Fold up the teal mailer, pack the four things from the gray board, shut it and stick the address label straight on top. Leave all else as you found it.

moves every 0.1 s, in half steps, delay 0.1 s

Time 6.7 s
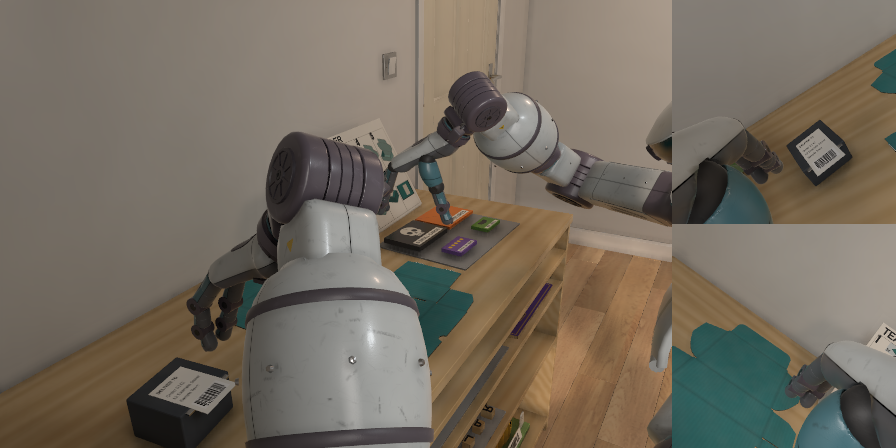C522 R534606515500600500415500553119t521487652i530630654m506630655e635609562 L476596386500600500585500447119t521513652i530370654m506370654e510620289

hold
R500496500 L500496500
R500488500e505480501 L500486500e503482494
R502476499e510464501 L502476499e507466489
R502462499e511454498 L502464499e507456489
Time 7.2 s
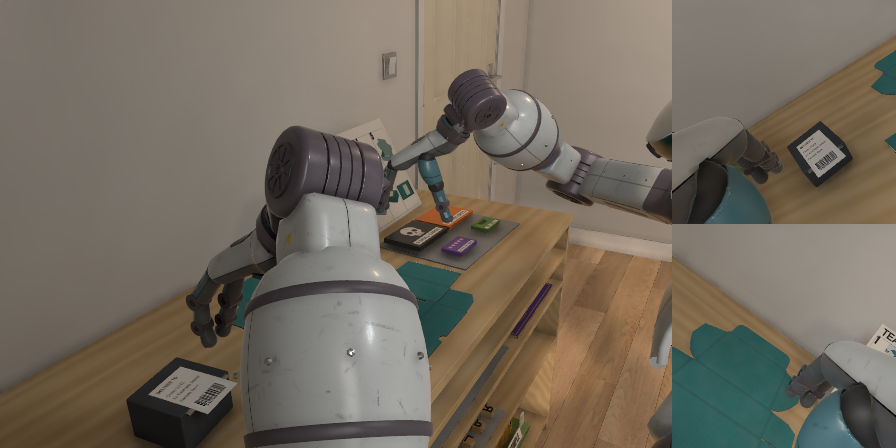C522 R534604515500600500415500553119t521487652i530630654m506630655e635608562 L476594386500600500585500447119t521513652i530370654m506370654e510618289

R502456499e511448498 L502458499e507452492
R500450500501500502500e509442499 L500450500501500502500e504448495
R500446500e504444500 L500446500e500450500
R500450500e503450498 L500450500e499454503
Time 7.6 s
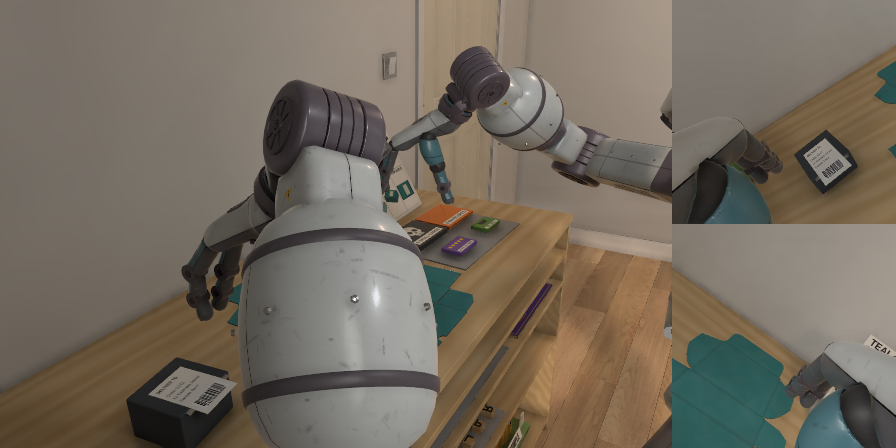C522 R534593514499600501415499552119t521487652i530630654m506630655e637596562 L476584386499600500585501447119t521513652i530370654m506370654e511607288

R500456500e505454497 L500456500e502456499
R500460500e505456497 L500460500e503458498
R500462500e506456499 L500462500e503460498
R500462500e506458499 L500464500e503462498
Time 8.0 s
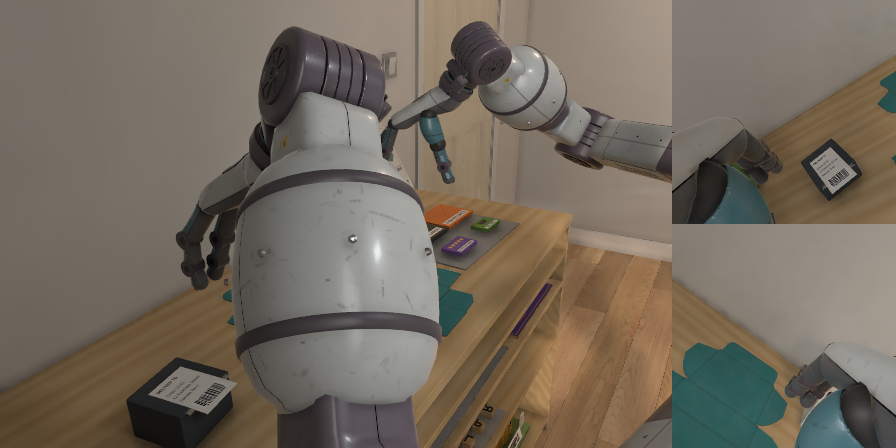C522 R534583514499600501415499552119t521487652i530630654m506630655e638585562 L476574386499600500585501447119t521513652i530370654m506370654e511597288

R501462502e505460497 L500464500e503462498
R500460500e505456497 L500458500e502460499
R500460500e505456497 L500460500e503460498
R500460500e505454497 L500460500e503458498
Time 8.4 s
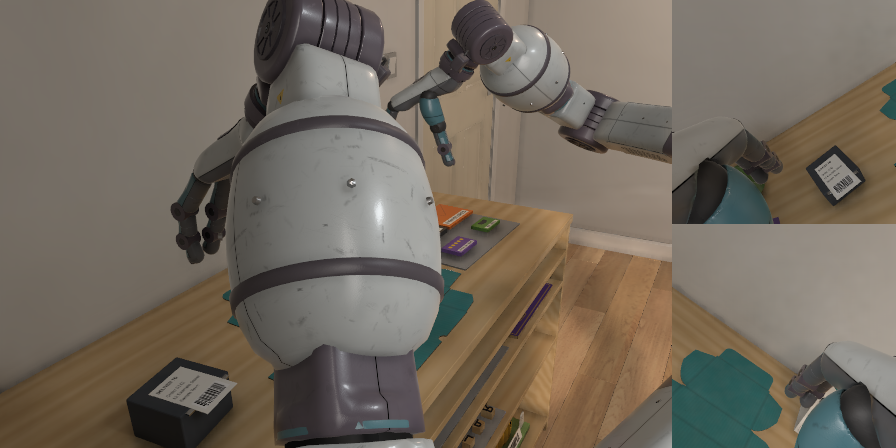C522 R534575514499600501415499553119t521487652i530630654m506630655e639576561 L476565386499600500585501447119t521513652i530370654m506370654e512589288

R500458500e505454497 L500458500e503458498
R500458500e507454496 L500458500e504460500
R500458500e510452497 L500458500e507456496
R500458500e510450497 L500458500e507454496
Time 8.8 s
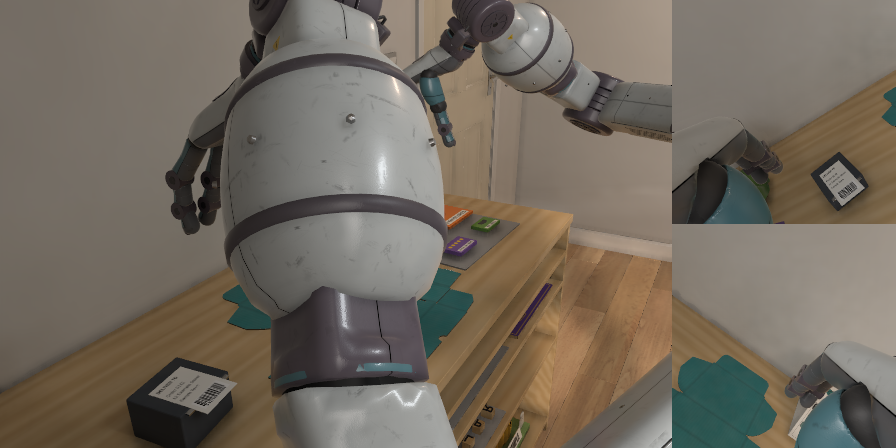C522 R534566514499600501415499552119t521487652i530630654m506630655e640566560 L476556386499600500585501447119t521513652i530370654m506370654e512579288

R500460500e510450497 L500458500e507456496
R500462500e511454496 L500462500e507458496
R500468500e513456495 L500468500e510460494
R500478500e515460494 L498476501e515462489
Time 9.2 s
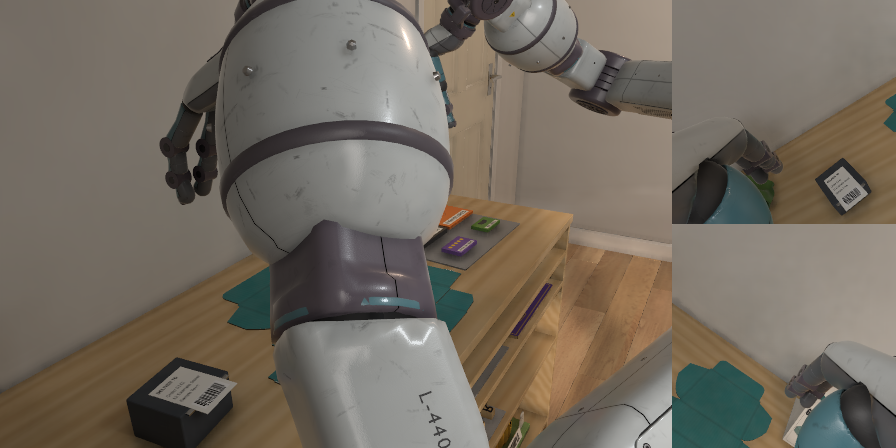C522 R534557514499600501415499552119t521487652i530630654m506630655e642555559 L476547386499600500585501447119t521513652i530370654m506370654e514570287

R498490501e511472496 Le511474491
R498500501499500498500e506490499 L498500501499500498500
hold
L498498501
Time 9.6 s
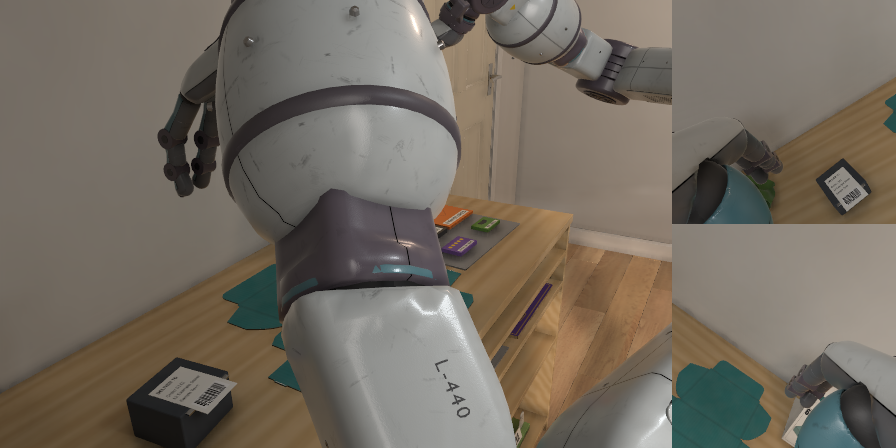C522 R534556514500600500415500552119t521487652i530630654m506630655e645549559 L476546386500600500585500447119t521513652i530370654m506370654e516564286

hold
R502496499
B502500500
B511499497
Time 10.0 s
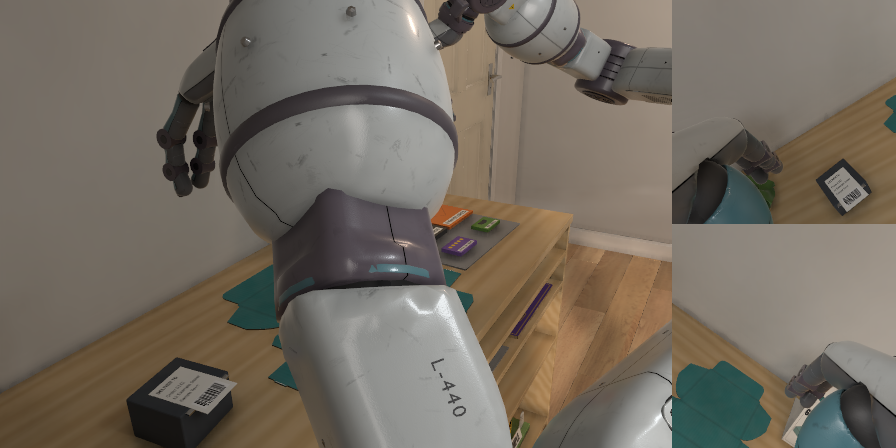C522 R534555515500600500415500553119t521487652i530630654m506630655e644549559 L476546386500600500585500447119t521513652i530370654m506370654e516564286

B526498493
B538496490
B542496489
B535497491
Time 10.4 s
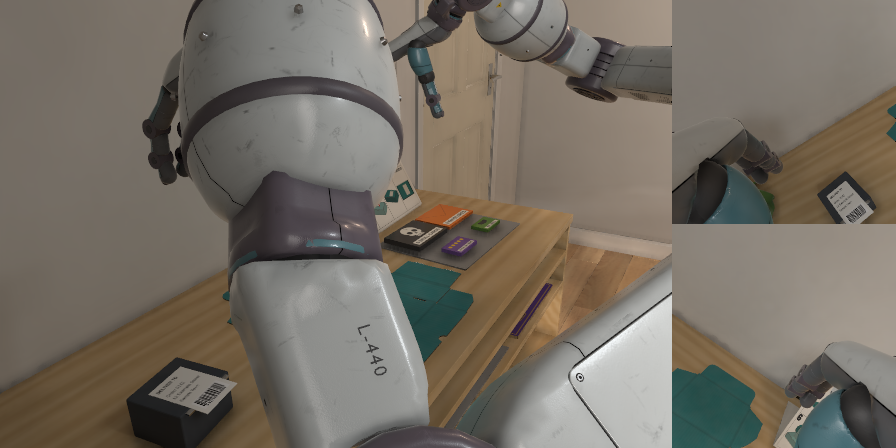C522 R528555524500600501416500554119t521486652i530630654m506630655e640549565 L466545397500600500584500446119t521514652i530370654m506370654e507564294

B520498495
hold
hold
hold
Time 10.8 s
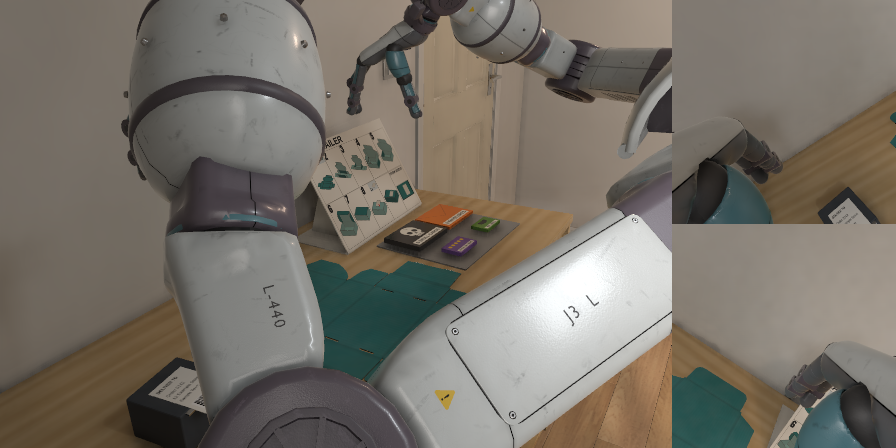C522 R522556532501600500417501555119t521486652i530630654m506630655e634549571 L459546405501600499583499444119t521514652i530370654m506370654e496564303

hold
hold
hold
hold
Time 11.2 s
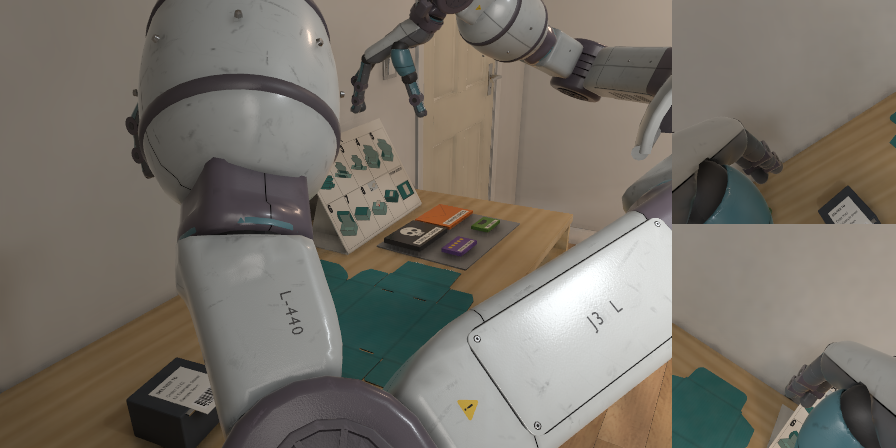C522 R523556531500600500417500555119t521486652i530630654m506630655e635549571 L460546404500600500583500444119t521514652i530370654m506370654e497564302

hold
hold
hold
E498495
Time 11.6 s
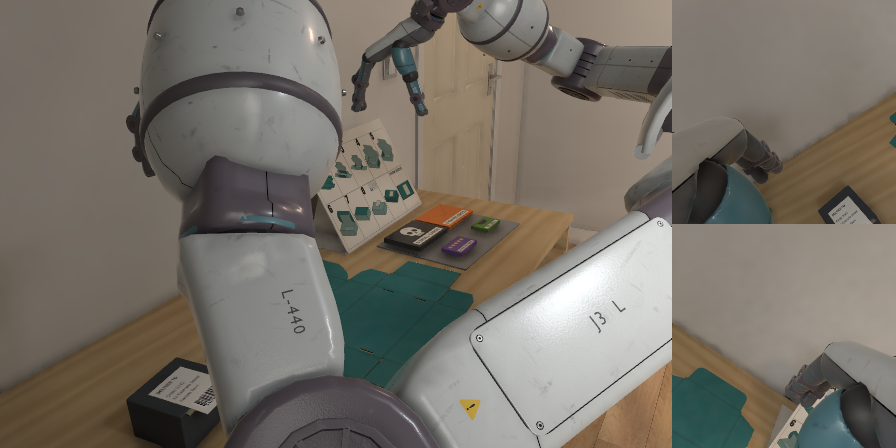C522 R524555530500600500417500555119t521486652i530630654m506630655e635549571 L461545404500600500583500444119t521514652i530370654m506370654e497564302

E493486
E490481
E492484
hold
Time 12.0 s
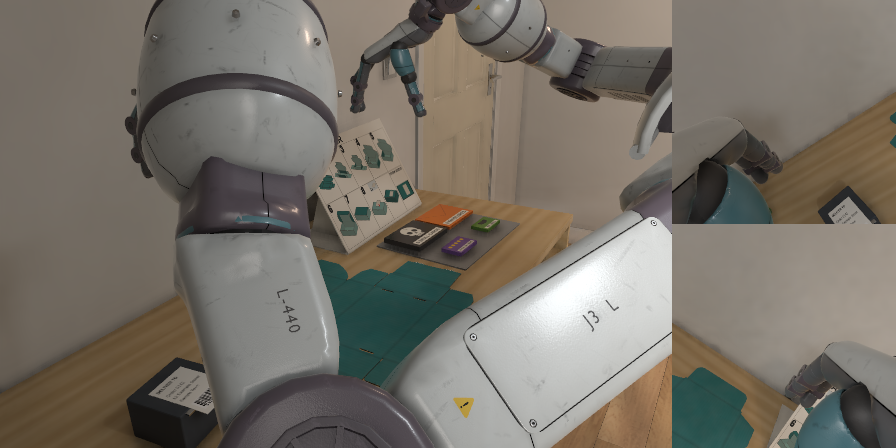C522 R523555531500600500417500555119t521486652i530630654m506630655e635549571 L460546404500600500583500444119t521514652i530370654m506370654e497564302

hold
hold
hold
hold
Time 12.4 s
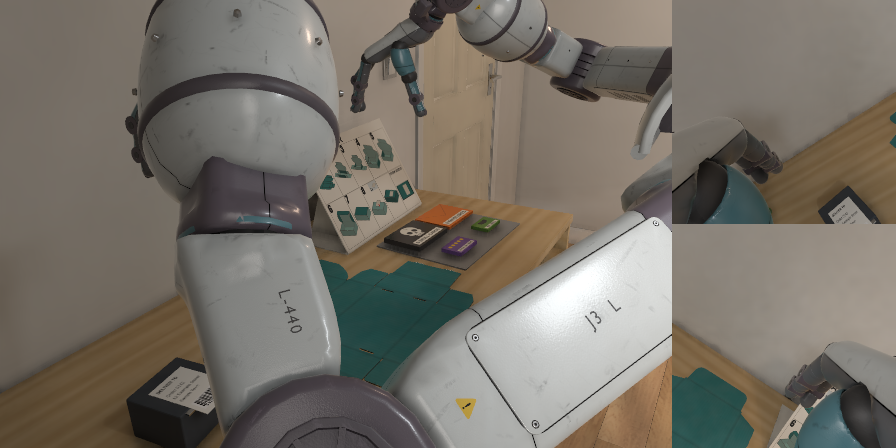C522 R523555531500600500417500555119t521486652i530630654m506630655e635549571 L460546404500600500583500444119t521514652i530370654m506370654e497564302

hold
hold
Ri498500500m500490500
Ri496500500m500463493
Ri493500499m501436468
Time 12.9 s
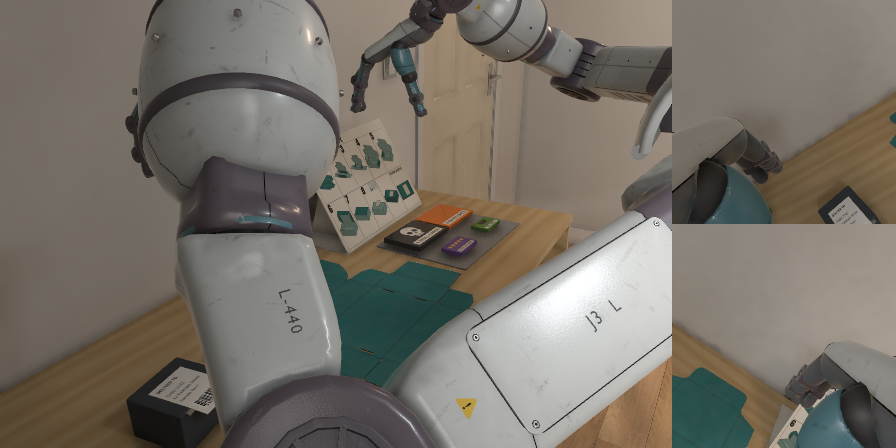C522 R523555531500600500417500555119t521486652i529630654m506628655e635549571 L460546404500600500583500444119t521514652i530370654m506370654e497564302

Ri494500499m502440450
Rm503465449
hold
hold
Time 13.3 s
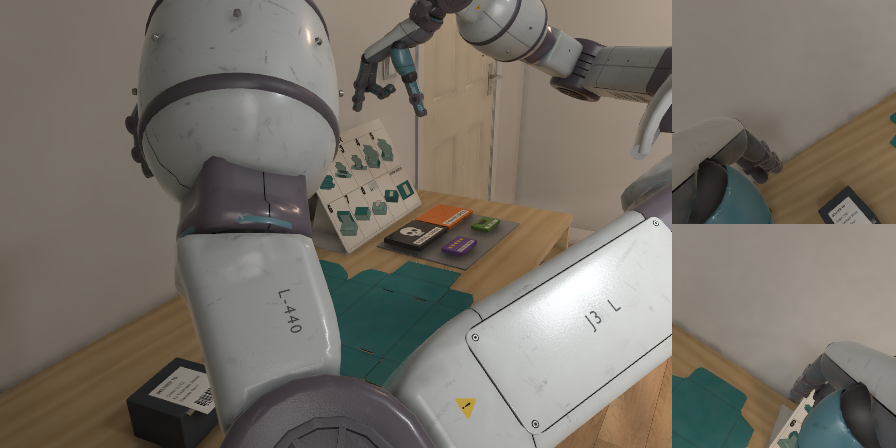C522 R523555531500600500417500556086t521486652i522629653m508557606e635549571 L460546404500600500583500444119t521514652i530370654m506370654e497564302

Rm500500497
Rm500500499
hold
R499502498497500499500
R497504495496500501500
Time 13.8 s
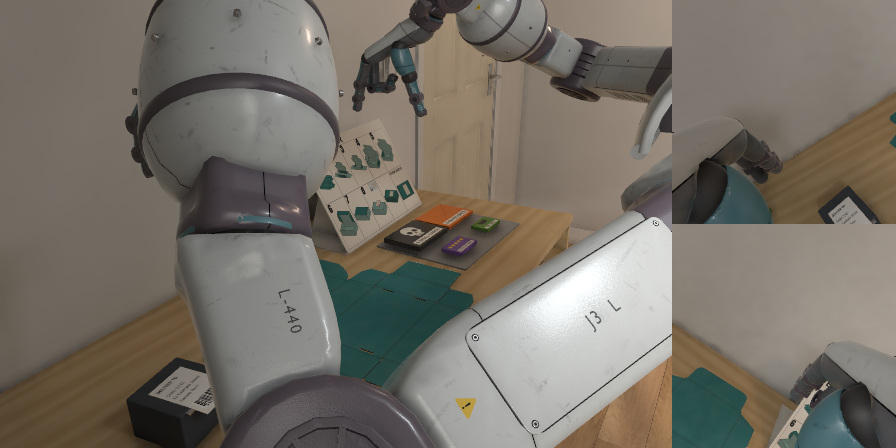C522 R523555530500600500417500555085t521486652i522629653m508554593e635549571 L460546404500600500583500444119t521514652i530370654m506370654e497564302

R496506491493500500500
R495508489488500501500
R493512486484500501500
R492514481480498499500
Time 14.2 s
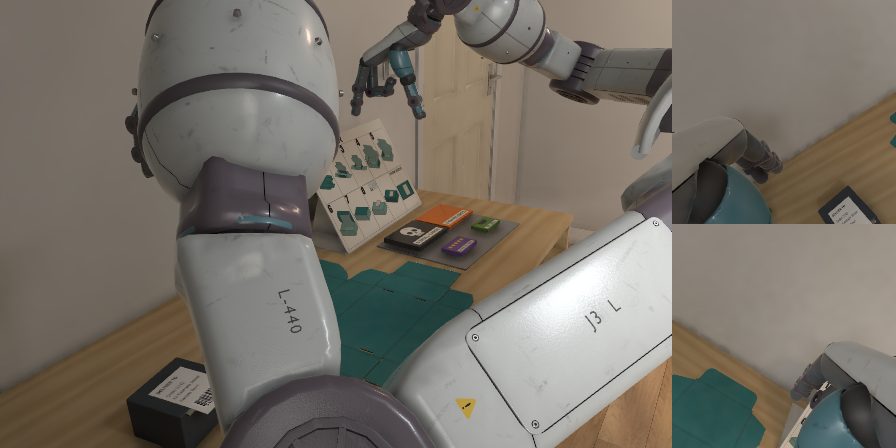C522 R522557528500600493417504555085t521486652i522629653m508554593e635550570 L460546404500600500583500444119t521514652i530370654m506370654e497564302

R490514478477498499500
R489514473473500499500
R487516470468502500500
R486514466464502500500
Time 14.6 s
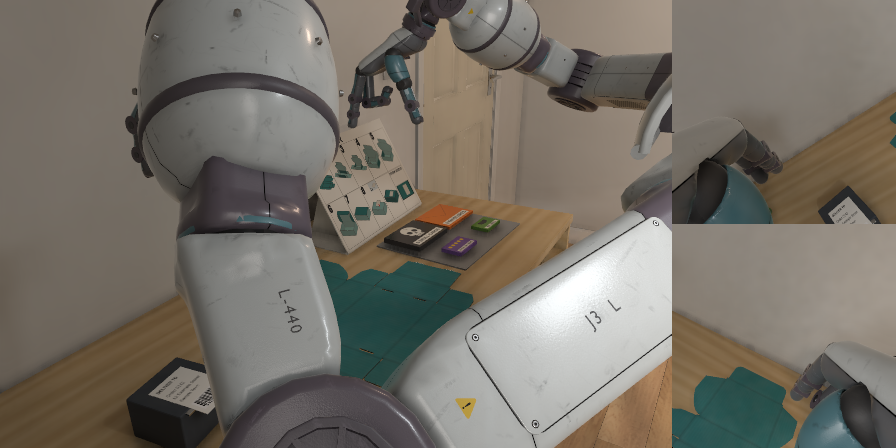C522 R520560522501597474417515553085t521486652i522629653m508554593e634554570 L460546404500600500583500444119t521514652i530370654m506370654e497564302

R487512463461502500500
R485510464458502499500
R484506462453504498500e501532494
R484500462448506499500e503534493
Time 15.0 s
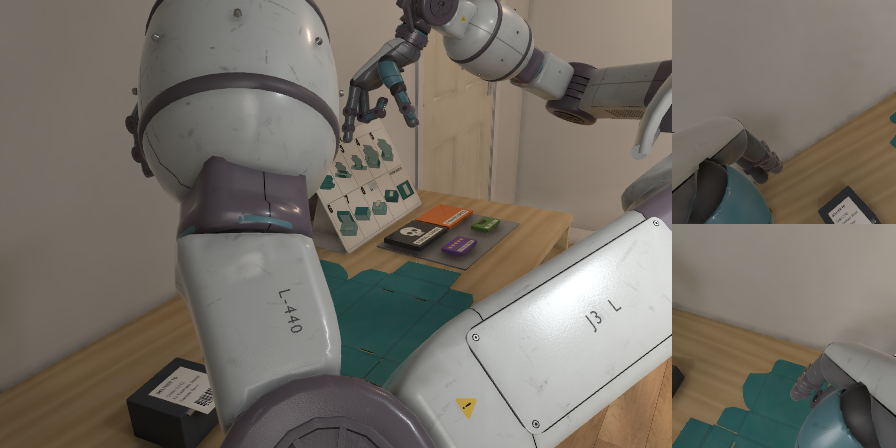C522 R517562512501585447418531547085t521486652i522629653m508554593e633562569 L460546404500600500583500444119t521514652i530370654m506370654e497564302

R484494462446506498500e503540491
R484486465442508496500e503544491
R484476470437510497500e507544488
R484468472435512496500e511548488
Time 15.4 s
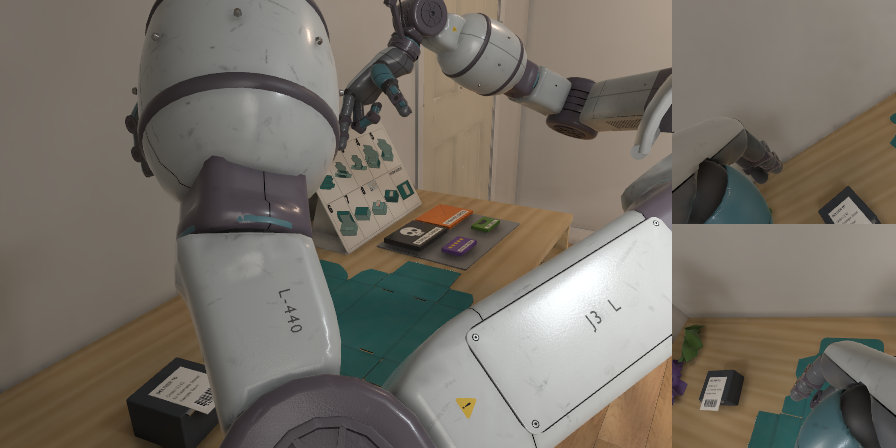C522 R513558503499556417421551535085t521486652i522629653m508554593e633569567 L460546404500600500583500444119t521514652i530370654m506370654e497564302

R484452477430514497500e515544490
R488440482425518496500e522542490
R490426490423520497500e529536492
R493416500422520495500e532530493
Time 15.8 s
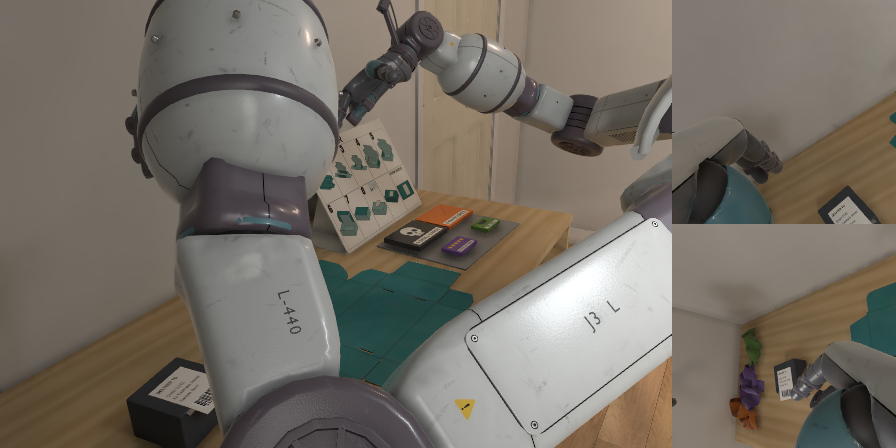C522 R510545497490506401426566512085t521486652i522629653m508554593e636579564 L460546404500600500583500444119t521514652i530370654m506370654e497564302

R495420513422520492500e532530493
R496418529418520490500e534526494
R495426547416518487500e536528492
R495432564414518484500e535526491
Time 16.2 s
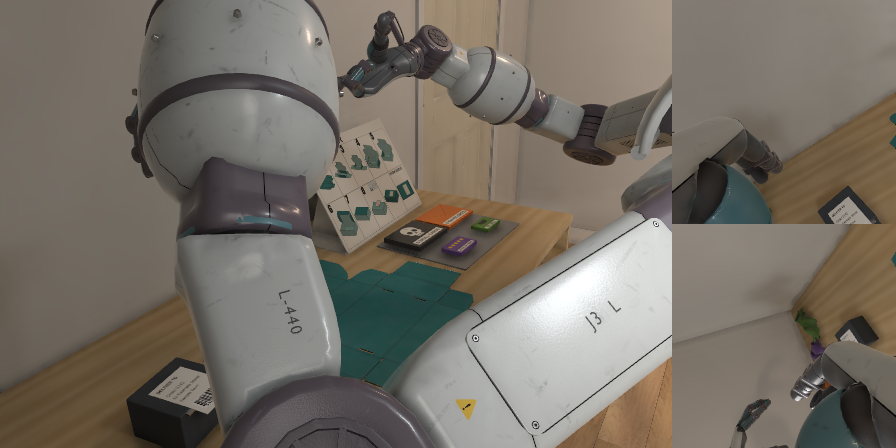C522 R508524502474452416431570481085t521486652i522629653m508554593e642584563 L460546404500600500583500444119t521514652i530370654m506370654e497564302

R495442578413518482500e535526491
R494458591410516479500e537526490
R493478604408514478500e537526490
R496496612407514477500
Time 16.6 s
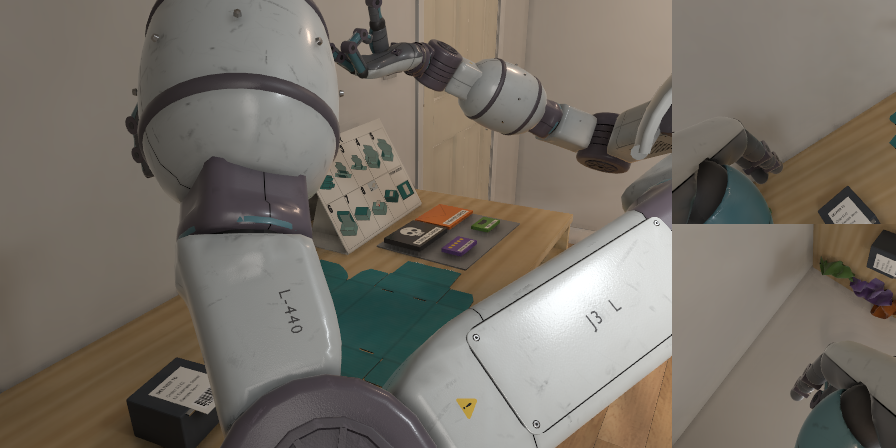C522 R505511522456417465436556447085t521486652i522629653m508554593e650589562 L460546404500600500583500444119t521514652i530370654m506370654e497564302

R496520614407514474500
R496536612407514474500
R494550598410512474500
R487554574414510476500
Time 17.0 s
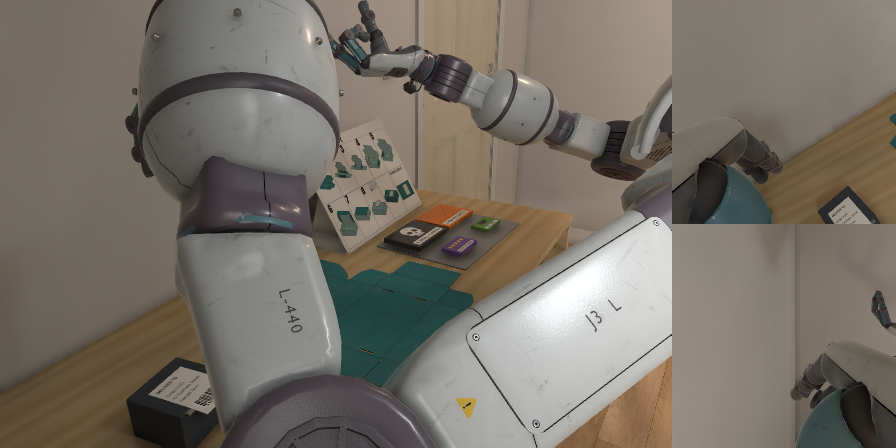C522 R503517550439426527438523425085t521486652i522629653m508554593e658593560 L460546404500600500583500444119t521514652i530370654m506370654e497564302

R476552550418510479500
R465546526420508482500
R458542507424506484500e448508494
R454542493425506486500e441500499
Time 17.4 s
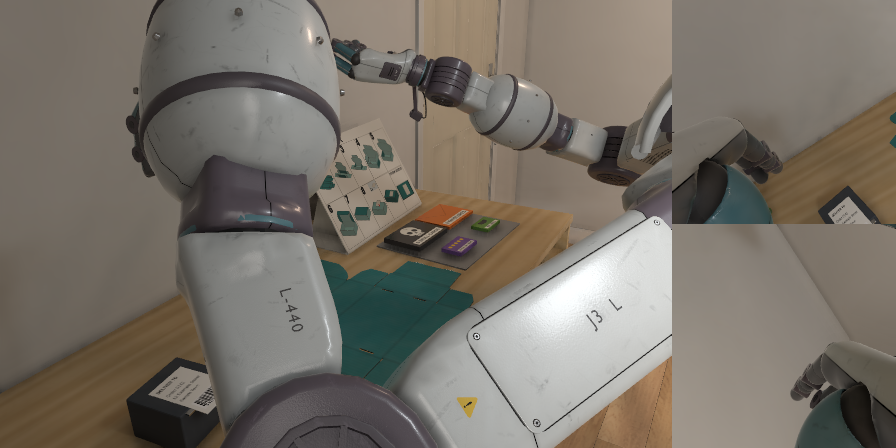C522 R497530561432466565435486425085t521486652i522629653m508554593e655596559 L460546404500600500583500444119t521514652i530370654m506370654e497564302

R454542483425506486500e434496499
R459546475427506485500e434494499
R462544465429508485500e436488498
R468544457432510486500e436484498
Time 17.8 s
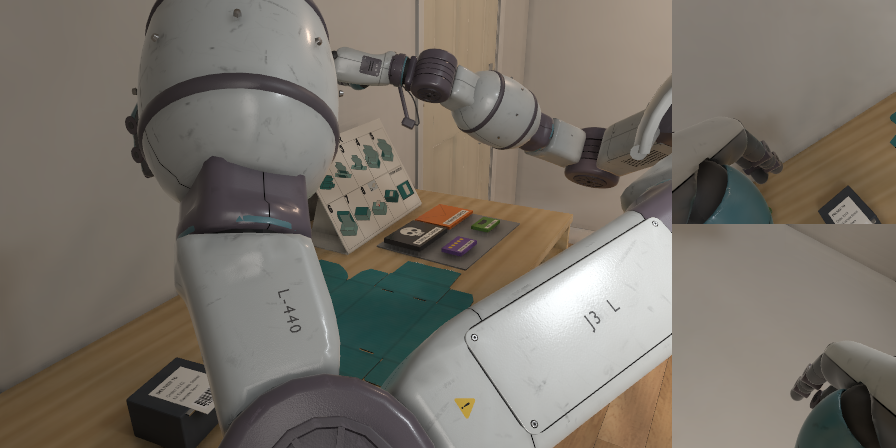C522 R488542558435513574429457445085t521486652i522629653m508554593e642596558 L460546404500600500583500444119t521514652i530370654m506370654e497564303

R475540452435512486500e437484497
R480542449439514486500e439484496
R483538444444514485500e438480494
R489536442445516484500e439480493
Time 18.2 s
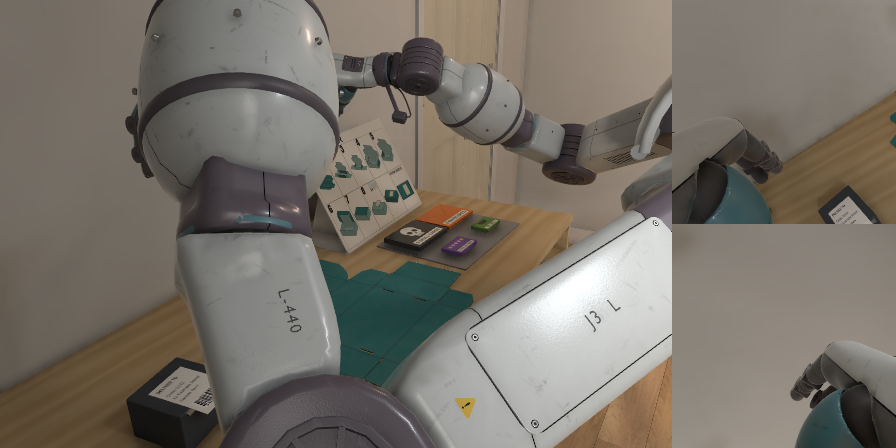C522 R483553547445553564420445476085t521486652i522629653m508554593e628593557 L460546404500600500583500444119t521514652i530370654m506370654e497564302

R496532440450518483500e442478493
R500528440455520484500e444476492
R504528442458520485500e446480488
R504536449459522482500e445488484
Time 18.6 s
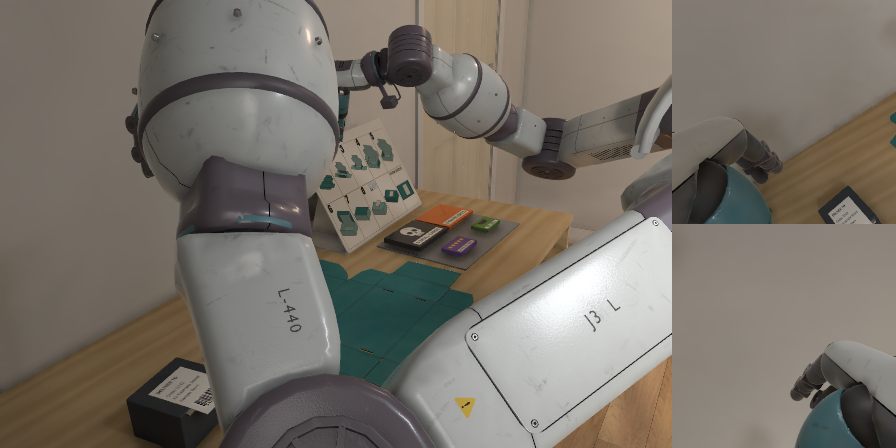C522 R483562533460579546413452507085t521486652i522629653m508554593e616589555 L460546404500600500583500444119t521514652i530370654m506370654e497564303

R499554460459526479500e446506474
R490576475462524480500e454532461
R484586494467520484500e470550455
R483588504474514486500e483556458
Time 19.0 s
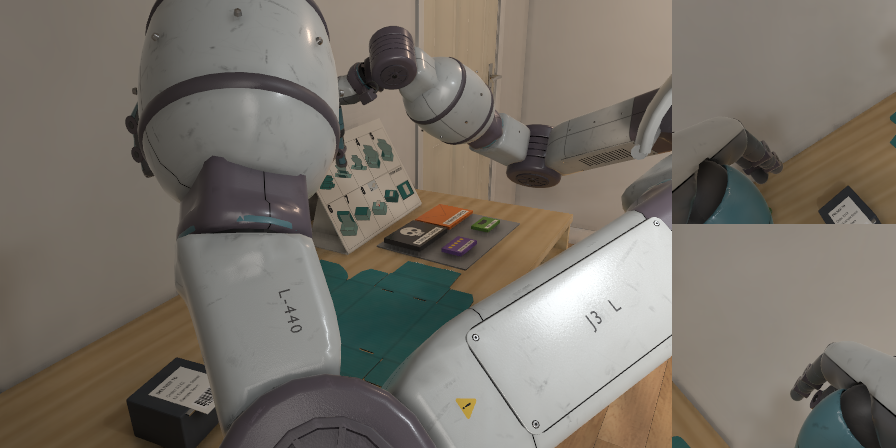C522 R483573525477593528411468532085t521486652i522629653m508554593e605591549 L460546404500600500583500444119t521514652i530370654m506370654e497564303

R487580509478510489500e490552461
R491574508482510491500e494550463
R493572505484510491500e496546466
R495570503484508491500e497542468
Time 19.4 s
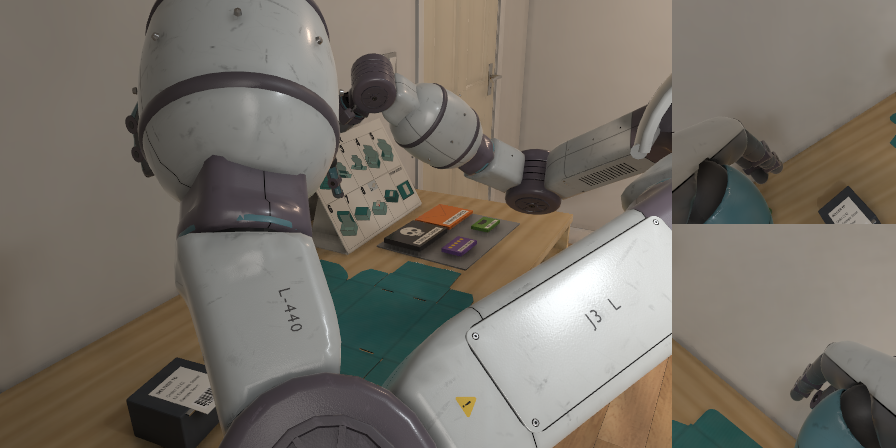C522 R481593526489599510412485546085t521486652i522629653m508554593e603603540 L460546404500600500583500444119t521514652i530370654m506370654e497564302

R497564502484508491500e499536470
R498560501487506492500e501532473
R500554500488506493500e502530474
R502548499491506494500e501526477
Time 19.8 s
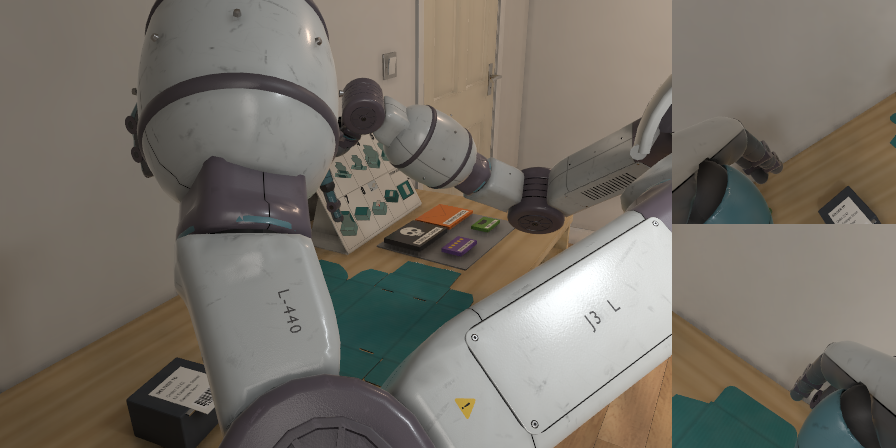C522 R480607526496600499414497551085t521486652i522629653m508554593e603611533 L460546404500600500583500444119t521514652i530370654m506370654e497564302

R502540499492504496500e501522480
R502536499492504496500e502520482
R502528499495504496500e501514487
R502520499496502498500e502508492
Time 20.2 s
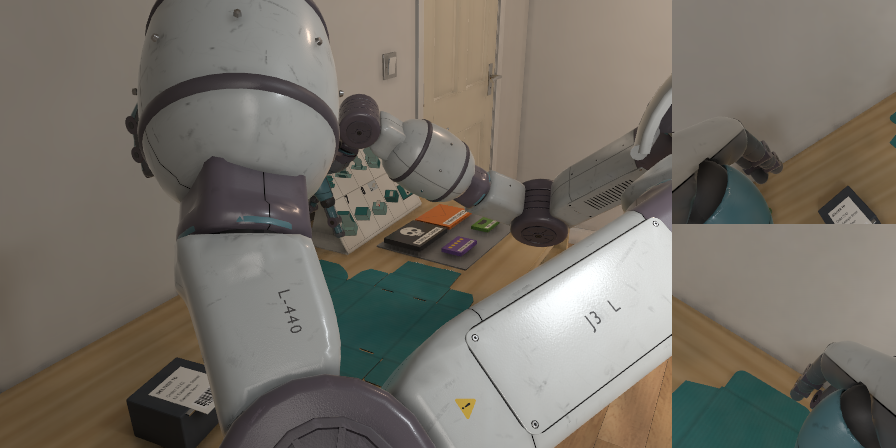C522 R481616525499600493416503555085t521486652i522629653m508554593e603616529 L460546404500600500583500444119t521514652i530370654m506370654e497564302

R502514499e501506494
R500506500499500498500
hold
hold
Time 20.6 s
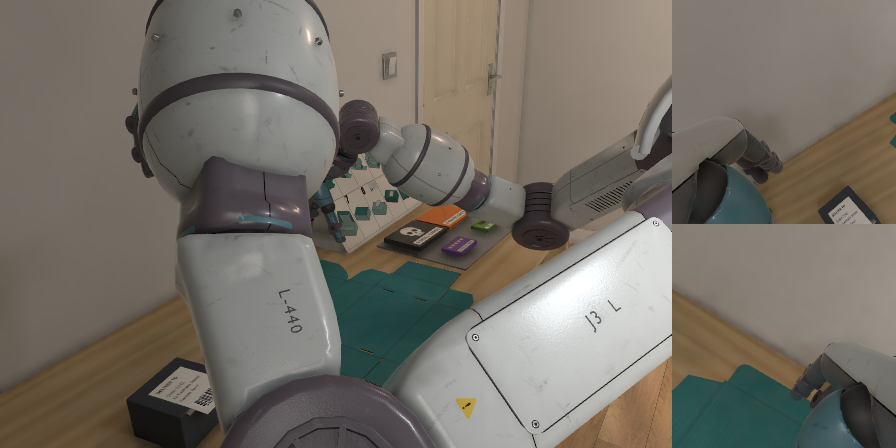C522 R481619525501600491417505555085t521486652i522629653m508554593e603618528 L460546404500600500583500444119t521514652i530370654m506370654e497564302

hold
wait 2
Li498500500m500512500
Li495500500m500542491
Li493500499m501567464
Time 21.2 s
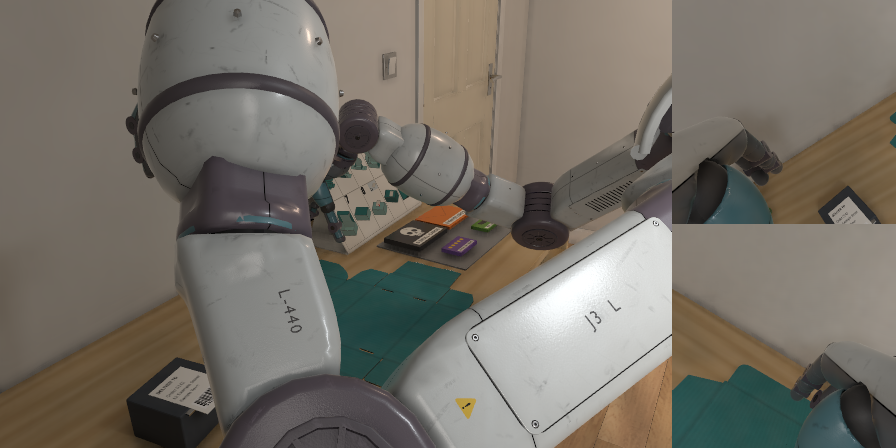C522 R481618525501600491417505555085t521486652i522629653m508554593e603617528 L460546404500600500583500444119t521514652i529370654m506378654e497564302

Li494500499m502558446
Lm501530455
Lm501508475
Lm501502490
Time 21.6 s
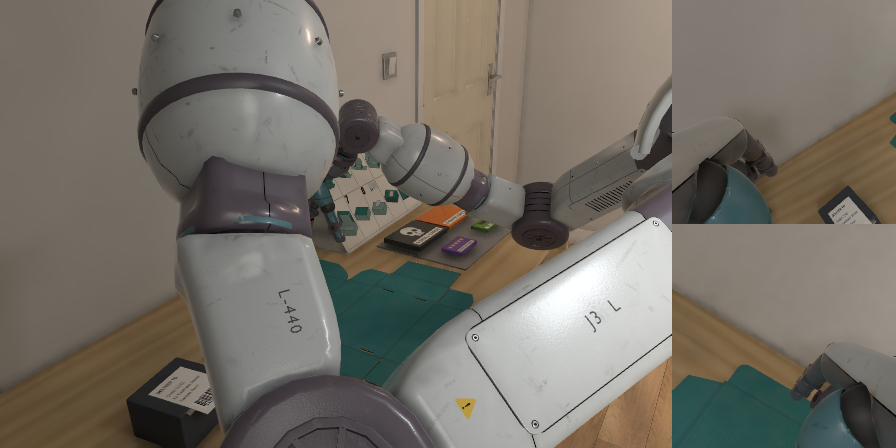C522 R481618525501600491417505555085t521486652i522629653m508554593e603617528 L460546404500600500583500444086t521514652i522371653m508445600e497564302

Lm501501495
hold
Lm500500499
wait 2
L499504503500502500500
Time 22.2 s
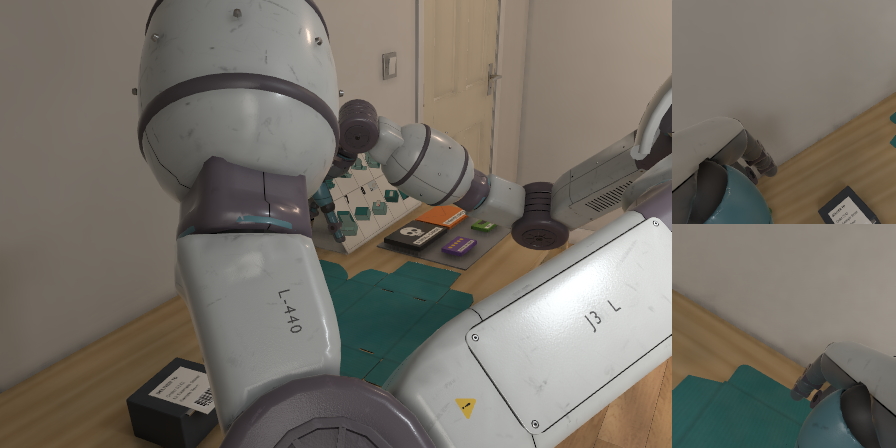C522 R481618525501600491417505555085t521486652i522629653m508554593e603617528 L460546404500600500583500444085t521514652i522371653m508446593e497564302

L496512512497508499500
L494524523496516498500
L492536534494522499500
L489548544493528500500e491532530
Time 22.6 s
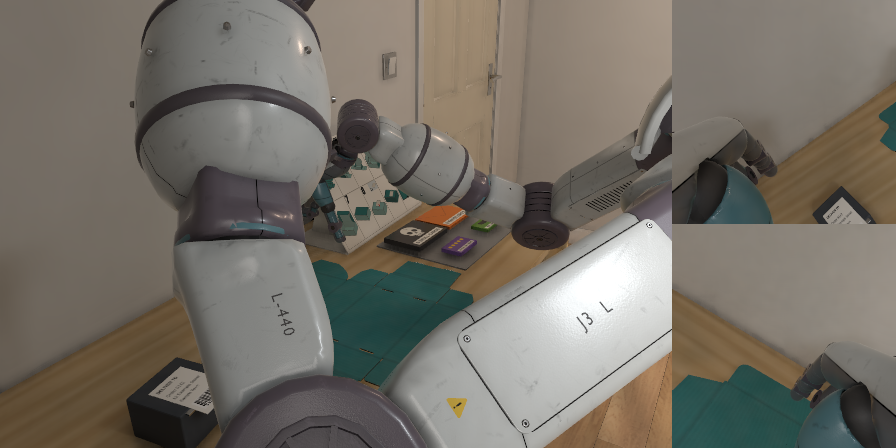C522 R481618525501600491417505555085t521486652i522629653m508554593e603617528 L459549407501600498578498438085t521514652i522371653m508446593e496566304

L489560556493536500500e489542541
L490570563494542502500e492546544
L492578573494546502500e492550549
L495586578497550502500e496554554
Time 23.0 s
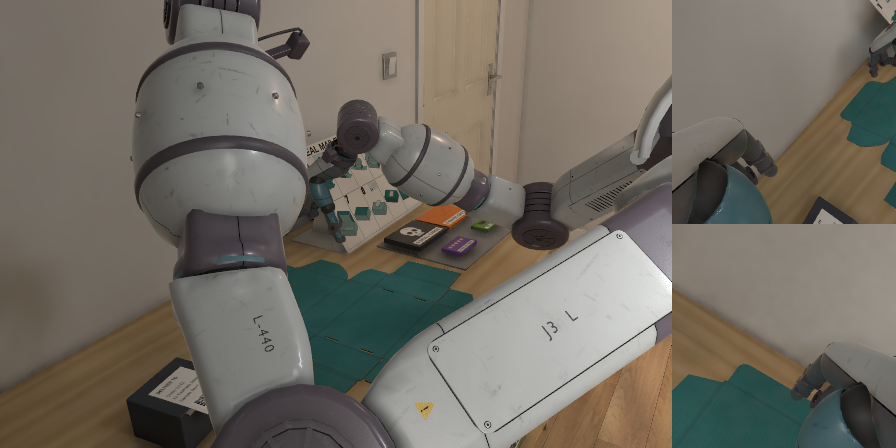C522 R481619525501600491417505555085t521486652i522629653m508554593e603617528 L457563420499600492557494418085t521514652i522371653m508446593e494574313

L500594585498552504500e498558557
L505600589499554506500e502560559
L510602593500554507500e506560562
L517602595503554508500e508560562
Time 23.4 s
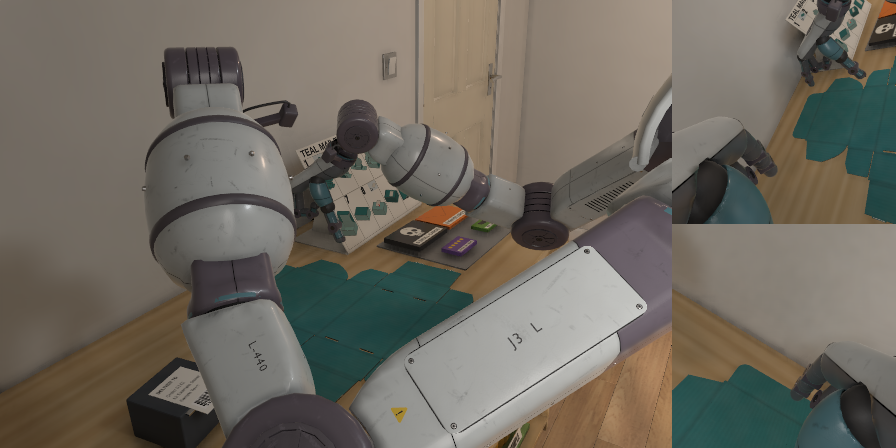C522 R481618525501600491417505555085t521486652i522629653m508554593e603618528 L457584439492599491520493402085t521514652i522371653m508446593e493586326

L523602594504552509500e513560561
L526596591507548510500e517556556
L529590585508544509500e519552553
L531582578508540509500e518548548
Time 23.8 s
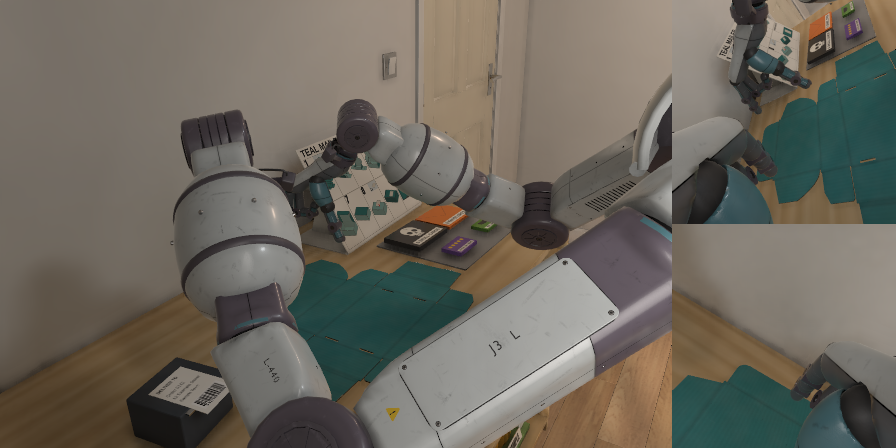C522 R481618525501600491417505555085t521486652i522629653m508554593e603617528 L461606460484599499482496402085t521514652i522371653m508446593e495598340

L533574570508536509500e519542543
L531560559508530509500e519534535
L525548548507524507500e516528528
L519536535506518505500e512522521
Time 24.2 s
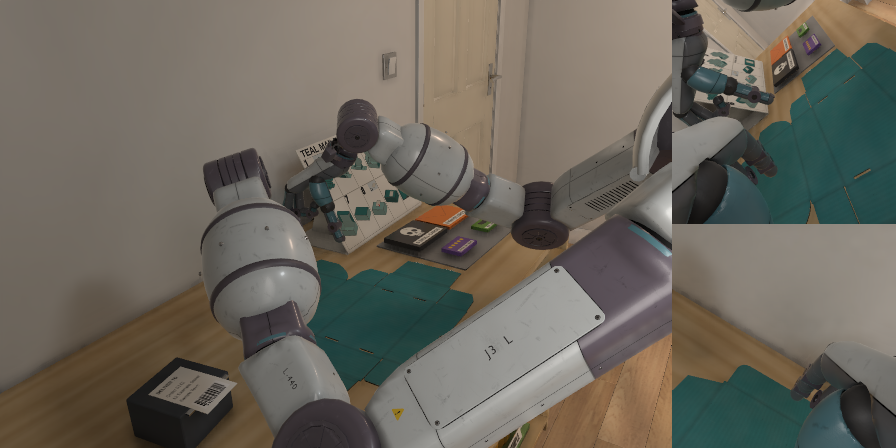C522 R481618525501600491417505555085t521486652i522629653m508554593e603617528 L467621475479597509458499409085t521514652i522371653m508446593e499607350

L513524523504510502500
L507510510501504502500
hold
R502500499
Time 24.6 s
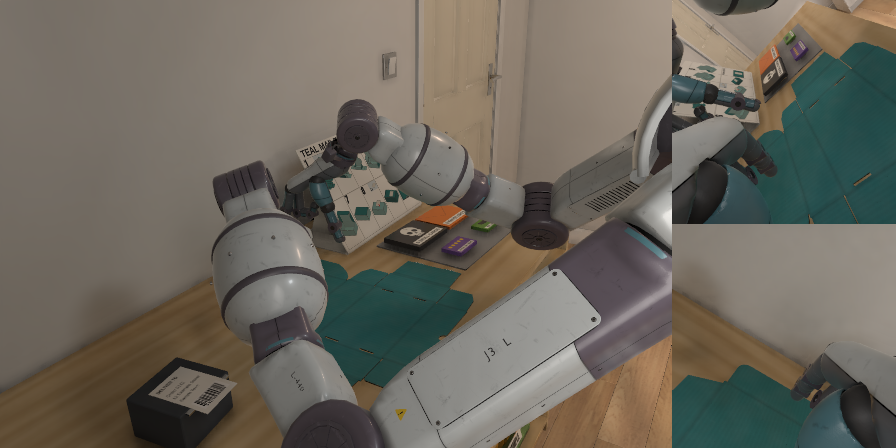C522 R481618525501600491417505555085t521486652i522629653m508554593e603617528 L470625479477597512452500412085t521514652i522371653m508446593e501611353

hold
hold
hold
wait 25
R482516512t500503501i499490502 L511512524t500497501i500510502
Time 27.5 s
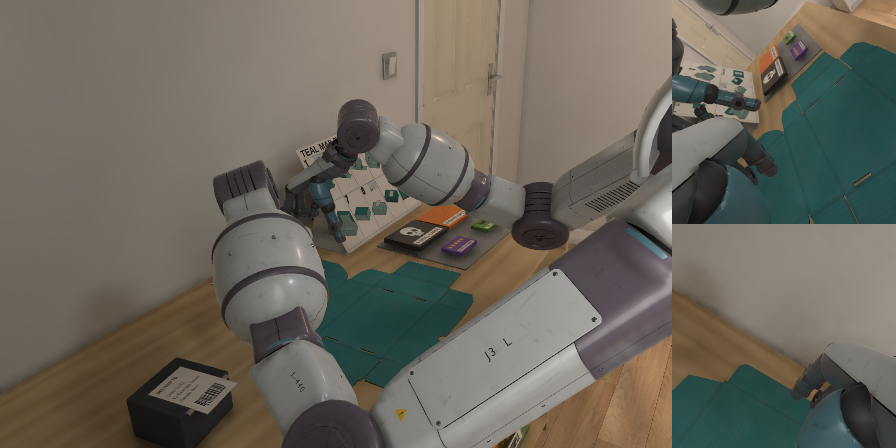C522 R481618525501600491417505555085t521486652i522629653m508554593e603617528 L470625479477597512452500412085t521514652i522371653m508446593e501611353

R464532525t500506501i499486502 L523524547t500494501i500514502
R452542533t500509501i500485501 L527534561t500491501i500515501
R449542535t500510500i500488500 L530536565t500490500i500512500
R450544534501502502500t500510500i500490500 L533536562503500501500t500490500i500510500
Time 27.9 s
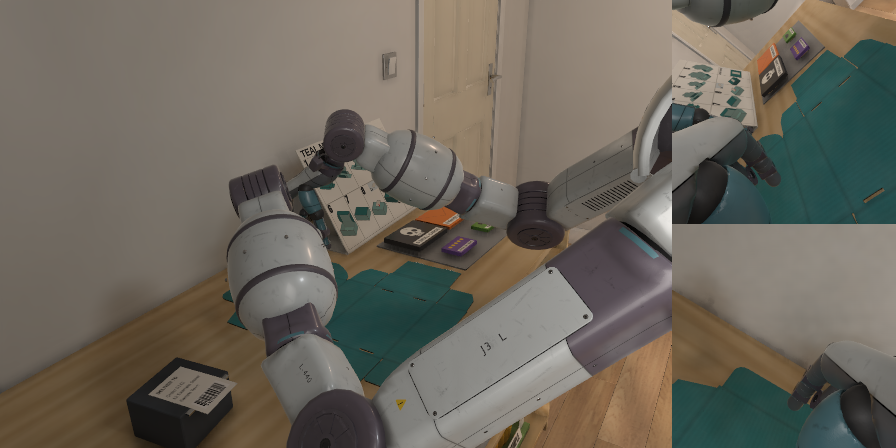C522 R473625530501600491417506555069t522494653i521613654m508554593e600616526 L474630489478597512452500412069t522506653i522387654m508446593e502613360

R450544534t500510500i500490496 L533534560t500489500i500510496
R451544531t500511500i501489490 L534534561t500489500i501510490
R451546531t500510499i502490485 L532536565t500490499i502510485
R449546535t500510494i503491485 L532540565t500490494i502509485
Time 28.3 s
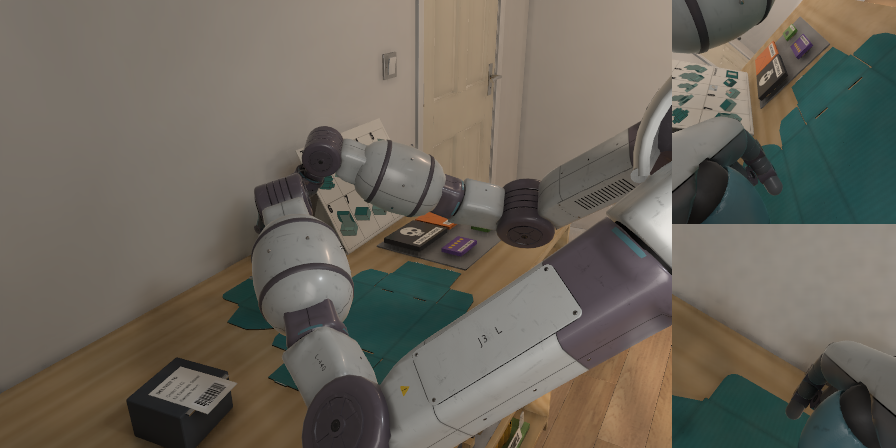C522 R462635537501600491417506556049t522507653i522598647m508554593e594614524 L481638503478597513452500412048t522492653i523401647m508446593e505617371

R448544538t501511487i501497492 L535540566t501489487i501504492
R447542536t502511481i501498496 L536538560t502489482i500502496
R445538533t501505490 L533536552t501495490i500501499
R449534532t501504493 L525526536t501496492
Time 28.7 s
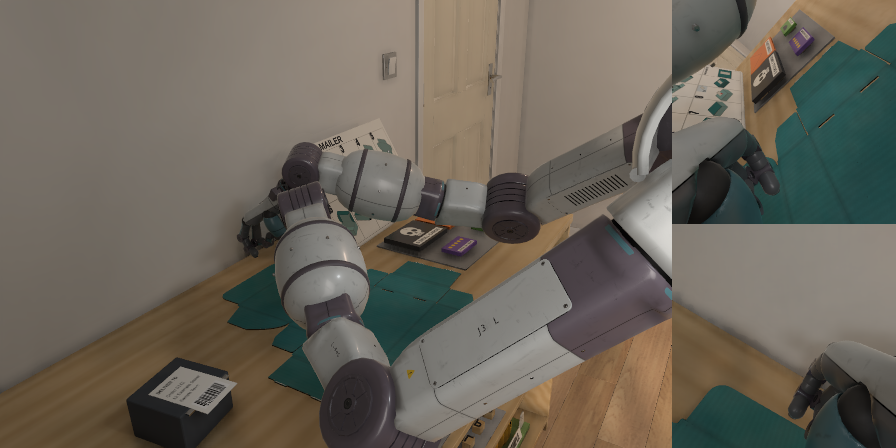C522 R451644545502600491417507555031t524522637i524592635m508554593e586609521 L489647517478597513452500412030t524478638i524408635m508446593e509620382

R454530529t500502501i500497499m500500499 L516516520t500499500i500502499m500500499
R466524521t500500499i500499500 L508508509t500496500i501505499m500500497
R479516512t500500501i500499500 Lt500499499i500499500m500501500
R489506505t501501498i500501501 Lm500500501
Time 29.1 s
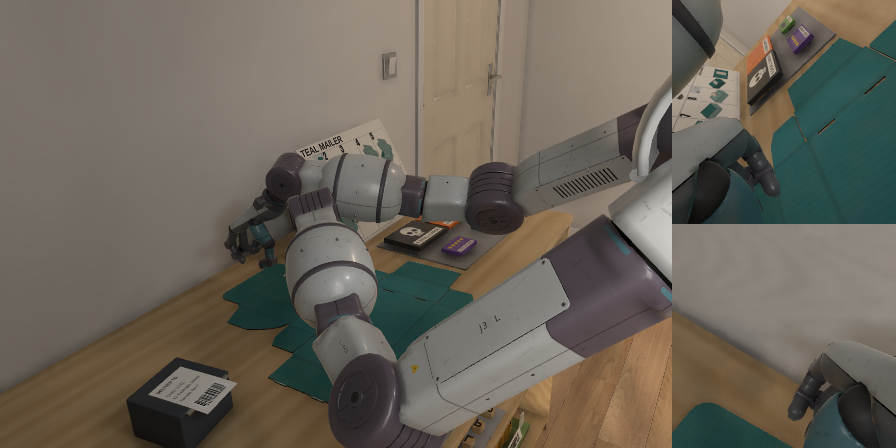C522 R442650550501600491417506556028t524524636i525590635m508554593e576602517 L492650521477597513452500412026t524475636i525411634m508446591e512621387

hold
Rt500501498i500501500 Li500499500
Rm500500501
R500504500 L498504501
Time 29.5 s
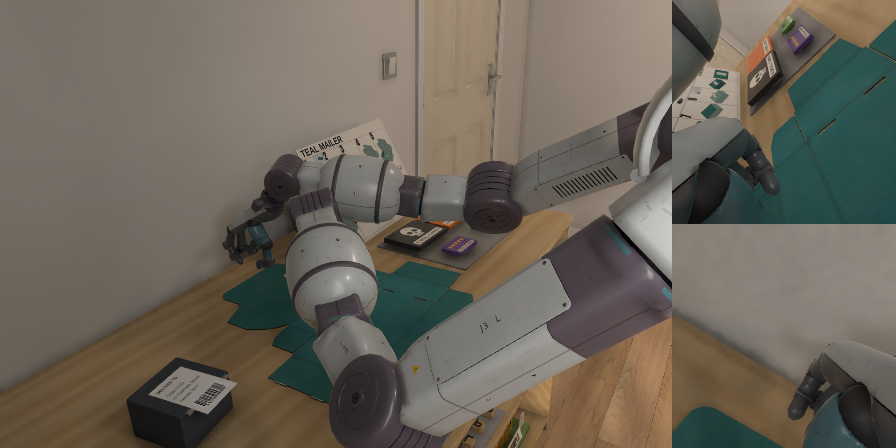C522 R441651551501600491417505556027t524525634i525591635m508554592e575602517 L492650521477597513452501412027t524475634i525408635m508446593e512622387

R499524503 L497530502
R501544504 L497554502
R499550503 L498554501
R498542501 L499536503
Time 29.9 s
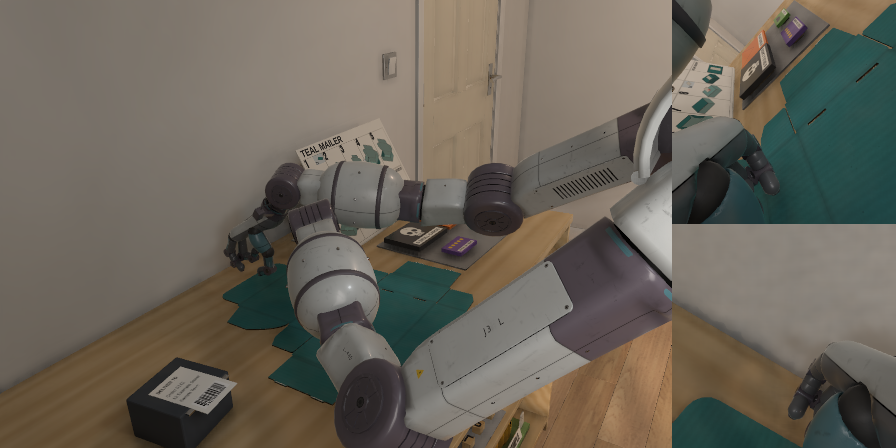C522 R441657551501600491417505556028t524525633i525591635m508554593e575602516 L491658521478597513452500412028t524475634i525408635m508446593e513623386

R502526499 L502524499
R507514495 L501520497
R513510494499500498500e513510508
R516510492498500497500t500499500 L502520499497502499500i500500502
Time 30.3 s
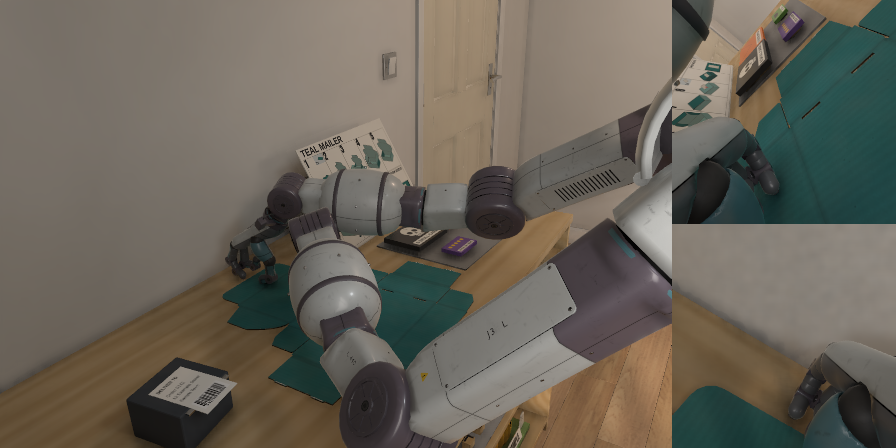C522 R442661551500600491417505556027t524526633i525592634m508554593e575604514 L491660522477596514452501412027t523474633i525408634m508446593e515624386

R518508488497500495500
R520506486495498493500 Lt502501501
R515496490494498492500i500498501 Li500500503
R510488493492500488500 Lt502502501
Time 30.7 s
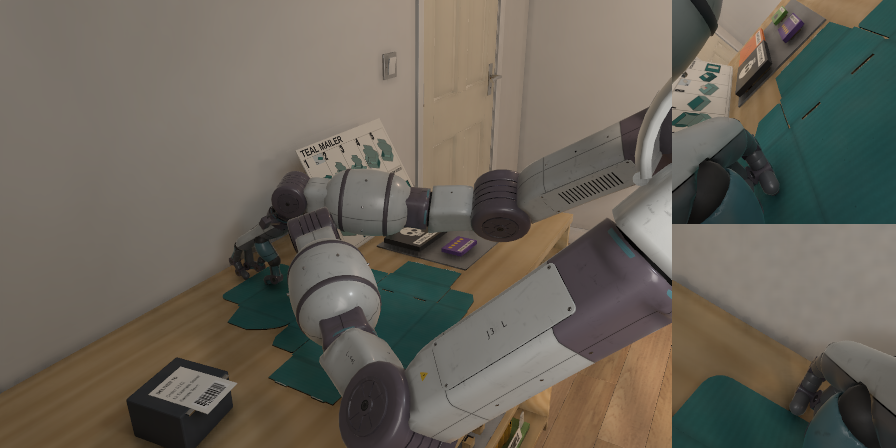C522 R446660548503599490417508555031t524525633i524598635m508554593e578606516 L491660522478597514452502413027t524475633i525409634m508446593e515624386

R503480498491500487500i500491500
R500472500493498490500i501488498
R500462500497500492500i501487497 Li499498504
R504456499497500492500i502486497 Li499497504
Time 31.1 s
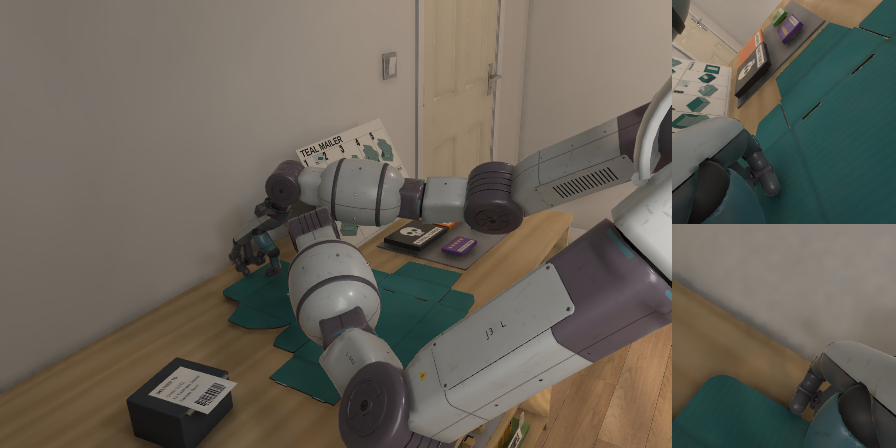C522 R446655548509598485417516554032t524525633i523599637m508554593e575602516 L492660522478597514451502413027t524475633i525410634m508446593e515624387

R509448496495500493500i502485496
R513444494i502485496 Li499496504
R519444489498500497500i502485495 L496520498i499495504
R524444486i502485496
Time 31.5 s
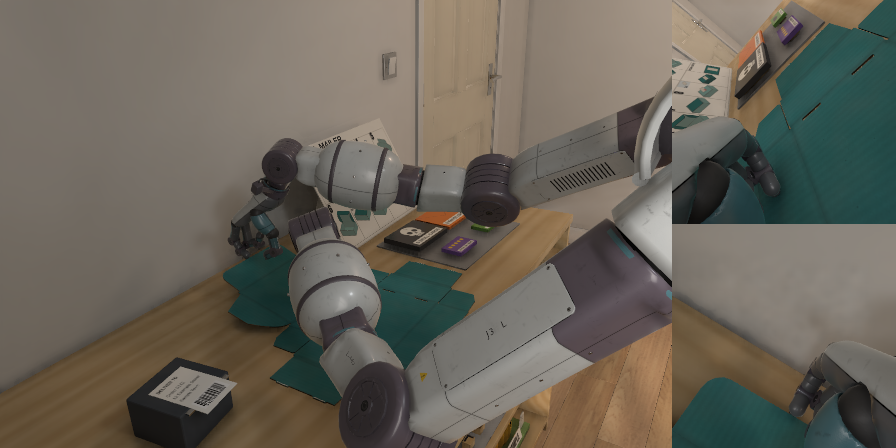C522 R448643547512598484418519554030t524525633i524595636m508554593e574598518 L492660522478597514451502413027t524476633i525410634m508446593e515624386

R529442483i502486496 Lt500501502
R530446484i502487497e519502521 Li498494505
R508476512500500500500 Lt500501502
R482514541501500502500 Li498494504
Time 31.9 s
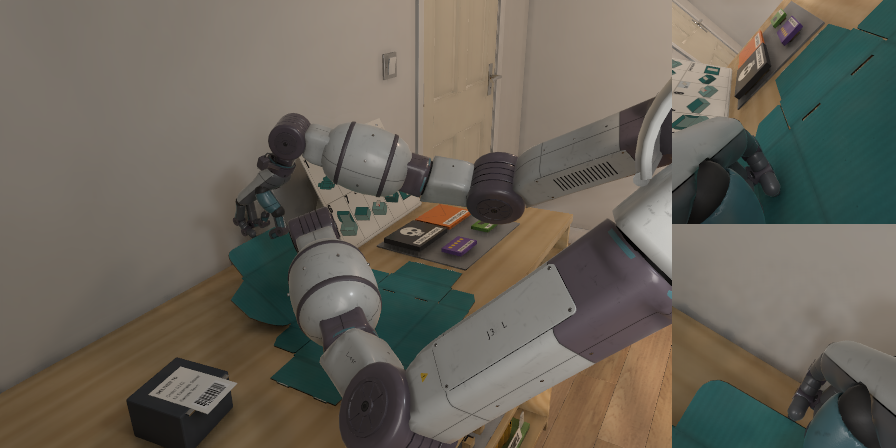C522 R452629544511598484417518553025t524525633i526586633m508554593e578599522 L492660521478597514451502413027t524475634i525410635m508446593e515624386

R467546554i499504502 Li498493504
R463562549i498509503
R474576537i498510503
R485582527 Lt500501500i498492503
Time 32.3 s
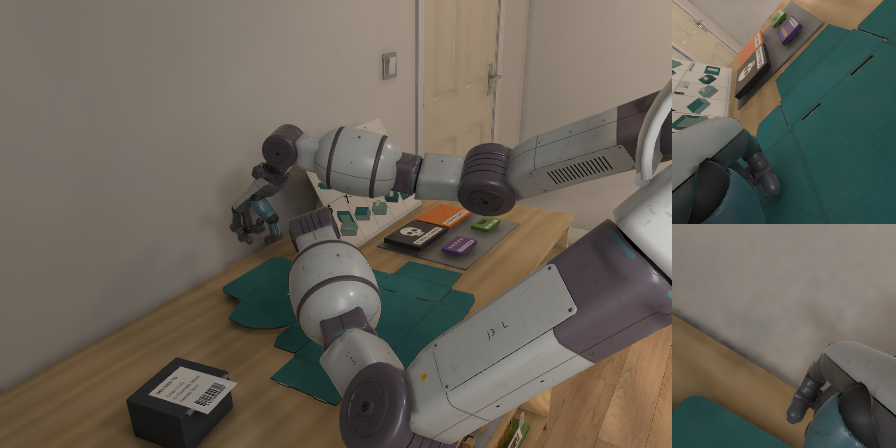C522 R447640554511598484417518553026t524525633i525588634m508554593e573594521 L492660521478597514451502413027t524475634i525410635m508446593e515624386

R494576519499500498500 Lt500502500
R498562516495500493500
R500536510
Li498492504
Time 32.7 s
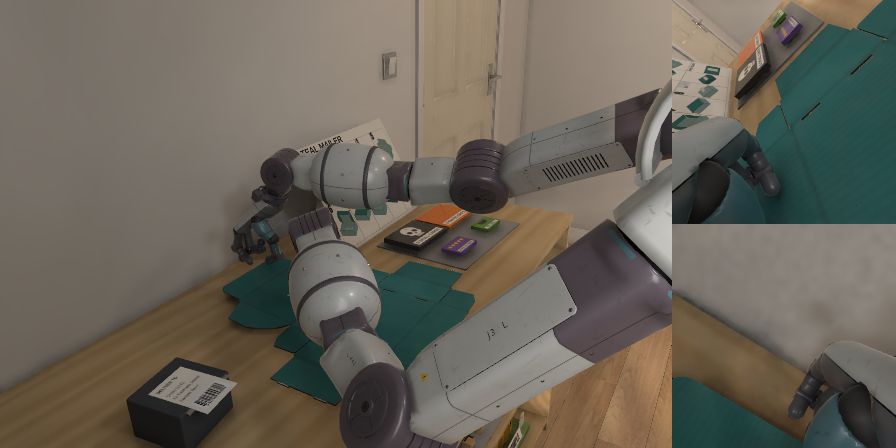C522 R446654557515597481418522553028t524525633i525591635m508554593e568591517 L492660521478597514451502413027t524475633i525409635m508446593e515624386

hold
Li498492504
hold
Li498491504
R495506503
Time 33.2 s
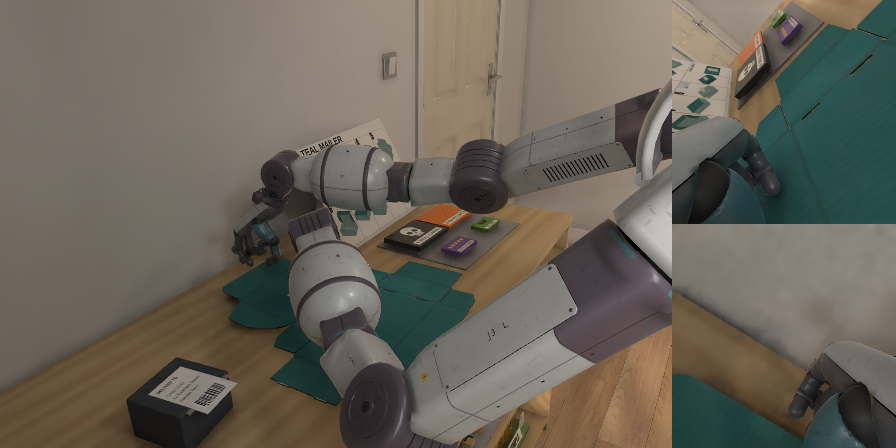C522 R446654557514597482418522553028t524525633i525591635m508554593e568591517 L492660521478597514451502413027t524475633i525409635m508446593e515624386

R495508506
hold
hold
Li498491504
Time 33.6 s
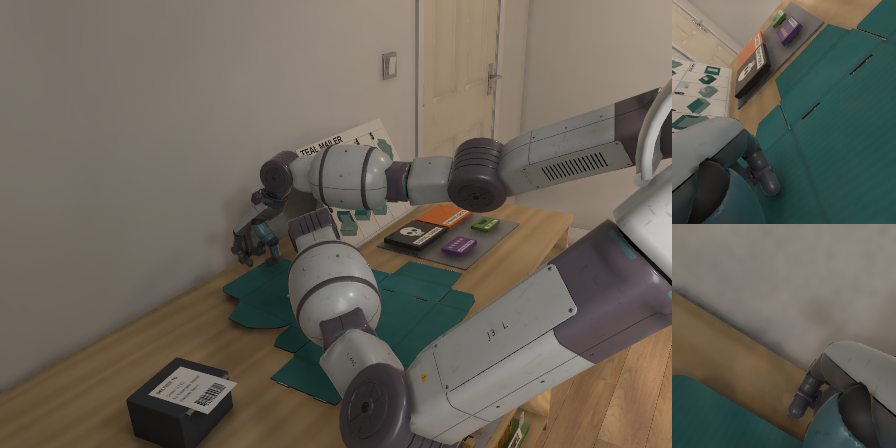C522 R446655558514597482418522553028t524525633i525591635m508554593e567590517 L492660521478597514451502413028t524475633i525409635m508446593e515624386

hold
R496508498499500498500
R488520482497500495500 L500520500497498502500
R481530465495498493500 L503518501i498490504
R487524460495498489500 L503518501
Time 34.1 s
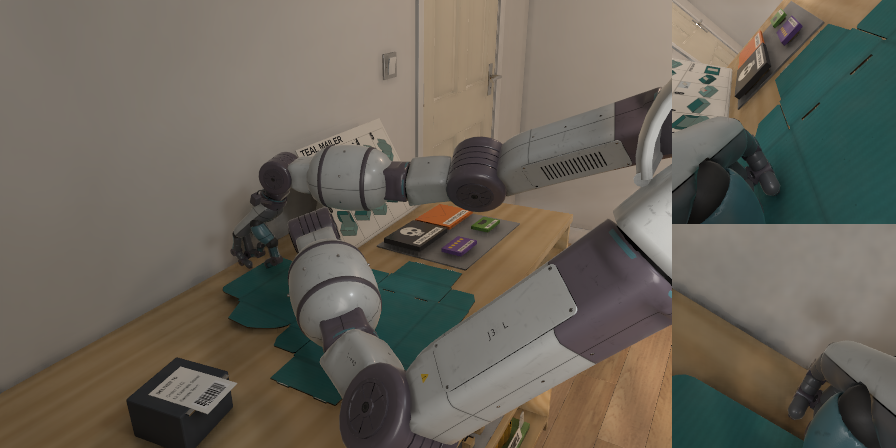C522 R445656556516597481418523553028t524525633i525591635m508554593e565588515 L492660521478596514451502413028t524476633i525409635m508446593e515625386

R502510467495500489500 Lt500501501
R515502475495500493500 L503518501497498502500
R525508483
R524502489
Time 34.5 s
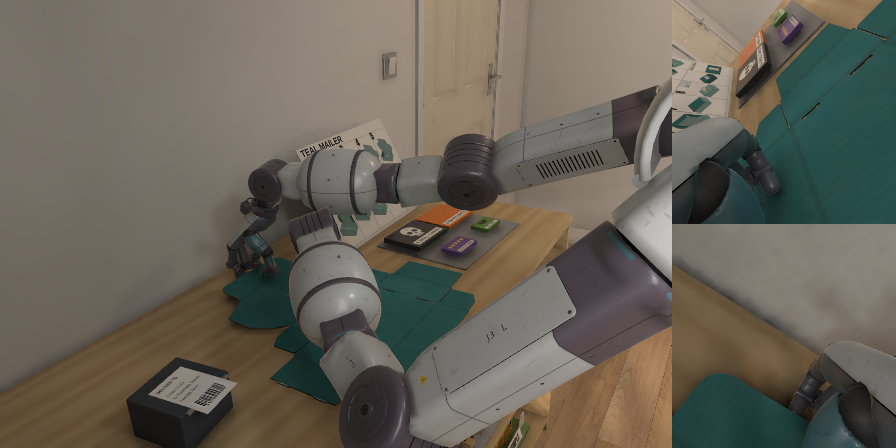C522 R445659548522595478420530551028t524525633i525591635m508554593e562587511 L492660521478596514452502412028t524476634i524408635m508446593e515625385

R519500489 L501518502i499496502
R515500490500500500500m500500499 L496514501t500497500i500504500m500500498
R512498492501500502500i501495498 L489510502498502504500t500494499i501508499m500501496
R511502495499500503500i501494498m501499498 L473504506502504511500t500493499i501509498
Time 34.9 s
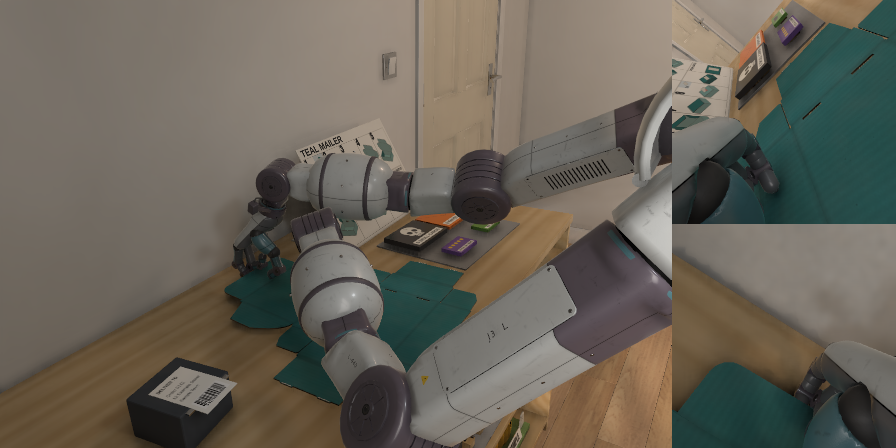C522 R449657546522595479419530551031t524525633i524596636m508555594e569596514 L493660521478596514452502412029t524476634i524406635m508446592e515625386

R506500498501500504500i501493498 L457496512507506517500m500500496
R504500499502502506500i501494498 L445492516509510520500t500499499i500501500m500500496
R503500498503502508500i501495498m500500501e521516510 L448496516511510519500t500506501i499494502m500499504
R503500498505500507500 L463510510509506513500t500506501
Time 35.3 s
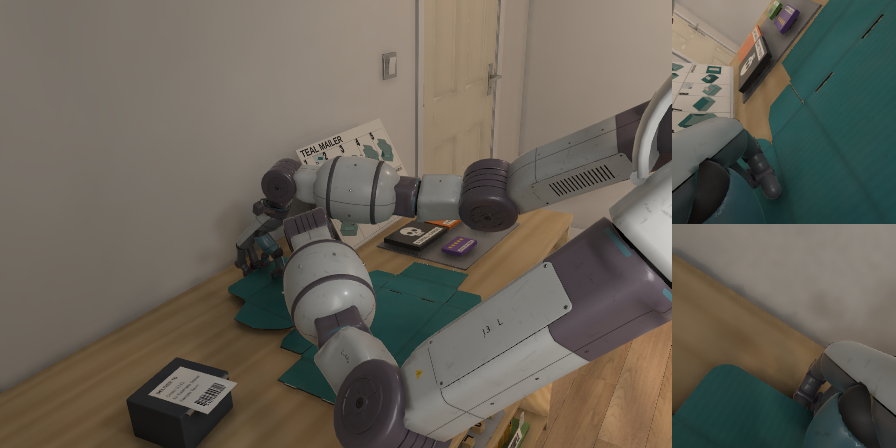C522 R450657545519596480419526552028t524525633i524592636m509554591e573601515 L484659524469593520447500415018t524469633i525414633m508446587e513623386

R502500499505500507500m500500502 L485518506
L494520499m500500502
R500504500499500503500m500501502 L497518499499500503500i499497502
R500504500m499501501 L497518499t500502501i499496502
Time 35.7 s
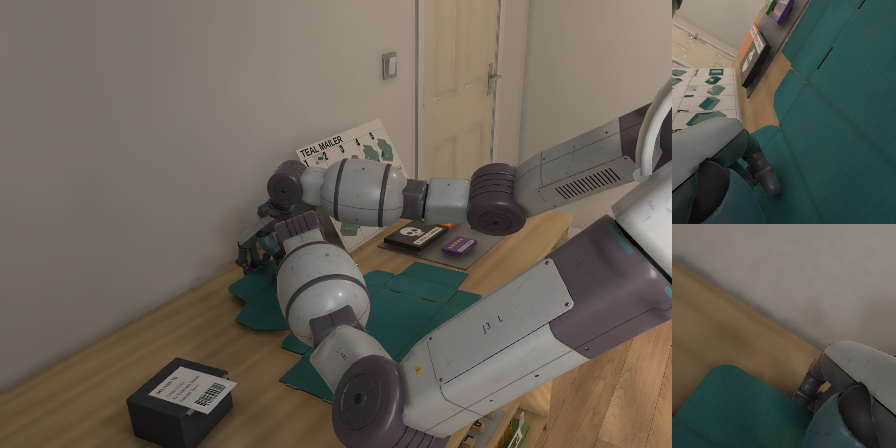C522 R451657545514598484418521553028t524525633i525592636m509554593e576603517 L479659526464590525445501417025t524474633i525410634m508445593e512622386

Lt500503501
Ri501495497 Li499495503
R499500498 L497520499
R501496494 L496522498
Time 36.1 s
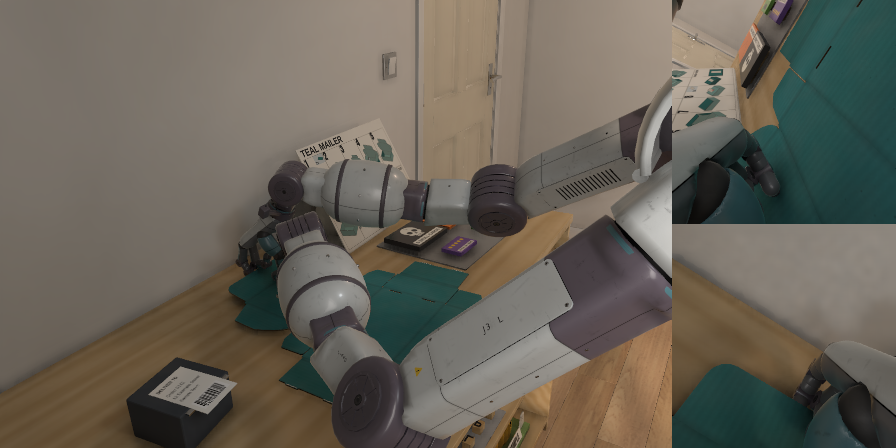C522 R451657545514598484418521553028t524525633i525592636m508554593e577604517 L479659526463590525444501417026t524474632i525410633m508446593e513622386

R504490492 L496524498t500503502i499494504
R507484493m500500501
R510478490i500493497 Li499493504
R512474489
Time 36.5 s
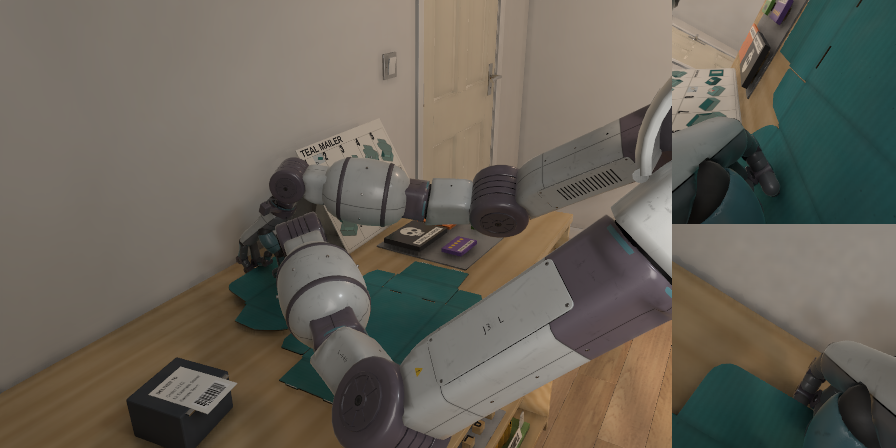C522 R452655544514598484418520553030t524525633i525595636m508555594e578604517 L479659526464590526444501417026t524474632i525410633m508446593e513622386

R515474487i501490496 Lt500504503i499492505
R517476486
R515482487i502489496 Li498492505
Ri502488495m500501501 L496524501t500505502i498491505
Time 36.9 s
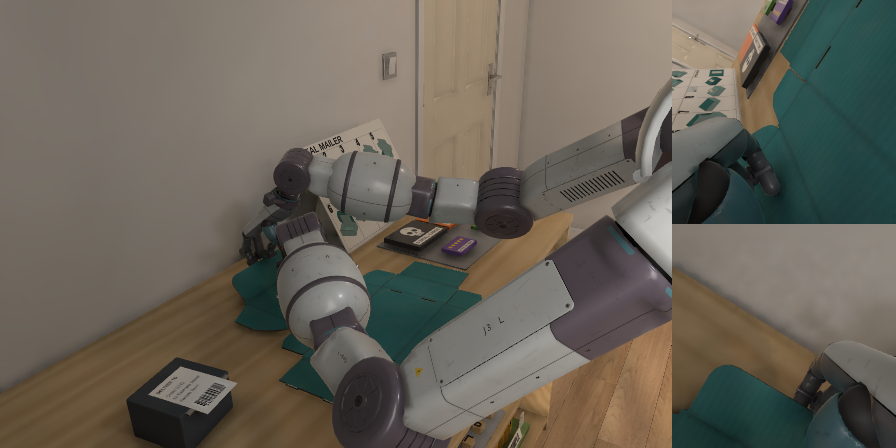C522 R455649542514598484418520553030t524525633i524595636m508554593e581606519 L479659525464590526444501417026t524474633i525410634m508446593e513622386

hold
Ri502489495
Li498490505
Ri501490496m500501502 Lt501504502
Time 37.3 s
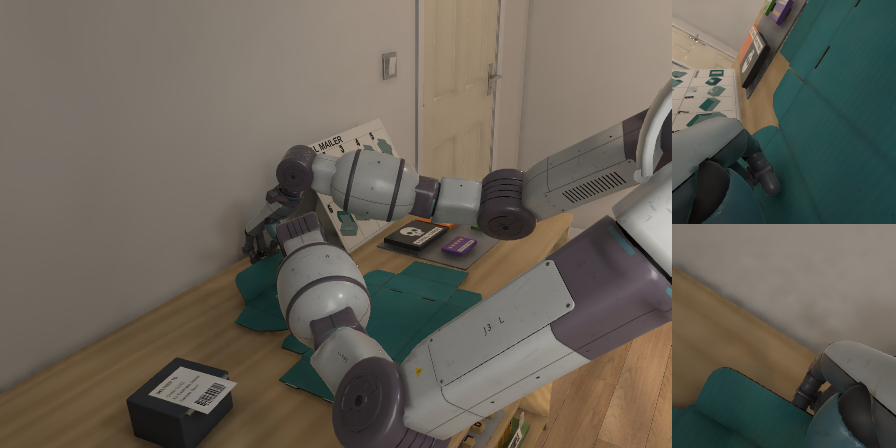C522 R456648541514598484418520553028t524525633i524592635m508554592e582607519 L479659525464590526444501417027t524475633i525410635m508446593e513622386

hold
Ri501494497m500501503 Li498490504
Li498489504
R498502501t500501500i500496499m500501501
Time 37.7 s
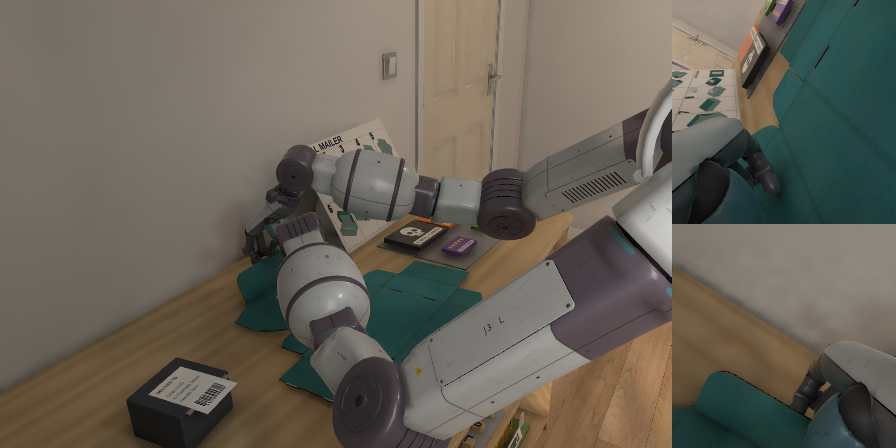C522 R456648541514598483418521553026t524525633i525588634m508554593e582607519 L479659525464590526444501417028t524476634i525409635m508446593e513622386

R508502497499494498500t500505500i500500501m500501500 Lt501504501
R520504494498488497500i500501501m500500499
R528506491498484497500t500505500 Lt501503501
R528508488495482496500t500503500i500499500m500499500
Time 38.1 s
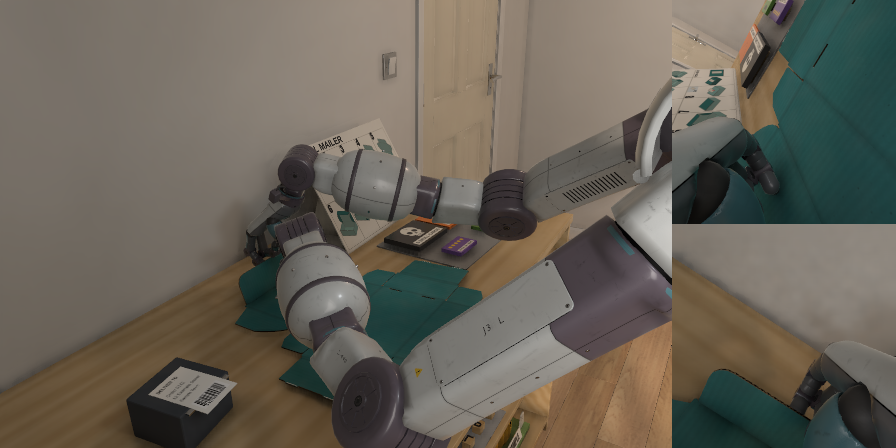C522 R458648540516597484416522549024t524528633i525591635m508555593e584608520 L479659525464590526444501417029t524476634i524407635m508446593e513622386

R531514486497478495500t500503500i500499500 Li499492504
R535522484497478495500
R538530484495478493500i500499500 Li499493503
R536534482495480493500t500500499i500496499m500500499 Lt501501500
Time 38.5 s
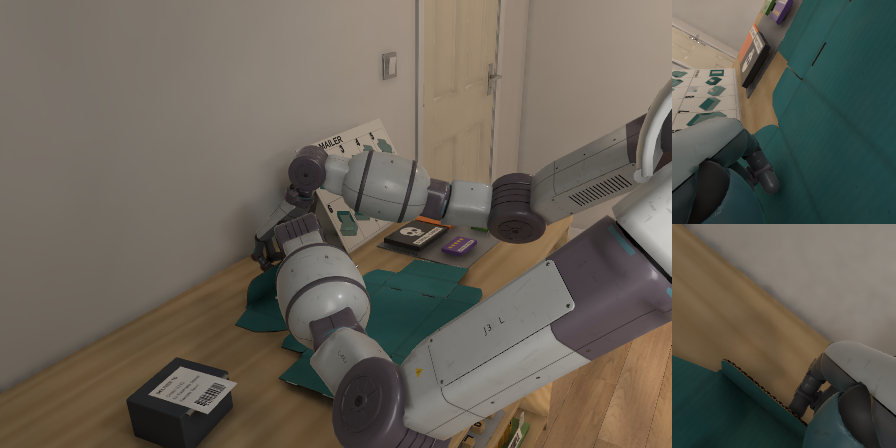C522 R465649537520597485410524536021t524532633i525593635m508554593e589611522 L479659525464590526444501417030t524477634i524407636m508446593e513622386

R524526489497486495500m500500497
R511514498 Li499494503
Rt500499500i500496499m500500497 Lt501500500
Rt500500501i501496499m500500497
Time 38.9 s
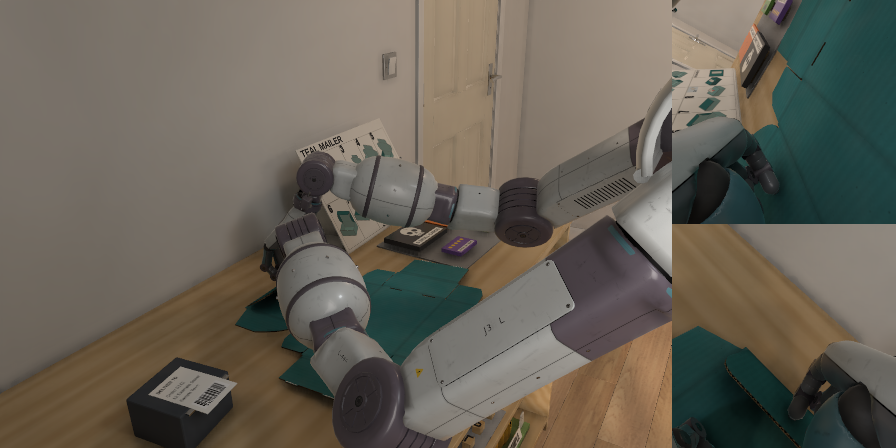C522 R470652534524596486407527526018t524534632i525591634m508554591e592613523 L479659525463589526444501417030t524477633i524407635m508446593e513622386

R503510501500500500500t500501500i501495499 Lt501499500
Rt500502500i500495500m500500498 Li499495503
R502510503t500503499i500495500
Rt500503500i500495500m500500499 Lt501499500
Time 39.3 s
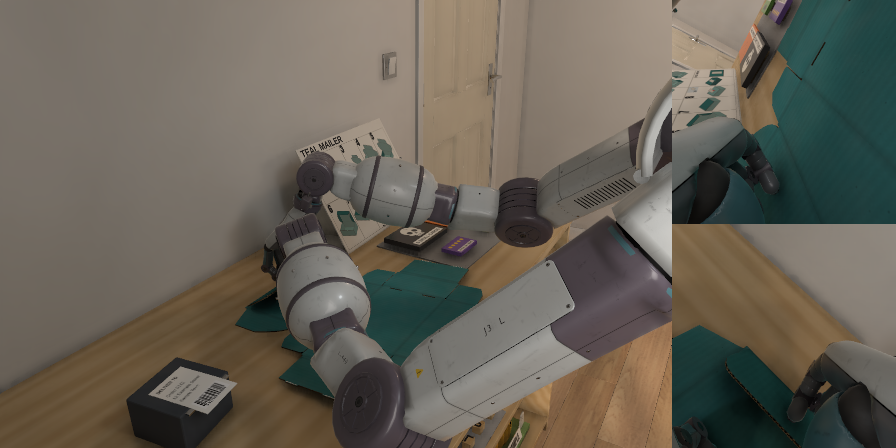C522 R471652534524596486408528526015t525535632i525587633m509554588e592613523 L479659525463589526444501417029t524476633i524407635m508446593e513622386

Rt500504499i501495499m500500499 Li499496503
Rt500504499i501495499m500500498 Lm501500499
Ri501495499
R498504504t499490503i499504503m500500507 Li499496503m500500499
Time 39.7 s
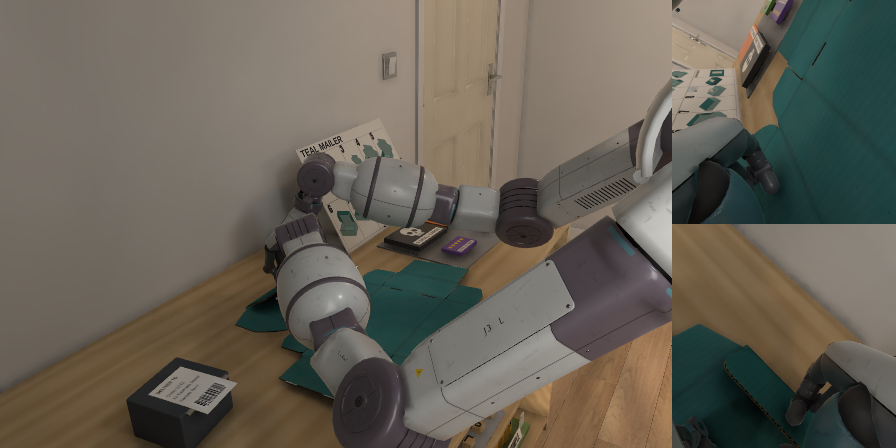C522 R471653534524596486408527527008t525540631i526582633m509554586e593614523 L479659526464589526444502417028t525475633i524407635m509446593e513622386

R490496514t499483503i498510503m500500507
R479482529502500503500t499479502i498516503 L498518501t500500501i499497503
R477464552503500508500t499483501i498513502 L498490501
R484448572502500511500t499493500i498509501m500500501 L499454496
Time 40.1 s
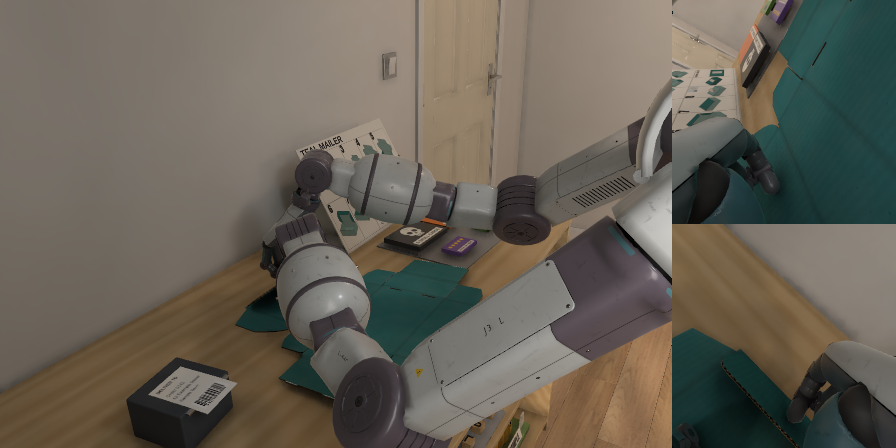C522 R469650537523596486407526527026t525526633i525590635m509554592e591611524 L479659526464589526444502417028t525475633i524407635m509445592e513622386

R509436591503498512500t500503500i499502500e517466546 L506420455494496495500t499500500i501500500m500500501
R538438595503494512500t500506499i500496499 L515410405490492485500i501503498
R557456570504482517500t500505500i501494499 L503436398492490474500i501504497
R564476536504470524500t500502500 L482466420495490465500
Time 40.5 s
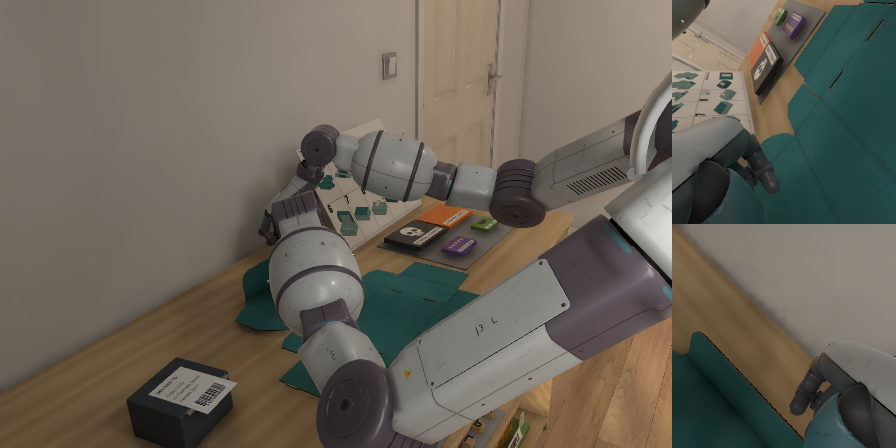C522 R470638556516598489405518525032t524522633i524596636m509554593e594605533 L480645516467592521447500415029t524475634i524406637m509446593e508619378

R571494526506462530500 L464486430495490457500
R577498528507458532500 L459492429494490456500
R578498522505456528500 L464502425494494463500
R576500511504454524500 L474516423494498473500
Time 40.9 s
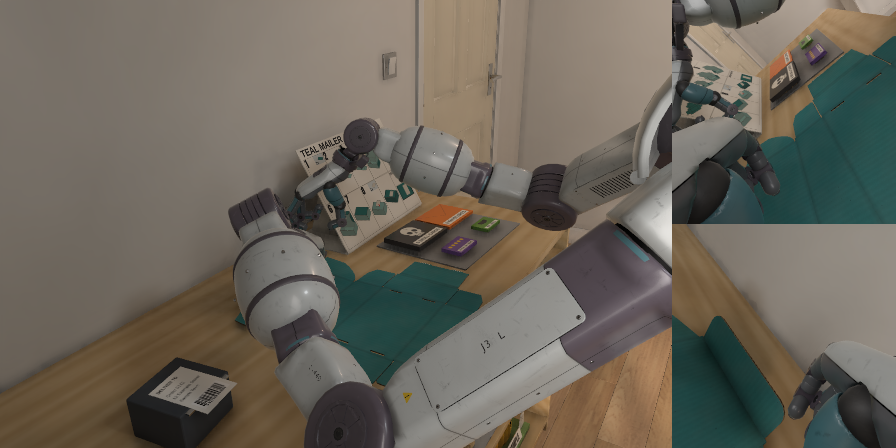C522 R484634563497600496400497499028t524524634i525592635m509554593e616612540 L475640499492598517455512411028t524475634i525409635m509446593e506617368

R573516496501450516500 L479530427492502484500
R570534482499448506500 L484538438491504494500
R567544471499446498500 L488536455492506498500
R568548465501446494500 L492528471494504502500
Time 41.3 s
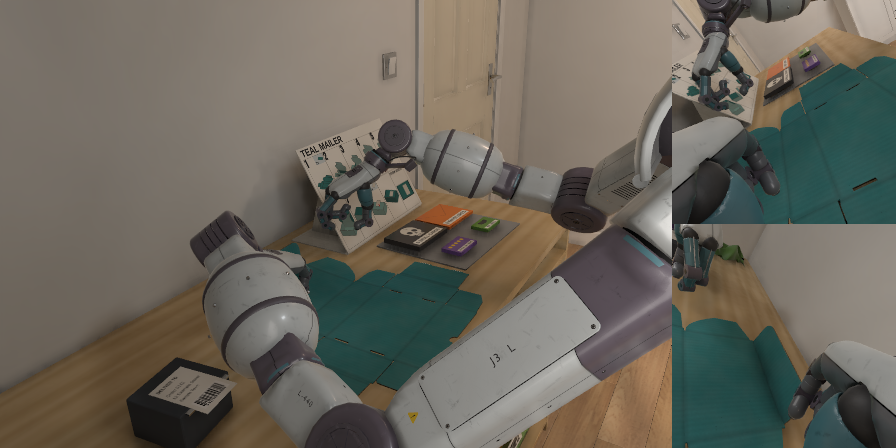C522 R500636563485599496408485463028t524524634i525592635m509554593e632615543 L471645483505599513457514411028t524475634i525409635m509446593e506617359

R567548464500448493500 L494514485497502502500
R563546464500452493500
R546536471500462493500
R528524481498474494500
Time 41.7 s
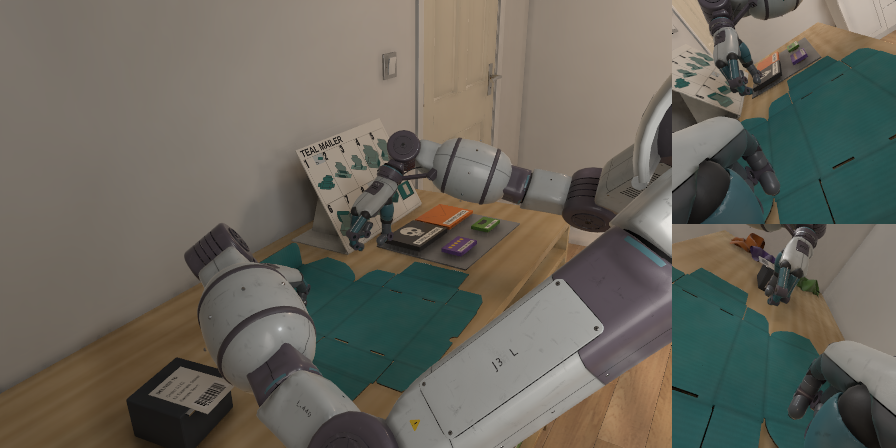C522 R514646556490599493429488431028t524524634i525592635m509554593e638616543 L470648479504599510454511412028t524475634i525409635m509446593e506617357

R513512491498486497500
R505506497
hold
hold
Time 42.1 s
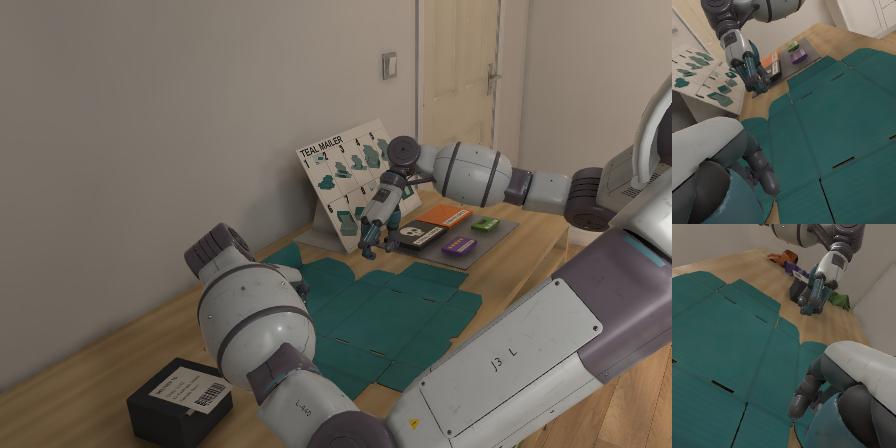C522 R518649554493599492437489423028t524524634i525592635m509554593e638616544 L470648479505599510454511412028t524475634i525409635m509446593e506617357

hold
hold
R501500497
R502498496
hold
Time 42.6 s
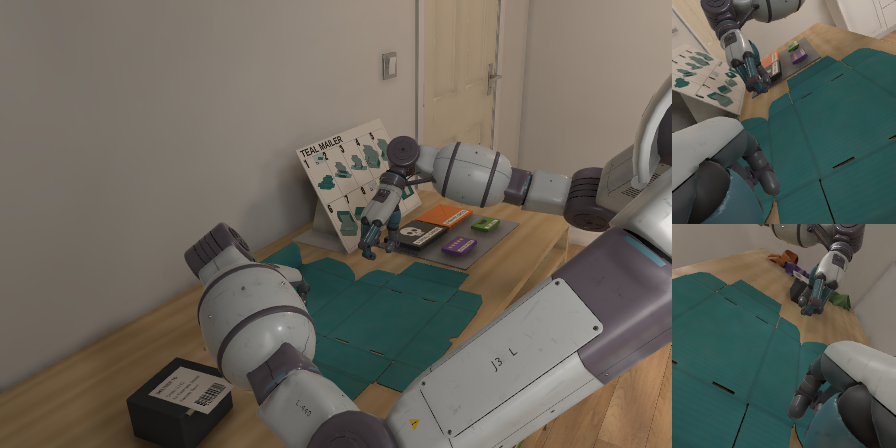C522 R518649553493599492437489423028t524524634i525592635m509554593e638616544 L470648479505599510454511412028t524475634i525409635m509446593e506617357

hold
hold
R501520502502500499500 L503520498497500499500
R501538502503500498500 L507538495496500501500
R500544500 L506546498
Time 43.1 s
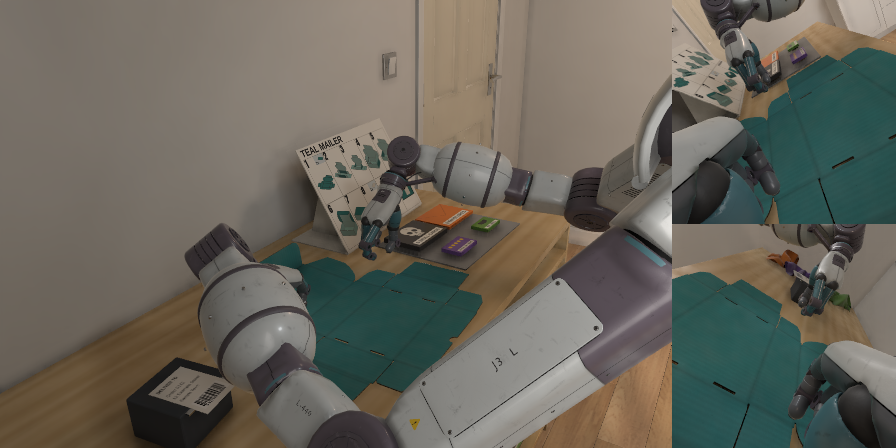C522 R519650553494600492437490423028t524524634i525592635m509554593e638616543 L470650478505599509454510412028t524475634i525409635m509446593e506617357

R498540501502498499500 L500540500
R500538500 L500540500
R498534494 L502536503
R494520487 L507522510
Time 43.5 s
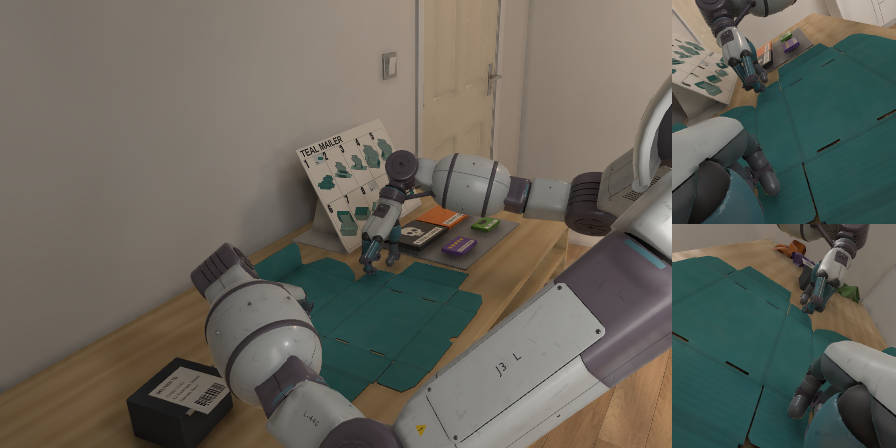C522 R519659553495600493438492422028t524524634i525592635m509554593e638618542 L471659478505600508454509411028t524475634i525409635m509446593e508620357

R490510482 L511510517
R486510480 L515508521
R486506480498500501500 L513504523t501501500
R488494486492500506500t501500501 L505492514509498496500
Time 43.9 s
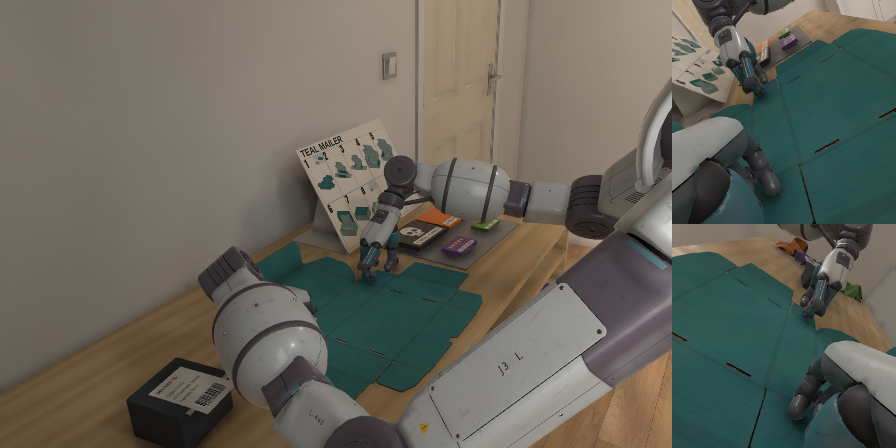C522 R517661550495600494438492422027t524525633i525591635m509554593e636619540 L473661481504600507454508411027t524475633i525409635m509446593e509621360

R490480490486500512500 L499478506516498492500
R488468486488500511500 L498468501514500493500t500498499
R485462481t500503498 L498460501t500496499
R476462473t500504497 L502462506
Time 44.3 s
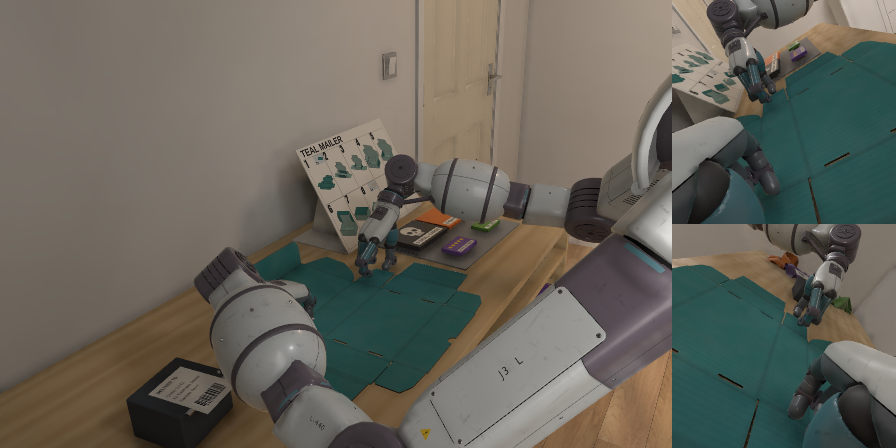C522 R515657548490599488438484423031t525522635i525591635m509554593e637620539 L473657482507599515455517412031t525478634i525409635m509446593e510622358

R471462464t500505497 L503460512t500495498
R465464456 L507464522
R467472455t499505498 L510470525
R487486485 L498484504t499497499
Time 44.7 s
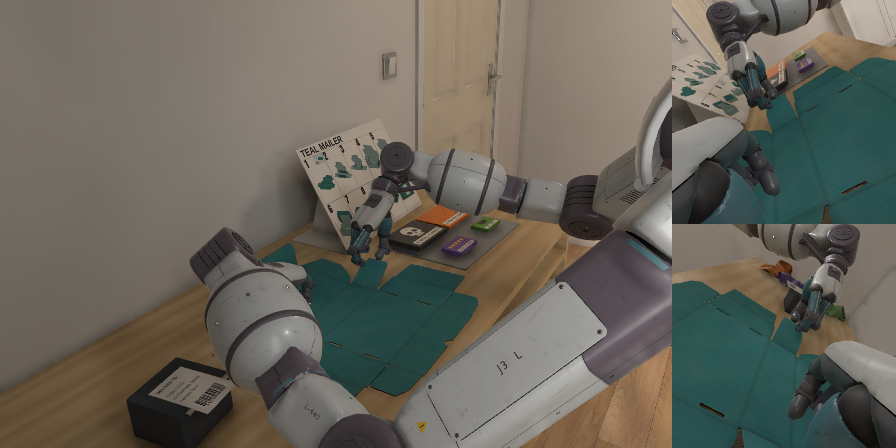C522 R511647543489599488438484423028t525524633i525591635m509554593e633619540 L473648484507599516455517412028t525476633i525409635m509446593e508619360

R512504521 L479498476
R525522541t500500501 L470518460t499500500
R529532539t500498501 L475532459t500502501
R517526522 L485528474
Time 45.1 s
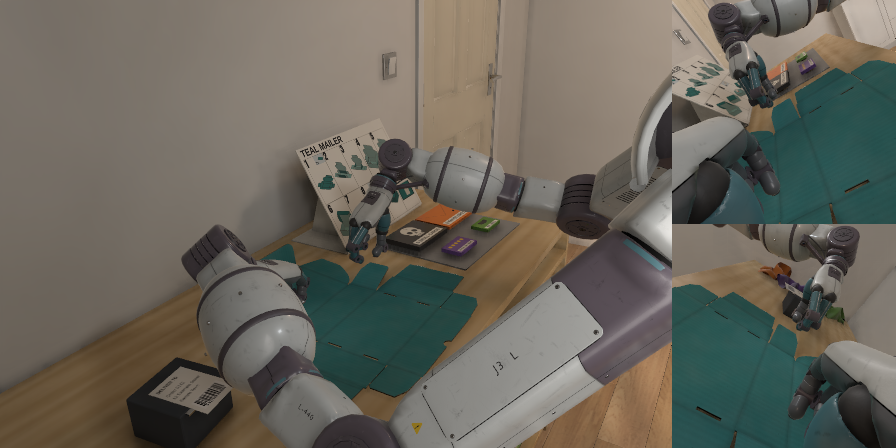C522 R512647545489599487438483423025t524527632i525592635m509554593e634618540 L470647480508598516455518412026t524473632i525409635m509446593e507619357

R506510508t500498501
hold
R500502500
R500504500 L502504499
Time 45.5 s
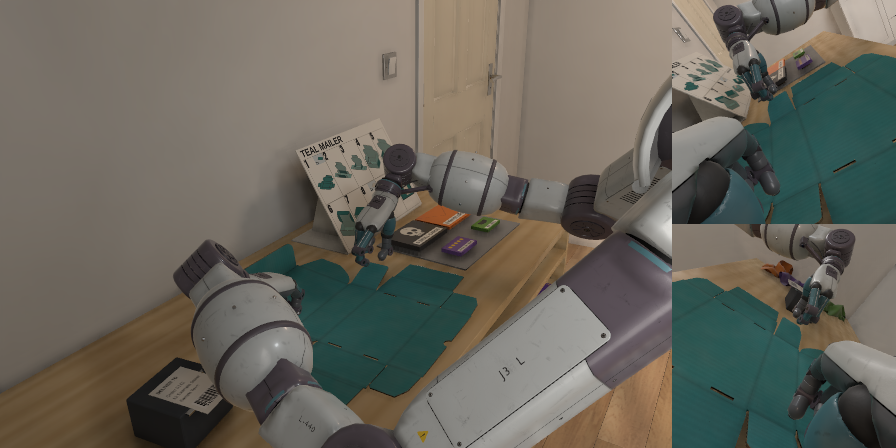C522 R514651548489599487438483423027t524525633i525592635m509554593e635619540 L468651477508598516455518412027t524475633i525409635m509446593e508619355

R501526502 L506526501
R501550502 L511550505
R493544490 L516546516
R483520478 L517522525498498501500
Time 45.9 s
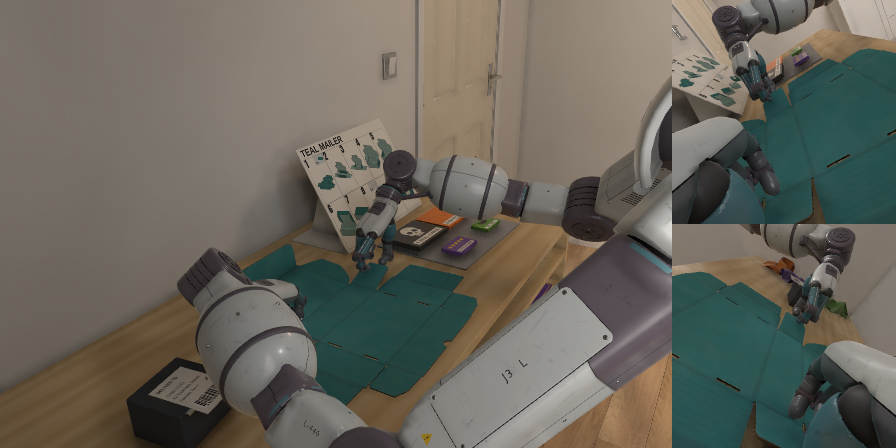C522 R514657548489599487438483423027t524525633i525592635m509554593e635620539 L469656477508598516455518412027t524475633i525409635m509446593e509621356

R480498470500502500500 L517498529
R481482469500506500500 L519482528500496500500
R479468473500510500500 L518468526500490500500
R478460474500516500500 L515462526500482500500
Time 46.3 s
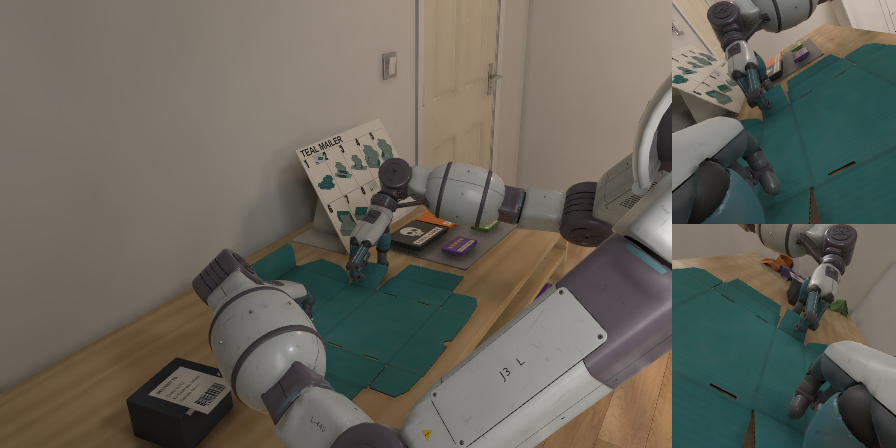C522 R510657543489599487437483424027t524525633i525592635m509554593e633622537 L473657483508599515457517411028t524475633i525409635m509446593e510623359

R474464472500524500500 L515464533500476500500
R470474467500530500500 L520472540500470500500
R465488463501540502500 L521486549501458502500
R461498464501550502500 L519500550501450502500
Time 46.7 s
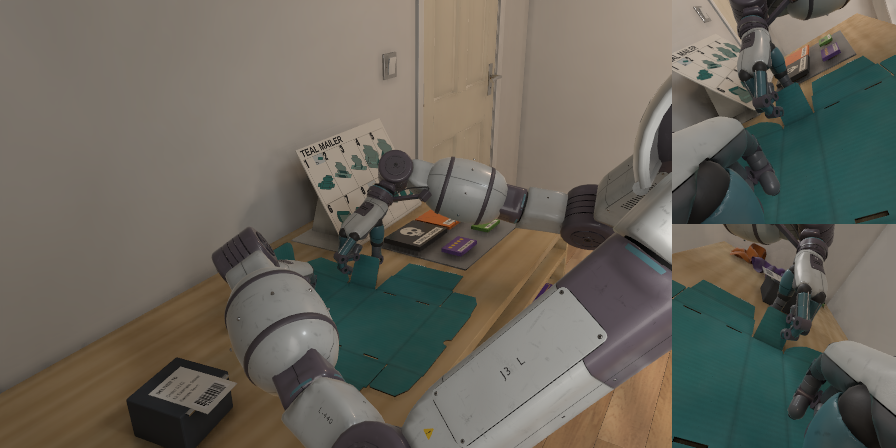C522 R504650536488599489425483436028t524525633i525592635m509554593e634623535 L476650490505599516473516405028t524475633i525409635m509446593e511624361

R465512466501554502500 L517514546501448502500
R469524473501552502500 L514526541501448502500m500501499
R478532481501546502500t501500499 L510538532503452501500t501498499
R482532491501540502500 L507550522503458501500t503497499
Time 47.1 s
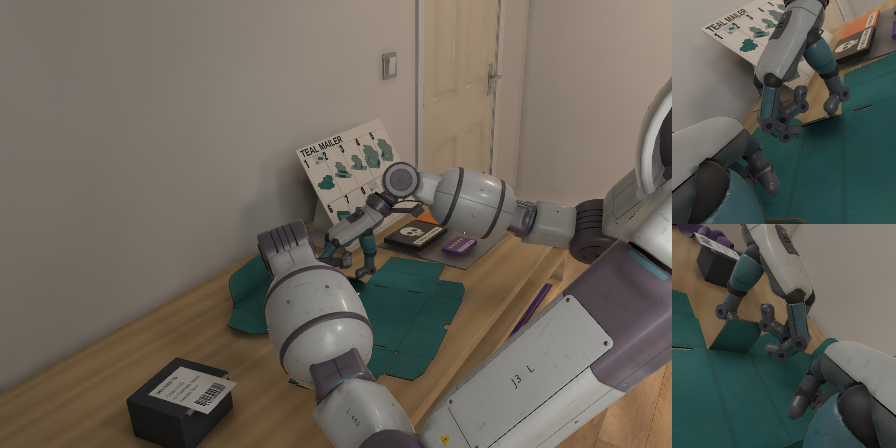C522 R497652529485599494406484469028t524525633i525592635m509554593e636630528 L479650500498599516510516402031t522478634i525409635m508443594e518630364

R488526493501526502500 L506542513503474501500m500503499
R497508495501506502500 L502508506502492503500m500501500
R503472498501486502500 L502472496501514502500
R509442503501470502500t500500501 L502442489500530500500m500499500
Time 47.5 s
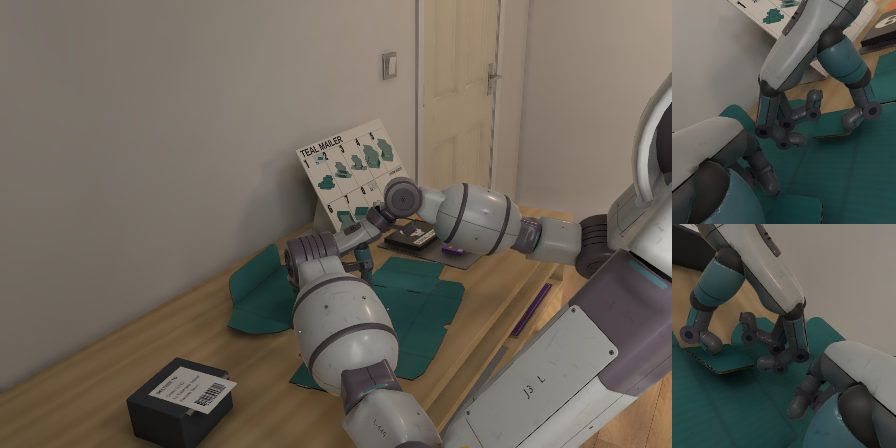C522 R494656528484599497402483487028t525525632i525592635m509554593e637635522 L480656504495599516529517406027t524475633i525409635m508446593e525636367

R525430522500460500500 L487428470500540500500
R539438543499456498500 L474436448500544500500
R552448562499454498500 L462448427501546497500
R556462564499456498500 L459464422501544497500
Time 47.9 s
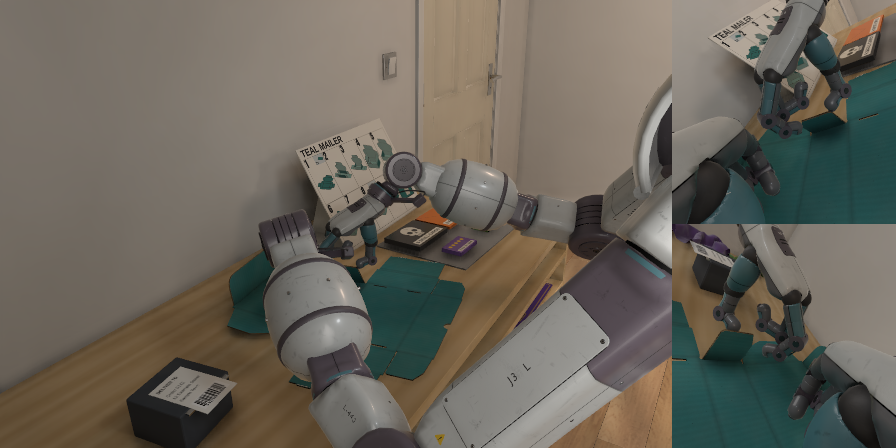C522 R499643532484599494409483461028t524525633i525592635m509554593e636626533 L478643497498599517502517402027t525475633i525409635m508446593e514626361

R536480543497472499500 L471480447501528497500
R512494518
R503502505
hold
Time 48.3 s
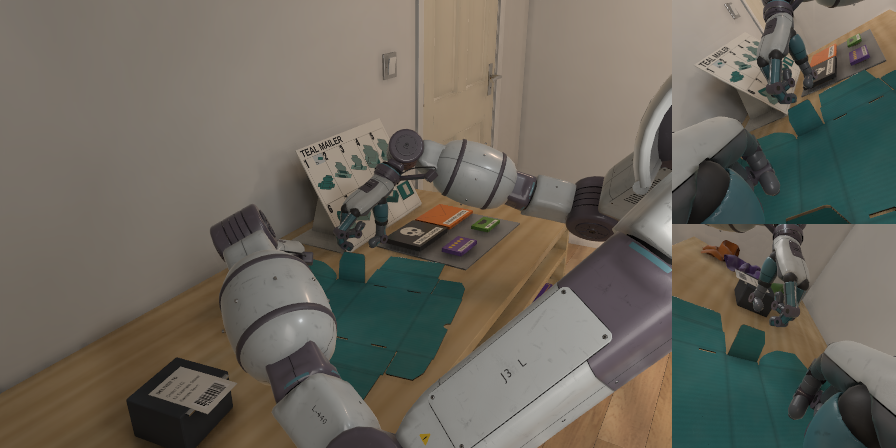C522 R507638540485598490419482444028t524525633i525592635m509554593e638620540 L473638486503598518482518403027t525475633i525409635m508446593e508620355

hold
hold
R539488486504518495500 L530480484488516503500t499504504i499497504
R575478471505536489500 L566462472478530507500t497507510i498494509
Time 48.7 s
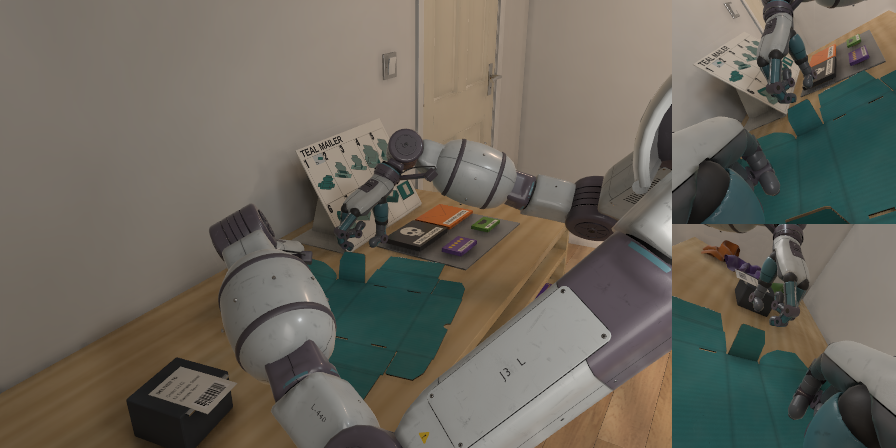C522 R508637540486599490418483445028t524525633i525592635m509554593e638620540 L473638486504599516481516403027t525475633i525409635m508446593e508620355

R592474457504546492500e605516494 L586456480477534509500t496509514i498494512
R590482444504550495500e600524480 L590472497477530506500t498508514i498490515
R574496430503552498500e587532465 L576498526483522504500t500510511i499493510
R559504426501554502500e570540450 L559522547489512502500t502507506i500494505
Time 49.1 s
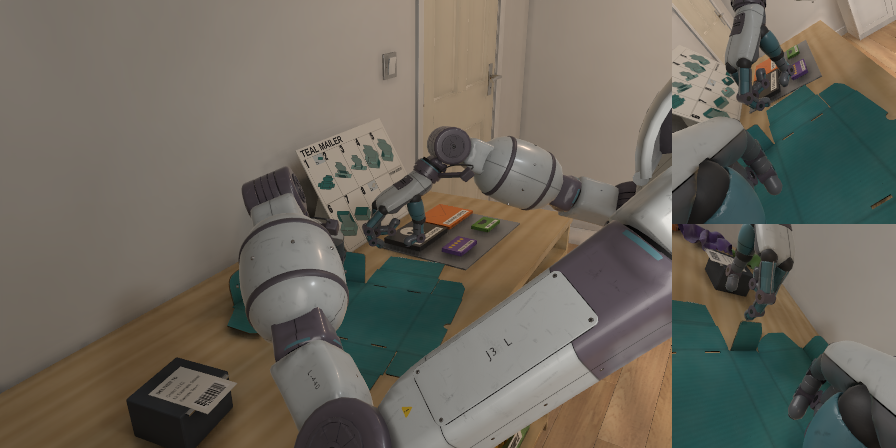C522 R527633531490599499403490477028t524525633i525592635m509554593e659623539 L491630483499600500458500409044t521486650i522397652m508446593e503614358

R552514421499554503500e556552433 L544550550t500504502i500497501
R551514419501554504500e541560419 L528560541t501502500
R552512416502554503500 L515554521
R548514414502554503500 L506540505t499501500
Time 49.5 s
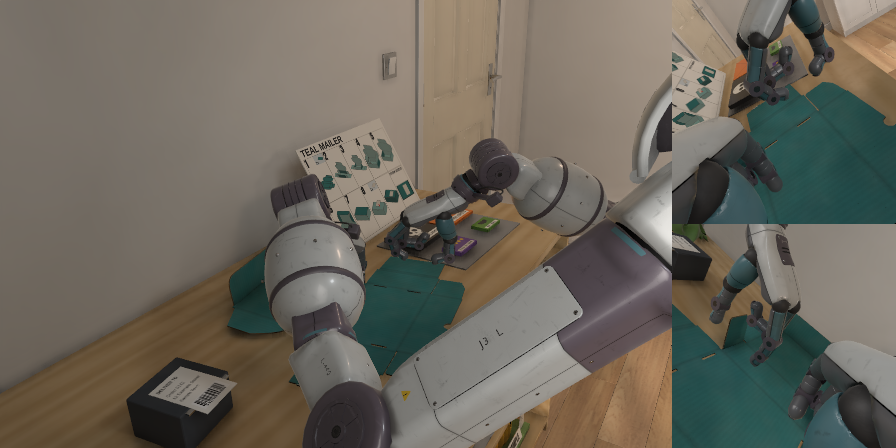C522 R539635514487599503403487518028t524525633i525592635m509554593e672634525 L499641493499600496455496411052t523492654i522392655m508446593e505617368

R537518412502550503500 L502522499
R523524407500540500500
R501532402499526496500
R482540399499516491500
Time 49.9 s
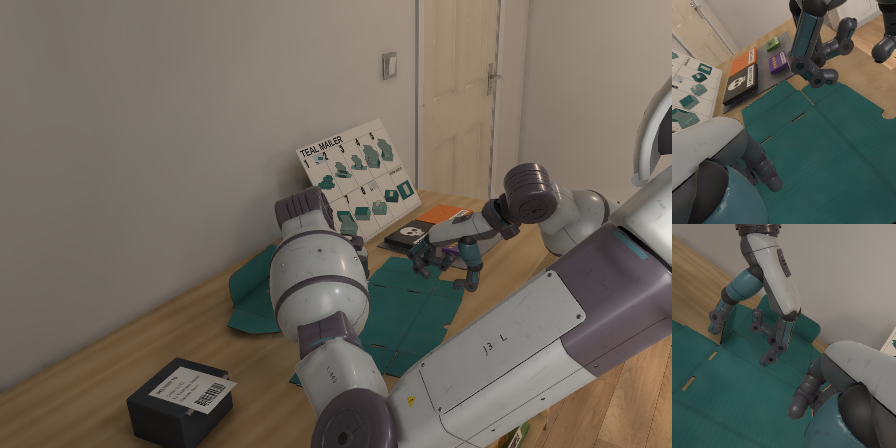C522 R546639494486599507415484550028t524525633i525592635m509554593e674647502 L500645493498600497455496411053t522492654i522392655m508446593e507619368

R470544399497506488500
R467540409495500489500
R473532436495500493500e461514461
R483520461497500495500e476506480 L500500500
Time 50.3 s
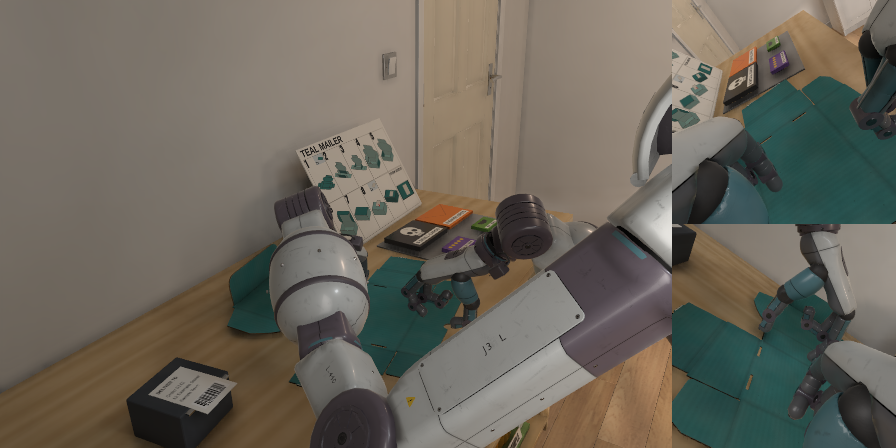C522 R541648474493600505416491554028t524525633i525592635m509554593e663655484 L500645493498600497455496411053t522492654i522392655m508446593e507619368

R492510481e489502491
Re498500497
hold
L500500500
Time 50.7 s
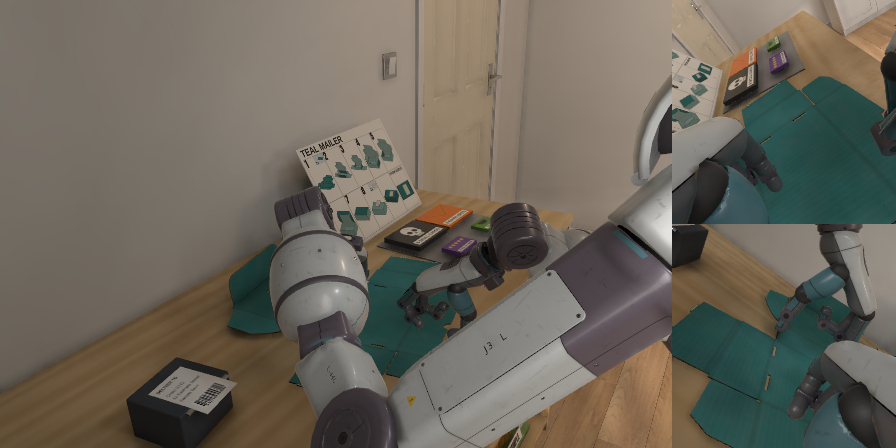C522 R540650471494600504416493554028t524525633i525592635m509554593e660656481 L500645493498600497455496411053t522492654i522392655m508446593e507619368

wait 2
R526516574501500502500
R550532638502500503500
R543536623e593466569
R520536571e553478539
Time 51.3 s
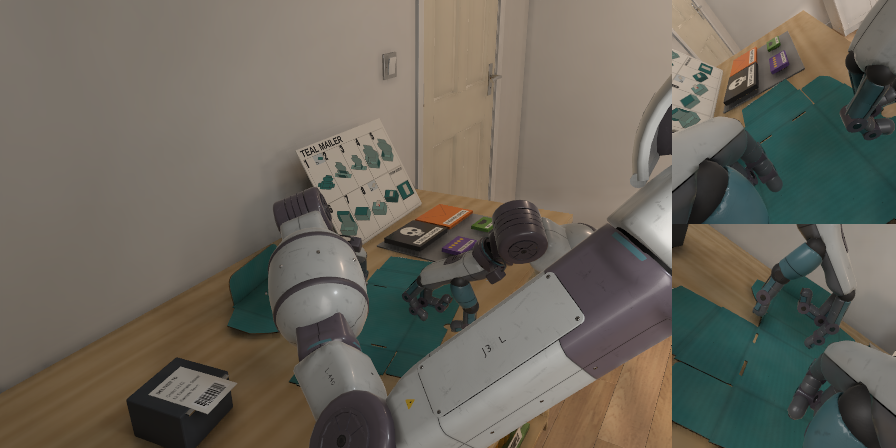C522 R544653485494600505416492554028t525525633i525592635m509554593e671652489 L499645492499600497455497411053t522492654i522392655m508446593e507619367

R501536530e528490512
R494532509e514496500
R489520505
R486510507
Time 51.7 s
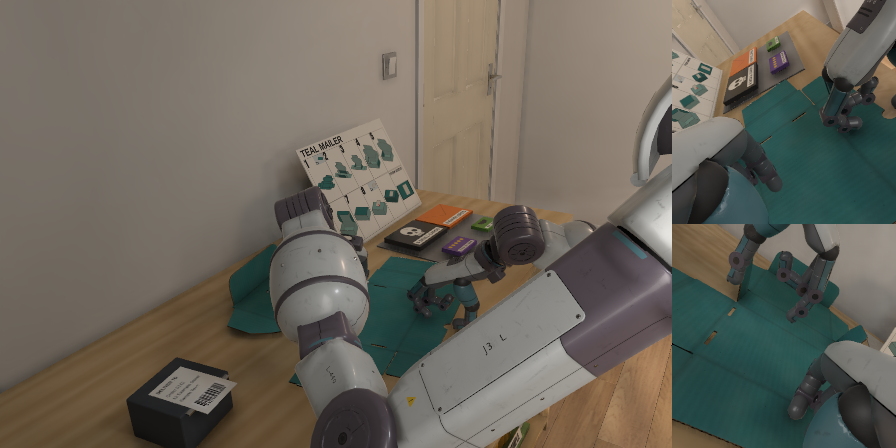C522 R546661495493600505416492554028t525525633i525592635m509554593e679649494 L500645493498600497455497411053t522492654i522392655m508446593e507619368

R482508510
R480508509
R481508501
R485508489
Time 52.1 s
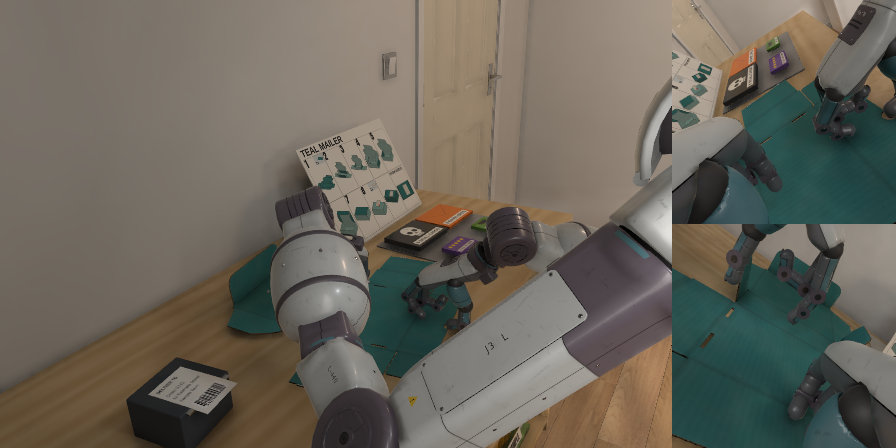C522 R543661497493600504416492554027t524525633i525591635m509554593e676650495 L500645493498600497455496411053t522492654i522392655m508446593e507619368

R487506477
R485506471t501499501
R483506468
R482508466
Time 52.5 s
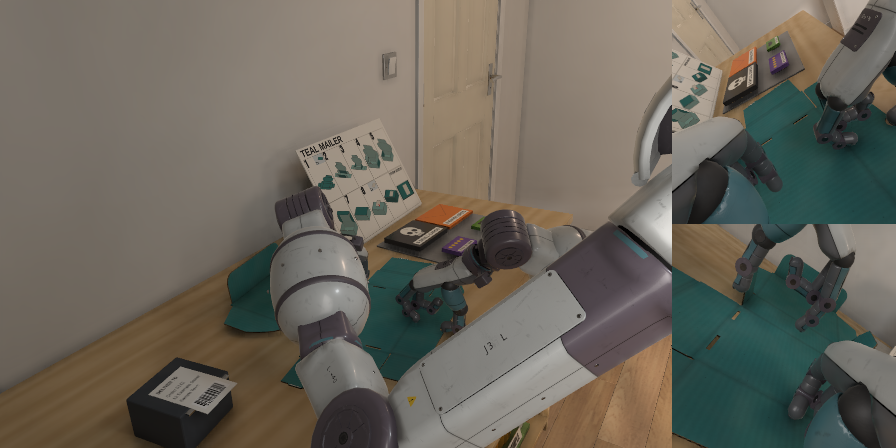C522 R540661493493600505416492554027t523525633i525591635m509554593e672651492 L500645493498600497455496411053t522492654i522392655m508446593e507619368

R481506465t503498502
R483506468
R487506477i500501501
R493506483e494502495
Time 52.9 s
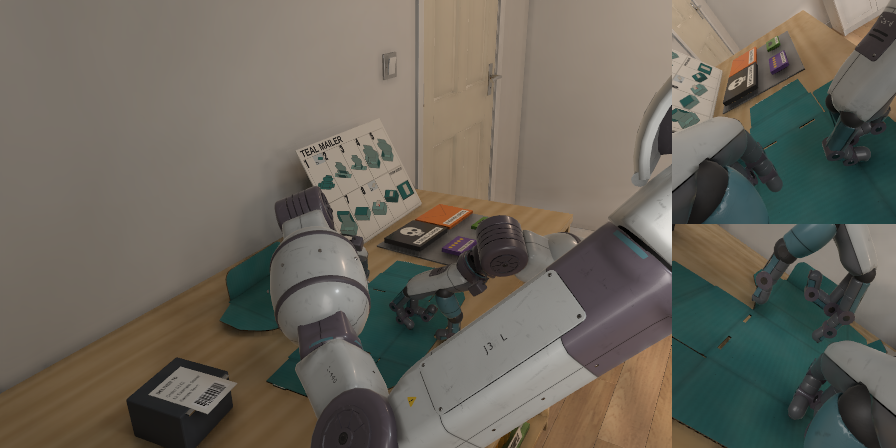C522 R536661486493600505416492554027t523525633i525592635m509554593e667653488 L500645493498600497455496411053t522492654i522392655m508446593e507619368

R508502487t504498501
R521498488
R521490474t502498501i500499500
R511480459
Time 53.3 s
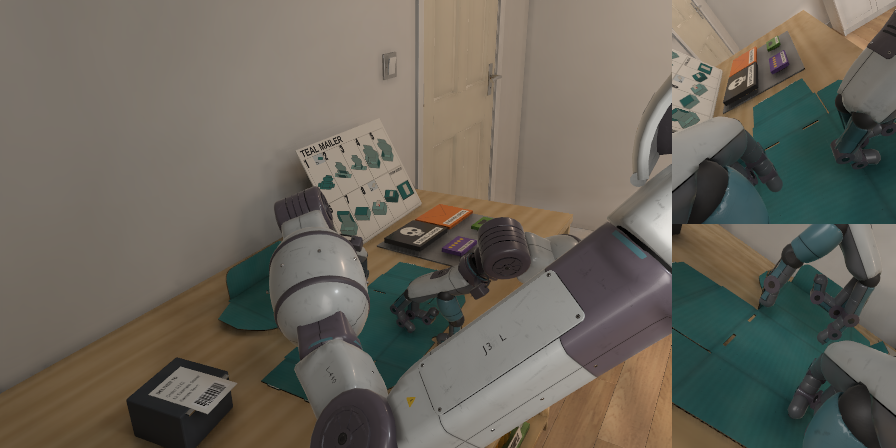C522 R538661484493600505416492554029t526524634i525593636m509554593e668654487 L500645493499600497455497411053t522492654i522392655m508446593e507620368

R492478452t498501499
R478482454
R483490471t498501499
R493496490
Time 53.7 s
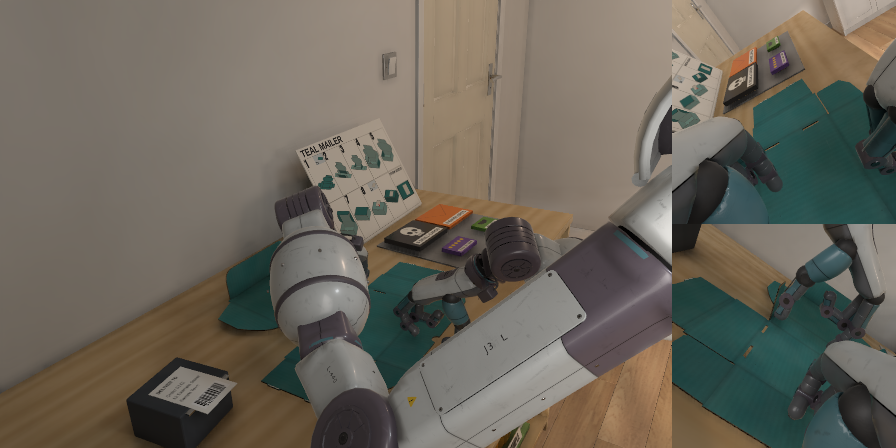C522 R537656474493600505416491554028t525524633i525592636m509554593e664656481 L500645493498600497455496411053t522492654i522392655m508446593e507619368

hold
hold
hold
hold
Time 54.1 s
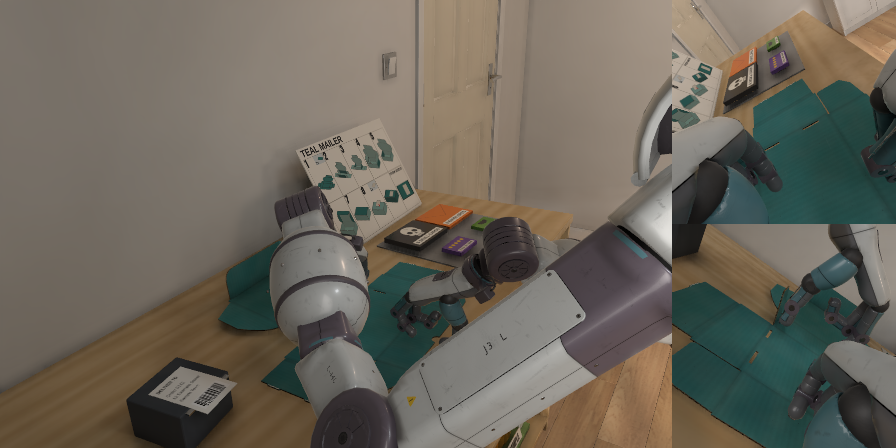C522 R536656473493600505416491554028t524525633i525592636m509554593e662656480 L500645493498600497455496411053t522492654i522392655m508446593e507619368

R498506504500498500500 L481526511
R498510508 L466550521
R497522507500498500500e511496512 L475556517
R495530503 L494544509
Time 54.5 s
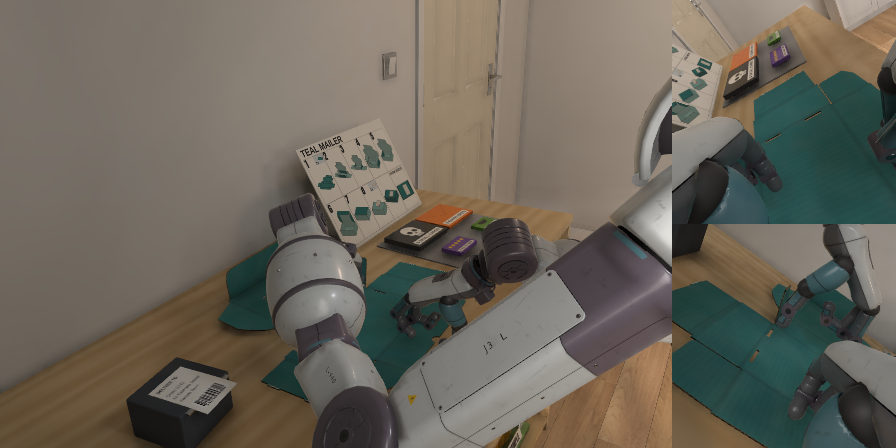C522 R536657474493600505416491553028t524525633i525592636m509554593e663656481 L496650495499600497455496411053t521492654i522392655m508446593e508620370

R495524503 L503532501
R493514505 L501524497i500498500
R483510511 L501526497i500498500
R475510517 Li500498500
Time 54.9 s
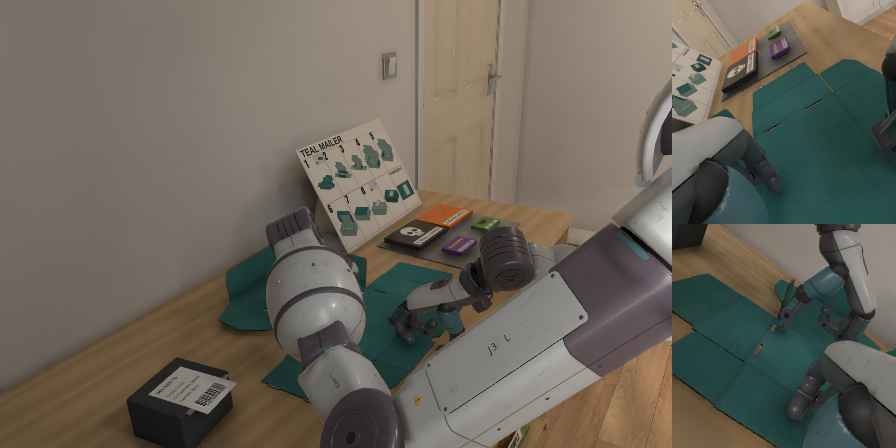C522 R535661474493600505416491553028t524525633i525591635m509554593e664655482 L495655496499600499455499410053t521492654i521393654m508446593e509621370

R474510518i500501500
R475510517t500500501 Li501497501
R483510514500500500500i500502500
R487510513
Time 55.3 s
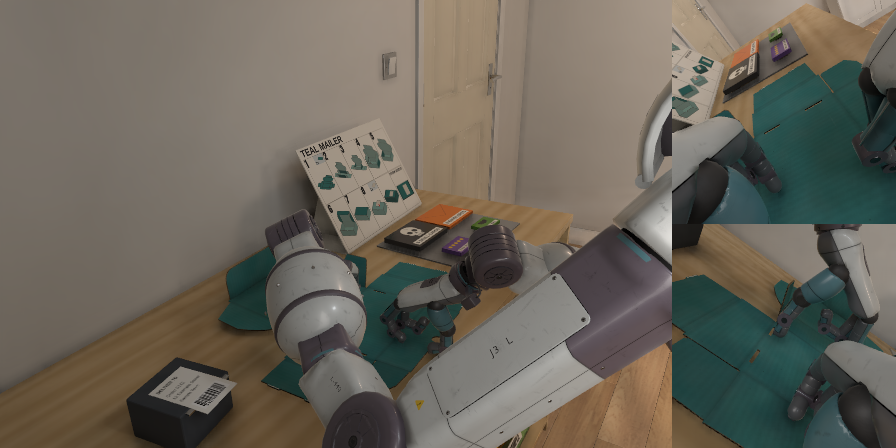C522 R531661476493600504415492553028t524524633i525591635m509554593e660655483 L495655496499600500456500410053t521493654i520393654m508446593e510622369

R488510511 Lt500500499i502497500
hold
R490506510t500503500 Lt501498500i502502500
R491504508 Lt501493501i502508501m500500497
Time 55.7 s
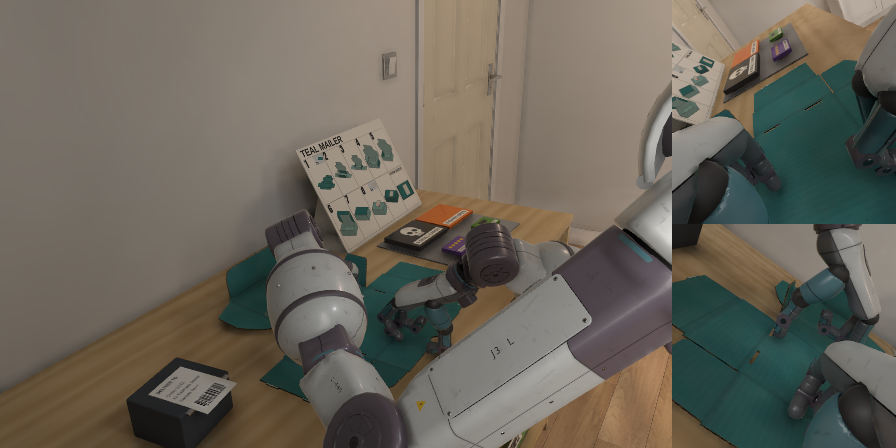C522 R530661477494600504415493553030t524523634i525592635m509554593e659655483 L495655496499600500456500410054t521492653i520391654m508446593e510622369

R491500508502500503500t500504500 Li501507501m500501496
R490494510503500505500t499504499 Lt500495500i501506501m500500496
R490488510507500510500t499505498 Lt500498500i501504501m500500496
R490480510508500512500 Lt500501500i501503501m500500497
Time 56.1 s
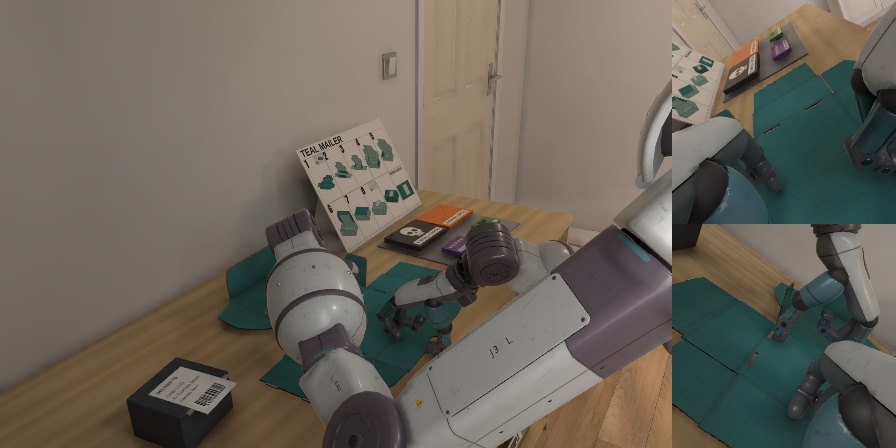C522 R530660477493600505415491552031t525522635i525592635m509554593e659655483 L495655496499600500456500410049t521489654i520392654m508446589e510622370

R488474511506500513500t499506497 Li502502500
R485474510506502513500t499504498e500498510 Lm500500501
R486474507t500499500 Li502501500m500500502
R484472508502500503500 Lt500502500m500500503
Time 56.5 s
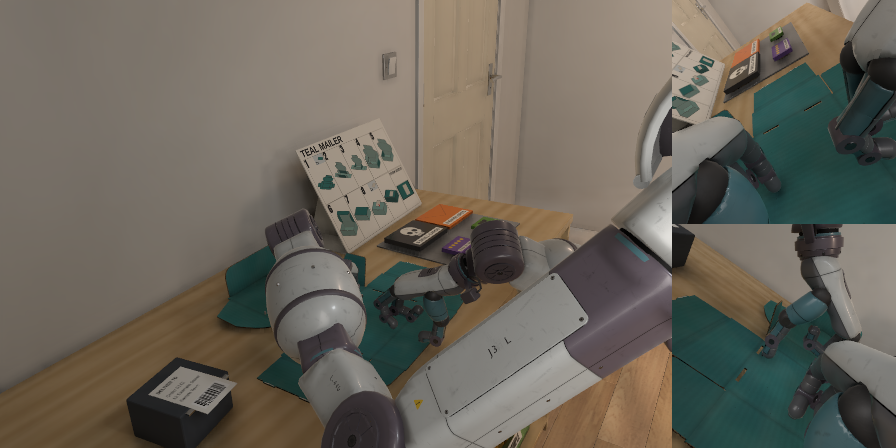C522 R527655479484598510417481552025t524527633i525592635m509554593e660655484 L495655496499600500456500410049t521489653i520392654m509446586e510622370

R477470513
R480472516t500498500 Lm500500502
R513482515497500495500t500499500
R552492516495500493500
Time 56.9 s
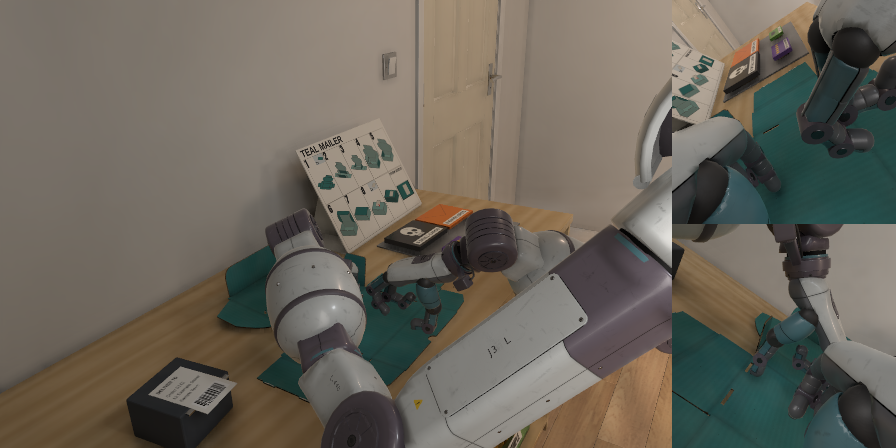C522 R524648481482598511417479552027t524525633i525592635m509554593e654655486 L495655496499600500456499410049t521489653i520392654m508446589e510622370

R573508523 Lm500500501
R578522536e596482527 Lt500503500
R567534549e597476536
R551536557e584474535
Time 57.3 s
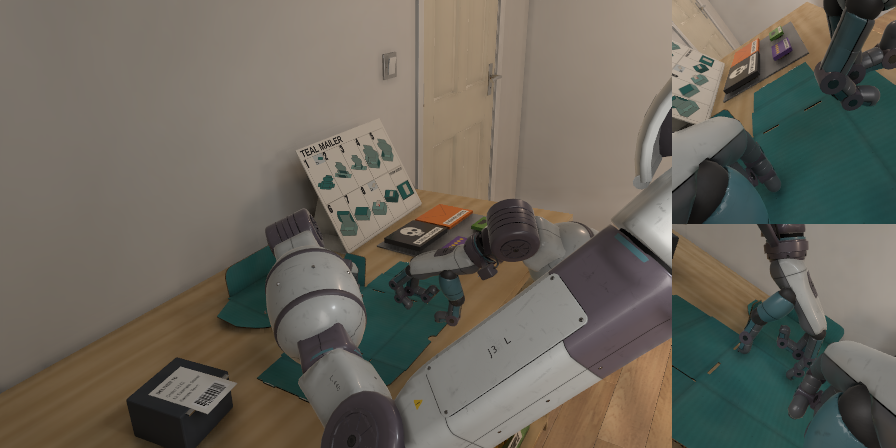C522 R538649486485598509417482552028t524525633i525592635m509554593e669653490 L495655496499600500456499410049t521489653i520392654m508446591e510622370

R528526537499500498500e550482519
hold
R498502501
hold
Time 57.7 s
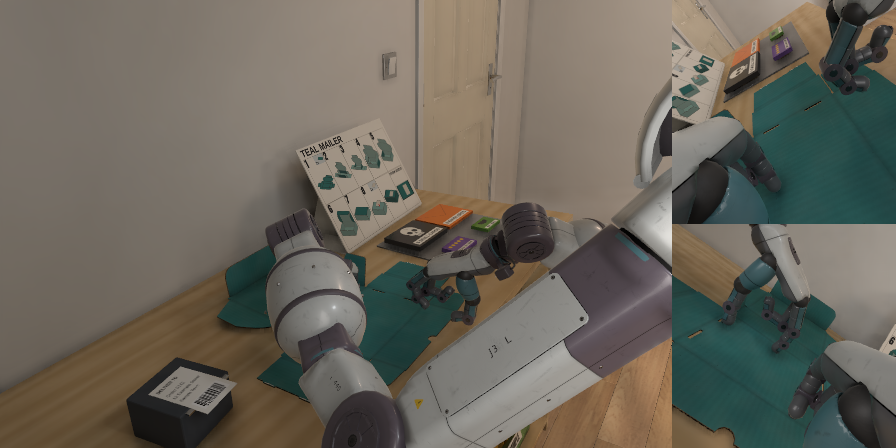C522 R545654494485598509417483552028t524525633i525592635m509554593e680649495 L495655496499600500456500410051t521490654i520392654m508446591e510622369

hold
hold
R498502504
R496502505
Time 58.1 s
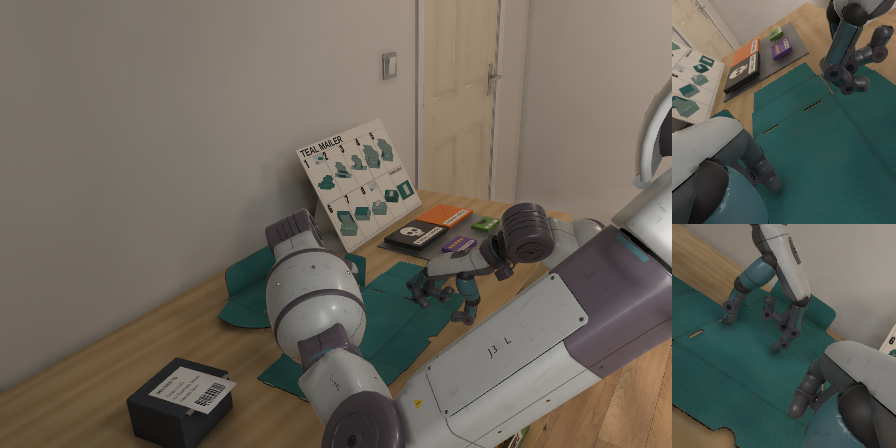C522 R545654494485599509417483552028t524525633i525592635m509554593e680649495 L495655496499600500456499410051t521490653i520392654m508446591e510622370

hold
hold
hold
R479510473497502495500
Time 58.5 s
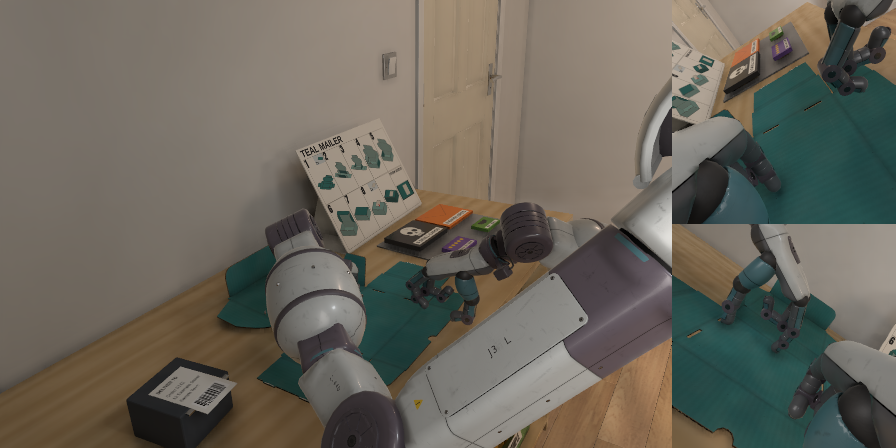C522 R545654494485599509417483552028t524525633i525592635m509554593e680649495 L495655496499600500456499410051t521490653i520392654m508446591e510622370

R460518445495504489500
R450520427495504489500
R452520426494502492500e431522452
R464520444
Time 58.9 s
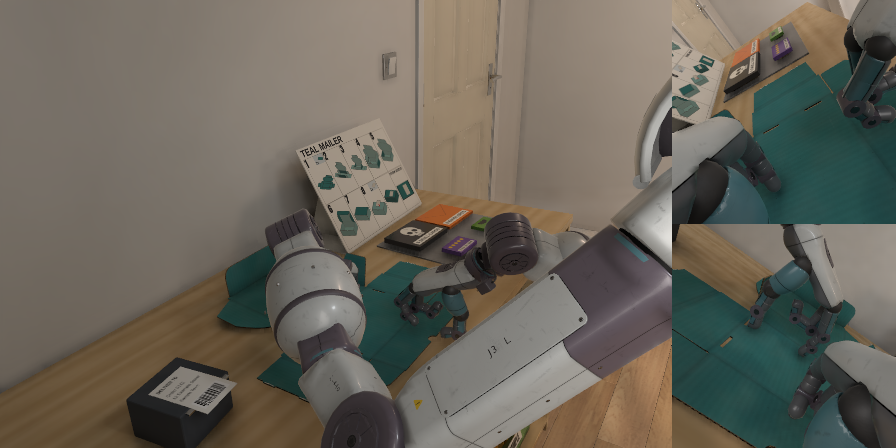C522 R537658482492599506417490555028t524525633i525592635m509554593e669653487 L495655496499600500456500410051t521491653i520392654m508446591e510622370

R474520469
R482518491 Li501501501
R483510504
R482508512
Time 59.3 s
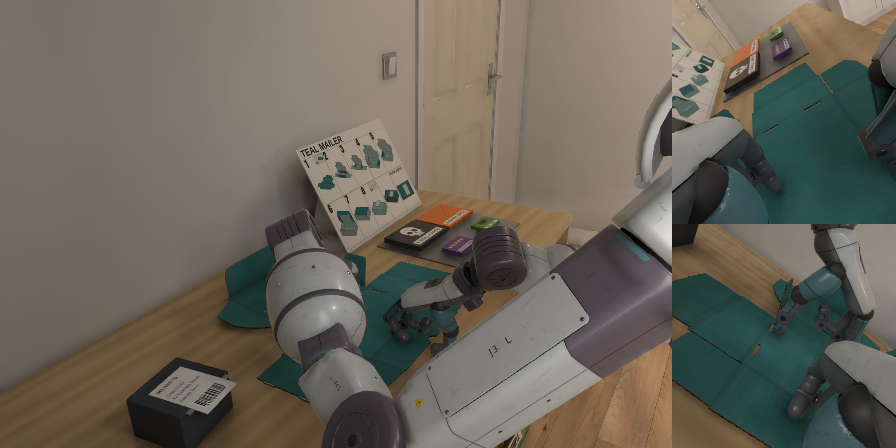C522 R533661476493600505417491555028t524525633i525592635m509554593e662655481 L495655496499600500456500410051t521491654i520392654m508446591e510622370

R481510515i500500501
R482510517t501499501
R486508515
R487510513
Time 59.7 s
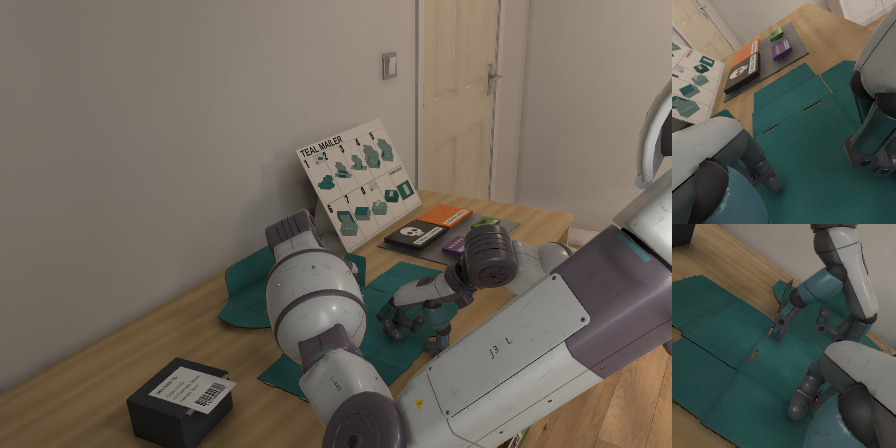C522 R530661478493600504417492555029t524523633i525591635m509554593e659655482 L495655496499600500456500410052t521491653i520391654m508446591e510622369

Rt500502501 Lt501500500i502502500
Lt501499500i502503500m500500499
Rt500504500 Lt501498500i502504501m500500498
Li502503501m500500497
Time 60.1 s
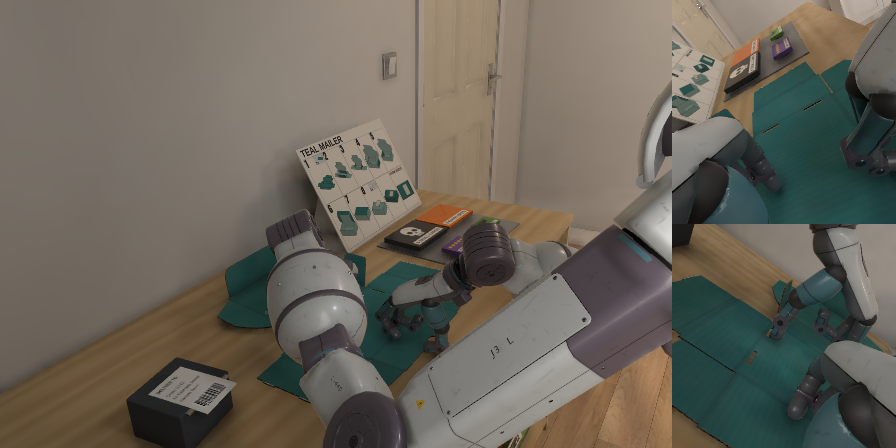C522 R529660478493600504417492555031t524522634i525592635m509554593e658655482 L495655496499600500456499410052t521491653i520391654m508446590e510622369

Rt500505499 Lt500499500m500500498
R492512510
R492508510507500510500t500506499 Lt500501500i502502500m500500501
R492500510512500518500 Lm500500502
R494494509515500521500t500506498
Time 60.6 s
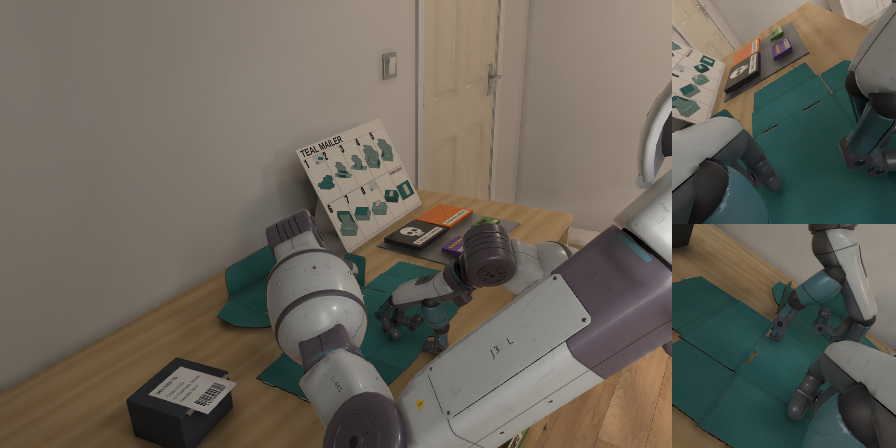C522 R529660478491599506417489555030t525523634i525592635m509554593e659655482 L495655496499600500456500410051t521490653i520391654m508446588e510622369

R492490510516500523500t499507498e541496506
R491484508516500523500t499507497e536496507 Lm500500501
R492478510515500521500e529496504
R491476508511500517500t499503498e517498503 L502522496
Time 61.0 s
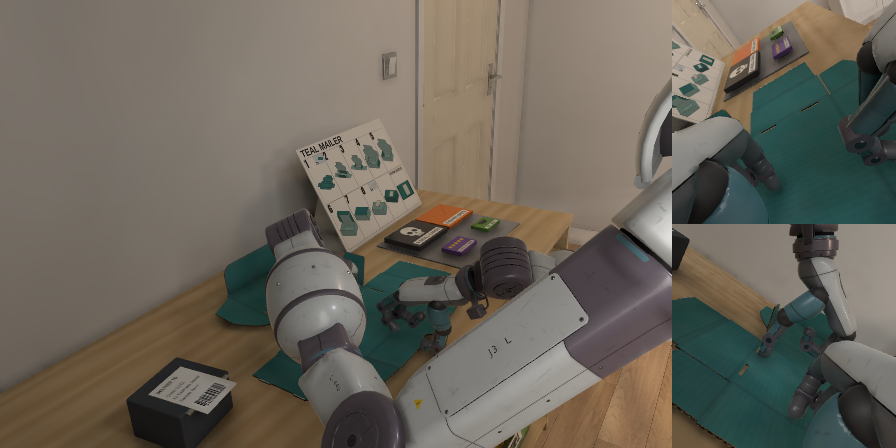C522 R528657479476596516420471552027t525525634i525592635m509554593e667655483 L495655496499600500456499410052t521491653i520390654m508446590e510622370

R492478506507500510500t500497501
R488478508
R487480509500500500500t500497501
R490488507499500498500 Lm500500501
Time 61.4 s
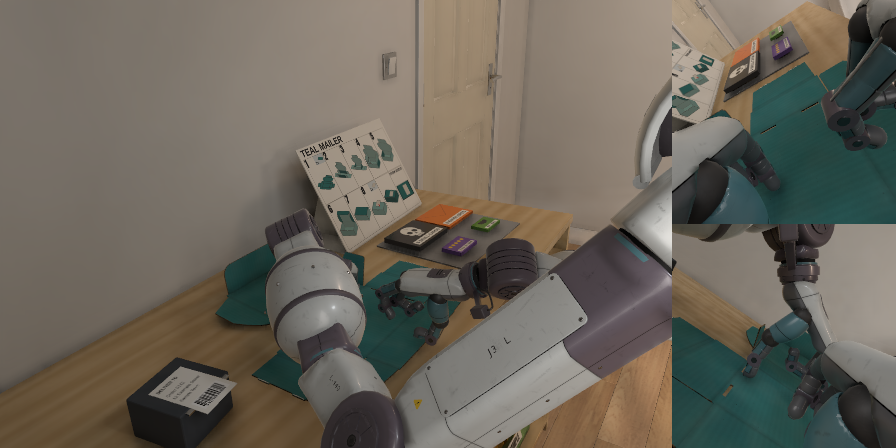C522 R525652481468592521423462551026t524526633i525592635m509554593e667655483 L495655496499600500456499410052t521491653i520390654m508446591e510622370

Rt500499500
hold
hold
R518508495492502488500 L502502496
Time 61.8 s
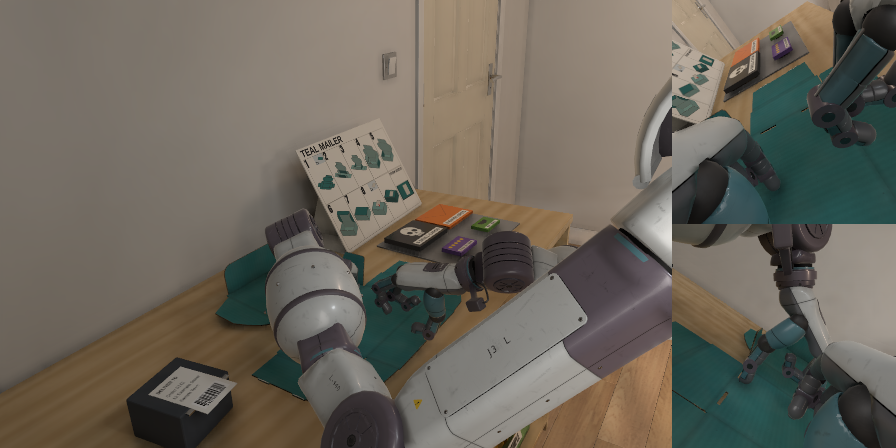C522 R524650482469593521423462551028t524525633i525592635m509554593e665655484 L495655496499600500456499410052t521491653i520390654m508446591e510622370

R535514488484504477500 L498484501
R536526485482504474500 L482478537494510502500t500501500i501502501m500500502
R526538485482502474500e486500493 L465482572498520501500
R513542491485500479500 L459498586498520501500t500501500i500499500
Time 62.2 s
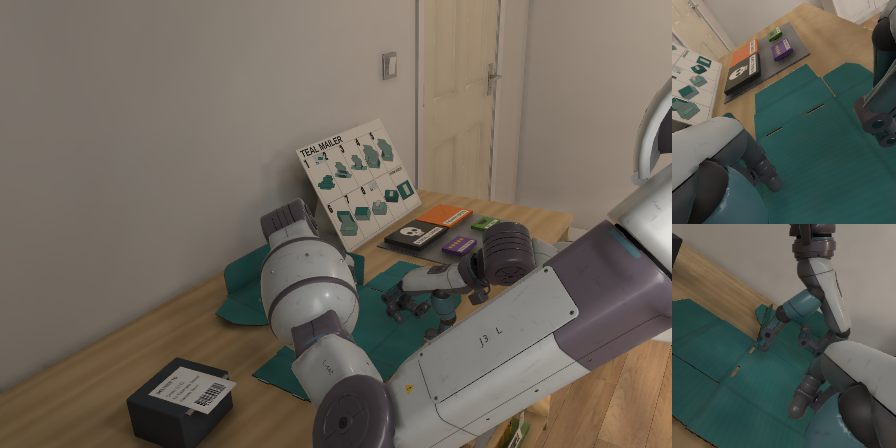C522 R531654478484598511419480556028t524525633i525592635m509554593e664656481 L492652501499600498451497413052t521491653i521392655m508446593e508620374

R503536501490500485500 L460512576498516501500
R495528503494500492500 L474524547
R489516505 L486528519
R486510507 L497528502
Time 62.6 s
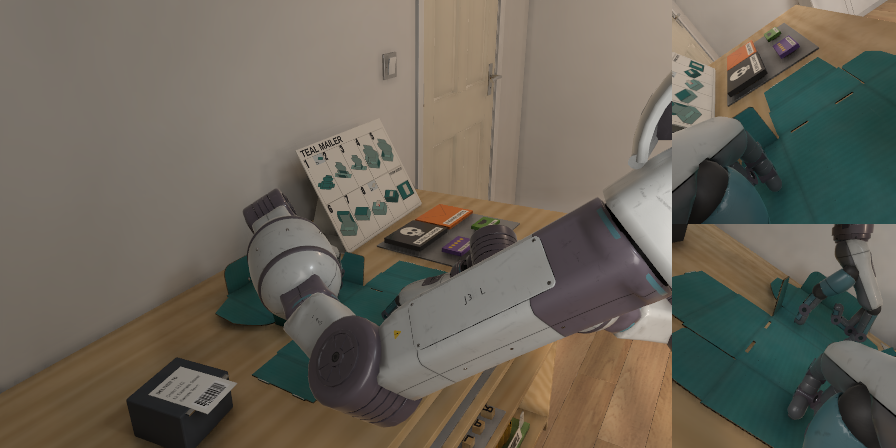C522 R532661478493600505418491556028t524525633i525591635m509554593e662656481 L485655515499600497443497418052t521492653i521392654m508446593e506612394

R482510512 L499528498
R480510516
R480510516t500500501i499501500
R485510513
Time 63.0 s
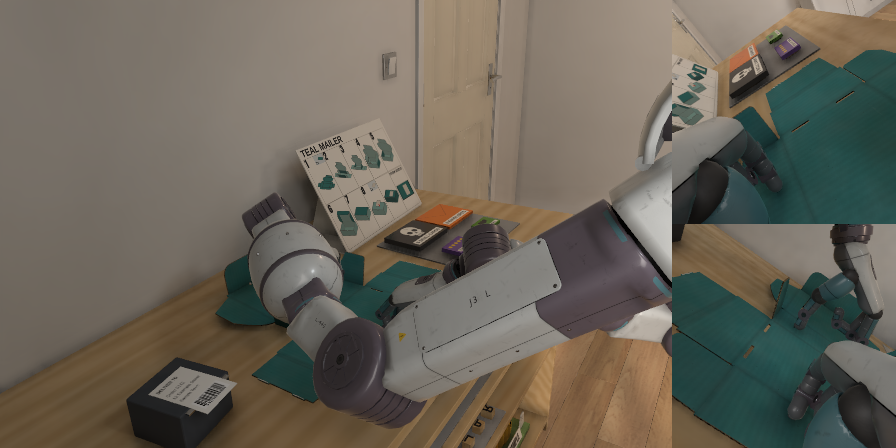C522 R529661480493600505418491556027t524525633i525591635m509554593e659655481 L485655515499600500443499418052t521492653i522393654m508446593e507613394

R491508511t500500501 L498526497
R492500510503500505500 Li500498501
R491490508507500510500
R491480508508500512500t499502500 Li501498501
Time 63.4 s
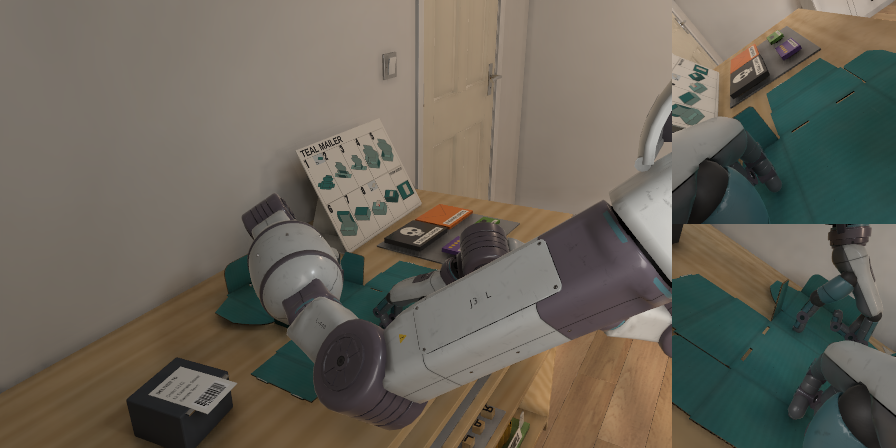C522 R528660481492599506418490556030t525523634i524592635m509554593e657656482 L485655515499600500443500418052t521492653i521392654m508446593e507613394

R493472507507500510500
R491462508506500508500t499504498e489498512
R489452512e478498517
R486444515505500504500t498505497e467496515 Lt501501500
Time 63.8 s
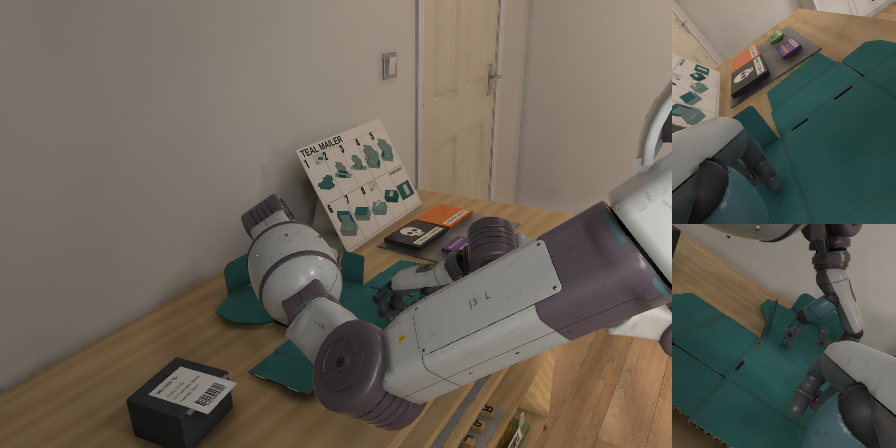C522 R527653481485598510419482556031t525522635i524592635m509554593e658655482 L484655515499600500443500418053t521492653i520391655m508446593e507614394

R481438518 Li502500501
R478440517502500503500t497505497
R475442520t497506497
R471444522t497505497 Li503501500
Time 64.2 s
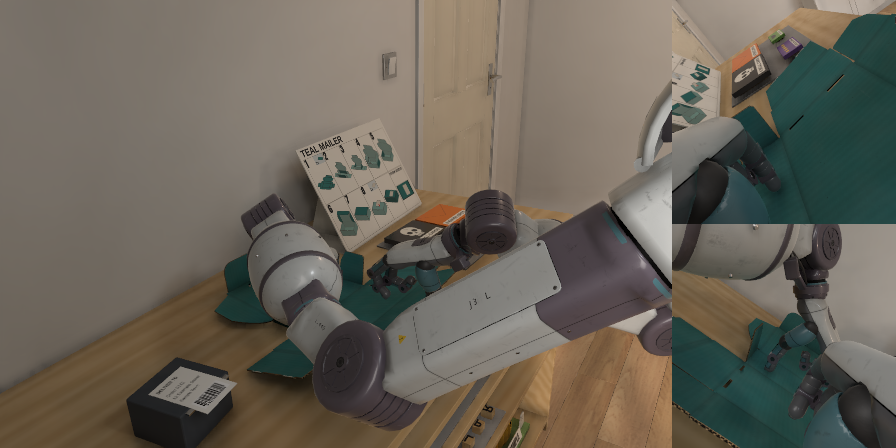C522 R524640483483598512419479555029t525523634i524592635m509554593e650655485 L484655515499600501444500417054t522493653i520391655m508446593e507614394

R474450522t498505497
R501472504e480496509 Li504501500
R531498481e523504499 Lt500499500
R546530471t501498502e559510487 L502526496492502503500t499499500
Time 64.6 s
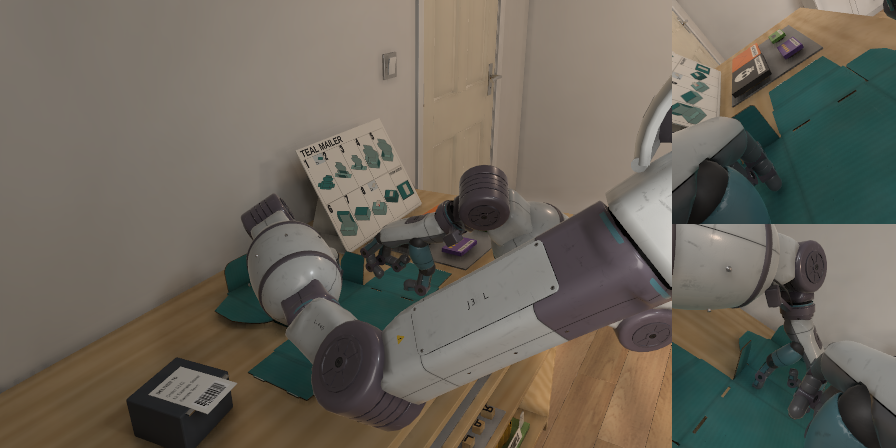C522 R523631484483598512419479555024t523528631i524592635m509554593e641654486 L484655516499600500444500417054t523493653i521391654m508446593e507614394

R544554475t501497502e578508483 Lt498499500
R534564479501500502500t501497502e582506485 Li503502501
R524558486503500505500 Lt498498500i503502501
R513536494
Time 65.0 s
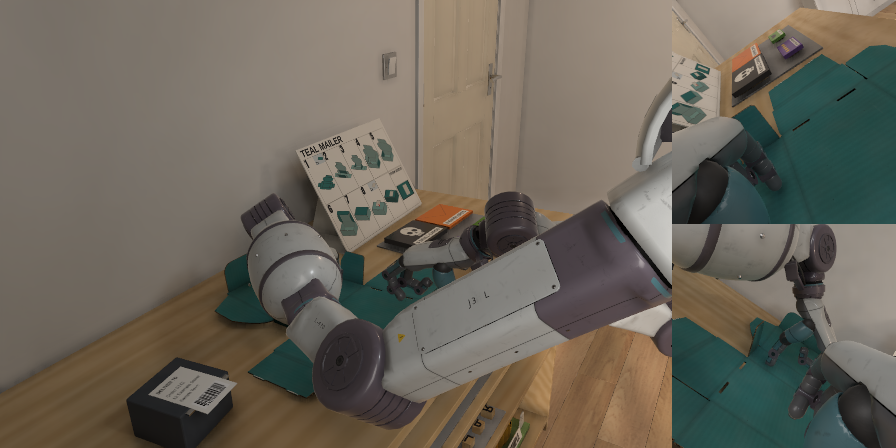C522 R532642478482597513420478555027t524526633i524592635m509554593e656655483 L484655516499600500444500417054t522493653i521391654m508446593e507613394

R503512501501500502500t500499500
hold
hold
R505530525495504493500
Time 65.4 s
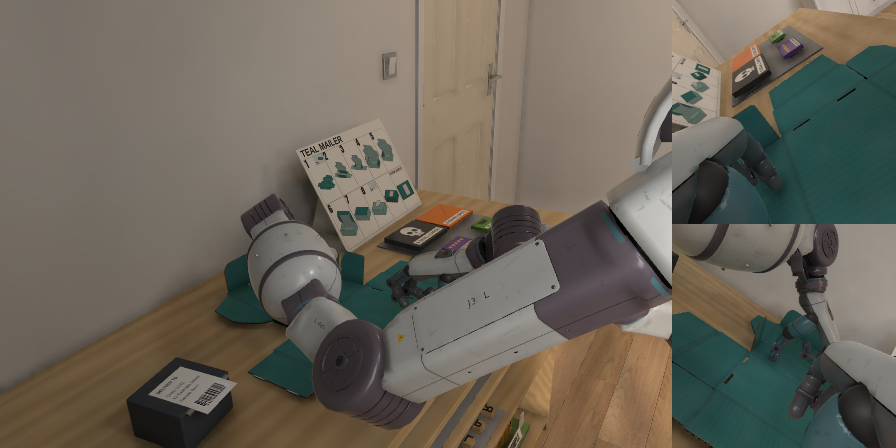C522 R533645478480597514420476555028t524525633i524592635m509554593e662655483 L484655516500600500444500417053t521492653i522391654m508446593e507613394

R514558549491506487500
R521566556488504486500 Li503503501
R520560551488502486500e529490529 Li502503501
R505540535493500490500
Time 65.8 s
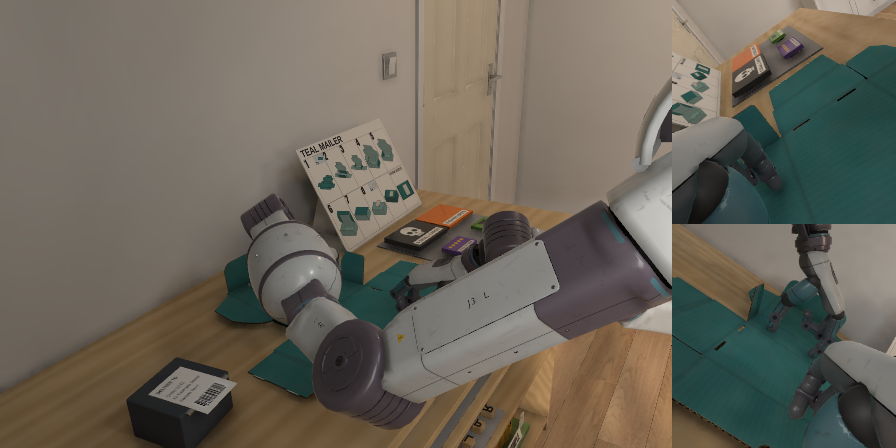C522 R537656487489599508420486559028t524525633i524592635m509554593e666654485 L484655516499600500444500417053t521492653i522391655m508446593e507613394

R487518523 Li502503501
R480506514
R481500511501500502500
R487486509503500505500i500499500
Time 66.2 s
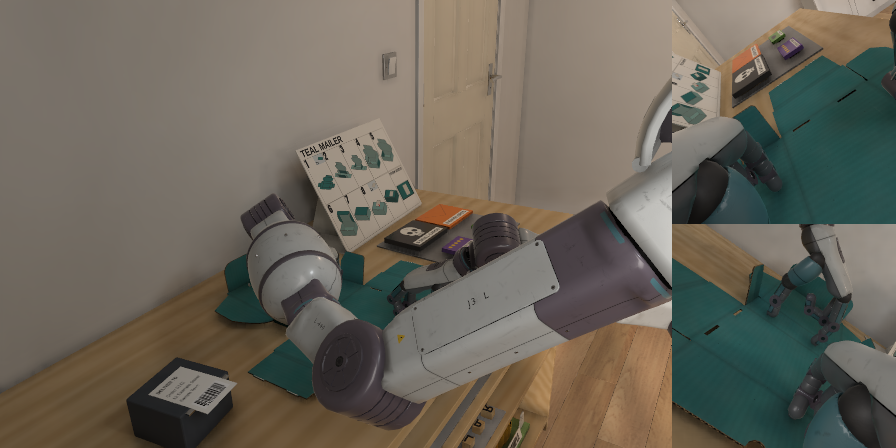C522 R535660491492599506420490559029t524524633i524592635m509554593e666653488 L484655516500600500444500417052t521492653i521392655m508446593e507614394

R491474508506500508500
R490462510507500510500t501503499
R488454511507500510500
R486446515505502507500t500504498e474496515 Lt501500500
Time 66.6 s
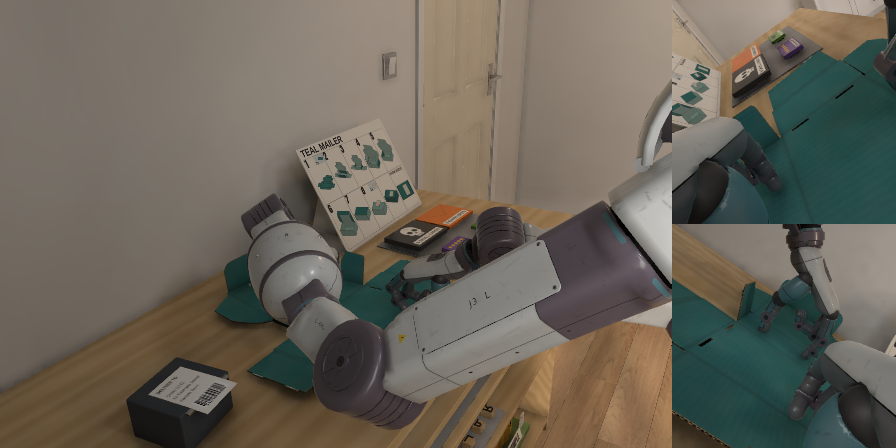C522 R534653492486599510420483558031t524522635i525591635m509554593e665653489 L484655516499600501444500417052t520492653i521392655m508446593e507614394

R481440518503502505500t500505498 Li503503501
R477442520t499505497
R474446522t499506497 Li504503501
R469446526 Lt501501500
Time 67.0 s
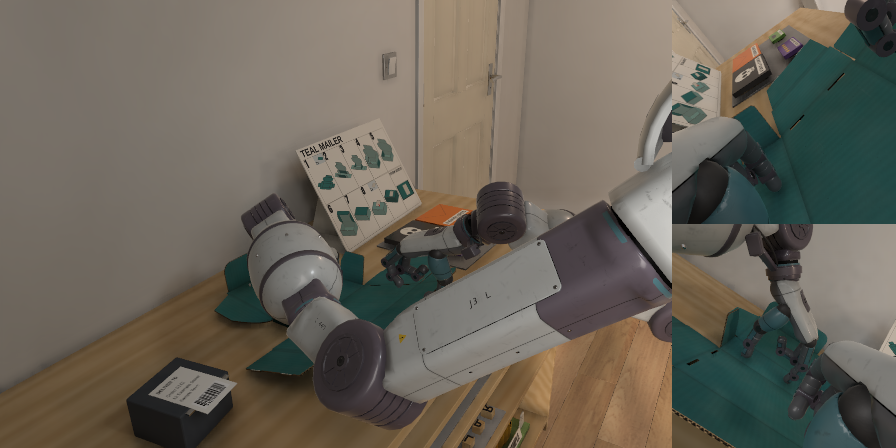C522 R531640494483598512421479558029t525523634i525591635m509554593e659653492 L484655516499600501444500417052t521491653i521391655m508446593e507613394

R467446530t499505498
R464450529503500501500 Li504504500
R463452530504500502500e443486527
R463458528e450484527
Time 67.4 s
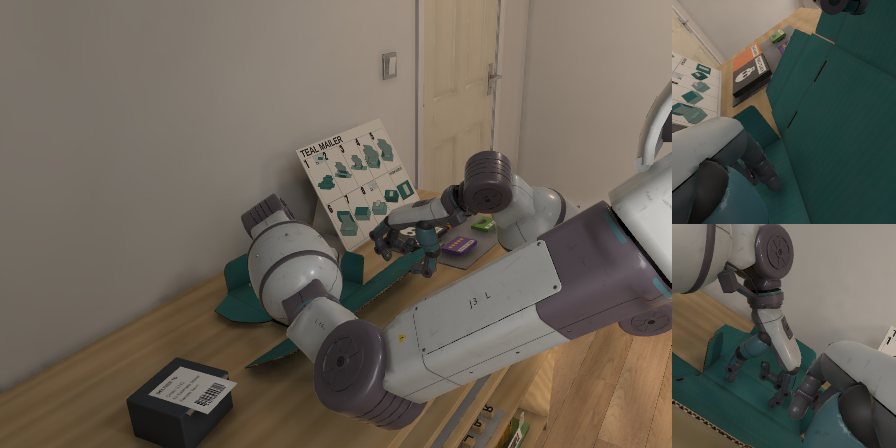C522 R526627498483598513421478557027t525526632i525591635m509554593e645651495 L484655516499600501444500417053t521492653i521391654m508446593e507613394

R471466522502502503500t498503500e464488518 Li504504501
R505484497t498502501
R542504469t498501501
R562528456504500502500t499500501 Lt499500500
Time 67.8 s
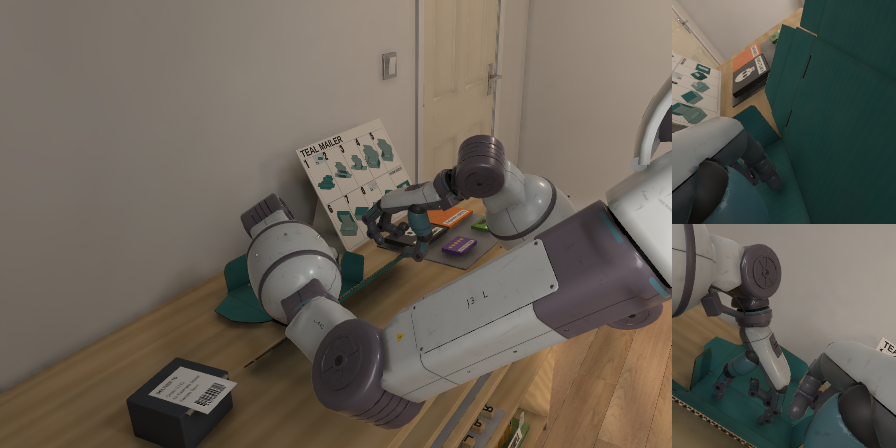C522 R524621499481597514422477558024t523528632i525591635m509554593e638649498 L484655516500600500444500417053t522493653i522392654m508446593e507613394

R563552454505500504500t501497501
R559572469503500505500
R552580484505500507500e631500486
R535574498505498507500 Lt498499500i502504501
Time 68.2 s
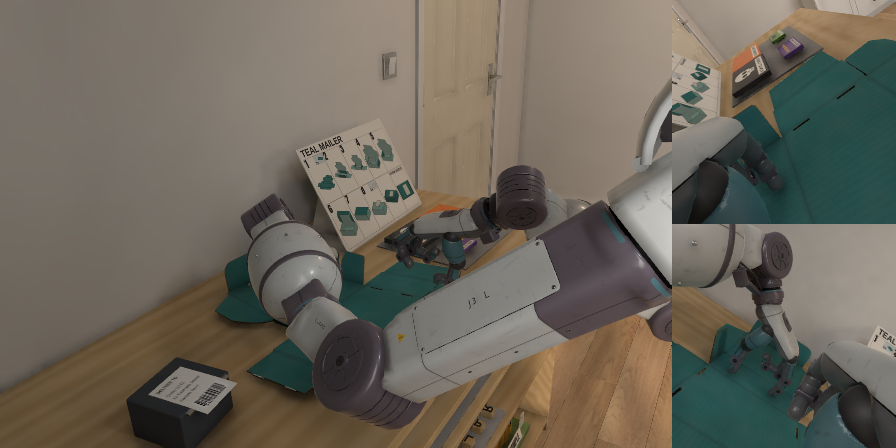C522 R538632491478596517423472557027t524526633i525591635m509554593e659653492 L484655516500600500444500417053t522493653i522392654m508446593e507613394

R517558508505498507500
R505534507
hold
R497502502
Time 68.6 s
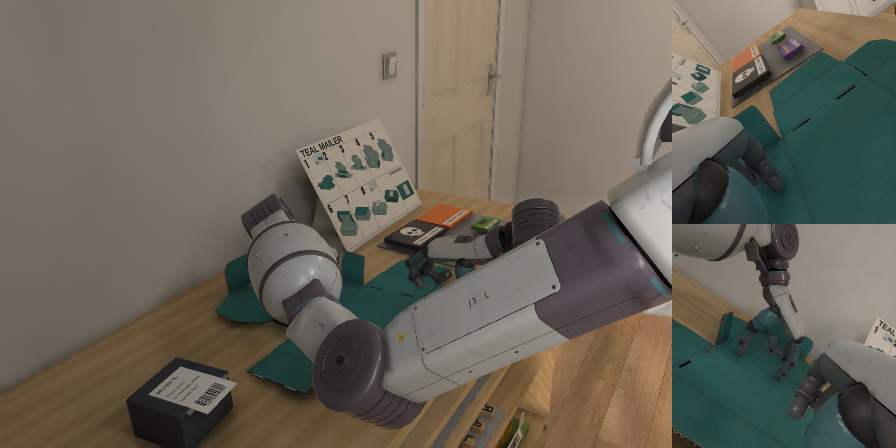C522 R541642491474595519423468556027t524525633i525591635m509554593e676651491 L484655516500600501444500417053t521492653i522392655m508446593e507614394

hold
Li502504501
hold
R500520507 Lt501500500i501503501
R502552513499502498500
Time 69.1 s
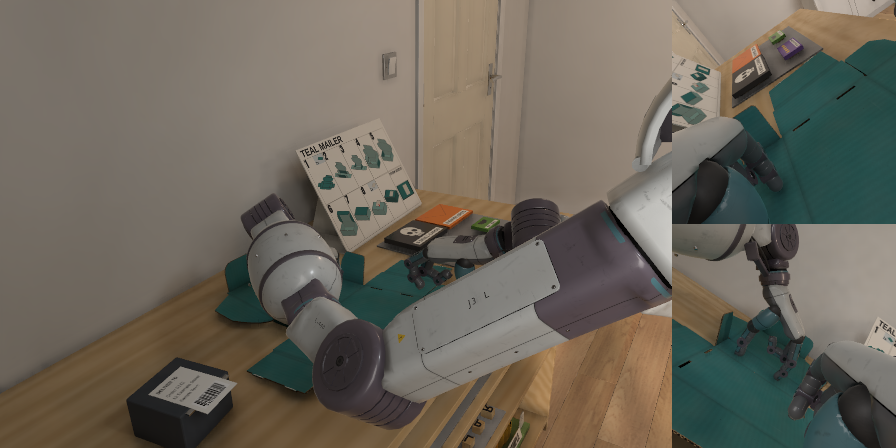C522 R541643492474595519423468556027t524525633i525591635m509554593e676651491 L484655516500600501444500417052t521492653i522392655m508446593e507613394

R501570516498502497500
R496570512497500495500e523494501 L501526494
R487552513e507496507 Li502503500
R478528517e491500508
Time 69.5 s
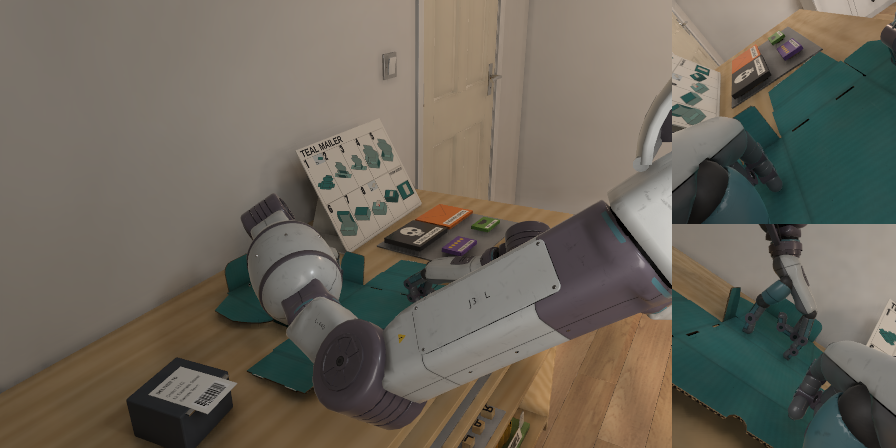C522 R541656494477596518423471556027t524525633i525591635m509554593e682650491 L484655516500600501443500418052t521492653i521392655m508446593e507613394

R471510525e478502510
R466500528e471502515
R471496522e473500514 L501512494
R482492512 L498490494
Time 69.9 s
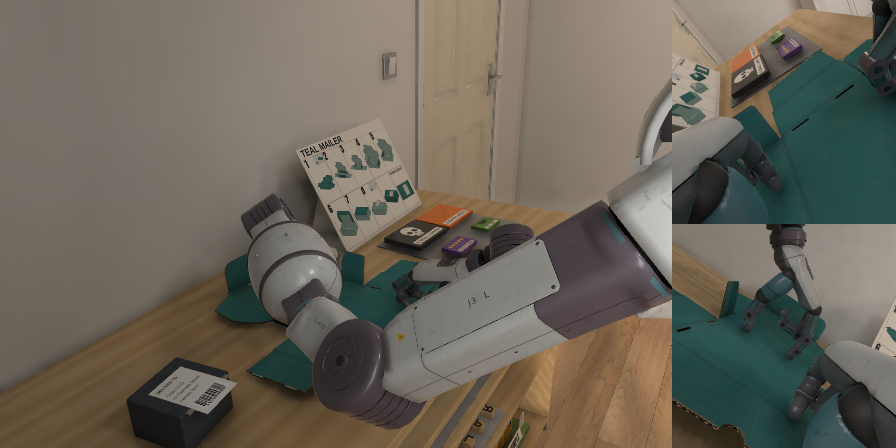C522 R535658499477596518423471557027t524525633i525591635m509554593e677650493 L484655516500600500443500418053t521492653i521392654m508446593e507613394

R492490506 L509472484
R498494501 L526466470i500501500
L532482447498496501500i499498500
L523502424498488501500i498497500
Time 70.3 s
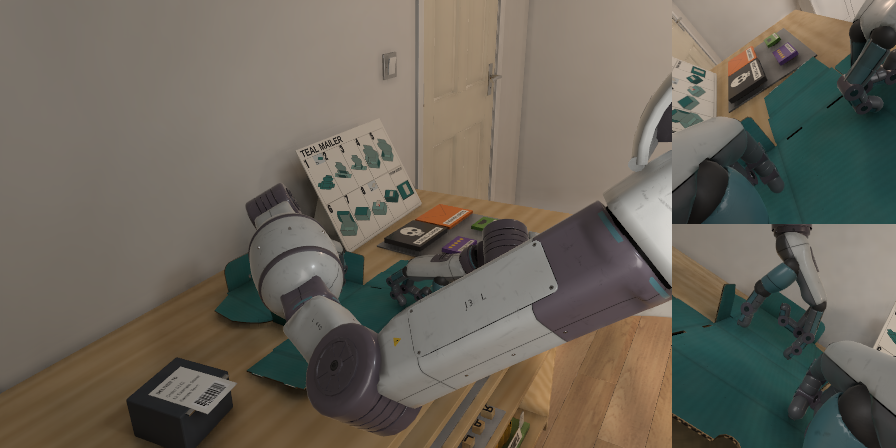C522 R533656500477596518423471557027t524525633i525591635m509554593e675650494 L488650511498600498443497418051t522492653i523395655m508446593e505613391

L510518430499488498500
L504534463499494498500
L503538493499498498500
L502534503
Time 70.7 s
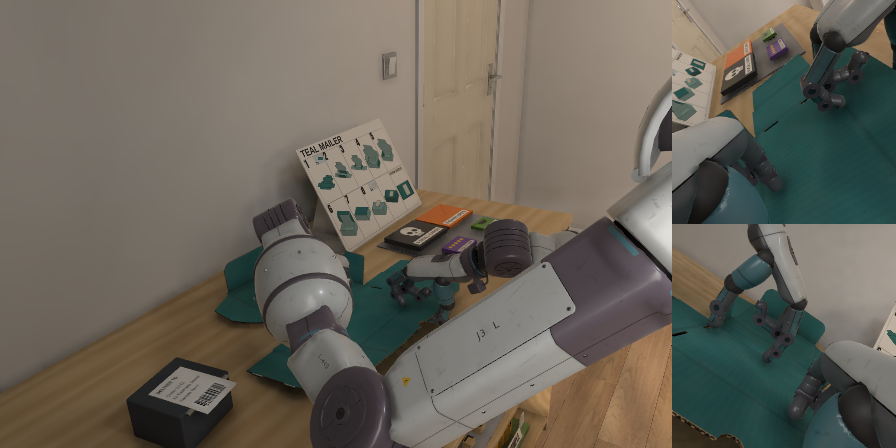C522 R533656500477596518423471556028t524525634i525591635m509554593e675650494 L490654500498600498449497414052t522492653i521393655m508446593e507618376

L503536501
hold
Li500495500
hold
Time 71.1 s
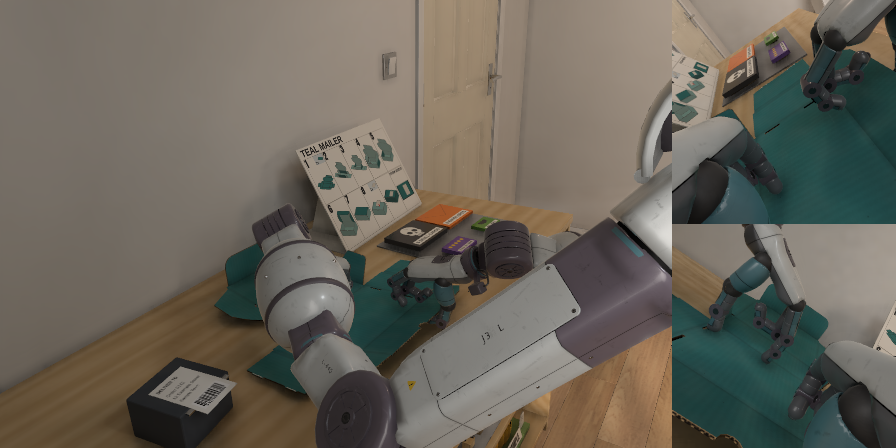C522 R534657500476595518423470556028t524524634i525591635m509554593e675650494 L491655500499600500449500414051t522492653i521395655m508446593e508619376

Rt500501498 L499530498i501494500
R496492505496500498500
R492482510494500495500 Li501493499
R489474515494500492500 Lt499501500
R482470517493500490500 Li500493500
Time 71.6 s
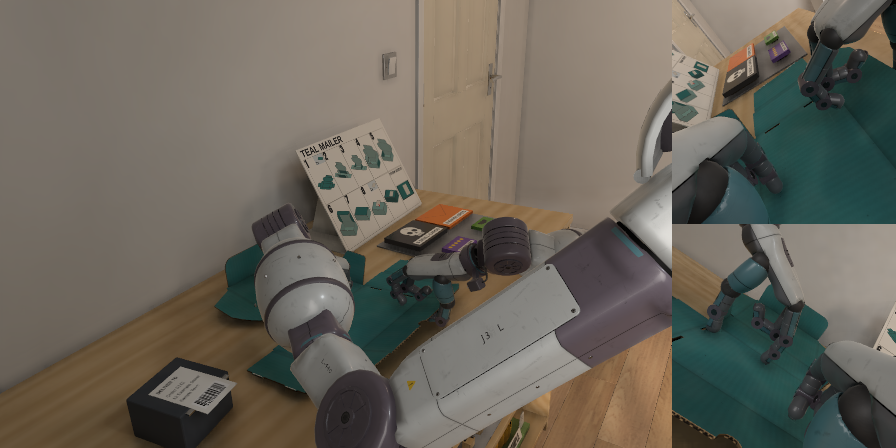C522 R533655501478596516423472557028t525524633i525591635m509554593e673650495 L490654500499600500449499414051t522491653i521394654m508446593e508619376

R476472519490500490500 Lt499502500i501493500
R470474523490500490500t499502499 Li501492500
R463480528494500492500 Lt499503500
R458486531t499503498 Li502492501
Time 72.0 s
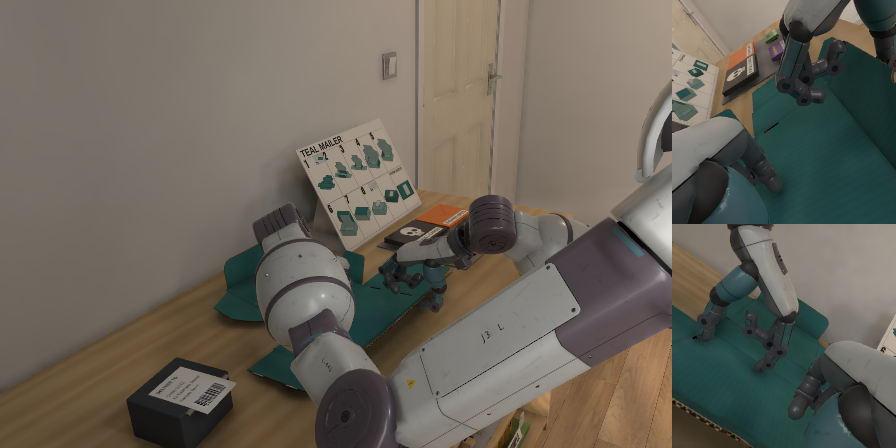C522 R530650504484598512421480558029t525523633i525591635m509554593e663650499 L490654500499600499450499414051t521491653i521393654m508446593e508619376

R466492525t499503498 Li502492501
R481494515e477494513 Li502492501
Li502492500
Lt500499500
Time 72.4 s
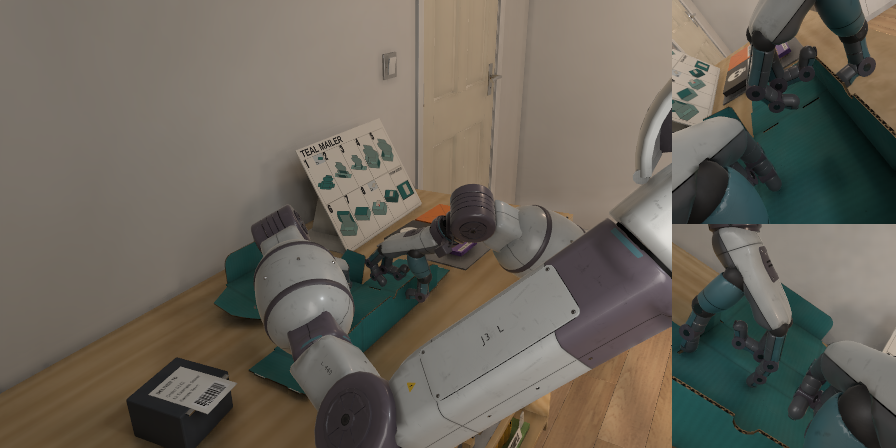C522 R524648508486598511421482558028t523524633i525591635m509554593e656649501 L490655500500600500450500414055t521493653i521390655m508446593e508620376

R497502502 Lt501499500
R488506508t500502499 Li503496500
R474510518501496502500 Lt501499500
R464516525502494503500
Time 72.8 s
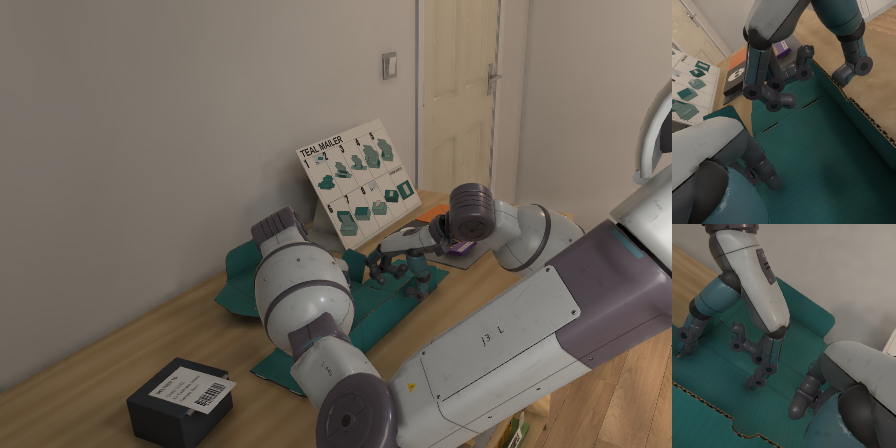C522 R523647508486598511421482558027t523525633i525591635m509554593e655649502 L490655500499600500450500414055t521493653i521390655m508446593e508620375

R463520528503498505500t501502500 Li503497500
R465524526505500507500t501501500
R470528523506500508500t501501500 Li503498500
R476530519507500510500
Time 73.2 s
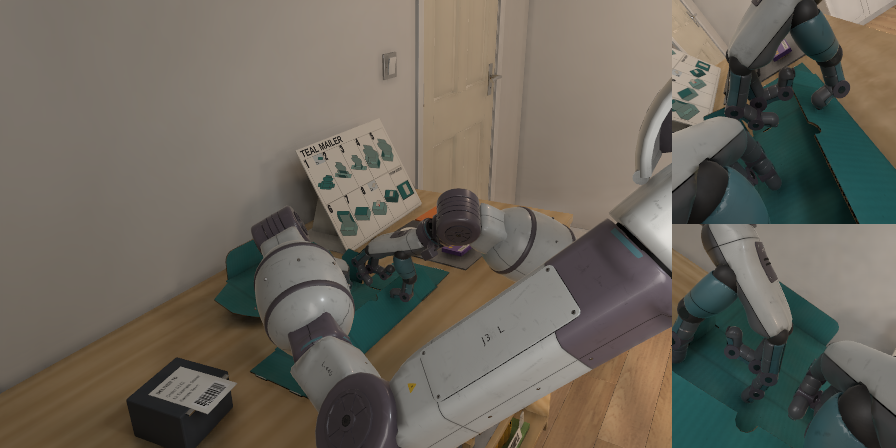C522 R516650513482598513420478556027t524526633i525591635m509554593e653648503 L490655500500600500450500413054t521493653i521390654m508446593e508620375

R477534516508500512500 Li503500501
R477540516506500508500t502500502 Li503502501
R479546515503500505500t503498503 Li503503501
R483544511t504497505 Li503505501
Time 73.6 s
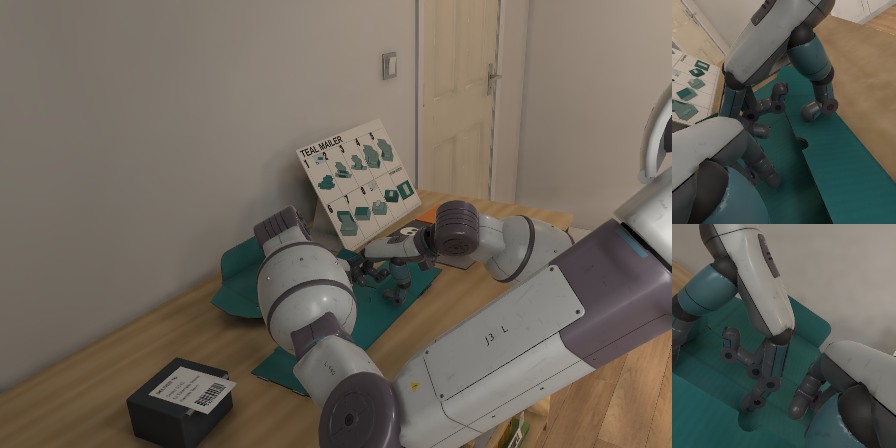C522 R513653516476595518422470555024t522528629i525591635m509554593e654649502 L491655500499600500450500413056t521493653i521387654m508446593e508620376

R487542509t505495506
R485542510t505494507 Li504507501
Rt506493508
Rt506492509 Li504508502
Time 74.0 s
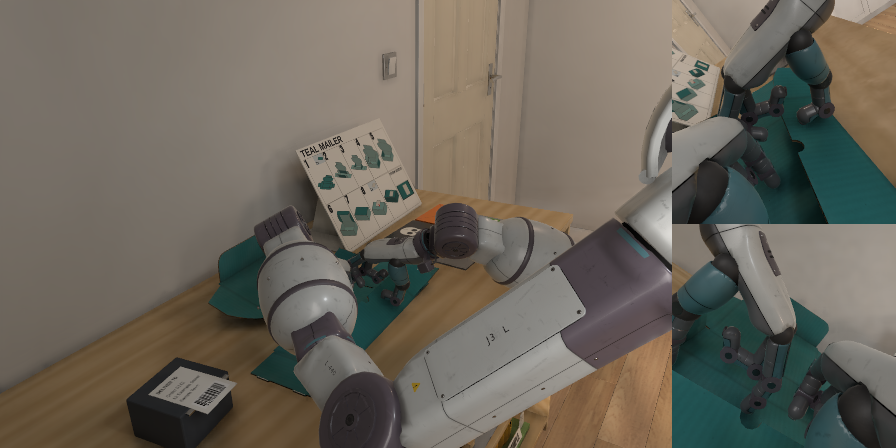C522 R513653516475595518422469554023t522529628i525591635m509554593e654649502 L491655500499600500450500413056t520493653i520387654m508446593e508620376

Rt507491509 Lt503499501i504509502
Rt507490510 Li504510502
Rt508489510 Lt502499500
Rt508489510 Li504510501
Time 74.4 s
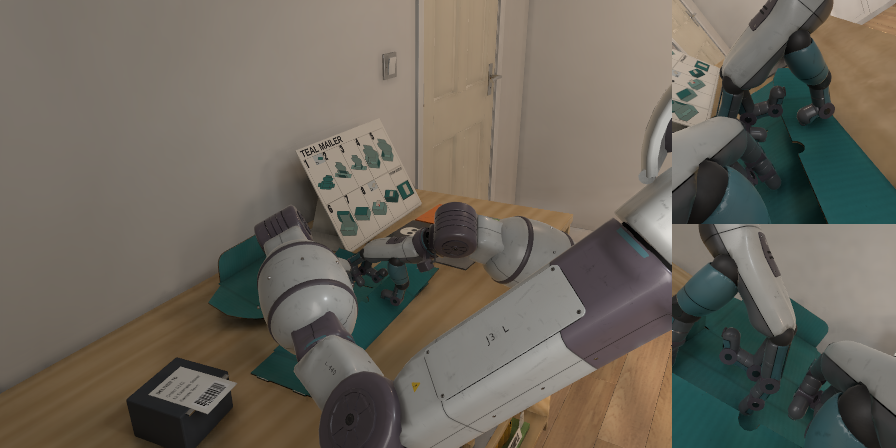C522 R512653516475595518422469554024t522528629i525591635m509554593e654649502 L491655500499600500450500413055t522493654i521389655m508446593e508620376

R487530506499498498500t508488510e507496507 Li505511501
R490504507498490497500t509488511e502488528 Lt499500500
R500482500497488495500e501486530 Li505512501
R518472488494494495500t507492506e504492517
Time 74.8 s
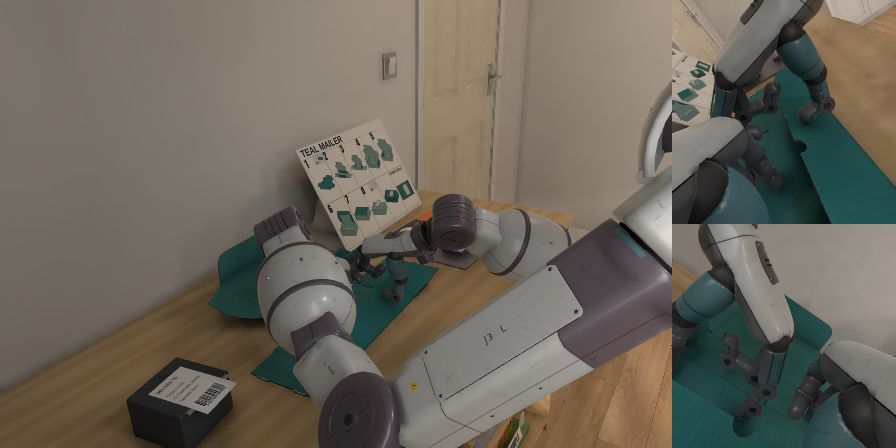C522 R512650517477596515418473551032t527521637i525591635m509554593e653647506 L491655501500600501450500413054t523492653i522390655m508446593e508620376

R535466476495500496500t502497502e509496506 Lt498500500i503512500
R547468470495500493500t501501499e517498500 Li502512500
R552476467496500491500t499504498e521498498 Lt497500500
R551486468494500492500t495507495e522500497 Li502513500
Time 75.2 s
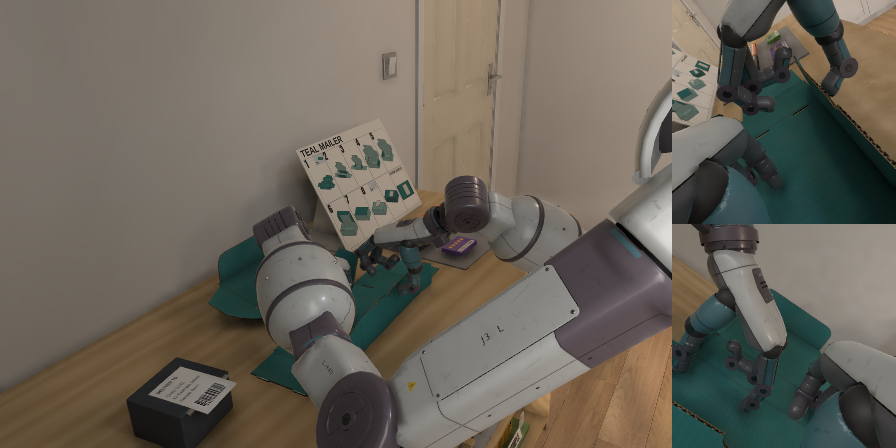C522 R521643511481598511416478550036t531516640i525591635m509554593e655646508 L491655501500600500450500413054t522493653i523390655m508446593e508620376

R540498473495500493500t494507495e519502496 Li501513500
R518502488t495506495
Lt499499500
R498504501 Li502513501
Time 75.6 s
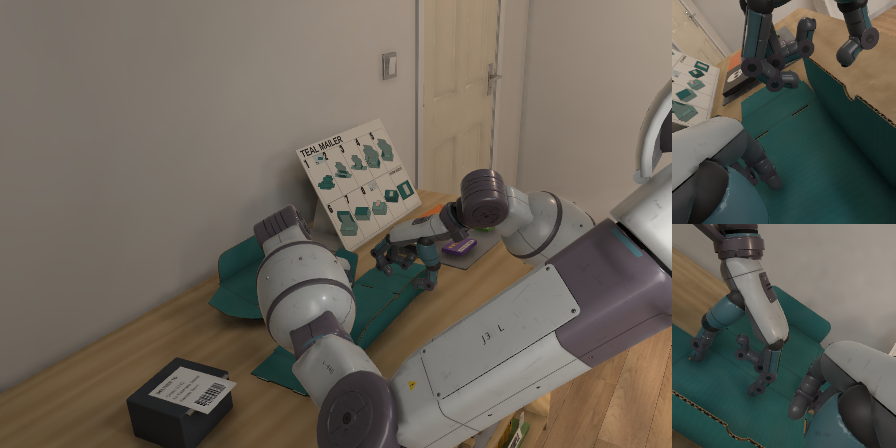C522 R528641507484598509416481551028t525524634i525591635m509554593e659646508 L491655501500600500450500414054t520493653i522391654m508446593e508620376

Lt500498500
R498502501499500498500
R498508501 Li501514500
R499528503
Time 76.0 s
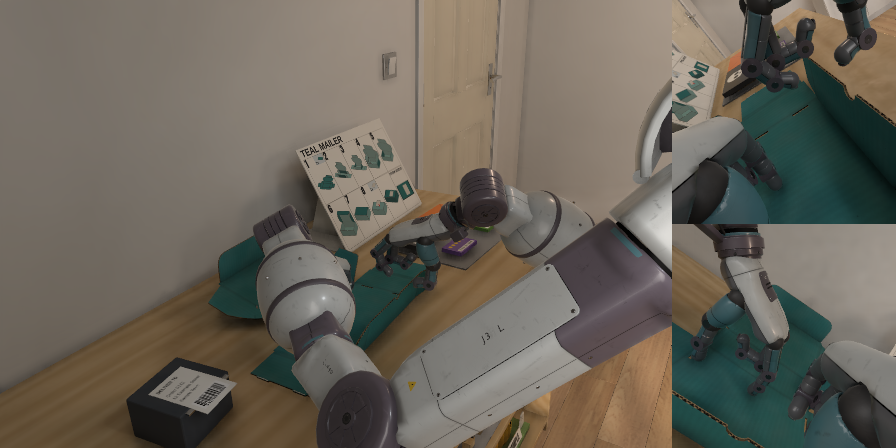C522 R528641507485598509416482551027t525525633i525591635m509554593e659646508 L491655501500600500449500414054t520493653i522391655m508446593e508620376

R498546508
R482534517 Lt501498500
R464508525 Li502514501
R448496530 Li502514501
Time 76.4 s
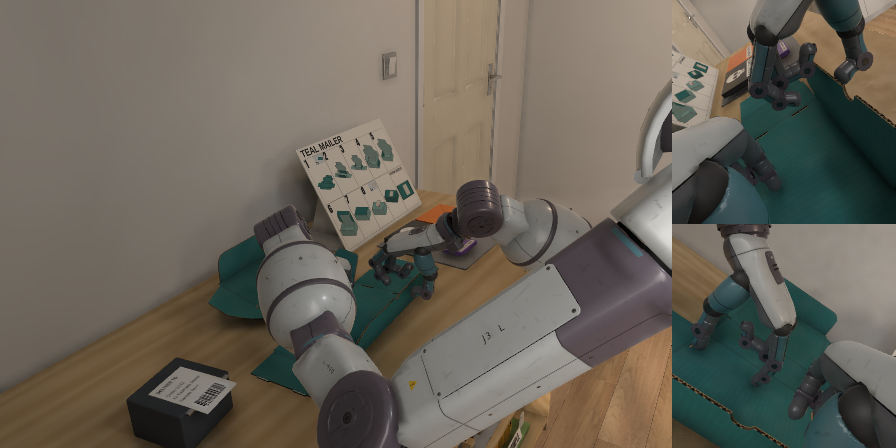C522 R526647509485598509416483551027t525525633i525591635m509554593e661646507 L491655501500600500449500414053t520492653i521391654m508446593e508620376

R443502534501500502500 Lt501499500
R448510533503500505500
R454516529506500508500t499500500
R463520523505500507500e492498503 Li502515500
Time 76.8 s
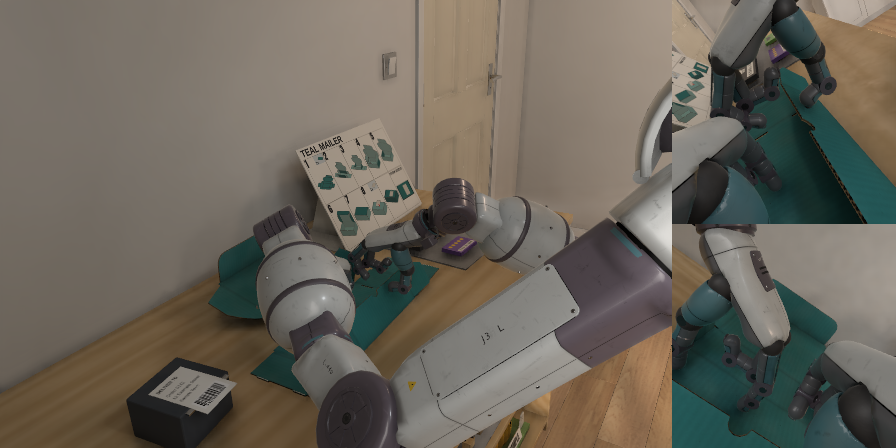C522 R515648516483598510416480551028t525524633i525591635m509554593e652645509 L491655501500600500449500414052t521491653i521391655m508446593e508620376

R467524520503500505500e494498502
R472528516503500505500e498502497 Lt501500500
R475536517503500505500t499502500
R472546519
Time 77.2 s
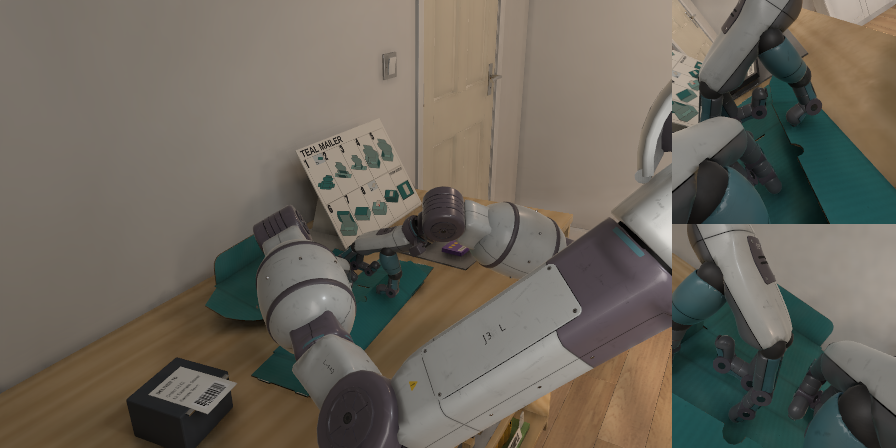C522 R509651519480597513417476550028t524524632i525591635m509554593e649645509 L491655500499600500450500414050t521491653i520395654m508446593e508620376

R470554520 Lt500501500i504509501
R475552517t501499504 Li504505501
R483550514t502497505 Li504502501
Rt503495507 Li503499501
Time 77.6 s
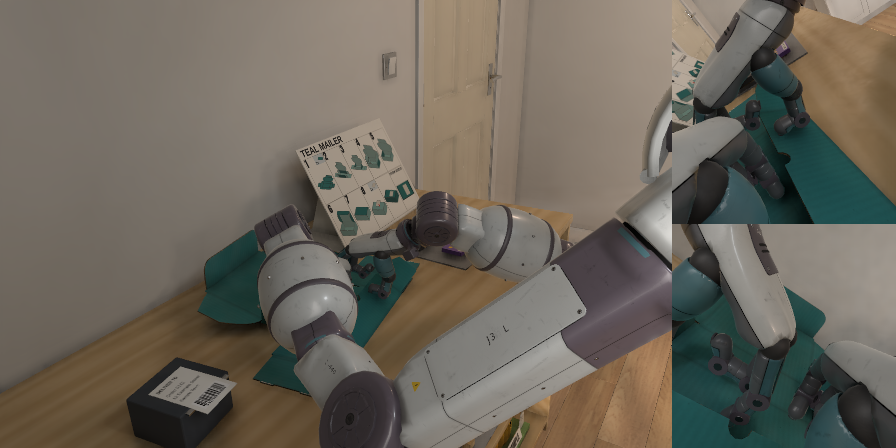C522 R506653521479597513417475550023t522529628i525591635m509554593e647645508 L491655500499600500450499413048t522492653i521401655m508446593e508620376

Rt503493508 Li503497501
Rt503492508 Li503496500
Rt503491509 Li503495500
Rt503491509 Li503493500
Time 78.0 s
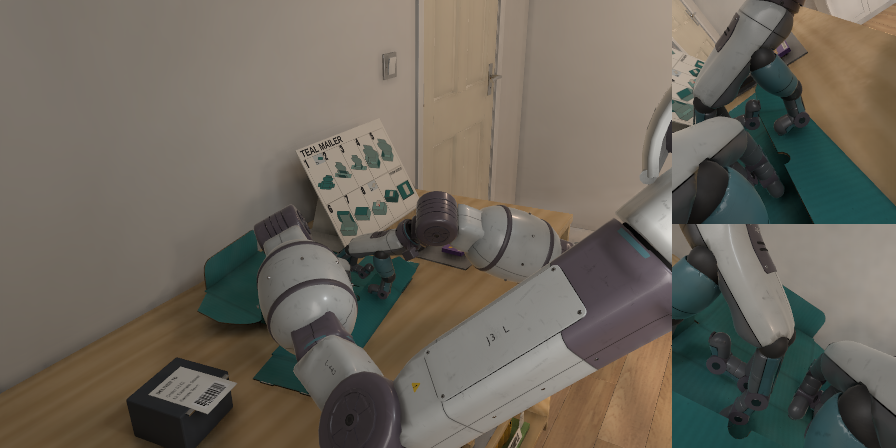C522 R506653521479597513417475550024t523529629i525591635m509554593e647645509 L491655500499600500450499413049t522492653i522400655m508446593e508620376

R491534508t504490510 Li503492501
R497506507499502498500t504490510 Li503491501
R512482499t504489510 Li503490501
R530470487499500498500 Li502489500
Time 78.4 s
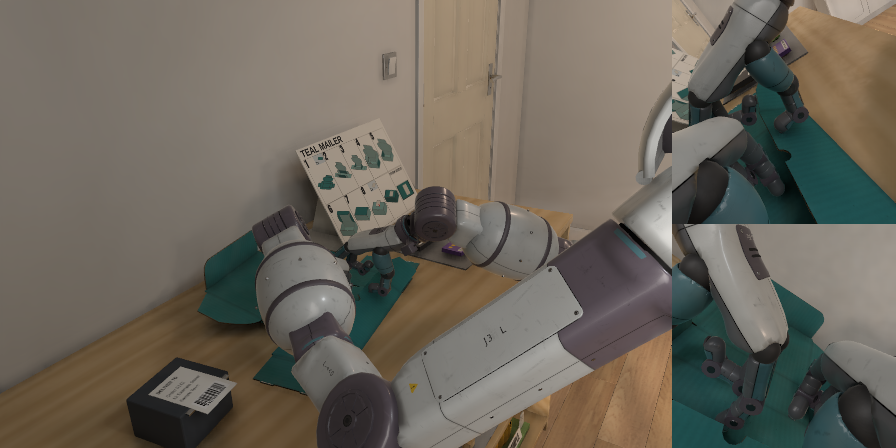C522 R506650521480597512417477550029t524524635i525591635m509554593e646645509 L490655500499600500450500413049t522492653i523399655m508446593e508620375

R547462477499500498500e527494511 Li501487500
R557462473498500497500t501500500e531494510 Li500486500
R560474474497500495500t500502498 Li499486499
R557486478495500493500t498506495 Li499485499
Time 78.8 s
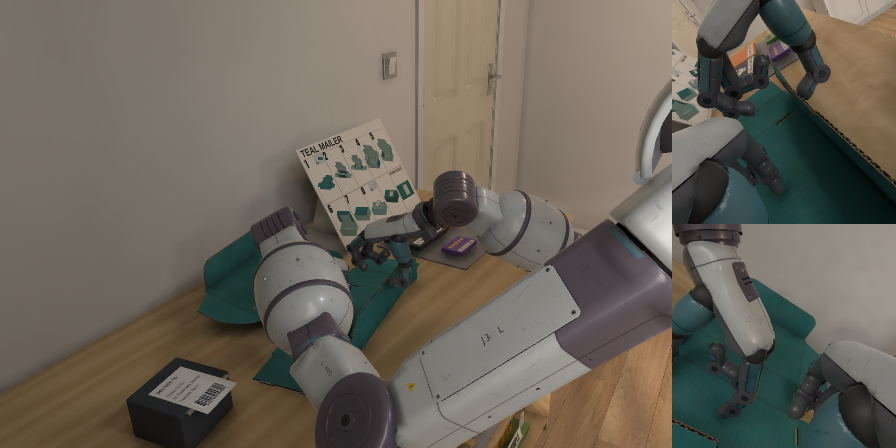C522 R517642516482598511416479551035t527517639i525591635m509554593e651644511 L490655500500600500450500414050t522492653i524397655m508446593e508620375

R542496484495500493500t497507495 Li499484499
R522502493t498505496 Li498484499
R506504501499500496500 Li499487499
R499504503 Li499490498
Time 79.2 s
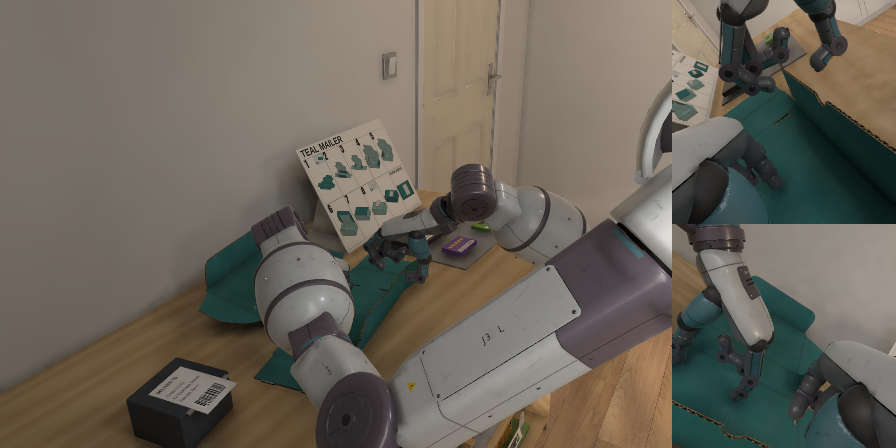C522 R524641513484598509416482551028t525524634i525591635m509554593e656644511 L490655500500600500449500414053t522492653i522390655m508446593e508620376

Li499490498
R509500506 L502516503i498491499
R529492514 L503498505
R547488519 L514486507495498503500i499495500
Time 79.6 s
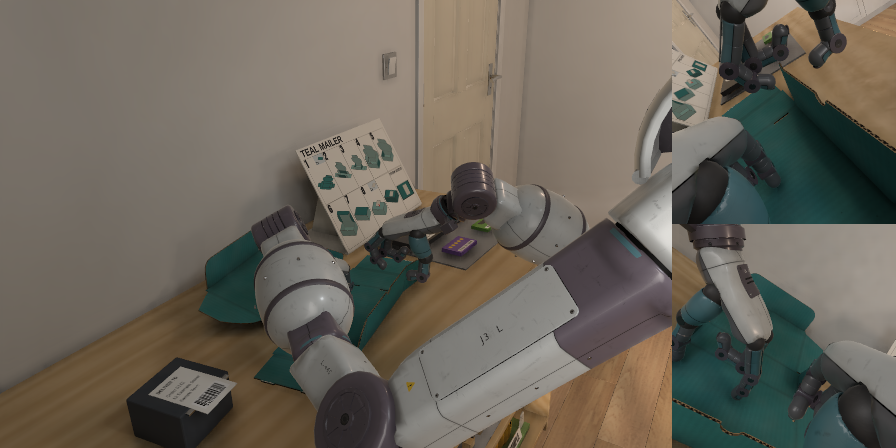C522 R526640514486599509416483551028t524524633i525591635m509554593e656644511 L490655500500600499449499414057t521493653i521385654m508446593e508620376

R556486518498500501500 L538484513497494502500i500503500
R560492510497500502500 L566494518498490501500i501509501
R563498500495502503500 L588504527498490501500i501509501
R563506493495502503500 L594506528498492501500
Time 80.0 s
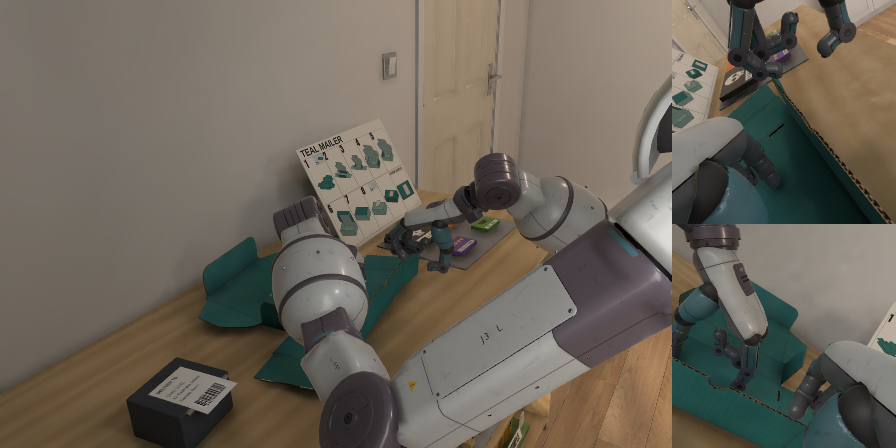C522 R538637517484598508416482552028t524524633i525591635m509554593e668642514 L501653503498600497454497411055t521493653i521388654m508446593e509621377

R564510488493502505500e583490487 L581504515500492500500
R562512482495504506500e587488482 L559502498i500501500
R562510477495504506500e587486475 L541502482500502500500
R560512478492502506500e585484469 L531500471500508500500
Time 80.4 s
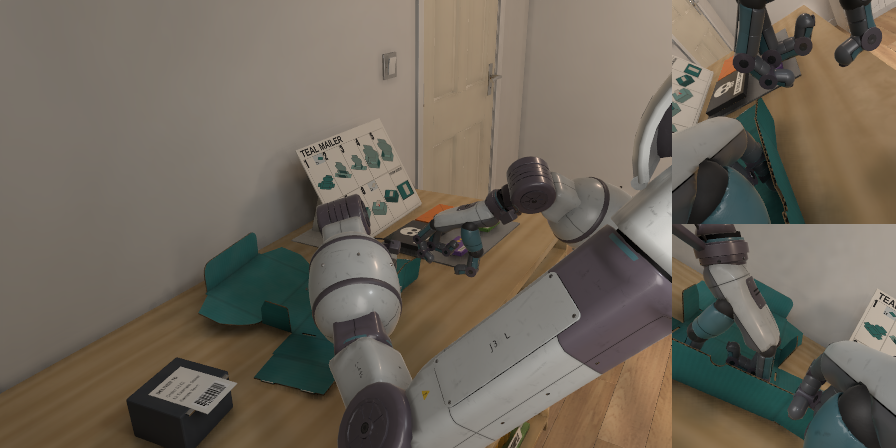C522 R552639514480598504418481554028t524524633i525591635m509554593e686640511 L517653505498600497457496410053t522493653i521391655m508446593e514626378

R556520483493502505500e585482469 L530502465499512498500
R548532492495502503500 L532506461499514498500
R534540501497502502500 L530504463499514498500
R522542507 L526502468499512498500
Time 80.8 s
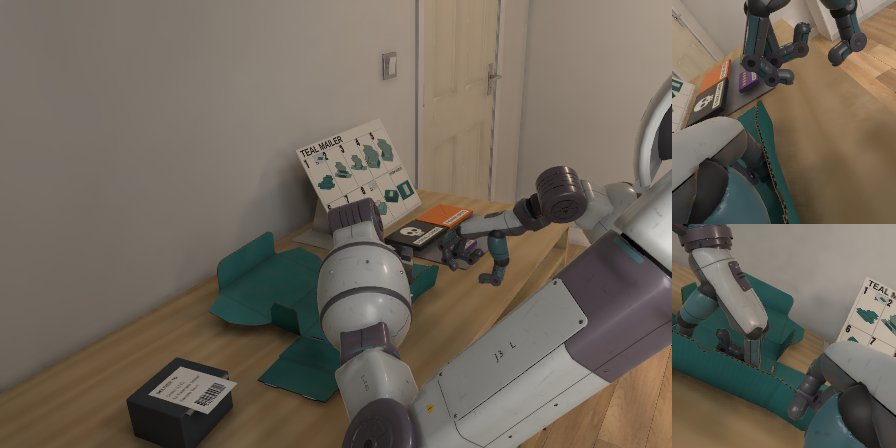C522 R563643511476597500420480556028t524524633i525591635m509554593e704636504 L523653498497600497449496414053t521492653i521391655m508446593e515627372

R510534508500500500500 L519502478499510498500
R503524505 L508504487
L493504497499502498500
L465500502499498498500
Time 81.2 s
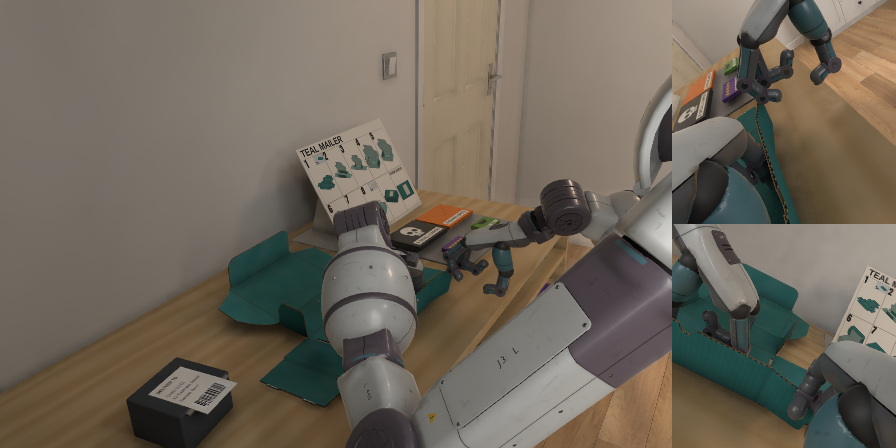C522 R565650512476597500420480556028t524524633i525591635m509554593e710634501 L526654493498600497445496417053t521492653i521391655m508446593e515627368

L421492501500492500500
L383494502500488500500
L360500508500486500500
L384510511500488500500
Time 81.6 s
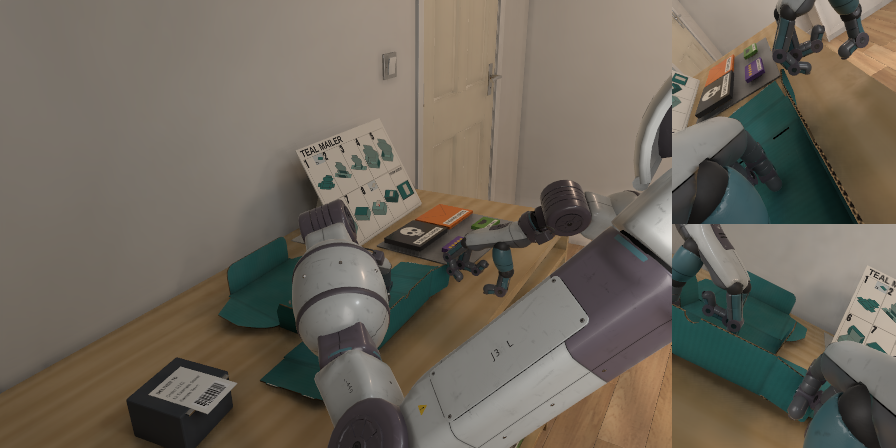C522 R565649512476597500420480556028t524524633i525591635m509554593e711634501 L507652494498600497450496414053t521492653i521391655m508446593e511624368

L441520509
L488528503
L502526499
L501526497
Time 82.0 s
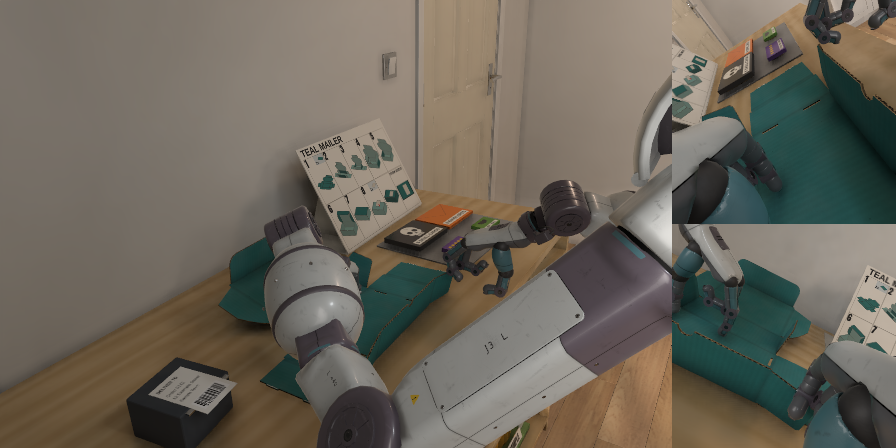C522 R565650512476597500420480556028t524524633i525591635m509554593e710634501 L495655496499600498453498412053t521492653i521392655m508446593e509621370

L500526500
L500526500
R498502504
hold
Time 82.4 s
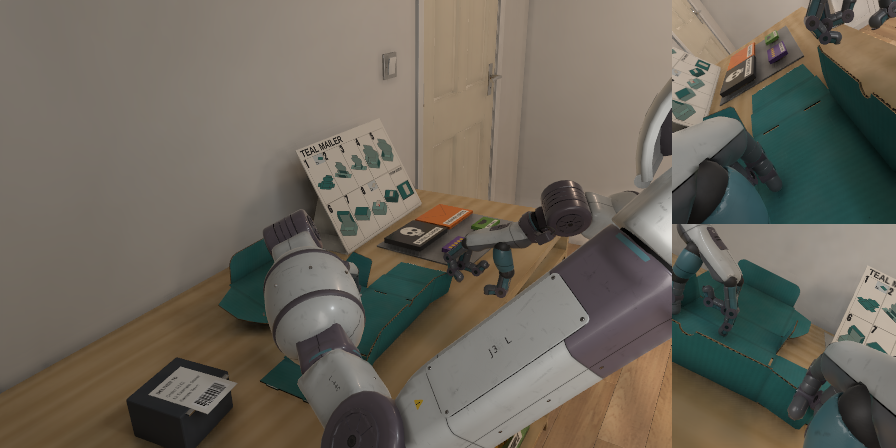C522 R565650512476597500420480556028t524524633i525591635m509554593e711634501 L495655495500600500453500412053t522492653i521392654m508446593e510622369

hold
R485514525500498500500
R473524545
R464518551498498501500
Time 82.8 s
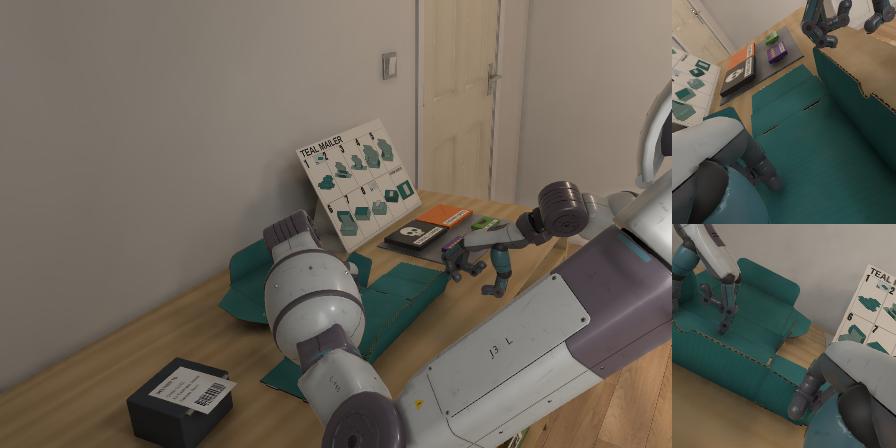C522 R564651515476597500419480556028t524524633i525591635m509554593e710634502 L495655495500600500453500412053t521492653i521392654m508446593e510622369

R462506543i500501500
R458498534500500500500 Li500498500
R453498523
R447500512493500497500
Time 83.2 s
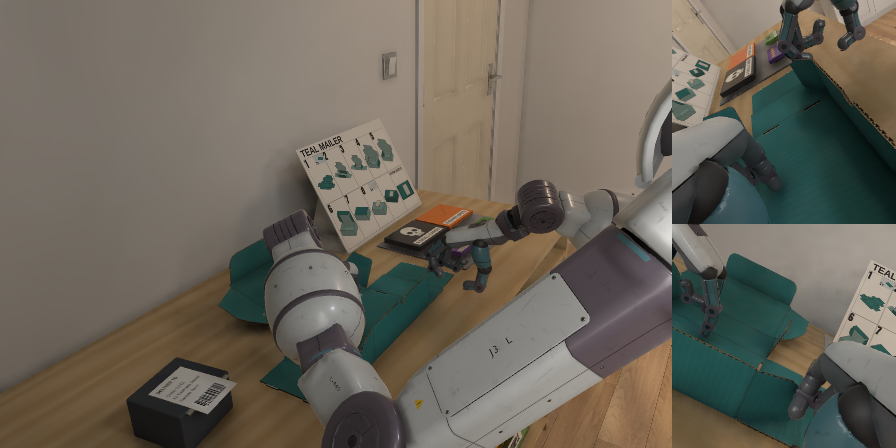C522 R555652523476597499419480555028t524524633i525591635m509554593e703635508 L495655495500600500453500412053t521492653i521392654m508446593e510622369

R446498503487498495500 Li500498501
R448498494482496495500i500501500
R451498488479496497500
R455498480477494499500i500501500
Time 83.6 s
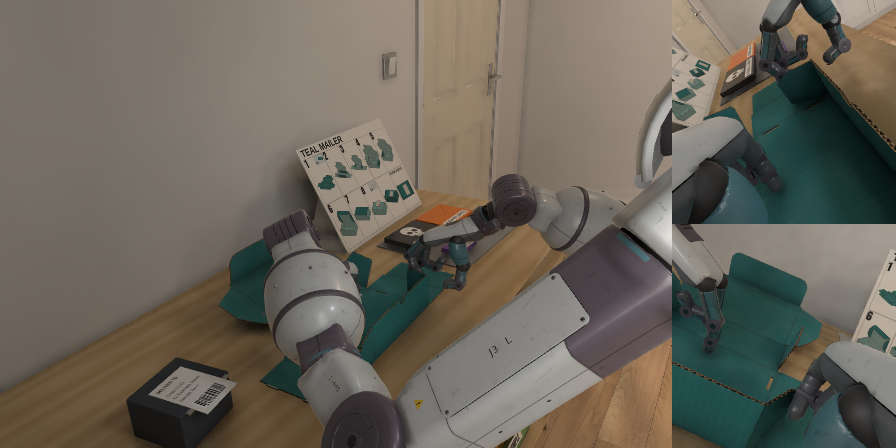C522 R544652522478597489418488555028t524524633i525591635m509554593e689638512 L495655495500600500453500412053t521492653i522392655m508446593e510622369

R463498474477492499500
R470498470477486499500
R474498469480482499500
R473504470487478499500
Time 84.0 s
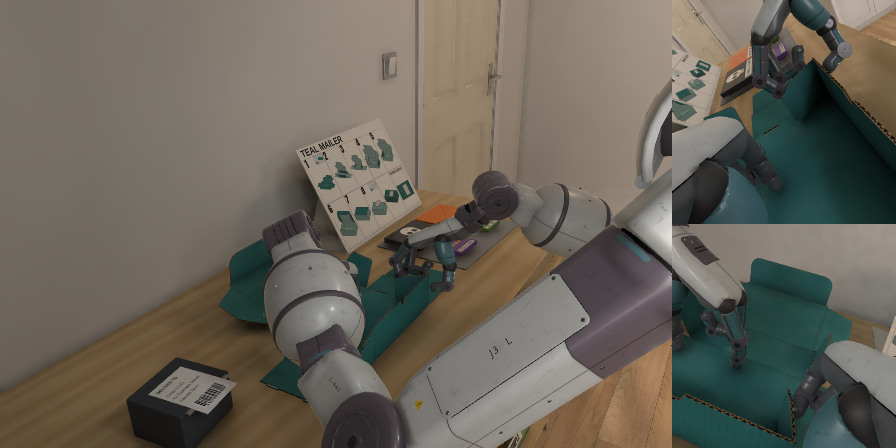C522 R537651515481594471413498550028t524524633i524592635m509554593e680639514 L495655495500600501453500412053t521492653i522392655m508446593e510622369

R470512470493478500500
R478510481497486499500
R491504497 Li500497499
hold
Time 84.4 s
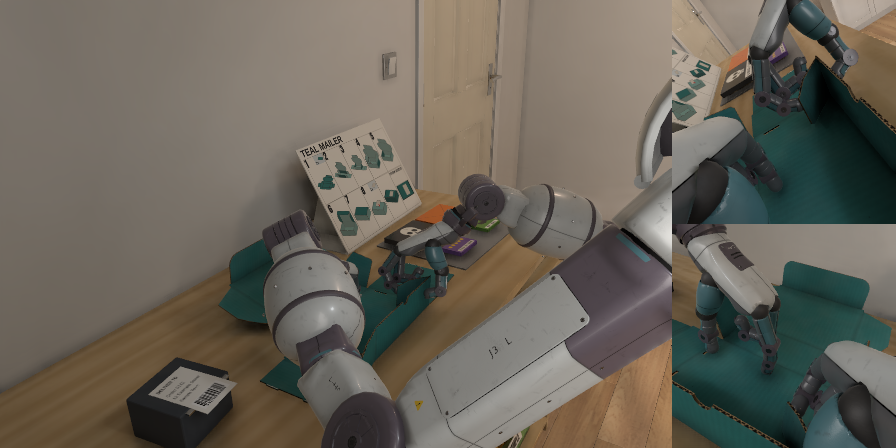C522 R533652509486593466408500538029t524524634i524592635m509554593e674639517 L495655495500600501453501412053t522492653i522392655m508446593e510622369

Rt500502500i500497500m500500498
R498502501t500506499i501493498m500499496
R498504494t500513497i502487496 Li499498501
R499504488t501519495i503483494m500500496
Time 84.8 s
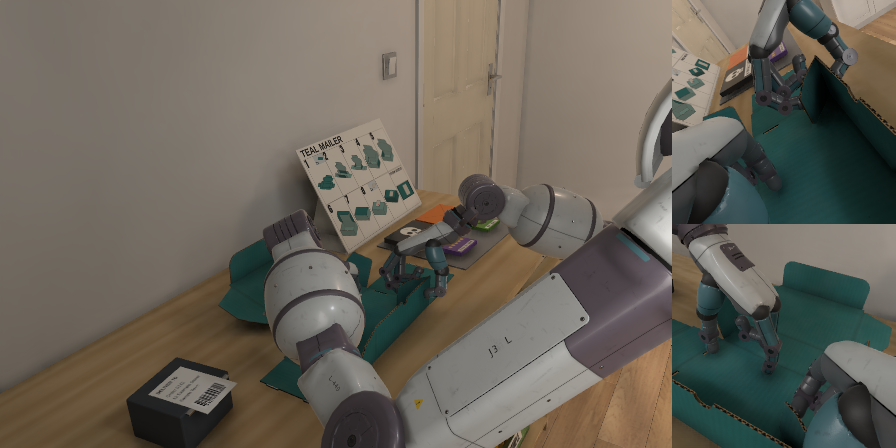C522 R533652509486593466408500539026t524525634i525590635m509554591e674639517 L495655495500600500453500412053t522492653i522392654m508446593e510622369

R501504487t502517495m500500496
R503502491t502517495i502488497m500500496
R505500494t502515495i501492499m500500496
R505500497t502515494i501492499m500500496 Li500497500
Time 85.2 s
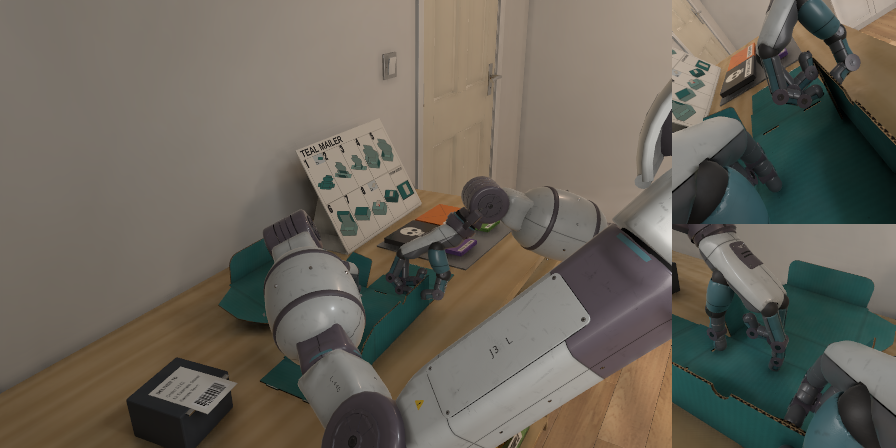C522 R535653506486593465408500538003t524540631i528570629m508555587e675639516 L495655495500600500453500412053t522492653i521392655m508446593e510622369

Rt502516494i501492499
Rm500500496
Rt502512496i501494500
Rt501508497i500498501m500500496 Li500497500
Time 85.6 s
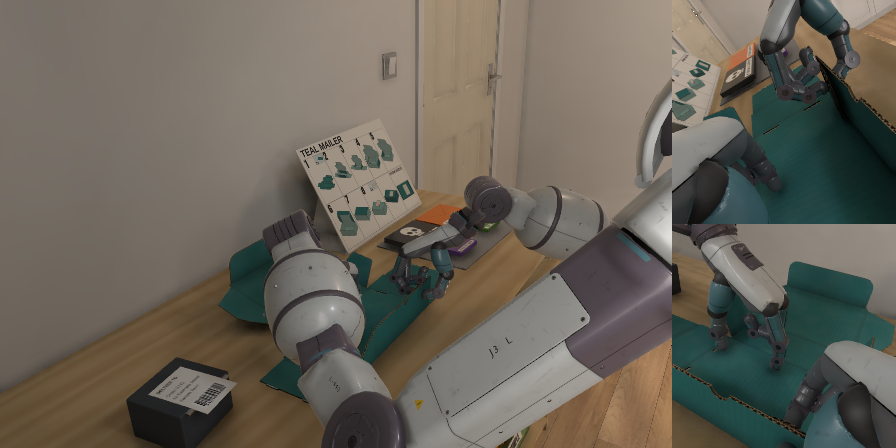C522 R536652506485593465408500539001t524542632i528569631m508556585e676639515 L495655495500600500453500412053t522492653i521392655m508446593e510622369

Rt501505498i500500502
Rt500503498i499502501m500500496
Rt500502499i499503501
Rt500501500i499504502
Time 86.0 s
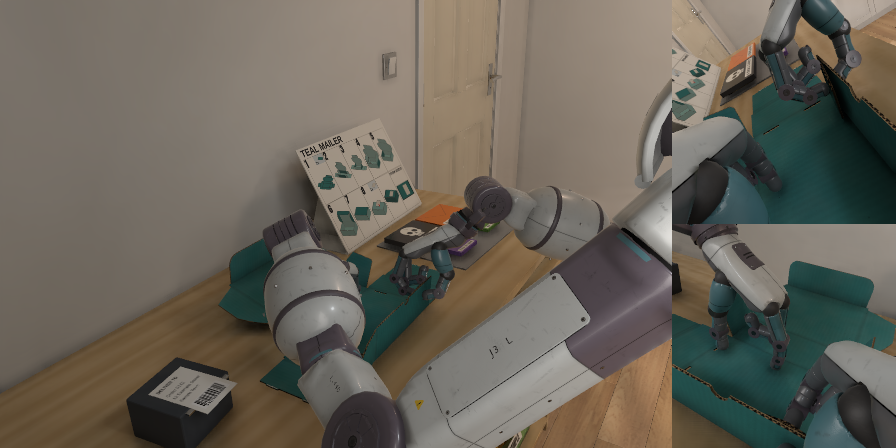C522 R536652505486593465408500538003t524541632i528570633m508557582e676639515 L495655495500600500453500412053t522492653i521392655m508446593e510622369

Rt500499502i499506503m500497512 Li500497500
R495504503t500498501i499506502m500497514 Lt500497500i500502500
R491504508t501494501i499508501m500499513 Lt500495498i500506496
R489504512t501490500i499509500m500500508 Lt501491492i501510490
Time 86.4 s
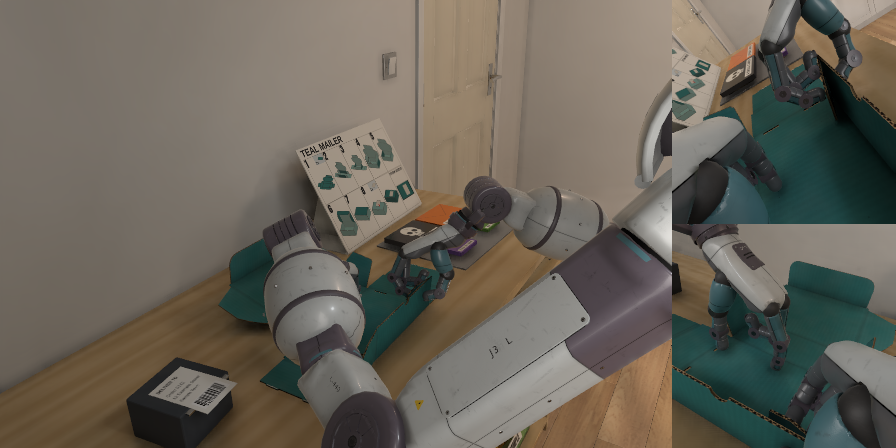C522 R535652506486593465408500538008t524538634i526577635m508554593e676639516 L495655495500600500453500412053t521492653i521392654m508446593e510622369

R490504514t501489499i499510500 Lt502486484i502514485
R493504514t500487501i499510500m500499500 Li503513485
R496502515t499489500m500500498 Lt502493490i502504492
R502498518t499495500m500500496 Lt500496494i501502496
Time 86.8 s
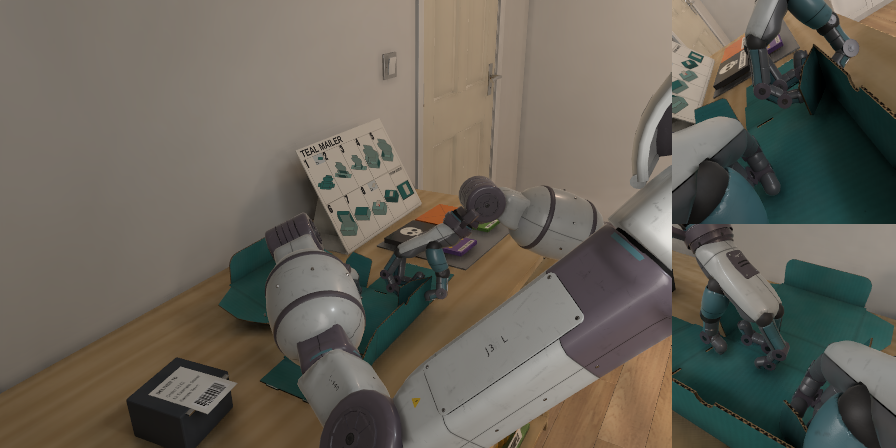C522 R533653509486593465408501539029t525523634i525590635m508554597e675639517 L495659495499600497453496412031t523479638i524408637m508446593e510622370

R514496524t500503499m500501497 Lt500497496
R520494530 L502484499t500498498
R520492533m500500499 L502446499
R516478530t500504499i500498499m500500498 L500418493500496500500
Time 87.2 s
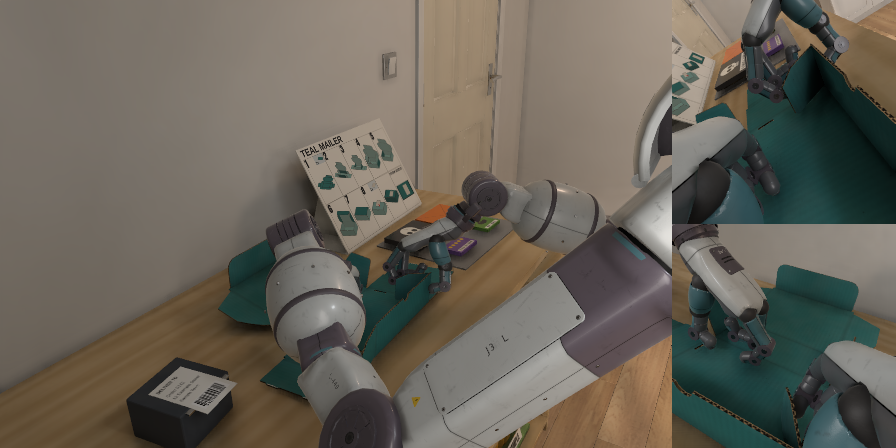C522 R536651514486593465408500539030t525523633i525592636m508555593e677637519 L495655495498600497453496412027t524475633i525409635m508446593e509621370

R514452524t500506499i501495499m500499496 L495416479501488502500
R504446517503492501500t499500500i499500500m500499500 L491432458502476503500
R489466505507476503500i500502501m500500502 L490454432503464505500
R477484501511460502500 L489470413505456504500
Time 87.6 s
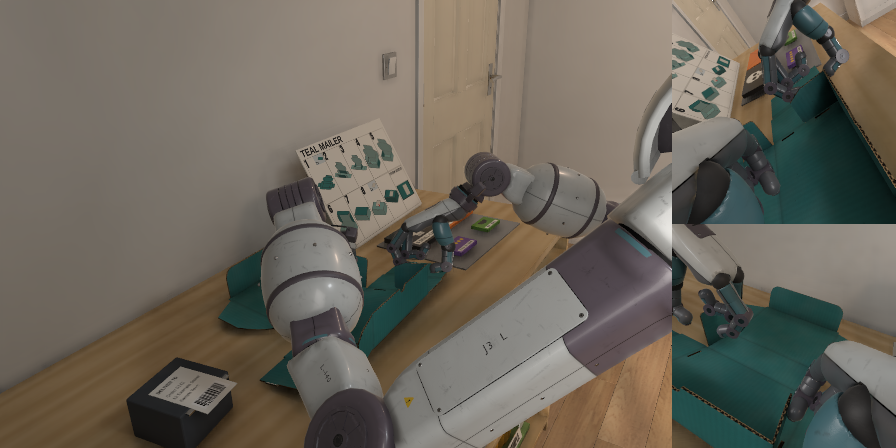C522 R538642519487593466406499534025t524527633i525590635m508554592e678632525 L494638489496600498466497406027t524475634i525409635m508446593e506617365

R472488502514452503500i500501500 L491478405506450505500
R471488503515450504500 L500484411506448505500
R471490503515450504500 L515494422508448502500
R471488503515450504500 L529500436512448499500
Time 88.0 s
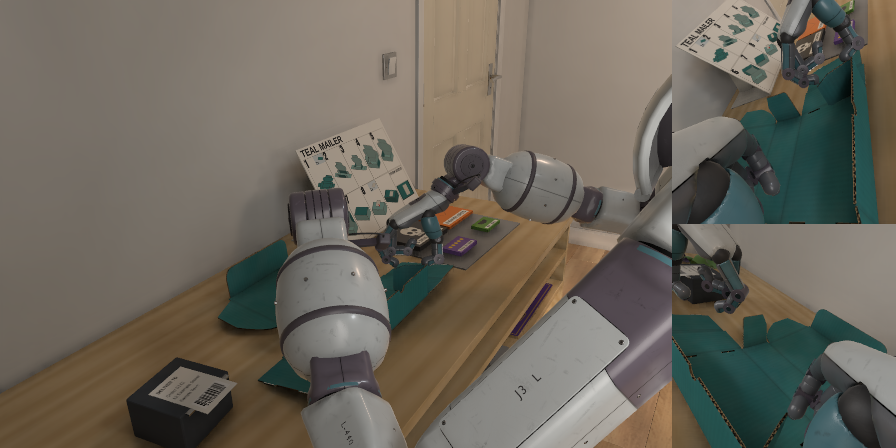C522 R532640520495596474400494498028t524525633i525591635m508554593e670626534 L493633469493600501503501400027t524475634i525409635m508446593e510619341

R472486502514450503500 L542506445512450497500
R471486500514450503500 L551510451514450495500
R471486500515448504500 L553510454517448496500
R471488500517448503500 L554510456517448496500
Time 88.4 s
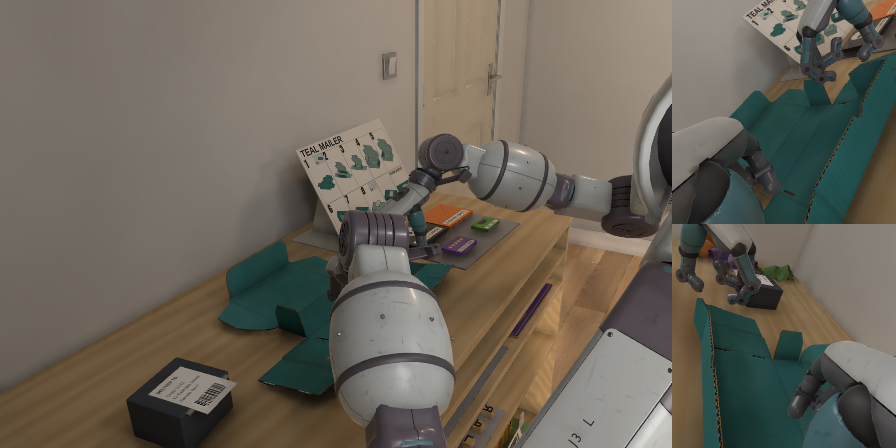C522 R526637520500599484409494460028t524525633i525591635m508554593e657620541 L503634458494599509541511410027t524475634i525409635m508446593e524626325

R471486500517450503500 L554508456514450495500
R465490495514454503500 L553512457514452495500
R456498489511462502500 L551520461512454497500
R447516483508472502500 L545532470511460498500
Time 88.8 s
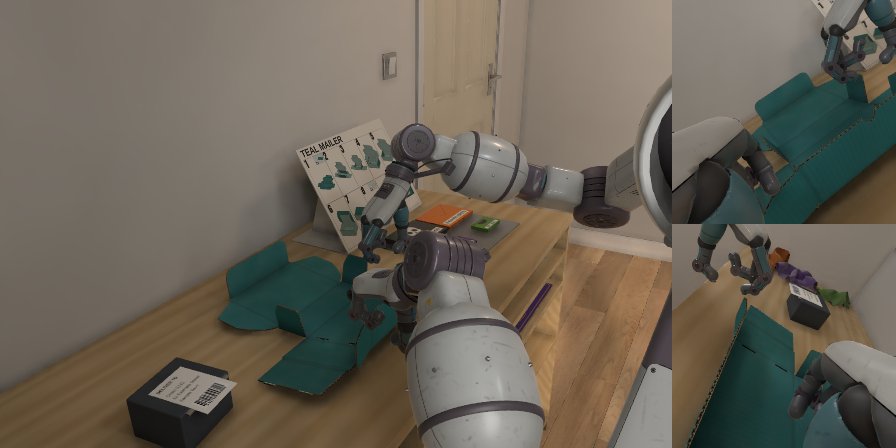C522 R519634520501600496429498429028t524525633i525591635m508554593e642615545 L514636449492598519572519433027t524475634i525409635m508446593e545637317

R441538475506484501500 L536548482506472498500
R446560474 L525558495503484498500
R462574483 L514552503
R479572490500500500500 L506536505
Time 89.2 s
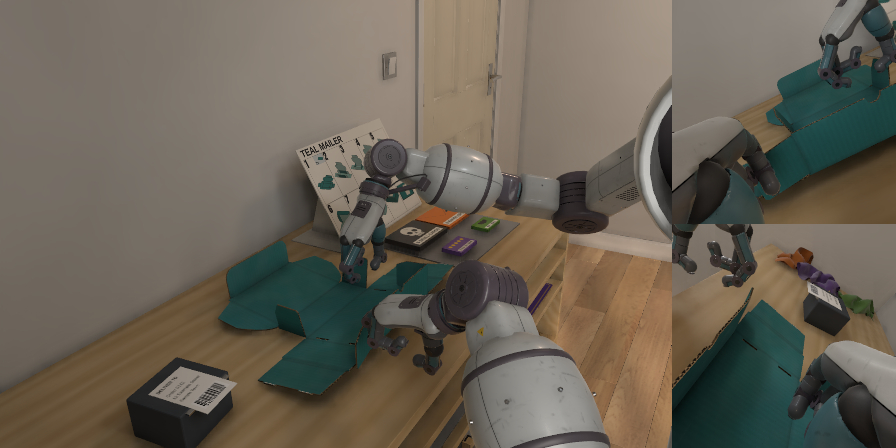C522 R507644515501600499437500422028t524525633i525591635m508554593e629616541 L521646445491597523584520449027t524475634i525409635m508446593e566644314

R493558497 L502516503498500501500
R499534498 L501504502
R500516500
R500504500
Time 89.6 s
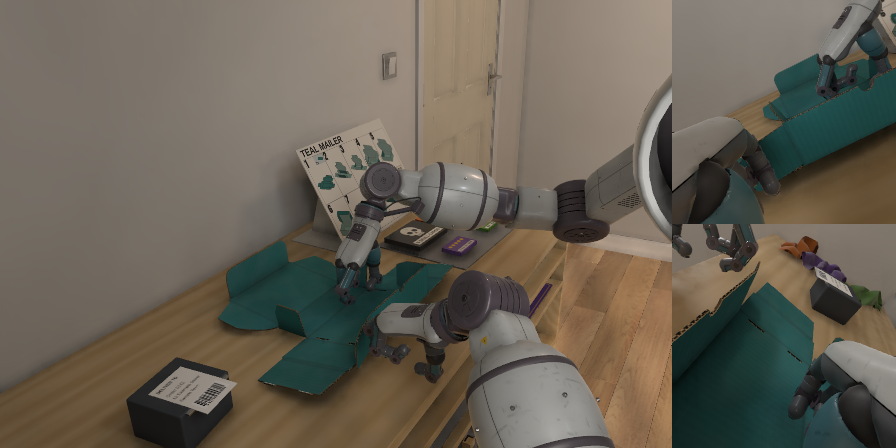C522 R506654514501600499437500422028t524525633i525591635m508554593e628620537 L521649446490597522583520449027t524475634i525409635m508446593e569644314

hold
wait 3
R502498499
hold
R502500499
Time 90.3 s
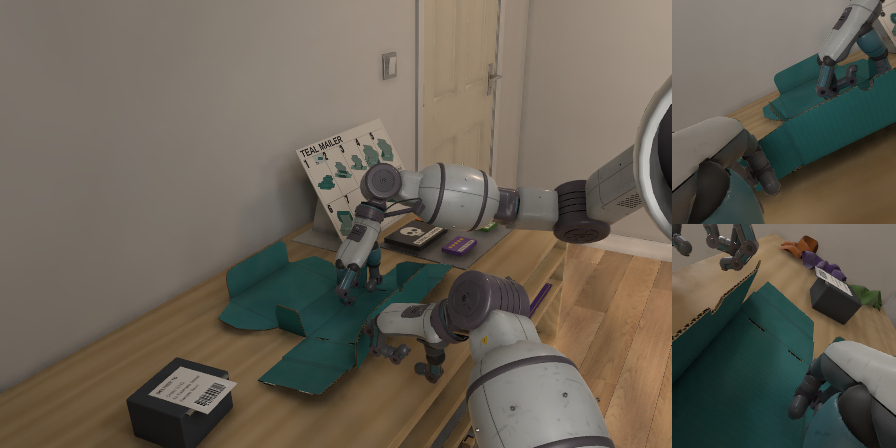C522 R506655514501600500437500422028t524525633i525591635m508554593e628620537 L521649446490597522583520449027t524475634i525409635m508446593e569644314

hold
hold
R499516496
R499530488501502502500
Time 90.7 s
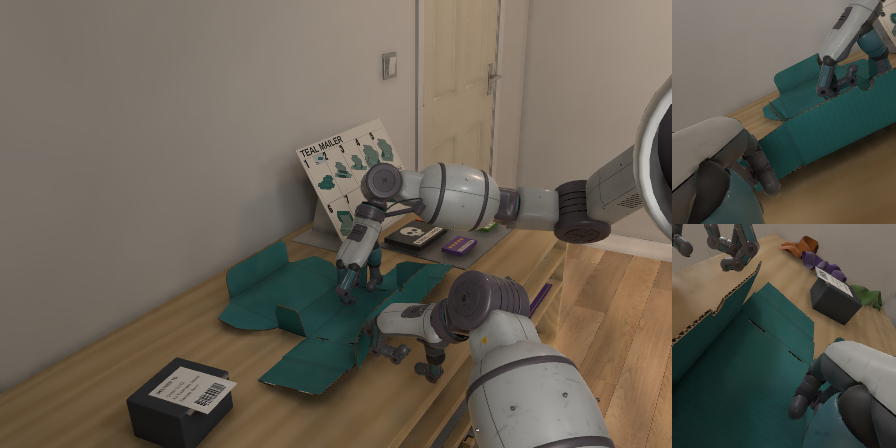C522 R506655514501600500437500422028t524525633i525591635m508554593e628620537 L521649446490597522583520449027t524475634i525409635m508446593e569644314

R500532490
R501522497 L497502499
R500518500 L476514497
R500516500 L456526496
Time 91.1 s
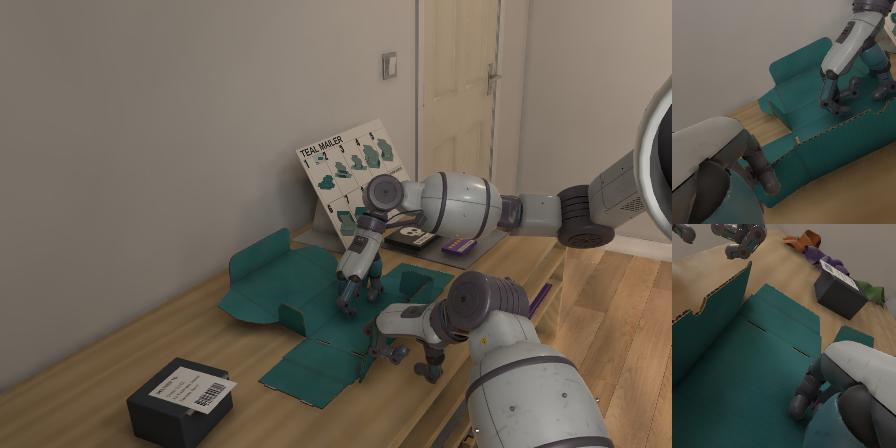C522 R506660513500600500437500423028t524525633i525591635m508554593e629622535 L521649446490597522583520449027t524475634i525409635m508446593e568644314

L449520503502502499500
L448508516e463496510
L453500527500500500500e461502529
Ri499502502 L460498534e467508540
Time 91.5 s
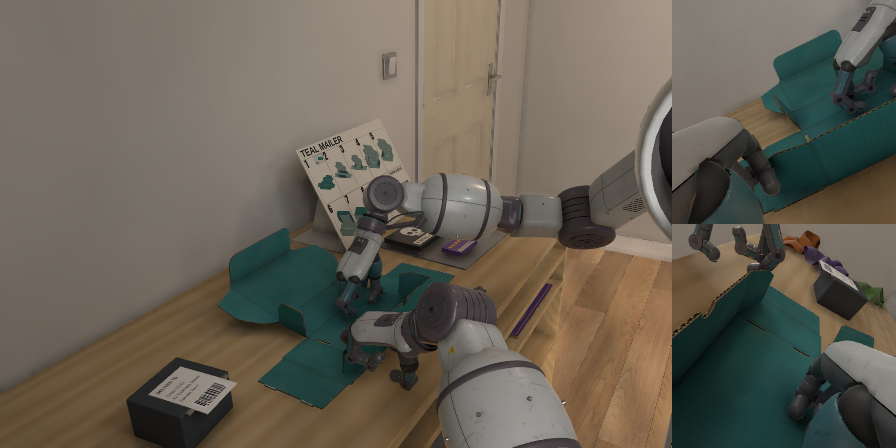C522 R506661512499600500436499423028t524525633i525590634m508554593e629623535 L510653448490597523583520448027t524475634i525409635m508446593e563642314

L469496540500500493500
Ri499502503 L477496545501502487500
Rt501500501 L486494551505502482500
Ri499503503 L497496553507504478500
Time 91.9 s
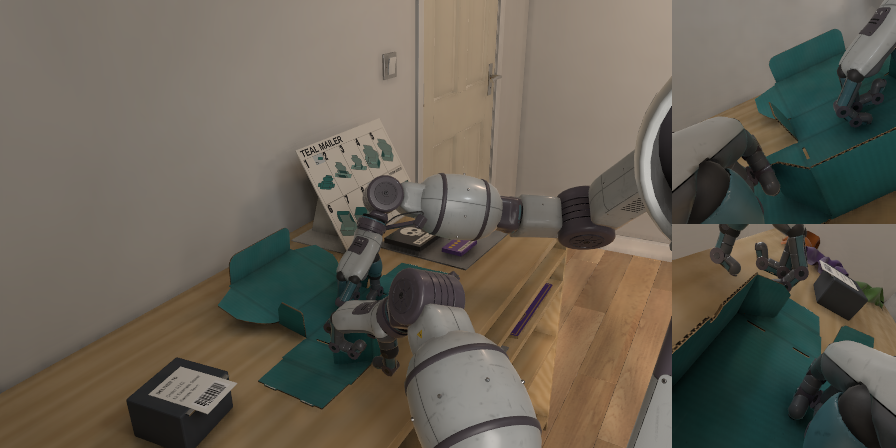C522 R506661512499600500437499423027t524525633i525590634m508554593e629623535 L504652456497597523584515448027t524475634i525409635m508446593e556644324

L505498550507506478500
Ri499504503 L512498545507510478500i499499501
L518498536507514478500
L520498533506518481500
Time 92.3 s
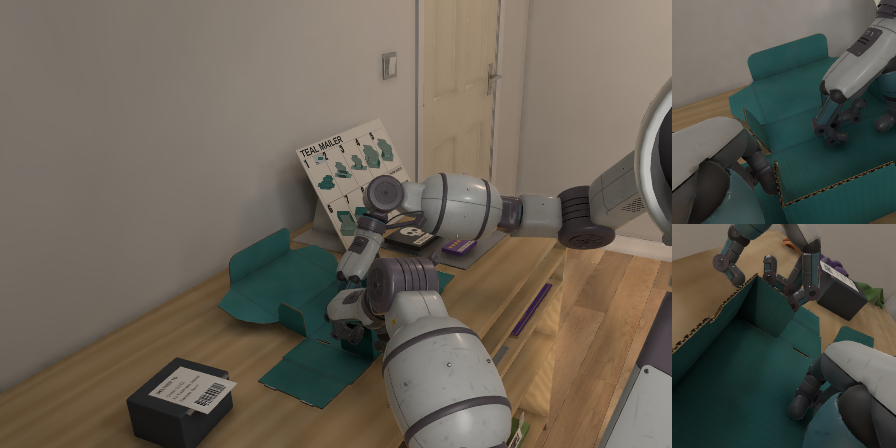C522 R506661512499600500437499423027t524525633i525591634m508554593e629623535 L507651467514595528582504443027t524475634i524408635m508446593e551646334

L519506535504522488500
Ri499504504 L517510539502522496500
Ri499505504 L508508526502514499500
L501502509i500500499
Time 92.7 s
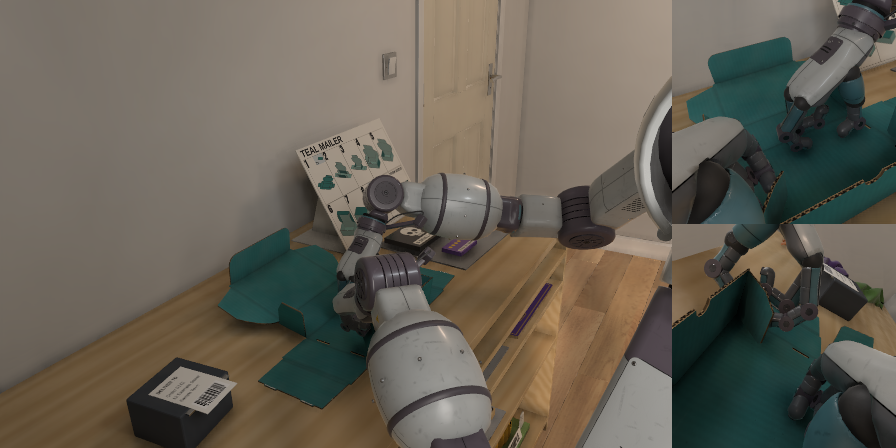C522 R506661512499600499437499423027t524525633i525591635m508554593e629623535 L511652474525593527573500432028t524475634i524408636m508446593e547645338

hold
hold
L498502501
Ri499506503 Lt500500499
L497502502i500501499
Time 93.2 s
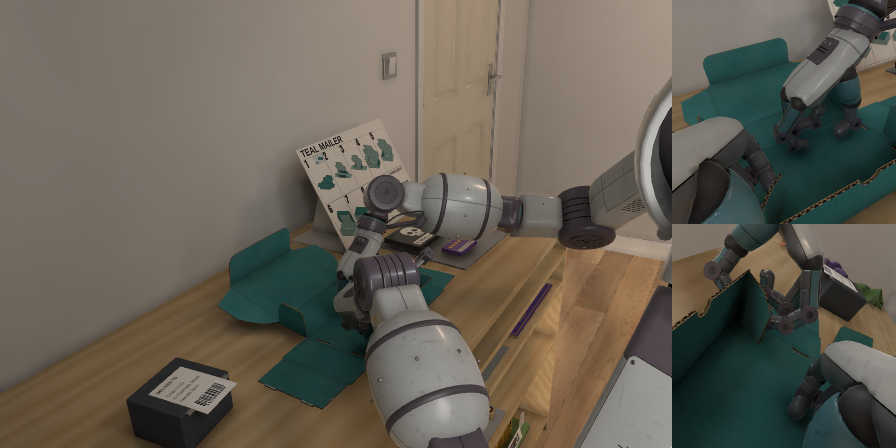C522 R506660512499600499437499423027t525525634i525591635m508554593e630623535 L511652475525593527573500431028t524475634i524408635m508446593e547645339

Rt499500499 L497504502i500501500
Li500501500
Ri498506503
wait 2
Rt500500501 L505502504t501493499i501507498m500500498
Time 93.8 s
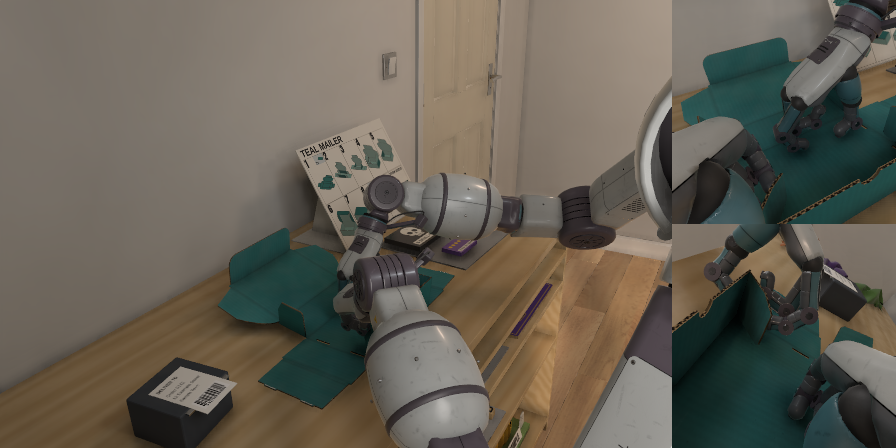C522 R506660513499600499437498423028t524525633i525591635m508554593e630623535 L511652475525593527573500431028t524475633i525408635m508446593e547645339

L511502505t501485497i502514496m500501496
Ri498507503 L514502503t502480495i503519493
L513500501i502513495m500500496
Rt501500500 L509500499t502485495i502511497m500500496
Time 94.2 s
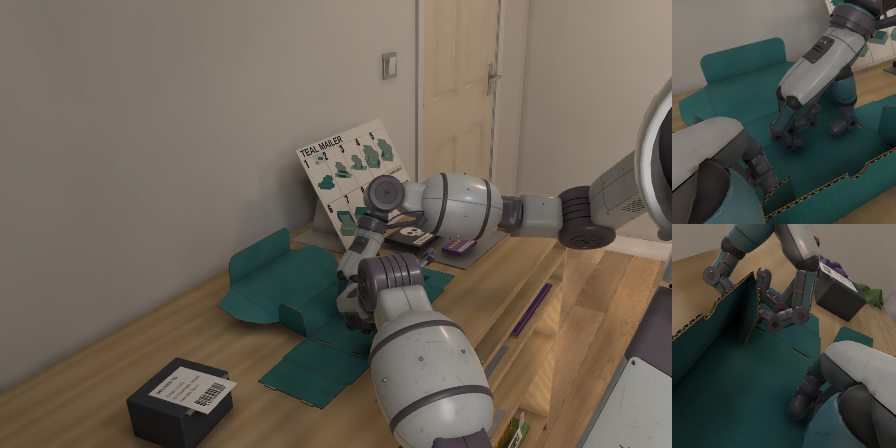C522 R506660513499600499437498423028t524525633i525591635m508554593e630623535 L513653475525593527573500431010t524465631i527421631m508446590e548646339

L506498498t502486496i501507500m500500496
Lt502486495i501507500m500500496
Lt502485495i501508499
Lm500500496
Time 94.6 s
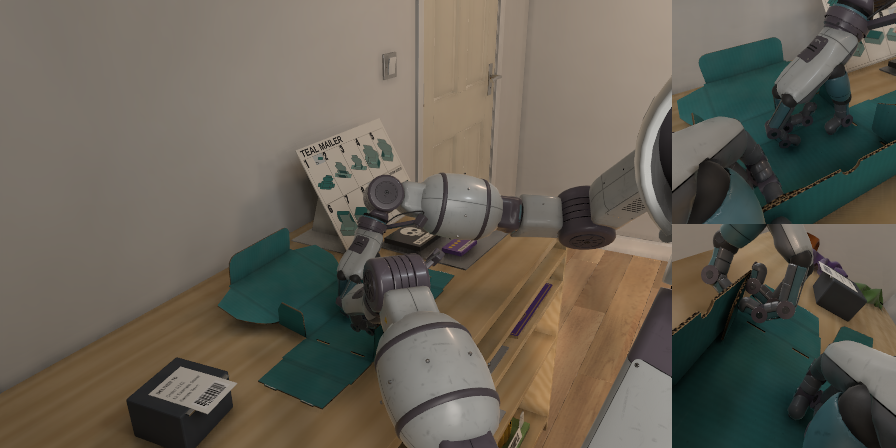C522 R506660513499600499437499423028t524525633i525591635m508554593e630623535 L515652474526593528572500431000t525458631i528430629m508445587e549646338

L499502503t501489496i501506500
Ri498507504 Lt501493497i500502500m500500496
Lt501495498i500499501
Lt500497499
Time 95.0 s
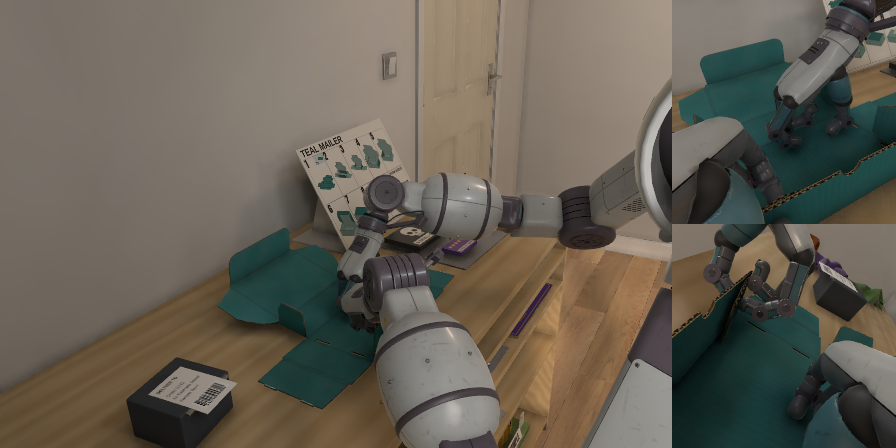C522 R506660513499600499437499423028t524525633i525591635m508554593e630623535 L515652474526593528573501431000t524458632i528430631m508443585e549646338

Ri498508504 L496502508t500499500i500500501m500501500
L491502511t500500501i500500499m500501501
L488502511i500500499
L486504507t501500500i500499500m500500501
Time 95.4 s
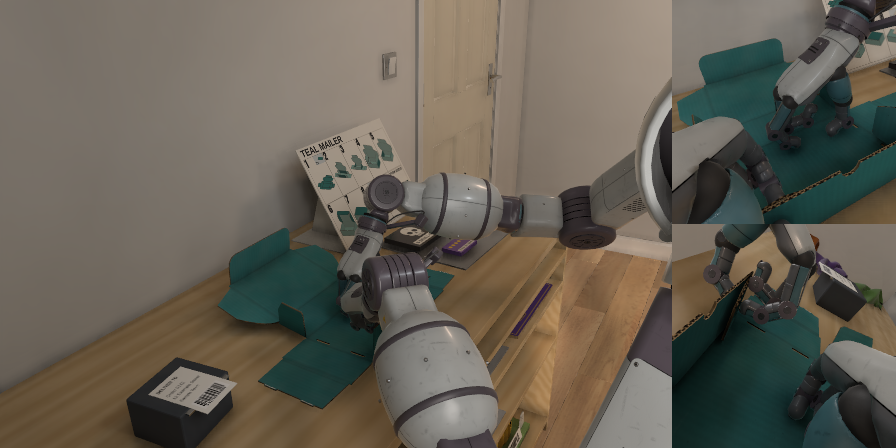C522 R506660513499600499437498423028t524525633i525591635m508554593e630623535 L515652475526593528572500431003t524460632i528430632m508444585e548646339

L483504504i500498500
L480504499t500501499i500497500
Ri499507503 L474502486t499504500i499492501m500501502
Ri499506502 L470500474t499509501i498488503m500502505
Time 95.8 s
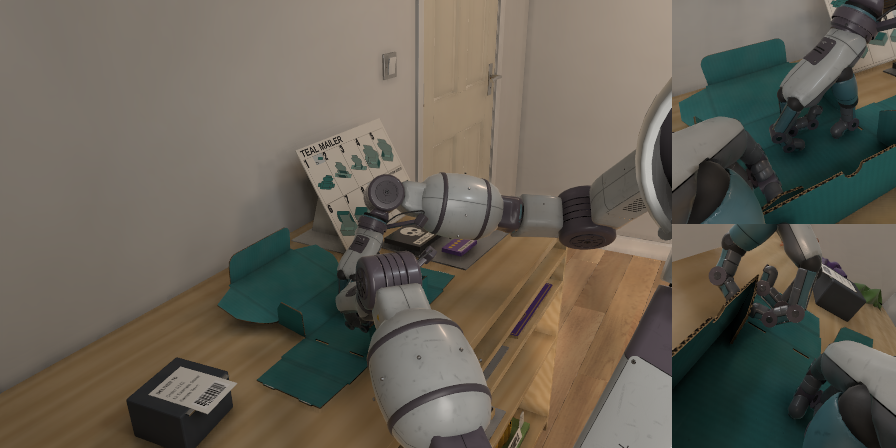C522 R506660513499600499436498423029t524525633i524593636m508554593e630623535 L512652475526593527572500431007t525463633i528428631m508443585e547645339

Ri499505502 L471494469t498511500i497485503m500502506
L474484472t498512499i497486502
Ri499504503 L480462477t499506499i498492501e472478483
L485438481t500501500m500500501e463476492
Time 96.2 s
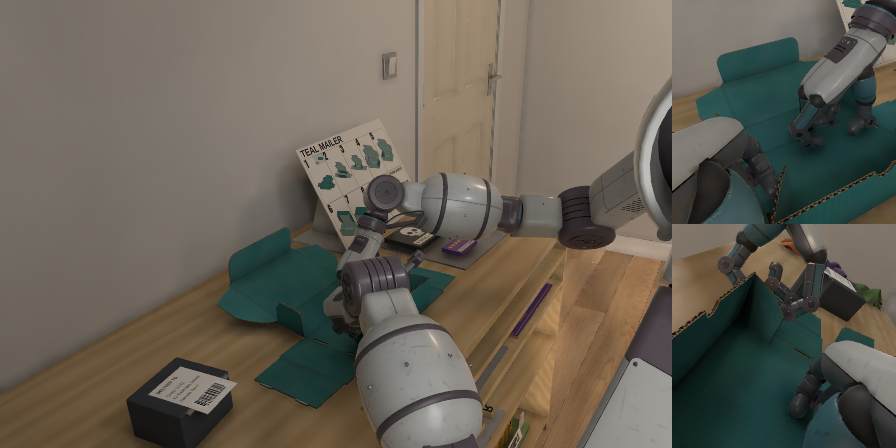C522 R505660513499600499436498423029t525525633i524593635m508554593e630623535 L506650469525593527573500431026t524475633i525412635m508446591e544643334

R501508497 L483426475t501498500e461476493
R502494499i499504503 L480428467498504501500e460474488
R501454502i499503502 L477450467498516511500
R500412507 L476474473497528524500
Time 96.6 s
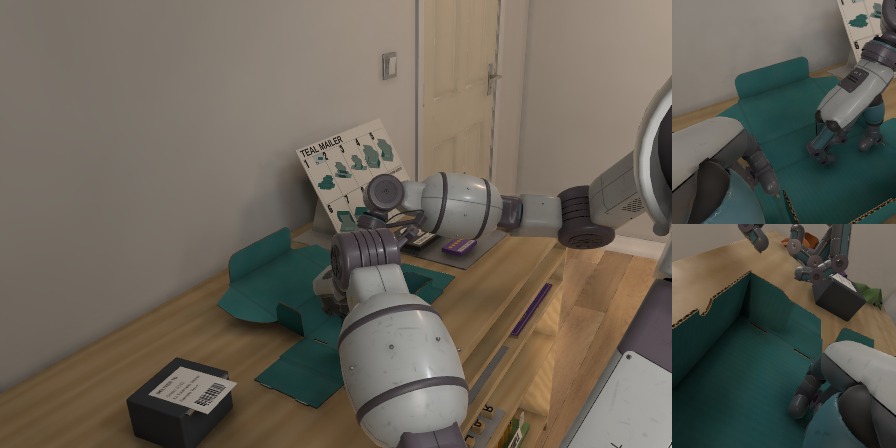C522 R506660513499600499437499423029t525525633i524595637m508554593e630623535 L503636463525593527572501431028t524476633i524408635m508446592e536638331

R510392518500500500500i501496498 L474486472497536531500
R522396526497500499500 L471488471495540532500
R543416541493504505500i501496498 L470490470495542532500
R563440557490506507500 L470492470497544531500
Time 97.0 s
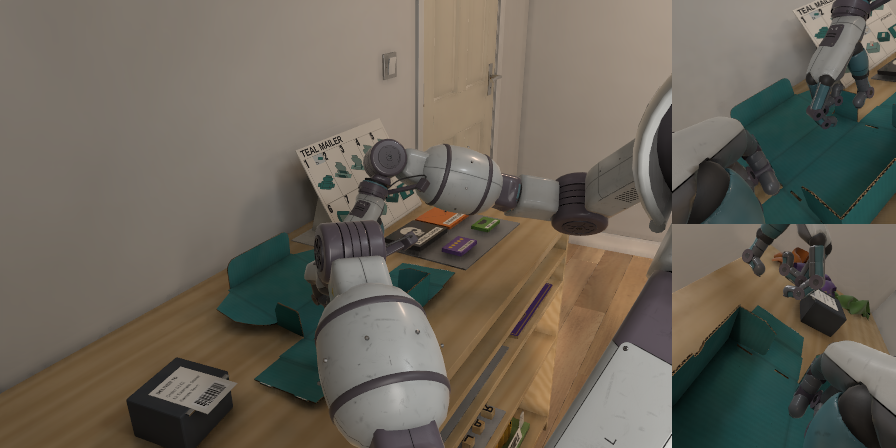C522 R508639516499600499436499423029t525525633i524593636m508554593e629616541 L496631457510598520551512415028t524476633i524408635m508446592e528628322

R583462572487506509500 L468502464501546523500
R596472580485508510500 L461508461503548515500
R603490577487512509500 L457522459505548507500
R606504573490516507500 L456536460504546499500e488468475
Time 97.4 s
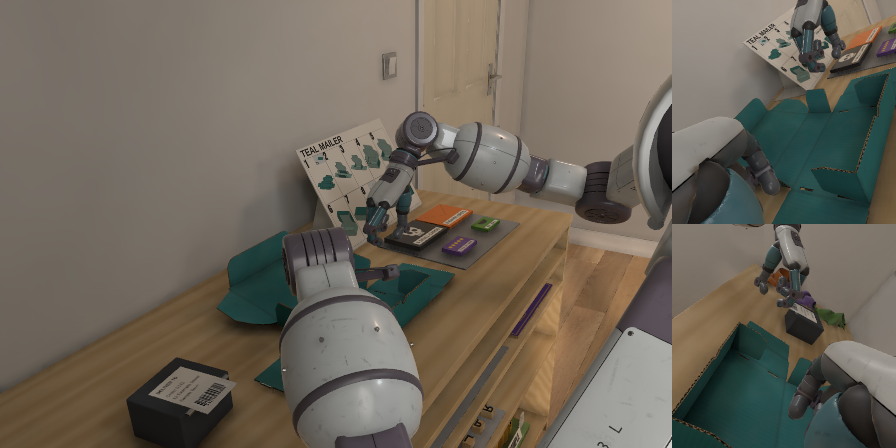C522 R524628530491599491433488427028t524525633i525592635m508554593e648613547 L489631449497598518515518403028t524476633i524408635m508446592e522615310

R602526564492520506500 L464554469503540498500
R595544554495522503500 L475566481502532499500
R578564539497520502500 L487562492499522498500
R554574526498516501500 L496544498499512498500
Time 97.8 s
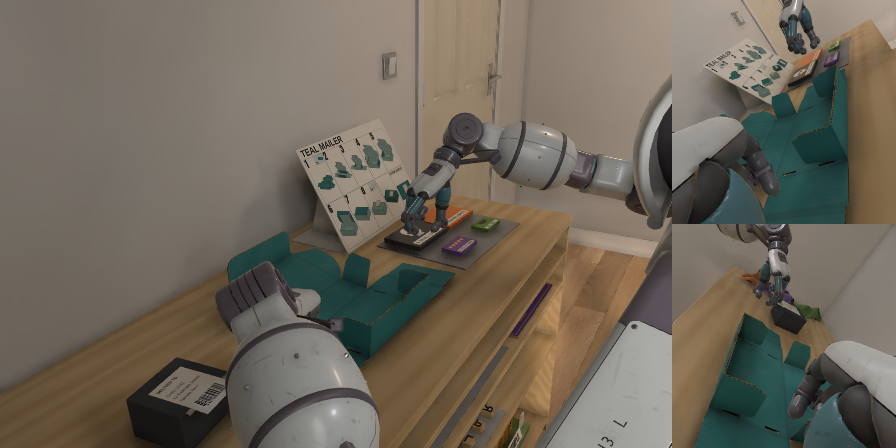C522 R545632544485598488424480438028t524525633i525592635m508554593e677611547 L481641442503598521485521403028t524476633i524408635m508446592e521612307

R528570512500510500500 L500524500
R509550506
R501526502500502500500
R500510500
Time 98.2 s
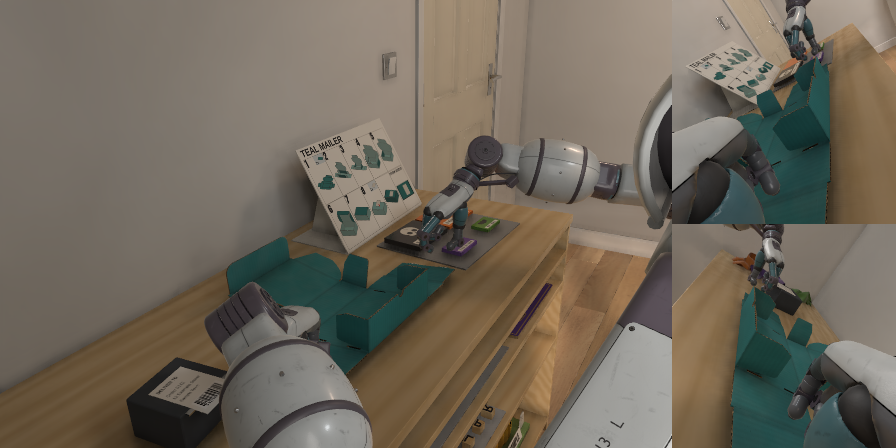C522 R553646548483598488420479445028t524525633i525592635m508554593e687613542 L481647442504598521480521404028t524476633i524408635m508446592e521614308

hold
hold
hold
hold
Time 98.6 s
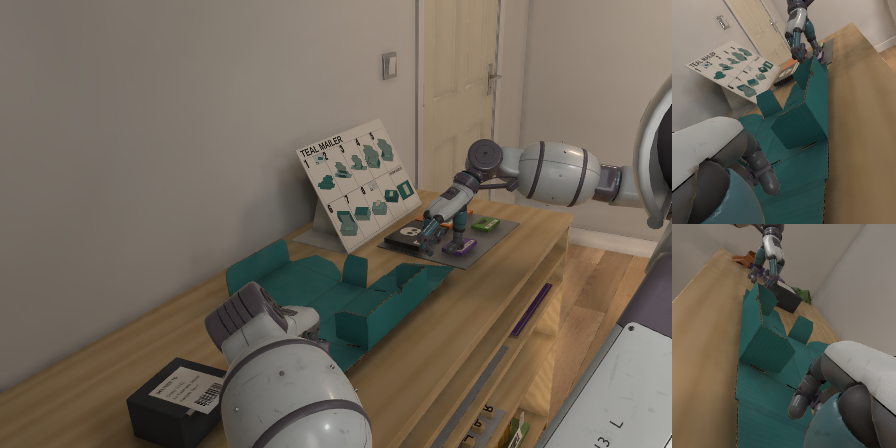C522 R553647548483598488419479445028t524525633i525592635m508554593e687613542 L481647442504598520480521404028t524476633i524408635m508446592e521614308

hold
L501500497
hold
hold
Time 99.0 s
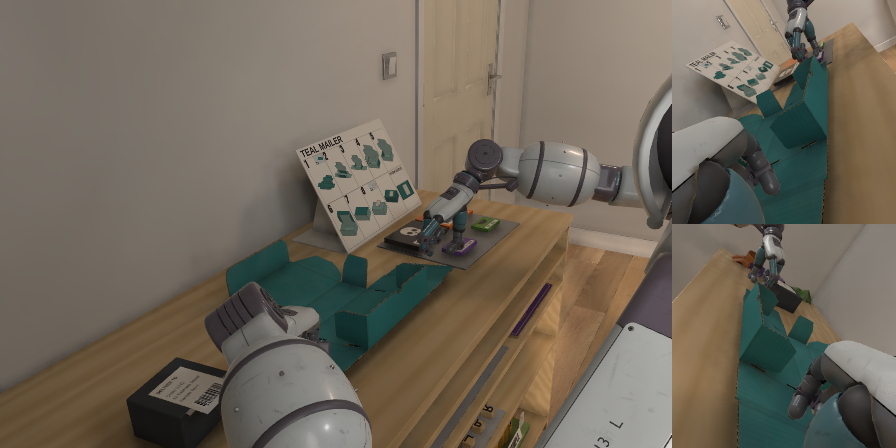C522 R553647548483598488419479445028t524525633i525592635m508554593e687613542 L481647442504598520480521404028t524476633i524408635m508446592e521613308

hold
R502524499499502503500 L496524501504502499500
R504548495496504505500 L494548502509504499500
R502554492495502506500 L497554502508504497500
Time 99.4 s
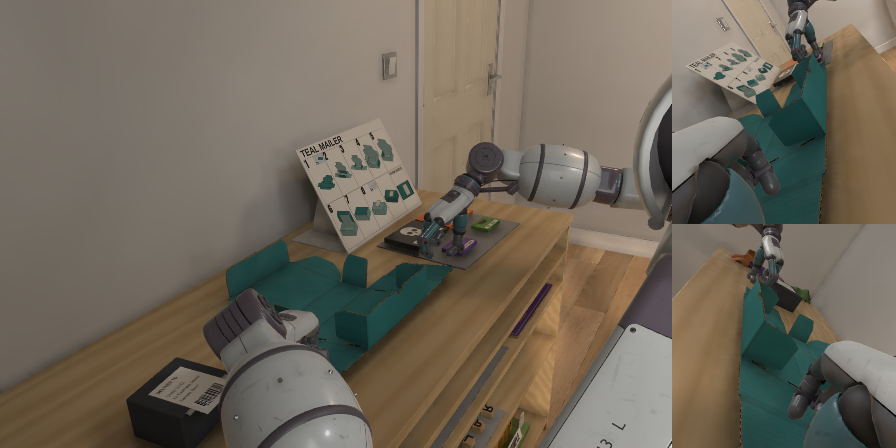C522 R553651548481597488419478446028t524525633i525592635m508554593e688614541 L480651442505597522479523405028t524476633i524408635m508446592e522614308

R498542494496500508500 L502542506508502497500
R492528488 L510528515
R483514478499500503500 L516514523
R476508473500498500500 L517504532501502502500
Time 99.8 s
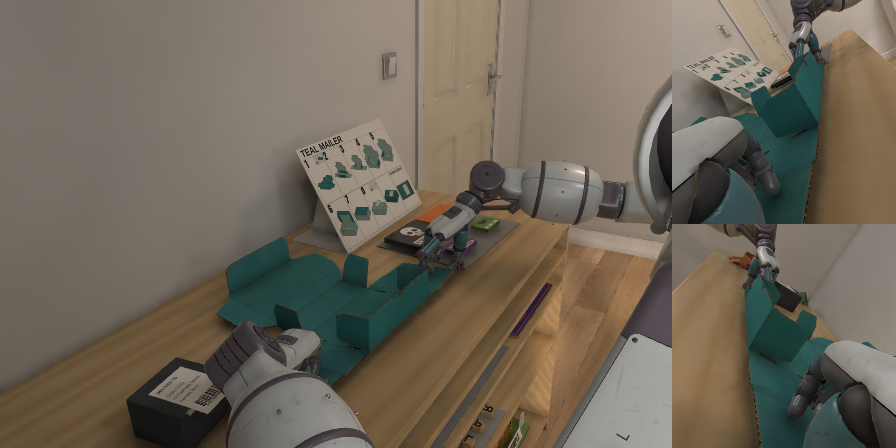C522 R552658545478596485420473447028t524524634i525592635m508554593e689619536 L481659444507596527479528406029t524476633i525408635m508446592e526619310

R469502473500496500500 L516504538498504501500t500499500
R463498484502492496500 L501500538494508502500
R459500497508488490500 L488500540488512503500
R466498506515486483500 L483498531478514507500
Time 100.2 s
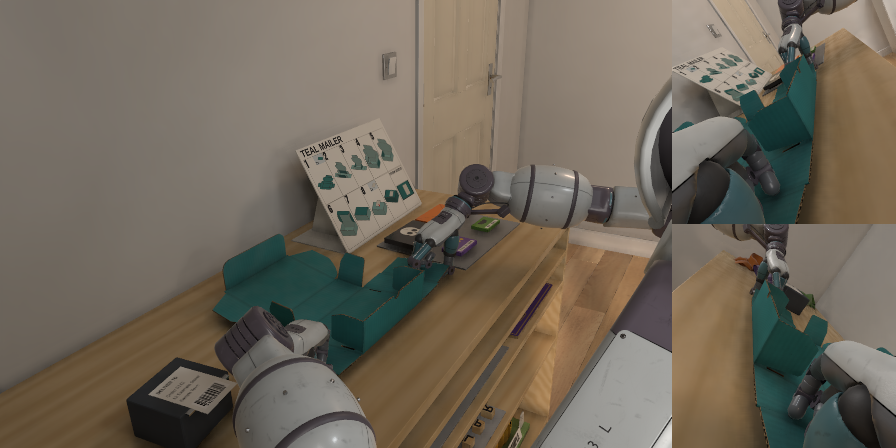C522 R545659541480597485422476443028t524524634i525591635m508554593e682621536 L483659451507597523474524407028t524476633i525408635m508446592e523621316

R475500505519486475500 L489498522471514510500t501499500
R484498501524488471500t500501499 L494496516467512513500
R489498498524488471500 L498496511466512514500
R493500497522488473500 L501500509466512514500
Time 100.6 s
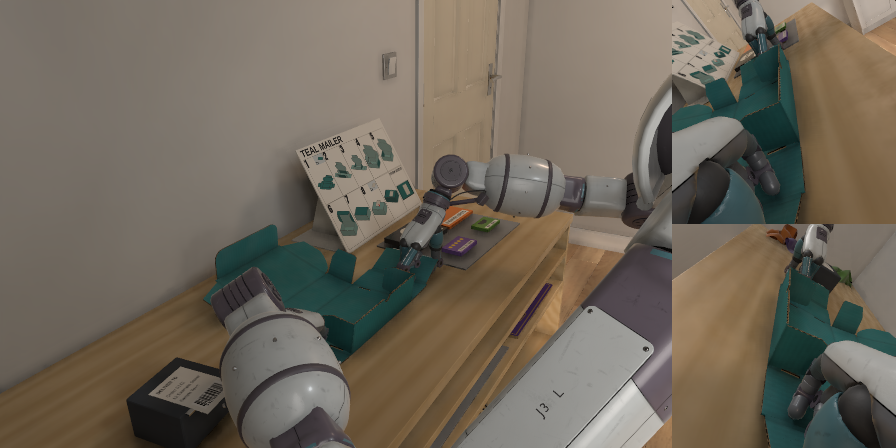C522 R541658543499600499426499433029t524524634i525591635m508554593e669617543 L480659455500600502463502407028t524476634i524408635m508446592e513618328

R493502497522490475500 L503502508469510514500
R495504496520494479500t500502499 L502502506475506512500t500498499
R496502498516496484500 L499502503480504509500
R499502498509496492500
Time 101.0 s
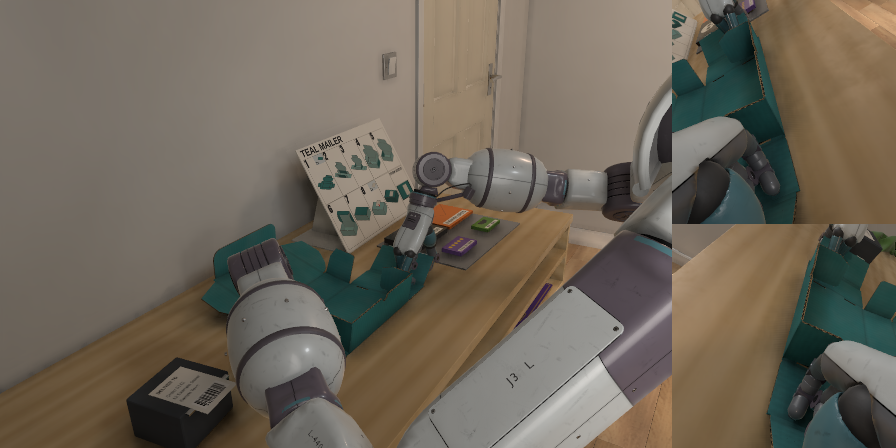C522 R541659543515598515432521430028t525524633i525591635m508554593e659614547 L480659455491598482458480412028t525475633i525408635m508446592e506614338

L500502500494500502500
Lt499499500i500500501
hold
R500502500504500495500i500501501 L500502500497502502500t498500500
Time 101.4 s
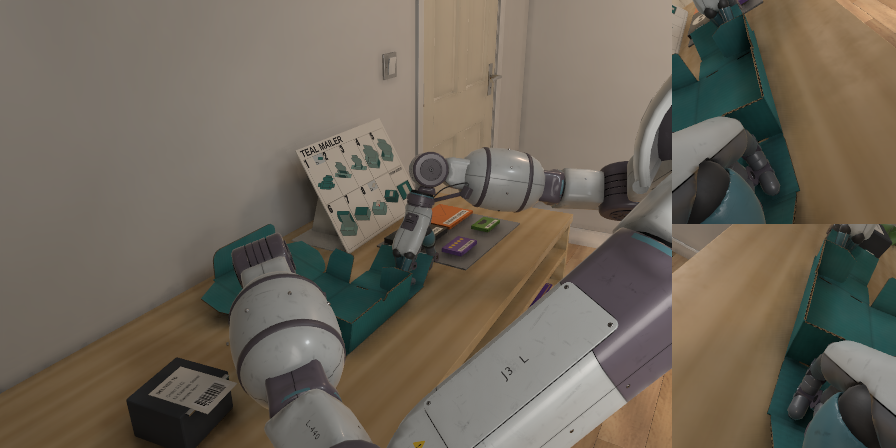C522 R541659543516597517433523430027t525525633i525591635m508554593e657613547 L480658455490597479458477412027t525475633i525408635m508446592e505613340

R498498497514498485500t499501500 L503500505484502508500
R498490494521494481500 L508492509475502512500
R498466487500496500500 L515468511497502499500
R499440477474498522500t499500499 L522440511528502484500t499499499
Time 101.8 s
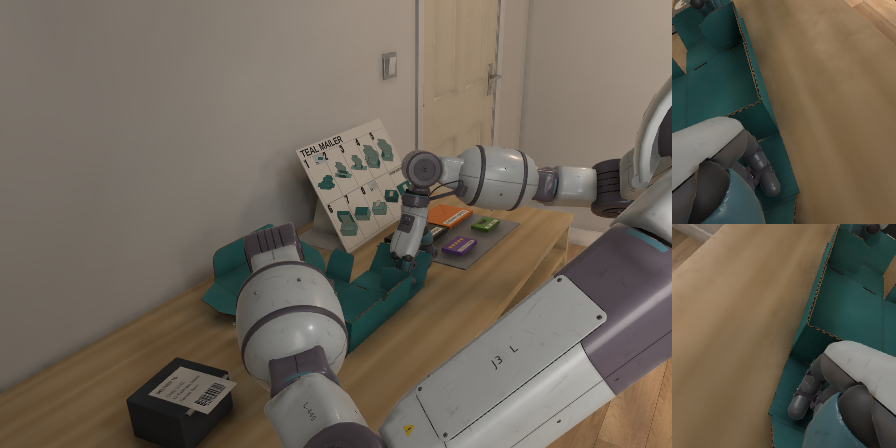C522 R541656542522594525436534431027t524525633i525591635m508554593e652612548 L481657456485594470458467415027t524475634i525409635m508446592e503612345

R503422459460498534500t499500499 L540422512546500476500
R503418444458498538500i500500499 L555418516551498475500
R501428434464498532500 L568428521543498478500t501500499
R499442428473500524500 L575444529532498483500
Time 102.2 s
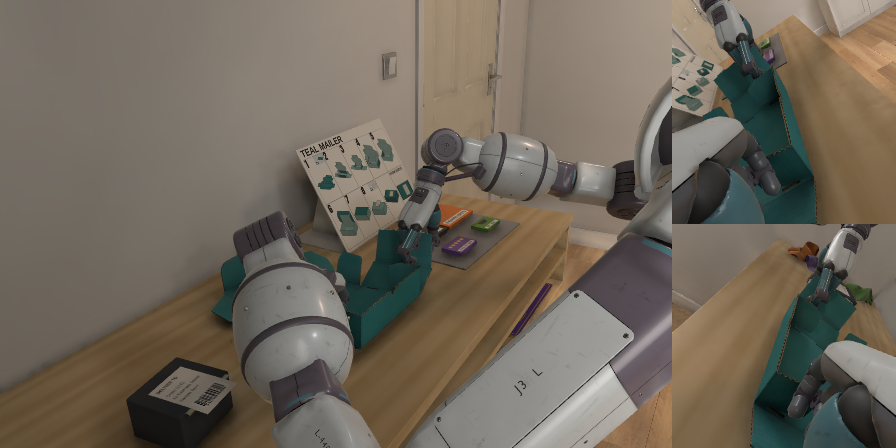C522 R540640532498600498433497425028t523525633i525592635m508554593e662613547 L491640461501600503456503410027t523475633i525409636m508446592e507614336

R491456424483500514500 L575458539521498488500
R485468425490498507500t501500500e486524480 L570470542510500493500
R489482452 L544484528
R496496483t501501500m500500499 Lm500500501
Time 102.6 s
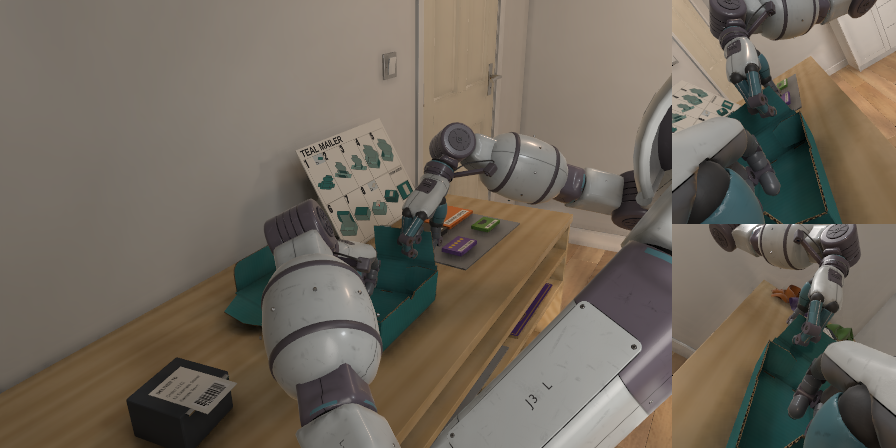C522 R538631516489599488435483426029t523524633i525592635m508555594e664618543 L506632469507599515457517411028t524476633i525409636m508446592e512619336

Lt501499500
hold
hold
R514504524500502500500m500499500 L490506490m501500501
R527510550 L477510477
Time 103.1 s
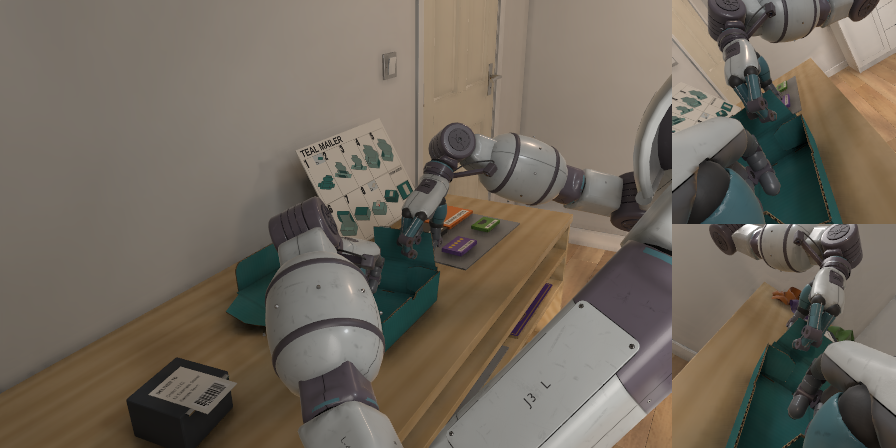C522 R538631515489599487435483426029t524524633i525592635m508555593e663618543 L507632470507599515457517411028t524475633i525409636m508445593e512619337

R535512558498502501500t501501500 L467510459t500499500
R538512556 L464510447
R540510555 L462510441t500500501m499500500
R537508555t500499500 L462508444
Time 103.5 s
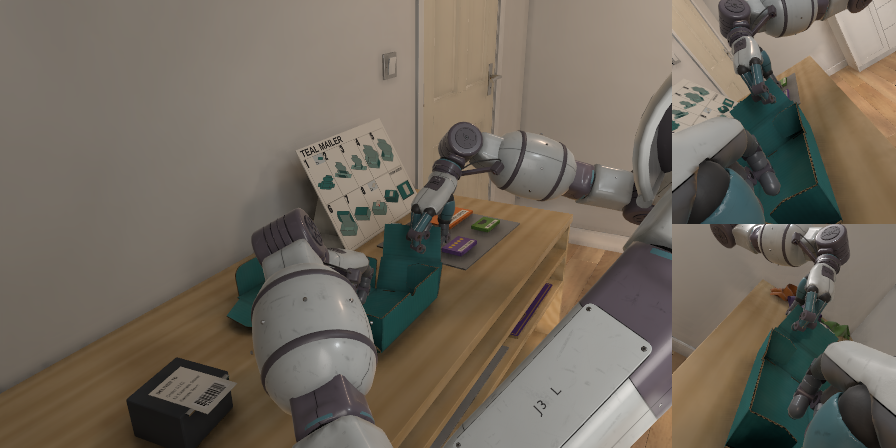C522 R543633525488598487434482427027t524525633i525592635m508554593e672615544 L502634463507599516457517411027t525475633i525409636m509445593e513617329

R534496550 L466494453
R529478539 L474480462
R520452523 L485452479
R510432508 L493434490
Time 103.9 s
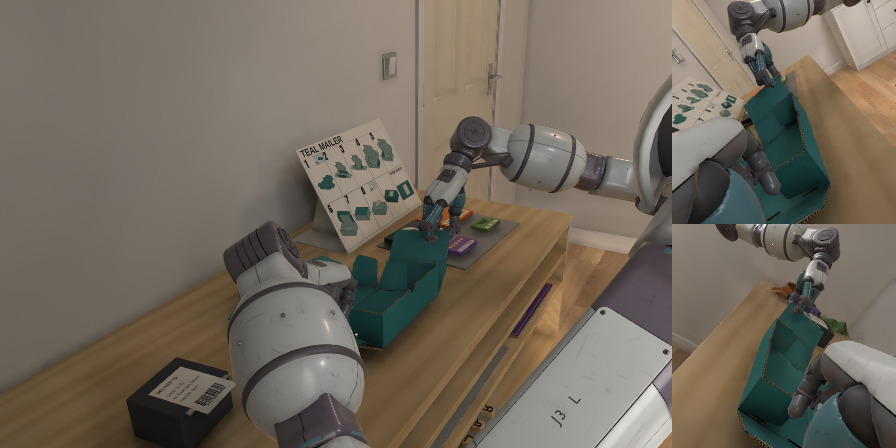C522 R552632537488598487434482427028t525525633i525592635m508554593e679611546 L494633451508598516457518411027t525475634i525409636m508446593e513613320

R504452502 L498452497
R500486500 L500484500
hold
R498500501
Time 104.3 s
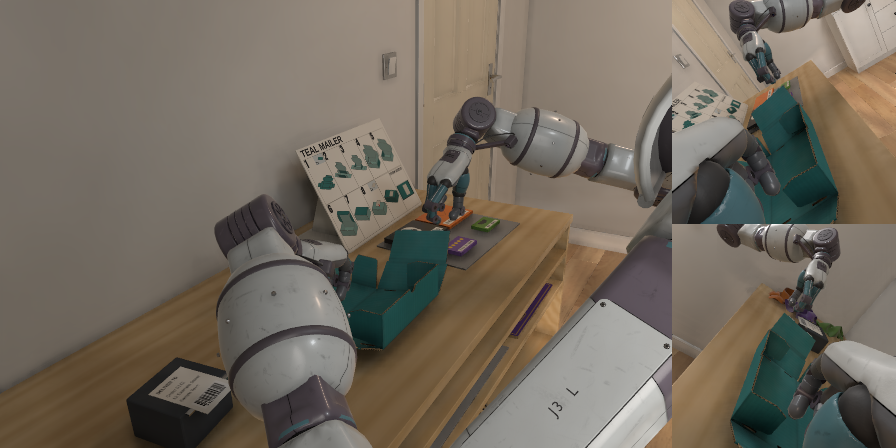C522 R553623538488598487434482427028t525525633i525592635m508554593e678607549 L493623449508599515457517411027t525475634i525409636m508446593e510609320

hold
Lt500503504i500496506m500500504
Lt500512515i500484516m499498524
Lt500525519i502471518m498473550
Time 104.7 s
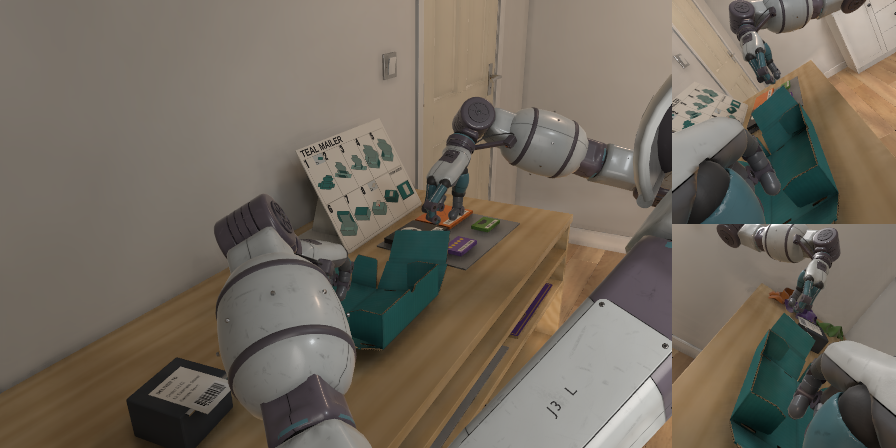C522 R553623538488598487434482427028t525525633i525592635m508554593e678607549 L493623449508599515457517411030t525477636i524405640m508446596e510609320

Lt500532513i504472511m498434553
Lt499525504i506480502m499437534
Lt497513499i504492499m500458510
Lt497505498i502497499m500479500
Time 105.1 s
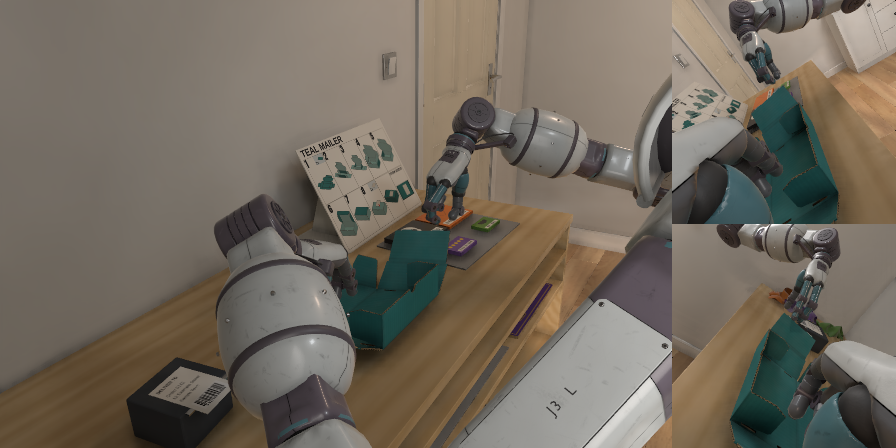C522 R553623538488598487434482427028t525525633i525592635m508554593e678607549 L493623450508599515457517411112t524511653i529371654m506384655e510610321

Lt498502499
hold
Rt500500501i500500502
Rt500496508i499507510m500501510
Rt500484517i501520518m499507532
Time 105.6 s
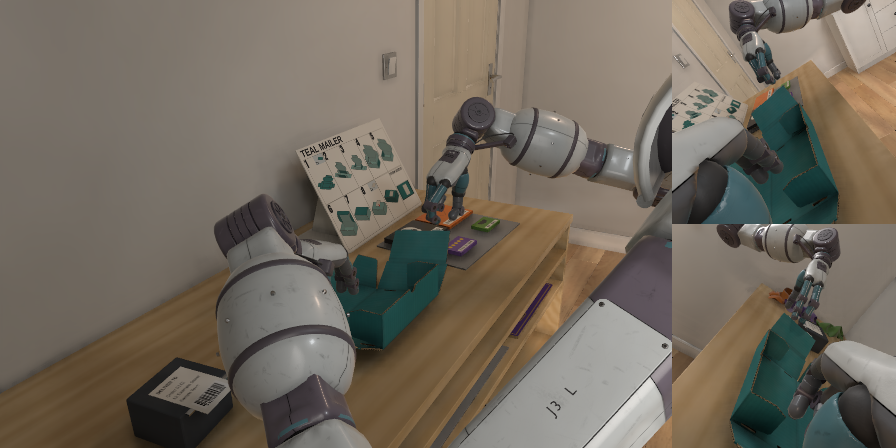C522 R553623538488598487434482427028t525525633i525592635m508554593e678607549 L493623450508599515457517411119t522513652i530370653m506370655e510610321

Rt498471518i503531516m497539555
Rt500469510i505527507m499564548
Rt498478502i502509502m502563527
Rt498490498i502505499m499533505
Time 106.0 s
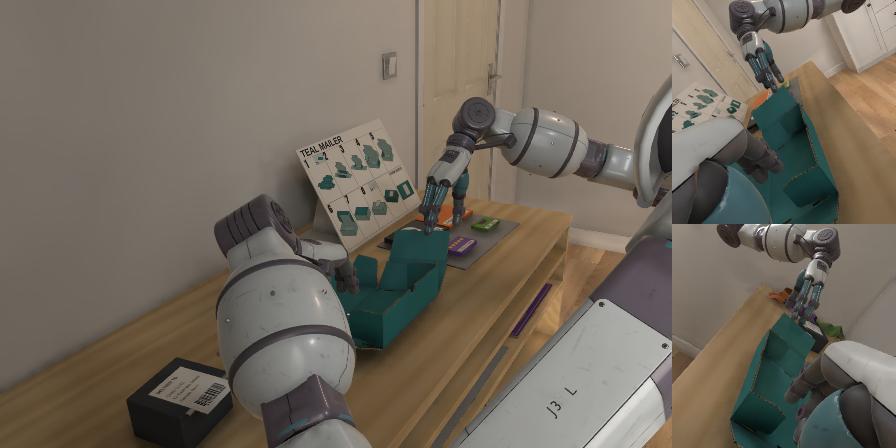C522 R553623538488598487434482427090t523497653i527625654m508588649e678607549 L493623450508599515457517411119t521513652i530370653m506370655e510610321

Rt498496499m499518500
hold
hold
hold
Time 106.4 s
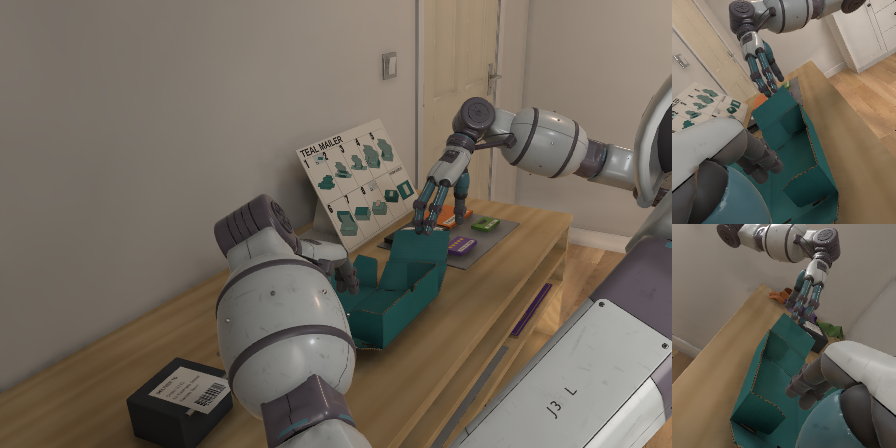C522 R553623538488598487434482427119t522486652i529630653m506628655e678607549 L493623450508599515457517411119t521513652i530370653m506370655e510610320

hold
R469504514497492488500t500503501i500494502m500498500e432516503 L477502523493510493500t500492501i500507501m500503500
R438508526491486477500t500506501i500490501m500494499e371516510 L453502544484520484500t500488501i500510501m500506500
R414512534488482472500t500509501i500488501m500491500 L435506564480524477500t500487501i500512501m500509500
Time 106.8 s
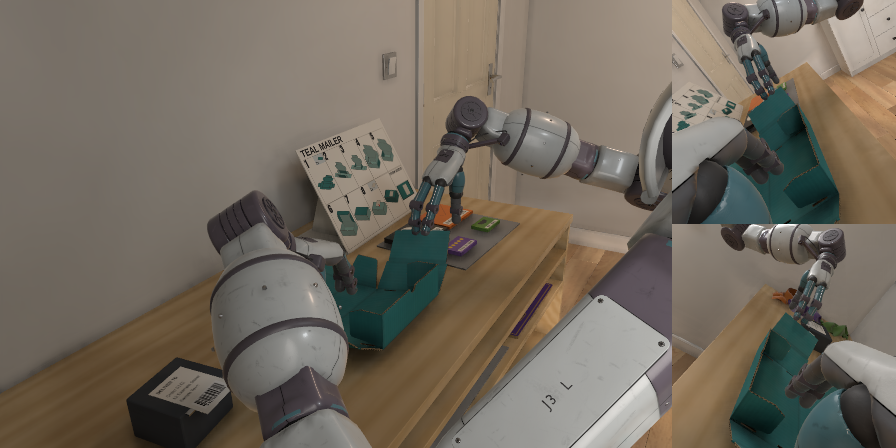C522 R550623539494599485436484425119t522487652i529627654m506629655e673608549 L490623452512599512453516413115t522509653i530375654m506371655e508610325

R408512536489480469500t500510501i501489500m500490500 L431508569480526477500t500489500i500510500m500510500
R410506532490480471500t499510500i501491500m500489500 L438504569478526479500t500489500i500510500m500511500
R413502528491480472500t499510500i500490500m500489500 L445500564479524480500t500489500i500510500m500511500
R413502528491482472500t500511500i500490500m500489500 L446502563480524482500t500489500i500511500m500511500e465442647
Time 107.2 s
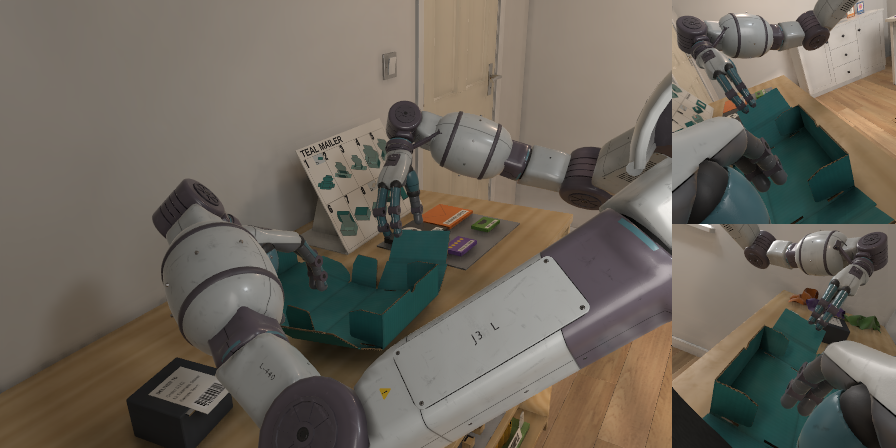C522 R531625547519595476445490417093t521501653i530612655m506615654e638606551 L476624466530595492439513422087t522494653i530389655m506384655e497605355

R410512520493484476500t500511500i500490500m500489500e354436488 L451514570482522484500t500489500i500511500m500511500e469426640
R407526510496486481500t500511500i500489500m500489500e368422488 L460524580485518489500t500489500i500511500m500511500e484430644
R413536496498490487500t500510500i500489500m500489500e387426483 L475534585489512495500t500490500i500511500m500511500e506448636
R421536484t500509500i500489500m500489500e405450470 L493538582494506499500t500491500i500511500m500511500
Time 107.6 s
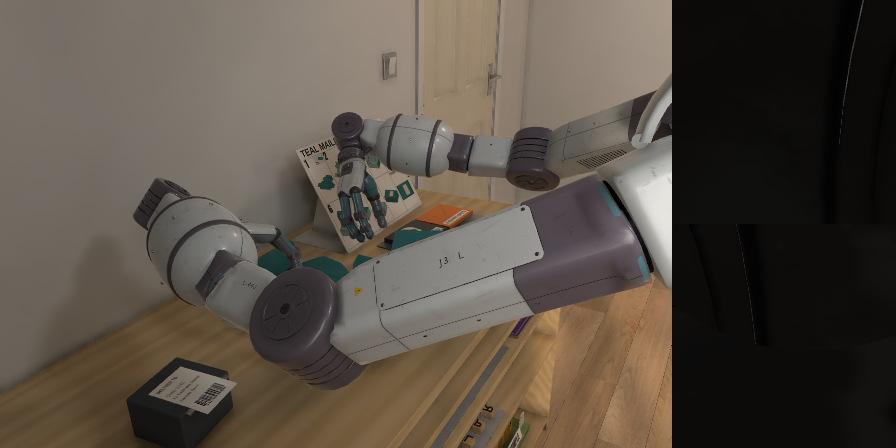C522 R512629550538588473454493411066t521514653i530598655m506601655e605592548 L467628481540589476430513430059t522480653i530403655m506399655e491592387

R437532478503500501500t500509500i500493500m500489500e429476466 L501534565t500492500i500505500m500511500
R457524479t500509500i500494500m500490500 L502524545t500494500i500505500m500510500
R475516488t500510500i500495500m500495500 L501514526t500499500i500504500m500505500
Rt500501499i500496499 L501508512t500498500m500504500
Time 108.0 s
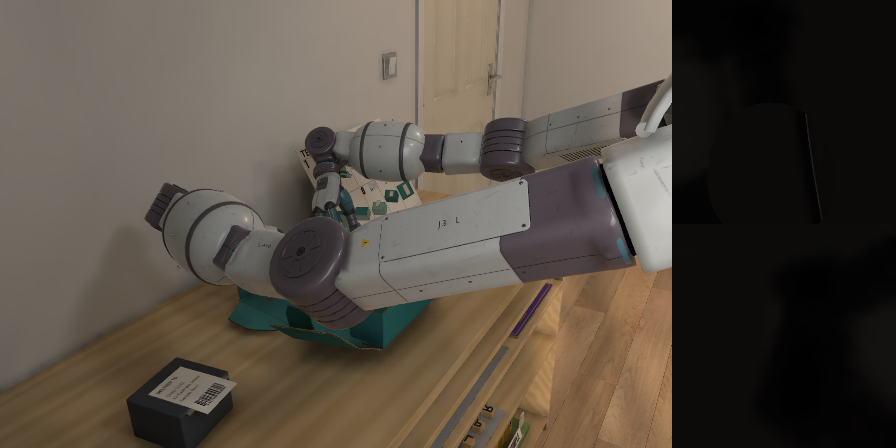C522 R501635546540588473455494411045t521523653i530589655m506589655e588585541 L467634493540588474428512431041t521472653i530411655m506411655e495585409

Rt501511498i500490498m500495499 Lm500501500
Rt500501500i500499500m499498500 Lt501490499i500506499m500504499
Rt500504500i500498500m500498500 Lt500499500i500499500m500501500
R505512494t500498501i500505501m500501501 L505514494i500499500
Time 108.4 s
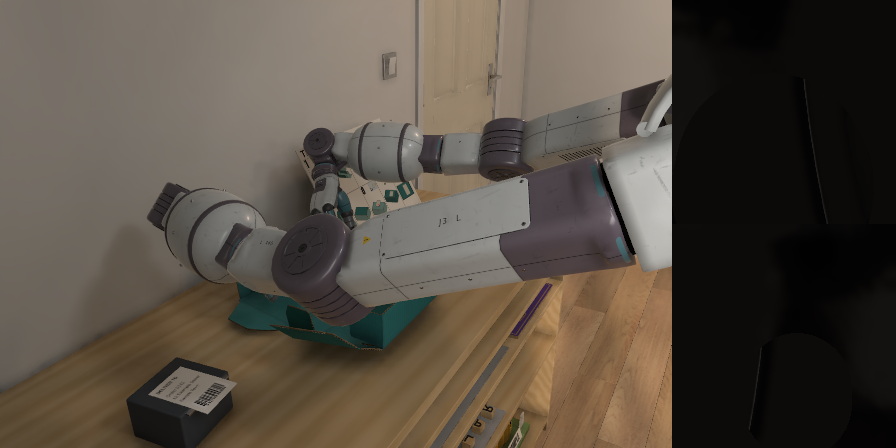C522 R500636545539588474455494411032t522531653i530582654m506585654e587585541 L467635494539588474428512431030t522466653i530417654m506415654e495584410

R517532486m500501500 L514538485
R526548482 L520554479m500499500
R525548483500502500500 L518552480500498500500
R517538486 L513540484
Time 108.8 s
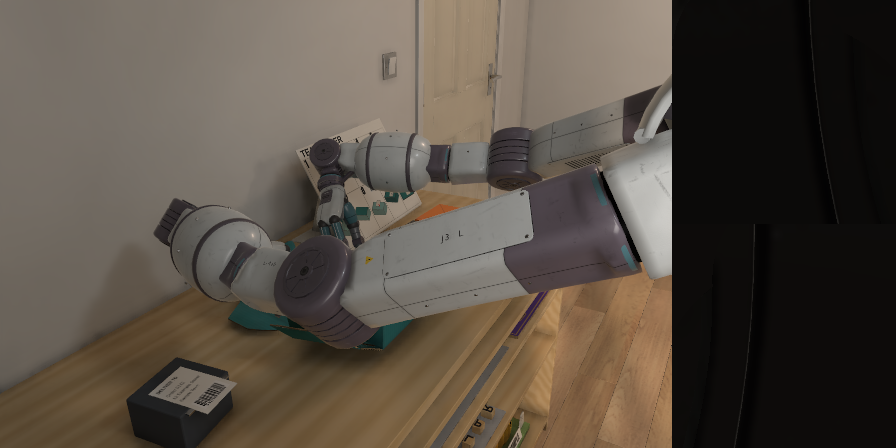C522 R504643542539588474455494411035t521530653i530586655m506585654e592590541 L470643491539588474428511431034t522469653i530415654m506415654e496590406

R513526491 L509528489
R507514495 L505516494
hold
L500502500
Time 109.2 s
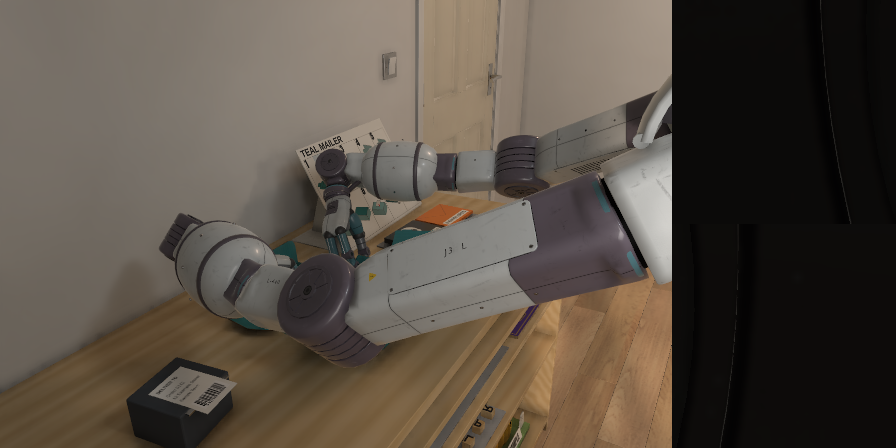C522 R506648541539588474454494411035t522530653i530586655m506586654e596594541 L472648489539588474429511431034t521470653i530415654m506414654e497595402

hold
hold
Rt500504500i500496500m500497500 Lt500497500i500503500m500503500
Rt500506500i500495500m500495500 Lt500496500i500504500m500505500
Ri500494500 Lt500496500i500504500
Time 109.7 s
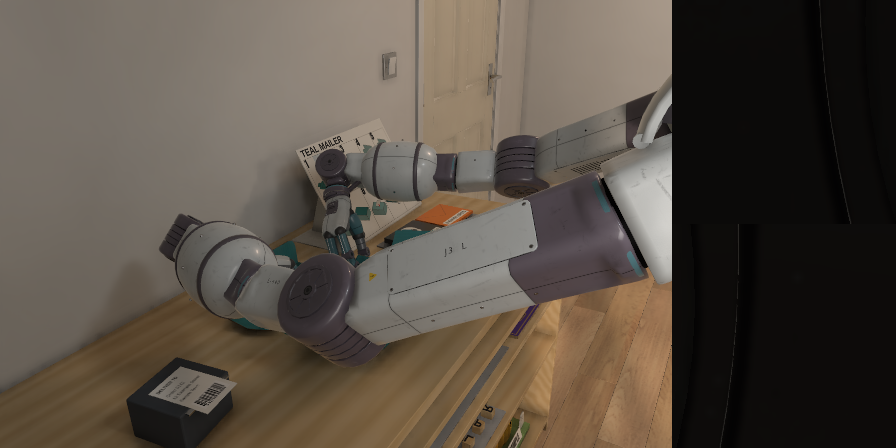C522 R506648541539588474454494411031t522532653i530584655m506584654e596594541 L472648489539588474429511431032t522468653i530416654m506416654e497595402

Rt500504500i500494500m500495500 Lt500496500i500504500m500505500
Rt500504500i500494500m500495500 Lt500497500i500504500m500505500
Rt500504500i500494500m500495500 Lt500497500i500504500m500505500
Rt500504500i500494500m500495500 Lt500497500i500505500m500505500
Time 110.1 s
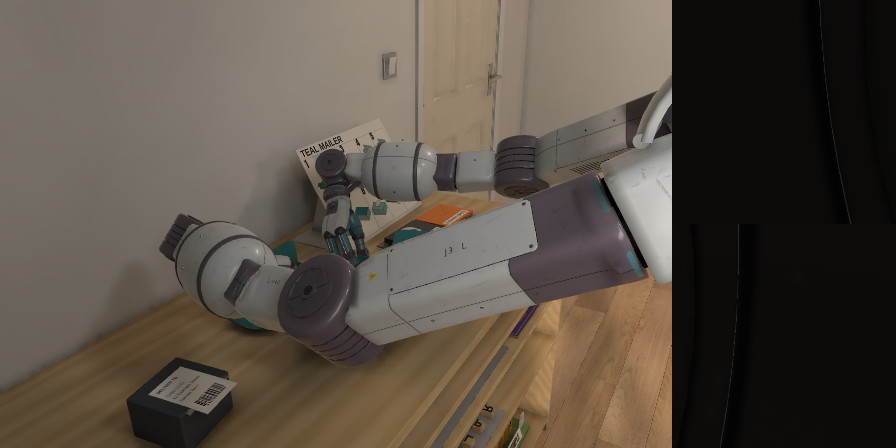C522 R506648541539588474454494411019t522538653i530576655m506578654e596594541 L472648489539588474429511431021t522464653i530421654m506422655e497595402

Rt500504500i500494500m500495500 Lt500496500i500505500m500505500
Rt499504500i500494500m500495500 Lt499496500i500505500m500505500
Rt499505500i500494500m500495500 Lt499496500i500505500m500505500
Rt500505500i500494500m500495500 Lt500496500i500505500m500505500
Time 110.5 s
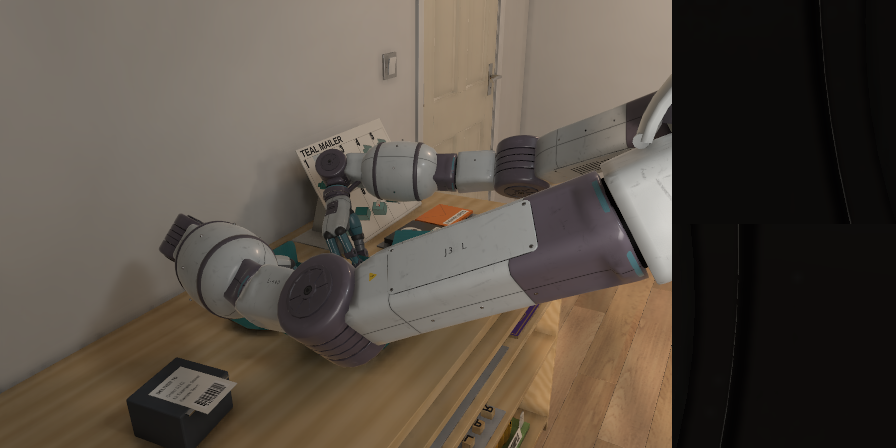C522 R506648541539588474454494411007t521543653i530569655m506571655e596594541 L472648489539588474429511431011t521459653i530427655m506428655e497595402

Rt500505500m500495500 Lt500496500i500505500m500505500
Rt500501500i500497499m500499500 Lt500496500i500505500m500505500
Rt501513495i499490496m500497498 Lt500496500i500505500
Rt503526489i499482492m500494496 Lt501494498i500504498m500502498
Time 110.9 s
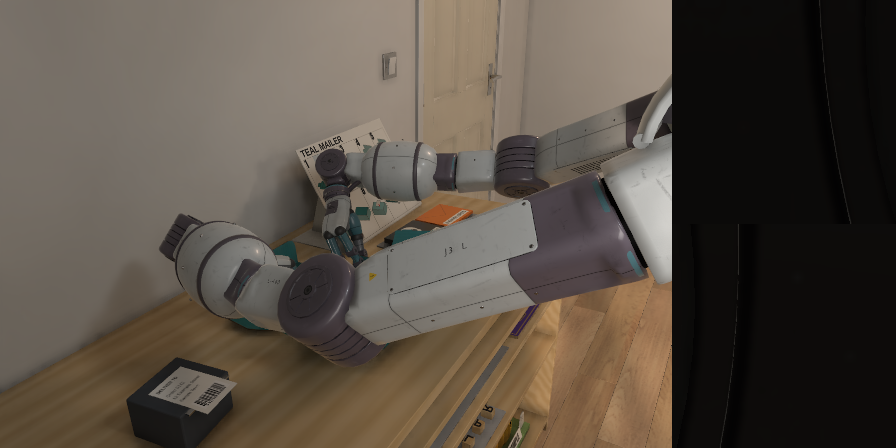C522 R506648541539588474454494411001t521545654i530566655m506567654e596594541 L472648489539588475429512431003t521456653i530432655m506433655e497595402

Rt504534484i499476488m501491494 Lt502481493i499512494m500506496
Rm501493496 Lt504470487i499519490m500510494
Ri499475488m501492496 Lt504469486i499522490m501511494
Rt504532486
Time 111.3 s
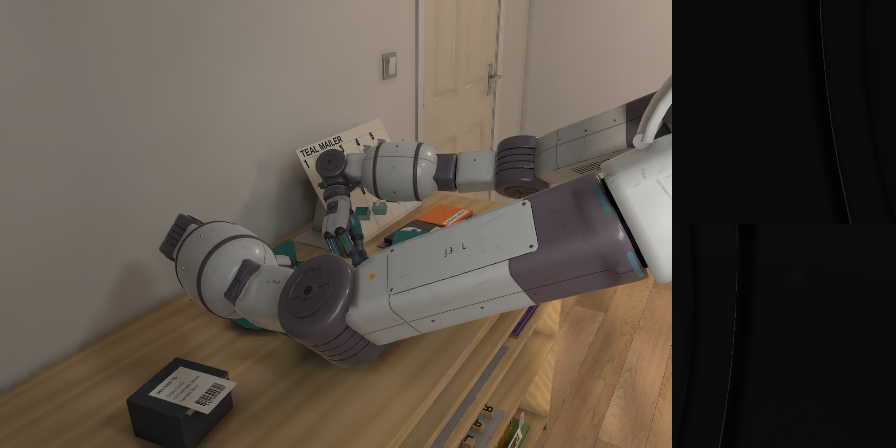C522 R506648541539588474454494412000t521548652i529566655m506565652e596594541 L472648489539588475429512431000t522452652i529433654m505434654e497595402

Rm500492497 Lt503470487i499522490m501511495
hold
hold
hold
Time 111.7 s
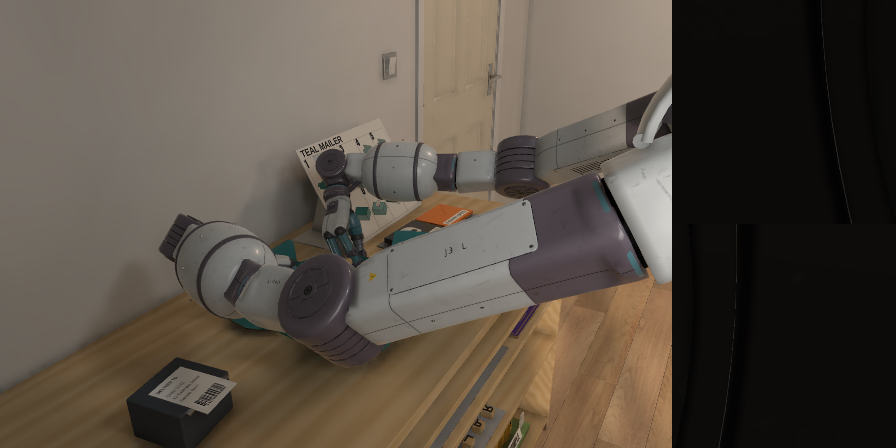C522 R506648541539588474454494412000t521548653i529566655m506565653e596594541 L472648489540588475429512430000t522452652i531433654m506435654e497595402

R503496498506500505500 L503498498503500508500
R508492494511500512500 L508494494506498515500
R514488493515500519500e566514530 L512490489510498522500
R518488490517502525500e577514532 L515488490515496526500e489522416
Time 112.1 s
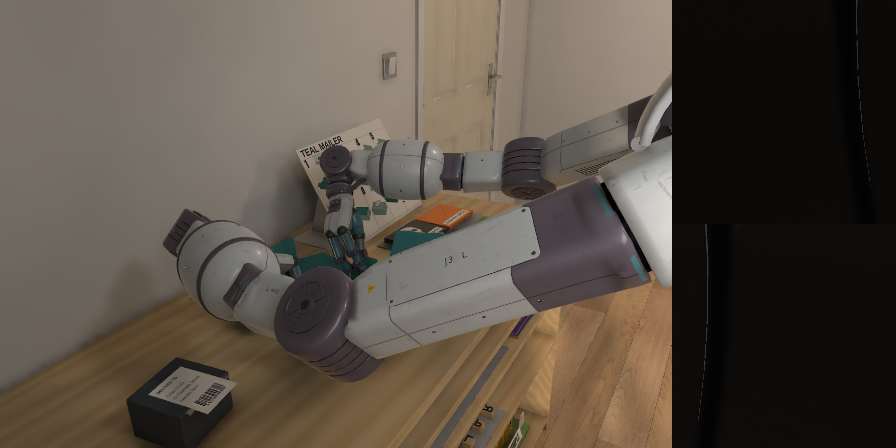C522 R507647540533592478454496411000t521548653i529565655m506565653e601596543 L473647489533592478429509430000t522452652i531434654m506435654e496597397

R519488489519502528500 L518488488519496531500
R520488486520502530500 L523490487521494531500
R523490484520502530500 L524492486520494530500
R523490484519502531500 L523492484520494530500
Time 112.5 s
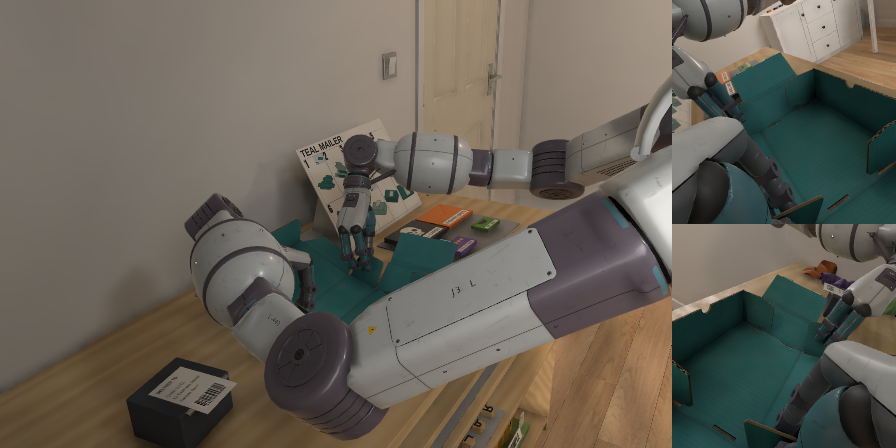C522 R510645538513599493453499412000t521548653i529565655m506565653e618599550 L476645487512599492431502428000t522452652i531434654m506435654e495602379

R521492485520502533500 L523494487521494531500
R523494487520502533500 L523496487523494530500
R523496484519502531500 L524496486523494530500
R523498484519502531500 L524498486523494530500
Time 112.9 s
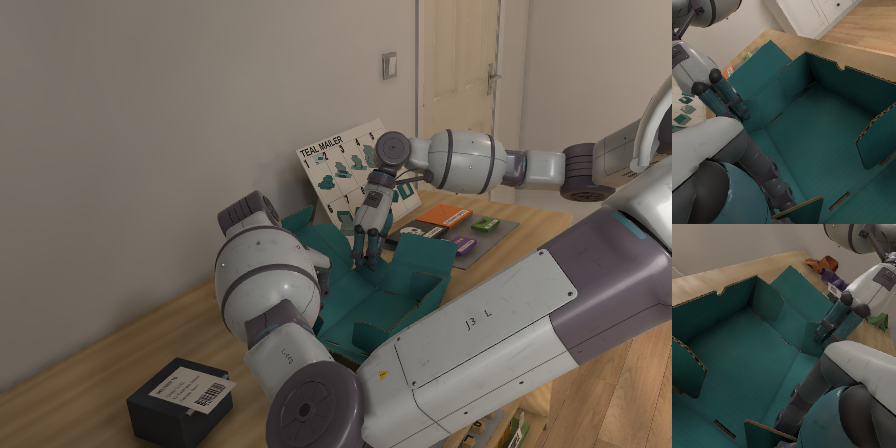C522 R514643535489599507451501413000t521548653i529565655m506565653e636603553 L480644485489599507435498424000t522452652i531434654m506434654e497606362

R523500484521504531500 L524502486523496530500
R523502484521504531500 L526504485523496530500
R521502485519502531500 L524504486522494529500
R520504486517500529500 L523506487521496527500
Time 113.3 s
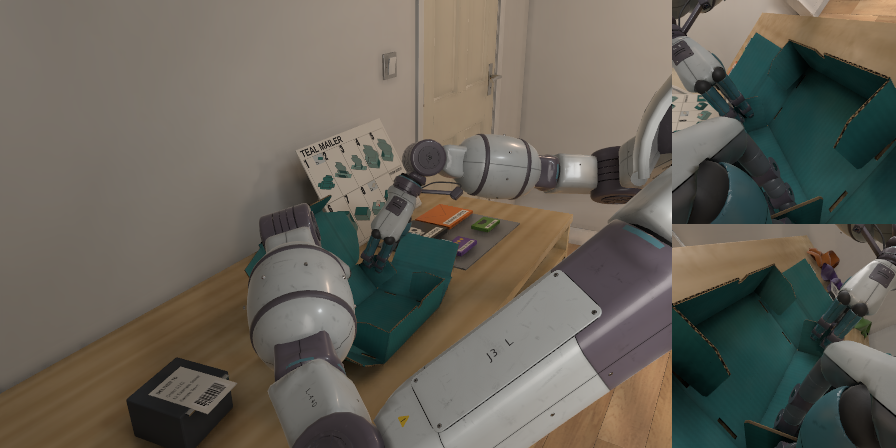C522 R517643532468592522448503414000t521548653i529565655m506565654e653605553 L484644483467592522438496421000t521452652i531435654m506434655e502611347

R518508488516500528500 L519508489520496525500
R515508490515502526500 L518508490520496523500
R513506491515502521500 L516508492518498519500
R512504492511500517500 L512508492513498515500
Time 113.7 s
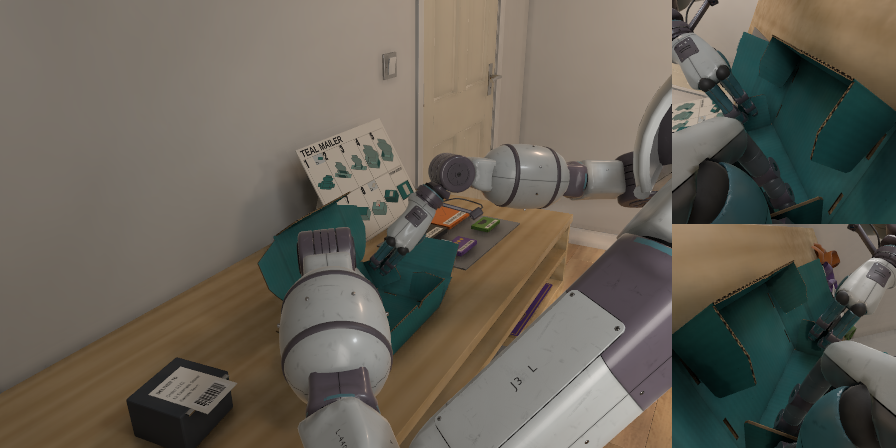C522 R520644530451581533447502415000t521548653i529565655m506565654e667607551 L487644481451581533441498419000t521452652i531435654m506434655e508615336

R507502495507500510500 L505506497507498510500t504471487m501512493
Ri499477489m501491495 L503502501
L500502500501500502500
L500502500
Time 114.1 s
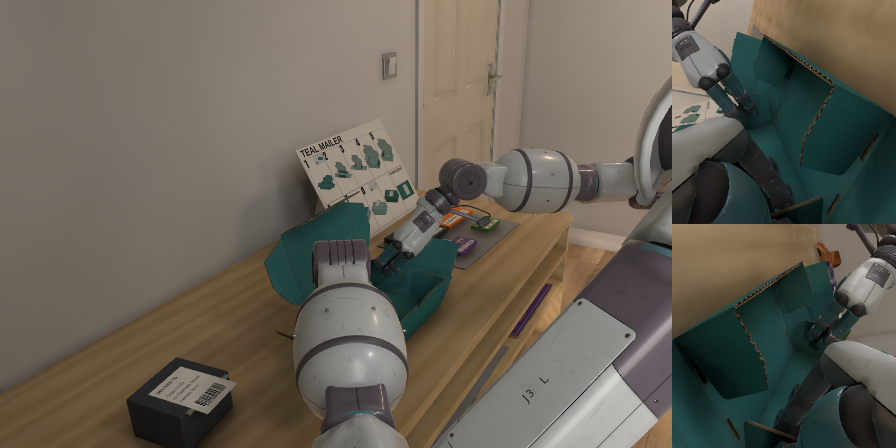C522 R521644530447577536447503415000t521548653i530565655m506565654e672608550 L489645481447577536442498418000t521452652i531435654m506434655e511617332

Lt503478491i498515493m500509495
Lt501492497i499505498m500503498
Lt500501500i501500500m501500500
Li501499500m501500500
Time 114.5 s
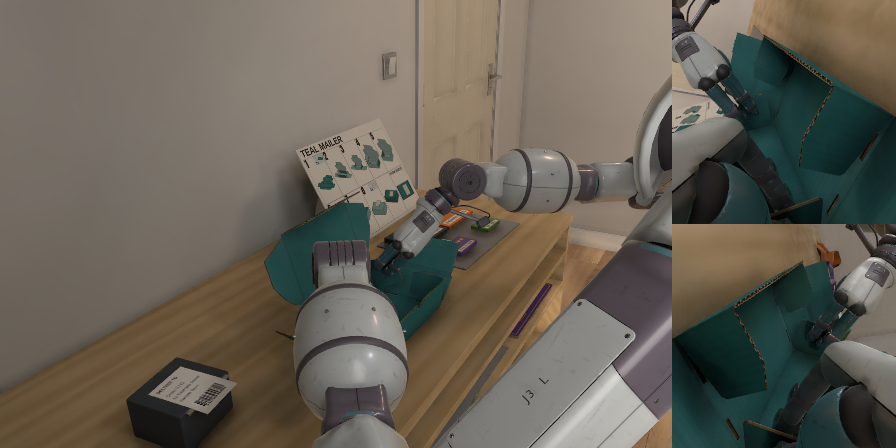C522 R521644530447577536447503415000t521548653i531564655m507565654e672608550 L489645481447577536442498418000t521453652i529434654m506433655e512617331

Li501499500m500499500
Lt501500500i500499500
Lt501502500i500497500m500497500
Lt501507500i500491500m500491499
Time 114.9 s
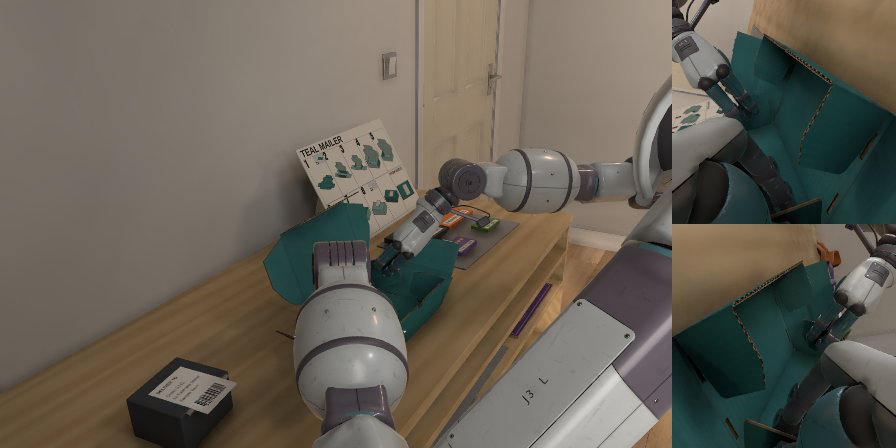C522 R521644530447577536447503415000t521548653i531564655m507565654e672608550 L488645481446577536442498418002t521455652i531433654m506432655e512617331

Lt500510500i500489500m500489499
Lt500507501i499492501m499493500
Lt500502501
hold
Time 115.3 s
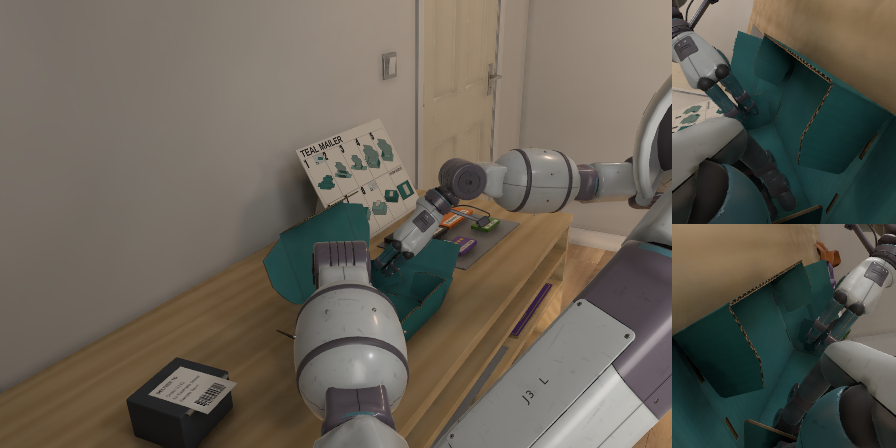C522 R521644530447577536447503415000t521548653i531565655m507565654e672608550 L489645481446577536442498418021t521464653i530422655m506422654e512617331

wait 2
Rt505532486m500490494 L498500501499500498500
L497498502492500488500
L497496502484500477500
L495494503481500472500
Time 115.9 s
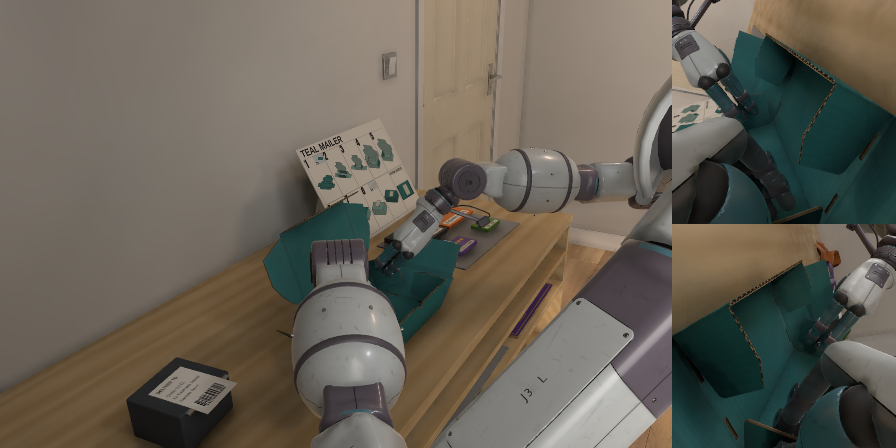C522 R521644530447577536447503415000t522547653i531564655m506565653e672608550 L488645481449579534442498418020t522463653i530422655m506422655e510617333

L495498503480498470500
L495498503480498470500
L495496503480500470500
L495496503481500472500
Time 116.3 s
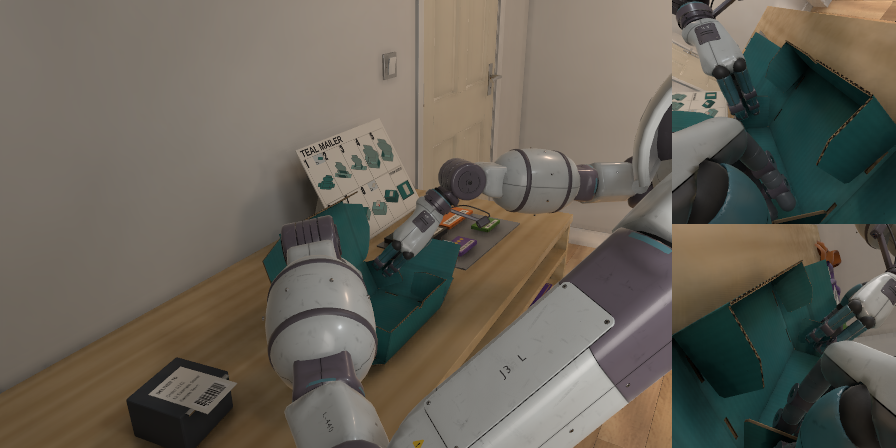C522 R521644530447577536447503415000t522547653i531564655m506565653e672608550 L488645481468592521442499418020t522463653i530422655m506422655e505613341

L495498503482498474500
L498498501489498483500
L497498499495500493500
hold
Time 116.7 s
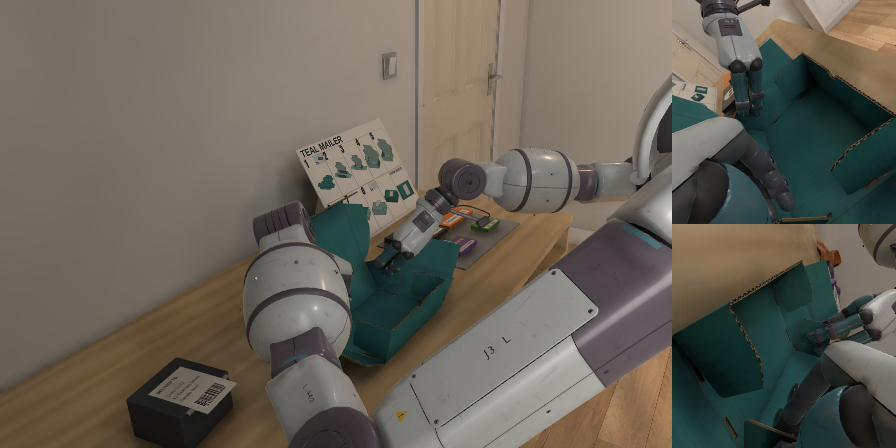C522 R521644530447577536447503415000t522547653i531564655m506565653e672608550 L488644481485598510443500418020t522463653i530422655m506422655e501611349

L500500500
Lt500497500i500503500m500502500
Lt500494500i500507500m500505500
Lt500494500m500505500
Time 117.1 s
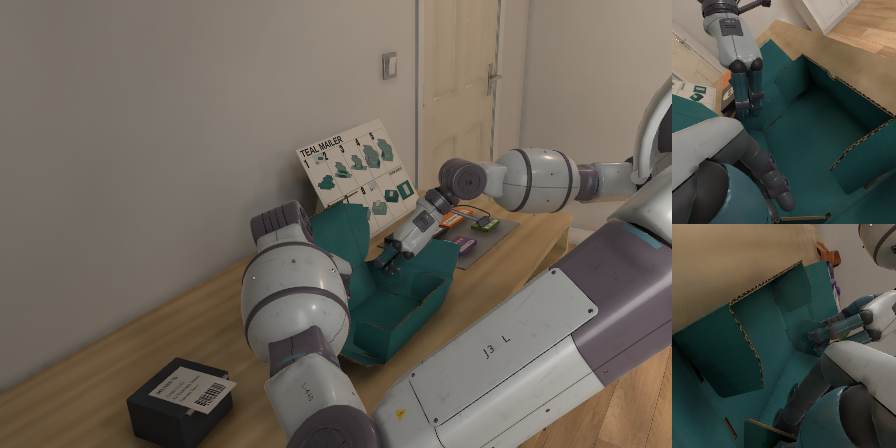C522 R521644530447577536447503415000t522547653i531564655m506565653e672608550 L488644481486598510442500418019t522462653i530422655m506422655e501611349

Lt500495500i500507500m500505500
Lt500495500i500507500m500505500
Lt500495500i500507500m500505500
Lt500495500i500505499m500506500
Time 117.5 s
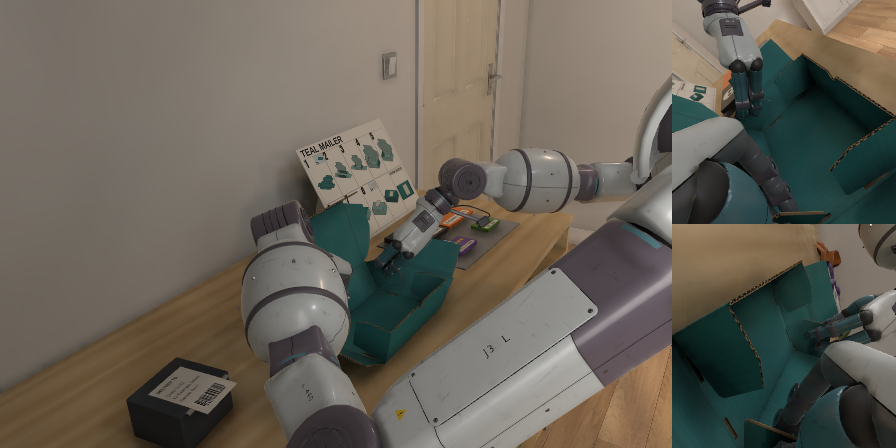C522 R521644530447577536447503415000t522547653i531564655m506565653e672608550 L488644481485598510442500418005t522455654i530431655m506429655e501611349

Lt500499500m500503500
Lt501486495i500510496m500504497
Lt503474489i499518493m501507495
Lt504465483i499523489m501511493
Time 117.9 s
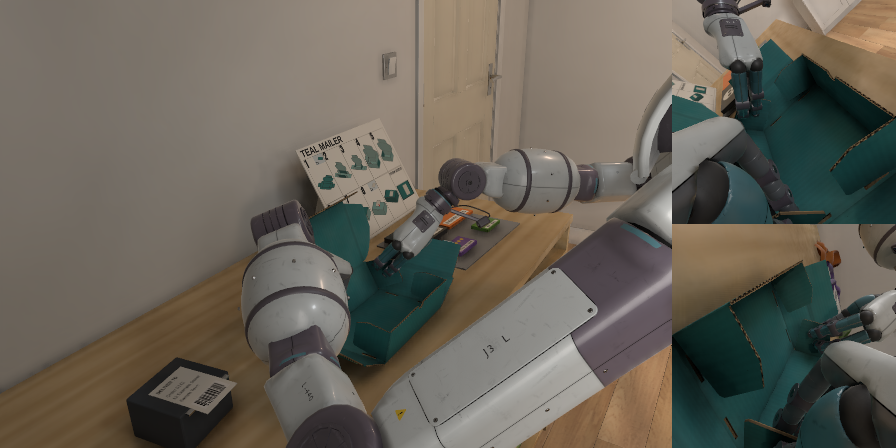C522 R521644530447577536447503415000t522547653i531564655m506565653e672608550 L488644481485598510442500418000t522454654i530435655m506432655e501611349

Lt504466484i499523489
Li499524489m501511495
hold
hold
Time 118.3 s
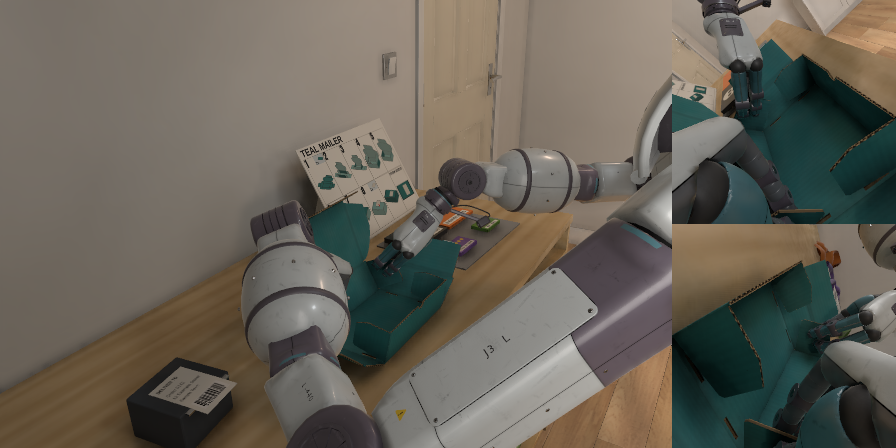C522 R521644530447577536447503415000t522547653i531564655m506565653e672608550 L488644481486598510442500418000t522452653i530436655m506432654e501611349

hold
Re500524483
Re499546467
Re497552461
Re495542465
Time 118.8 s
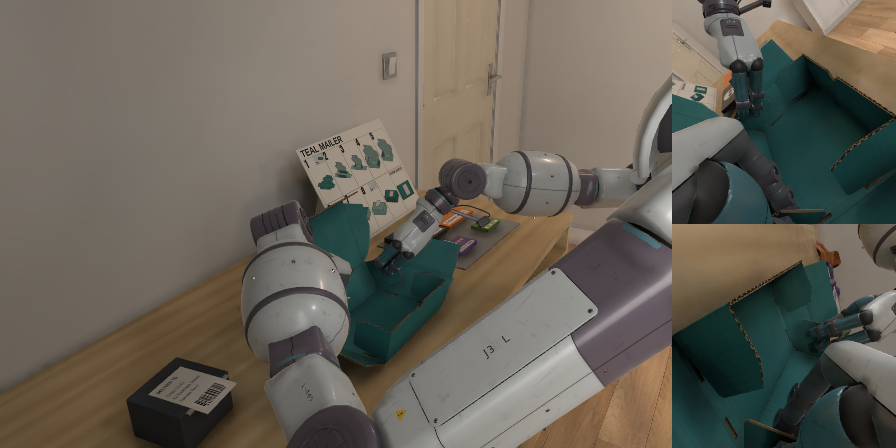C522 R521644530447577535447502415000t522547653i531564655m506565653e672613546 L488644481486598510443500418000t522452653i531436655m507433654e501611349

hold
hold
hold
hold
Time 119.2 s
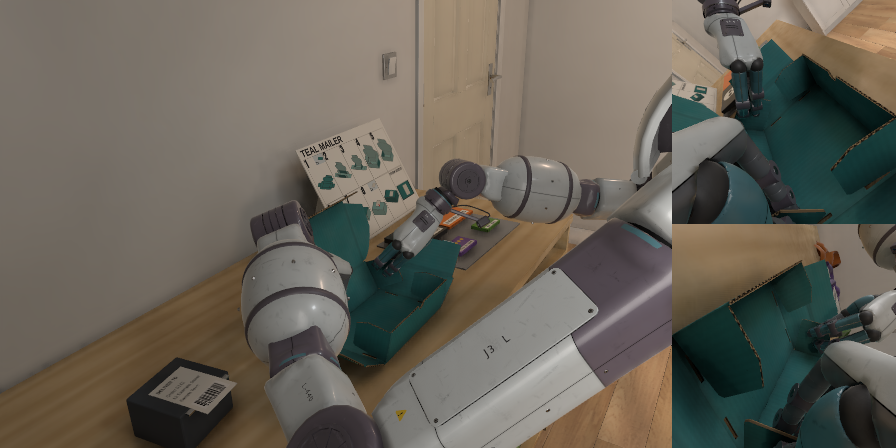C522 R521644530447577536447503415000t522547653i531564655m506565653e671618542 L488644481486598510443500418000t522452653i531436655m507433654e501611349

Rt504527489i498480491m500491495 L498498501499502498500
Rt502512496i499492497m500496498 L498498501498504497500
Rt501500500i501500500m501500500 L503500498502502506500
R500498500t501499500i503501500m501501500 L511504495507498514500
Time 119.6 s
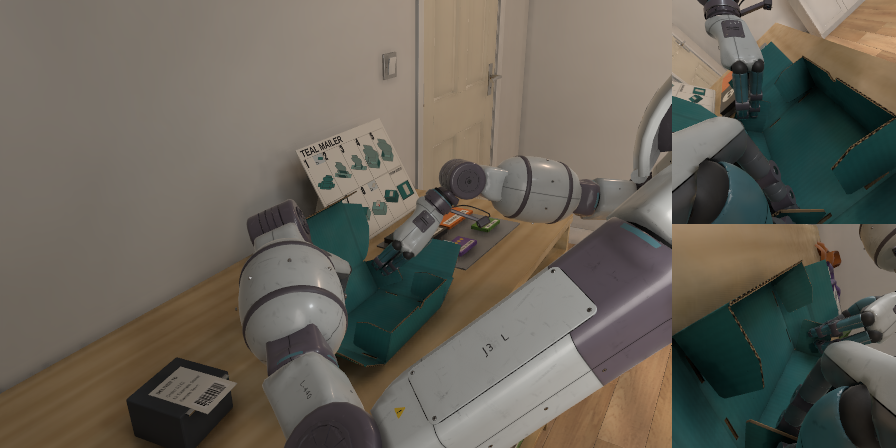C522 R521644530447577536447503415000t521547653i529565655m506565653e671618542 L488644481487599510441500419000t522452653i531436655m507433654e501610350

R513482491 L514506493512496518500
R526464482t500500499i501501500m500501500 L515508490515496519500
R535452476t500499500i501502500m500502500 L516510492516498520500
R535450474t500495500i501507500m500507500 L514512493515498521500
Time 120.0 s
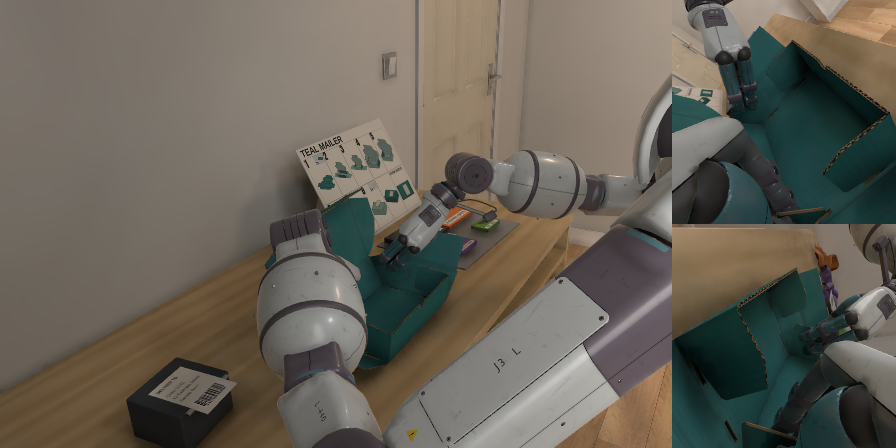C522 R525639527447577536447503415002t522544653i531567655m506567654e674616543 L491645480474595518444500417000t522452653i531436655m507433654e504612343

R534450475t500491500i500511500m500510500 L512512492514496520500t505466484
R535452484497502499500t500489500i499513500m499512501e524482508 L512514492515496519500
R549458515483512497500t500489500i499512500m499512501e546470510 L512514492515498519500
R568466546470522491500t500489501i499511500m500512501e569454513 L510514493512498518500
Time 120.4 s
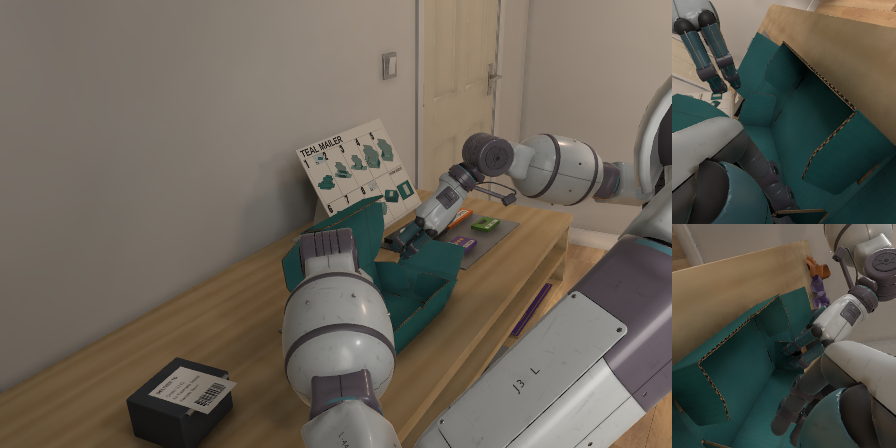C522 R533628523447577535445501416024t521535653i531579655m506579654e679612545 L493647478461588527446501416000t522452653i531436655m507433654e509616335

R578470568462528490500t500489500i499511500m500511500e584442513 L505510497508498512500
R578474572460532491500t500489500i500511500m500511500e589438507 L502506499503498505500
R571488572465532495500t500489500i500511500m500511500e590444497
R566502569474528501500t500493500e589446488
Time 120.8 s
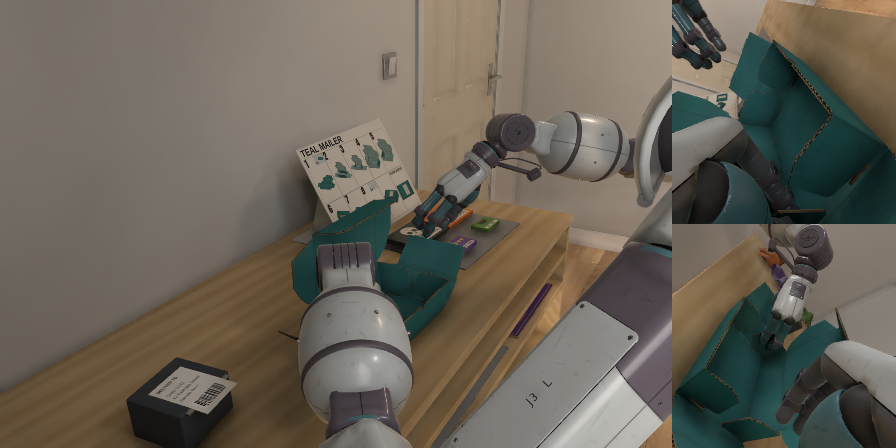C522 R551622537459588522428484432051t521522653i530593655m506593655e697601547 L494648478455584531446502416000t522452653i531436655m507433654e512618331

R562514562481526504500t500497500e586442485 Le496494498
R552522554487526506500e570482467
R543532548491524508500i500501500e552540441
R541546542492522510500e544560429
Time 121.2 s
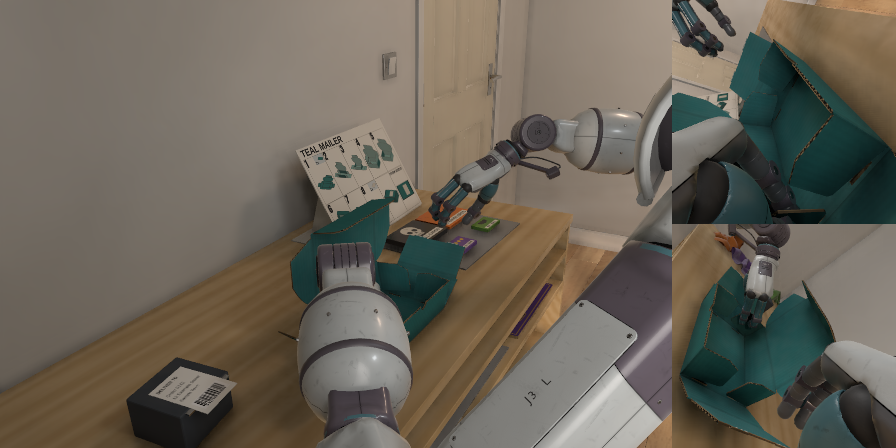C522 R563625549460590518418473450062t521517653i530599655m506599655e714591543 L494648478455584531446502416000t522452653i531436655m507433654e512617330

R533562538493522512500e536556429
R522574529495520511500e525554434
R511564517496514508500
R505544507498508504500 Lt506466484
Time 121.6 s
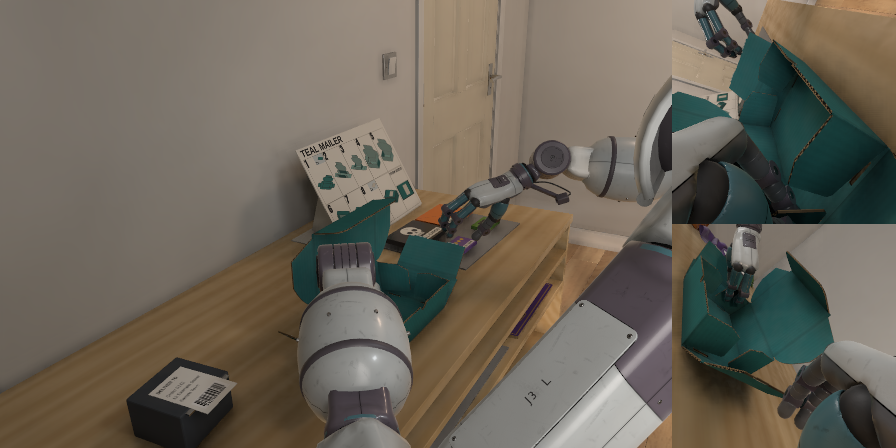C522 R569638556455587519414463465062t521517653i530599655m506599655e722604528 L494648478455583531446502416000t522452653i531436655m507433654e512617330

R501522502
hold
hold
R493514483499502503500
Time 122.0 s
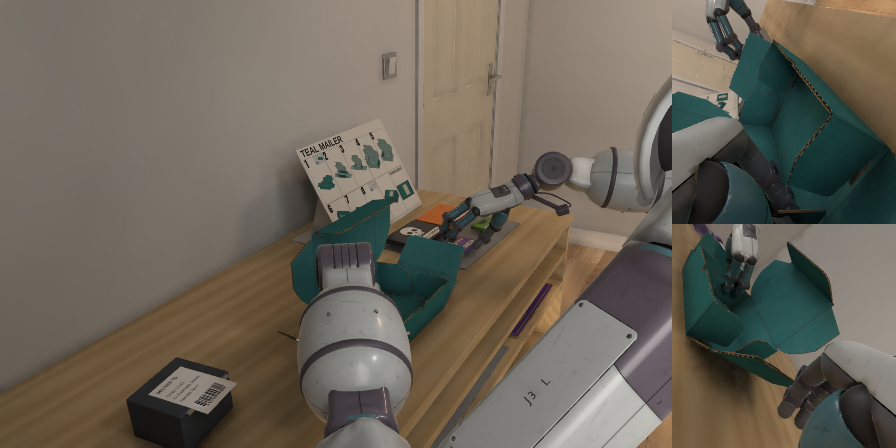C522 R569642557455587519414462467062t521517653i530599655m506599655e723607525 L494648478454583531446502416000t522452653i531436655m507433654e512617330

R487526467499502506500
R478522457499502506500
R468508454
R466492458498496504500
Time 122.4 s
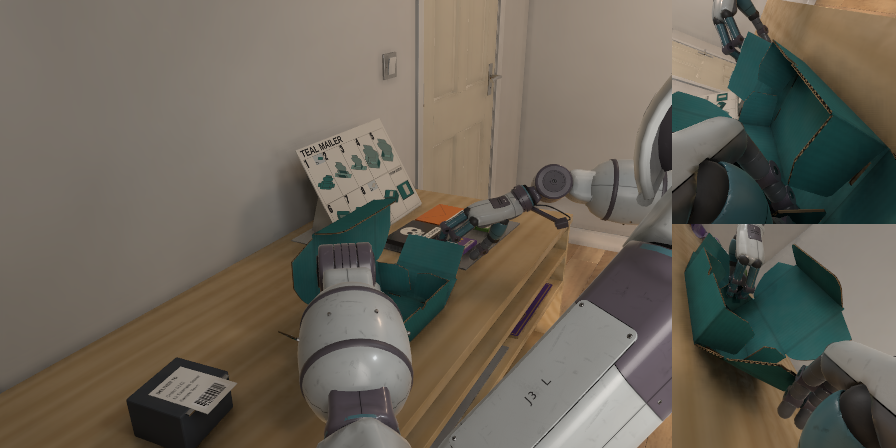C522 R566646549452586519414459468062t521517653i530599655m506599655e722612521 L494648478454583531446502416000t522452653i531436655m507433654e512617330

R465478463497492507500
R466466468497484509500e476504519
R465460473497476509500e470498530
R460464477497468509500
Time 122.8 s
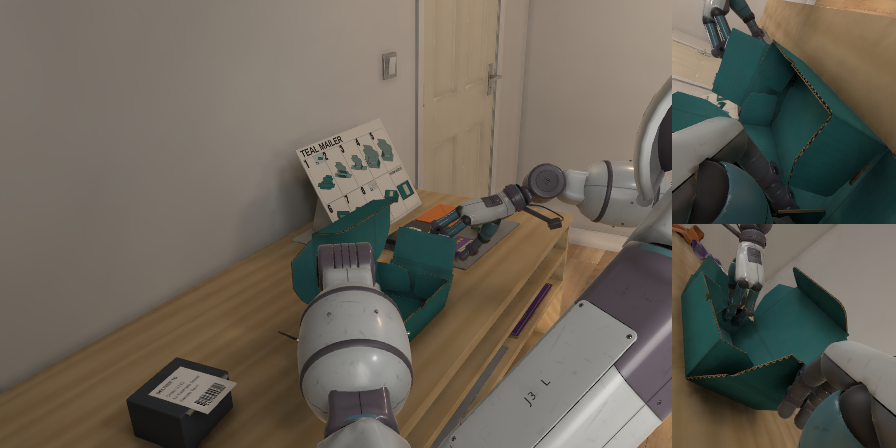C522 R558641541446583513420454462062t521517653i530599655m506599655e717615522 L494648478454583531446502416000t522452653i531436655m507433654e512617330

R455468477497464509500 L498504501501500502500
R453476474496462508500 L499506498503500505500
R451482468494460509500 L502508496506500508500
R452492465493462507500 L504510495508500512500
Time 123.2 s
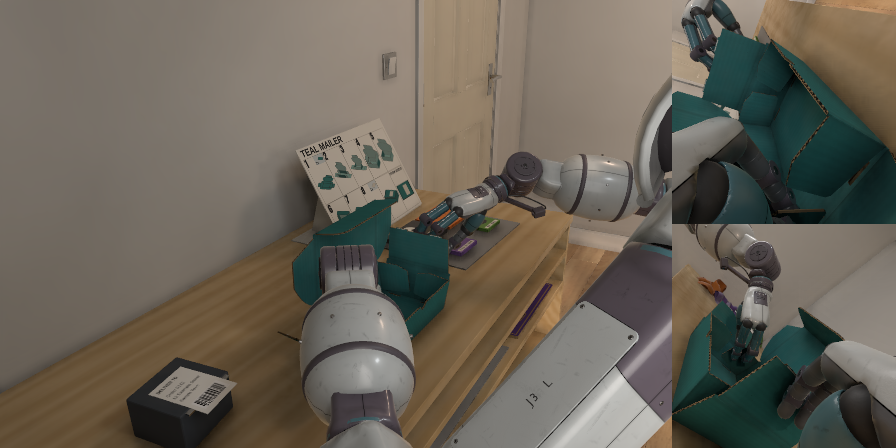C522 R548634535440580496436449443062t521517653i530599655m506599655e706617529 L494648478452582532446502416000t522452653i531436655m507433654e513618330

R451502463493468505500 L504512495509500513500t507465484
R457516462492476503500 L504512495509500513500
R465526463491482501500 L505510497508500512500
R480520477 L503508498
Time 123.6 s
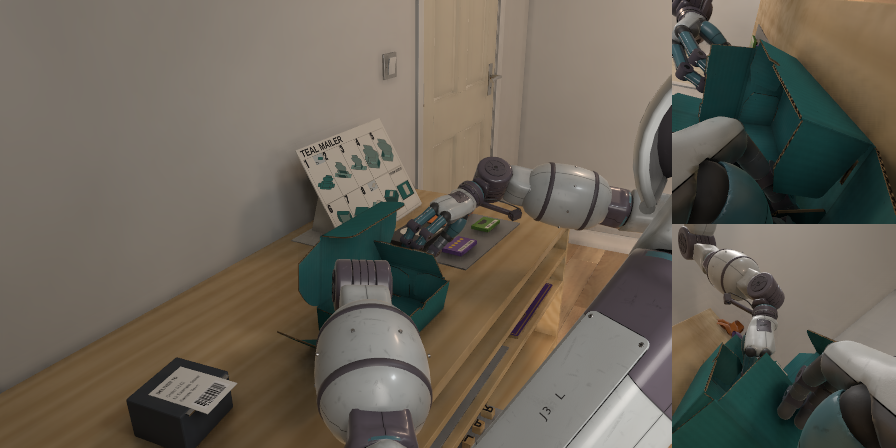C522 R539635526439577478452443434061t521517653i530598655m506599655e690624530 L495649477445575537446503416000t522452653i531436655m507433654e516620326

Ri500502500
Ri500503500
hold
R496504498i500504500
R490514490498500501500
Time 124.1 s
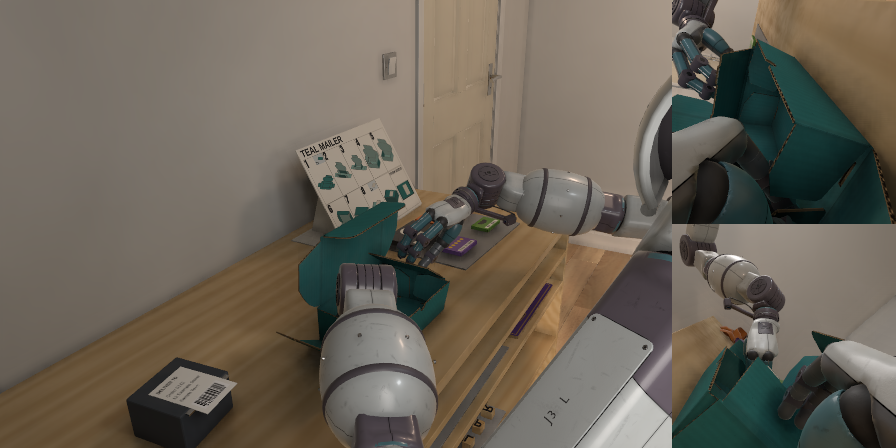C522 R537637524440576476453442433061t521517653i529598654m506599655e686626529 L495649477444574538446503416000t522452653i531436655m507433654e518620325

R483528482497500502500
R486536483501500497500i501503500
R492534488507500493500
R498522497i501500500
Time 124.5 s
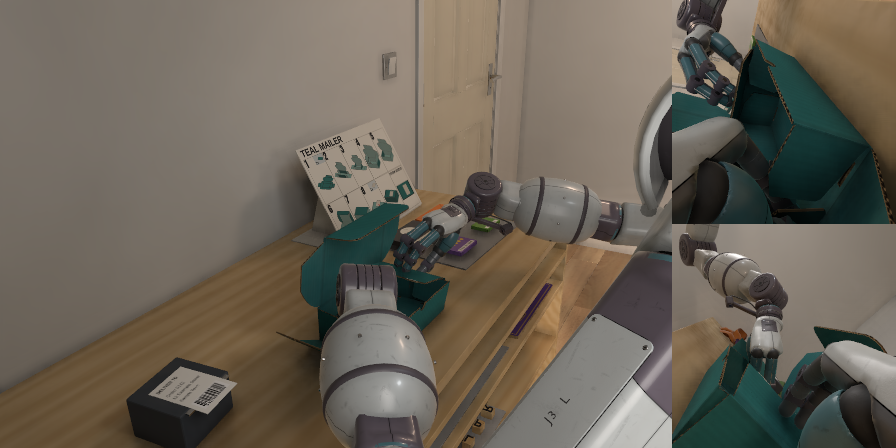C522 R535642521440576474454441434063t521517653i529601654m506599655e684629527 L495650477444574538446503416000t522452653i531436655m507433654e518620325

R500510500503500498500i501498501
hold
Ri501496500
R499506498503500498500t500502500i501500500m500498500
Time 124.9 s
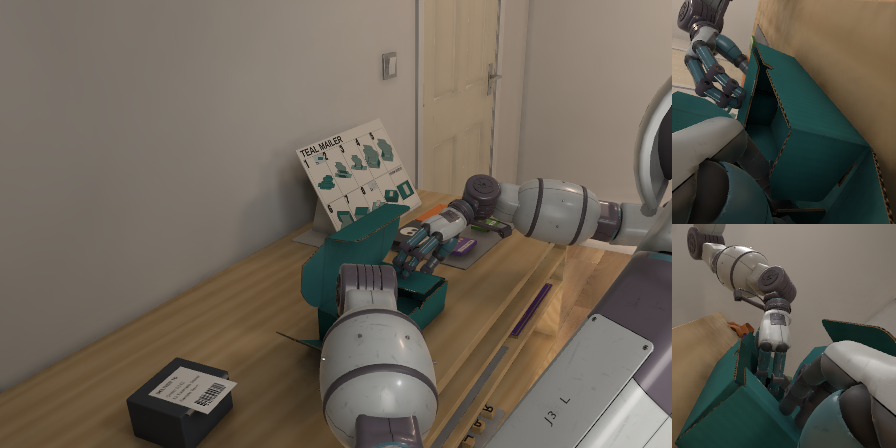C522 R535644520441577476453444432064t521517653i530603655m506599655e683629527 L495650477444574538446503416000t523452653i531436655m507433654e518620325

R494512495513500491500t500505500i500501500m500495500
R490520490523500484500m500495500
R493524490526502482500t500504500m500499500
R497524492524502481500t500504500
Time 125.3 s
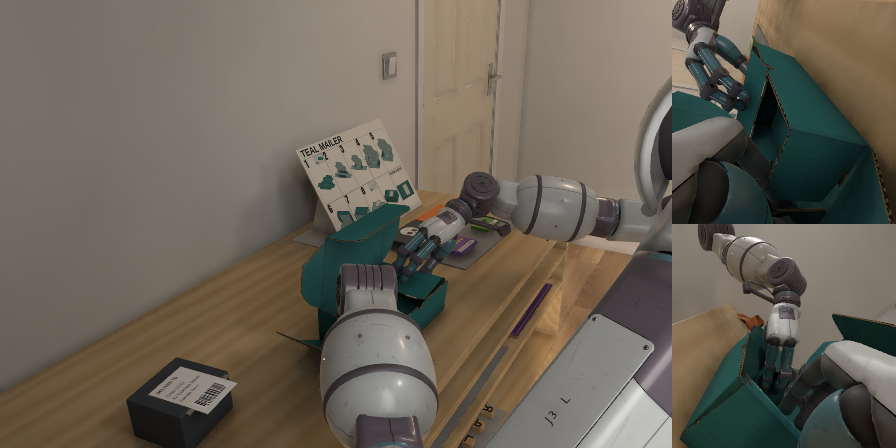C522 R534646519446582483450452428060t521520653i530604655m506597655e682626531 L495650477444574538446503416000t523452653i531436655m507433654e518620325

R504518495523500484500m500501500
R509516499524500486500t500503500
R512516499524502489500t500503500 Lt508465484
R511514502522502490500t500503500i500501500
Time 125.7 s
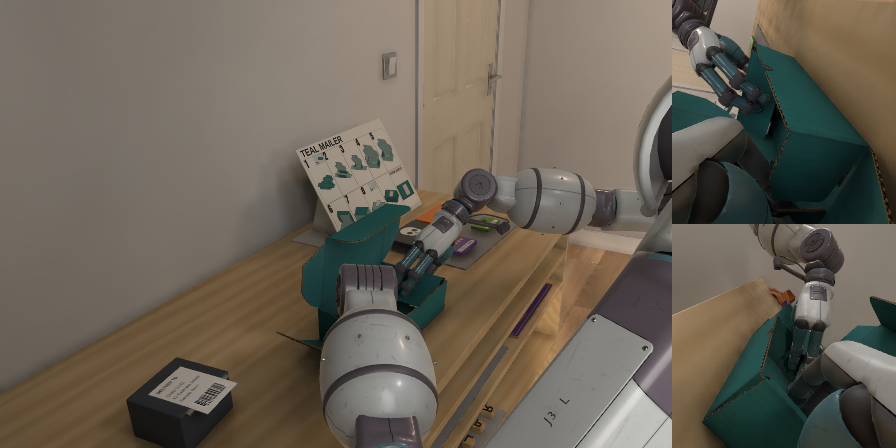C522 R535651519456590499445472421057t522524653i530604655m505599655e681622536 L495650477444574538446503416000t523452653i531436655m507433654e518620324

R513510501520500491500t500503500
R514506500519500492500t500503500
R513504498515500494500t500503500m501499500
R509502496511500498500
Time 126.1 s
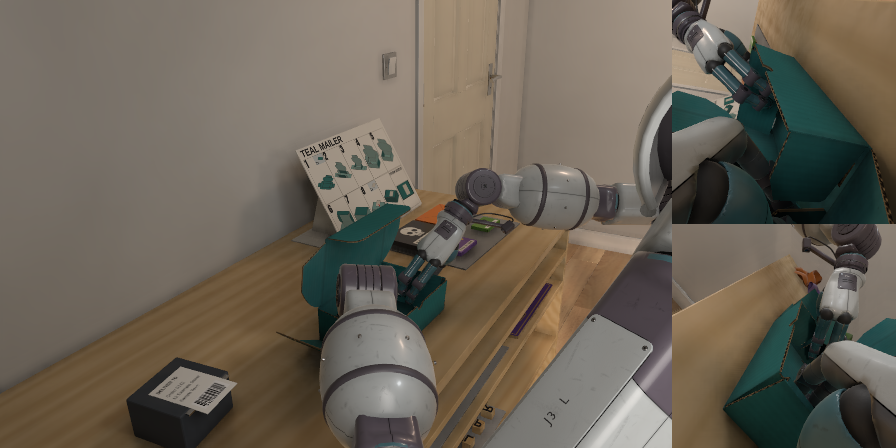C522 R538653519461591514443488419055t522527653i530605655m505600655e682619539 L495650477444574538446503416000t523452653i531436655m507433654e518620324

R508500497506500498500t500503500
hold
Rt499502500m500499499
Rt499502500i500501500
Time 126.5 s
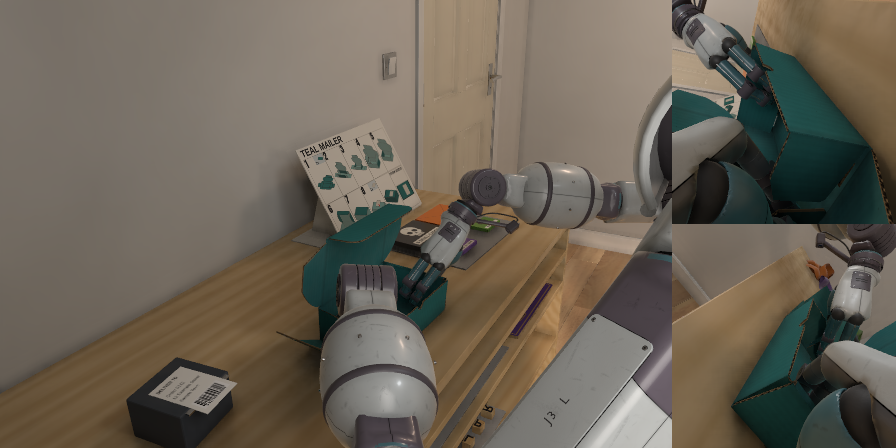C522 R540653519463591519443493418052t522531653i530605655m506600655e683618539 L495650477444574538446503416000t523452653i531436655m507433654e518620325

Rt500502500
Rt500502500m500499500
Rt500503500m500499500
hold
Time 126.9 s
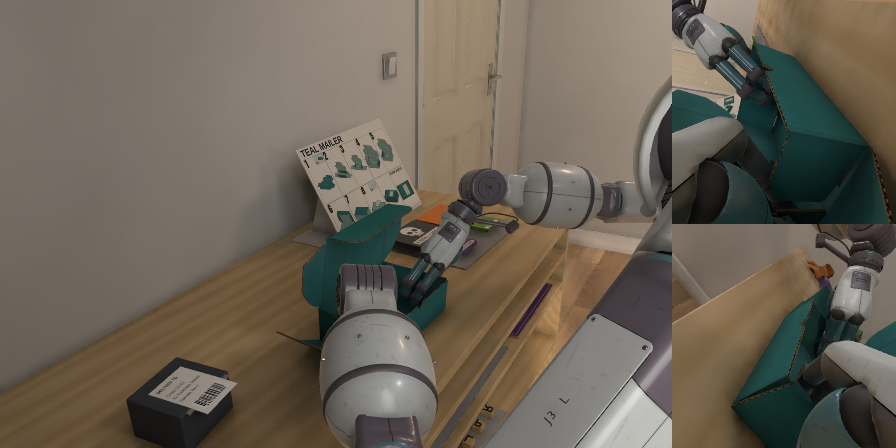C522 R540653519463591519443493418051t521533653i530606655m506601655e683618539 L495650477444574538446503416000t523452653i531436655m507433654e518620325

Rt500502500m500499500
Rt500502500i500501500
hold
hold
Rt500501500
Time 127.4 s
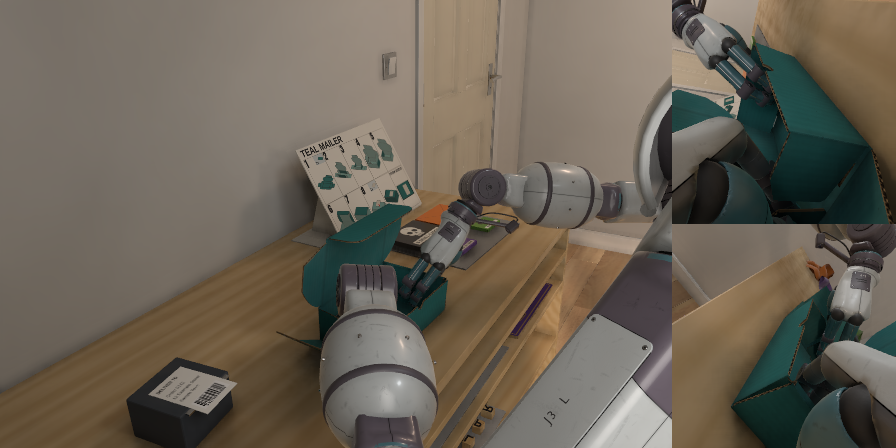C522 R540653519463591519443493418048t522536653i530607655m506602655e683618539 L495650477444574538446503416000t523452653i531436655m507433654e518620325

R500502500t500501500i500501500m500499500
Rt500501500
Rt500501500
Rt500502500
hold
hold
Rt499502500
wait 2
Rt500502500
hold
Rt500502500
Rt500502500
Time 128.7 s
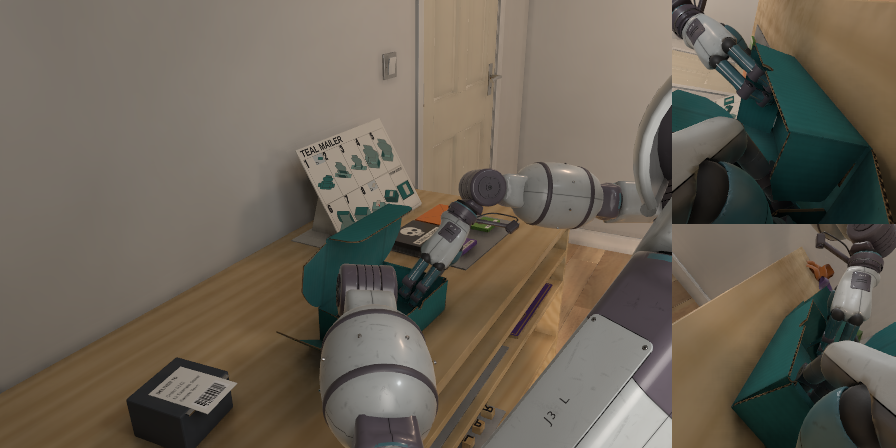C522 R540653519463591519443493418042t521542653i530608655m505602655e683618539 L495650477444574538446503416000t523452653i531436655m507433654e518620325

Rt500502500
Rt500502500
Rt500502500
Rt500502500
Rt500503498i500497500m501497499
Rt501513495i500489500m501493499 Lt509465483i497524488
Rt503524490i500481499m501489498
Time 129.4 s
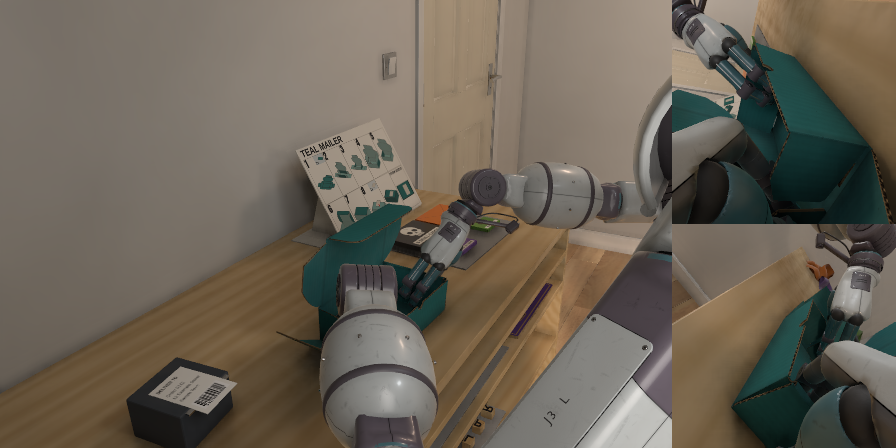C522 R540653519463591519443493418038t522546653i530608655m505602655e683618539 L495650477444574538446503416000t523452653i531436655m507433654e518620325

Rt503526488i500480498m500488498
Rt503521490i500483497m500489497
Rt502515494i500488498m500491498
Rt501509497i500493499m500494499
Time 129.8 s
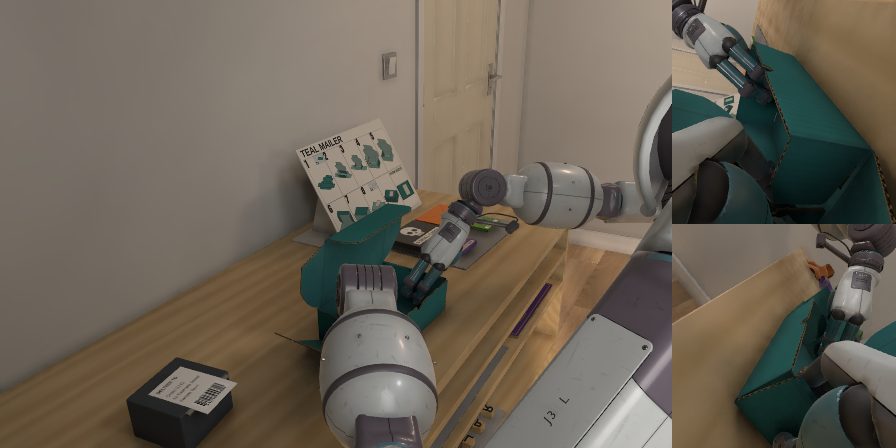C522 R540653519463591519443493418014t523560648i530595654m506593653e683618539 L495650477444574538446503416000t523452653i530436655m507433654e518620325

Rt501511496i499493499m500494499
Rt501514494i499491499m500494499
Rt502517491i499489498m500493498
Rt502516492i500490498
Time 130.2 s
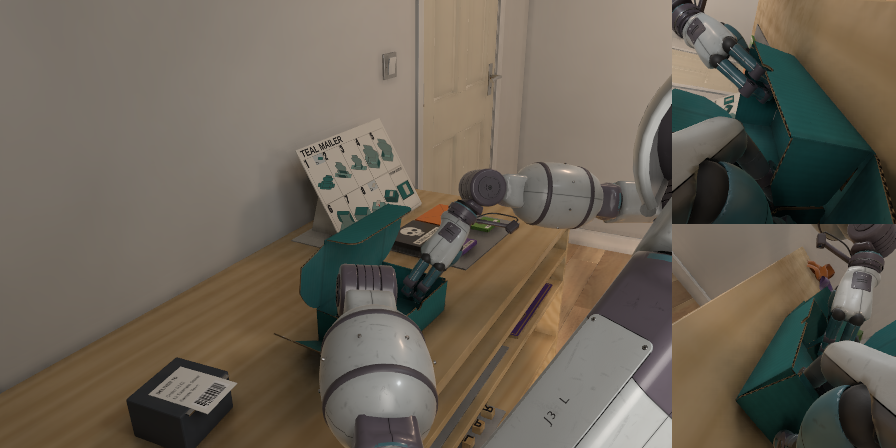C522 R540653519463591519443493418008t523562648i530591654m506590653e683618539 L495650477444574538446503416000t523452653i530436655m507434654e518620324

Rt502518492i500489497m500491498
hold
Rm500491498
Rt502518492i500488498m500490498
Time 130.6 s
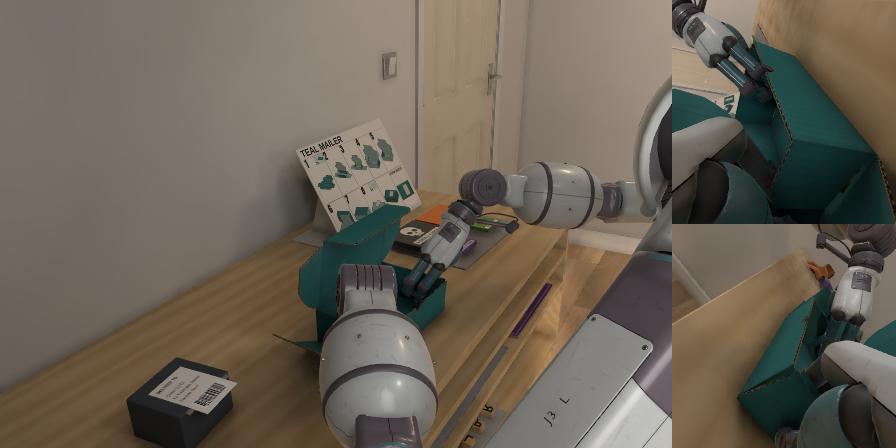C522 R540653519463591519443493418003t523565648i530588653m506589653e683618539 L495650477444574538446503416000t523452653i530435655m507434654e518620324

Rt502518491i500488497
Rt502519491i500487497m500489497 Lt507470487i498521490m500507496
Rt502520490i500486496m500487496 Lt503487496i499509497m500503499
Lt499500500i499500500m500499500
Lt499500500i499499500
Lt500500499i499499500
Lt501500500m500499500
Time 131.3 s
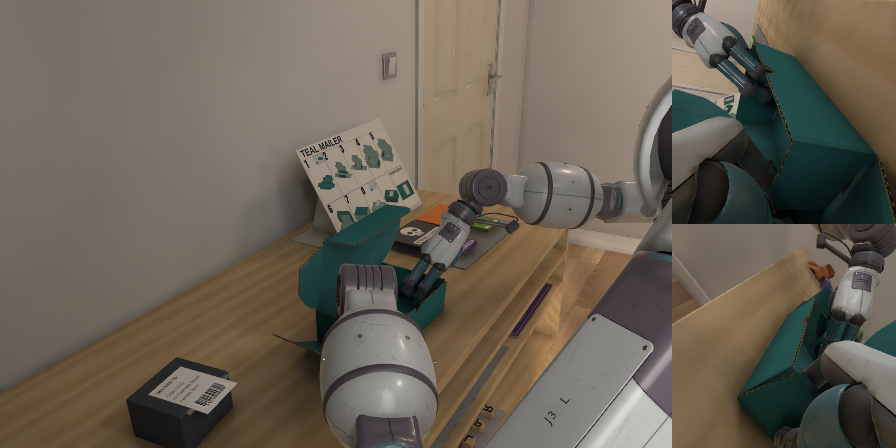C522 R540653519463591519443494418003t523565649i530588654m505589654e683618539 L495650477444574538446503416000t522454654i531434656m507433654e518621324

Lt501501500i499498500m500497500
Lt501505500i500493499m500493500
Lt500510499i500487498m500490500
Lt499511499i500487499m499489500
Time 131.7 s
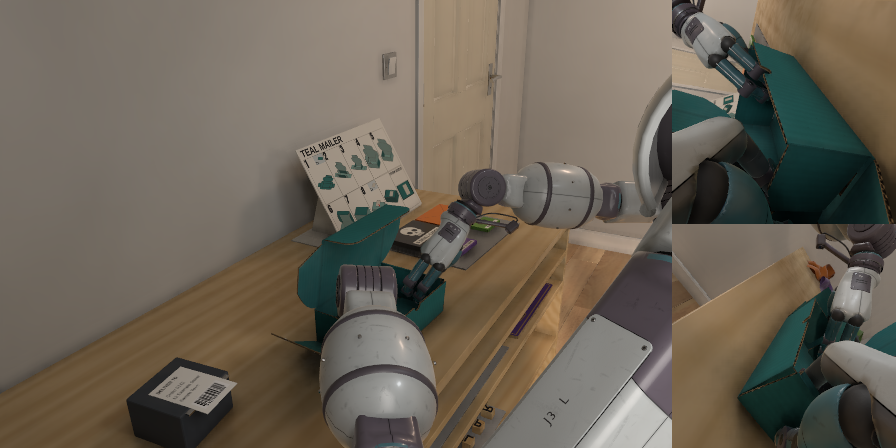C522 R540653519463591519443493418003t523565649i530589654m505588654e683618539 L495650477444574538446503416005t523456653i530431655m507430654e518621325

Rt501516492i500487497m501489497 Lt499507500i500492500m499493501
Rt500512495i500490498m501490498
Rt500510496i500491499m501491498 Lt499499500
Ri500491498 Lt499499500
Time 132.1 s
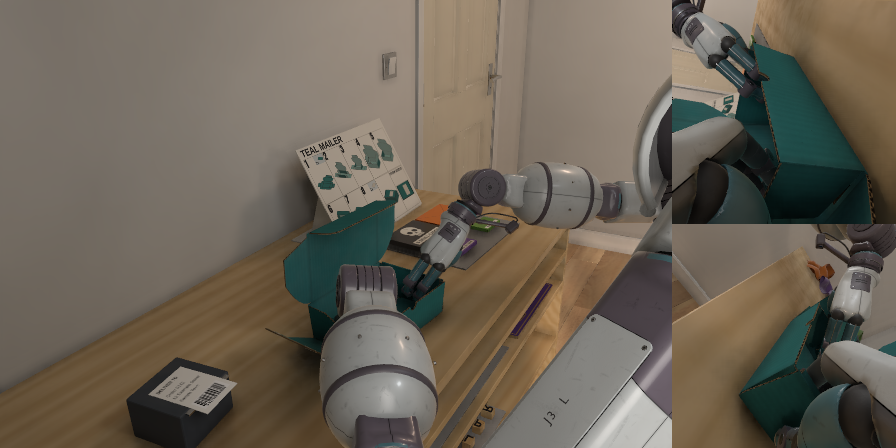C522 R540653519463591519443493418003t523565649i530589654m506588654e683618539 L495650477444574538446503416026t522466653i530419654m506419655e518621325

Rt499511495i500490498m500490497
L508488494
L520474486
L528462481
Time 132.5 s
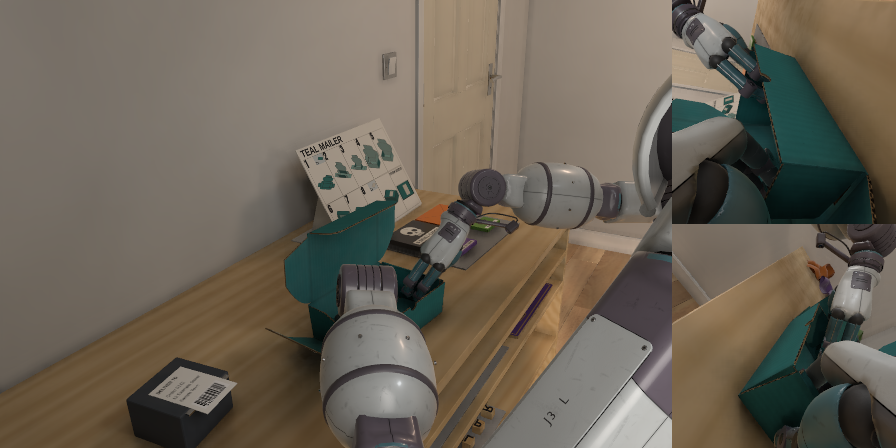C522 R540653519463591519443493418003t523565650i530589654m505588654e683618539 L496649477444574538446503416026t521465653i530419654m506419655e518620324

Rt500515493i500488497m501489496 L535454476
Rt500512495i500490498m501490497 L537450472
L538452474
Rt499512495 L526468485
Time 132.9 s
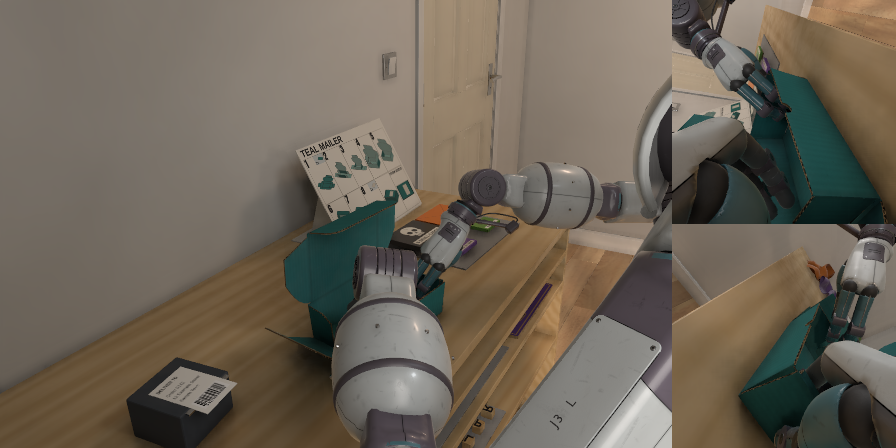C522 R540653519463591519443493418003t523565650i529589654m506588654e683618539 L503639471444574538446503416026t521465653i530419654m506419655e518618320

L510488493
R500500500
L498502501
hold
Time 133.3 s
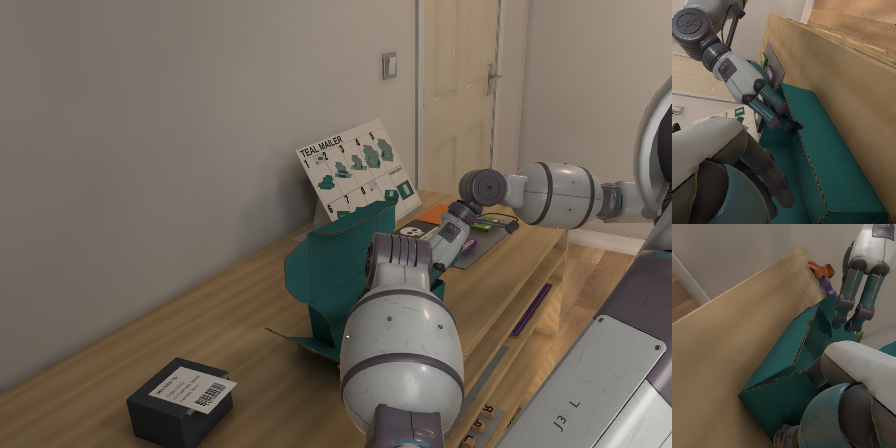C522 R540653519463591519443493418003t523565650i529590654m506588655e683618539 L507635469444574538446503416026t521465653i530419654m506419655e518617318

hold
R500500500500498500500 L512480521501500502500t500498500i500502500m500504500
R500500500500496500500 L522462543t500496500i500504500m500506500
R499500503500494500500 L522462560502502506500t500496500i500504500
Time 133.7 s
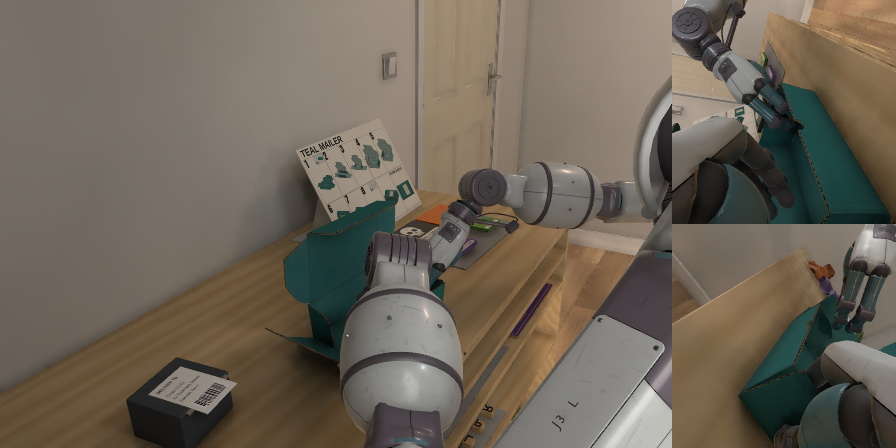C522 R540653519463591519443494418003t523565650i529590654m506588655e683618539 L507634471444573538446503416025t521465653i530419654m506420655e517618321

R499500503498492501500 L515472572505502511500t500496500i500504500m500506499
R501500502498492501500 L506486580508504516500t500496500i500505500m500506499
R502500499500494500500 L501496584510504518500t500496500m500505500
R500500500499496498500 L500500582510504518500t500496500i500505500m500504500
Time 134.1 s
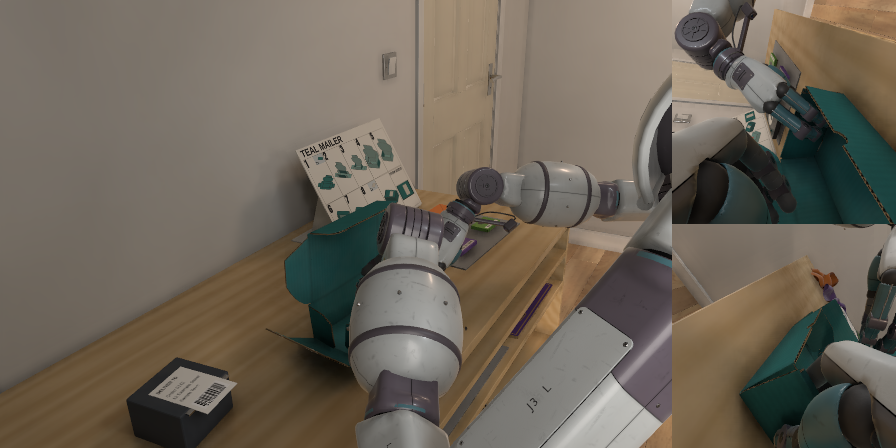C522 R540653519461591516448493415003t523565650i529590654m506588655e682617540 L510627486439568542444501417013t522460653i530425655m506428654e516624338

R500500500 L503500575511504517500t500496500i500505500m500504500
L502500557509504513500t500496500i500505500m500505500
L499498537506502508500t500496500i500505500
L486492526t500496500i500505500
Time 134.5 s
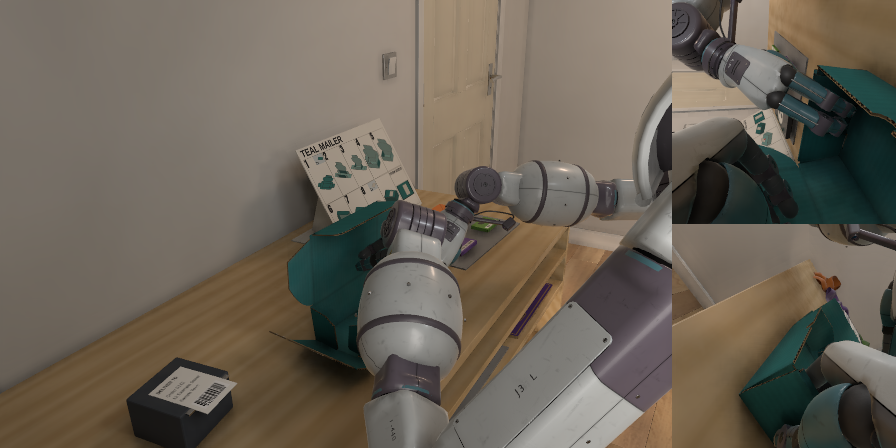C522 R540653519462591516449493414003t523565650i529590654m506588655e681617541 L510627503433558547442500418003t522455653i530431655m506433654e518629351

L474490522t500496500
L469490521t500496500
L469496521t500493498i500506498m500503499
Rt498513493i500488497m501489496 L470500520t502482493i499514494m500506497
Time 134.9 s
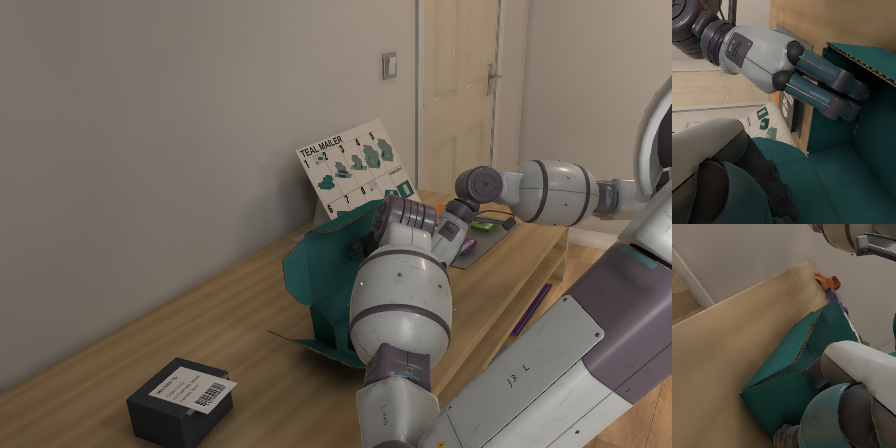C522 R540653519462591516449493414003t523565650i529590654m506588655e681617541 L505625508432556548442500418000t522451653i530435655m506436654e516628356

Rt499516492i500486497m501488496 L472504519t504471486i498521490m501509495
Rt499519490i500484496m501487495 L475508517t504469485i498523489m501509495
Rt499520489i500483496 L479510515
L486508507i495520490
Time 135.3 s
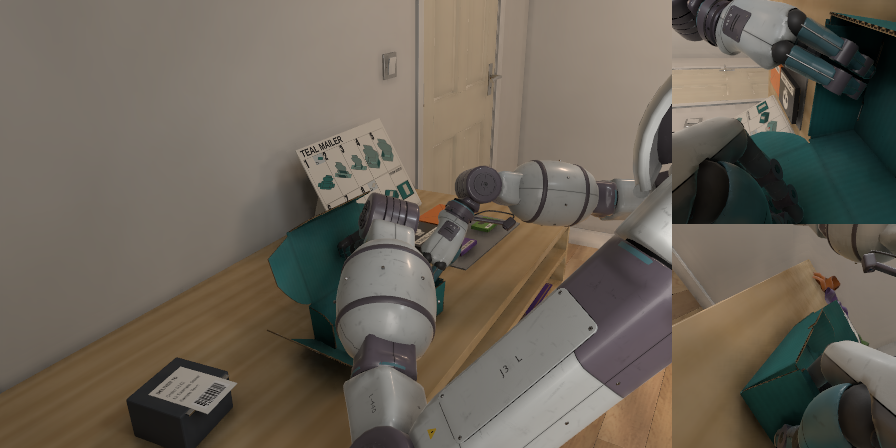C522 R540653519462591515449493414003t523566650i529590654m506588655e681617541 L499626512432556548442500418000t522446651i534438654m506440652e513626359

hold
L496500501
Li499522489
hold
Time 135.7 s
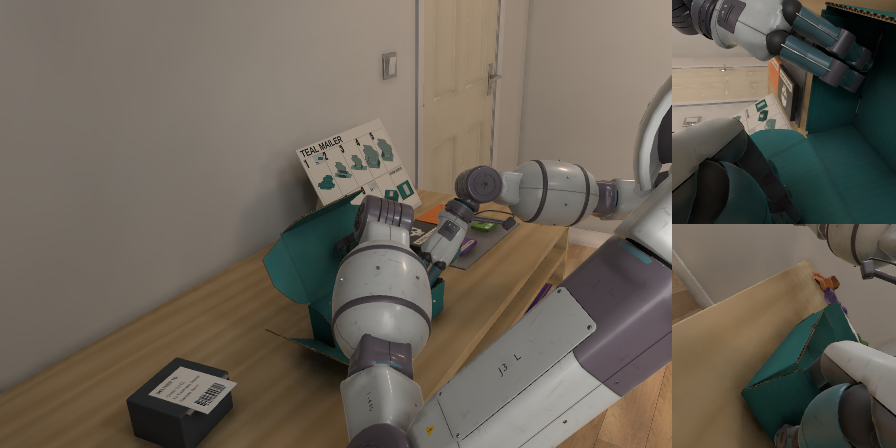C522 R540653519462591515449493414002t522566649i529590654m506587654e681617541 L498627513433556548442500419000t520446651i529436654m506440652e513625359

hold
L495504506
L488506511
L485508513
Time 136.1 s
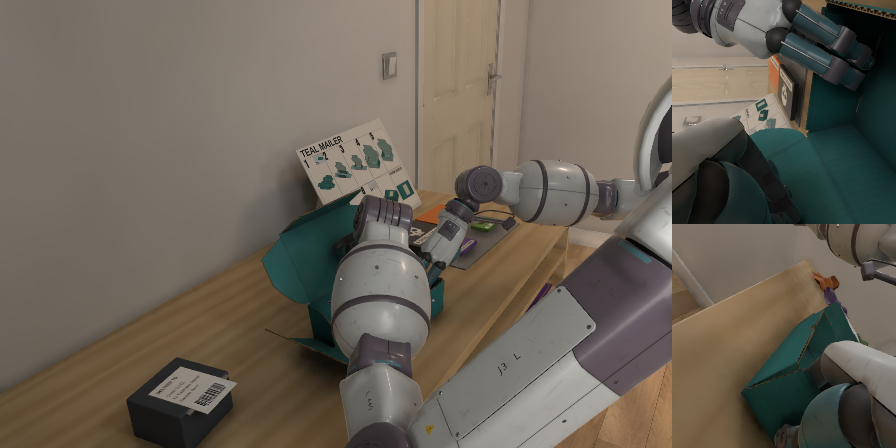C522 R540653519462591515449493414002t522566649i529590654m506587654e681617541 L497627514433556548442500419000t520446651i530437654m506440652e513625360

L485510513
hold
hold
L507496493
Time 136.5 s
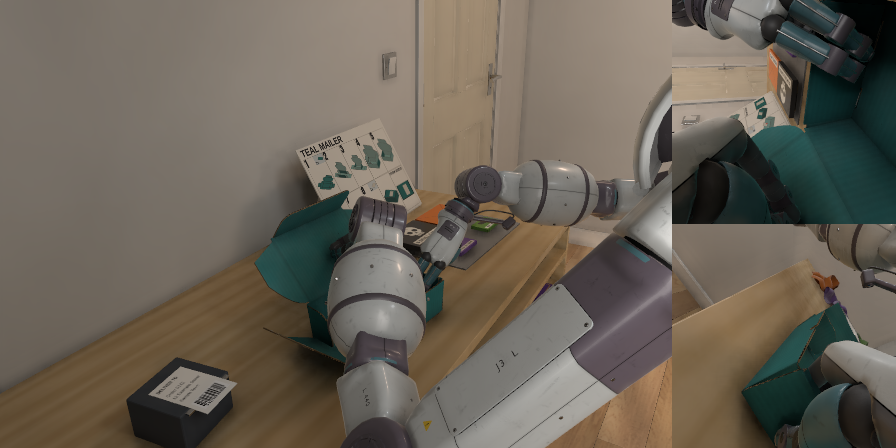C522 R540653519462591515448493415002t522566649i529590654m506587654e681617541 L496628515433556548442500419000t520446651i530437654m506440652e512625361

L519490482e511510488
L530490473
L536494468499500498500
L539494469490504485500
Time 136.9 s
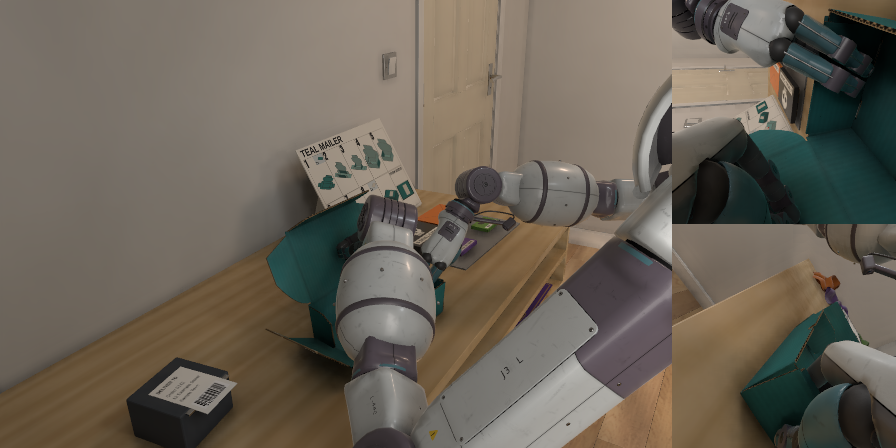C522 R540653519462591515449493414002t522566649i529590654m506587654e681617541 L501626511433556548442500419000t520446651i530437654m506440652e514626359

Rt498517491i501485496 L537492470479506469500
Rt497510495i501489498m500490496 L536490468472508459500
Ri501490498 L538494467471510454500
L539494469471510454500
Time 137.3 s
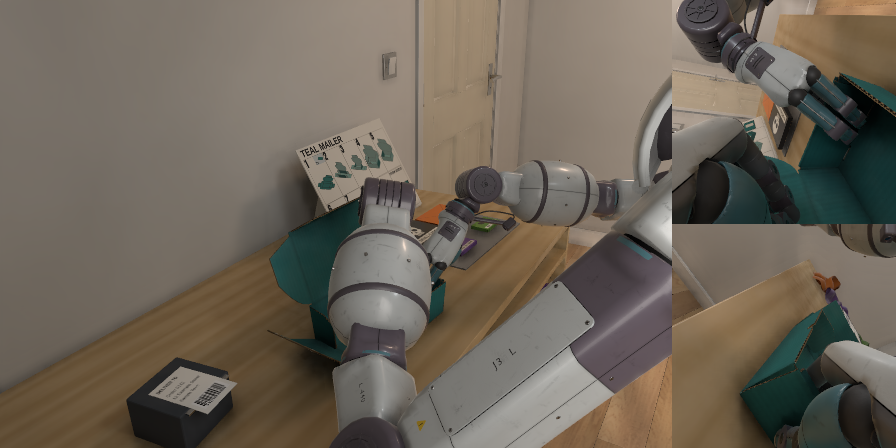C522 R540653519462591515449493414003t522565650i530589654m506587654e681617541 L510626504450577541438502421000t520446651i530437654m506440652e510622358

L537494470472508459500
L529496478479506469500
L519498485485504479500
L509498492492502488500
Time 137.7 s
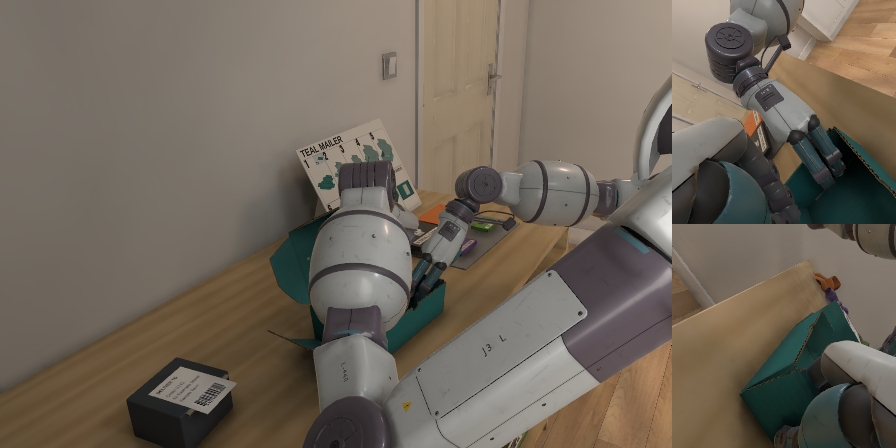C522 R540653519462591515449493414003t522565650i530590654m506587654e681617541 L518625497474592529435506424000t520446651i530437654m506440652e505617361

hold
hold
hold
L507504522509504492500
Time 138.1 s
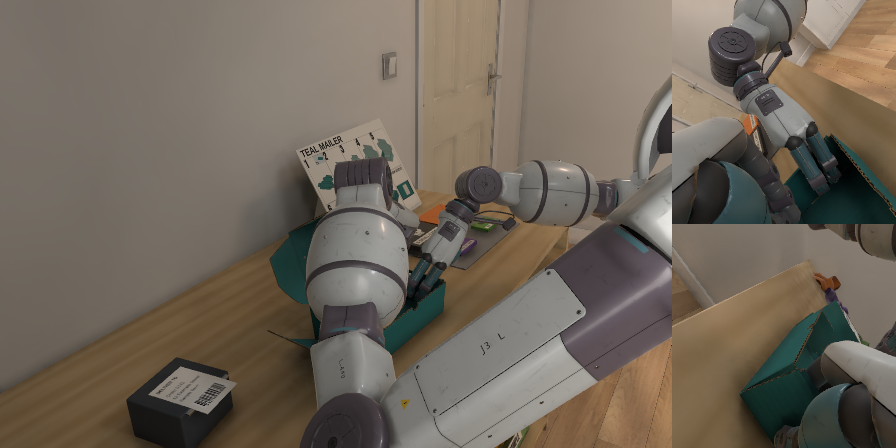C522 R540653519462591515449493414003t522565650i530590654m506587654e681617541 L519625497478594527435506424000t520446651i530437654m506440652e505616361

L515508543516506484500
L517512556518508480500
L518512562521508481500
L520516561521508481500
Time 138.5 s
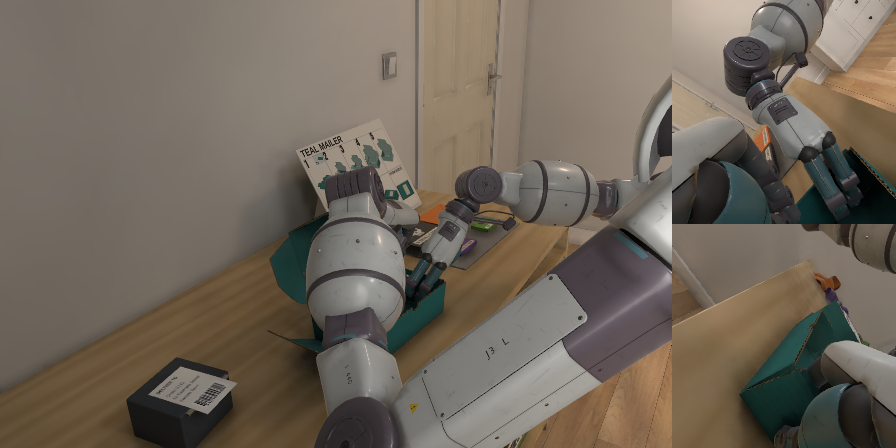C522 R540653519462591515449493414003t522565650i530590654m506587654e681617541 L522627507490592538433522429000t520446651i530437654m506440652e508620365

L521518559521508481500
L517520554516506484500
L516524545512504489500
L513520533
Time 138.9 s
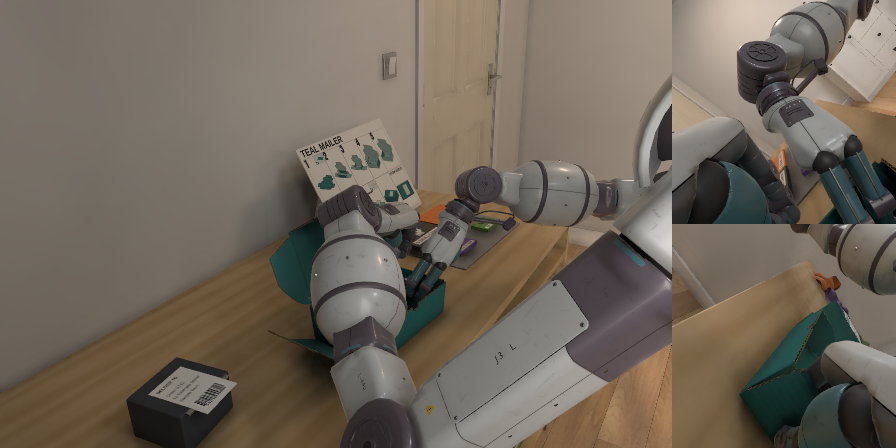C522 R540653519462591515449493414003t522565650i530589654m506587654e681617541 L527631520504587550433539437000t520446651i530437654m506440652e515627372

L508518519503502498500
L503516508
L501518502
L500518500
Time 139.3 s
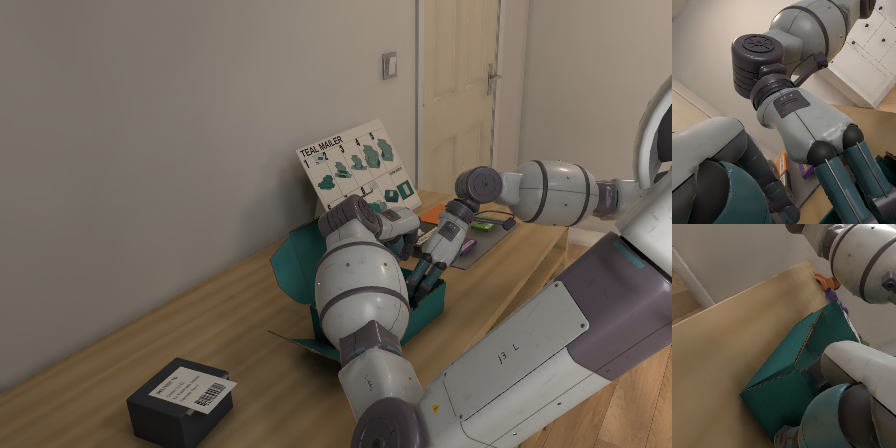C522 R540653519462591515449493414003t522565650i530589654m506587654e681617541 L528635523506585552433542438000t520446651i530437654m506440652e518629376

L500516500
L500514500
L500510500
Rt497513494m501490496 L499510498
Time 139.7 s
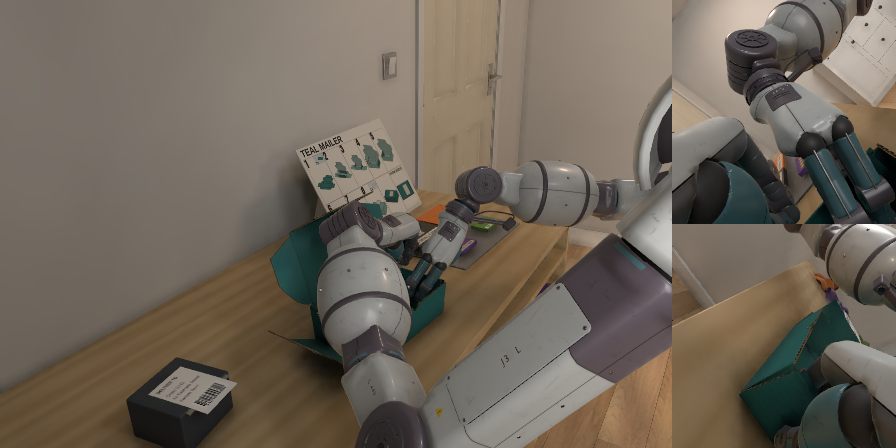C522 R540653519462591515449493414003t522565650i530589654m506587654e681617541 L528637524506585552433542439000t520445651i530436654m506440652e519630375

Rt498516492i500487497m501488496
Rt499520490i500485496m501487495
Rt499521489i500484496m500487495 L498508501
Rm500486495 L498506501
Ri500484496 L498498501
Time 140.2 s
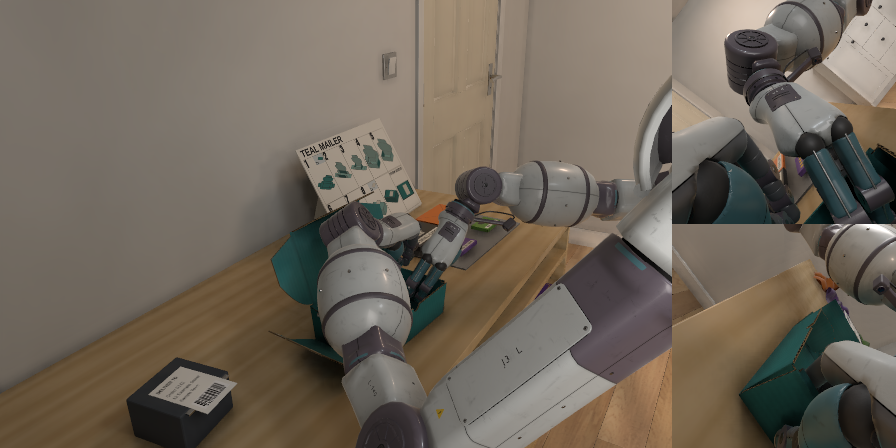C522 R540653519462591516449493414003t522565650i530589654m506587654e681617540 L528637523506585552433542439000t520445651i530436654m506439652e519630375

L497490502498498501500
Rt498519490i500486496m501487495 L500482507486496505500
Rt497512494i500490498m501490496 L505480511478496507500
Ri500491498 L504486509483496504500
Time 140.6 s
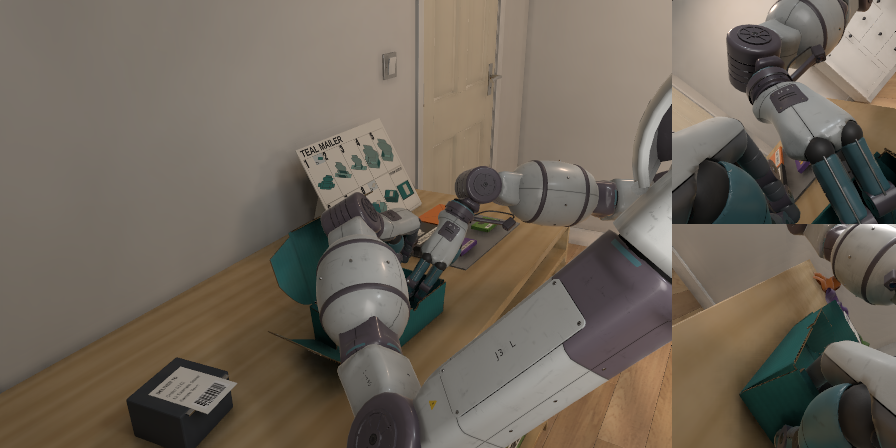C522 R540653519462591516449493414003t522565650i530589654m506587654e681617541 L528635524503589546434537435000t520445651i530436654m506440652e517628377

hold
L499500498498500501500
hold
L501500502498500501500m500507496
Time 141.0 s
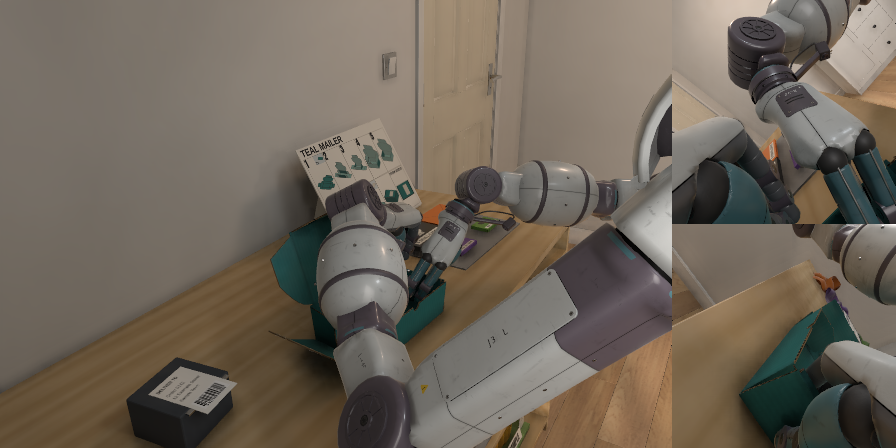C522 R540653519462591515449493414003t522565650i530589654m506587654e681617541 L528634525501591542434532432000t520445651i530436654m506440652e514625381

L503496508488496503500t504483492i499513493m500501498
L503492515476494507500t502503499i500494500m500490501
L502490518470494509500t502518502i500488500m500487502
L504492517470494509500t502519503i501485501m500483503
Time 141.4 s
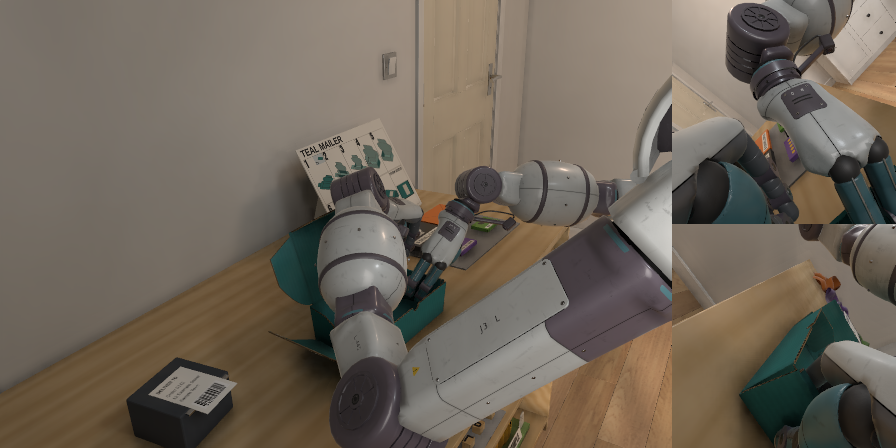C522 R540653519462591516449493414003t522565650i530589654m506587654e681617541 L529633526497595530435521427000t520446650i529433654m506435652e512622385

L503502508480496506500i500489501m500488502
L501514502t500506501i500495500
L499520498
L499520498
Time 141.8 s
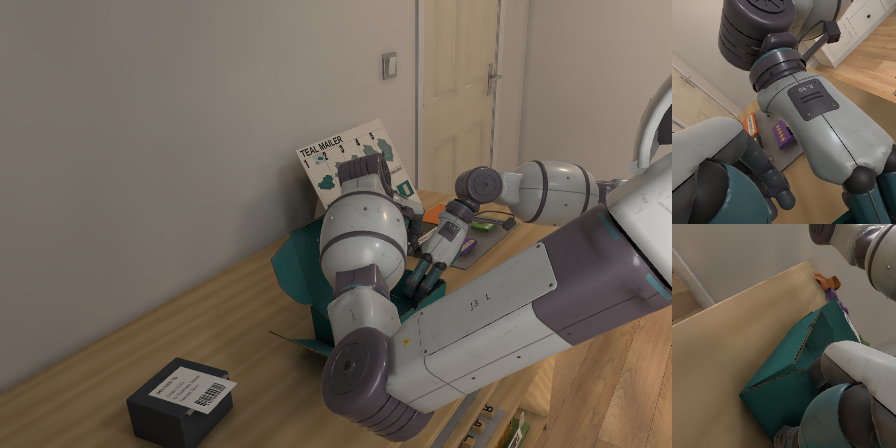C522 R540653519462591515449493414003t522565650i530589654m506587654e681617541 L529635527493598518436510424023t522464653i530420655m506420655e510617393

L500518500
L501516502
Rt498516493i500489498m500489496
Rt499519490i500486497m500488495 L498514501
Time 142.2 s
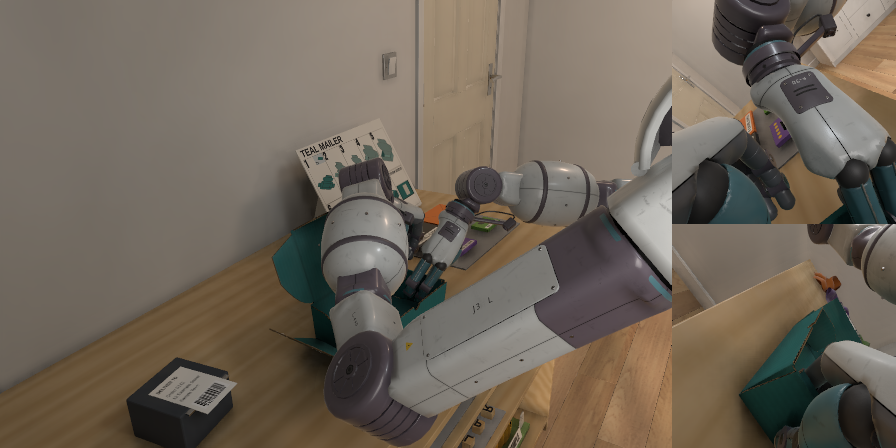C522 R540653519462591516449493414003t522564650i530589654m506587654e681617541 L529637527493598519436510424022t521463653i530420654m506420655e510618393

Rt500523488i500484496m500487495
L498512501502500499500t500503501
Rt499520490i500486497
Rt498513494i500490498m501489496
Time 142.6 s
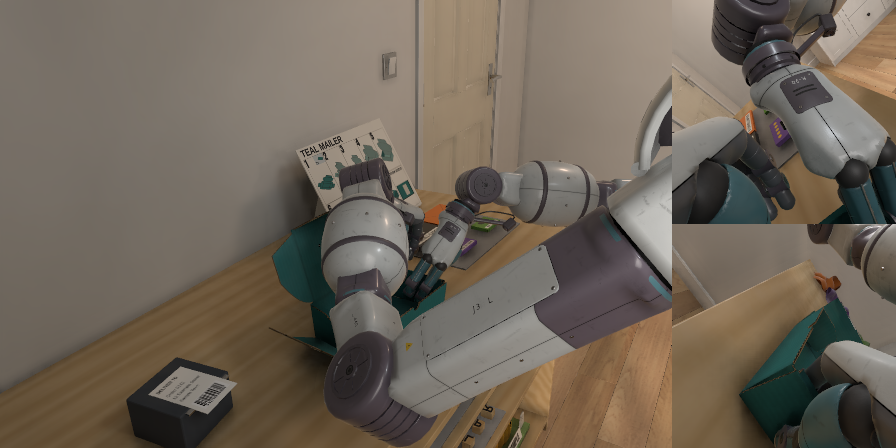C522 R540653519462591516449493414003t522565650i530589654m506587654e681617540 L529637527493598519436510423022t521463653i530420654m506420655e510618393

Rt497507497i500494499m501492497 Lt501504501
Rt497504498i500497499m501493497
Rt496502499i500499500m500494498
Rt496501499i501500500m500495498 Lt501504501
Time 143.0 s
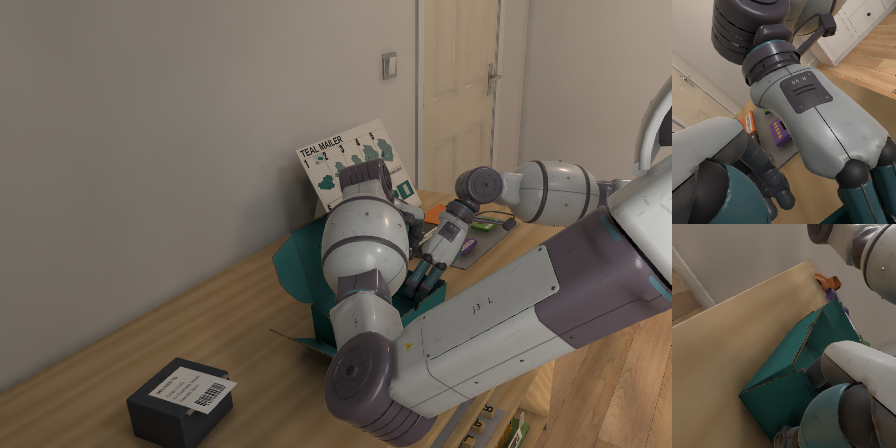C522 R540653519462591516449493414004t522563651i530590654m506587654e681617541 L529637527493598519436510423023t521463653i530420654m506420655e510618393

Rt497500500m500496499
Ri500501500 Lt501504501
Rt499501499m500497499 Lt501504501
Rt500501499i499500499 L499512503
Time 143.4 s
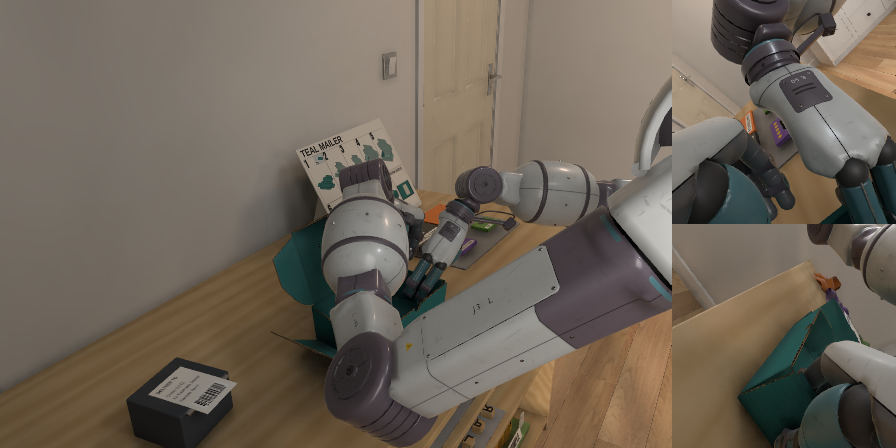C522 R540653519462591515449493414007t520561652i530590654m506587654e681617541 L529637527493598519436510423023t521464653i530420654m506420655e510618393

Rt500501500i499499500 L499514503
L498518501t501504501
Rt500501500 L498522501
Rm500498500 L498526501
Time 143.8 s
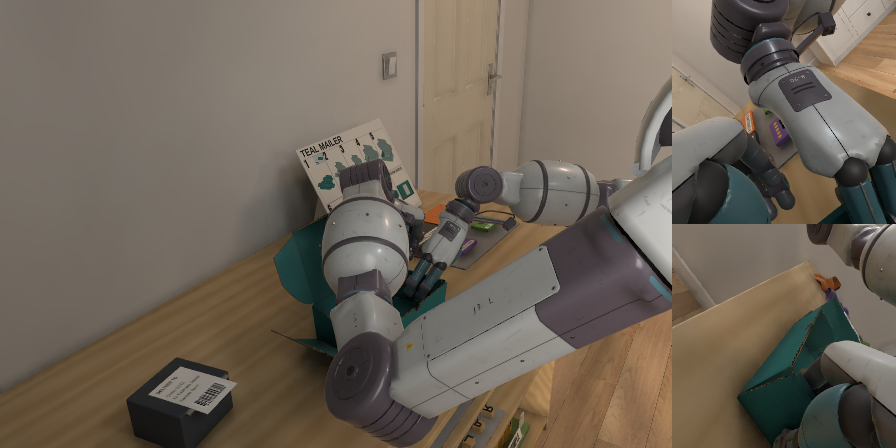C522 R540653519462591515449493414007t520561652i529590654m506586654e681617541 L529637527493598519436510424023t521464653i530420654m506420655e510618393

Rt501500500i500502500 L498528501t501505502
Rt501499500m500499500 L498530501
L499532503t502507502
Rt500501500 Lt503509502
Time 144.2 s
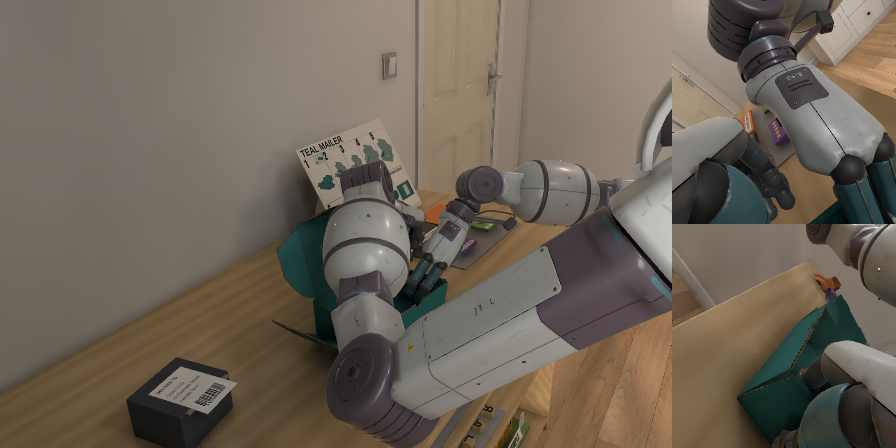C522 R540653519462591516449493414010t521559652i529591654m506586654e681617541 L529638527492598519436510424020t520460652i530420654m506420655e511618392

Rt501501500 Lt504510503
Lt501501500
Lt499496499
Lt499495499
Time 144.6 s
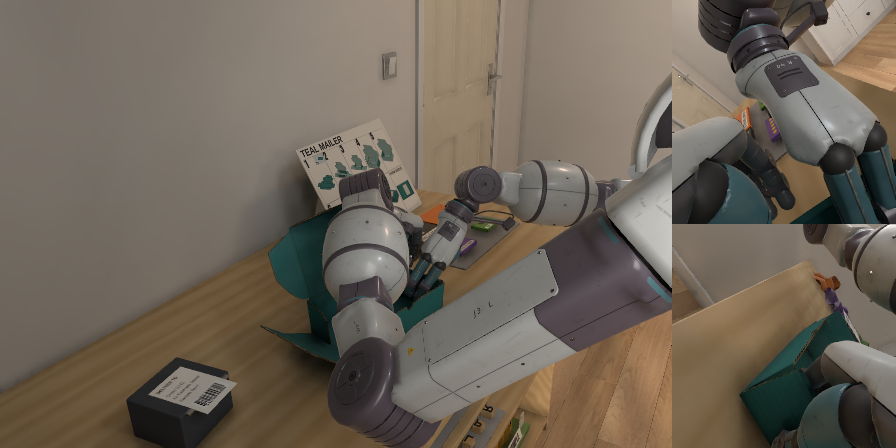C522 R540653519462591515449493414010t522559653i529592654m506586654e681617541 L529642528493598519436510424029t523469654i530420654m506420655e512620392

Lt499496499
L497500499t499496499
L494496495
L493490493
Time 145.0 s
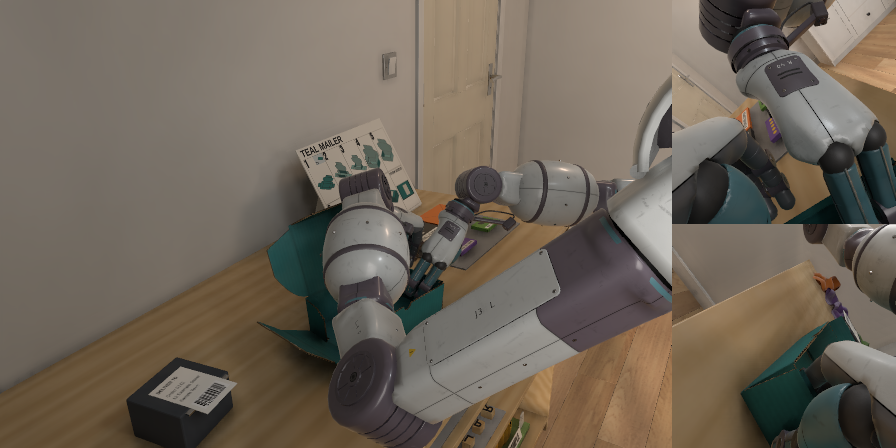C522 R540653519462591515449493414010t522559653i529592654m506586654e681617541 L529642527493598519436511424024t522465653i530420654m506420655e512620392

L497478495500504500500
L502472499500510500500t500501500
L505472504500510500500
L508478509500508500500
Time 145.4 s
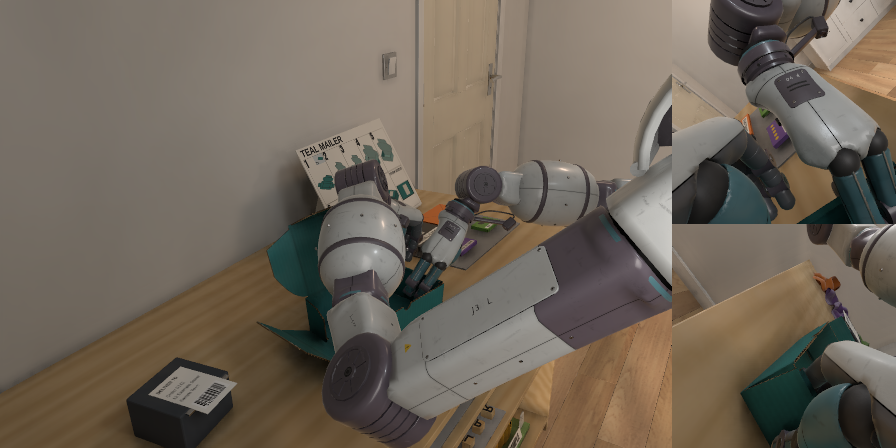C522 R540653519462591515449493414010t522559653i529592654m506586654e681617541 L528637526494598520433511427024t521464653i530420654m506420655e510618392

L511488512
L511498512
L507500507
L502500503500502500500
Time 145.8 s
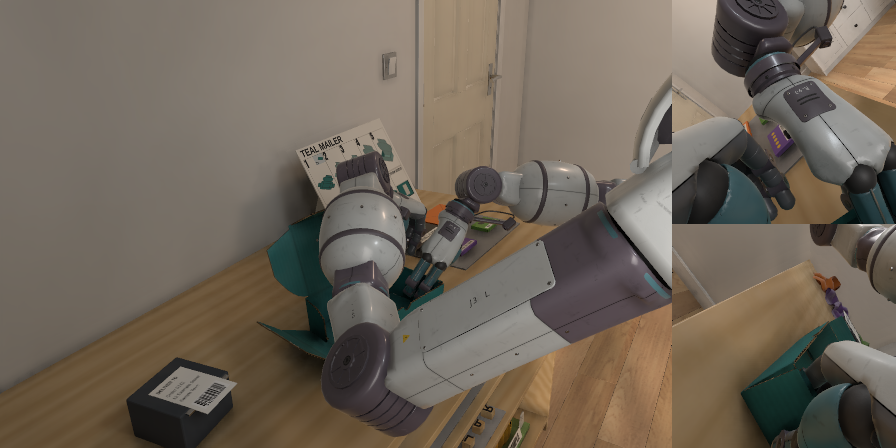C522 R540653519462591515449493414010t522559653i529592654m506586654e681617541 L530634529495598520431511428024t521465653i530420654m506420655e510616395

L501500502
hold
hold
L503506501500504500500
L506512501500508500500
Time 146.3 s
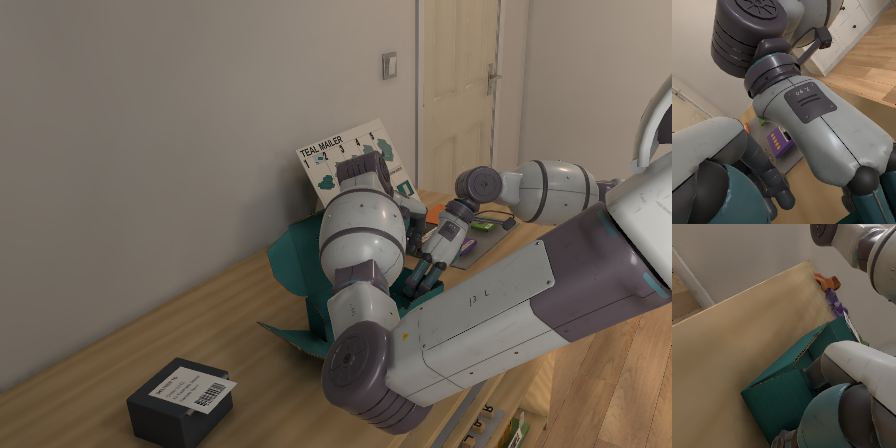C522 R540653519462591515449493414010t522559653i529592654m506586654e681617541 L530634529495598520430511429024t521465653i530420654m506420655e510616396

L506516501500508500500
L501516502
L500516500
L500518500t500499500
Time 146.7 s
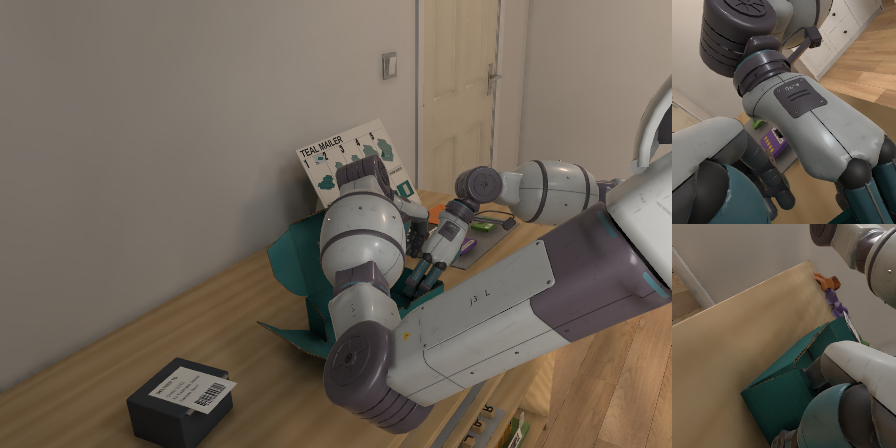C522 R540653519462591515449493414010t522559653i529592654m506586654e681617541 L531637529495598520427511432024t521465653i530420654m506420655e510616396

L498520501
L498524501t502500501
hold
Rt500502499 Lt503502501
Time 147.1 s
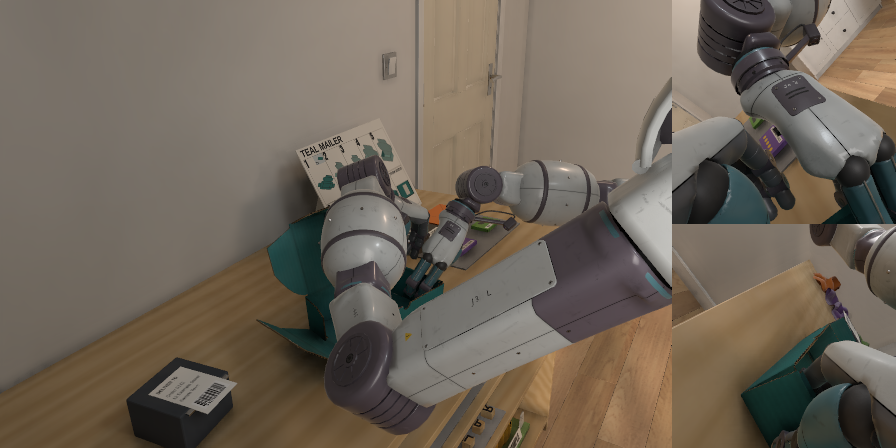C522 R540653519462591516449493414010t522558653i529592654m506585654e681617541 L532637529495598520427510432022t519462652i530420654m506420655e510616396

Rt500503499i500499500 Lt504504502
Rt500504499m500499500 Lt504505502
Lt505506502
hold
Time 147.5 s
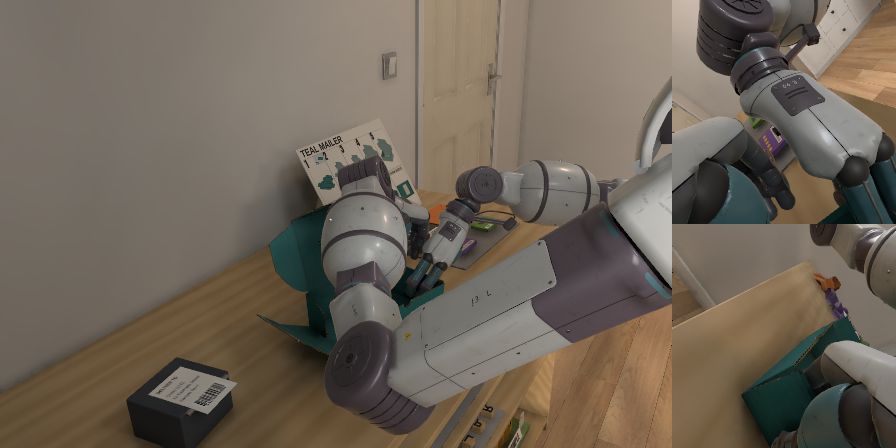C522 R540653519462591515449493414010t521558653i529591654m506585654e681617541 L532637529494598520427510432021t519461652i530420654m506420655e510616396

Ri500499500 Lt506506502
Rt500501499i500501500 L498524501
L497530499t506505502
L496534498t507505502
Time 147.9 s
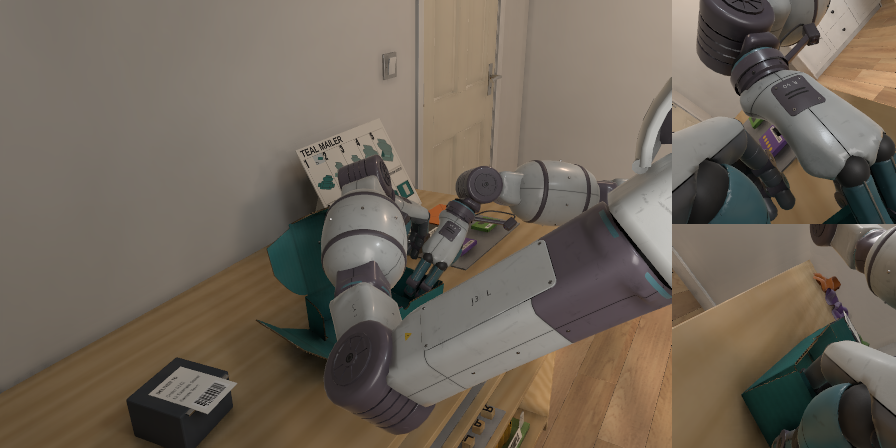C522 R540653519462591515449493414009t521559653i529591654m506585654e681617541 L532637529494598520427510432023t519463653i530420654m506420655e510616396

L496538498t507506502
L497540499t508508502
Ri500499500
Rt501503499 Lt509510502
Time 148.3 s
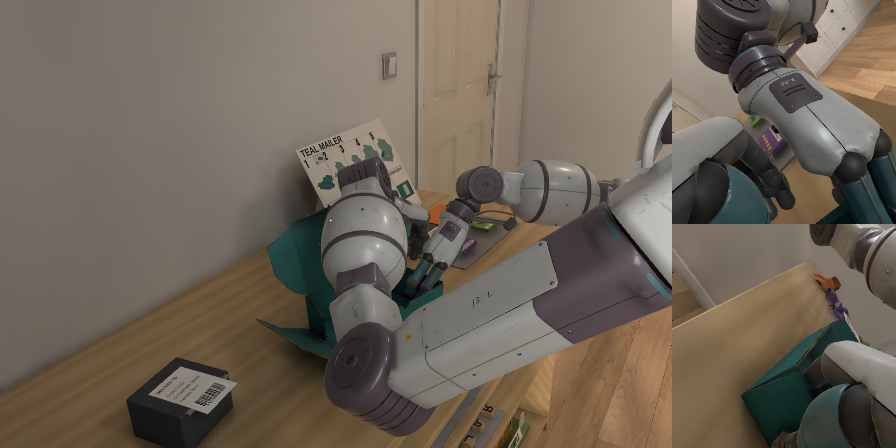C522 R540653519462591516449493414010t521558652i529592654m506585654e681617540 L531638529494598520427509432020t519461652i530420654m506420655e510617396

Lt509511503
Rt501504499i500499500 Lt510511503
Lt510511503
Lt511512503
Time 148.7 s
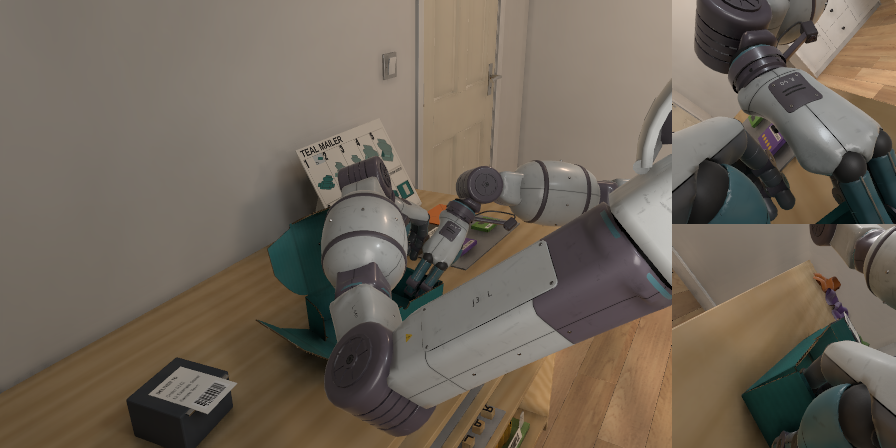C522 R540653519462591516449493414009t522558652i529591654m506585654e681617541 L531638529494598520427509432021t519461652i530420654m506420655e510617396

hold
Rt501507498i500497500m500498500 L497528499t511513503
Rt501507497i500497499 L497518499t512513503
Rt500505498i500498499 L499502498t512513503
Rt500506498i500498499m500498499 L501488494
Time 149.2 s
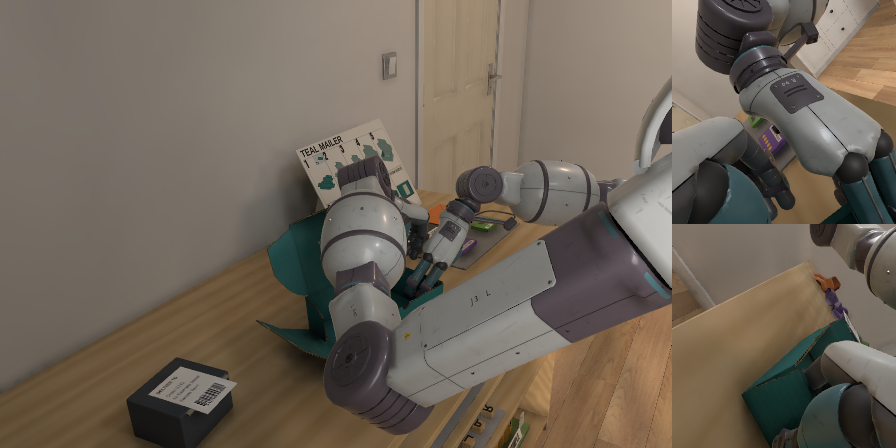C522 R540653519462591515449493414006t522560652i529590654m506584654e682617541 L531637529494598520427509433024t522464653i530420654m506420655e510616396

Ri500497500 L499474484
L496462469t494495499
L485468442503492501500t491491498
L473480417504484502500t492491498
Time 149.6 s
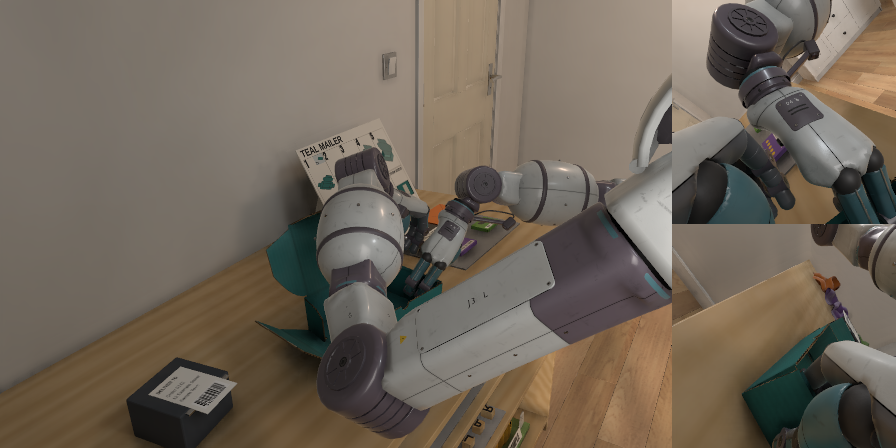C522 R540653519462591515449493414006t522561652i529590654m506584654e681617541 L531631524495598521428510432031t528472655i530420654m506420655e508616394

L463482399505480504500
L460478392508480504500
R500502500500498500500 L458478388508478504500t499499500
R499502503500496500500 L455480388506478505500t499499500
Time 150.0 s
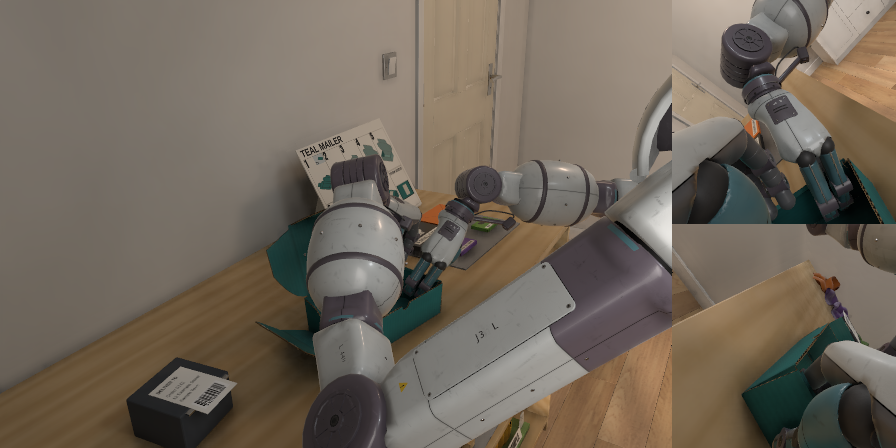C522 R540653519462591515449493414006t522561652i529590654m506584654e681617541 L522626502488596525438512422025t522465653i530420654m506420655e505617370

R497500507500494500500 L447486393506480505500
R497500509500492500500 L439492396506480505500
R495502511500490500500 L432496396505480504500
R493502512502488499500 L429494399505482504500
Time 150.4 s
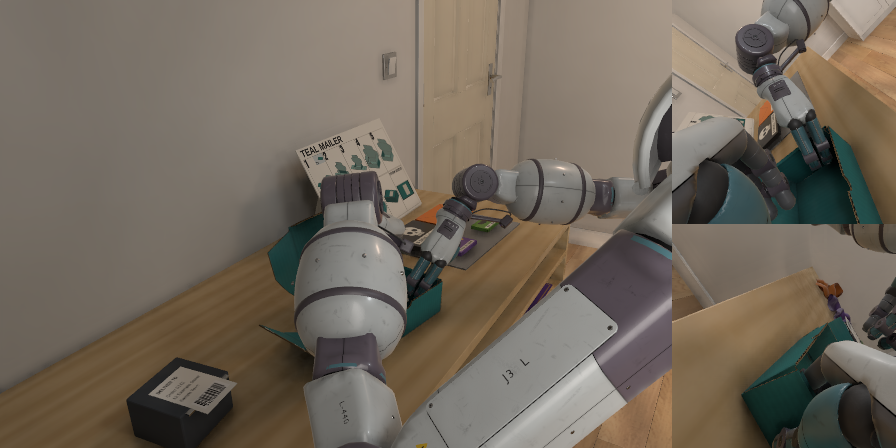C522 R539653521461591513454493412006t522561652i529590654m506585654e680616541 L510623478480594527451514414024t521465653i530420654m506420655e506615342

R492502513502486499500 L428494401506482505500
R492502513500486500500 L428496401506480505500e528462382
R492500513500488500500 L431504399508476502500
R493500512500490500500 L436510399511474498500
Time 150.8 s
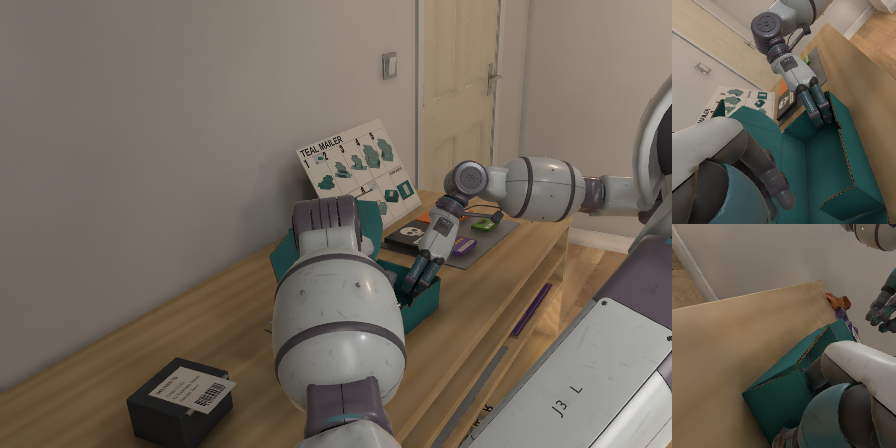C522 R537653523460591509463493407006t522561652i529590654m506584654e676616543 L494621456472592528464518408024t521465653i530420654m506420655e511607314

R496500508500492500500t500504498 L442516404512472497500
R498502504 L451524410514470495500
R498502501500498500500m500497499 L464524425511474495500e541434411
L476518446509480496500e527444440
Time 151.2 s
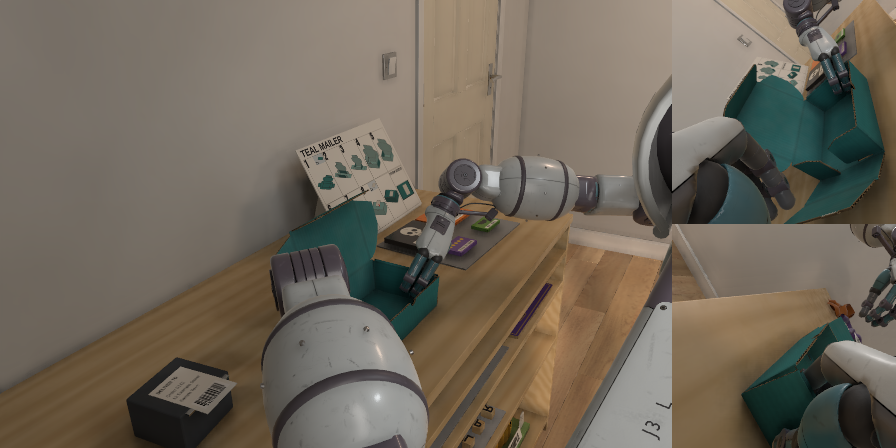C522 R536653524459591507467493406006t522560652i529589654m506584654e674616544 L483624438470590531482526405024t521465653i530420654m506420655e522595289

L485512471506488498500
L495510489
hold
hold
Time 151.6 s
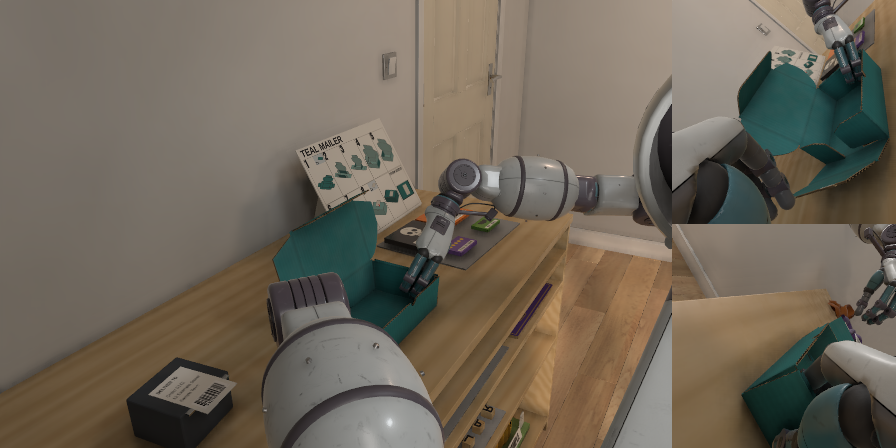C522 R536653524459591507468493406006t522560652i529589654m506584654e674615544 L480627430469589532492531405024t521465653i530420654m506420655e526587280

Rm500498499
R499500498t500502500i500499500m500499500 Lt500503500i500496500m500496500
R498500497t500499500i500501500m500501500 Lt500507500i500492500m500493500
R497500492 Lt500510500i500490500m500490500
R496500491i500501500m500501500 Lt500511500i500489500m500489500
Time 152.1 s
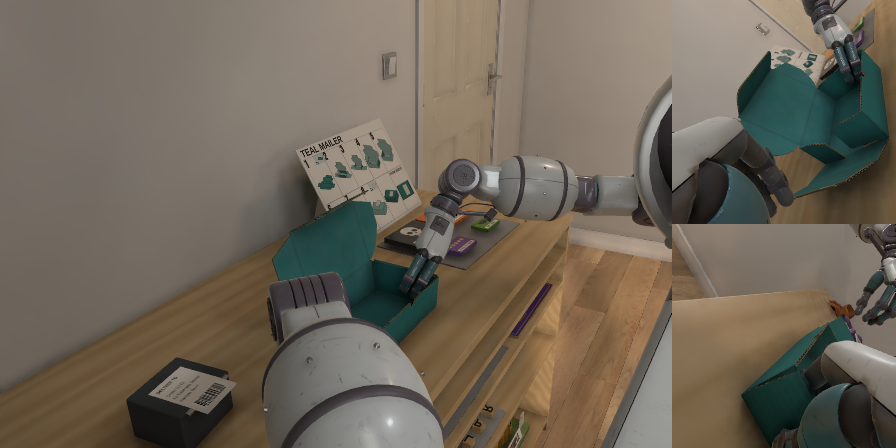C522 R536653524459591507468493406008t522559652i529590654m506585654e673616544 L480627430468589532492531405034t521469653i530415654m506415655e526587280

Rt500499500i500501500m500501500 Lt500511500i500489500m500489500
R499498498500502500500t500498500i500502500m500502500 Lt500509500i500491500m500491500
R501486494500518500500t500493500i500505500m500505500 Li500495500
R505472489500532500500t499484501i500509500m500509500
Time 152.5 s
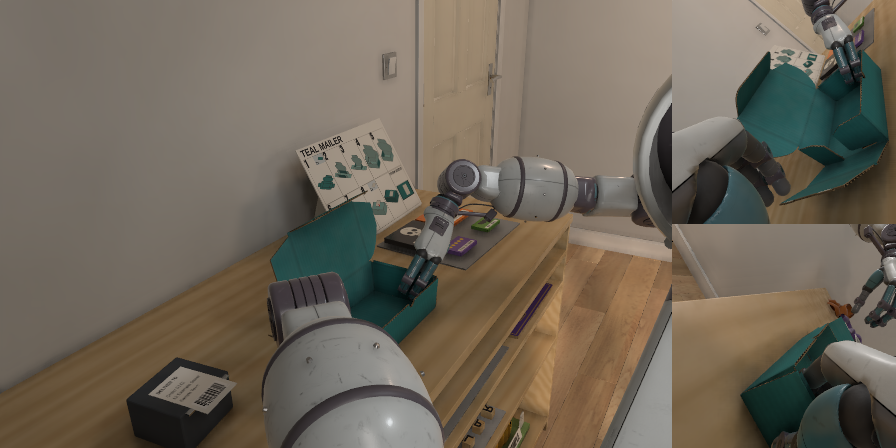C522 R535652523459591508465493406012t522557652i529592654m506587654e673616543 L480627430468589532492531405059t521481653i530402654m506402655e526587280

R510450483500534500500t499477501i500511500m500511500
R510428479500526500500t500476501i500509500m500509500
R498422472497514495500t500482500
R479430466492506488500i500501500m500501500 L500504500
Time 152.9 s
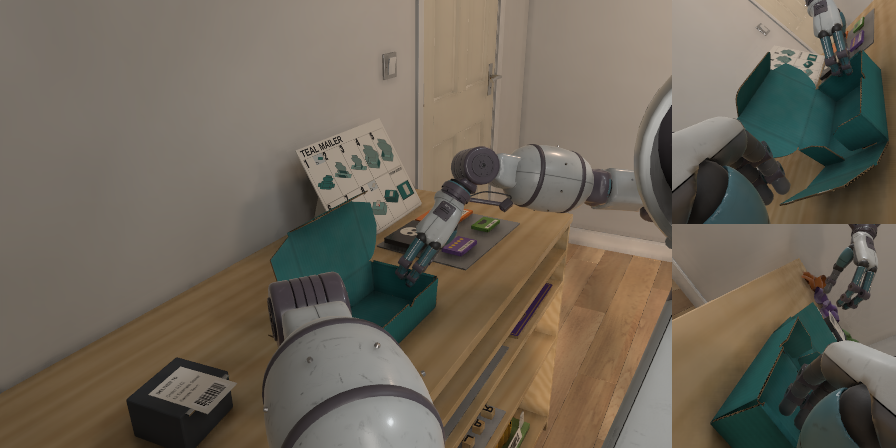C522 R537640519463591517446493416048t521533653i529604654m506599654e678614544 L480627430468589532492531405062t521483653i530401654m506400655e526587280

R451458461487504485500t500495500i500499500m500498500 L499514498502498499500
R435494457482506481500i500498500m500497500 L499524496503494501500
R440536461484508484500i500497500m500497500 L501528494503494501500
R453566469492510491500i500497500m500497500 L503528493504494499500
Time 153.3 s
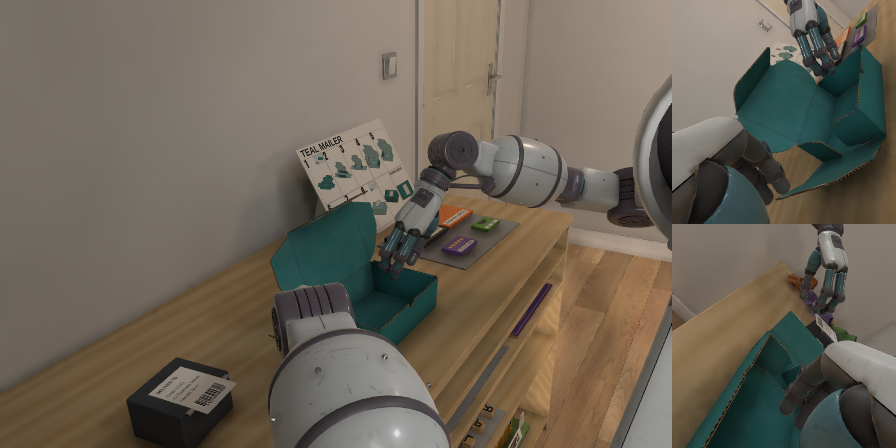C522 R527634510475596508441492420054t521525653i529603654m506597654e661616545 L480630430467589532494532405062t521483653i530401654m506400655e527588280

R476580482496506498500i500497500 L504528495504494499500
R494578495498502501500i500497500m500497500 L504526495503494501500
R501562502i500497500m500497500 L501526494503494501500
R499546503i500497500m500497500 L500528493504494499500
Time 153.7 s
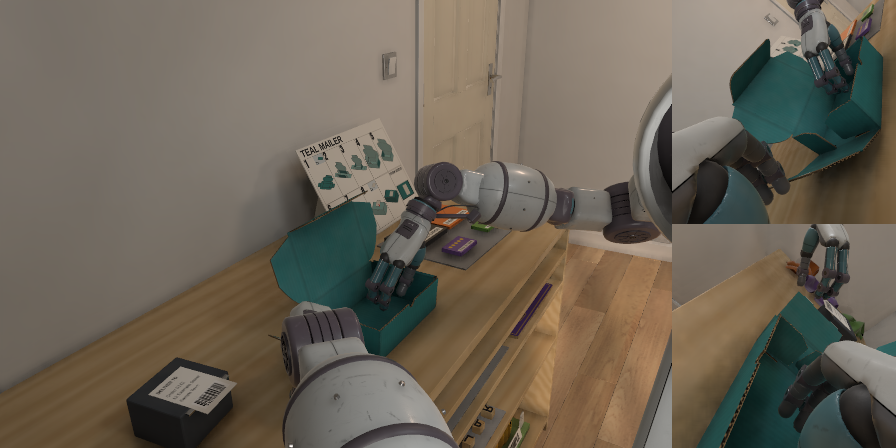C522 R523651507478597506438491422051t521525653i529599654m506594654e656623539 L480636428466588533499535406062t521483653i530401654m506400655e531592279

R498528501i500497500m500498500 L500528493504494499500
R500516500500500500500i500497500 L501528494503496501500
R500514500i500497500 L501516497
Ri500497500 L498506501500498500500
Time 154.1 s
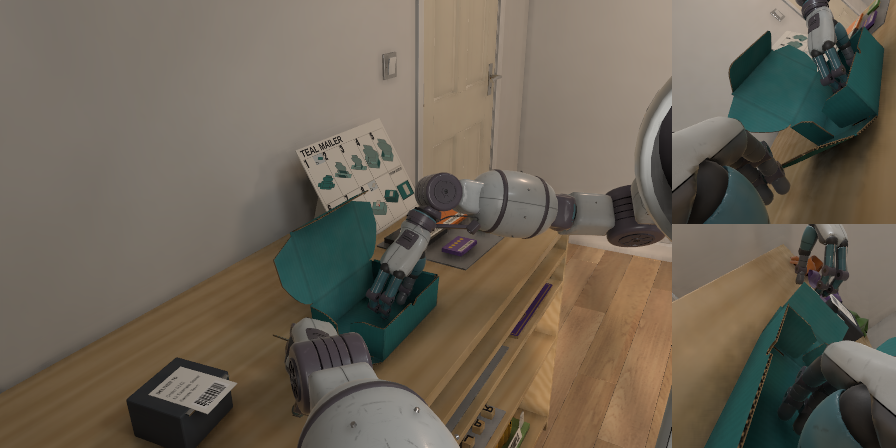C522 R523654507478597507438492422048t520525653i529596654m506591654e657624538 L481642427465587534502537407062t521483653i530401654m506400655e536596278

Ri501497500
Ri501497500 L498502501500500500500
Rt502500501i500497500
Rt503500501
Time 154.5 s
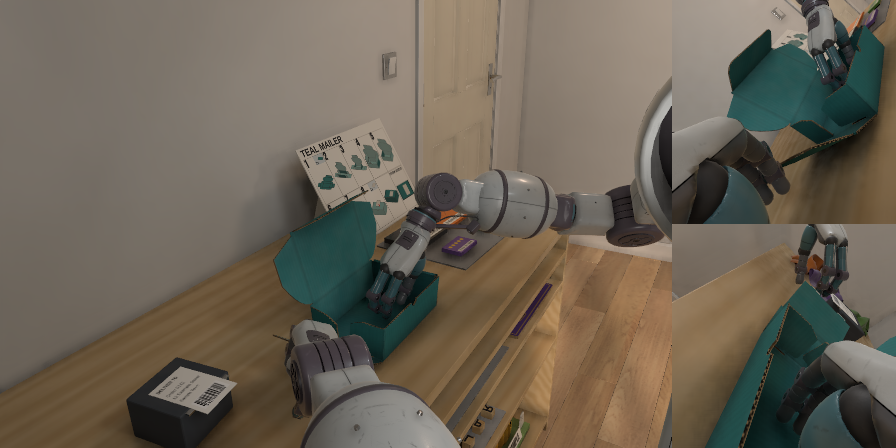C522 R523655507479597507438492422046t520525653i530592654m506591654e657624538 L480642427465587534502537407062t521483653i530401654m506400655e537597278

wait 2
Rt503499500
L498500504
Rt504499500
Rt504499501
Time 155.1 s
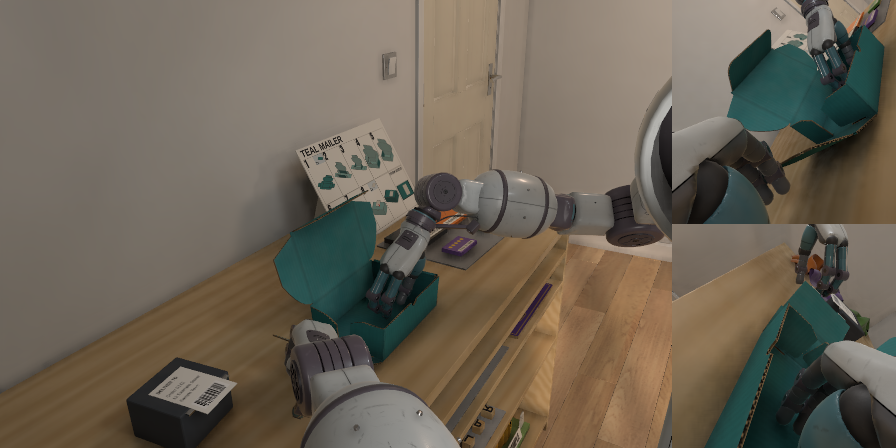C522 R523654507479597508438492422045t520525653i530591654m506591654e656624538 L480642427465587534502537407062t521483653i530401654m506400655e537597278

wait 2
L502520506503498501500
L507536514506498501500
L515538526
L519524535504500499500
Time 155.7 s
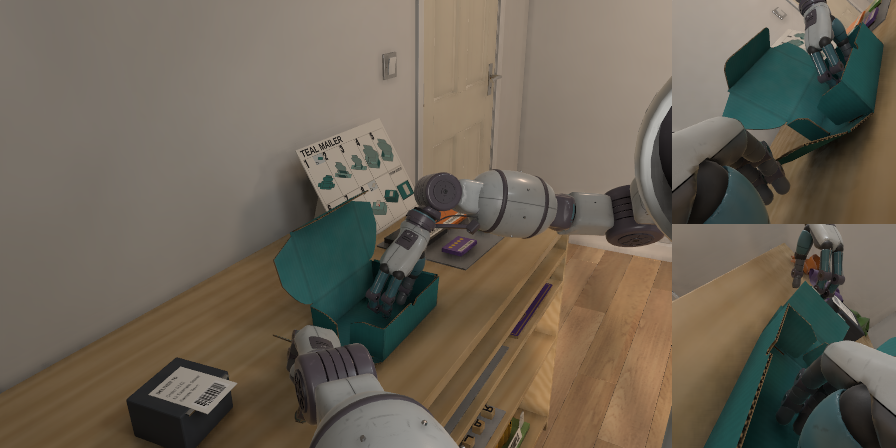C522 R523654507479597508438492422045t521525653i530591654m506591654e656624538 L481646429464586536503539408062t521483653i530401654m506400655e539601280

Rt504499500 L522506543504500499500
L523486545504502499500
L519468543506506501500
Rt505499501 L514458541507510500500
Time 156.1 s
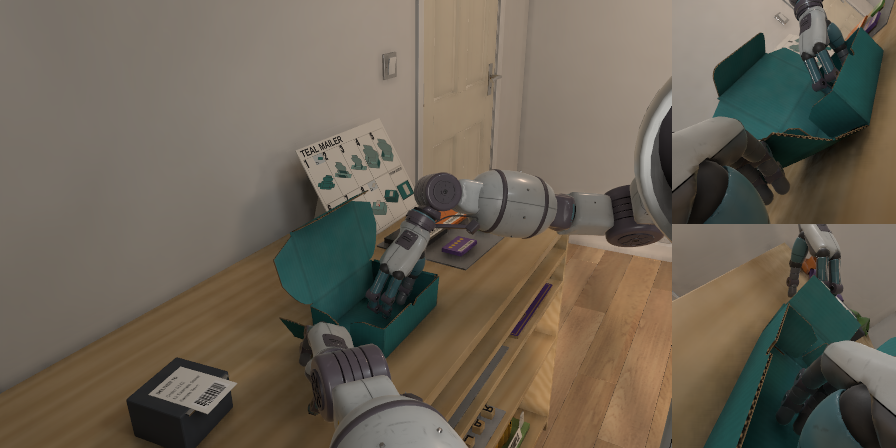C522 R523654507479597508438492422045t521525653i530591654m506591654e656624538 L486647437465585539503542409062t521483653i530401654m506400655e542611286

L511456541507518500500e450474515
L509460542508526502500e433454512
L507466546510532500500e433456519
L507472549509536499500e439470532
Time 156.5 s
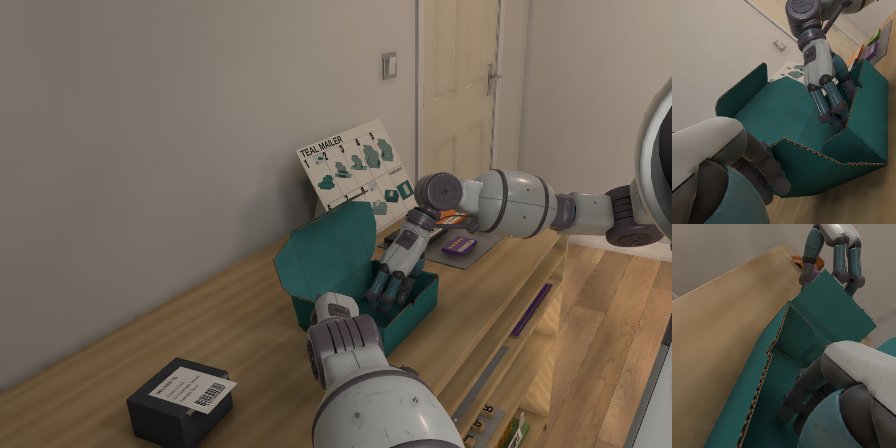C522 R523654507478597508438492422045t521525653i530591654m506591654e656624538 L489638447469583547491547412062t521483653i530401654m506400655e532607290

L509478552509536499500e450492544
L509484556511536498500e466522557
L512494557509536496500
L516504555507532495500i501499501
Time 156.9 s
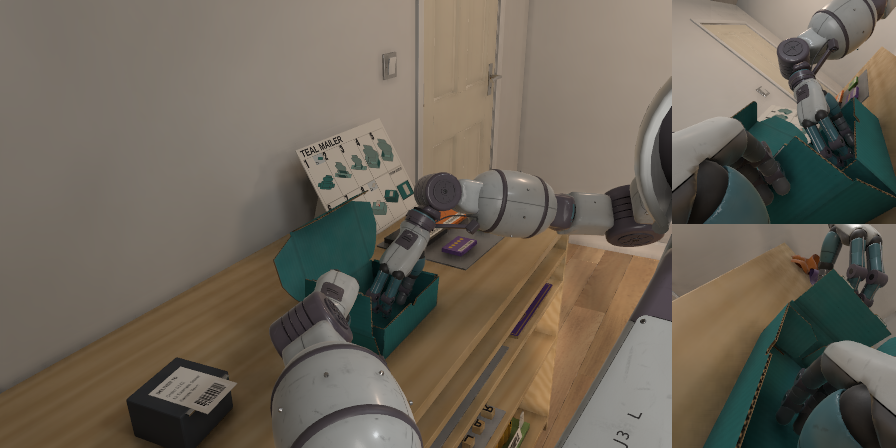C522 R522654507479597508438493422045t521525653i530591654m506591654e656624538 L492633458484579559468553421061t521483653i530402654m506400655e522606299

L520520551504524492500
L522532546504516492500
L518542536502510496500i500499500
L512546525499504498500
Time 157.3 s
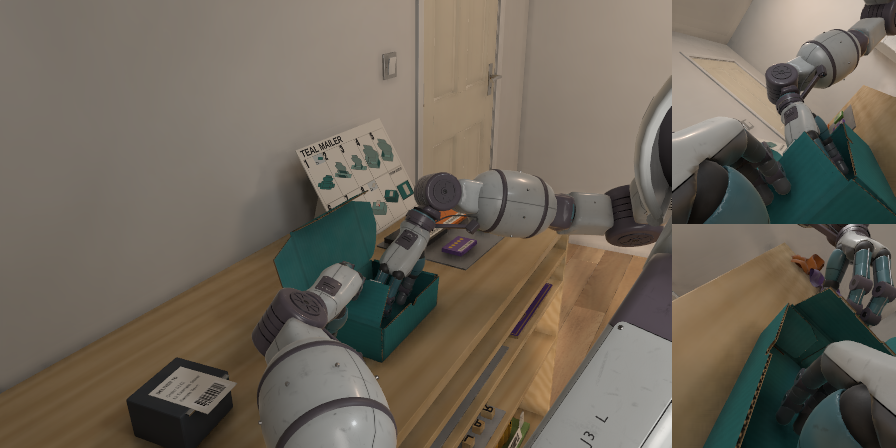C522 R522654507479597508438493422045t521525653i530591654m506591654e656624538 L497636469499576565457558431062t521483653i530401655m506400655e521617313

L507538514496500501500
L503528508495500503500
L499516503495500503500
hold
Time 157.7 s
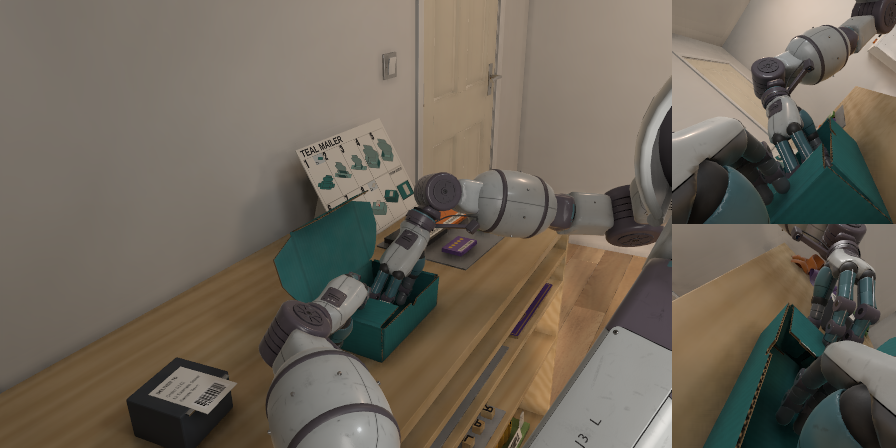C522 R522654507478597508438492422045t521525653i530591654m506591654e656624538 L499643473500577564455557431063t521483653i530400655m506400655e523621317

hold
Li500501499
L499504503497500502500t500498500i500500499m500502500
L504510509488500508500t500495500m500506500
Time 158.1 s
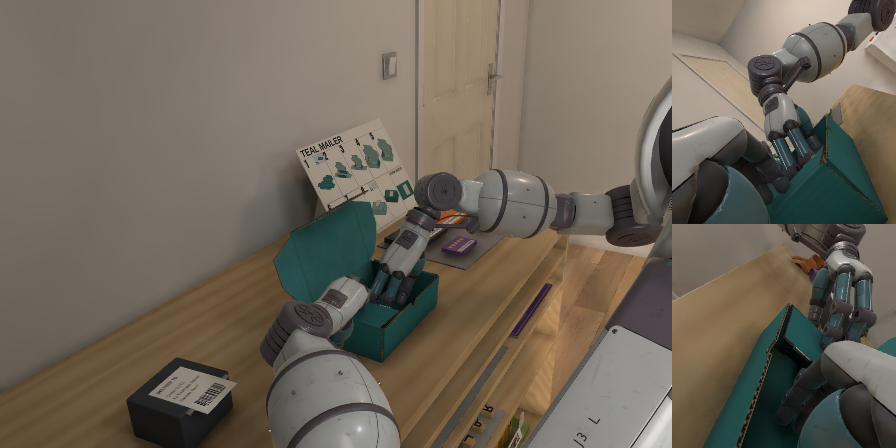C522 R522654507478597508438492422045t521525653i530591654m506591654e656624538 L499644473500578563455556431063t521483653i530399655m506400655e522621317

L507516514479500515500e459466511
L508520512474500515500t500496500i500500501m500506500
L505522504474500515500t500496500m500500499
L504522499477500516500t500496500m500499500
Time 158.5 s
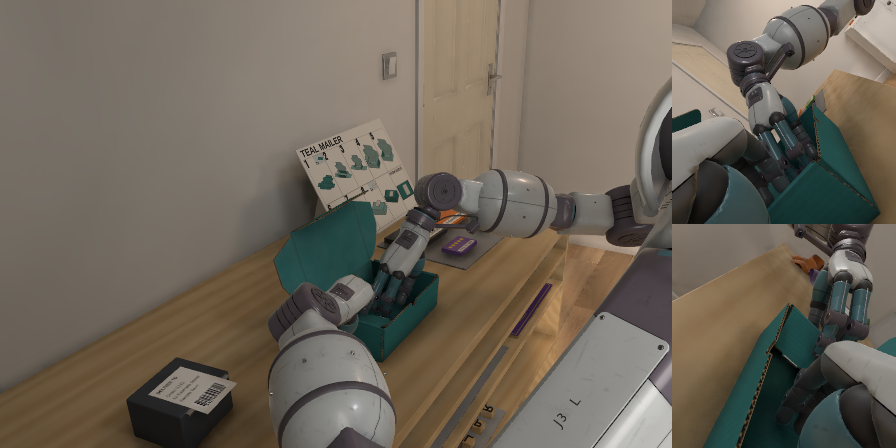C522 R522654507478597508438492422045t521525653i530591654m506591654e656624538 L500647474493585553451543424057t521479653i530399654m505405655e516615320

L504518495478498517500t500496500
L504518492479498519500t500496500
L503514491482500517500
L504512488484500516500t500496500
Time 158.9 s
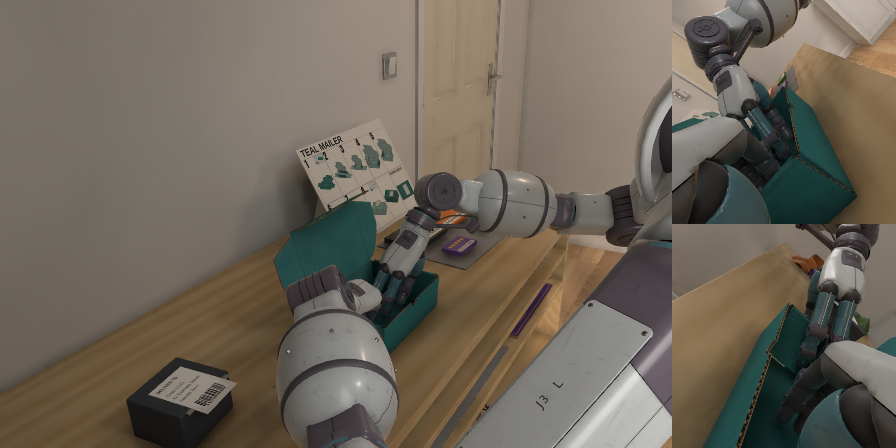C522 R523654507478597508438492422045t521525653i530591654m506591654e656624538 L500651473481590538447523418053t521474653i530398655m505402655e512612322

L504506488486498515500
L505504489488498511500t500497500
L505500494493500507500t500497500
Rt504498500 L505500497496500505500t500497500
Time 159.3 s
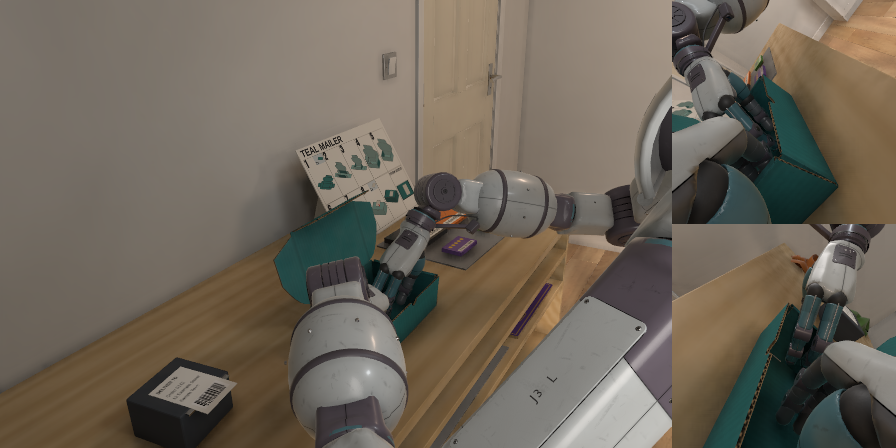C522 R523654507478597508438492422045t521525653i530591654m506591654e656624538 L501653470471591529446509416050t522470653i530399655m505401655e510611323

L503502498t500497500m501502499
L502502499t500497500
Lt500497500
Lt500497500m500501500
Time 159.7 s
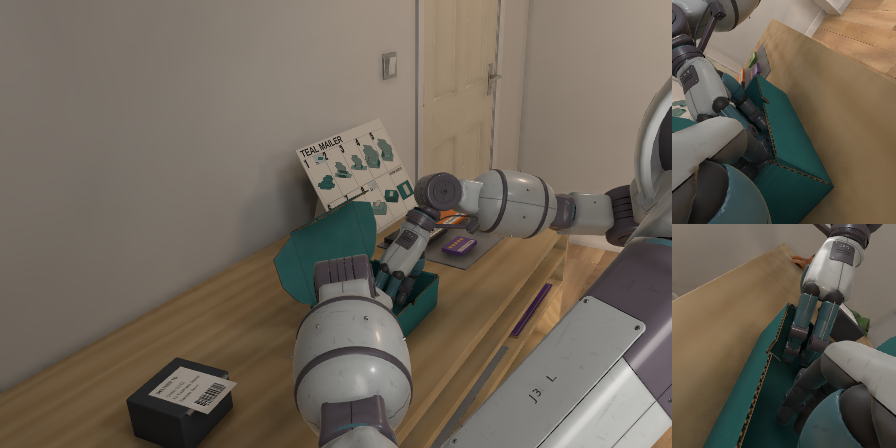C522 R522654507478597508438492422045t521525653i530591654m506591654e656624538 L502653469469591527446507416046t522467653i530399655m506401655e510611323

hold
Lt499498500
Lt499498500
Lt500498500
Lt500497500
Lt500497500
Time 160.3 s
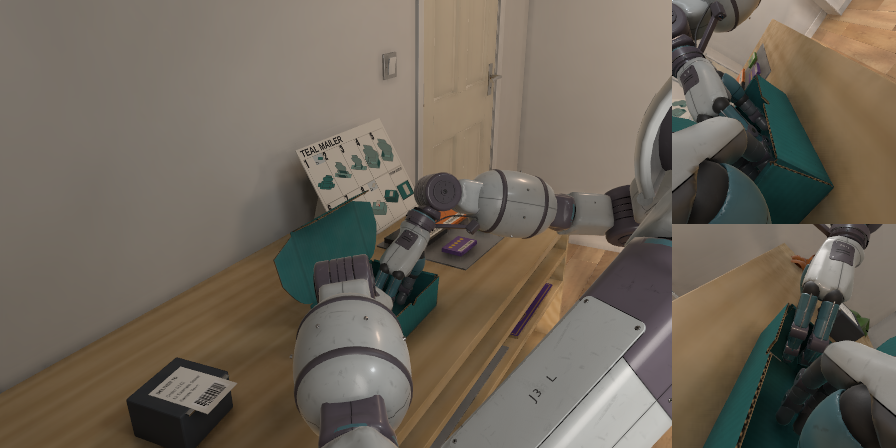C522 R522654507478597508438492422045t521525653i530591654m506591654e656624538 L502653469469591527446507416042t521462653i530399655m505401655e510611323

Lt500497500
Rt504499501 Lt500497500
Lt500497500
Lt500497500
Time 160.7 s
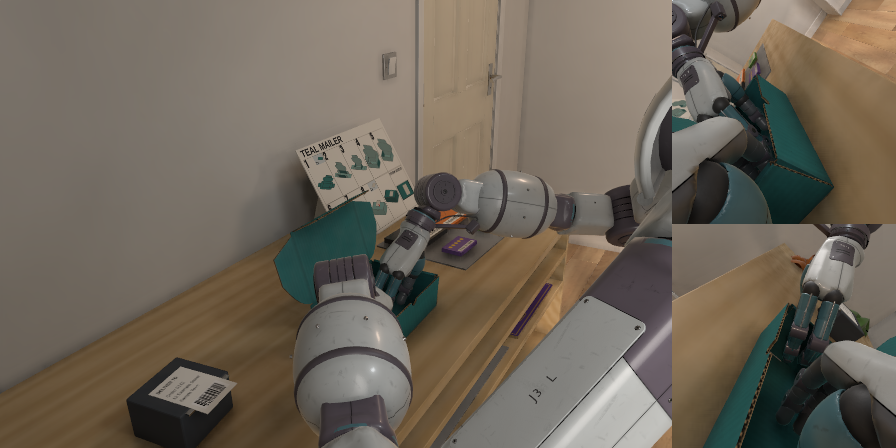C522 R522654507478597508438492422045t521525653i530591654m506591654e656624538 L502653469469591527446507416038t522459653i530399655m505401655e510611323

Lt500497500
Lt500497500
Lt500501500
Lt500493497i500507499m500505499
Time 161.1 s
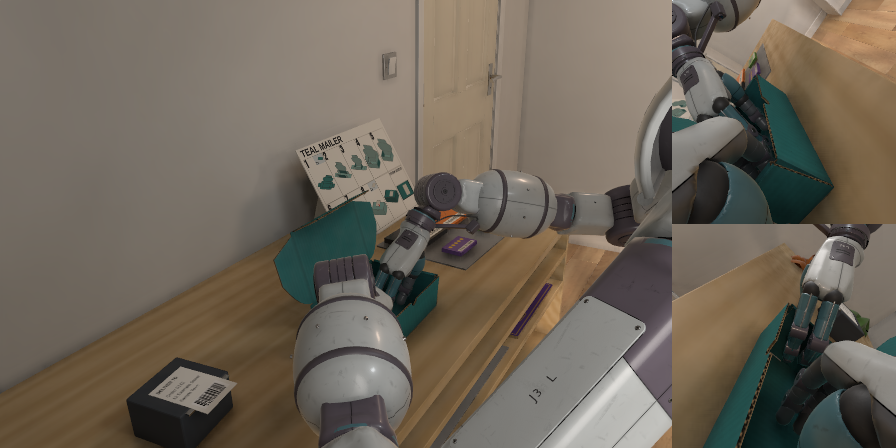C522 R523654507478597508438492422045t521525653i530591654m506591654e656624538 L502653469469591527446507416035t522455653i530399655m505401655e510611323

Lt502481492i500515498m501509498
Lt503471487i500522497m501512497
Lt503477489i500519497m500510497
Lt502481491i500519496m500510497
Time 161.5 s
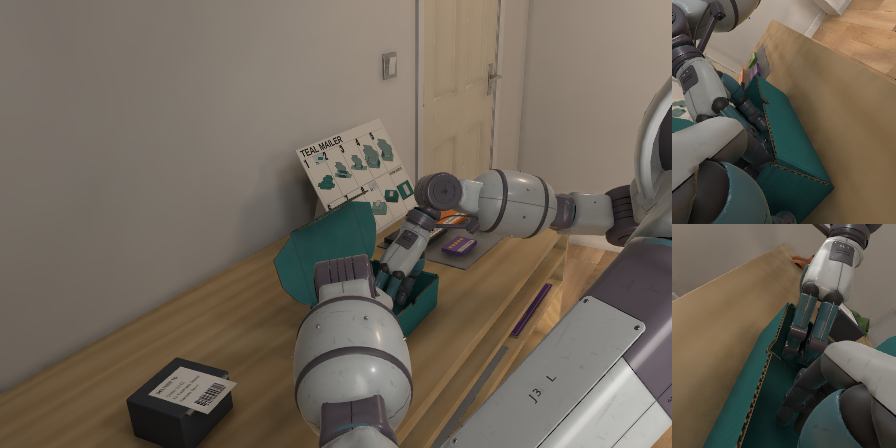C522 R523654507478597508438492422045t522526653i530591654m506591654e656624538 L502653469469591527446507416016t523443649i530406654m506407654e511612323

Rt504498501 Lt502481491m500509498
Rt504498501
Rt504498501 Lt502481492m500507499
Li500510498
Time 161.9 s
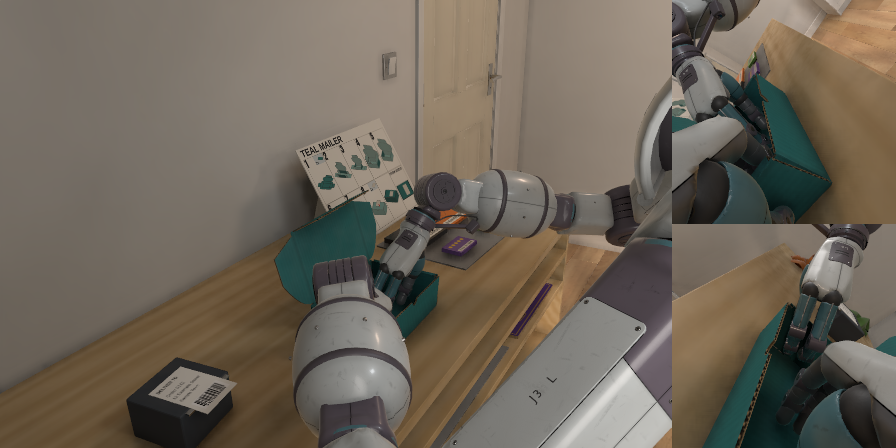C522 R522654507479597508438492422046t521525654i530591654m506591654e656624538 L502653469469591527446507416004t523439647i530415653m506413652e511611322

Lt502482492i500511498m500506499
R500500500t502502500i500498500m500498500 Lt501485493i500510498
R495460496t500506500i500495500m500495500 Lt501490496i499506499m500504499
R488416489498498501500i500491500m500492500 Lt500494498i499504499m500503499
R478394479499496503500t498506499i500496500m500496500 Lt500497499i500502500m500502500
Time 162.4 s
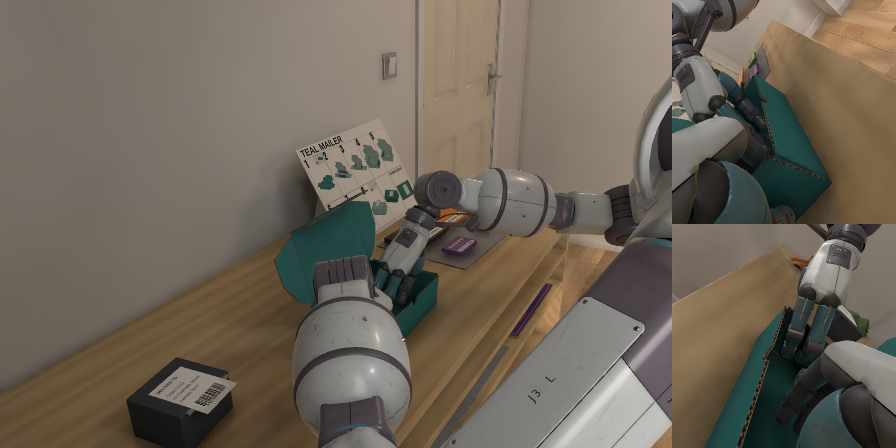C522 R522651507478597507438492422042t523527654i530588654m506589654e655623538 L502653469469591527446507416004t523438648i530414653m506413653e510612323

R466402465499492503500t499505499i500495500m500496500 Lt499498500
R448426448499490503500t500505500m500496500 Lt499499500i500502500
R430454436499490503500
R419480427501490502500t500501500m500499500
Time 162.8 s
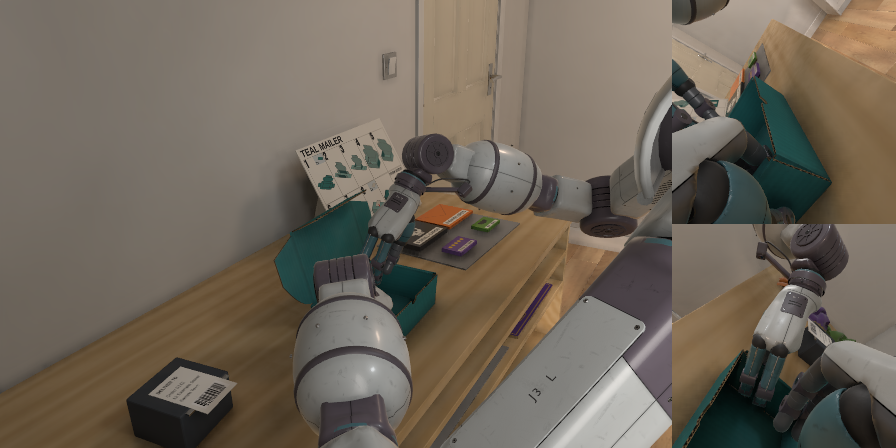C522 R515630499476597506442491419028t521534653i530581655m506583654e641619541 L502653469469591527446507416006t523439649i530413654m506412654e510611323

R415496422501490502500 Li500501500
R418514425t500502500i500499500m500499500 Lt500499500
R426522437499496503500t500506499i500497499
R448524456t501510498i500494499m500497499
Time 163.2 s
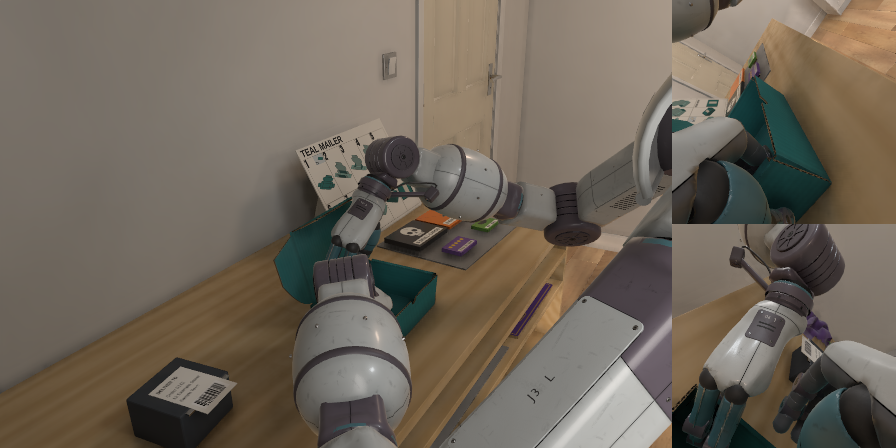C522 R496629483475597505448491415025t521535653i530580654m506581654e619621533 L502653469469591527446507416006t522439650i529413654m506412654e510611323

R469520475t500499500i500501500m500500501
R488512489m500501501
hold
hold
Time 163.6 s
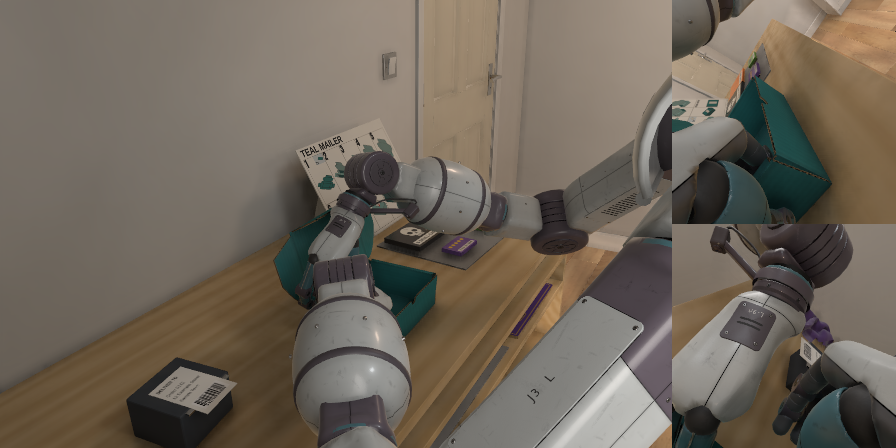C522 R488633476474597504449490415021t522538653i530579654m506580655e612622528 L502653469469591527446507416007t522440650i530413654m506413654e510611323

hold
hold
L502500499
hold
L501502497
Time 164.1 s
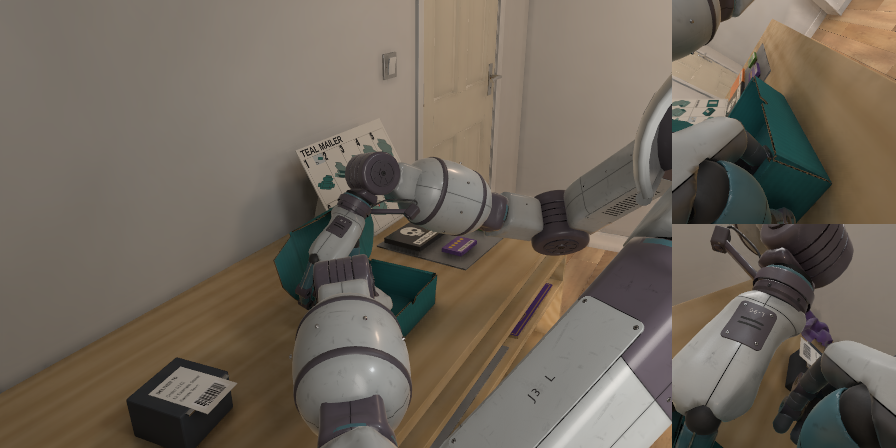C522 R488633476474596504449490415024t521536653i530580654m506580655e613622528 L502653469469591527446507416007t522440650i530413654m506413654e510611323

Lt500498499
hold
R500502500 L500500500
R500508500500498500500
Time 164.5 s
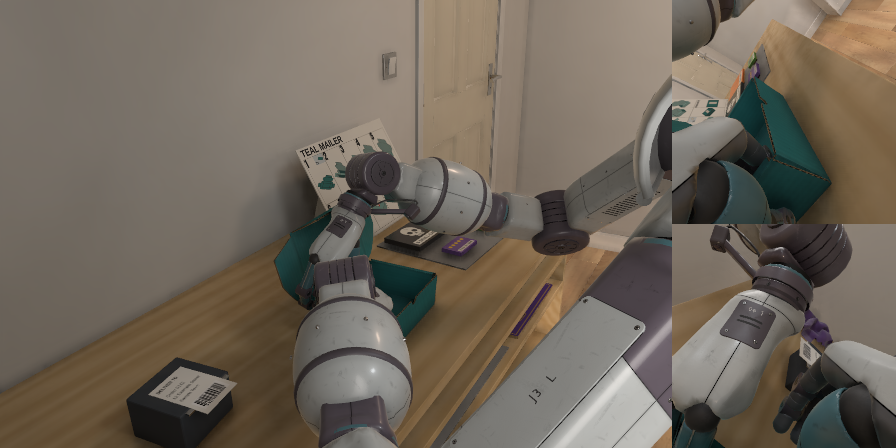C522 R489633476474596504449490415024t521536653i530580654m506580655e613622528 L502653469469591527446507416007t522440650i530413654m506413654e511611322

R501514502500496500500 Lm500501500
R501518502
R500520500
R500518500
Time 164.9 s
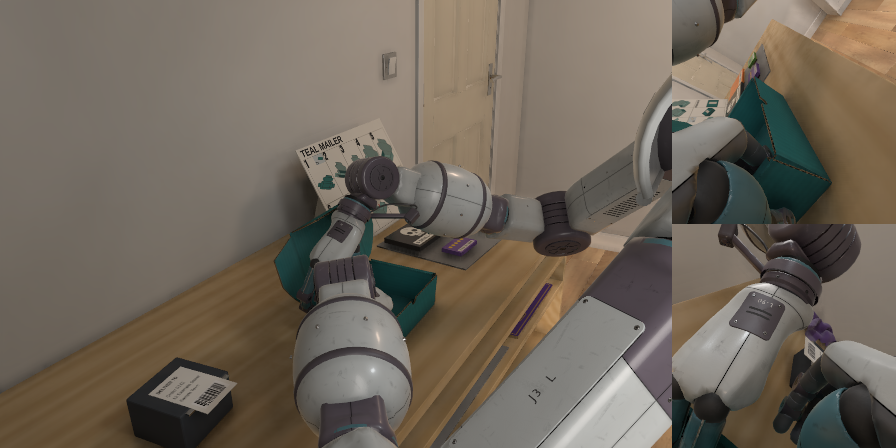C522 R489636476474596504450490414024t521536653i530580654m506581655e613623528 L502653469469591527446507416007t522440650i530413654m506412654e511611322

R500518500
R500524500
R499528503t501498501
R499530503
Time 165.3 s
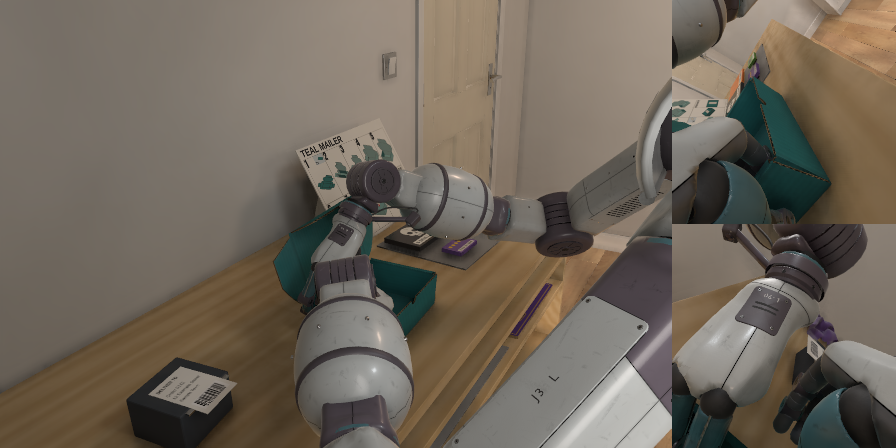C522 R489637476474596504450490414022t520538652i530580654m506581655e614623528 L502653469469591527446507416007t522440650i530413654m506413654e511611322

R499532503t502496502 Lt501497499
R498532501t503494502e509516489
R497532502497498499500t504492502
R496532501 Lt501496499
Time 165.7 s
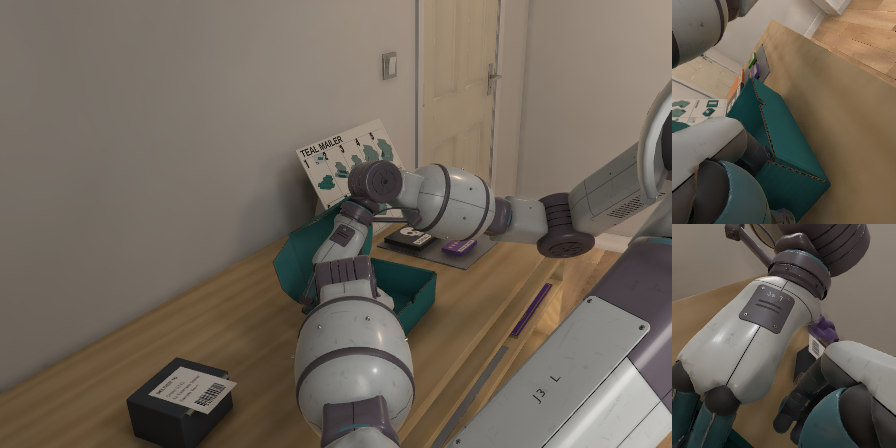C522 R490637476473596505450491414020t518540652i530580654m506581655e614624527 L503653469469591527446507416007t522441650i530413654m506413654e511611322

Rt506491503
Rt506491503
Rt507490503 Lt501496499i500502500m500502500
Rt507490503
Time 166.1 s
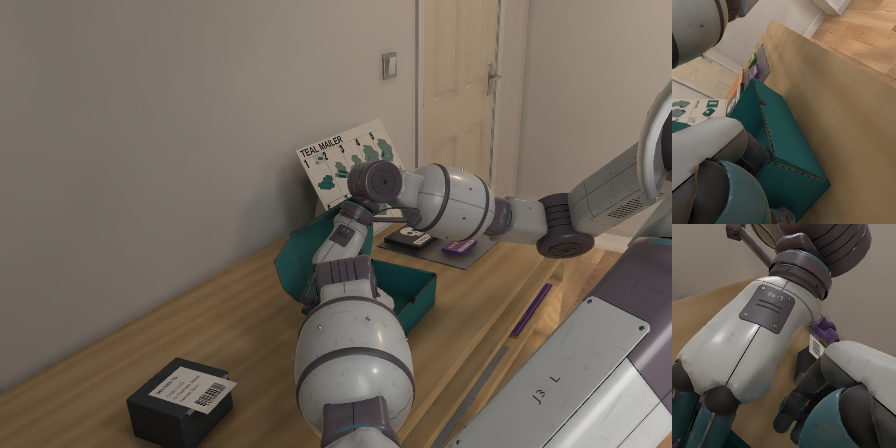C522 R490637476473596506451491414022t519539652i530580654m506581655e614624527 L503653469469591527446507416007t522440650i530413654m506413654e511611322

R497528502t508490503 L498502504t500498500i500501500m500501500
R496516501t506492502 L499502506t500501500i500499500m500500499
R497504499t506492502 L499500506m500499500
R498488501 L500500507t500501499i500498500m500498500
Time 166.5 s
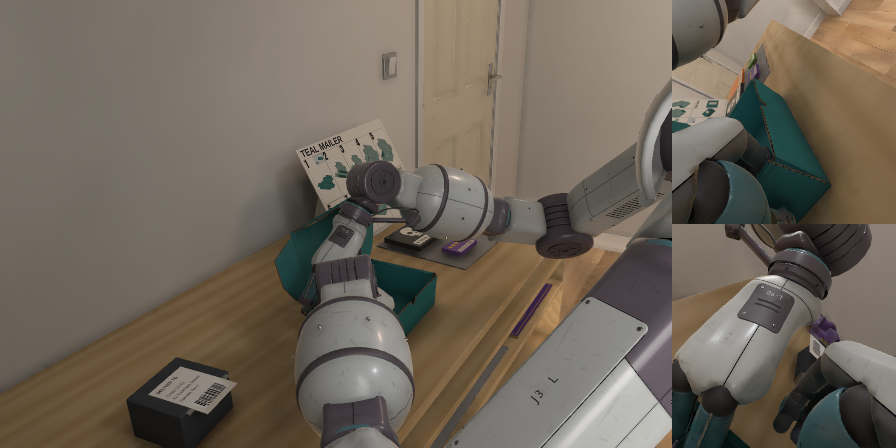C522 R489637476474596505451491413025t521535653i530581654m506581655e614624527 L503653469469591527446507416008t522441651i530413654m506413654e511612323

R507474507 L501500509m500498500
R521462513t501500500 L503500505t500502500i500498500m500497500
R544464528499500498500t496505499 L504500502t500509501i500494500m500494500
R563472546502500496500t496506498 L503500501t500518502i500491500m500491500
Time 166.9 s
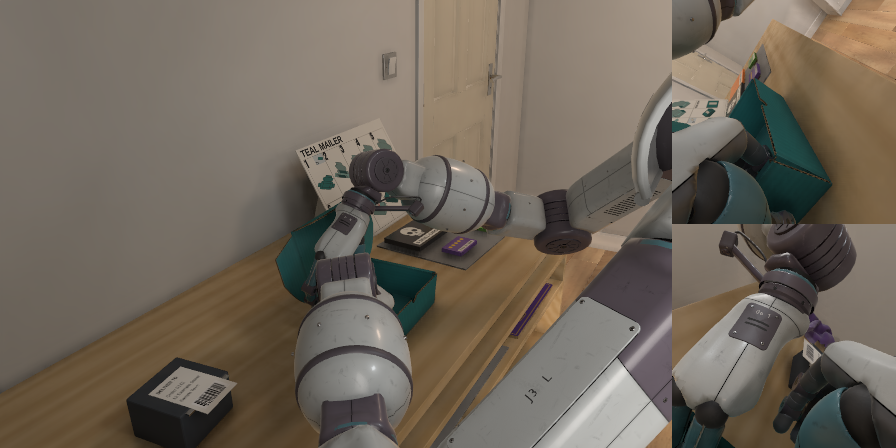C522 R492631478474596504451490413031t526530655i530581654m506581655e615622529 L503652470469591527446507416012t522443651i530411654m505410654e510612324

R577478564503502493500 L508470497500498500500t500522502i500492500
R586478572502502492500t498503499 L517428493500496500500t500521501i500496500m500497500
R587478574502502489500t499501500 L516402482499494498500t500514501i500499500
R582478570504502488500 L508402466499492496500i500501500m500502500
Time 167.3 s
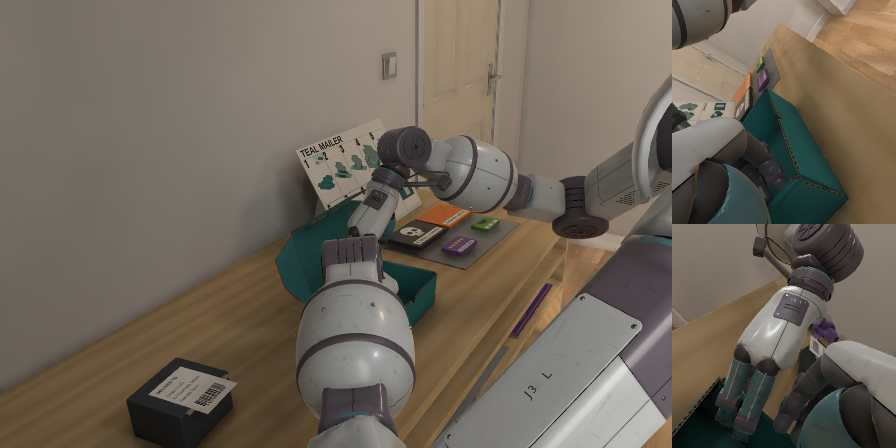C522 R509626493478597506449494414025t522535653i530581654m506581655e628618539 L505642469469591527448507415045t522467653i530402654m505402654e509610323

R573484576505502489500 L482418442499488488500i500502500m500503500
R567494585503500491500 L456440421498484482500i500503500
R566500593 L440454412497482478500i500503500m500503500
R565504596 L436464413496480476500i500503500m500503500
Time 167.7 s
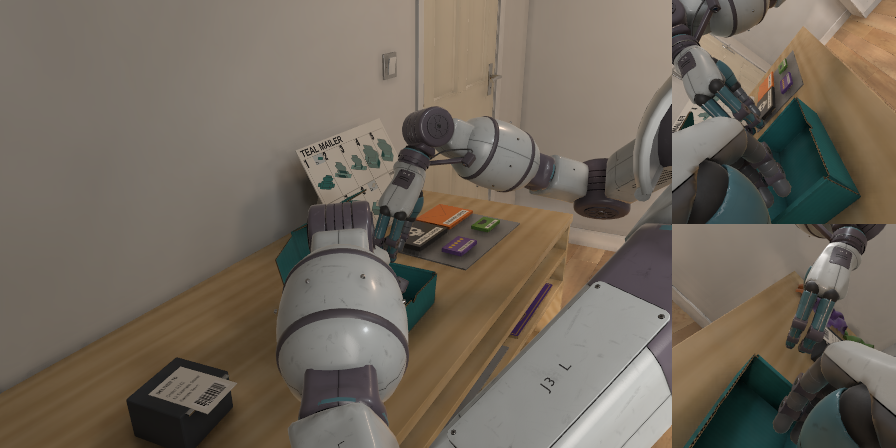C522 R525623510484598509449499414025t521536653i530581654m506581655e643611548 L500625455475594523458511410047t522472653i530404654m505405654e507600313

R565506599501502497500 L444474429496482481500i500503500
R564508601e576474516 L462482451498486487500i500503500m500503500
R564508601 L479492473i500503500
R563508600 L490500490498498497500i500503500m500503500
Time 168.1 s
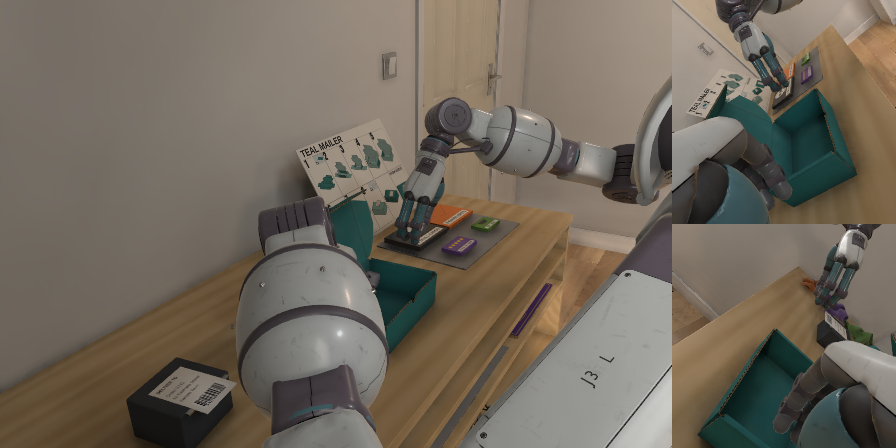C522 R540624532484598509448500415025t521536653i530581654m506581655e661605553 L491620441484597520470515406043t522472653i530408654m506409654e509587299

R552508600502502499500 L497502499i500503500m500503500
R533514606502504499500
R514518609501506497500
R499522612501506497500
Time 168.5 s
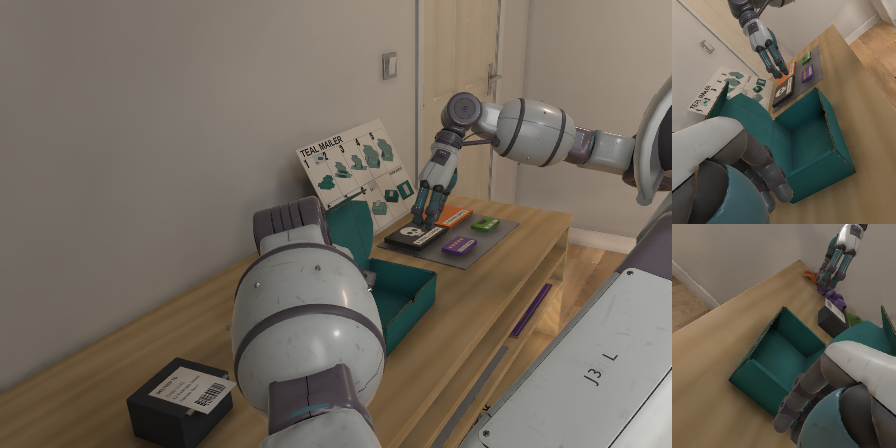C522 R549626555485598509446500416025t521536653i530581654m506581655e673599555 L491620441485597519470514406040t522472653i529411654m506412654e509587298

R491522615502506499500
R487524616502508499500
R487522613503508501500
R489520604503506501500
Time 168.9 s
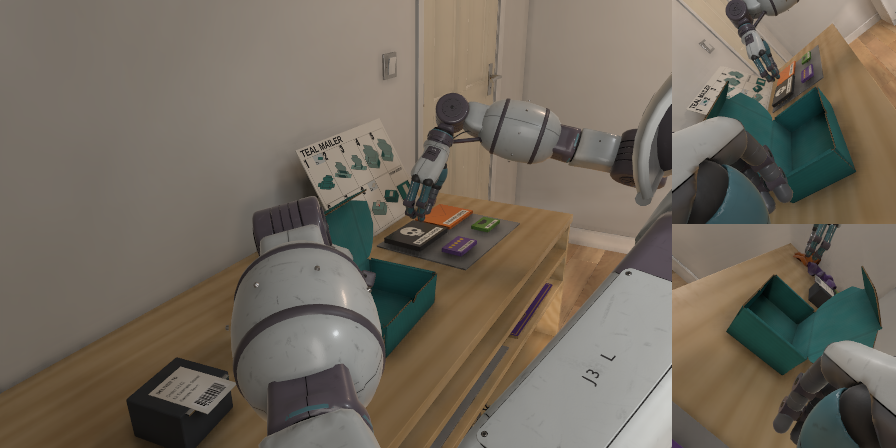C522 R547631580486599509442499418025t521536653i530581654m506581655e668598557 L490620441485597519470514406040t522472653i529412654m506412654e509587298

R492514581502506499500
R493512553
R495506528504502499500
hold
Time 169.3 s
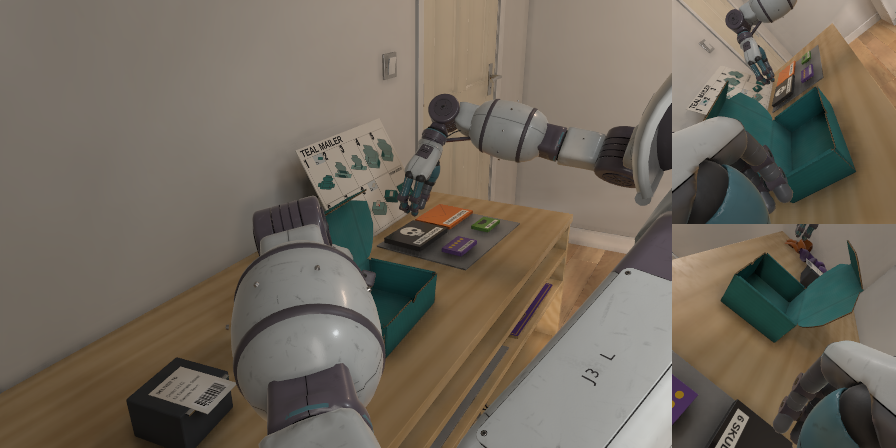C522 R546634596486599509440499420025t521536653i530581654m506581655e660596558 L490620441485597519470514406040t522472653i529412654m506412654e509587298

R500500500
hold
hold
Rt500495501i500507501m500502500
Rt499476503i501528500m500512500
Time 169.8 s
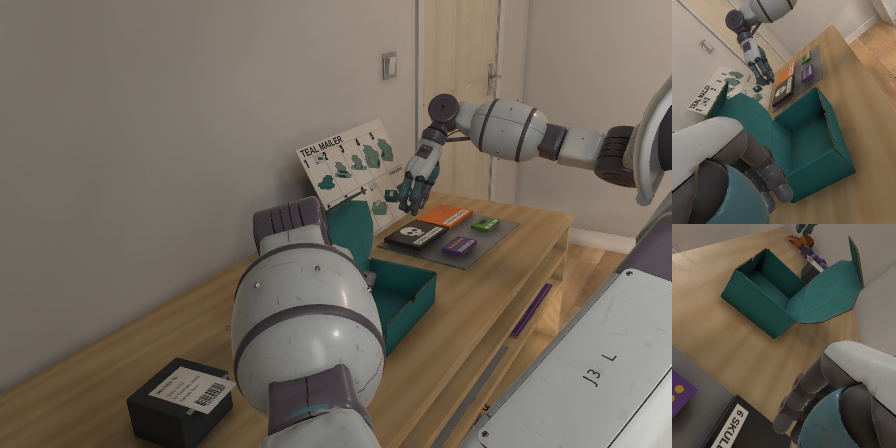C522 R546634596486598511440500420025t521536653i530581654m506581655e659596558 L491620441485597519470514406040t522472653i529412654m506412654e509587298

Rt497448496i500553492m499547495
Rt499438485i500564479m500562486
Rt500448479m500560478
Rt501469481
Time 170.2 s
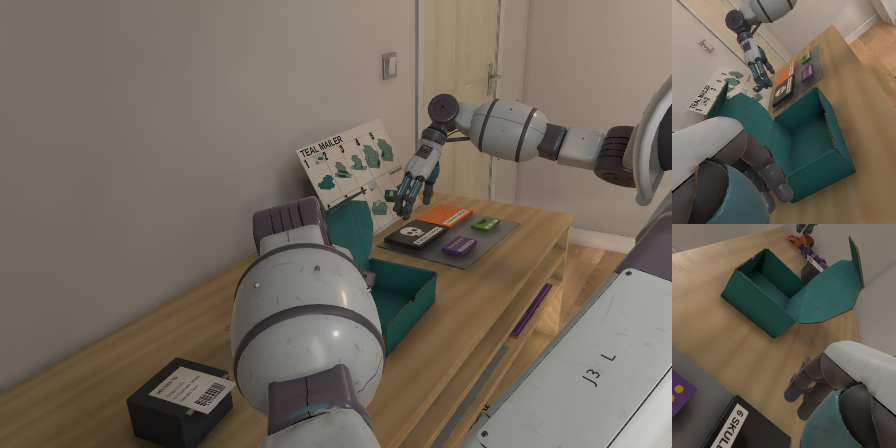C522 R546634596486598511440500420119t520488651i530633647m505624651e659596558 L490620441485597519470514406040t522472653i529412654m506412654e509587298

Rt501485487i500511492
Rm500506495
hold
hold
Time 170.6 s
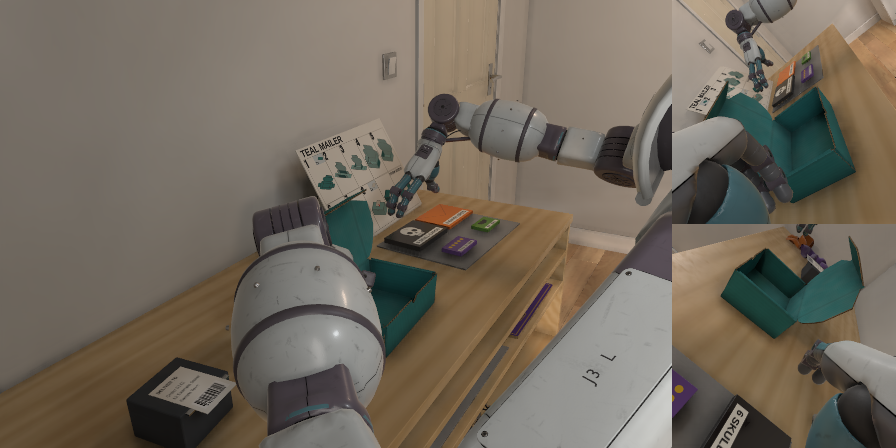C522 R546634596486598511440500420119t521456631i530658632m506658633e659596558 L490620441485597519470514406040t522472653i529412654m506412654e509587298

R497530499t501502501i500498502m500498502
R496562498t500505504i500495505m500495505
R498572497m500496505
R498562501t500505504i500495505m500496505
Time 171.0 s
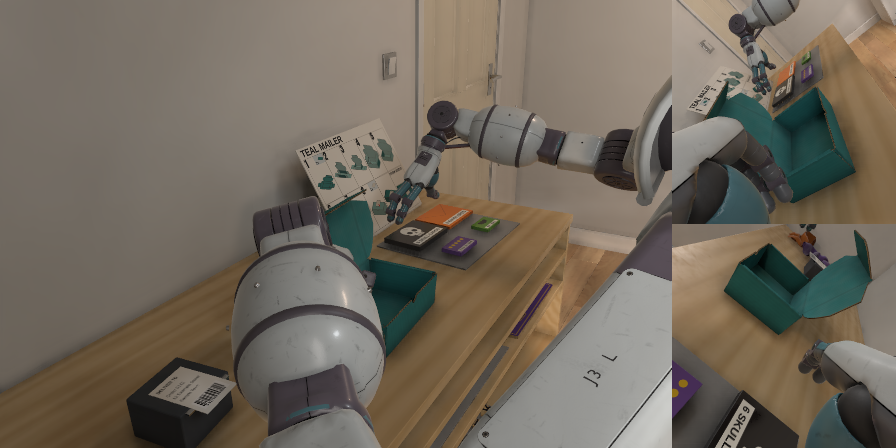C522 R545641596486598511440500420119t521458632i530657633m506658634e659599557 L491620441485597519470514406040t522472653i529412654m506412654e509587298

R500552500500500500500t500504504i500495504m500495504
R502542499i500498501m500499500
R500528500t500509505i500493503m500496501
R500518500t500501502i500499501m500499502
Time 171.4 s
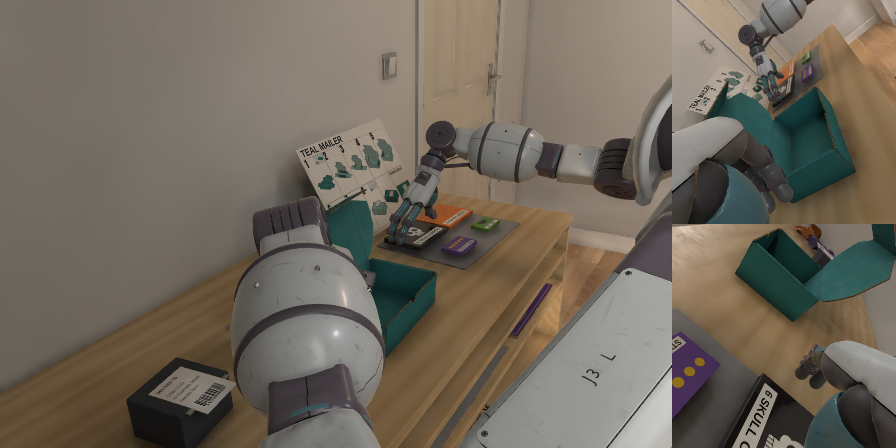C522 R545652596486598510440500420119t521463637i530651638m506652639e658603555 L490620441485597519470514406040t522472653i529412654m506412654e509587298

Rt500503502i500498501m500498501
Rt500504502i500498501m500499500
R500500500t501501500i500499500m500500499
Rt501500500m500500501
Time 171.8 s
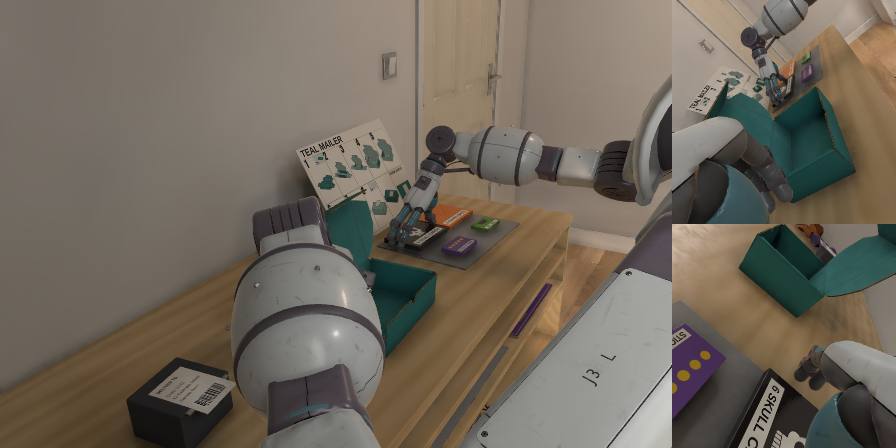C522 R545655596486598511440500420119t521466639i530649639m506651640e658603554 L490620441485597519470514406040t522472653i529412654m506412654e509587298

Ri500501500
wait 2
Rt500500501
hold
Rt500501501
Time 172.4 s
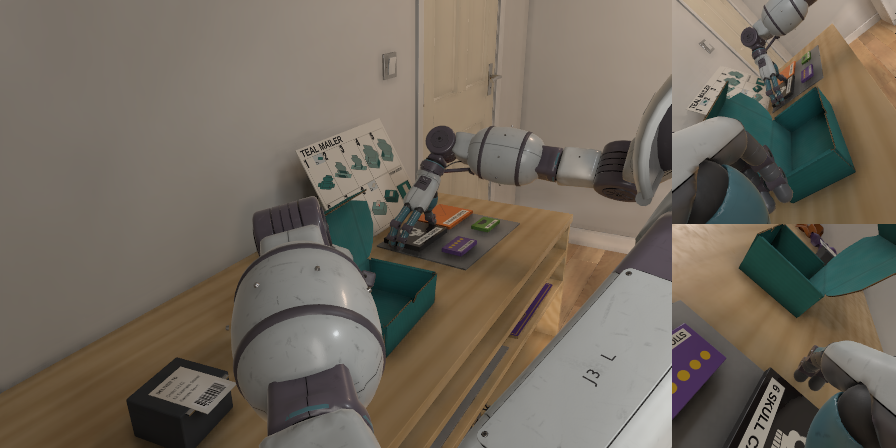C522 R545655596486598511440500420119t521467640i530648640m506651640e658604554 L490620441485597519470514406040t522472653i529412654m506412654e509587298

Ri500499501m500499500
Rt500502501
Rt500501501
hold
hold
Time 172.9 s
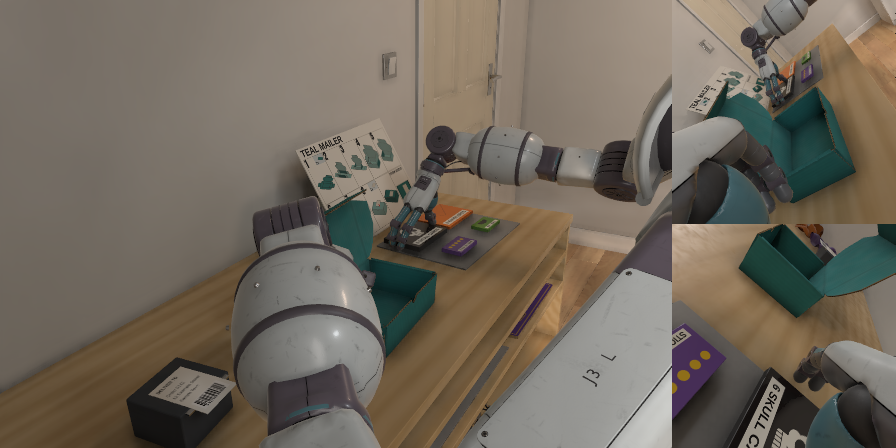C522 R545655596486598511440500420119t522468641i530647641m506650640e658604554 L491620441485597519470514406040t522472653i529412654m506412654e509587298

Rt500501501i500499501m500499501
Rt500503501i500498501
Rt500504502i500498501m500498501
Rt500505502i500497502m500497502
Rt500505502i500496502m500497502
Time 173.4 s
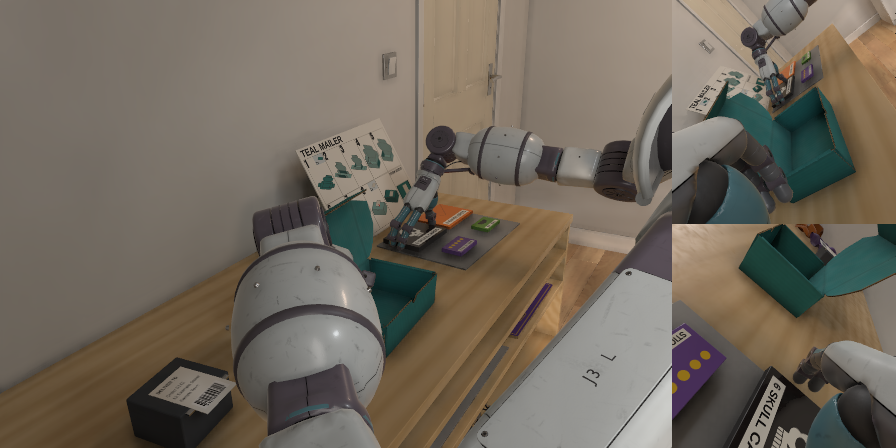C522 R545655596486598511440500420119t522470642i529646642m506649641e658604554 L490620441485597519470514406040t522472653i529412654m506412654e509587298

Rt500505503i500497502
Rt500506503i500497502m500498502
Rt500506502i500497502m500498501
Rt500507502i500496502m500497501
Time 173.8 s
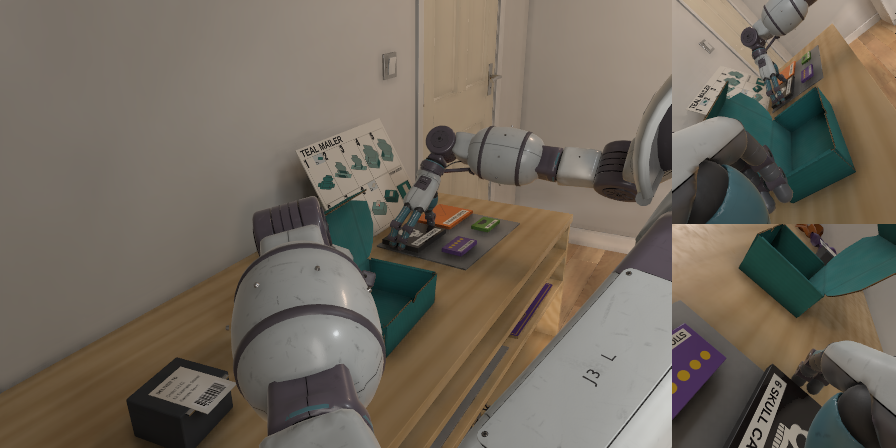C522 R545655596486598511440500420119t521475645i529642644m506646643e658604554 L491620441485597519470514406040t522472653i529412654m506412654e509587298

Rt500507502i500494503m500496502
hold
Ri500493503
Rt501507503i500492504m500497502
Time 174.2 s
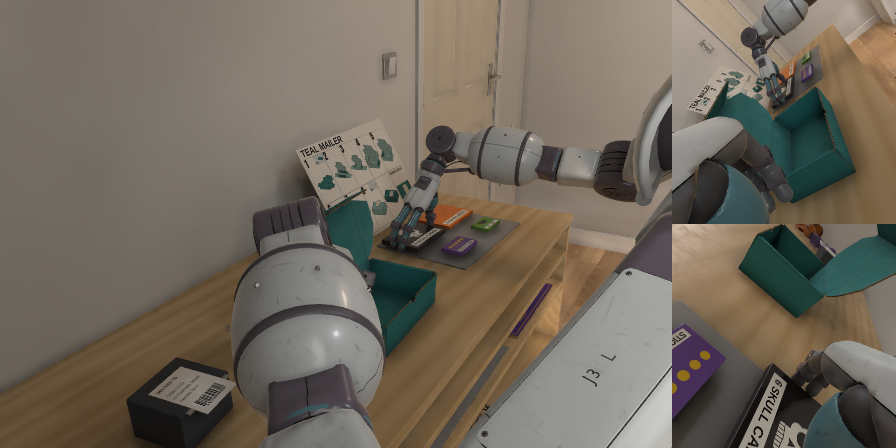C522 R545655596486598511440500420119t521478645i530642645m506643645e658604554 L491620441485597519470514406040t522472653i529412654m506412654e509587298

hold
Rt500508503
R500492500t500509503i500492503m500497501
R501468494
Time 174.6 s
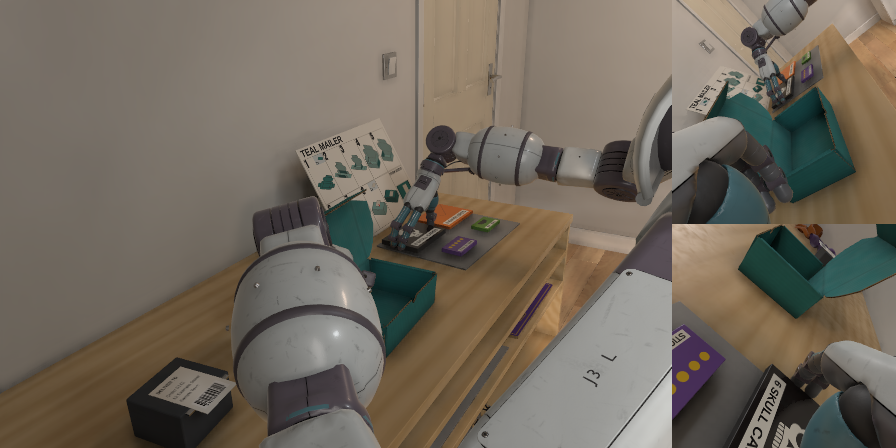C522 R545654596486598510440500420119t521477646i530641646m506642646e658604554 L491620441485597519470514406040t522472653i529412654m506412654e509587298

R502444482e518480512
R506436455500498500500t500510504
R507442425500496500500
R508448402500494500500
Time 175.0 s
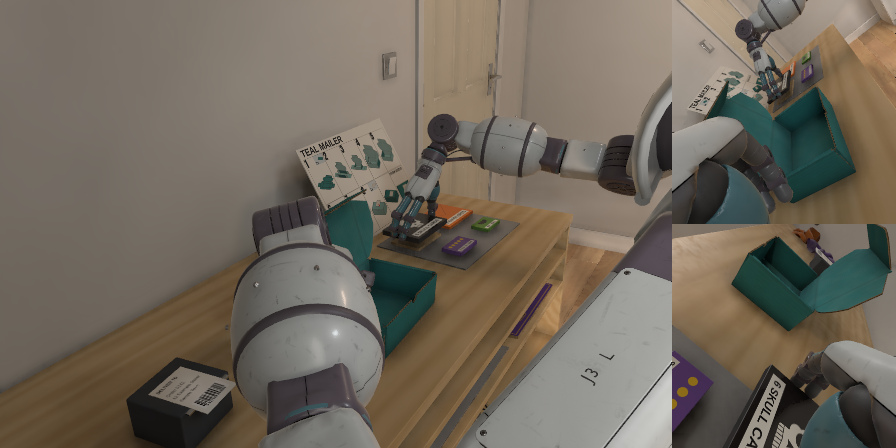C522 R545645591486598511440500420119t521477646i530641646m506641647e662601556 L490620441485597519470514406040t522472653i529412654m506412654e509587298

R508452388497492499500
R510456384497492499500
R508460383497492499500
R502460385497492499500
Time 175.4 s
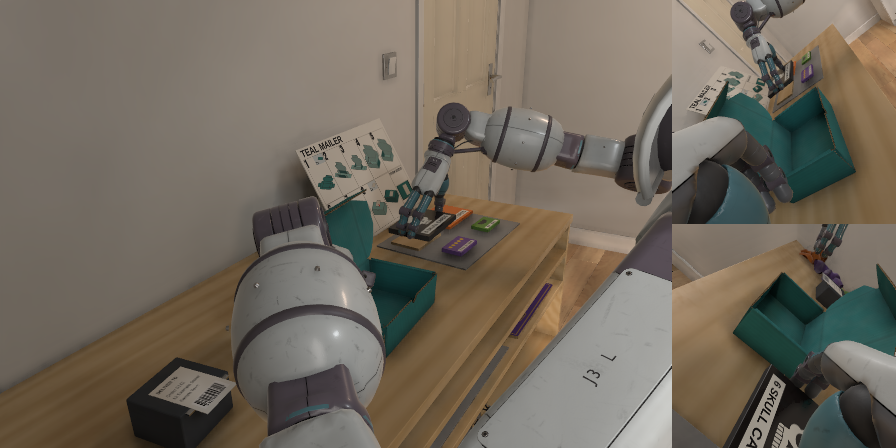C522 R548634568486598511444501417119t521477646i530641646m506641647e671600555 L490620441485597519470514406040t522472653i529412654m506412654e509587298

R487466385
R467478387497496499500t501511503i499492503m500498501
R450488391
R440494394497498502500
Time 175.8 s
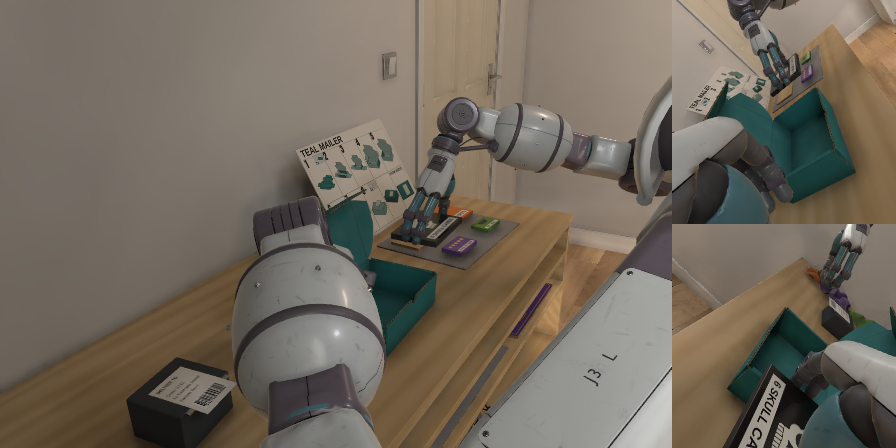C522 R545627543486598510447501415119t521477646i530641646m506641647e670602554 L491620441485597519470514406040t522472653i529412654m506412654e509587298

R432498394
R428498394498498501500
R429496399
R434498402t499511504
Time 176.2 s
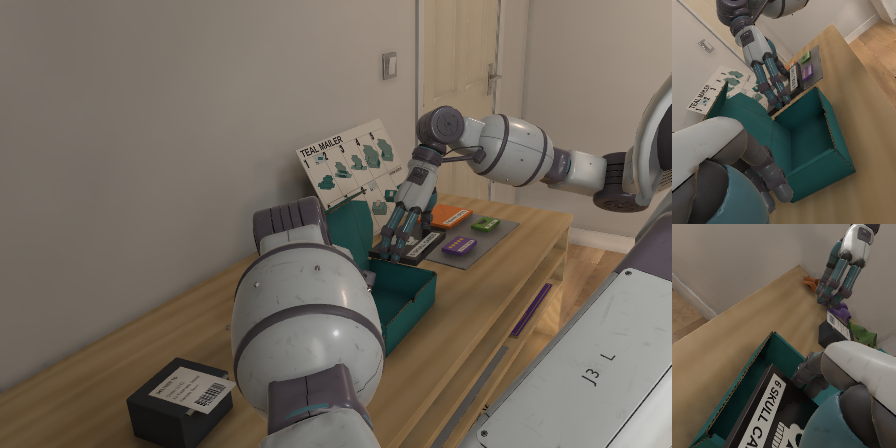C522 R531626520486599509448500415119t522477646i529641646m506641647e653610550 L491620441485597519470514406040t522472653i529412654m506412654e509587298

R443500416
R460502438
R478500464
R493500486
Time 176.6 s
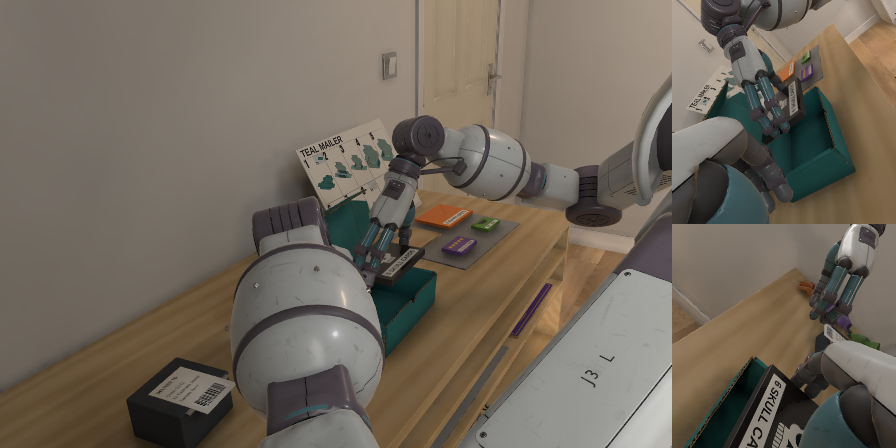C522 R519626501486599509448501415119t521477646i529641646m506641647e637614544 L490620441485597519470514406040t522472653i529412654m506412654e509587298

hold
hold
hold
R497530502
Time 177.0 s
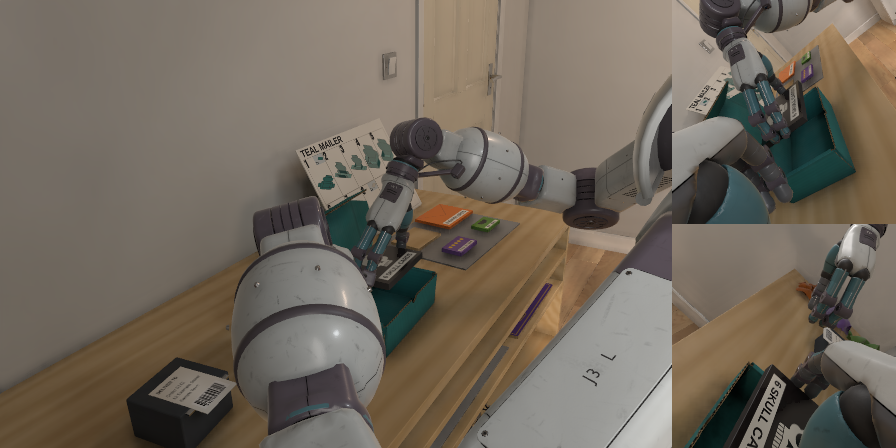C522 R518626499485598509448500414119t521477646i529641646m506641647e635615544 L491620441485597519470514406040t522472653i529412654m506412654e509587298

R493560505
R490580507
R488580508
R490580507
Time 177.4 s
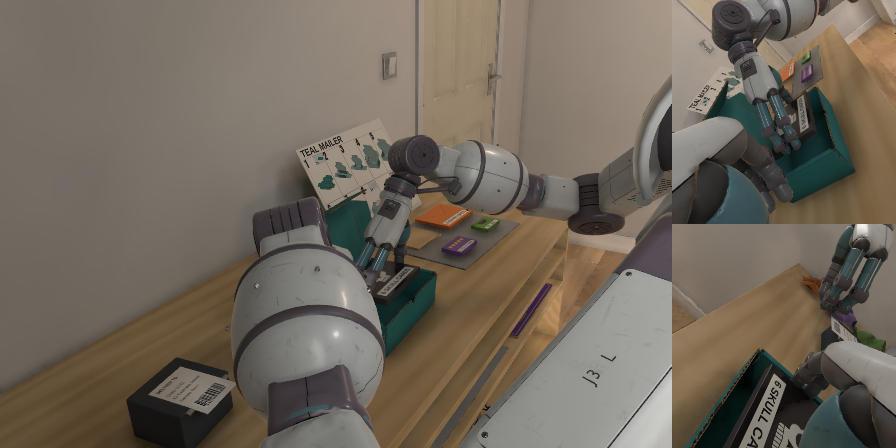C522 R516637500485599509448500414119t521477646i529641646m506641647e638618541 L491620441485597519470514406040t522472653i529412654m506412654e509587298

R493570505501498502500
R497556502
R498542501
R500528500
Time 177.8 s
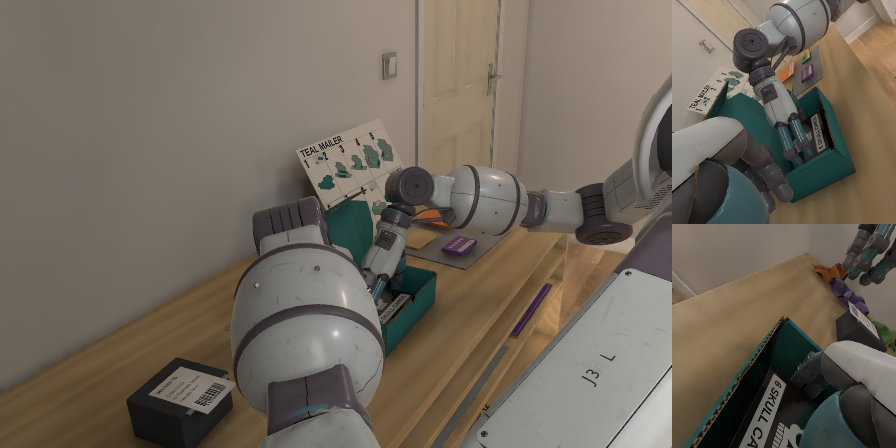C522 R514653501485599509449500414119t521477646i529641646m506641647e640623538 L490620441485597519470514406040t522472653i529412654m506412654e509587298

R501518497
hold
Rt500512504i500492504m500498500
hold
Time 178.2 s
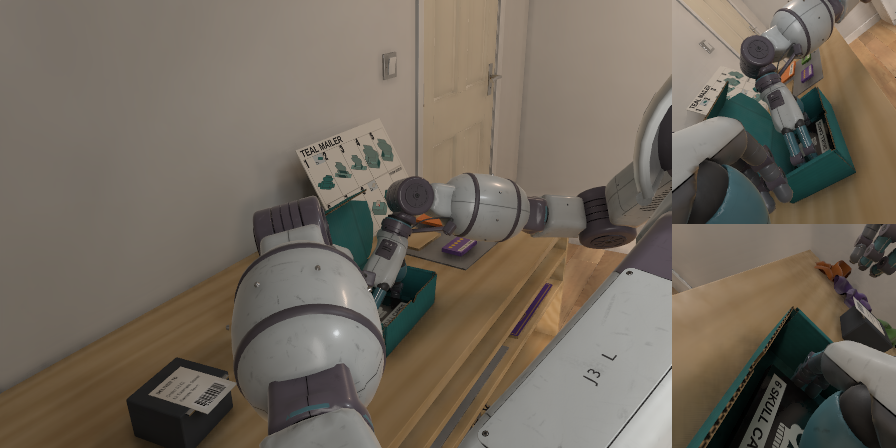C522 R514657501484598508449499414119t521477646i529641646m505641647e641624537 L491620441485597519470514406040t522472653i529412654m506412654e509587298

hold
R500504500t500506502i500496501m500499500
Rt500500499i500500499m500500501
Rt500499500m500501500
Rt499499499i500501499m500501499
Rt498500500
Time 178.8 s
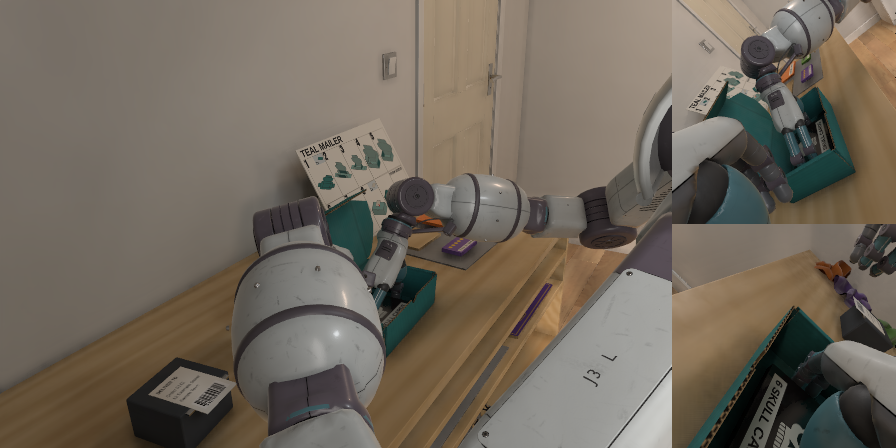C522 R514657501484598508449499414119t521476645i529642645m505642647e641624537 L491620441485597519470514406040t522472653i529412654m506412654e509587298

Rt502499499i500501499m500502498
Rt502495497i500505496m500505496
Rt499493496i500506496m500505497
Rt497495497i501504497m500504498
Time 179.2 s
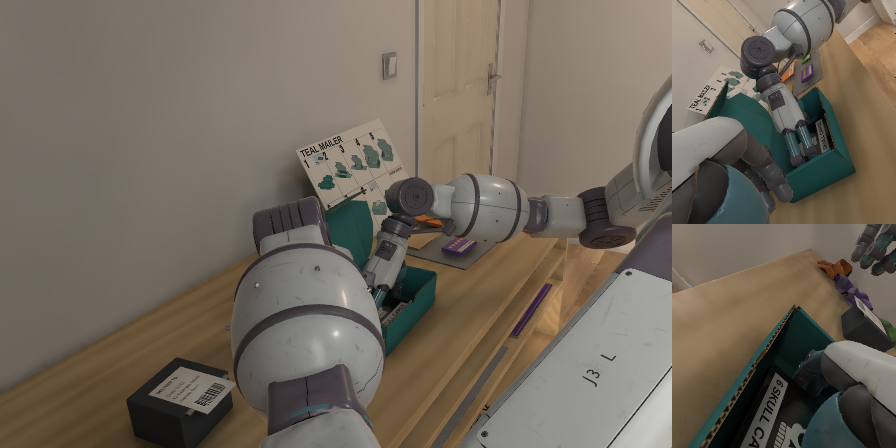C522 R514658501485598509449500414119t522473644i529644643m505645644e641624537 L491620441485597519470514406040t522472653i529412654m506412654e509587298

Rt500496498
R500498500
R502494499
R500480500
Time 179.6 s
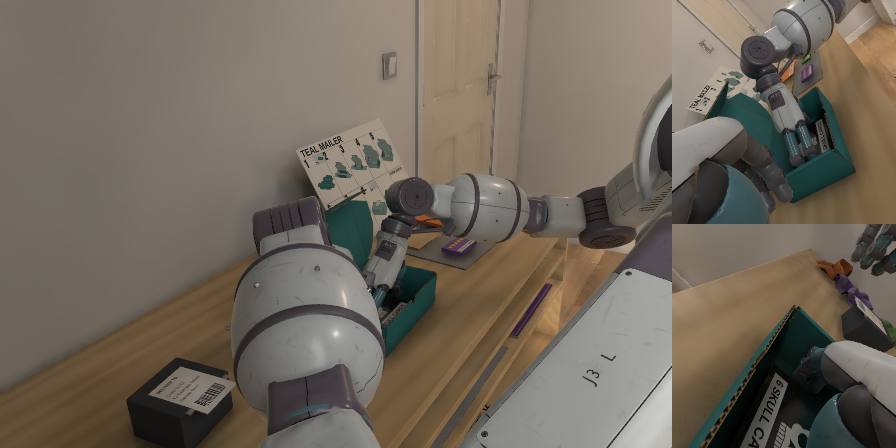C522 R514657501485598509449500414119t521467641i530648641m505649642e641624537 L490620441485597519470514406040t522472653i529412654m506412654e509587298

R500460500
R501438497
R503422493
R504432495
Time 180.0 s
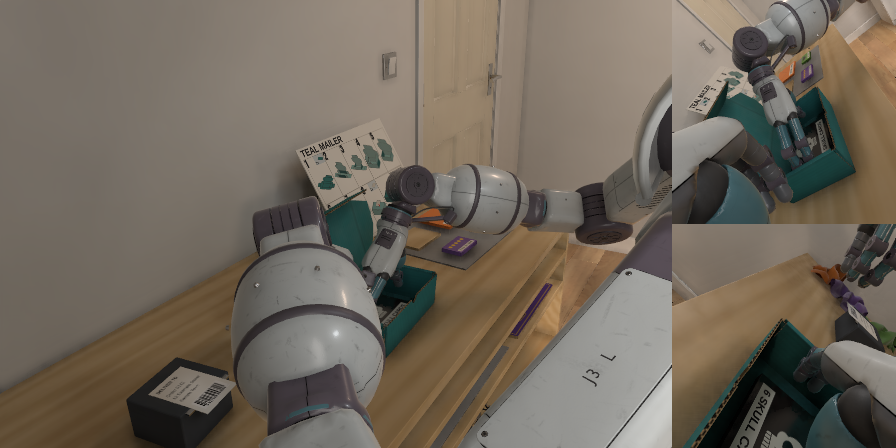C522 R515649501485598509449500414119t522467641i530648641m505649642e640622539 L490620441485597519470514406040t522472653i529412654m506412654e509587298

R503468498
R502494499
hold
hold
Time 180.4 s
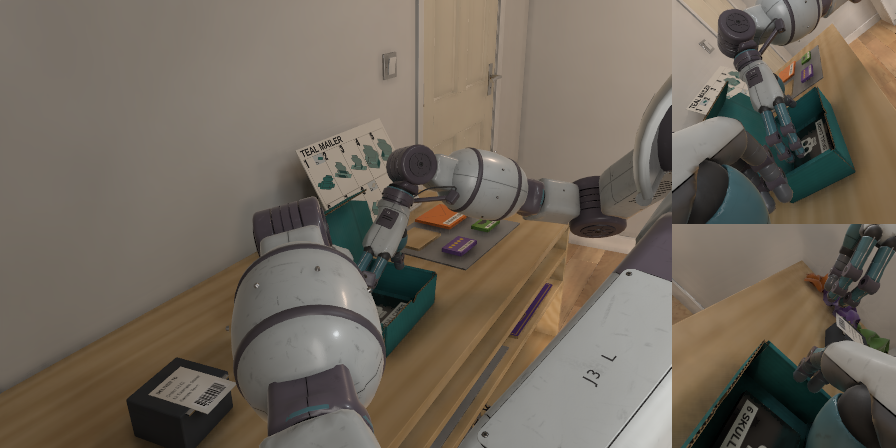C522 R515640500485598509449500414119t522467641i530648641m505649642e638619541 L491620441485597519470514406040t522472653i529412654m506412654e509587298

R509468506t500499499i500501499m500502498
R521440517
R537442540m500501499
R552464562i500501500
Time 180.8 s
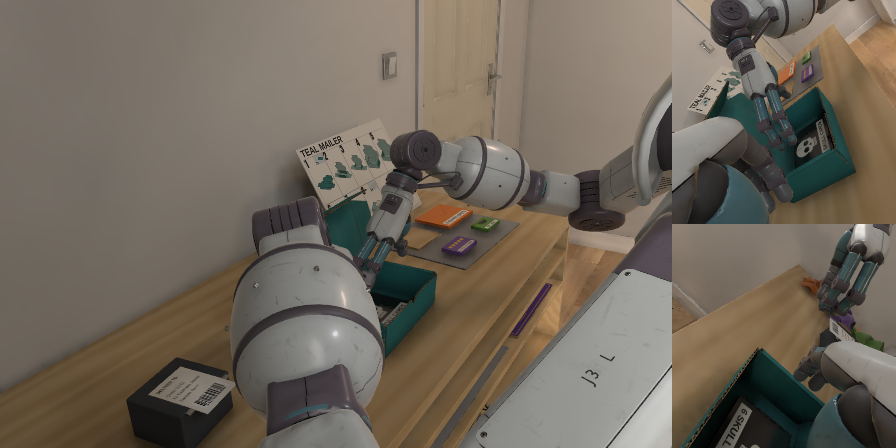C522 R518632503484598509449500414119t521467640i530649640m505650641e638616543 L490620441485597519470514406040t522472653i529412654m506412654e509587298

R560484585499502498500
R564498594
R565502596
R565500596
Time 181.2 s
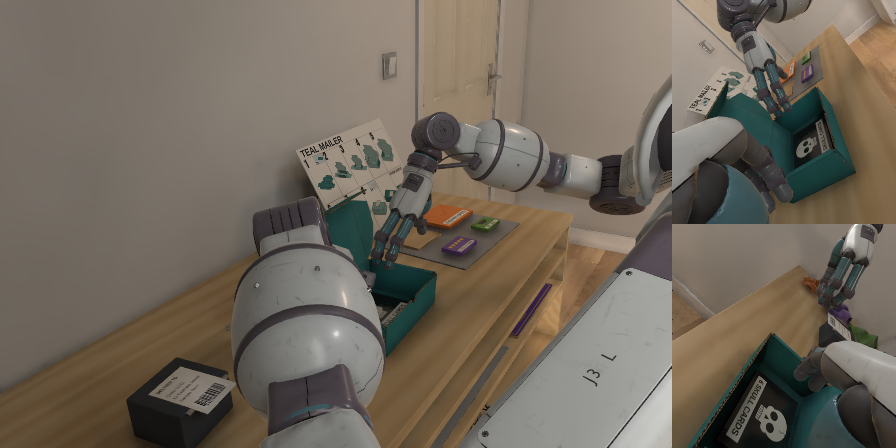C522 R532628521485598509448500414119t520466640i530650640m505650641e653610550 L491620441485597519470514406040t522472653i529412654m506412654e509587298

R567500595
R567500595
R565500599
R561502601
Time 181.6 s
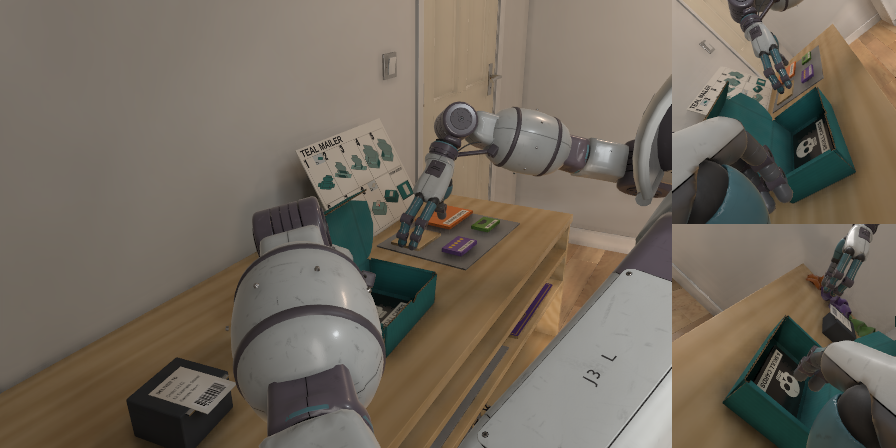C522 R546628542484598509448499414119t520466640i530650640m505650641e670602554 L491620441485597519470514406040t522472653i529412654m506412654e509587298

R554504604502502499500
R544504608502504499500
R537502611501506497500
R528502612
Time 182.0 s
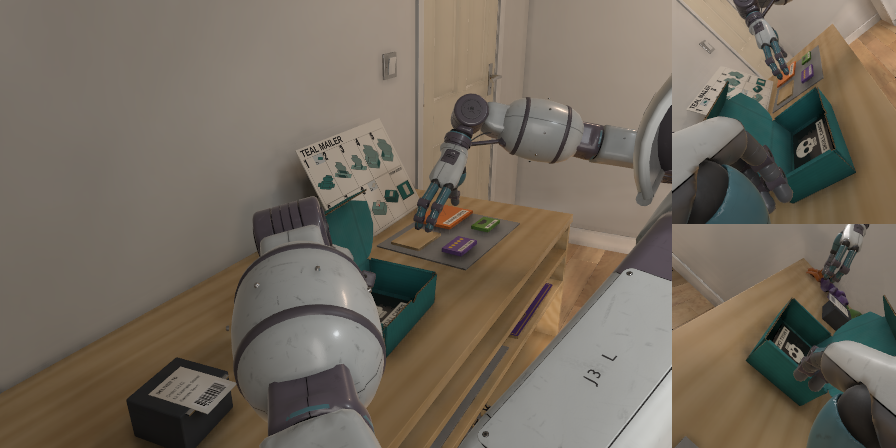C522 R557629566485598509447499415119t520466640i530650640m505650641e680595556 L491620441485597519470514406040t522472653i529412654m506412654e509587298

R524502617502504499500
R522506618502506499500
R521508616502506499500
R520510615502506499500
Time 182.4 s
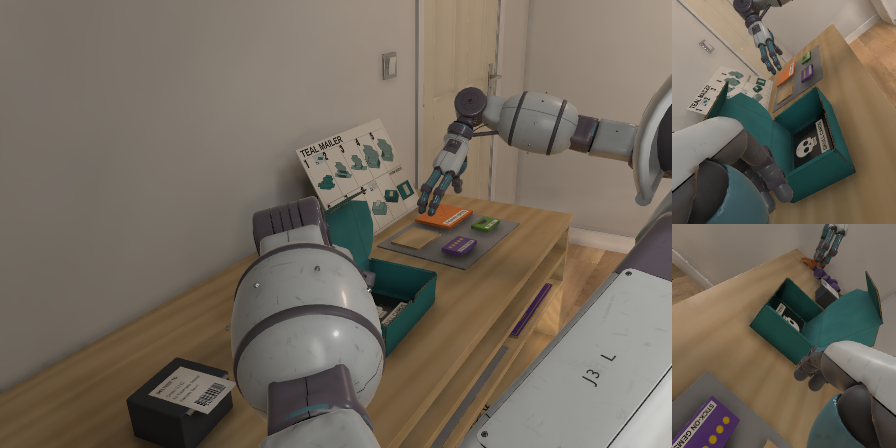C522 R563630591485599509444499417119t520466640i530650640m505650641e678592558 L490620441485597519470514406040t522472653i529412654m506412654e509587298

R522516613
R522520613503504498500
R522520611503506498500
R519518599
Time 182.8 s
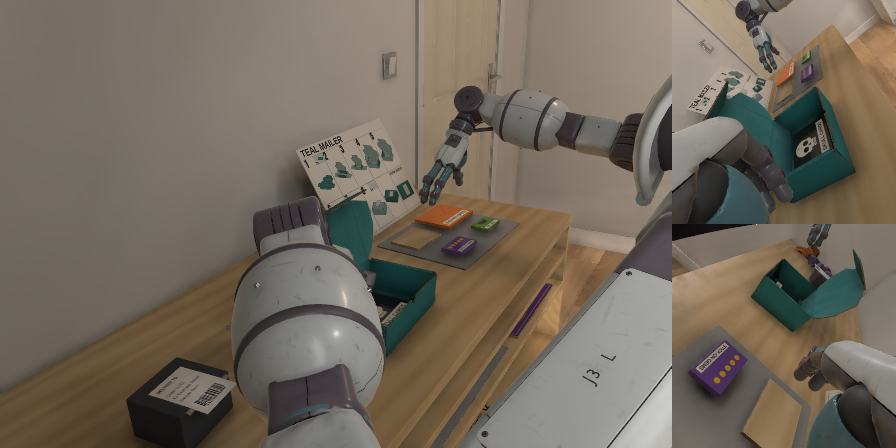C522 R568633617485599509442498419119t520466640i530650640m505650641e669590561 L491620441485597519470514406040t522472653i529412654m506412654e509587298

R514514570504504499500
R508508543
R502504521
hold
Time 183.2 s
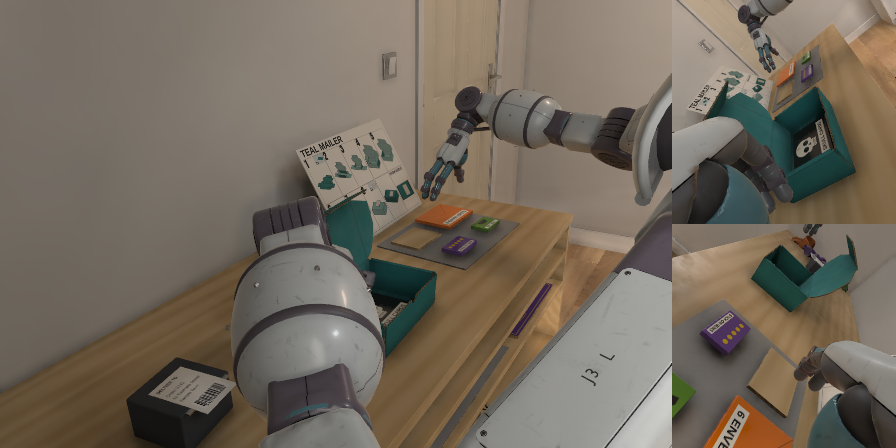C522 R571636630485598509440498420119t520466640i530650640m505650641e659587563 L490620441485597519470514406040t522472653i529412654m506412654e509587298

hold
R500500500
R501506502
R500532500
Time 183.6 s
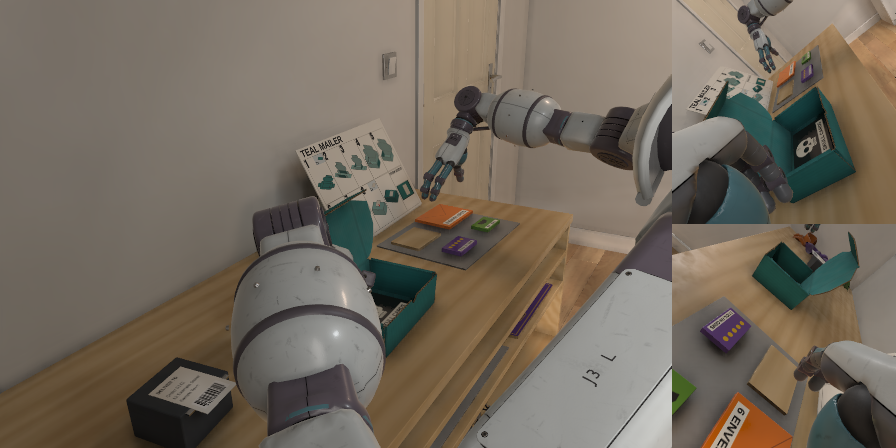C522 R570636631486598511440500420119t520466640i530650640m505650641e659587563 L490620441485597519470514406040t522472653i529412654m506412654e509587298

R499558498
R499568498
R500560500
R501548502502502499500
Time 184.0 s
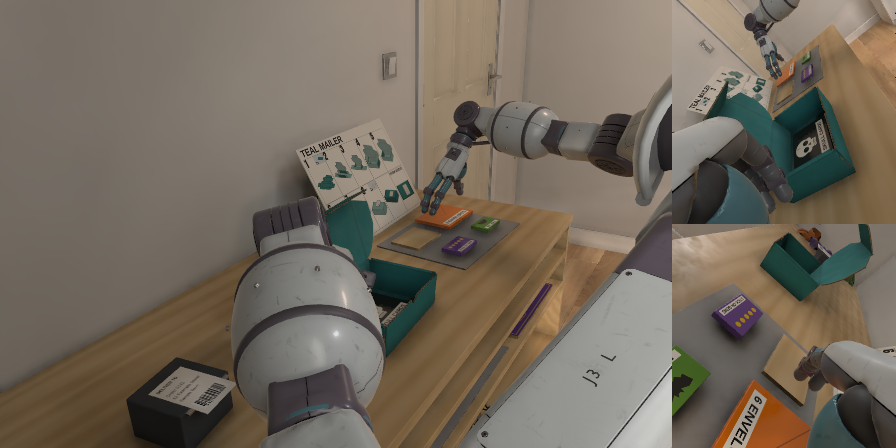C522 R570648630486598510440499420119t520466640i530650640m505650641e657590561 L490620441485597519470514406040t522472653i529412654m506412654e509587298

R500538500
R499526498
R500516500e498498501
hold
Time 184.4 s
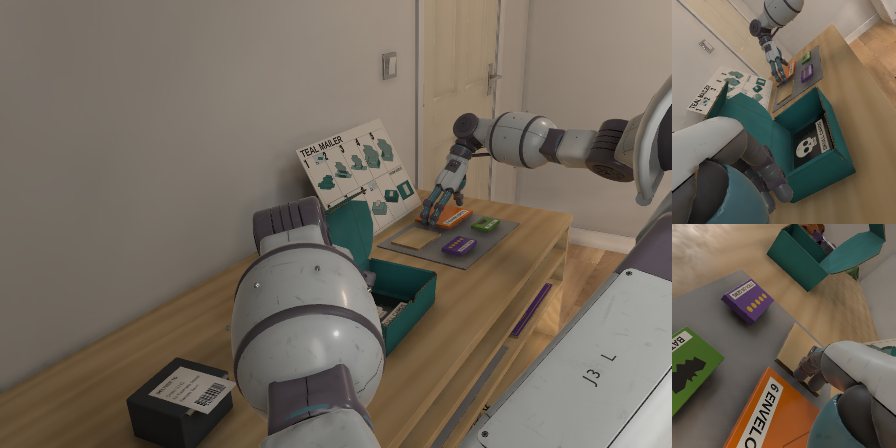C522 R570655631486598511439500421119t520466640i530650640m505650641e655593560 L491620441485597519470514406040t522472653i529412654m506412654e509587298

hold
hold
hold
R500502500t501502501i500498502m500499502
Rt501505503i500495504m500495504
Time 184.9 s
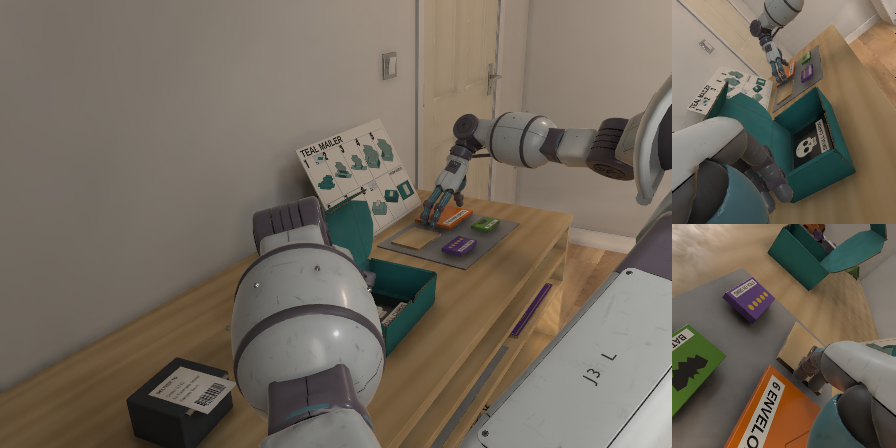C522 R571656631486598511439500421119t520466640i530650640m505650641e655592560 L490620441485597519470514406040t522472653i529412654m506412654e509587298

Rt501508505i500491506m500492506
Rt501511506i500489507m500490507
Ri500490507m500490507
Rt500503502i500496503m500495503
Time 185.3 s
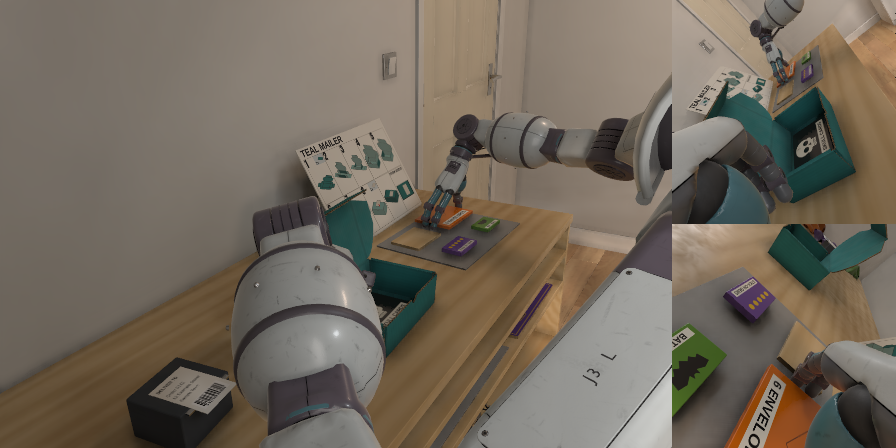C522 R571656631486598511439500421119t521475645i530641647m505641648e655592560 L490620441485597519470514406040t522472653i529412654m506412654e509586298

R500500500t500494497i500499500m500500499
Rt500499498i500496500m500499499
Rt500506501i500494502m500498500
Rt500511504i500490504m500493503
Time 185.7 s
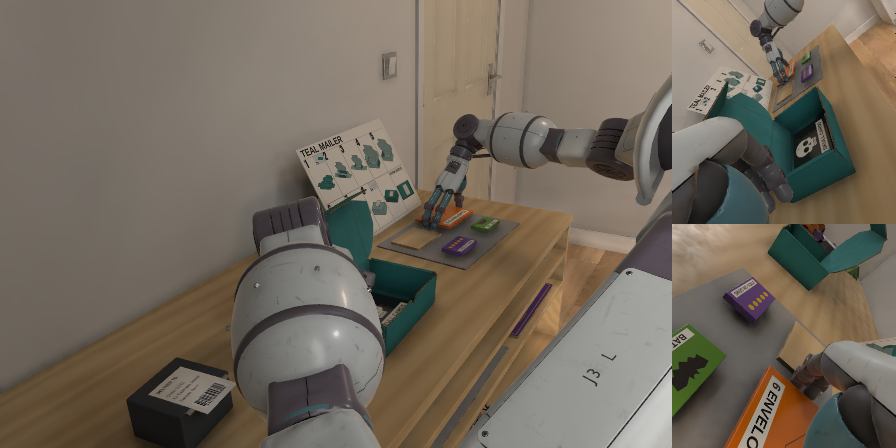C522 R571656631486598511439500421119t522473644i530638648m505639649e655592560 L490620441485597519470514406040t522472653i529412654m506412654e509587298

hold
R499496498i500489504m500493502
R499472496t499509503
R498446489
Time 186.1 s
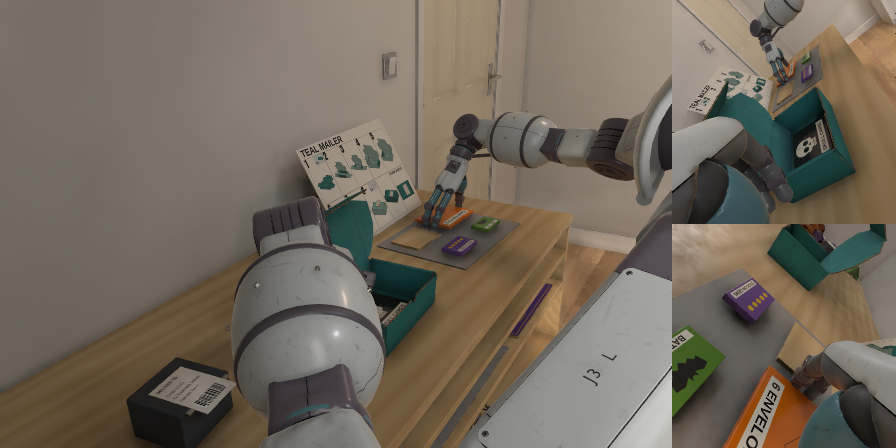C522 R570655630486598511439500421119t523475646i530637649m505637651e655592560 L490620441485597519470514406040t522472653i529412654m506412654e509587298

R494432466500498500500
R488434440
R480438417498496501500
R475444403497496499500
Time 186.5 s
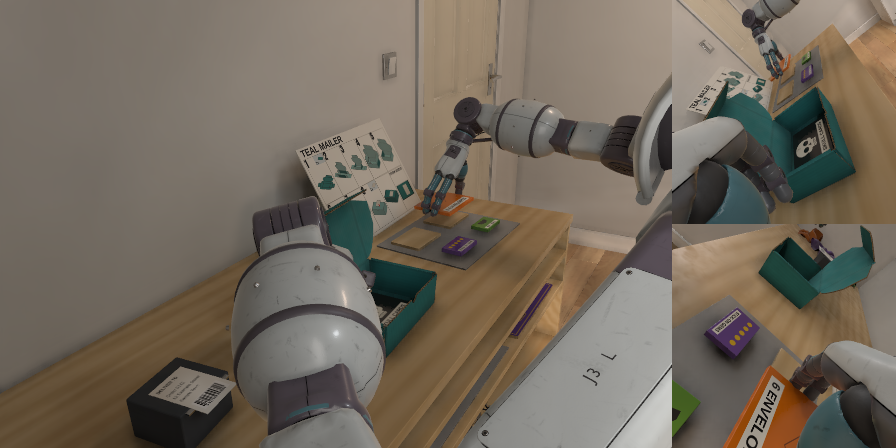C522 R569641621486598512440501420119t522476646i530638649m505637651e664591561 L491620441485597519470514406040t522472653i529412654m506412654e509586298

R474450394497496499500e547498495
R476454393498494501500
R477466388497494502500
R475478382
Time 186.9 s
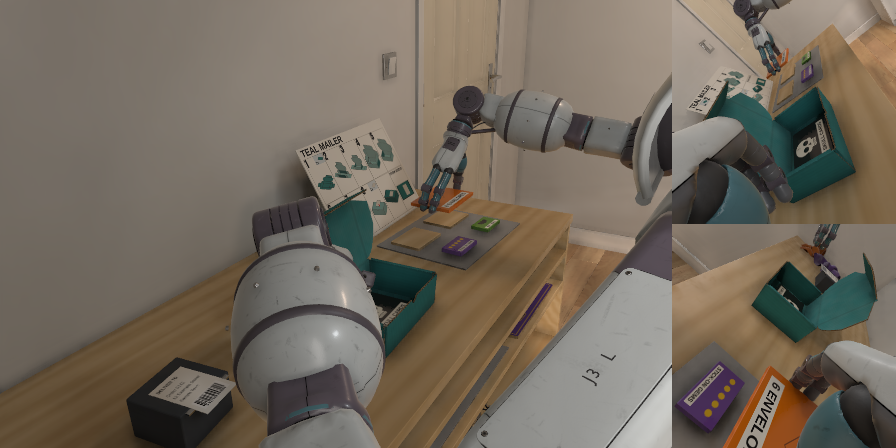C522 R563630598486598512443502418119t522476646i530638649m505637651e674591559 L490620441485597519470514406040t522472653i529412654m506412654e509587298

R471488379496496501500
R471494379497494499500
R470498378497494502500
R468502379497494502500
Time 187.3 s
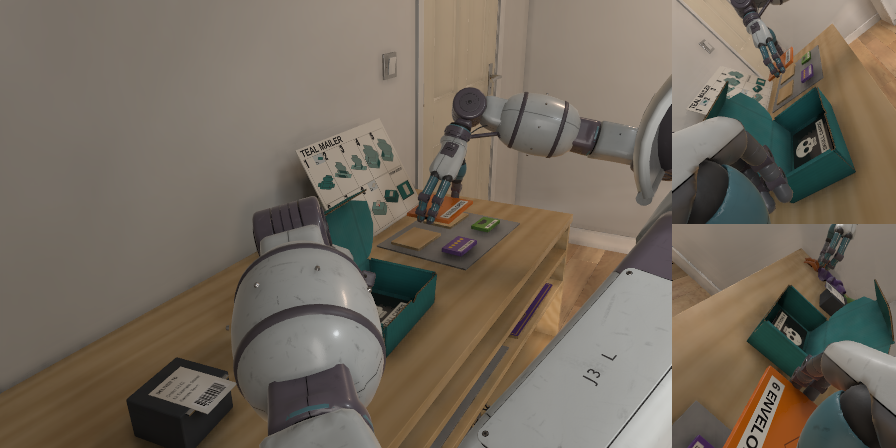C522 R558628572486598511445502416119t522476646i530638649m505637651e679594557 L490620441485597519470514406040t522472653i529412654m506412654e509587298

R459500383t498507501
R449498387498496501500e464526493
R440498391
R433498395
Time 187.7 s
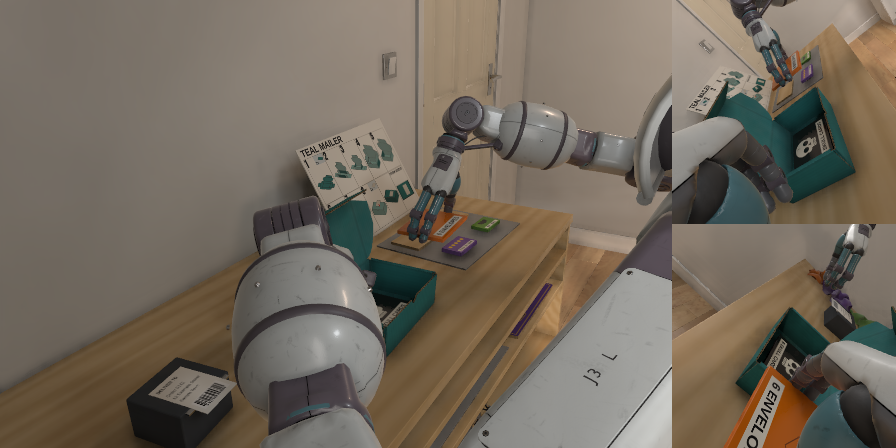C522 R548628546486598510448501415119t522476645i530638649m505637651e675599555 L491620441485597519470514406040t522472653i529412654m506412654e509587298

R430500398
R430502400
R431500399
R433498398
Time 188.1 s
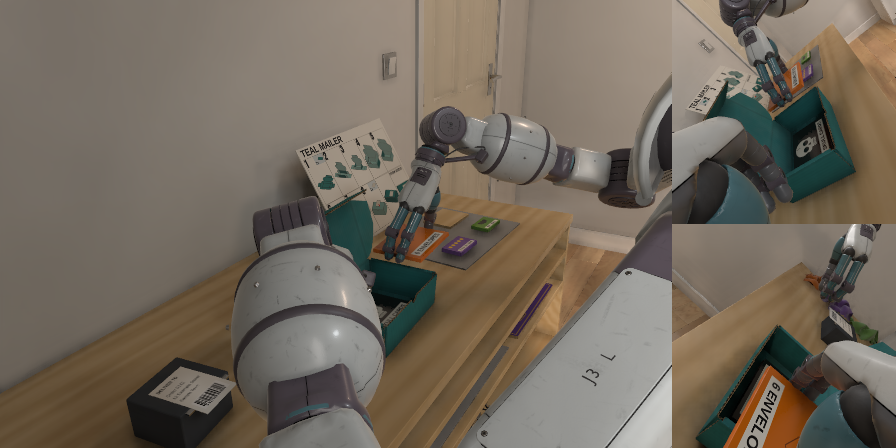C522 R533628524486599510448501415119t522476645i530638649m505637651e659607552 L490620441485597519470514406040t522472653i529412654m506412654e509587298

R435500401498498501500
R441502410
R455502431
R471498457
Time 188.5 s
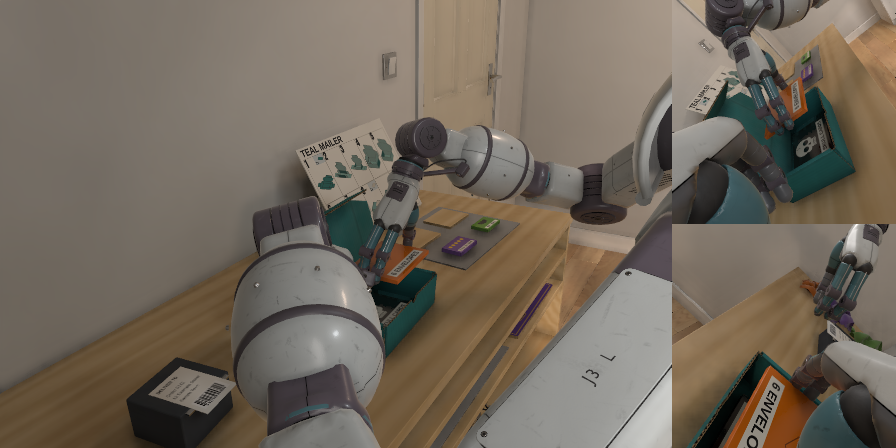C522 R520628503486599509449501414119t522476645i530638649m505637651e641613546 L490620441485597519470514406040t522472653i529412654m506412654e509587298

R488498482
Ri499488504m501494501
R501500502
hold
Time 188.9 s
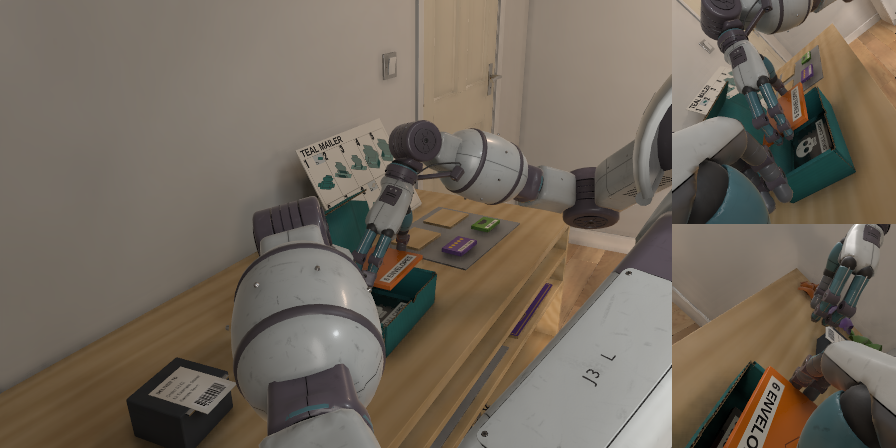C522 R517628499486599509449500414119t522476645i530638649m506637651e635615544 L491620441485597519470514406040t522472653i529412654m506412654e509587298

R500504500
R493528505
R490554510
R490570510
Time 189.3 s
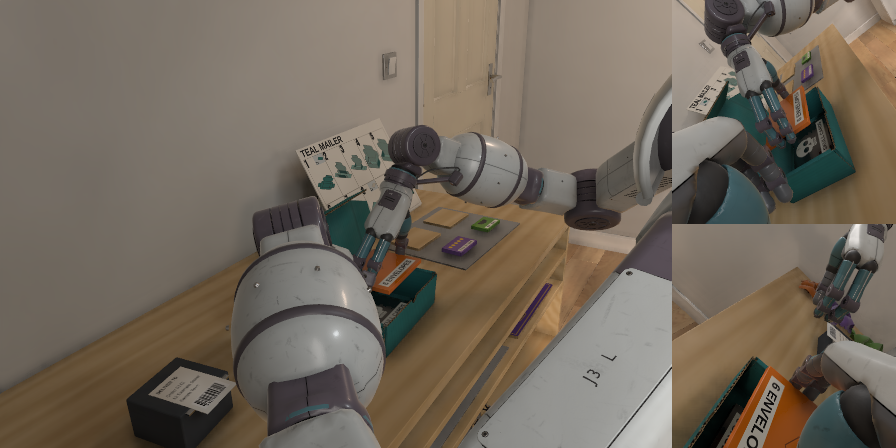C522 R516632500485599509449500414119t522476645i530638649m506637651e636616543 L490620441485597519470514406040t522472653i529412654m506412654e509587298

R490572507
R493568505
R497560502
R498546501
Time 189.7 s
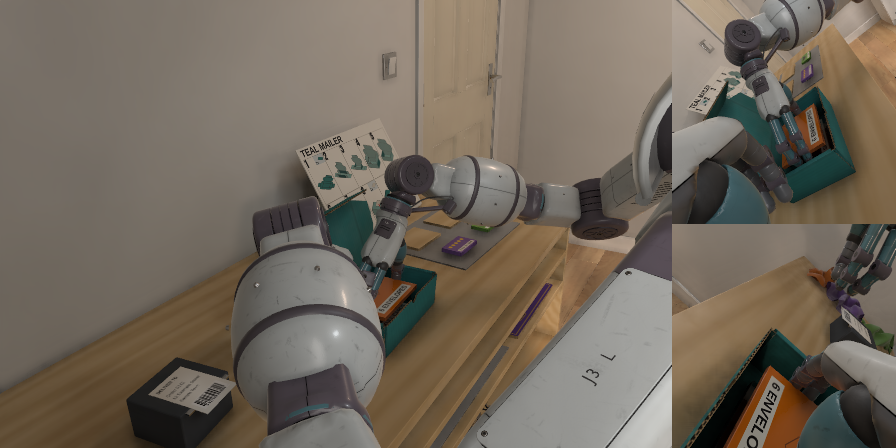C522 R515647501486599509449500414119t522476645i530637649m506637651e638620540 L490620441485597519470514406040t522472653i529412654m506412654e509587298

R500536500
R500524500
R499514498
R499506498
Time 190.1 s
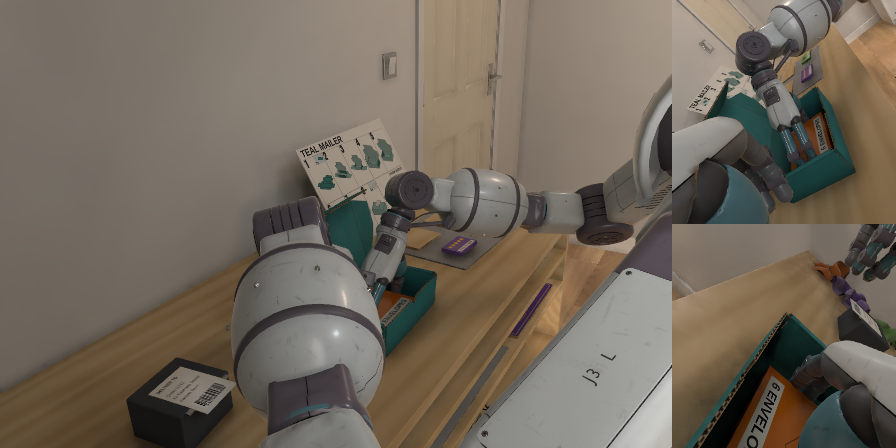C522 R514654501485599509449500414119t522476645i530638649m506637650e640622538 L490620441485597519470514406040t522472653i529412654m506412654e509587298

hold
hold
Rt503505502i500491503m500495501
Rt498502500i500497501m500498500
Rt499500500i500501500m500501500
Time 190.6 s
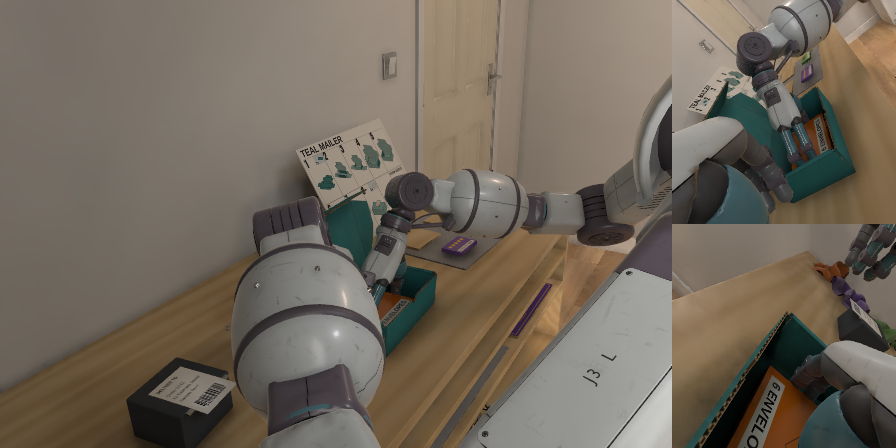C522 R514655501485599508449500414119t522476645i530638649m506637650e640623538 L491620441485597519470514406040t522472653i529412654m506412654e509587298

Rt499499499m500501499
Rt498499499i500500499m500501499
Rt499499499i500500499m500501499
Rt497498499i500502498m500503498
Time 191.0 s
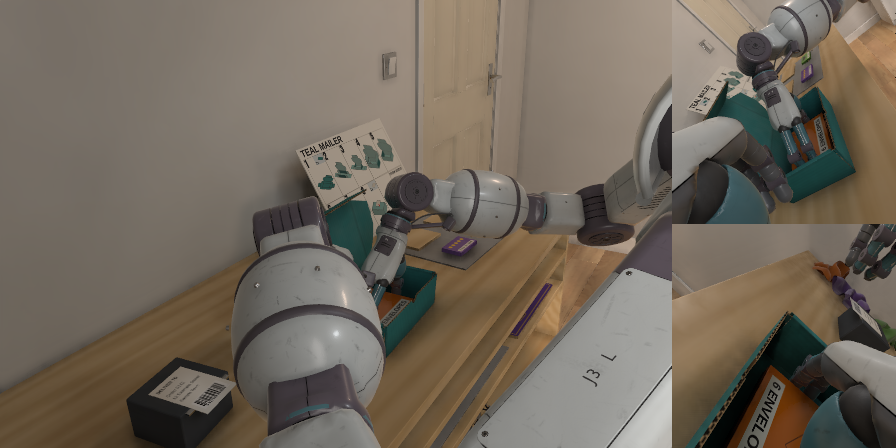C522 R514655501485599509449500414119t522474644i530640648m506639649e640623538 L491620441485597519470514406040t522472653i529412654m506412654e509587298

Rt498494497i500508494m500508494
Rt501493497m500508494
Rt502496498
Rt502499499
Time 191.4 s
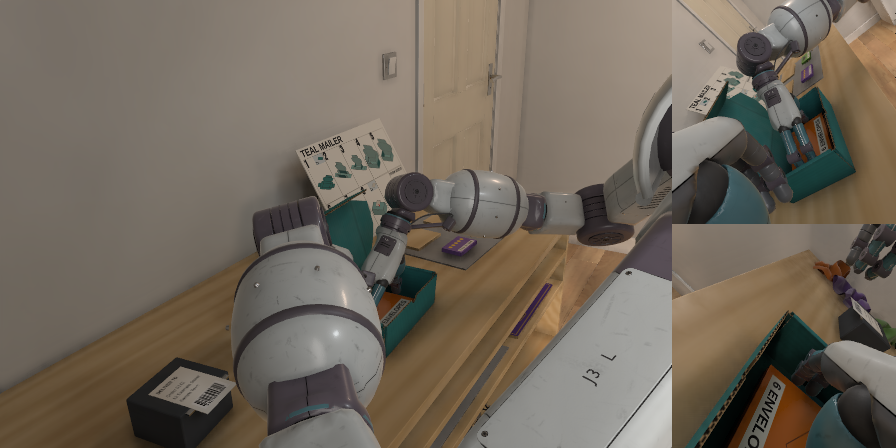C522 R514655501485599509449500414119t520468641i530646643m506646644e640623538 L490620441485597519470514406040t522472653i529412654m506412654e509587298

R500496500t501501500
R500488500
R500470500
R499450498
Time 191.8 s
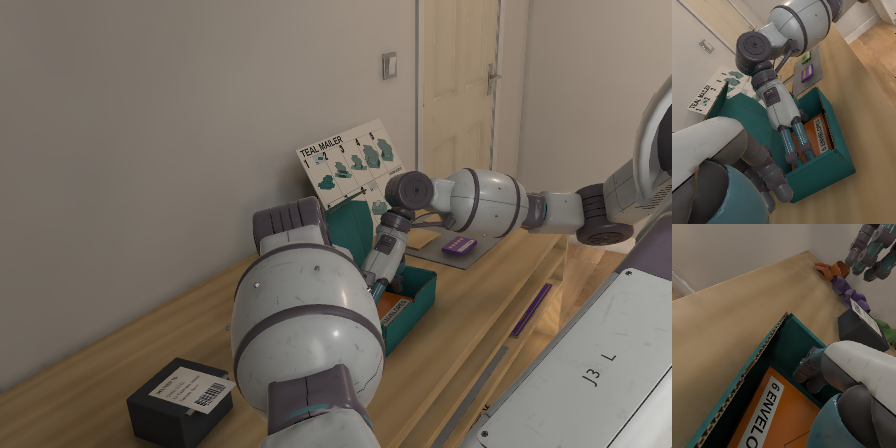C522 R514654501485599509449500414119t522468641i530648641m506648643e640622538 L490620441485597519470514406040t522472653i529412654m506412654e509587298

R503428498
R506422498
R506448498
hold
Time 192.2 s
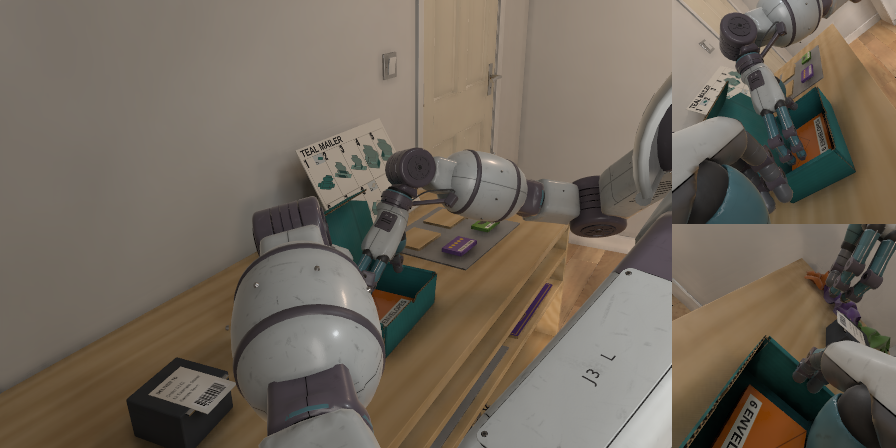C522 R515640501485598509449500414119t522468641i530648641m506648643e638618541 L490620441485597519470514406040t522472653i529412654m506412654e509587298

R500502500
hold
hold
hold
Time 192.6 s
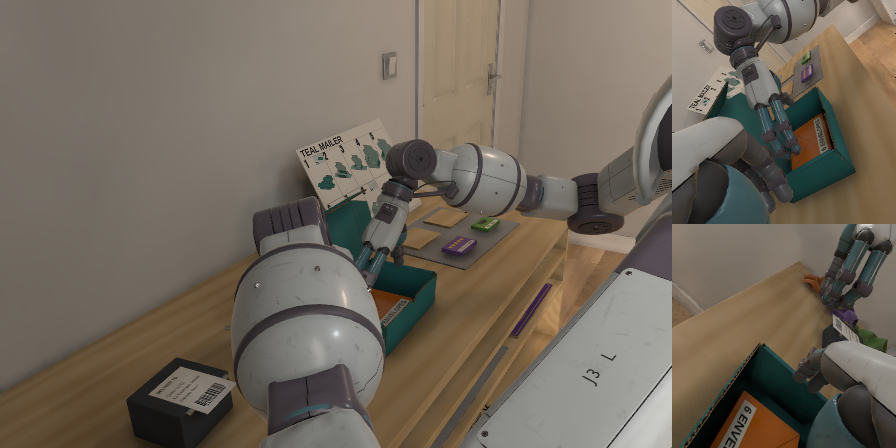C522 R515638501485599509449500414119t522468641i530648641m506648643e637618542 L490620441485597519470514406040t522472653i529412654m506412654e509587298

R512466507t500504503i500497503m500496503
R524438518t500507504i500494505m500493505
R536442543t500510506i500490507m500490507
R548466567t500509505i500489507m500489507
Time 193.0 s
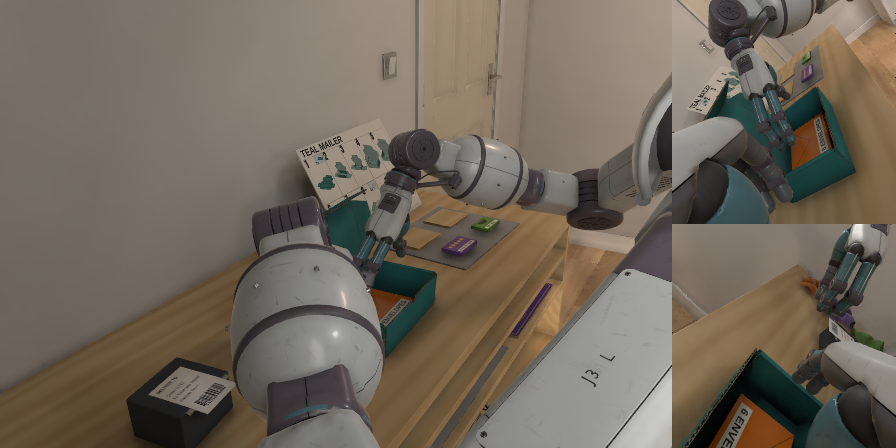C522 R518631502485598509449500414119t522471643i530645644m506645646e638615544 L490620441485597519470514406040t522472653i529412654m506412654e509587298

R560484588i500489507m500489507
R566496598500502500500t500504502i500489506m500489504
R567500602t500504503i500488504m500489502
R567500605t500506503i500494502m500495500
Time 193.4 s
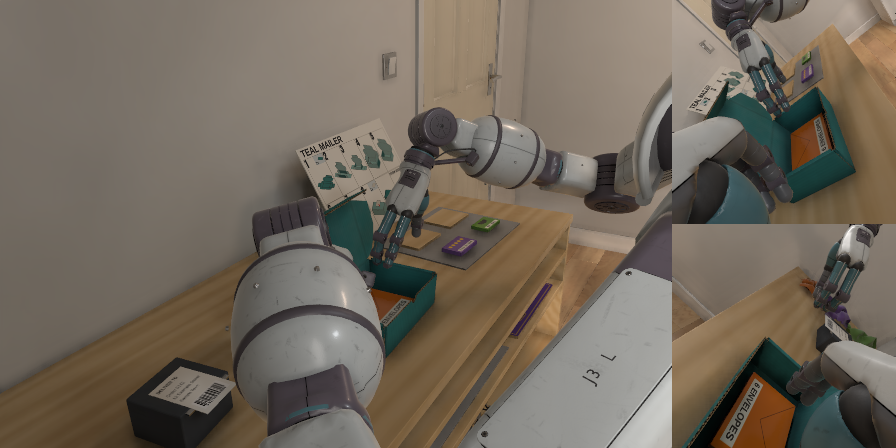C522 R530626520485598509448500414119t521481649i530632653m506631654e653608551 L490620441485597519470514406040t522472653i529412654m506412654e509587298

R567500605t500508503i500498500m500496500e572470514
R566502600499502498500t500506502i500497500m500497500
R566508598499504498500
R569512598502506499500t500502501
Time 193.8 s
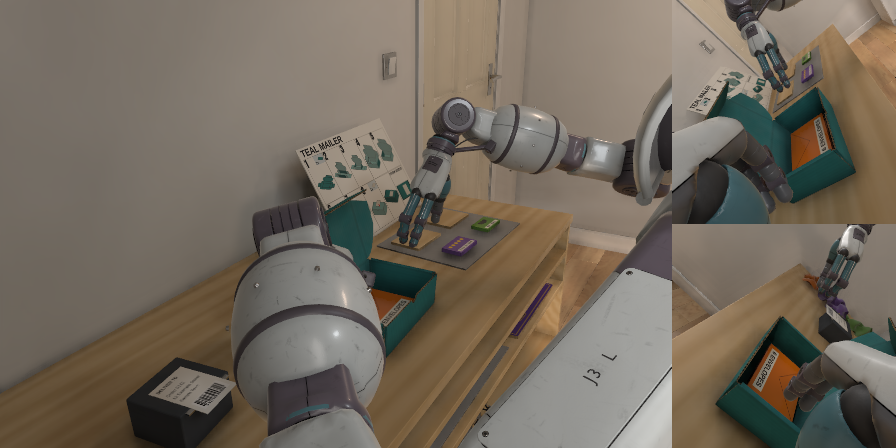C522 R544626543484598509448499415115t521488652i530624655m506624654e670602554 L490620441485597519470514406040t522472653i529412654m506412654e509586298

R571518594502508499500t500505501
R574520587502508499500t500506501i500498500m500498500
R572520584502508499500t500501500i500500499m500500501
R566518576502508499500t499500500i500499500m500499500
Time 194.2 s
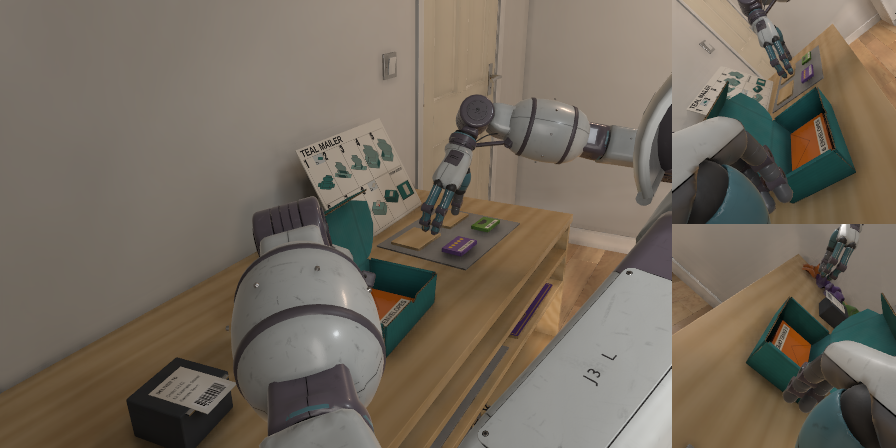C522 R560629563485598509443499418108t522493654i530621655m506622654e685594555 L491620441485597519470514406040t522472653i529412654m506412654e509587298

R549514558501506497500t500500499i500501500m500501500
R531508539501504497500t500501500
R514504520i500501500
hold
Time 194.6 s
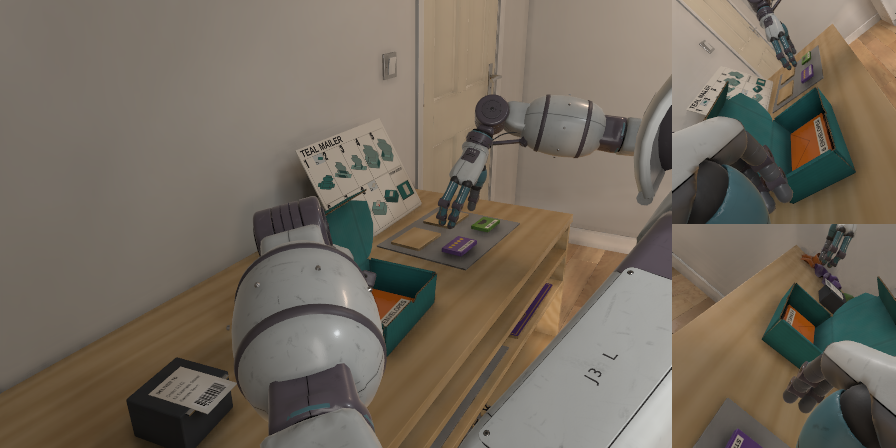C522 R571632577486598510440499420108t521494653i530622655m506622654e694589555 L491620441485597519470514406040t522472653i529412654m506412654e509587298

hold
hold
R503532501
R503562501
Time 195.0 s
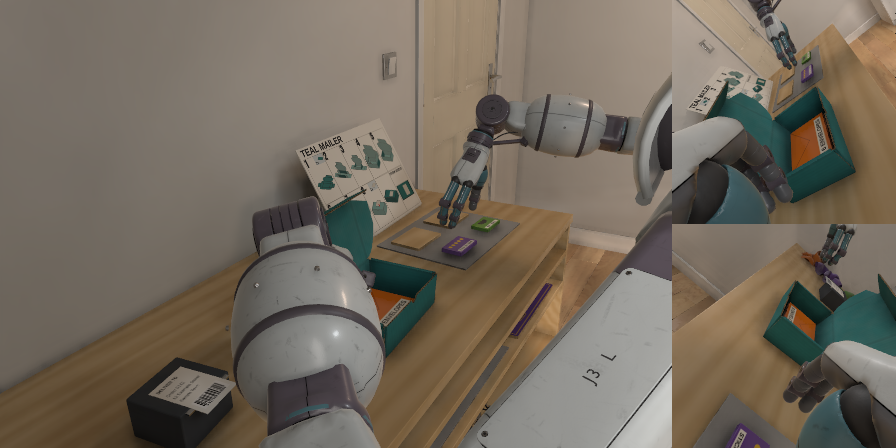C522 R572633577486599511440500420108t521494653i530622654m506622654e694589555 L490620441485597519470514406040t522472653i529412654m506412654e509587298

R501574502
R501564504501498502500
R501554502
R500540500
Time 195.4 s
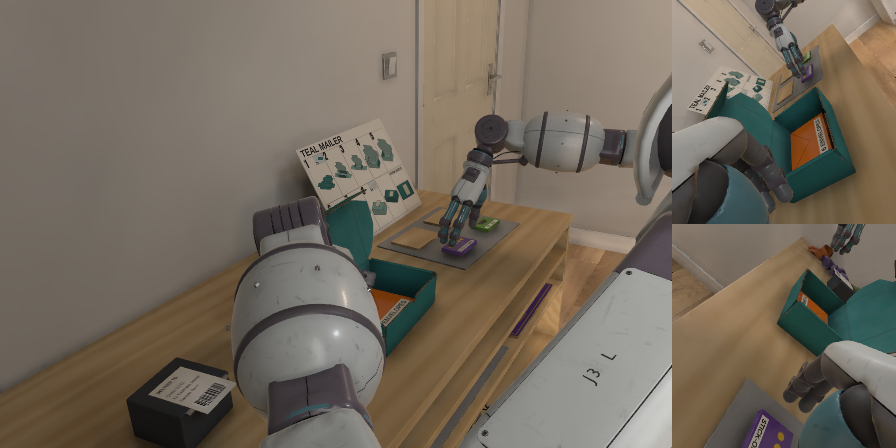C522 R572647578486598510440500420108t521494653i530622654m506622654e694594552 L490620441485597519470514406040t522472653i529412654m506412654e509587298

R499526498
R500516500
R500508500
R500504500
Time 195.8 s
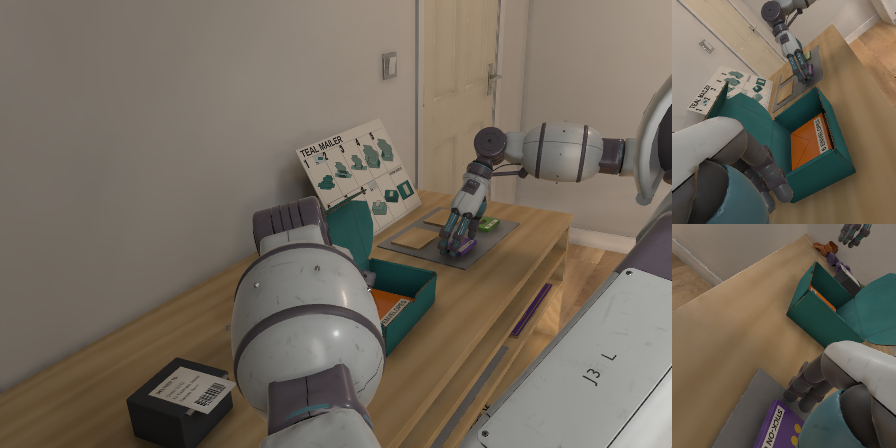C522 R572653578486598511440500420108t521494653i530622654m506622654e693597551 L490620441485597519470514406040t522472653i529412654m506412654e509587298

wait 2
Rt500501500i500498500m500498500
Rt500505500i500494500m500495500
Rt500508500i500491500m500491500
Rt500510500i500490500m500490500
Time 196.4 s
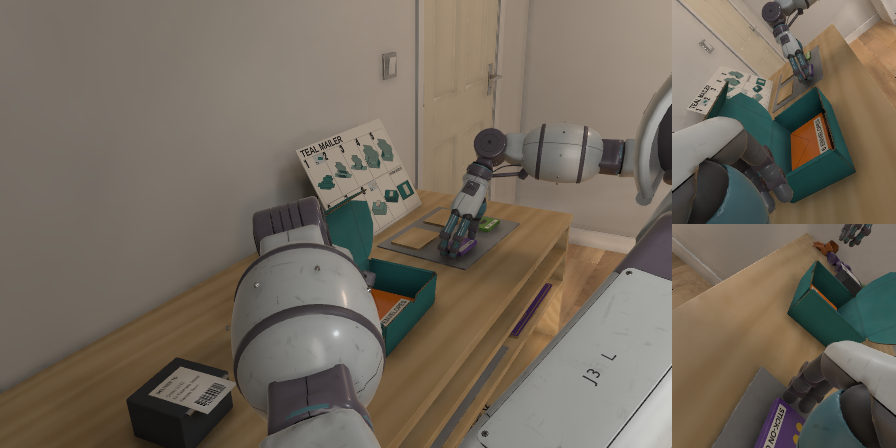C522 R572654578486598511440500420104t521496653i530619655m506620654e693597551 L490620441485597519470514406040t522472653i529412654m506412654e509587298

Rt500510500i500495500m500495500
Rt500504500i500495500m500495500
Rt500501500i500498500m500499500
Rt500505500i500494500m500497500
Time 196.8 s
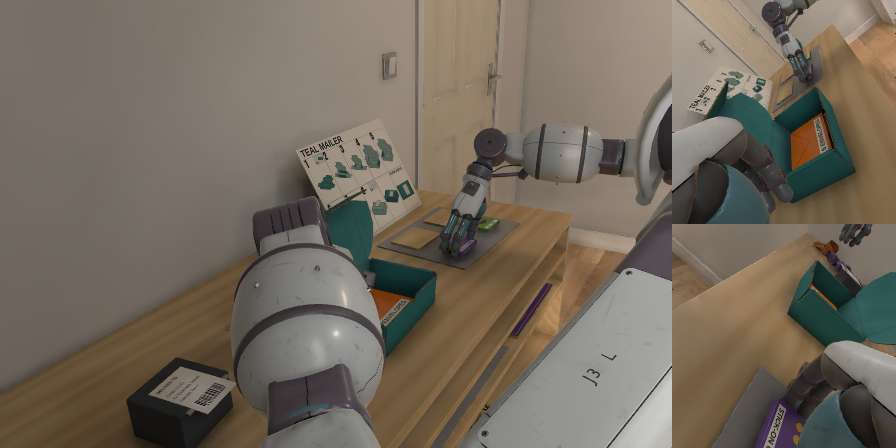C522 R572654578486598511440500420087t522504653i530612654m506612654e693597551 L490620441485597519470514406040t522472653i529412654m506412654e509587298

Rt500512501i500491501m500496500
Rt500515501i500490501
Rt500516500i500490500m500495499
R500496500t501515500m500495500
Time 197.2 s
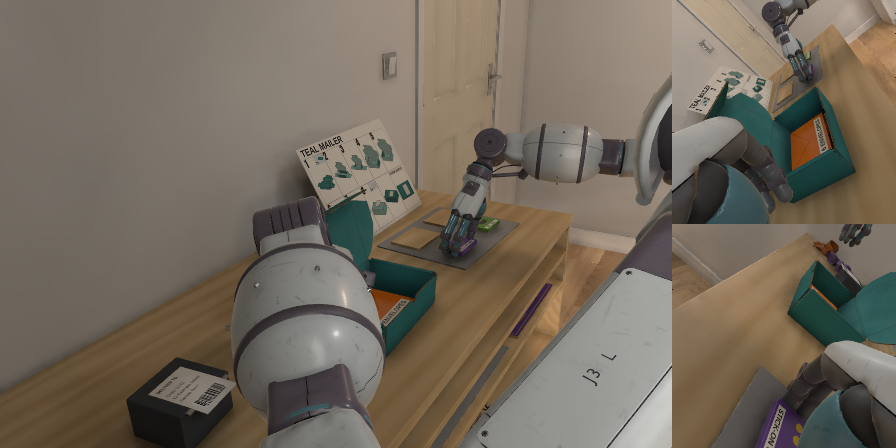C522 R572654578486598511440500420086t521504654i530610655m506611655e693597551 L490620441485597519470514406040t522472653i529412654m506412654e509587298

R498474497
R492450491e502478513
R481438476500498500500
R467440459500496500500
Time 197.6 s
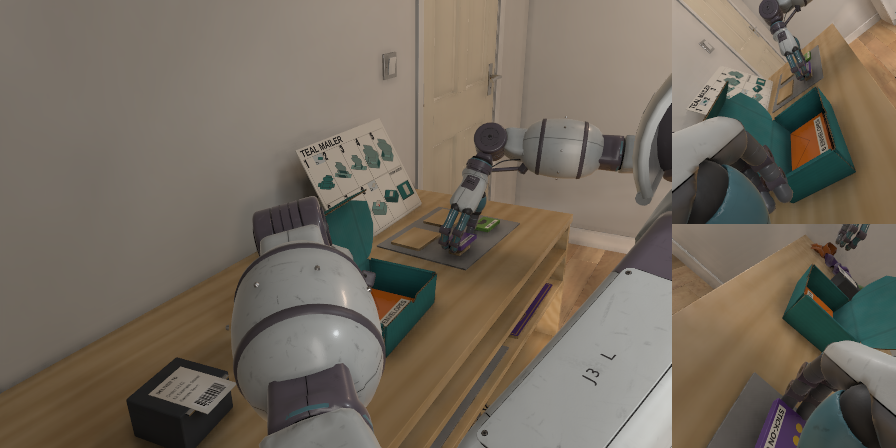C522 R571648577486598511440500420085t521505654i530610654m506611655e693595552 L490620441485597519470514406040t522472653i529412654m506412654e509587298

R451446439500494500500
R439452425498494501500
R436452417497492499500
R435452416499492498500
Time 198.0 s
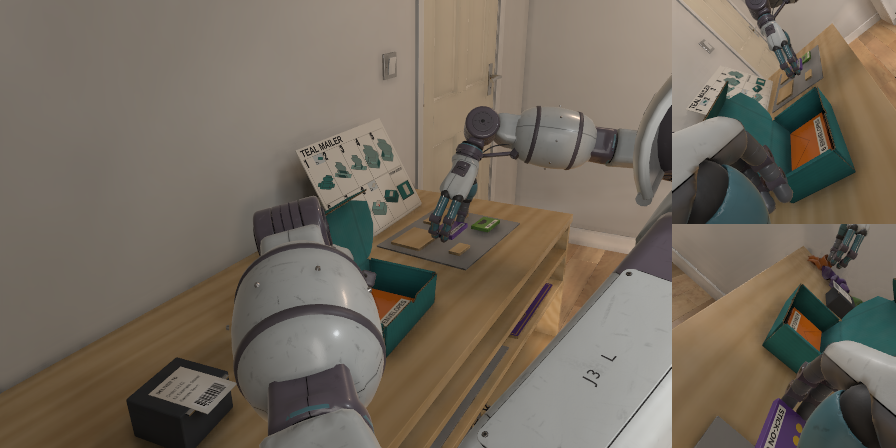C522 R562636565485598510443500418085t521505654i530610654m506610655e687596554 L491620441485597519470514406040t522472653i529412654m506412654e509587298

R433458415500494500500
R428468416498496501500
R426480417498496501500
R425490415
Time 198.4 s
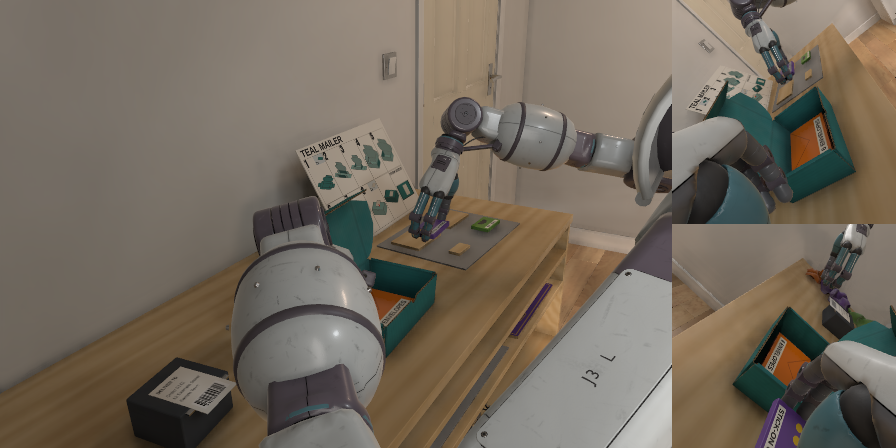C522 R547627546486599510447501415085t521505654i530610654m506610655e672601555 L491620441485597519470514406040t522472653i529412654m506412654e509587298

R428496411
R431496409
R431496409
R430498412
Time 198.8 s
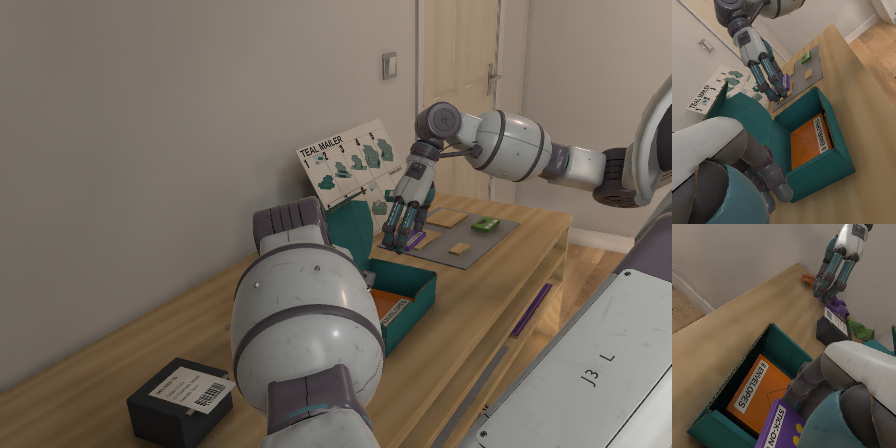C522 R531626527486599509448500415085t521505654i530610654m506610655e654608552 L490620441485597519470514406040t522472653i529412654m506412654e509587298

R433500415
R437500425
R453500445
R471498464
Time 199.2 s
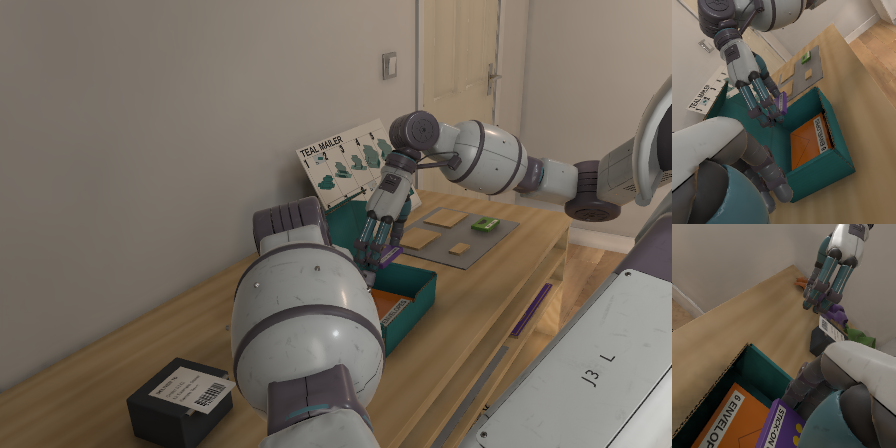C522 R516626508486599509448500415085t521505654i530610654m506610655e636612546 L490620441485597519470514406040t522472653i529412654m506412654e509587298

R487498485
R497498495
hold
hold
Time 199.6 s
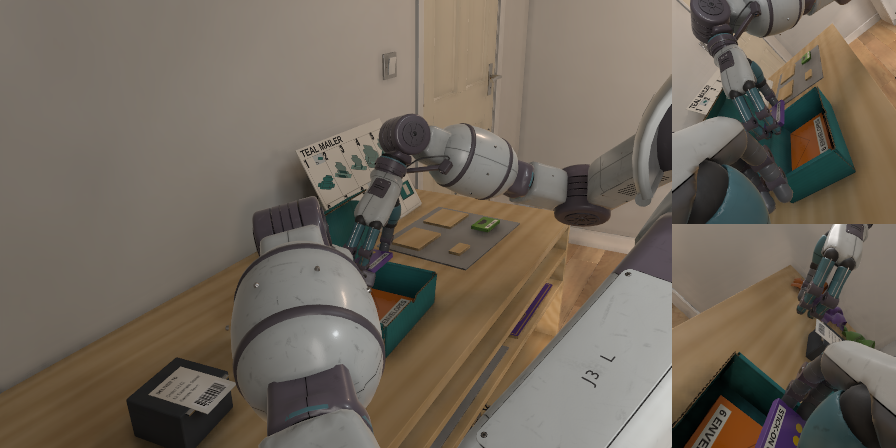C522 R512625503485598509448500415085t521505654i530610654m506611655e631613544 L491620441485597519470514406040t522472653i529412654m506412654e509587298

R492526503500498500500
R486552505
R485566506
R486564507501500502500
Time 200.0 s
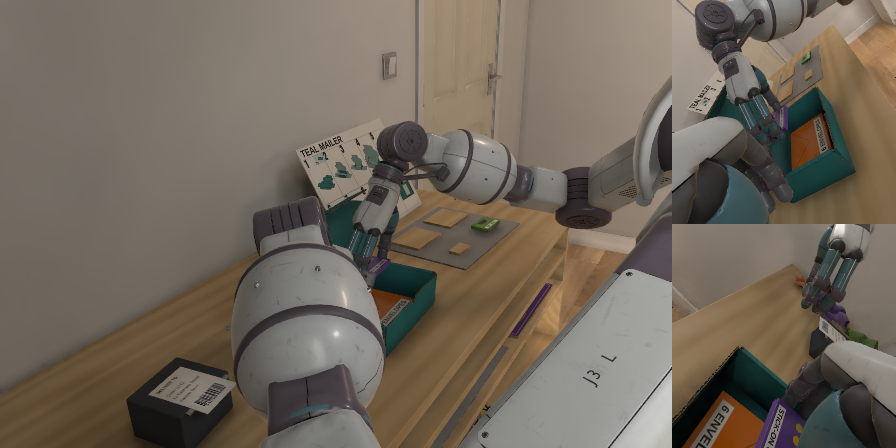C522 R511631504485599509449500414085t521505654i530610654m506610655e631615543 L491620441485597519470514406040t522472653i529412654m506412654e509587298

R493562505
R498554501
R500542500
R498532501
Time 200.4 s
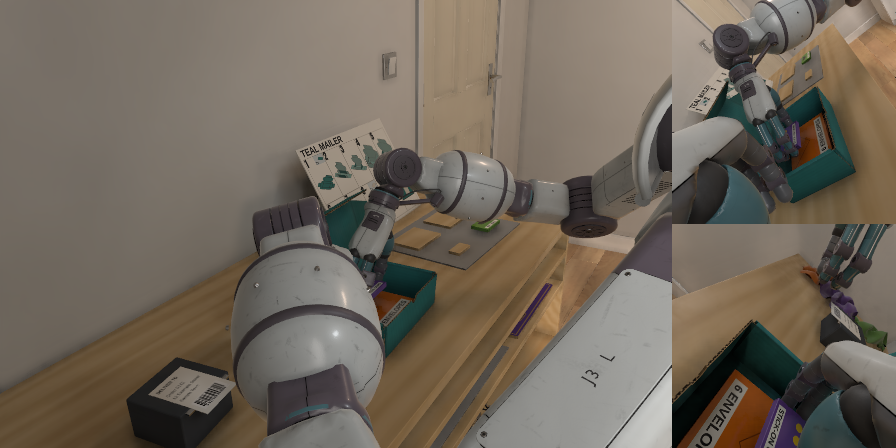C522 R509644505485598509449500414085t521505654i530610654m506610655e633619540 L490620441485597519470514406040t522472653i529412654m506412654e509587298

R498520501
R500514500
R500506500
hold
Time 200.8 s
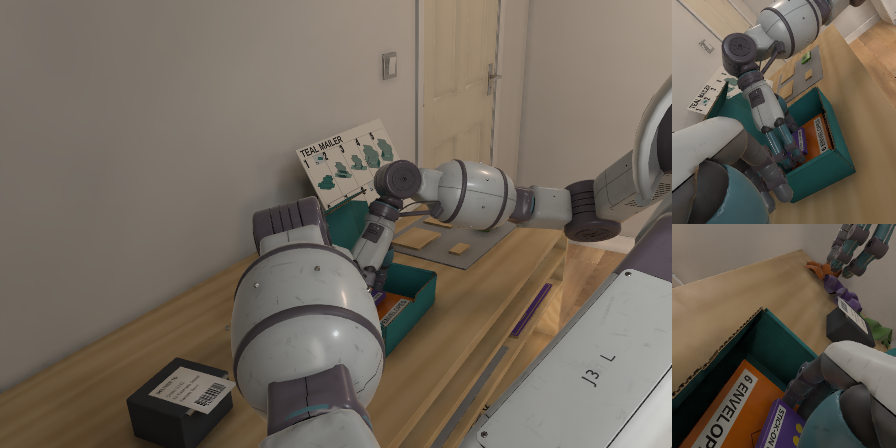C522 R508649505485598509449500414085t521505654i530610654m506610655e634620539 L490620441485597519470514406040t522472653i529412654m506412654e509587298

hold
hold
Rt501507500i500495500m500497499
Rt500501500i500500501m500499500
Rt500499500i500501500m500501500
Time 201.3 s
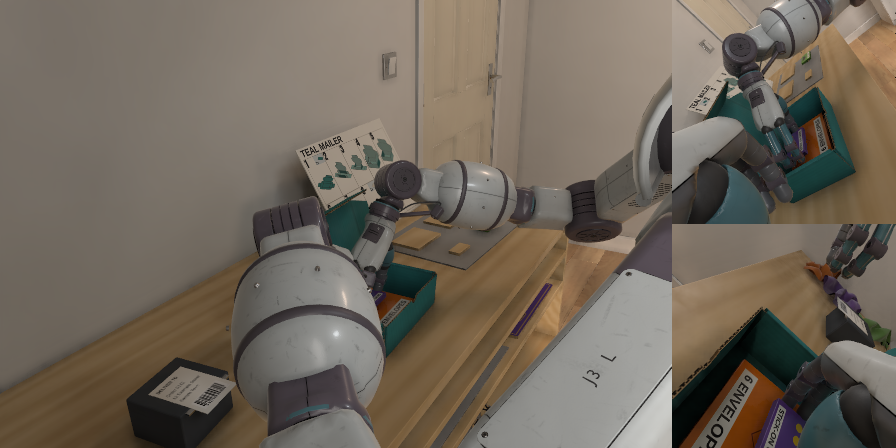C522 R508649505484598509449499414086t522504653i530610654m506610654e634621539 L491620441485597519470514406040t522472653i529412654m506412654e509587298

Ri500501500
Ri500501499m500502500
Rt500499500i500502500m500502500
Rt500496500i500506500m500505500
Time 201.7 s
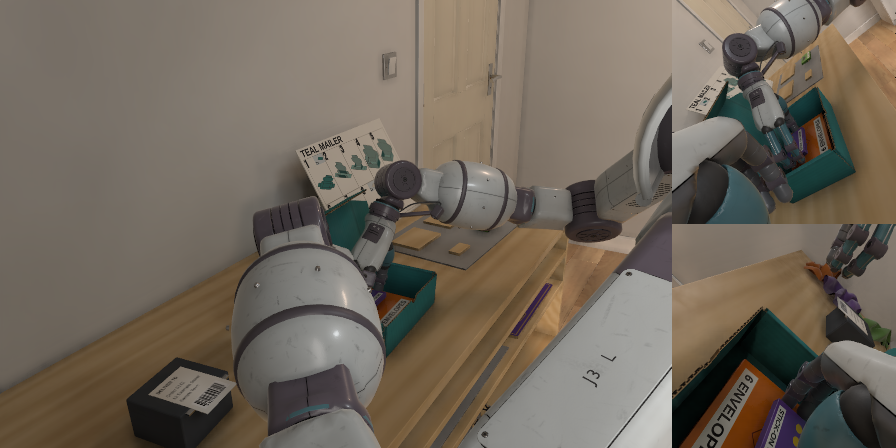C522 R509649505484598509449499414089t522502653i530611654m506612655e634621539 L491620441485597519470514406040t522472653i529412654m506412654e509587298

Rt500491500i500511500m500508500
Rt500494500i500512500
Rt500498500i500509500
hold
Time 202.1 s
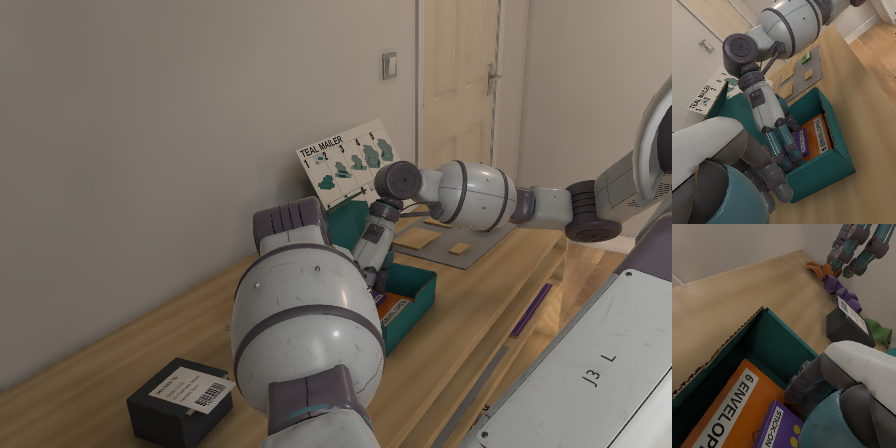C522 R509650505485598509449500414107t521495653i530623654m506620655e634621539 L491620441485597519470514406040t522472653i529412654m506412654e509587298

Ri500499500
R500498500i500496500
R500496500i500495500
R500480500
R499460498
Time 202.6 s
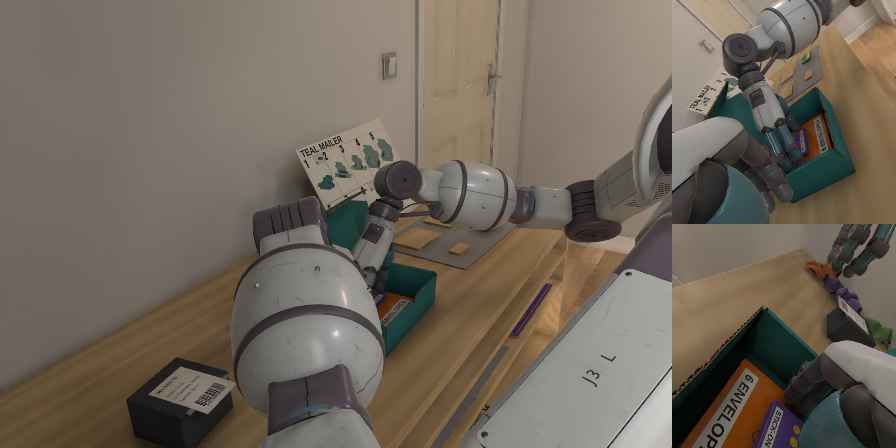C522 R509649505485598509449500414105t521496653i530621654m506620655e634621539 L490620441485597519470514406040t522472653i529412654m506412654e509587298

R501438497
R505422497
R508432497
R506468498
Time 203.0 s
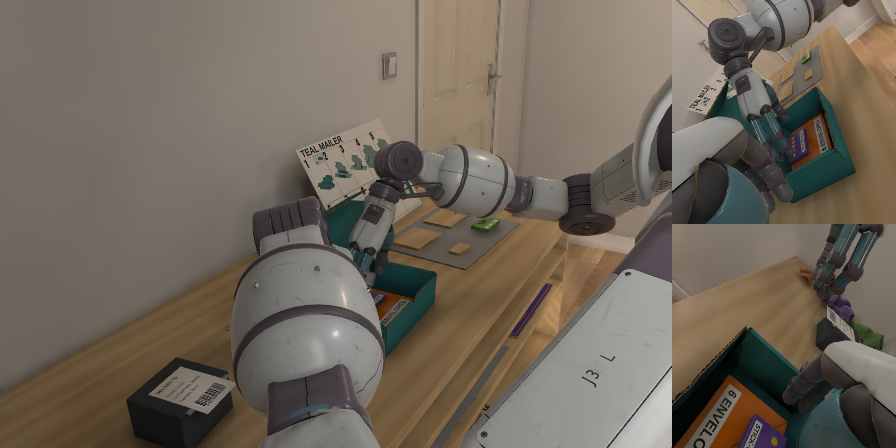C522 R509636504484598509449500414104t521496653i530620654m506620655e632617542 L490620441485597519470514406040t522472653i529412654m506412654e509587298

R502494499
hold
hold
R513468505t500503500i500497500m500497500
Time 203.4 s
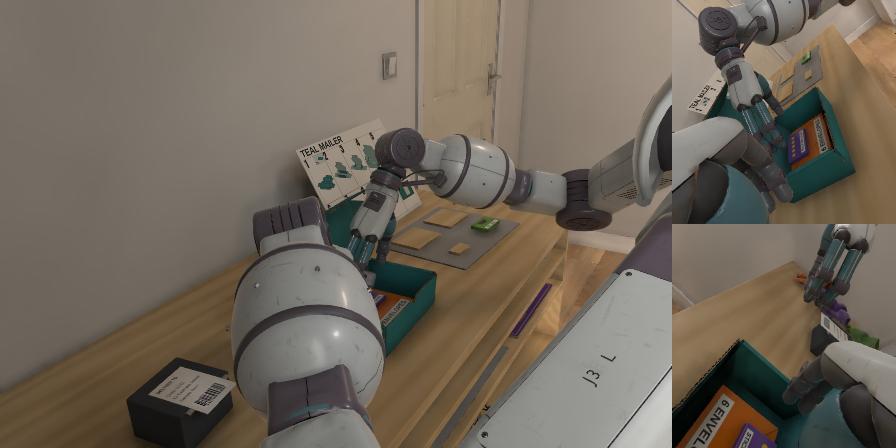C522 R510632504485598509449500414104t521496653i530620654m506620655e631615543 L491620441485597519470514406040t522472653i529412654m506412654e509587298

R530440516i500497501m500499500
R550446538t500501500i500498500m500499500
R569474559t500501500i500498500m500499500
R582494577t500506501i500495500m500497500
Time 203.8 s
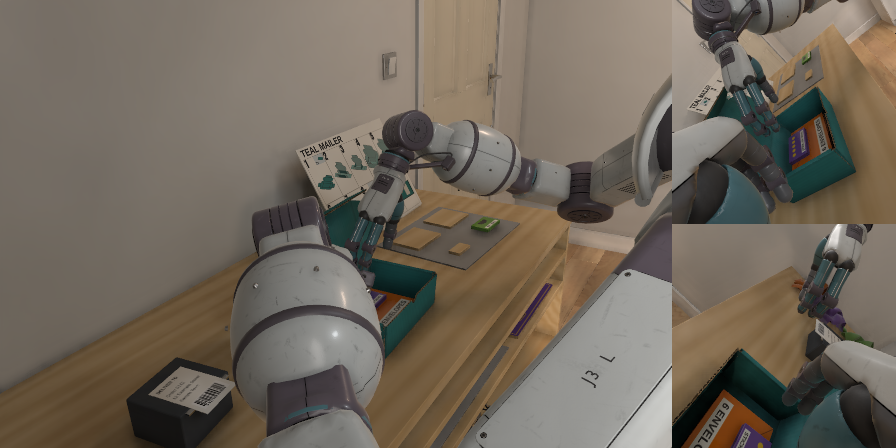C522 R516623508484598510449500414099t522498653i530617655m506619655e635611547 L490620441485597519470514406040t522472653i529412654m506412654e509587298

R587506586t500501500i500499500m500499500
R587510588i500502500
R586512587t500497499
R586512587499502498500
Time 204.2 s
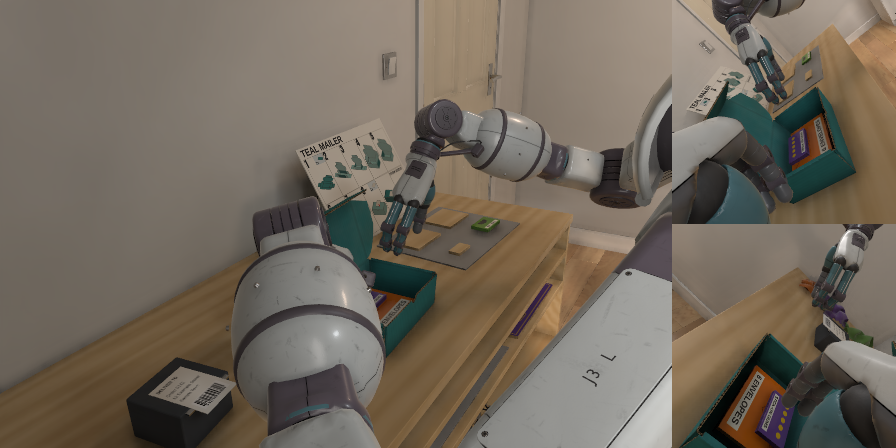C522 R534623526484598509449500414096t521500654i530615655m506617655e657606553 L491620441485597519470514406040t522472653i529412654m506412654e509587298

R586510587
R585508590
R582506592
R577504595502502499500
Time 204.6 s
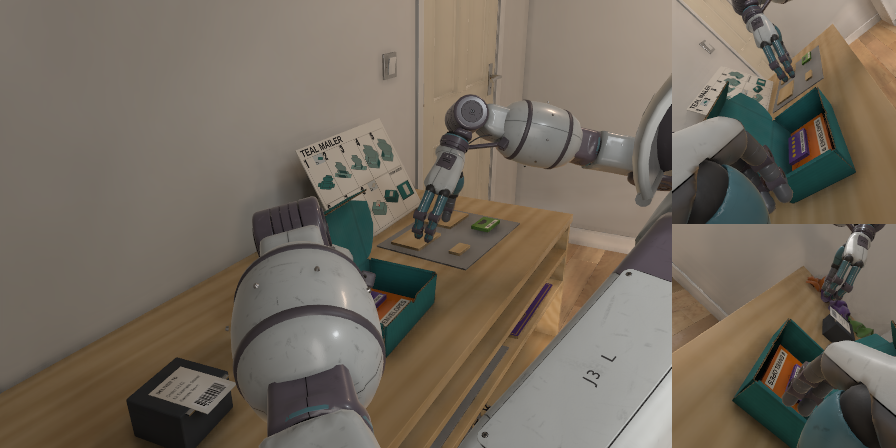C522 R553625545484598509448499415098t521499653i530617655m506617655e679598555 L491620441485597519470514406040t522472653i529412654m506412654e509587298

R572504599501504497500
R570502602501506497500
R569500605502506499500
R568504606502506499500
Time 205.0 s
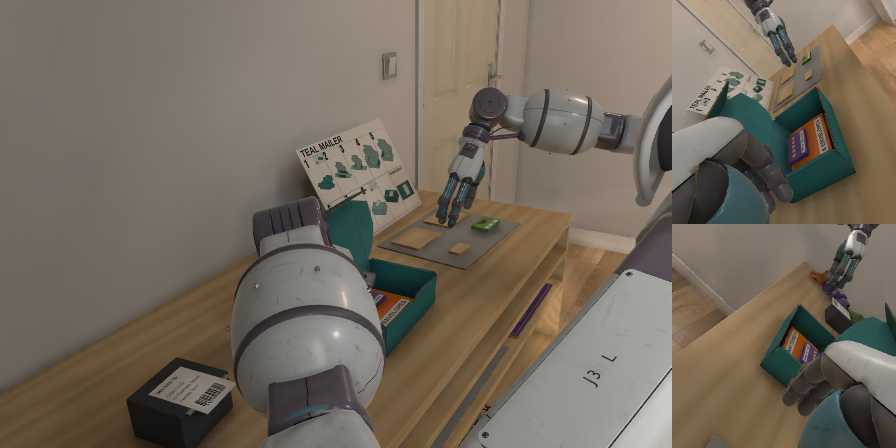C522 R569626567485598509446499416098t521498653i530617655m506617655e693588556 L490620441485597519470514406040t522472653i529412654m506412654e509587298

R565508606501506497500
R564516604501506497500
R561522604502506499500
R558526599502504499500
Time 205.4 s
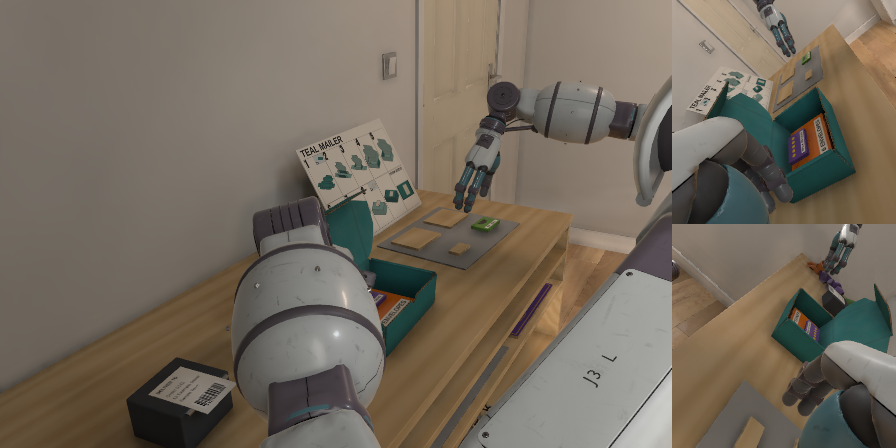C522 R583627591485598510442499418098t521498653i530617655m506617655e699582556 L491620441485597519470514406040t522472653i529412654m506412654e509587298

R554524589502504499500
R539518565
R524512542
R511506519502502496500
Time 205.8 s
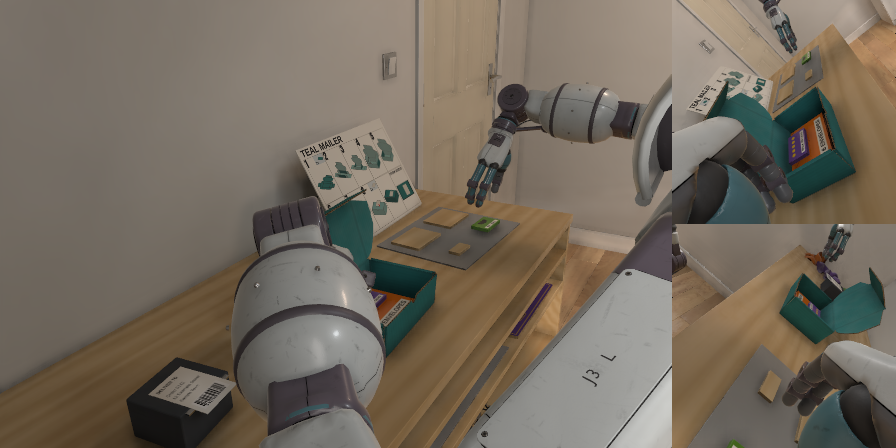C522 R595632610484598510440498420098t521498653i530617655m506617655e699582556 L491620441485597519470514406040t522472653i529412654m506412654e509587298

hold
R500500500
hold
R500506500
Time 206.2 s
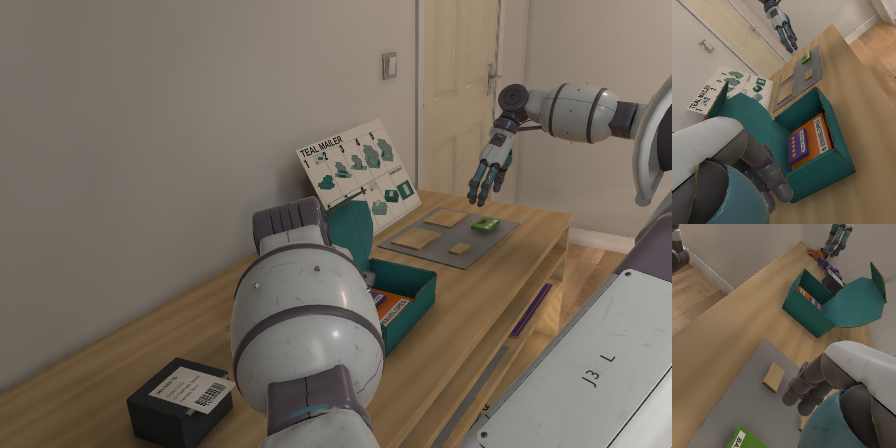C522 R596633612486598511440500420098t521498653i530617655m506617655e698582557 L490620441485597519470514406040t522472653i529412654m506412654e509587298

R499532498
R501560497
R501570497e496522491
R499564498
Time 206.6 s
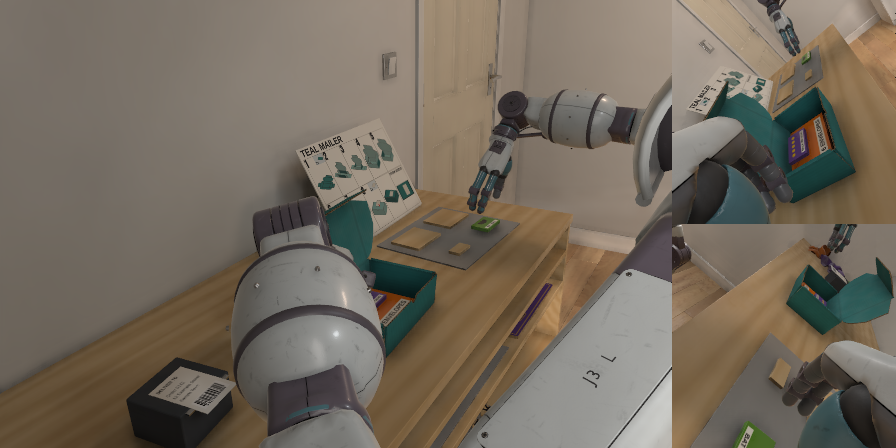C522 R596640612486598511440500420098t521498653i530617655m506617655e697585556 L491620441485597519470514406040t522472653i529412654m506412654e509587298

R499552498
R501540497
R500526500
R500516500
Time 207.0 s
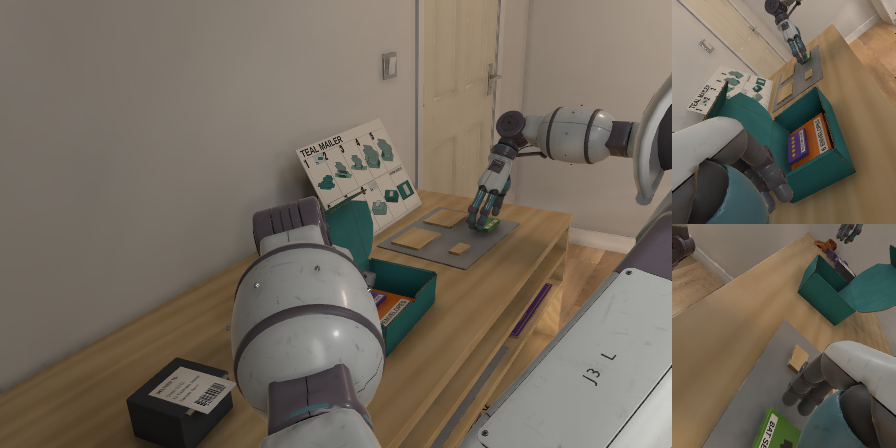C522 R596651611486598510440500420098t521498653i530617655m506617655e696589554 L490620441485597519470514406040t522472653i529412654m506412654e509587298

R500508500
hold
hold
hold
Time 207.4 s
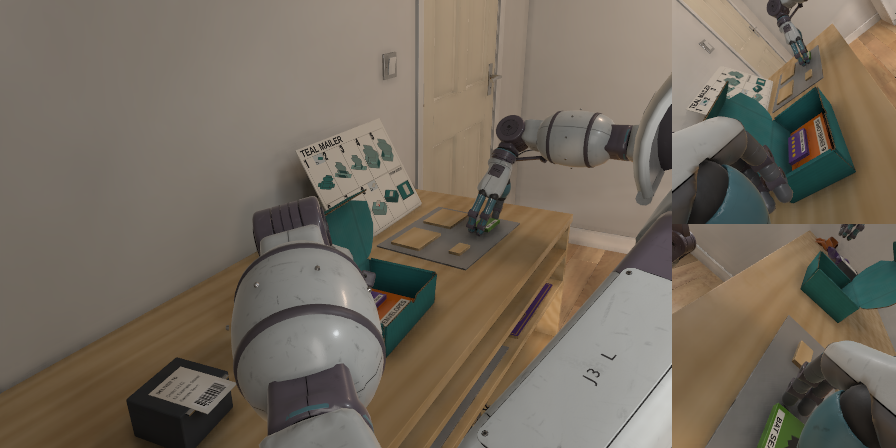C522 R596654612486598511440500420098t521498653i530617655m506617655e695590554 L490620441485597519470514406040t522472653i529412654m506412654e509586298

Rt500505500i500497500m500497500
Rt500508500i500493500m500493500
Rt500511500i500490500m500490500
Rt500511500i500490500m500489500
Rt500505500i500495500m500495500
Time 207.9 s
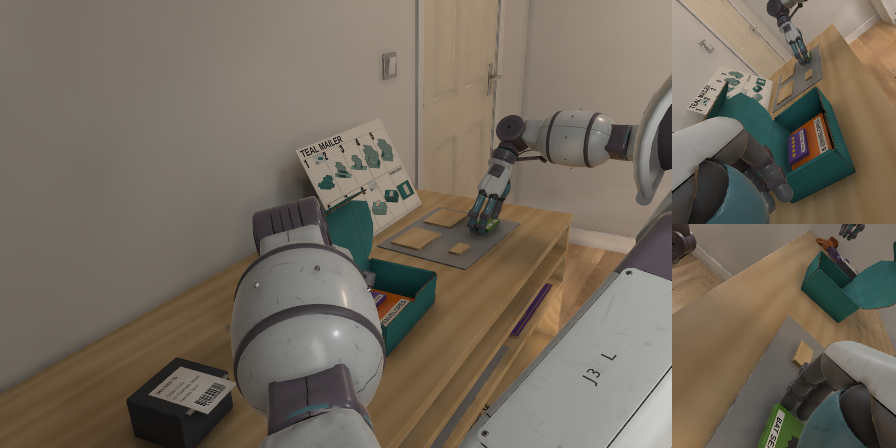C522 R596654612486598511440500420081t522508653i529608655m506609655e695590554 L490620441485597519470514406040t522472653i529412654m506412654e509587298

Rt500499500i500501500m500499500
Rt500505500i500497500m500499500
Rt500511500i500494500m500497499
Rt500516500i500490500m500496499
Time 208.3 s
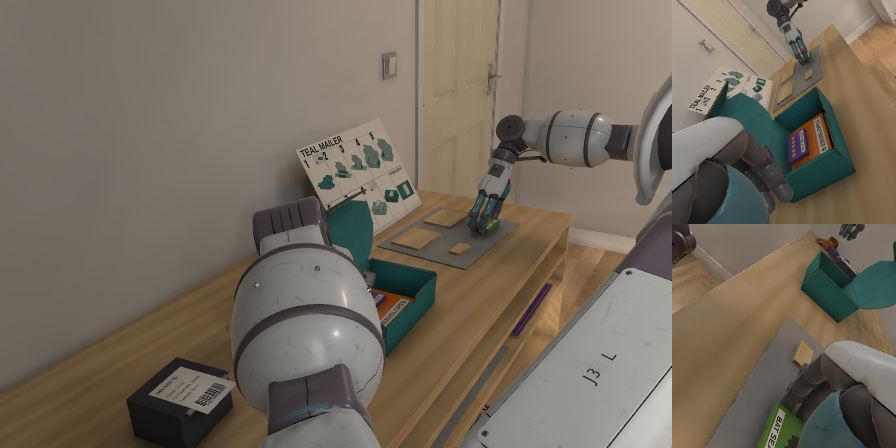C522 R596654612486598511440500420078t522509653i529607655m506607655e695590554 L490620441485597519470514406040t522472653i529412654m506412654e509587298

hold
Rt500515500i500490500m500494500
R499486498
R498460494t501515499
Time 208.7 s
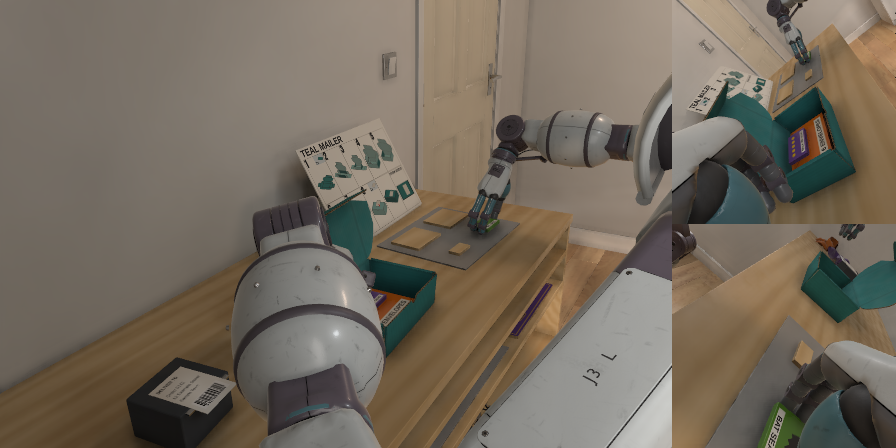C522 R596653611486598511440500420075t521511653i530606655m506606654e695590554 L490620441485597519470514406040t522472653i529412654m506412654e509586298

R490440482
R479434466
R464436444500498500500
R453438428500496500500e509480506
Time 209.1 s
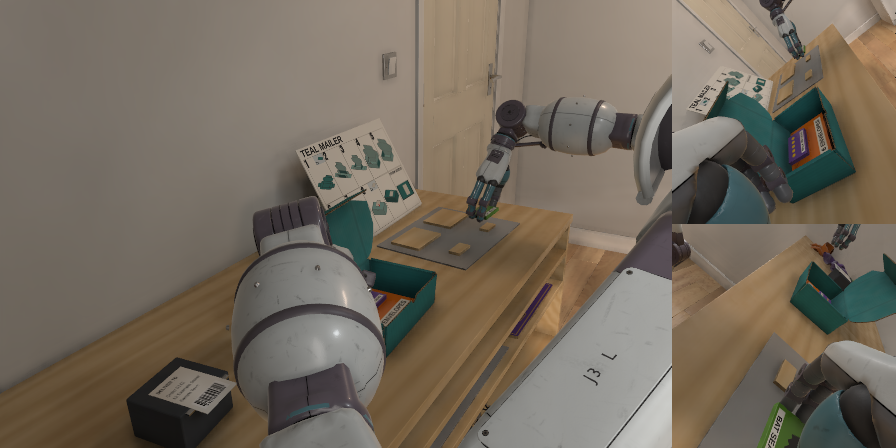C522 R593641606486598511440501420075t521511653i530606655m506606655e698586555 L491620441485597519470514406040t522472653i529412654m506412654e509586298

R448442417498494501500e503484505
R448444412
R448454410498496501500
R445472405498494501500
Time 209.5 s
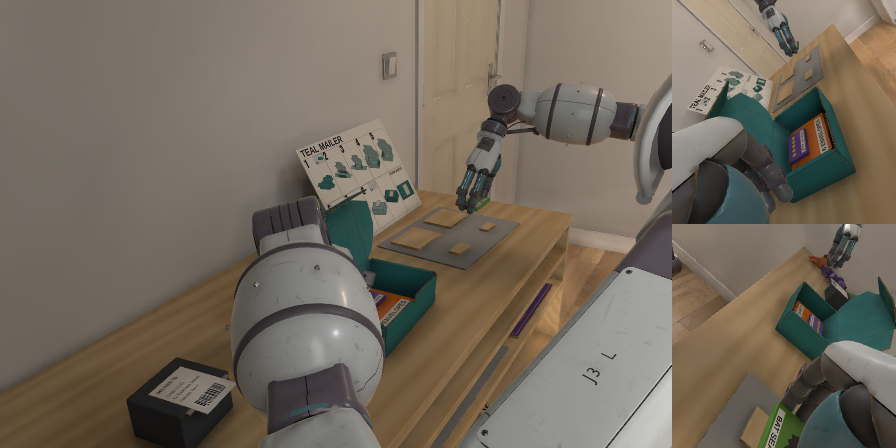C522 R582628588486598511442501418075t521511653i530606655m506606655e699582556 L490620441485597519470514406040t522472653i529412654m506412654e509586298

R440486401498494501500
R436496399498494501500
R435500397
R435500397498496501500
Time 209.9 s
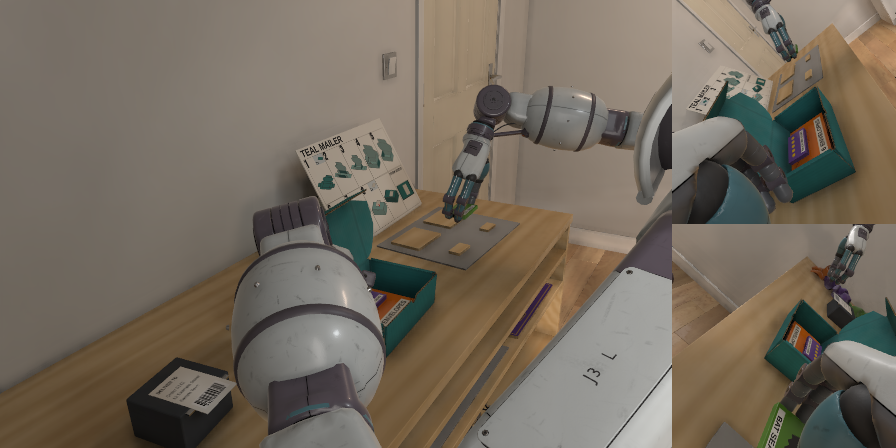C522 R569626565486598511446501416075t521511653i530606655m506606655e694587556 L490620441485597519470514406040t522472653i529412654m506412654e509586298

R436498399498496501500
R435498401498496501500
R434500402
R434500402
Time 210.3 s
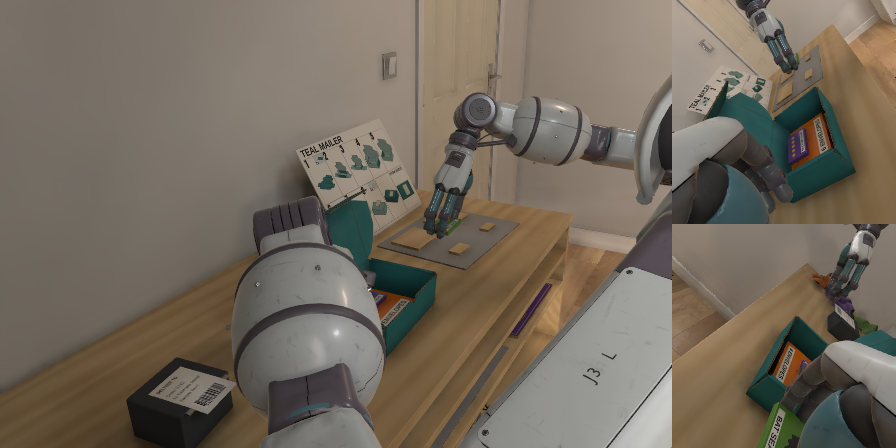C522 R555625543486598510448501415075t521511653i530606655m506606655e682596555 L491620441485597519470514406040t522472653i529412654m506412654e509586298

R434500402
R434500402
R435502401
R436502403
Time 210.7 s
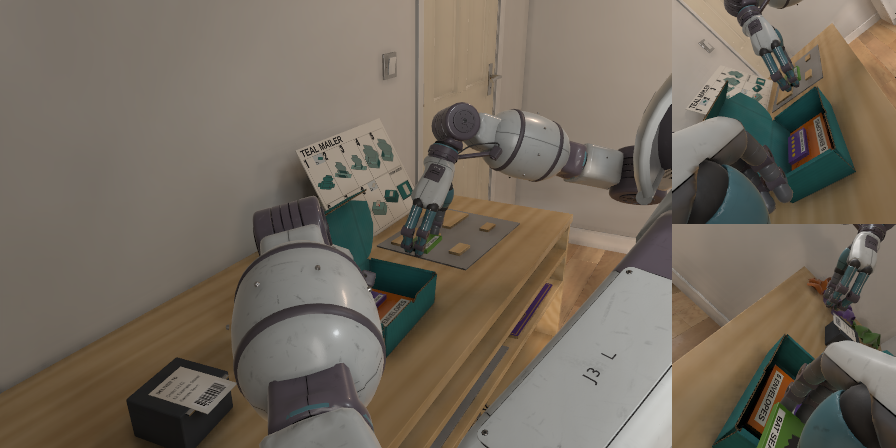C522 R540626522486599510448501415075t521511653i530606655m506606655e665606552 L491620441485597519470514406040t522472653i529412654m506412654e509586298

R439502406499498503500
R442500411
R452500426
R467500448498500501500
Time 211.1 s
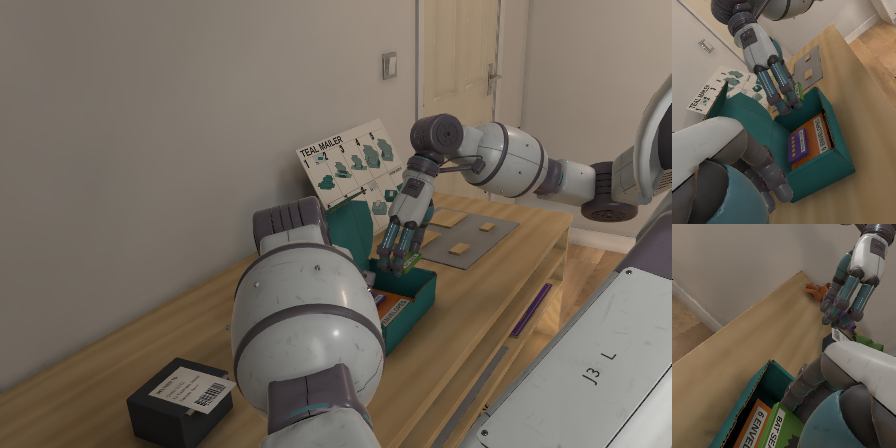C522 R527626501485598510449501414075t521511653i530606655m506606655e647613547 L490620441485597519470514406040t522472653i529412654m506412654e509586298

R481500469
hold
hold
hold
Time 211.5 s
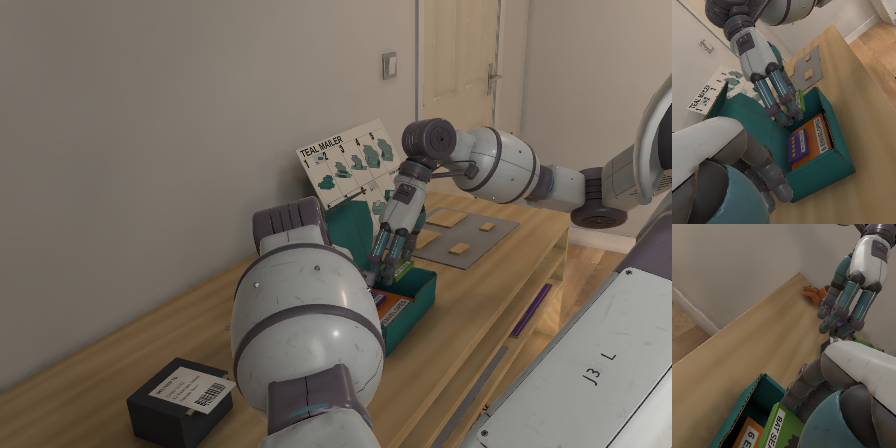C522 R523626496485598510448501414075t521511653i530606655m506606655e640615544 L490620441485597519470514406040t522472653i529412654m506412654e509586298

R500500500
R497514499
R493538500
R491558501
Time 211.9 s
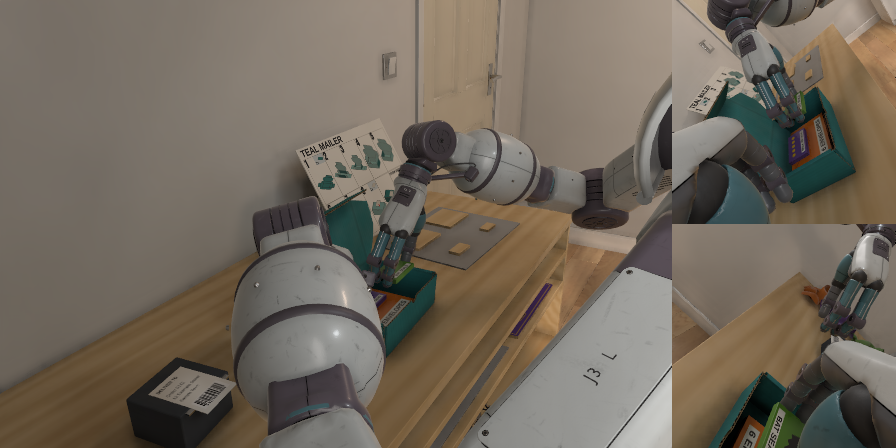C522 R523628496485598509448500414075t521511653i530606655m506606655e640616544 L490620441485597519470514406040t522472653i529412654m506412654e509586298

R492566503
R495562503
R497556502
R497544502
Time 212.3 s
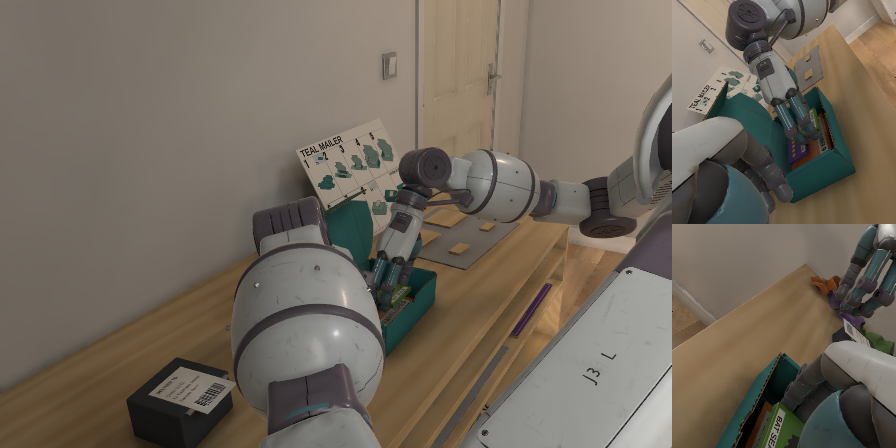C522 R522642496485599509448500414075t521511653i530606655m506606655e643620541 L490620441485597519470514406040t522472653i529412654m506412654e509586298

R500534500
R500524500
R500516500
R500508500
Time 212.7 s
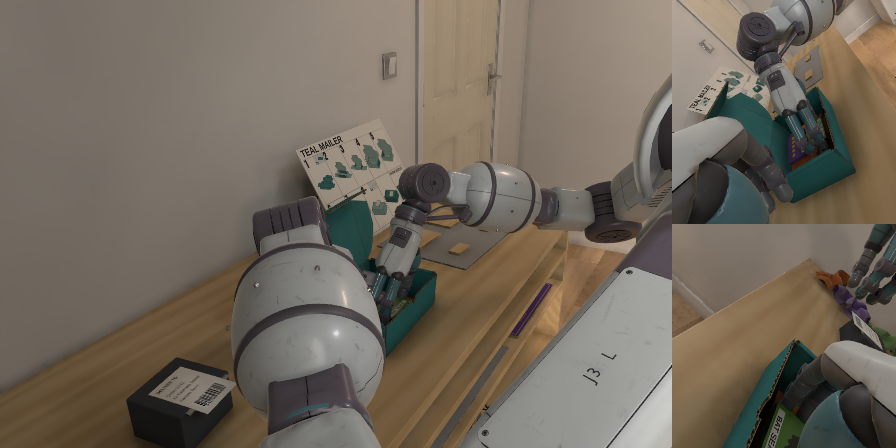C522 R521649497485598509448500414075t521511653i530606655m506606655e645622539 L490620441485597519470514406040t522472653i529412654m506412654e509586298

hold
R500504500500500500500
hold
hold
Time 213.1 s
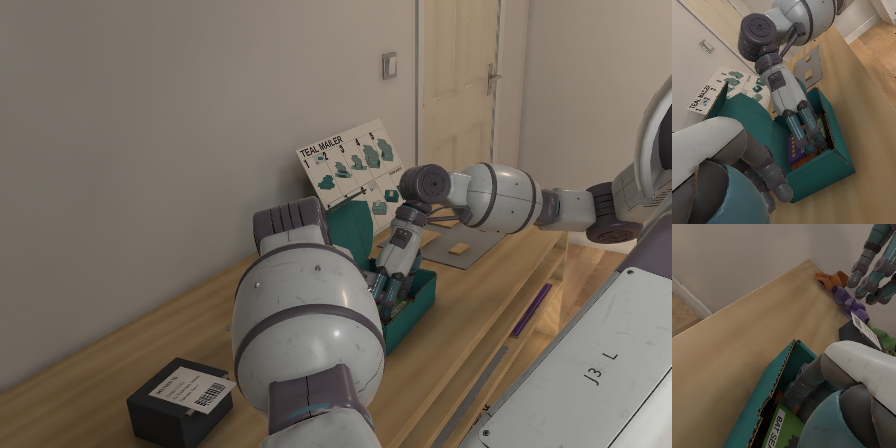C522 R521649497484598508448499414075t521511653i529606655m506606655e646622539 L491620441485597519470514406040t522472653i529412654m506412654e509586298

Rt501507500i500495500m500497500
Rt500499500i500499500m500499500
Ri500501500m500501500
hold
Rt500501500i500502500m500502500
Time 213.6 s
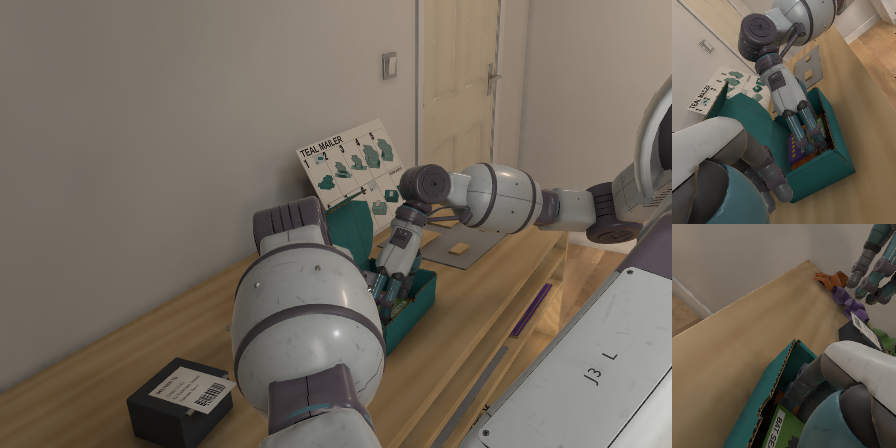C522 R521649497484598508448499414078t522508653i529606655m506607655e646622539 L491620441485597519470514406040t522472653i529412654m506412654e509586298

Rt500499500i500502500m500502500
Rt500495500i500507500m500505500
Rt500491500i500511500m500508500
Rt500493500i501512500m500506500
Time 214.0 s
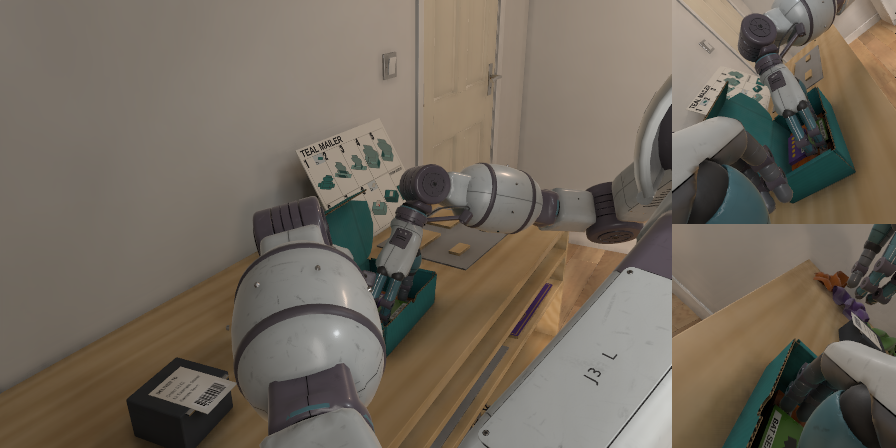C522 R521649497484598508448499414085t521505653i529610655m506611655e646622539 L491620441485597519470514406040t522472653i529412654m506412654e509586298

Rt500497500i501509500
Ri501505499
hold
Ri500500499
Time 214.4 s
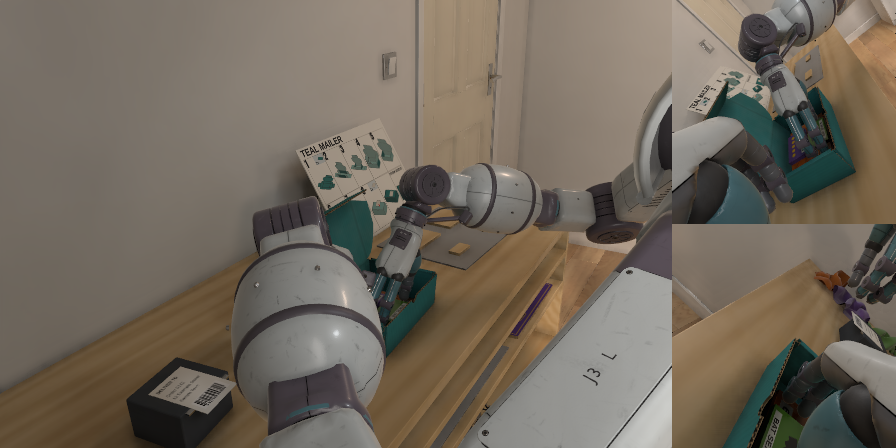C522 R521650497485598509448499414097t521500653i530621654m506615655e646622539 L490620441485597519470514406040t522472653i529412654m506412654e509586298

R500496500i500499500
R500480500t500501500i500497501
R500456500t500501500i500495501
R502436499t500501500
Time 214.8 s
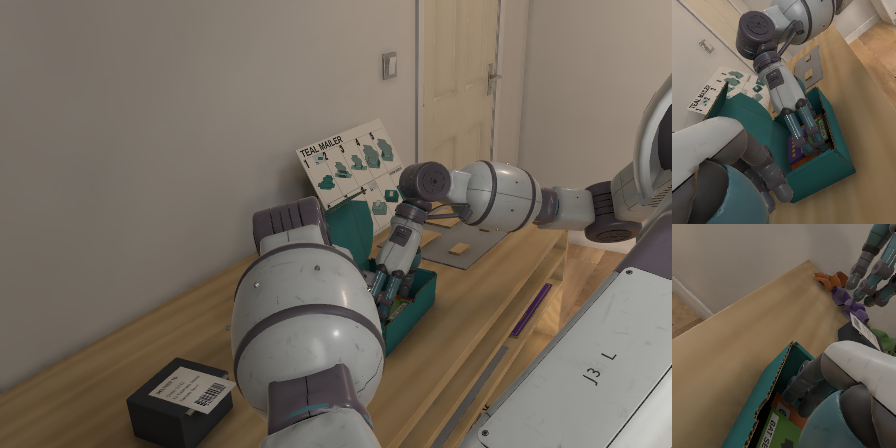C522 R521647496485598509448500414096t521501653i530619654m506615655e645622539 L490620441485597519470514406040t522472653i529412654m506412654e509586298

R504420499t500499500i500497500
R509410496t500499500
R511402495
R509424496
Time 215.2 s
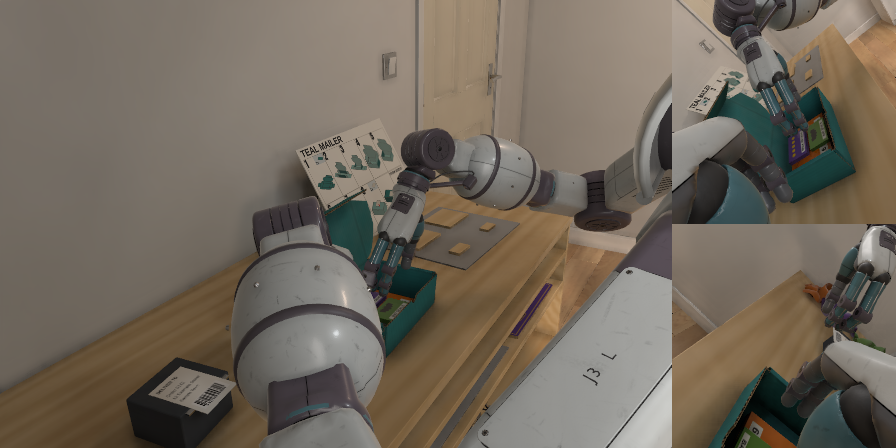C522 R523628496484598509448500414094t521501653i530615655m506615655e641617543 L490620441485597519470514406040t522472653i529412654m506412654e509586298

R505464497
hold
hold
hold
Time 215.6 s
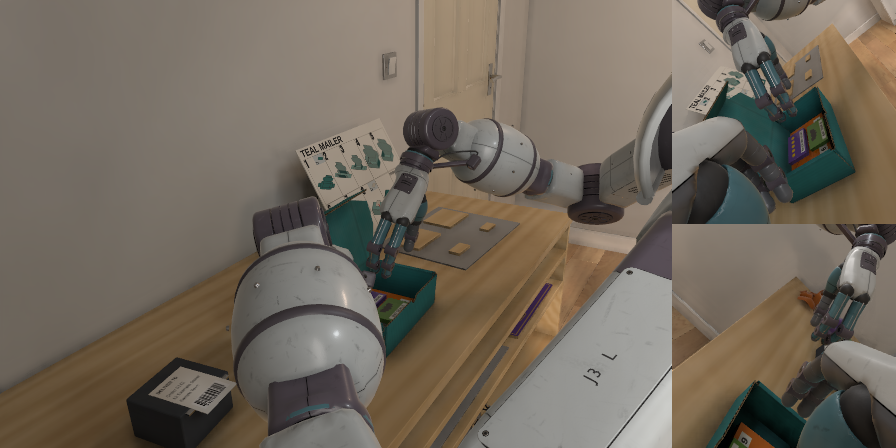C522 R524621495485598509448500414094t521500653i530615655m506615655e639613546 L491620441485597519470514406040t522472653i529412654m506412654e509586298

R527490530t500503500i500496500m500497500 Lt500498500i500503500m500502500
R555482559t500507500i500493500m500493500 Lt500494499m500501500
R565480577494506499500t500510500i500490500m500490500 Lt500499500i501500500
R559484583491516497500t500511500i500490500m500489500 Lt500498500i500502500m500501500
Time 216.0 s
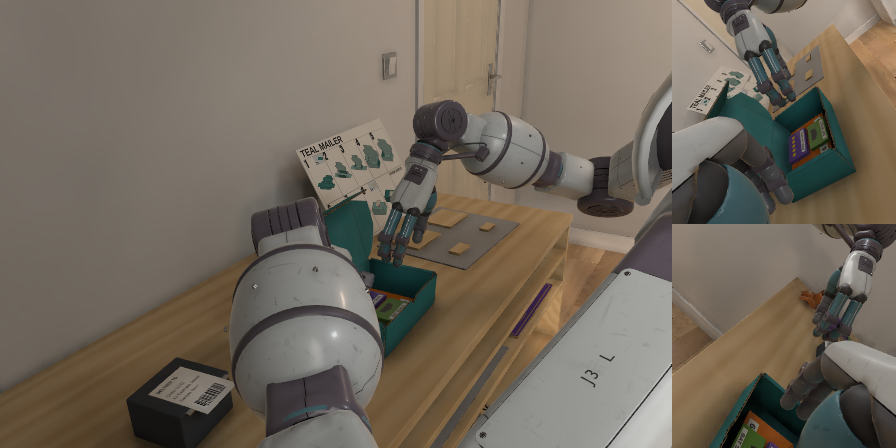C522 R531618503485598509448499415085t521505653i530610655m506610655e646611549 L490620441485597519470514406035t522469653i529414654m506413654e509586298

R546488585484528494500t500511500i500489500m500489500e577484513 Lt500490498i500507498m500504499
R531494581478536493500t500510500i500489500m500489500 L497500502500496500500t499500500i500501500m500499500
R521500577474542491500t500510500i500489500m500489500 L489496512502484489500t500503501m500500501
R518500580474546491500t500509500i500489500m500489500 L478488525504468478500t500506501m500499501
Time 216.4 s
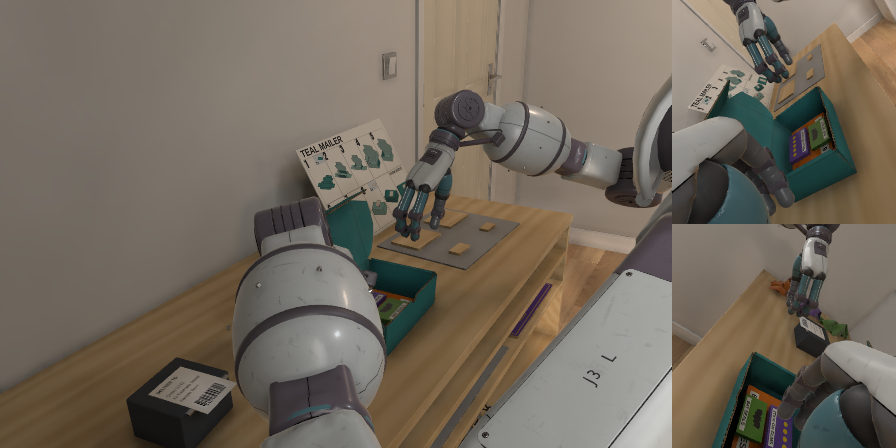C522 R540616521489599498430491429058t522518653i530596655m506596655e663607552 L490620441486597519473515405029t521465652i530417654m506414654e509587298

R519504581473548489500t500509500i500495500m500494500 L473486531506460469500
R517504582473546492500t500508500i500495500m500495500 L471486532506456467500
R516504581473546492500t500506499i500494499m500496499 L471486532506454467500
R516504576473548492500t500499500i500499500m500498500 L472486534507454468500
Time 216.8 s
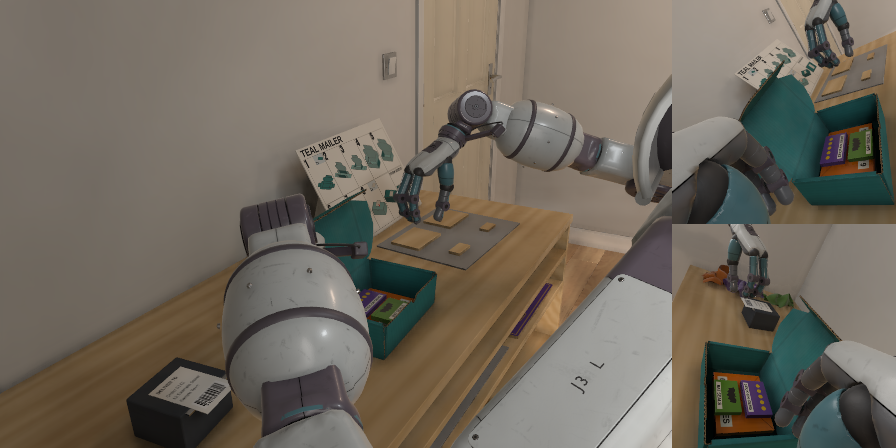C522 R544616538493598479409485461038t522529653i530587655m506587655e675604552 L485617448503598522507521403034t521469653i530415654m506414655e508591302

R513500569474548491500t500501500i500499500 L474486532507454468500
R506498562474546491500t500508498i500496499m500497499 L474486530507454468500
R484494545473546492500t501519496i500488497m500493498 L474488530507454468500
R466492528473548492500t500501500i500499500m500499500 L475488531507454468500
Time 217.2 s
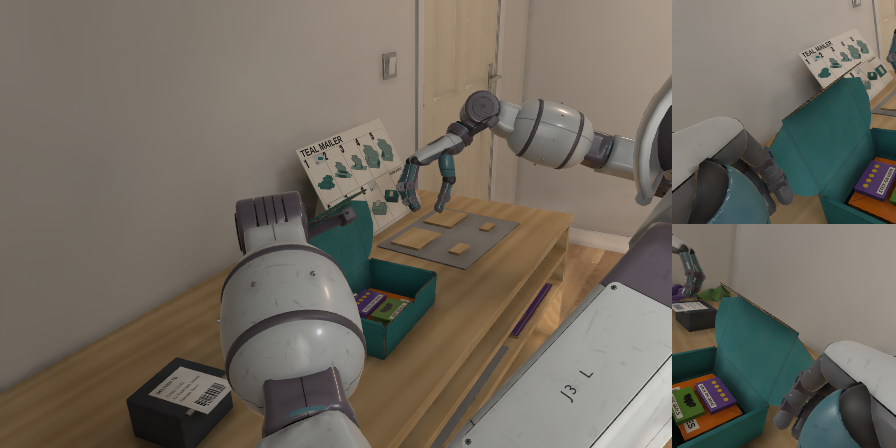C522 R546616552489592462401488498029t522534652i530583654m506584654e682603551 L480613455518593531545520413034t521469653i530415654m506414655e508597308

R454488514476548492500t500493502i500506502m500503501 L475490531506454469500
R448486506476546492500i500508502 L475490531506454469500e499528537
R443484502474546494500 L475488531506454467500
R443482502473548492500 L475486531506454467500
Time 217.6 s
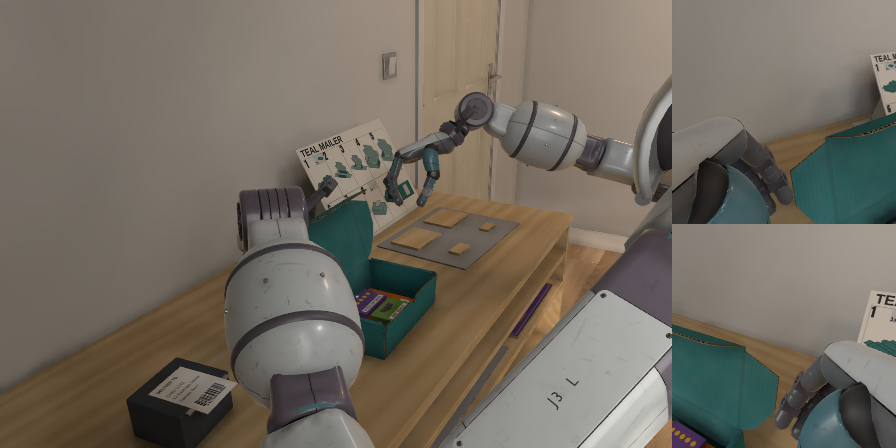C522 R535613555479583449406498535034t522531653i530585655m506585654e678605551 L475610463528586543576508435034t521469653i530415654m506414655e508604316

R443482502474548491500 L475486531506454469500
R445484504476546492500 L477488530506454469500
R446486503476544492500 L479490529506456469500
R452486501478540493500 L482490527505460472500
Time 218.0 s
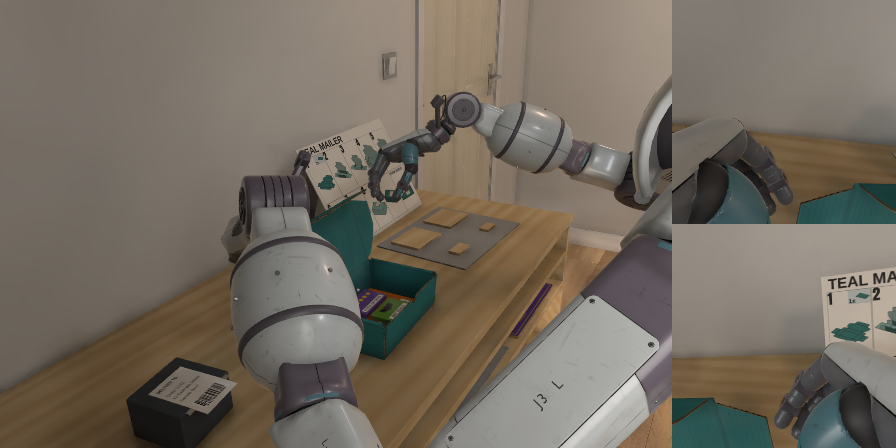C522 R523609555465574442424514564035t522531653i530586655m506585654e669608550 L469607470532575558593488464035t521469653i530415654m506414655e508610326

R463488499485530496500 L486492522504470481500
R476492497491520497500 L490496514502482489500
R491496497496510498500 L497498507501490494500
hold
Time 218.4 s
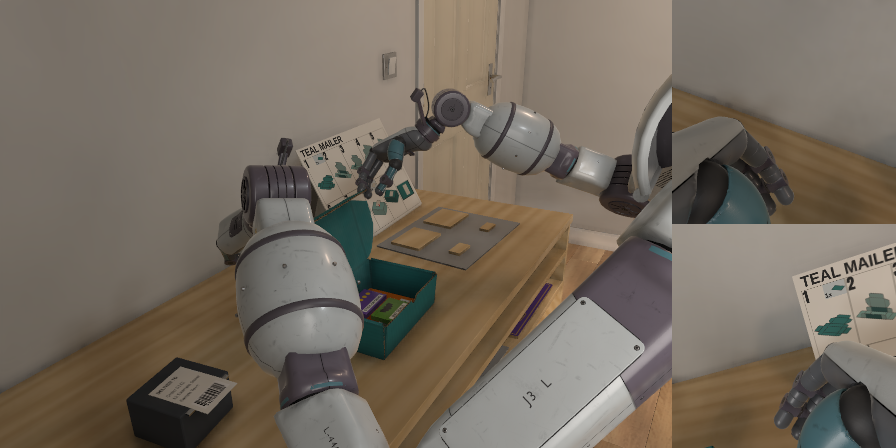C522 R516606556456569442439525575035t522531653i530586655m506585654e660611549 L466605475530569566595476482035t521469653i530415654m506414655e508615335

hold
hold
R488514486 L507516514
R481528472501500502500 L515534529501502502500
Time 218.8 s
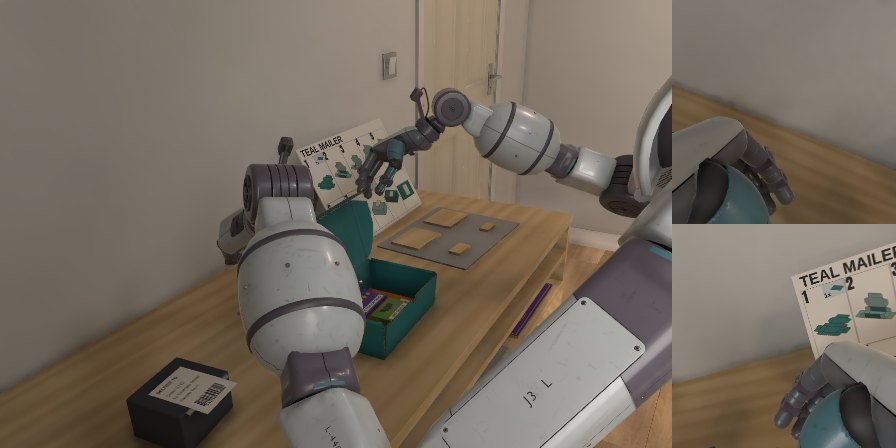C522 R515607555456569443440524576035t522531653i530586655m506585654e660611549 L467605475529569566596476483035t521469653i530415654m506414655e508615336

R477538467 L520542537
R481534472501502502500 L522538536
R484528477 L517530529501500502500
R490518485501500502500 L512520518
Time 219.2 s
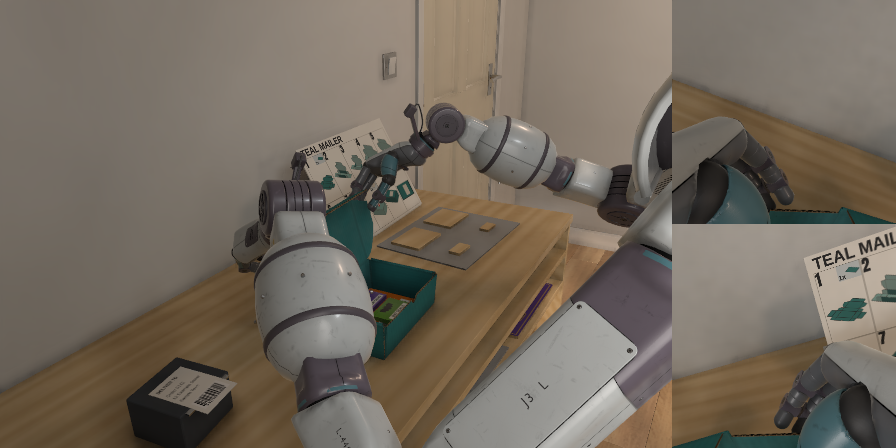C522 R511614549455569443440524576035t522531653i530586655m506585654e658615546 L471614483529569566596477482035t521469653i530415654m506414655e511620341

R494508492 L506510508
L501504502
L500500500
hold
Rt500503500i500498500m500498500 Lt500498500i500501500m500502500
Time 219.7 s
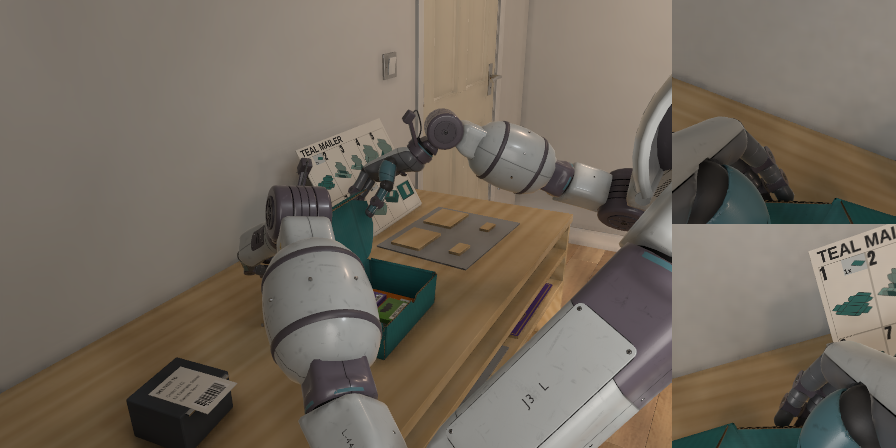C522 R510616547455569443439523576035t522531653i530586655m506585654e657617544 L472616484529569567596477482035t521469653i530415654m506414655e512622342

Rt500506500i500495500m500495500 Lt500495500i500504500m500505500
Rt500506500i500495500m500495500 Lm500505500
Rt500505500i500495500m500495500 Lt500496500i500504500m500505500
Rt500504500i500495500m500495500 Lt500497500i500504500m500505500
Rt500504500i500495500m500495500 Lt500497500i500504500m500505500
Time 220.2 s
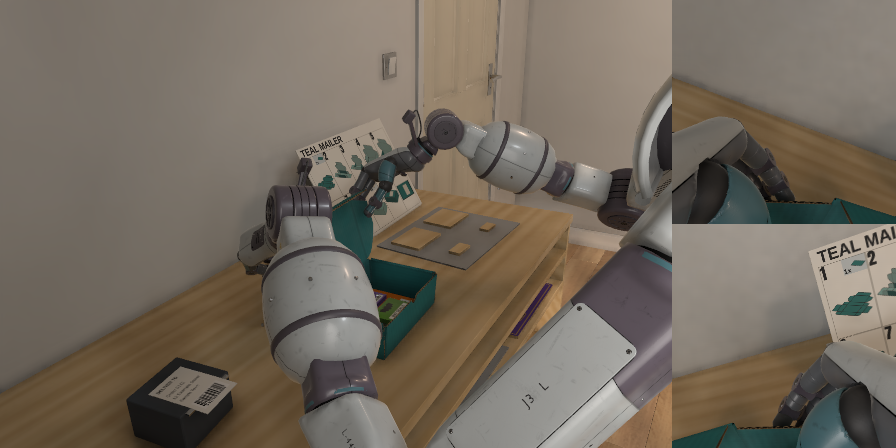C522 R510616547455569443439523576023t522537653i530580655m506580655e657617544 L472616484529569567596477482025t522465653i530419654m506419655e512622342

Rt499504500i500495500m500495500 Lt500497500i500504500m500505500
Rt499505500i500494500m500495500 Lt500496500i500504500m500505500
Rt500505500i500494500m500495500 Lt500496500i500504500m500505500
Rt500505500i500494500m500495500 Lt499496500i500505500m500506500
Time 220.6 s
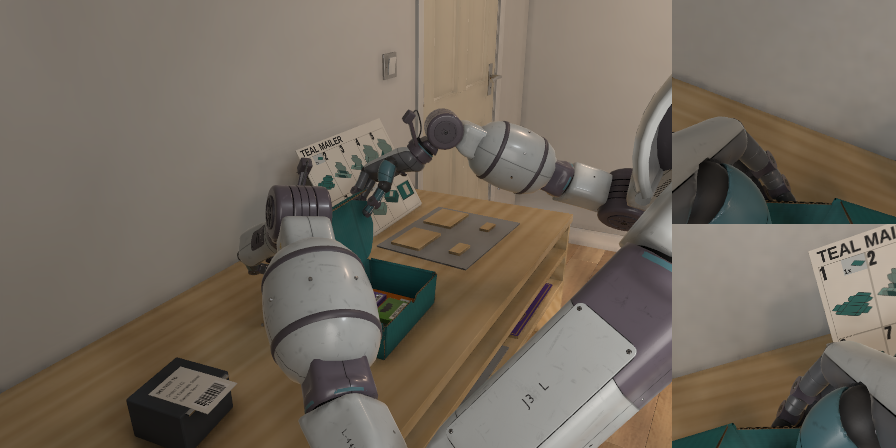C522 R510616547455569443439523576012t521542653i530574655m506574655e657617544 L472616484529569567596477482016t522461653i530424654m506426655e512622342

Rt500505500i500494500m500495500 Lt499496500i500505500m500506500
Rt500500499i500494500m500499500 Lt500496500i500505500m500500499
Rt500503499i500498499m500499499 Lt500496500i500505500m500499499
Rt501507497i500498498m500498498 Lt500498500i500505500
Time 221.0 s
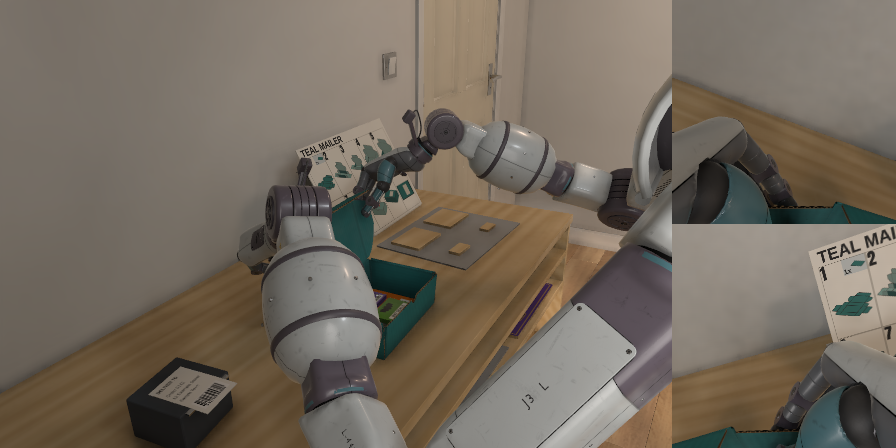C522 R510616547455569443439523576003t521545654i530567655m506570655e657617544 L472616484529569567596477482006t521456653i530429655m506431655e512622342

Rt501510497i500497497m500497498 Lt500500499i500502500m500501500
Lt500497499i500501499m500503499
Rm500496499 Lt501493498i500503498
Lt501491498i500504498m500503499
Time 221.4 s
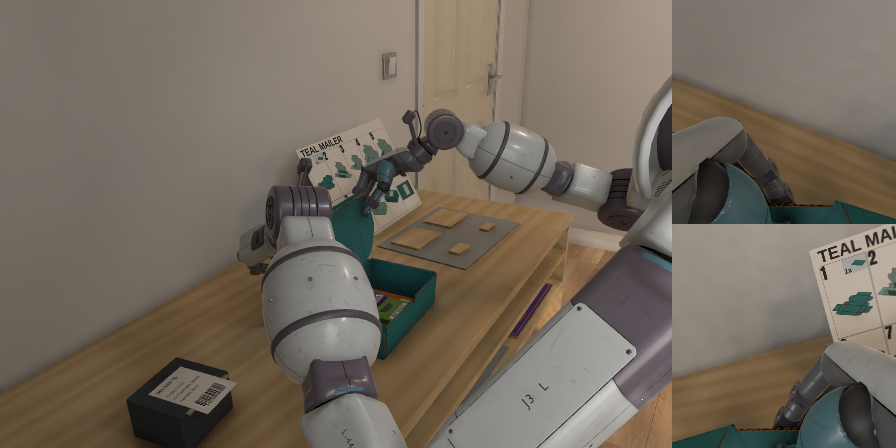C522 R510616547455569443439523576001t521547653i530566653m506570654e657617544 L472616484529569567596477482003t521455653i530433654m505429655e512622342

hold
Lm501504499
R503500501500504500500 L502500499498498501500i499504499m501505498
R507498495503516498500 L508498497495484503500
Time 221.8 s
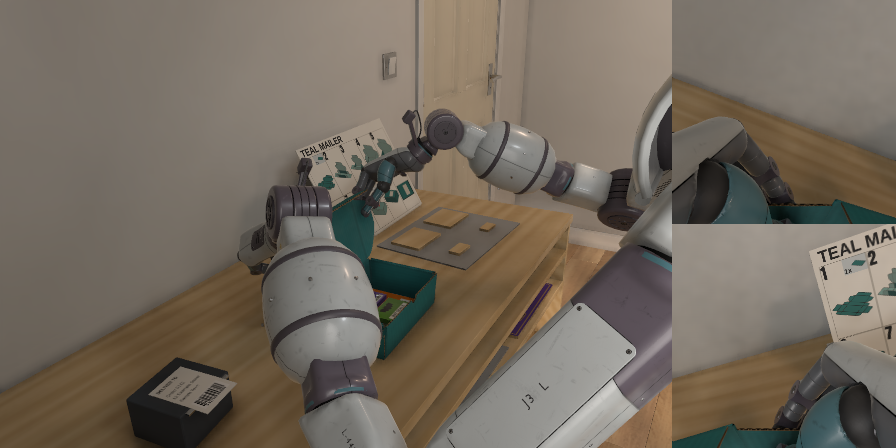C522 R510616547455569443439523576000t521547653i530566653m506570655e657617544 L472616485529569567596477482000t521453653i530434654m506429655e512622342

R510496490507530495500 L514496495493470505500e508512519
R514496485509540496500 L520496494492460506500e511518531
R515496480509542496500 L524496496493456507500
R515496475509544496500 L525494498491456508500
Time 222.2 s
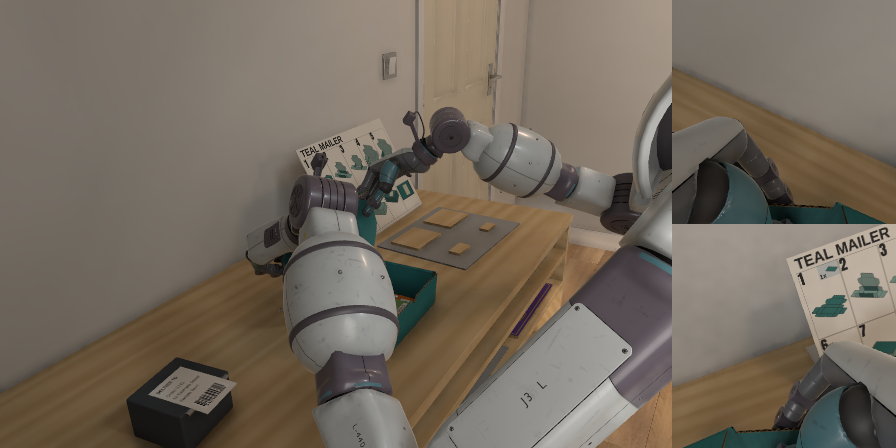C522 R511615546446572456456520588001t521547653i530565653m506571655e658620542 L474615484514572568598480502001t521453653i529435654m506429655e514624346

R512496472509544496500i499498500m501494497 L530494501491456508500
R511496466511542498500 L538496506494458509500e516518569
R512496458510538500500 L544496511497462509500
R512498446512530507500t503505499i500495498 L553498517499470513500
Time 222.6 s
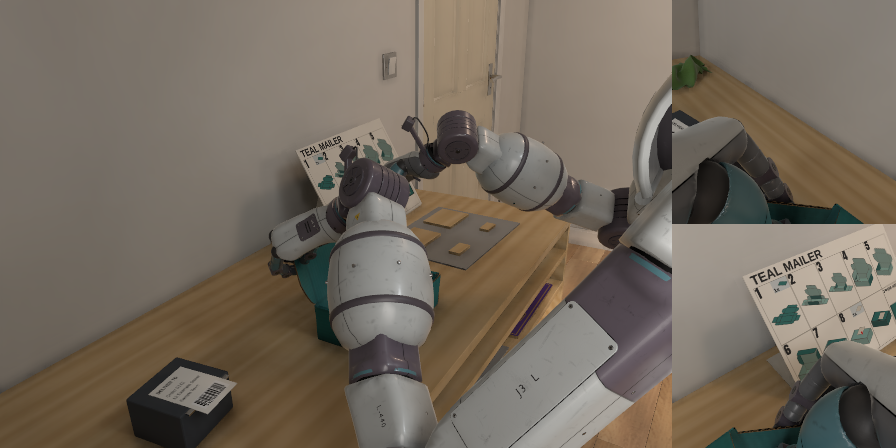C522 R514614542437575481487514598000t520548652i529567654m506572655e653626535 L479614483487575565593487534000t520452652i529434654m506428655e518630358

R512502439512522511500 L562504520503478515500i500506497
R511510434513514515500i500494498m500497499 L564510519508486519500i500506497e529524524
R512518436514508520500 L562520516510492522500i500508497m499500500e528524502
R518530442515502521500t499506498m499501500 L561530507514498524500m500501500e531524474
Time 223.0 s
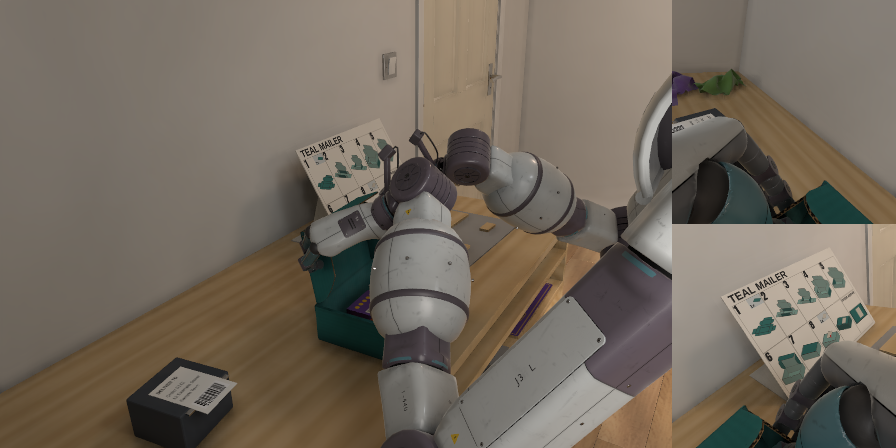C522 R518614532429570501505504600001t523548653i530572655m506566653e652634526 L489614485466570563586496551001t523452653i529428655m506433653e523634367

R526542449516494523500t498507498i500487496m500498499 L559540498514506524500t499493498e532522447
R530552455514484524500 L555552492513514523500e527516423
R531556464513478523500 L547556487513522523500e519506407
R530560473514472517500e620470505 L540558485509528520500e508492395
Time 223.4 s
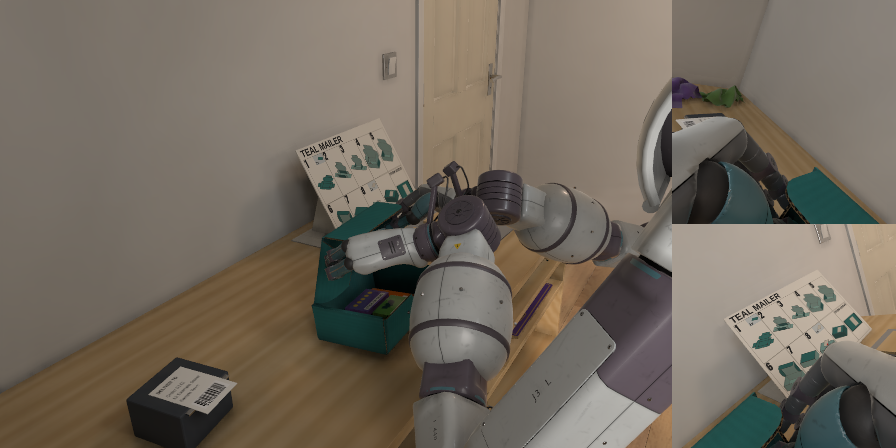C522 R525618523417555509506492600007t524548653i530581657m506570654e669638519 L500619482453555569585508552006t524452653i530420657m506431655e530638357

R527562479513468513500e612454518 L532560483505532518500e498478395
R524562486513466508500e598448523 L521560485503534515500e489466399
R520564491512468507500e578452519 L515560487499534513500e487464410
R511550495508474504500 L512546492500528510500m499500500e487468434
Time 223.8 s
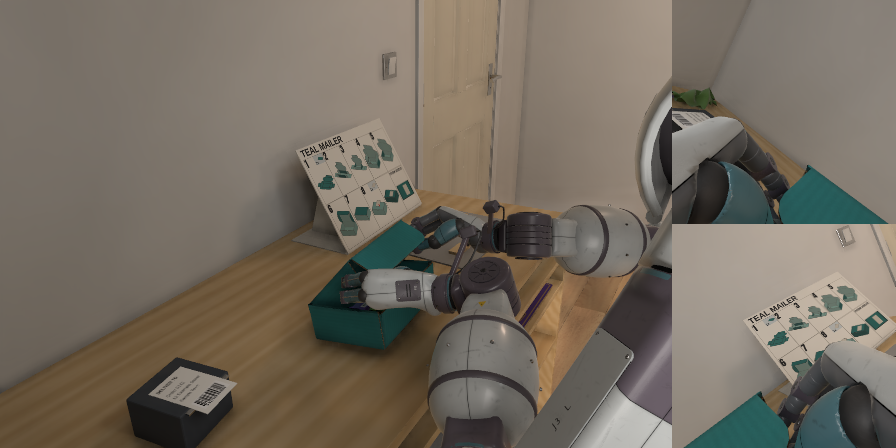C522 R533629520410544500490480598008t523547653i530582658m506568654e693631521 L506629477458544579591520538007t524453653i529418657m506433654e531635335

R504536495506480501500 L508532497499520506500e489476459
R498522494 L505518504m500501500e491484480
R495514493 L505510507e493490493
Le493494497
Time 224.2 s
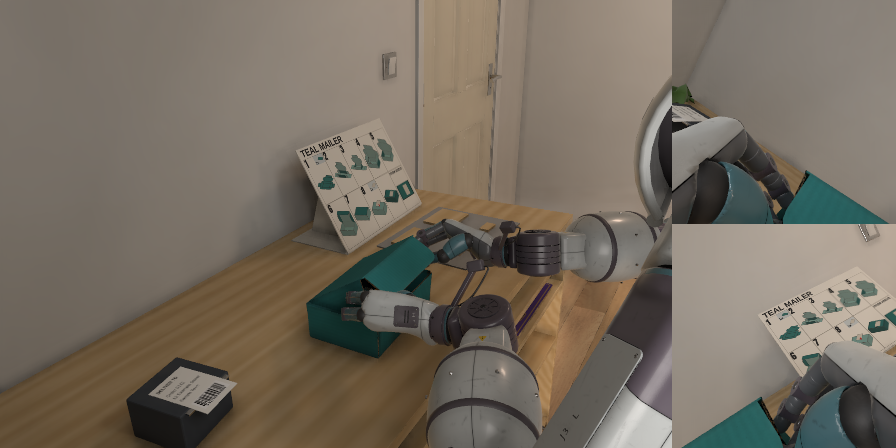C522 R535635520409541493481475595009t523546654i530582657m506568654e701626522 L507635475464541584593526528008t524454654i529418657m505433654e529631326

hold
Rt500507498i500486497m500499500 Lt499493498i500515497
R494506495t500502499i500495499m500499500 L503504508t500498499i500505499m500500499
R495504496t500499500i500501500m500501500 L501502504t500501500i500499500m500499500
R497504499 L499502503
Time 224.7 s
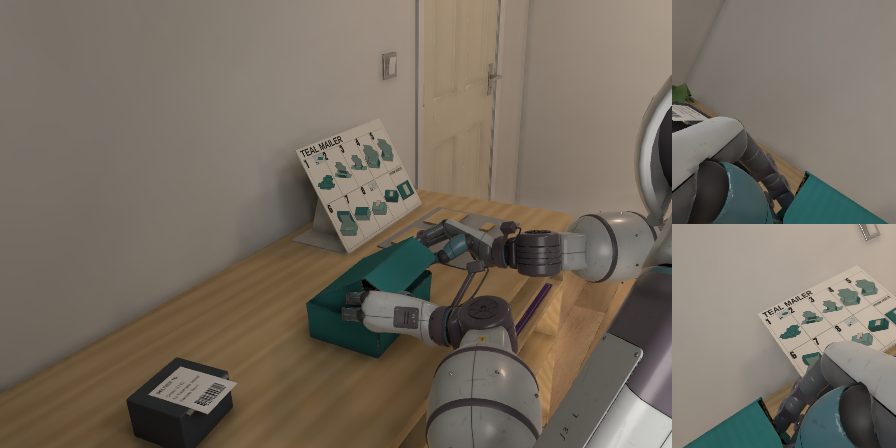C522 R535635520409541492481475595009t523545654i530582658m506568654e701626522 L508636474464541584593525527008t524455654i529418658m506433654e529630326

R498502501t499499500m500502500 L498502501i500499500m500498501
Ri500500499m500502500 Lt500501500m500498500
R500502500t500497500i500502499m500503500 L501500502t499504500i500498499m500496500
R508498502t499494499i500502498m500507500 L504494492t499507500i500498498m500491500
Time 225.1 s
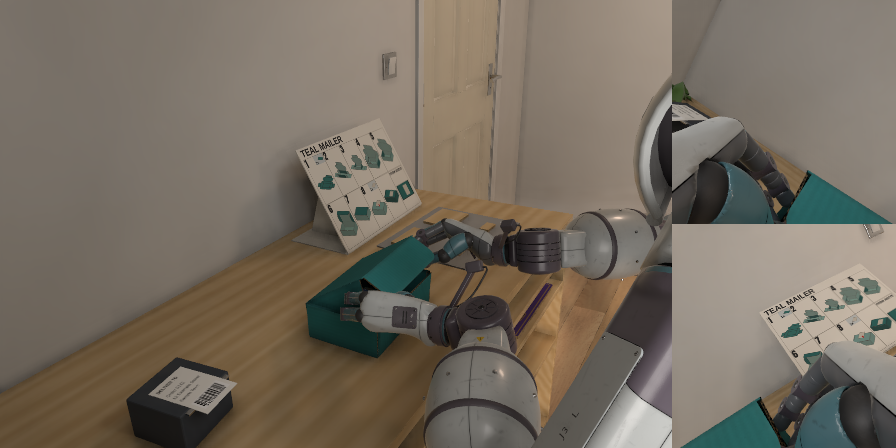C522 R535635520409542491479475595013t523544654i530584657m506570654e702625523 L507635474466542584593525526011t524456654i529416658m506432654e529630325

R521490503t499491500i500501498m500511501 L506488481t498509500i500499497m500489501
R532482505t499491500i500500498m500512501 L509482470500502500500t498509500i501499497m500488501
R539480507i500499499m500507500 L510480462i501501498m500493500
R548478513i500498500e545448523 L509476450i500502500e495472453
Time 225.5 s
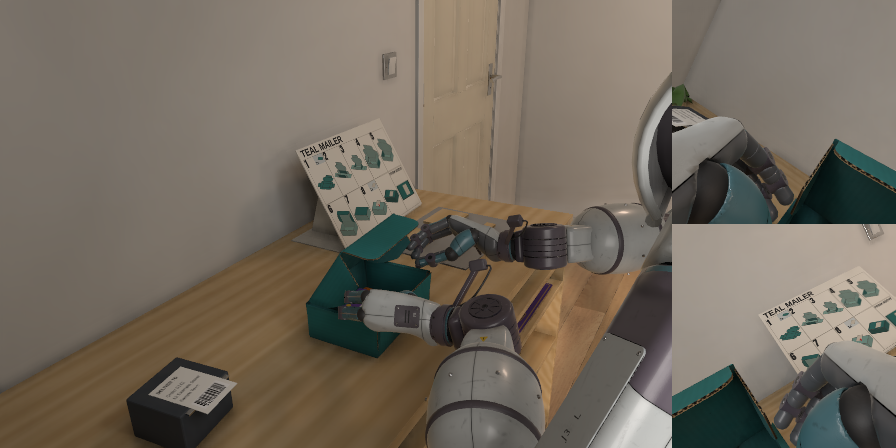C522 R540633521410542490478475594027t522536653i530586655m506581655e706621525 L509633471467542584594525525027t522465654i529414655m506420655e529628321

R555476523i500498500 L506474438e492460442
R560474539 L495472428e490446429
R560476546 L484474426i500501500e490436425
R537484530 L487484453
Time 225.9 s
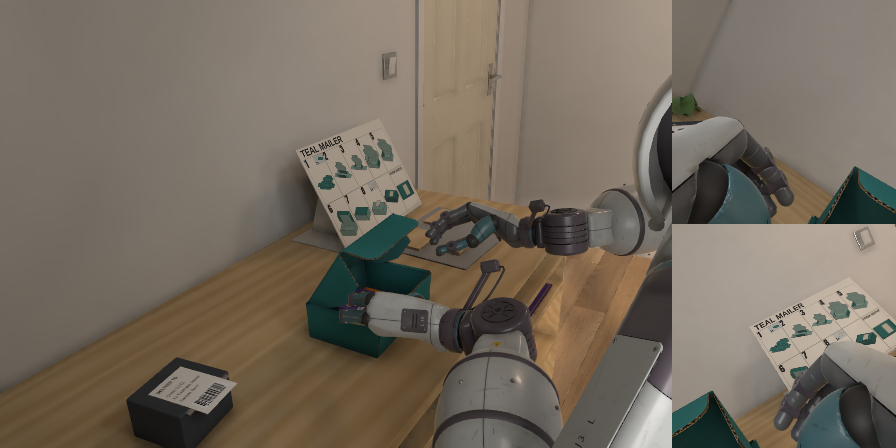C522 R551628526410542490478475594030t522533653i530584655m506583654e717606531 L510627457467542584594525524031t522468654i530416655m506417654e527619308

R511496512500500500500
R498502504
hold
hold
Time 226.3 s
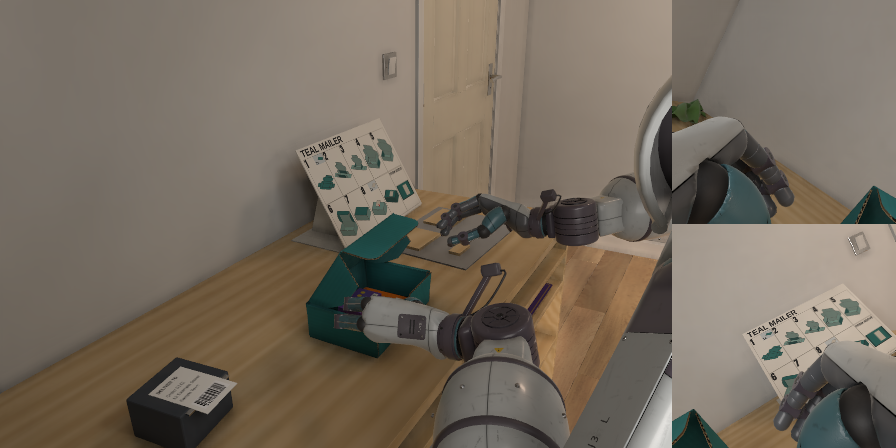C522 R556625530410542490478476594030t522533653i530584655m506583654e722599533 L508625451467542584594525524031t522468654i530416655m506417654e526613301

hold
L501498497
R501500497
hold
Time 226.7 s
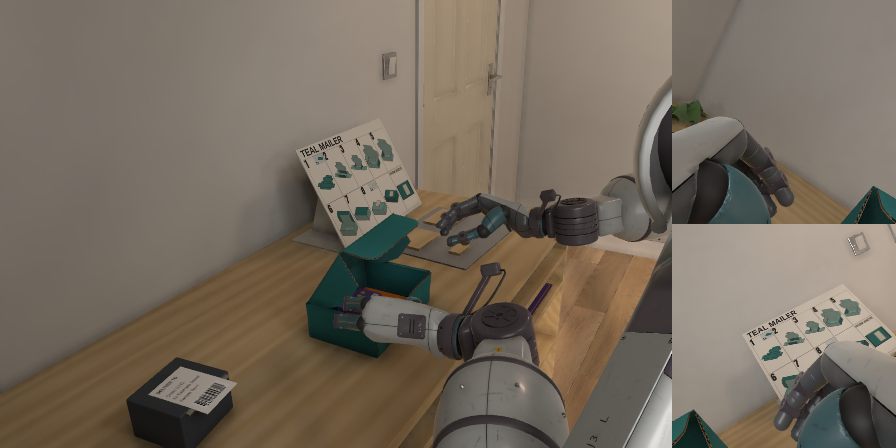C522 R556625530410542490478476594030t522533653i530584655m506583654e722599533 L508625451467542584594525524031t522468654i530416655m506417654e526613301

hold
hold
R480498516510490486500t500496500i500503500m500504501 Lt500503499i500497500m500497500
R459496535520480469500t500493500i500506500m500507501e456440574 Lt500506499i500494500m500493500
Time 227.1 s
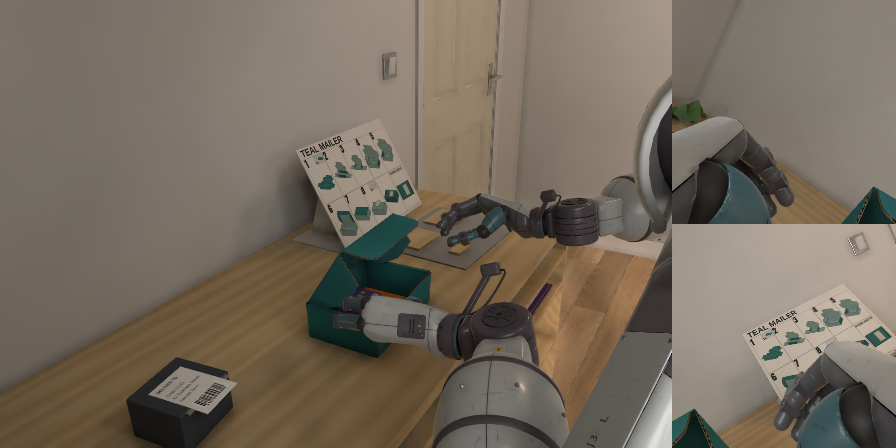C522 R556626530411543489477475594030t522533653i530584655m506583654e722599533 L508625451467542584594525524031t522468654i530416654m506416654e526613301

R451494545525476461500t500490500i500510500m500510500e452440572 Lt500509500i500491500m500490500
R453496544525474461500t500489500i500511500m500510500e452456557 Lt500511500i500489500m500489500
R453494542525474461500t500491500i500509500m500508500e448470548 Lt500511500i500489500m500489500
R454492539525474461500e441482541 Lt500508500
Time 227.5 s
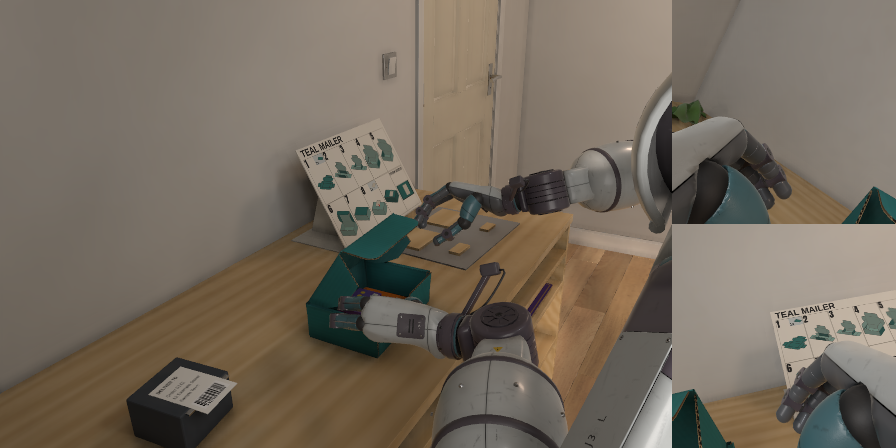C522 R546626539428568485453468582053t521521653i530595655m506595655e711589547 L508625451467542584594525525053t521478653i530405655m506405654e526613302

R451494538525474461500i500502500e434496535 L488484503489504502500
R449500539526474460500e425514529 L463462510473510504500
R448498540526472460500e416524523 L445440516460514505500
R447502536526470463500e412530516 L439430517451516507500
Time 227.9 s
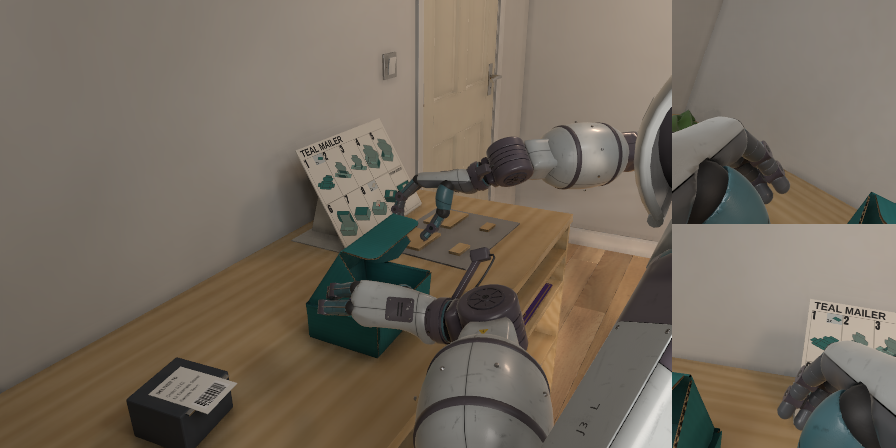C522 R536626547453588489429471565060t521518653i530598655m506598655e697589554 L503620453469552580594530517064t521484653i530400655m506399654e522610302

R450504529522466468500e416522516 L439426520450518508500e429434531
R458506517518460476500 L444424524450518508500e432438542
R463506510513454484500 L460428530450518508500e429444563
R467510508510450490500 L484440545448520509500e430460593
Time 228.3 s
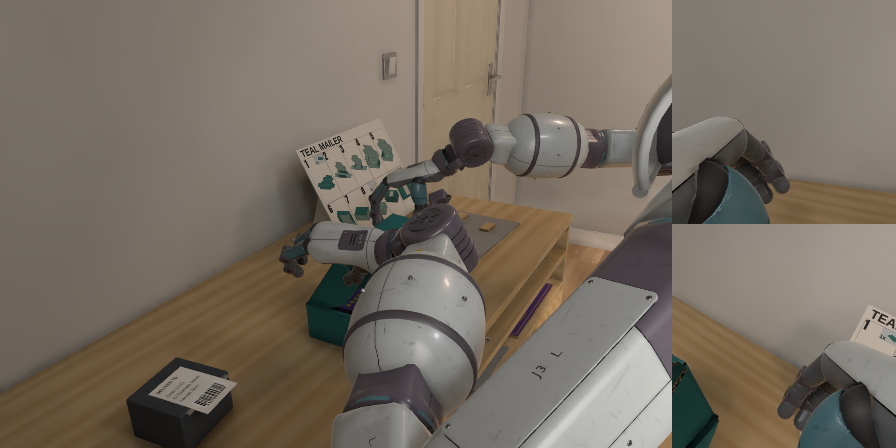C522 R527628553476597494409480538060t522518653i530598655m506598655e679592558 L490605456474577559592537492064t521484653i530400655m506399654e506596310

R468518503507446493500 L511460563447520507500e433478628
R467516501504444492500 L535474580447518507500e437488664
R467516501503442493500 L552484590448518509500e449488685
R467514498503442493500 L563488593452516508500e466486688
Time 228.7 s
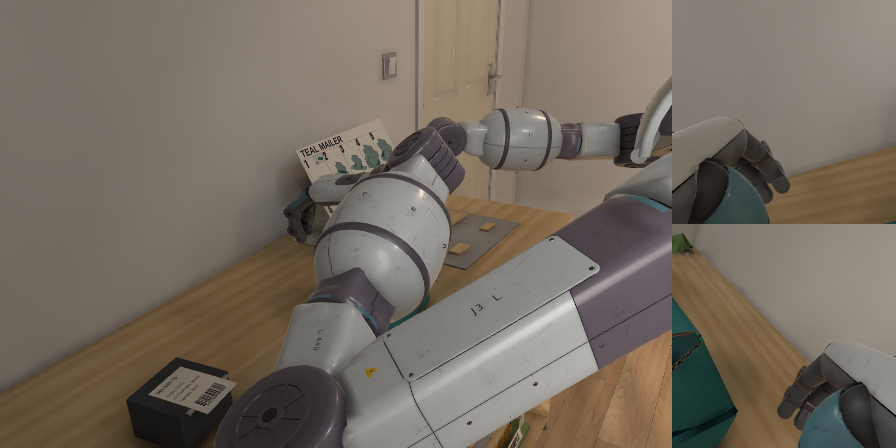C522 R520631553486599492401486497060t522518653i530598655m506598655e668588562 L494598470476593528587534465064t521484653i530400655m506399654e491590336

R468516495503446493500e422516495 L567492595461512507500e483484681
R468522488504452495500 L566498598476508504500e501492664
R473536478504460495500 L563506600487506502500e514500645
R479552461504474495500 L558508596e524504624
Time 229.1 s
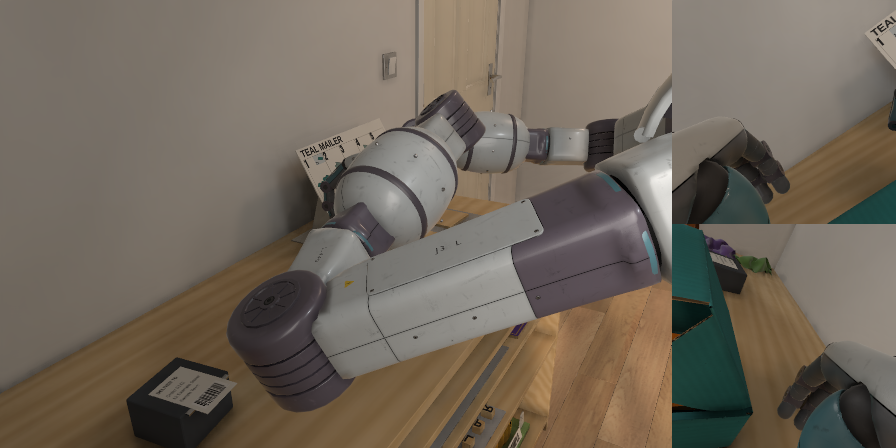C522 R513636551494599490410491459060t521518653i530598655m506598655e652591561 L508597490473596507583527450064t521484653i530400655m506399654e487587375

R487558453502486496500 L550508584e527506600
R496548459 L536508560e522506567
R500528471 L522506536e514504539
R502510484 L510504515
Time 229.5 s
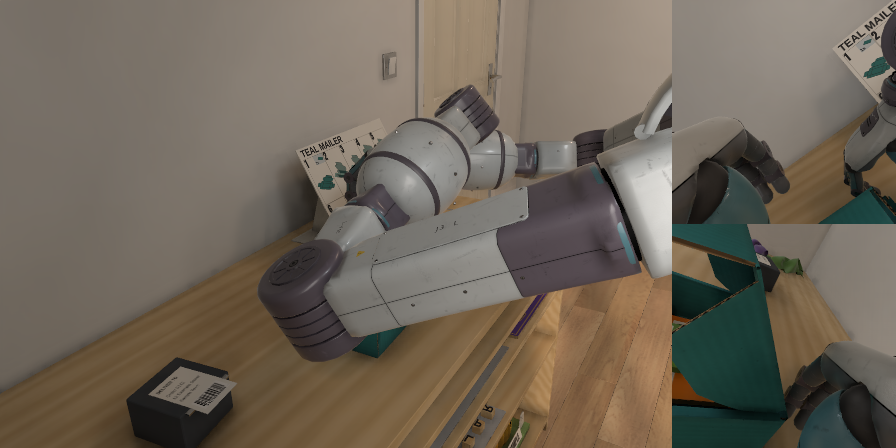C522 R511647542497600491414493450060t522518653i530598655m506598655e645596558 L518599506473596505582526449064t521484653i530400655m506399654e492588398

L502502503
hold
hold
hold
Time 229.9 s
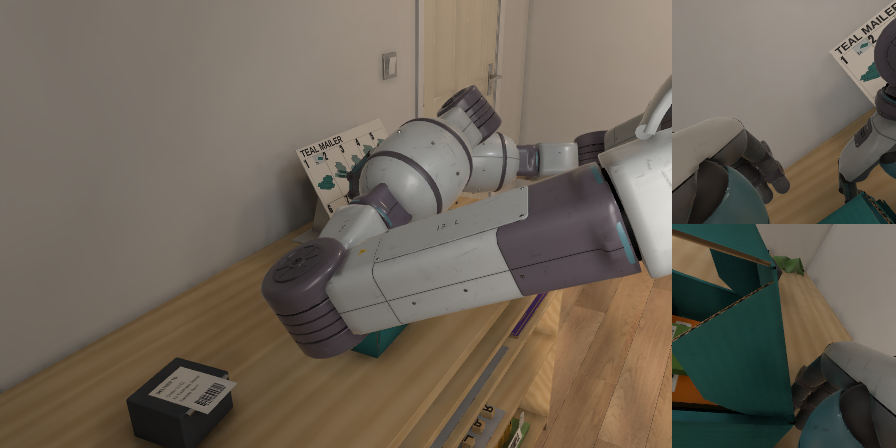C522 R511647541497600491414493450060t521518653i530598655m506598655e645597558 L518600507473596506582526449064t521484653i530400655m506399654e492588400

hold
R498500501
hold
R498500501
hold
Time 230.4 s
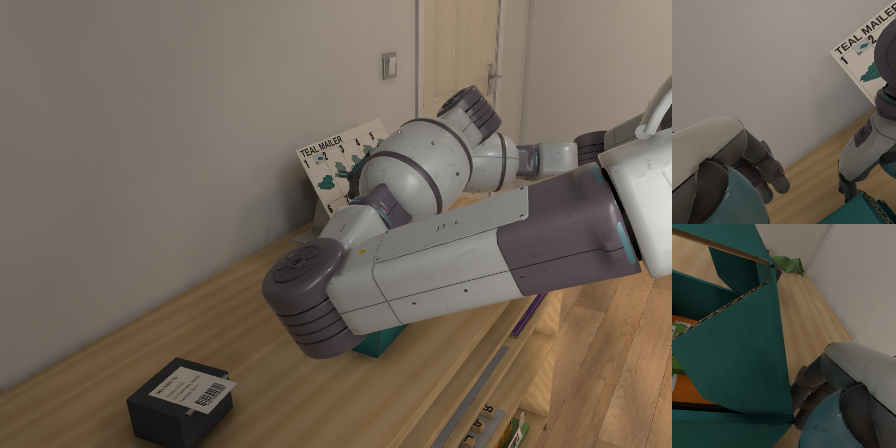C522 R511647541497600491414493450060t521518653i530598655m506598655e645597558 L518599507473596506582526449064t521484653i530400655m506399654e492588400

hold
L496520501
L493540500500498500500
L497550495
L506548491e506520484
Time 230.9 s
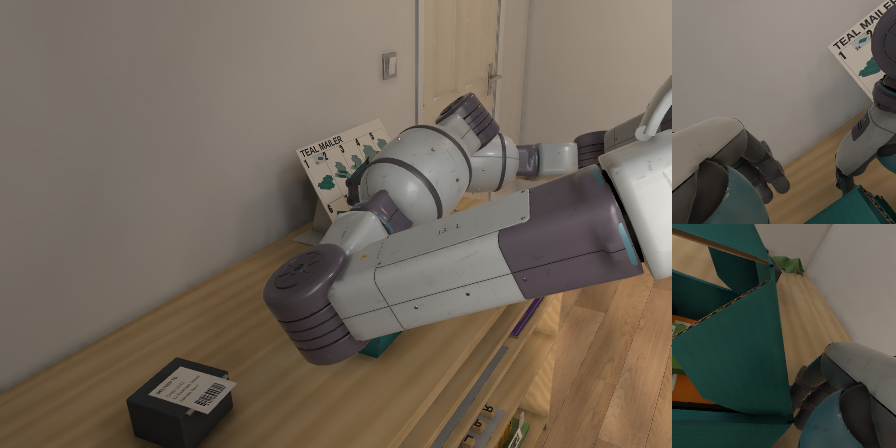C522 R511647541497600491414493450060t521518653i530598655m506598655e645597558 L517604507473596506582526450064t521484653i530400655m506399654e493591398

L515552490e506520484
L515552490t500501500
L513554491
L510552493
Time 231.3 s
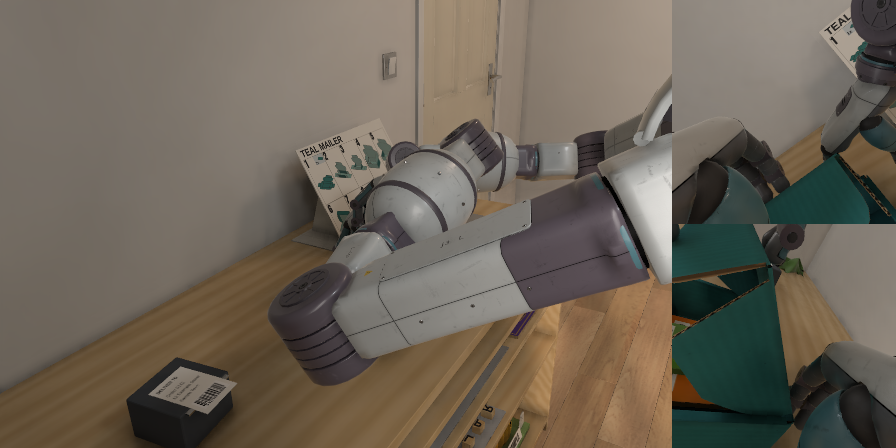C522 R511647541497600491414493450060t521518653i530598655m506598655e645597558 L520615505473596506582526450065t521484653i530400655m506399654e495596395

L505554497e508520487
L501556497e507518486
L497554499t500498500e507520486
L496552501e508520487
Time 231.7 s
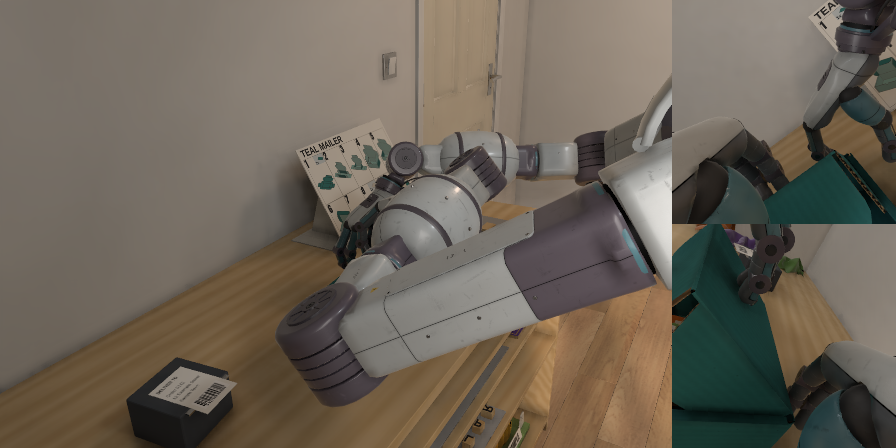C522 R511647541497600491414493450060t521518653i530598655m506598655e645597558 L521626505473596506582527450068t521487653i530398654m506399654e497600392

L498540501499500498500t500496500i500502500e508514490
L500526500t500492500i500504500m500502500e505508494
L500514500
L498510501m500503500
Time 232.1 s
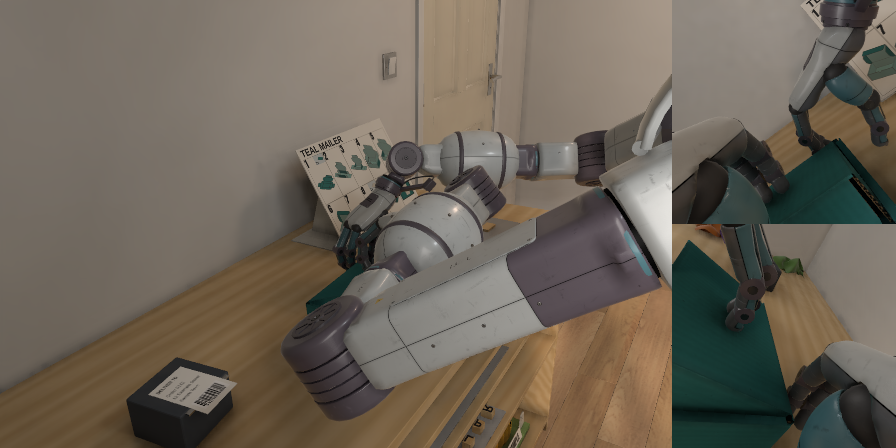C522 R511647541497600491414493450060t521518653i530598655m506598655e645597558 L521634504472596506582527450066t521486653i529400654m506399654e498603390

Lm500502500
hold
Lt500496499
L502504499497500495500t500498500i500501500m501500500
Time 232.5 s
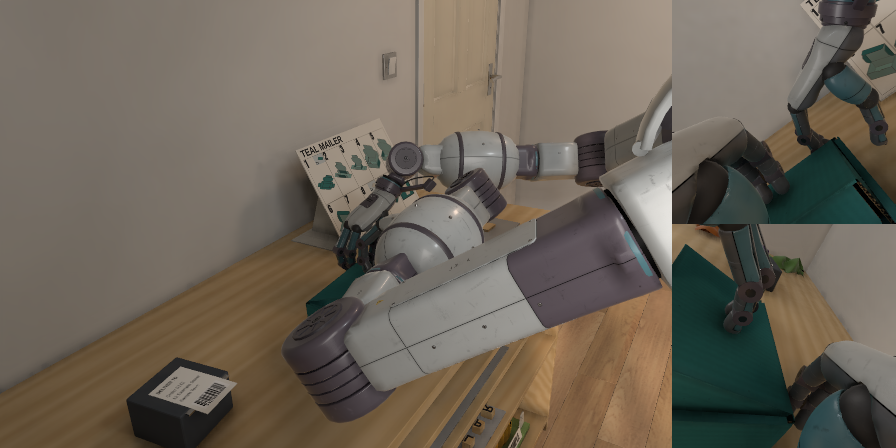C522 R511647541497600491414493450060t521518653i530598655m506598655e645597558 L521634504472596506582527450064t521484653i529400654m506399654e498604390

L512502497492500488500t500502500i500497500m500497500
L522500493486500480500t500507500i500494500m500495500
L525502490486500476500t500508500i501494500m500495500
L525506490485500474500i501496500m500496500
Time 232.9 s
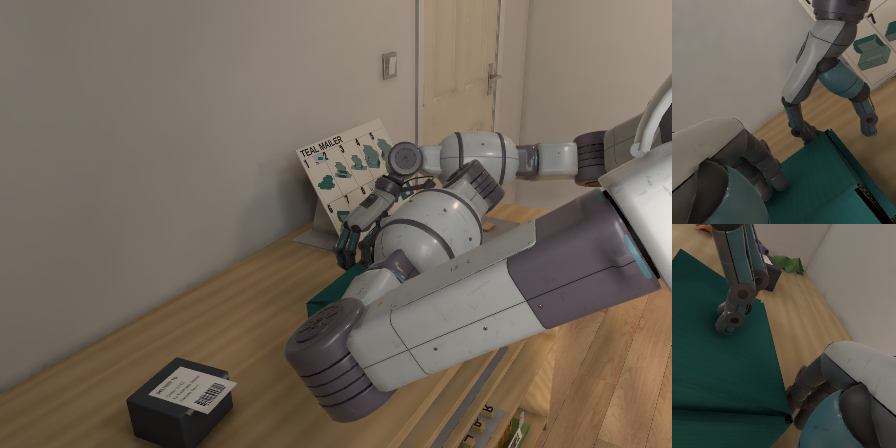C522 R511647541497600491414493450060t521518653i530598655m506598655e645597558 L525634503482598500584516449073t521488653i529394654m506394654e499605391

L520512491485500474500i501498500e507508507
L513514494486500480500
L507514495491500487500
L503510498494500492500i500503501m500501500
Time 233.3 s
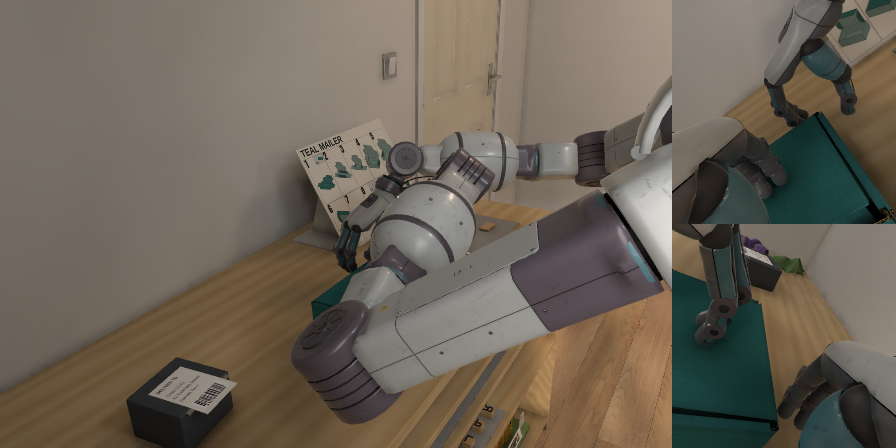C522 R511647541497600491414493450060t521518653i530598655m506598655e645597558 L529636501497600491586498448082t521492653i530388654m506391654e501606392

L502506499i500504501
Li500505501
Li500506500
hold
R499492506t500504500i500497500m500496500 L497492492t500497500i500503500m500503500
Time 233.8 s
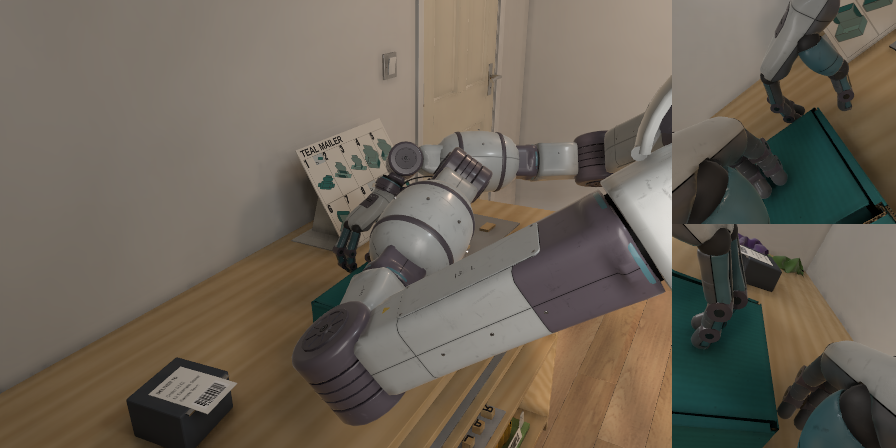C522 R511647541497600491414493450060t521518653i530598655m506598655e645597558 L530637501499600490586496448082t521492653i530388655m506392654e501607392

R493476514t500508500i500493500m500493500 L490460482501500502500t500494500i500505500m500507500
R493458522t500511500i500490500m500490500 L477440463506498508500t500491500i500506500m500509500
R498446518t500511500i500489500m500490500 L460450435509498513500t500489500i500509500m500511500e466470436
R506442515500498500500t500504500i500495500m500494500 L446470413512498518500t500490500i500510500m500511500e463472399
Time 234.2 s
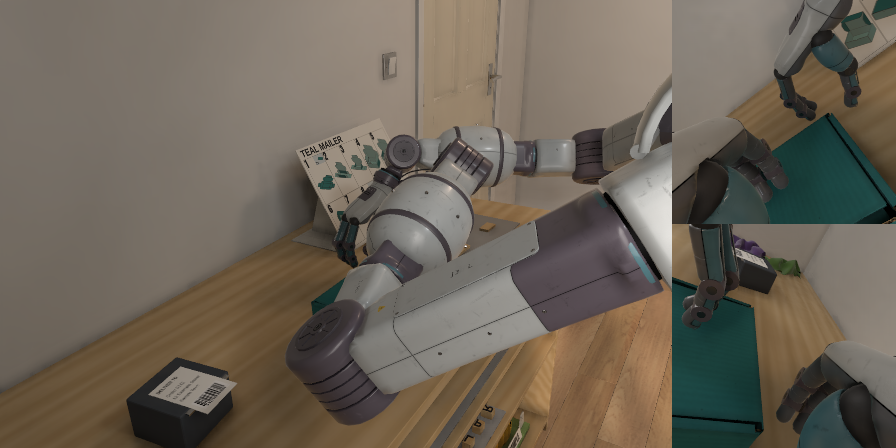C522 R510642544497600491414493450047t522524654i530592655m506591655e644595558 L527630497496600492586499449070t521487653i530394654m506398654e499605389

R513442508501496502500t500503500i500495500m500496500 L437480400515498521500t500491500i500511500m500511500e469474373
R523446501503492501500t500501499 L433488395514498524500t500491500i500511500m500511500e479474359
R533452495503486501500t500510498i500493499m500496499 L433490395514498524500t500491500i500511500m500511500e487470354
R540460487503482501500t500502500i500499500m500499500 L431492399516496523500t500490500i500511500m500505500e497466350
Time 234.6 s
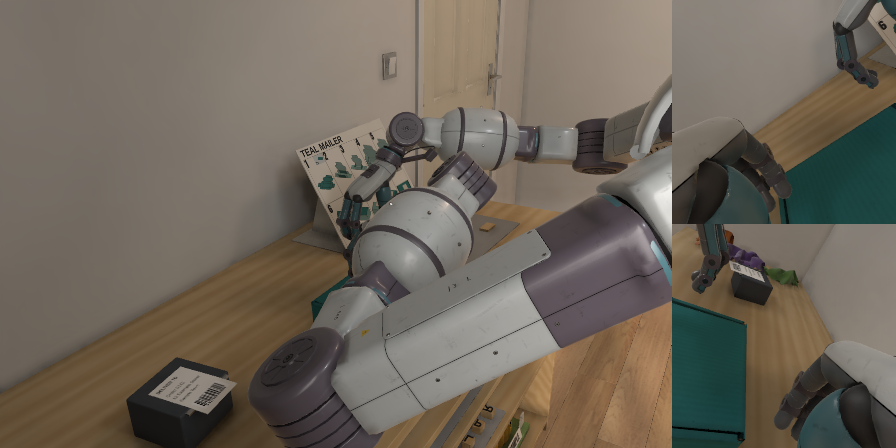C522 R512630546497600492415493447033t522530653i530584655m506584655e646590561 L513625476480598503585518451045t521475653i530408655m506412654e492599362

R546466483503480501500t500504499i500497499m500498499 L426496403516496523500t500496500i500505500m500504500e508462349
R548464485503480501500t500497501i500502500m500501500 L420500407516498523500t500496500i500505500e520456351
R545470484504480499500 L414506413515498521500i500502500m500501500e524452358
R538474489504482499500 L410510418515498521500t501490497i500507498m500503499e531448372
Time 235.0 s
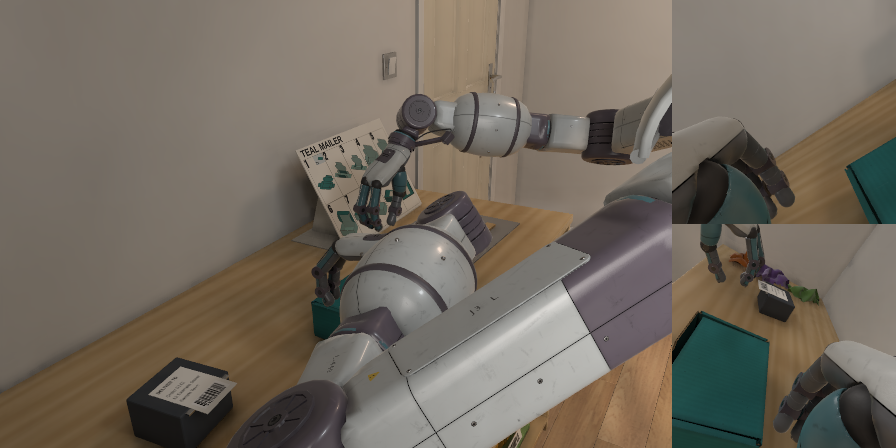C522 R522621543496600495424493436026t522535652i530581654m506582654e652586563 L497623455463592513581539456029t521467653i530417655m506419654e494590329

R527482494502488499500 L407512423513498523500t500498500i500501500m500501500e537450383
R517490496499492498500 L403514426515498521500t500495499i500503500m500502500e539450398
L400518425515498521500t499504501i500497501m500499501e539454408
R500500500 L400516425515498521500t500502500i500499500m500499500e537458424
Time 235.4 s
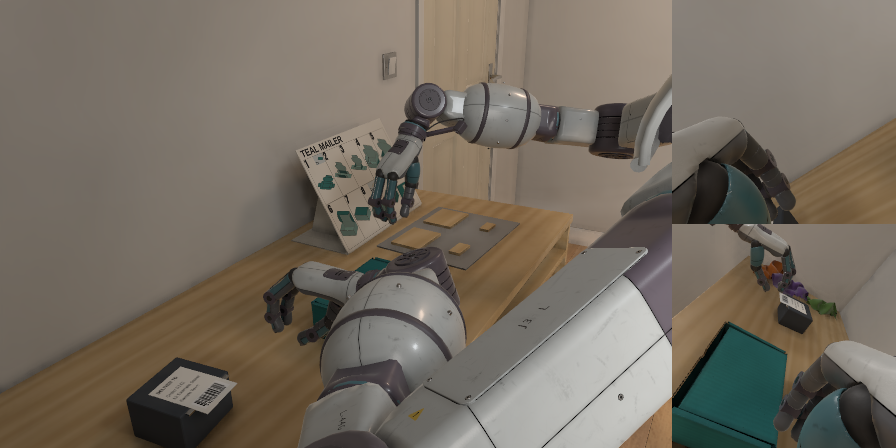C522 R529617542496600496430495428030t522533653i530583654m506583654e656583564 L476625438449583521574556462021t522462653i530421654m506421654e501579303

R500500500500500500500 L408518429514498520500t500503501e533464439
L423514441511498517500e526472456
R500502500 L446510457508498512500e515482473
L468506474506498508500
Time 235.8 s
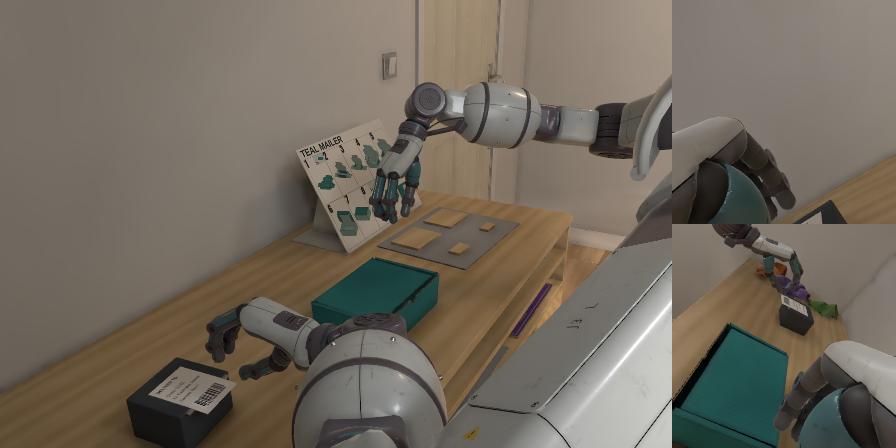C522 R529617541496600496431495428030t522533653i530583654m506583654e656583565 L456628423437572528565569469024t521464653i530420654m506420654e508571290

L486502490
L496500498
hold
hold
hold
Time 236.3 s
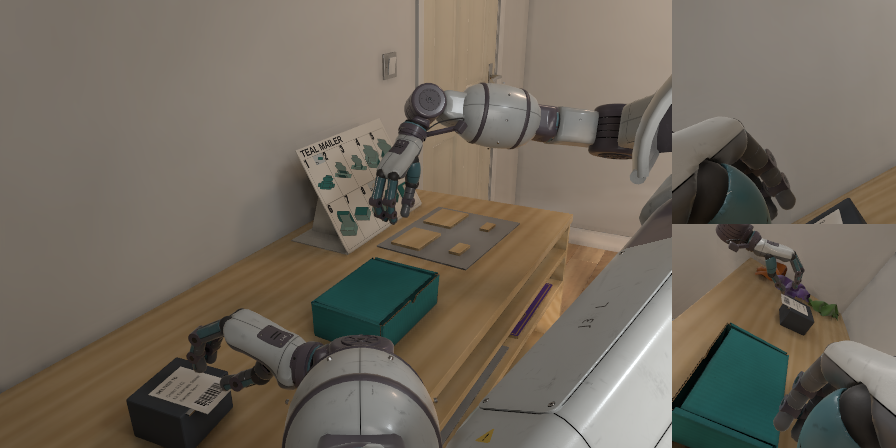C522 R529617541496600496431495428030t522533653i530583654m506583654e656583565 L452628420434569529563572471024t521465653i530420654m506420654e510570288

hold
L499500503
hold
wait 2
L522516490510500518500
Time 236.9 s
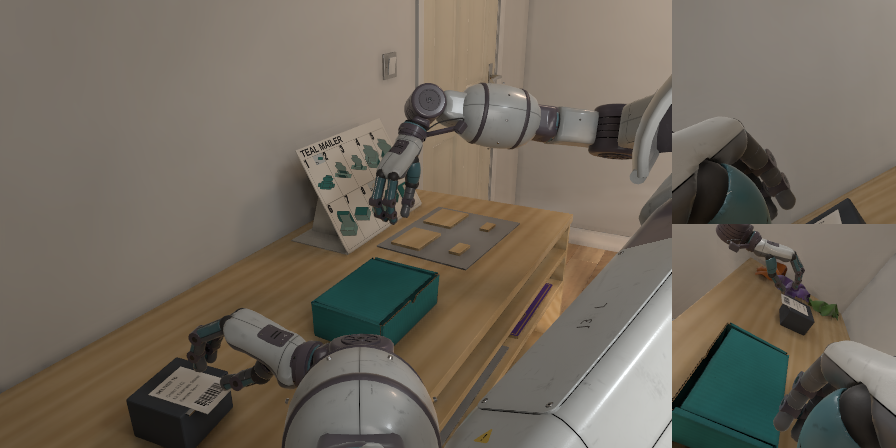C522 R529617541496600496431495428030t522533653i530583654m506583654e656583565 L452628420434569529563572471024t521465653i530420654m506420654e509570288

L543534481516500535500
L542550483519500538500
L524554493516500535500
L501548504511500524500
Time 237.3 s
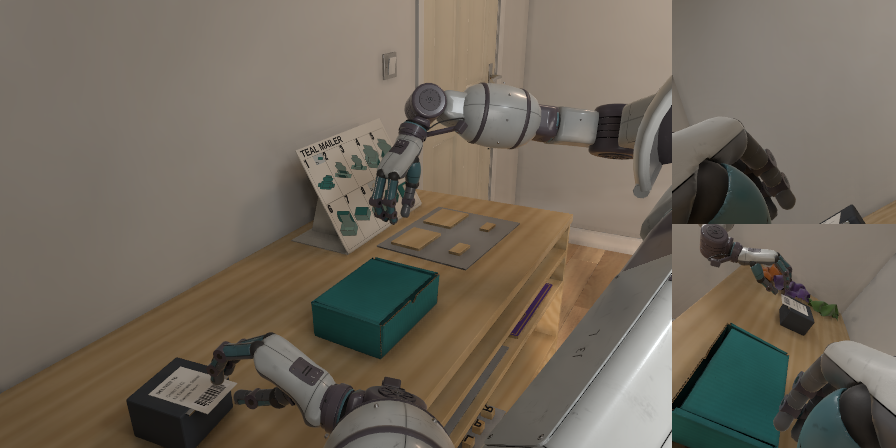C522 R529617541496600496431495428030t522533653i530583654m506583654e656583565 L458635418421550536545587480024t522464653i530420654m506420654e512578289

L482538512506500513500
L476520514502500506500e491518523
L479510512e490504517
L481502508
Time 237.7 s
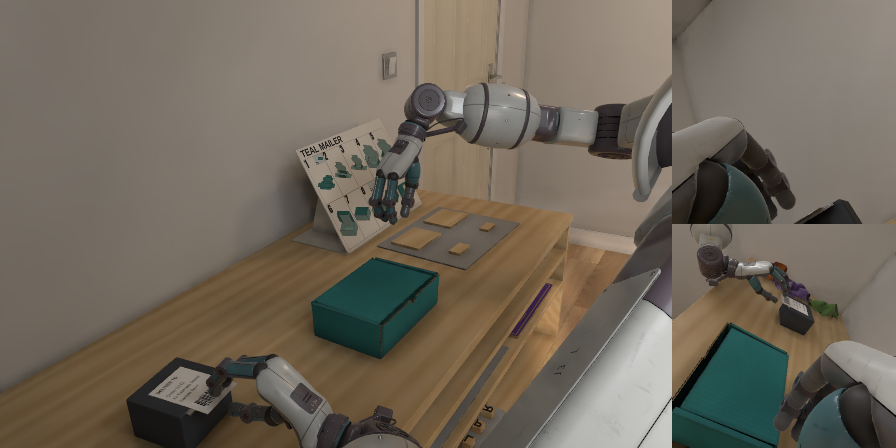C522 R528617542496600496431495428030t522533653i530583654m506583654e656583565 L454641420417540538537592483024t521464653i530420654m506420654e511587295

L486502505
hold
hold
hold
Lt500495500i500502500m500503500
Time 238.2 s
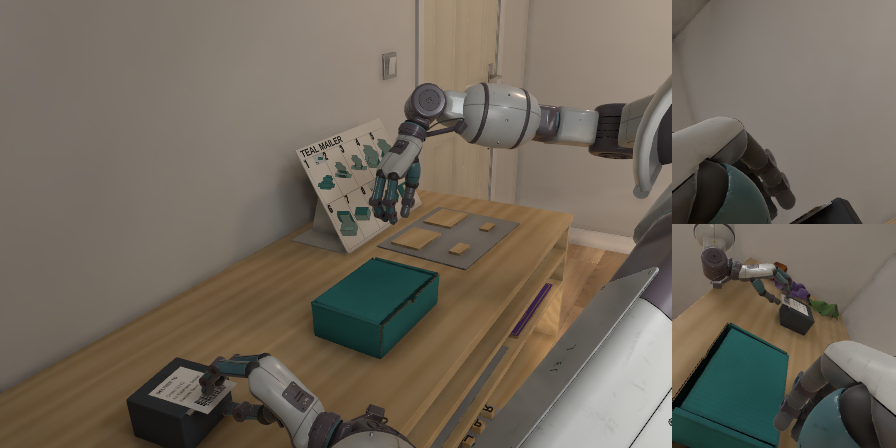C522 R529617541496600496431495428030t522533653i530583654m506583654e656583564 L452641421417540538537591483024t521464653i530420654m506420654e511587296

Lt500494500i500504500m500505500
Lt500494499
Lt500495500i500504500m500505500
Lt500496500i500504500m500505500
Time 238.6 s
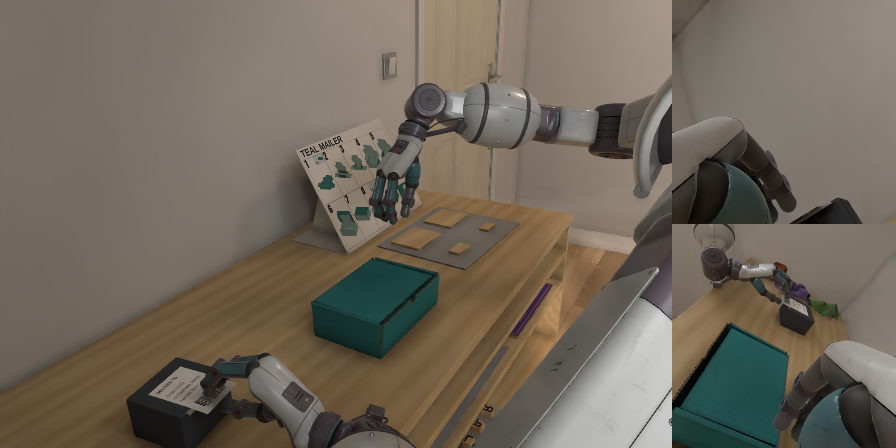C522 R529617541496600496431495428030t522533653i530583654m506583654e656583564 L452641421417541538537591483014t522458653i530424654m506424654e511587296

Lt500497500i500504500m500505500
Lt500495500i500504500m500505500
Li500504500m500505500
Lt500496500i500505500m500505500
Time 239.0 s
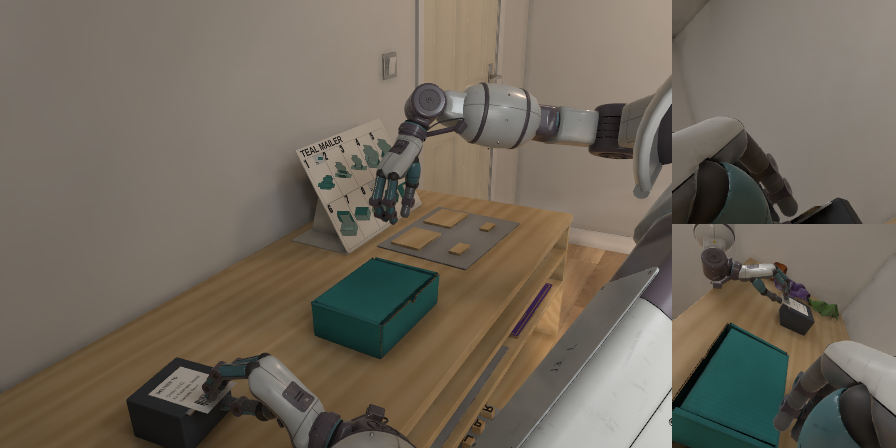C522 R529617541496600496431495428030t522533653i530583654m506583654e656583564 L452641421417541538537591483004t522454653i530429654m506431654e511587296

Lt500495500i500505500m500502500
Lt499500500i500505500m500499500
Lt500496498i500501499m500502499
Lt500492497i500503498m500504498
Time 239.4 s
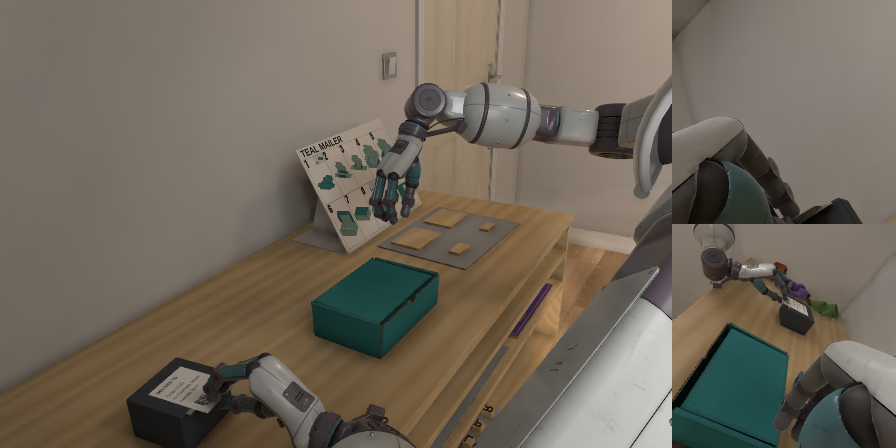C522 R529617541496600496431495428030t522533653i530583654m506583654e656583564 L452641421417540538537591483000t522453654i530433655m506432655e511587296

Lt501487495i499505497m500505498
Lt501488496i499507497
L502492499
L506478498m501505498
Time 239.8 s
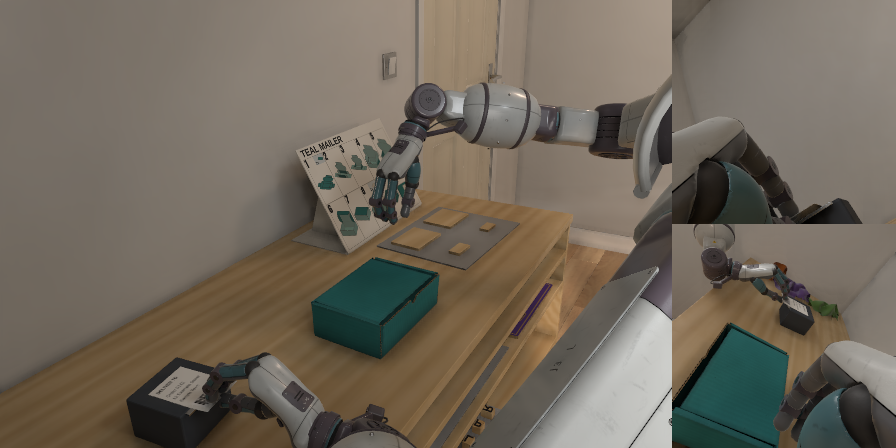C522 R529617542496600496431495428030t522533653i530583654m506583654e656583564 L452641421417540537537591483000t522451653i529433654m505432655e510587296

L509458496i500506498
L513438494t501491497
L518426502
L528424517500502500500
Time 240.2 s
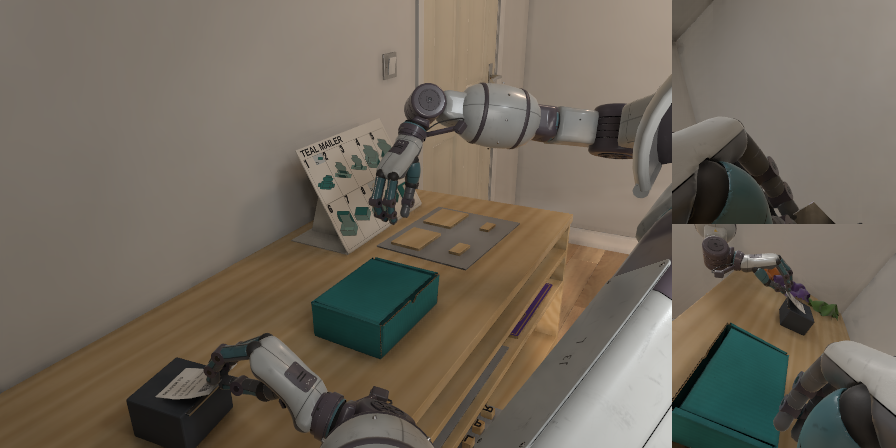C522 R529617541496600496431495428030t522533653i530583654m506583654e656583564 L454630420417541537537591483000t522449652i530433654m506433654e511583293

L544436540499504498500e489488505
L562460562499508498500e485514527
L577478578499508498500e485540542
L589488585499508498500e487556555
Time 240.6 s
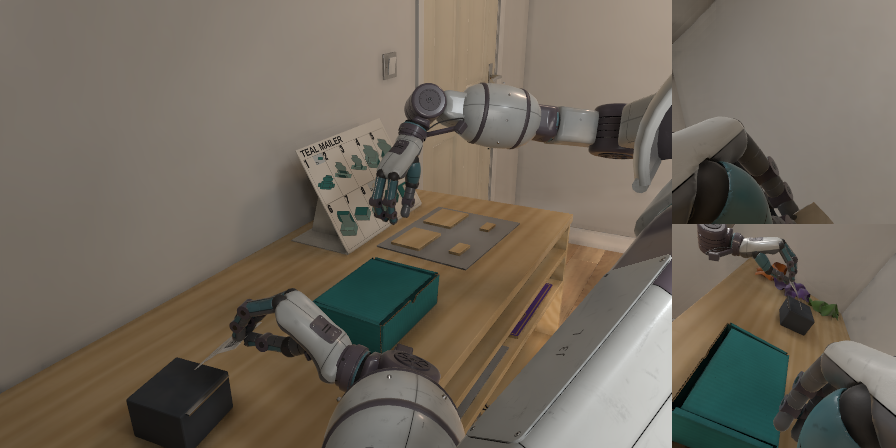C522 R529617541496600496431495428030t522533653i530583654m506583654e656583564 L466619431419542540538591481000t522449652i530433654m506433654e509581294

L593490587499510498500e488562564
L593490587498510497500e490564570
L592488585499510496500e491562576
L590488586499510496500e493562582
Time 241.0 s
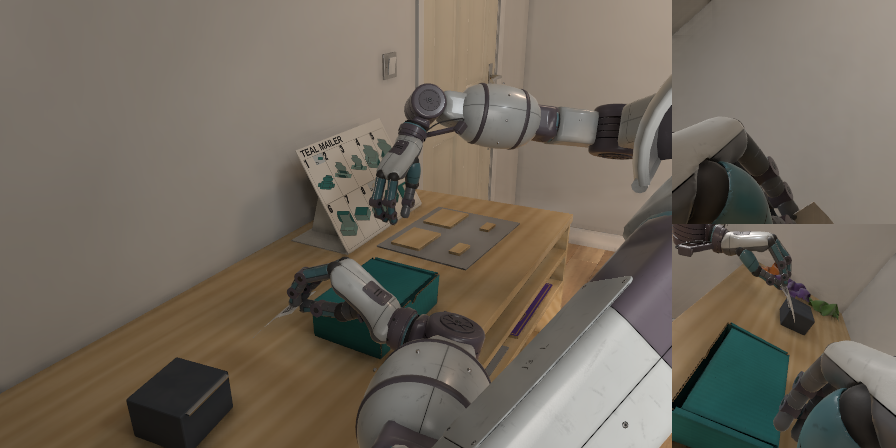C522 R529617541496600496431495428030t522533653i530583654m506583654e656583564 L486616450422544545538590477000t522449652i530433654m506433654e506594308

R493500490 L586492587498510497500e498562589
R482500474 L581492590499508498500e502562598
R470498460 L573494596499506498500e504560609
R466500453 L564500604499506498500e509560620
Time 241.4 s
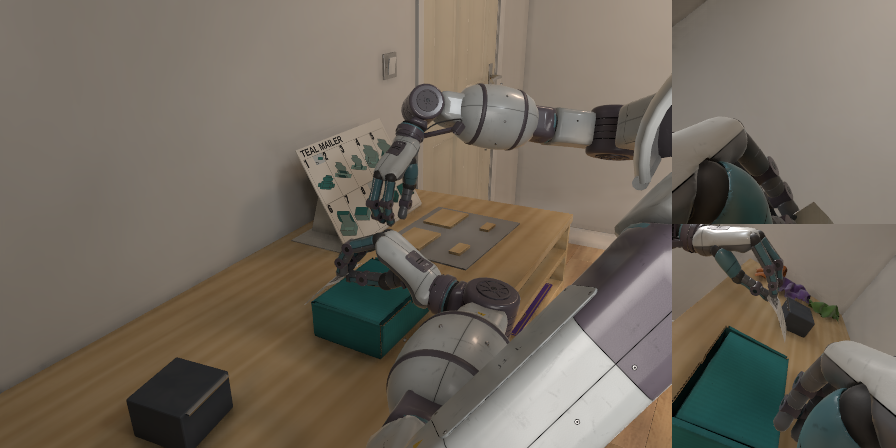C522 R526617538496600496431495428030t522533653i530583654m506583654e654584564 L504614470426546549539589474000t522449653i530433654m506433654e506608328

R466498450 L553502609e514554624
R470498455500502500500 L547502608e519544620
R475498464 L539502592e520532600
R485498474 L527504564e516520569
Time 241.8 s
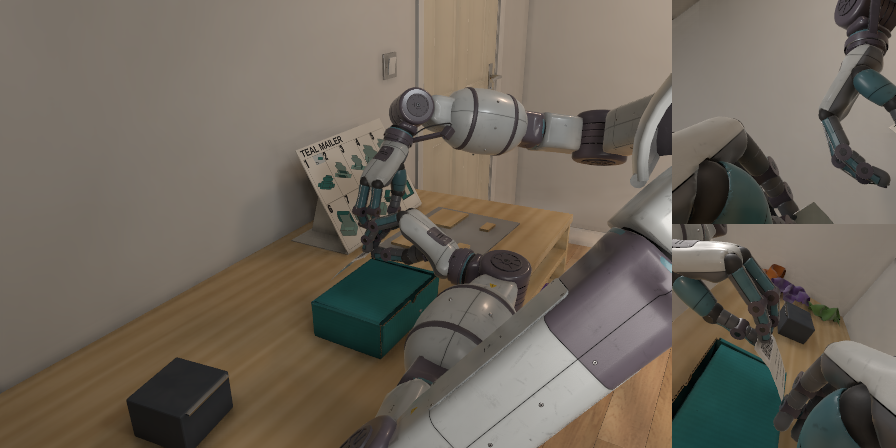C522 R519617527497600496430495429030t522533653i530583654m506583654e646586563 L516615494427547550538588473000t522449653i530433654m506433654e508620355

R492498484 L514504534e508510536
R495498493 L503502512
R499500498
hold
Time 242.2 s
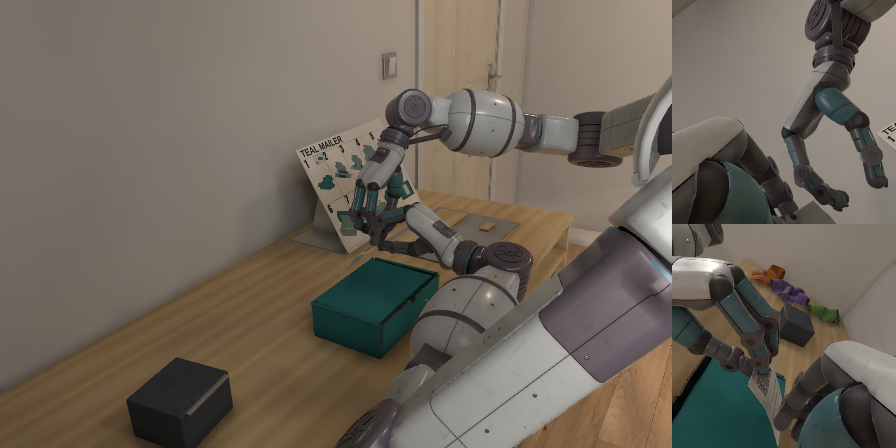C522 R517616525497600496430495429030t522533653i530583654m506583654e643587562 L518615500427547550539588473000t522449652i530433654m506434654e511623365

hold
L501506504497498502500
L500512507492496506500
L500512507491496504500
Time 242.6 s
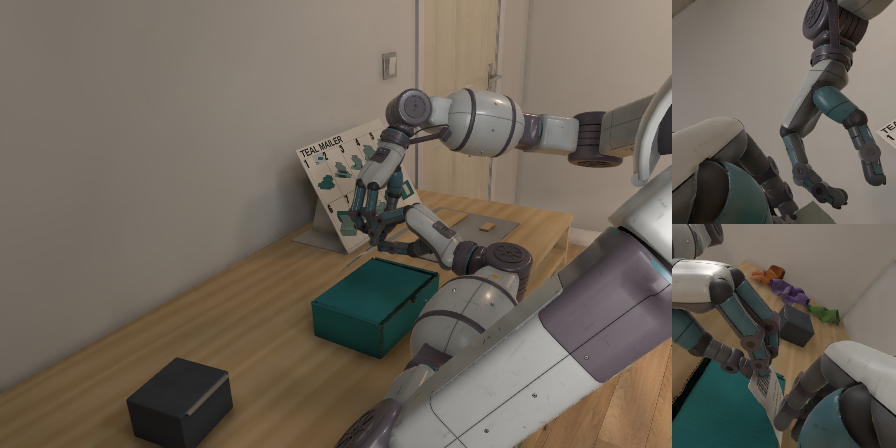C522 R517616525496600496430495429030t522533653i530583654m506583654e643587562 L518616501426547549538588472000t522449652i530433654m506434654e511623365

L502510506492498503500
L502506503495498503500
L500504500
hold
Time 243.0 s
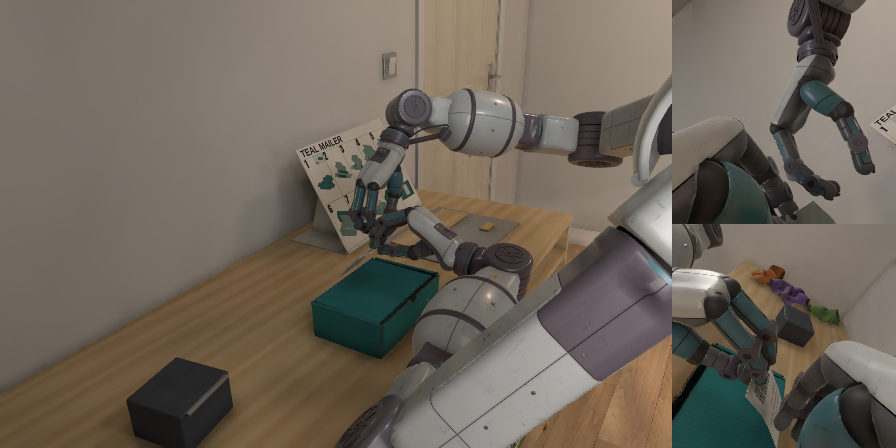C522 R517616525496600496430495429030t522533653i530583654m506583654e643587562 L518618502424547545536588468000t522449652i530433654m506434654e512624368

hold
L505510497498500497500
R497500499 L507524493495500493500e504504495
L509530492494500492500e503504493
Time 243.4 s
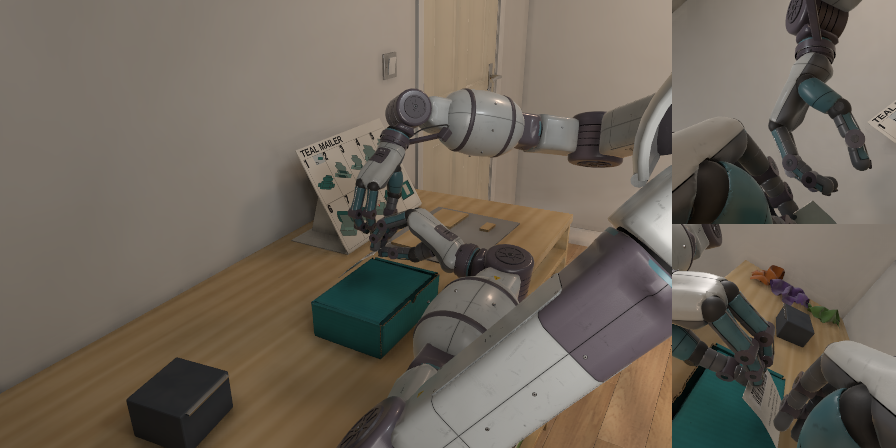C522 R517616525496600496430495429030t522533653i530583654m506583654e643587562 L519620501425549544537587467000t522449652i530433654m506434654e512625367

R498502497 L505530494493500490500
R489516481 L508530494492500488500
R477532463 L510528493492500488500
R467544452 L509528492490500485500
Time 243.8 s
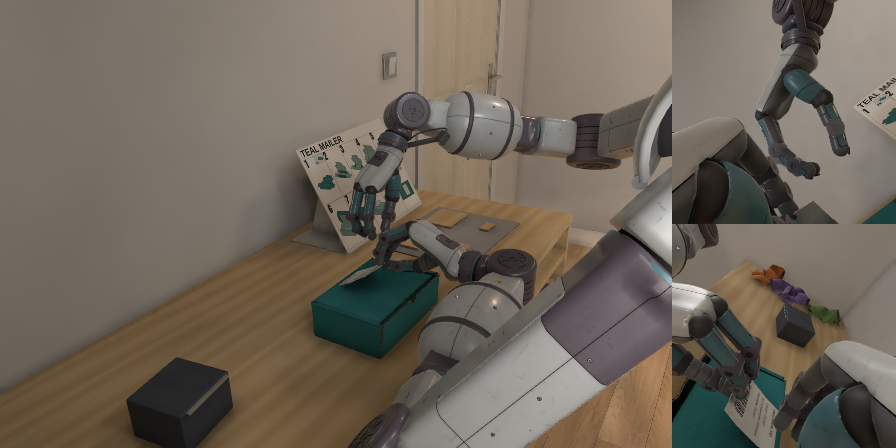C522 R515619522497600496430495429030t522533653i530583654m506583654e642588562 L521627500429557541544582463000t522449652i530433654m506434654e513626366

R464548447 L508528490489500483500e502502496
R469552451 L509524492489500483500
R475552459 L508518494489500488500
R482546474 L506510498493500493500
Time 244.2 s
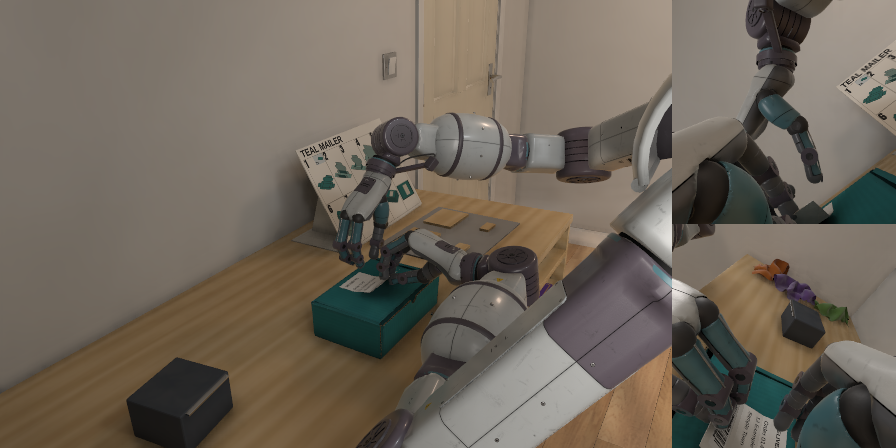C522 R508630511497600496430495429030t522533653i530583654m506583654e635594557 L523633498436568537553573457000t522450653i530433654m506434654e515627365

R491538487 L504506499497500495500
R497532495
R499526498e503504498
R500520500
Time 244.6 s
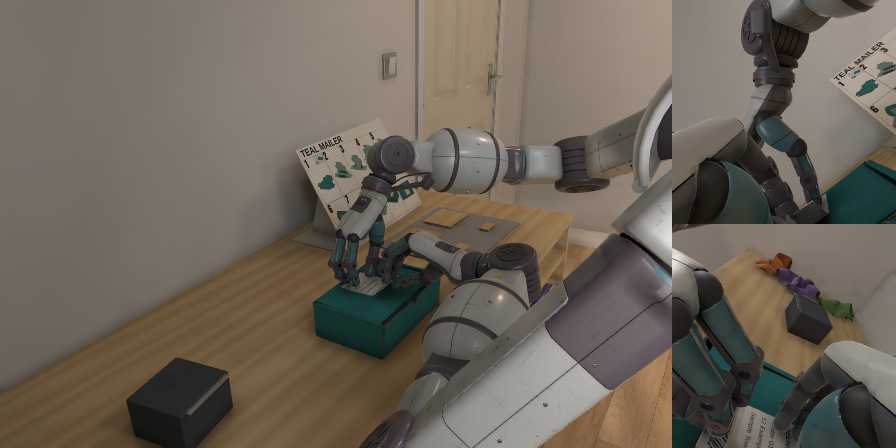C522 R506637508497600496430495429030t522532653i530583654m506583654e632599555 L524634497438570535555571455000t522450653i530433654m506434654e515628365

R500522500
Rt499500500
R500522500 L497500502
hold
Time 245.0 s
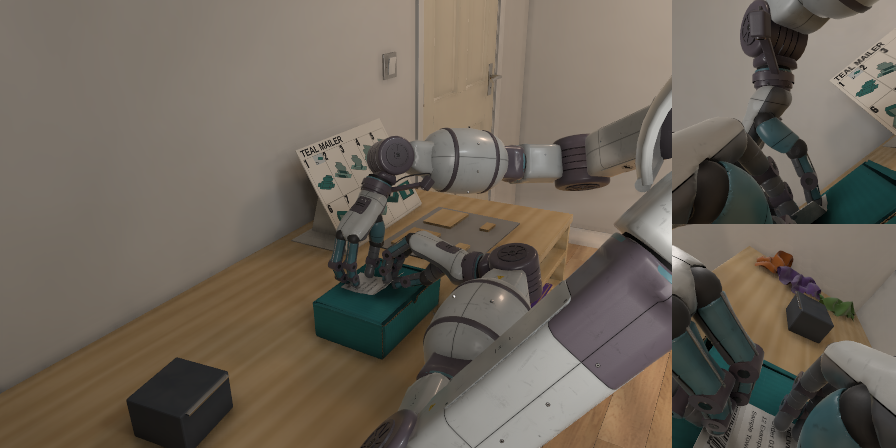C522 R506637508497600497430496429030t522533653i530583654m506583654e632598555 L524634497438570535555571455000t522450653i530433654m506434654e515628365

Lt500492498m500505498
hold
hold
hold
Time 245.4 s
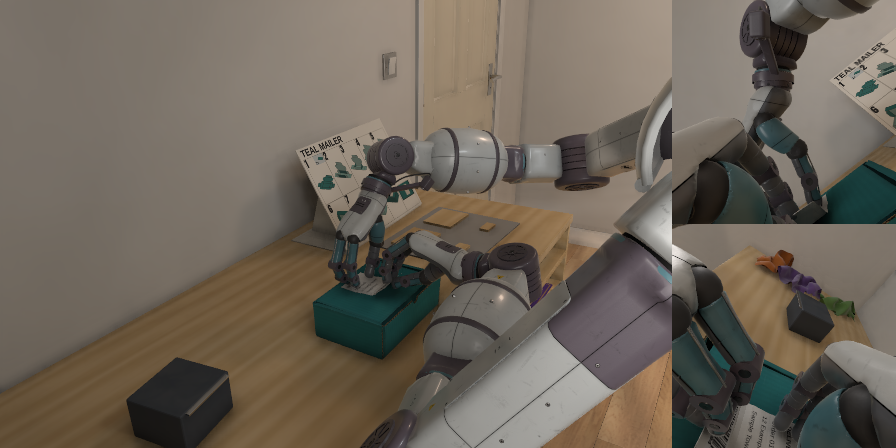C522 R506637508497600497430496429030t521533653i530583654m506583654e632598555 L524634497438570535555571455000t522450653i530433654m506434654e515628365

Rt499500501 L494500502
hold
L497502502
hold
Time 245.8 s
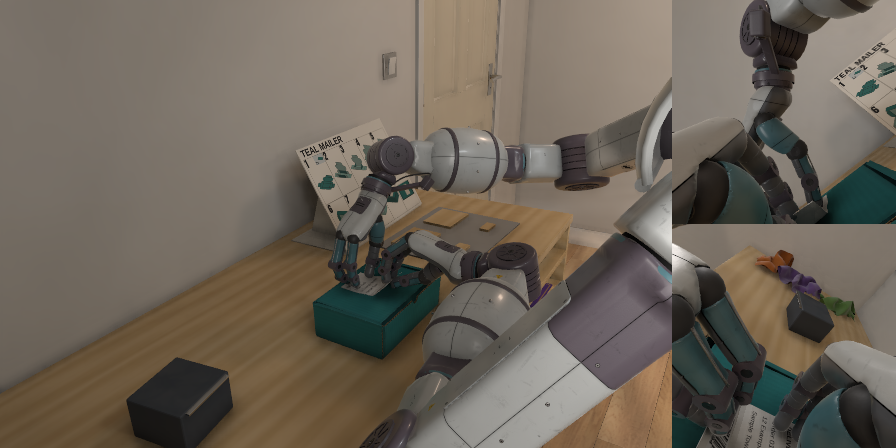C522 R506637508497600497430496429030t521533653i530583654m506583654e632598555 L523634497438570535555571455000t522450653i530433654m506434654e515627365

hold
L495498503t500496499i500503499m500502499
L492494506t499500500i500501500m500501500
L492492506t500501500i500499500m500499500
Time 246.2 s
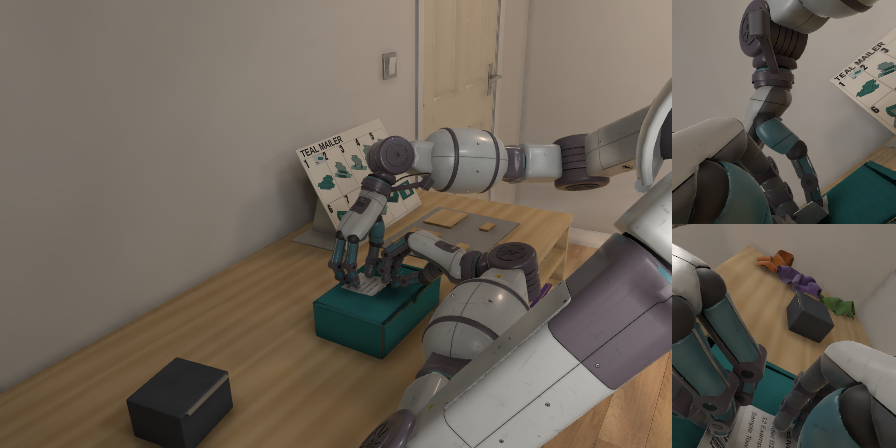C522 R506637508497600497430496429030t521533653i530583654m506583654e632598555 L523634497438570535555571455000t522450653i530433654m506434654e515627365

L493494505i500499500
Lt500501500i500498500m500498500
L500500500t500502500m500498500
L517498489t500506500i500495500m500495500
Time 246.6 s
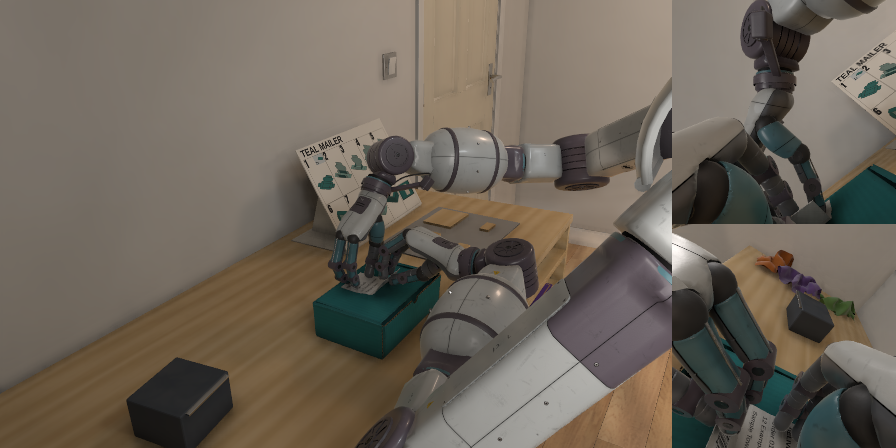C522 R506637508497600497430496429030t521533653i530583654m506583654e632598555 L522632498438570535555571455000t522451653i530431654m506432655e515627366

L536492475t500511500i500491500m500491500e508508494
L542486466t500514499i500489500m500489500e507508493
L536482468t500511500i500489501m500489500e507508493
Rt499499500 L521490481
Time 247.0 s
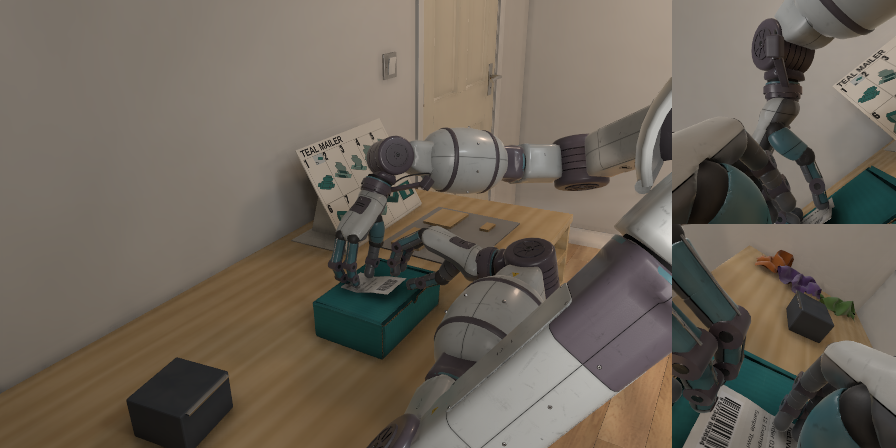C522 R506637508497600497430496429029t521533653i530583654m506583654e632598555 L530630492438570535555571455022t522464653i530421654m506422655e516628365

Li500498500
hold
hold
hold
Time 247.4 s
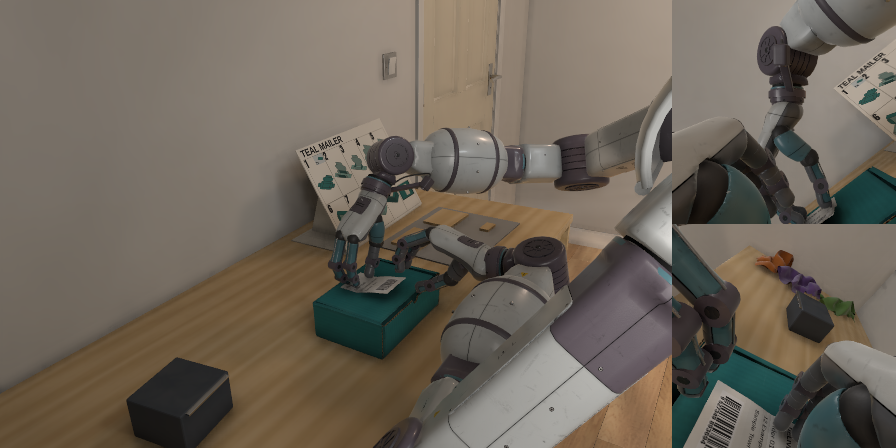C522 R506637508497600497430496429030t521533653i530583654m506583654e632598555 L532629490438570535555571455030t522468653i530417654m506417655e517629364

hold
L478480474
R500520500 L456460446e467466438
R499508498t499498501 L440456427e456450414
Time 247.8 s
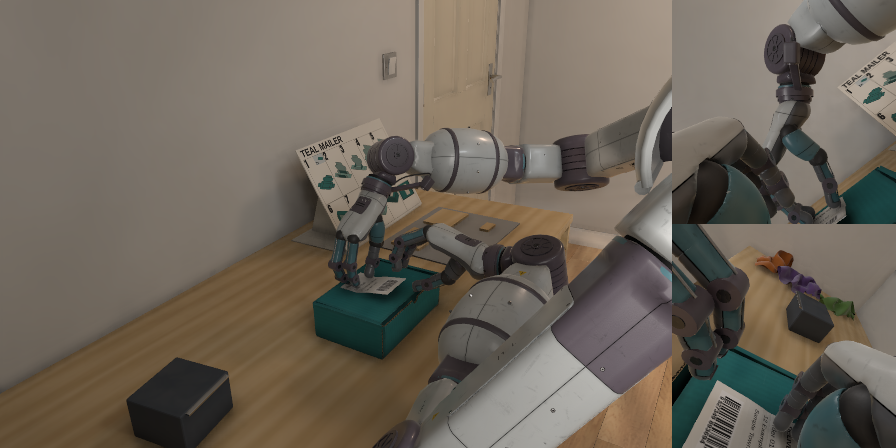C522 R506637508497600497430496429029t522534653i530583654m506583654e632598555 L529626487438570535555571455030t522468653i530417654m506417655e516628362

R501494497 L432462421e458442400
R503482498 L426470420e464436391
R511474495 L427476421e474430387
R529482483t501501499 L431482424e481428387
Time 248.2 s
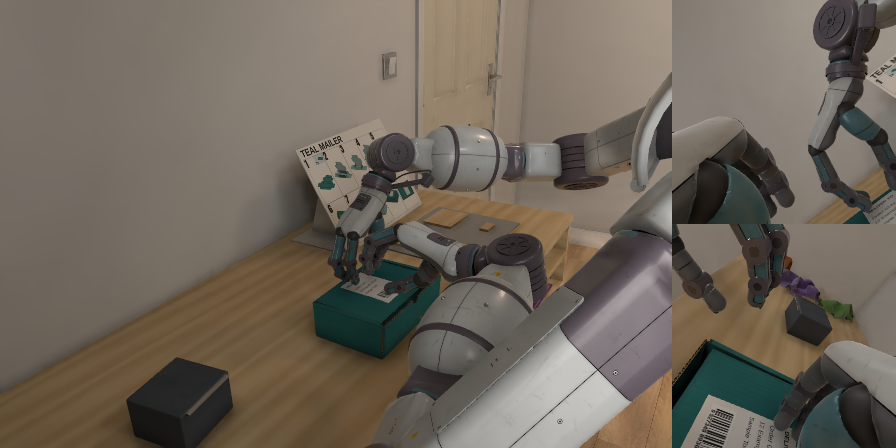C522 R507634508497600497430495429031t521532654i530583654m506583654e632597555 L514618469438570535555571455030t522468653i530417654m506417655e507616340

R542494473 L436484427e488428397
R533516480 L453488445e493442422
R514528495 L467492466
R503530501 L483498485
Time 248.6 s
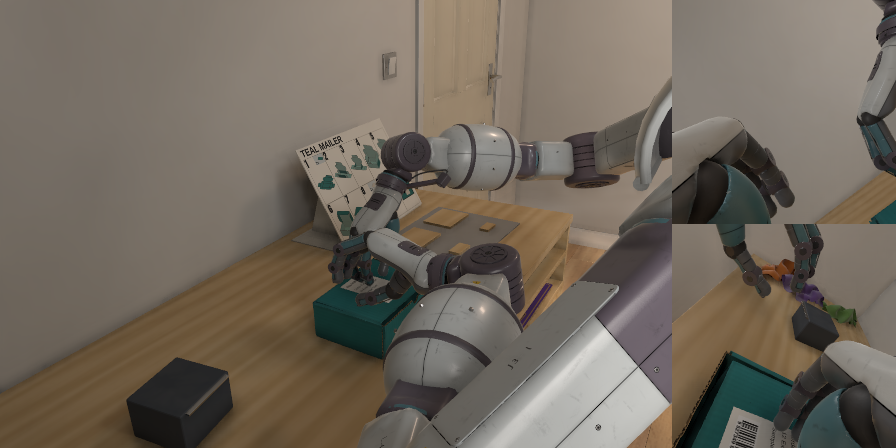C522 R514635504496600497430495429030t521533653i530583654m506583654e638597557 L503614455438570535555571455030t522468653i530417654m506417655e505601319

R498526501
hold
L500502500
R502494496t499500501
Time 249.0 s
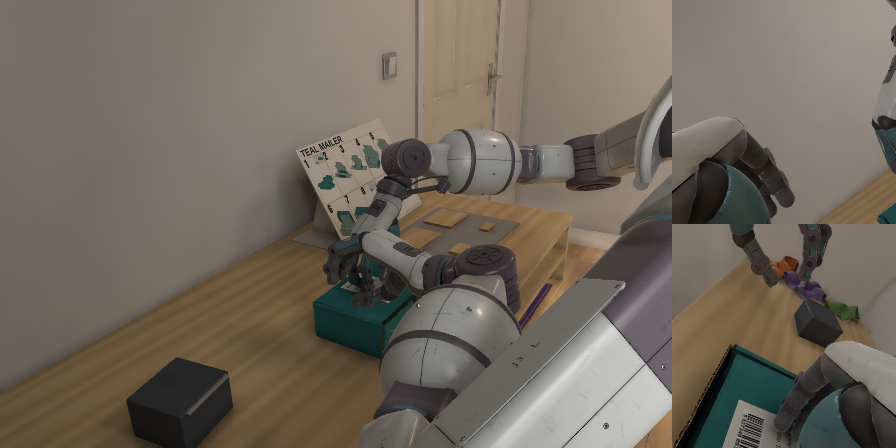C522 R514637504497600497430495429030t522533652i530583654m506583654e638598556 L501614454438570535555571455030t522468653i530417654m506417655e505599316

R507478493
R526474482
R545486470
R536508475
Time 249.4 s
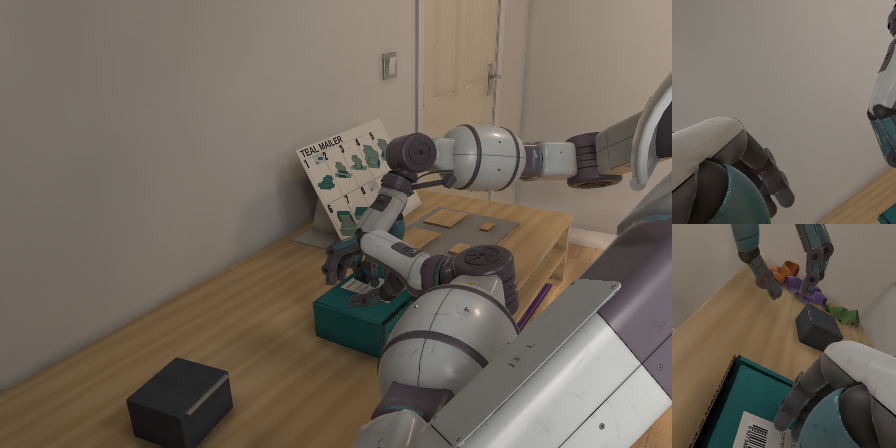C522 R517634501497600496430495429030t521533653i530583654m506583654e640597557 L501615454438570535555571455030t522468653i530417654m506417655e505599316

R514524488
R501530497 L498502501
R498524501
hold
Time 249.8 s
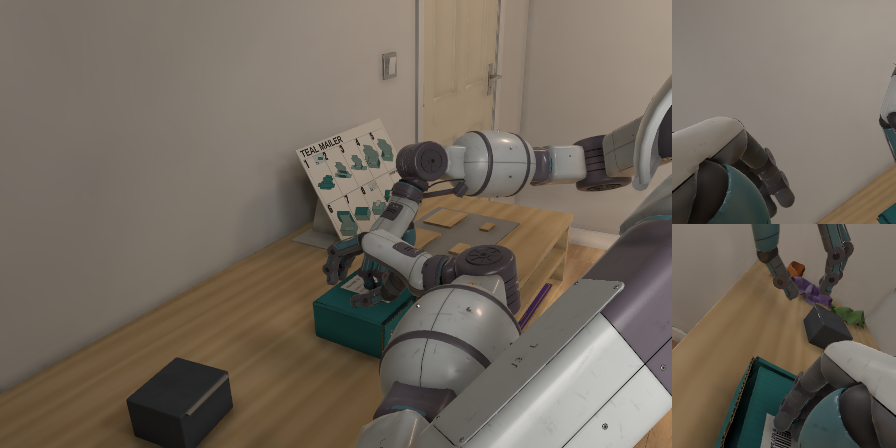C522 R521637498496600496430495429030t522533653i530583654m506583654e644599556 L501614454438570535555571455030t522468653i530417654m506417655e505599316

R500508500
R500488500
R501464502t500499500
R510444515
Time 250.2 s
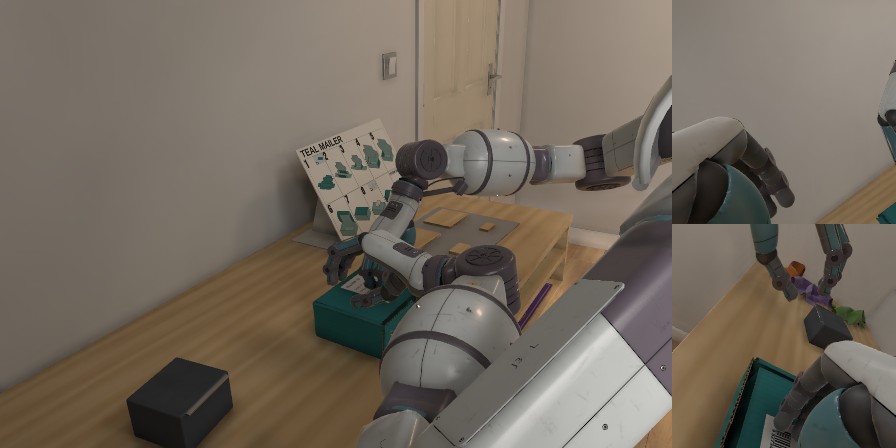C522 R521635498497600496430495429030t521533653i530583654m506583654e644599556 L501615454438570535555571455030t522468653i530417654m506417655e505599316

R521442531
R536450553e541458525
R547458569
R555466581
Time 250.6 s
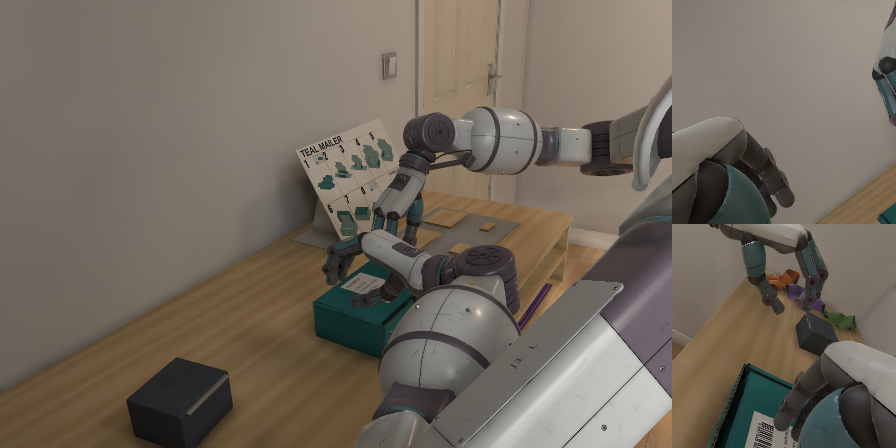C522 R527624507496600497430495429030t521533653i530583654m506583654e649592561 L501614454438570535555571455030t522468653i530417654m506417655e505599316

R560470585
R560470588
R557468584
R553472578
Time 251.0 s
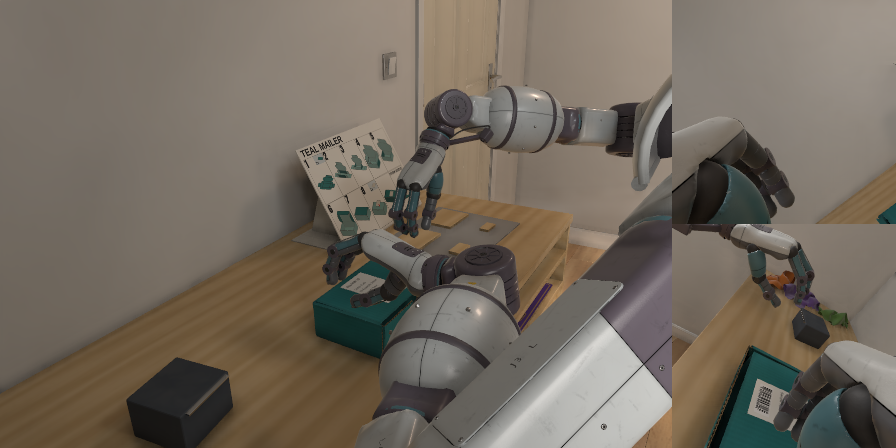C522 R539616526496600496430494429030t521532653i530583654m506583654e665583564 L501614454438570535555571455030t522468653i530417654m506417655e505599316

R548476567
R534484550e534470504
R521490531
R510496515
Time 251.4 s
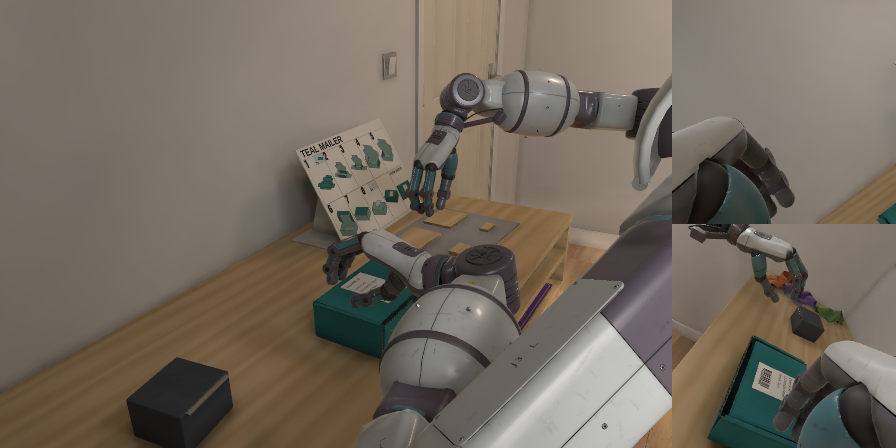C522 R548612539496600496430494429030t521532653i530583654m506583654e676575565 L501614454438570535555571455030t522468653i530417654m506417655e505599316

hold
hold
hold
hold
hold
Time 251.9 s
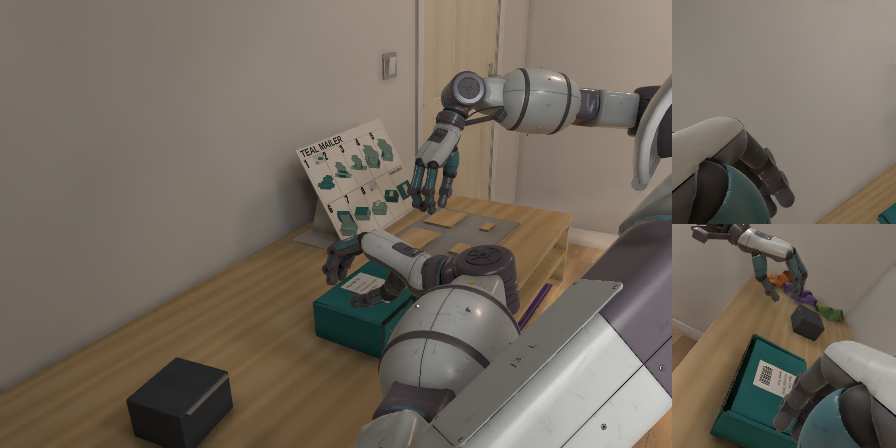C522 R549611540496600496430495429030t521532653i530583654m506583654e677574565 L501614454438570535555571455030t522468653i530417654m506417655e505599316

L502500499
hold
L502500499
hold
hold
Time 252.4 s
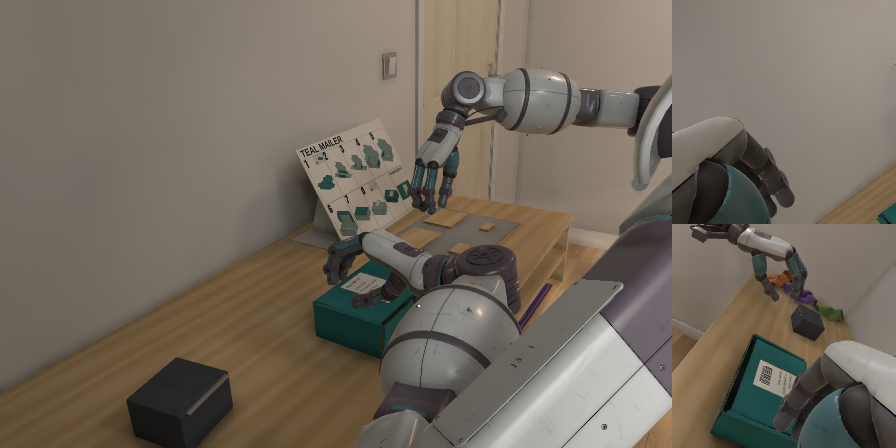C522 R549611540496600496430495429030t521532653i530583654m506583654e677574566 L501614454438570535555571455030t522468653i530417654m506417655e505599316

hold
hold
hold
hold
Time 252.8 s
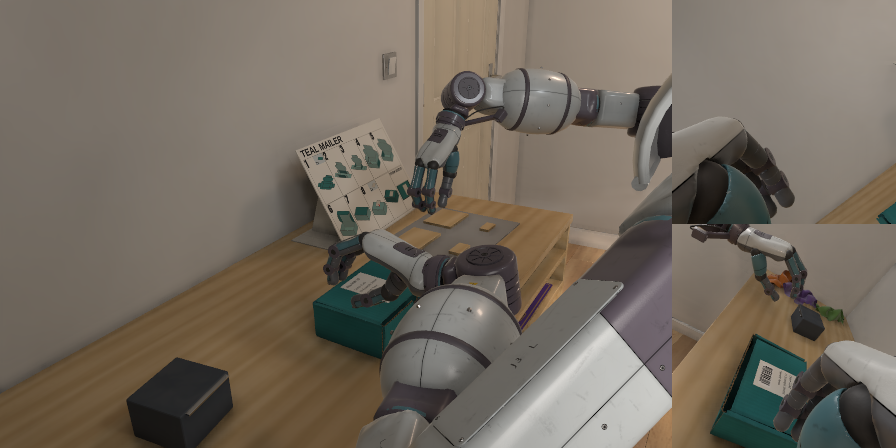C522 R549611540496600496430495429030t521532653i530583654m506583654e677574566 L501614454438570535555571455030t522468653i530417654m506417655e505599316

hold
hold
hold
hold
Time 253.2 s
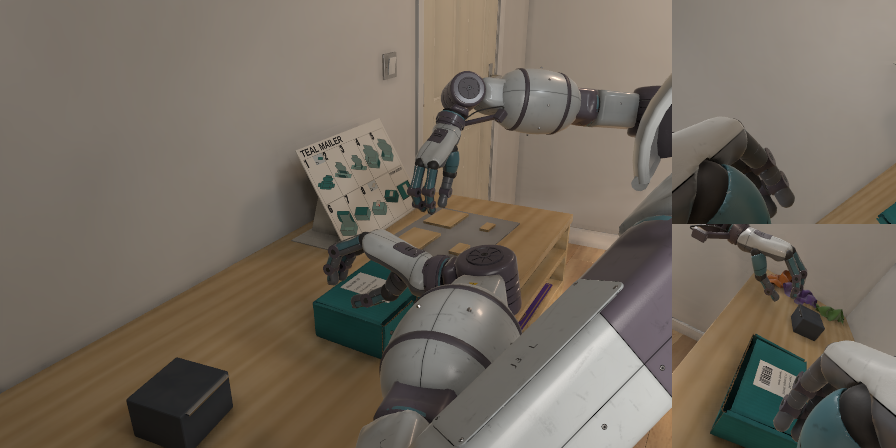C522 R549611540496600496430495429030t521532653i530583654m506583654e677574566 L501614454438570535555571455030t522468653i530417654m506417655e505599316

done
